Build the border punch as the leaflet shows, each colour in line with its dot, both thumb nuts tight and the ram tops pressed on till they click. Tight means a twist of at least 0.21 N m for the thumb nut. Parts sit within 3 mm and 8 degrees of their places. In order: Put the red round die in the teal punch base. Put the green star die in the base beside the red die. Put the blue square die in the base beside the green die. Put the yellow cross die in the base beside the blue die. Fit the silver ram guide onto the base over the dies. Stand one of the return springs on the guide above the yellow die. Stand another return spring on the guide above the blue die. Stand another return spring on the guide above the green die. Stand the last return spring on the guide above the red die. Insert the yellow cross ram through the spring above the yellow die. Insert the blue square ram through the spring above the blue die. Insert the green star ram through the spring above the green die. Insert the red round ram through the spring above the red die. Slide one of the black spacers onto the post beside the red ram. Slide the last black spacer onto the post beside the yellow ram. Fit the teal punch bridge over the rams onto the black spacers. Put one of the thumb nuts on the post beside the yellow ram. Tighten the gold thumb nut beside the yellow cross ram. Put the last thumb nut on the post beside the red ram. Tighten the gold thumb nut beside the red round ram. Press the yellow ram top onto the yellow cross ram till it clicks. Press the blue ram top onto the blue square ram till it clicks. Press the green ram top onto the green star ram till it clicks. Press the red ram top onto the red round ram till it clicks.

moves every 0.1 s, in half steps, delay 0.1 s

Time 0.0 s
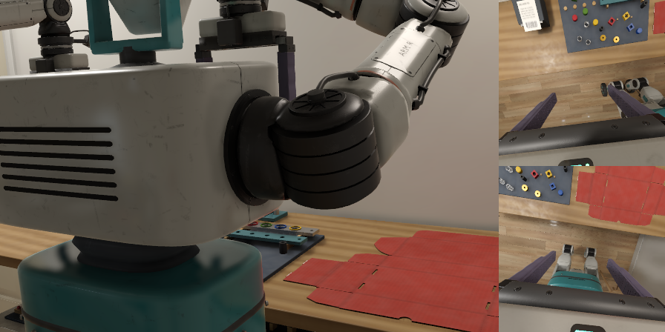C510 R502521466500600500586500448128e563487438 L407528540500600500585500448128e364475480

hold
B500500502
B500500507
B500500514
B500500521
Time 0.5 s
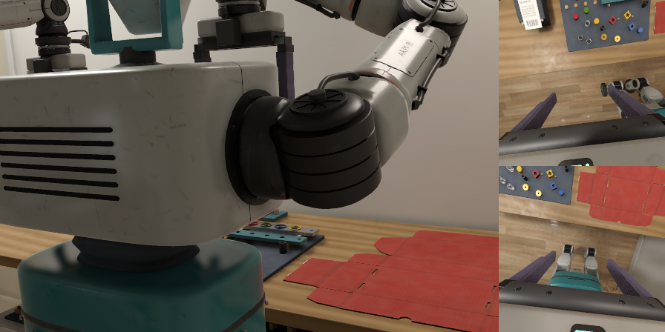C510 R501521466500600500586500450128e563487439 L405528539500600500586500449128e363475479

L498500500 B500500528
B500500535
B500500542
R498500500 B500500548
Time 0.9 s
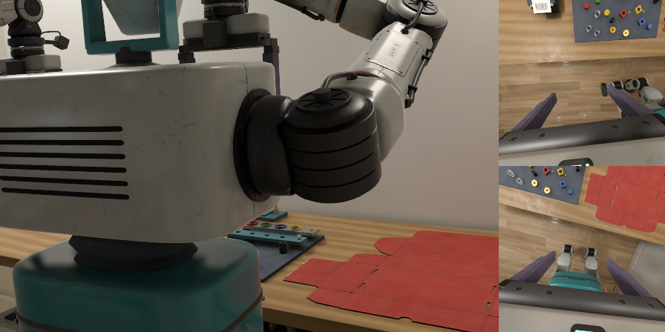C510 R495521470500600500591500458128e560487447 L392528533500600500591500458128e357475470

L498500498 B500500553
B500500558
B500500563
B500500567
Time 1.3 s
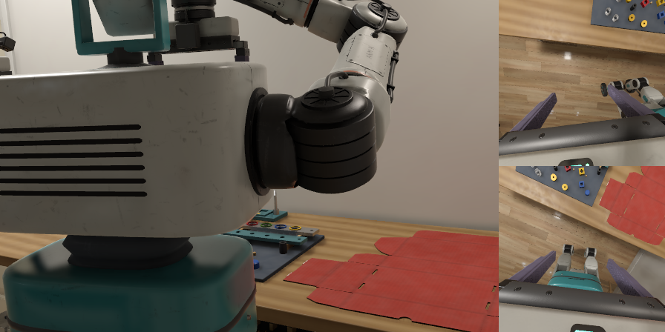C510 R482521474500600500597500474128e550487462 L370528518500600500597500474128e347475452

B500500571
B500500574
B500500577
B500500579
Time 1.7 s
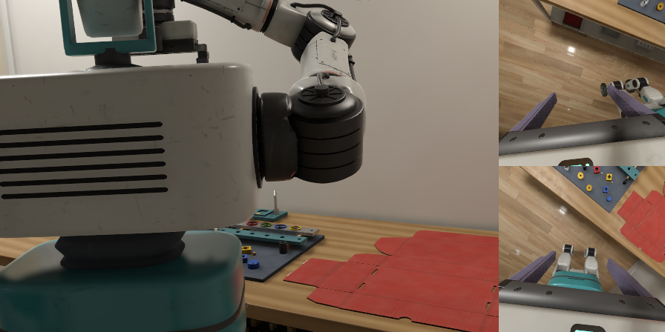C510 R466521477500600500600500496128e535487480 L347528495500600500600500496128e338475425

B500500581
B500500581
R498500500 B500500582
L500500498 B500500582
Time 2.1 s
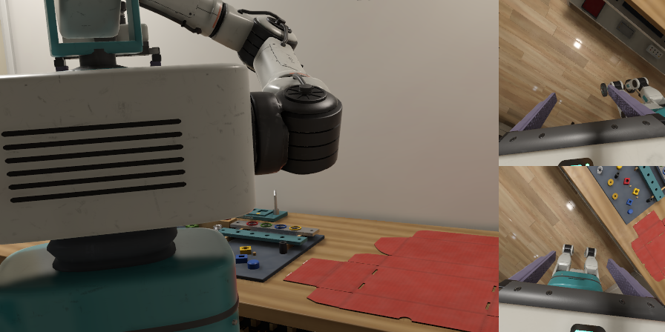C510 R446521475500600500598500521128e513487496 L327528463500600500598500521128e336475393

R500500500 B500500581
B500500579
B500500576
B500500574
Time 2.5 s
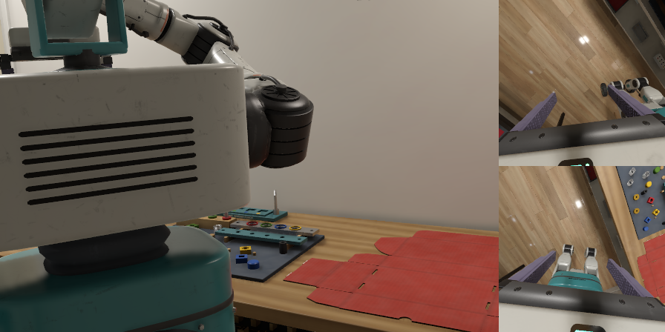C510 R428521469500600500589500545128e487487505 L315528427500600500589500545128e342475362

B500500571
B500500567
L500500502 B500500562
B500500558
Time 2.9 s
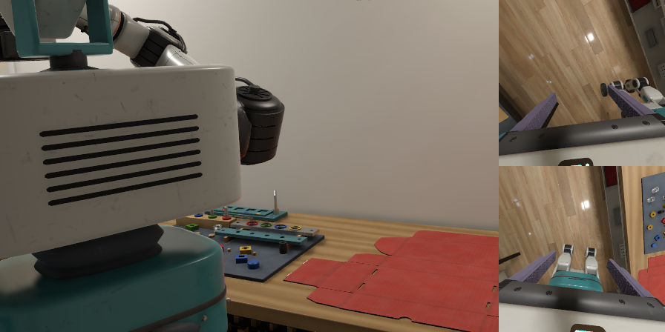C510 R415521459500600500578500563128e464487508 L313528394500600500578500563128e353475336

B500500553
B500500547
B500500540
B500500534
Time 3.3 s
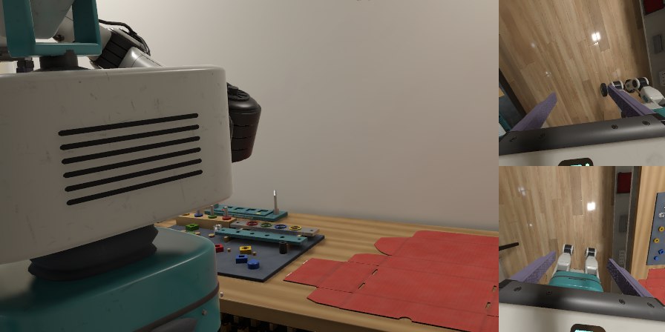C510 R406521451500600500567500575128e446487506 L316528371500600500567500574128e365475319

R502500502 L500500502 B500500528
B500500521
B500500514
L500498502 B500500507
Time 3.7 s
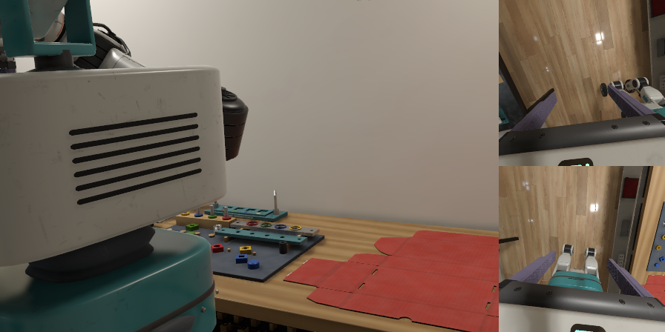C510 R402521447500600500561500580128e437487505 L319528360500600500561500579128e373475311

B503500500
B509500493
L498502502 B518500487
B528500481
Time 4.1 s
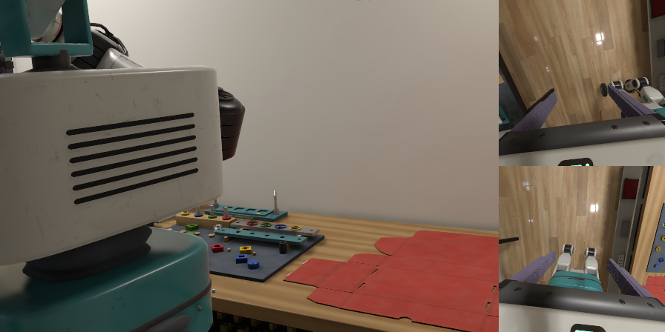C510 R401521448500600500561500579128e435487506 L317528362500600500561500579128e372475312

B537499474
L498500504 B544498469
R500500504 B551498464
B556498460
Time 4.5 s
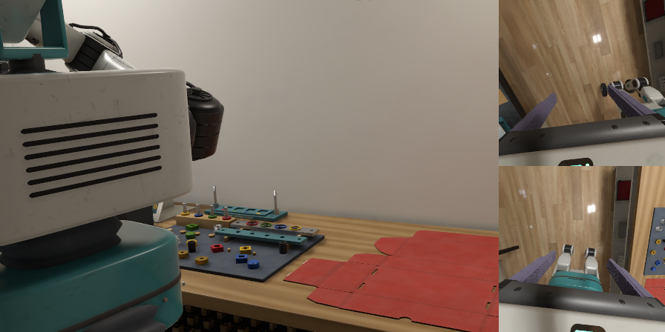C510 R392521465500600500568500574128e431487517 L300528386500600500568500574128e353475329

L498502502 B561498457
B564498455
B566497453
B567497452
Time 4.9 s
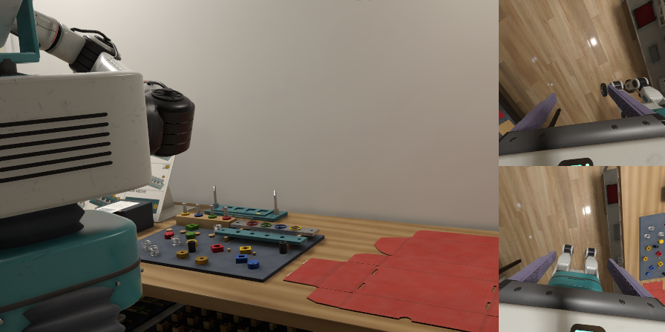C510 R380521492500600500577500564128e426487538 L279528427500600500577500564128e324474361

B567497452
B566497453
B563497455
B558497458
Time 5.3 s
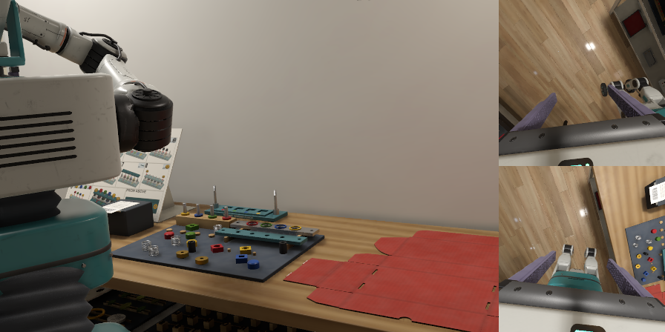C510 R372521523500600500586500552128e425487562 L262528474500600500586500552128e298474402

B553498462
B547499467
R500500498 B540499472
B532499477
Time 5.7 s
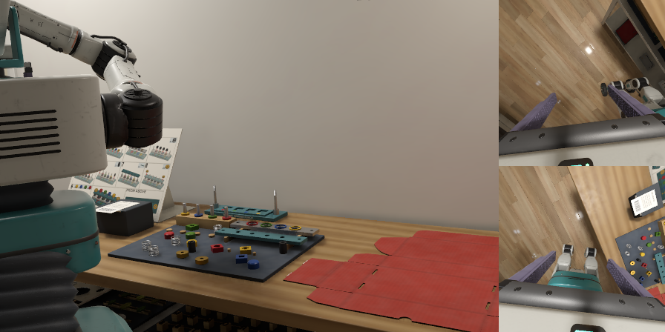C510 R369521548500600500591500542128e426487581 L254528511500600500591500542128e281474438

B523500483
L500498494 B514500489
hold
B501500497
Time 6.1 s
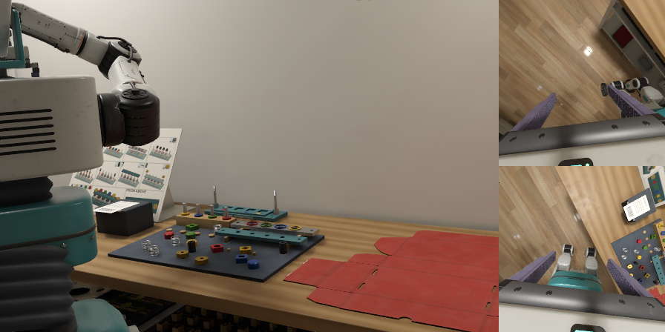C510 R369521557500600500593500537128e427487589 L252528525500600500593500537128e274474454

B500500492
B500500485
B500500479
L502500502 B501500474
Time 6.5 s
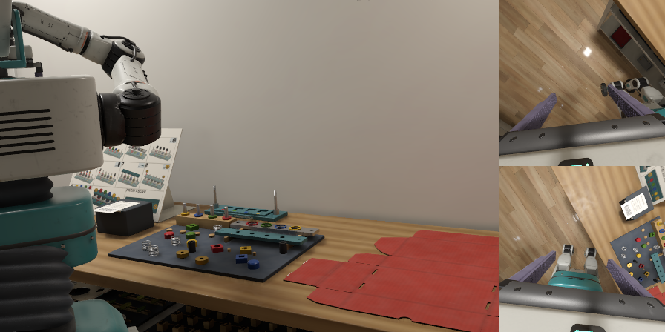C510 R371521558500600500594500534128e430487589 L254528530500600500594500534128e273475457

B501500468
B500500462
L500500502 B500500457
B500500453
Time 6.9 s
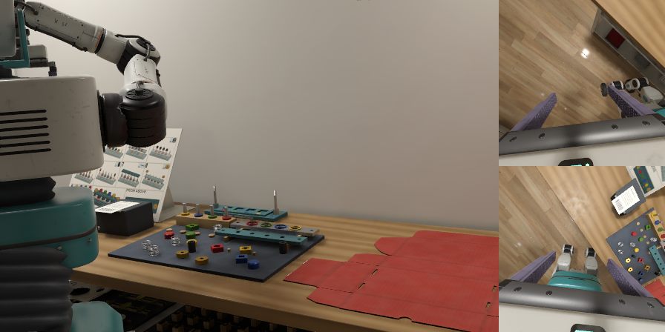C510 R379521560500600500597500524128e440487585 L259528545500600500597500524128e271475470

B500500448
B500500443
B500500438
R502500500 B500500435
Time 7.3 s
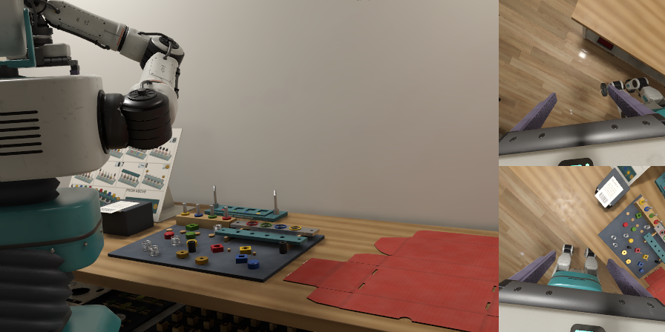C510 R391521562500600500600500508128e455487577 L271528567500600500600500507128e270474490

B500500431
L502500500 B500500428
B500500425
B500500423
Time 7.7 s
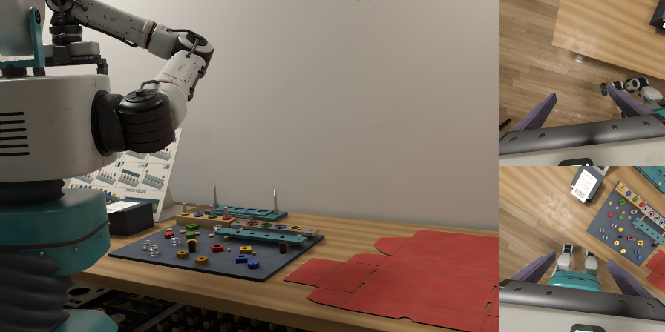C510 R408521562500600500599500486128e473487562 L292528593500600500599500486128e274474517

B500500421
B500500419
L500500502 B500500418
B500500417
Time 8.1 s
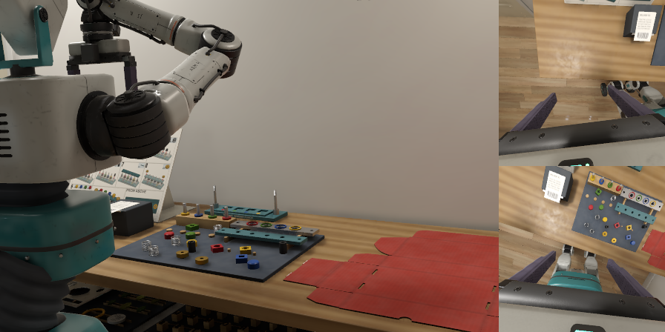C510 R426521557500600500592500462128e489487542 L321528615500600500592500462128e285474546

B500500417
B500500417
B500500418
B500500419
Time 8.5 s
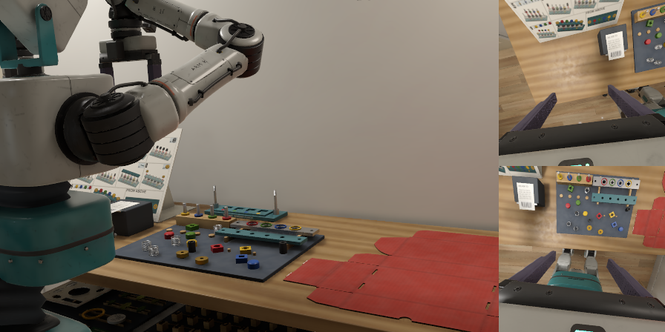C510 R443521547500600500580500439128e500487516 L357528631500600500579500439128e305474573

B500500420
B500500421
B500500424
B500500427
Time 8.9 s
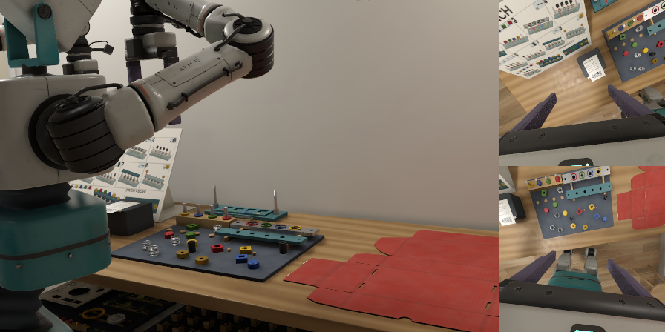C510 R457521533500600500562500422128e505487489 L394528636500600500562500422128e329474593

B500500430
B500500433
B500500437
L498500500 B500500441
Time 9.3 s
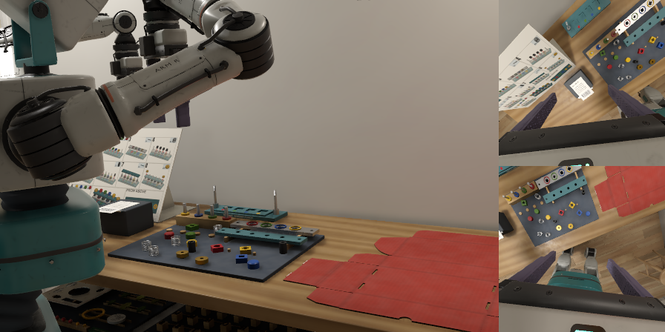C510 R466521519500600500544500410128e503487466 L426528633500600500544500410128e354474605

B500500445
B500500450
B500500455
B500500460
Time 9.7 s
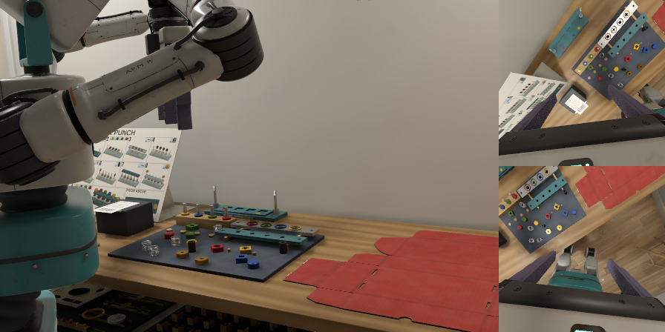C510 R470521508500600500529500404128e497487448 L450528626500600500528500404128e375474611

B500500466
R500500502 L498500500 B500500472
B500500477
B500500482
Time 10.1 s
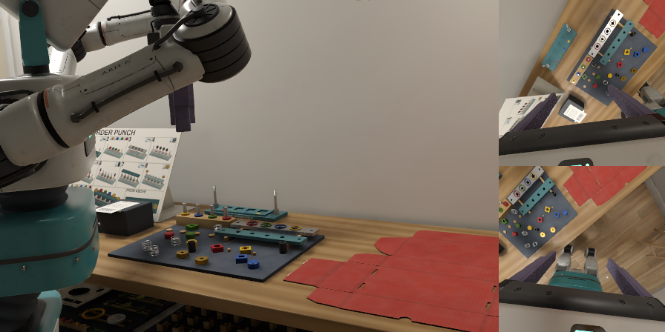C510 R472521500500600500519500402128e493487437 L463528620500600500519500402128e389474613

L498500502 B500500488
hold
hold
hold
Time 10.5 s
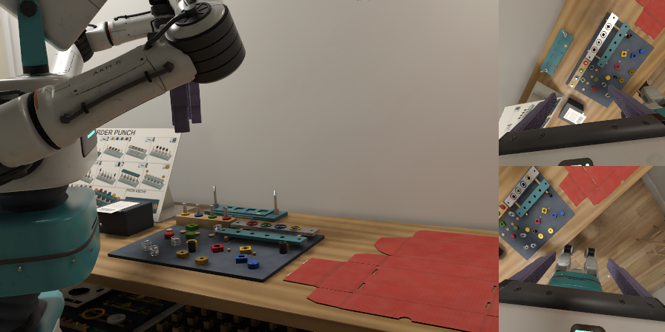C510 R472521498500600500516500401128e491487434 L467528619500600500516500401128e393475613

L500500500
L498502502500502500500
L492506506498506500500
L488508508496510498500e488510504
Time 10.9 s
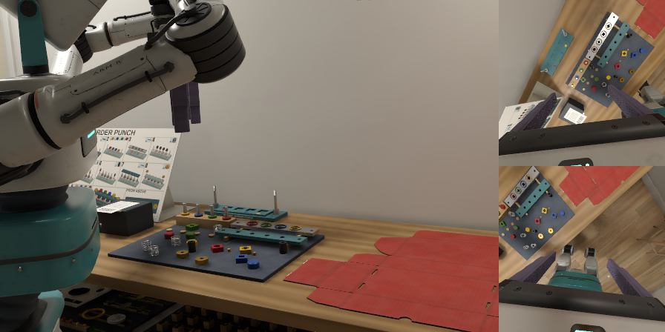C510 R472521498500600500516500401128e491487434 L466528619500600500514500401128e393475613

L486512508496512498500e482512504
L482514508496514498500e480518508
L480520510494520498500e478524512
L478526510494524498500e476530512
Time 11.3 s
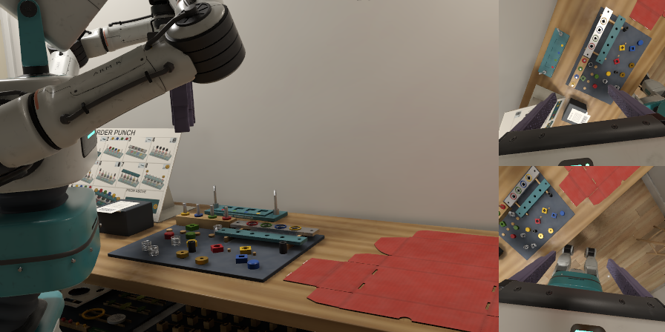C510 R472521498500600500516500401128e491487434 L463531621502600496504496400128e389478615

L478530508492528496500e476534512
L480534502490532496500e478540514
L484538496490536494500e482546516
L488542490490542492500e484548514
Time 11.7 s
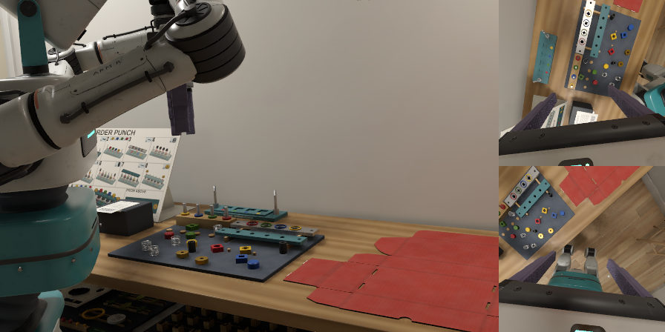C510 R472521498500600500516500401128e491487434 L458538622504599489480490402128e384486618

L494544484490548492500e490550514
L500546476490552490500e500556516
L506546468492556490500e506558516
L512544460492560488500e514554514
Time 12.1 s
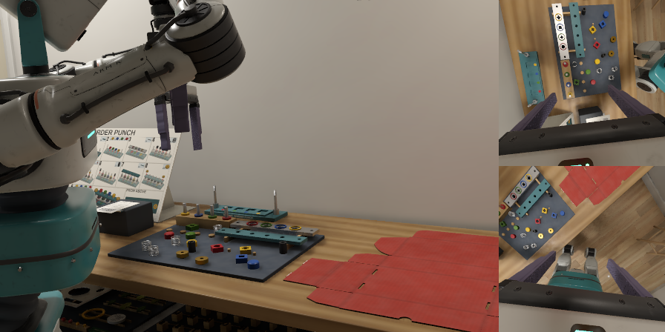C510 R472521498500600500516500401128e491487434 L458548618505598479445486418128e381498621

L518540456492564486500e522556514
L524534450494568484500e530552512
L530528446496570484500e538542510
L530524442498572484500
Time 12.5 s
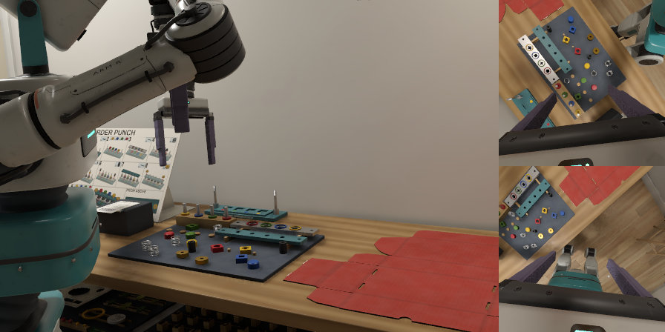C510 R472521498500600500516500401128e491487434 L462557607504596472410491457128e386510624

L530516442500574482500e546530506
Re500498500 L530510444502574482500e548518504
L530506446506572482500e550510504
Re500502500 L532502444508578480500e556502500
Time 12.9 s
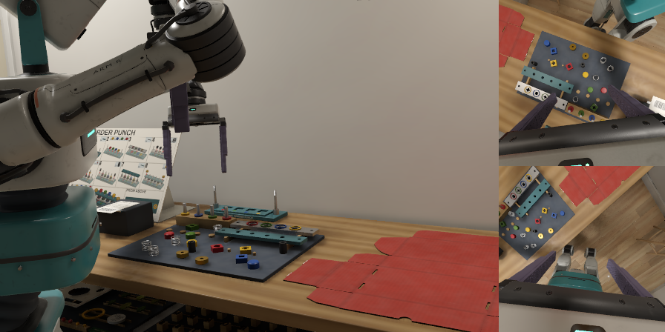C510 R472521498500600500516500401128e491487434 L469560595500596472400503509128e396517625

Re500502498 L526498452510572484500e552492498
L522494460510564486500e546490498
Re500500500 L518492464512560488500e544484494
L516492470512556490500e538476492
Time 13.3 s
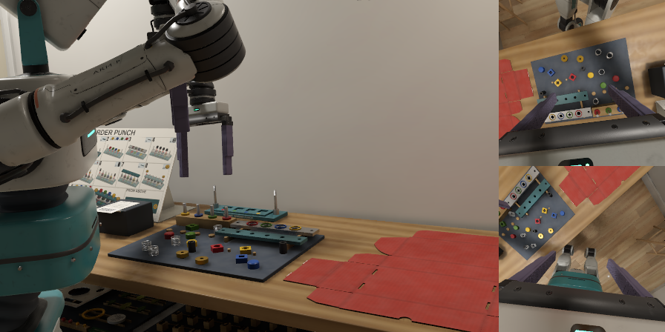C510 R472521498500600500516500401128e491487434 L475560585498598481421511561128e408516625

L516490476512552490500e534476492
L512490482512546492500e530480492
L508492486512540494500e526480492
L508492490512534496500e520480494
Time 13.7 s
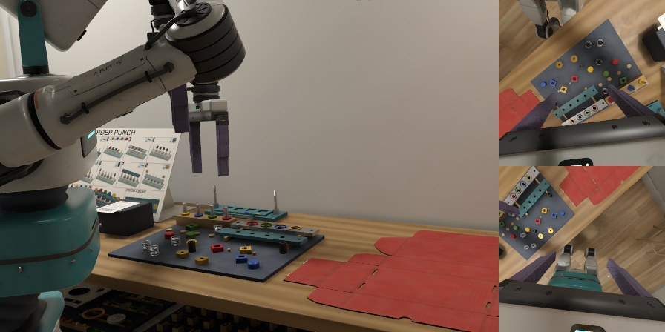C510 R472521498500600500516500401128e491487434 L478558580499600491451507587128e416511624

L506492492510526496500e514478494
L504494494508520498500
L504494498506516498500
hold
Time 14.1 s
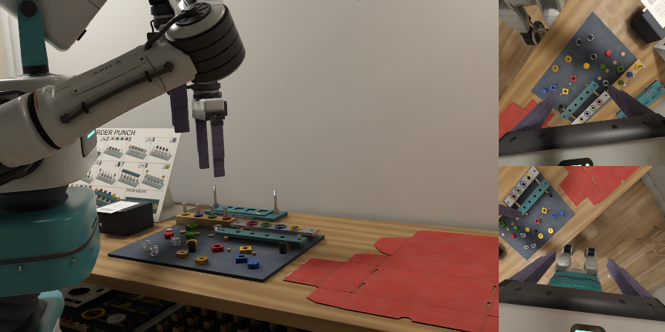C510 R472521498500600500516500401128e491487434 L479556578500600499469501595128e420507622

L500500500500502500500
L500500500
L500500500500500500500
hold
R500500498 L500500498500500500460
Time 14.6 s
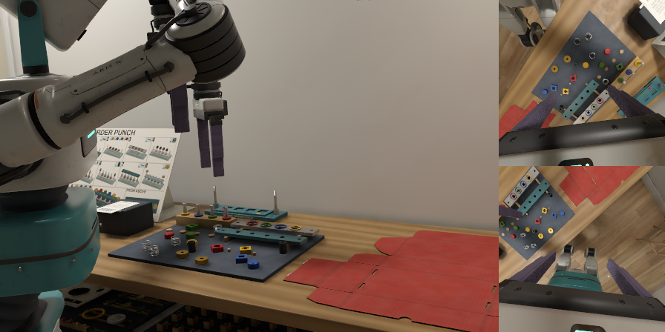C510 R472521498500600500516500401128e491487434 L479556578500600500472500596128e421507622

R504502486e498494480 L502506488500500500460
R506506470e496488458 L506516474500500500460
R510512448e492484432 L506538466
R516516430e486484410 L506564468500500500460
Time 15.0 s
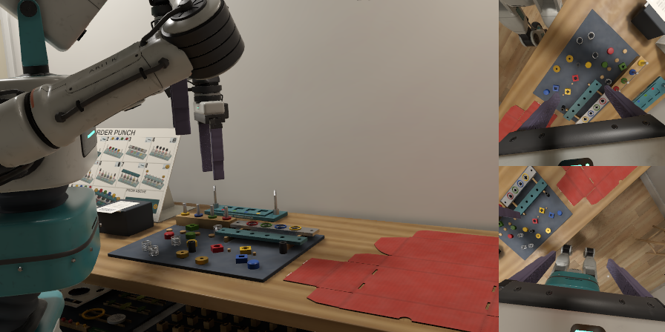C510 R473522494500600500516500401128e490486429 L480558574500600500472500596101e423507621

R520518416e475484394 L504578478500500500460
R521518406e463484386 L502580488500500500460
R521518402e453486386 L500564494500500500460
R521520402e449498394 L500544498500500498479
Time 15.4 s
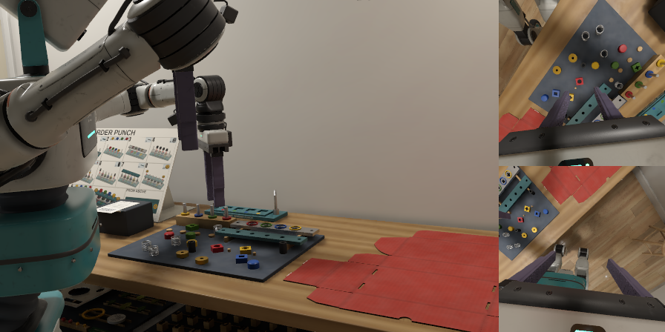C510 R478526474500600500516500401128e485483406 L481575570499600500472500596050e426511621

R521520402e457522406 L500524500
R521520402e460538416 L500508500500500500500
R520518410e462540428
R518516420e464536442
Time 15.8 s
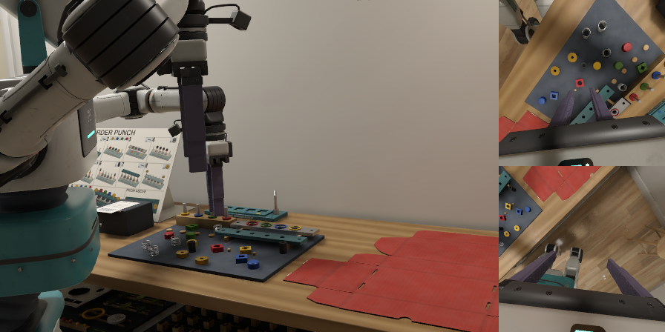C510 R483531453500600501516501401128e475487384 L481580570500600500472500596040e426513621

R514512440
R510508458
R506504478
hold
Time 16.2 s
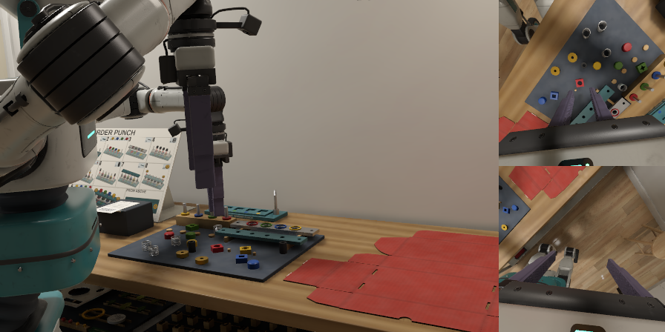C510 R485533441500600501516501401128e468494373 L481580570500600500472500596040e426513621

R500500500
hold
L500502500
L498512496
L494528492
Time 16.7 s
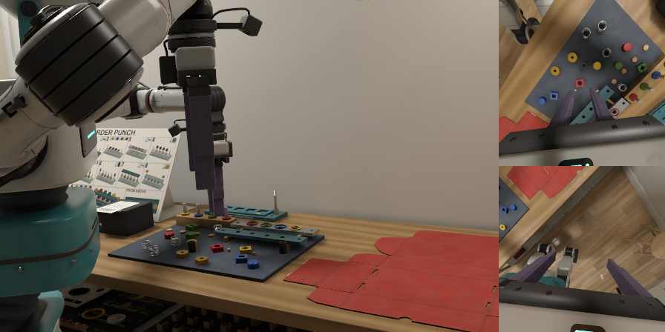C510 R485533440500600500516500401128e468494373 L481580570500600500472500596040e426513621

L494542492
L496552494500502500500e502510500
L498558496
L498558498
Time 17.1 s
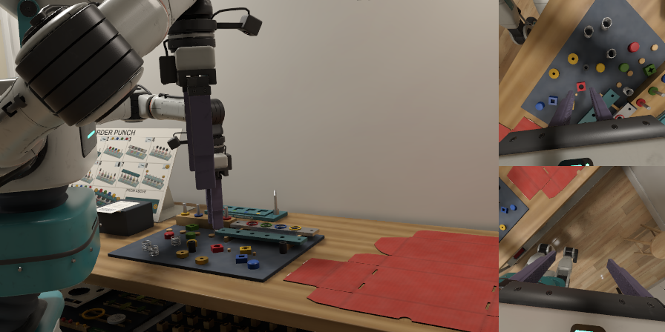C510 R485533440500600500516500401128e468494373 L480589569500600500472500596040e426515621

L500548500
L502536500
L500522500
hold
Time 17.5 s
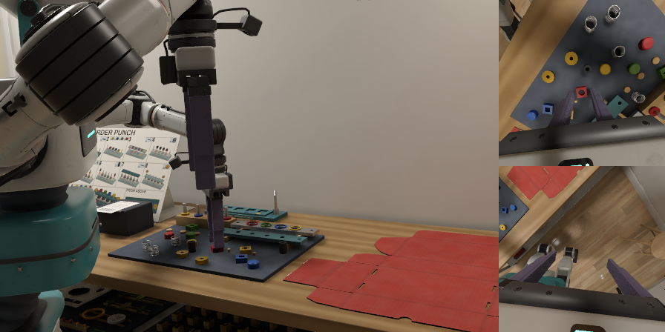C510 R485533440500600500516500401128e468494373 L480599568500600500473499596040e428519620

hold
L500500500500500500475
hold
hold
hold
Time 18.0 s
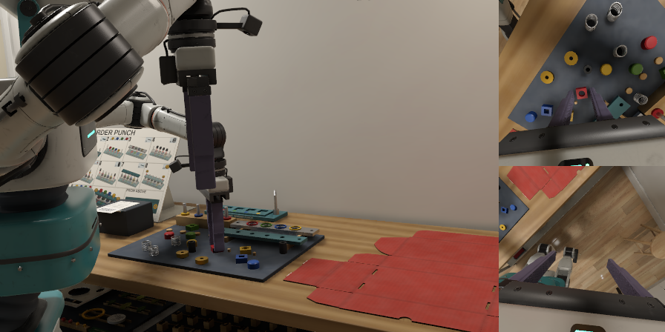C510 R485533440500600500516500401128e468494373 L480600568500600500473500596040e428519620

hold
hold
L500498500
L500486500
L500470502
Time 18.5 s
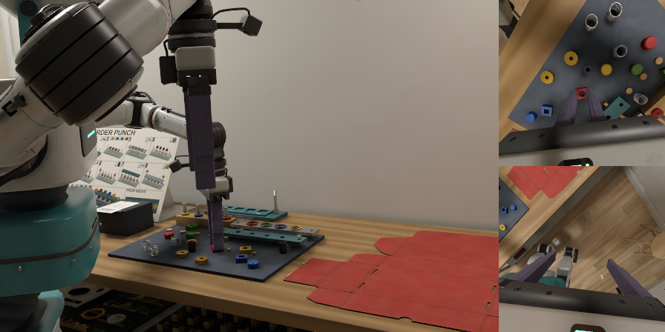C510 R485533440500600500516500401128e468494373 L480600568500600500473500596025e428519620

L500450506
L500436512
L500442518500492500500
L502456522500482500500
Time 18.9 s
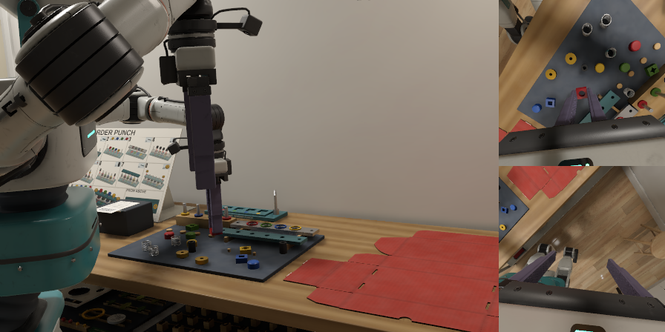C510 R485533440500600500516500401128e468494373 L480588570500600500472500596025e425516621

L502468524500464500500
L502474524500446500500e488488502
L502480526500438500500e484486504
L500484528500436500500
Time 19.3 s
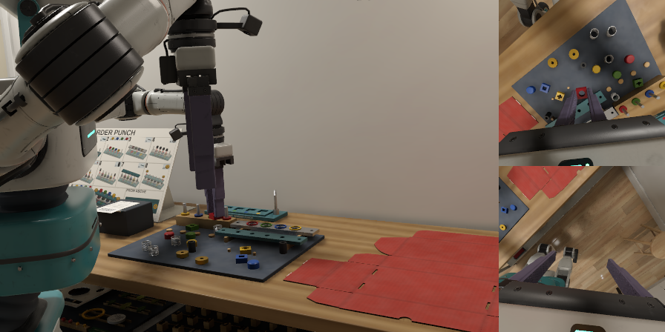C510 R485533440500600500516500401128e468494373 L480581576500600500443500582025e422514622

L500486530500436502500
L502488530500436502500
L502492530502436500500
L500494532502436500500
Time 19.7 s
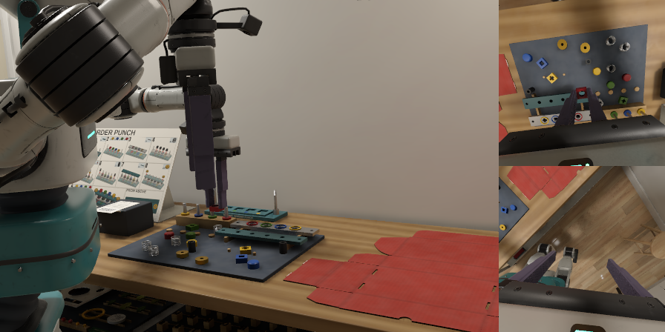C510 R485533440500600500516500401128e468494373 L480579582500600500410500544025e418513623

L502496532500434500500
L502498532500434500500
L502498534500436500500
L502498534500436500500
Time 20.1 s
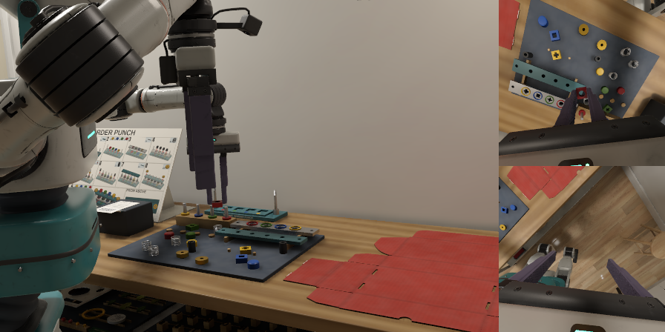C510 R485533440500600500516500401128e468494373 L480578589500600500400500495025e414514624

L502500532502436500500
L502500532502436500500e486494502
L502500532500436500500
L502498534500436500500
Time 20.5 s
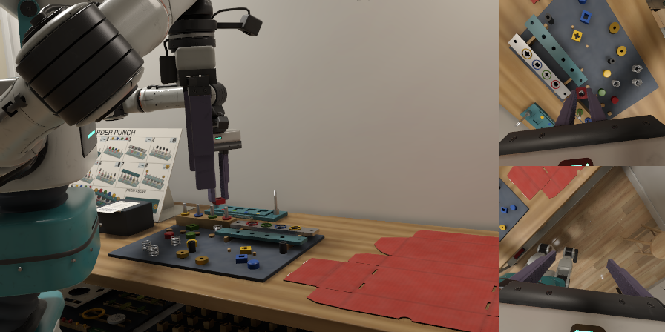C510 R485533440500600500516500401128e468494373 L481578597500600500415500448025e411513625

L502500534502436500500
L502500532502436500500
L500500532500436500500
L500500532500436500500
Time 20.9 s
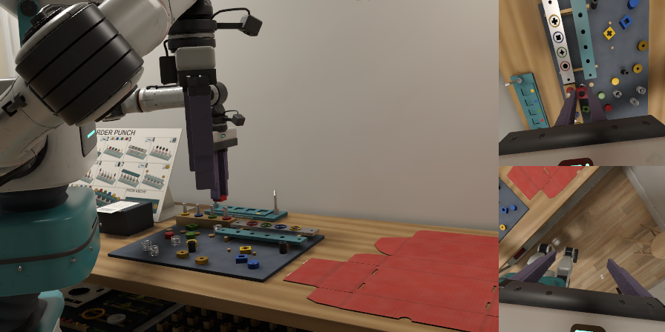C510 R485533440500600500516500401128e468494373 L481578604500600500450500413025e409514625

L502500532500436500500
L502500534500434498500
L502500534500434498500
L502498532500436500500
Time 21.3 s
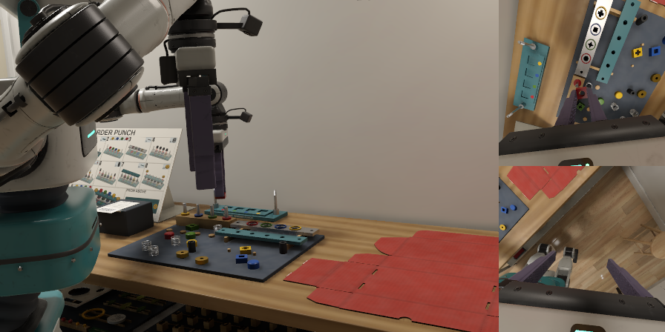C510 R485533440500600500516500401128e468494373 L481578612500600500499500400025e407514625

L502498532500436502500
L502500532502436500500
L502500532502436500500
Re500500500 L502500532500436500500e498494500
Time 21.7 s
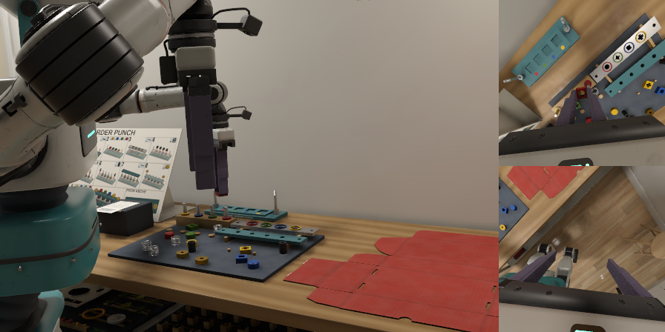C510 R485533440500600500516500401128e468494373 L481578619500600500547500412025e407515625

L502500532500436500500e498494500
L502498532500436498500e498498500
L500500532500436500500e500498500
R500500500 L500500534502436500500
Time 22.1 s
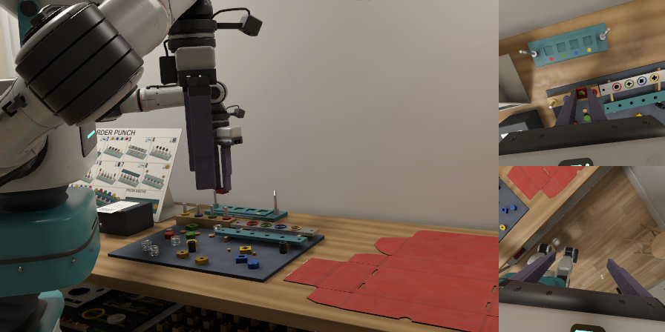C510 R485533440500600500516500401128e468494373 L482578626500600500583500445025e407514625

L502500534502436500500
L502500532500436500500
L502500532500436500500
L502500532502436500500
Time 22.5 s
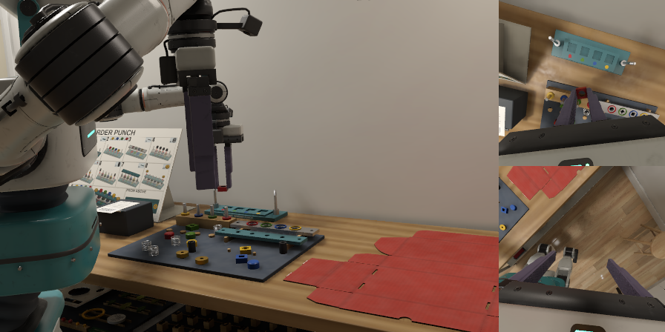C510 R485533440500600500516500401128e468494373 L482578633500600500600500492025e407514625

L502498532502434498500
L502500534500434498500
L500500534500436500500
L502500532500436500500
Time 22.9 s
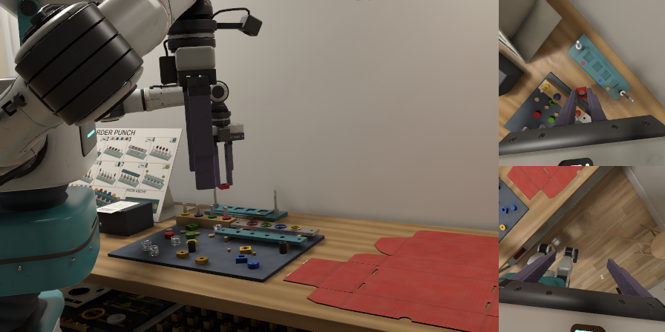C510 R485533440500600500516500401128e468494373 L482578641500600500591500541025e408514625

L502500532500436500500
Re500502500 L502500532500438500500e512492498
L502502536502452500500
L502504542502470498500
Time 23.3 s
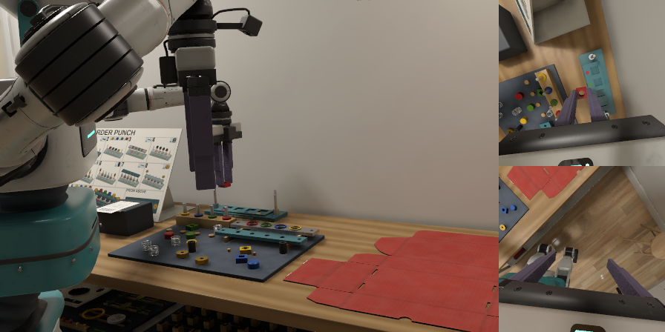C510 R485533440500600500516500401128e468494373 L482578648500600500562500579025e411514625

L502522552500484500500
L504540562
L504558550502500500500
L502570532
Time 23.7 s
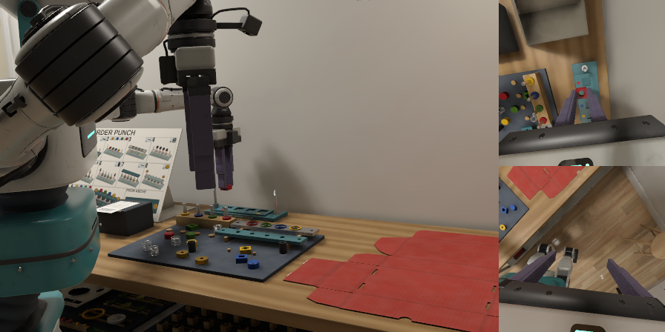C510 R486533440500600500516500401128e468494373 L483584660500600499553501585025e417514624

L500562516
L500544506
L500524502
L500508500
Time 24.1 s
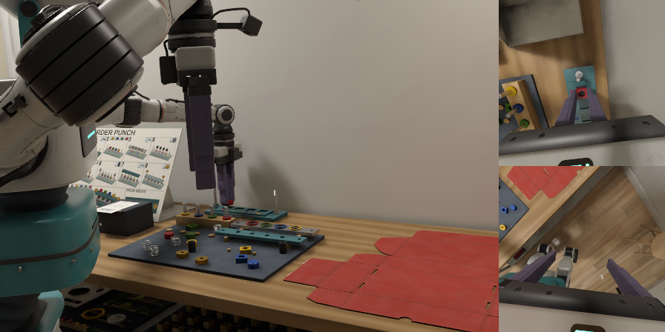C510 R485533440500600500516500401128e468494373 L483596663500600500553500585025e420518623

hold
hold
L500504500
L498506500
L498506500500502500500
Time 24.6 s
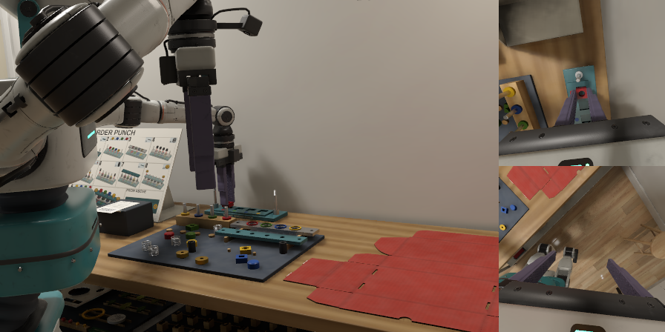C510 R485533440500600500516500401128e468494373 L483597663500600500553500585025e420519623

L500506500
L500508500
L500508500
hold
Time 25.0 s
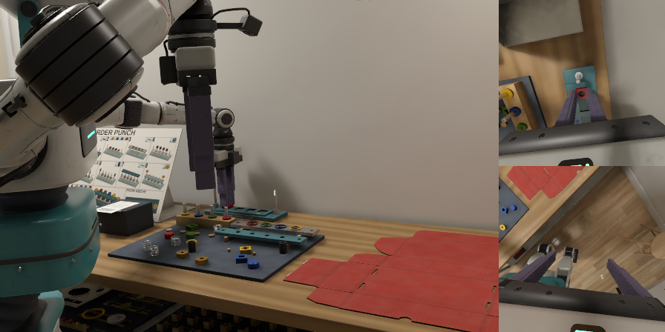C510 R485533440500600500516500401128e468494373 L483599663500600500554500584025e420519623

hold
hold
L500500500498500500515
hold
L500500500500500500500
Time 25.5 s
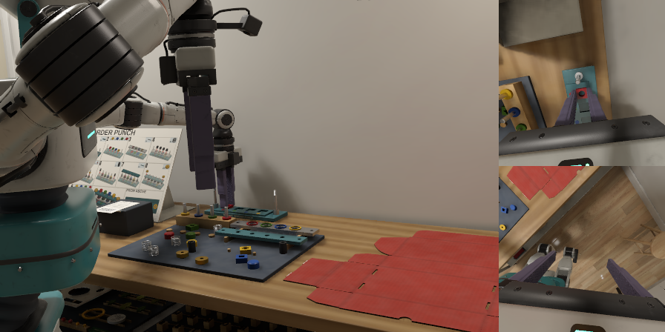C510 R485533440500600500516500401128e468494373 L483599663500600500554500584025e421520623

hold
hold
hold
L500492500
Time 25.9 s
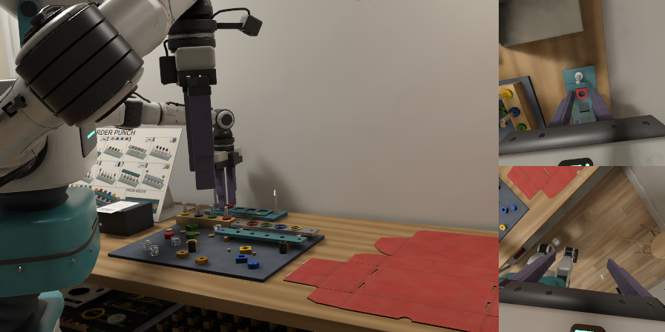C510 R485533440500600500516500401128e468494373 L483599663500600500554500584040e421520623

L500476498
L498458494
L494444490
L492448488500504500500
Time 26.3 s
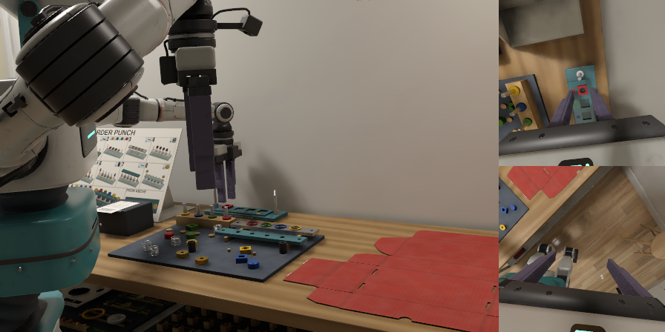C510 R485533440500600500516500401128e468494373 L482592662500600500554500584040e419518623

L492462486500514500500
L494476486500530502500
L494482486500550502500e490490500
L494488488500562500500e488490502
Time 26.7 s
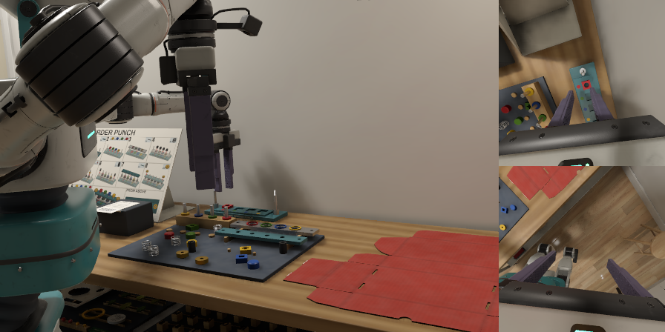C510 R485533440500600500516500401128e468494373 L481585659500600500568500573040e415516624

L492488488498564500500
L492490486498564500500
L494490486500564500500
L492492486500564500500
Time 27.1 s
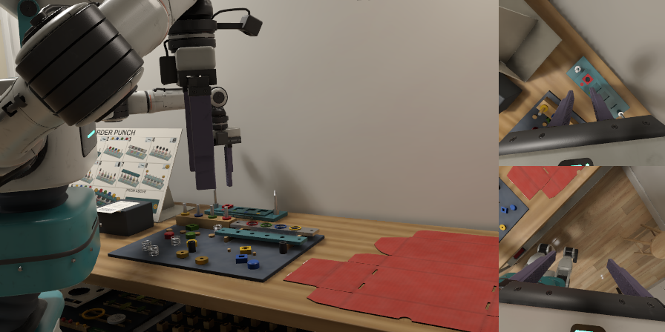C510 R485533440500600500516500401128e468494373 L479582656500600500595500532040e411515625

L492492486500564500500
L492494484500564500500
L492494484500564502500
L490496484500564502500
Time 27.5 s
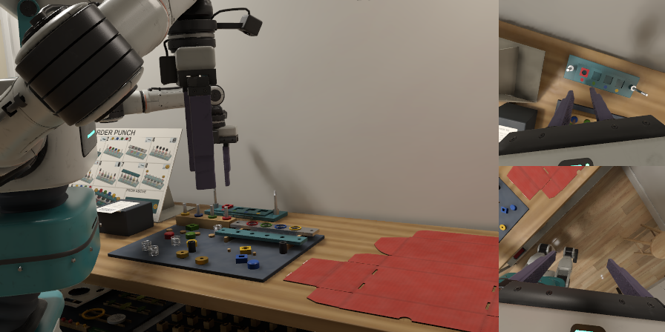C510 R485533440500600500516500401128e468494373 L478580653501600500599500483040e408515625

L492498484498564500500
L492498484498564500500
L492498482500564500500
L490498482500564500500
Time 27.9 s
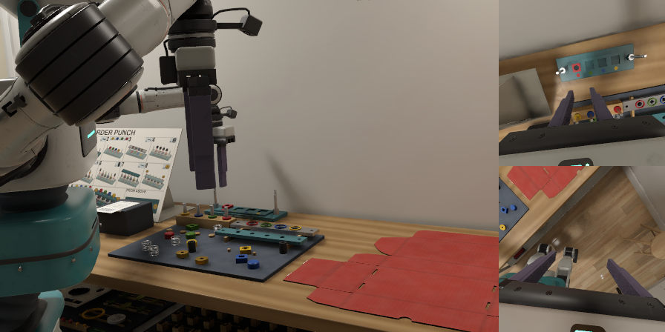C510 R485533440500600500516500401128e468494373 L476580649500600500578500438040e405515625

L490498484500564500500
L492500484500564500500
L492500484500564500500
L492500484500564500500
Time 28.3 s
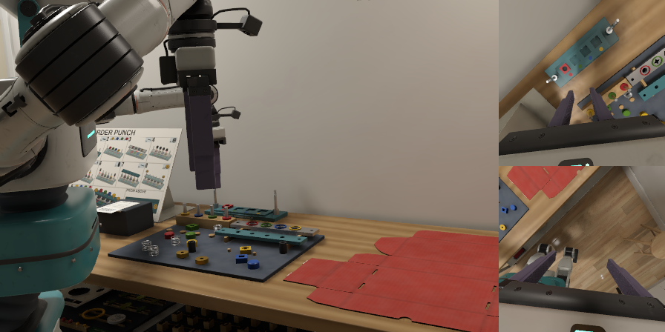C510 R485533440500600500516500401128e468494373 L474579645500600500539500408040e402516625

L490500484500564502500
L490500484500566502500
L492500482500566500500
L492500482498564500500
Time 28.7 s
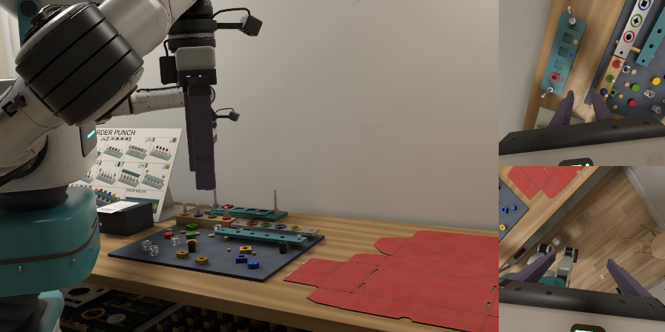C510 R485533440500600500516500401128e468494373 L472579642500600500489500401040e399516626

L490500484498564500500
L492500484500564500500
L492500484500564500500
L492500484500564500500
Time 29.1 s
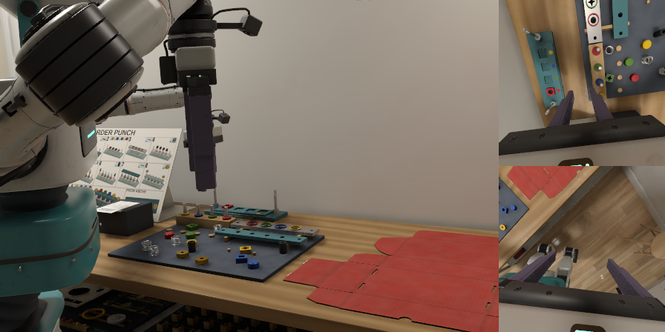C510 R485533440500600500516500401128e468494373 L470579638500600500443500418040e396516625

L490500484500564500500
L490500484500564500500
L492500482500564500500
L492500482500564500500
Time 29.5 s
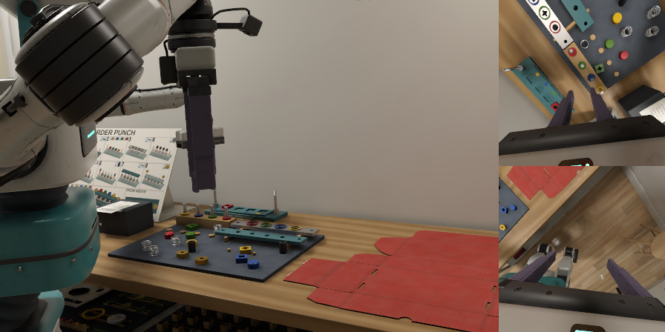C510 R485533440500600500516500401128e468494373 L468579634500600500411500455040e394516625

L490500484500564500500
L492500484498564500500
L492500484498564500500
L492500484500564500500
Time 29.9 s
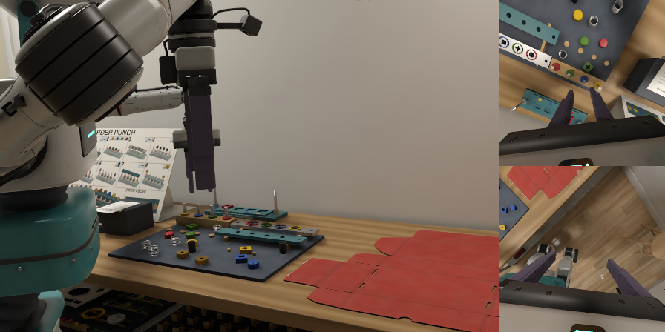C510 R485533440500600500516500401128e468494373 L466579631500600500400500503040e391516625

L490500482500564500500
L490500484500564500500
L492500484500564500500
L492500482500560500500
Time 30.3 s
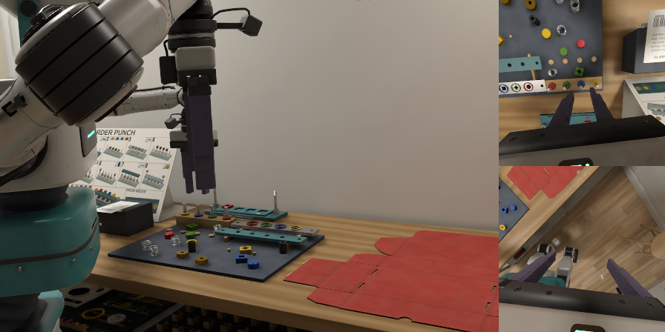C510 R485533440500600500516500401128e468494373 L464579627500600500414500551040e389516625

Re502500500 L490502482500554500500e492508500
L486506476500538500500
L482514464500520500500
L480532462
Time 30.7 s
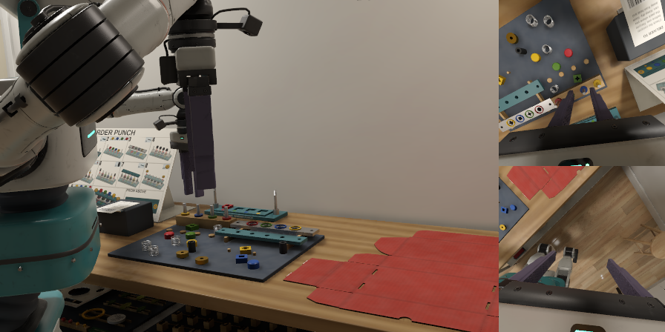C510 R485533440500600500516500401128e468494373 L462580622501600500436500577040e387517624

L482552468
L488558478
L496548490
L500530498
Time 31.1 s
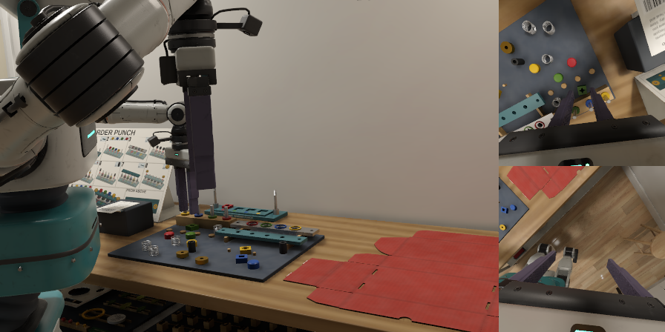C510 R485533440500600500516500401128e468494373 L458591616500600500437500577040e384517624

L500512500
hold
L500500500
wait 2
L500514502
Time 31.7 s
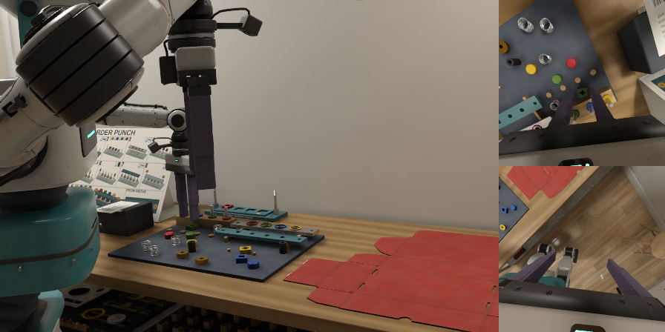C510 R485533440500600500516500401128e468494373 L459594616500600500436500577040e384517624

L500526502500498500500
L500528500
L500526500
L498516500
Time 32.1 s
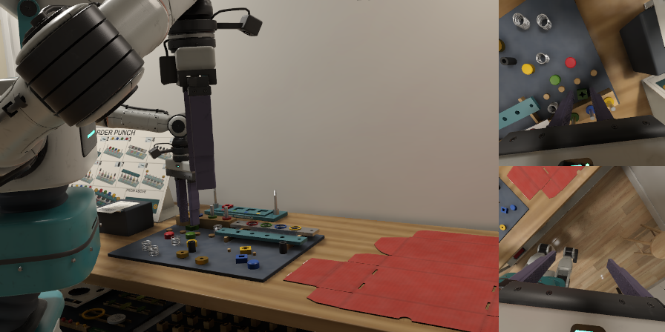C510 R485533440500600500516500401128e468494373 L459598616500600500436500577040e385517624

hold
L500500500
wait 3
L500500500500500500475
hold
hold
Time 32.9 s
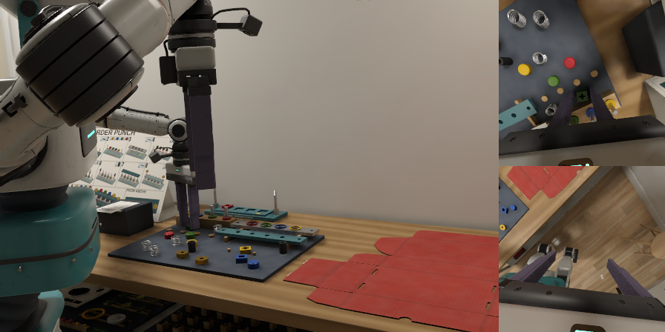C510 R485533440500600500516500401128e468494373 L458600616500600500436500577040e385517624

hold
hold
hold
L500492500
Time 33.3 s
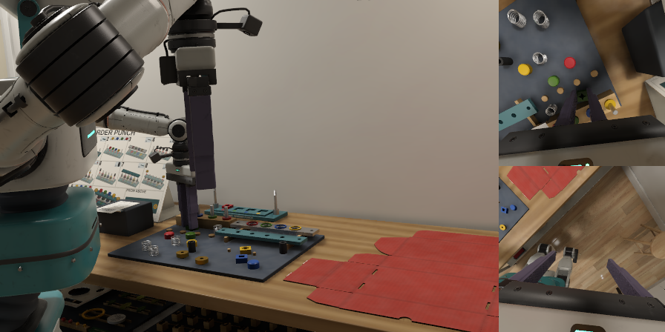C510 R485533440500600500516500401128e468494373 L458600616500600500436500577025e385517624

L500476500
L500454500
L500436500
L504434504
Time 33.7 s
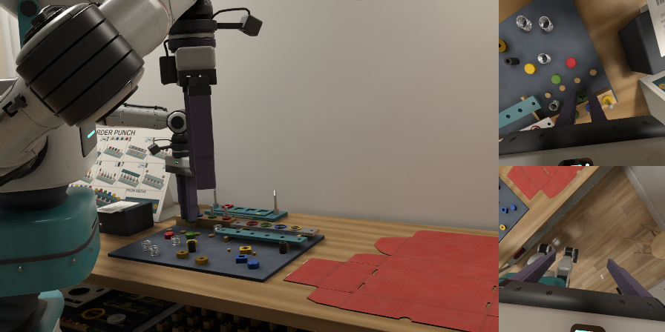C510 R485533440500600500516500401128e468494373 L458593616500600500436500577025e384517624

L508444510
L510458512500488502500
L508474512500466502500
L508484510500450500500
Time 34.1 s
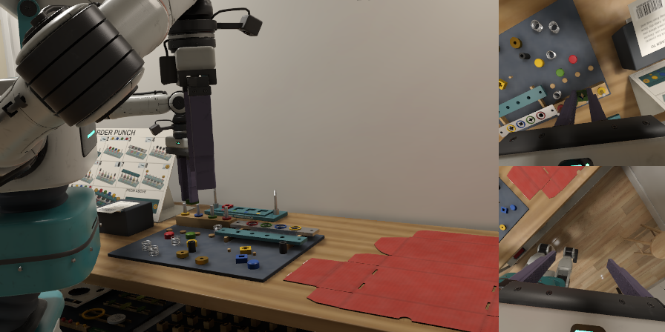C510 R485533440500600500516500401128e468494373 L460582618500600500430500572025e385517624

L508488510500440500500
L508490512500436500500
L510492514500436500500
L510492514500436500500
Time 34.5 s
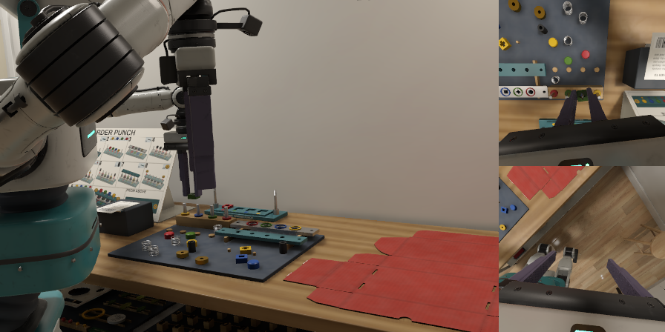C510 R485533440500600500516500401128e468494373 L462579620500600500405500533025e387516624

L510494512502436500500
L510496512502436500500
L512496514500436500500
L512496516500436500500
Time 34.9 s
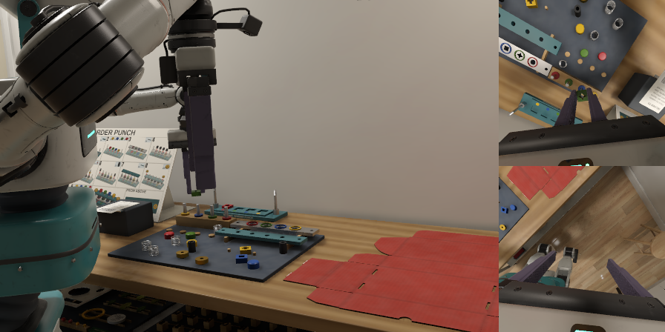C510 R485533440500600500516500401128e468494373 L464578623500600500401500483025e389516625

L510496514500436500500
L510498514500436500500
L510500514500436500500
L512500514502436500500
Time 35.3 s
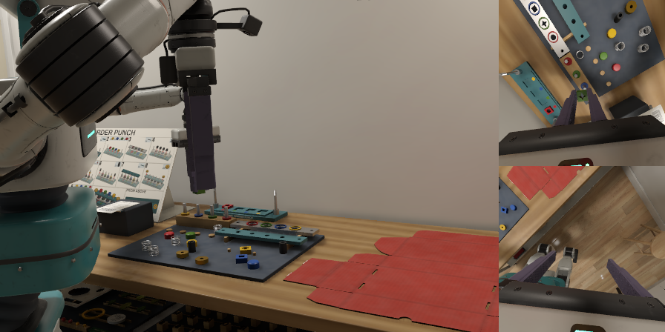C510 R485533440500600500516500401128e468494373 L466577627500600500421500438025e391516625

L512498514502436500500
L510500514500436500500
L510500514500436500500
L512500514500436500500
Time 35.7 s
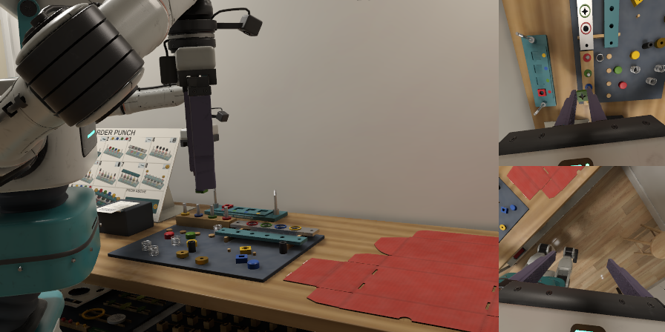C510 R485533440500600500516500401128e468494373 L469577630500600500460500408025e394516625

L512500514500436500500
L510500514500436500500
L510500514500436500500
Re500500502 L512500514500436500500e510492500
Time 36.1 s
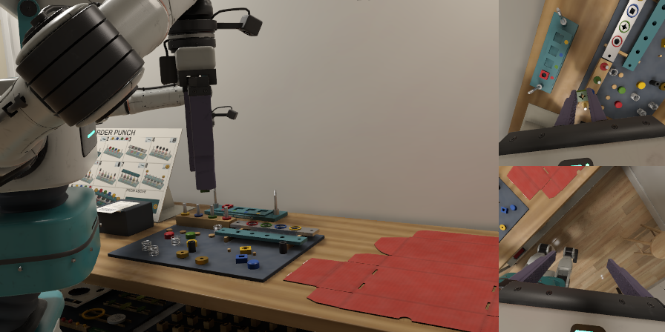C510 R485533440500600500516500401128e468494373 L471577633500600500509500400025e397516625

L512498514502436500500
L512496516502434498500
L508502516500436500500
L510500514500436500500
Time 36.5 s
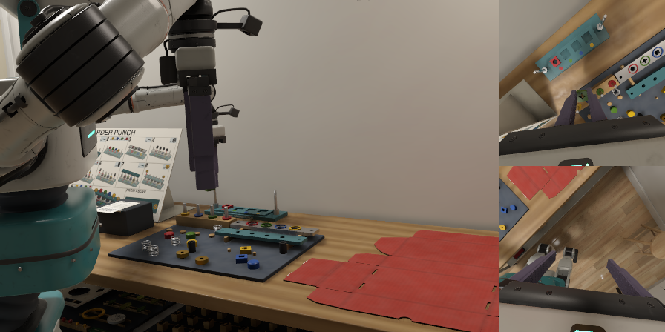C510 R485533440500600500516500401128e468494373 L474577636500600500556500417025e399515625

L512500514500436500500
L512500514500436500500
L512500514500436498500
L512500514500436498500
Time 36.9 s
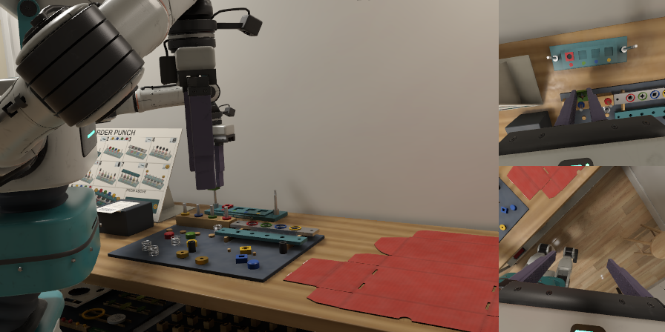C510 R485533440500600500516500401128e468494373 L476577640500600500589500454025e402515625

L510500514500436500500
L510498514500436500500
L512498514500436500500e516494498
L512500514500436500500e516492496
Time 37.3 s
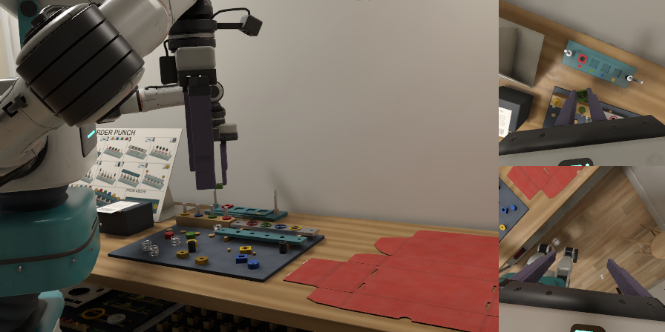C510 R485533440500600500516500401128e468494373 L479577643500600500600500502025e405515625

L512500514502436500500
L510500514502436500500
L510500516500436500500
L510500516500436500500
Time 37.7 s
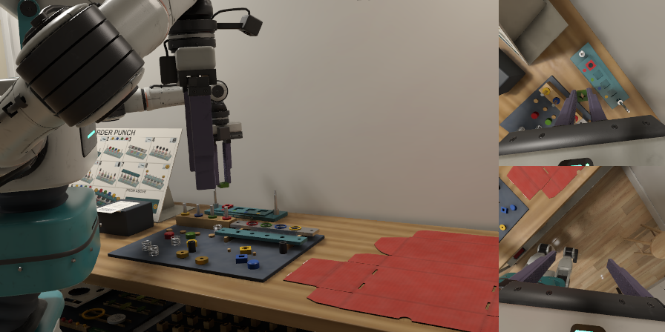C510 R485533440500600500516500401128e468494373 L481577646500600500587500549025e409514625

L512502514500436500500
L514504516502446498500
L516506520502466498500
L520516528500484500500
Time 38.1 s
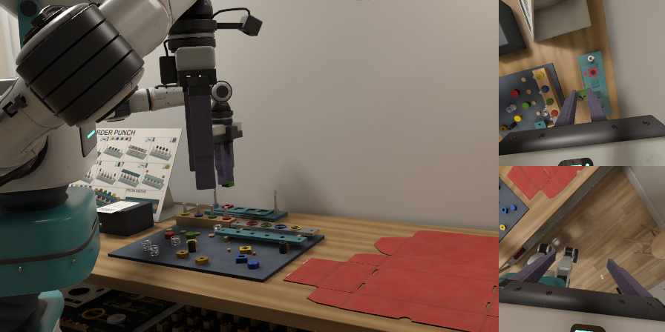C510 R485533440500600500516500401128e468494373 L484578650500600500558500581025e412514624

L530532538500494500500
L530550536
L520566526e538514490
L510564516e524512494
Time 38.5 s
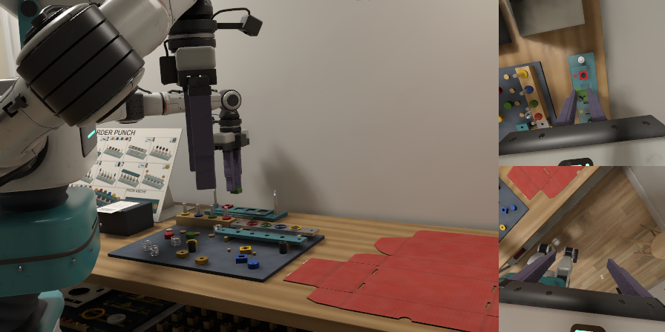C510 R486533440500600500516500401128e468494373 L489587657500600499554501584025e422516622

L504550506
L500530502
L500512500
hold
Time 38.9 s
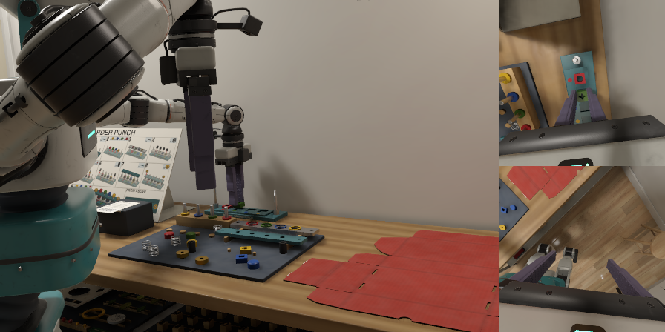C510 R485533440500600500516500401128e468494373 L490596658500600500554500584025e425518621

hold
L500502500
L500506500
L500508500
L500508500
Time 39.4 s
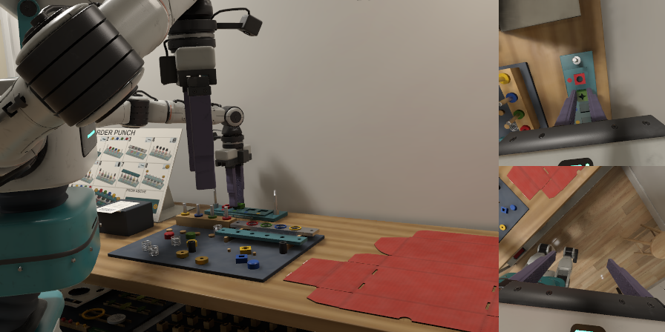C510 R485533440500600500516500401128e468494373 L490597658500600500554500584025e426519621

L500506500
L500506500
hold
hold
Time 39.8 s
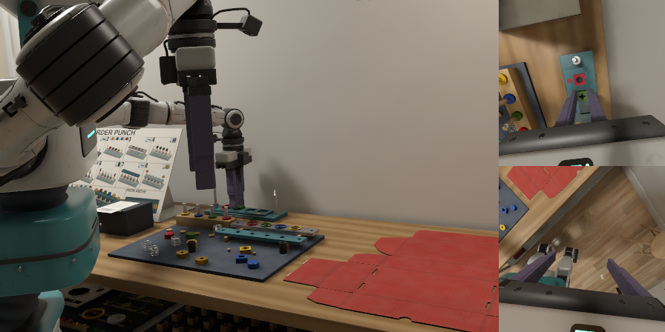C510 R485533440500600500516500401128e468494373 L490599658500600500554500584025e426519621

hold
L500500500500500500515
hold
hold
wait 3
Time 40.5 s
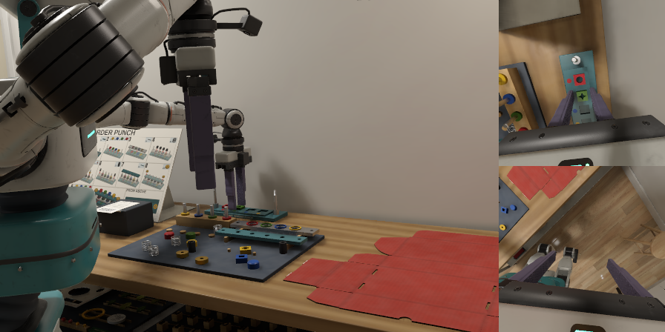C510 R485533440500600500516500401128e468494373 L490599658500600500554500584040e426520621

L500490500
L500474498
L500458494
L500444486
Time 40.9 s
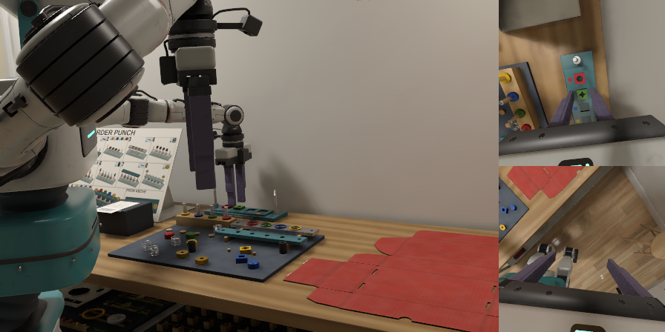C510 R485533440500600500516500401128e468494373 L490595658500600500554500584040e425519621

L500444482500508500500
L500456476498526500500
L500468472498544502500
L500476470500558502500
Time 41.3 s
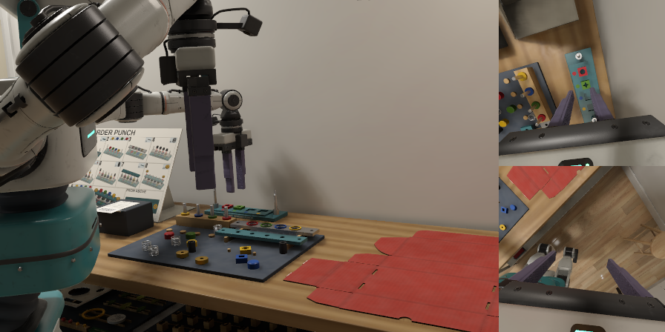C510 R485533440500600500516500401128e468494373 L490584653501600500565500576040e422515622

L502480466500564500500
L502484464500566500500
L500490464500566500500e490490502
L500494462498564502500
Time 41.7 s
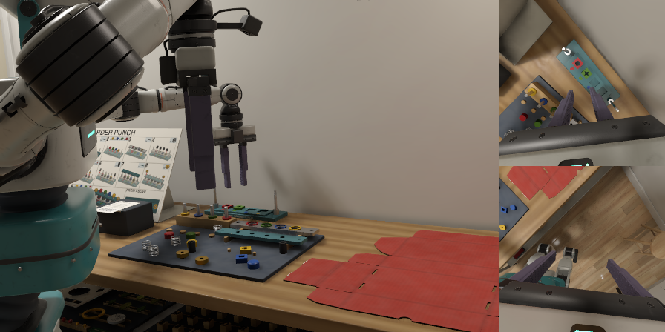C510 R485533440500600500516500401128e468494373 L491580646500600501593499535040e419514623

L502496462498564502500
L502500460500566500500
L500500460500566500500
L500500462498564500500
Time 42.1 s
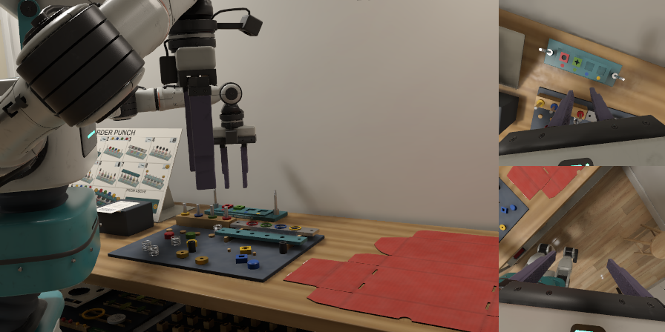C510 R485533440500600500516500401128e468494373 L491579637500600501599500485040e417513623

L500500462498564500500
L500500462500566500500
L502500460500566500500
L502500460500564500500
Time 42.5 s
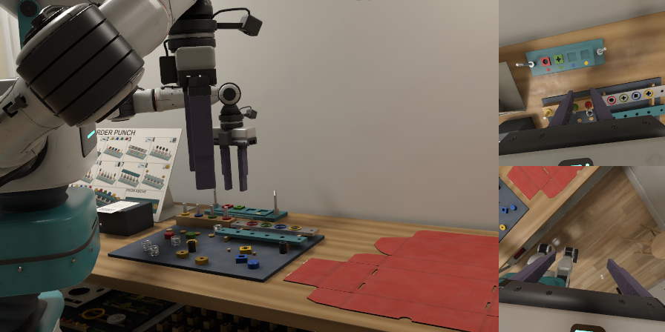C510 R485533440500600500516500401128e468494373 L491579629500600500579500439040e416514624

L502500462500564500500e502492498
L500500462498566502500
L500500460498566502500
L500502460500566500500
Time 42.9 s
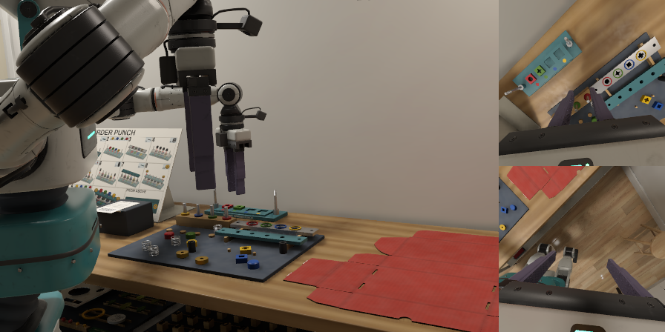C510 R485533440500600500516500401128e468494373 L492579620500600500540500408040e417513624

L502500462500564500500
L502500462500564500500
L500500460498566500500
L500500462498566500500
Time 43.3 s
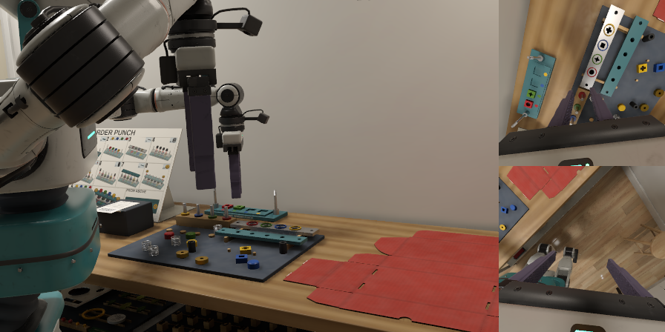C510 R485533440500600500516500401128e468494373 L492579611500600500490500401040e418514623

L500500462500564500500
L502500460500564500500e512492496
L502500460500566500500
L500500462500566500500
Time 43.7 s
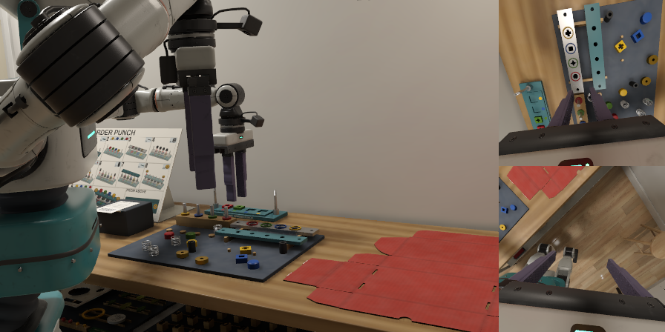C510 R485533440500600500516500401128e468494373 L492579602500600500443500418040e420513623

L500500462500564500500
L502500462500564500500
L502500462500566500500
L500500462498566500500
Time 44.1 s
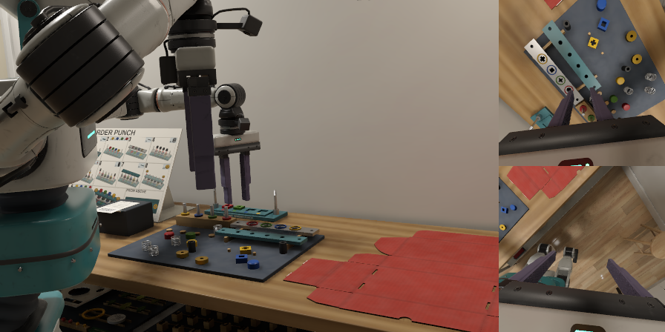C510 R485533440500600500516500401128e468494373 L493579594500600500410500456040e422513622

L500500460498564500500
L502500460500564500500e516492494
L502500462500566500500
L500498462500566500500
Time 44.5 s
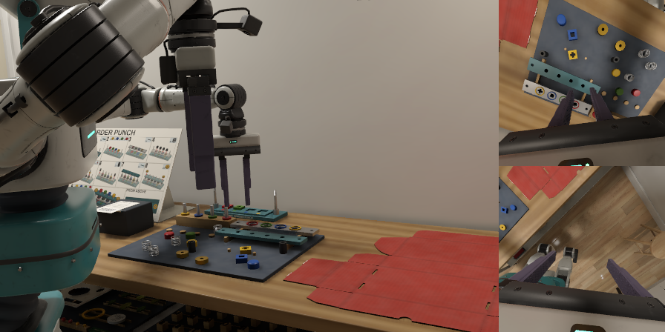C510 R485533440500600500516500401128e468494373 L493579585500600500400500505040e426513621

L500500462500564500500
L502500460500566500500
L502500460500566500500
L502500462500564500500
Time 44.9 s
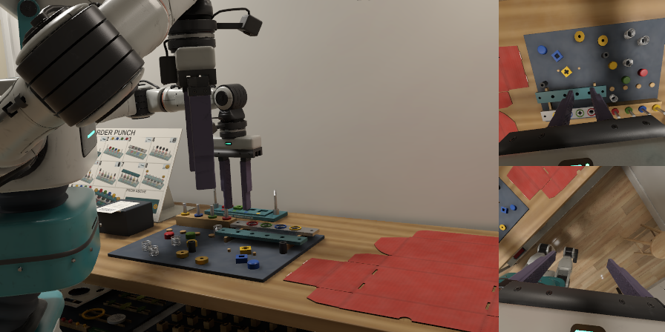C510 R485533440500600500516500401128e468494373 L493579576500600500416500554040e431513619

L500500462500564500500e520494490
L500500462498566500500e522494488
L502500462498566500500e524496486
L502500460500564500500
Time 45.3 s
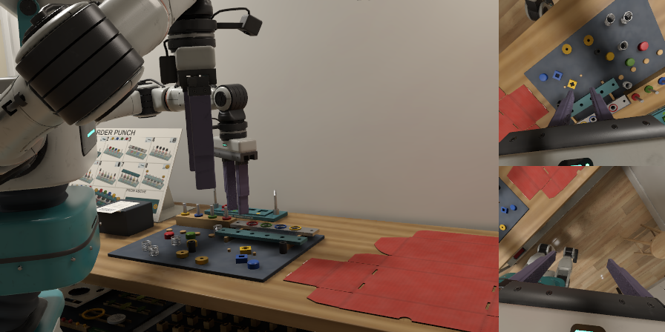C510 R485533440500600500516500401128e468494373 L494579568500600500453500588040e436512617

L500500460500562500500
L500500460500558500500
L502506454500542500500
L502514444498520500500
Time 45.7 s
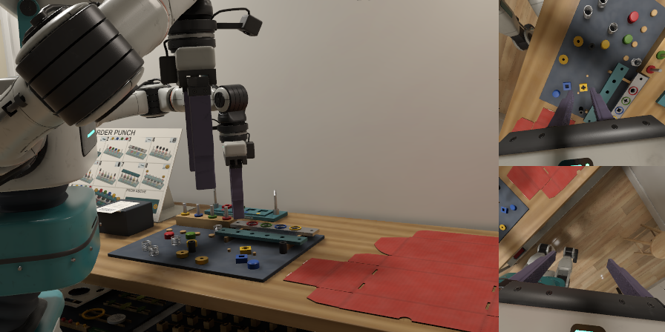C510 R485533440500600500516500401128e468494373 L494579559500600501496499600040e441512613

L500532444
L500554456e528516478
L500560474
L502548490
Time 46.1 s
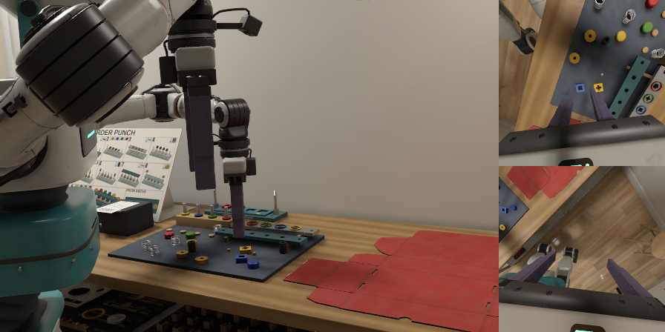C510 R485533440500600500516500401128e468494373 L494588548500600500501500600040e449515608

L500530498
L500514500
hold
L500500500
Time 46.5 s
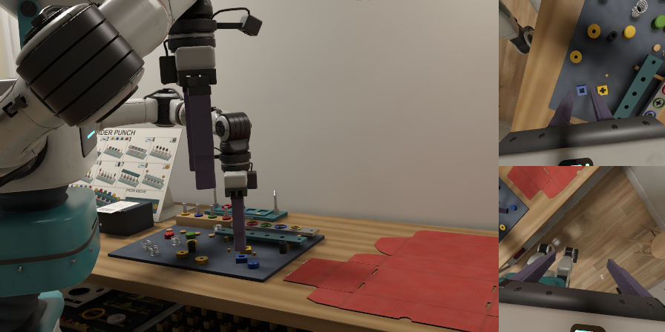C510 R485533440500600500516500401128e468494373 L494594547500600500501500600040e450518607

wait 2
L500512500
L502526500
L502528500
L502524500
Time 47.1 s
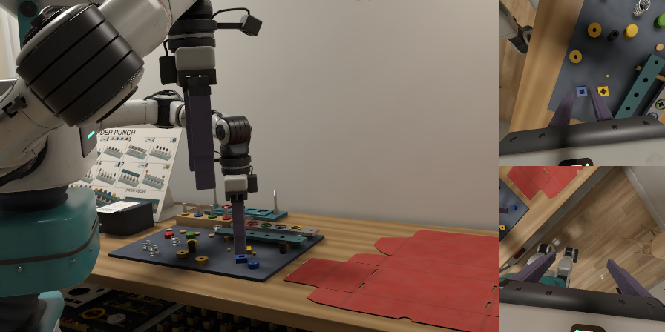C510 R485533440500600500516500401128e468494373 L494597547500600500501500600040e450519607

L500514500
L500506500
hold
hold
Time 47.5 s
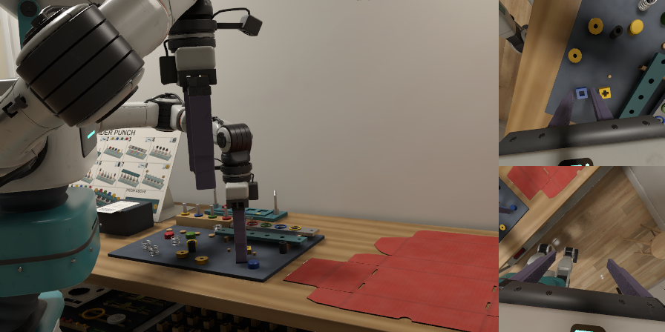C510 R485533440500600500516500401128e468494373 L495600547500600500501500600040e450521607

hold
L500500500500500500475
hold
hold
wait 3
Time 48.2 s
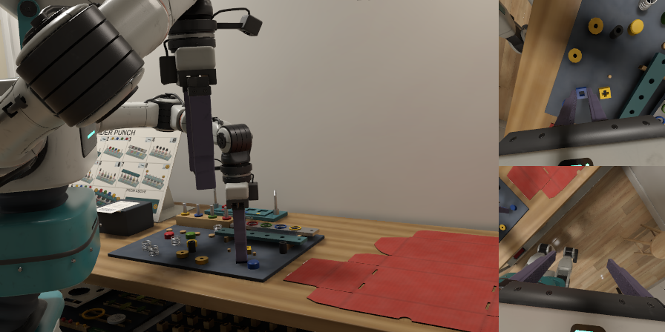C510 R485533440500600500516500401128e468494373 L495600547500600500501500600025e450521607

hold
hold
L500490500
L500474500
L500456506
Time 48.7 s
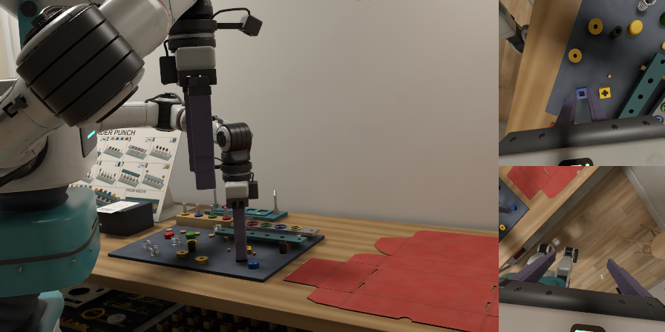C510 R485533440500600500516500401128e468494373 L495599547500600500501500600025e450521607

L500440512
L500438516500496500500
L500450520502486500500e488472510
L502462524502468500500
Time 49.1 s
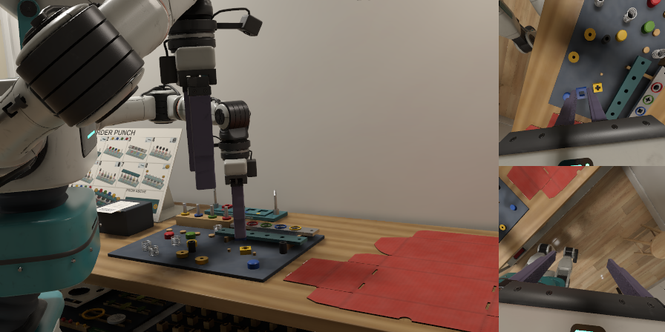C510 R485533440500600500516500401128e468494373 L495586550500600500498500600025e448516609

L504472526500450502500
L502478528500438502500
L502480530500436500500
L502484532500436500500
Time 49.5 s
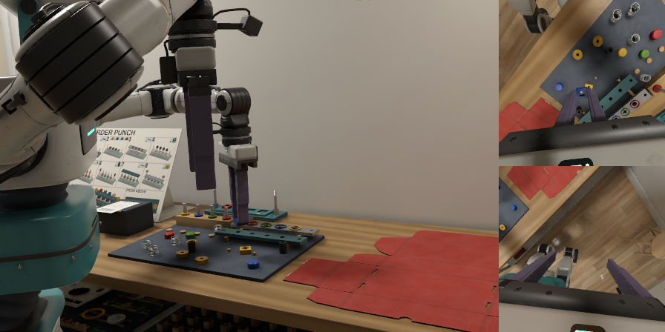C510 R486533440500600500516500401128e468494373 L495580556500600500459500591025e445513611

L502488534500436500500e480488512
L504492534502436500500
L502492534502436500500
L502494534500436500500
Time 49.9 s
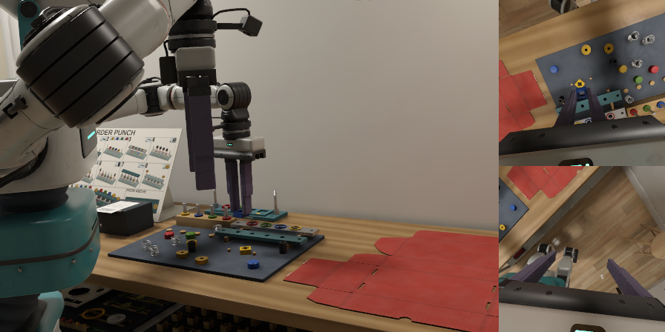C510 R485533440500600500516500401128e468494373 L496578564500600500421500561025e440511614

L502498534500434500500
L502500534500434500500
L502500536500436500500
L502500536500436500500e484496508
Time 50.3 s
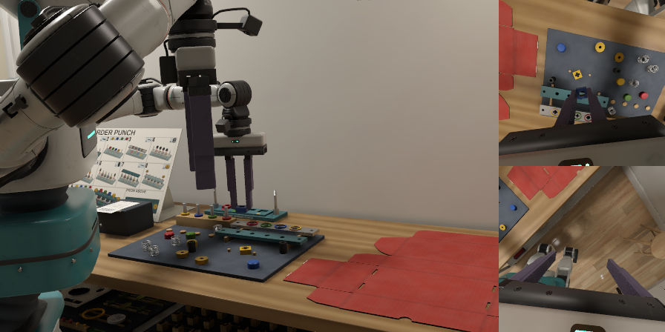C510 R485533440500600500516500401128e468494373 L496577571500600500401500514025e436512616

L502500534502436500500e484492508
L504500534502436500500
L504500536500436500500
L502500536500436500500
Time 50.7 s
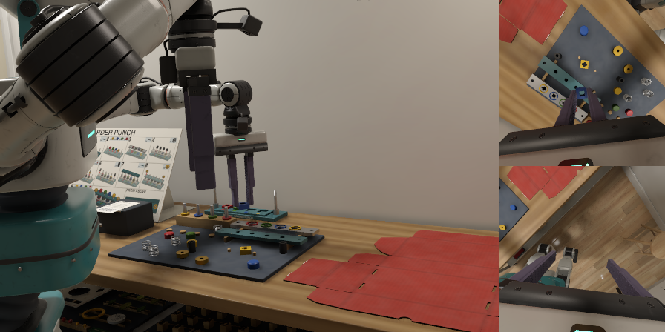C510 R485533440500600500516500401128e468494373 L496577579500600500406500465025e433511618

L502498534500434500500
L502498534500434500500
L502500536500436500500
L502502536500436500500
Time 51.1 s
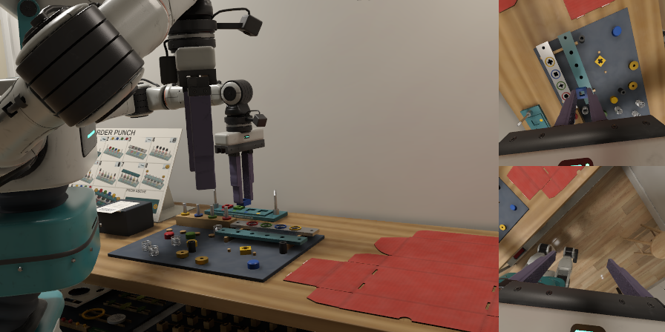C510 R485533440500600500516500401128e468494373 L497577587500600500435500424025e429512619

L502500534500436500500e488492504
L502500534502436500500
L504498534502436500500
L502500536500436500500
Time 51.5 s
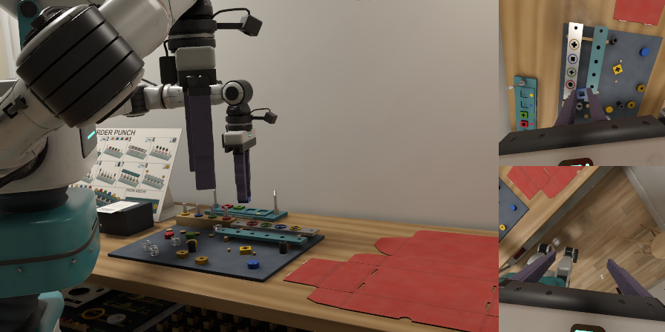C510 R485533440500600500516500401128e468494373 L497577595500600500479500402025e427511620

L502500536500434500500
L502500534500434500500
L504500534500436500500
L504500536500436500500
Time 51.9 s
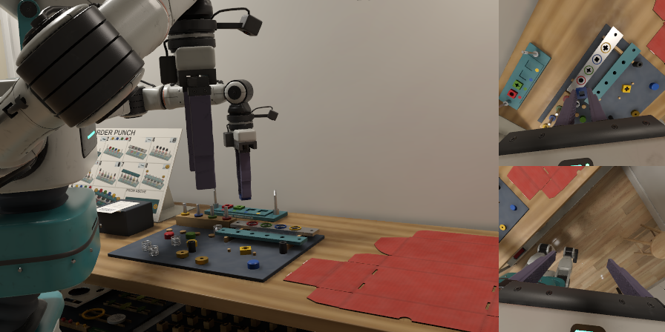C510 R485533440500600500516500401128e468494373 L498577603500600500530500404025e425512621

L502500536500436500500
L502498534502436498500e494494502
L502498534502436498500e494492502
L502500536500436500500
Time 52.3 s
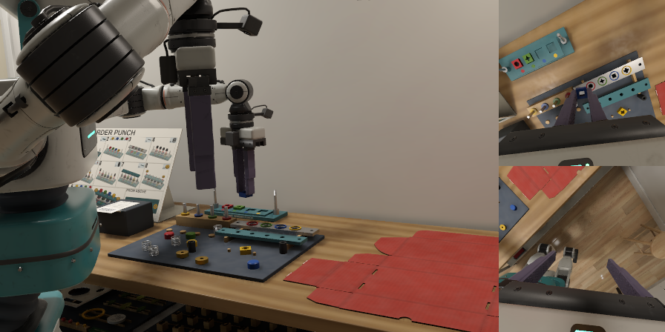C510 R485533440500600500516500401128e468494373 L498577610500600500572500430025e424512621

L502502536500434500500
L504500534500434500500
L502498534500436500500
L502500534500436500500
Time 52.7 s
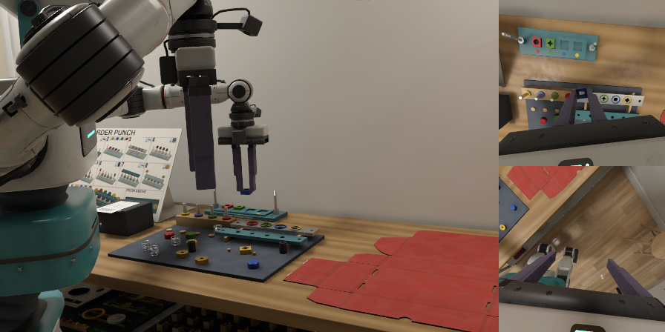C510 R485533440500600500516500401128e468494373 L499577618500600500597500474025e424512622

L504500536502436500500
L504498536502436500500e502494498
L502500534500436498500e502494500
L502500534500436498500e502498500
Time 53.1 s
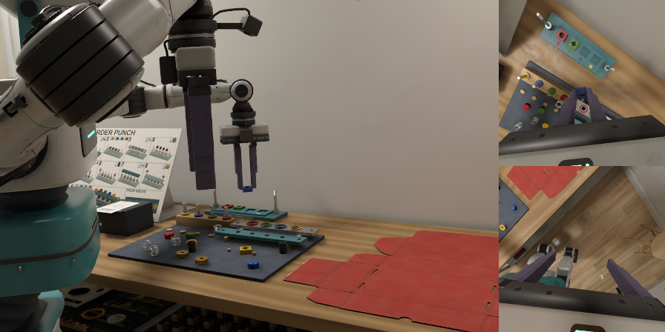C510 R486533440500600500516500401128e468494373 L499577626500600500597500524025e424512621

L502500536500434500500
L502500536502434500500
L502500534502436500500
L504500536500446500500
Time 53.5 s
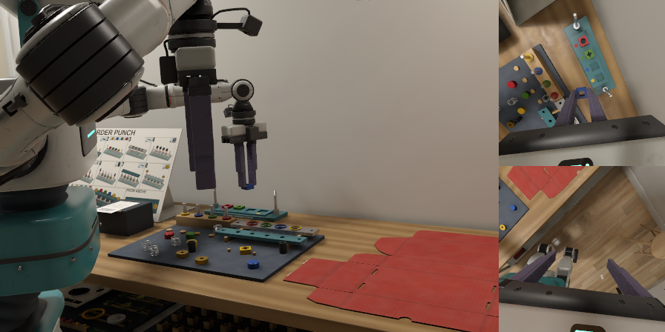C510 R485533440500600500516500401128e468494373 L499578634500600500573500568025e425512621

L504504542500462500500
L504516550502480498500
L504534560502492498500
L504552556
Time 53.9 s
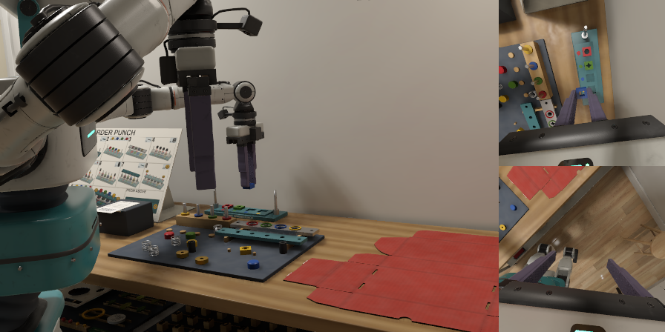C510 R485533440500600500516500401128e468494373 L500580644500600500554500584025e428513620

L504568538
L502566520502502500500
L502550506e514514496
L500530502
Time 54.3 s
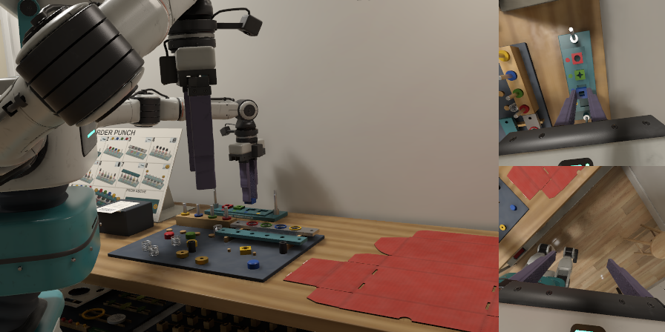C510 R485533440500600500516500401128e468494373 L501594652500600500554500584025e434518618

L500512500
hold
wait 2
L500502500
L500506500
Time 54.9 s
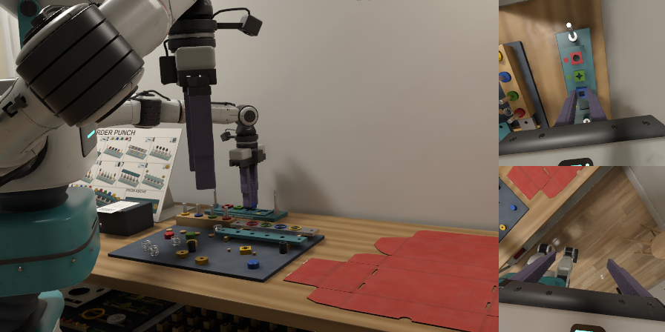C510 R485533440500600500516500401128e468494373 L501597652500600500554500584025e434519617

L500508500
L500508500
L500508500
L500506500
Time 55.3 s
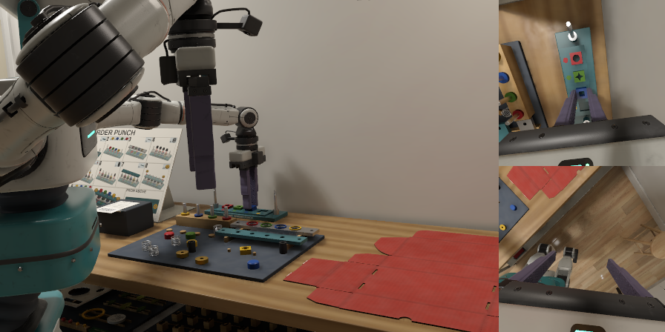C510 R485533440500600500516500401128e468494373 L501598652500600500554500584025e435520617

hold
hold
L500500500
hold
hold
L500500500500500500515
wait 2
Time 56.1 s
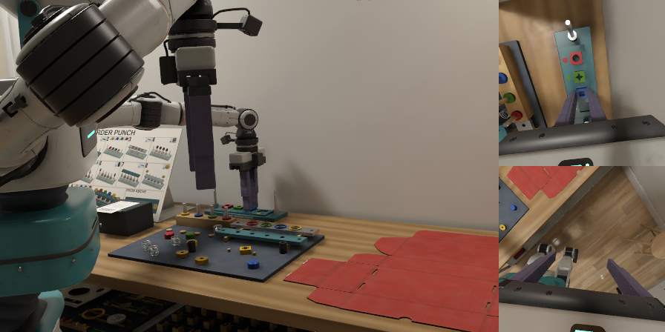C510 R485533440500600500516500401128e468494373 L501599652500600500554500584025e435520617

hold
hold
hold
L500492500
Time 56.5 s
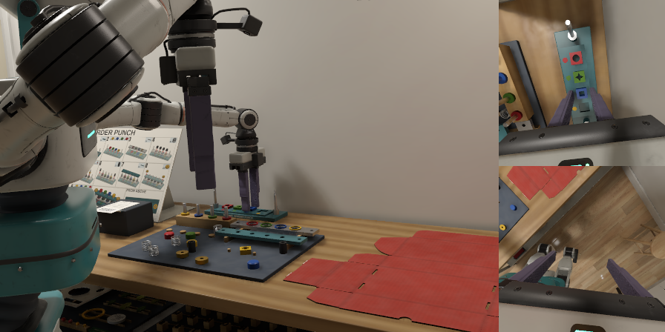C510 R485533440500600500516500401128e468494373 L501599652500600500554500584040e435520617

L500474498
L500456494
L498444488
L498446484498508500500
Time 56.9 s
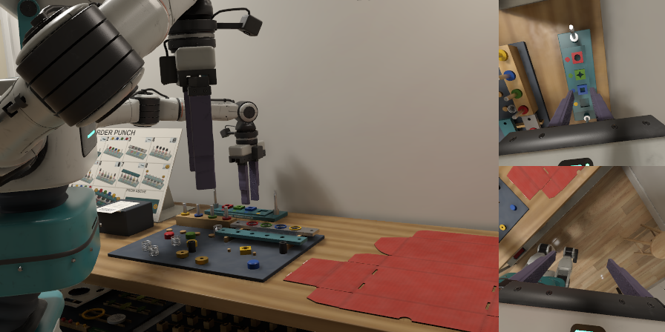C510 R485533440500600500516500401128e468494373 L501592651500600500554499584040e433518618

L500458480498524500500
L500472478500540502500
L498478476500554502500
L498482474500564500500e490490506
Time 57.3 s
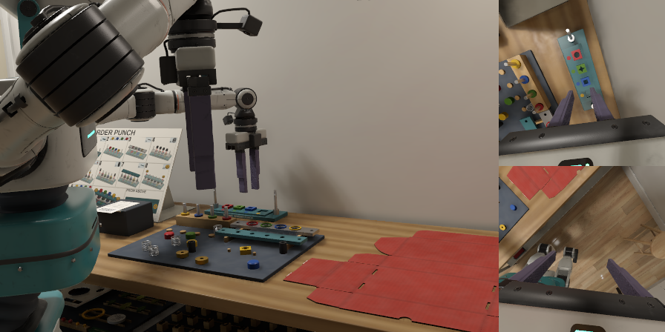C510 R485533440500600500516500401128e468494373 L500584646500600500572500570040e431515619

L498484474500566500500e488486504
L498488472500566500500
L498492470498566500500
L498494470498564500500
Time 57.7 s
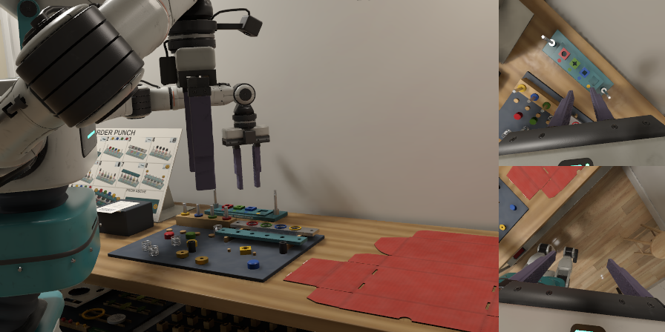C510 R485533440500600500516500401128e468494373 L500580640500600500597500525040e428513620

L496498470500564502500
L498498470500566500500
L500498468500566500500
L498500468500564500500
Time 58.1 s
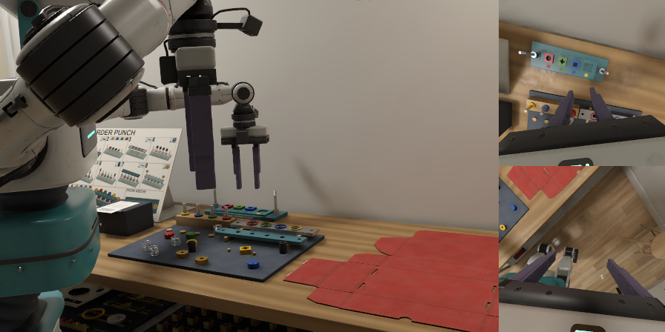C510 R485533440500600500516500401128e468494373 L500579633501600500597500475040e426513621

L498500468500564502500e496494500
L498500470498566502500
L500500470498566500500
L498500470500566500500
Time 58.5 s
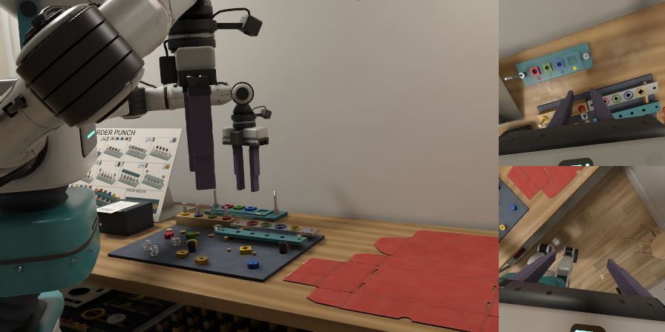C510 R485533440500600500516500401128e468494373 L500579626500600500572500431040e425513621

L498500470500566500500
L498500468500564500500
L498500468500564500500
L498500470500566500500e498494500
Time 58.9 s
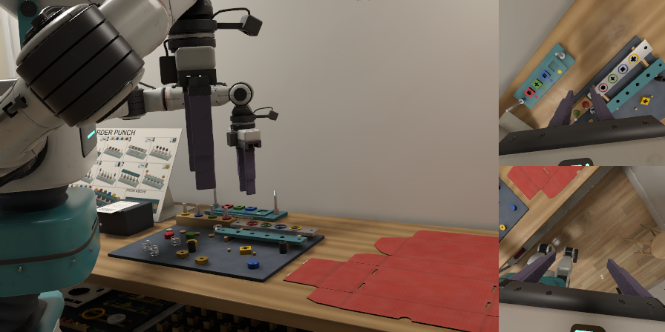C510 R485533440500600500516500401128e468494373 L499579619500600500530500404040e424513622

L498500470498566502500
L498500468498566502500
L498500468500566500500
L498500470500564500500
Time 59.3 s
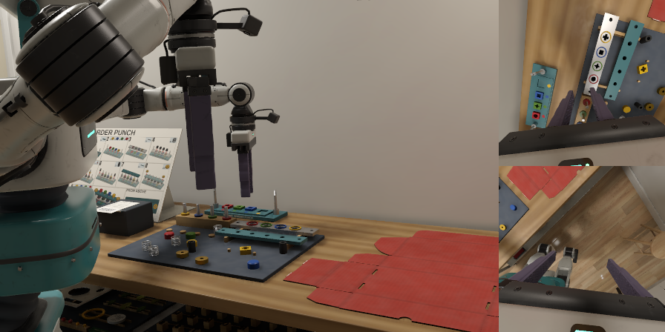C510 R485533440500600500516500401128e468494373 L499579612500600500479500402040e424513621

L498500470500564500500
L498500468500566500500
L498500468500566500500e504494498
L498500470498564500500e504492498
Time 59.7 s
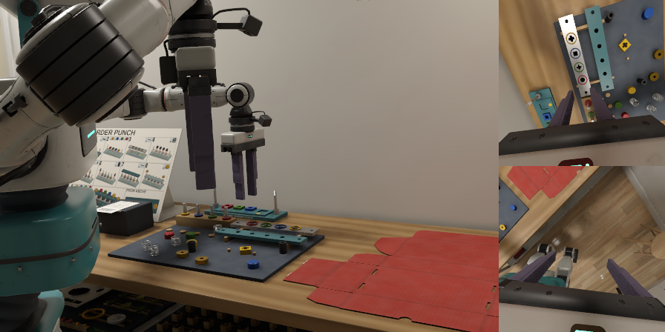C510 R485533440500600500516500401128e468494373 L498579606500600500434500425040e425513621

L498500470498564500500
L500500470500566500500
L500500468500566500500
L498500468500566500500
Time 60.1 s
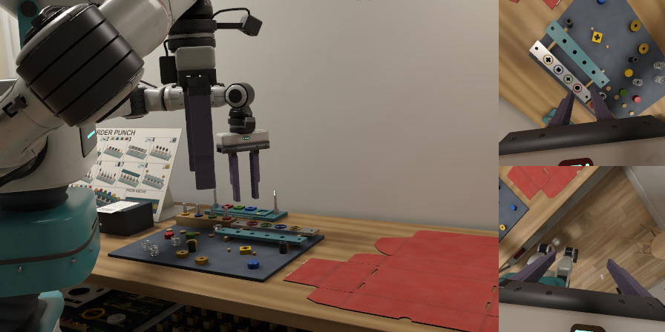C510 R485533440500600500516500401128e468494373 L498579599500600500406500467040e426513621

L498500470500566500500
L498500470500564500500
L498500468500564500500e508492496
L498500468500566500500
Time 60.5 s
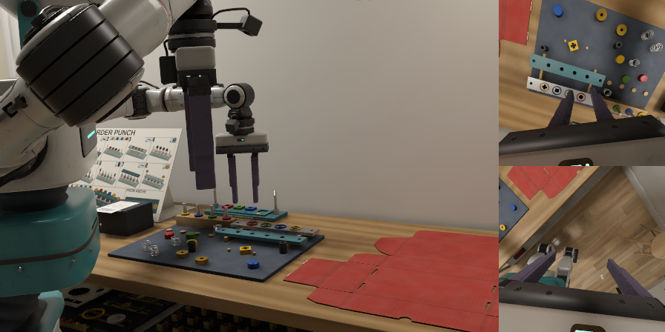C510 R485533440500600500516500401128e468494373 L498579592500600500401500517040e428513620

L498500470498566500500
L498500470498566500500
L498500470500566500500
L500500468500564500500
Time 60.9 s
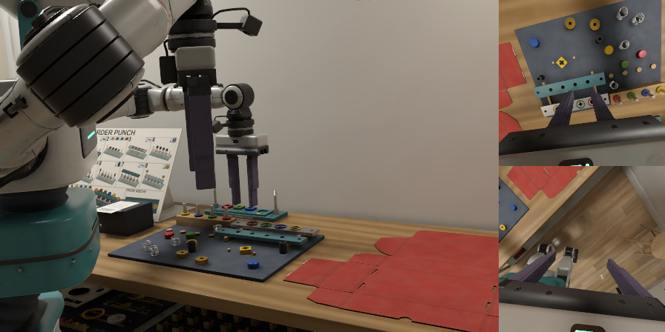C510 R485533440500600500516500401128e468494373 L498579585500600500422500563040e430513619

L500500468500564500500
L498500470500566500500e512496494
L498500470500566500500e512494494
L498500468500562500500e512496494
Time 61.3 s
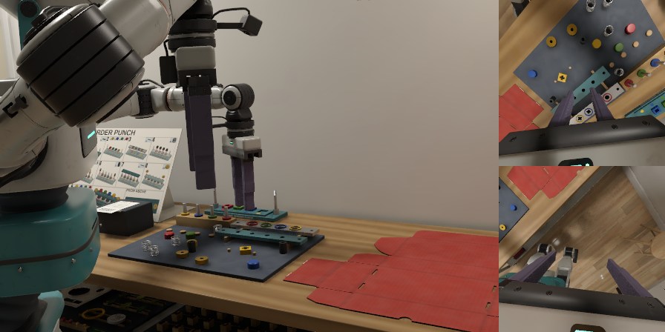C510 R485533440500600500516500401128e468494373 L497579578500600500463500593040e433513618

L498502468500554500500
L498504460498538500500
L496512448498518500500
L496530446
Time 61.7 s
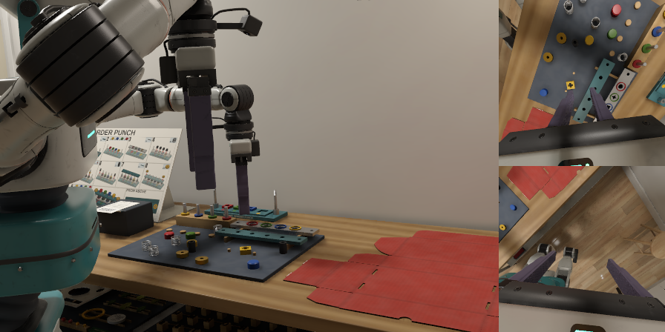C510 R485533440500600500516500401128e468494373 L497580569500600500497500600040e437512616

L498554456
L498560472
L500548490
L500530500
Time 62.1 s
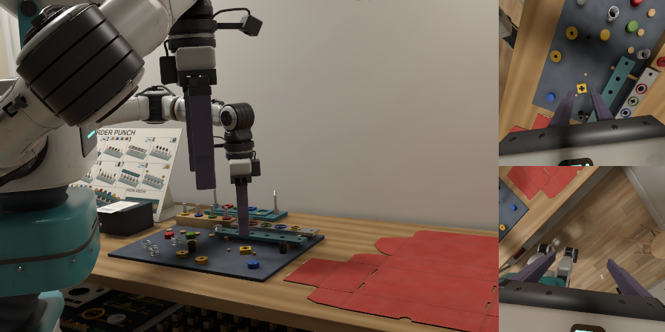C510 R486533440500600500516500401128e468494373 L497591561500600500498500600040e442516613

L500514500
hold
hold
L500514500
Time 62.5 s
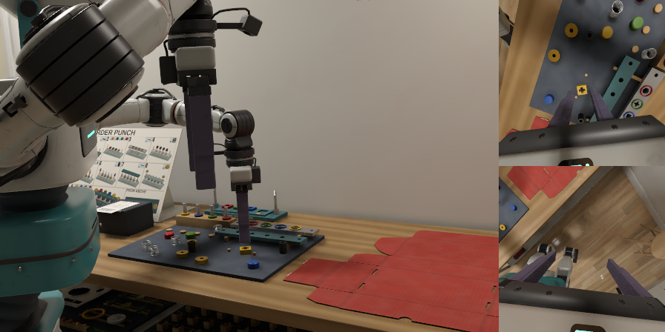C510 R485533440500600500516500401128e468494373 L497594561500600500498500600040e442518613

L500526500
L500528500e502504498
L502524500
L500514500
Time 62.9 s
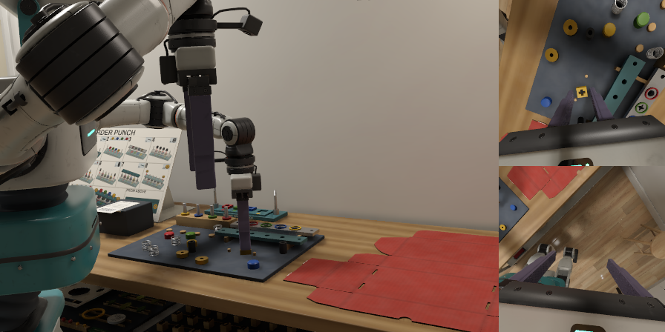C510 R486533440500600500516500401128e468494373 L497599561500600500498500600040e443519612

L500506500
hold
L500500500
hold
hold
L500500500500500500475
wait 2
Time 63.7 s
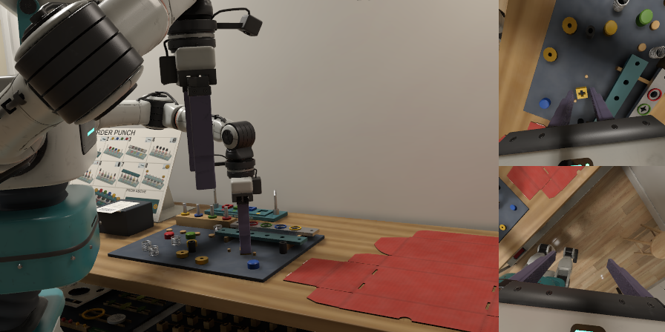C510 R485533440500600500516500401128e468493373 L497600561500600500498500600040e443520612

hold
hold
hold
L500496500
L500482500
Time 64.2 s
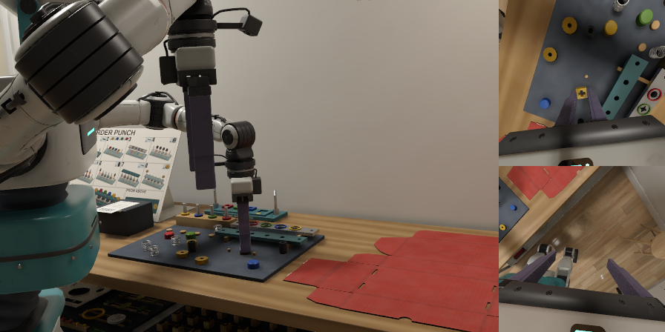C510 R485533440500600500516500401128e468493373 L497600561500600500498500600025e443520612

L500466502
L500448508
L502438514
L504444518500492502500
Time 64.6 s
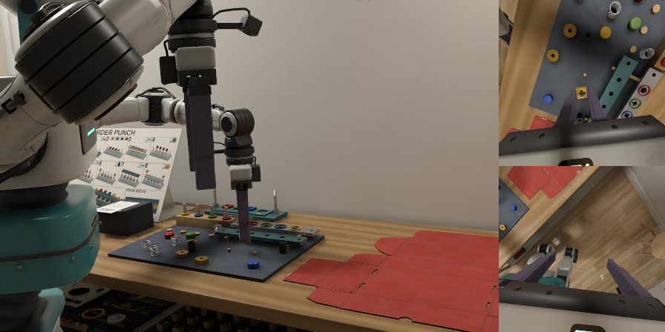C510 R485533440500600500516500401128e468493373 L497591562501600500498500600025e442517613

L504458520500482502500
L504472522502462500500
L504478520502444500500
L504482520500436500500e492488504
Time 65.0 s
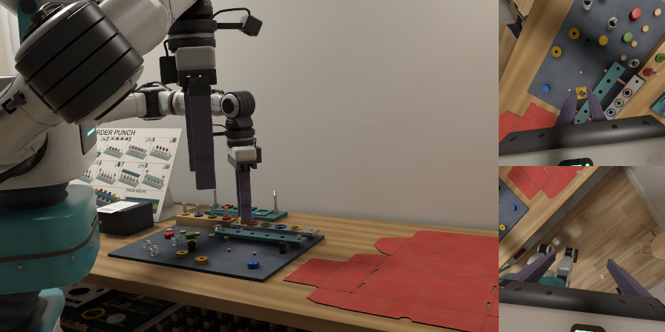C510 R485533440500600500516500401128e468493373 L498583567500600500476500597025e440514614

L504486524500434500500e492488504
L504486524500434500500e490494506
L502488524500436500500e492496504
L504492526500436500500e492496504
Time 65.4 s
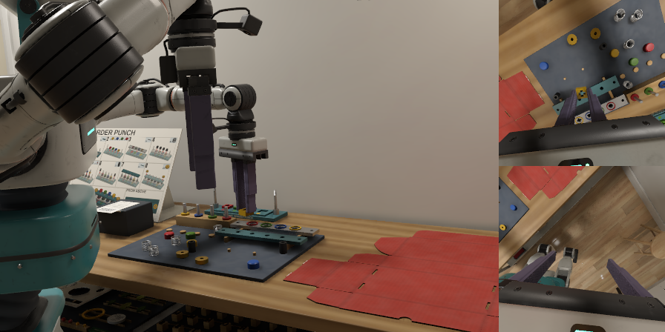C510 R485533440500600500516500401128e468493373 L498579572500600500432500573025e438512616

L504492528500436500500
L504494528500436500500
L504496526502434500500
L506496526502434500500
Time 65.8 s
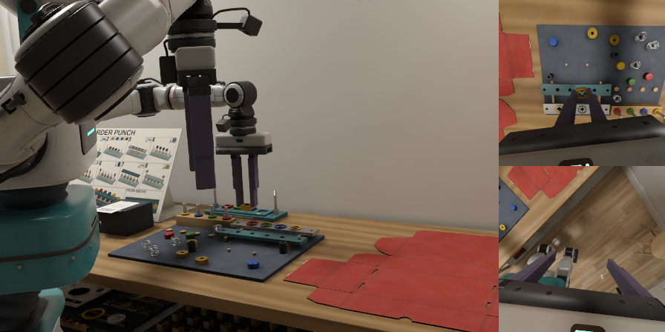C510 R485533440500600500516500401128e468493373 L499578578500600500405500531025e435512617

L506498528500436500500
L504500528500436500500e492498504
L504500528500436500500e492496504
L504498528500436500500e492498504
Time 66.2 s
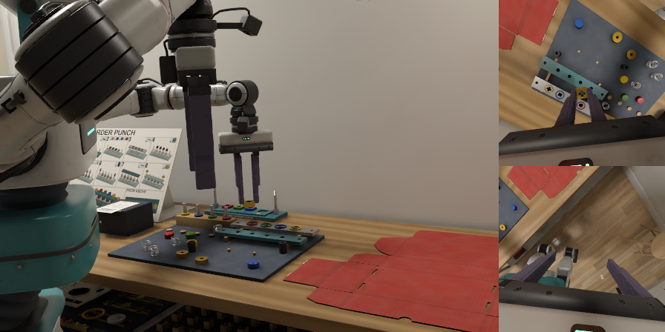C510 R485533440500600500516500401128e468493373 L500578584500600500402500482025e433512618

L504500528500434500500e490496504
L504500526502434500500
L506498528502436500500
L504498528500436500500
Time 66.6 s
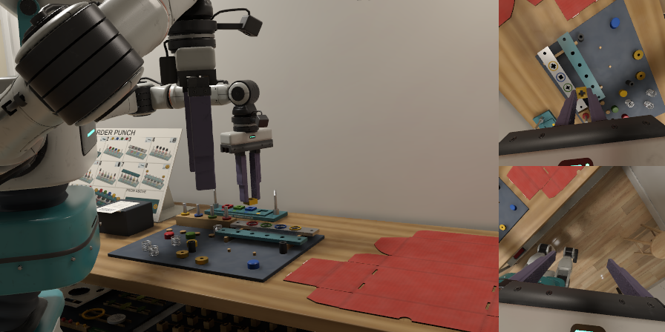C510 R485533440500600500516500401128e468494373 L501577590500600500423500436025e432511618

L504500528500436500500
L504500528500436500500
L504500528500434500500
L504500526500434500500
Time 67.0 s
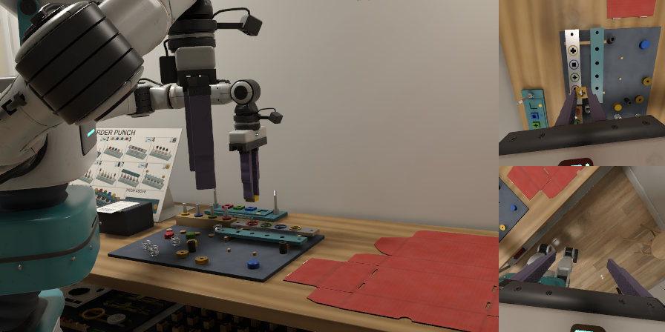C510 R485533440500600500516500401128e468494373 L502577597500600500463500407025e431512619

L506500526500436500500e494496502
L506500528500436500500e494494502
L504500528502436500500e500496500
L504502528502436500500e500498500
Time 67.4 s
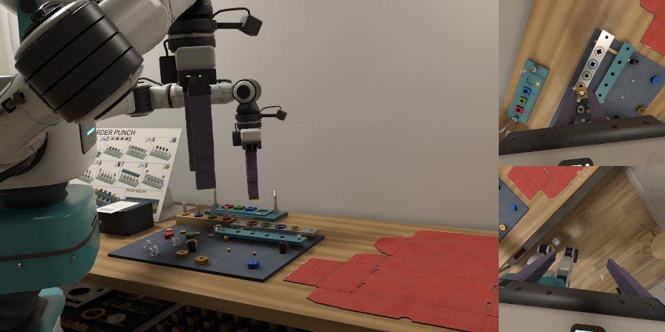C510 R485533440500600500516500401128e468493373 L503577603500600500513500401025e430511619

L506500526500434498500
L504498528500434500500
L504500528500436500500
L504500526500436500500
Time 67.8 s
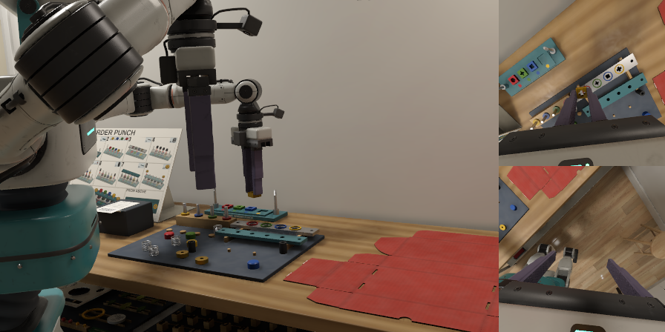C510 R485533440500600500516500401128e468493373 L504577609500600500559500420025e430511619

L504500528500436500500
L504498528500436500500
L504500526502434500500e504492498
L506500526502434500500
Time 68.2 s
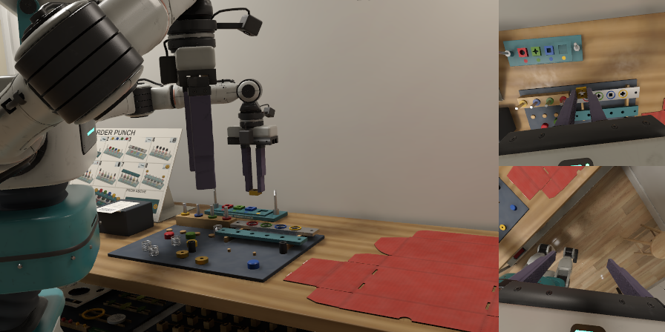C510 R485533440500600500516500401128e468493373 L505578615500600500591500458025e430512619

L506498528500436498500
L504500528500436498500
L504500528500436500500
L504500528500436500500
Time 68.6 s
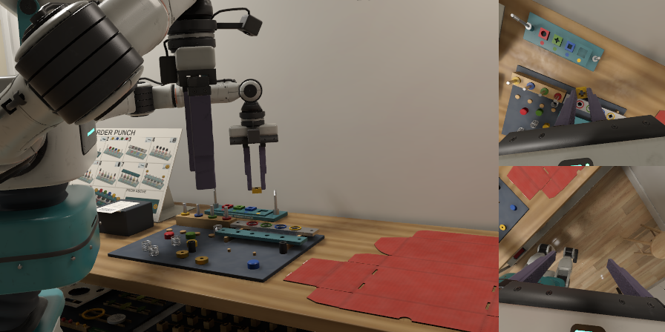C510 R485533440500600500516500401128e468493373 L506578621500600500600500507025e430511619

L504500528502434500500
L504500528502434500500
L506498526500436500500e506496496
L506500526500436498500e510490496
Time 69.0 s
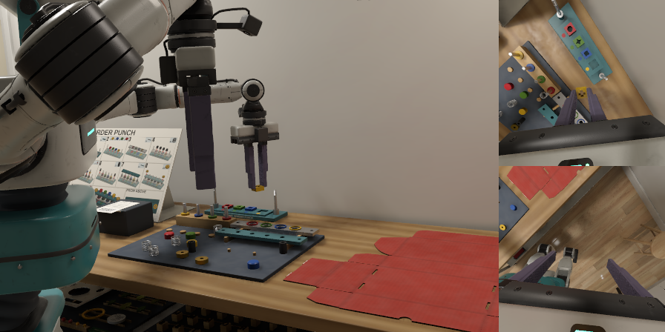C510 R485533440500600500516500401128e468493373 L507578628500600500584500555025e432512618

L504502528500440498500e508498498
L504502534500456500500e512502494
L506508540500474500500
L510524552
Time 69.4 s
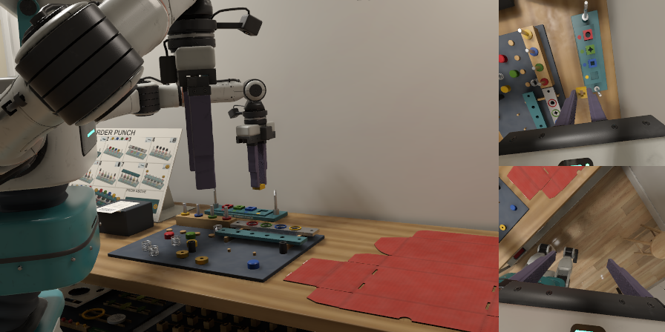C510 R485533440500600500516500401128e468494373 L507578635500600499556501583025e434511617

L510542558502498500500
L508560546
L506570528
L502560512
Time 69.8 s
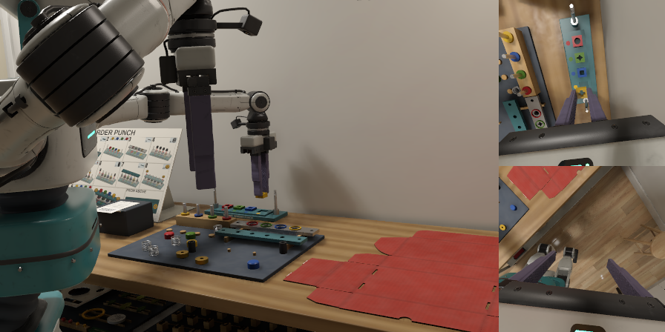C510 R485533440500600500516500401128e468494373 L509589645500600500554501584025e441515614

L500540504
L500520502
hold
L500502500
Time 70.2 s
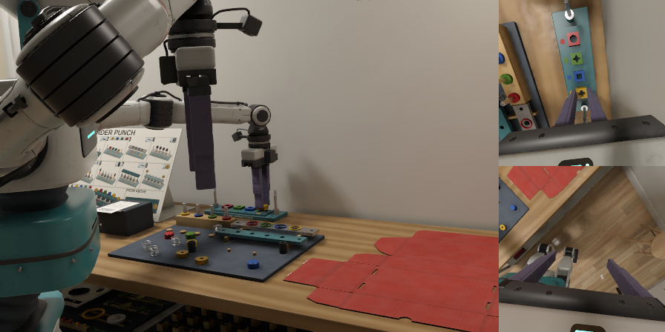C510 R485533440500600500516500401128e468494373 L509597646500600500554500584025e443520612

hold
L500500500
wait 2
L500502500
L500506500
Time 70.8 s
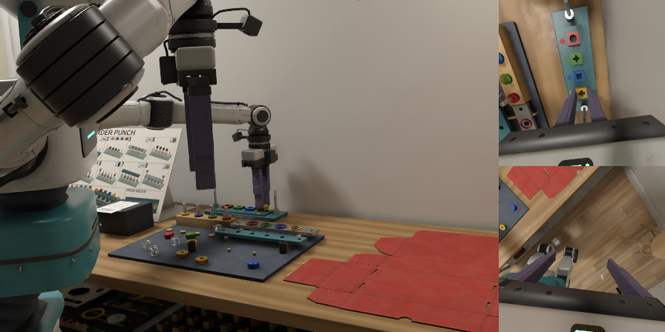C510 R485533440500600500516500401128e468494373 L509597646500600500554500584025e443520612

L500508500
L500508498
L500506498
L500506500
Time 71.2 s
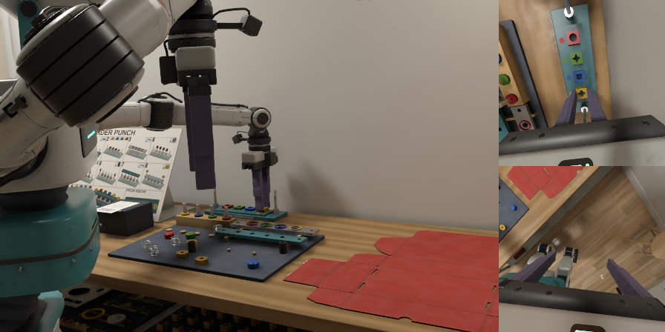C510 R485533440500600500516500401128e468494373 L509599646500600500554500584025e443521612

hold
hold
hold
L500502500500500500529
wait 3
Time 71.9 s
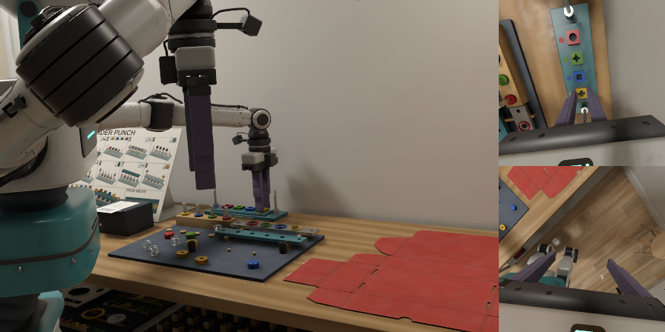C510 R485533440500600500516500401128e468494373 L509599646500600500554500584025e443521612

hold
hold
L500490500
L500474500
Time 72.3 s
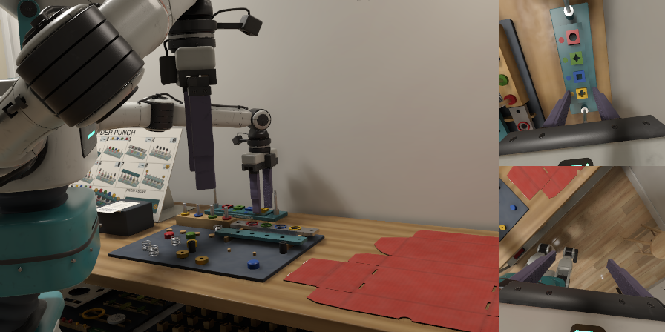C510 R485533440500600500516500401128e468494373 L509599646500600500554500584054e443521612

L500454498
L502440496
L502440490500506500500
L500454484500514500500
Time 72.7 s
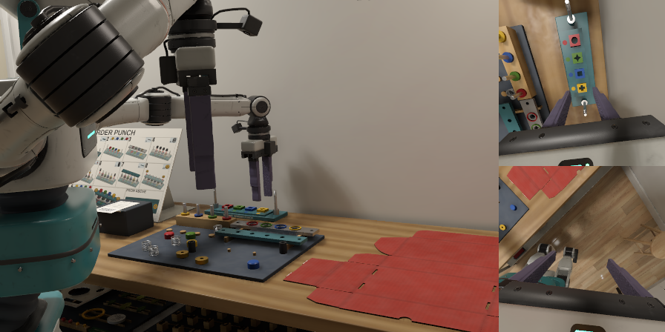C510 R485533440500600500516500401128e468494373 L510588645500600500554500584054e442517613

L500468480498532500500
L502476478498552502500
L502482474500562502500
L504488472500564500500e492490504
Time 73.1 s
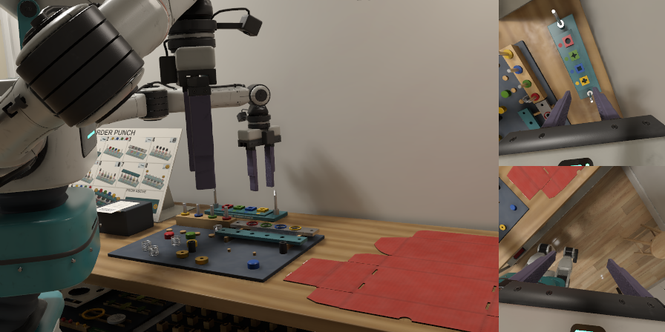C510 R485533440500600500516500401128e468494373 L510581641500600500577500564054e440514614

L502492472500564500500e492488504
L502494470500564500500
L502496470500566500500
L504498470498566500500
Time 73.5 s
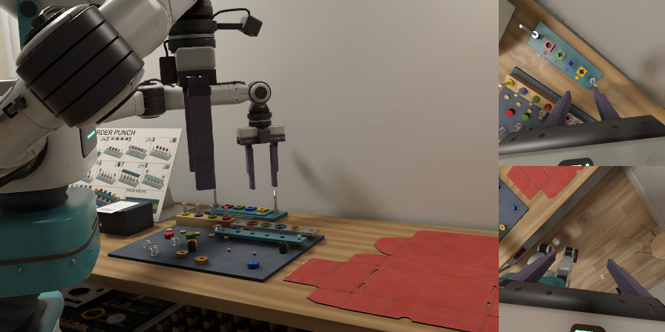C510 R485533440500600500516500401128e468494373 L511580634500600501598500519054e438513615

L502500470498564500500
L502500470500564500500
L502500472500564500500
L504500470500566502500e504494496
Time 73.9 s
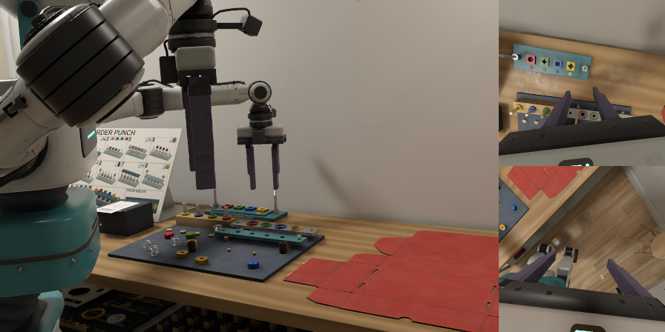C510 R485533440500600500516500401128e468494373 L511579628501600500595500469054e437513616

L504502470500566502500
L504500470500564500500
L502500470500564500500
L502500470498566500500
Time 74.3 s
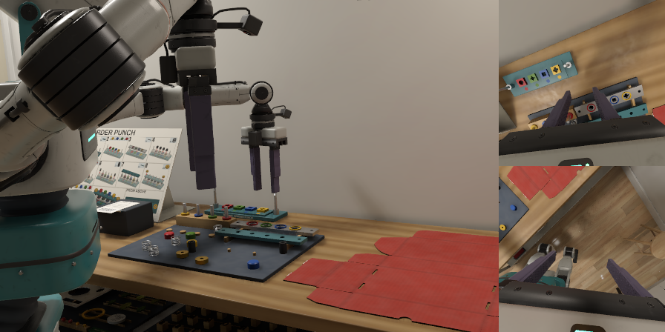C510 R486533440500600500516500401128e468495373 L512579621500600501568500426054e437513616

L502500470498566500500
L502500470500564500500e500496500
L502500470500564500500e506496498
L504500470500564500500e508494496
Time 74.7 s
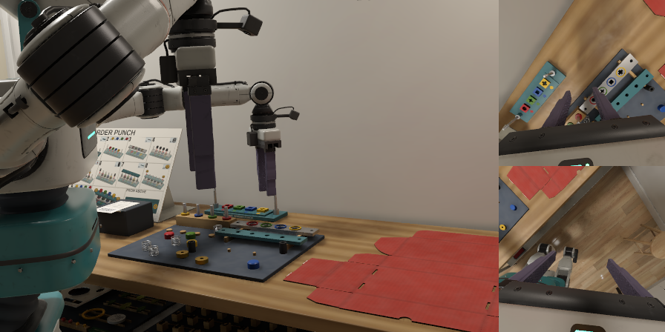C510 R485533440500600500516500401128e468494373 L513579614500600500524500403054e437513616

L504502470500564500500
L504498470500566500500
L502500470500564500500
L502502470500562500500
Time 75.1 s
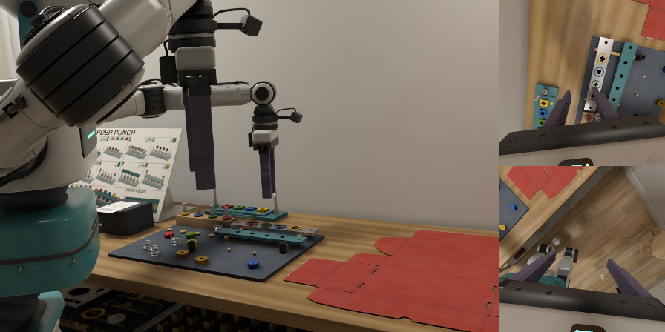C510 R485533440500600500516500401128e468494373 L514579608500600500473500404054e439512615

L502506464500548500500
L504512454500522500500
L504530456
L504554462
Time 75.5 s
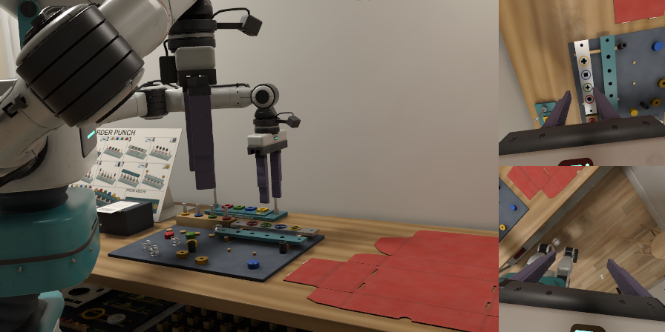C510 R485533440500600500516500401128e468494373 L515582599500600500448501415054e440513614

L502560476e510518496
L500548490e508510496
L500528498
L500512500
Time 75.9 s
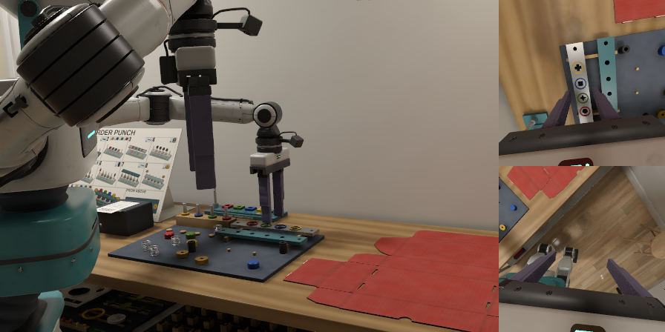C510 R485533440500600500516500401128e468494373 L515593594500600500448500415054e443517613

hold
L500500500
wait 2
L500512502
L500522502
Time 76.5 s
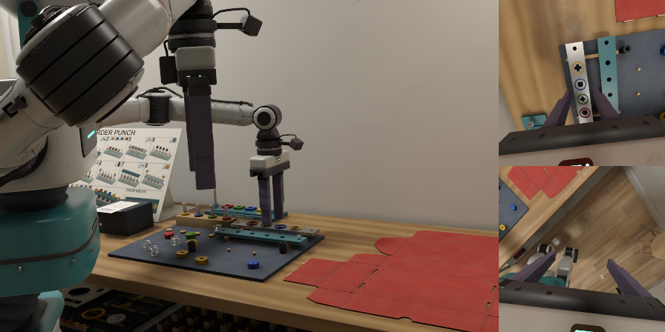C510 R485533440500600500516500401128e468494373 L515594594500600500448500414054e443517613

L500526502
L498522500
L500512498
L500504500
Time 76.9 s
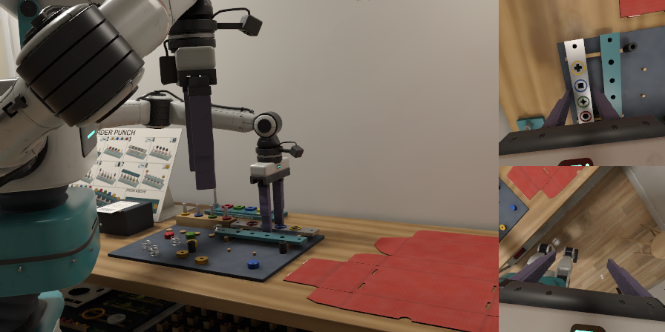C510 R485533440500600500516500401128e468494373 L515599595500600500448500414054e443519612

L500502500
hold
hold
L500500500500500500475
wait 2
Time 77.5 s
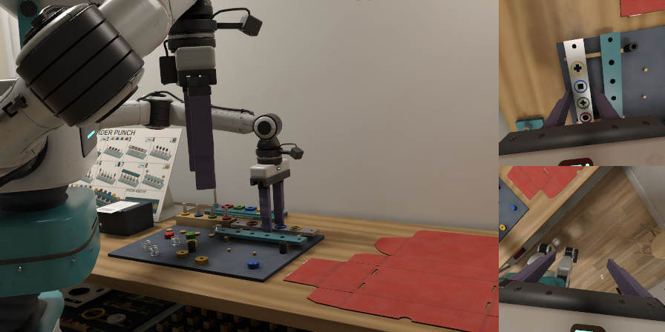C510 R485533440500600500516500401128e468494373 L515599595500600500448500414054e443520612

hold
hold
hold
L500496500
L500484500
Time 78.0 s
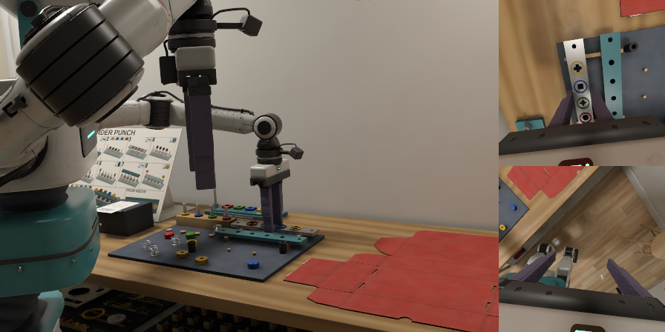C510 R485533440500600500516500401128e468494373 L515599595500600500448500414040e443520612

L500464502
L498442506
L494426516
L488422538
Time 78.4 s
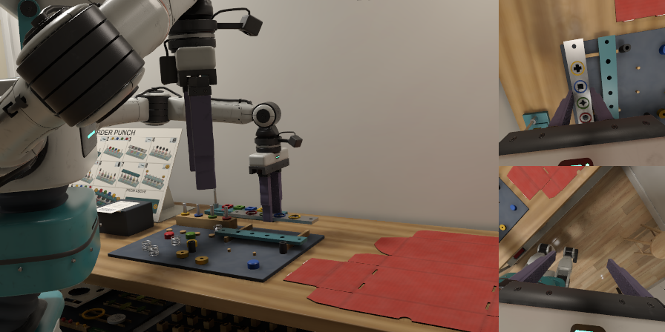C510 R486533440500600500516500401128e468494373 L514590596500600500448500414040e442517613

L484426558
L478446578e472480516
L474468590500502500500e464486518
L469486598e470492516
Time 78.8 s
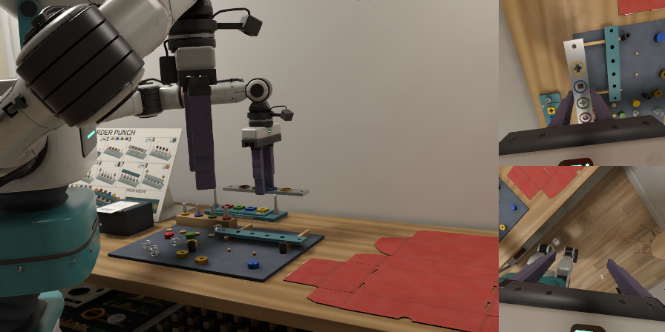C510 R485533440500600500516500401128e468494373 L510576610500600500448500415040e436512616

L469496600
L471498600500502500500
L469498600
L469500600
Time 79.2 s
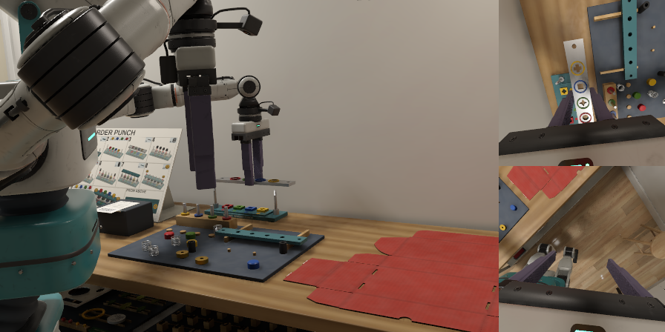C510 R486533440500600500516500401128e468495373 L503575632500600499446499416040e430512619

L471500598
L476510582
L482522562
L490528536e502502498
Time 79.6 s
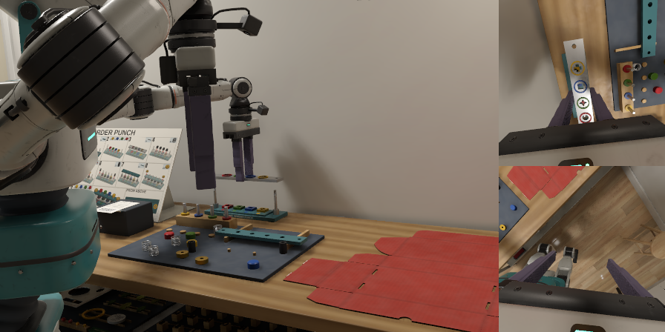C510 R485533440500600500516500401128e468495373 L497577652500600499447499416040e429513620

L498530512
L502518500
L500506498
hold
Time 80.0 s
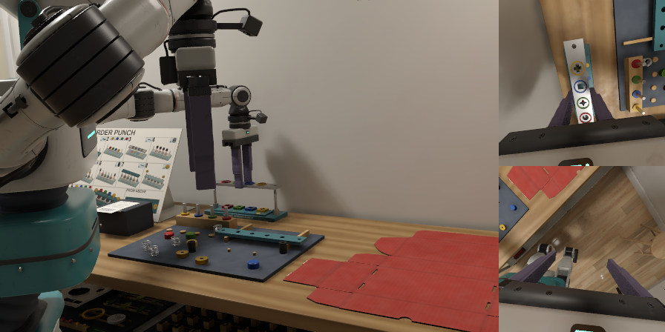C510 R485533440500600500516500401128e468494373 L496582655500600500446500416040e430514619

hold
hold
L500502500
L502506500
L502506500
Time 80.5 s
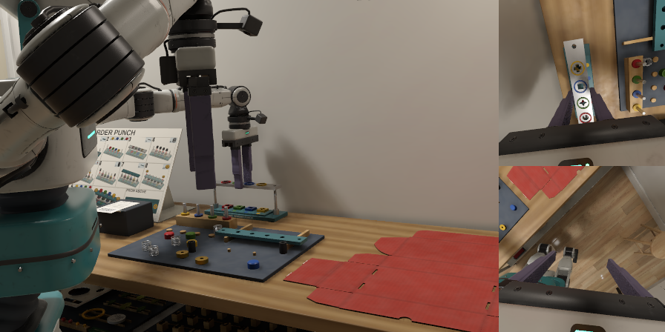C510 R485533440500600500516500401128e468494373 L496583655500600500447500415040e430514619

L500506500
L500506500
L500506500
hold
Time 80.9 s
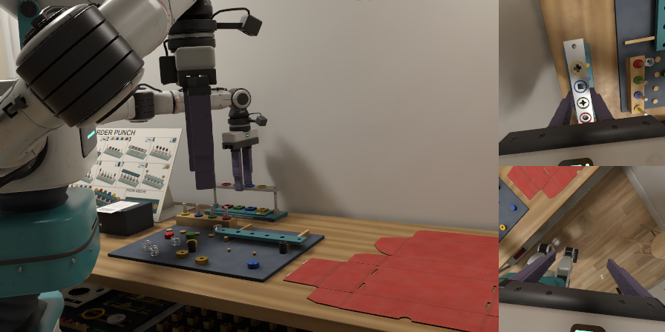C510 R485533440500600500516500401128e468494373 L496585655500600499446500416040e430515619

L500500500
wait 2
L500516500
L500534500
L500544500
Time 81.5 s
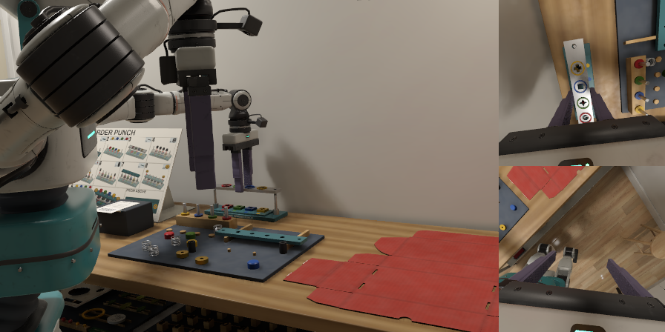C510 R485533440500600500516500401128e468494373 L496586655500600500446500416040e430516619

L500548500
L500542500502500502500
L500526500
L500512500
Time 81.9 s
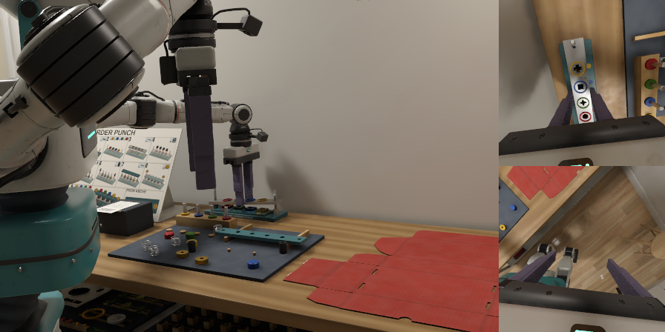C510 R486533440500600500516500401128e468494373 L496596655500600500446500416040e431520619

L500506500
hold
hold
hold
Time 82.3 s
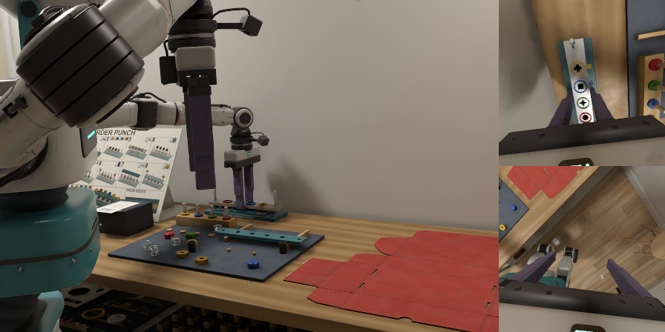C510 R485533440500600500516500401128e468494373 L496598655499600500446500416040e432521619

L500502500498500498514
L500502500498500498511
hold
hold
L500492500
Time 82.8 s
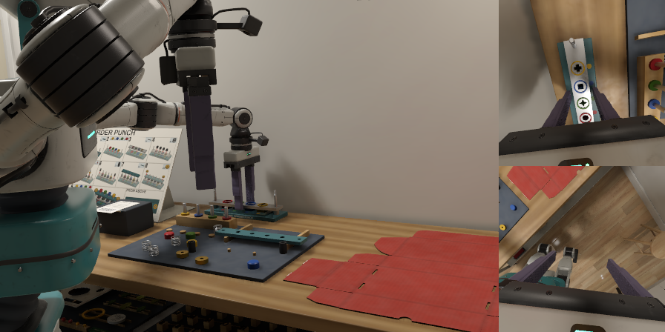C510 R485533440500600500516500401128e468494373 L496598655500600500446500416052e431521619

L500476498
L498458494
L496444488
L492440478500512500500
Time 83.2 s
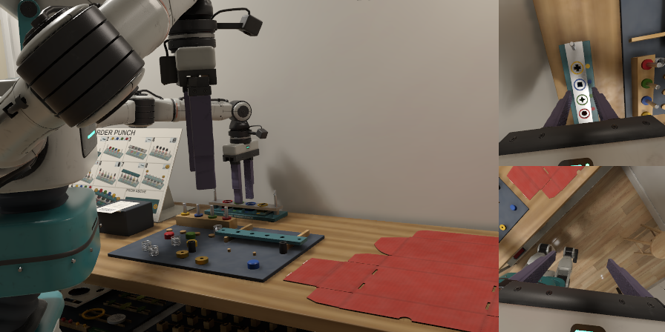C510 R485533440500600500516500401128e468494373 L496592654500600500446500416051e430519619

L488448466500532500500
L484460456500546500500e464482512
L480472450500556502500e466488512
L478484444500560502500e466496510
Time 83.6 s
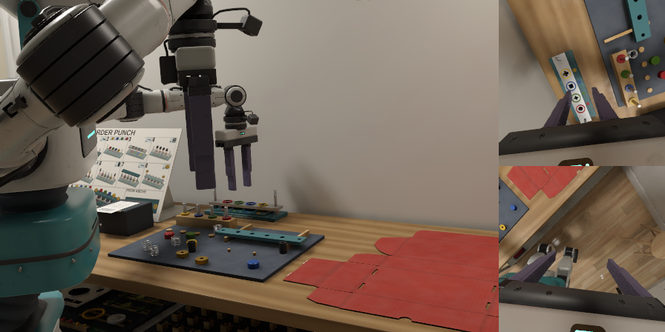C510 R485533440500600500516500401128e468494373 L493581646500600501426501433051e422515622

L478494442498560500500e466498508
L478498440498560500500
L478500440498562502500
L478500440498562502500
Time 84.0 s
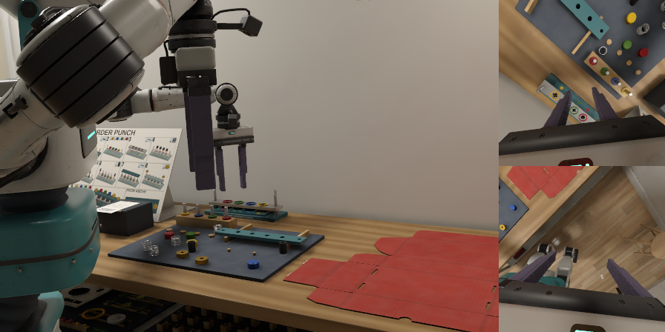C510 R485533440500600500516500401128e468494373 L488579633500600501403501474051e414514624

L478500440498560500500
L478500442498560500500
L478500442498560500500
L478508438500548500500
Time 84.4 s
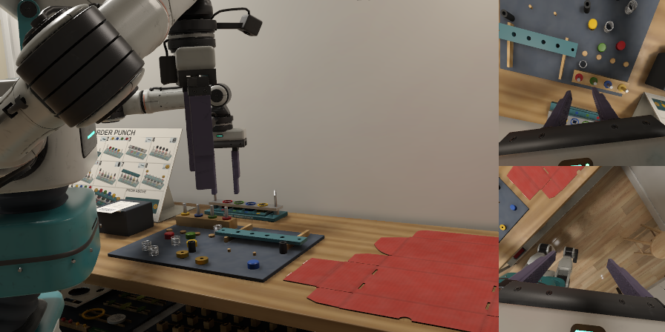C510 R485533440500600500516500401128e468494373 L484579619500600500402500521051e409515625

L476520436500526502500
L480536444498508502500
L486554462
L492556480
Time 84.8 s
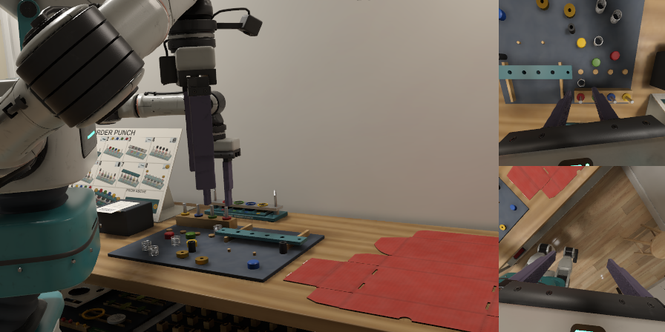C510 R485533440500600500516500401128e468494373 L479585607500600500408500539051e407516625

L498544494
L500528498
L500512500
hold
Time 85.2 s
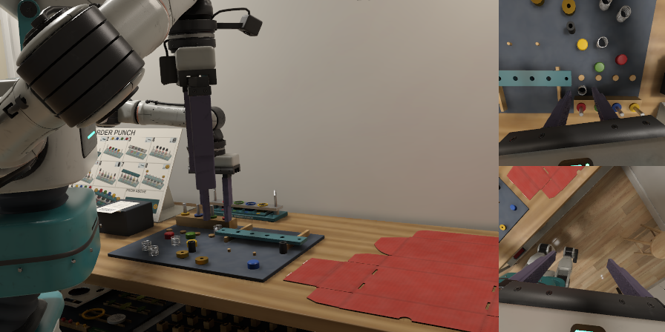C510 R485533440500600500516500401128e468494373 L478594605500600500408500538051e407518625

hold
L500512500500500500487
L500526500
L498530500e504498502
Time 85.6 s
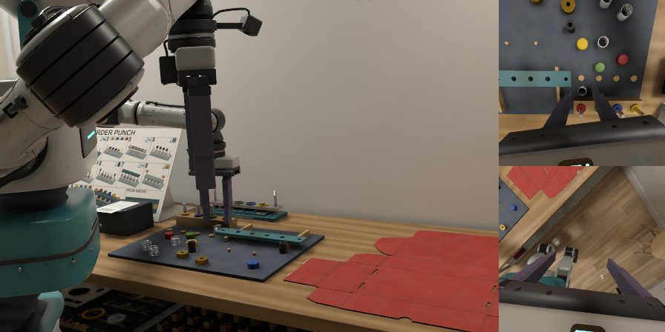C510 R485533440500600500516500401128e468494373 L478596605500600500408500538051e407518625

L498526500
L500514500
L500508500
hold
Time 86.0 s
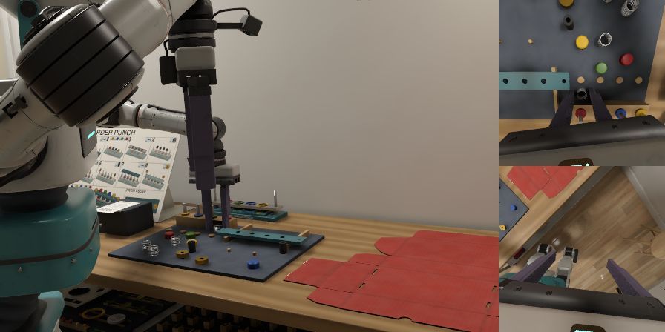C510 R485533440500600500516500401128e468494373 L478600605500600500408500538038e408518625

hold
hold
L500498500500500500476
hold
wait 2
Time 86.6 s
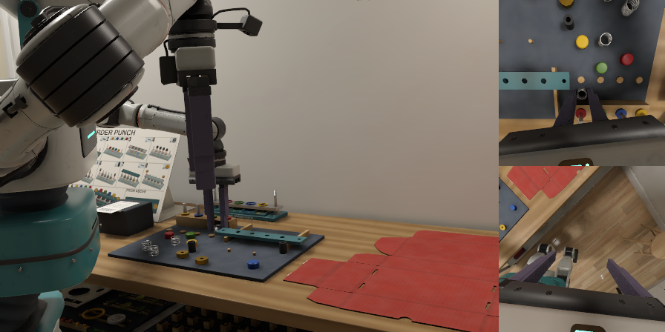C510 R485533440500600500516500401128e468494373 L478600605500600500408500538023e408518625

hold
hold
L500492500
L500476500
L500456500
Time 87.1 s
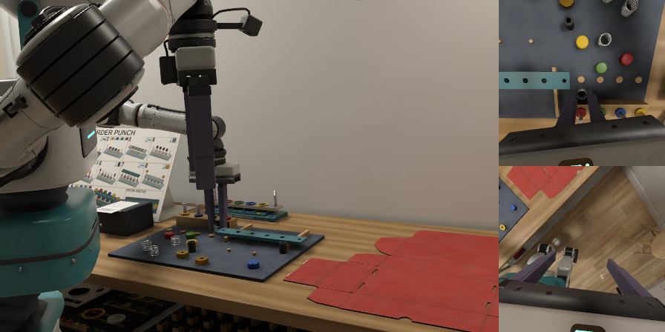C510 R485533440500600500516500401128e468494373 L478599605500600500408500538022e408518625

L500436500
L506428508500496500500
L514432518500486500500
L524446532500470502500
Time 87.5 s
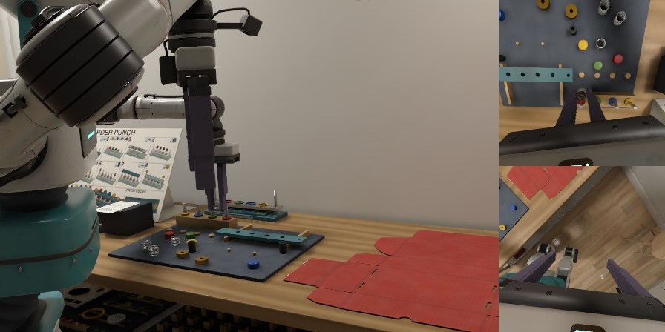C510 R485533440500600500516500401128e468494373 L479585606500600500407500536022e406516625

L532464542500452502500
L536480548500440500500
L538492550502436500500
L540498552502436500500e534490492
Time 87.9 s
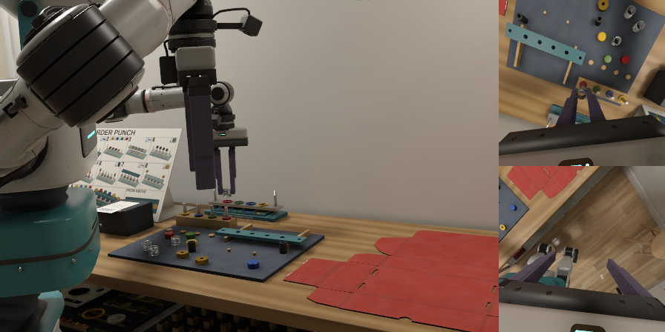C510 R485533440500600500516500401128e468494373 L486578616500600499400500498022e411515625

L542500552502436498500
L542498552502436498500
L540500552502438500500
L540500552502438500500
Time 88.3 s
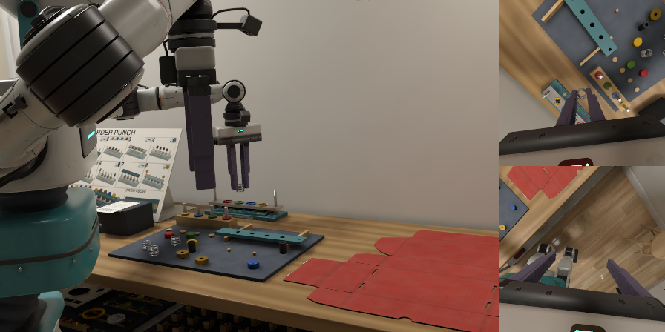C510 R485533440500600500516500401128e468494373 L495578628500600499413499450022e419513623

L540502552502438500500
L540506552502448498500
L542512554502466498500
L538528550502482500500
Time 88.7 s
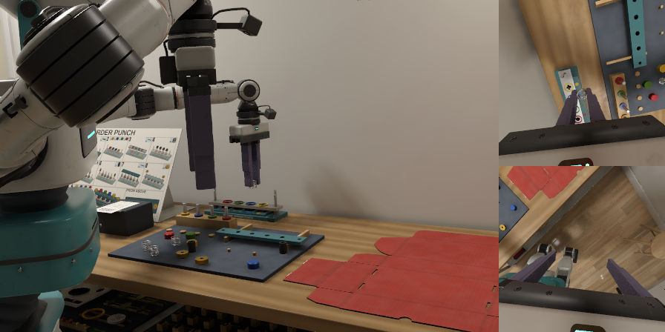C510 R485533440500600500516500401128e468494373 L504578639500600499442499419022e431513619

L530552536
L518558522
L508548510
L502530504
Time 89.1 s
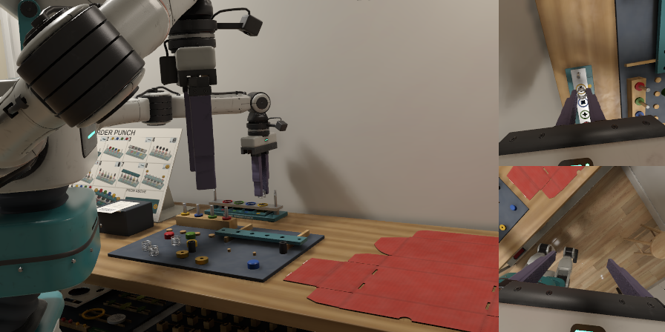C510 R486533440500600500516500401128e468494373 L509589646499600499446499416022e442517613

L500514500
hold
hold
hold
L500504500
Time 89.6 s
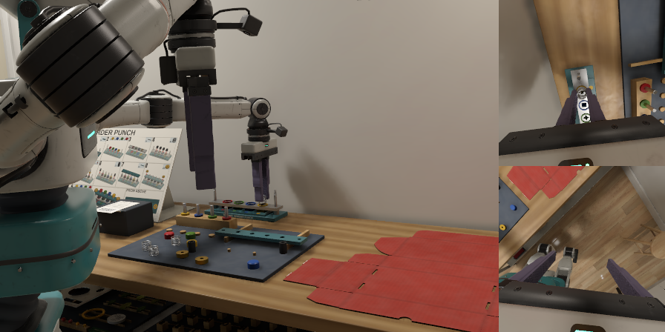C510 R485533440500600500516500401128e468494373 L509592646500600500446500416022e443519613

L500508500
L500510500
L500508500
hold
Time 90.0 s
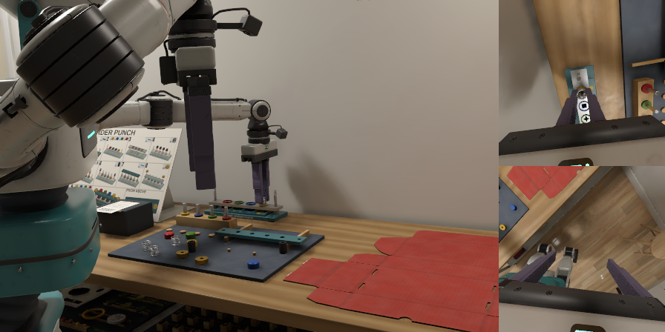C510 R485533440500600500516500401128e468494373 L509593646500600500446500416022e443520612

hold
hold
L500500500500500500516
hold
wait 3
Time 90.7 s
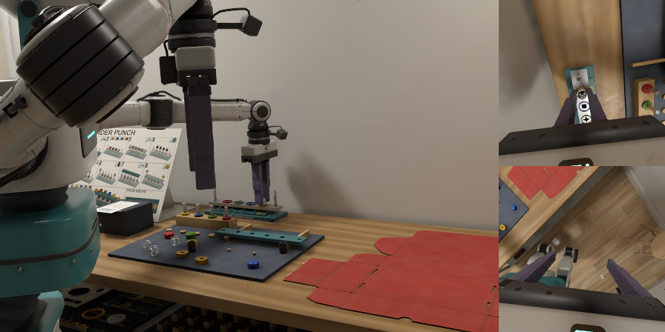C510 R485533440500600500516500401128e468494373 L509593646500600500446500416037e443520612

hold
L500492500
L500478498e494480504
L494460494e482472514
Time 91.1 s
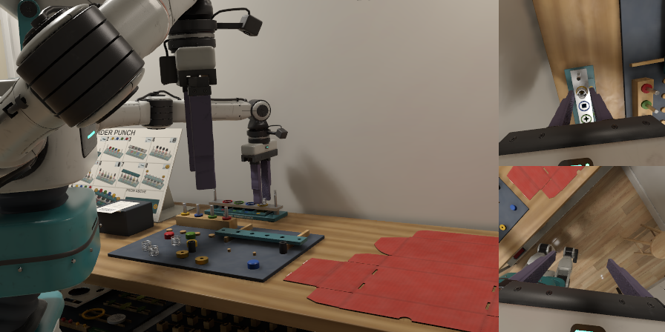C510 R485533440500600500516500401128e468494373 L509592646500600500446500416038e443520612

L484444486
L470446470
L452462450
L440478438
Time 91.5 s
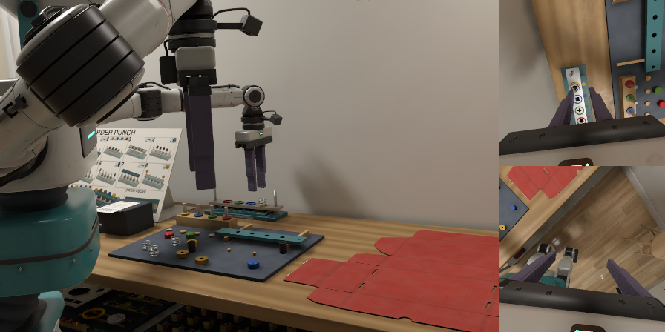C510 R485533440500600500516500401128e468494373 L505581641500600501446500416038e435514617

L432490430
L430498426
L430502426
L430502426
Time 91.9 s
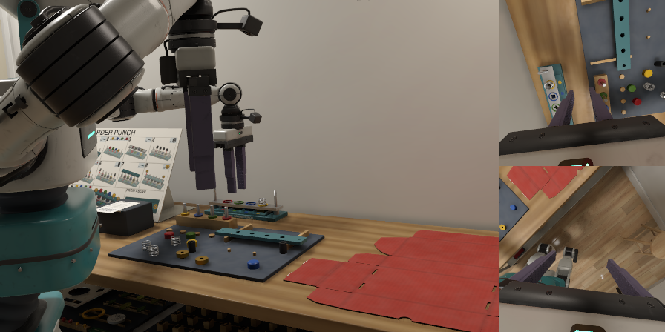C510 R485533440500600500516500401128e468494373 L490579625501600501446501416038e417514624

L428502426
L428500426
L430500426
L430502428
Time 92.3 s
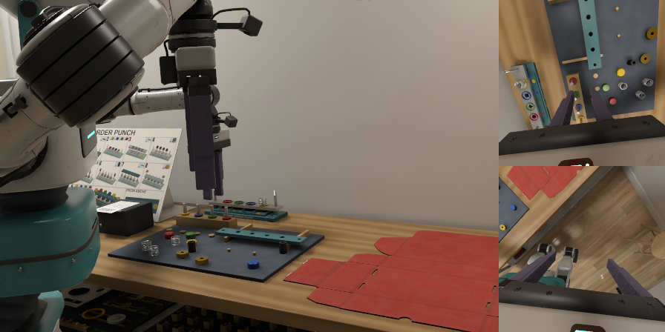C510 R485533440500600500516500401128e468494373 L475579609501600501446501416038e403515625

L430502428
L432506428
L434518430
L444536442
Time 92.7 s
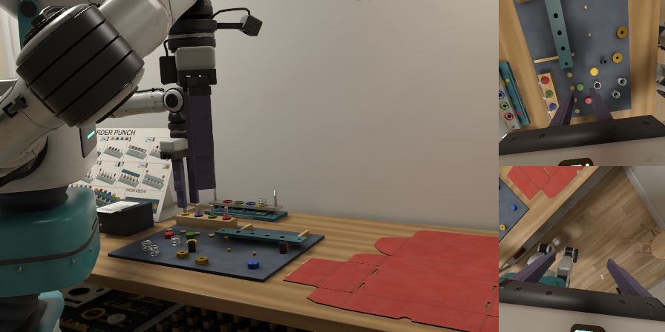C510 R485533440500600500516500401128e468494373 L460580593501600501446501416038e393516625

L464554462
L482558480
L492546492
L498530498
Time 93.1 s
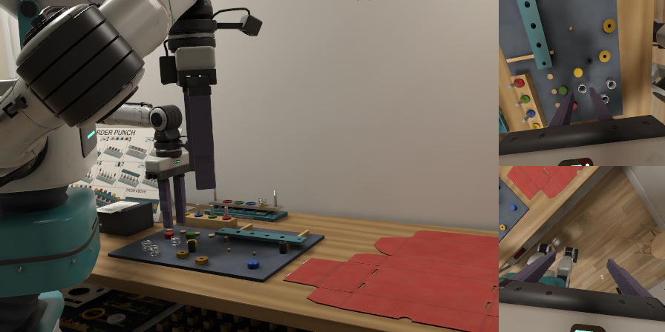C510 R485533440500600500516500401128e468494373 L453591586500600500446500416038e389517625

L500514500
hold
hold
L502514500
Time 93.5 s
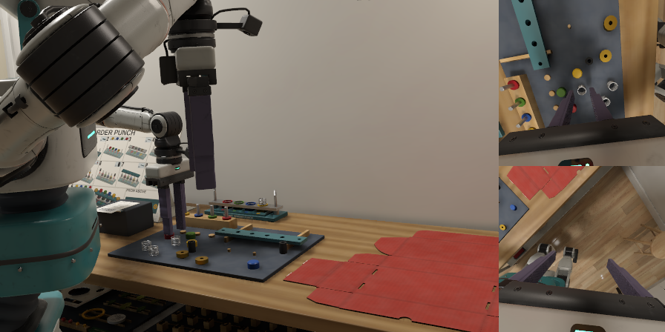C510 R485533440500600500516500401128e468494373 L453594586500600500446500416038e390517625

L502526500
L500530500
L500526500
L500516500
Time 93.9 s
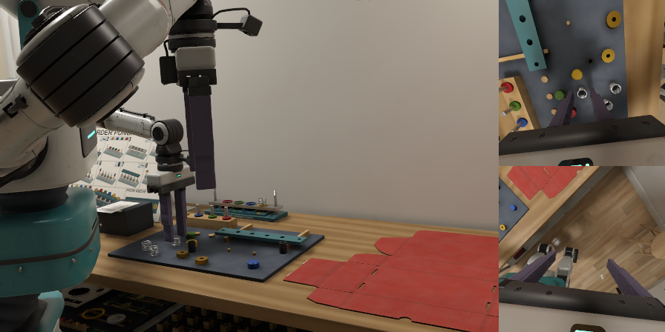C510 R485533440500600500516500401128e468494373 L453599586500600500446500416038e391517625

hold
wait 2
L500500500500500498475
hold
hold
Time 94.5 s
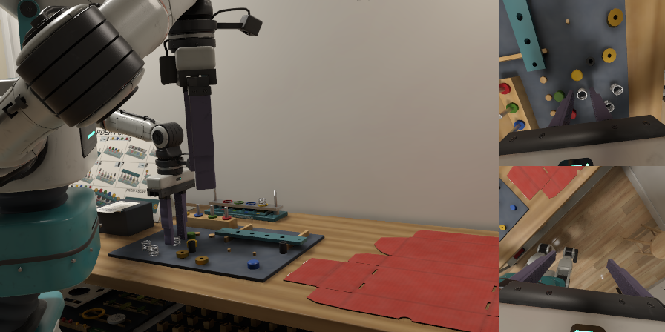C510 R485533440500600500516500401128e468494373 L453601586500600500446500416038e391518625

hold
hold
hold
L500490500
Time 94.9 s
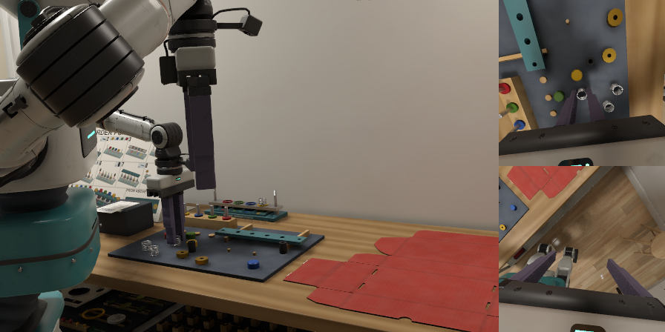C510 R485533440500600500516500401128e468494373 L453601586500600500446500416023e390518625

L500476500
L504458504
L508438510
L516428522
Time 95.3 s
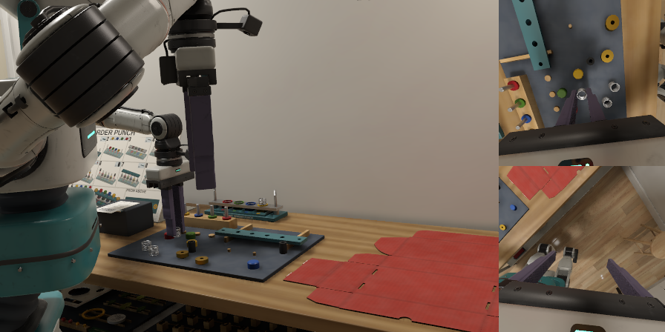C510 R485533440500600500516500401128e468494373 L453594586501600500446500416023e389517625

L530428542
L544442560500500502500
L554464574
L560482580
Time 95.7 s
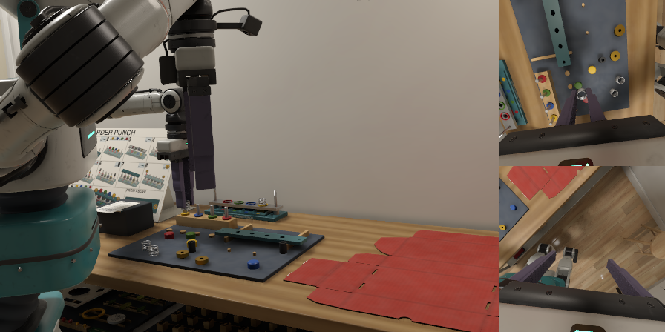C510 R485533440500600500516500401128e468494373 L461579597500600499446499416023e390516625

L562492584
Re500500500 L562500584e542492502
L562502584
L564500586
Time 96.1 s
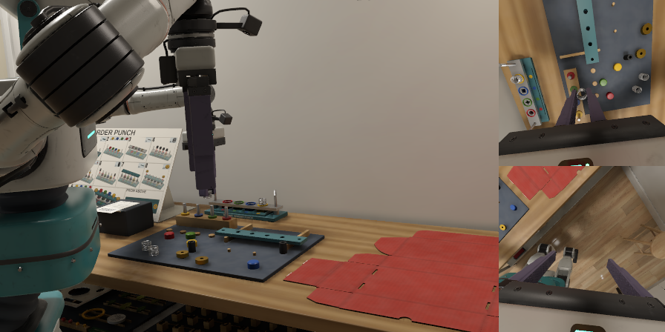C510 R485533440500600500516500401128e468494373 L474578615499600499446499416023e399515625

L562502586
L564502586
L564502584
L562508584
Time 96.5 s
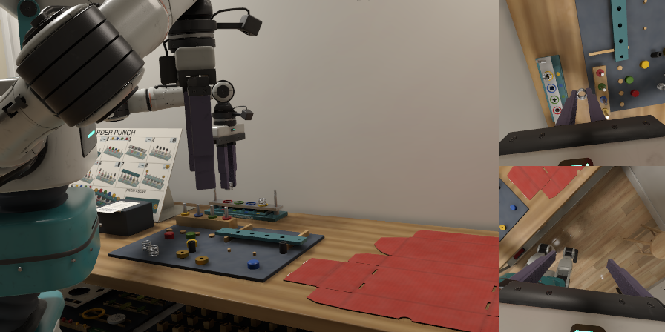C510 R485533440500600500516500401128e468494373 L488577634499600498446498416023e412514625

L560514582
L550530570
L534552546
L518560528e530516486
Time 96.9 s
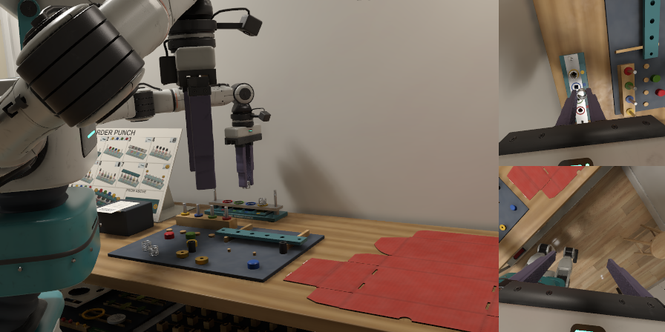C510 R486533440500600500516500401128e468494373 L499582650500600498446498416023e430515619

L508550514e514510494
L502532504
L500514500
L500504500
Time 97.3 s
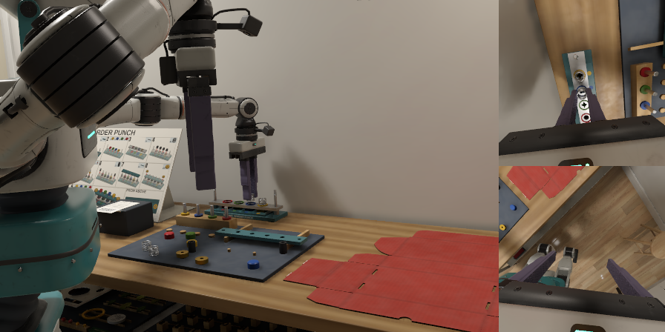C510 R486533440500600500516500401128e468494373 L501591652500600500446500416023e434518617

hold
hold
L500504500
L500508500
L500508500
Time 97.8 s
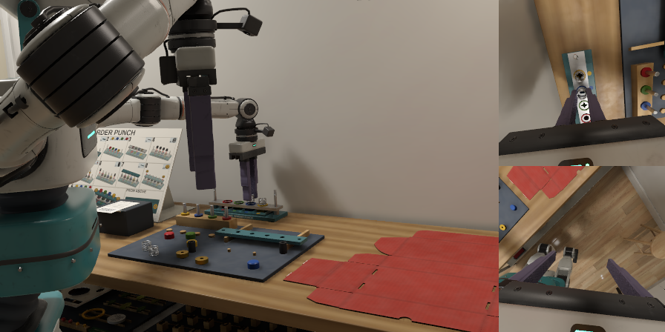C510 R485533440500600500516500401128e468494373 L501592652500600500446500416023e434518617

L500508500
hold
hold
hold
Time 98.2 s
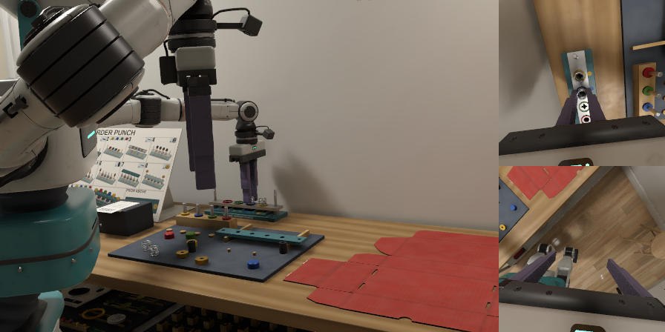C510 R485533440500600500516500401128e468494373 L501594652500600500446500416023e434519617

L500500500500500500515
hold
hold
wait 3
L500492500
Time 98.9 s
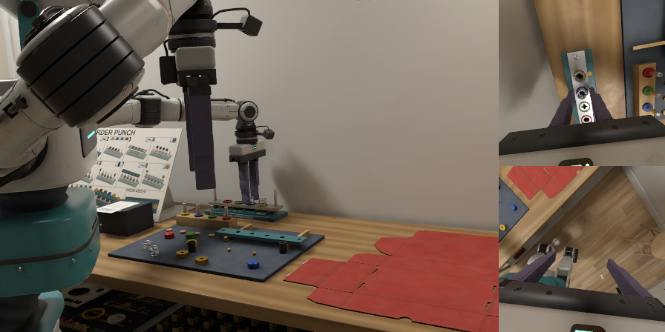C510 R485533440500600500516500401128e468494373 L501594652500600500446500416038e434519617

L500476498
L498456496
L494440490
L486430474
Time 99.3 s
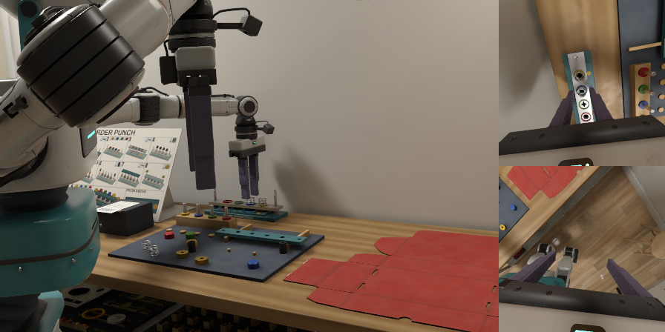C510 R485533440500600500516500401128e468494373 L501588651500600500446500416038e433517618

L476428454500504500500
L466440436500506500500
L458462422498508502500
L454480412498510502500
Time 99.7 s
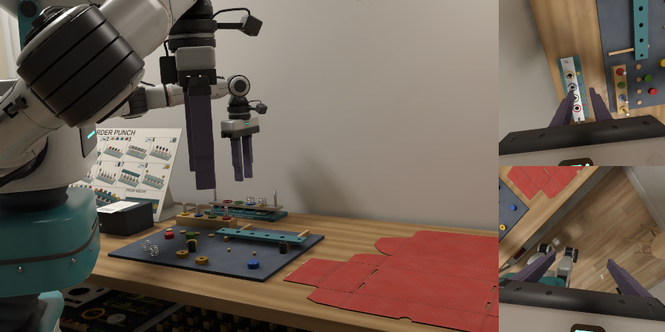C510 R485533440500600500516500401128e468494373 L496573642501600501444501417038e423512622

L455494408498510502500
L453500406498508502500
L453502406498508502500
L453502406496510502500
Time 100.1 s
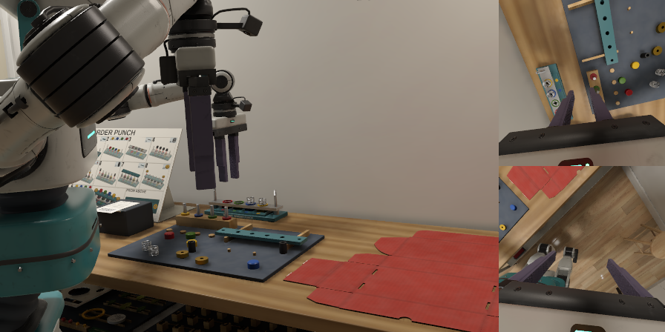C510 R485533440500600500516500401128e468494373 L486571622500600501438501421038e411513625

L453502406496510502500
L453502406498508502500
L453502406498508502500e486492498
L453502406496510502500
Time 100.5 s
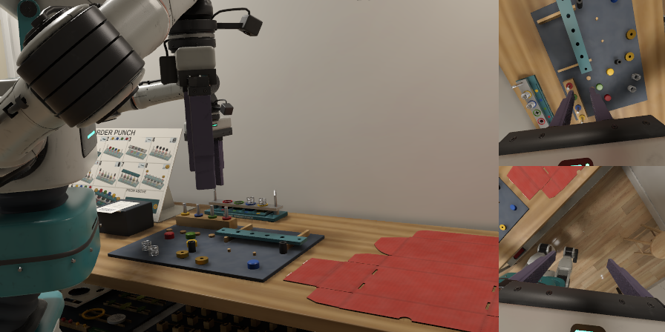C510 R485533440500600500516500401128e468494373 L476571602501600502433502426038e405514625

L455502406496510502500
L453502406498508502500
L453502406498508502500
L456508414496506502500
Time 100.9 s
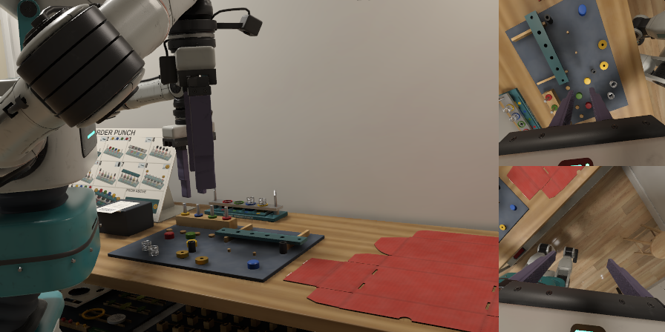C510 R485533440500600500516500401128e468494373 L466571581501600501428501431038e406513625

L466518430
L478528454
L490534478
L498526494
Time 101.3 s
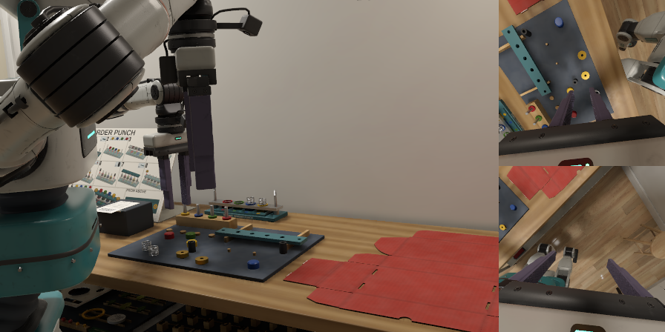C510 R485533440500600500516500401128e468494373 L458574566500600501426501432038e411512625

L500512498
L500504500
hold
hold
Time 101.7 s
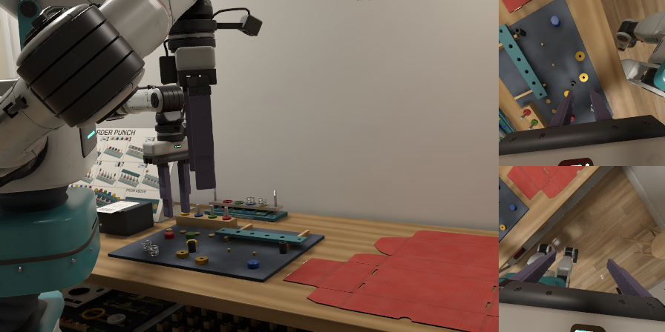C510 R485533440500600500516500401128e468494373 L458578566500600500426500432038e411513625

hold
B500500504
B500500517
B500500535
R500500504 L498500502 B500500550
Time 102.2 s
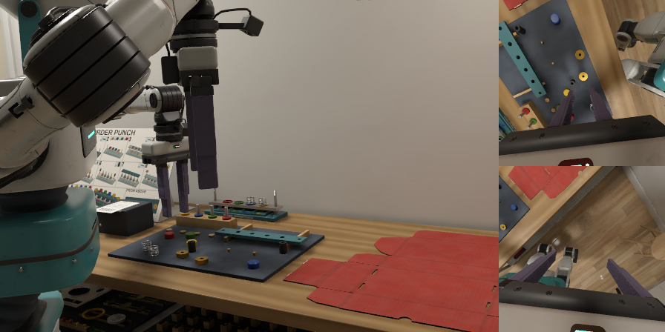C510 R486533442500600500518500402128e470494374 L456578567500600500428500431038e408513625

B500500558
B500500558
R502500500 B500500550
B500500537
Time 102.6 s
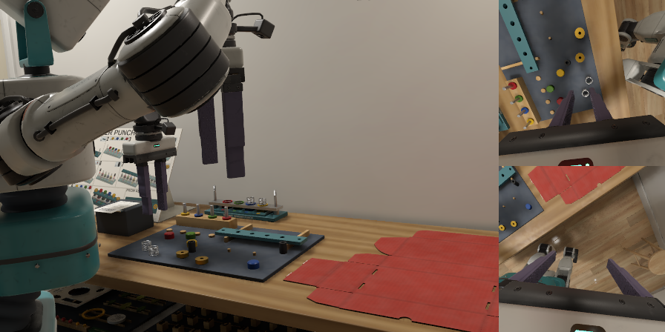C510 R492533458500600500534500406128e488494389 L442578576500600500440500420038e384513625

R500500498 B500500520
hold
L502500498
hold
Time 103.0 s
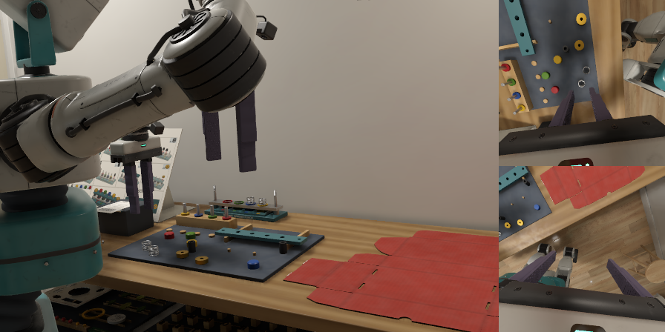C510 R494533465500600500541500409128e495494396 L435578579500600499446500416038e374513623

R500500500
hold
hold
L500518500
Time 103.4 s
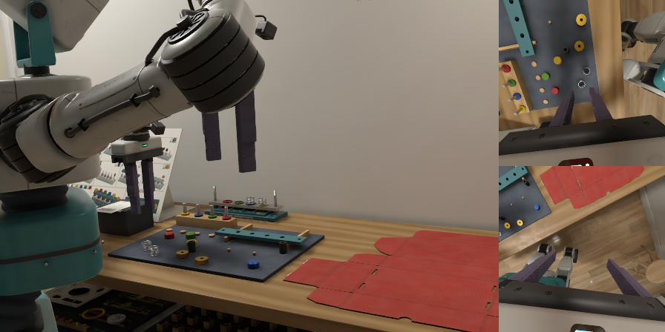C510 R494533465500600500541500409128e495494395 L435578578500600500446500416038e375513624

L502536498
L502550500
L502558500
L500562500
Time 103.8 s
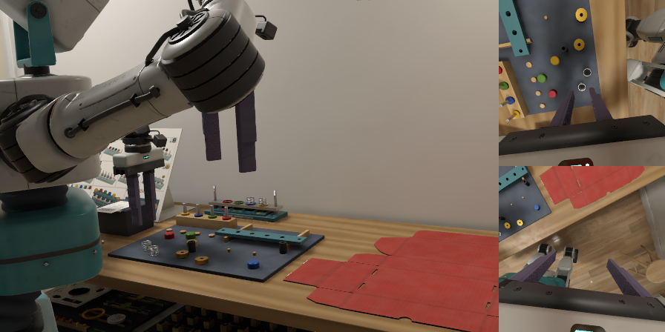C510 R494533465500600500541500409128e495494395 L436587578500600500446499416038e376515624

L500560500
L500550500
L500536500
L498520500
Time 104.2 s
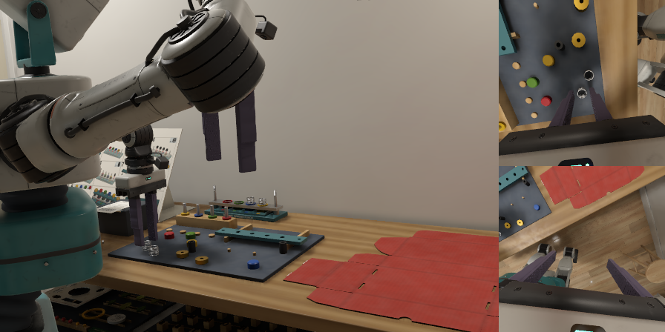C510 R494533465500600500541500409128e495494395 L436599578500600499446499416038e377519624

L500506500
hold
hold
L500500500502500500475
hold
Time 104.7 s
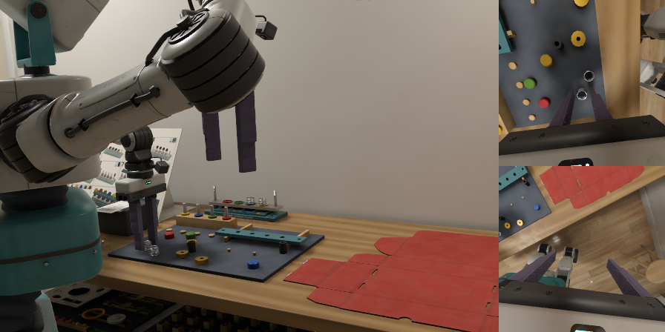C510 R494533465500600500541500409128e495494395 L436601578500600500446500416038e377520624

L500500500500500500500
hold
L500500500
hold
L500490500
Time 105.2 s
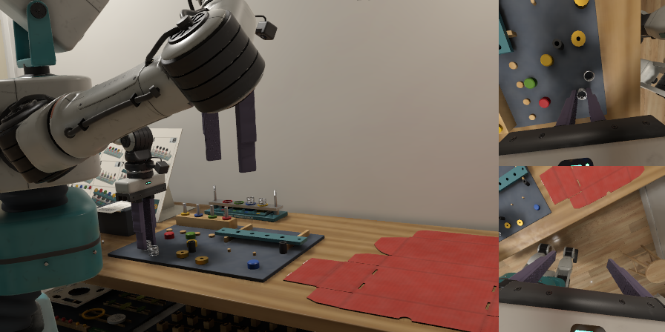C510 R494533465500600500541500409128e495494395 L436601578500600500446500416022e377520624

L500474500
L500452500
L500430502
L506416512
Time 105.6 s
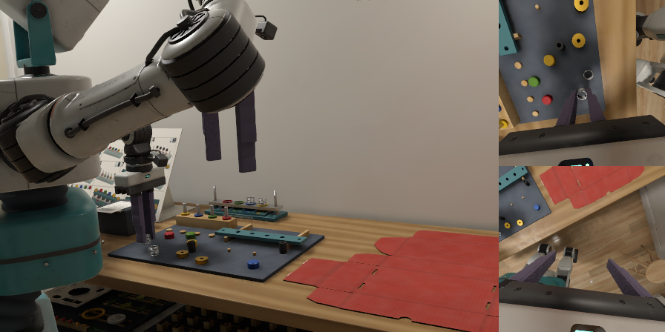C510 R494533465500600500541500409128e495494395 L436595578500600500446500416022e376518624

L514408526
L524414546e496472498
L536432568
L544456584500498500500
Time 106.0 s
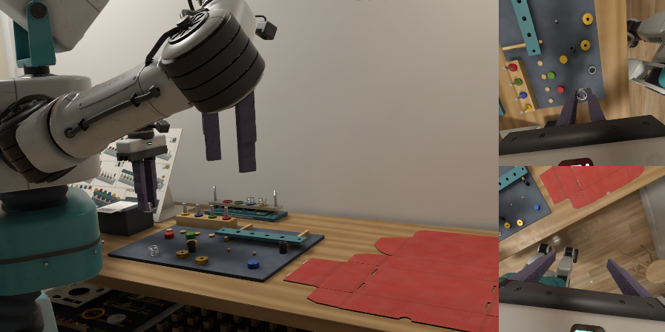C510 R494533465500600500541500409128e495494395 L439575584500600500446500416022e374513624

L549480592
L551494596502498500500
L551500598
L551500600
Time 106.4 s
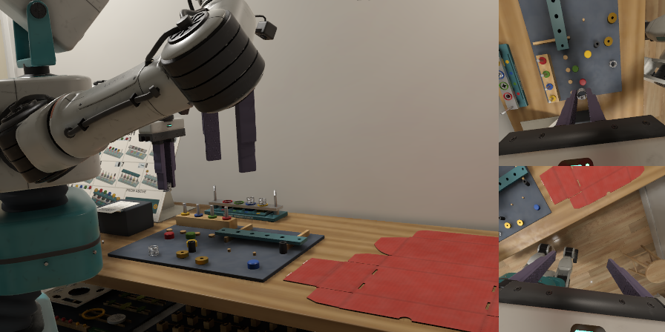C510 R494533465500600500541500409128e495494395 L449569604500600499447499415022e377512624

L551502600504498498500
L551502598504496498500
L553500598e554492498
L553500600e558488494
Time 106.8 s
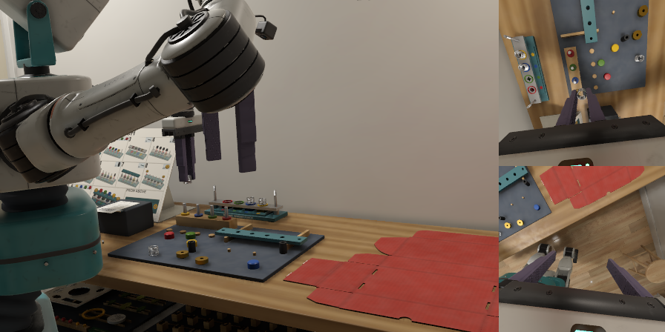C510 R494533465500600500541500409128e495494395 L460569626500600499449499414022e386512624

L551502600e566488490
L547508592504498500500
L544516578
L530526556
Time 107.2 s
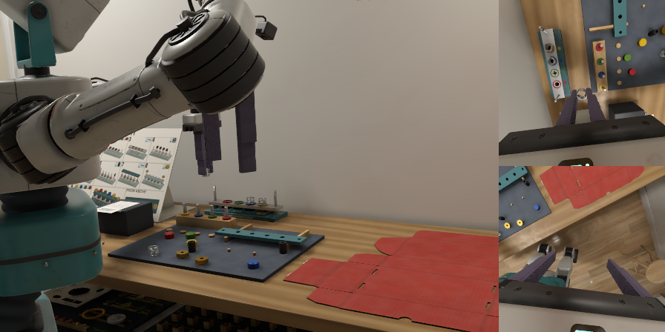C510 R494533465500600500541500409128e495494395 L471569647500600499449499414022e401510622

L514534528504500498500
L504530508
L500516502
hold
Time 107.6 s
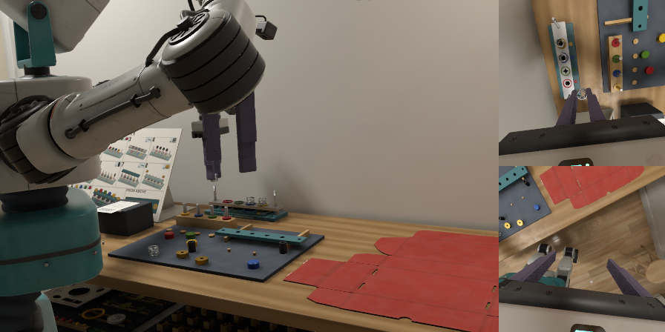C510 R494533465500600500541500409128e495494395 L475575654500600500450500414022e407512620

hold
hold
B501500499
B507500492
B516500483
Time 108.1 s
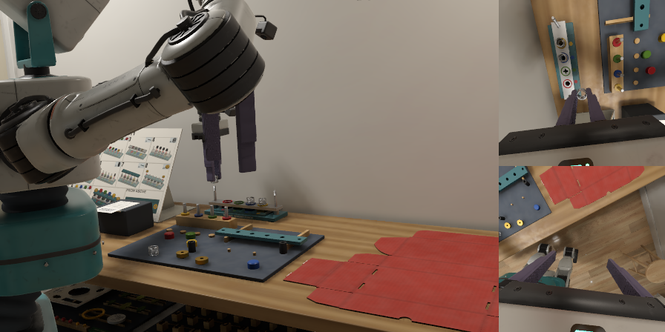C510 R494533465500600500541500409128e495494395 L475576654500600500449500414022e408512620

B518500480
B511500488
hold
L494496500
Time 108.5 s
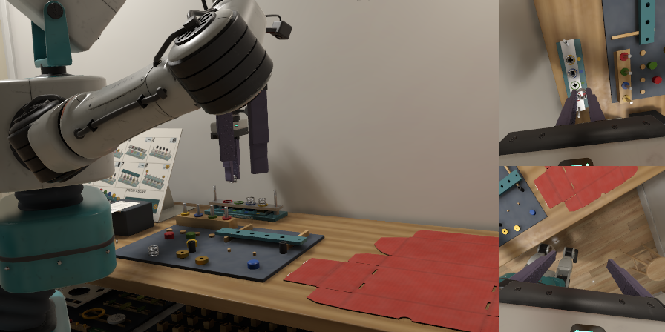C510 R500534463500600500536500407128e496494393 L489577653499600500445500416022e420512622

hold
hold
hold
hold
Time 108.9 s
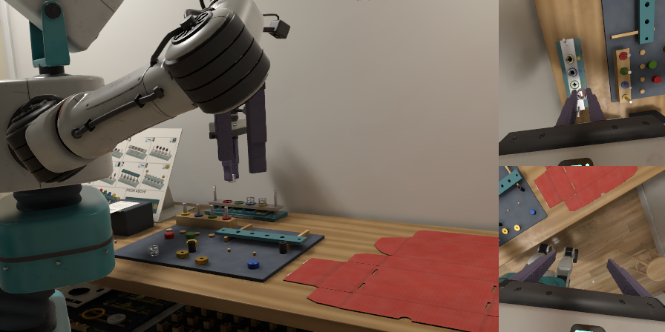C510 R499533463500600500537500407128e496494393 L488576653500600500446500416022e419512622

hold
hold
L508500510
L518504520
L520524520
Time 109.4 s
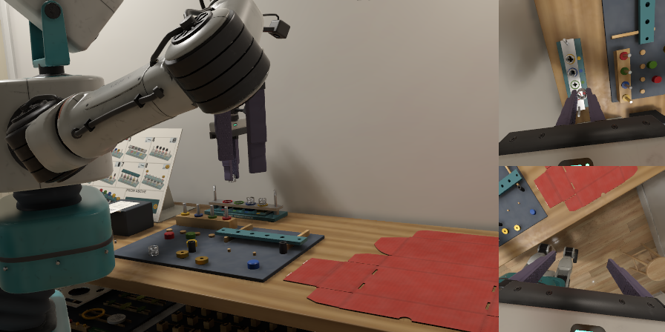C510 R499533463500600500537500407128e496494393 L488576654500600500446500416022e420512622

L516544518
L510556512
L504556504
L500544502
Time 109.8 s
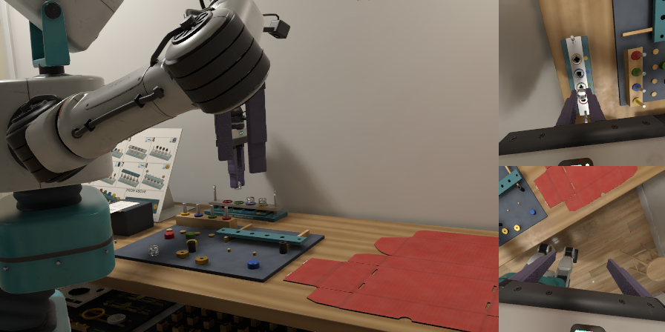C510 R499533463500600500537500407128e496494393 L492584657500600500446500416022e427516619

L500530502500498500500
L500516500
hold
L500500500
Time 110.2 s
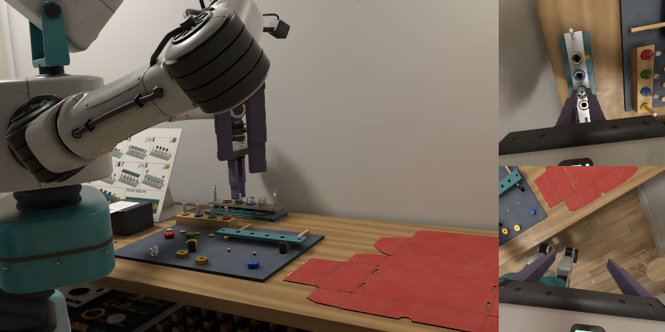C510 R499533463500600500537500407128e496494393 L492592657500600500446500416022e428520618

hold
hold
L500502500
L500506500
L500508500
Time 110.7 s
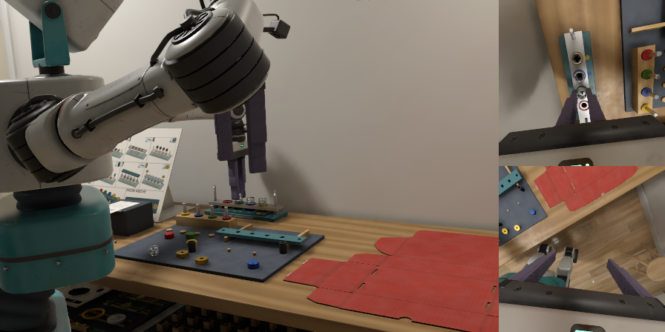C510 R499533463500600500537500407128e496494393 L492592658500600500446500416022e428520618

L500508500
hold
L500502500
hold
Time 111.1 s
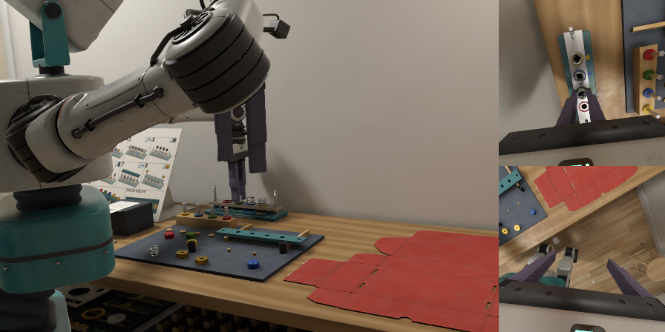C510 R499533463500600500537500407128e496494393 L492594658500600500446500416022e428520618

hold
hold
L500500500500500500516
hold
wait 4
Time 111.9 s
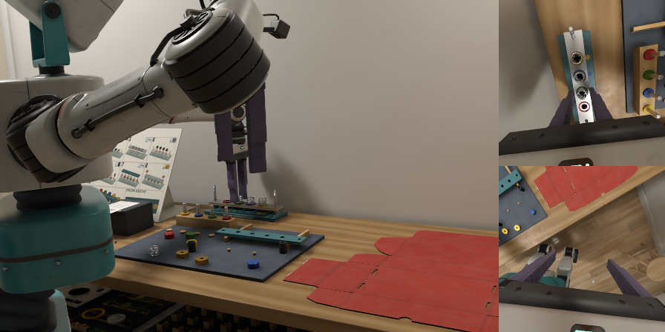C510 R499533463500600500537500407128e496494393 L492594658500600500446500416038e428521618

L500490500
L500474498
L496454494
L494434486
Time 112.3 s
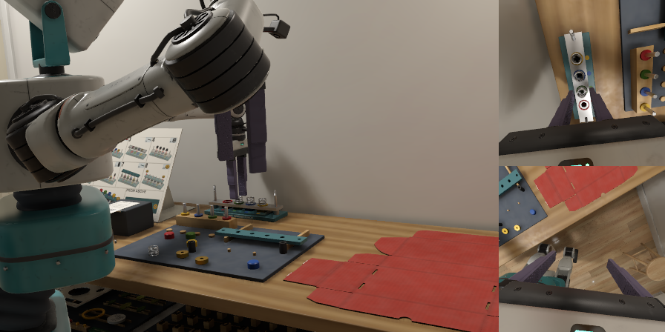C510 R499533463500600500537500407128e496494393 L492590657500600500446500416038e428519618

L488424470500502500500e466464516
L476428446498504500500e444464522
L466444424498504500500e434476524
L460468410498504502500e436492520
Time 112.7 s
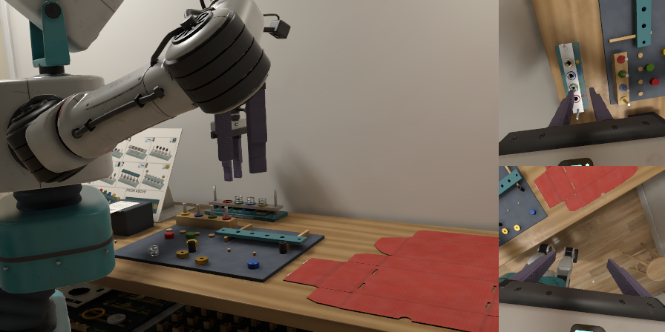C510 R499533463500600500537500407128e496494393 L488574648501600500445501417038e419512622

L459486402498504502500e442498516
L457498400498506502500e446502512
L459500398498506500500e454502508
L459500398496504500500
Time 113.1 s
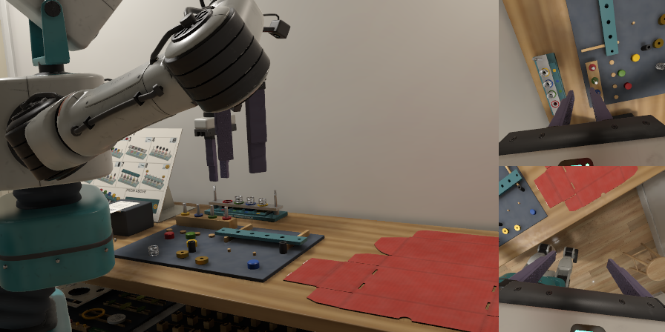C510 R499533463500600500537500407128e496494393 L479571627501600501442501419038e405511626

L459500398496504502500
L459502398498506502500
L457502398498506502500
L457502398496506502500
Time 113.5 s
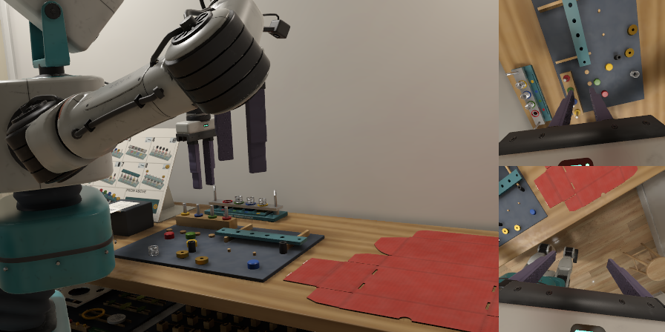C510 R499533463500600500537500407128e496494393 L470571604501600501438502421038e399512627

L459502400496504502500
L459500398498504502500
L459500398498506502500e526484496
L459502398498506502500e534484496
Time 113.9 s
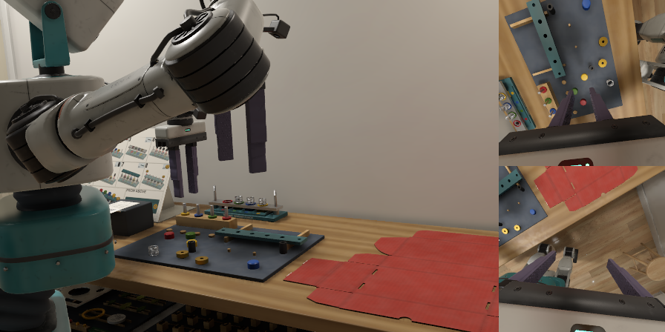C510 R499533463500600500537500407128e496494393 L461571582500600501436501423038e400511627

L463506406
L466516420
L478526444
L490534474
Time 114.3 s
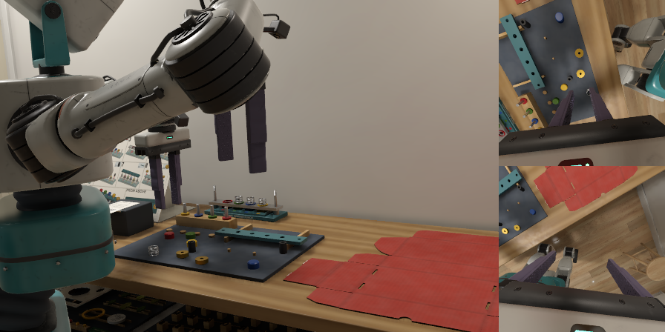C510 R499533463500600500537500407128e496494393 L453573563500600501434501425038e409509625

L498528494
L500514500
hold
hold
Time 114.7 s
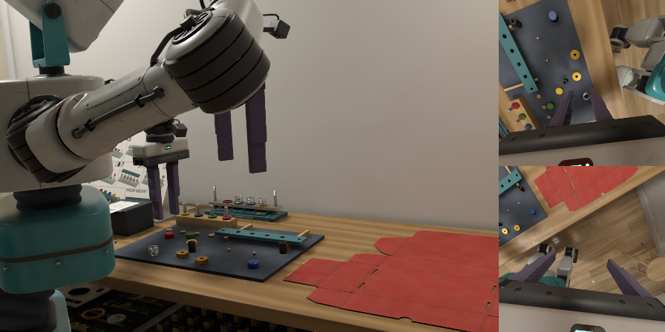C510 R499533463500600500537500407128e496494393 L452578562500600500434500425038e411511624

hold
B500500505
B500500520
B500500537
B500500546
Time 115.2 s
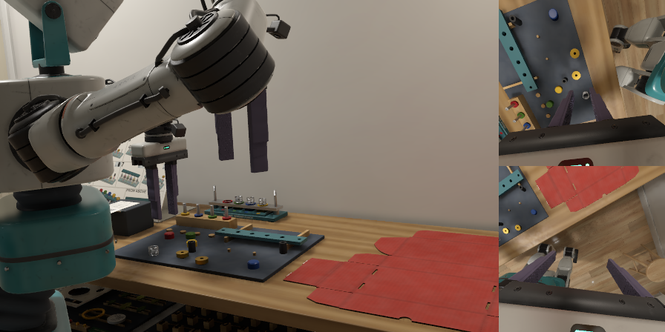C510 R500533465500600500539500408128e498494396 L450578563500600500436500423038e408511625

R500500502 B500500543
B500500530
hold
R500500498
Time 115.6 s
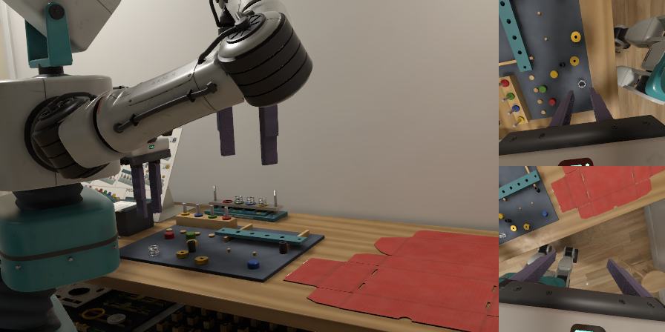C510 R502533478500600500550500413128e509494408 L441578568500600500446500416038e391511624

hold
hold
L500502500
hold
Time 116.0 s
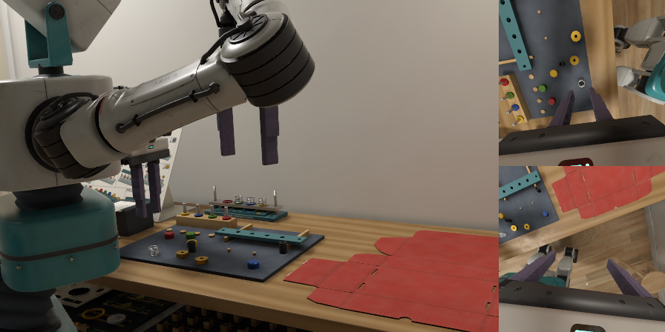C510 R502533477500600500550500413128e509494408 L441578568500600500446500416038e391511624

hold
L502518498
L504536498
L504550498
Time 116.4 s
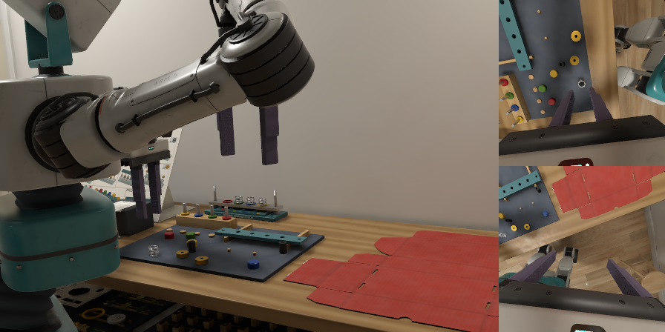C510 R502533477500600500550500413128e509494408 L441580568500600500446500416038e391512624

L502558500
L500562500
L500560500500500498500
L500550500
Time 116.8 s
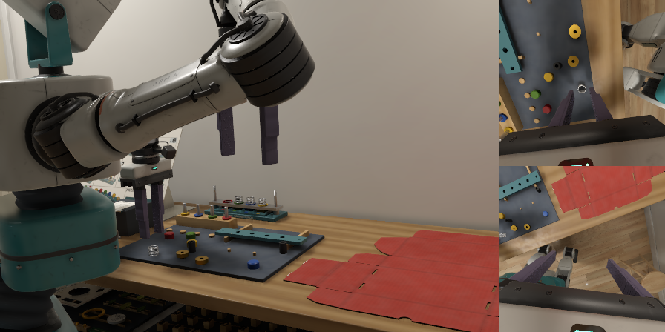C510 R502533477500600500550500413128e509494408 L442592568499600500446500416038e393518624

L500536500
L500520500
hold
hold
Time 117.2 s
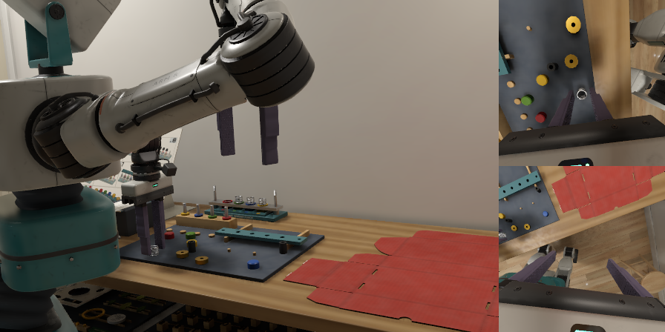C510 R502533477500600500550500413128e509494408 L442601568500600500446500416038e393522624

hold
L500500500500500500475
hold
hold
hold
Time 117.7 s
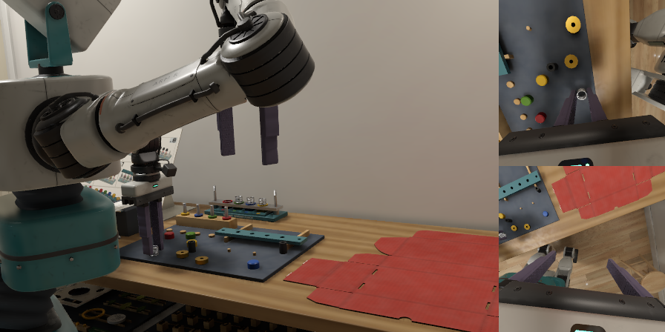C510 R502533477500600500550500413128e509494408 L442601568500600500446500416023e393522624

hold
hold
L500492500
L500476500
L500458500
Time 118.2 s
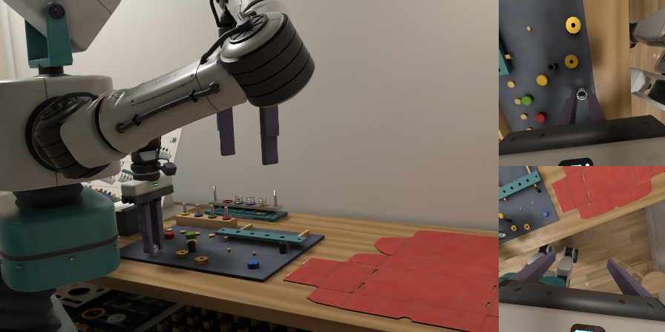C510 R502533477500600500550500413128e509494408 L442599568500600500446500416023e393522624

L500440500e498466502
Re498496498 L500424508e490458502
L500414520e478460502
L502416536500496502500e468468502
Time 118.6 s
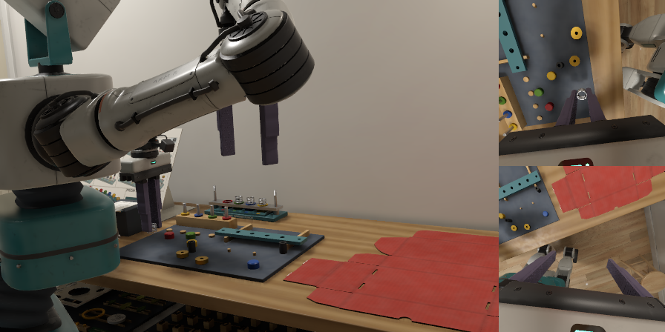C510 R502533477500600500550500413128e509494408 L442585569501600500446500416023e391515624

L506426560500492502500e458474500
L508448578500488502500
L507470592500484500500
L509486598502484500500
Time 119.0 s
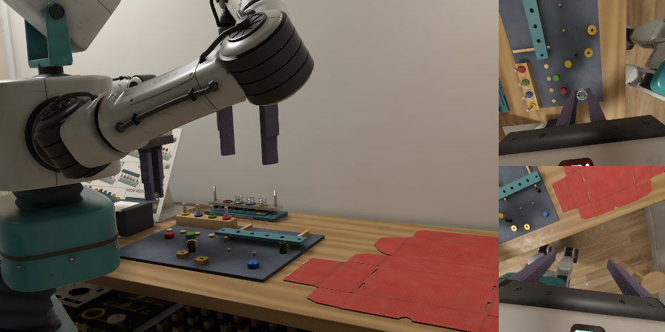C510 R502533477500600500550500413128e509494408 L443570583500600499452499412023e382510625

L509494600502484500500
L509500602502484500500
L507502602502484500500
L507502602502486500500
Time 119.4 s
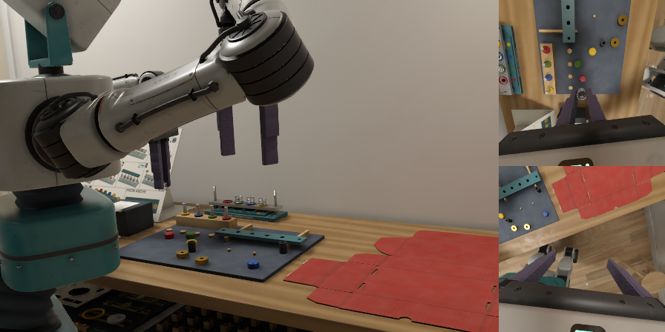C510 R502533477500600500550500413128e509494408 L445569606500600499463499407023e373512624

L509502602502486500500
L509500600502486500500
L509500600504486500500e506492500
L510508590504490500500
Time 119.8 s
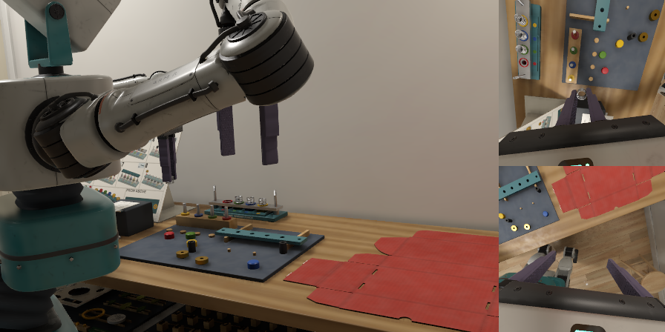C510 R502533477500600500550500413128e509494408 L446569628500600498474498404023e372513624

L508520574
L506530548
L504532520502500498500
L502526504
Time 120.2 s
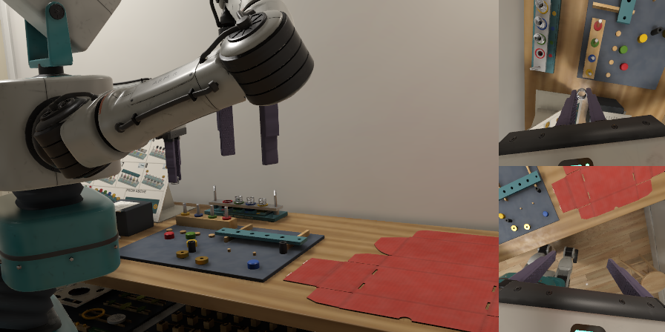C510 R502533477500600500550500413128e509494408 L447574642500600499477499403023e375513624

hold
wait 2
L500500500
B500500499
B499500490
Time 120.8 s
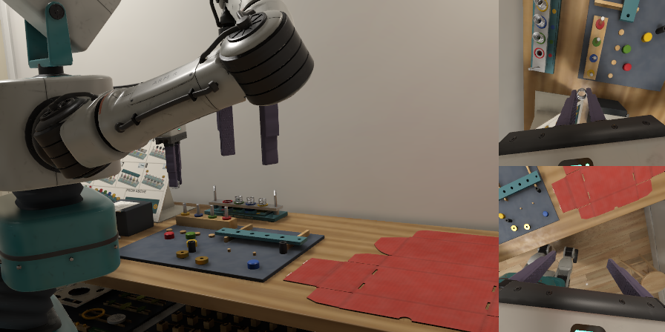C510 R502533477500600500550500413128e509494408 L447576642500600500477500403023e374514624

B499500475
R500500498 L502500498 B498500459
L504500496 B497500446
R500500498 B496500438
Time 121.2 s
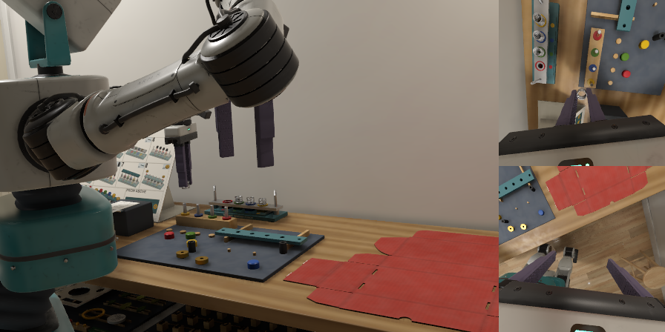C510 R500533470500600500544500410128e503494400 L458576638500600500470500405023e384514626

B496500436
B497500440
R500500500 B497501449
B498501462
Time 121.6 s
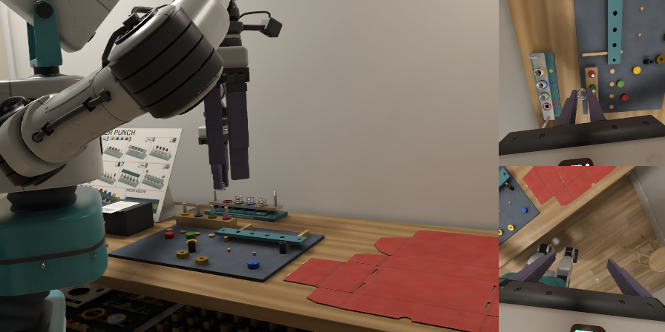C510 R493533451500600500526500403128e482494382 L484576624500600500452500412023e409514626

B499500478
R500500502 L500500502
L498500504
R500500502
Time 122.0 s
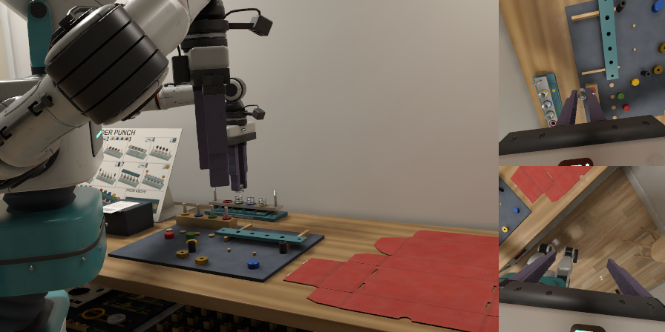C510 R489533443500600500518500402128e473494376 L494576617500600500446500416023e419514625

L500500500
hold
hold
hold
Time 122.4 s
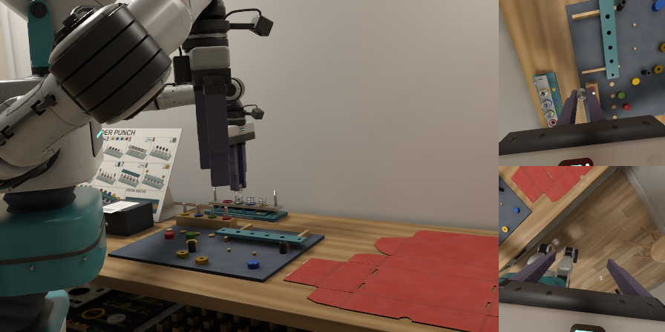C510 R490533444500600500518500402128e474494376 L493576617500600500446500416023e418514625

L496500516
L492500534
L488500556
L486500572
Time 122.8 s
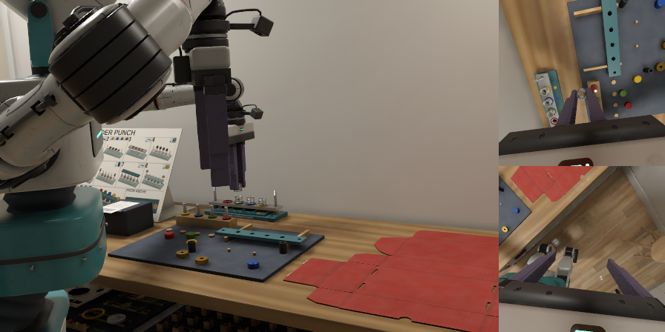C510 R490533444500600500518500402128e473494376 L493576621500600500446500416023e417514625

L482500586
L479500594502498500500
L479500600
L479502600
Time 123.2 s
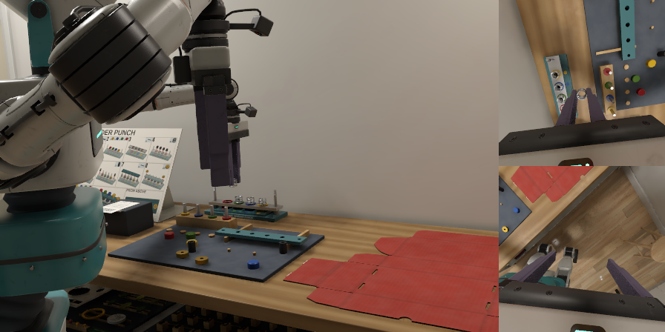C510 R490533444500600500518500402128e473494376 L489576639500600499446499416023e415515626

L479514594
L482530584e518500496
L490550556
L496560526
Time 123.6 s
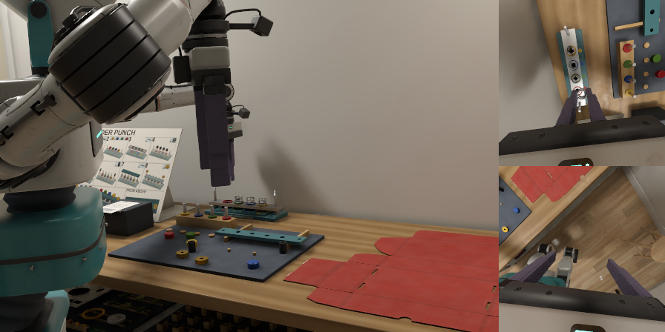C510 R490533444500600500518500402128e473494376 L484580660500600499447499416023e418515625

L498554508
L502538502
L502520500
hold
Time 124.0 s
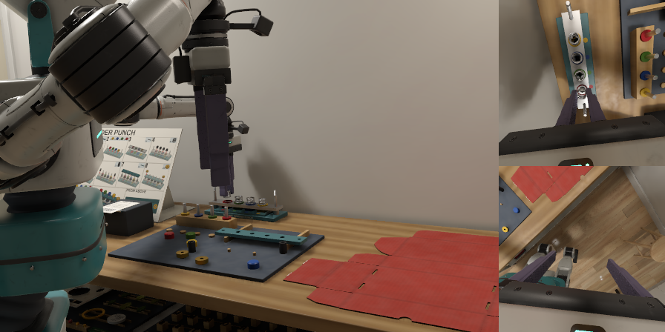C510 R490533444500600500518500402128e473494376 L483591664500600500446500416023e419518625

hold
L500500500
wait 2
L500504498
L498508496
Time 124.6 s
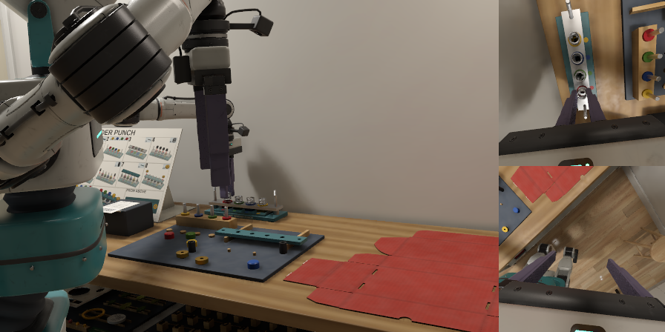C510 R490533444500600500518500402128e473494376 L483592663500600500447500416023e419518625

L498508498
L500508500
hold
hold
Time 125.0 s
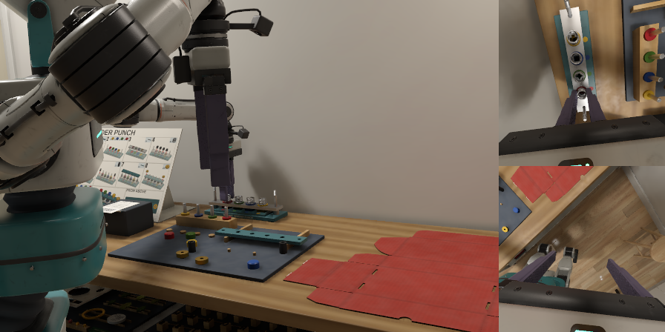C510 R490533444500600500518500402128e473494376 L483594663500600500447500415023e418519625

hold
L500500500500500500515
L500500500500500500511
hold
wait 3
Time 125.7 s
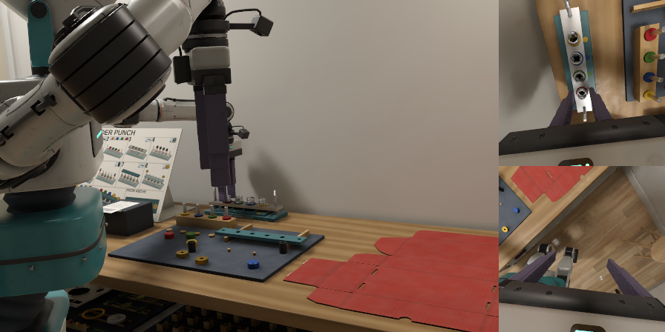C510 R490533444500600500518500402128e473494376 L483594663500600500447500416038e418519625

hold
hold
L500492500
L498478498
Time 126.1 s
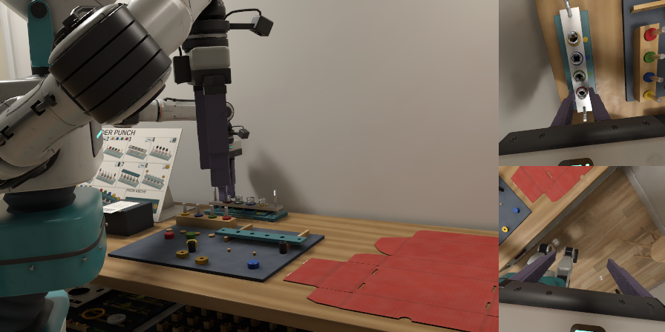C510 R490533444500600500518500402128e473494376 L483593663500600500447500416034e418519625

L494460494
L488442488
L474440472
L454452450498500502500
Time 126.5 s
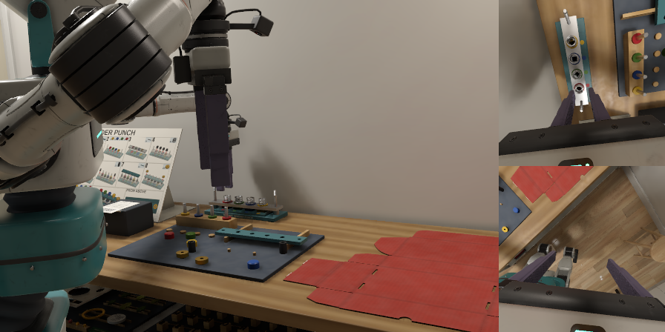C510 R490533444500600500518500402128e473494376 L481583661501600501446501416034e415517626

L438468436498498502500
L430486430
L430498426498498500500
L430502424
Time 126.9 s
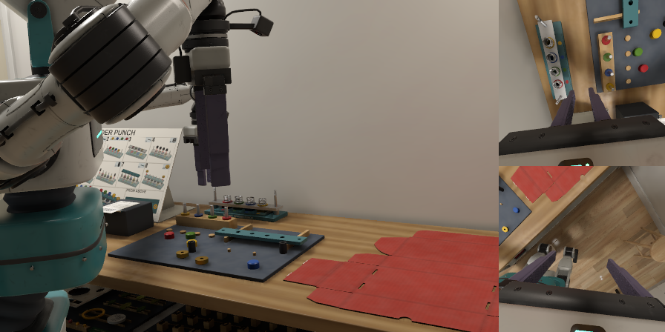C510 R490533444500600500518500402128e473494376 L468577647500600501447501415034e398516627

L436508432
L448520444
L466528462e466508492
L484532482
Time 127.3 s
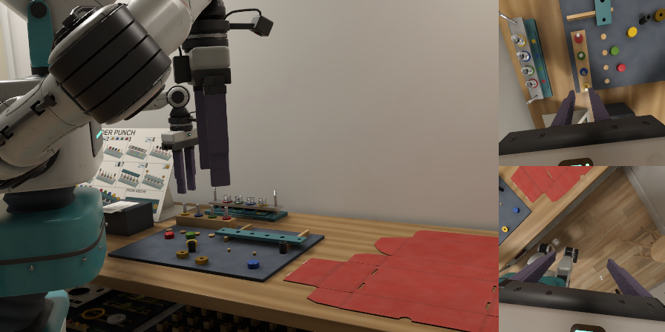C510 R490533444500600500518500402128e473494376 L455580633501600501448501415034e381517624

L496526496
L500514500
hold
hold
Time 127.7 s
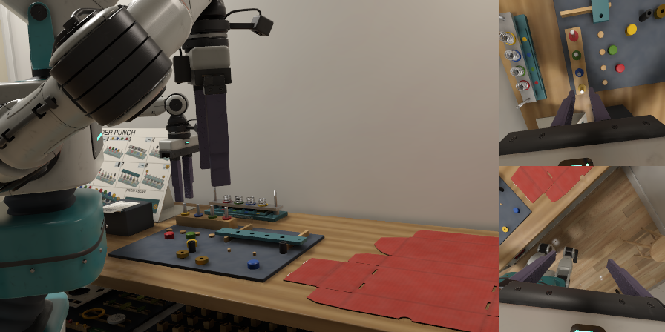C510 R490533444500600500518500402128e474495376 L454585632500600500448500415034e379518624

hold
L500518500500500500494
L500536500
L500540500
L500534500500500500504
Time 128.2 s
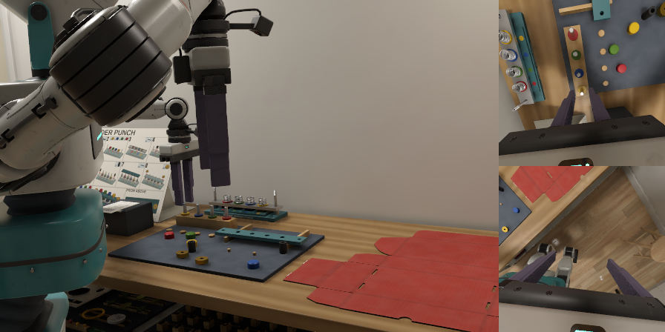C510 R490533444500600500518500402128e474495376 L454588632500600500448500415034e380518624

L500520500
hold
hold
L500500500
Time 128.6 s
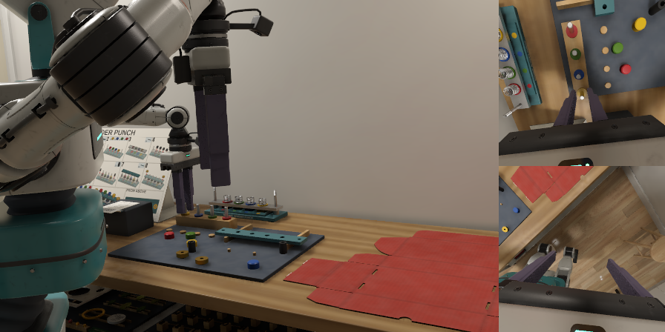C510 R490533444500600500518500402128e474495376 L454593632500600500448500415028e380518624

hold
hold
hold
hold
L500500500500500500472
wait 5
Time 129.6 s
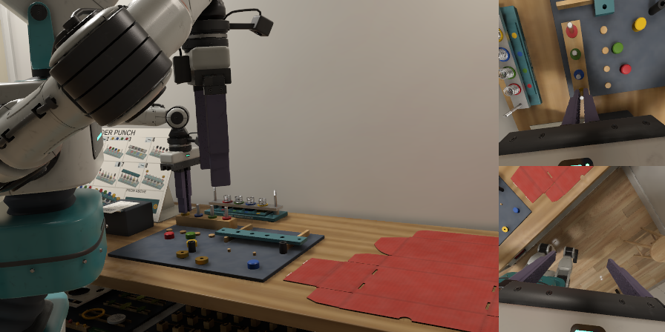C510 R490533444500600500518500402128e474495376 L454593632500600500448500415009e380518624

L500492500
L500476500
L500460500
L500450500
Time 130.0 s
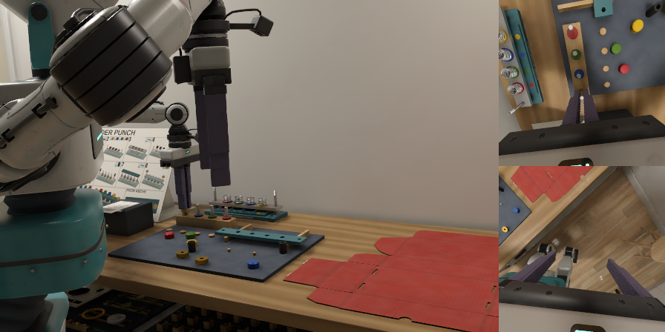C510 R490533444500600500518500402128e474495376 L454590632500600500448500415009e380517624

L510440502
L524428504
L548434512
L576454520
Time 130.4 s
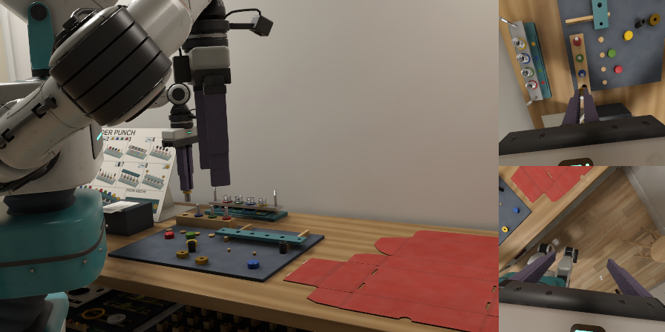C510 R490533444500600500518500402128e474495376 L458575633500600500448500415009e382517625

L596476523e598486509
Re498494498 L604492525502502500500e602480505
L604500527
L604500529504502498500
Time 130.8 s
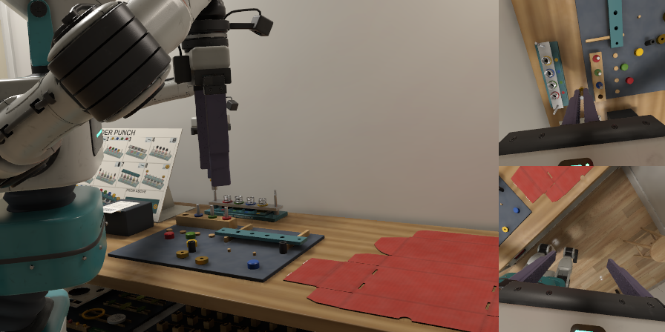C510 R490533444500600500518500402128e473494376 L479571638499600499447498415009e403515627

L604502529
L606502529502502498500
L594512525
L572534518
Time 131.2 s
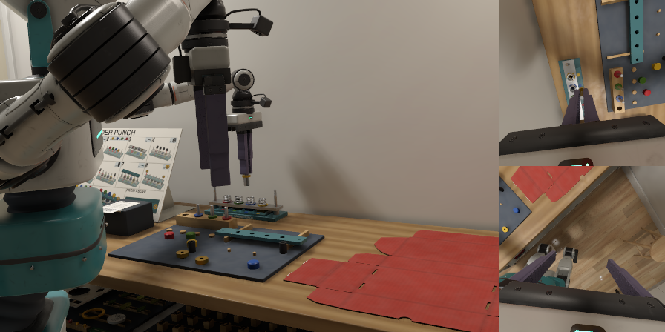C510 R490533444500600500518500402128e473494376 L502571644499600498446498416009e428513622

L544544514
L518542510
L504530506
L500514502
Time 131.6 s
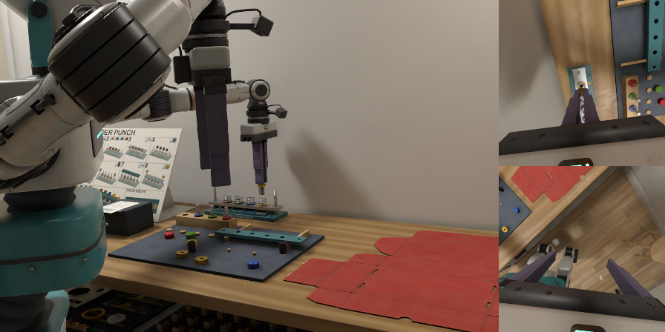C510 R490533444500600500518500402128e473494376 L510580646499600500446499416009e441515616

hold
L500500500
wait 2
L500504500
Re500500500 L500508500e498496502
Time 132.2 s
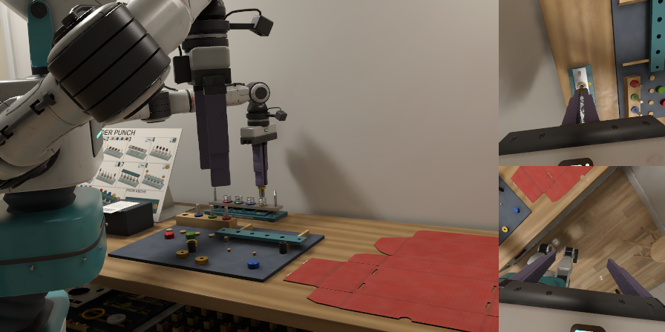C510 R490533444500600500518500402128e473494376 L510581646500600500446500416009e441516616

L500514500
L500520502
L500522500
L500520500
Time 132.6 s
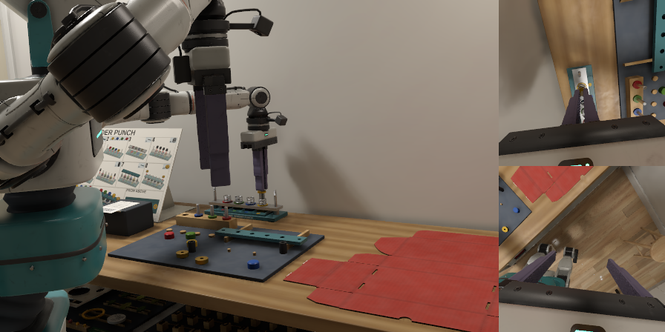C510 R490533444500600500518500402128e473494376 L509584646500600500446500416009e441516616

L500514500
L500508500
L500508500
L500510500
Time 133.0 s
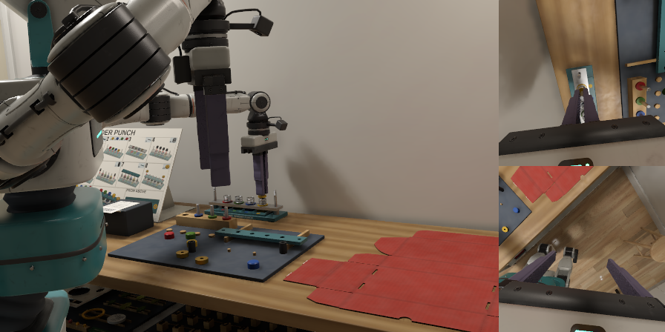C510 R490533444500600500518500402128e473494376 L510587646500600500446500416009e441518616

hold
L500502500
hold
hold
L500500500500500500519
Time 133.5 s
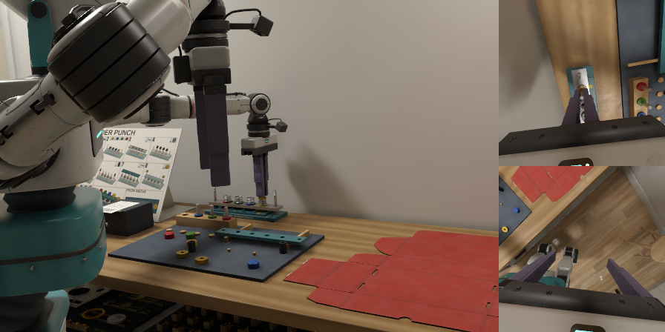C510 R490533444500600500518500402128e473494376 L510588646500600500446500416009e441518616

hold
hold
hold
hold
hold
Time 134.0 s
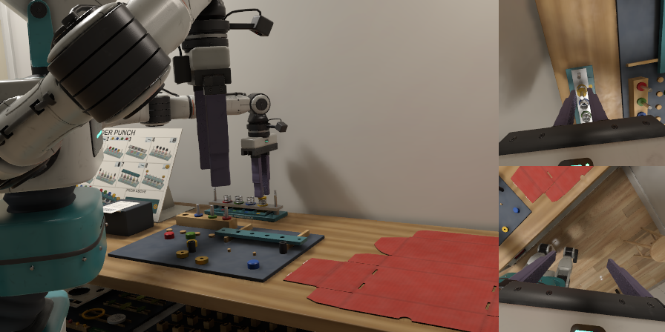C510 R490533444500600500518500402128e473494376 L510588646500600500446500416028e441518616

L500492500
L500478500
L498460498
L492442496
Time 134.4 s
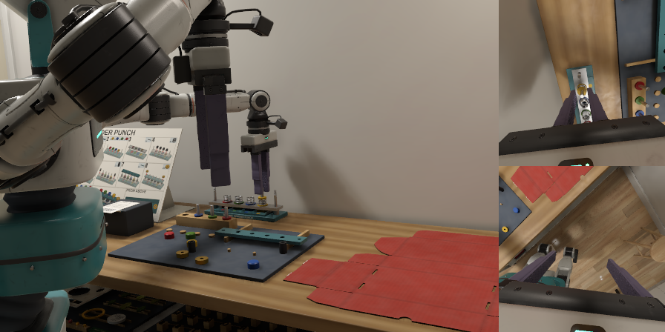C510 R490533444500600500518500402128e473494376 L510585646500600500446500416028e441518616

L472442488
L440460476500498500500
L416480466e394492541
L406494459498498500500
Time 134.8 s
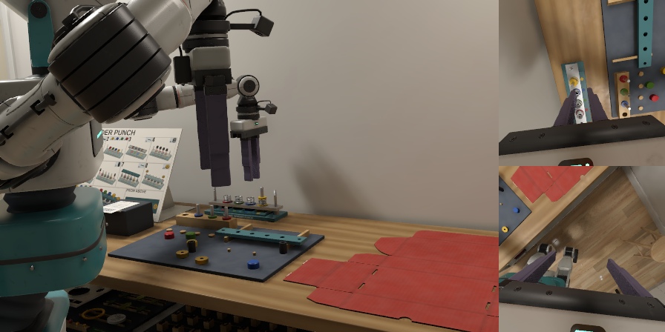C510 R490533444500600500518500402128e473494376 L501574642500600501446501416028e431514621

L406500457
L406500457498498502500
L406502457
L406504457498498502500
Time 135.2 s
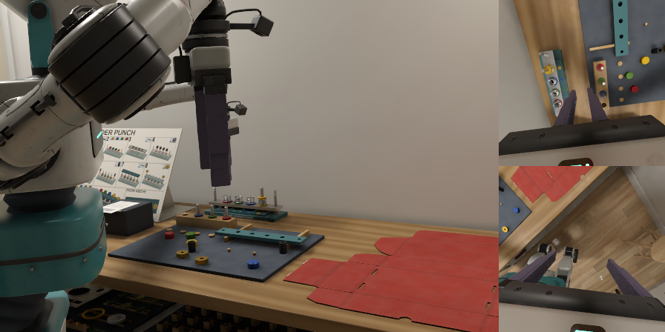C510 R490533444500600500518500402128e473494376 L480574633501600501448501415028e408515627

L420518464
L442540474
L466548484
L486540494
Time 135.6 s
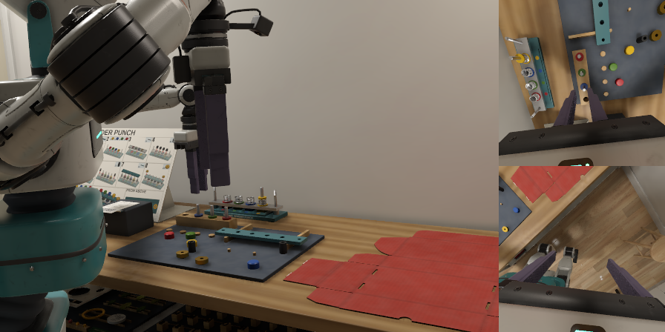C510 R490533444500600500518500402128e473494376 L465580626500600501448501414028e390517626

L498528498
L500514500
hold
hold
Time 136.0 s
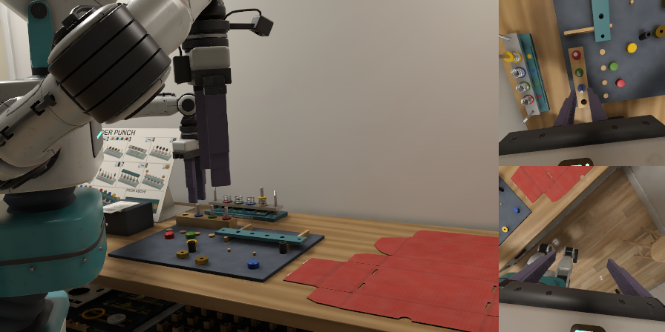C510 R490533444500600500518500402128e473494376 L464585626500600500448500414028e389517626

L500518500
L500534500
L500540500
L500534500
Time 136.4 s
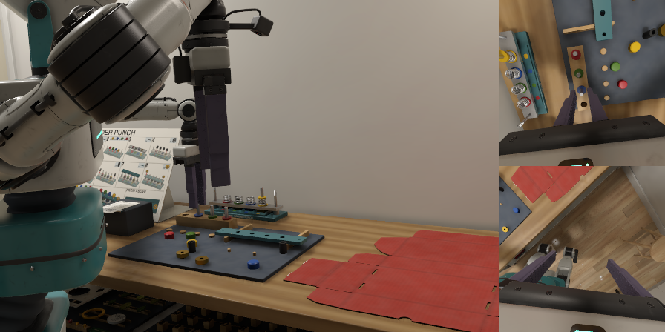C510 R490533444500600500518500402128e473494376 L464590626500600500448500414028e389517626

L500520500
hold
hold
L500500500
hold
hold
L500500500500500500472
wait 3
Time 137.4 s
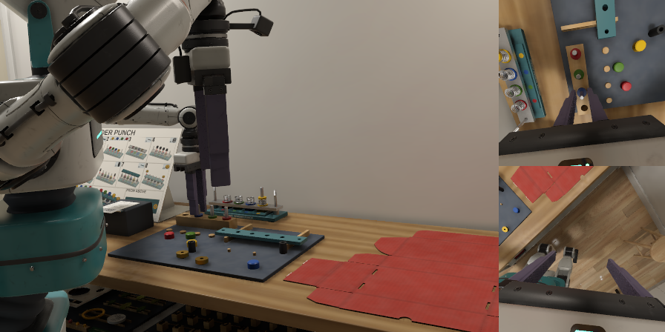C510 R490533444500600500518500402128e473494376 L464593626500600500448500414028e389517626

hold
hold
hold
hold
L500492500
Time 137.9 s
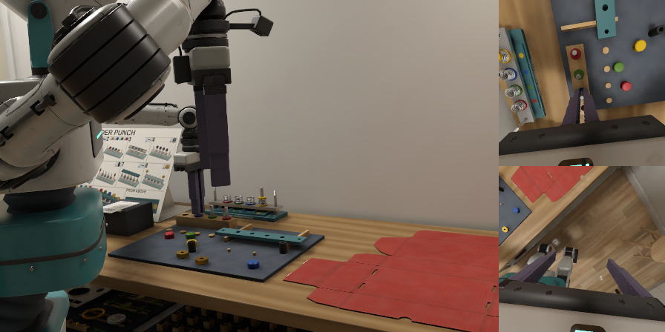C510 R490533444500600500518500402128e473494376 L464593626500600500448500414009e389517626

L500474500
L500458500
L500450500
L508440506
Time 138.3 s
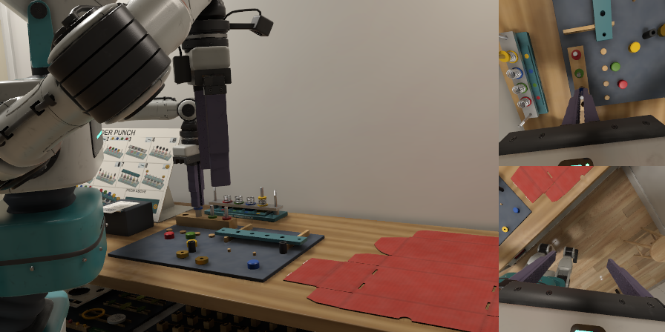C510 R490533444500600500518500402128e473494376 L464587626500600500448500415009e389517626

L520426514
L540430526
L564448544500502500500
L582472556e588484500
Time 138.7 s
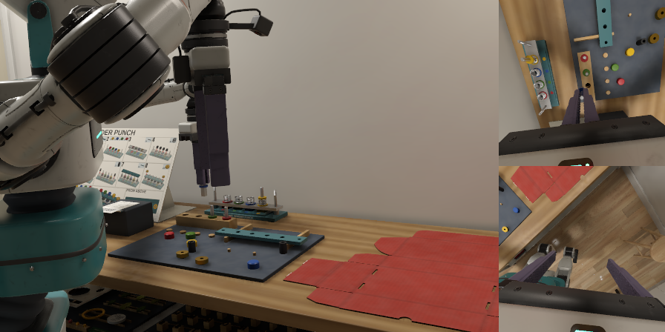C510 R489533444500600500518500402128e473494376 L471572630500600500448500415009e394516627

L588490562502502500500e594482495
L588498564e594486487
L590502564502502498500e604492479
L580516556e598496475
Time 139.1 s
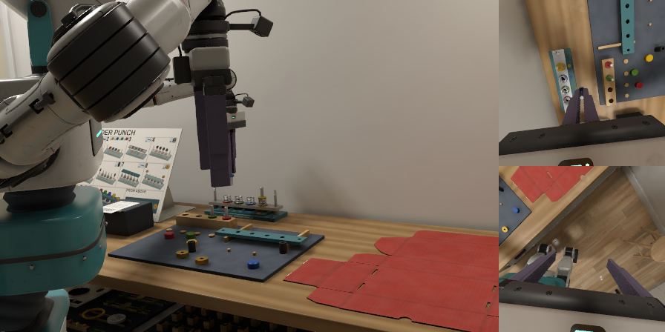C510 R490534444500600500518500402128e473494376 L489569644499600499447498415009e415513626

L558542542e574506476
L534552528e542512484
L516546514
L504532504
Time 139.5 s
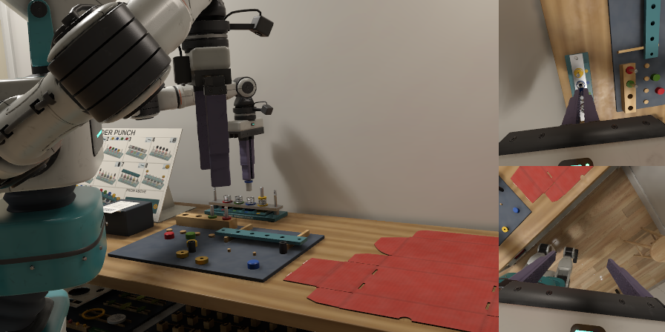C510 R490533444500600500518500402128e473494376 L500578652500600499446499416009e433514620

hold
hold
L500502500
hold
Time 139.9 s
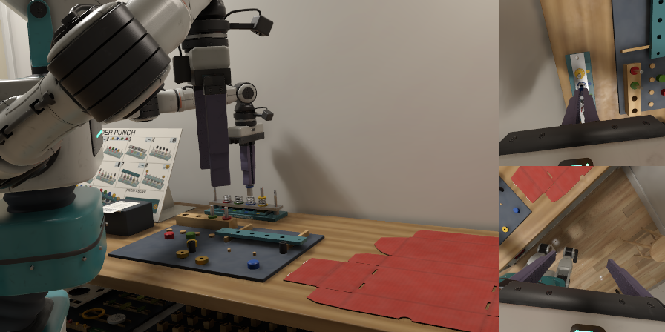C510 R490533444500600500518500402128e473494376 L501580652500600500446500416009e432515620

L500500500
hold
L500500500
L500504500
L500510500
L500516500
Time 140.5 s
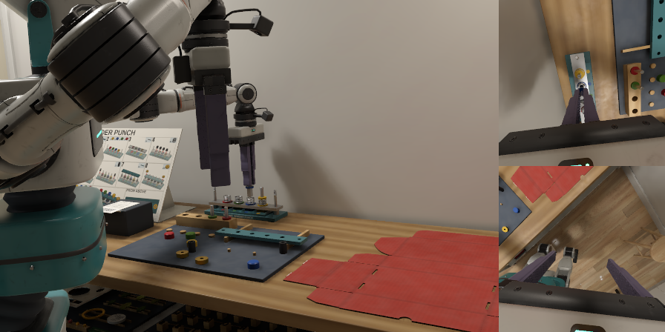C510 R490533444500600500518500402128e473494376 L501581652500600500446500416009e432515620

L500520500
L500522500
L500518500
L500512500
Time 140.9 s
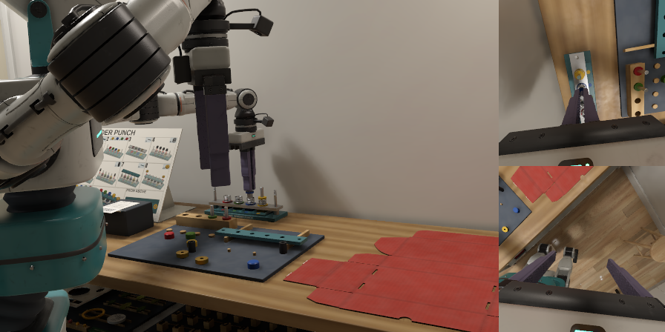C510 R490533444500600500518500402128e473494376 L501585652500600500446500416009e432517620

L500508500
L500508500
L500508500
hold
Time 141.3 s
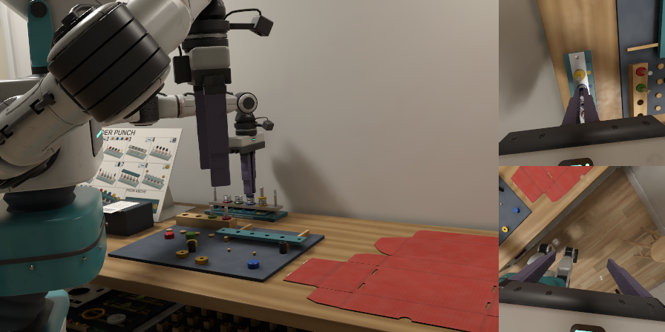C510 R490533444500600500518500402128e473494376 L501588652500600499446500416009e433518620

hold
hold
L500500500502500500519
hold
hold
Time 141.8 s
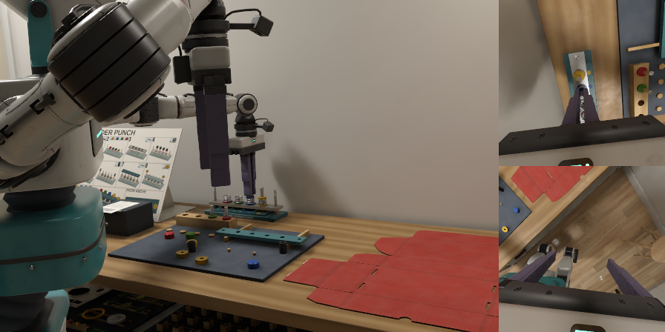C510 R490533444500600500518500402128e473494376 L501588652500600500446500416009e432518621

hold
hold
hold
L500492500
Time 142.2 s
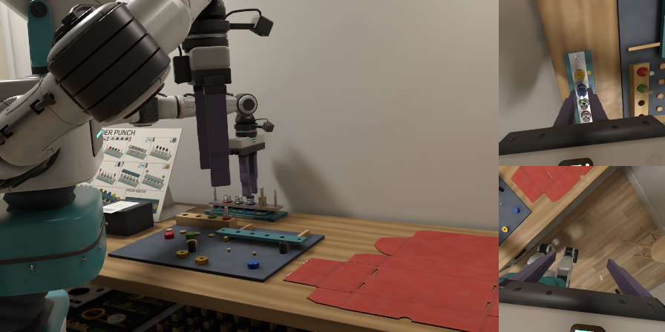C510 R490533444500600500518500402128e473494376 L501588652500600500446500416028e432518621

L500476500
L498456496
L492438490
L476440474
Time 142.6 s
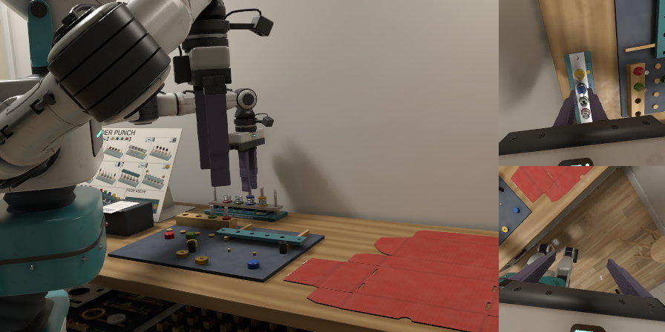C510 R490533444500600500518500402128e473494376 L500583651500600500446500416028e432517621

L454464446
L438486426498498500500
L432494420
L430500418498498502500
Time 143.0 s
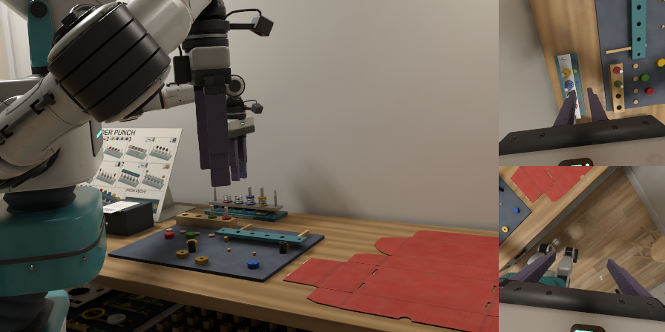C510 R490533444500600500518500402128e473494376 L492574641501600501447501415028e418515625

L430504418
L440516430496498502500
L454538448496498502500
L472550466
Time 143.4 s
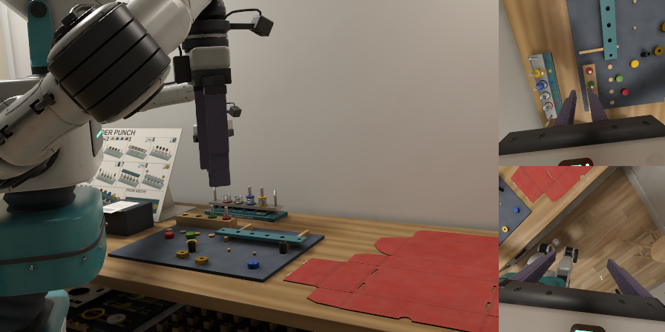C510 R490533444500600500518500402128e473494376 L478575624501600501448502415028e402516627

L488546484
L498530496
L500514500
hold
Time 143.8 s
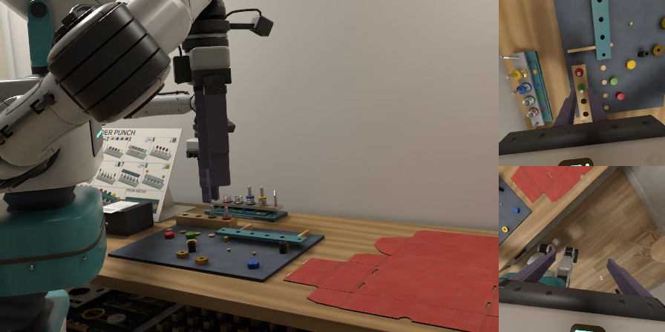C510 R490533444500600500518500402128e473494376 L474584620500600500448500414028e399517627

hold
hold
L500518500
L500536500
L500540500
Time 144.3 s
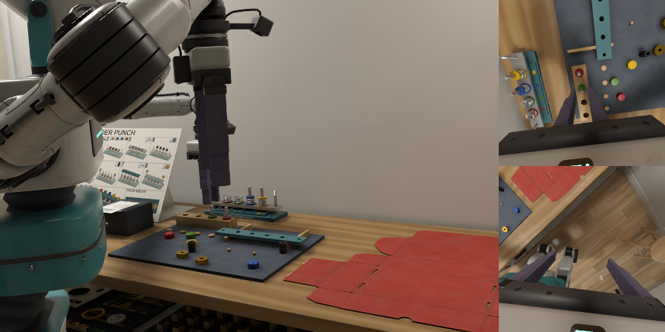C510 R490533444500600500518500402128e473494376 L474586620500600500448500414028e399517627

L502534500
L500520500
hold
L500500500
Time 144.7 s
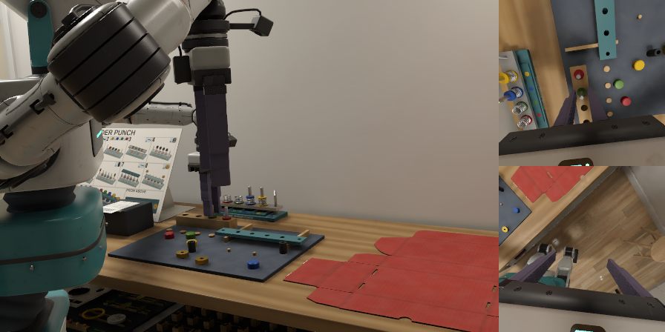C510 R490533444500600500518500402128e473494376 L474593620500600500448500414028e400518627

hold
hold
hold
L500500500500500500472
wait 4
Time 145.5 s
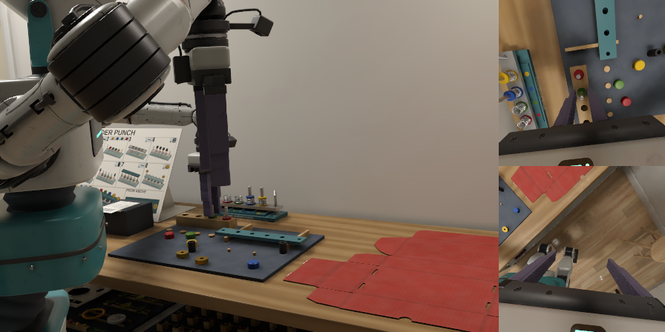C510 R490533444500600500518500402128e473494376 L474593620500600500448500414025e400518627

hold
L500492500
L500476500
L500460500
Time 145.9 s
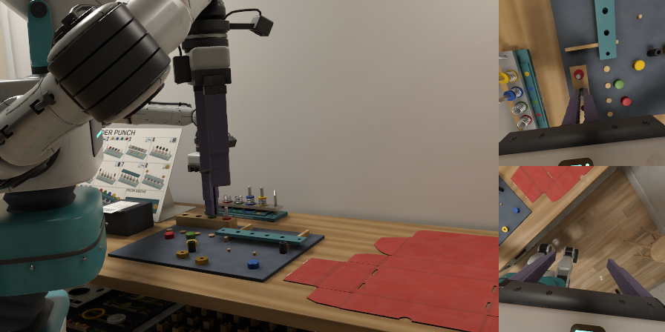C510 R490533444500600500518500402128e473494376 L474593620500600500448500414009e400518627

L500452500
L504442506
L508428518
Re500500500 L518428538e522486500
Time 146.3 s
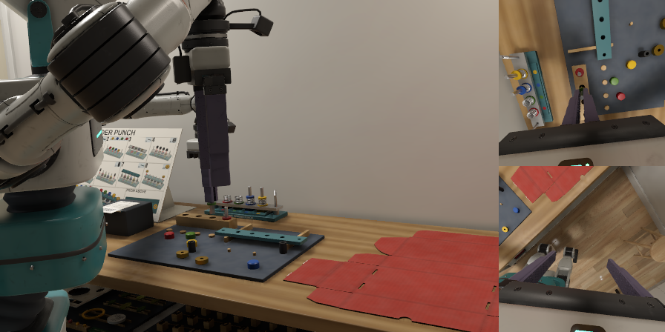C510 R490533444500600500518500402128e473494376 L474582620500600500448500414009e399517627

L530444564500502500500e534484498
L540466582
L544488590502502500500
L545500594
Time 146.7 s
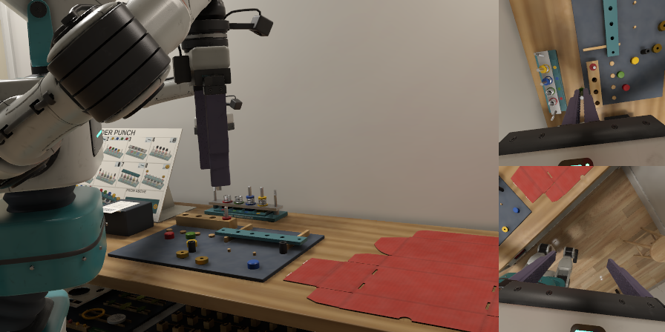C510 R490533444500600500518500402128e473494376 L480570633500600499448499415009e407514627

L545504596504502500500
L540518584
L530542560
L518552536
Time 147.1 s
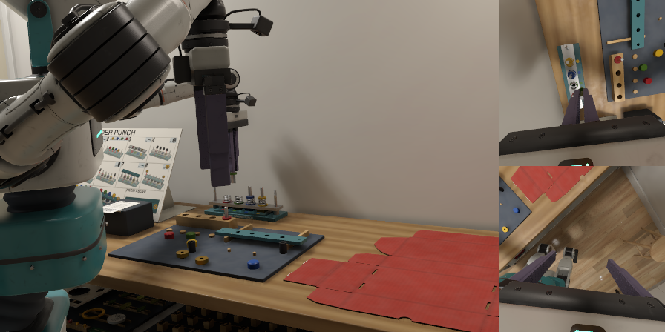C510 R490533444500600500518500402128e473494376 L490571653499600498446498416009e422513624

L506546516
L500530504
L500514502
hold
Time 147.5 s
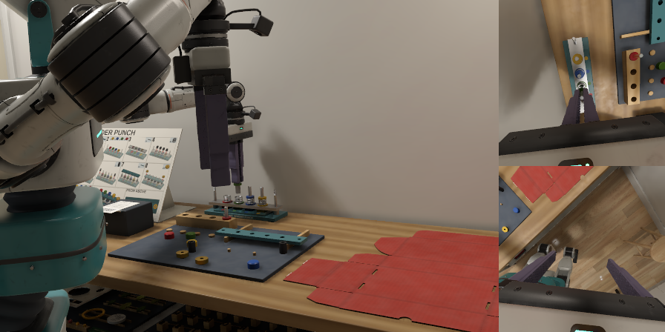C510 R490533444500600500518500402128e473494376 L492580657500600500446500416009e425516623

hold
L500500498
hold
hold
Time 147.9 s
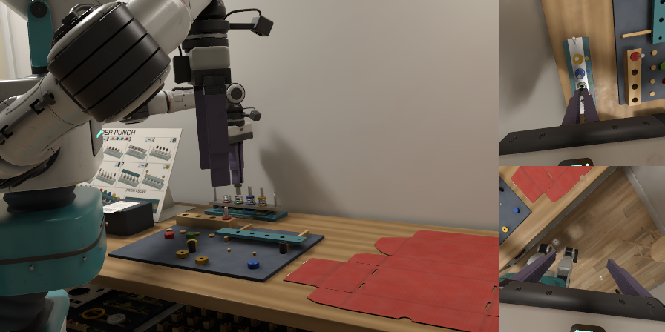C510 R490533444500600500518500402128e473494376 L492580657500600500446500416009e425516623

L500504500
L500510500
L500516500
L500520500
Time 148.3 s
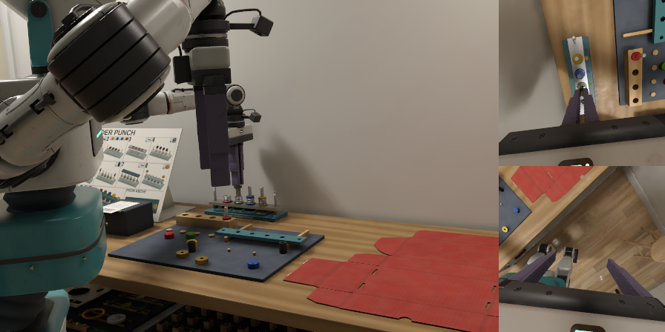C510 R490533444500600500518500402128e473494376 L492582657500600500446500416009e425517623

L500522500e498500502
L500520500
L500512500
L500510500
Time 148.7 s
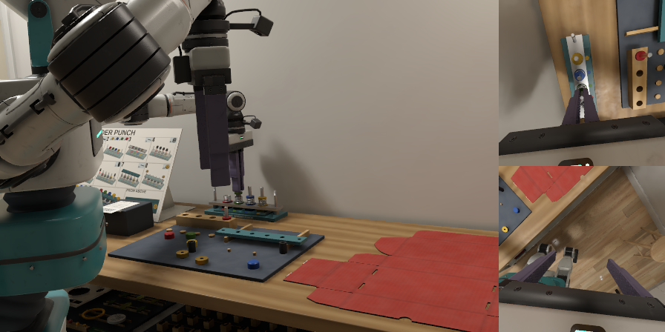C510 R490533444500600500518500402128e473494376 L492586657500600500446500416009e425517623

L500508500
L500508500
L500506500
hold
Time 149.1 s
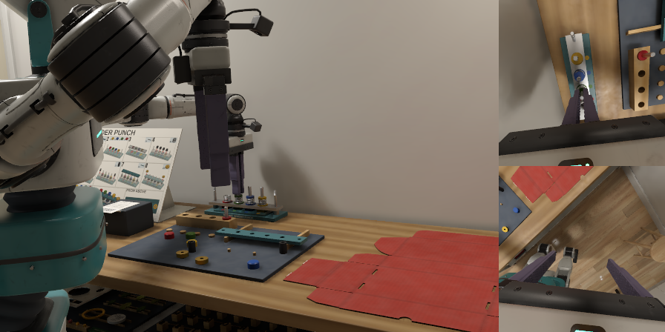C510 R490533444500600500518500402128e473494376 L492588657500600500446500416009e425518623

hold
L500502500500502500519
hold
hold
hold
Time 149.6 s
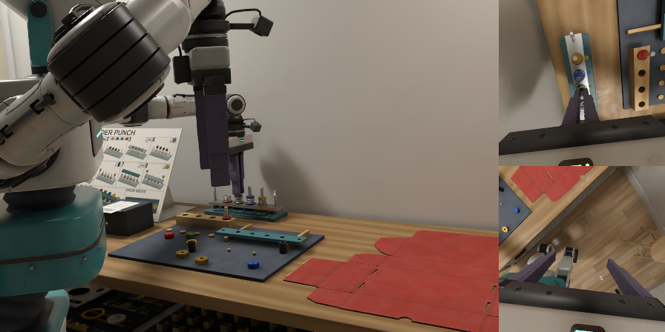C510 R490533444500600500518500402128e473494376 L492588657500600500446500416009e425518623

hold
hold
L500490500
L500474500
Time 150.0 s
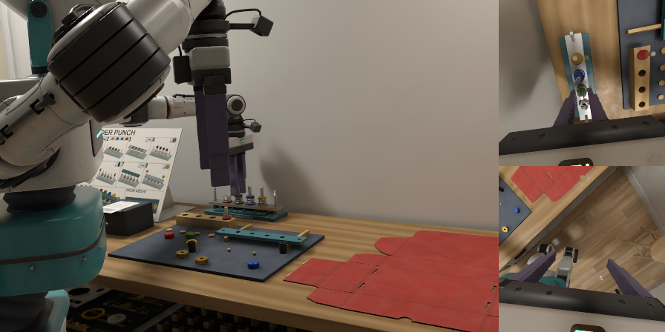C510 R490533444500600500518500402128e473494376 L492588657500600500446500416028e425518623

L500454494
L498436486
L492440460500498500500
L484464424
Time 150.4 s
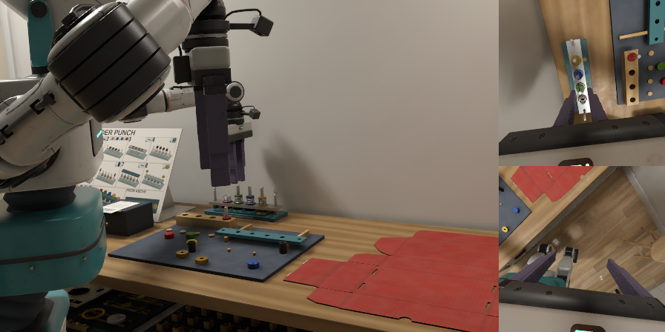C510 R490533444500600500518500402128e473494376 L492577655500600500446501416028e424516624

L481486402
L481498394498498502500
L481502392498496502500
L479504392e476496502
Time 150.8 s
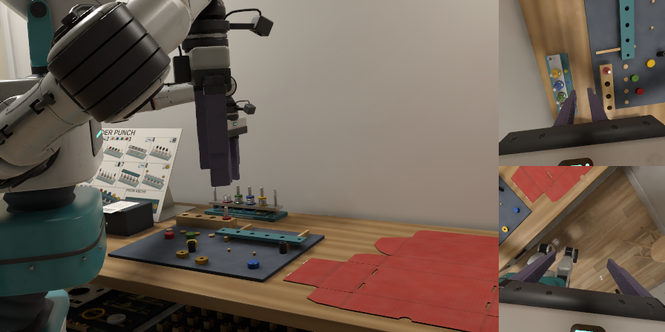C510 R490533444500600500518500402128e473494376 L488574633500600501447501415028e414515626

L481516404
L486536426
L492550452
L496546480
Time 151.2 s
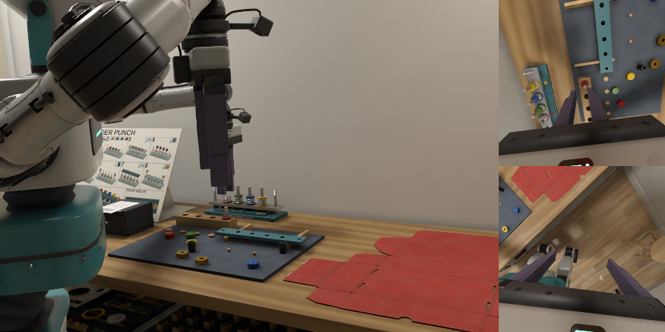C510 R490533444500600500518500402128e473493376 L484579615500600501448501415028e410516626

L498530496
L500514500
hold
hold
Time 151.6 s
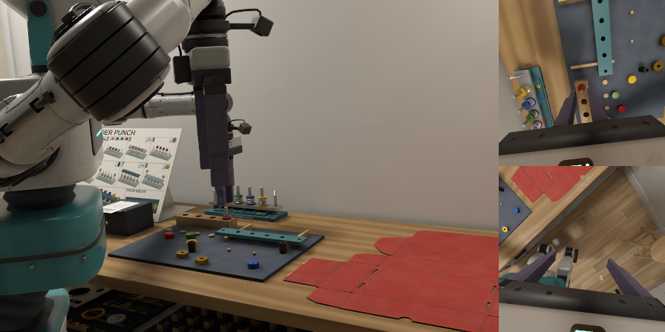C510 R490533444500600500518500402128e473493376 L484585614500600500448500415028e410517626

hold
L500518500
L500536500
L500540500
L500532500
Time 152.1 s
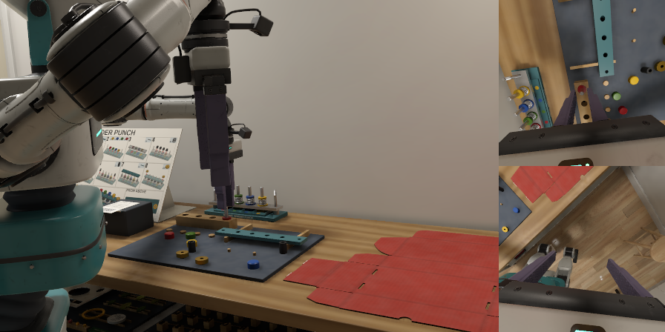C510 R490533444500600500518500402128e473493376 L484589614500600500448500415028e410518626

L500520500
hold
hold
L500500500
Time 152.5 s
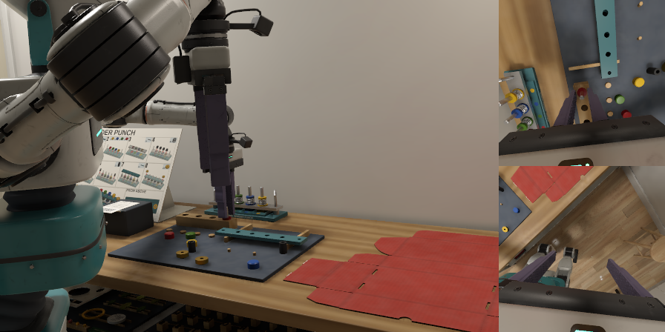C510 R490533444500600500518500402128e473493376 L484593614500600500448500415028e411519626

hold
hold
L500500500500500500472
hold
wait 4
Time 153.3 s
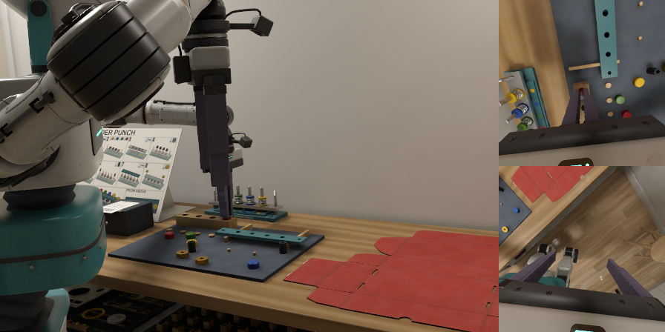C510 R490533444500600500518500402128e473493376 L484593614500600500448500415009e411519626

L500492500
L500476500
L500462500
L500454500
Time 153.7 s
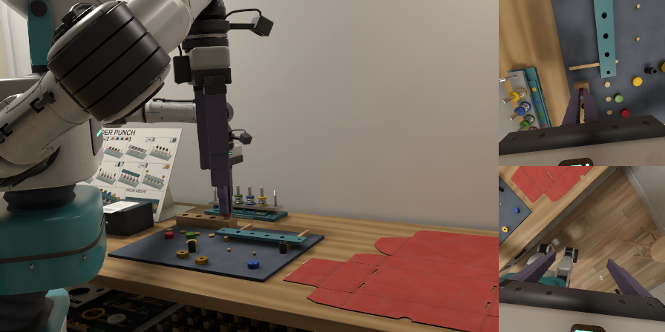C510 R490533444500600500518500402128e473493376 L484590614500600500448500415009e410518626

L500446504
L500432514
L498432536
L498442564
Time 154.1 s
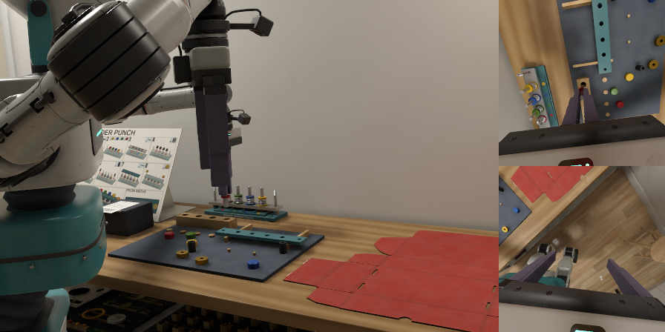C510 R490533444500600500518500402128e473493376 L484576616500600500448500415009e410516627

L500462584
Re498500500 L499482594500502500500e500490500
L499494600
L497498602502502500500
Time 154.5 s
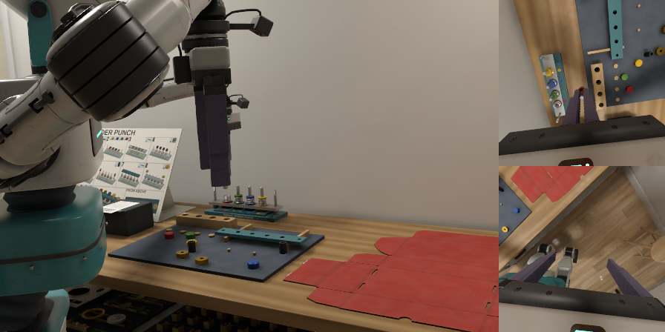C510 R490533444500600500518500402128e473493376 L484569635500600499447499415009e410514626

L497504602
L499506600504502500500
L500520586
L500542560
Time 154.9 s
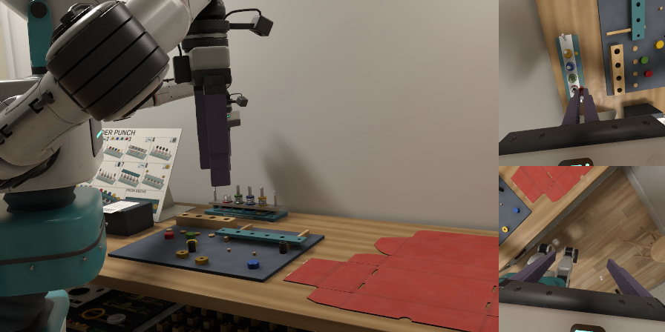C510 R490533444500600500518500402128e473493376 L483570657500600499446499416009e415514626

L502550534
L502542514
L502528502
L500512500
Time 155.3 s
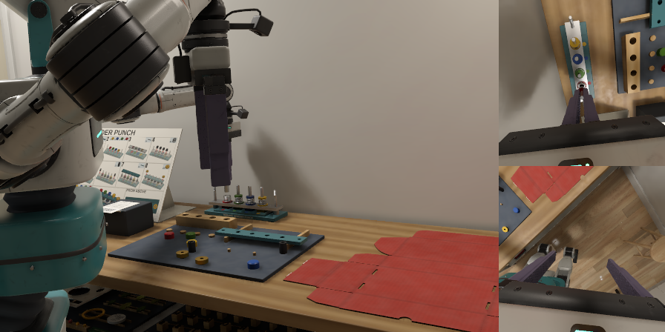C510 R490533444500600500518500402128e473493376 L483580663500600500446500416009e419516625

L500504500
hold
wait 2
L500502500
L500506500
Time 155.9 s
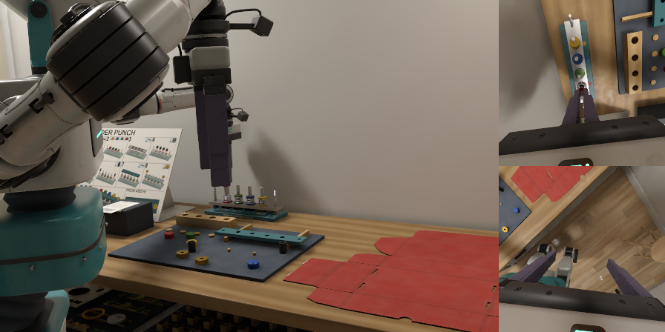C510 R490533444500600500518500402128e473493376 L483581663500600500446500416009e418517625

L500514500
L500520500
L500522500
L500520500
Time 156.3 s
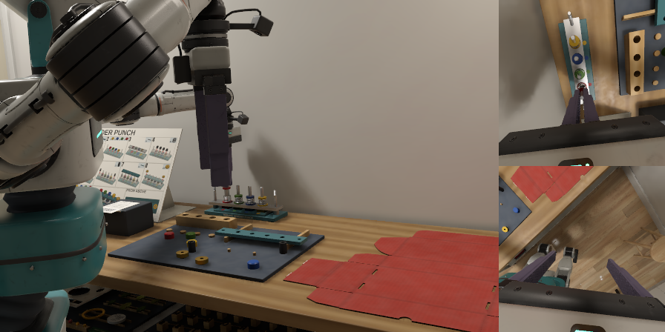C510 R490533444500600500518500402128e473493376 L483584663500600500446500416009e418517625

L500514500
L500510500
L500508498
L500508498
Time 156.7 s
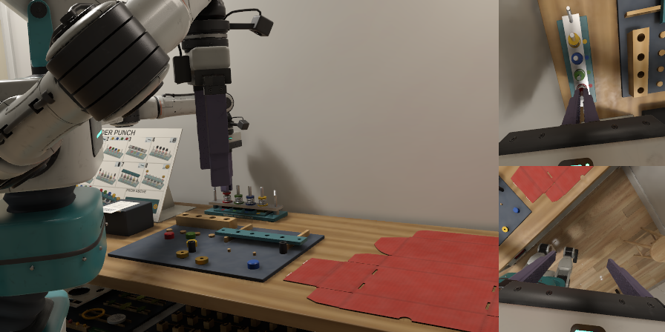C510 R490533444500600500518500402128e473493376 L483587663500600500446500416009e418519625

L500506500
hold
hold
L500500500500500500523
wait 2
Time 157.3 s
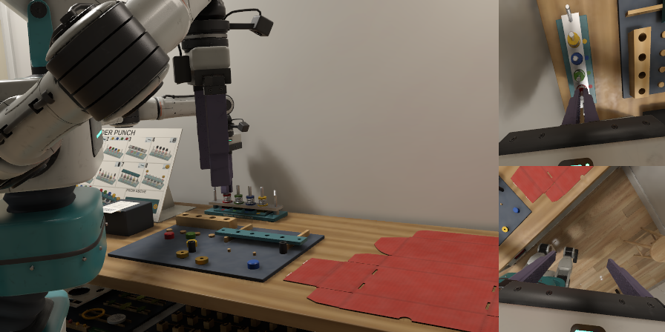C510 R490533444500600500518500402128e473493376 L483588663500600500446500416009e418519625

hold
hold
hold
L500498500
L500484500e498488502
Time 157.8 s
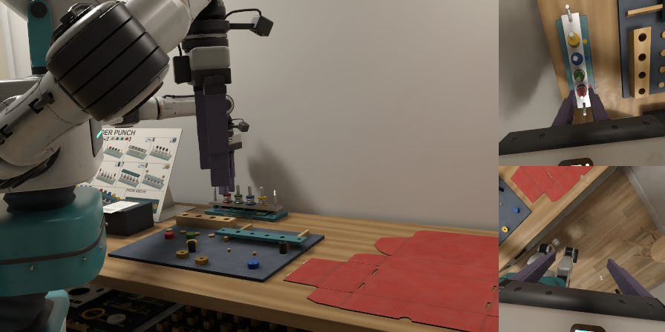C510 R490533444500600500518500402128e473493376 L483588663500600500446500416032e418519625

L500464500
L498446494
L496438482500494500500
L492452462500480500500
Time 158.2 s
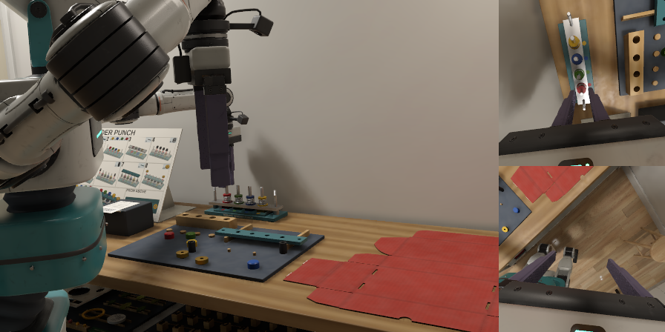C510 R490533444500600500518500402128e473493376 L483581662500600500446500416032e418516625

L488476444498470500500
L486492436498464500500
L484498432498462500500
L484500430498464500500
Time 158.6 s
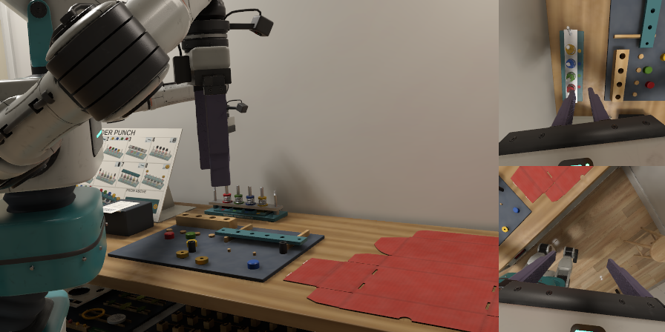C510 R490533444500600500518500402128e473493376 L481574652500600500464501407032e410515627

L486500430498464502500
L486502430498462502500
L486502432498462500500
L486500432498464500500
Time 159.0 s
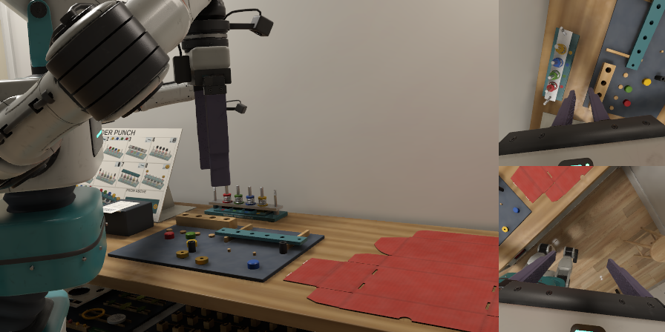C510 R490533444500600500518500402128e473493376 L478574636500600501492501400032e403516627

L486500430498464500500
L486502430498462500500
L486500432498462502500
L484500432498464502500
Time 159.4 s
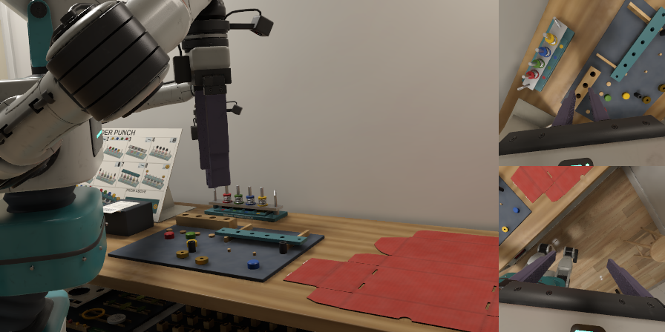C510 R490533444500600500518500402128e473493376 L475574621501600501521501402032e400516627

L486500432498464500500
L486500432498462500500
L486500432498462500500
L486500432498464500500
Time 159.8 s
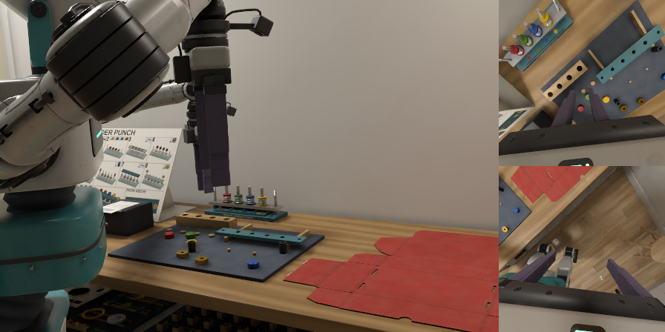C510 R490533444500600500518500402128e473493376 L471574606500600501548500412032e400516627

Re500500500 L486500432498464500500e516492500
L486500430498462500500
L486500432498464500500
L484502432498468502500
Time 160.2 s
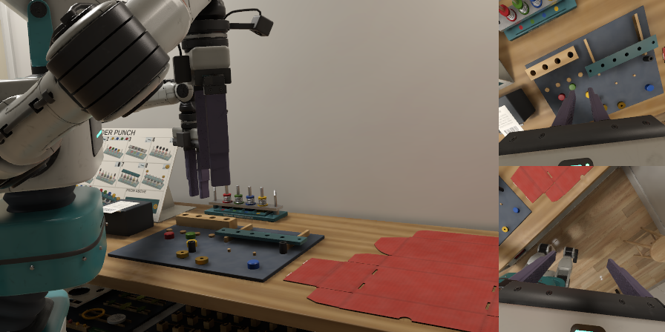C510 R490533444500600500518500402128e473493376 L469574590501600500570500429032e403515627

L486504430498472502500
L486522430500484500500
L486546434
L490566460
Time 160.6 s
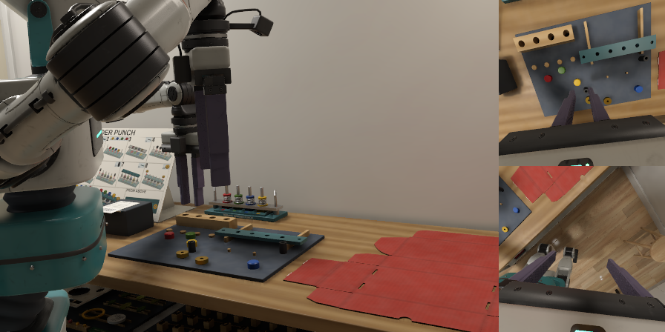C510 R490533444500600500518500402128e473493376 L465576575500600501583500444032e412515626

L498576486498500500500
L500564498
L500542502
L500520502
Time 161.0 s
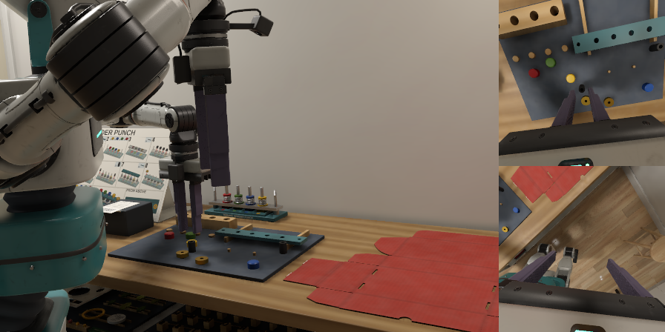C510 R490533444500600500518500402128e473493376 L464591569500600500583500444032e415519626

L500506500
L500502500
Le502492500
hold
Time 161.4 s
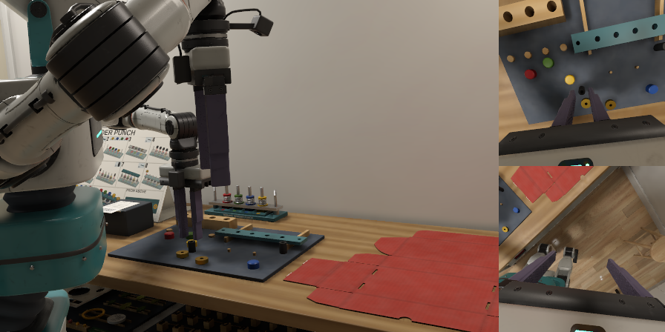C510 R490533444500600500518500402128e473493376 L464594569500600500583500444032e415520626

hold
L500512500
L500522500
L500524500
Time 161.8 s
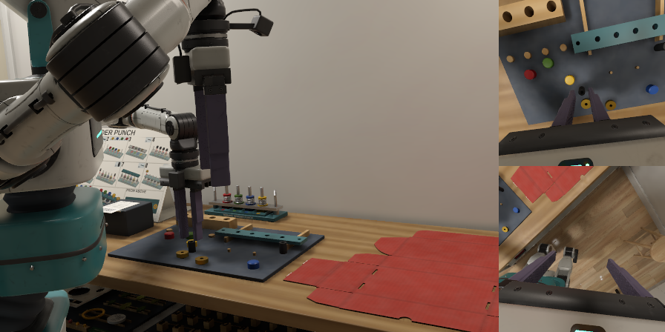C510 R490533444500600500518500402128e473493376 L464595569500600500583500444032e415519626

L500522500
L500514500
hold
hold
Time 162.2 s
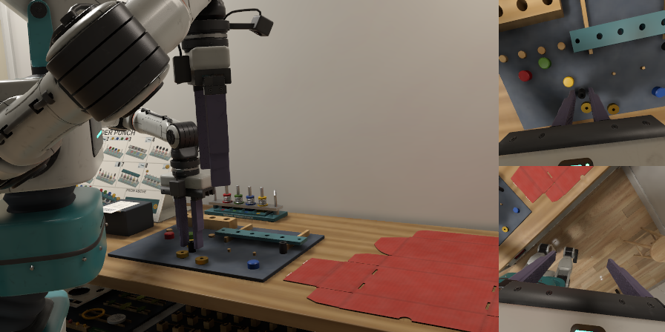C510 R490533444500600500518500402128e473493376 L464599569500600500583500444032e416521626

L500500500
hold
hold
L500500500500500500477
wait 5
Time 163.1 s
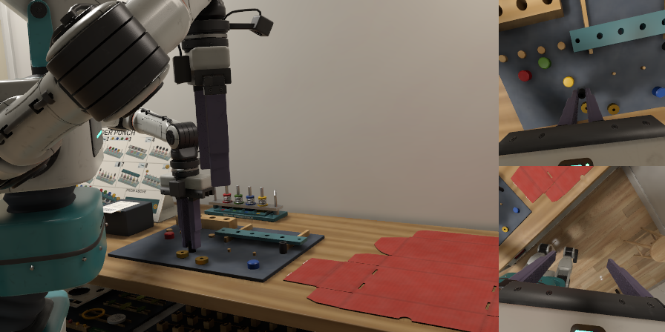C510 R490533444500600500518500402128e473493376 L464600569500600500583500444017e416521626

L500490500
L500474500
L500452502
L502432506
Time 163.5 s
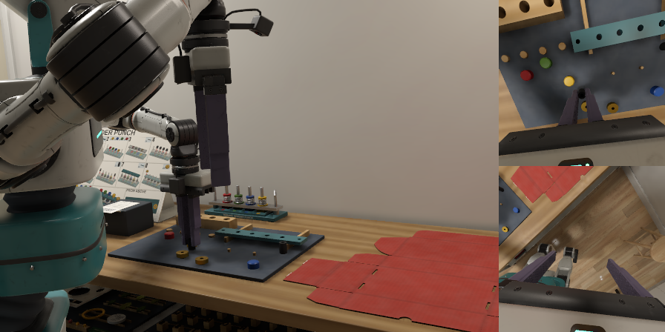C510 R490533444500600500518500402128e473493376 L464597569500600500583500444017e415520626

L502424516500498502500
L502424530500492502500
L504436542500484500500
L506452552500472500500
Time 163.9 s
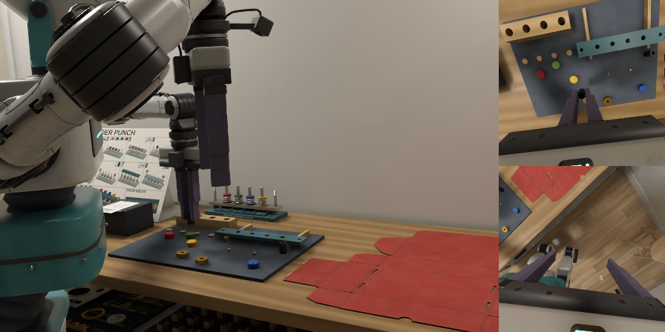C510 R490533444500600500518500402128e473493376 L465581573500600500584500447017e411516626

L506466562500464502500
L506478568500464502500
L508490570502464500500
L508496570502462500500
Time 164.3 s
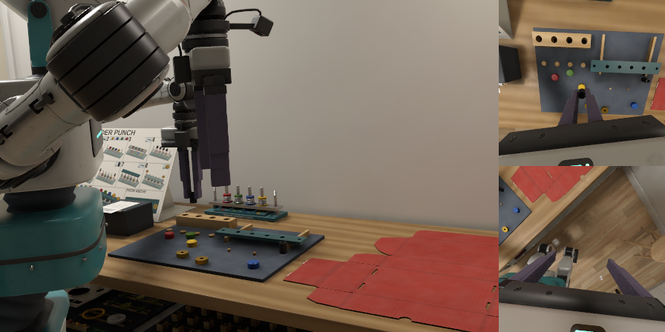C510 R490533444500600500518500402128e473494376 L466572586500600499595500468017e403515627

L508498572502462500500
L508500572502464500500
L506502572502464500500
L506500572502464500500
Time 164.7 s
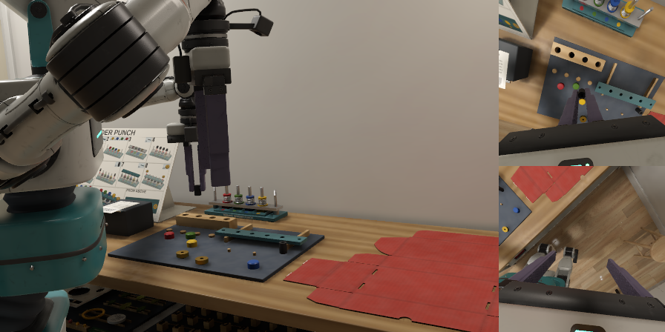C510 R490533444500600500518500402128e473494376 L467572602500600499600500497017e398516627

L508500572500464498500
L508500572500464498500
L508500570502464500500
L508500570502464500500
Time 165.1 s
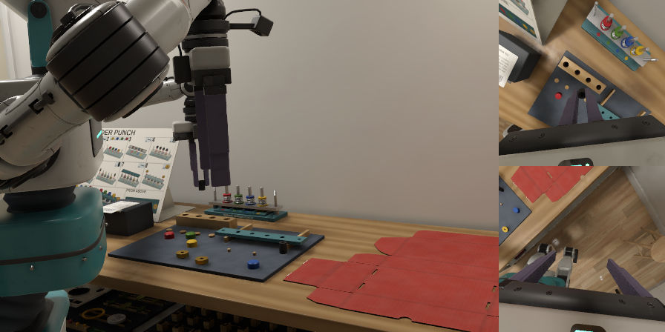C510 R490533444500600500518500402128e473494376 L469572618500600499597500525017e395516627

L508500572502464500500
L508500572502462500500
L508500570502462500500
L508500570502464500500
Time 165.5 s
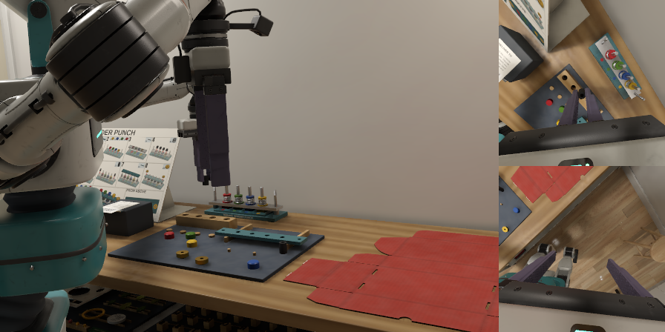C510 R490533444500600500518500402128e473494376 L470572634500600499586501551017e397516627

L508500572502464500500
Re500500500 L508500572502464500500e522492500
L508500572502466498500
L508498572502468498500
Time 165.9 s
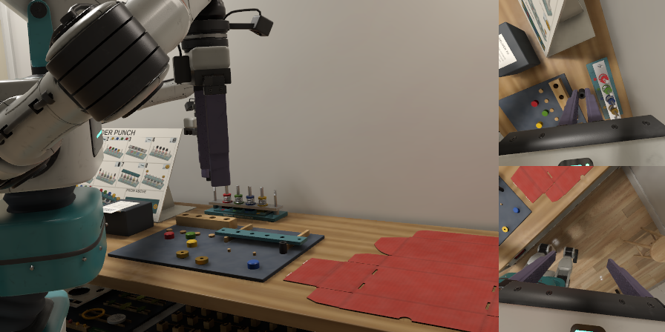C510 R490533444500600500518500402128e473493376 L472572650499600499568501573017e402515627

L506506572502476500500
L508516570
L506526552502498500500
L504532524
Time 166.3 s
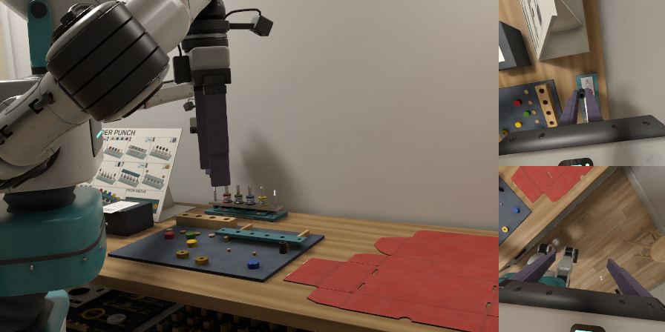C510 R490533444500600500518500402128e473493376 L473573666500600499554501584017e410515626

L502528506
L500514500
hold
L500500500
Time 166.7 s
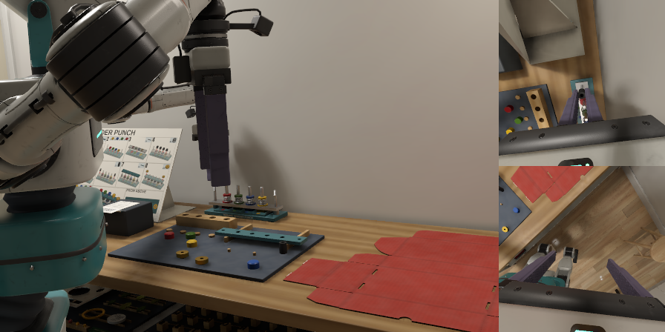C510 R490533444500600500518500402128e473493376 L473579669500600500554500584017e412516626

hold
hold
L502502498
L502506498
L500508500
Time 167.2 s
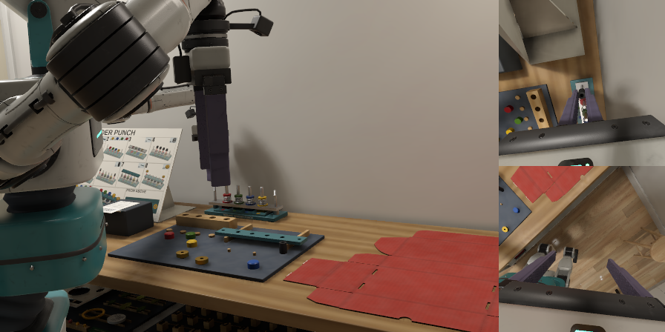C510 R490533444500600500518500402128e473493376 L473579669500600500554500584017e412516626

L500508500
L500506500
L500506500
hold
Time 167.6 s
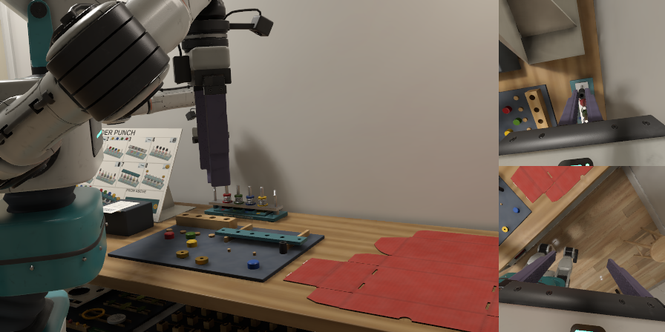C510 R490533444500600500518500402128e473493376 L473581669500600500554500584017e412516626

L500502500
hold
hold
L500514500
L500530500
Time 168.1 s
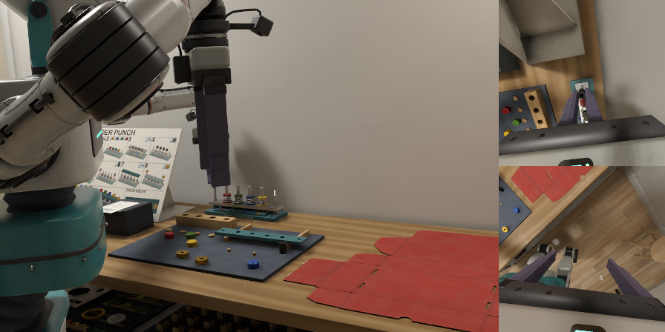C510 R490533444500600500518500402128e473493376 L473581669500600500554500584017e412517626

L500540500
L500542500
L500534500
L500522500
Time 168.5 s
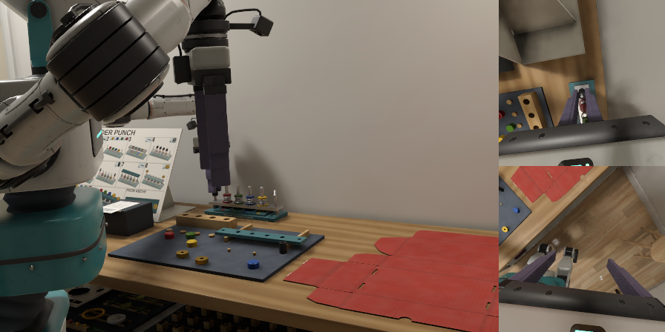C510 R490533444500600500518500402128e473493376 L473589669500600500554500584017e412519626

L500512500
hold
hold
L500502500500500500515
hold
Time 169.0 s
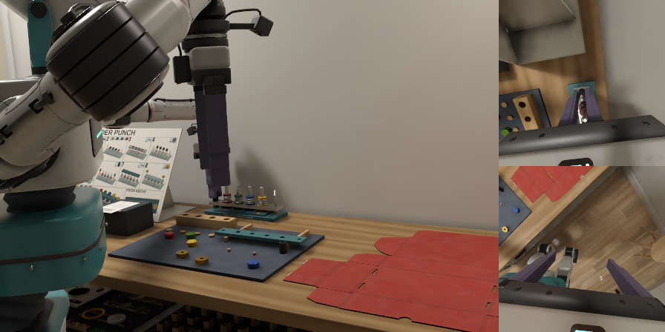C510 R490533444500600500518500402128e473493376 L473593669500600500554500584017e412519626

hold
hold
L500496500
L498482500
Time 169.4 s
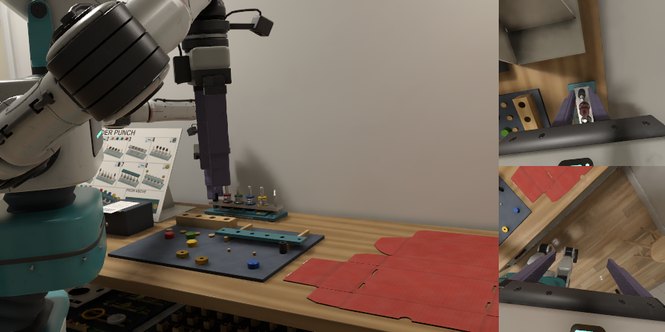C510 R490533444500600500518500402128e473493376 L474593669500600500554500584032e412519626

L500464498
L504444492
L508434480500504500500
L516446458500518500500
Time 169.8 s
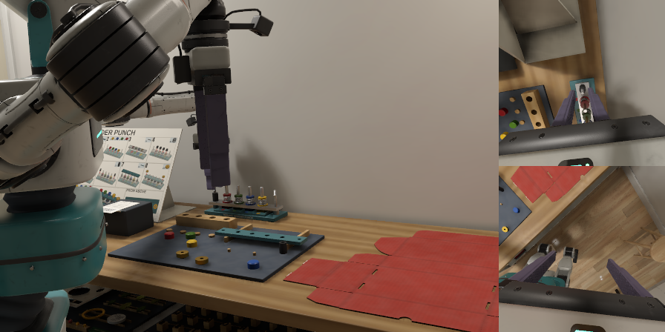C510 R490533444500600500518500402128e473493376 L474583668500600500554500584032e411518626

L526468436500532500500e494488500
Re502504500 L530488426500536502500e496490500
L530498420500536502500
L532500420498536500500
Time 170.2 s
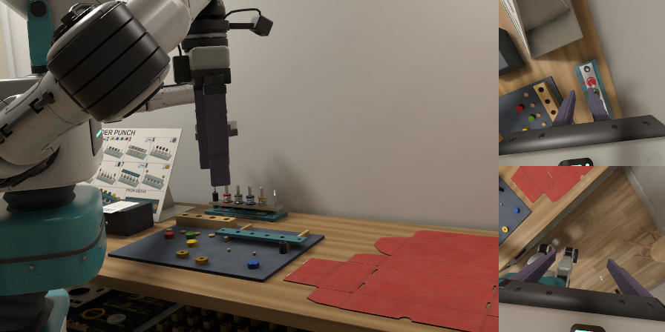C510 R490533444500600500518500402128e473494376 L480577654500600501572500569032e410515627

L530500420498536500500
L530500420498538500500
L532500420498538500500
L532500420498536500500
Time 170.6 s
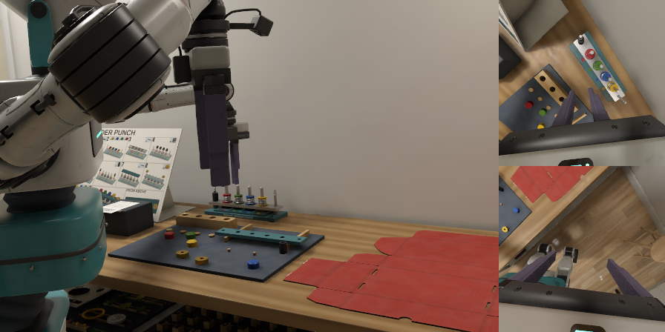C510 R490533444500600500518500402128e473494376 L487577636500600501589500546032e412516626

L530500420498536500500
L530500420498536500500
L532500420500536500500e536494490
L532500420500536500500e542490488
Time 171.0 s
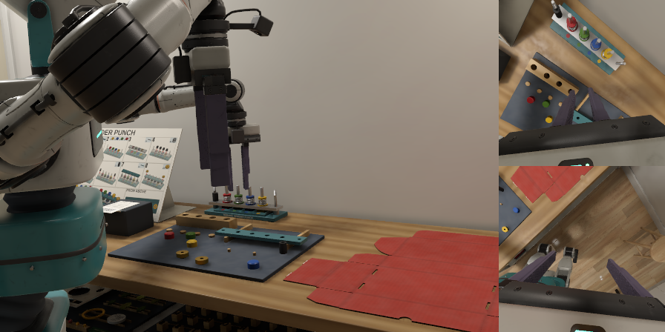C510 R490533444500600500518500402128e473494376 L494577618500600500598500519032e418516625

L532500420498536500500
L530500420498536500500
L532500420500536500500
L532500420500538500500
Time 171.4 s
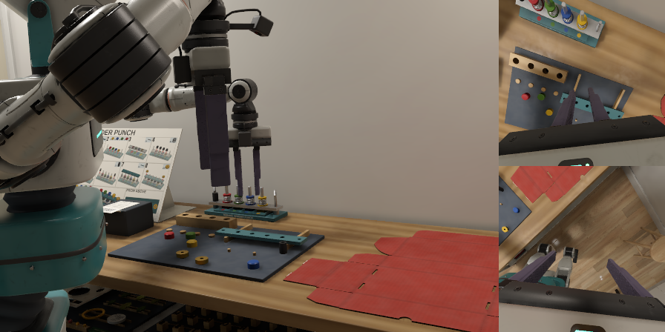C510 R490533444500600500518500402128e473494376 L501577600500600500600500491032e428515622

L530500422500538500500
L530500422498536500500
L532500420498536500500e552492468
L532500420500536498500
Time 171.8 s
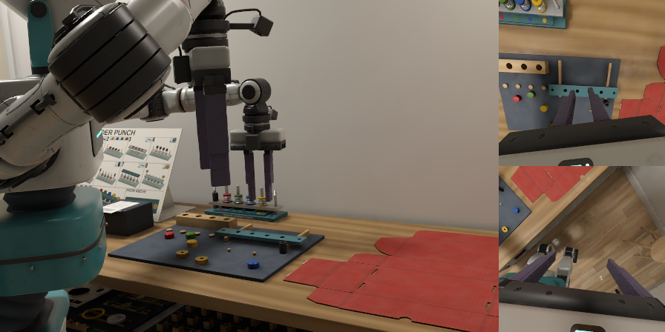C510 R490533444500600500518500402128e473494376 L508577582499600500593501463032e440515617

L532502420500534498500
L532514418498522500500
L532530420498508500500
L524554440
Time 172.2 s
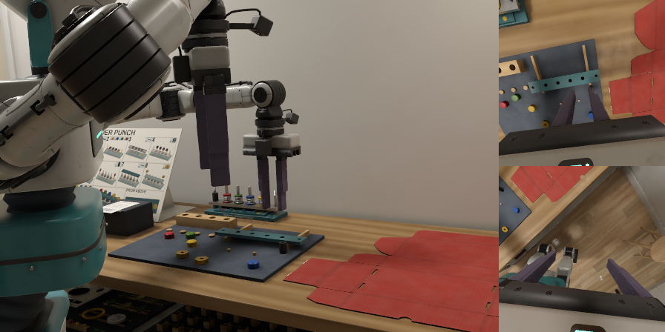C510 R490533444500600500518500402128e473494376 L516579564499600500583500445032e452515608

L514568466
L504560486
L502542496
L500522500
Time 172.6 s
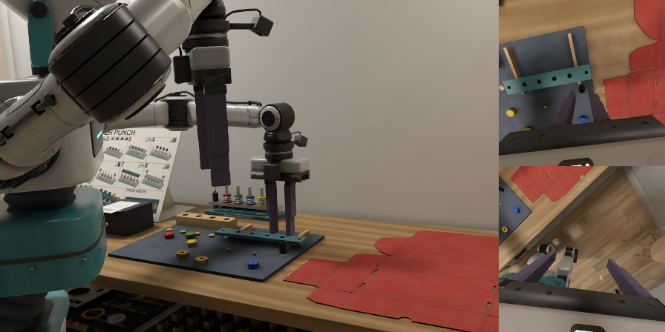C510 R490533444500600500518500402128e473494376 L518592557499600500583500445032e458521602

Le498496502
hold
hold
hold
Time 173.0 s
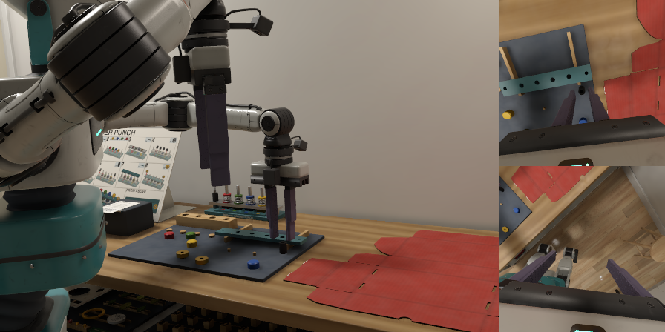C510 R490533444500600500518500402128e473493376 L518594558500600500583500445032e458521602

hold
L500512500
L500524500
L500528500
L500522500
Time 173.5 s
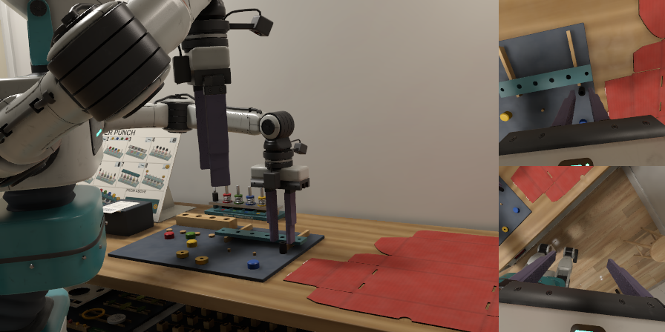C510 R490533444500600500518500402128e473494376 L518596558500600500583500445032e458523602

L502514500
hold
hold
hold
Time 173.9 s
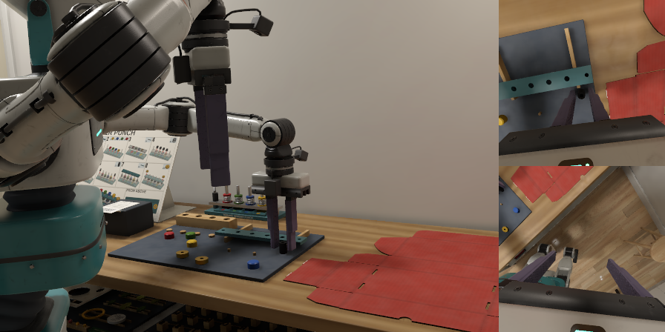C510 R490533444500600500518500402128e473494376 L519600558500600500583500445032e458524602

L498500500500500500477
hold
hold
hold
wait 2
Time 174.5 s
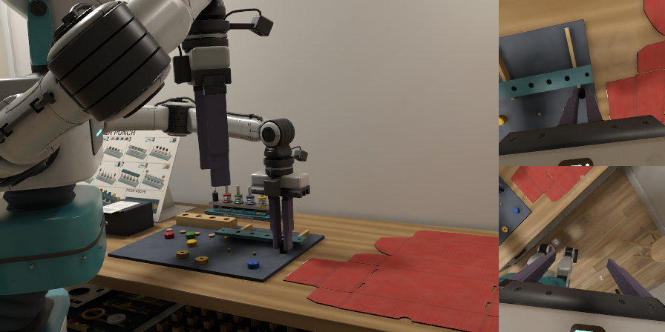C510 R490533444500600500518500402128e473494376 L518600558500600500583500445016e458524602

L500490500
L500476500
L500454502
L502434506
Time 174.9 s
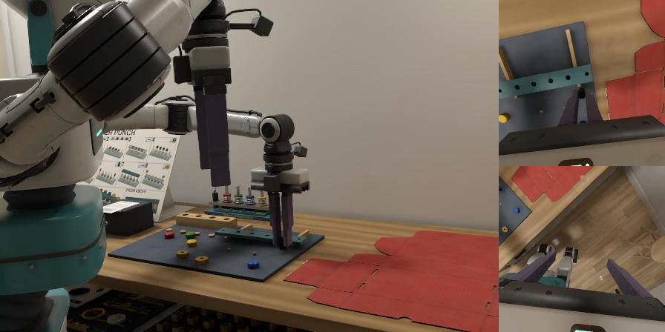C510 R490533444500600500518500402128e473494376 L518596558500600500583500445016e458523602

L502420518500506500500
Re498500500 L500414536500516500500e488456514
L500424558500530502500
L500444580502548502500
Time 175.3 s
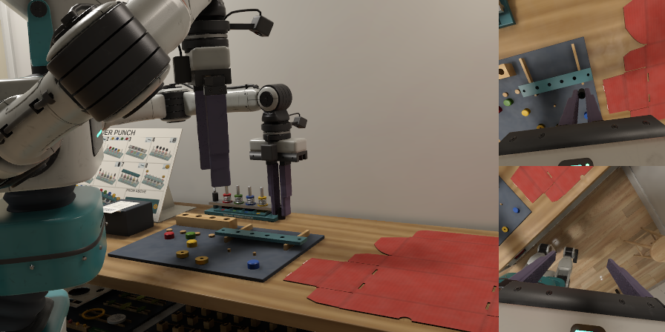C510 R490533444500600500518500402128e473494376 L519578564501600499578499437016e456516604

L501468594502560500500
L501486600500564500500
L501496602500564500500
L501500604502564500500
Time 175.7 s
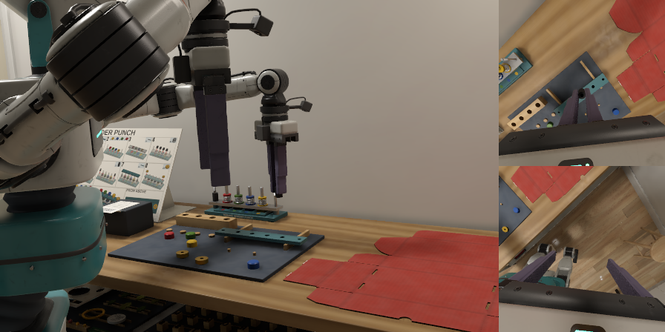C510 R490533444500600500518500402128e473494376 L519572584500600499543499410016e450513610

L501500604502566500500e480494514
L501500604502566500500e480496512
L501500604502566498500e490496508
L501502602502566498500
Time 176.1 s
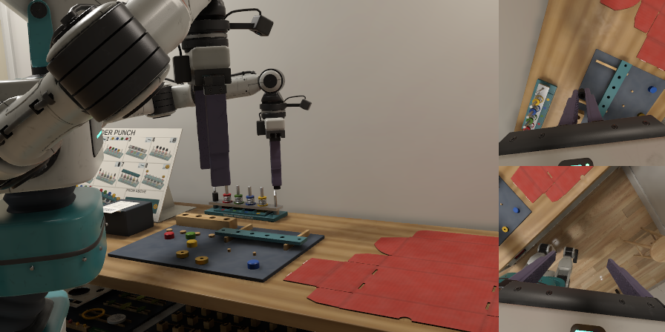C510 R490533444500600500518500402128e473494376 L519572608500600499494499400016e445513614

L501500602502562500500
L501498604502560500500
L501506594502546498500
L504518578
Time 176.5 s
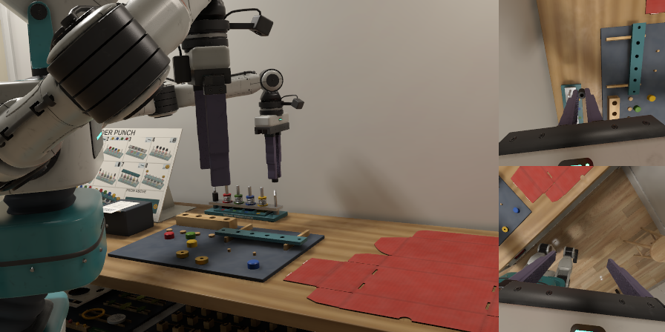C510 R490533444500600500518500402128e473494376 L519572630500600499450499413016e446512613

L504528554
L502532524
L502526504502502500500
L502514500
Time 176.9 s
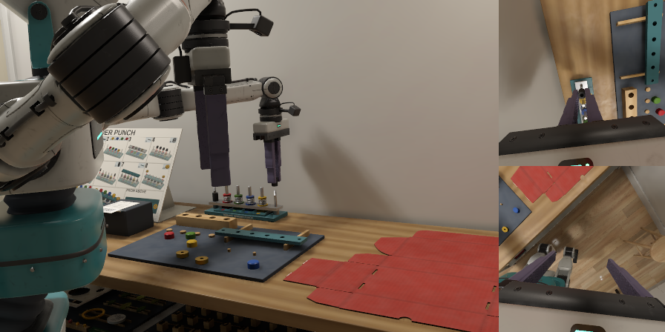C510 R490533444500600500518500402128e473494376 L519578640500600500446500416016e450515610

hold
hold
hold
L500504500
L498506500
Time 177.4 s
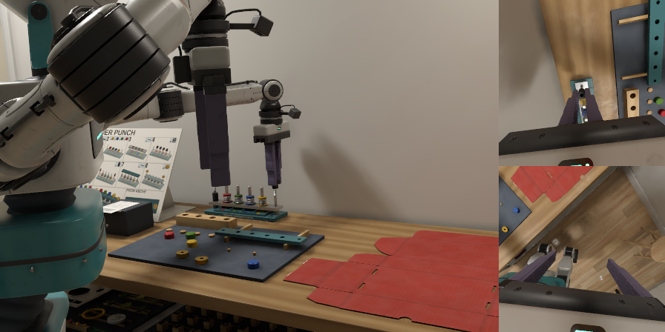C510 R490533444500600500518500402128e473494376 L519579640500600500446500416016e450515610

L498508500
L500508502
L500508500
L500506500
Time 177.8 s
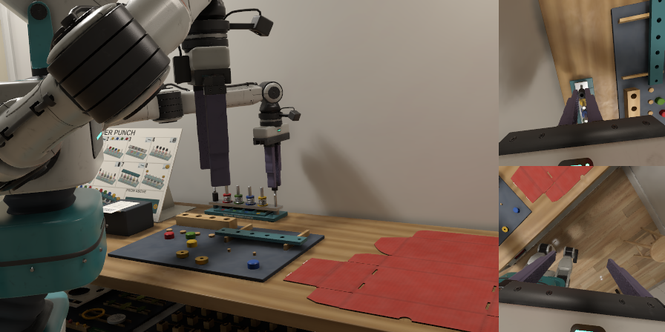C510 R490533444500600500518500402128e473494376 L519581640500600500446500416016e450516610

L500504500
hold
hold
hold
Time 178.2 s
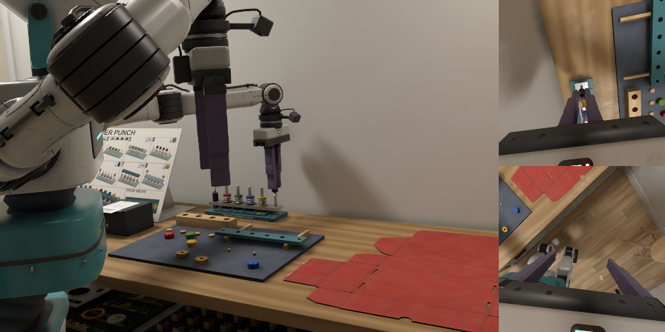C510 R490533444500600500518500402128e473494376 L519582640500600500446500416016e450517610

L500514500
L500530500
L500540500
L500542500
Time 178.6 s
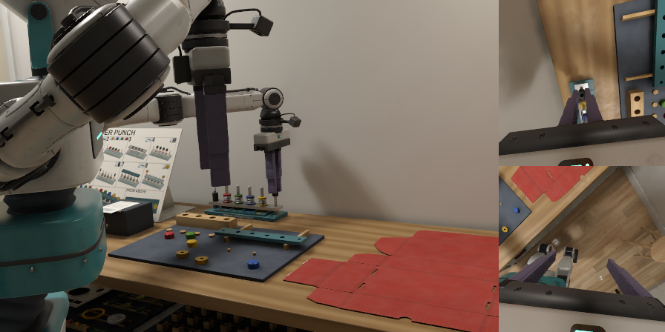C510 R490533444500600500518500402128e473494376 L519586640500600500446500416016e450518610

L500534500e504506498
L500524500e504504498
L500512500
L500506500
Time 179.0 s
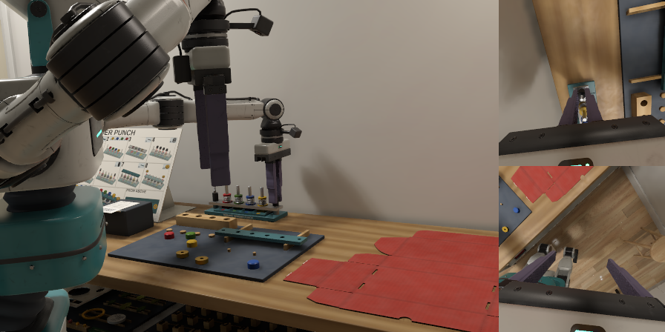C510 R490533444500600500518500402128e473493376 L519593640500600500446500416016e450521609

hold
hold
L500500500500500500538
hold
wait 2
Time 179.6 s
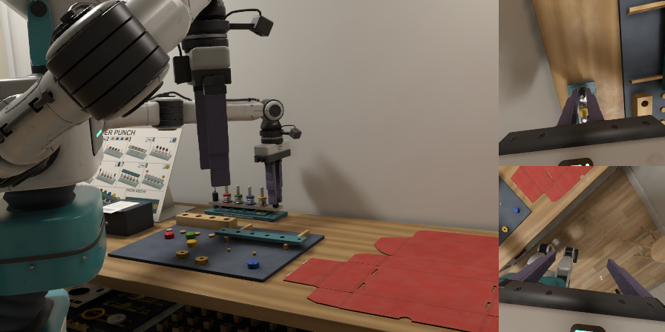C510 R490533444500600500518500402128e473493376 L519593640500600500446500416030e450521610

hold
hold
L500492500
L500476500
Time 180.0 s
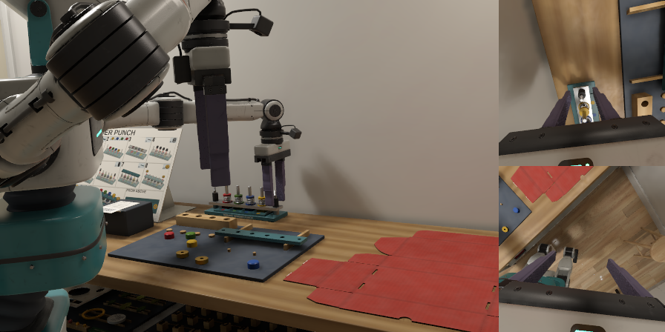C510 R490533444500600500518500402128e473493376 L519593640500600500446500416054e450521610

L498458492
L494442478
L490442454
L484458426500498500500
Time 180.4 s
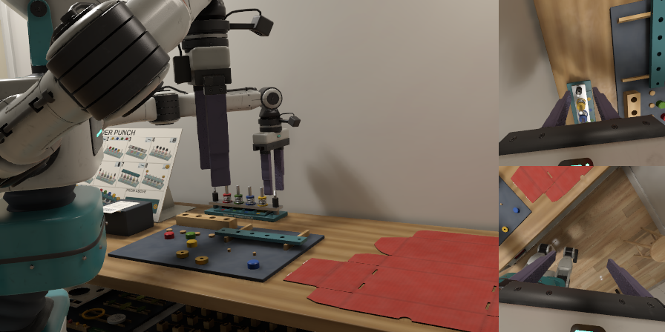C510 R490533444500600500518500402128e473493376 L518582636501600500446500416054e447518612

L479478408e462490524
L477492400498498502500e468494518
L477498398498498502500e478498512
L477500396e488498506
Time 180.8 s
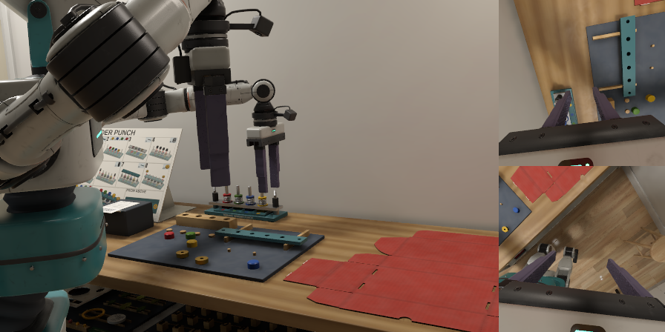C510 R490533444500600500518500402128e473494376 L514578616501600501447501415054e439515617

L477502396498498502500
L477502398
L479510398
L479524402
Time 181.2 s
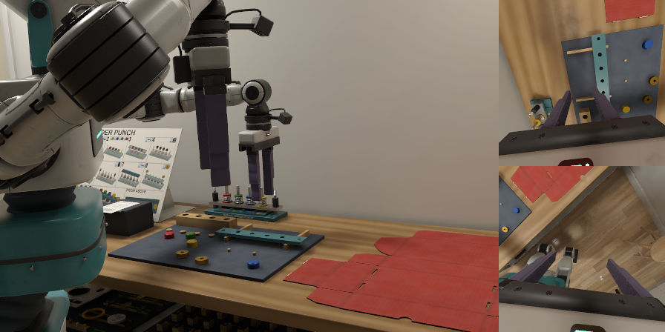C510 R490533444500600500518500402128e473494376 L509578594500600501448501415054e437515618

L484542422
L490560452
L494562476e506518496
L498548492e502510498
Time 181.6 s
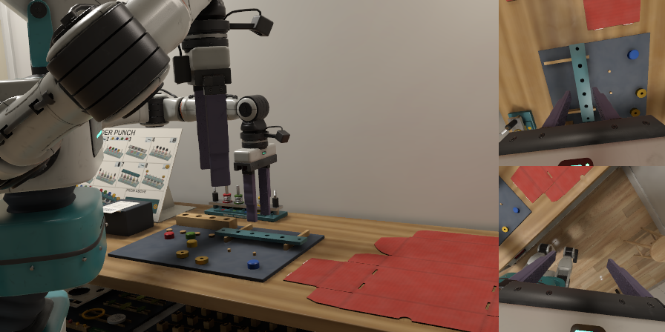C510 R490533444500600500518500402128e473494376 L506589579500600501448500415054e441519616

L500528498
L500512500
hold
L500500500
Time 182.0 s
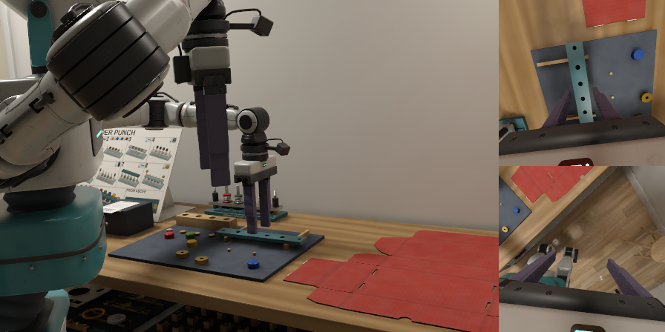C510 R490533444500600500518500402128e473493376 L506594579500600500448500415054e441521616

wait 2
L500512500
L500522500
L500524500
L502520500
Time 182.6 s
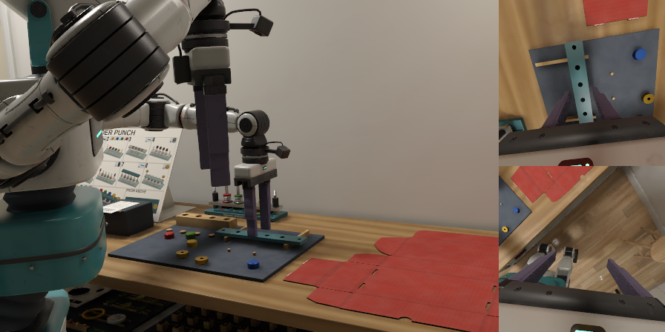C510 R490533444500600500518500402128e473493376 L505596578500600500448500415054e441522616

L502512500
L500506500
hold
hold
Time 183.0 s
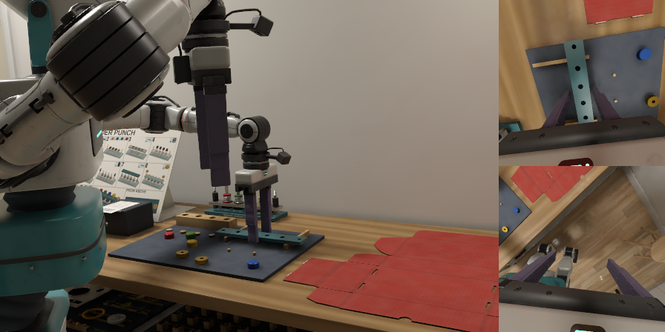C510 R490533444500600500518500402128e473493376 L506599578500600500448500415054e441523616

hold
L500500500500500500475
hold
hold
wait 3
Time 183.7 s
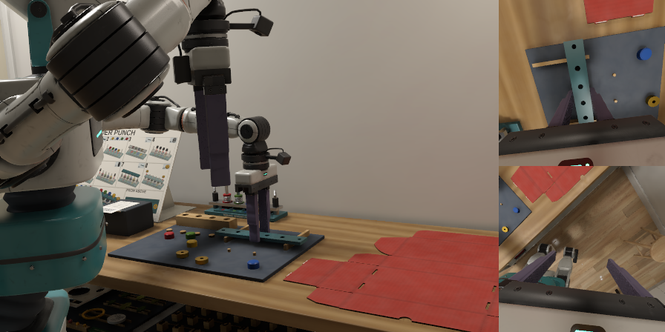C510 R490533444500600500518500402128e473493376 L506599579500600500448500415040e441523616

L500490500
L500474500
L500452504
L500430510
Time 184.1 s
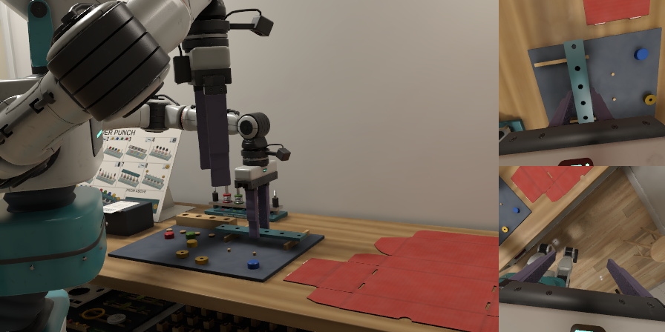C510 R490533444500600500518500402128e473493376 L506596579500600500448500415040e441522616

L496418526
L494418548
L492432572
L490454590e462480518
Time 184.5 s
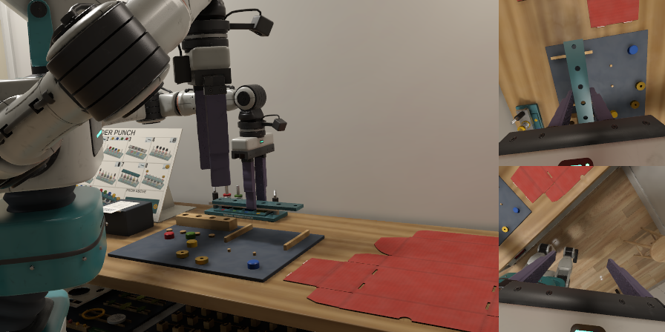C510 R490533444500600500518500402128e473493376 L505579587500600500448500415040e438517618

L489476600e460486518
L489490606
L487496606500502500500
L487500606
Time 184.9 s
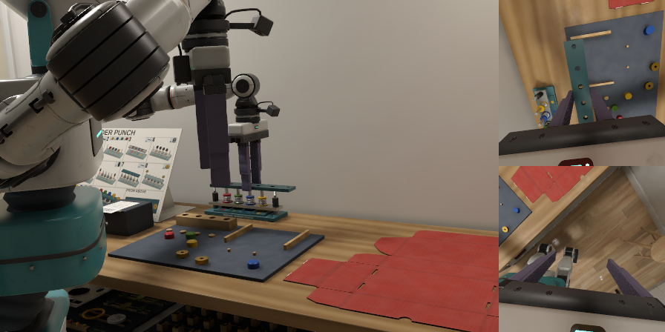C510 R490533444500600500518500402128e473493376 L502574609500600499447499415040e429514622

L487500608
L487500608
L487498606
L487498606504502498500
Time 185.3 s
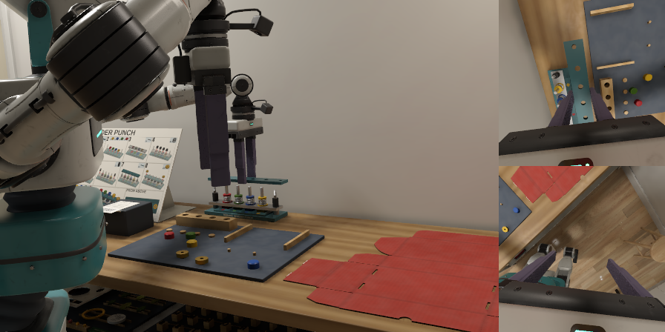C510 R490533444500600500518500402128e473493376 L499574633500600499447499415040e425515623

L489504598e510492496
L492516582502500500500
L496524554
L500532524
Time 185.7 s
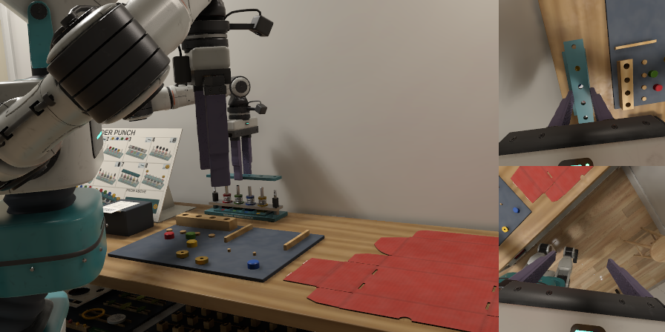C510 R490533444500600500518500402128e473494376 L496576653500600499446499416040e428514622

L502526506
L502512500
hold
hold
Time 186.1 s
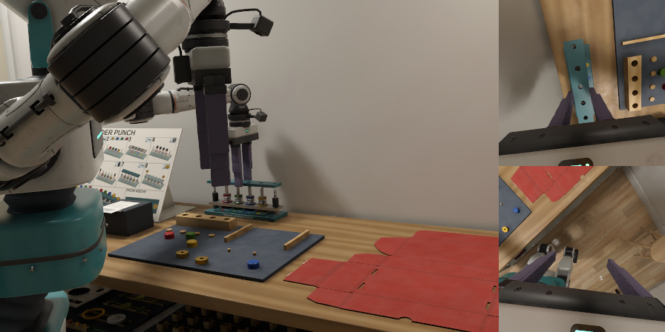C510 R490533444500600500518500402128e473494376 L496581655500600500446500416040e429516622

L500502498
L502506498
L502508500
L500510500
L500508500
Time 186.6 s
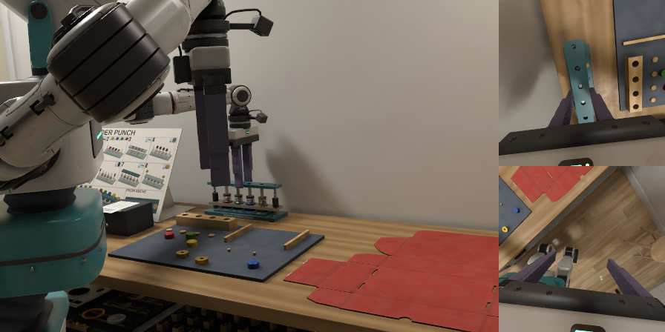C510 R490533444500600500518500402128e473494376 L496582655500600500446500416040e429517622

L500506500
L500506500
L500506500
hold
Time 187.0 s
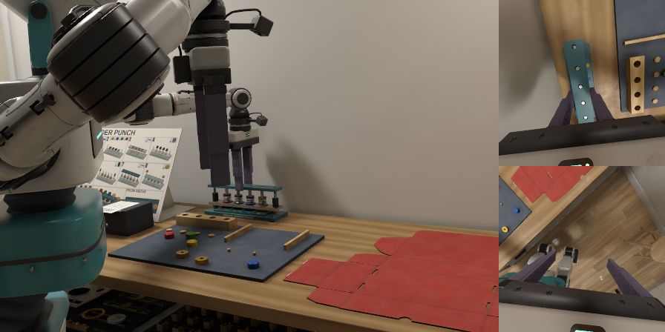C510 R490533444500600500518500402128e473494376 L496584655500600500446500416040e429517622

hold
hold
L500510500
L500522500
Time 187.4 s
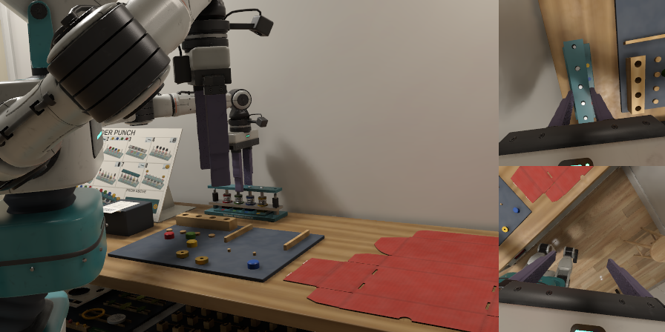C510 R490533444500600500518500402128e473494376 L496585655500600500446500416040e429518622

L500522500
L500514500
L498510500
hold
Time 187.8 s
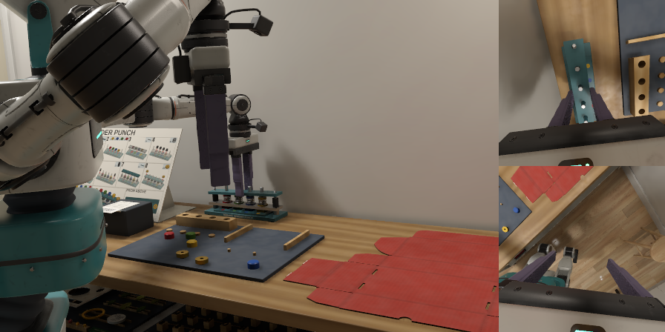C510 R489533444500600500518500402128e473494376 L496589655501600500446500416040e428519622

hold
L498504498
L498498498500500500500
hold
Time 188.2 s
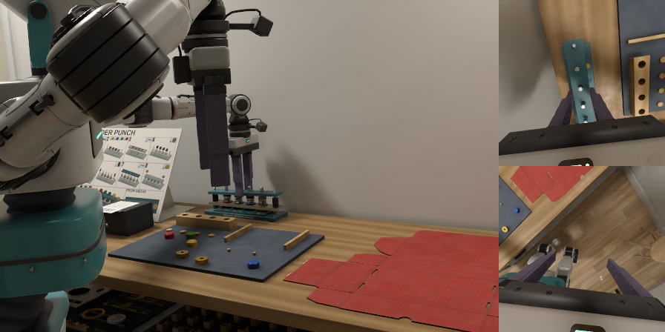C510 R490533444500600500518500402128e473494376 L496589654501600500446500416040e428519622

hold
hold
L500500500502500502500
L500502500502500504500
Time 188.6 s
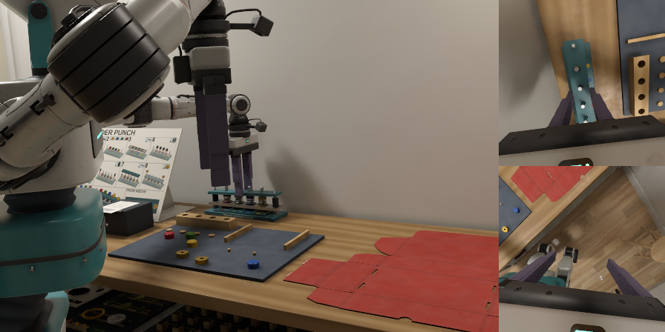C510 R490533444500600500518500402128e473494376 L496589654501600500446500416040e428519622

L500504500
L500504500502500502500
L500502500502500502500
hold
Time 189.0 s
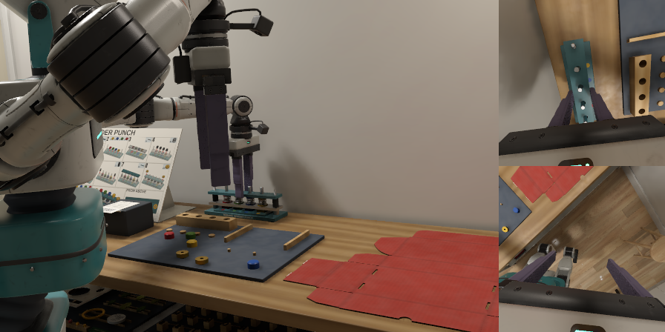C510 R490533444500600500518500402128e473494376 L496590654498600502446500416040e429519622

L500500500
hold
hold
L500500500500500500514
L500500500500500500511
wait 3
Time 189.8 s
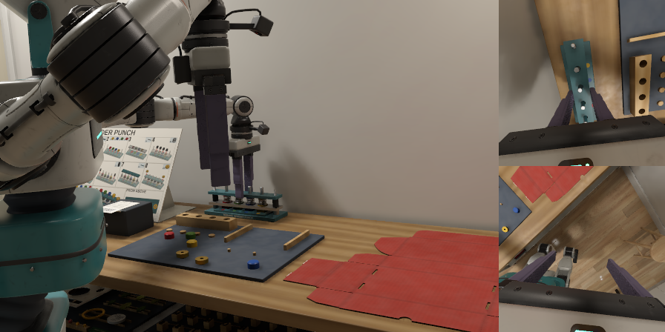C510 R490533444500600500518500402128e473494376 L496590654498600502446500416050e429519622

hold
L500492500
L500476500
L496458490
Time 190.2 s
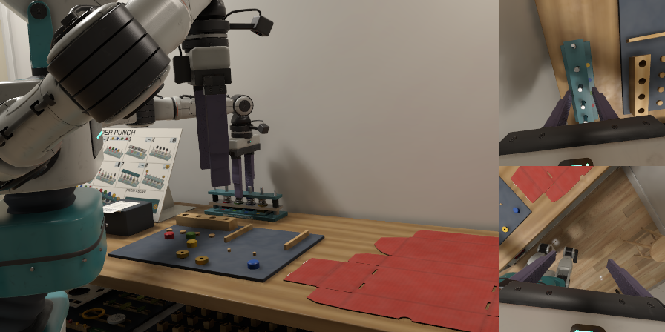C510 R490533444500600500518500402128e473494376 L496588654498600502446500416051e429519622

L490442476500498500500
L480448452500496500500
L468472424498494500500e442486516
L463490406498492500500
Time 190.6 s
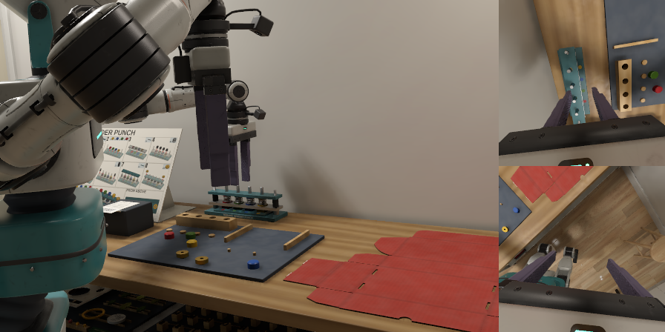C510 R490533444500600500518500402128e473494376 L493578646499600502448501415051e424516624

L461498400498490500500
L461502398498490500500
L459502398496490500500
L459502398496490502500
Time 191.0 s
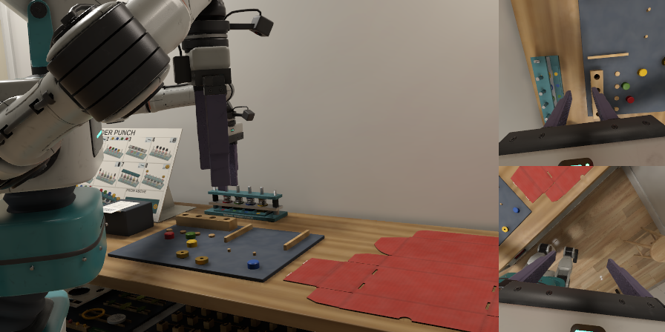C510 R490533444500600500518500402128e473494376 L485577624500600502454502411051e411516626

L461502398496492502500
L461502398496492500500
L461502400498490500500
L463500400498490502500
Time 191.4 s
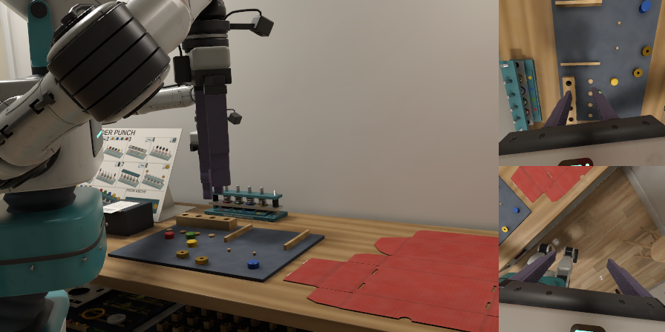C510 R490533444500600500518500402128e473494376 L476577602500600502460501408051e406516627

L463500398496492502500
L461502396496492500500
Re500500500 L461502398496490500500e530492496
L461510400
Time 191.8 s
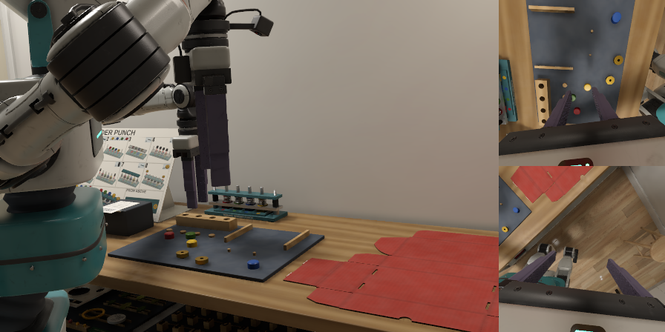C510 R490533444500600500518500402128e473494376 L467577580501600501467501406051e408516627

L463526404498496502500
L470546424
L482562452
L490564476
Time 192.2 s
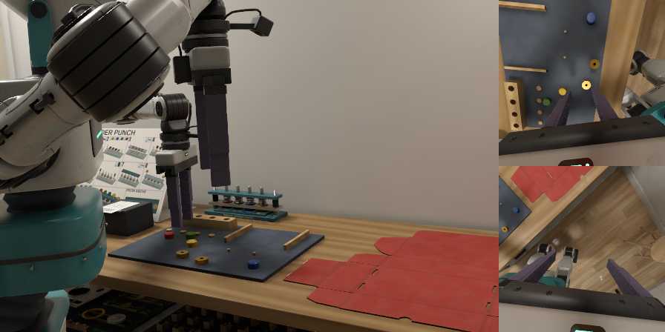C510 R490533444500600500518500402128e473494376 L461584562500600501470501405051e419517625

L496550490
L500530498
L500514500
hold
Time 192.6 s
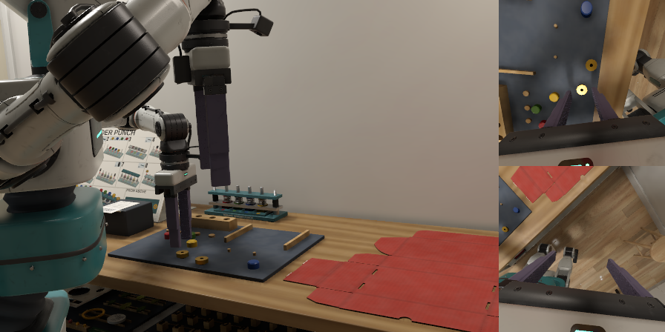C510 R490533444500600500518500402128e473494376 L460594560500600500470500405051e422521624

hold
hold
L500514500500502500493
L500530498
L500534498500502500500
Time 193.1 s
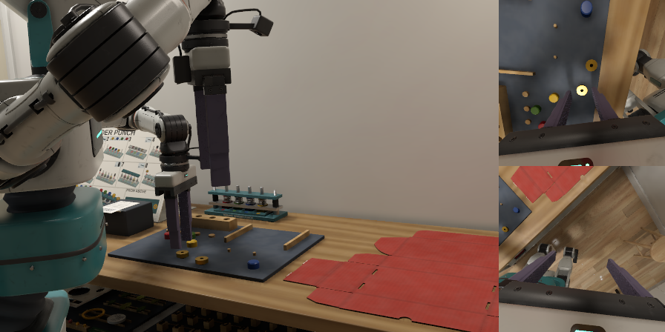C510 R490533444500600500518500402128e473494376 L460595560500600500469500405051e422521624

L500530500
L502518500
hold
L500500500
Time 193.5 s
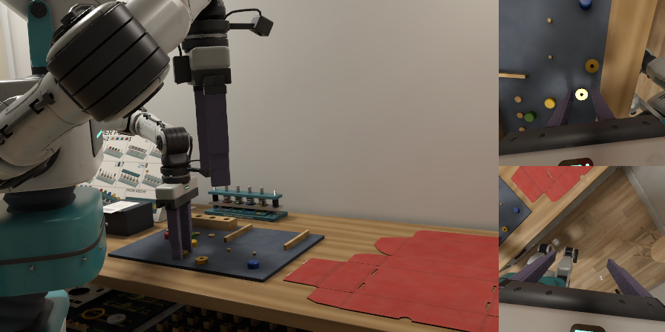C510 R490533444500600500518500402128e473494376 L460601560500600500468500405044e422524624

hold
hold
L500500500500500500475
hold
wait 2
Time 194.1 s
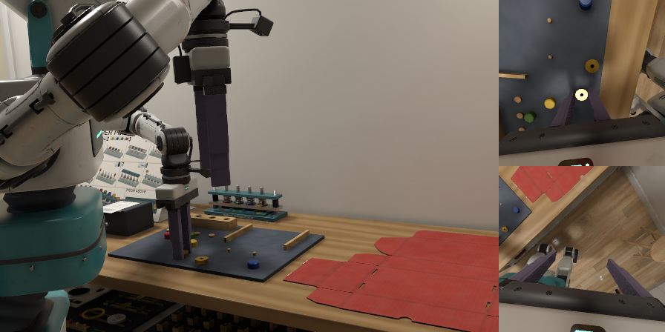C510 R490533444500600500518500402128e473494376 L460601560500600500468500405028e422524624

hold
hold
L500490500
L500474500
L500454502e496474504
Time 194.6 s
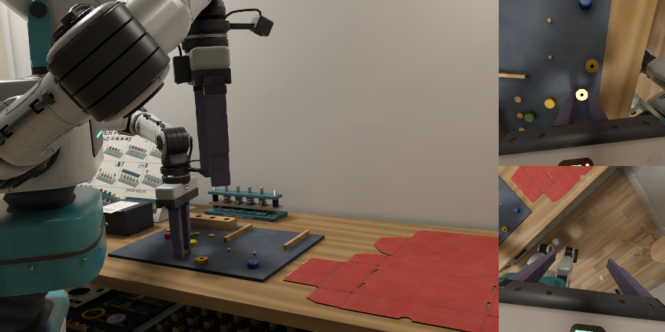C510 R490533444500600500518500402128e473494376 L460601560500600500468500405027e422524624

L504432506
L512418516500498500500
L524414532500492500500
L540426552500486500500
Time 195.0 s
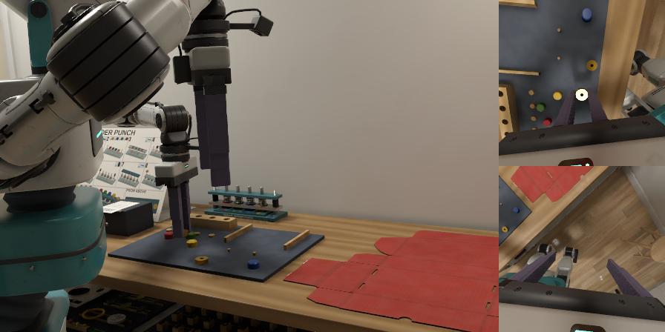C510 R490533444500600500518500402128e473494376 L461587561500600500469500405027e420518625

L554448570500480502500
L560470582500474502500
L564488586502472500500
L566498586502474498500
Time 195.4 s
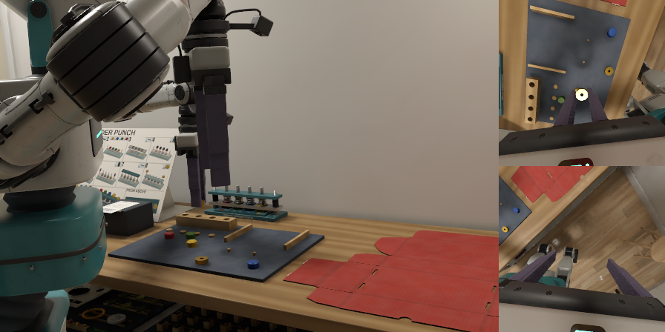C510 R490533444500600500518500402128e473494376 L472574576499600499483499401027e416515626

L568500588502474498500
L568500588502474498500
L566502588504474498500e524496494
L566504588504472500500e534492490
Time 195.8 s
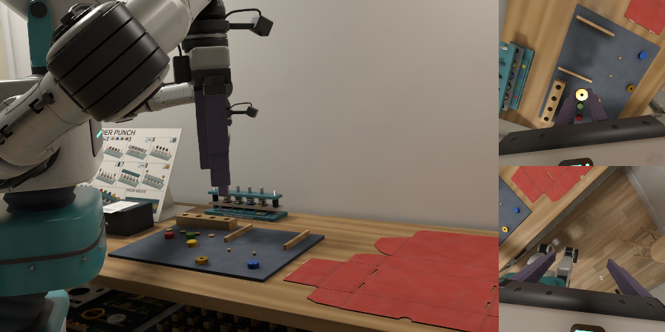C510 R490533444500600500518500402128e473494376 L486573595500600498503498400027e418515625

L568502588502472498500
L568500588502474498500
L566500588504474498500
L566502588504474498500
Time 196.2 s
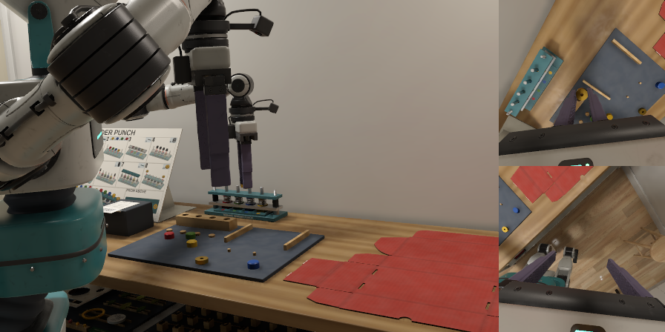C510 R490533444500600500518500402128e473494376 L500574615499600498524498403027e426514623

L566504586504476498500
L562508578504480500500
L552514566
L538522550
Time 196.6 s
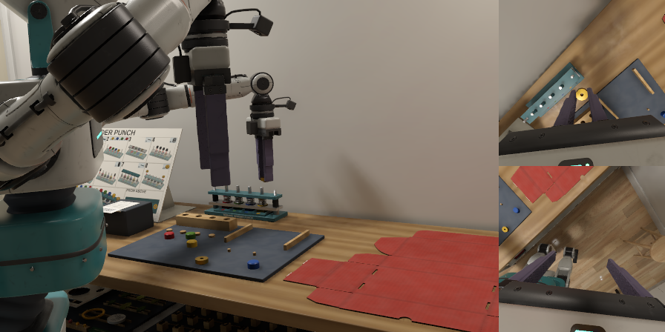C510 R490533444500600500518500402128e473494376 L514574633499600498541499409027e442514615

L520532528
L508532510
L502520504
L502508500
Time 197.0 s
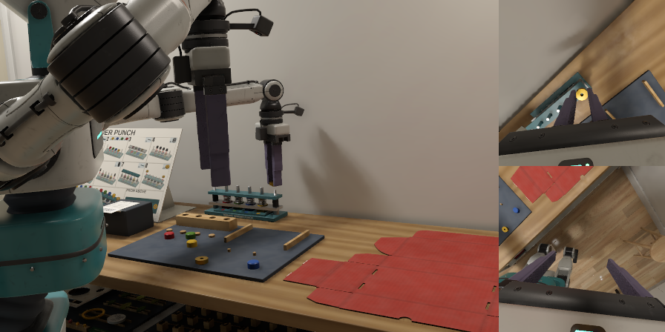C510 R490533444500600500518500402128e473494376 L519580640500600500542500409027e451516609

hold
hold
hold
L498504500
L498506500
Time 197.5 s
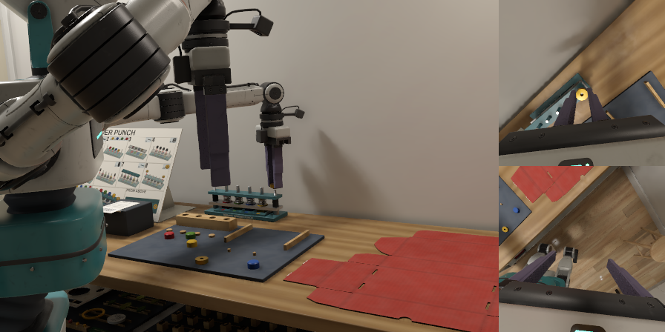C510 R490533444500600500518500402128e473494376 L519581640500600500542500409027e451516609

L500508502
L500508500
L500508500
L500510500
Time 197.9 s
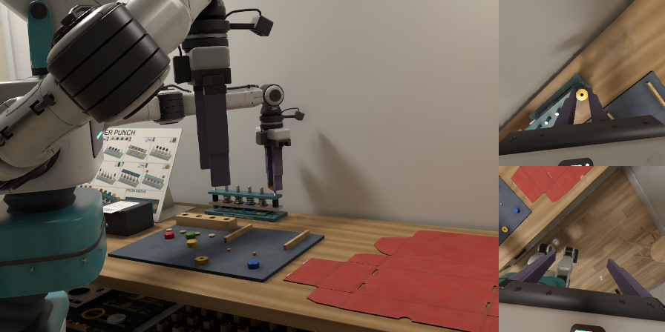C510 R490533444500600500518500402128e473494376 L519583640500600500542500409027e451517609

L500512500
L500510500
L500506500
hold
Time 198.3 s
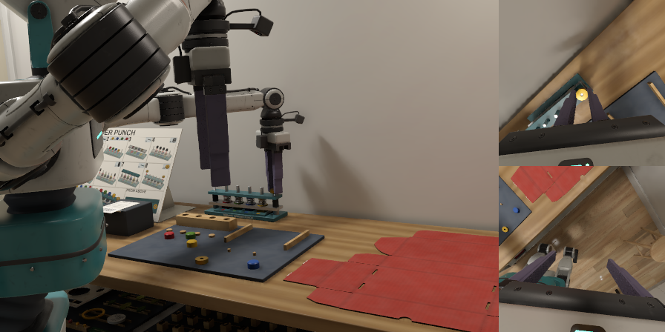C510 R490533444500600500518500402128e473494376 L519585640500600500542500409027e451518609

hold
L500502500500540500500
L500502500500580500500e496492504
L500502500500594500500
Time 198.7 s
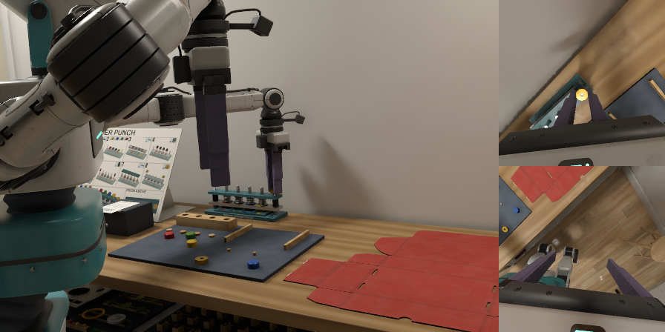C510 R490533444500600500518500402128e473494376 L519585640500600500530500405027e451518609

L500502500500594500500
L500502500500594500500
L500502500500596500500
L500502500500596500500
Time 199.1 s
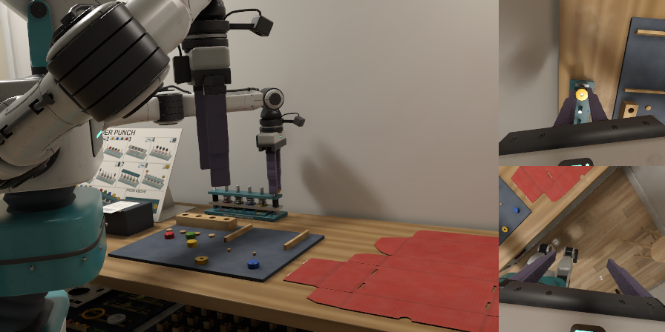C510 R490533444500600500518500402128e473494376 L519585640500600500460500409027e450517610

L500502500500594500500
L500502500500594500500
L500500500500588500500
L500500500500554500500e500494502
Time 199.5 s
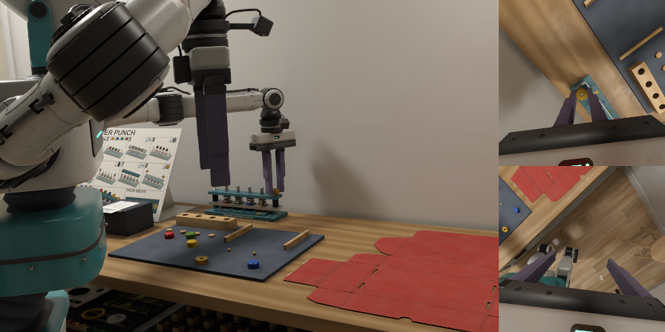C510 R490533444500600500518500402128e473494376 L519585640500600500409500459027e450518610

L500500500500518500500
hold
hold
L500502500500500500514
L500502500500500500511
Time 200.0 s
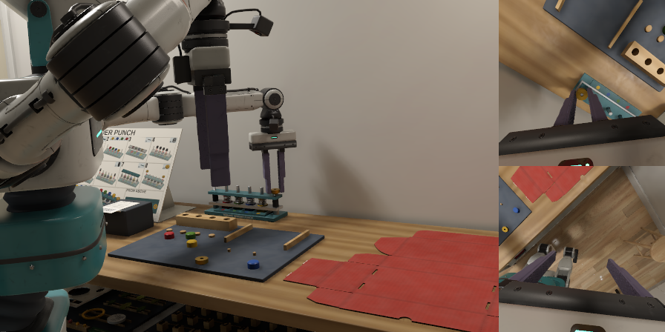C510 R490533444500600500518500402128e473493376 L519585640500600500402500482027e450517610

hold
hold
L500500500
hold
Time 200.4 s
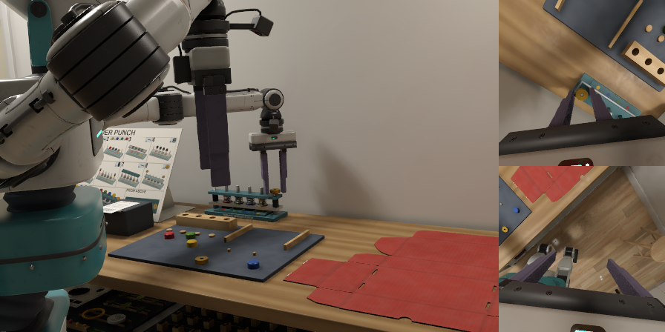C510 R490533444500600500518500402128e473493376 L519585640500600500402500482038e450518610

L500498500500492500500
L500500500500456500500
L500500500500420500500
L500500500500404500500
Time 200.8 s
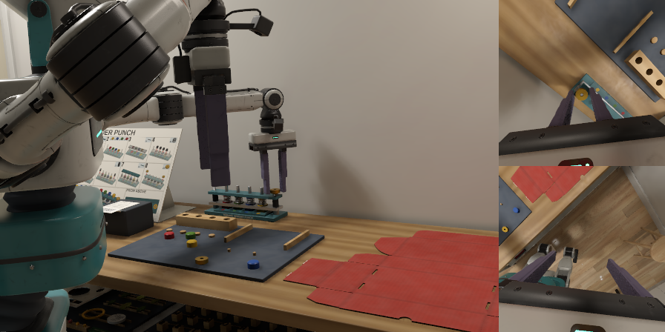C510 R490533444500600500518500402128e473493376 L519585640500600500408500460038e450518610

L500500500500400500500
L500500500500400500500e502496500
L500500500500400500500
L500500500500400500500
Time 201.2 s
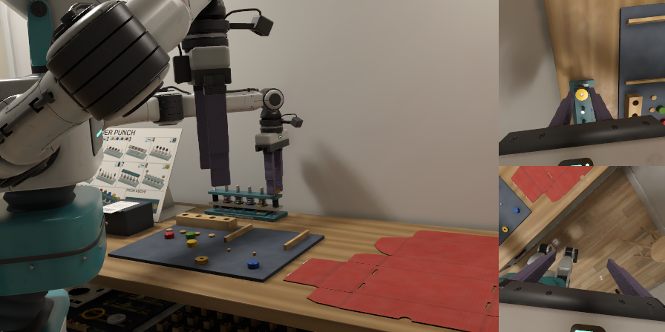C510 R490533444500600500518500402128e473493376 L519585640500600500462500408038e450518610

L500502500500400500500
L500500500500400500500
L500498500500400500500e498494502
L500500500500400500500
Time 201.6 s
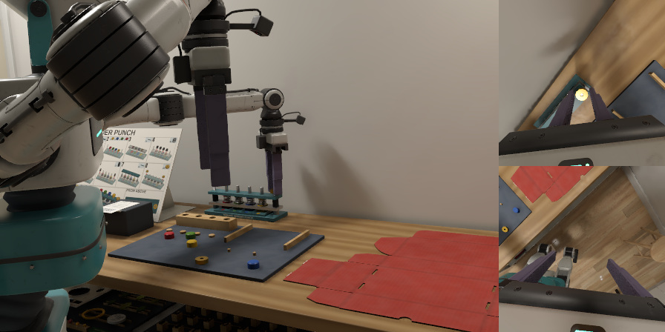C510 R490533444500600500518500402128e473493376 L519585640500600500537500407038e450518610

L500500500500400500500
L500500500500400500500
L500500500500400498500
L500500500500400498500
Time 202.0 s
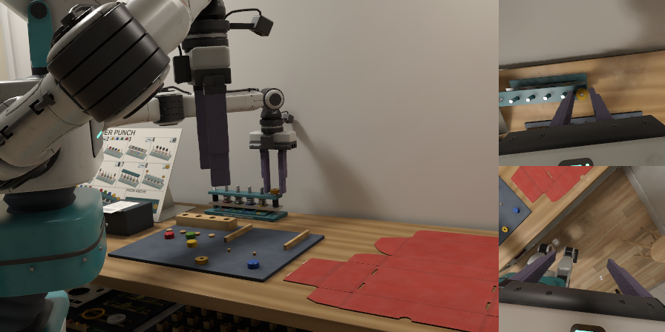C510 R490533444500600500518500402128e473494376 L519585640500600500591500459038e450518609

L498500502500400500500e500496500
Re502502500 L500500500498398500500
L500500498498400500500
L500500500500400500500e500498502
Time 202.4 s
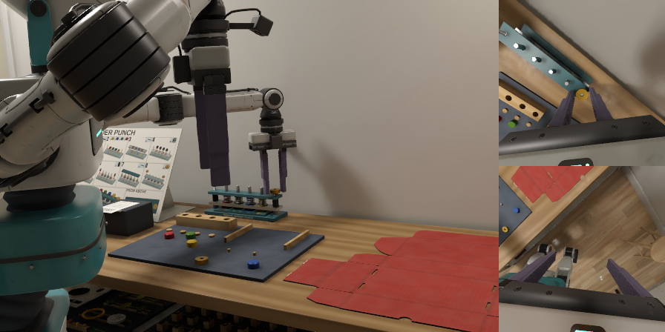C510 R490534444500600500518500402128e473493376 L519585640500600500594500535038e450518610

L500500500500400500500
L498500500500400500500
L500500500500400500500
L500500500500400500500
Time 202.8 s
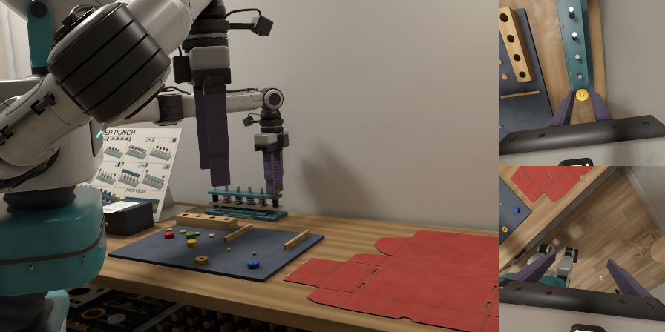C510 R490533444500600500518500402128e473494376 L519585640500600500543500590038e450518610

L500500500500406500500e500496502
L500500500500442500500
hold
L500500500500498500500
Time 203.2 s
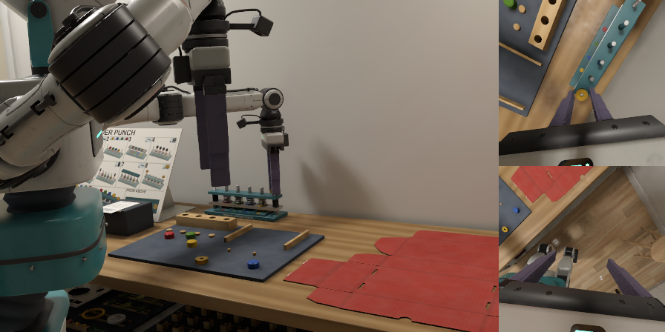C510 R490533444500600500518500402128e473494376 L519585640500600500490500599038e450518610

hold
L500500500500500500462
hold
hold
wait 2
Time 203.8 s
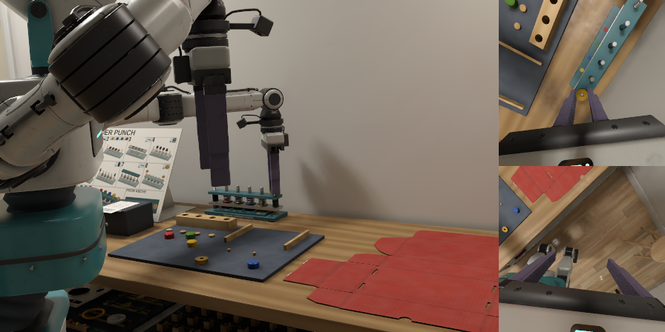C510 R490533444500600500518500402128e473494376 L519585640500600500489500599027e450518610

hold
L500500500500508500500
L500500500500544500500
L500500500500580500500
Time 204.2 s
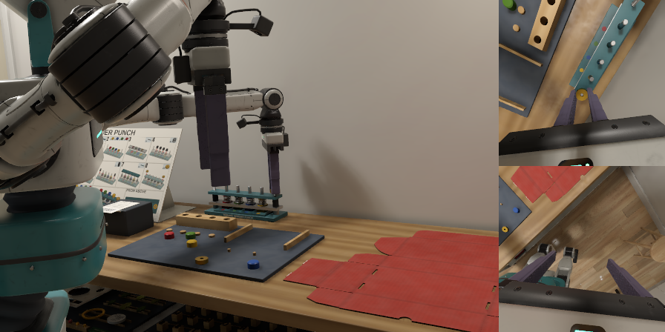C510 R490533444500600500518500402128e473494376 L519585640500600500497500600027e450518610

L500500500500596500500
L500500500500600500500
L500500500500602500500
L500500500500602500500e498494502
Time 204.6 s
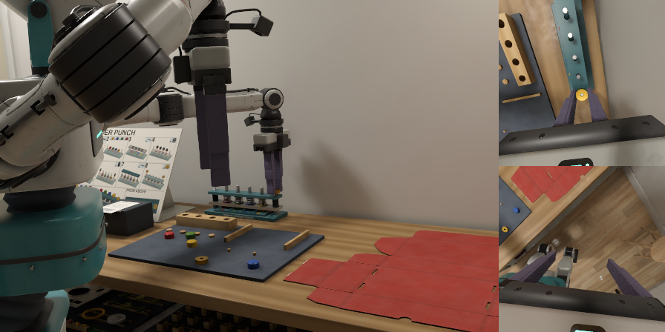C510 R490533444500600500518500402128e473494376 L519585640500600500564500576027e450518610

L500500500500600500500
L500500500500600500500
L500500500500600500500
L500500500500600500500
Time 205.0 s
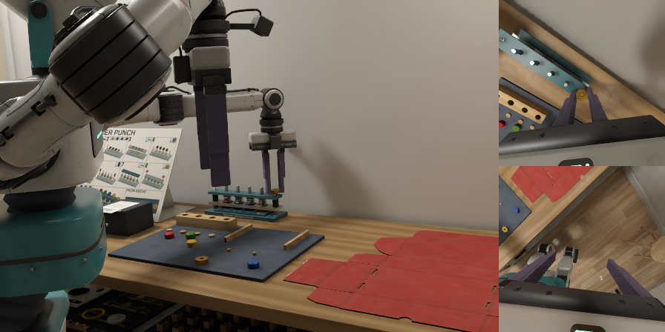C510 R490533444500600500518500402128e473494376 L519585640500600500600500509027e450518610

L500500498500602500500
L500500498500602500500e498496502
L500500498500600500500
L500500500500600500500
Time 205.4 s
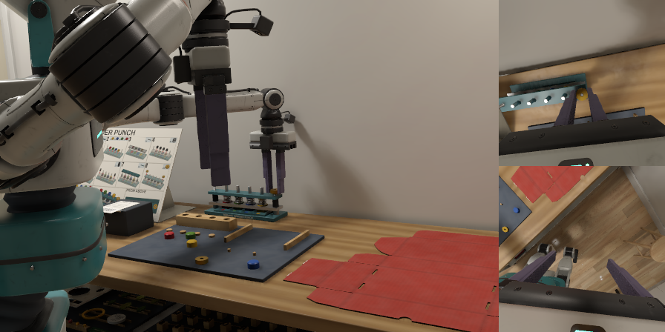C510 R490533444500600500518500402128e473494376 L519585640500600500578500437027e450518610

L500500500500600500500
L498500500500600500500
L498500500500600500500
Re500500500 L498500500500600500500e500494500
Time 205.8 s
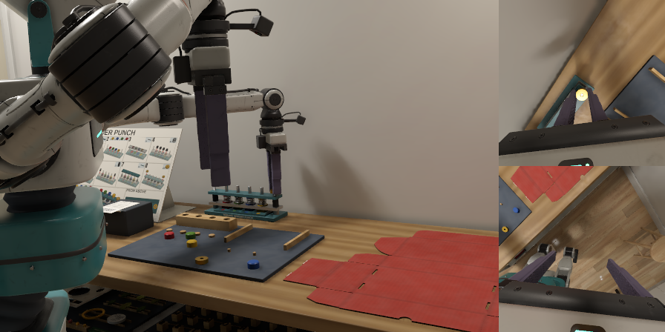C510 R490533444500600500518500402128e473494376 L519585640500600500512500401027e450518610

L498500500500602500500
L498500500500602500500
L498500500500600500500
L498500500500600500500
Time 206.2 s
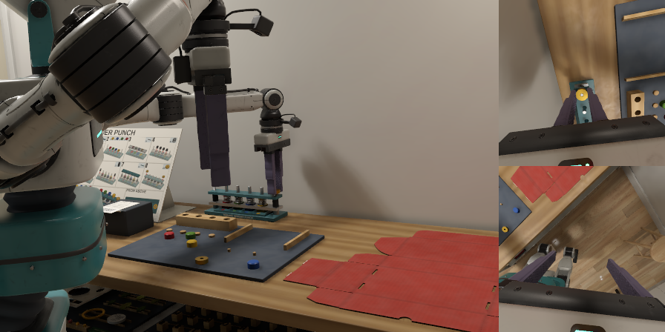C510 R490533444500600500518500402128e473494376 L519585640500600500439500421027e450518610

L498500500500600500500
L498500500500594500500
L498500500500558502500e504494498
hold
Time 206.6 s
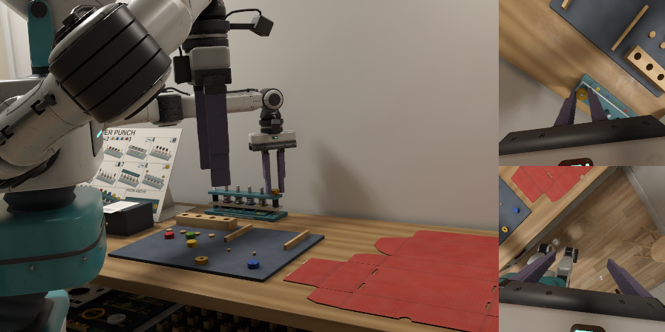C510 R490533444500600500518500402128e473494376 L519585640500600500402500480027e450518610

L500500500500502500500
hold
L500500500500500500515
L500500500500500500511
hold
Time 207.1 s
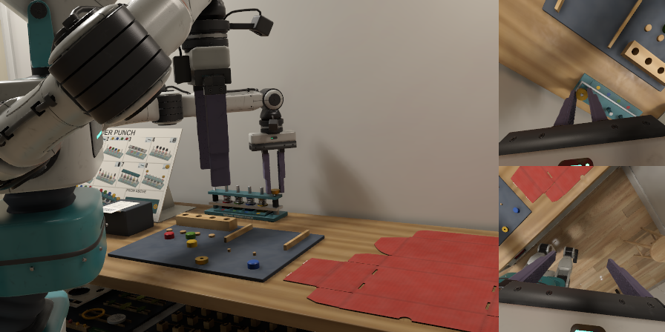C510 R490533444500600500518500402128e473494376 L519585640500600500401500483027e450518610

hold
L500500500500492500500
L500500500500456500500
L500500500500420500500
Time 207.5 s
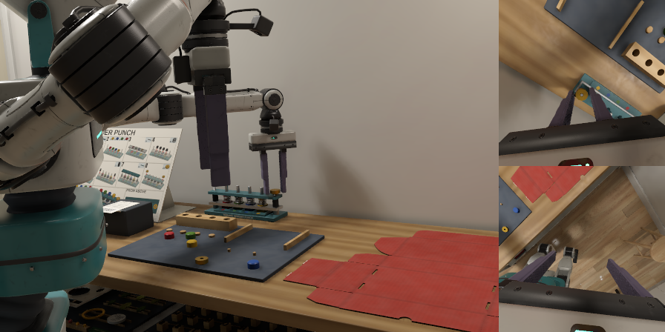C510 R490533444500600500518500402128e473494376 L519585640500600500403500476038e450518610

L500500502500404500500
L500500500500400500500
Re500498500 L500500498500398500500e504496498
L500502500500398500500
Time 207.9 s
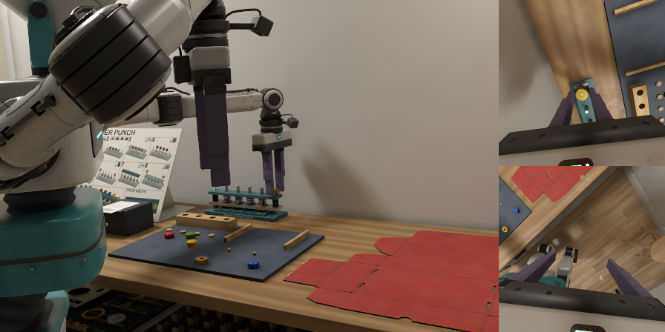C510 R490533444500600500518500402128e473494376 L519585640500600500444500417038e450518610

L500500500500400500500
L500500500498400500500
L500500500498400500500
Re500502500 L500500500500400500500e502496498
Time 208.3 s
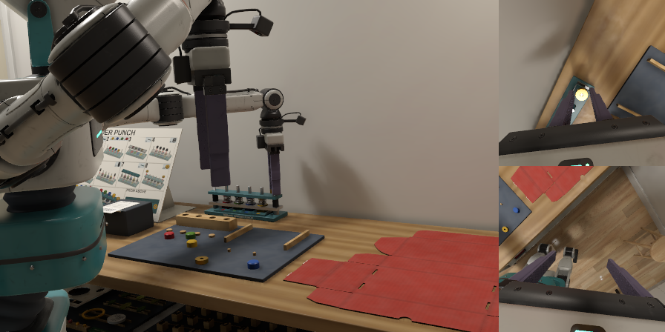C510 R490533444500600500518500402128e473494376 L519585640500600500518500402038e450518610

L500500500500400500500
L500498500500400500500
L498500500500400500500
L500502500500400500500
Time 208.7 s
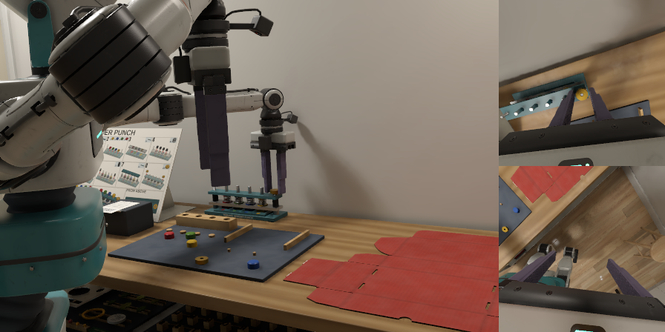C510 R490533444500600500518500402128e473494376 L519585640500600500582500442038e450518610

L500500502500400500500e502494500
L500500500500400500500
L500500500500400500500
L500500500500400500500
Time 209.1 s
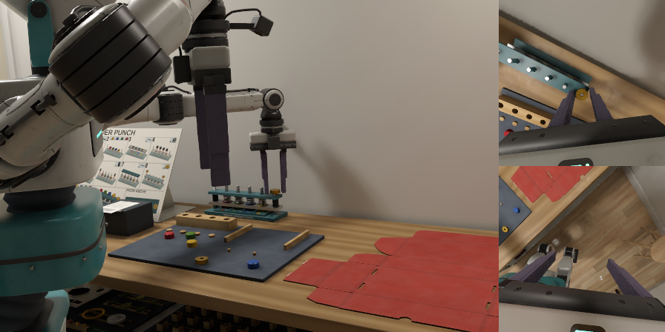C510 R490533444500600500518500402128e473494376 L519585640500600500599500515038e450517610

L500500500500398500500
L500500500500398498500
L500500500500400498500
L498500500500400500500e500496502
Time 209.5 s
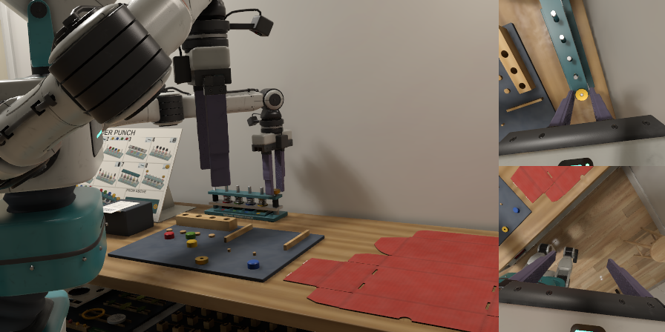C510 R490533444500600500518500402128e473494376 L519585640500600500559500580038e450518610

L500500500500400500500
L502500498500408500500
L500500500500442500500
L500500500
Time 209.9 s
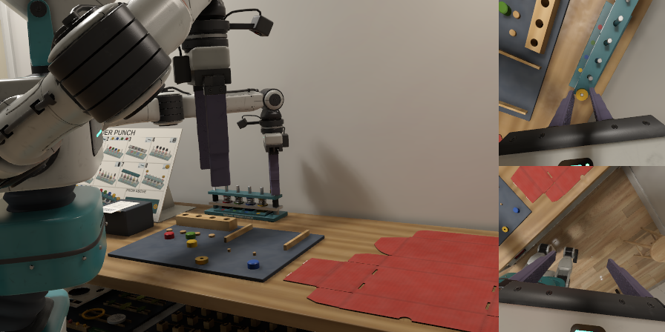C510 R490533444500600500518500402128e473494376 L519585640500600500493500600038e450518610

hold
hold
L500500500500500500462
hold
hold
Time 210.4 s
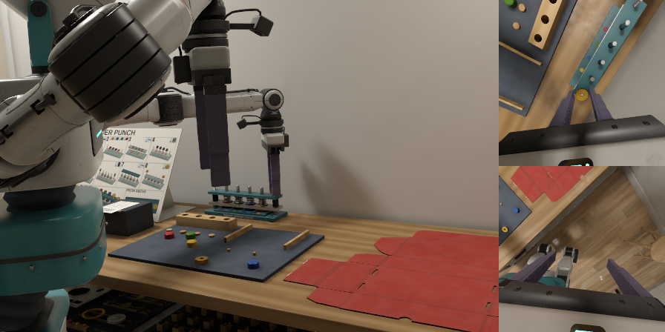C510 R490533444500600500518500402128e473494376 L519585640500600500490500599038e450518610

hold
hold
hold
L500500500500508500500
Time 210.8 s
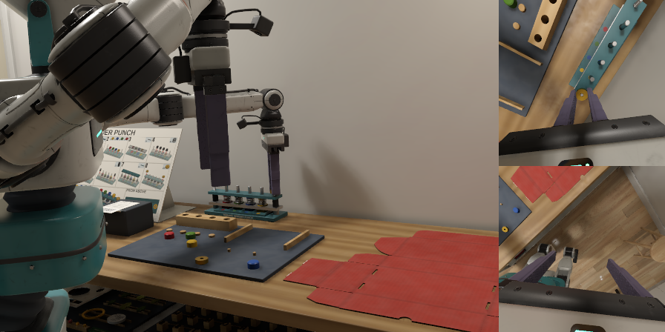C510 R490533444500600500518500402128e473494376 L519585640500600500490500599027e450518610

L500500500500544500500
L500500500500580500500
Re500502500 L500500500500596500500e500494500
L500500500500600500500
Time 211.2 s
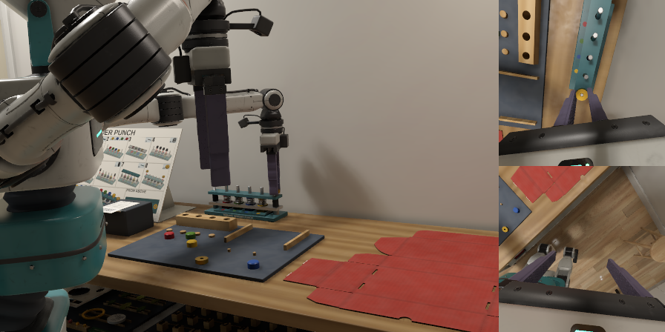C510 R490533444500600500518500402128e473494376 L519585640500600500531500595027e450519610

L500500500500602500500
L500500500500602500500
L500500500500600500500
L500500500500600500500
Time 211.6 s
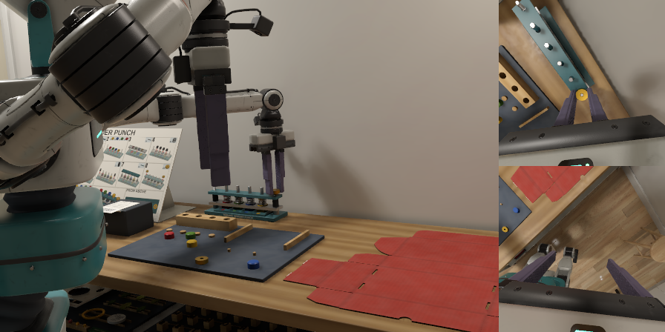C510 R490533444500600500518500402128e473494376 L519585640500600500589500546027e450518610

Re500500500 L500500500500600500500e504494496
L500500500500600502500
L500500500500602500500
L500500500500602500500
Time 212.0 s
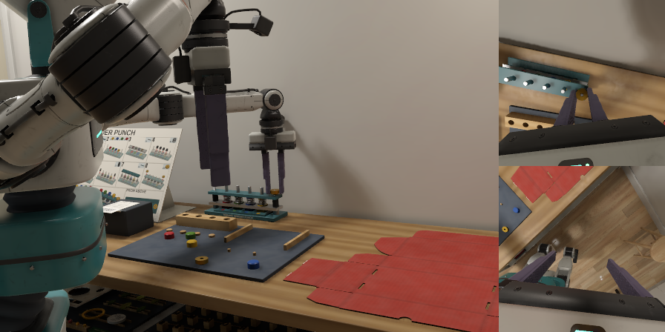C510 R490533444500600500518500402128e474494376 L519586640500600500596500471027e450518610

L500500500500600500500
L500500500500600500500
L500500500500600500500
L500500500500600500500e498492502
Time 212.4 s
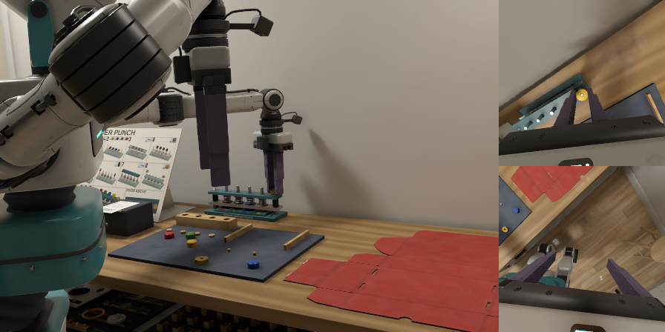C510 R490533444500600500518500402128e474494376 L519586640500600500548500412027e450518610

L500500500500602500500
L500500500500602500500
L500500500500600500500
L500500500500600500500
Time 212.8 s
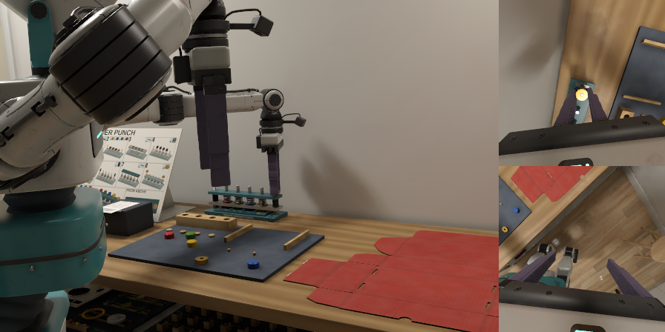C510 R490533444500600500518500402128e474494376 L519586640500600500473500404027e450518609

L500500500500600500500
L498500500500600500500
L500500500500602500500
L500500500500594500500e496492502
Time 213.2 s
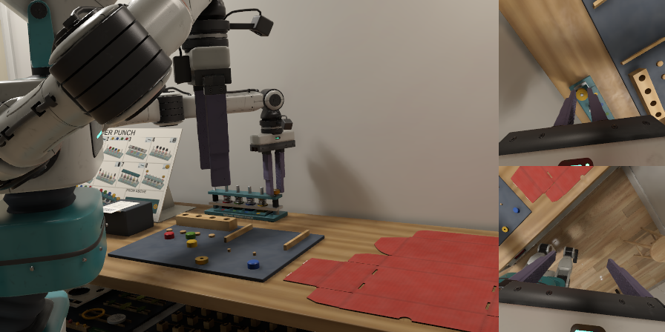C510 R490533444500600500518500402128e474494376 L519586640500600500413500450027e450518610

L500500500500558498500
hold
L500500500500502500500
hold
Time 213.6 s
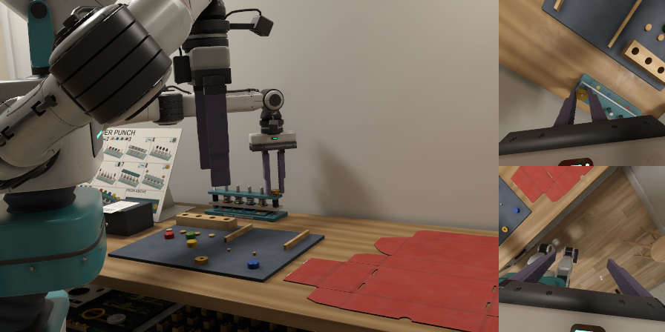C510 R490533444500600500518500402128e474494376 L519586640500600500401500484027e450517610

hold
L500500500500500500514
L500500500500500500511
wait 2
L500500500500494500500
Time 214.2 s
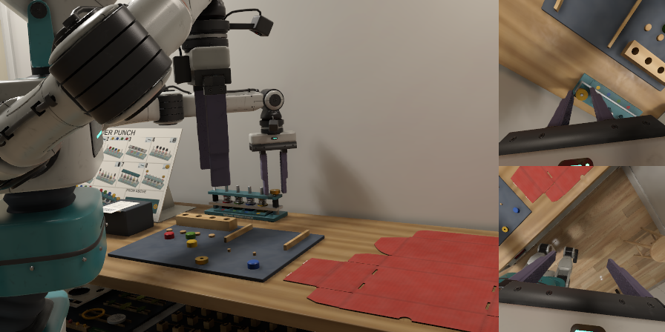C510 R490533444500600500518500402128e474494376 L519586640500600500401500484041e450517610

L500500500500458500500
L500500500500418500500
L500500500500402500500
L500500500500400500500
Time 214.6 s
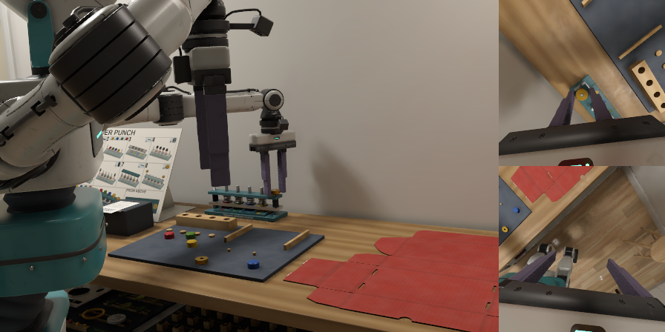C510 R490533444500600500518500402128e473494376 L519586640500600500417500445038e450518610

L500500500500398500500
L500500500500398500500
Re500500500 L500500500500400500500e500494500
L500500500500400500500
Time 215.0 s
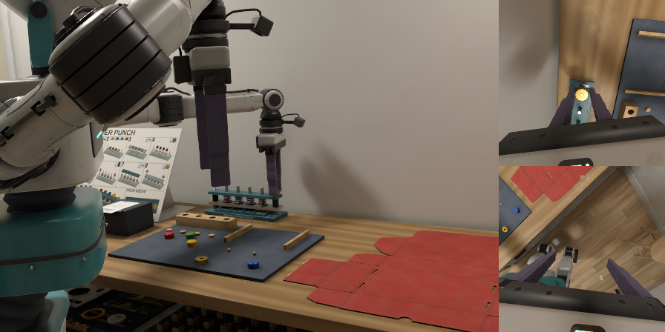C510 R490533444500600500518500402128e473494376 L519586640500600500479500402038e450518610

L500498500500400500500
L498500500500400500500
L500500500500398500500
L500500500498398500500
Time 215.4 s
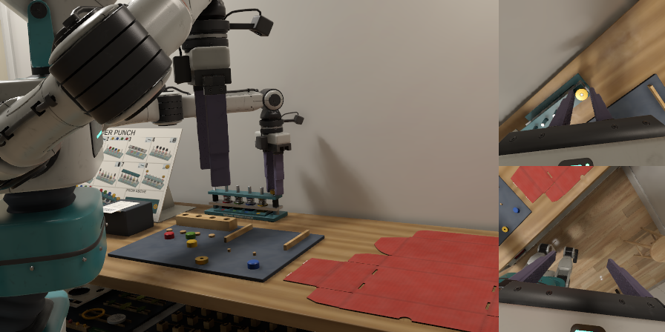C510 R490533444500600500518500402128e473494376 L519586640500600500554500416038e450518610

L500500500498400500500e502494500
L500502500500400500500
L500500500500400500500
L500500500500400500500
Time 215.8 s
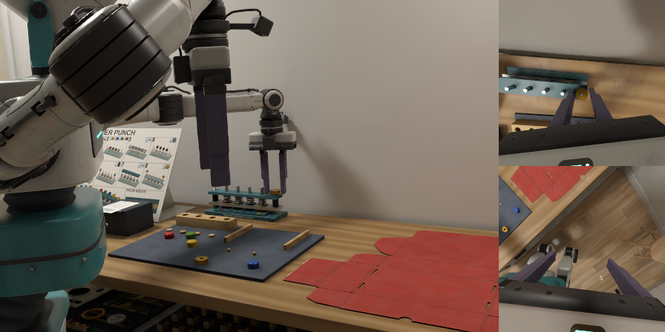C510 R490533444500600500518500402128e474494376 L519586640500600500597500477038e450518610

L500500500500400500500
L500500500500400500500
L500500500500398500500
L500500500500398500500e498494502
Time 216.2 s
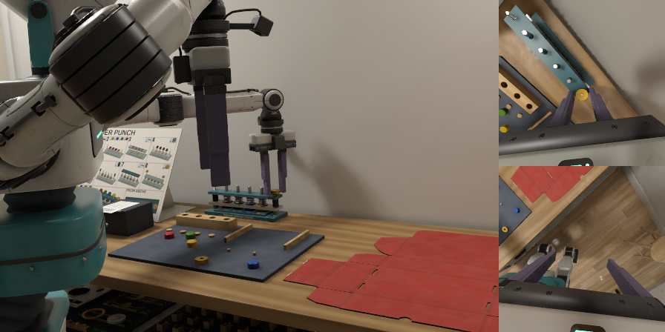C510 R490533444500600500518500402128e474494376 L519586640500600500585500552038e450518610

L500500500500400500500
L500500500500400500500
L500500500500400500500
L500500500500406500500
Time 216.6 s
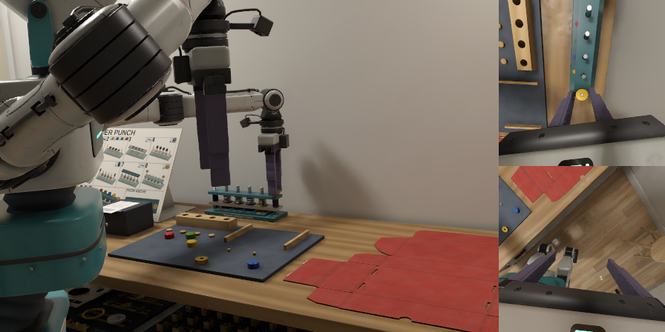C510 R490533444500600500518500402128e474494376 L519586640500600500524500597038e450518610

L500500500500442500500
hold
L500500500500498500500
hold
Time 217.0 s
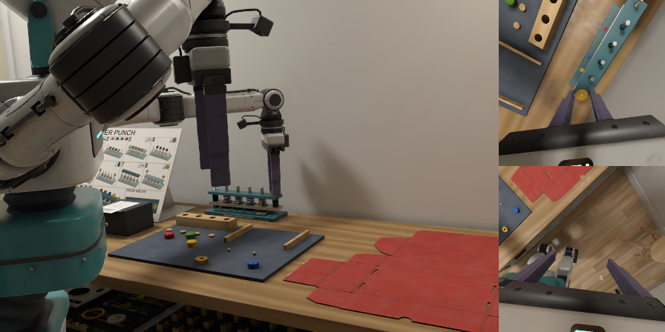C510 R490533444500600500518500402128e474494376 L519586640500600500489500599038e450518609

L498500500500500500462
hold
hold
hold
hold
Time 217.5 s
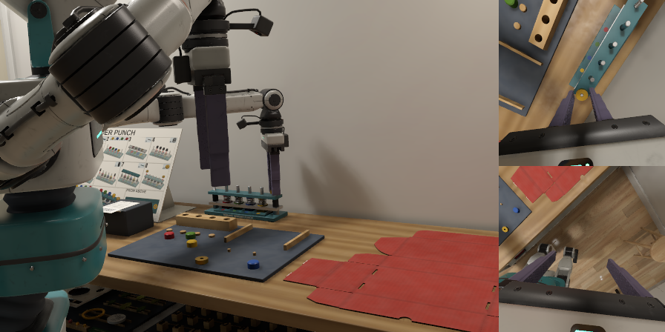C510 R490533444500600500518500402128e473494376 L519586640500600500489500599032e450518610

hold
L502500500500508500500
L500500500500544500500
L500500500500580500500
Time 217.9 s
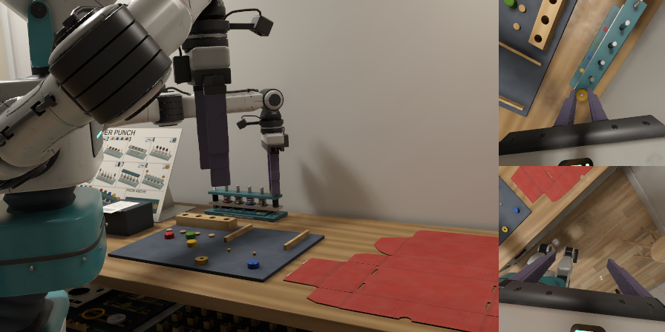C510 R490533444500600500518500402128e473494376 L519586640500600500491500600027e450518610

L500500500500596500500e498494502
L502500500500600500500
L502500500500602500500
L500500500500602498500
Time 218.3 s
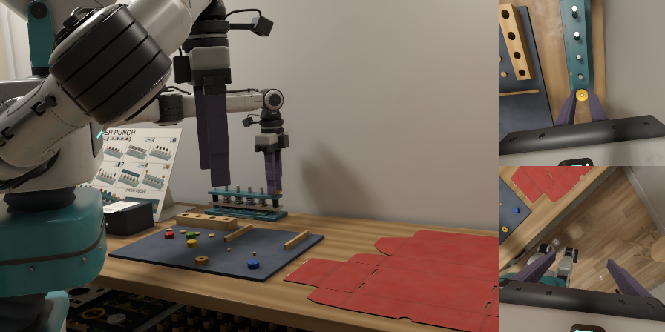C510 R490533444500600500518500402128e474494376 L519586640500600500556500583027e450518610

L500500500500600500500
L500500498500600500500
L500500498500600500500e500494502
L500500498500600500500
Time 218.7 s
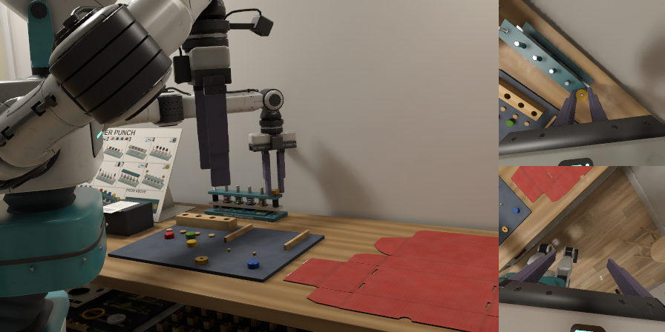C510 R490533444500600500518500402128e474494376 L519586640500600500598500519027e450518610

L500500498500602500500
L500500498500602500500
L500500498500600500500
L498500498500600500500
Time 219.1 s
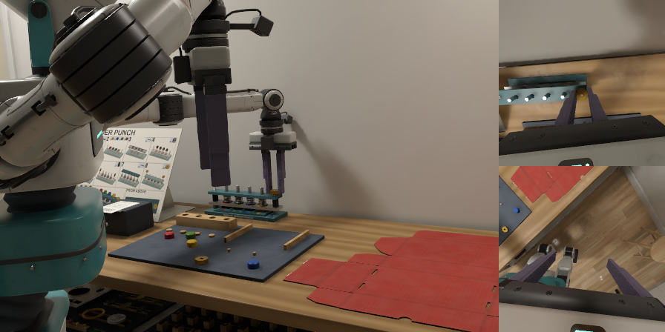C510 R490533444500600500518500402128e474494376 L519586640500600500584500445027e450518610

L498500498500600500500
Re500500500 L498500498500600500500e500494500
L498500498500600500500
L498500500500602500500
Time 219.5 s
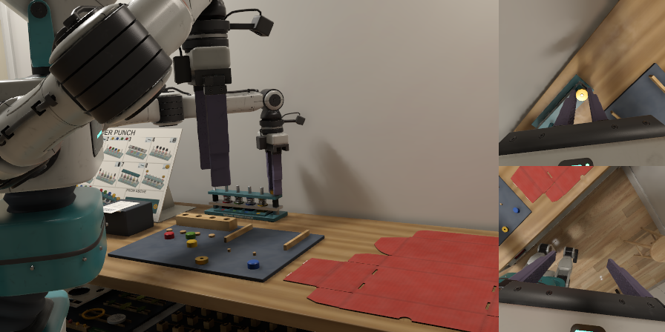C510 R490533444500600500518500402128e474494376 L519586640500600500522500402027e450518610

L498500500500602500500
L498500500500600500500
L498500500500600500500
L498500500500600500500
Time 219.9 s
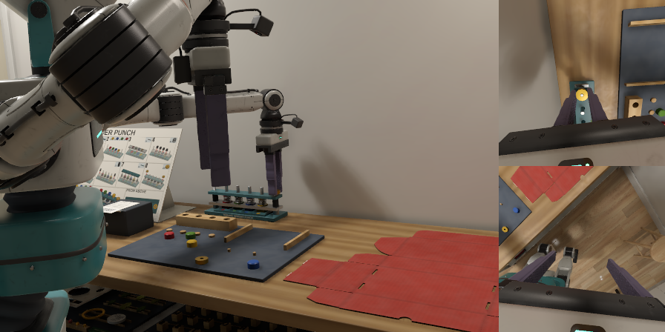C510 R490533444500600500518500402128e473494376 L519586640500600500447500415027e450518610

L498500500500600500500e500494502
L498500500500594500500
L498500502500558500500
hold
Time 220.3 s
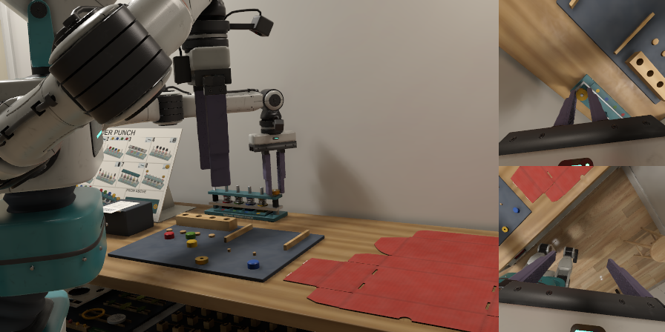C510 R490533444500600500518500402128e474494376 L519586640500600500403500474027e450518610

hold
hold
L500500502500500500515
L500500502502500500511
hold
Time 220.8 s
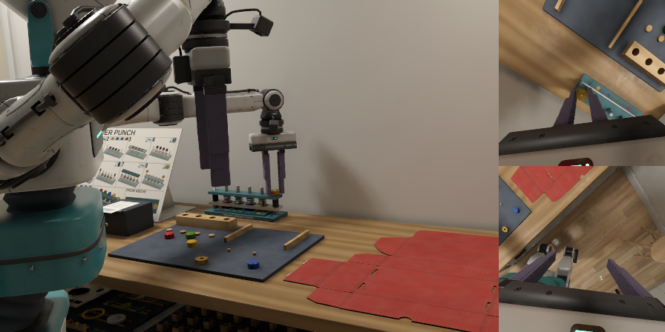C510 R490533444500600500518500402128e474494376 L519586640500600500401500483027e450518610

hold
L500500500
hold
L500500500500476500500
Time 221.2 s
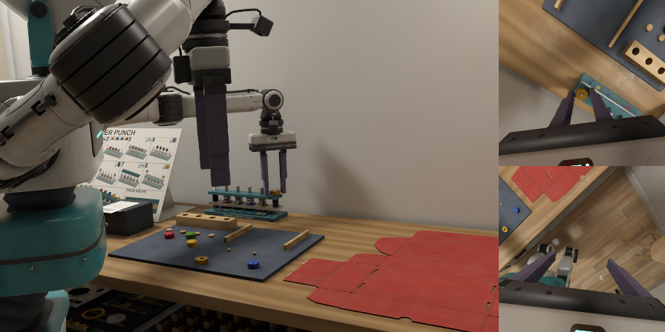C510 R490533444500600500518500402128e474494376 L519586640500600500402500483038e450518610

L500500500498436500500
L500500498498410500500
L500500500500400500500
L500500500500398500500e500496502
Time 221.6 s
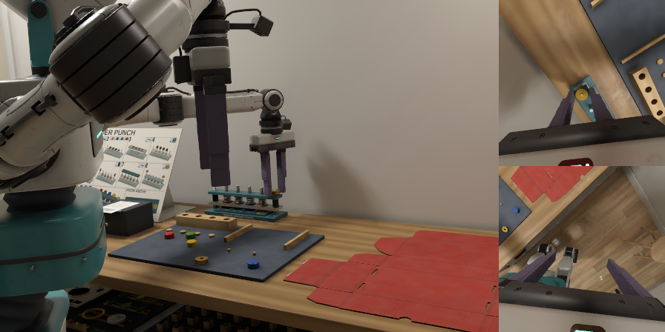C510 R490533444500600500518500402128e474494376 L519586640500600500423500436038e450518610

L500500500500400500500
L502500500500400500500
L500502500500400500500
L500500500500400500500
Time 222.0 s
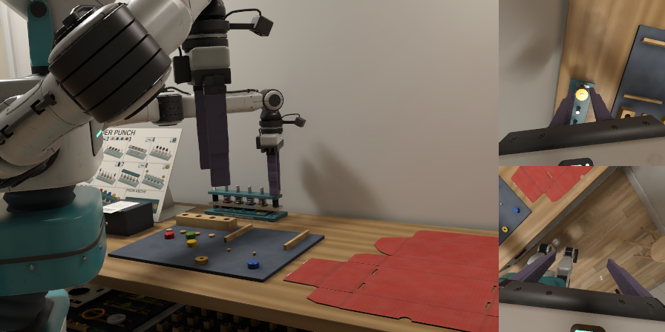C510 R490533444500600500518500402128e474494376 L519586640500600500490500401038e450518610

L500498500500400500500
Re500502500 L500500500500400500500e504494498
L500500500500400500500
L500498500500400500500
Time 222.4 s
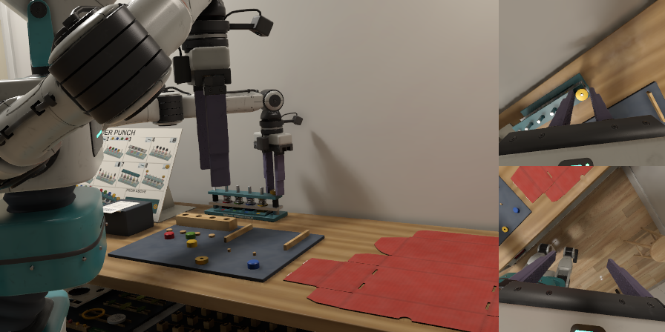C510 R490533444500600500518500402128e474494376 L519586640500600501562500422038e450518610

L498500500498400500500
L500502500498398500500
L500500500500398500500
L500500500500400500500e498496502
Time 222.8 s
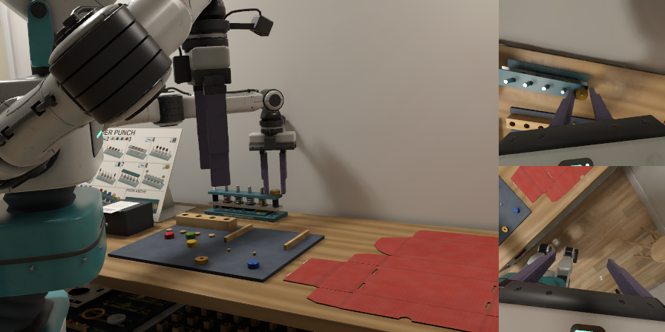C510 R490533444500600500518500402128e474494376 L519586640500600500599500488038e450518609

L498500500500400500500
L500500500500400500500
L500500500500400500500
L500500500500400500500
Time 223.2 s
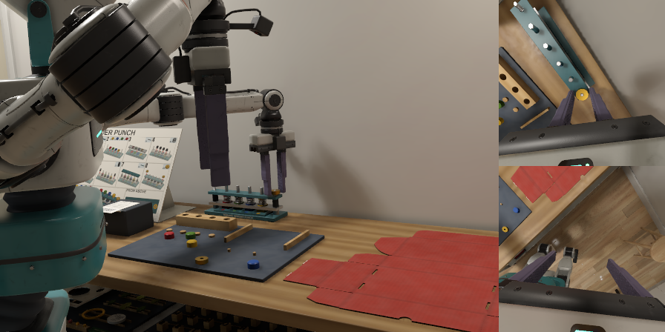C510 R490533444500600500518500402128e474494376 L519586640500600500580500560038e450518610

L500500500500400500500e498494502
L500500500500400500500
L500498500500400500500
L500500500500422500500
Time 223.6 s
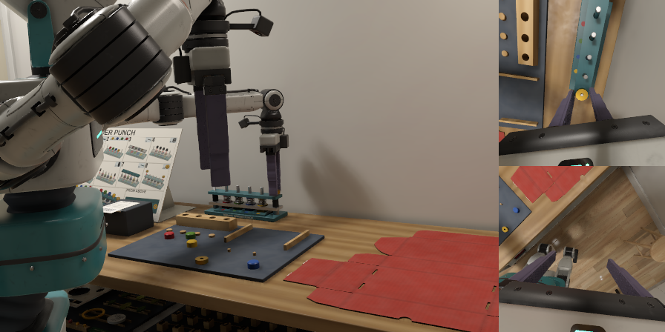C510 R490533444500600500518500402128e474494376 L519586640500600500515500599038e450518610

L500502500500464500500
L500500500500492500500
L500500500
hold
L500500500500500500462
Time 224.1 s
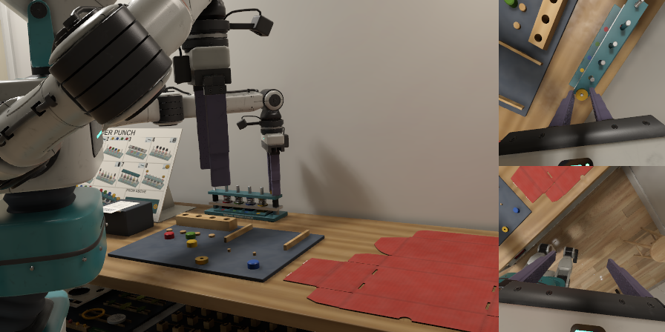C510 R490533444500600500518500402128e474494376 L519586640500600500489500599038e450518610

hold
hold
hold
hold
hold
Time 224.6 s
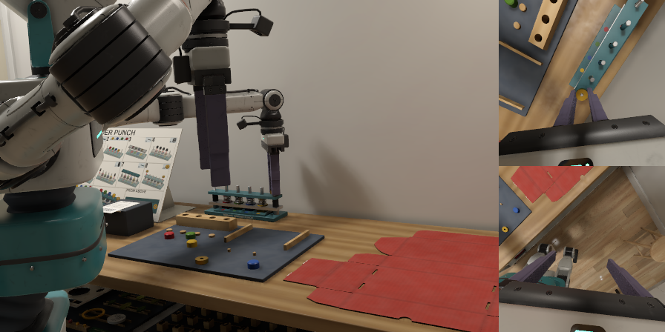C510 R490533444500600500518500402128e474494376 L519586640500600500489500599027e450518610

L500500500500524500500
L500500500500564500500
L500500500500592500500
L500500500500600500500
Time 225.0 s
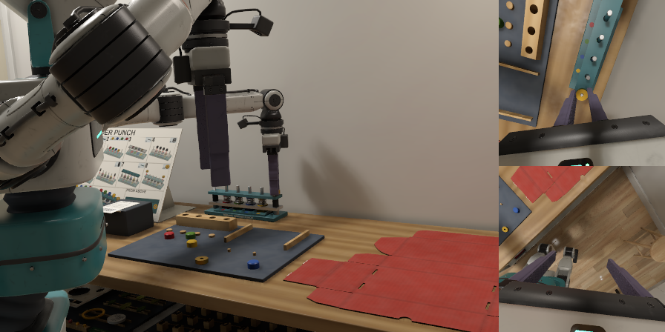C510 R490533444500600500518500402128e474494376 L519586640500600500521500598027e450518610

L500500500500600500500e496494502
L500500500500600500500
L500500500500602500500
L500500500500602500500
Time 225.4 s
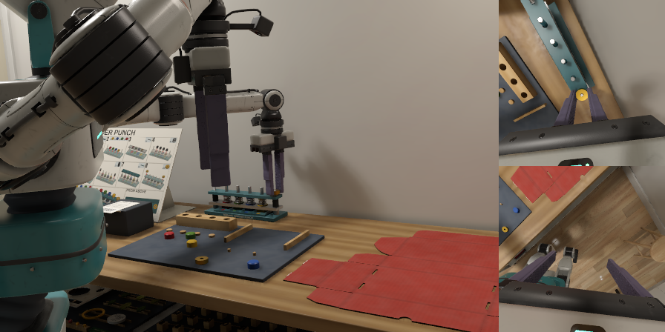C510 R490533444500600500518500402128e474494376 L519586640500600500583500555027e450518610

L500500500500600500500
L500500498500600500500
L500500498500600500500e498496502
L500500498500600500500
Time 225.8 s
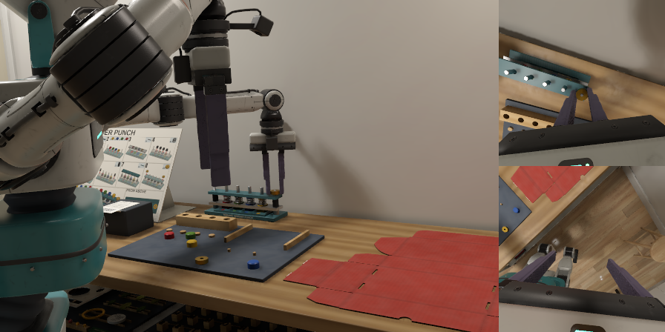C510 R490533444500600500518500402128e474494376 L519586640500600500598500481027e450519610

L500500498500602500500
L500500498500602500500
L498500498500600500500
L498500498500600500500
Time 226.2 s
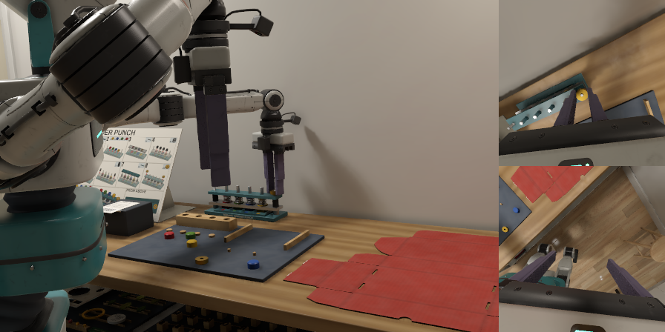C510 R490533444500600500518500402128e474494376 L519586640500600500557500418027e450518610

Re500500500 L498500500500600500500e500494500
L498500500500600500500
L498500500500602500500
L498500500500602500500
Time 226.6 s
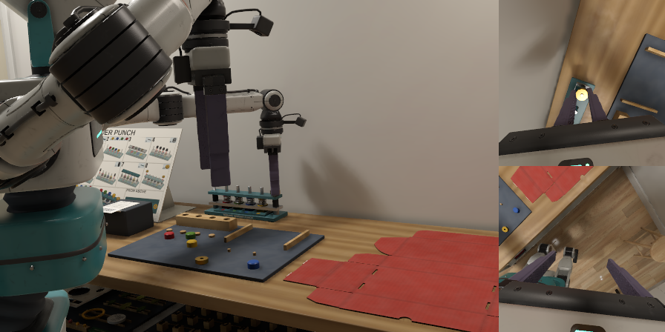C510 R490533444500600500518500402128e474494376 L519586640500600500483500401027e450518610

L498500500500600500500
L498500500500600500500
Re500500500 L498500500500600500500e502494498
L498500500500600500500
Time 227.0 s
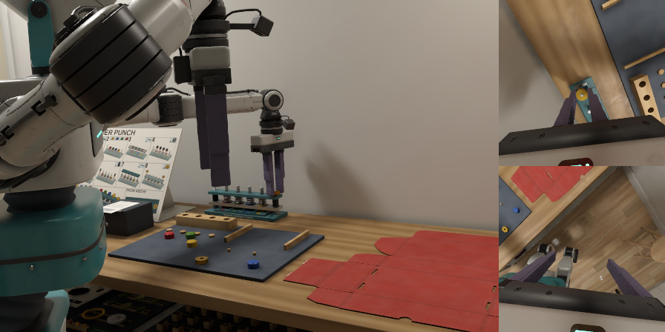C510 R490533444500600500518500402128e474494376 L519586640500600500419500442027e450519610

L498500500500578500500
L498500500500536500500
hold
hold
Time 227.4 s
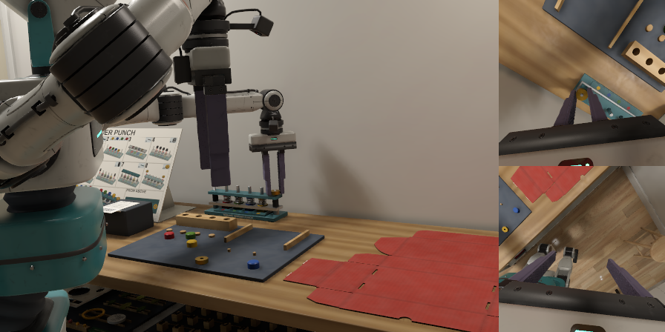C510 R490533444500600500518500402128e474494376 L519586640500600500401500483027e450518610

L500500500500500500515
L500500500500500500511
hold
hold
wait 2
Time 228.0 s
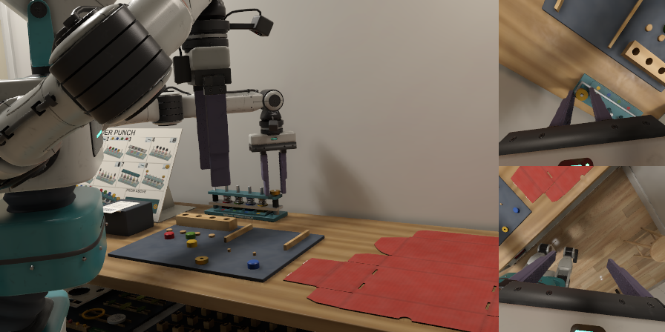C510 R490533444500600500518500402128e474494376 L519586640500600500401500483041e450518610

L500500500500492500500
L500500500500456500500
L500500500500420500500
L500500500500404500500
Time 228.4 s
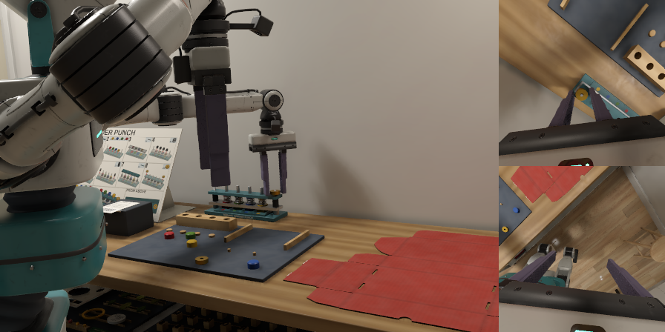C510 R490533444500600500518500402128e474494376 L519586640500600500405500469038e450518610

L500500500500400500500
Re500500500 L500500502500398500500e504494496
L500500500500398500500
L502498500500400500500
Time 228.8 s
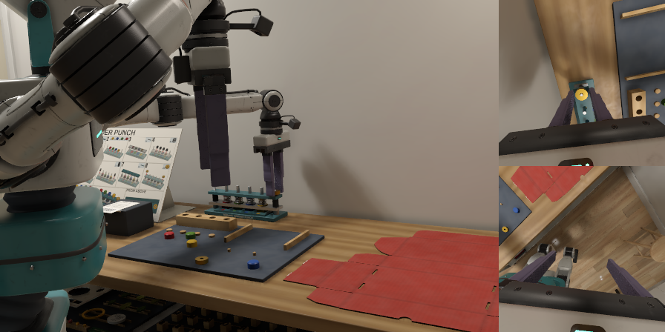C510 R490533444500600500518500402128e474494376 L519586640500600500453500412038e450518610

L500500500498400500500
L500500500498400500500
L498500500500400502500
Re500502500 L500500500500400500500e500496500
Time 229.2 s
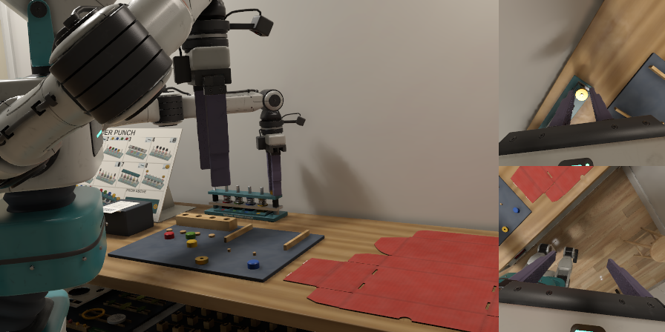C510 R490533444500600500518500402128e474494376 L519586640500600500528500404038e450518610

L500500500500400500500
L500500500500400500500
L500500500500400500500
L500500500500400500500
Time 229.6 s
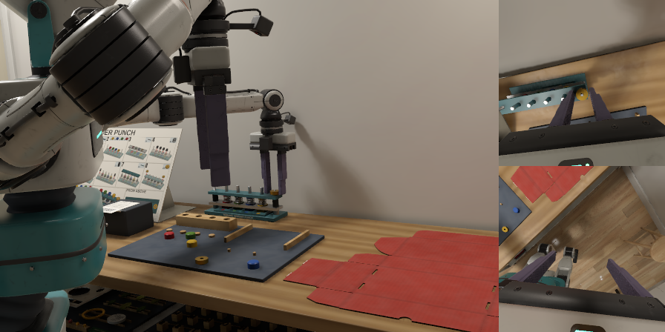C510 R490533444500600500518500402128e474494376 L519586640500600500587500450038e450518610

L498500500500400500500e500496502
L500500500500400500500
L500500500500398500500
L500502500500398500500
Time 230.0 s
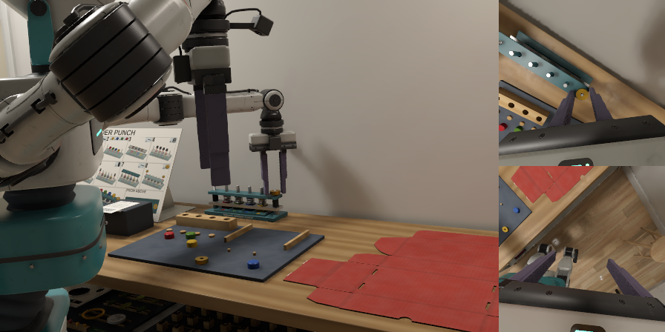C510 R490533444500600500518500402128e474494376 L519586640500600500597500525038e450518610

L500500500500400498500
L500500500500400500500e496494502
L500500500500400500500
L502498500500400500500
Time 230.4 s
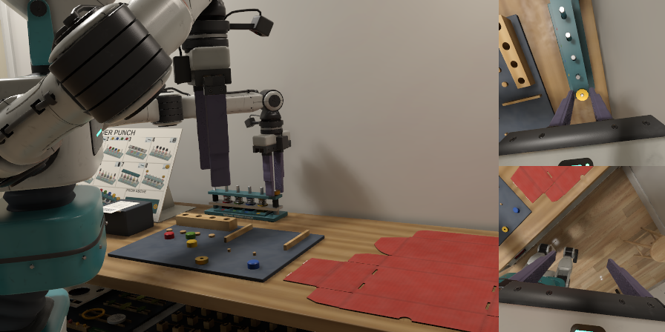C510 R490533444500600500518500402128e474494376 L519586640500600500551500586038e450518610

L498500500500406500500
L498500500500442500500
L500500500
hold
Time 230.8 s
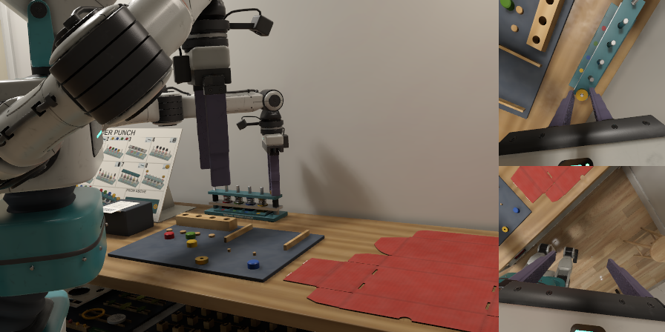C510 R490533444500600500518500402128e474494376 L519586640500600500490500600038e450518610

hold
L500500500500500500462
hold
hold
hold
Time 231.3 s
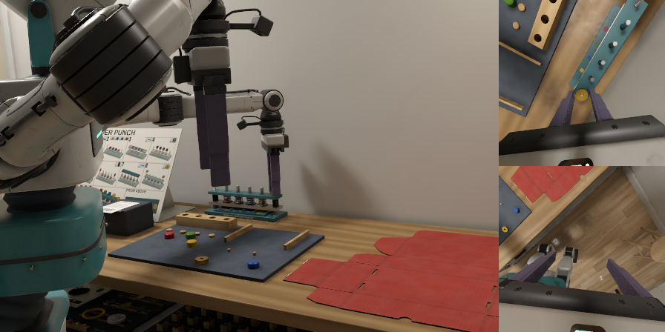C510 R490533444500600500518500402128e474494376 L519586640500600500489500599038e450518610

hold
hold
L500500500500508500500
L500500500500546500500
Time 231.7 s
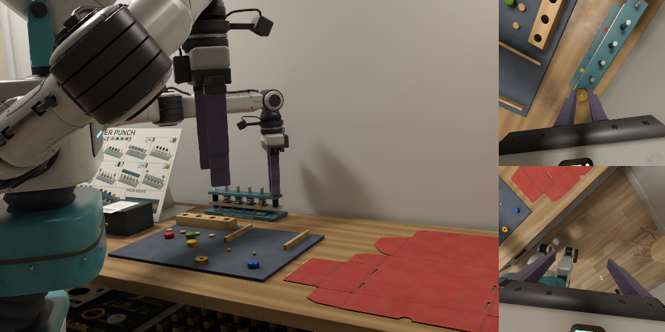C510 R490533444500600500518500402128e474494376 L519586640500600500489500599027e450518610

L500500500500584500500
L500500500500602500500
L500500500500606500500e496492502
L500500500500604500500
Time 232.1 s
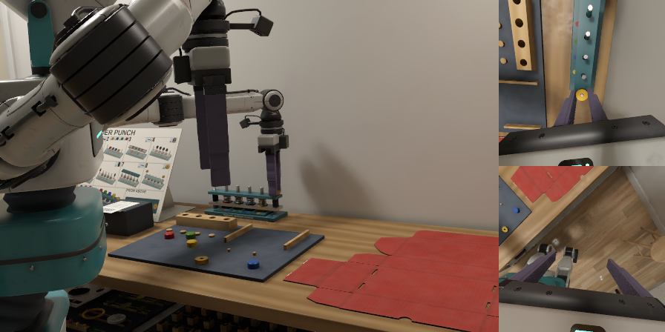C510 R490533444500600500518500402128e474494376 L519586640500600500542500591027e450519610

L500500500500604500500
L500500500500606500500
L500500500500606500500
L500500498500606500500
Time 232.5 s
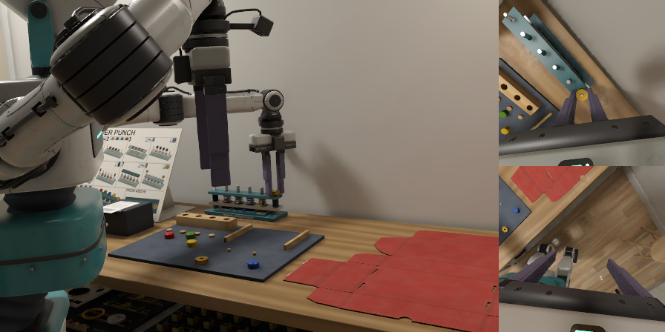C510 R490533444500600500518500402128e474494376 L519586640500600500595500532027e450518610

L500500498500604500500
L500500498500604500500
L500500498500606500500e498494502
L500500498500606500500
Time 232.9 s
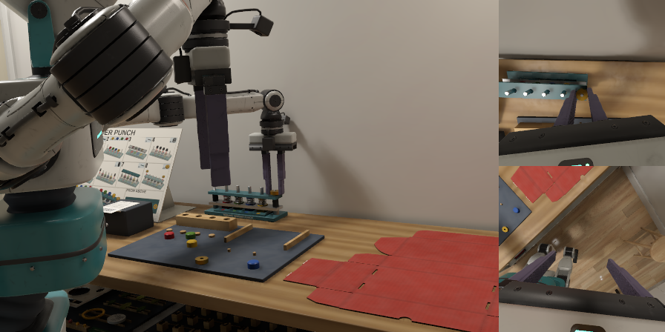C510 R490533444500600500518500402128e474494376 L519586640500600500589500454027e450519610

L498500498500606500500
L498500498500606500500
L498500498500604500500
L498500500500604500500
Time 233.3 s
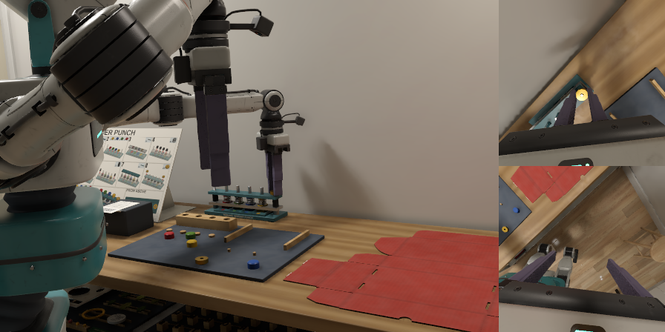C510 R490533444500600500518500402128e474494376 L519586640500600500527500404027e450518610

Re500500500 L498500500500606500500e502496500
L498500500500606500500
L498500500500606500500
L498500500500604500500
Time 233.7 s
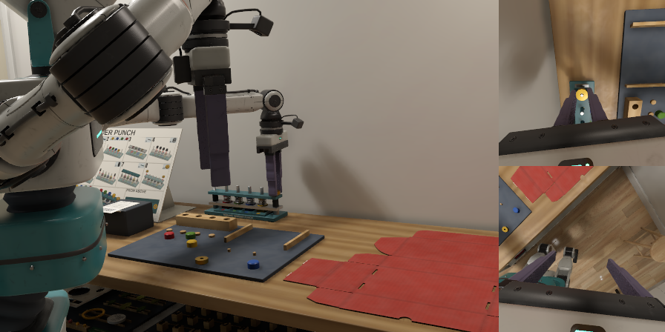C510 R490533444500600500518500402128e474494376 L519586640500600500449500414027e450518610

L498500500500596500500
L498500500500560500500
L498500500500522500500
hold
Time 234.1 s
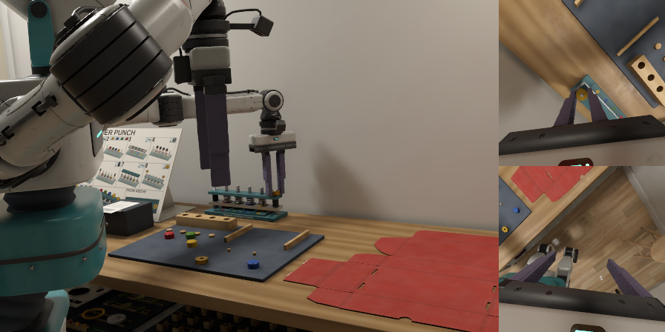C510 R490533444500600500518500402128e474494376 L519586640500600500407500463027e450519610

hold
L498500500500500500515
L498500500500500500511
hold
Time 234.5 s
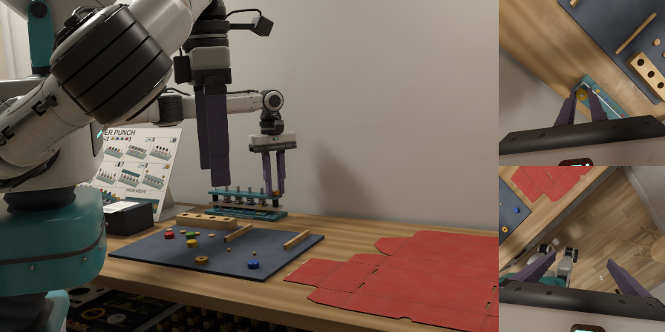C510 R490533444500600500518500402128e474494376 L519586640500600500406500465029e450519610

L502500502500498500500
L502500500500492500500
L502500500500456500500e500492500
L500500500500418500500
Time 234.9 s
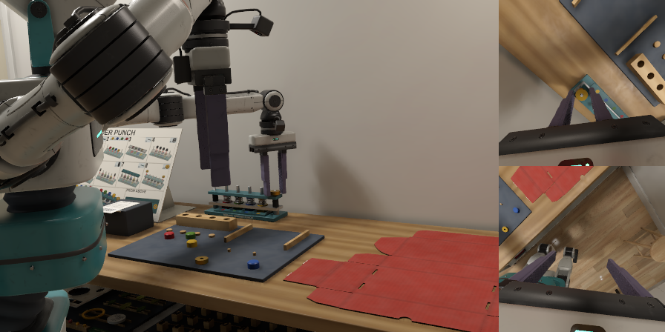C510 R490533444500600500518500402128e474494376 L519586640500600500409500459038e450519610

L500498500500400500500
L500500500500398500500
L500500500500398500500
L500500500500398500500
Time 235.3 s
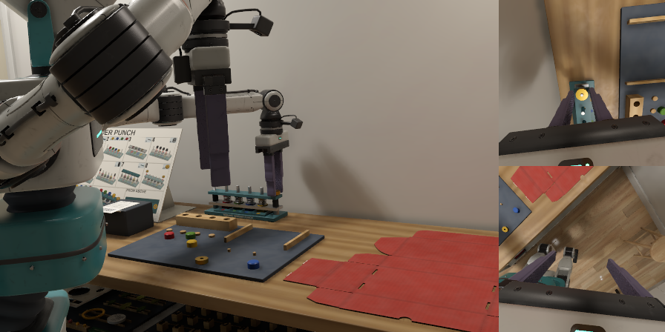C510 R490533444500600500518500402128e474494376 L519586640500600500462500408038e450518610

L500500502500398500500
Re500500500 L500500500500398500500e502494498
L500500500500398500500
L500500500500398500500
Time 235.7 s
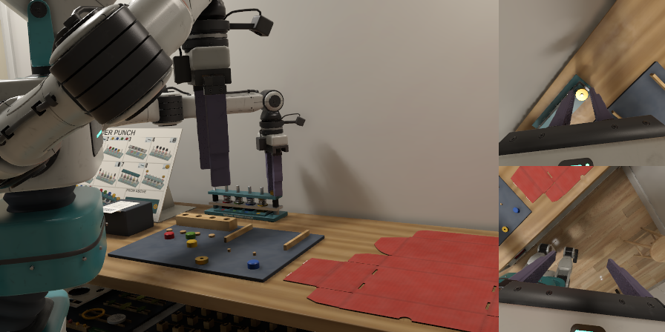C510 R490533444500600500518500402128e474494376 L519586640500600501539500408038e450518610

L498502500498398500500
L500500500498406500500
L500500500500442500500
hold
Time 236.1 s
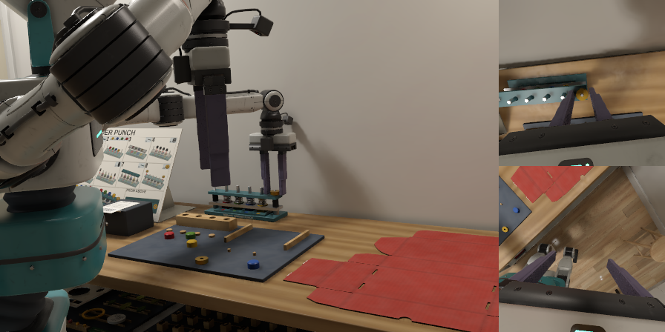C510 R490533444500600500518500402128e474494376 L519586640500600500590500456038e450519610

L500500500500498500500
hold
L500498500500500500462
hold
L500500500
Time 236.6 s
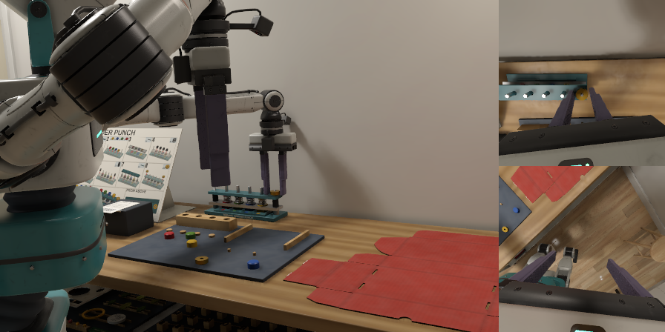C510 R490533444500600500518500402128e474494376 L519586640500600500591500459038e450519610

hold
hold
hold
L500500500500506500500
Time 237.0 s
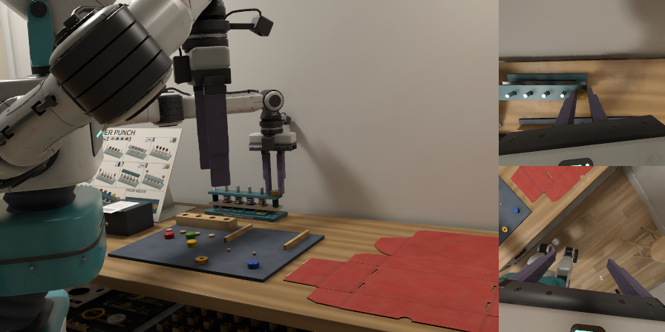C510 R490533444500600500518500402128e474494376 L519586640500600500591500459027e450519610

L500500500500530500500
L500500500500550500500
L500500500500538500500
hold
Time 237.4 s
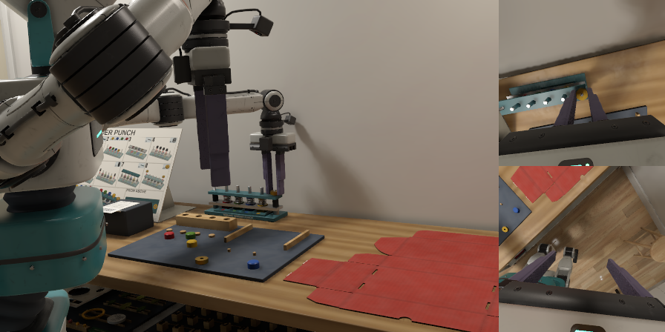C510 R490533444500600500518500402128e474494376 L519586640500600500579500439027e450519610

hold
L500500500500514500500
L500500500500522500500e500490502
L500500500500516500500
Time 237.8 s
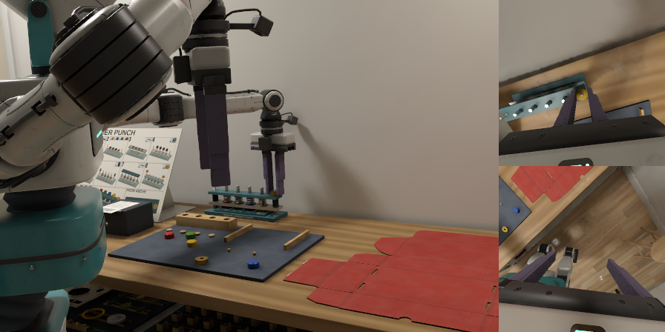C510 R490533444500600500518500402128e474494376 L519586640500600500574500433027e450519610

hold
hold
L500500500500502500516
hold
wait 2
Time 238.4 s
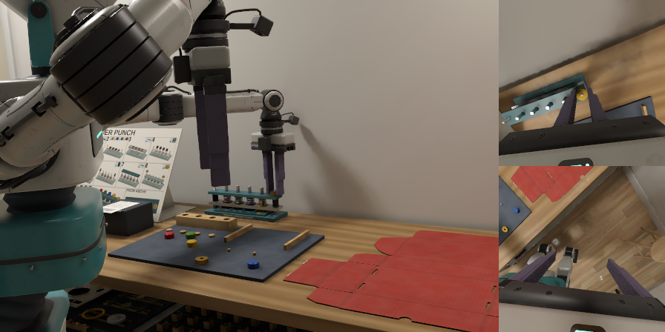C510 R490533444500600500518500402128e474494376 L519586640500600500571500430027e450518610

hold
hold
L500498500
L498484498
L496470492500502500500
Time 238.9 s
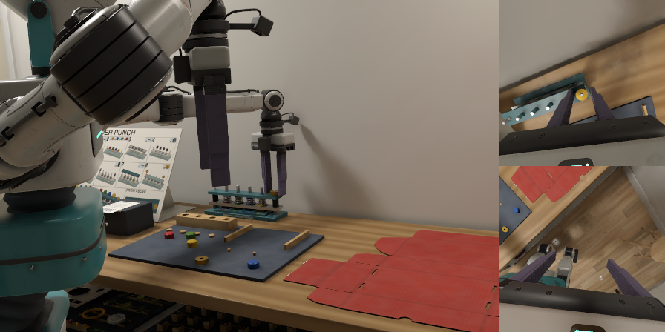C510 R490533444500600500518500402128e474494376 L519586640500600500571500429043e450518610

L486464474500510500500
L474468450500518500500
L462480428500524500500
L454494412498530500500
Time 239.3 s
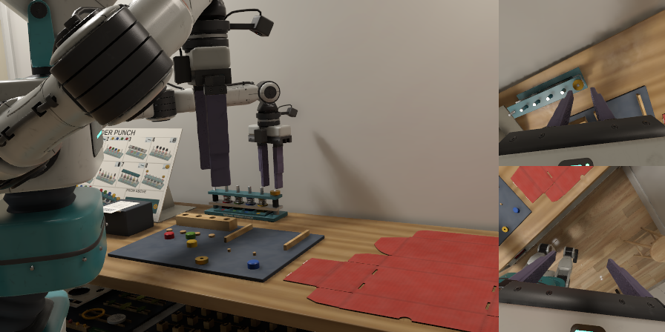C510 R490533444500600500518500402128e474494376 L516579634500600500565500424043e443515615

L451500406498534502500
L449502404498534502500
L451500404498534502500
L451500404498534502500
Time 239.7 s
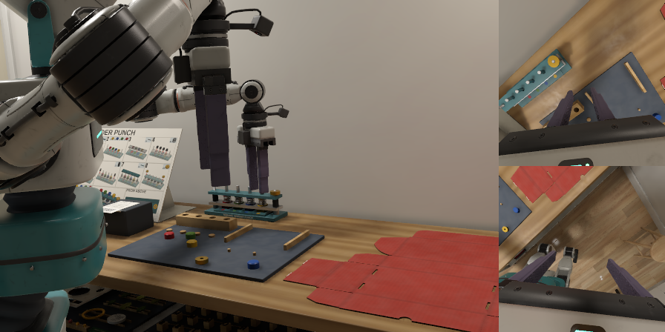C510 R490533444500600500518500402128e474494376 L506578614501600501545501411043e431516621

L451502404498534502500e482498506
L451502404498534502500e488494504
L451500404498534502500
L453500404498534502500
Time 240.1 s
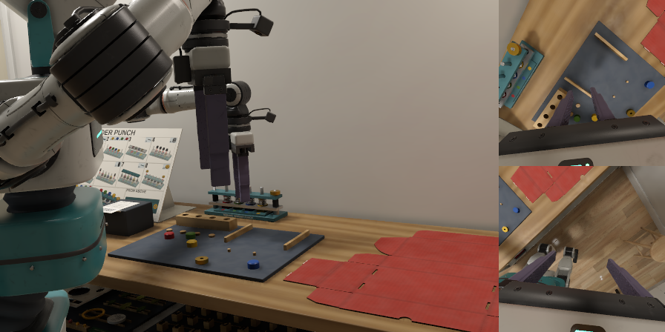C510 R490533444500600500518500402128e474494376 L495578593501600501520501402043e426515623

L453502404498534502500
L451502404498532502500
L451500404498534502500
L453502404498532502500
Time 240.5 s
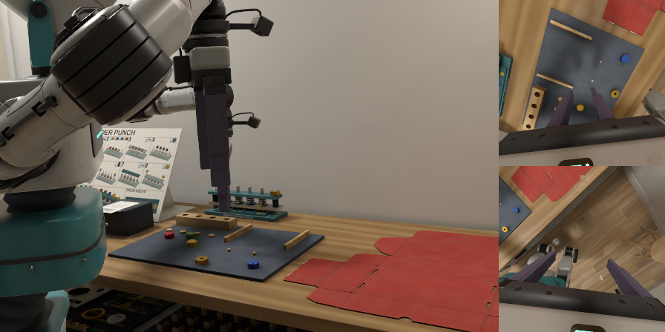C510 R490533444500600500518500402128e474494376 L484578572500600501495501400043e429516622

L455514408498520500500e544498478
L456528416498510500500
L468548440
L482564466
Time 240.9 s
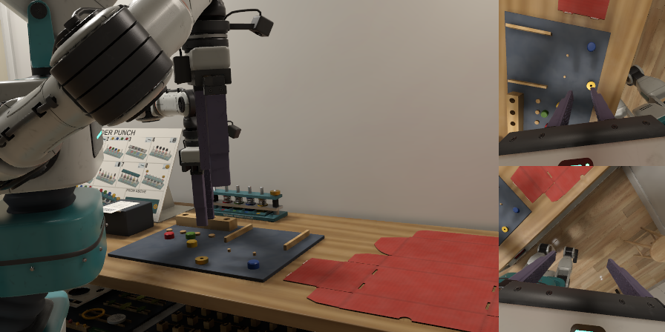C510 R490533444500600500518500402128e474494376 L474581552501600501478501402043e439516617

L492558486
L498540496
L500520500
hold
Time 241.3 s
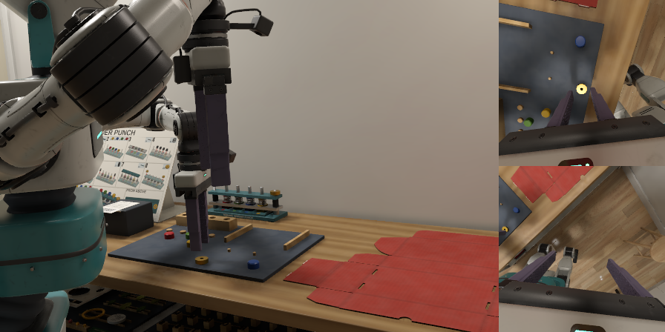C510 R490533444500600500518500402128e474494376 L472593547500600500478500402043e442522615

hold
L500500500
hold
hold
L502516500500504500500
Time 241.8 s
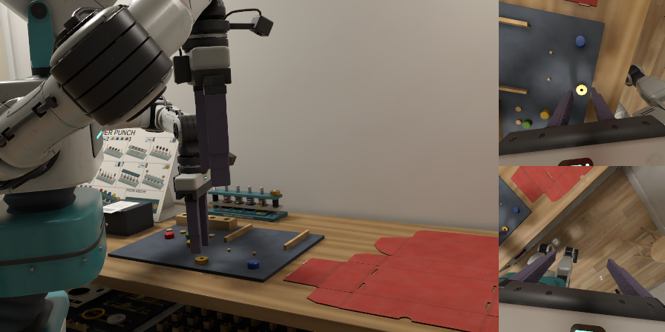C510 R490533444500600500518500402128e474494376 L472594547500600500478500402043e442522616

L502530500500506500500
L502534500500504500500
L500530500
L500518500
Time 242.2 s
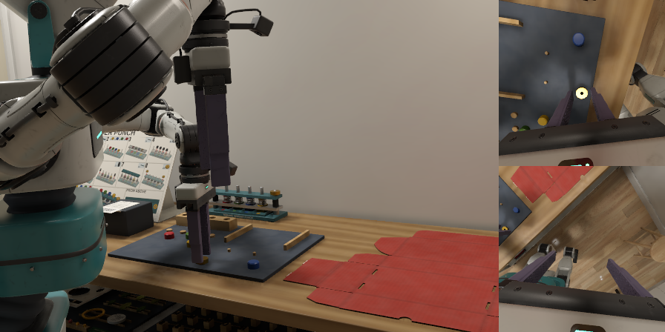C510 R490533444500600500518500402128e474494376 L472600547500600500475500403043e442525615

hold
hold
L500500500
hold
hold
L500500500500500500475
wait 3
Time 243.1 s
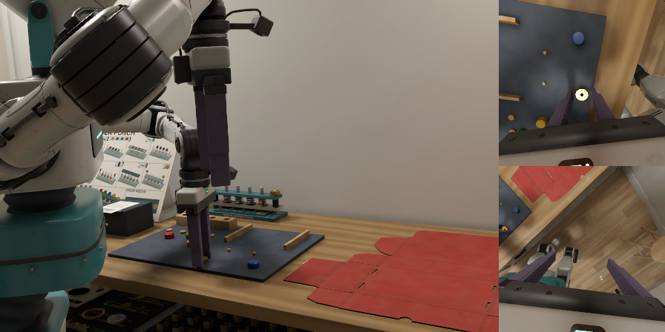C510 R490533444500600500518500402128e474494376 L472601547500600500475500403043e442526615

hold
hold
L500492500
L500474500
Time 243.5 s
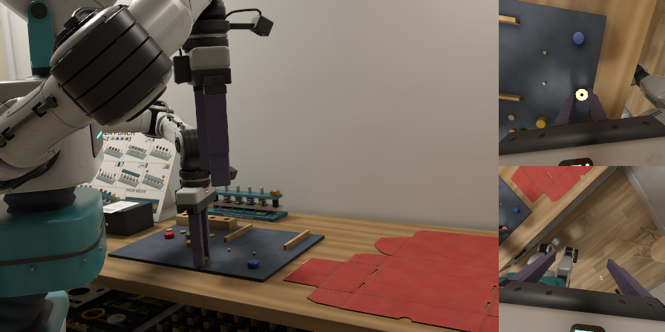C510 R490533444500600500518500402128e474494376 L472601547500600500475500403027e442526615

L500452502e498474504
L500432506e496460506
L500420518500496502500
L500412538500488502500
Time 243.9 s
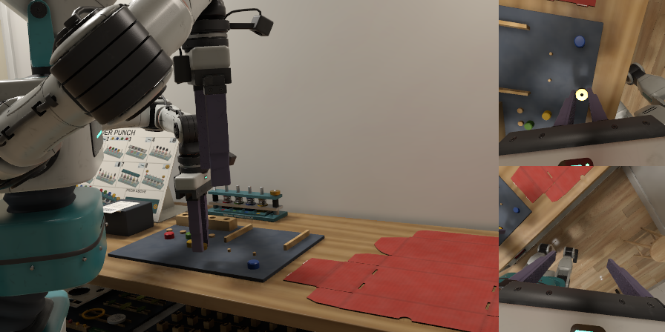C510 R490533444500600500518500402128e474494376 L472591548501600500475500403027e441520616

L502422562500476500500
L502446584500460500500
L501470598500450502500
L501486604502448502500
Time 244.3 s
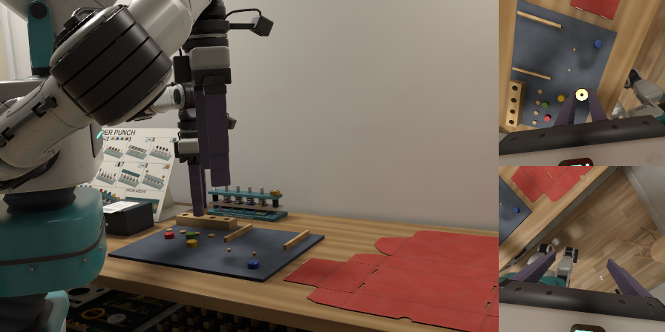C510 R490533444500600500518500402128e474494376 L472575561501600499494499400027e429514622

L501496608502448500500
L501500608502450500500
L501500608502450500500
L503500608502448500500
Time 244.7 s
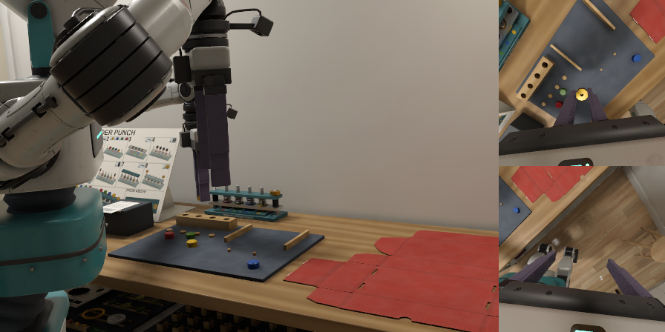C510 R490533444500600500518500402128e474494376 L472573584500600499533499406027e411515626

L503500608502448500500
L501500608502450500500
L501500608502450500500
L503500606502448500500
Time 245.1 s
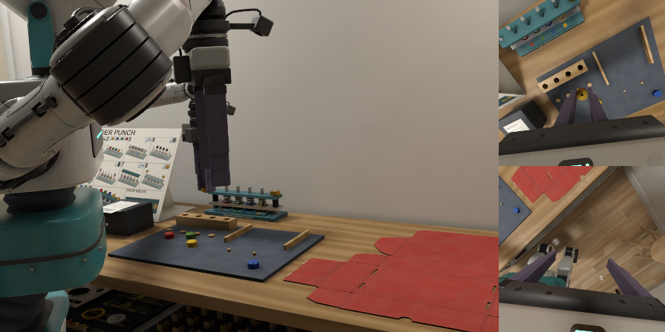C510 R490533444500600500518500402128e474494376 L473573608500600499567500426027e401516627

L503500606502448500500
L501500608502450500500
L501500608502450500500
L503500608502448500500e516494498
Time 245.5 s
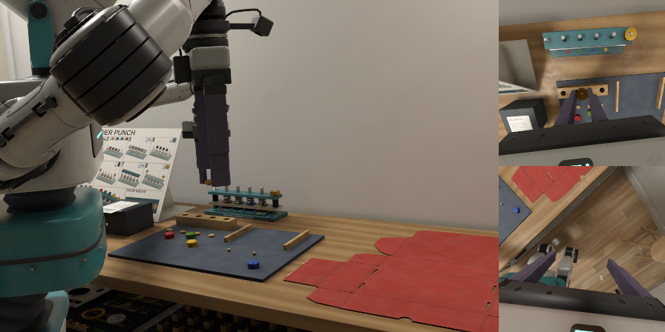C510 R490533444500600500518500402128e474494376 L473573632500600499591500458027e399516627

Re498496498 L505500606504450500500e526490500
L505500606504452500500
L505504598504464498500
L504516584502484498500
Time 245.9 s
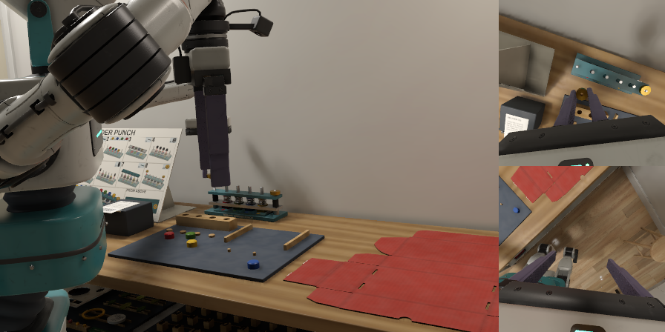C510 R490533444500600500518500402128e473494376 L473573656499600499600501496027e405515627

L504526558
L504532526
L504526506
L502512498
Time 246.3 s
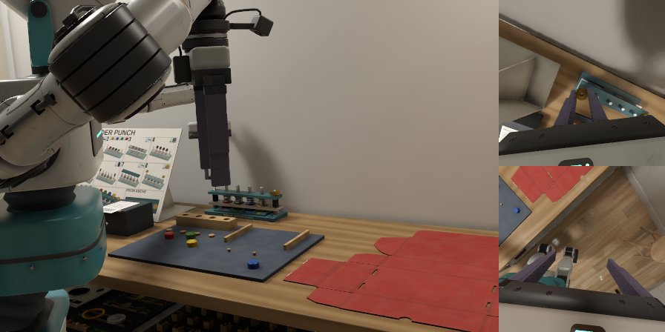C510 R490533444500600500518500402128e473494376 L473579669500600499600500504027e412516626

hold
hold
L502500500
hold
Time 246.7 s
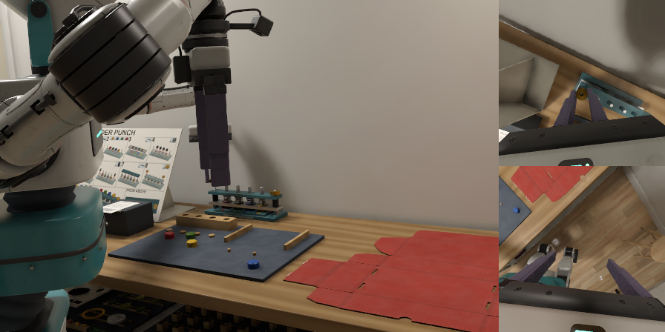C510 R490533444500600500518500402128e473494376 L473580669500600500600500503027e411516626

hold
L500502498
L500506498
L500508500
L500508500
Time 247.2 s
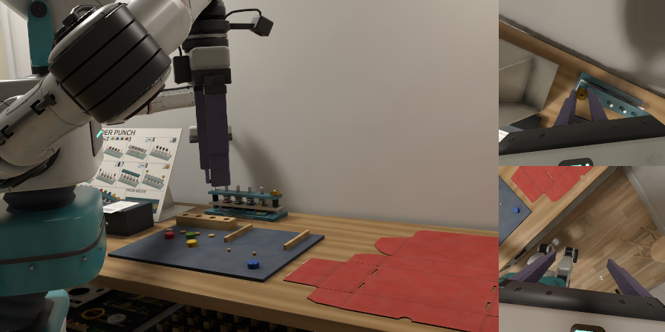C510 R490533444500600500518500402128e473494376 L473581669500600500600500503027e411517626

L500508500
L500510500
L500512500
L500512500
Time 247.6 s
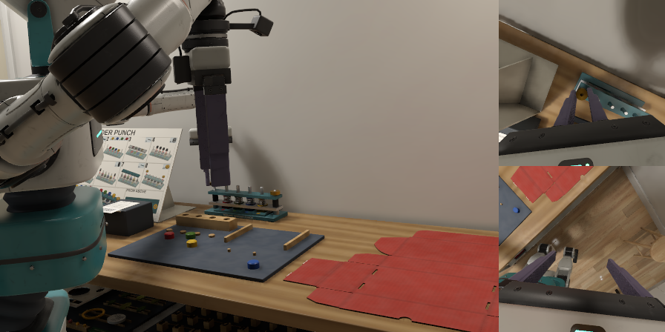C510 R490533444500600500518500402128e473494376 L473583669500600500600500503027e411517626

hold
hold
hold
L500498500500544500500
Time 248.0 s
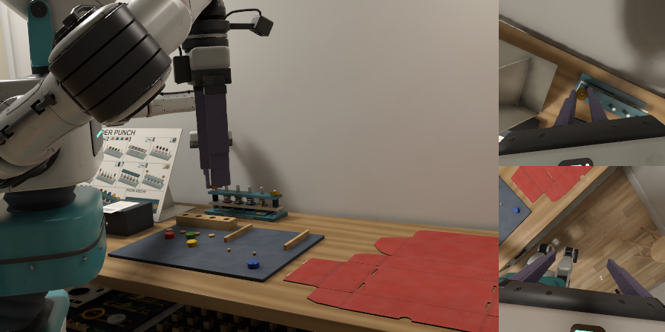C510 R490533444500600500518500402128e473494376 L473585669500600500600500503027e411518626

L500498500500590500500
L498500500500604500500
L498500500500604500500
L498500500500604500500e498494502
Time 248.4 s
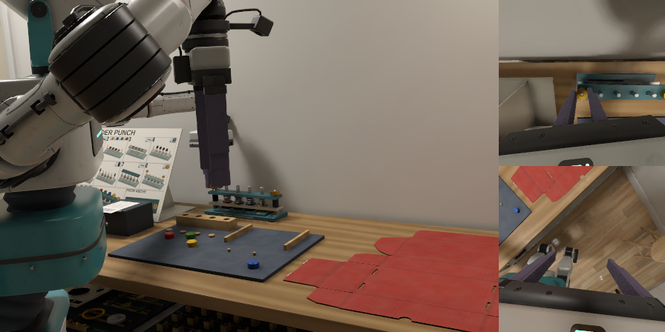C510 R490533444500600500518500402128e473494376 L473585669500600500587500451027e412518626

L498500502500604500500
L498500502500604500500
L498500502500596500500
L498500502500560500500
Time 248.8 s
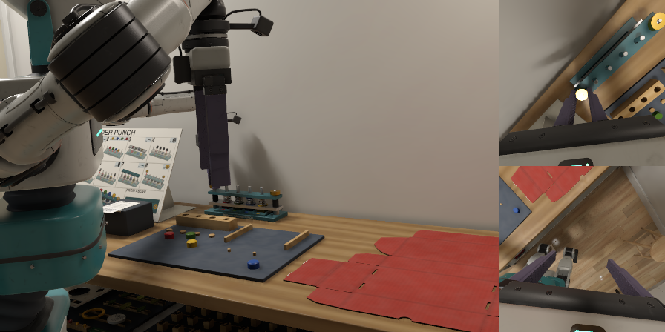C510 R490533444500600500518500402128e473494376 L473585669500600500526500403027e412517626

hold
hold
L498500502500500500500
hold
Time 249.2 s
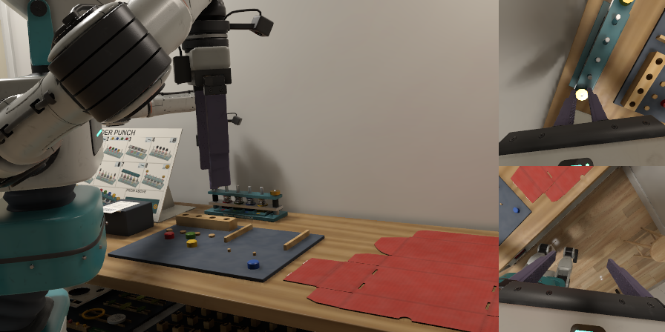C510 R490533444500600500518500402128e473494376 L473585669500600500499500400027e412518626

hold
L498500502500498500515
L498500502500498500511
hold
hold
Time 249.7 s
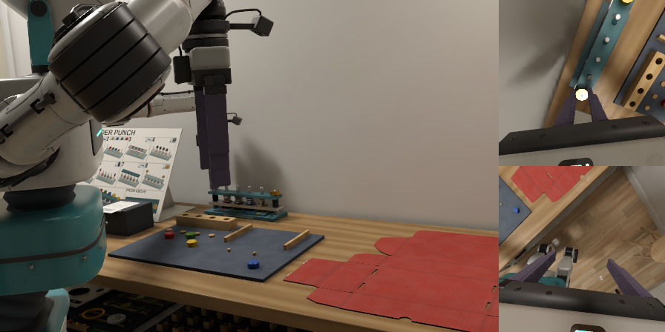C510 R490533444500600500518500402128e473494376 L473585669500600500499500400033e412518626

L500500500500492500500
L502500500500458500500
L500500498500422500500
L500502498500404500500
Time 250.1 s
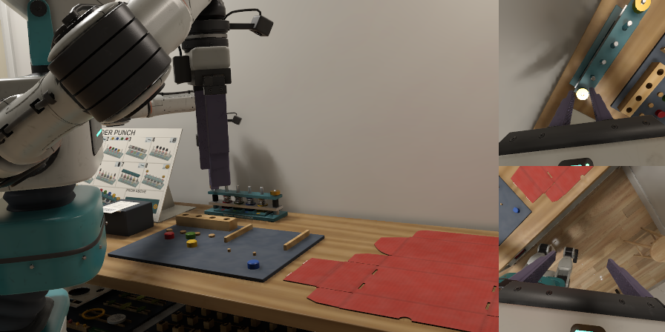C510 R490533444500600500518500402128e473494376 L473585669500600500521500402038e412518626

L500500500500402500500e496496502
L502500500500402500500
L502500500500402500500
L500500500500402500500
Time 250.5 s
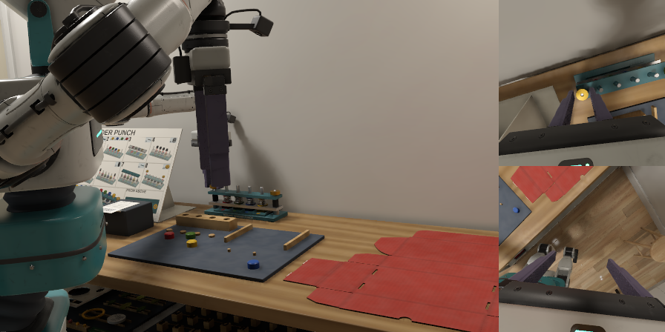C510 R490533444500600500518500402128e473494376 L473585669500600500582500443038e412517626

L500500500500402500500
L500500498500402500500
L502500498500402500500e498496502
L500500500500402500500
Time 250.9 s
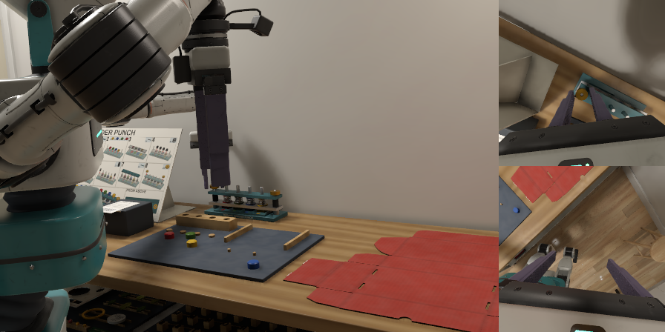C510 R490533444500600500518500402128e473494376 L473585669500600500599500515038e412518626

L500500502500402500500
L500500500500402500500
L502500500500402500500
L502500500500402500500
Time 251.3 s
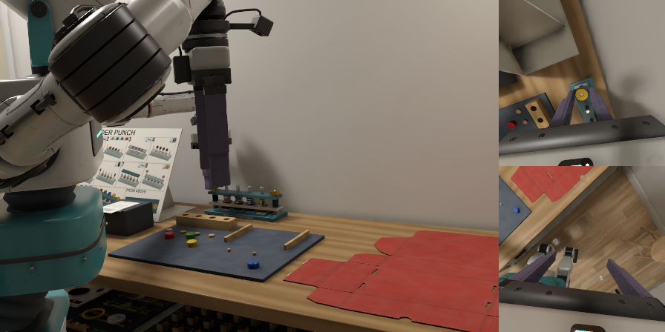C510 R490533444500600500518500402128e473494376 L473585669500600500561500579038e412518626

L500500500500402500500e498494502
L500500502500402500500
L500498502500408500500
L500500500502444500500
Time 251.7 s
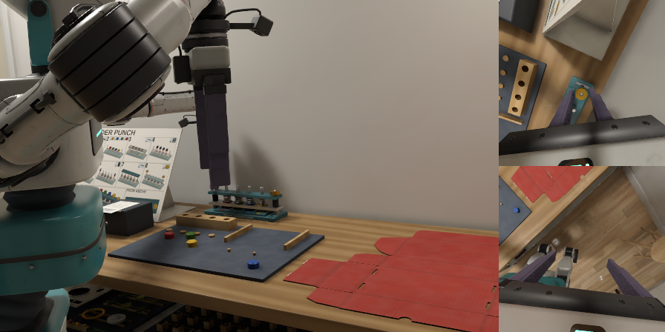C510 R490533444500600500518500402128e473494376 L474585669500600499491501600038e412517626

L500500500502482500500
L500500500
hold
L500500500500500500462
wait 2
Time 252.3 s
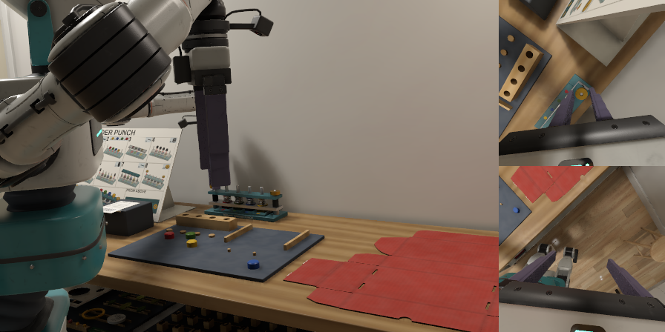C510 R490533444500600500518500402128e473494376 L474585669500600500475500597038e412517626

hold
hold
hold
L500500502500506500500
L500500502500542500500
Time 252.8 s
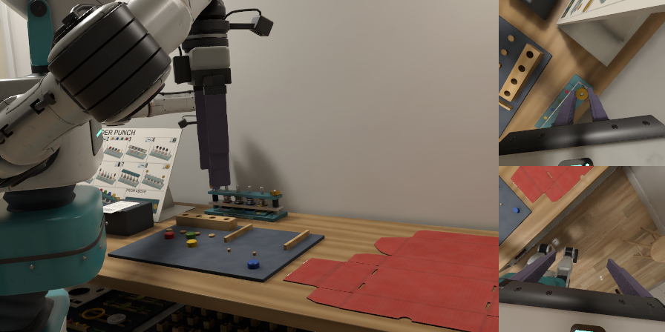C510 R490533444500600500518500402128e473494376 L474585669500600500475500597029e412517626

L500500500500580500500
L500500500500596500500
L500500500500600500500
L500500502500598500500
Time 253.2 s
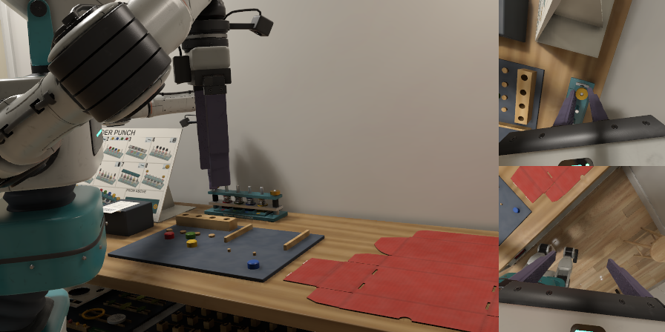C510 R490533444500600500518500402128e473494376 L474585669500600500524500597029e412518626

L500500502500598500500e498494502
L498500502500598500500
L498500502500598500500
L498500502500598500500
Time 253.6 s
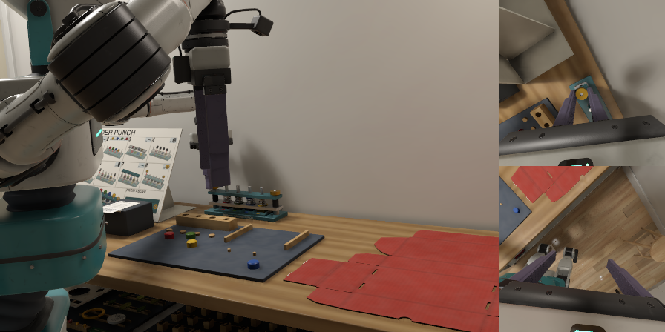C510 R490533444500600500518500402128e473494376 L473585669500600500584500554029e411517626

L500500502500598500500
L500500502500598500500
L500500502502598500500
L500500502502600500500
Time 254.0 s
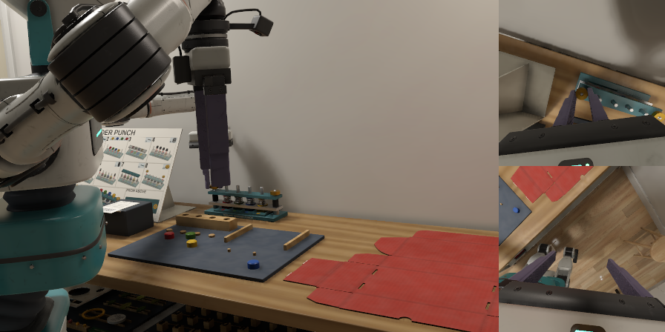C510 R490533444500600500518500402128e473494376 L473585669500600499598500481029e411518626

L500500504500600500500e500496500
L500500504500598500500
L500500504502598500500
L500500504502598500500
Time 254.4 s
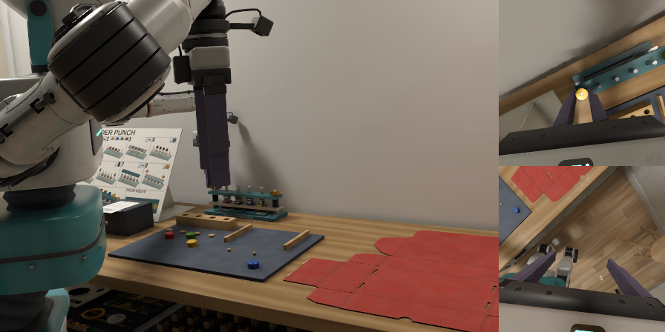C510 R490533444500600500518500402128e473494376 L473585669500600499558500419029e412518626

L500500504500590500500
L500500502500556500500
hold
hold
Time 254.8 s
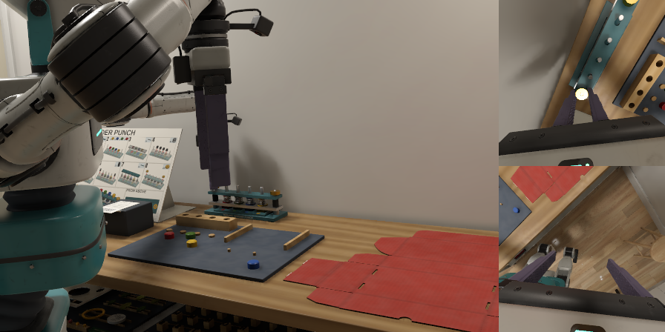C510 R490533444500600500518500402128e473494376 L473585669500600500500500400029e412518626

L500500502502500500500
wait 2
L500500502500500500515
L500500502500500500509
hold
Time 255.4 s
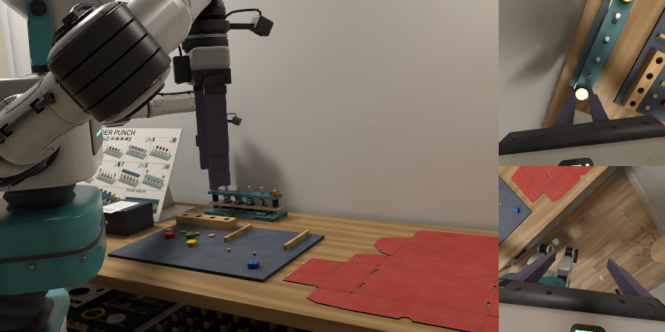C510 R490533444500600500518500402128e473494376 L473585669500600500498500400029e412518626

hold
hold
hold
L502500500500492500500
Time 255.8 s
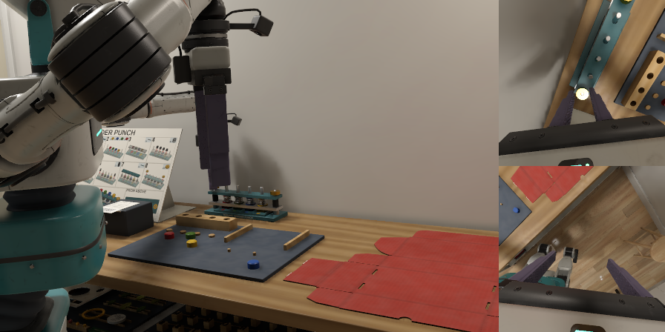C510 R490533444500600500518500402128e473494376 L473585669500600500499500400038e412518626

L500500500500458500500
L500500498500420500500e494494502
L500500498500404500500
L502500498500402500500
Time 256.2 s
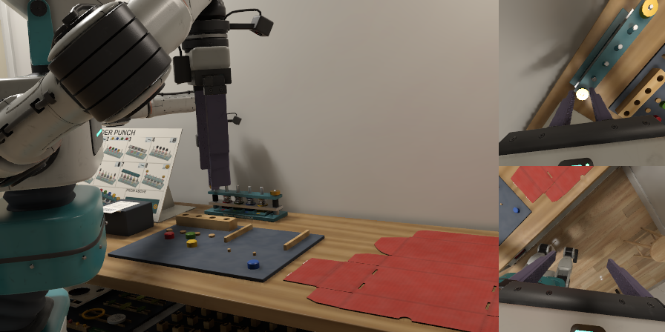C510 R490533444500600500518500402128e473494376 L473585669500600500530500405038e411517626

L500502500500402500500
L500500500500402500500
L500500500500402500500
L502500500500402500500
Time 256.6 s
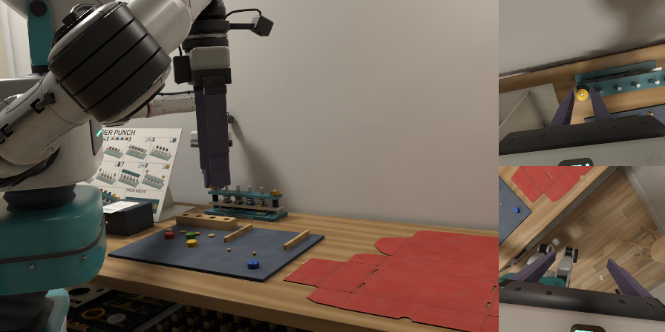C510 R490533444500600500518500402128e473494376 L473585669500600500587500451038e411518626

L502500500500402500500e500496502
L500500500500402500500
L500500500500402500500
L500500500500402500500
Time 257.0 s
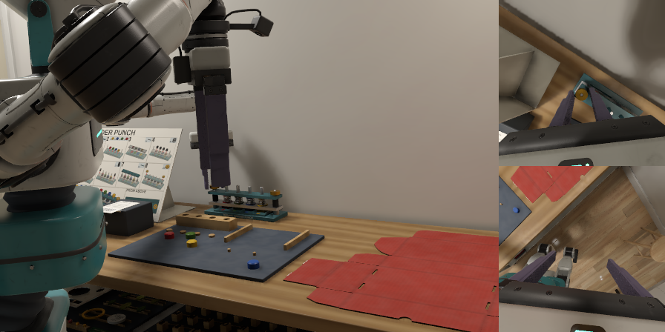C510 R490533444500600500518500402128e473494376 L473585669500600500597500525038e412518626

L502500500500402500500
L500500500500402500500
L500500500500402500500e496496502
L500500500500402500500
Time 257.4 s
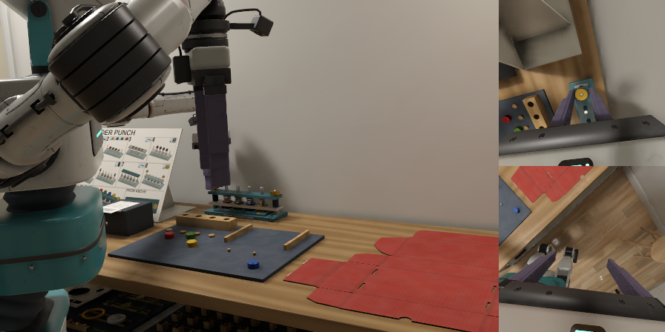C510 R490533444500600500518500402128e473494376 L474585669500600500554500584038e412518626

L500500502500402500500
L500500502500410500500
L500500500500444500500
hold
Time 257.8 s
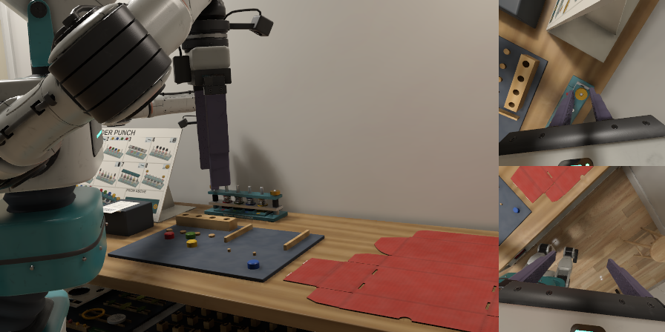C510 R490533444500600500518500402128e473494376 L474585669500600500483500599038e412518626

L500500500502498500500
hold
hold
L500500500500500500462
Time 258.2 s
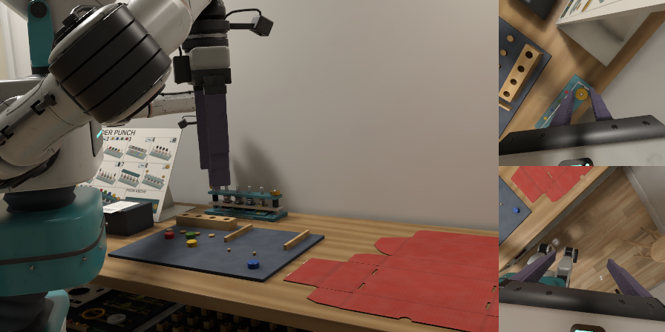C510 R490533444500600500518500402128e473494376 L473585669500600500475500597038e412518626

hold
hold
hold
hold
hold
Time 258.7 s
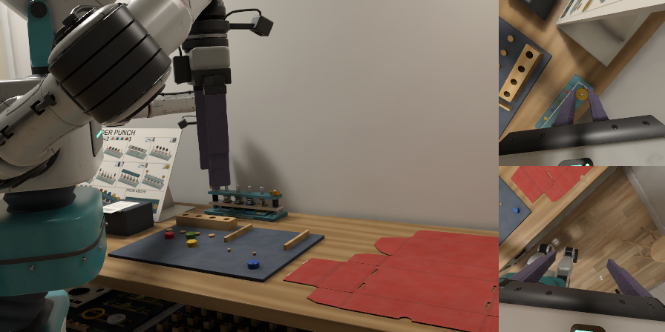C510 R490533444500600500518500402128e473494376 L474585669500600500475500597029e412518626

L500500502500506500500
L500500502500542500500
L500500500500580500500
L500500500500596500500e498494502
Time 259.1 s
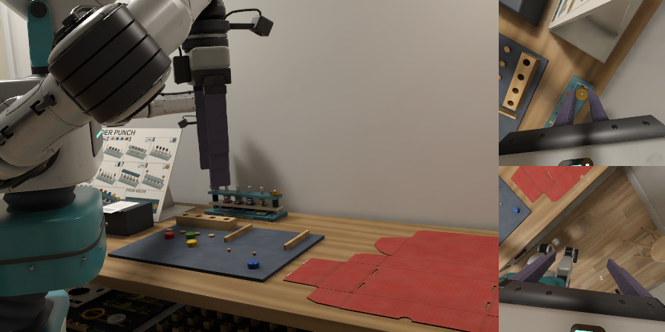C510 R490533444500600500518500402128e473494376 L474585669500600500497500600029e412518626

L500500500500600500500
L500500502500598500500
L500500502500598500500
L500500502500598500500
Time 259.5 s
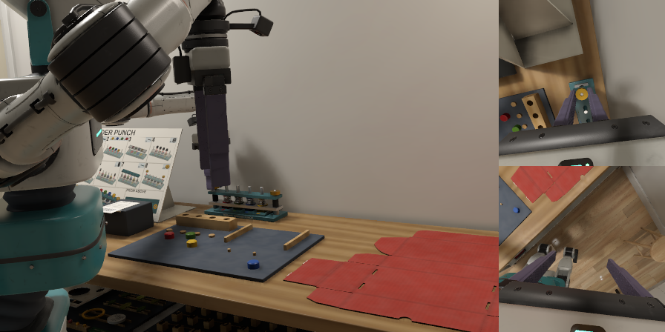C510 R490533444500600500518500402128e473494376 L473585669500600500566500575029e412517626

L500500502500598500500
L500500502500598500500
L500500502500598500500
L500500502500598500500e500494502
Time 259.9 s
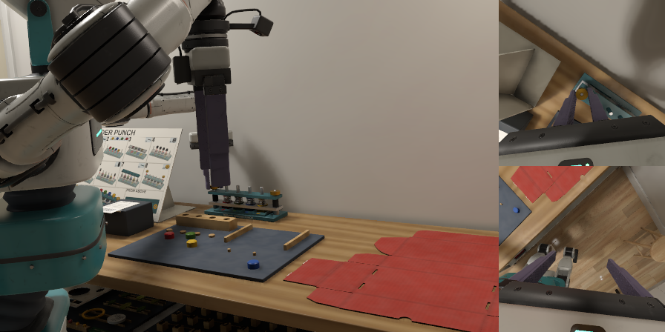C510 R490533444500600500518500402128e473494376 L473585669500600500600500509029e411518626

L500500502500598500500
L500500502500598500500
L500500502502598500500
L500500502502598500500
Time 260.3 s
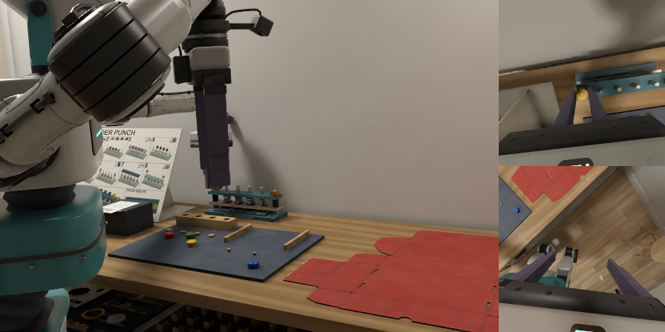C510 R490533444500600500518500402128e473494376 L473585669500600500579500438029e412517626

L500500502500598500500
L500500502500600500500
L500500502500592500500
L500500502500556500500
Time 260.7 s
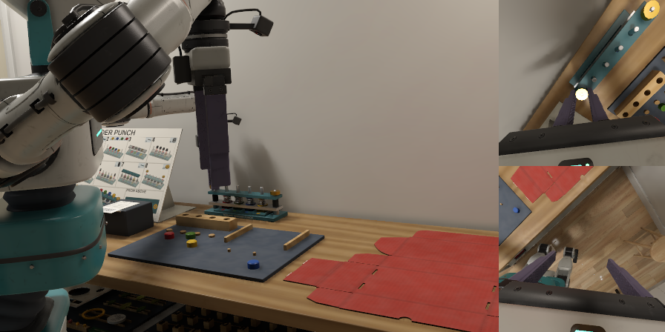C510 R490533444500600500518500402128e473494376 L473585669500600500515500401029e411518626

hold
hold
L500500502500500500500
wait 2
L500500502500500500514
L500500502500500500509
hold
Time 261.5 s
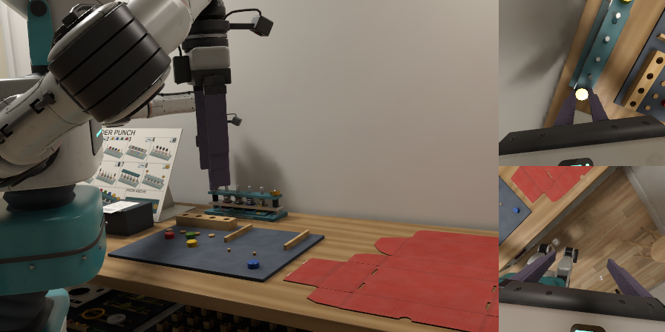C510 R490533444500600500518500402128e473494376 L473585669500600500498500400029e412518626

hold
L500500500500498500500
hold
L500500500500492500500
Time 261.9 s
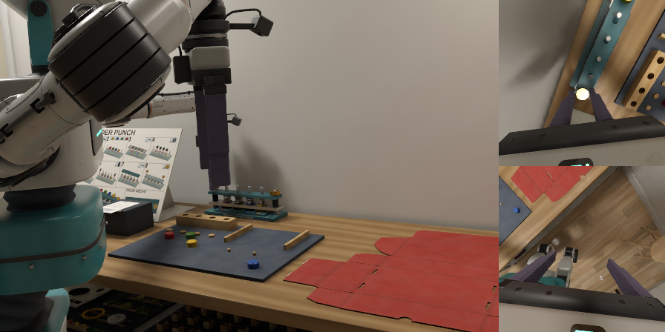C510 R490533444500600500518500402128e473494376 L473585669500600500499500400038e412518626

L500500500500458500500e498494502
L500500498500422500500
L500500498500404500500
L500500500500402500500
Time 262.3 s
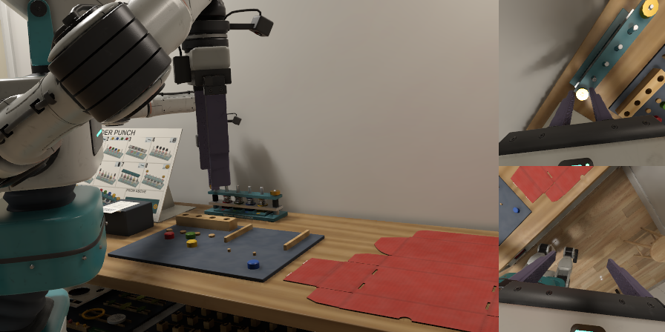C510 R490533444500600500518500402128e473494376 L473585669500600500530500405038e411517626

L502500500500402500500
L500500498500402500500
L500500498500402500500e498496502
L500500500500402500500
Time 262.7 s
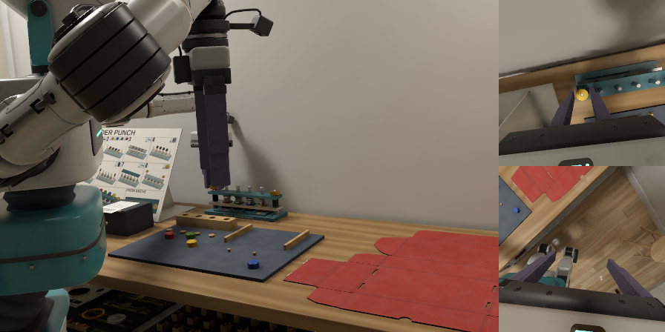C510 R490533444500600500518500402128e473494376 L473585669500600500587500451038e411518626

L502500500500402500500
L502500500500402500500
L500500500500402500500
L500500500500402500500
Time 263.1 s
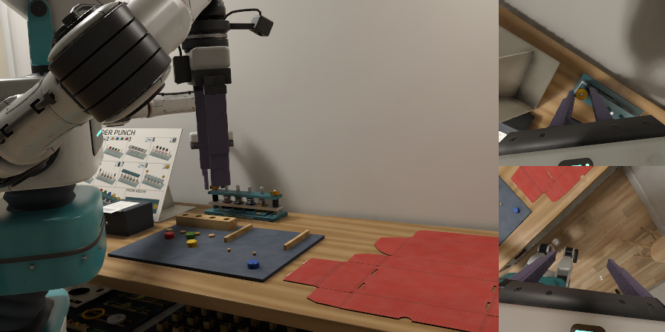C510 R490533444500600500518500402128e473494376 L474585669500600500597500524038e412518626

Re498500500 L500500500500402498500e498494500
L500500500500402498500
L500498502500402500500
L500500502500402500500
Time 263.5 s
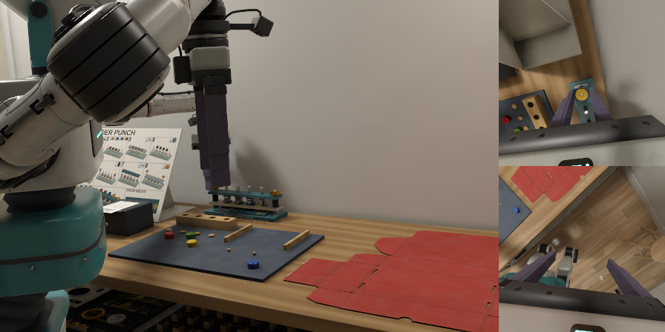C510 R490533444500600500518500402128e473494376 L473585669500600500554500584038e411517626

L502502500500402500500
L500500500500408500500
L500500500500444500500
L500500500500482500500
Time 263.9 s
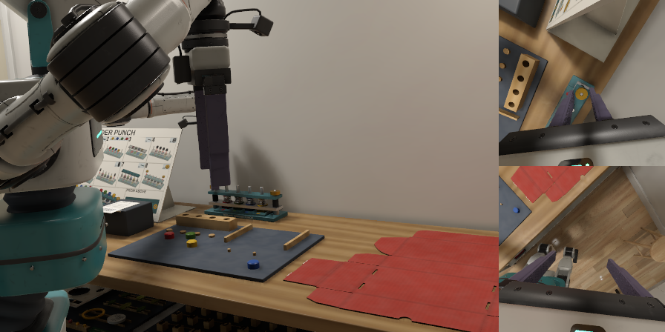C510 R490533444500600500518500402128e473494376 L474585669500600500483500599038e412518626

hold
L500500500500500500500
L500500500500500500462
hold
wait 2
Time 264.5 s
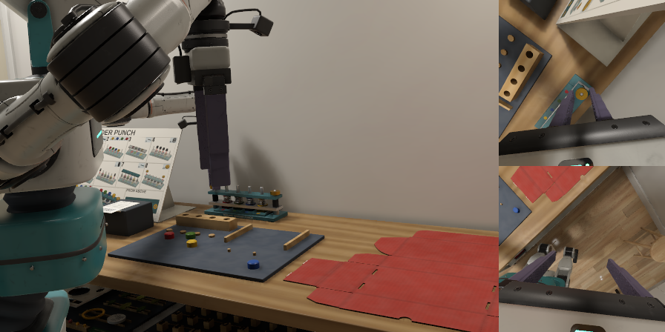C510 R490533444500600500518500402128e473494376 L474585669500600500475500597038e412518626

hold
hold
L500500502500506500500
L500500502500542500500
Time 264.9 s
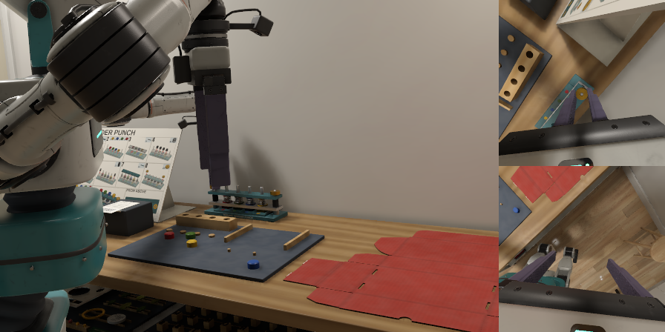C510 R490533444500600500518500402128e473494376 L474585669500600500475500597027e412518626

L500500500500580500500
L500500500500596500500e496494502
L500500500500598500500
L500500502500598500500
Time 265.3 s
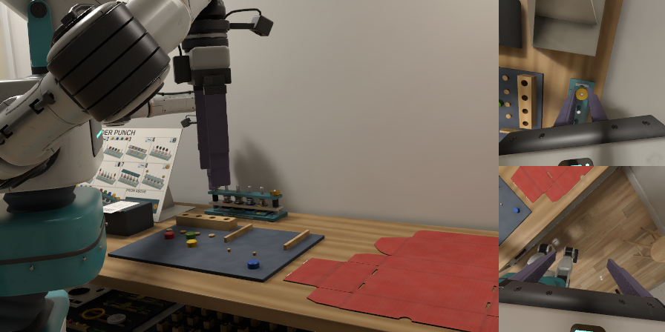C510 R490533444500600500518500402128e473494376 L474585669500600500534500594027e412518626

L500500502500598500500
L498500502500598500500
L498500502500598500500
L500500502500598500500
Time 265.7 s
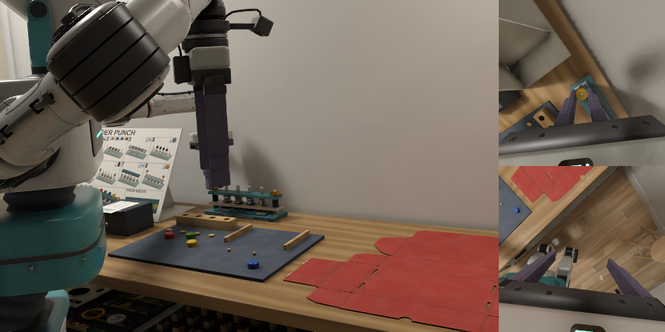C510 R490533444500600500518500402128e473494376 L473585669500600500589500545027e412518626

L500500502500598500500
L500500502500598500500e498494502
L500500502500598500500
L500500504500598500500
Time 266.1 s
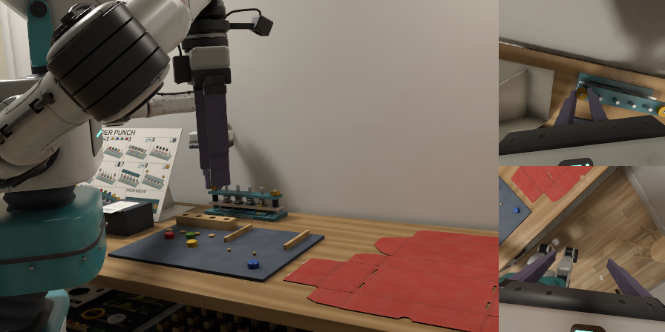C510 R490533444500600500518500402128e473493376 L473586669500600500596500472027e411518626

L500500504500598500500
L500500504500598500500
L500500504500598498500
L500500504500598498500
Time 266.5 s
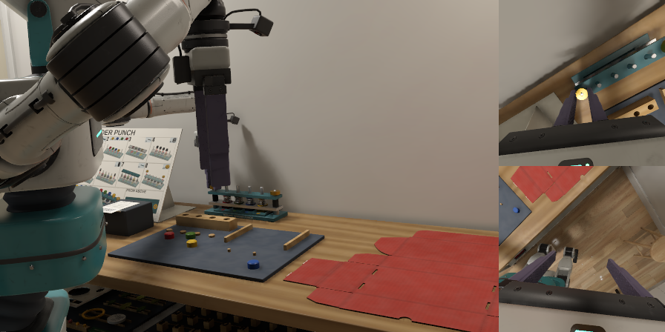C510 R490533444500600500518500402128e473493376 L473586669500600500551500414027e412518626

L500500504500592500500
L502500502500556500500
L502500502500518498500
hold
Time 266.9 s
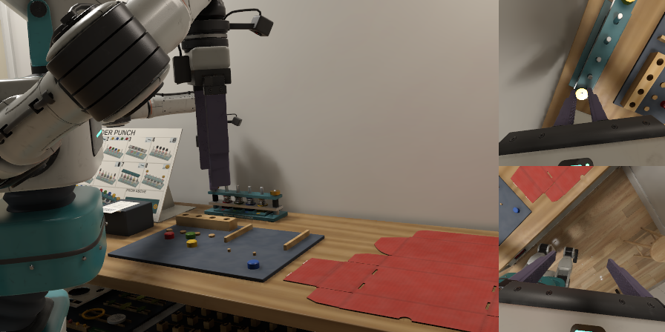C510 R490533444500600500518500402128e473493376 L473586669499600500500500400027e412518626

hold
L500500502500500500515
L500500502500500500511
hold
hold
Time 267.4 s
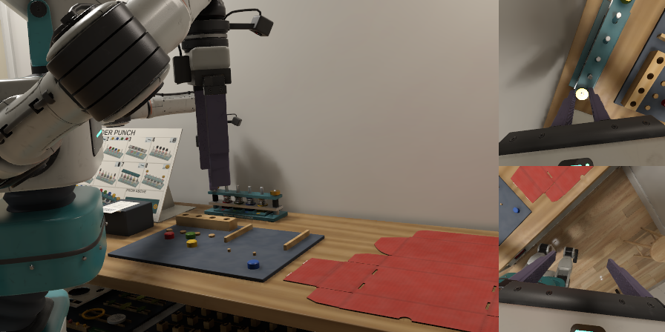C510 R490533444500600500518500402128e473493376 L473586669500600500499500400042e412518626

L502500500500476500500e498494502
L502500498500436500500
L500500498500410500500
L500500500500402500500
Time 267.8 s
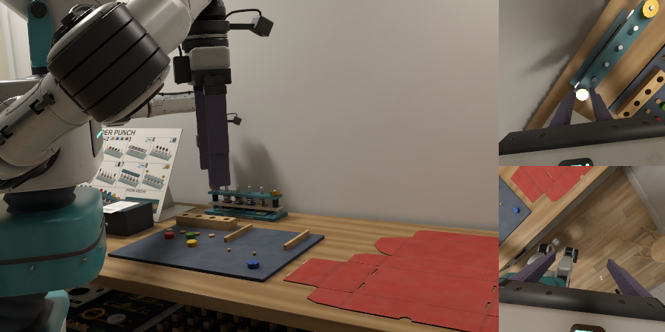C510 R490533444500600500518500402128e473494376 L473586669500600500531500405038e412518626

L500500500500402500500
L500500498500402500500
L500500500500402500500e498496502
L500500500500402500500
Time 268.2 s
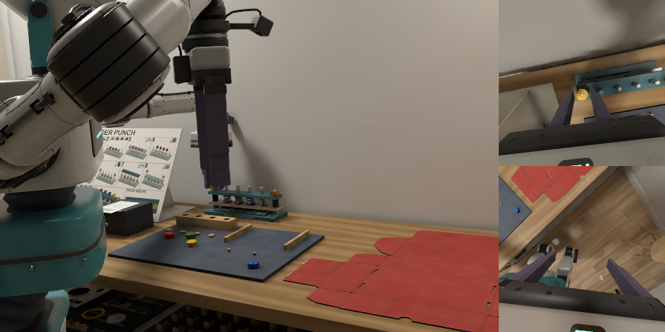C510 R490533444500600500518500402128e473494376 L473586669500600500588500452038e411518626

L502500500500402500500
L502500500500402500500
L500500500500402500500
L500500500500402500500
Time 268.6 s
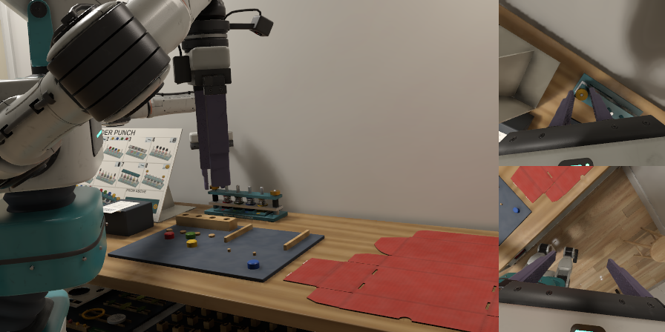C510 R490533444500600500518500402128e473494376 L473586669500600500597500525038e412518626

L500500500500402500500e500494502
L502500500500402500500
L502500500500402500500
L500502500500402500500
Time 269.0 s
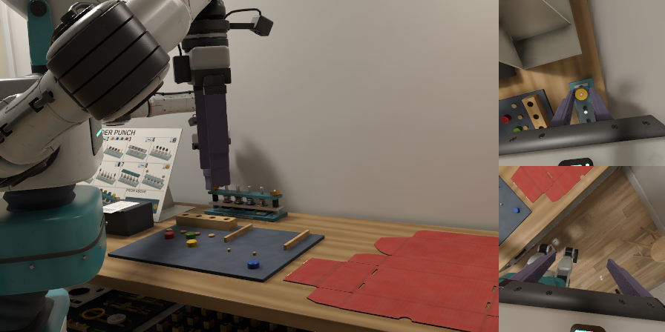C510 R490533444500600500518500402128e473493376 L474585669500600500553500585038e412517626

L500500502500402500500
L500498502500402500500
L500500500500426500500
L500500500500466500500
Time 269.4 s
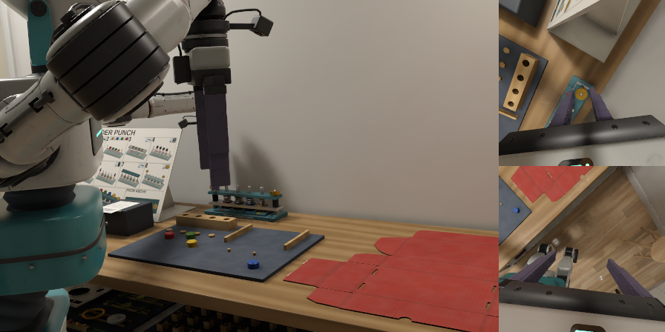C510 R490533444500600500518500402128e473493376 L474586669500600500483500599038e413518626

hold
L500500500
hold
L500500500502500500462
hold
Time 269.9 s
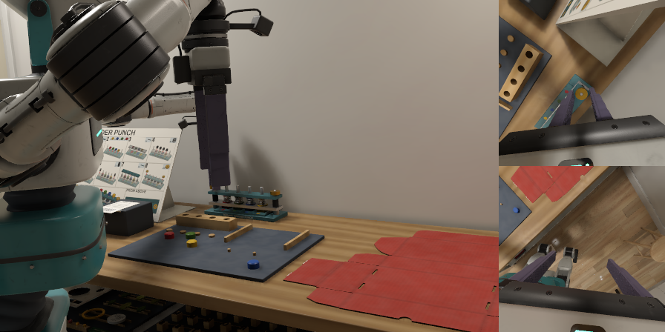C510 R490533444500600500518500402128e473493376 L474586669500600500475500597038e412518626

L500500500500500500500
hold
hold
hold
L500500502500522500500
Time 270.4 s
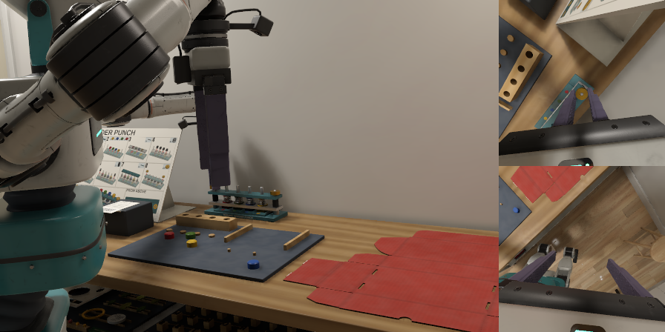C510 R490533444500600500518500402128e473493376 L474586669500600500475500597029e412518626

L500500500500562500500
L500500500500590500500e496494502
L500500500500598500500
L500500502500598500500
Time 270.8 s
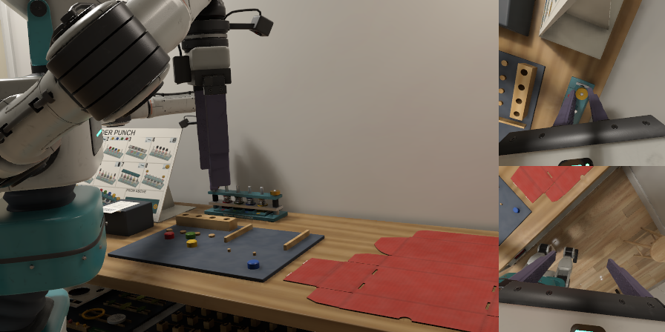C510 R490533444500600500518500402128e473493376 L474586669500600500515500599029e412518626

L498500502500598500500
L498500502500598500500
L498500502500598500500
L500500502500598500500
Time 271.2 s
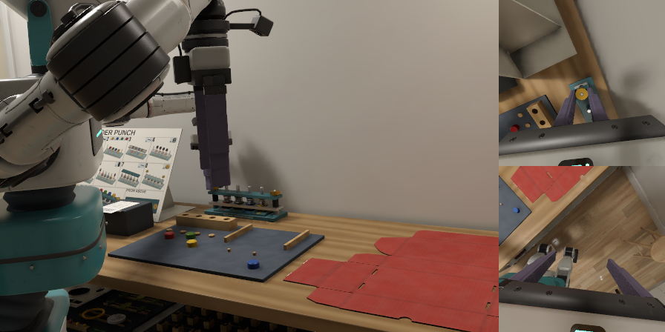C510 R490533444500600500518500402128e473493376 L474586669500600500579500561029e411518626

Re500500502 L500500502500598500500e502494500
L500500502500598500500
L500500504500598500500
L500500504502598500500
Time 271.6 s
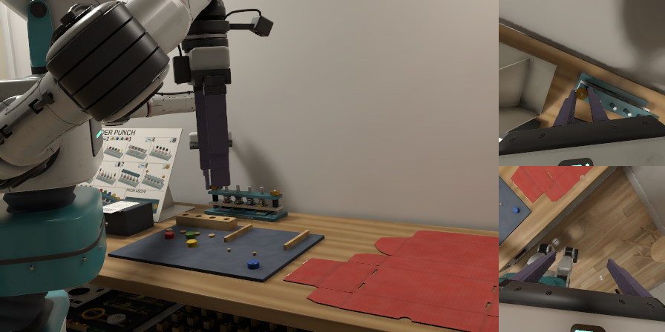C510 R490533444500600500518500402128e473494376 L473586669500600499600500490029e411517626

L500500504502598500500
L500500504502598500500
L500500504502598500500
L500500504500598500500
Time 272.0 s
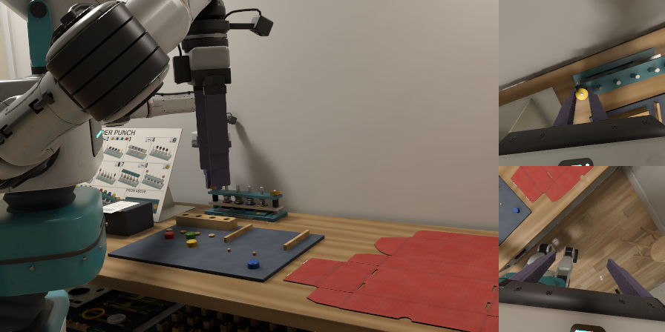C510 R490533444500600500518500402128e473493376 L473586669500600500566500425029e411518626

L500500504500598500500e500496502
L502500504502574498500
L502500502502534498500
hold
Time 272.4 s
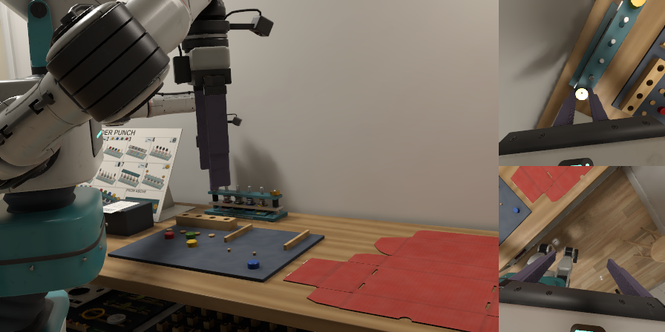C510 R490533444500600500518500402128e473494376 L473586669500600500504500400029e411518626

hold
L502500502500500500514
L502500502500500500509
hold
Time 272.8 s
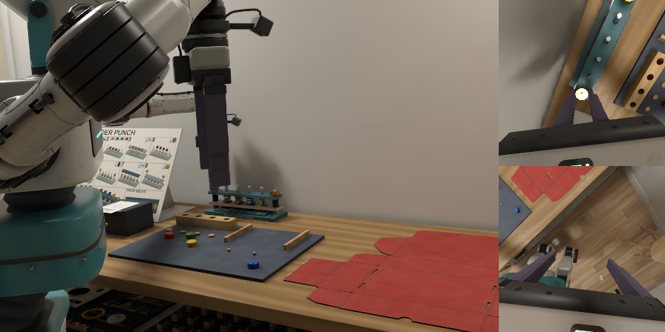C510 R490533444500600500518500402128e473494376 L473586669500600500500500400029e411518626

hold
hold
L500500500
L500500500500492500500
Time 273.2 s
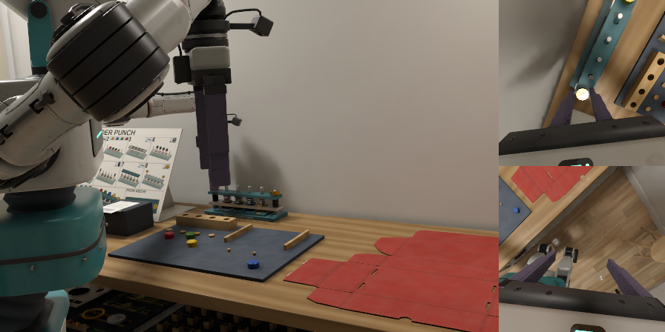C510 R490533444500600500518500402128e473494376 L473586669500600500500500400038e412518626

L500500500500458500500
L500500498500422500500
L500500498500406500500
L500500500500402500500
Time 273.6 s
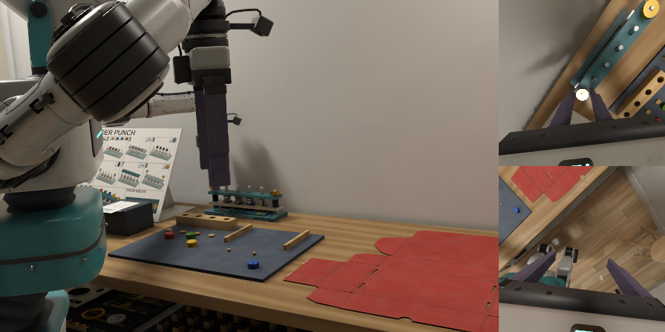C510 R490533444500600500518500402128e473494376 L473586669500600500531500405038e411518626

L500500500500402500500
Re500500500 L500500498500402500500e502494500
L500500500500402500500
L500500500500402500500
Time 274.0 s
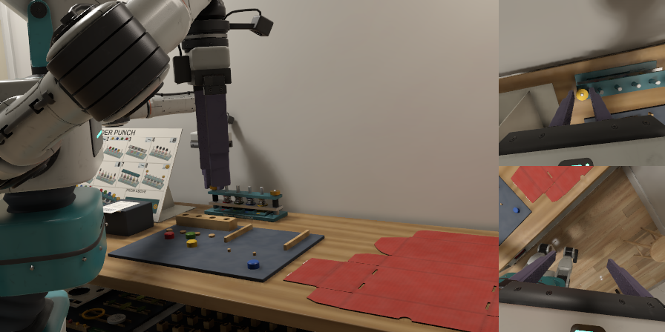C510 R490533444500600500518500402128e473494376 L473586669500600500588500452038e411518626

L500502500498402500500
L502500500500402500500
L502500500500402500500
L500500500500404500500
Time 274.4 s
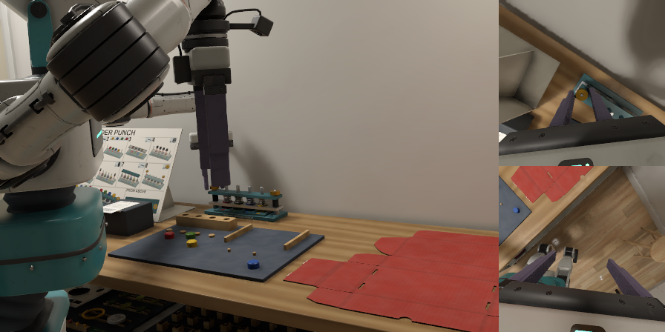C510 R490533444500600500518500402128e473494376 L473586669500600500597500525038e412518626

L500500500500404500500e498496502
L502500500500402500500
L500500500500402500500
L500500500500402500500
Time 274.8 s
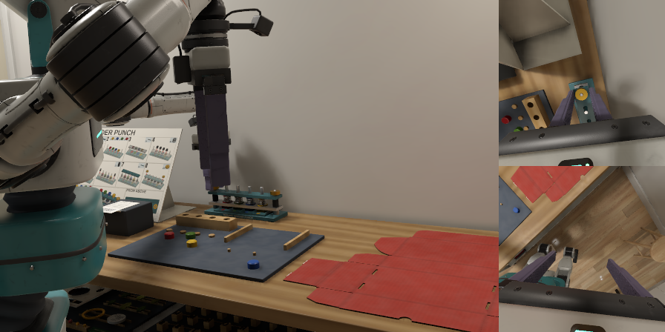C510 R490533444500600500518500402128e473493376 L474586669500600500554500584038e412518626

L500500502500402500500
L500500502500410500500
L500500500502444500500
hold
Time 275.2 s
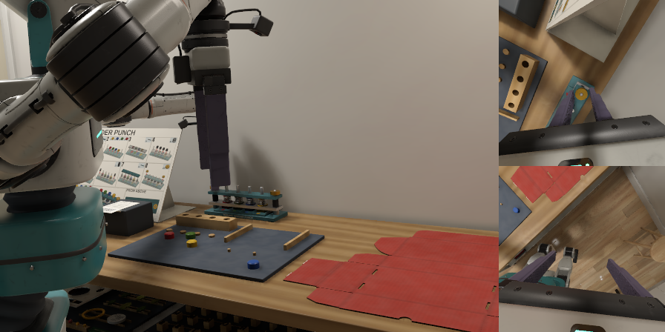C510 R490533444500600500518500402128e473494376 L474586669500600500484500599038e412518626

L500500500500498500500
hold
hold
L500500500500500500462
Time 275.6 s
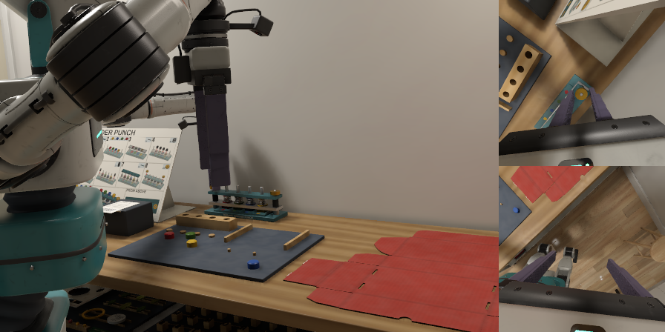C510 R490533444500600500518500402128e473494376 L474586669500600500475500597038e412518626

hold
hold
hold
L500500502500508500500
L500500502500542500500e498494502
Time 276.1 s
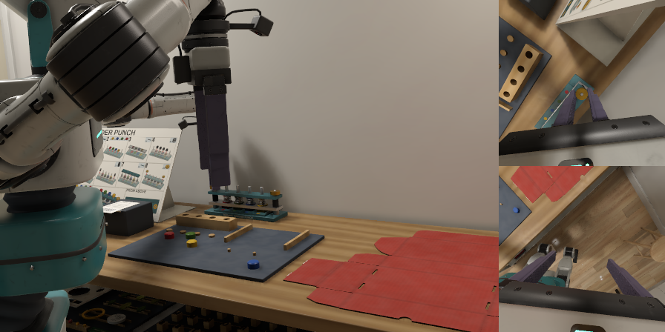C510 R490533444500600500518500402128e473494376 L474586669500600500475500597029e412518626

L500500500500578500500
L500500500500596500500
L500500500500600500500
L500500502500598500500
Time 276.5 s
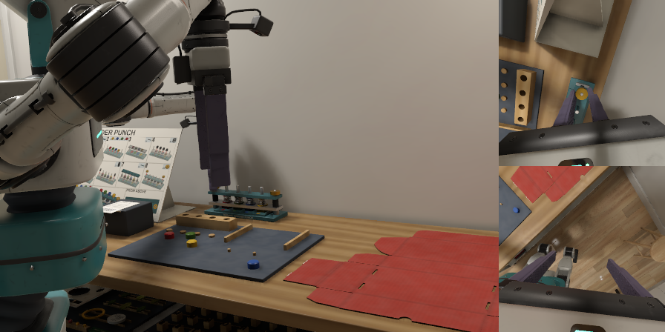C510 R490533444500600500518500402128e473494376 L474586669500600500525500597029e412518626

L500500502500598500500
L498500502500598500500
L498500502500598500500e498494502
L500500502500598500500
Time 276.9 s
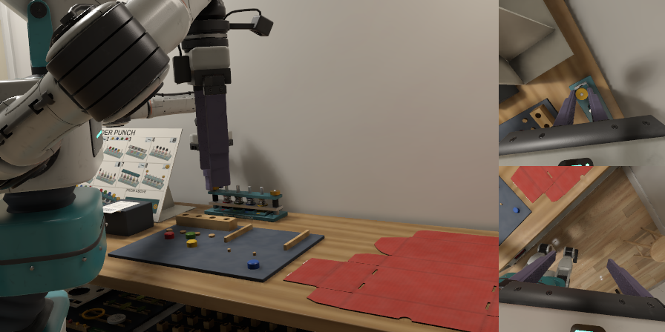C510 R490533444500600500518500402128e473494376 L473586669500600500585500553029e412518626

L500500502500598500500
L500500502500598500500
L500500504500598500500
L500500504500598500500
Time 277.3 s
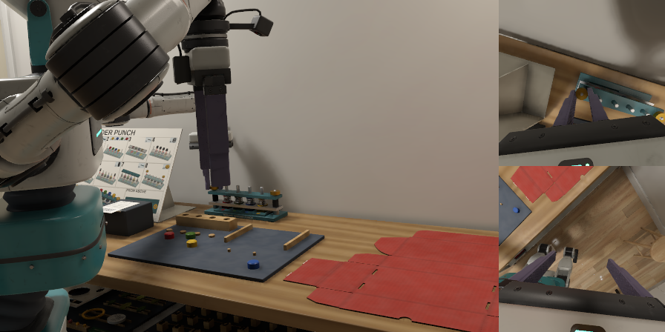C510 R490533444500600500518500402128e473493376 L473586669500600500598500480029e411518626

L500500504500596500500
L500500504500596498500
L500500504500598498500e496494502
L500500504502598498500
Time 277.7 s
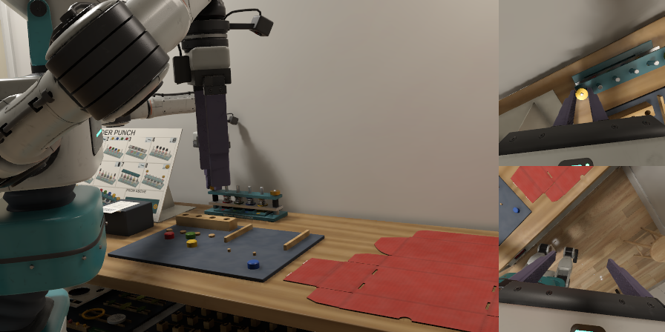C510 R490533444500600500518500402128e473493376 L473586669500600499558500419029e412518626

L502500504502592500500
L502500502500556500500
L502500502500518500500
hold
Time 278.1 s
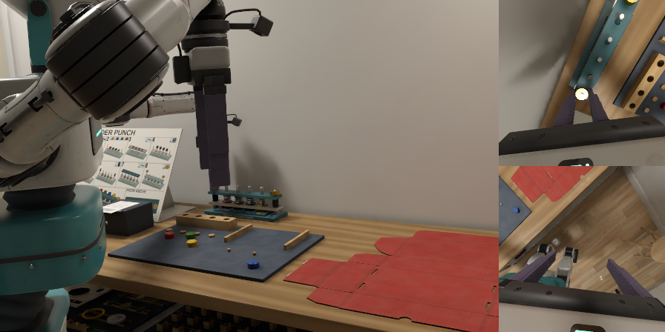C510 R490533444500600500518500402128e473493376 L473586669500600500500500400029e412518626

hold
L500500502500500500515
L502500502500500500509
hold
hold
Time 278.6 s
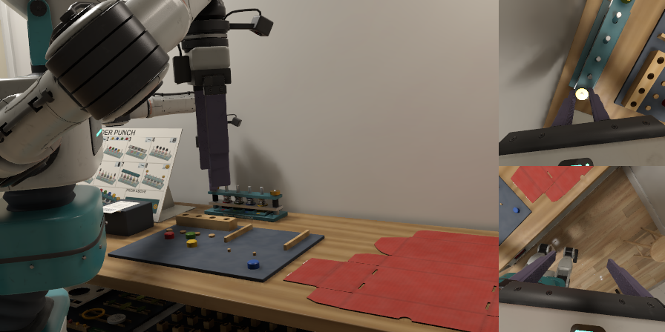C510 R490533444500600500518500402128e473493376 L473586669500600500499500400043e412518626

hold
hold
L500500500500492500500
L500500500500458500500
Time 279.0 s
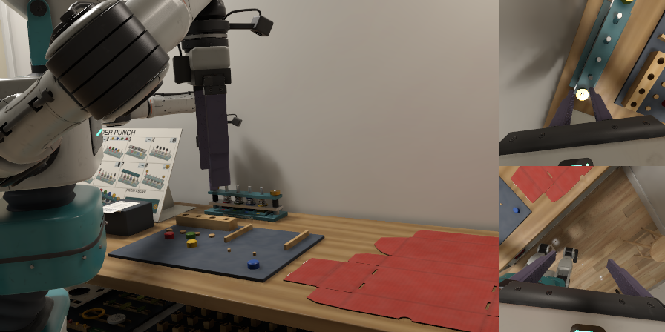C510 R490533444500600500518500402128e473493376 L473586669500600500499500400038e412518626

L498500500500420500500
L498500498500404500500
L500500498500402500500
L502500500500402500500e500494502
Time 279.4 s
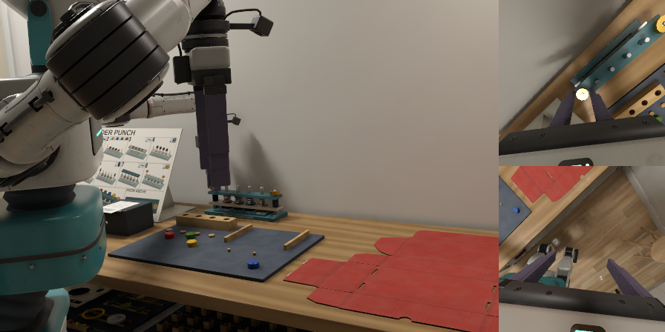C510 R490533444500600500518500402128e473493376 L473586669500600500548500412038e411518626

L502500500500402500500
L502500500500402500500
L500500500500402500500
L500500500500402500500
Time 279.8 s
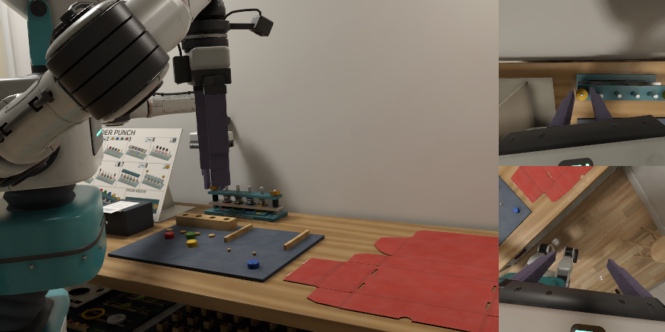C510 R490533444500600500518500402128e473493376 L473586669500600500595500469038e412518626

L500500500500402500500
L500500500500402500500
L502500500500402500500
L502500500500402500500e500494502
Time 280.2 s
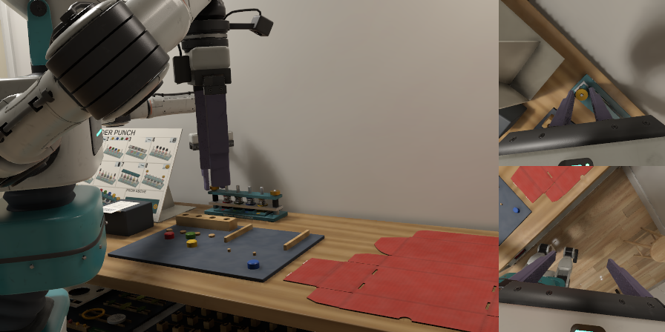C510 R490533444500600500518500402128e473493376 L473586669500600500590500543038e412518626

L500500500500402500500
L500498500500402500500
L500500500500402500500
L500502502500402500500
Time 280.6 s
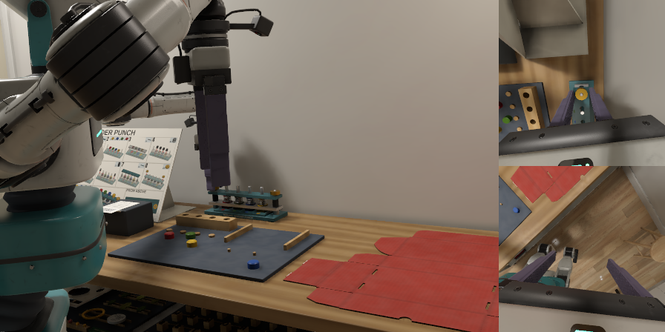C510 R490533444500600500518500402128e473493376 L474586669500600500536500593038e412518626

L500500502500410500500
L500500500500444500500
hold
hold
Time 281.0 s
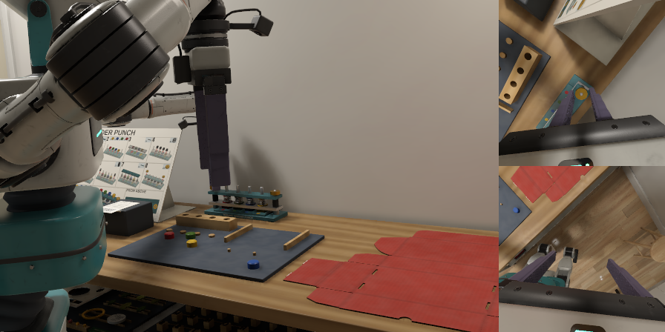C510 R490533444500600500518500402128e473493376 L474586669500600500476500597038e413518626

hold
L500500500500500500462
hold
hold
hold
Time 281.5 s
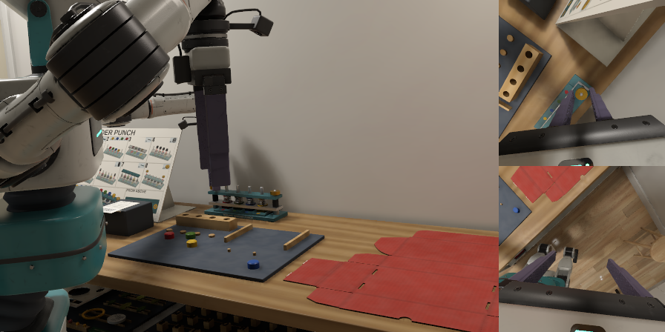C510 R490533444500600500518500402128e473493376 L474586669500600500475500597030e412518626

hold
hold
L500500502502522500500
L500500502502562498500
Re500500502 L500500500500590498500e496494500
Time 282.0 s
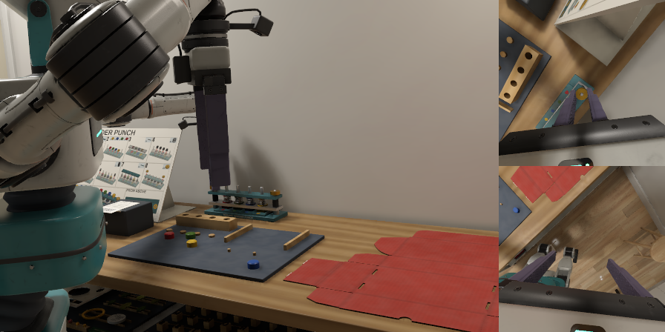C510 R490533444500600500518500402128e473493376 L474586669500600500482500598027e412518626

L500500500500598500500
L500500502500598500500
L500500502500598500500
L500500502500598500500
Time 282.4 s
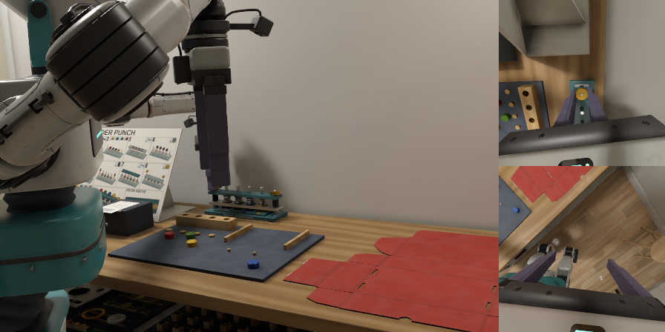C510 R490533444500600500518500402128e473493376 L474586669500600500551500586027e412518626

L500500502500598500500
L498500502500598500500
L500500502500598500500e496494502
L500500502500600500500
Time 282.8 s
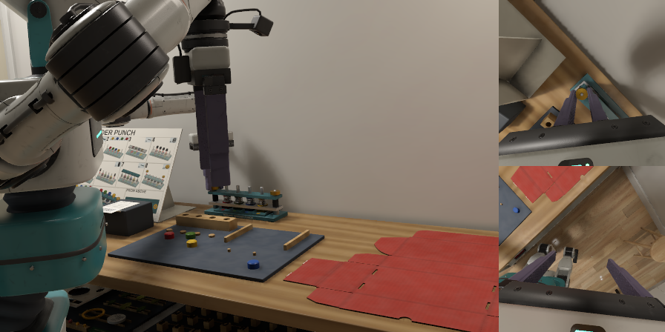C510 R490533444500600500518500402128e473493376 L473586669500600500596500528027e412518626

L500500502500600500500
L500500504500598500500
L500500504500598500500
L500500504500598500500
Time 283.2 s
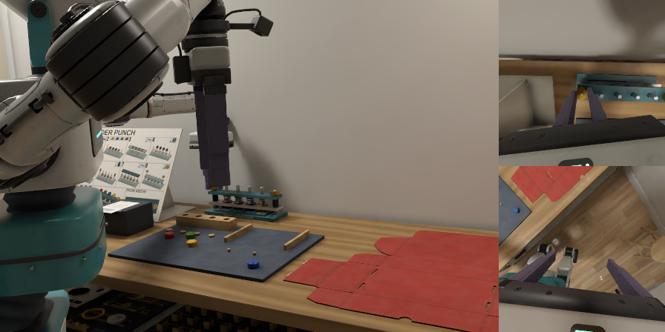C510 R490533444500600500518500402128e473493376 L473586669500600500589500454027e412518626

L500500504500598498500
L500500504500598498500
L500500504500598498500e498494502
Re504506502 L502500502500576500500
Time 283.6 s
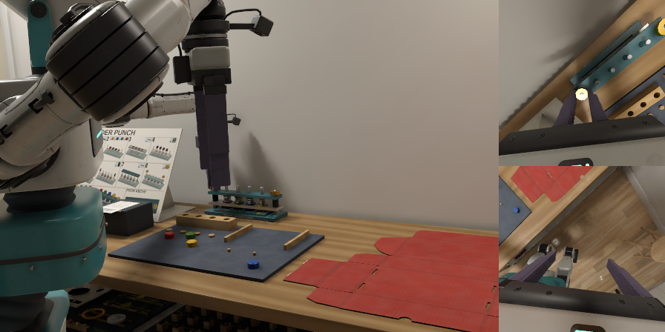C510 R490533444500600500518500402128e473493376 L473586669500600500534500406027e412518626

L502500502500536500500
hold
hold
hold
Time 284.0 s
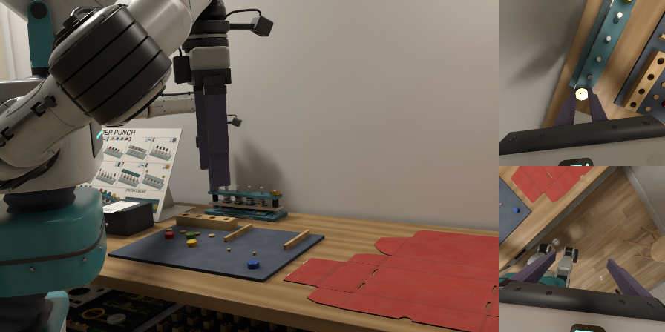C510 R490533444500600500518500402128e474494376 L473586669500600500499500400027e412518626

L502500502500500500515
L502500502500500500511
hold
hold
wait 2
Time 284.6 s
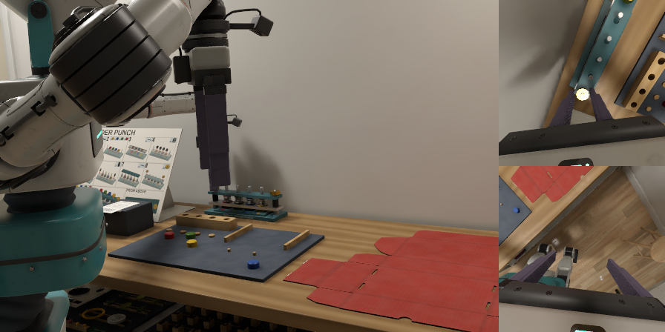C510 R490533444500600500518500402128e474494376 L473586670500600500499500400038e412518626

L500500500500476500500
L500500500500436500500
L498500498500410500500
L498500498500404500500e494496502
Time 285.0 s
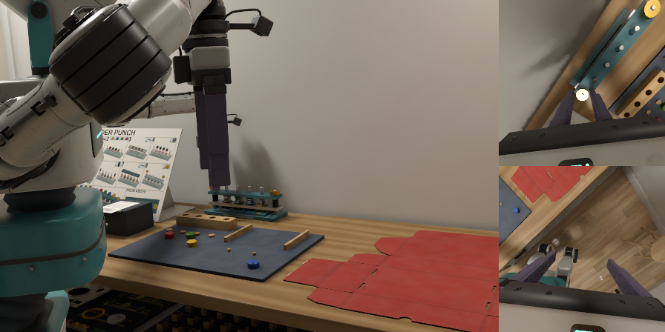C510 R490533444500600500518500402128e474494376 L473586669500600500531500405038e412518626

L500500500500402500500
L502500500500402500500
L502500498500402500500
L500500498500402500500
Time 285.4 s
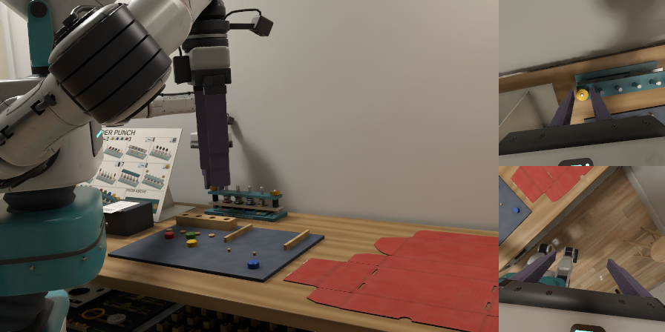C510 R490533444500600500518500402128e473494376 L473586669500600500588500452038e412518626

L500500500500402500500
Re500500500 L500500500500402500500e502494500
L500500500500402500500
L502498500500402500500
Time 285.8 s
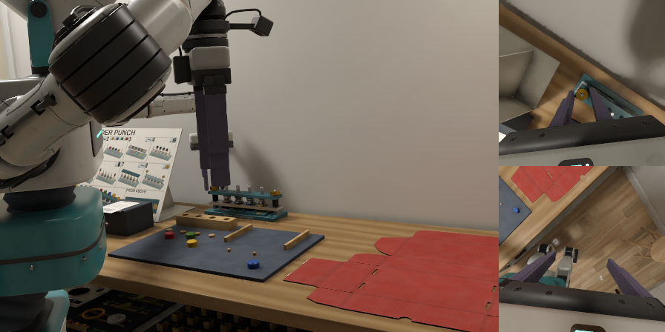C510 R490533444500600500518500402128e473494376 L473586669500600500597500525038e412518626

L500500500500402500500
L500500500500402500500
L500500502500402500500
L502500502500404500500
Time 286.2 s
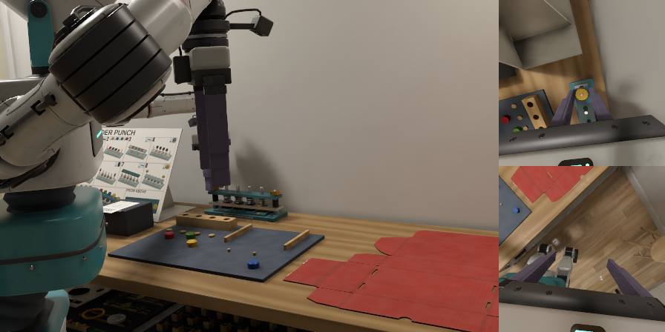C510 R490533444500600500518500402128e473494376 L473586669500600500553500585038e412518626

L502500500500404500500
L500500500500402500500e496494502
L500500500500424500500
L500500502500464500500
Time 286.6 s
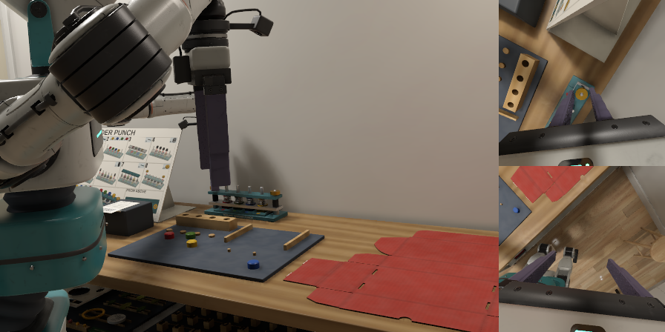C510 R490533444500600500518500402128e473494376 L474586669500600500483500599038e412518626

hold
L500500500
hold
L500500500502500500462
hold
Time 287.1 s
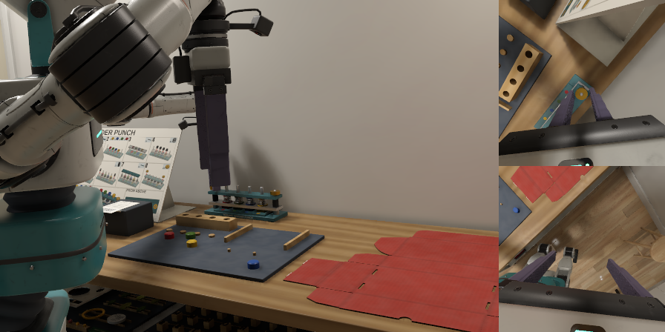C510 R490533444500600500518500402128e473494376 L474586669500600500475500597038e413518626

hold
hold
hold
hold
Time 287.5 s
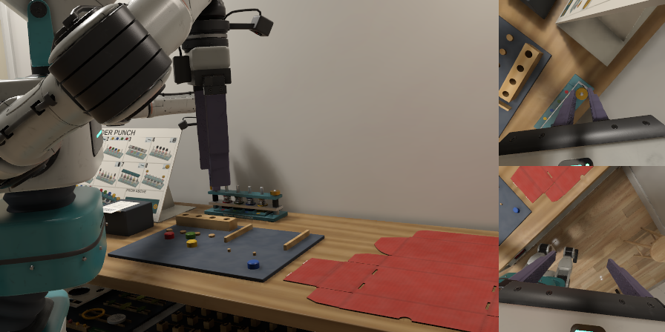C510 R490533444500600500518500402128e473494376 L474586669500600500475500597029e412518626

L500500500500524500500
L500500500500568500500
L498500500500598500500
L498500500500604500500
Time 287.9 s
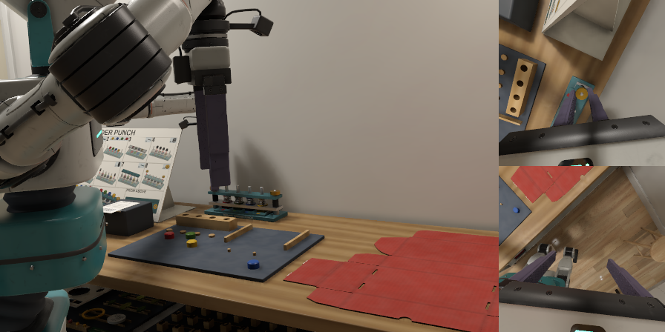C510 R490533444500600500518500402128e473494376 L474586669500600500509500600029e412518626

L498500502500604500500
L498500502500606500500
Re500500500 L498500502500606500500e502494500
L498500502500606500500
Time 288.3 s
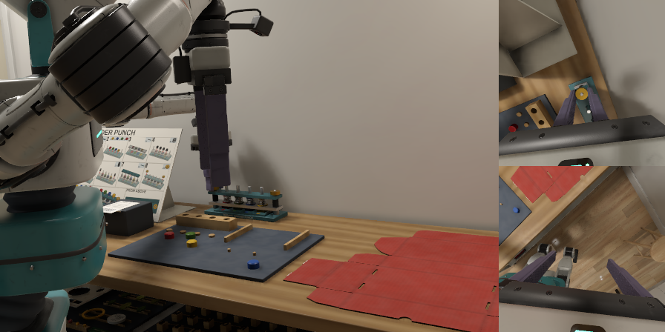C510 R490533444500600500518500402128e473494376 L474586669500600500578500562029e411518626

L498500504500606500500
L498500504500606500500
L500500504502606500500
L500500504502604500500
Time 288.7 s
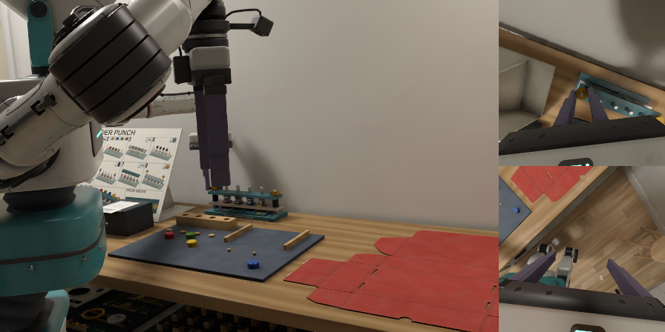C510 R490533444500600500518500402128e473494376 L473586669500600499599500485029e411518626

L500500504502604500500
L500500504502606500500
L500500504502582500500e500494502
L502500504502538500500
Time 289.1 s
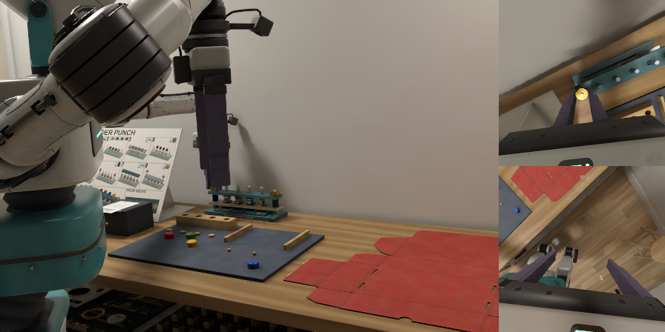C510 R490533444500600500518500402128e474494376 L473586669500600500560500420029e411518626

hold
hold
hold
L502500504500528500500
L502500504500558498500
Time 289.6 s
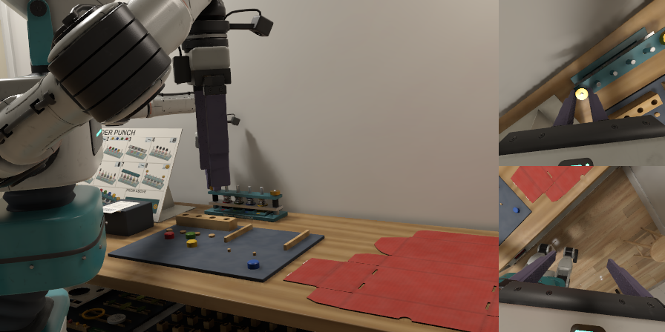C510 R490533444500600500518500402128e473494376 L473586669500600500552500414029e412518626

L502500504502568498500
L500500502502562500500
L498500502500538500500
hold
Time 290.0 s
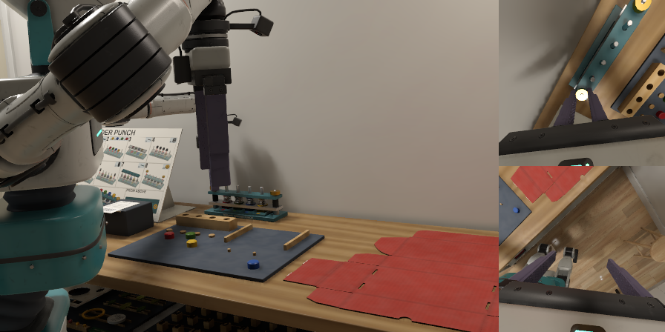C510 R490533444500600500518500402128e473494376 L473586669501600500508500400027e411518626

hold
hold
L498500502502500502515
L498500502502500502511
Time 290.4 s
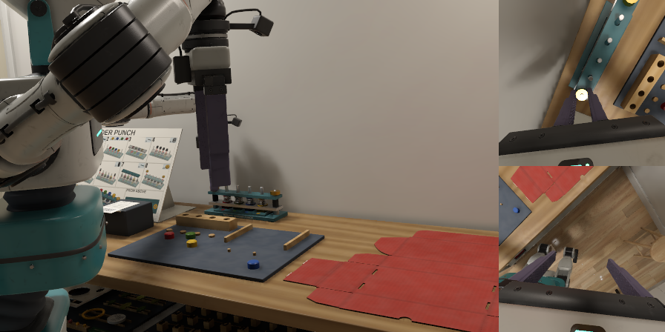C510 R490533444500600500518500402128e473494376 L473586669501600499502499400027e411518626

hold
hold
L500500500500476500500
L500500498500434500500
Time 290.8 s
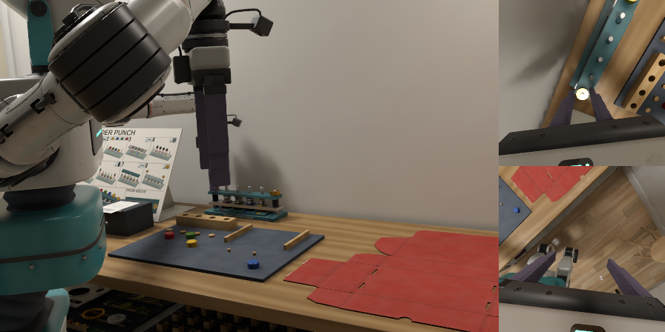C510 R490533444500600500518500402128e473494376 L473586669500600500504500400038e412518626

L500500498500406500500
L502500498500400500500
L502500500500398500500e500494502
L502500500500398500500
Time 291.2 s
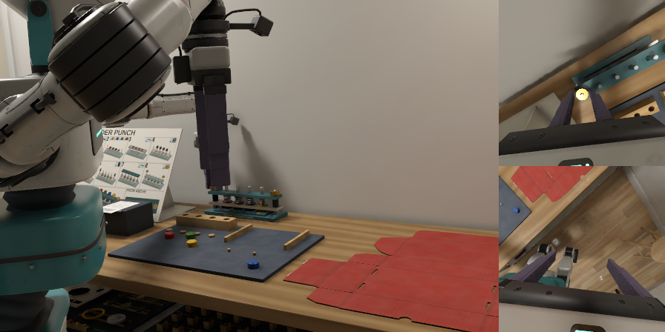C510 R490533444500600500518500402128e473494376 L473586669500600500567500426038e411518626

L500498500500398500500
L500500498500398500500
L500500500500398500500
L500500500500398500500
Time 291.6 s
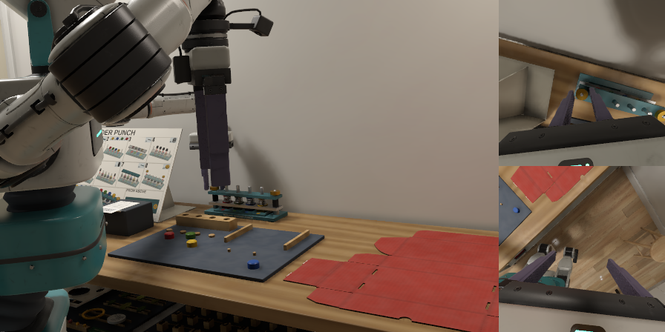C510 R490533444500600500518500402128e473494376 L473586669500600500600500496038e412518626

L502500500500398498500
L502502500500398500500e500496502
L500500500500422500500
L502498500500464500500
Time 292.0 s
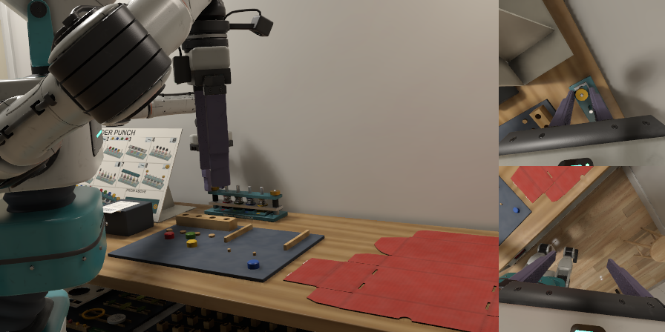C510 R490533444500600500518500402128e474494376 L473586669500600500575500566038e412518626

hold
hold
hold
L498500500500500500462
hold
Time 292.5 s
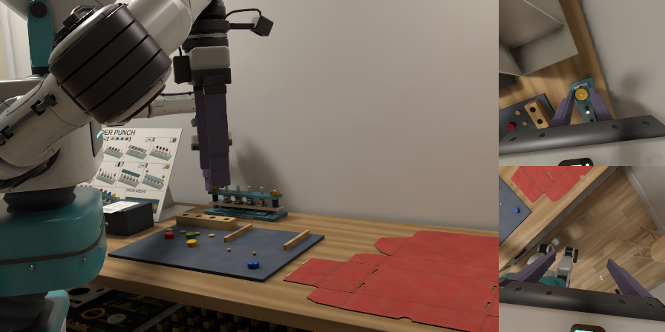C510 R490533444500600500518500402128e474494376 L474586669500600500569500572038e412518626

L500500500
hold
hold
hold
L502500500500512500500
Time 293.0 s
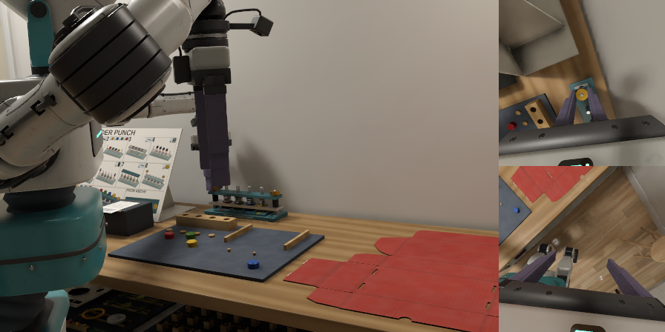C510 R490533444500600500518500402128e474494376 L473586669500600500569500572027e412518626

L502500500500532500500
L502500500500546498500
L500500500500550498500
L500500500500540500500
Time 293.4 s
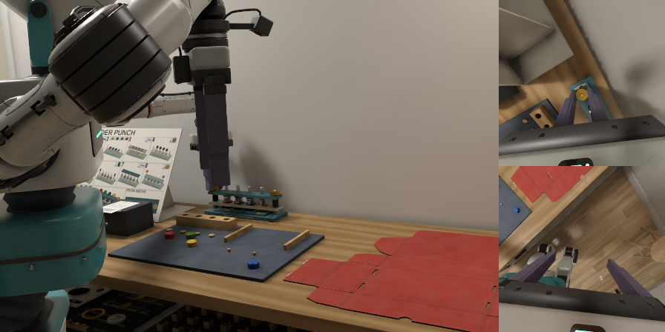C510 R490533444500600500518500402128e474494376 L473586669500600500582500557027e412518626

L500500500500520500500
hold
hold
L500500500500518500500
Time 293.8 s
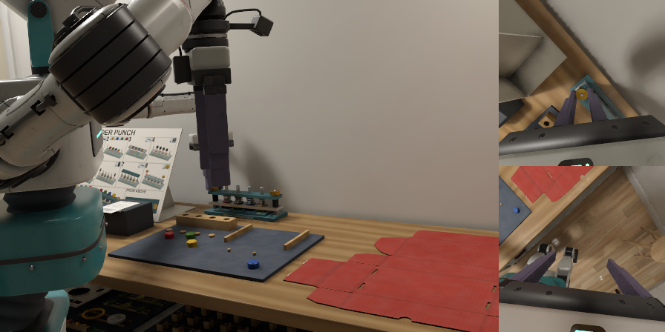C510 R490533444500600500518500402128e474494376 L473586669500600500591500542027e412518626

L500500500500534500500
L500500500500526500500
hold
hold
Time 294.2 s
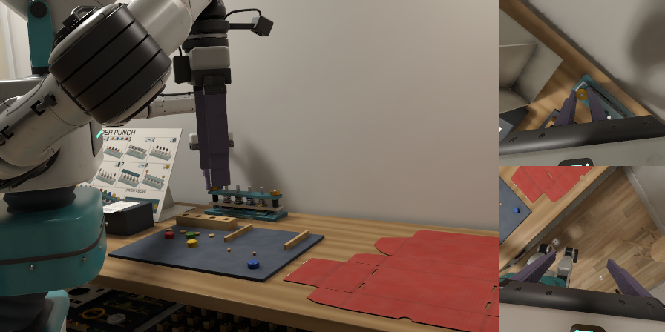C510 R490533444500600500518500402128e474494376 L473586669500600500596500527027e412518626

L500500500500502500515
L500500500500502500513
hold
hold
hold
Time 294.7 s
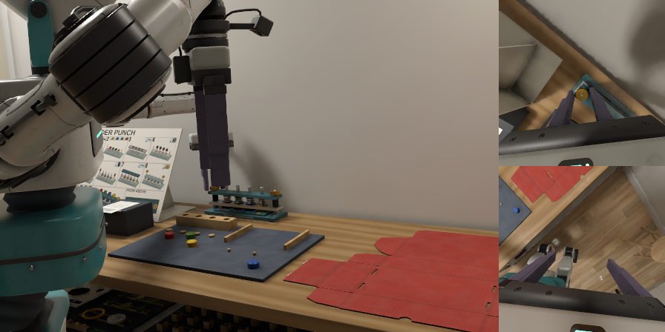C510 R490533444500600500518500402128e474494376 L473586669500600500596500527041e412518626

hold
L500498500
L500484498
L500466492500502500500
L496460474500512500500
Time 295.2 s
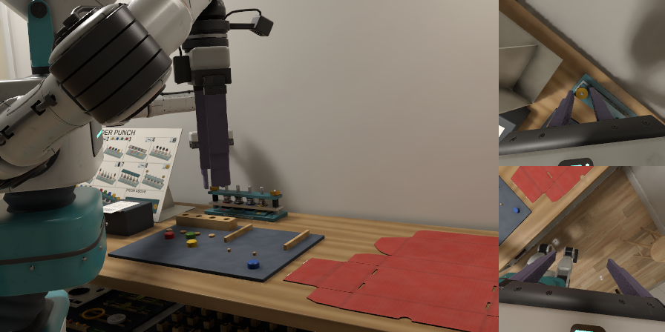C510 R490533444500600500518500402128e474494376 L473584669500600500597500526040e412518626

L494462452500522500500
L490476436500530500500
L490492426500534500500
L490500422500536500500
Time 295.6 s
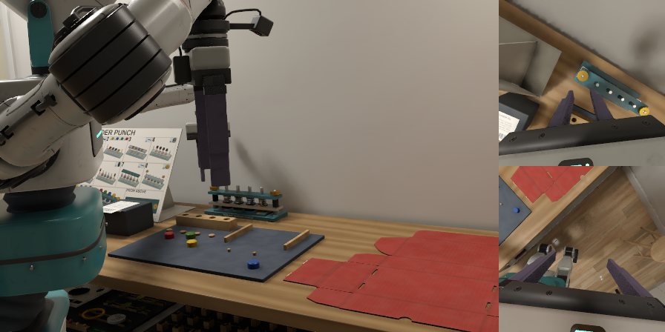C510 R490533444500600500518500402128e474494376 L472577657500600501600499508040e405516627

L490502420498538502500
L490502420498538502500
L490502422498538500500
L490502422498536500500
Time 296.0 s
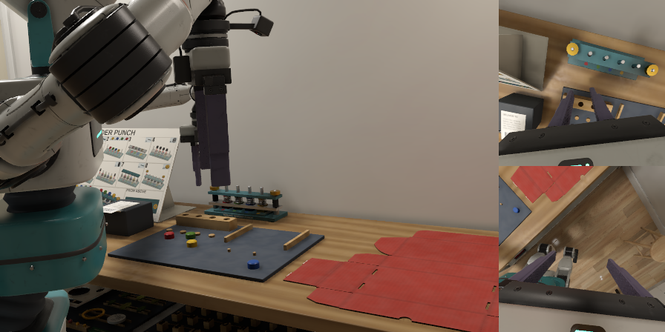C510 R490533444500600500518500402128e474494376 L470577640500600501598500479040e397516627

L490500422498536502500
L490500422498538502500
L490500422496538502500
L492500422498536500500
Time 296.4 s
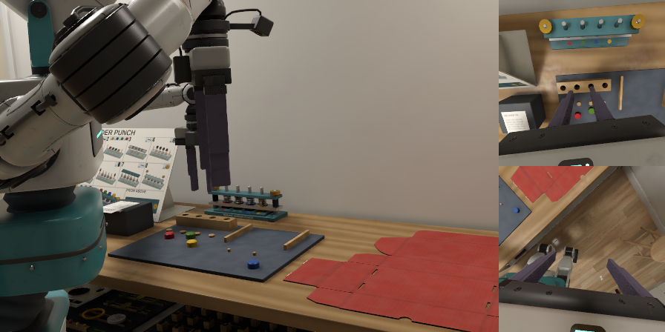C510 R490533444500600500518500402128e474494376 L468577622500600501588500452040e393516627

L492500422498536500500
L490500422498536500500
L490502424498536500500
L490502424498538502500
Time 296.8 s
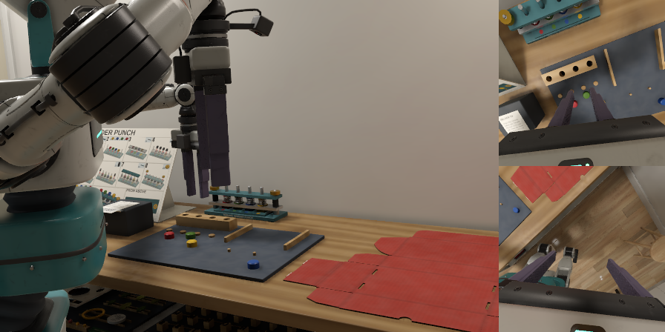C510 R490533444500600500518500402128e474494376 L466577605501600501571500429040e394516627

L490502422498536502500
Re500502500 L490514418500520500500e532496500
L492532418500506500500
L494554440
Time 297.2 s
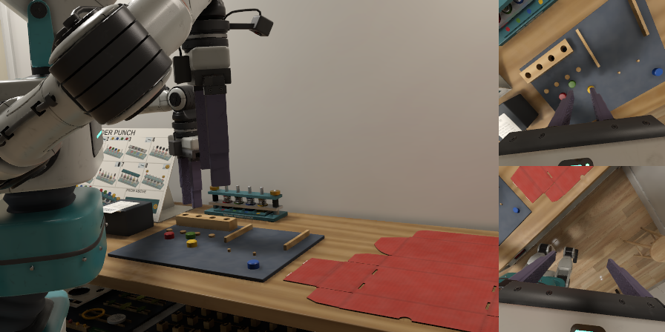C510 R490533444500600500518500402128e474494376 L464580587500600501555501416040e400516627

L494570464
L498560484
L500542496
L500522500
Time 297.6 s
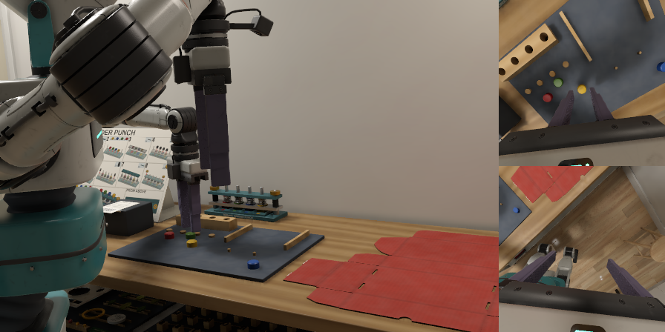C510 R490533444500600500518500402128e474494376 L464593580500600501555501416040e406518627

L500508502
hold
L500500500
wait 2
L500514500
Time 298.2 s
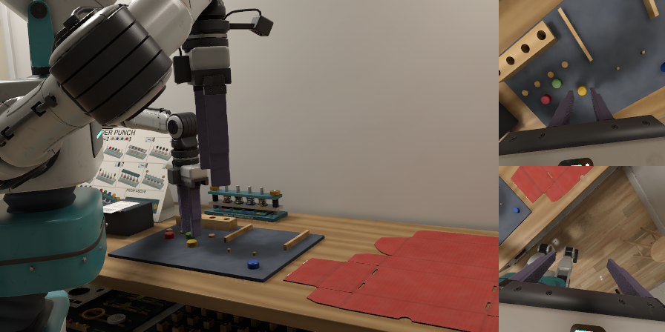C510 R490533444500600500518500402128e474494376 L464595580500600500555500416040e405519627

L498526498
L498530500
L500526500
L500514500
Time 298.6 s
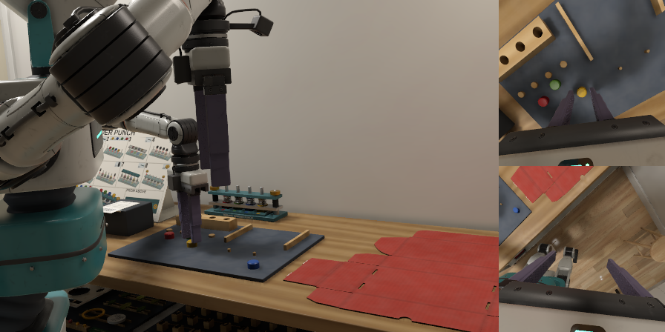C510 R490533444500600500518500402128e474494376 L463599580500600500555500416040e406520627

L500506498
hold
L500500500
hold
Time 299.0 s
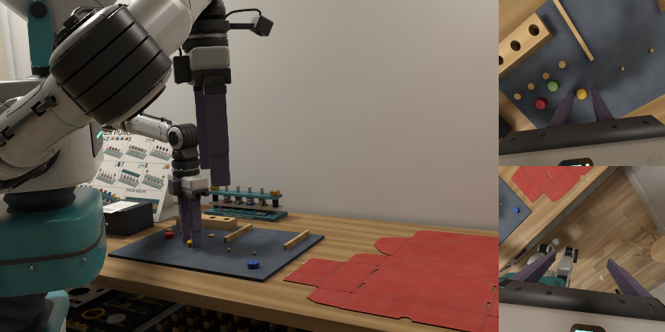C510 R490533444500600500518500402128e474494376 L463601580500600500555500416040e406521627

hold
L500500500500500500475
hold
hold
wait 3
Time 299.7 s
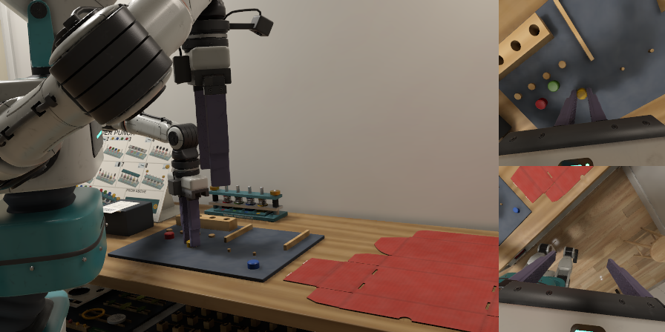C510 R490533444500600500518500402128e474494376 L463601580500600500555500416025e406521627

L500496500
L500482500
L500464500
L502442502
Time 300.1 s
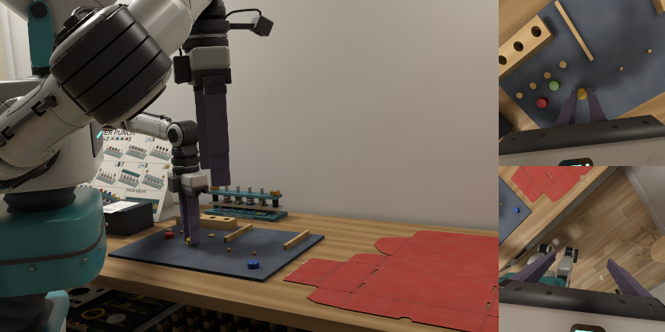C510 R490533444500600500518500402128e474494376 L463598580500600500555500416025e406520627

L504426508
L512420518500504500500
L522424530500510500500
L530438542500520502500
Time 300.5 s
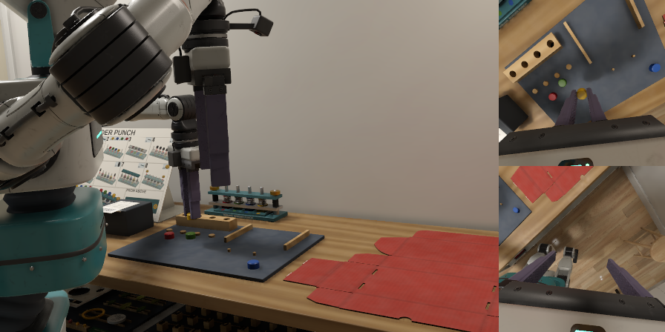C510 R490533444500600500518500402128e474494376 L465582583501600500553500415025e404517627

L536454550500530502500
L540472556500536500500
L544486560502536500500
L546494562502536500500e516492496
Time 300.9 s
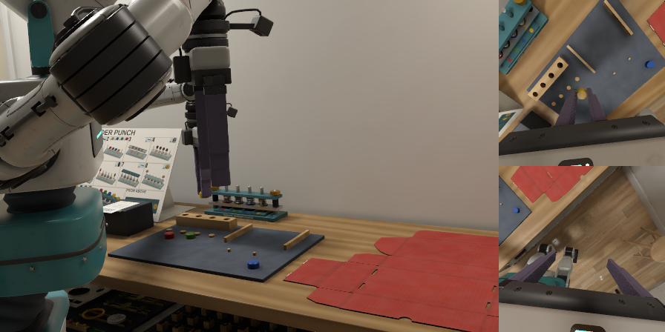C510 R490533444500600500518500402128e474494376 L473573595500600499532499405025e406516627

L546498564502538498500
L546498564502538498500
L544500562502536498500
L546502562502536498500
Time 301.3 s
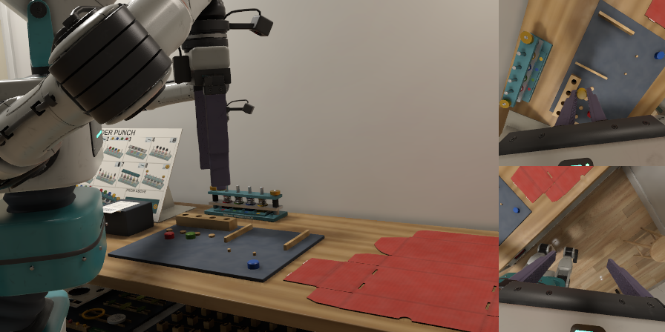C510 R490533444500600500518500402128e474494376 L483572609499600499503499400025e411515626

L546502564502536498500
L546500564502536500500
L546500562502536500500
L546500562502538498500
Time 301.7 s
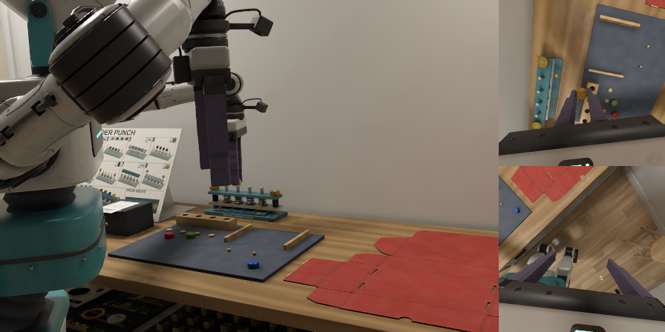C510 R490533444500600500518500402128e474494376 L493572623499600499476499403025e418515625

L546500564502538498500
L546500564502534498500
L546504564502530498500
L544512560502518498500
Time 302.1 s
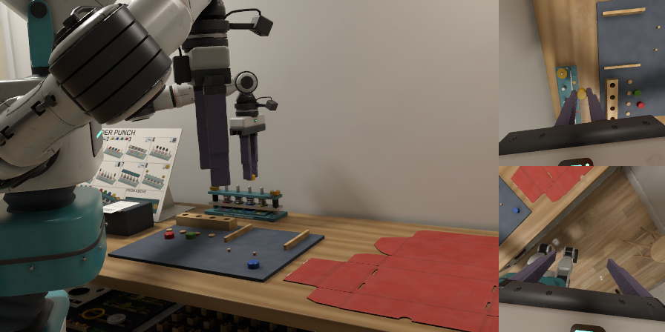C510 R490533444500600500518500402128e474494376 L503572637500600499451499413025e429514622

L540522554
L524530534
L508532512
L502522502e500502500
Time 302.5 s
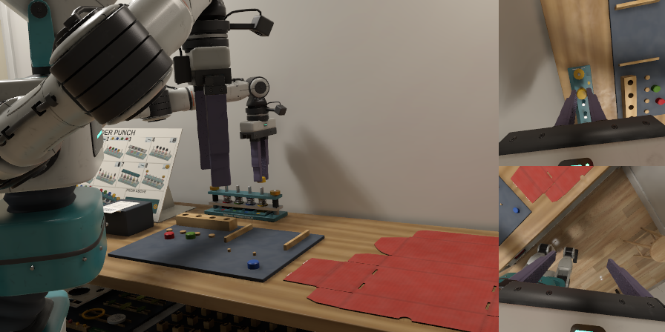C510 R490533444500600500518500402128e474494376 L510578646500600499446499416025e441515616

hold
L502502500500500500500
hold
L500500500
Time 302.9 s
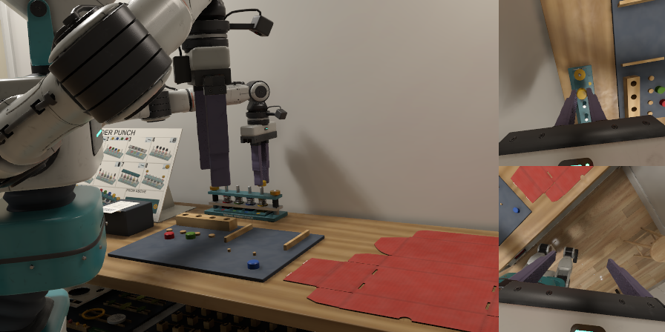C510 R490533444500600500518500402128e474494376 L510580646500600500446500416025e441515616

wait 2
L498502500
L498506500
L500510500
L500510500
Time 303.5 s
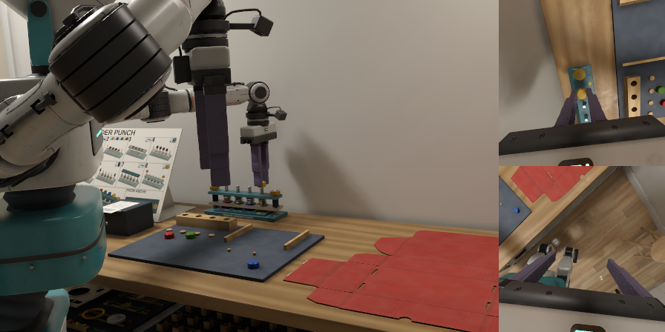C510 R490533444500600500518500402128e474494376 L510580646500600500446500416025e441516616

L500510500
L500510500
L500512500
L500514500
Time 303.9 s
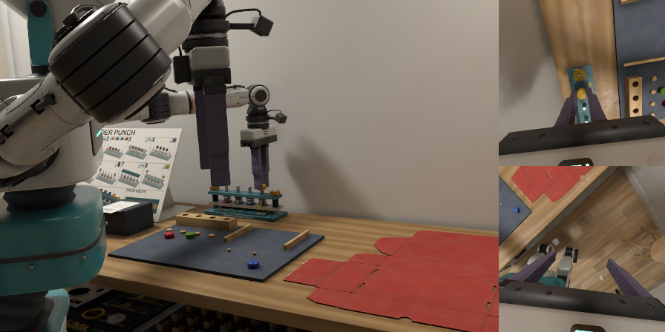C510 R490533444500600500518500402128e474494376 L510582646500600500446500416025e441517616

L500518500
L500520500
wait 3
L500512500
L500504500
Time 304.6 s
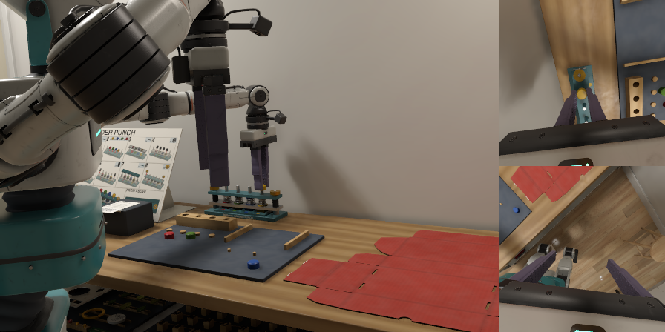C510 R489533444500600500518500402128e474494376 L510583646501600500446500416025e441517616

L500500500
L500498500
hold
hold
L500498500
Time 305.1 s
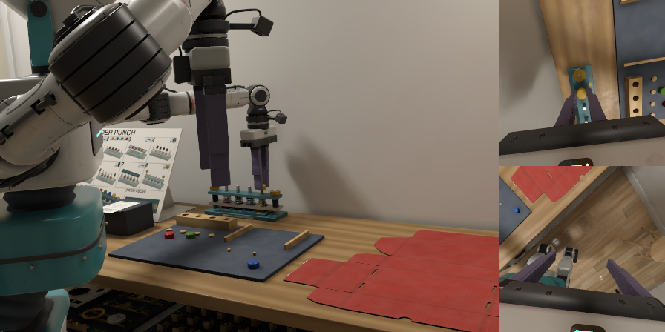C510 R490533444500600500518500402128e474494376 L510582646500600500446500416025e441517616

hold
hold
L500498500500500500515
hold
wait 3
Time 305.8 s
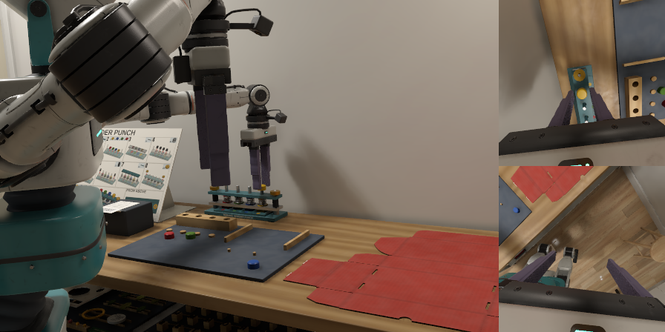C510 R490533444500600500518500402128e474494376 L510582646500600500446500416040e441517616

hold
L500492498
L500476494
L498470474
L494478444
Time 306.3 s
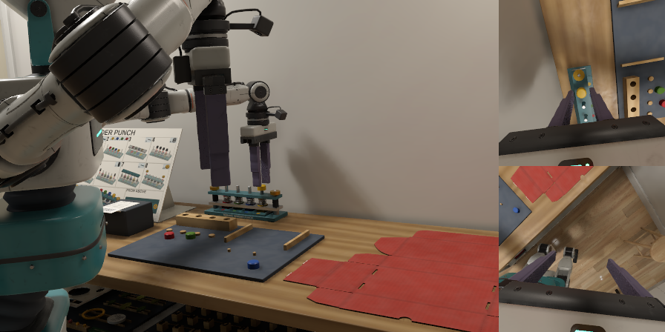C510 R490533444500600500518500402128e474494376 L510579645500600500446500416040e441516616

L492490418
Re498500500 L491496400e470496516
L489500392
L489500390
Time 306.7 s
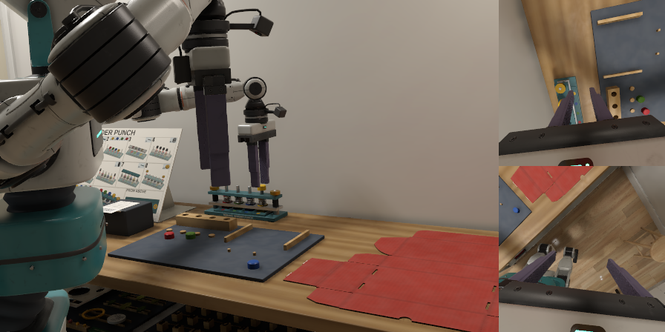C510 R490533444500600500518500402128e473494376 L508577626500600501446501416040e434515620

L491502390
L491502388
L491500388e516496492
L491500390e520494490
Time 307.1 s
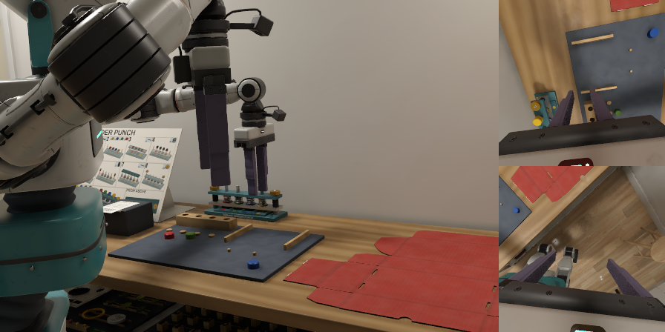C510 R490533444500600500518500402128e473494376 L506577601500600501446501416040e433516620

L491500390
L491502390
L491500392
L491500392
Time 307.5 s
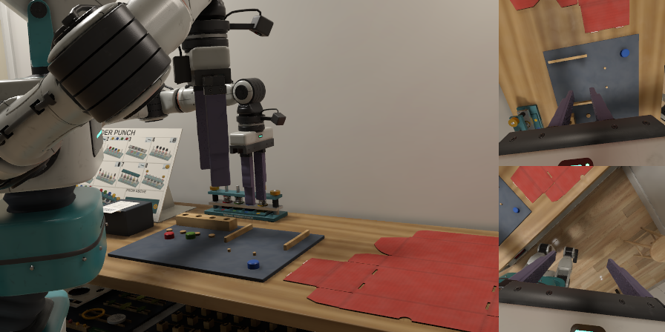C510 R490533444500600500518500402128e473494376 L504577577500600501446501416040e439515617

L493500390e548494466
L493500390
L491508394
L491522398
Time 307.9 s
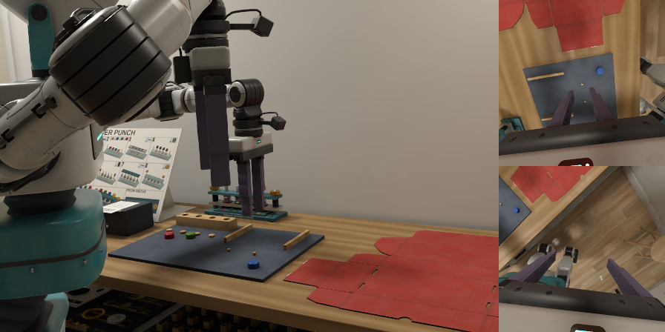C510 R490533444500600500518500402128e473494376 L502577553500600500446500416040e451515609

L492544418
L496564446
L498566474
L500552492
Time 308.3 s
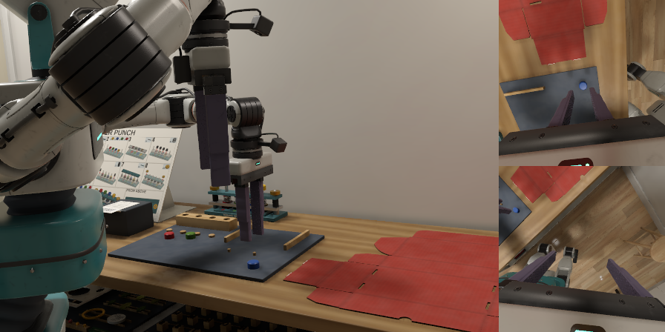C510 R490533444500600500518500402128e473494376 L501588537500600500446500416040e460519600

L500532498
L500514500
L500504502e498494502
hold
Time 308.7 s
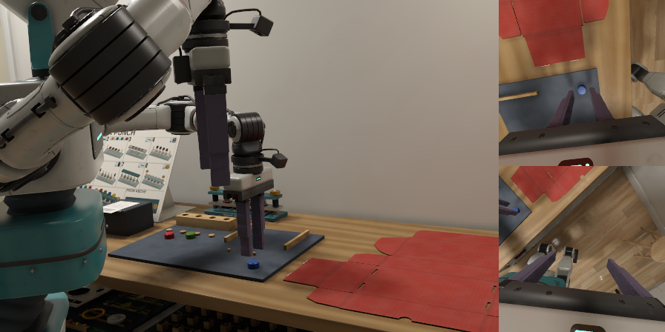C510 R490533444500600500518500402128e473494376 L501594536500600500446500416040e460523599

L500500500
hold
hold
L500514500
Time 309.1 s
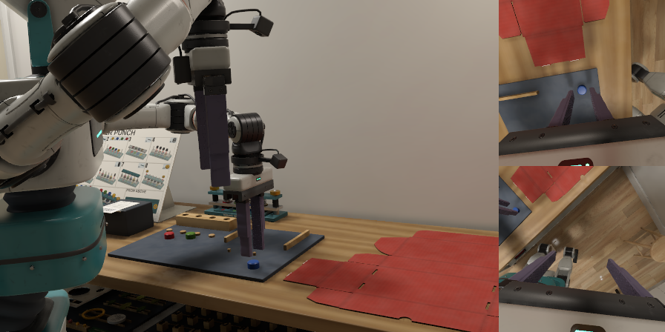C510 R490533444500600500518500402128e473494376 L501594537500600500446500416040e460522600

L500530500
L498534500
L500528500
L500518500
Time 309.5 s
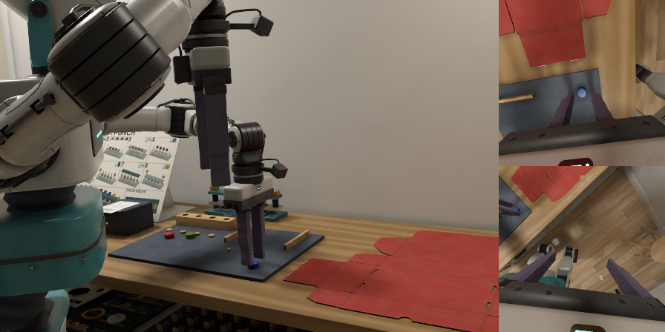C510 R490533444500600500518500402128e473494376 L501600537500600500446500416040e460525599

hold
hold
hold
L500500500500500500475
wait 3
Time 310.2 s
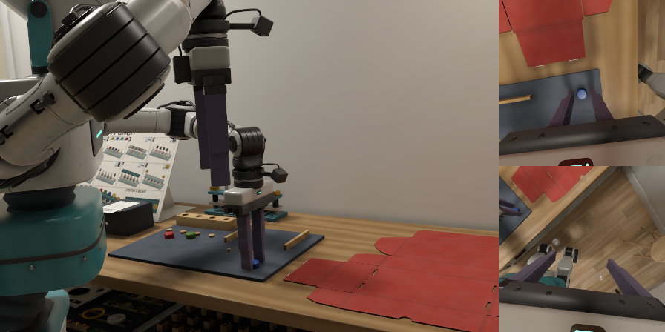C510 R490533444500600500518500402128e473494376 L501601537500600500446500416040e460526599

hold
hold
L500492500
L500476500
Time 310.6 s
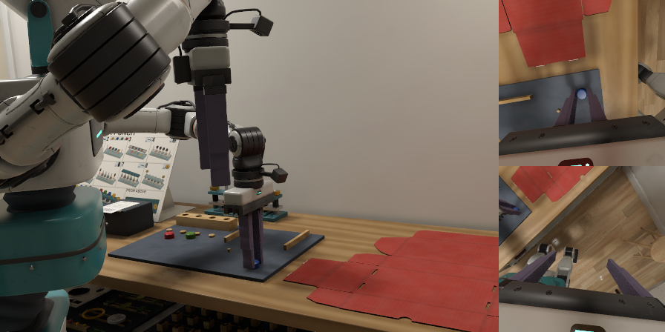C510 R490533444500600500518500402128e473494376 L501601537500600500446500416025e460526599

L500454502
L500436504
L500422514
L500414530e488456518
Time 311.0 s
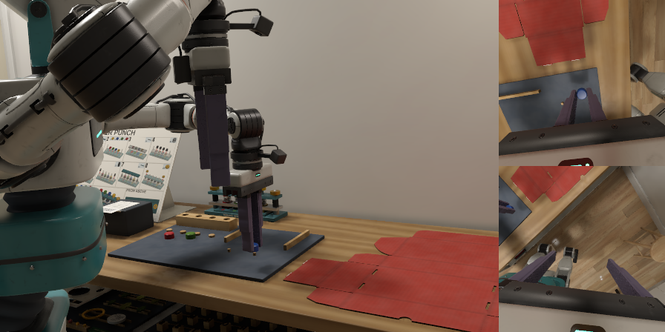C510 R490533444500600500518500402128e473494376 L501590537500600500446500416025e460522600

L500420550e474456528
L500438574
L500460590
L501482600
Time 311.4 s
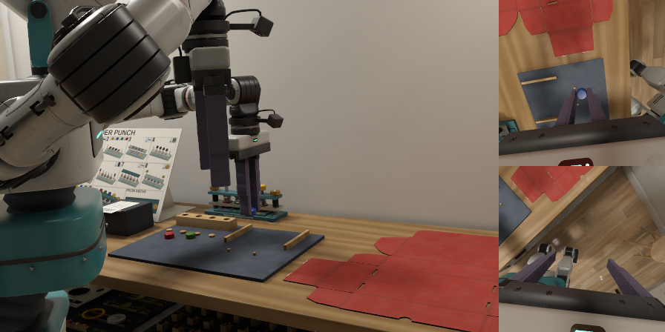C510 R490533444500600500518500402128e473494376 L501574551500600499446500416025e454514607

L501494604
L499498604
L499500604
L501502602e454500526
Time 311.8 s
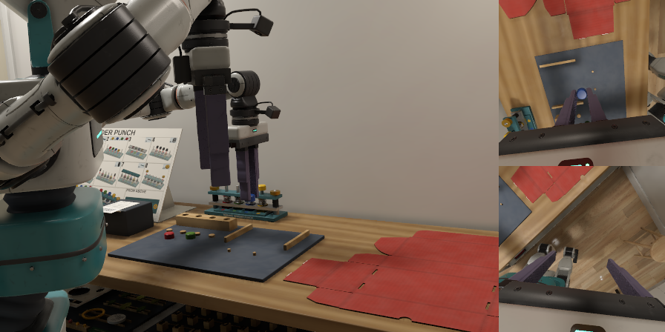C510 R490533444500600500518500402128e473494376 L501572574500600499446499416025e441514616

L501502602e456496522
L501500604e462500518
L501500604e468502514
L501500604e470500512
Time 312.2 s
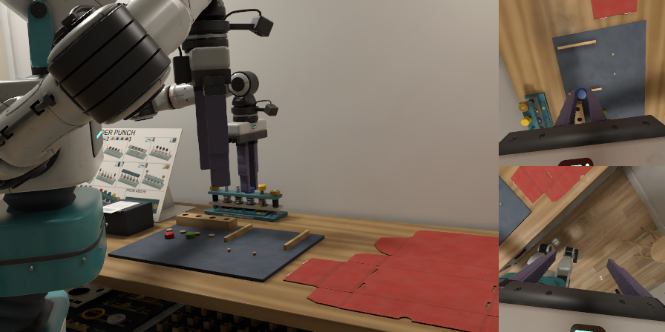C510 R490533444500600500518500402128e473494376 L501572597500600499446499416025e431514621

L499500604e480500508
L499500604e482500506
L501500602e494496502
L501498604
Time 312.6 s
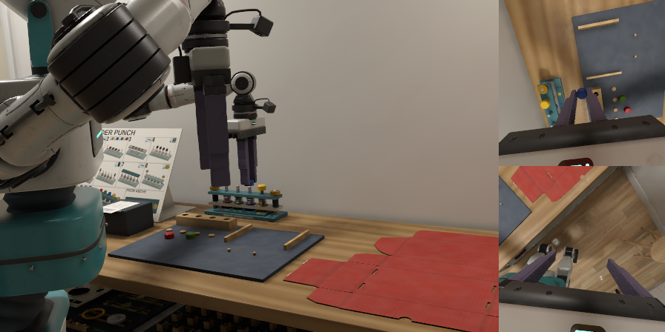C510 R490533444500600500518500402128e473494376 L501572620499600499446499416025e427514623

L501498604
L501500602
L501508592
L502518578
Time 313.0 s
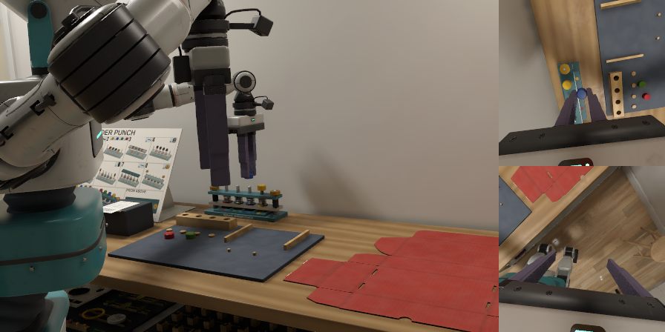C510 R490533444500600500518500402128e473494376 L500572643500600499446499416025e429514622

L502526552
L504532522
L504526504
L502514500
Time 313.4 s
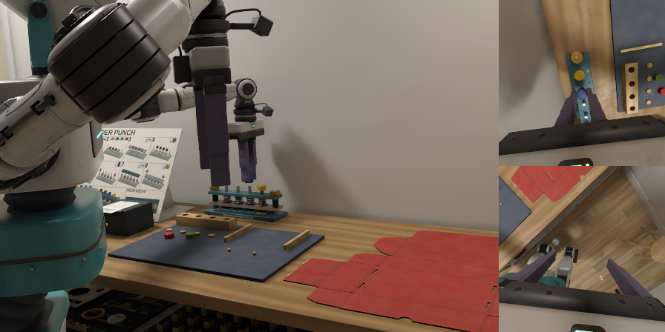C510 R490533444500600500518500402128e473494376 L501578652500600500446499416025e433516620

hold
hold
L500500498
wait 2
L500504500
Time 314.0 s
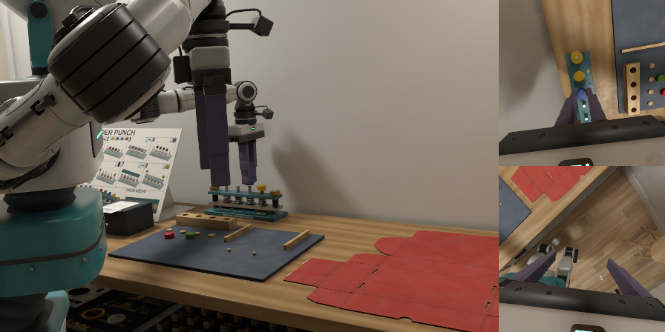C510 R490533444500600500518500402128e473494376 L501579652500600500446500416025e433516620

L500506500
L500508500
L500510498
L500510500
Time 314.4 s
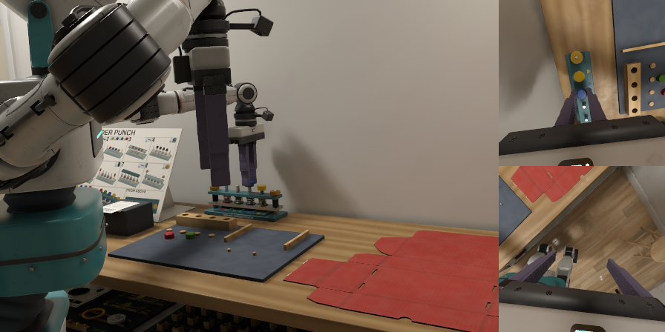C510 R490533444500600500518500402128e473494376 L501581652500600500446500416025e433517620

L500510500
L500512500
L500512500
L500516500
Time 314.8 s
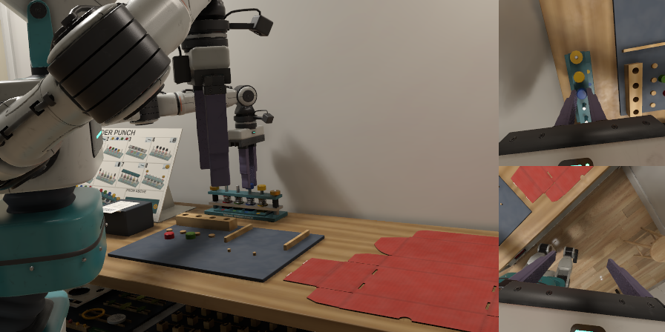C510 R489533444500600500518500402128e473494376 L501582652500600500446500416025e433518620

L500518500
L500518500
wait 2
L500510500
L500504500
L500500500
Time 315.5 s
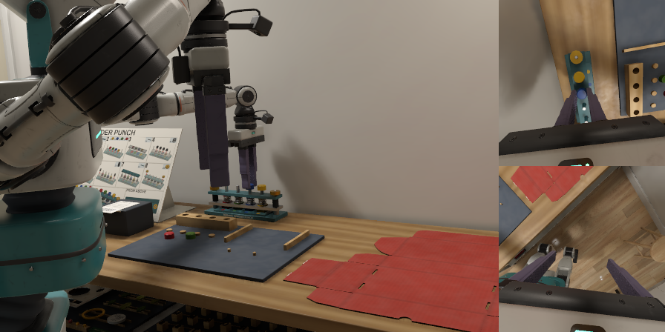C510 R489533444500600500518500402128e473494376 L501583652500600500446500416025e433518620

L500498500
hold
hold
L500498500
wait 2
L500498500500500500515
hold
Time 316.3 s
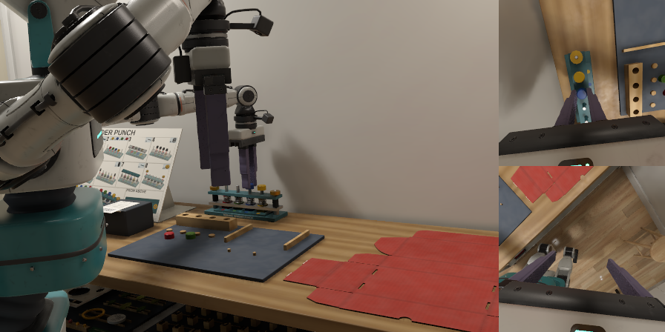C510 R490533444500600500518500402128e473494376 L501582652500600500446500416025e433518620

hold
hold
hold
hold
L498492498
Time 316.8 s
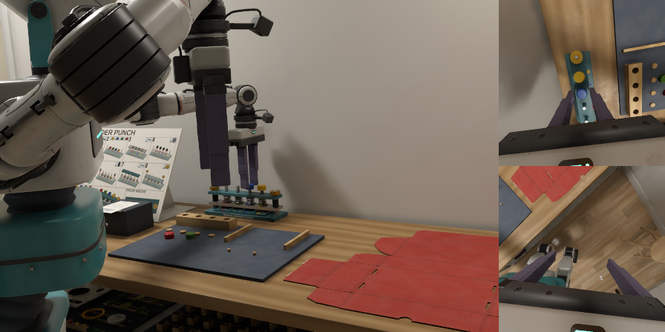C510 R490533444500600500518500402128e473494376 L501582652500600500446500416040e433518620

L496476496
L488472484500508500500
L474478464500522500500e452490518
L460488450500532500500e436490520
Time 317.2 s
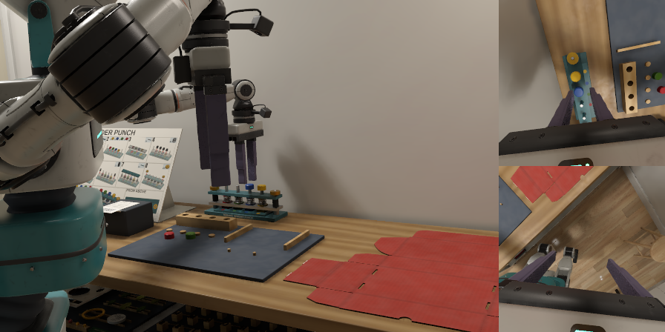C510 R490533444500600500518500402128e473494376 L499578649500600500442500419040e430516621

L456496444500536500500
L456502442498536500500
L458500442498536500500
L456500442498536502500
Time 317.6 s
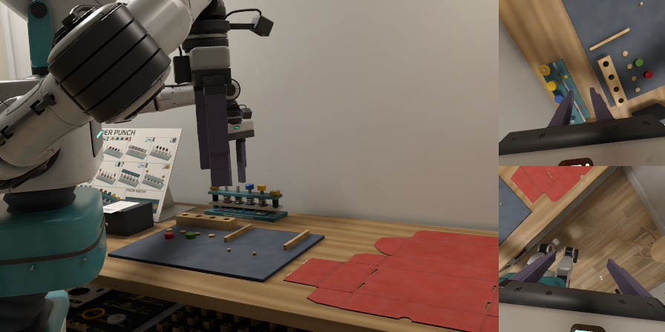C510 R490533444500600500518500402128e473494376 L489577637501600501422501437040e416516626

L456502442498536502500
L456502442498536502500
L456500442498536502500
L458500442498536500500
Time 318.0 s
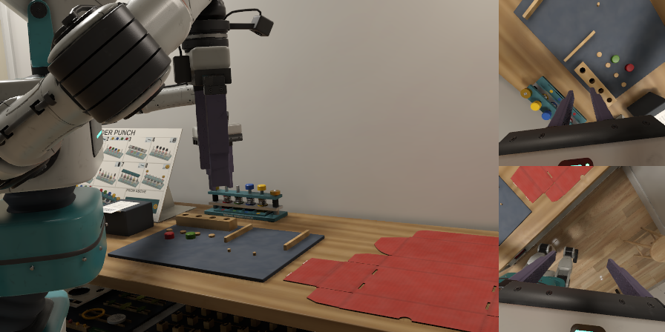C510 R490533444500600500518500402128e473494376 L480577624500600501408501461040e406516627

L458500444498536500500
L458500444498534502500
L456502444498534502500
L456512440498526502500
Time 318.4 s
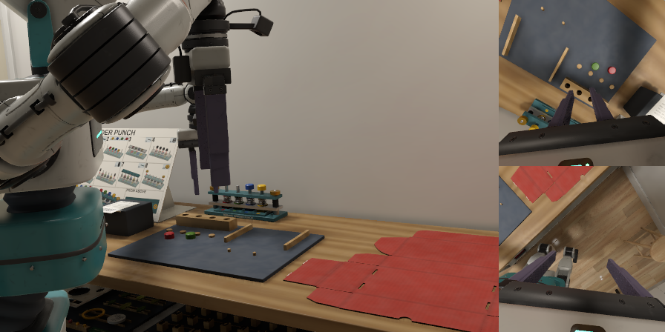C510 R490533444500600500518500402128e473494376 L471577611500600501401500487040e398516627

L454528438
L460548448500502500500
L474564464
L486562482
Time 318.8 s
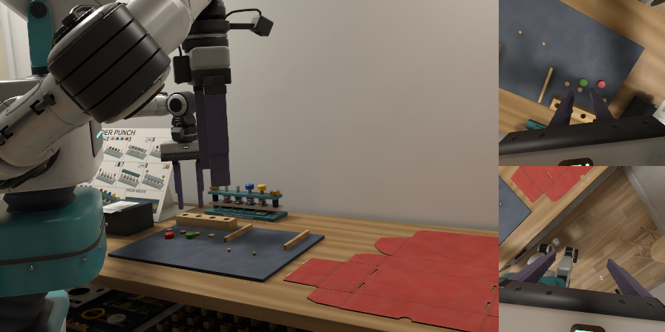C510 R490533444500600500518500402128e473494376 L462585599501600501400501496040e392517626

L494548494
L500530498498500500500
L502514500
hold
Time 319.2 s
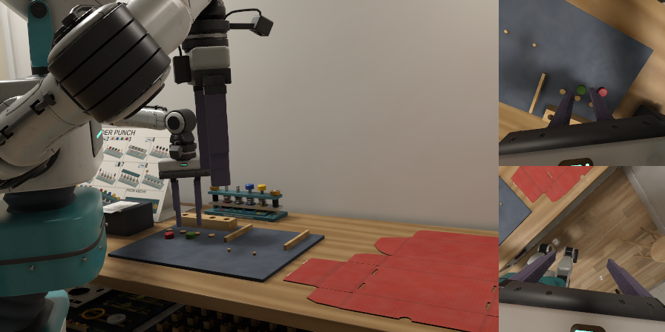C510 R490533444500600500518500402128e473494376 L461594597500600500400500496040e392517626

hold
hold
L500514500
L500528500
L500532500
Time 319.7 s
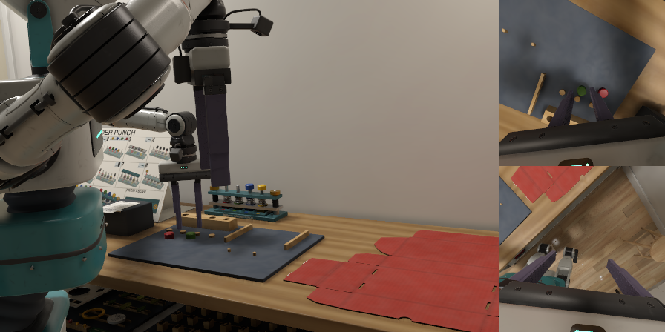C510 R490533444500600500518500402128e473494376 L461596597500600500400500496040e392518626

L500528500
L500518500
hold
hold
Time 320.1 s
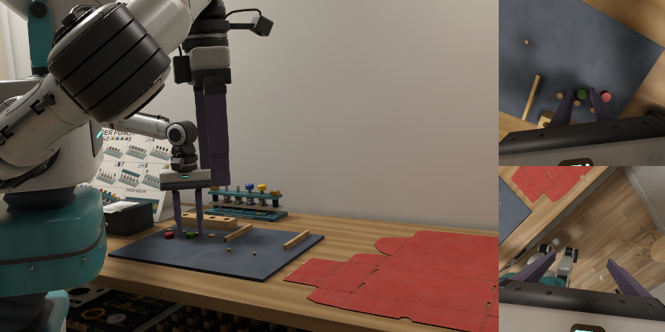C510 R490533444500600500518500402128e473494376 L461601597500600500400500496040e393518627

hold
L500500500500500500475
hold
hold
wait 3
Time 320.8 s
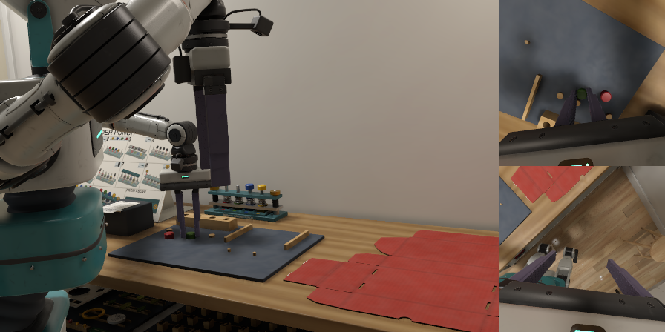C510 R490533444500600500518500402128e473494376 L461601597500600500400500496025e393518627

L500492500
L500476500
L500454502
L502434504
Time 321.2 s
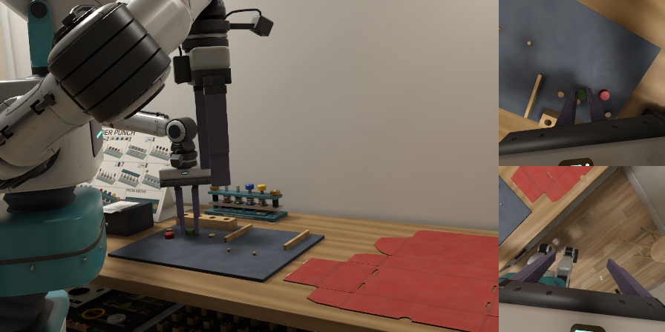C510 R490533444500600500518500402128e473494376 L461598597500600500400500496025e393518627

L506424510
L512420522500498502500
L518428534500488502500
L524444544500476500500
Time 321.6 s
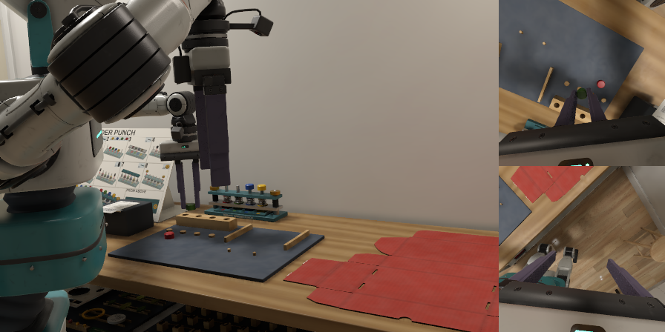C510 R490533444500600500518500402128e473494376 L463580601500600500400500494025e391517626

L530462554500466500500
L532476560500464500500
L534486564502464500500
L536494566502464500500
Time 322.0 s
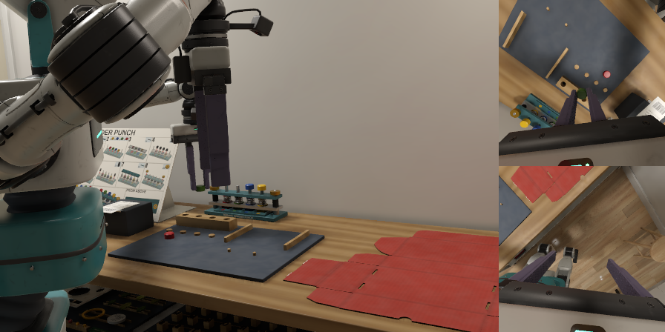C510 R490533444500600500518500402128e473494376 L469573613500600499405500469025e395516627

L534500566502466500500
Re500500500 L534500566502466500500e528494500
L536500564502464500500
L536500564502464498500
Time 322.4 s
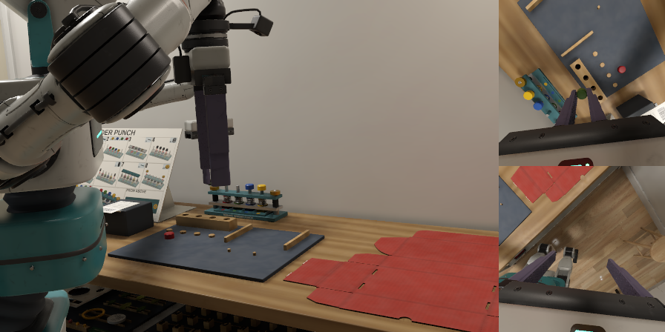C510 R490533444500600500518500402128e473494376 L476572628499600499417499445025e402516627

L534502566502466498500
L536500566502466500500
L536500564502466500500
L536500566502468500500
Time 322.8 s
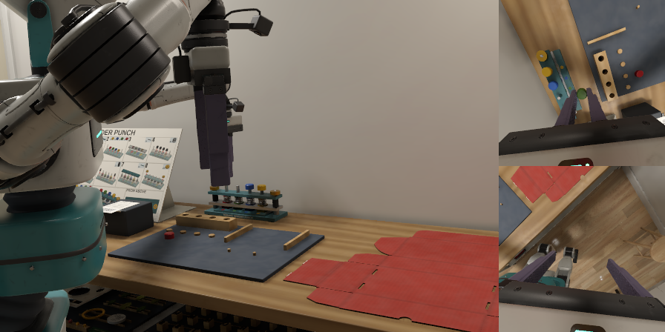C510 R490533444500600500518500402128e473494376 L484572642499600499435499424025e411515626

L534506564502476498500
L532518560
L524528544504498500500
L512532520
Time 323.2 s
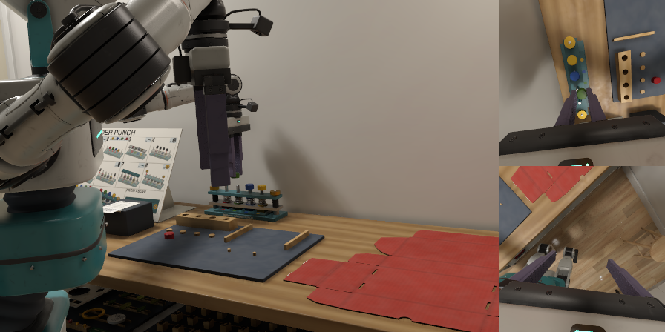C510 R490533444500600500518500402128e473494376 L491575656500600499446499416025e423515624

L502526506
L500514502
hold
hold
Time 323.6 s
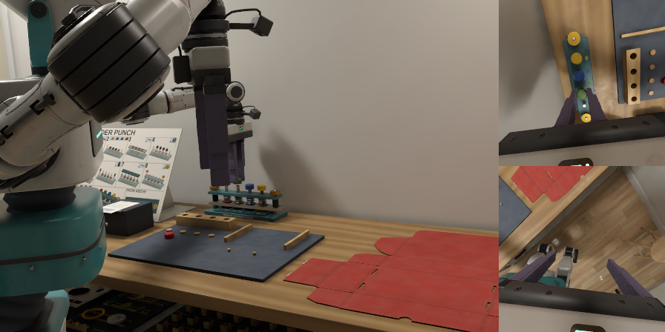C510 R490533444500600500518500402128e473494376 L492579658500600500446500416025e425517623

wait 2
L500504500
L500508500
L500510500
L500510500
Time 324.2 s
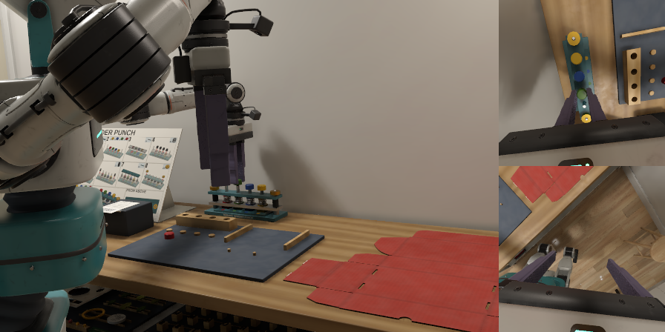C510 R490533444500600500518500402128e473494376 L492580657500600500446500416025e425517623

L500510500
L500510500e496496502
L500510500
L500512500
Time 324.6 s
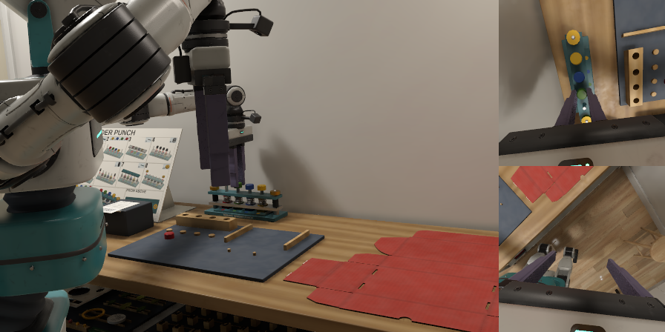C510 R490533444500600500518500402128e473494376 L492582657500600500446500416025e425517623

L500516500
L500518500
L500518500
hold
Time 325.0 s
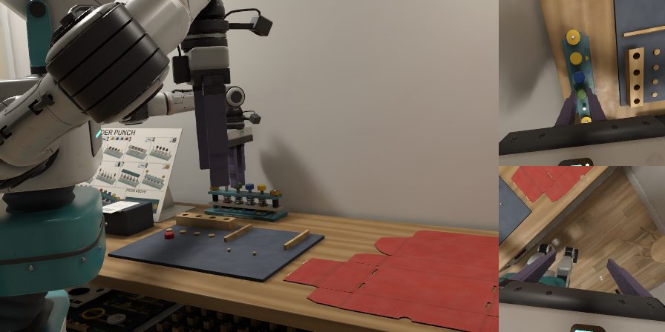C510 R489533444500600500518500402128e473494376 L492583657500600501446501416025e425517623

hold
L500510500
L500504500
L500500500
L500498500
hold
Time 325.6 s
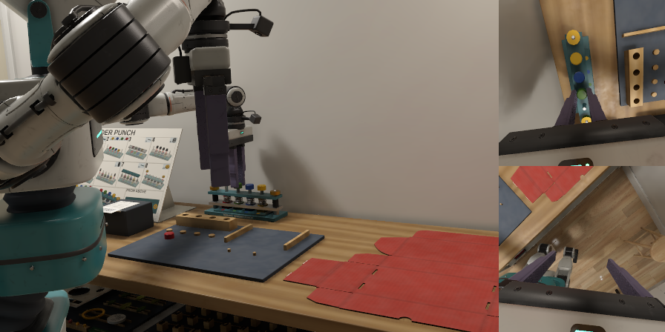C510 R490533444500600500518500402128e473494376 L492583657500600500446500416025e425517623

L500498500
hold
hold
L500498500500500500515
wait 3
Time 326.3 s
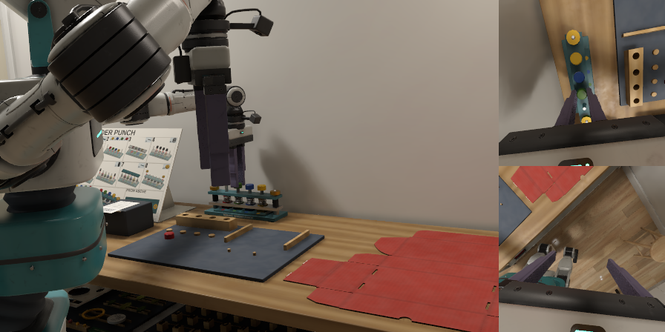C510 R490533444500600500518500402128e473494376 L492582657500600500446500416030e425517623

hold
hold
L498492498
L496476496
L484470480
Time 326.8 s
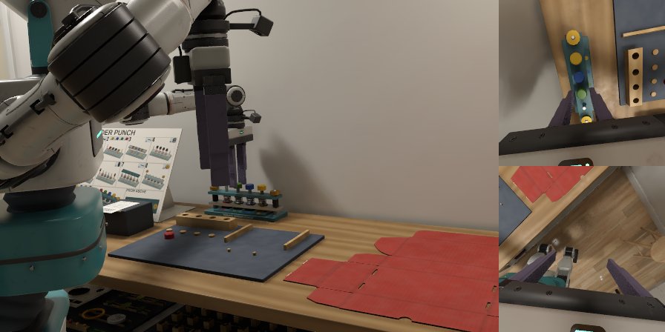C510 R490533444500600500518500402128e473494376 L492582657500600500446500416040e425517623

L464478456
L446490436
L434498424
L432500416498500500500
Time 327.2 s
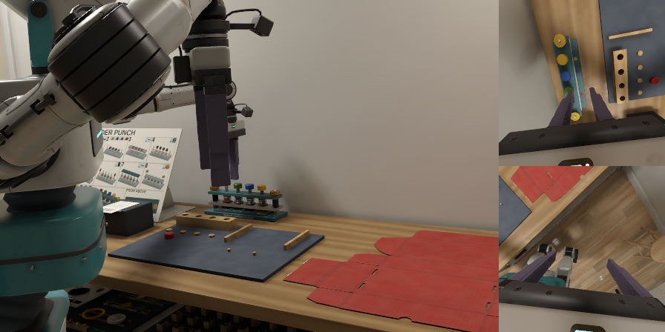C510 R490533444500600500518500402128e473494376 L485577648500600501446501416040e413516626

L430500414
L430500414
L430502414
L430502412
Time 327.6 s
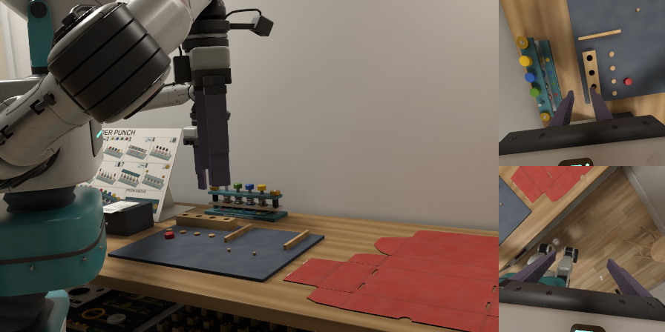C510 R490533444500600500518500402128e473494376 L470576630501600502446502416040e395516627

L430500414
L430510416e444502490
L434526418e448504488
L448546434e460502490
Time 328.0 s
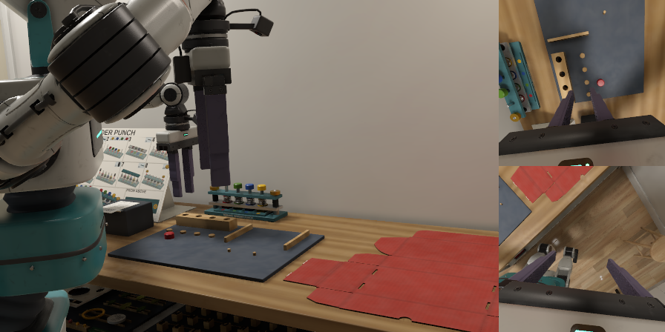C510 R490533444500600500518500402128e473494376 L455577611501600501446502416040e381516624

L466566458e476498494
L482568480e490498498
L494552492
L498530498
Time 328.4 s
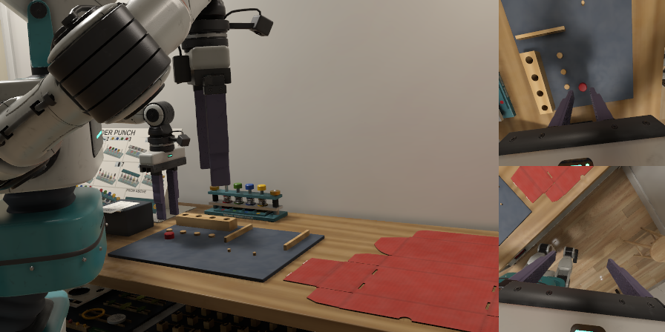C510 R490533444500600500518500402128e473494376 L446590601500600501446501416040e375516622

L500514500
hold
hold
hold
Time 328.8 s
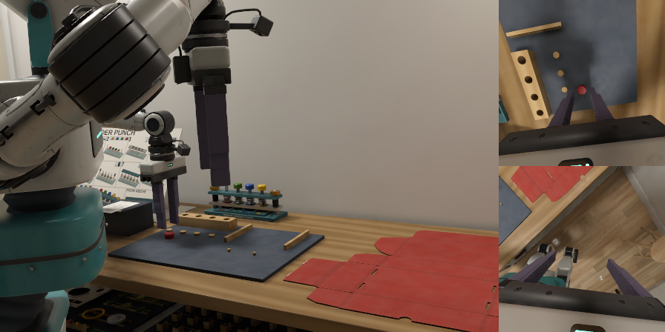C510 R490533444500600500518500402128e473494376 L446594601500600500446500416040e375516623

L500514500
L500528498
L500532498
L500528500
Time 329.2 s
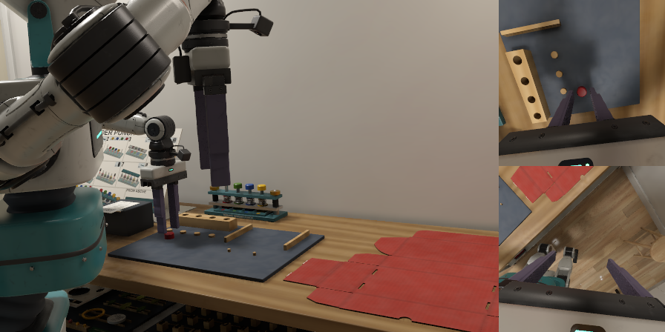C510 R490533444500600500518500402128e473494376 L446598600500600500446500416040e376516623

L498518500
L500506500
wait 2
L500500502500500500475
hold
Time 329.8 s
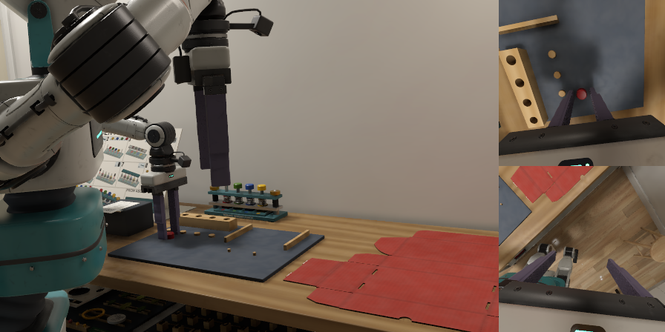C510 R490533444500600500518500402128e473494376 L446601600500600500446500416040e377516623

L500500500
hold
hold
hold
L500490500
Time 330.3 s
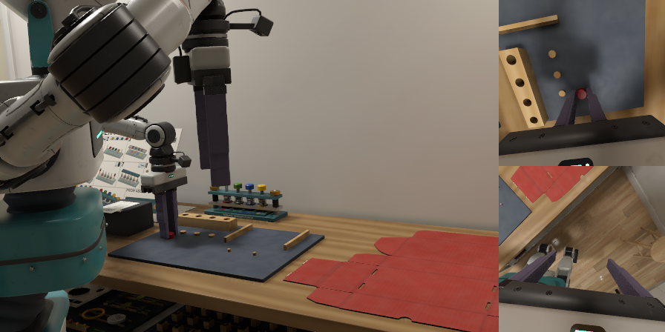C510 R490533444500600500518500402128e473494376 L446601600500600500446500416025e377516623

L500474500
L500454500
L502434502
L508420514
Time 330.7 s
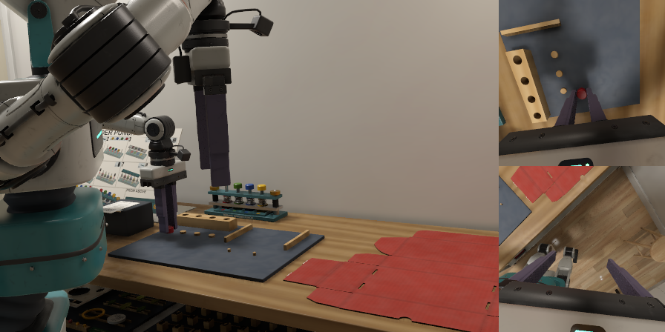C510 R490533444500600500518500402128e473494376 L446596601500600500446500416025e375515623

L518412530e508508504
L530420548e522508510
L542440568e536504512
L550464584
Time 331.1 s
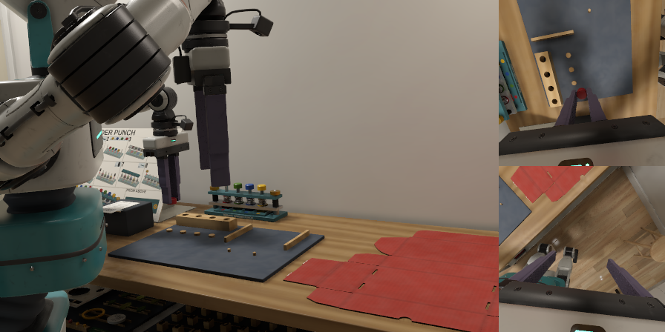C510 R490533444500600500518500402128e473494376 L450577607500600500446500416025e377516623

L554484590
L555496592
L555500594
L555500594
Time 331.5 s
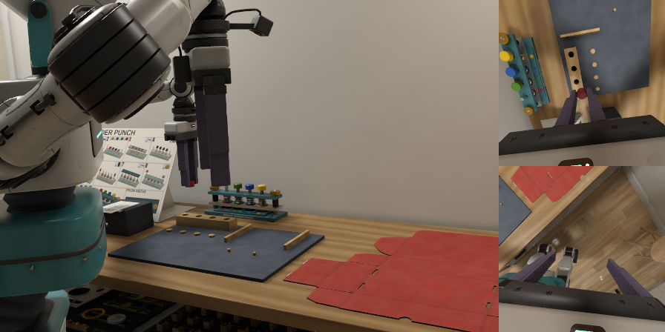C510 R490533444500600500518500402128e473494376 L461572626499600499446499416025e388516626

L557502594
L557502594
L555502594
L552508586
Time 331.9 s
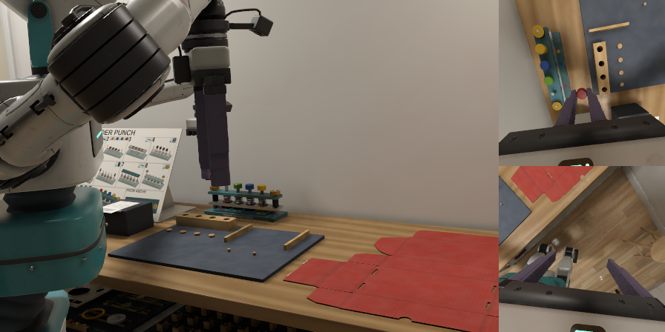C510 R490533444500600500518500402128e473494376 L474572647499600498446498416025e403516627

Re500500500 L544518574e570494490
L530526552
L514532526
L504530508
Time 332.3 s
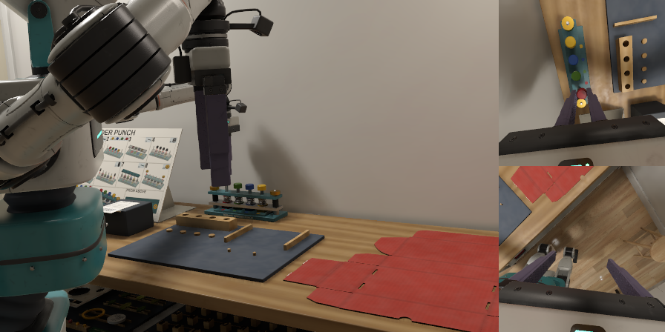C510 R490533444500600500518500402128e473494376 L483575662500600499446499416025e418516625

hold
L500504500
hold
hold
hold
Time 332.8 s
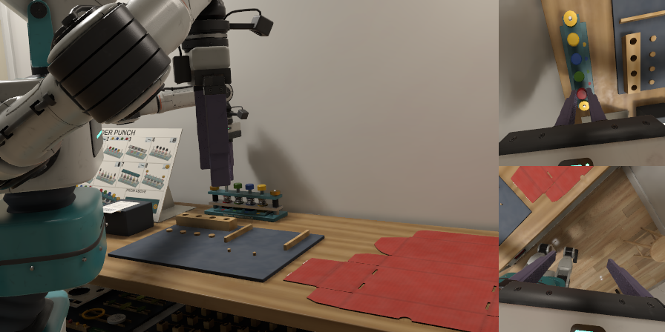C510 R490533444500600500518500402128e473494376 L483579663500600500446500416025e418517625

L498504500
L498506500
L500508502
L500510502
L500512500
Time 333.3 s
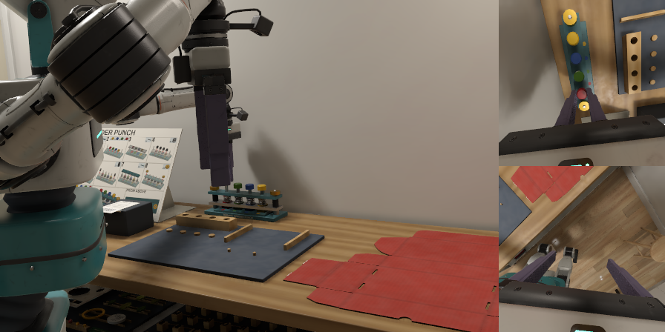C510 R490533444500600500518500402128e473494376 L483580663500600500446500416025e418517625

L500512500
L500510500
L500512500
L500516500
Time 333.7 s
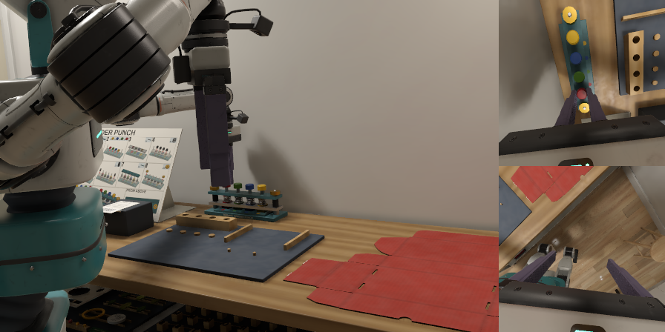C510 R490533444500600500518500402128e473494376 L483582663500600500446500416025e418518625

L500518500
hold
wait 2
L500510500
L500504500
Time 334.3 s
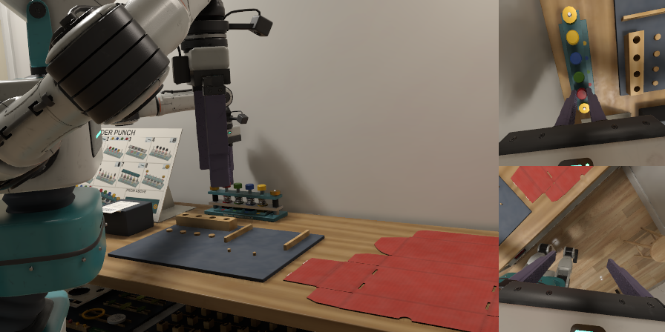C510 R489533444500600500518500402128e473494376 L483583663500600500446501416025e418518625

L500500500
L500498500
hold
hold
L500498500
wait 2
L500498500500500500519
hold
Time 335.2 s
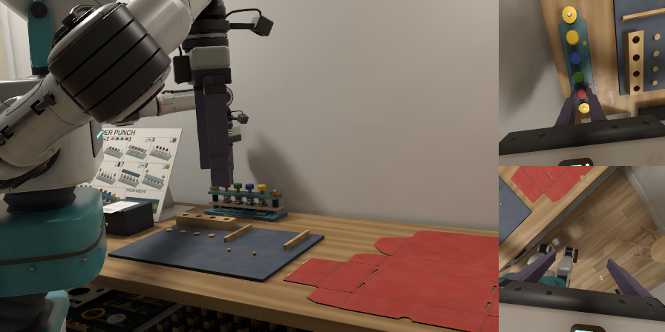C510 R490533444500600500518500402128e473494376 L483582663500600500446500416025e418518625

hold
hold
hold
hold
L500492500
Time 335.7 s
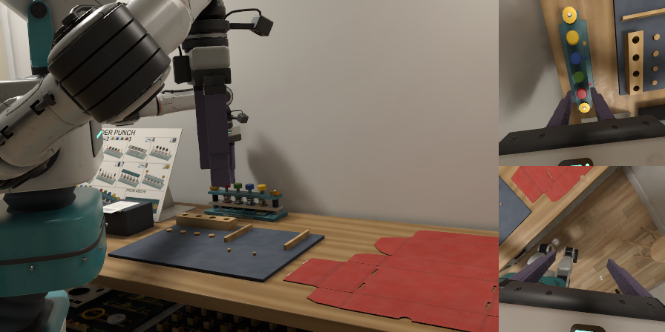C510 R490533444500600500518500402128e473494376 L483582663500600500446500416044e418518625

L500478500
L500460500
L500442498
L500428486
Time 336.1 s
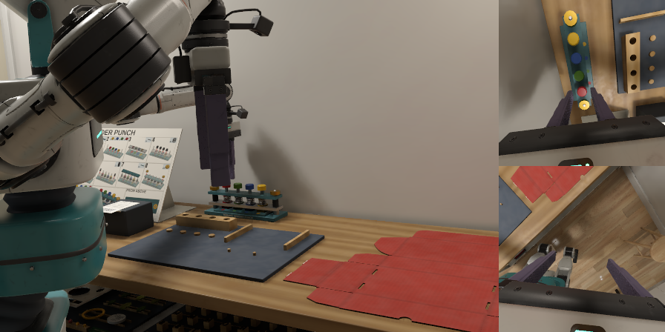C510 R490533444500600500518500402128e473494376 L483577663500600500446500416044e418516625

L498422466
L496430444
L494450424
L494468418
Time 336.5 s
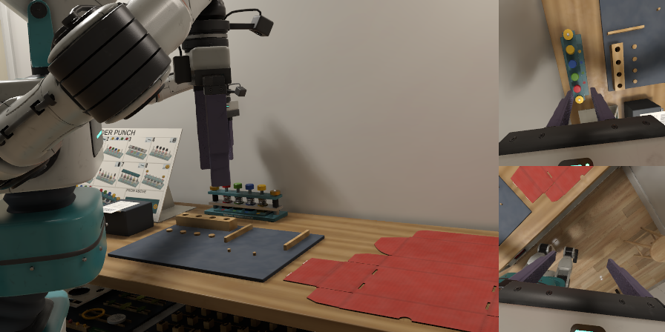C510 R490533444500600500518500402128e473494376 L483561656500600500446501416044e416513625

L494478422e478494502
L496486436
L498492452
L498496470
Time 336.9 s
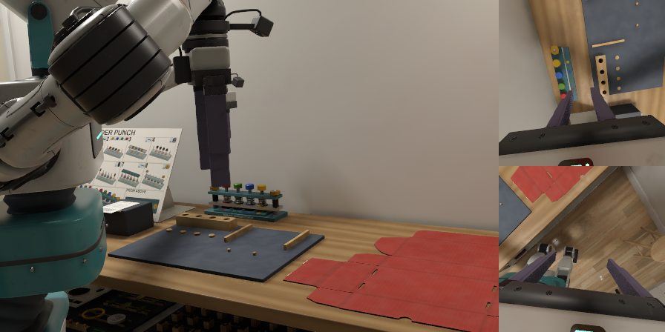C510 R490533444500600500518500402128e473494376 L482555639500600501446501416044e411512626

hold
hold
hold
hold
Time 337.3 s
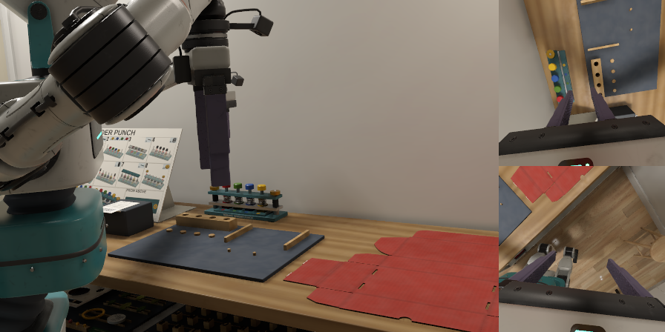C510 R490533444500600500518500402128e473494376 L481555636500600500446500416044e411512626

hold
hold
hold
hold
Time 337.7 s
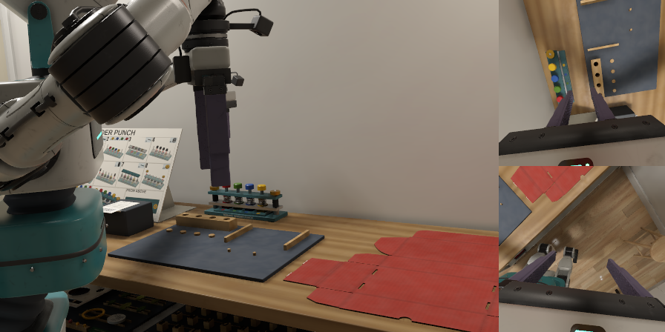C510 R490533444500600500518500402128e473494376 L481555636500600500446500416044e411512626

hold
hold
hold
hold
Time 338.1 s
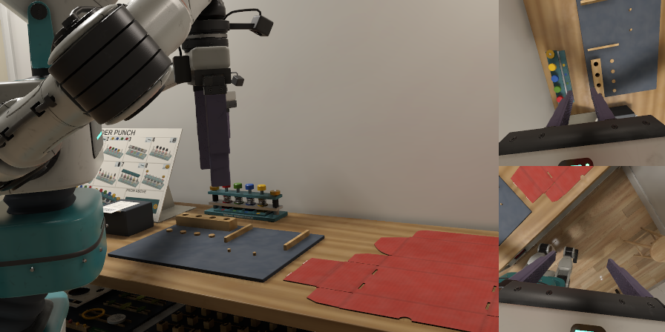C510 R490533444500600500518500402128e473494376 L481555636500600500446500416044e411512626

done
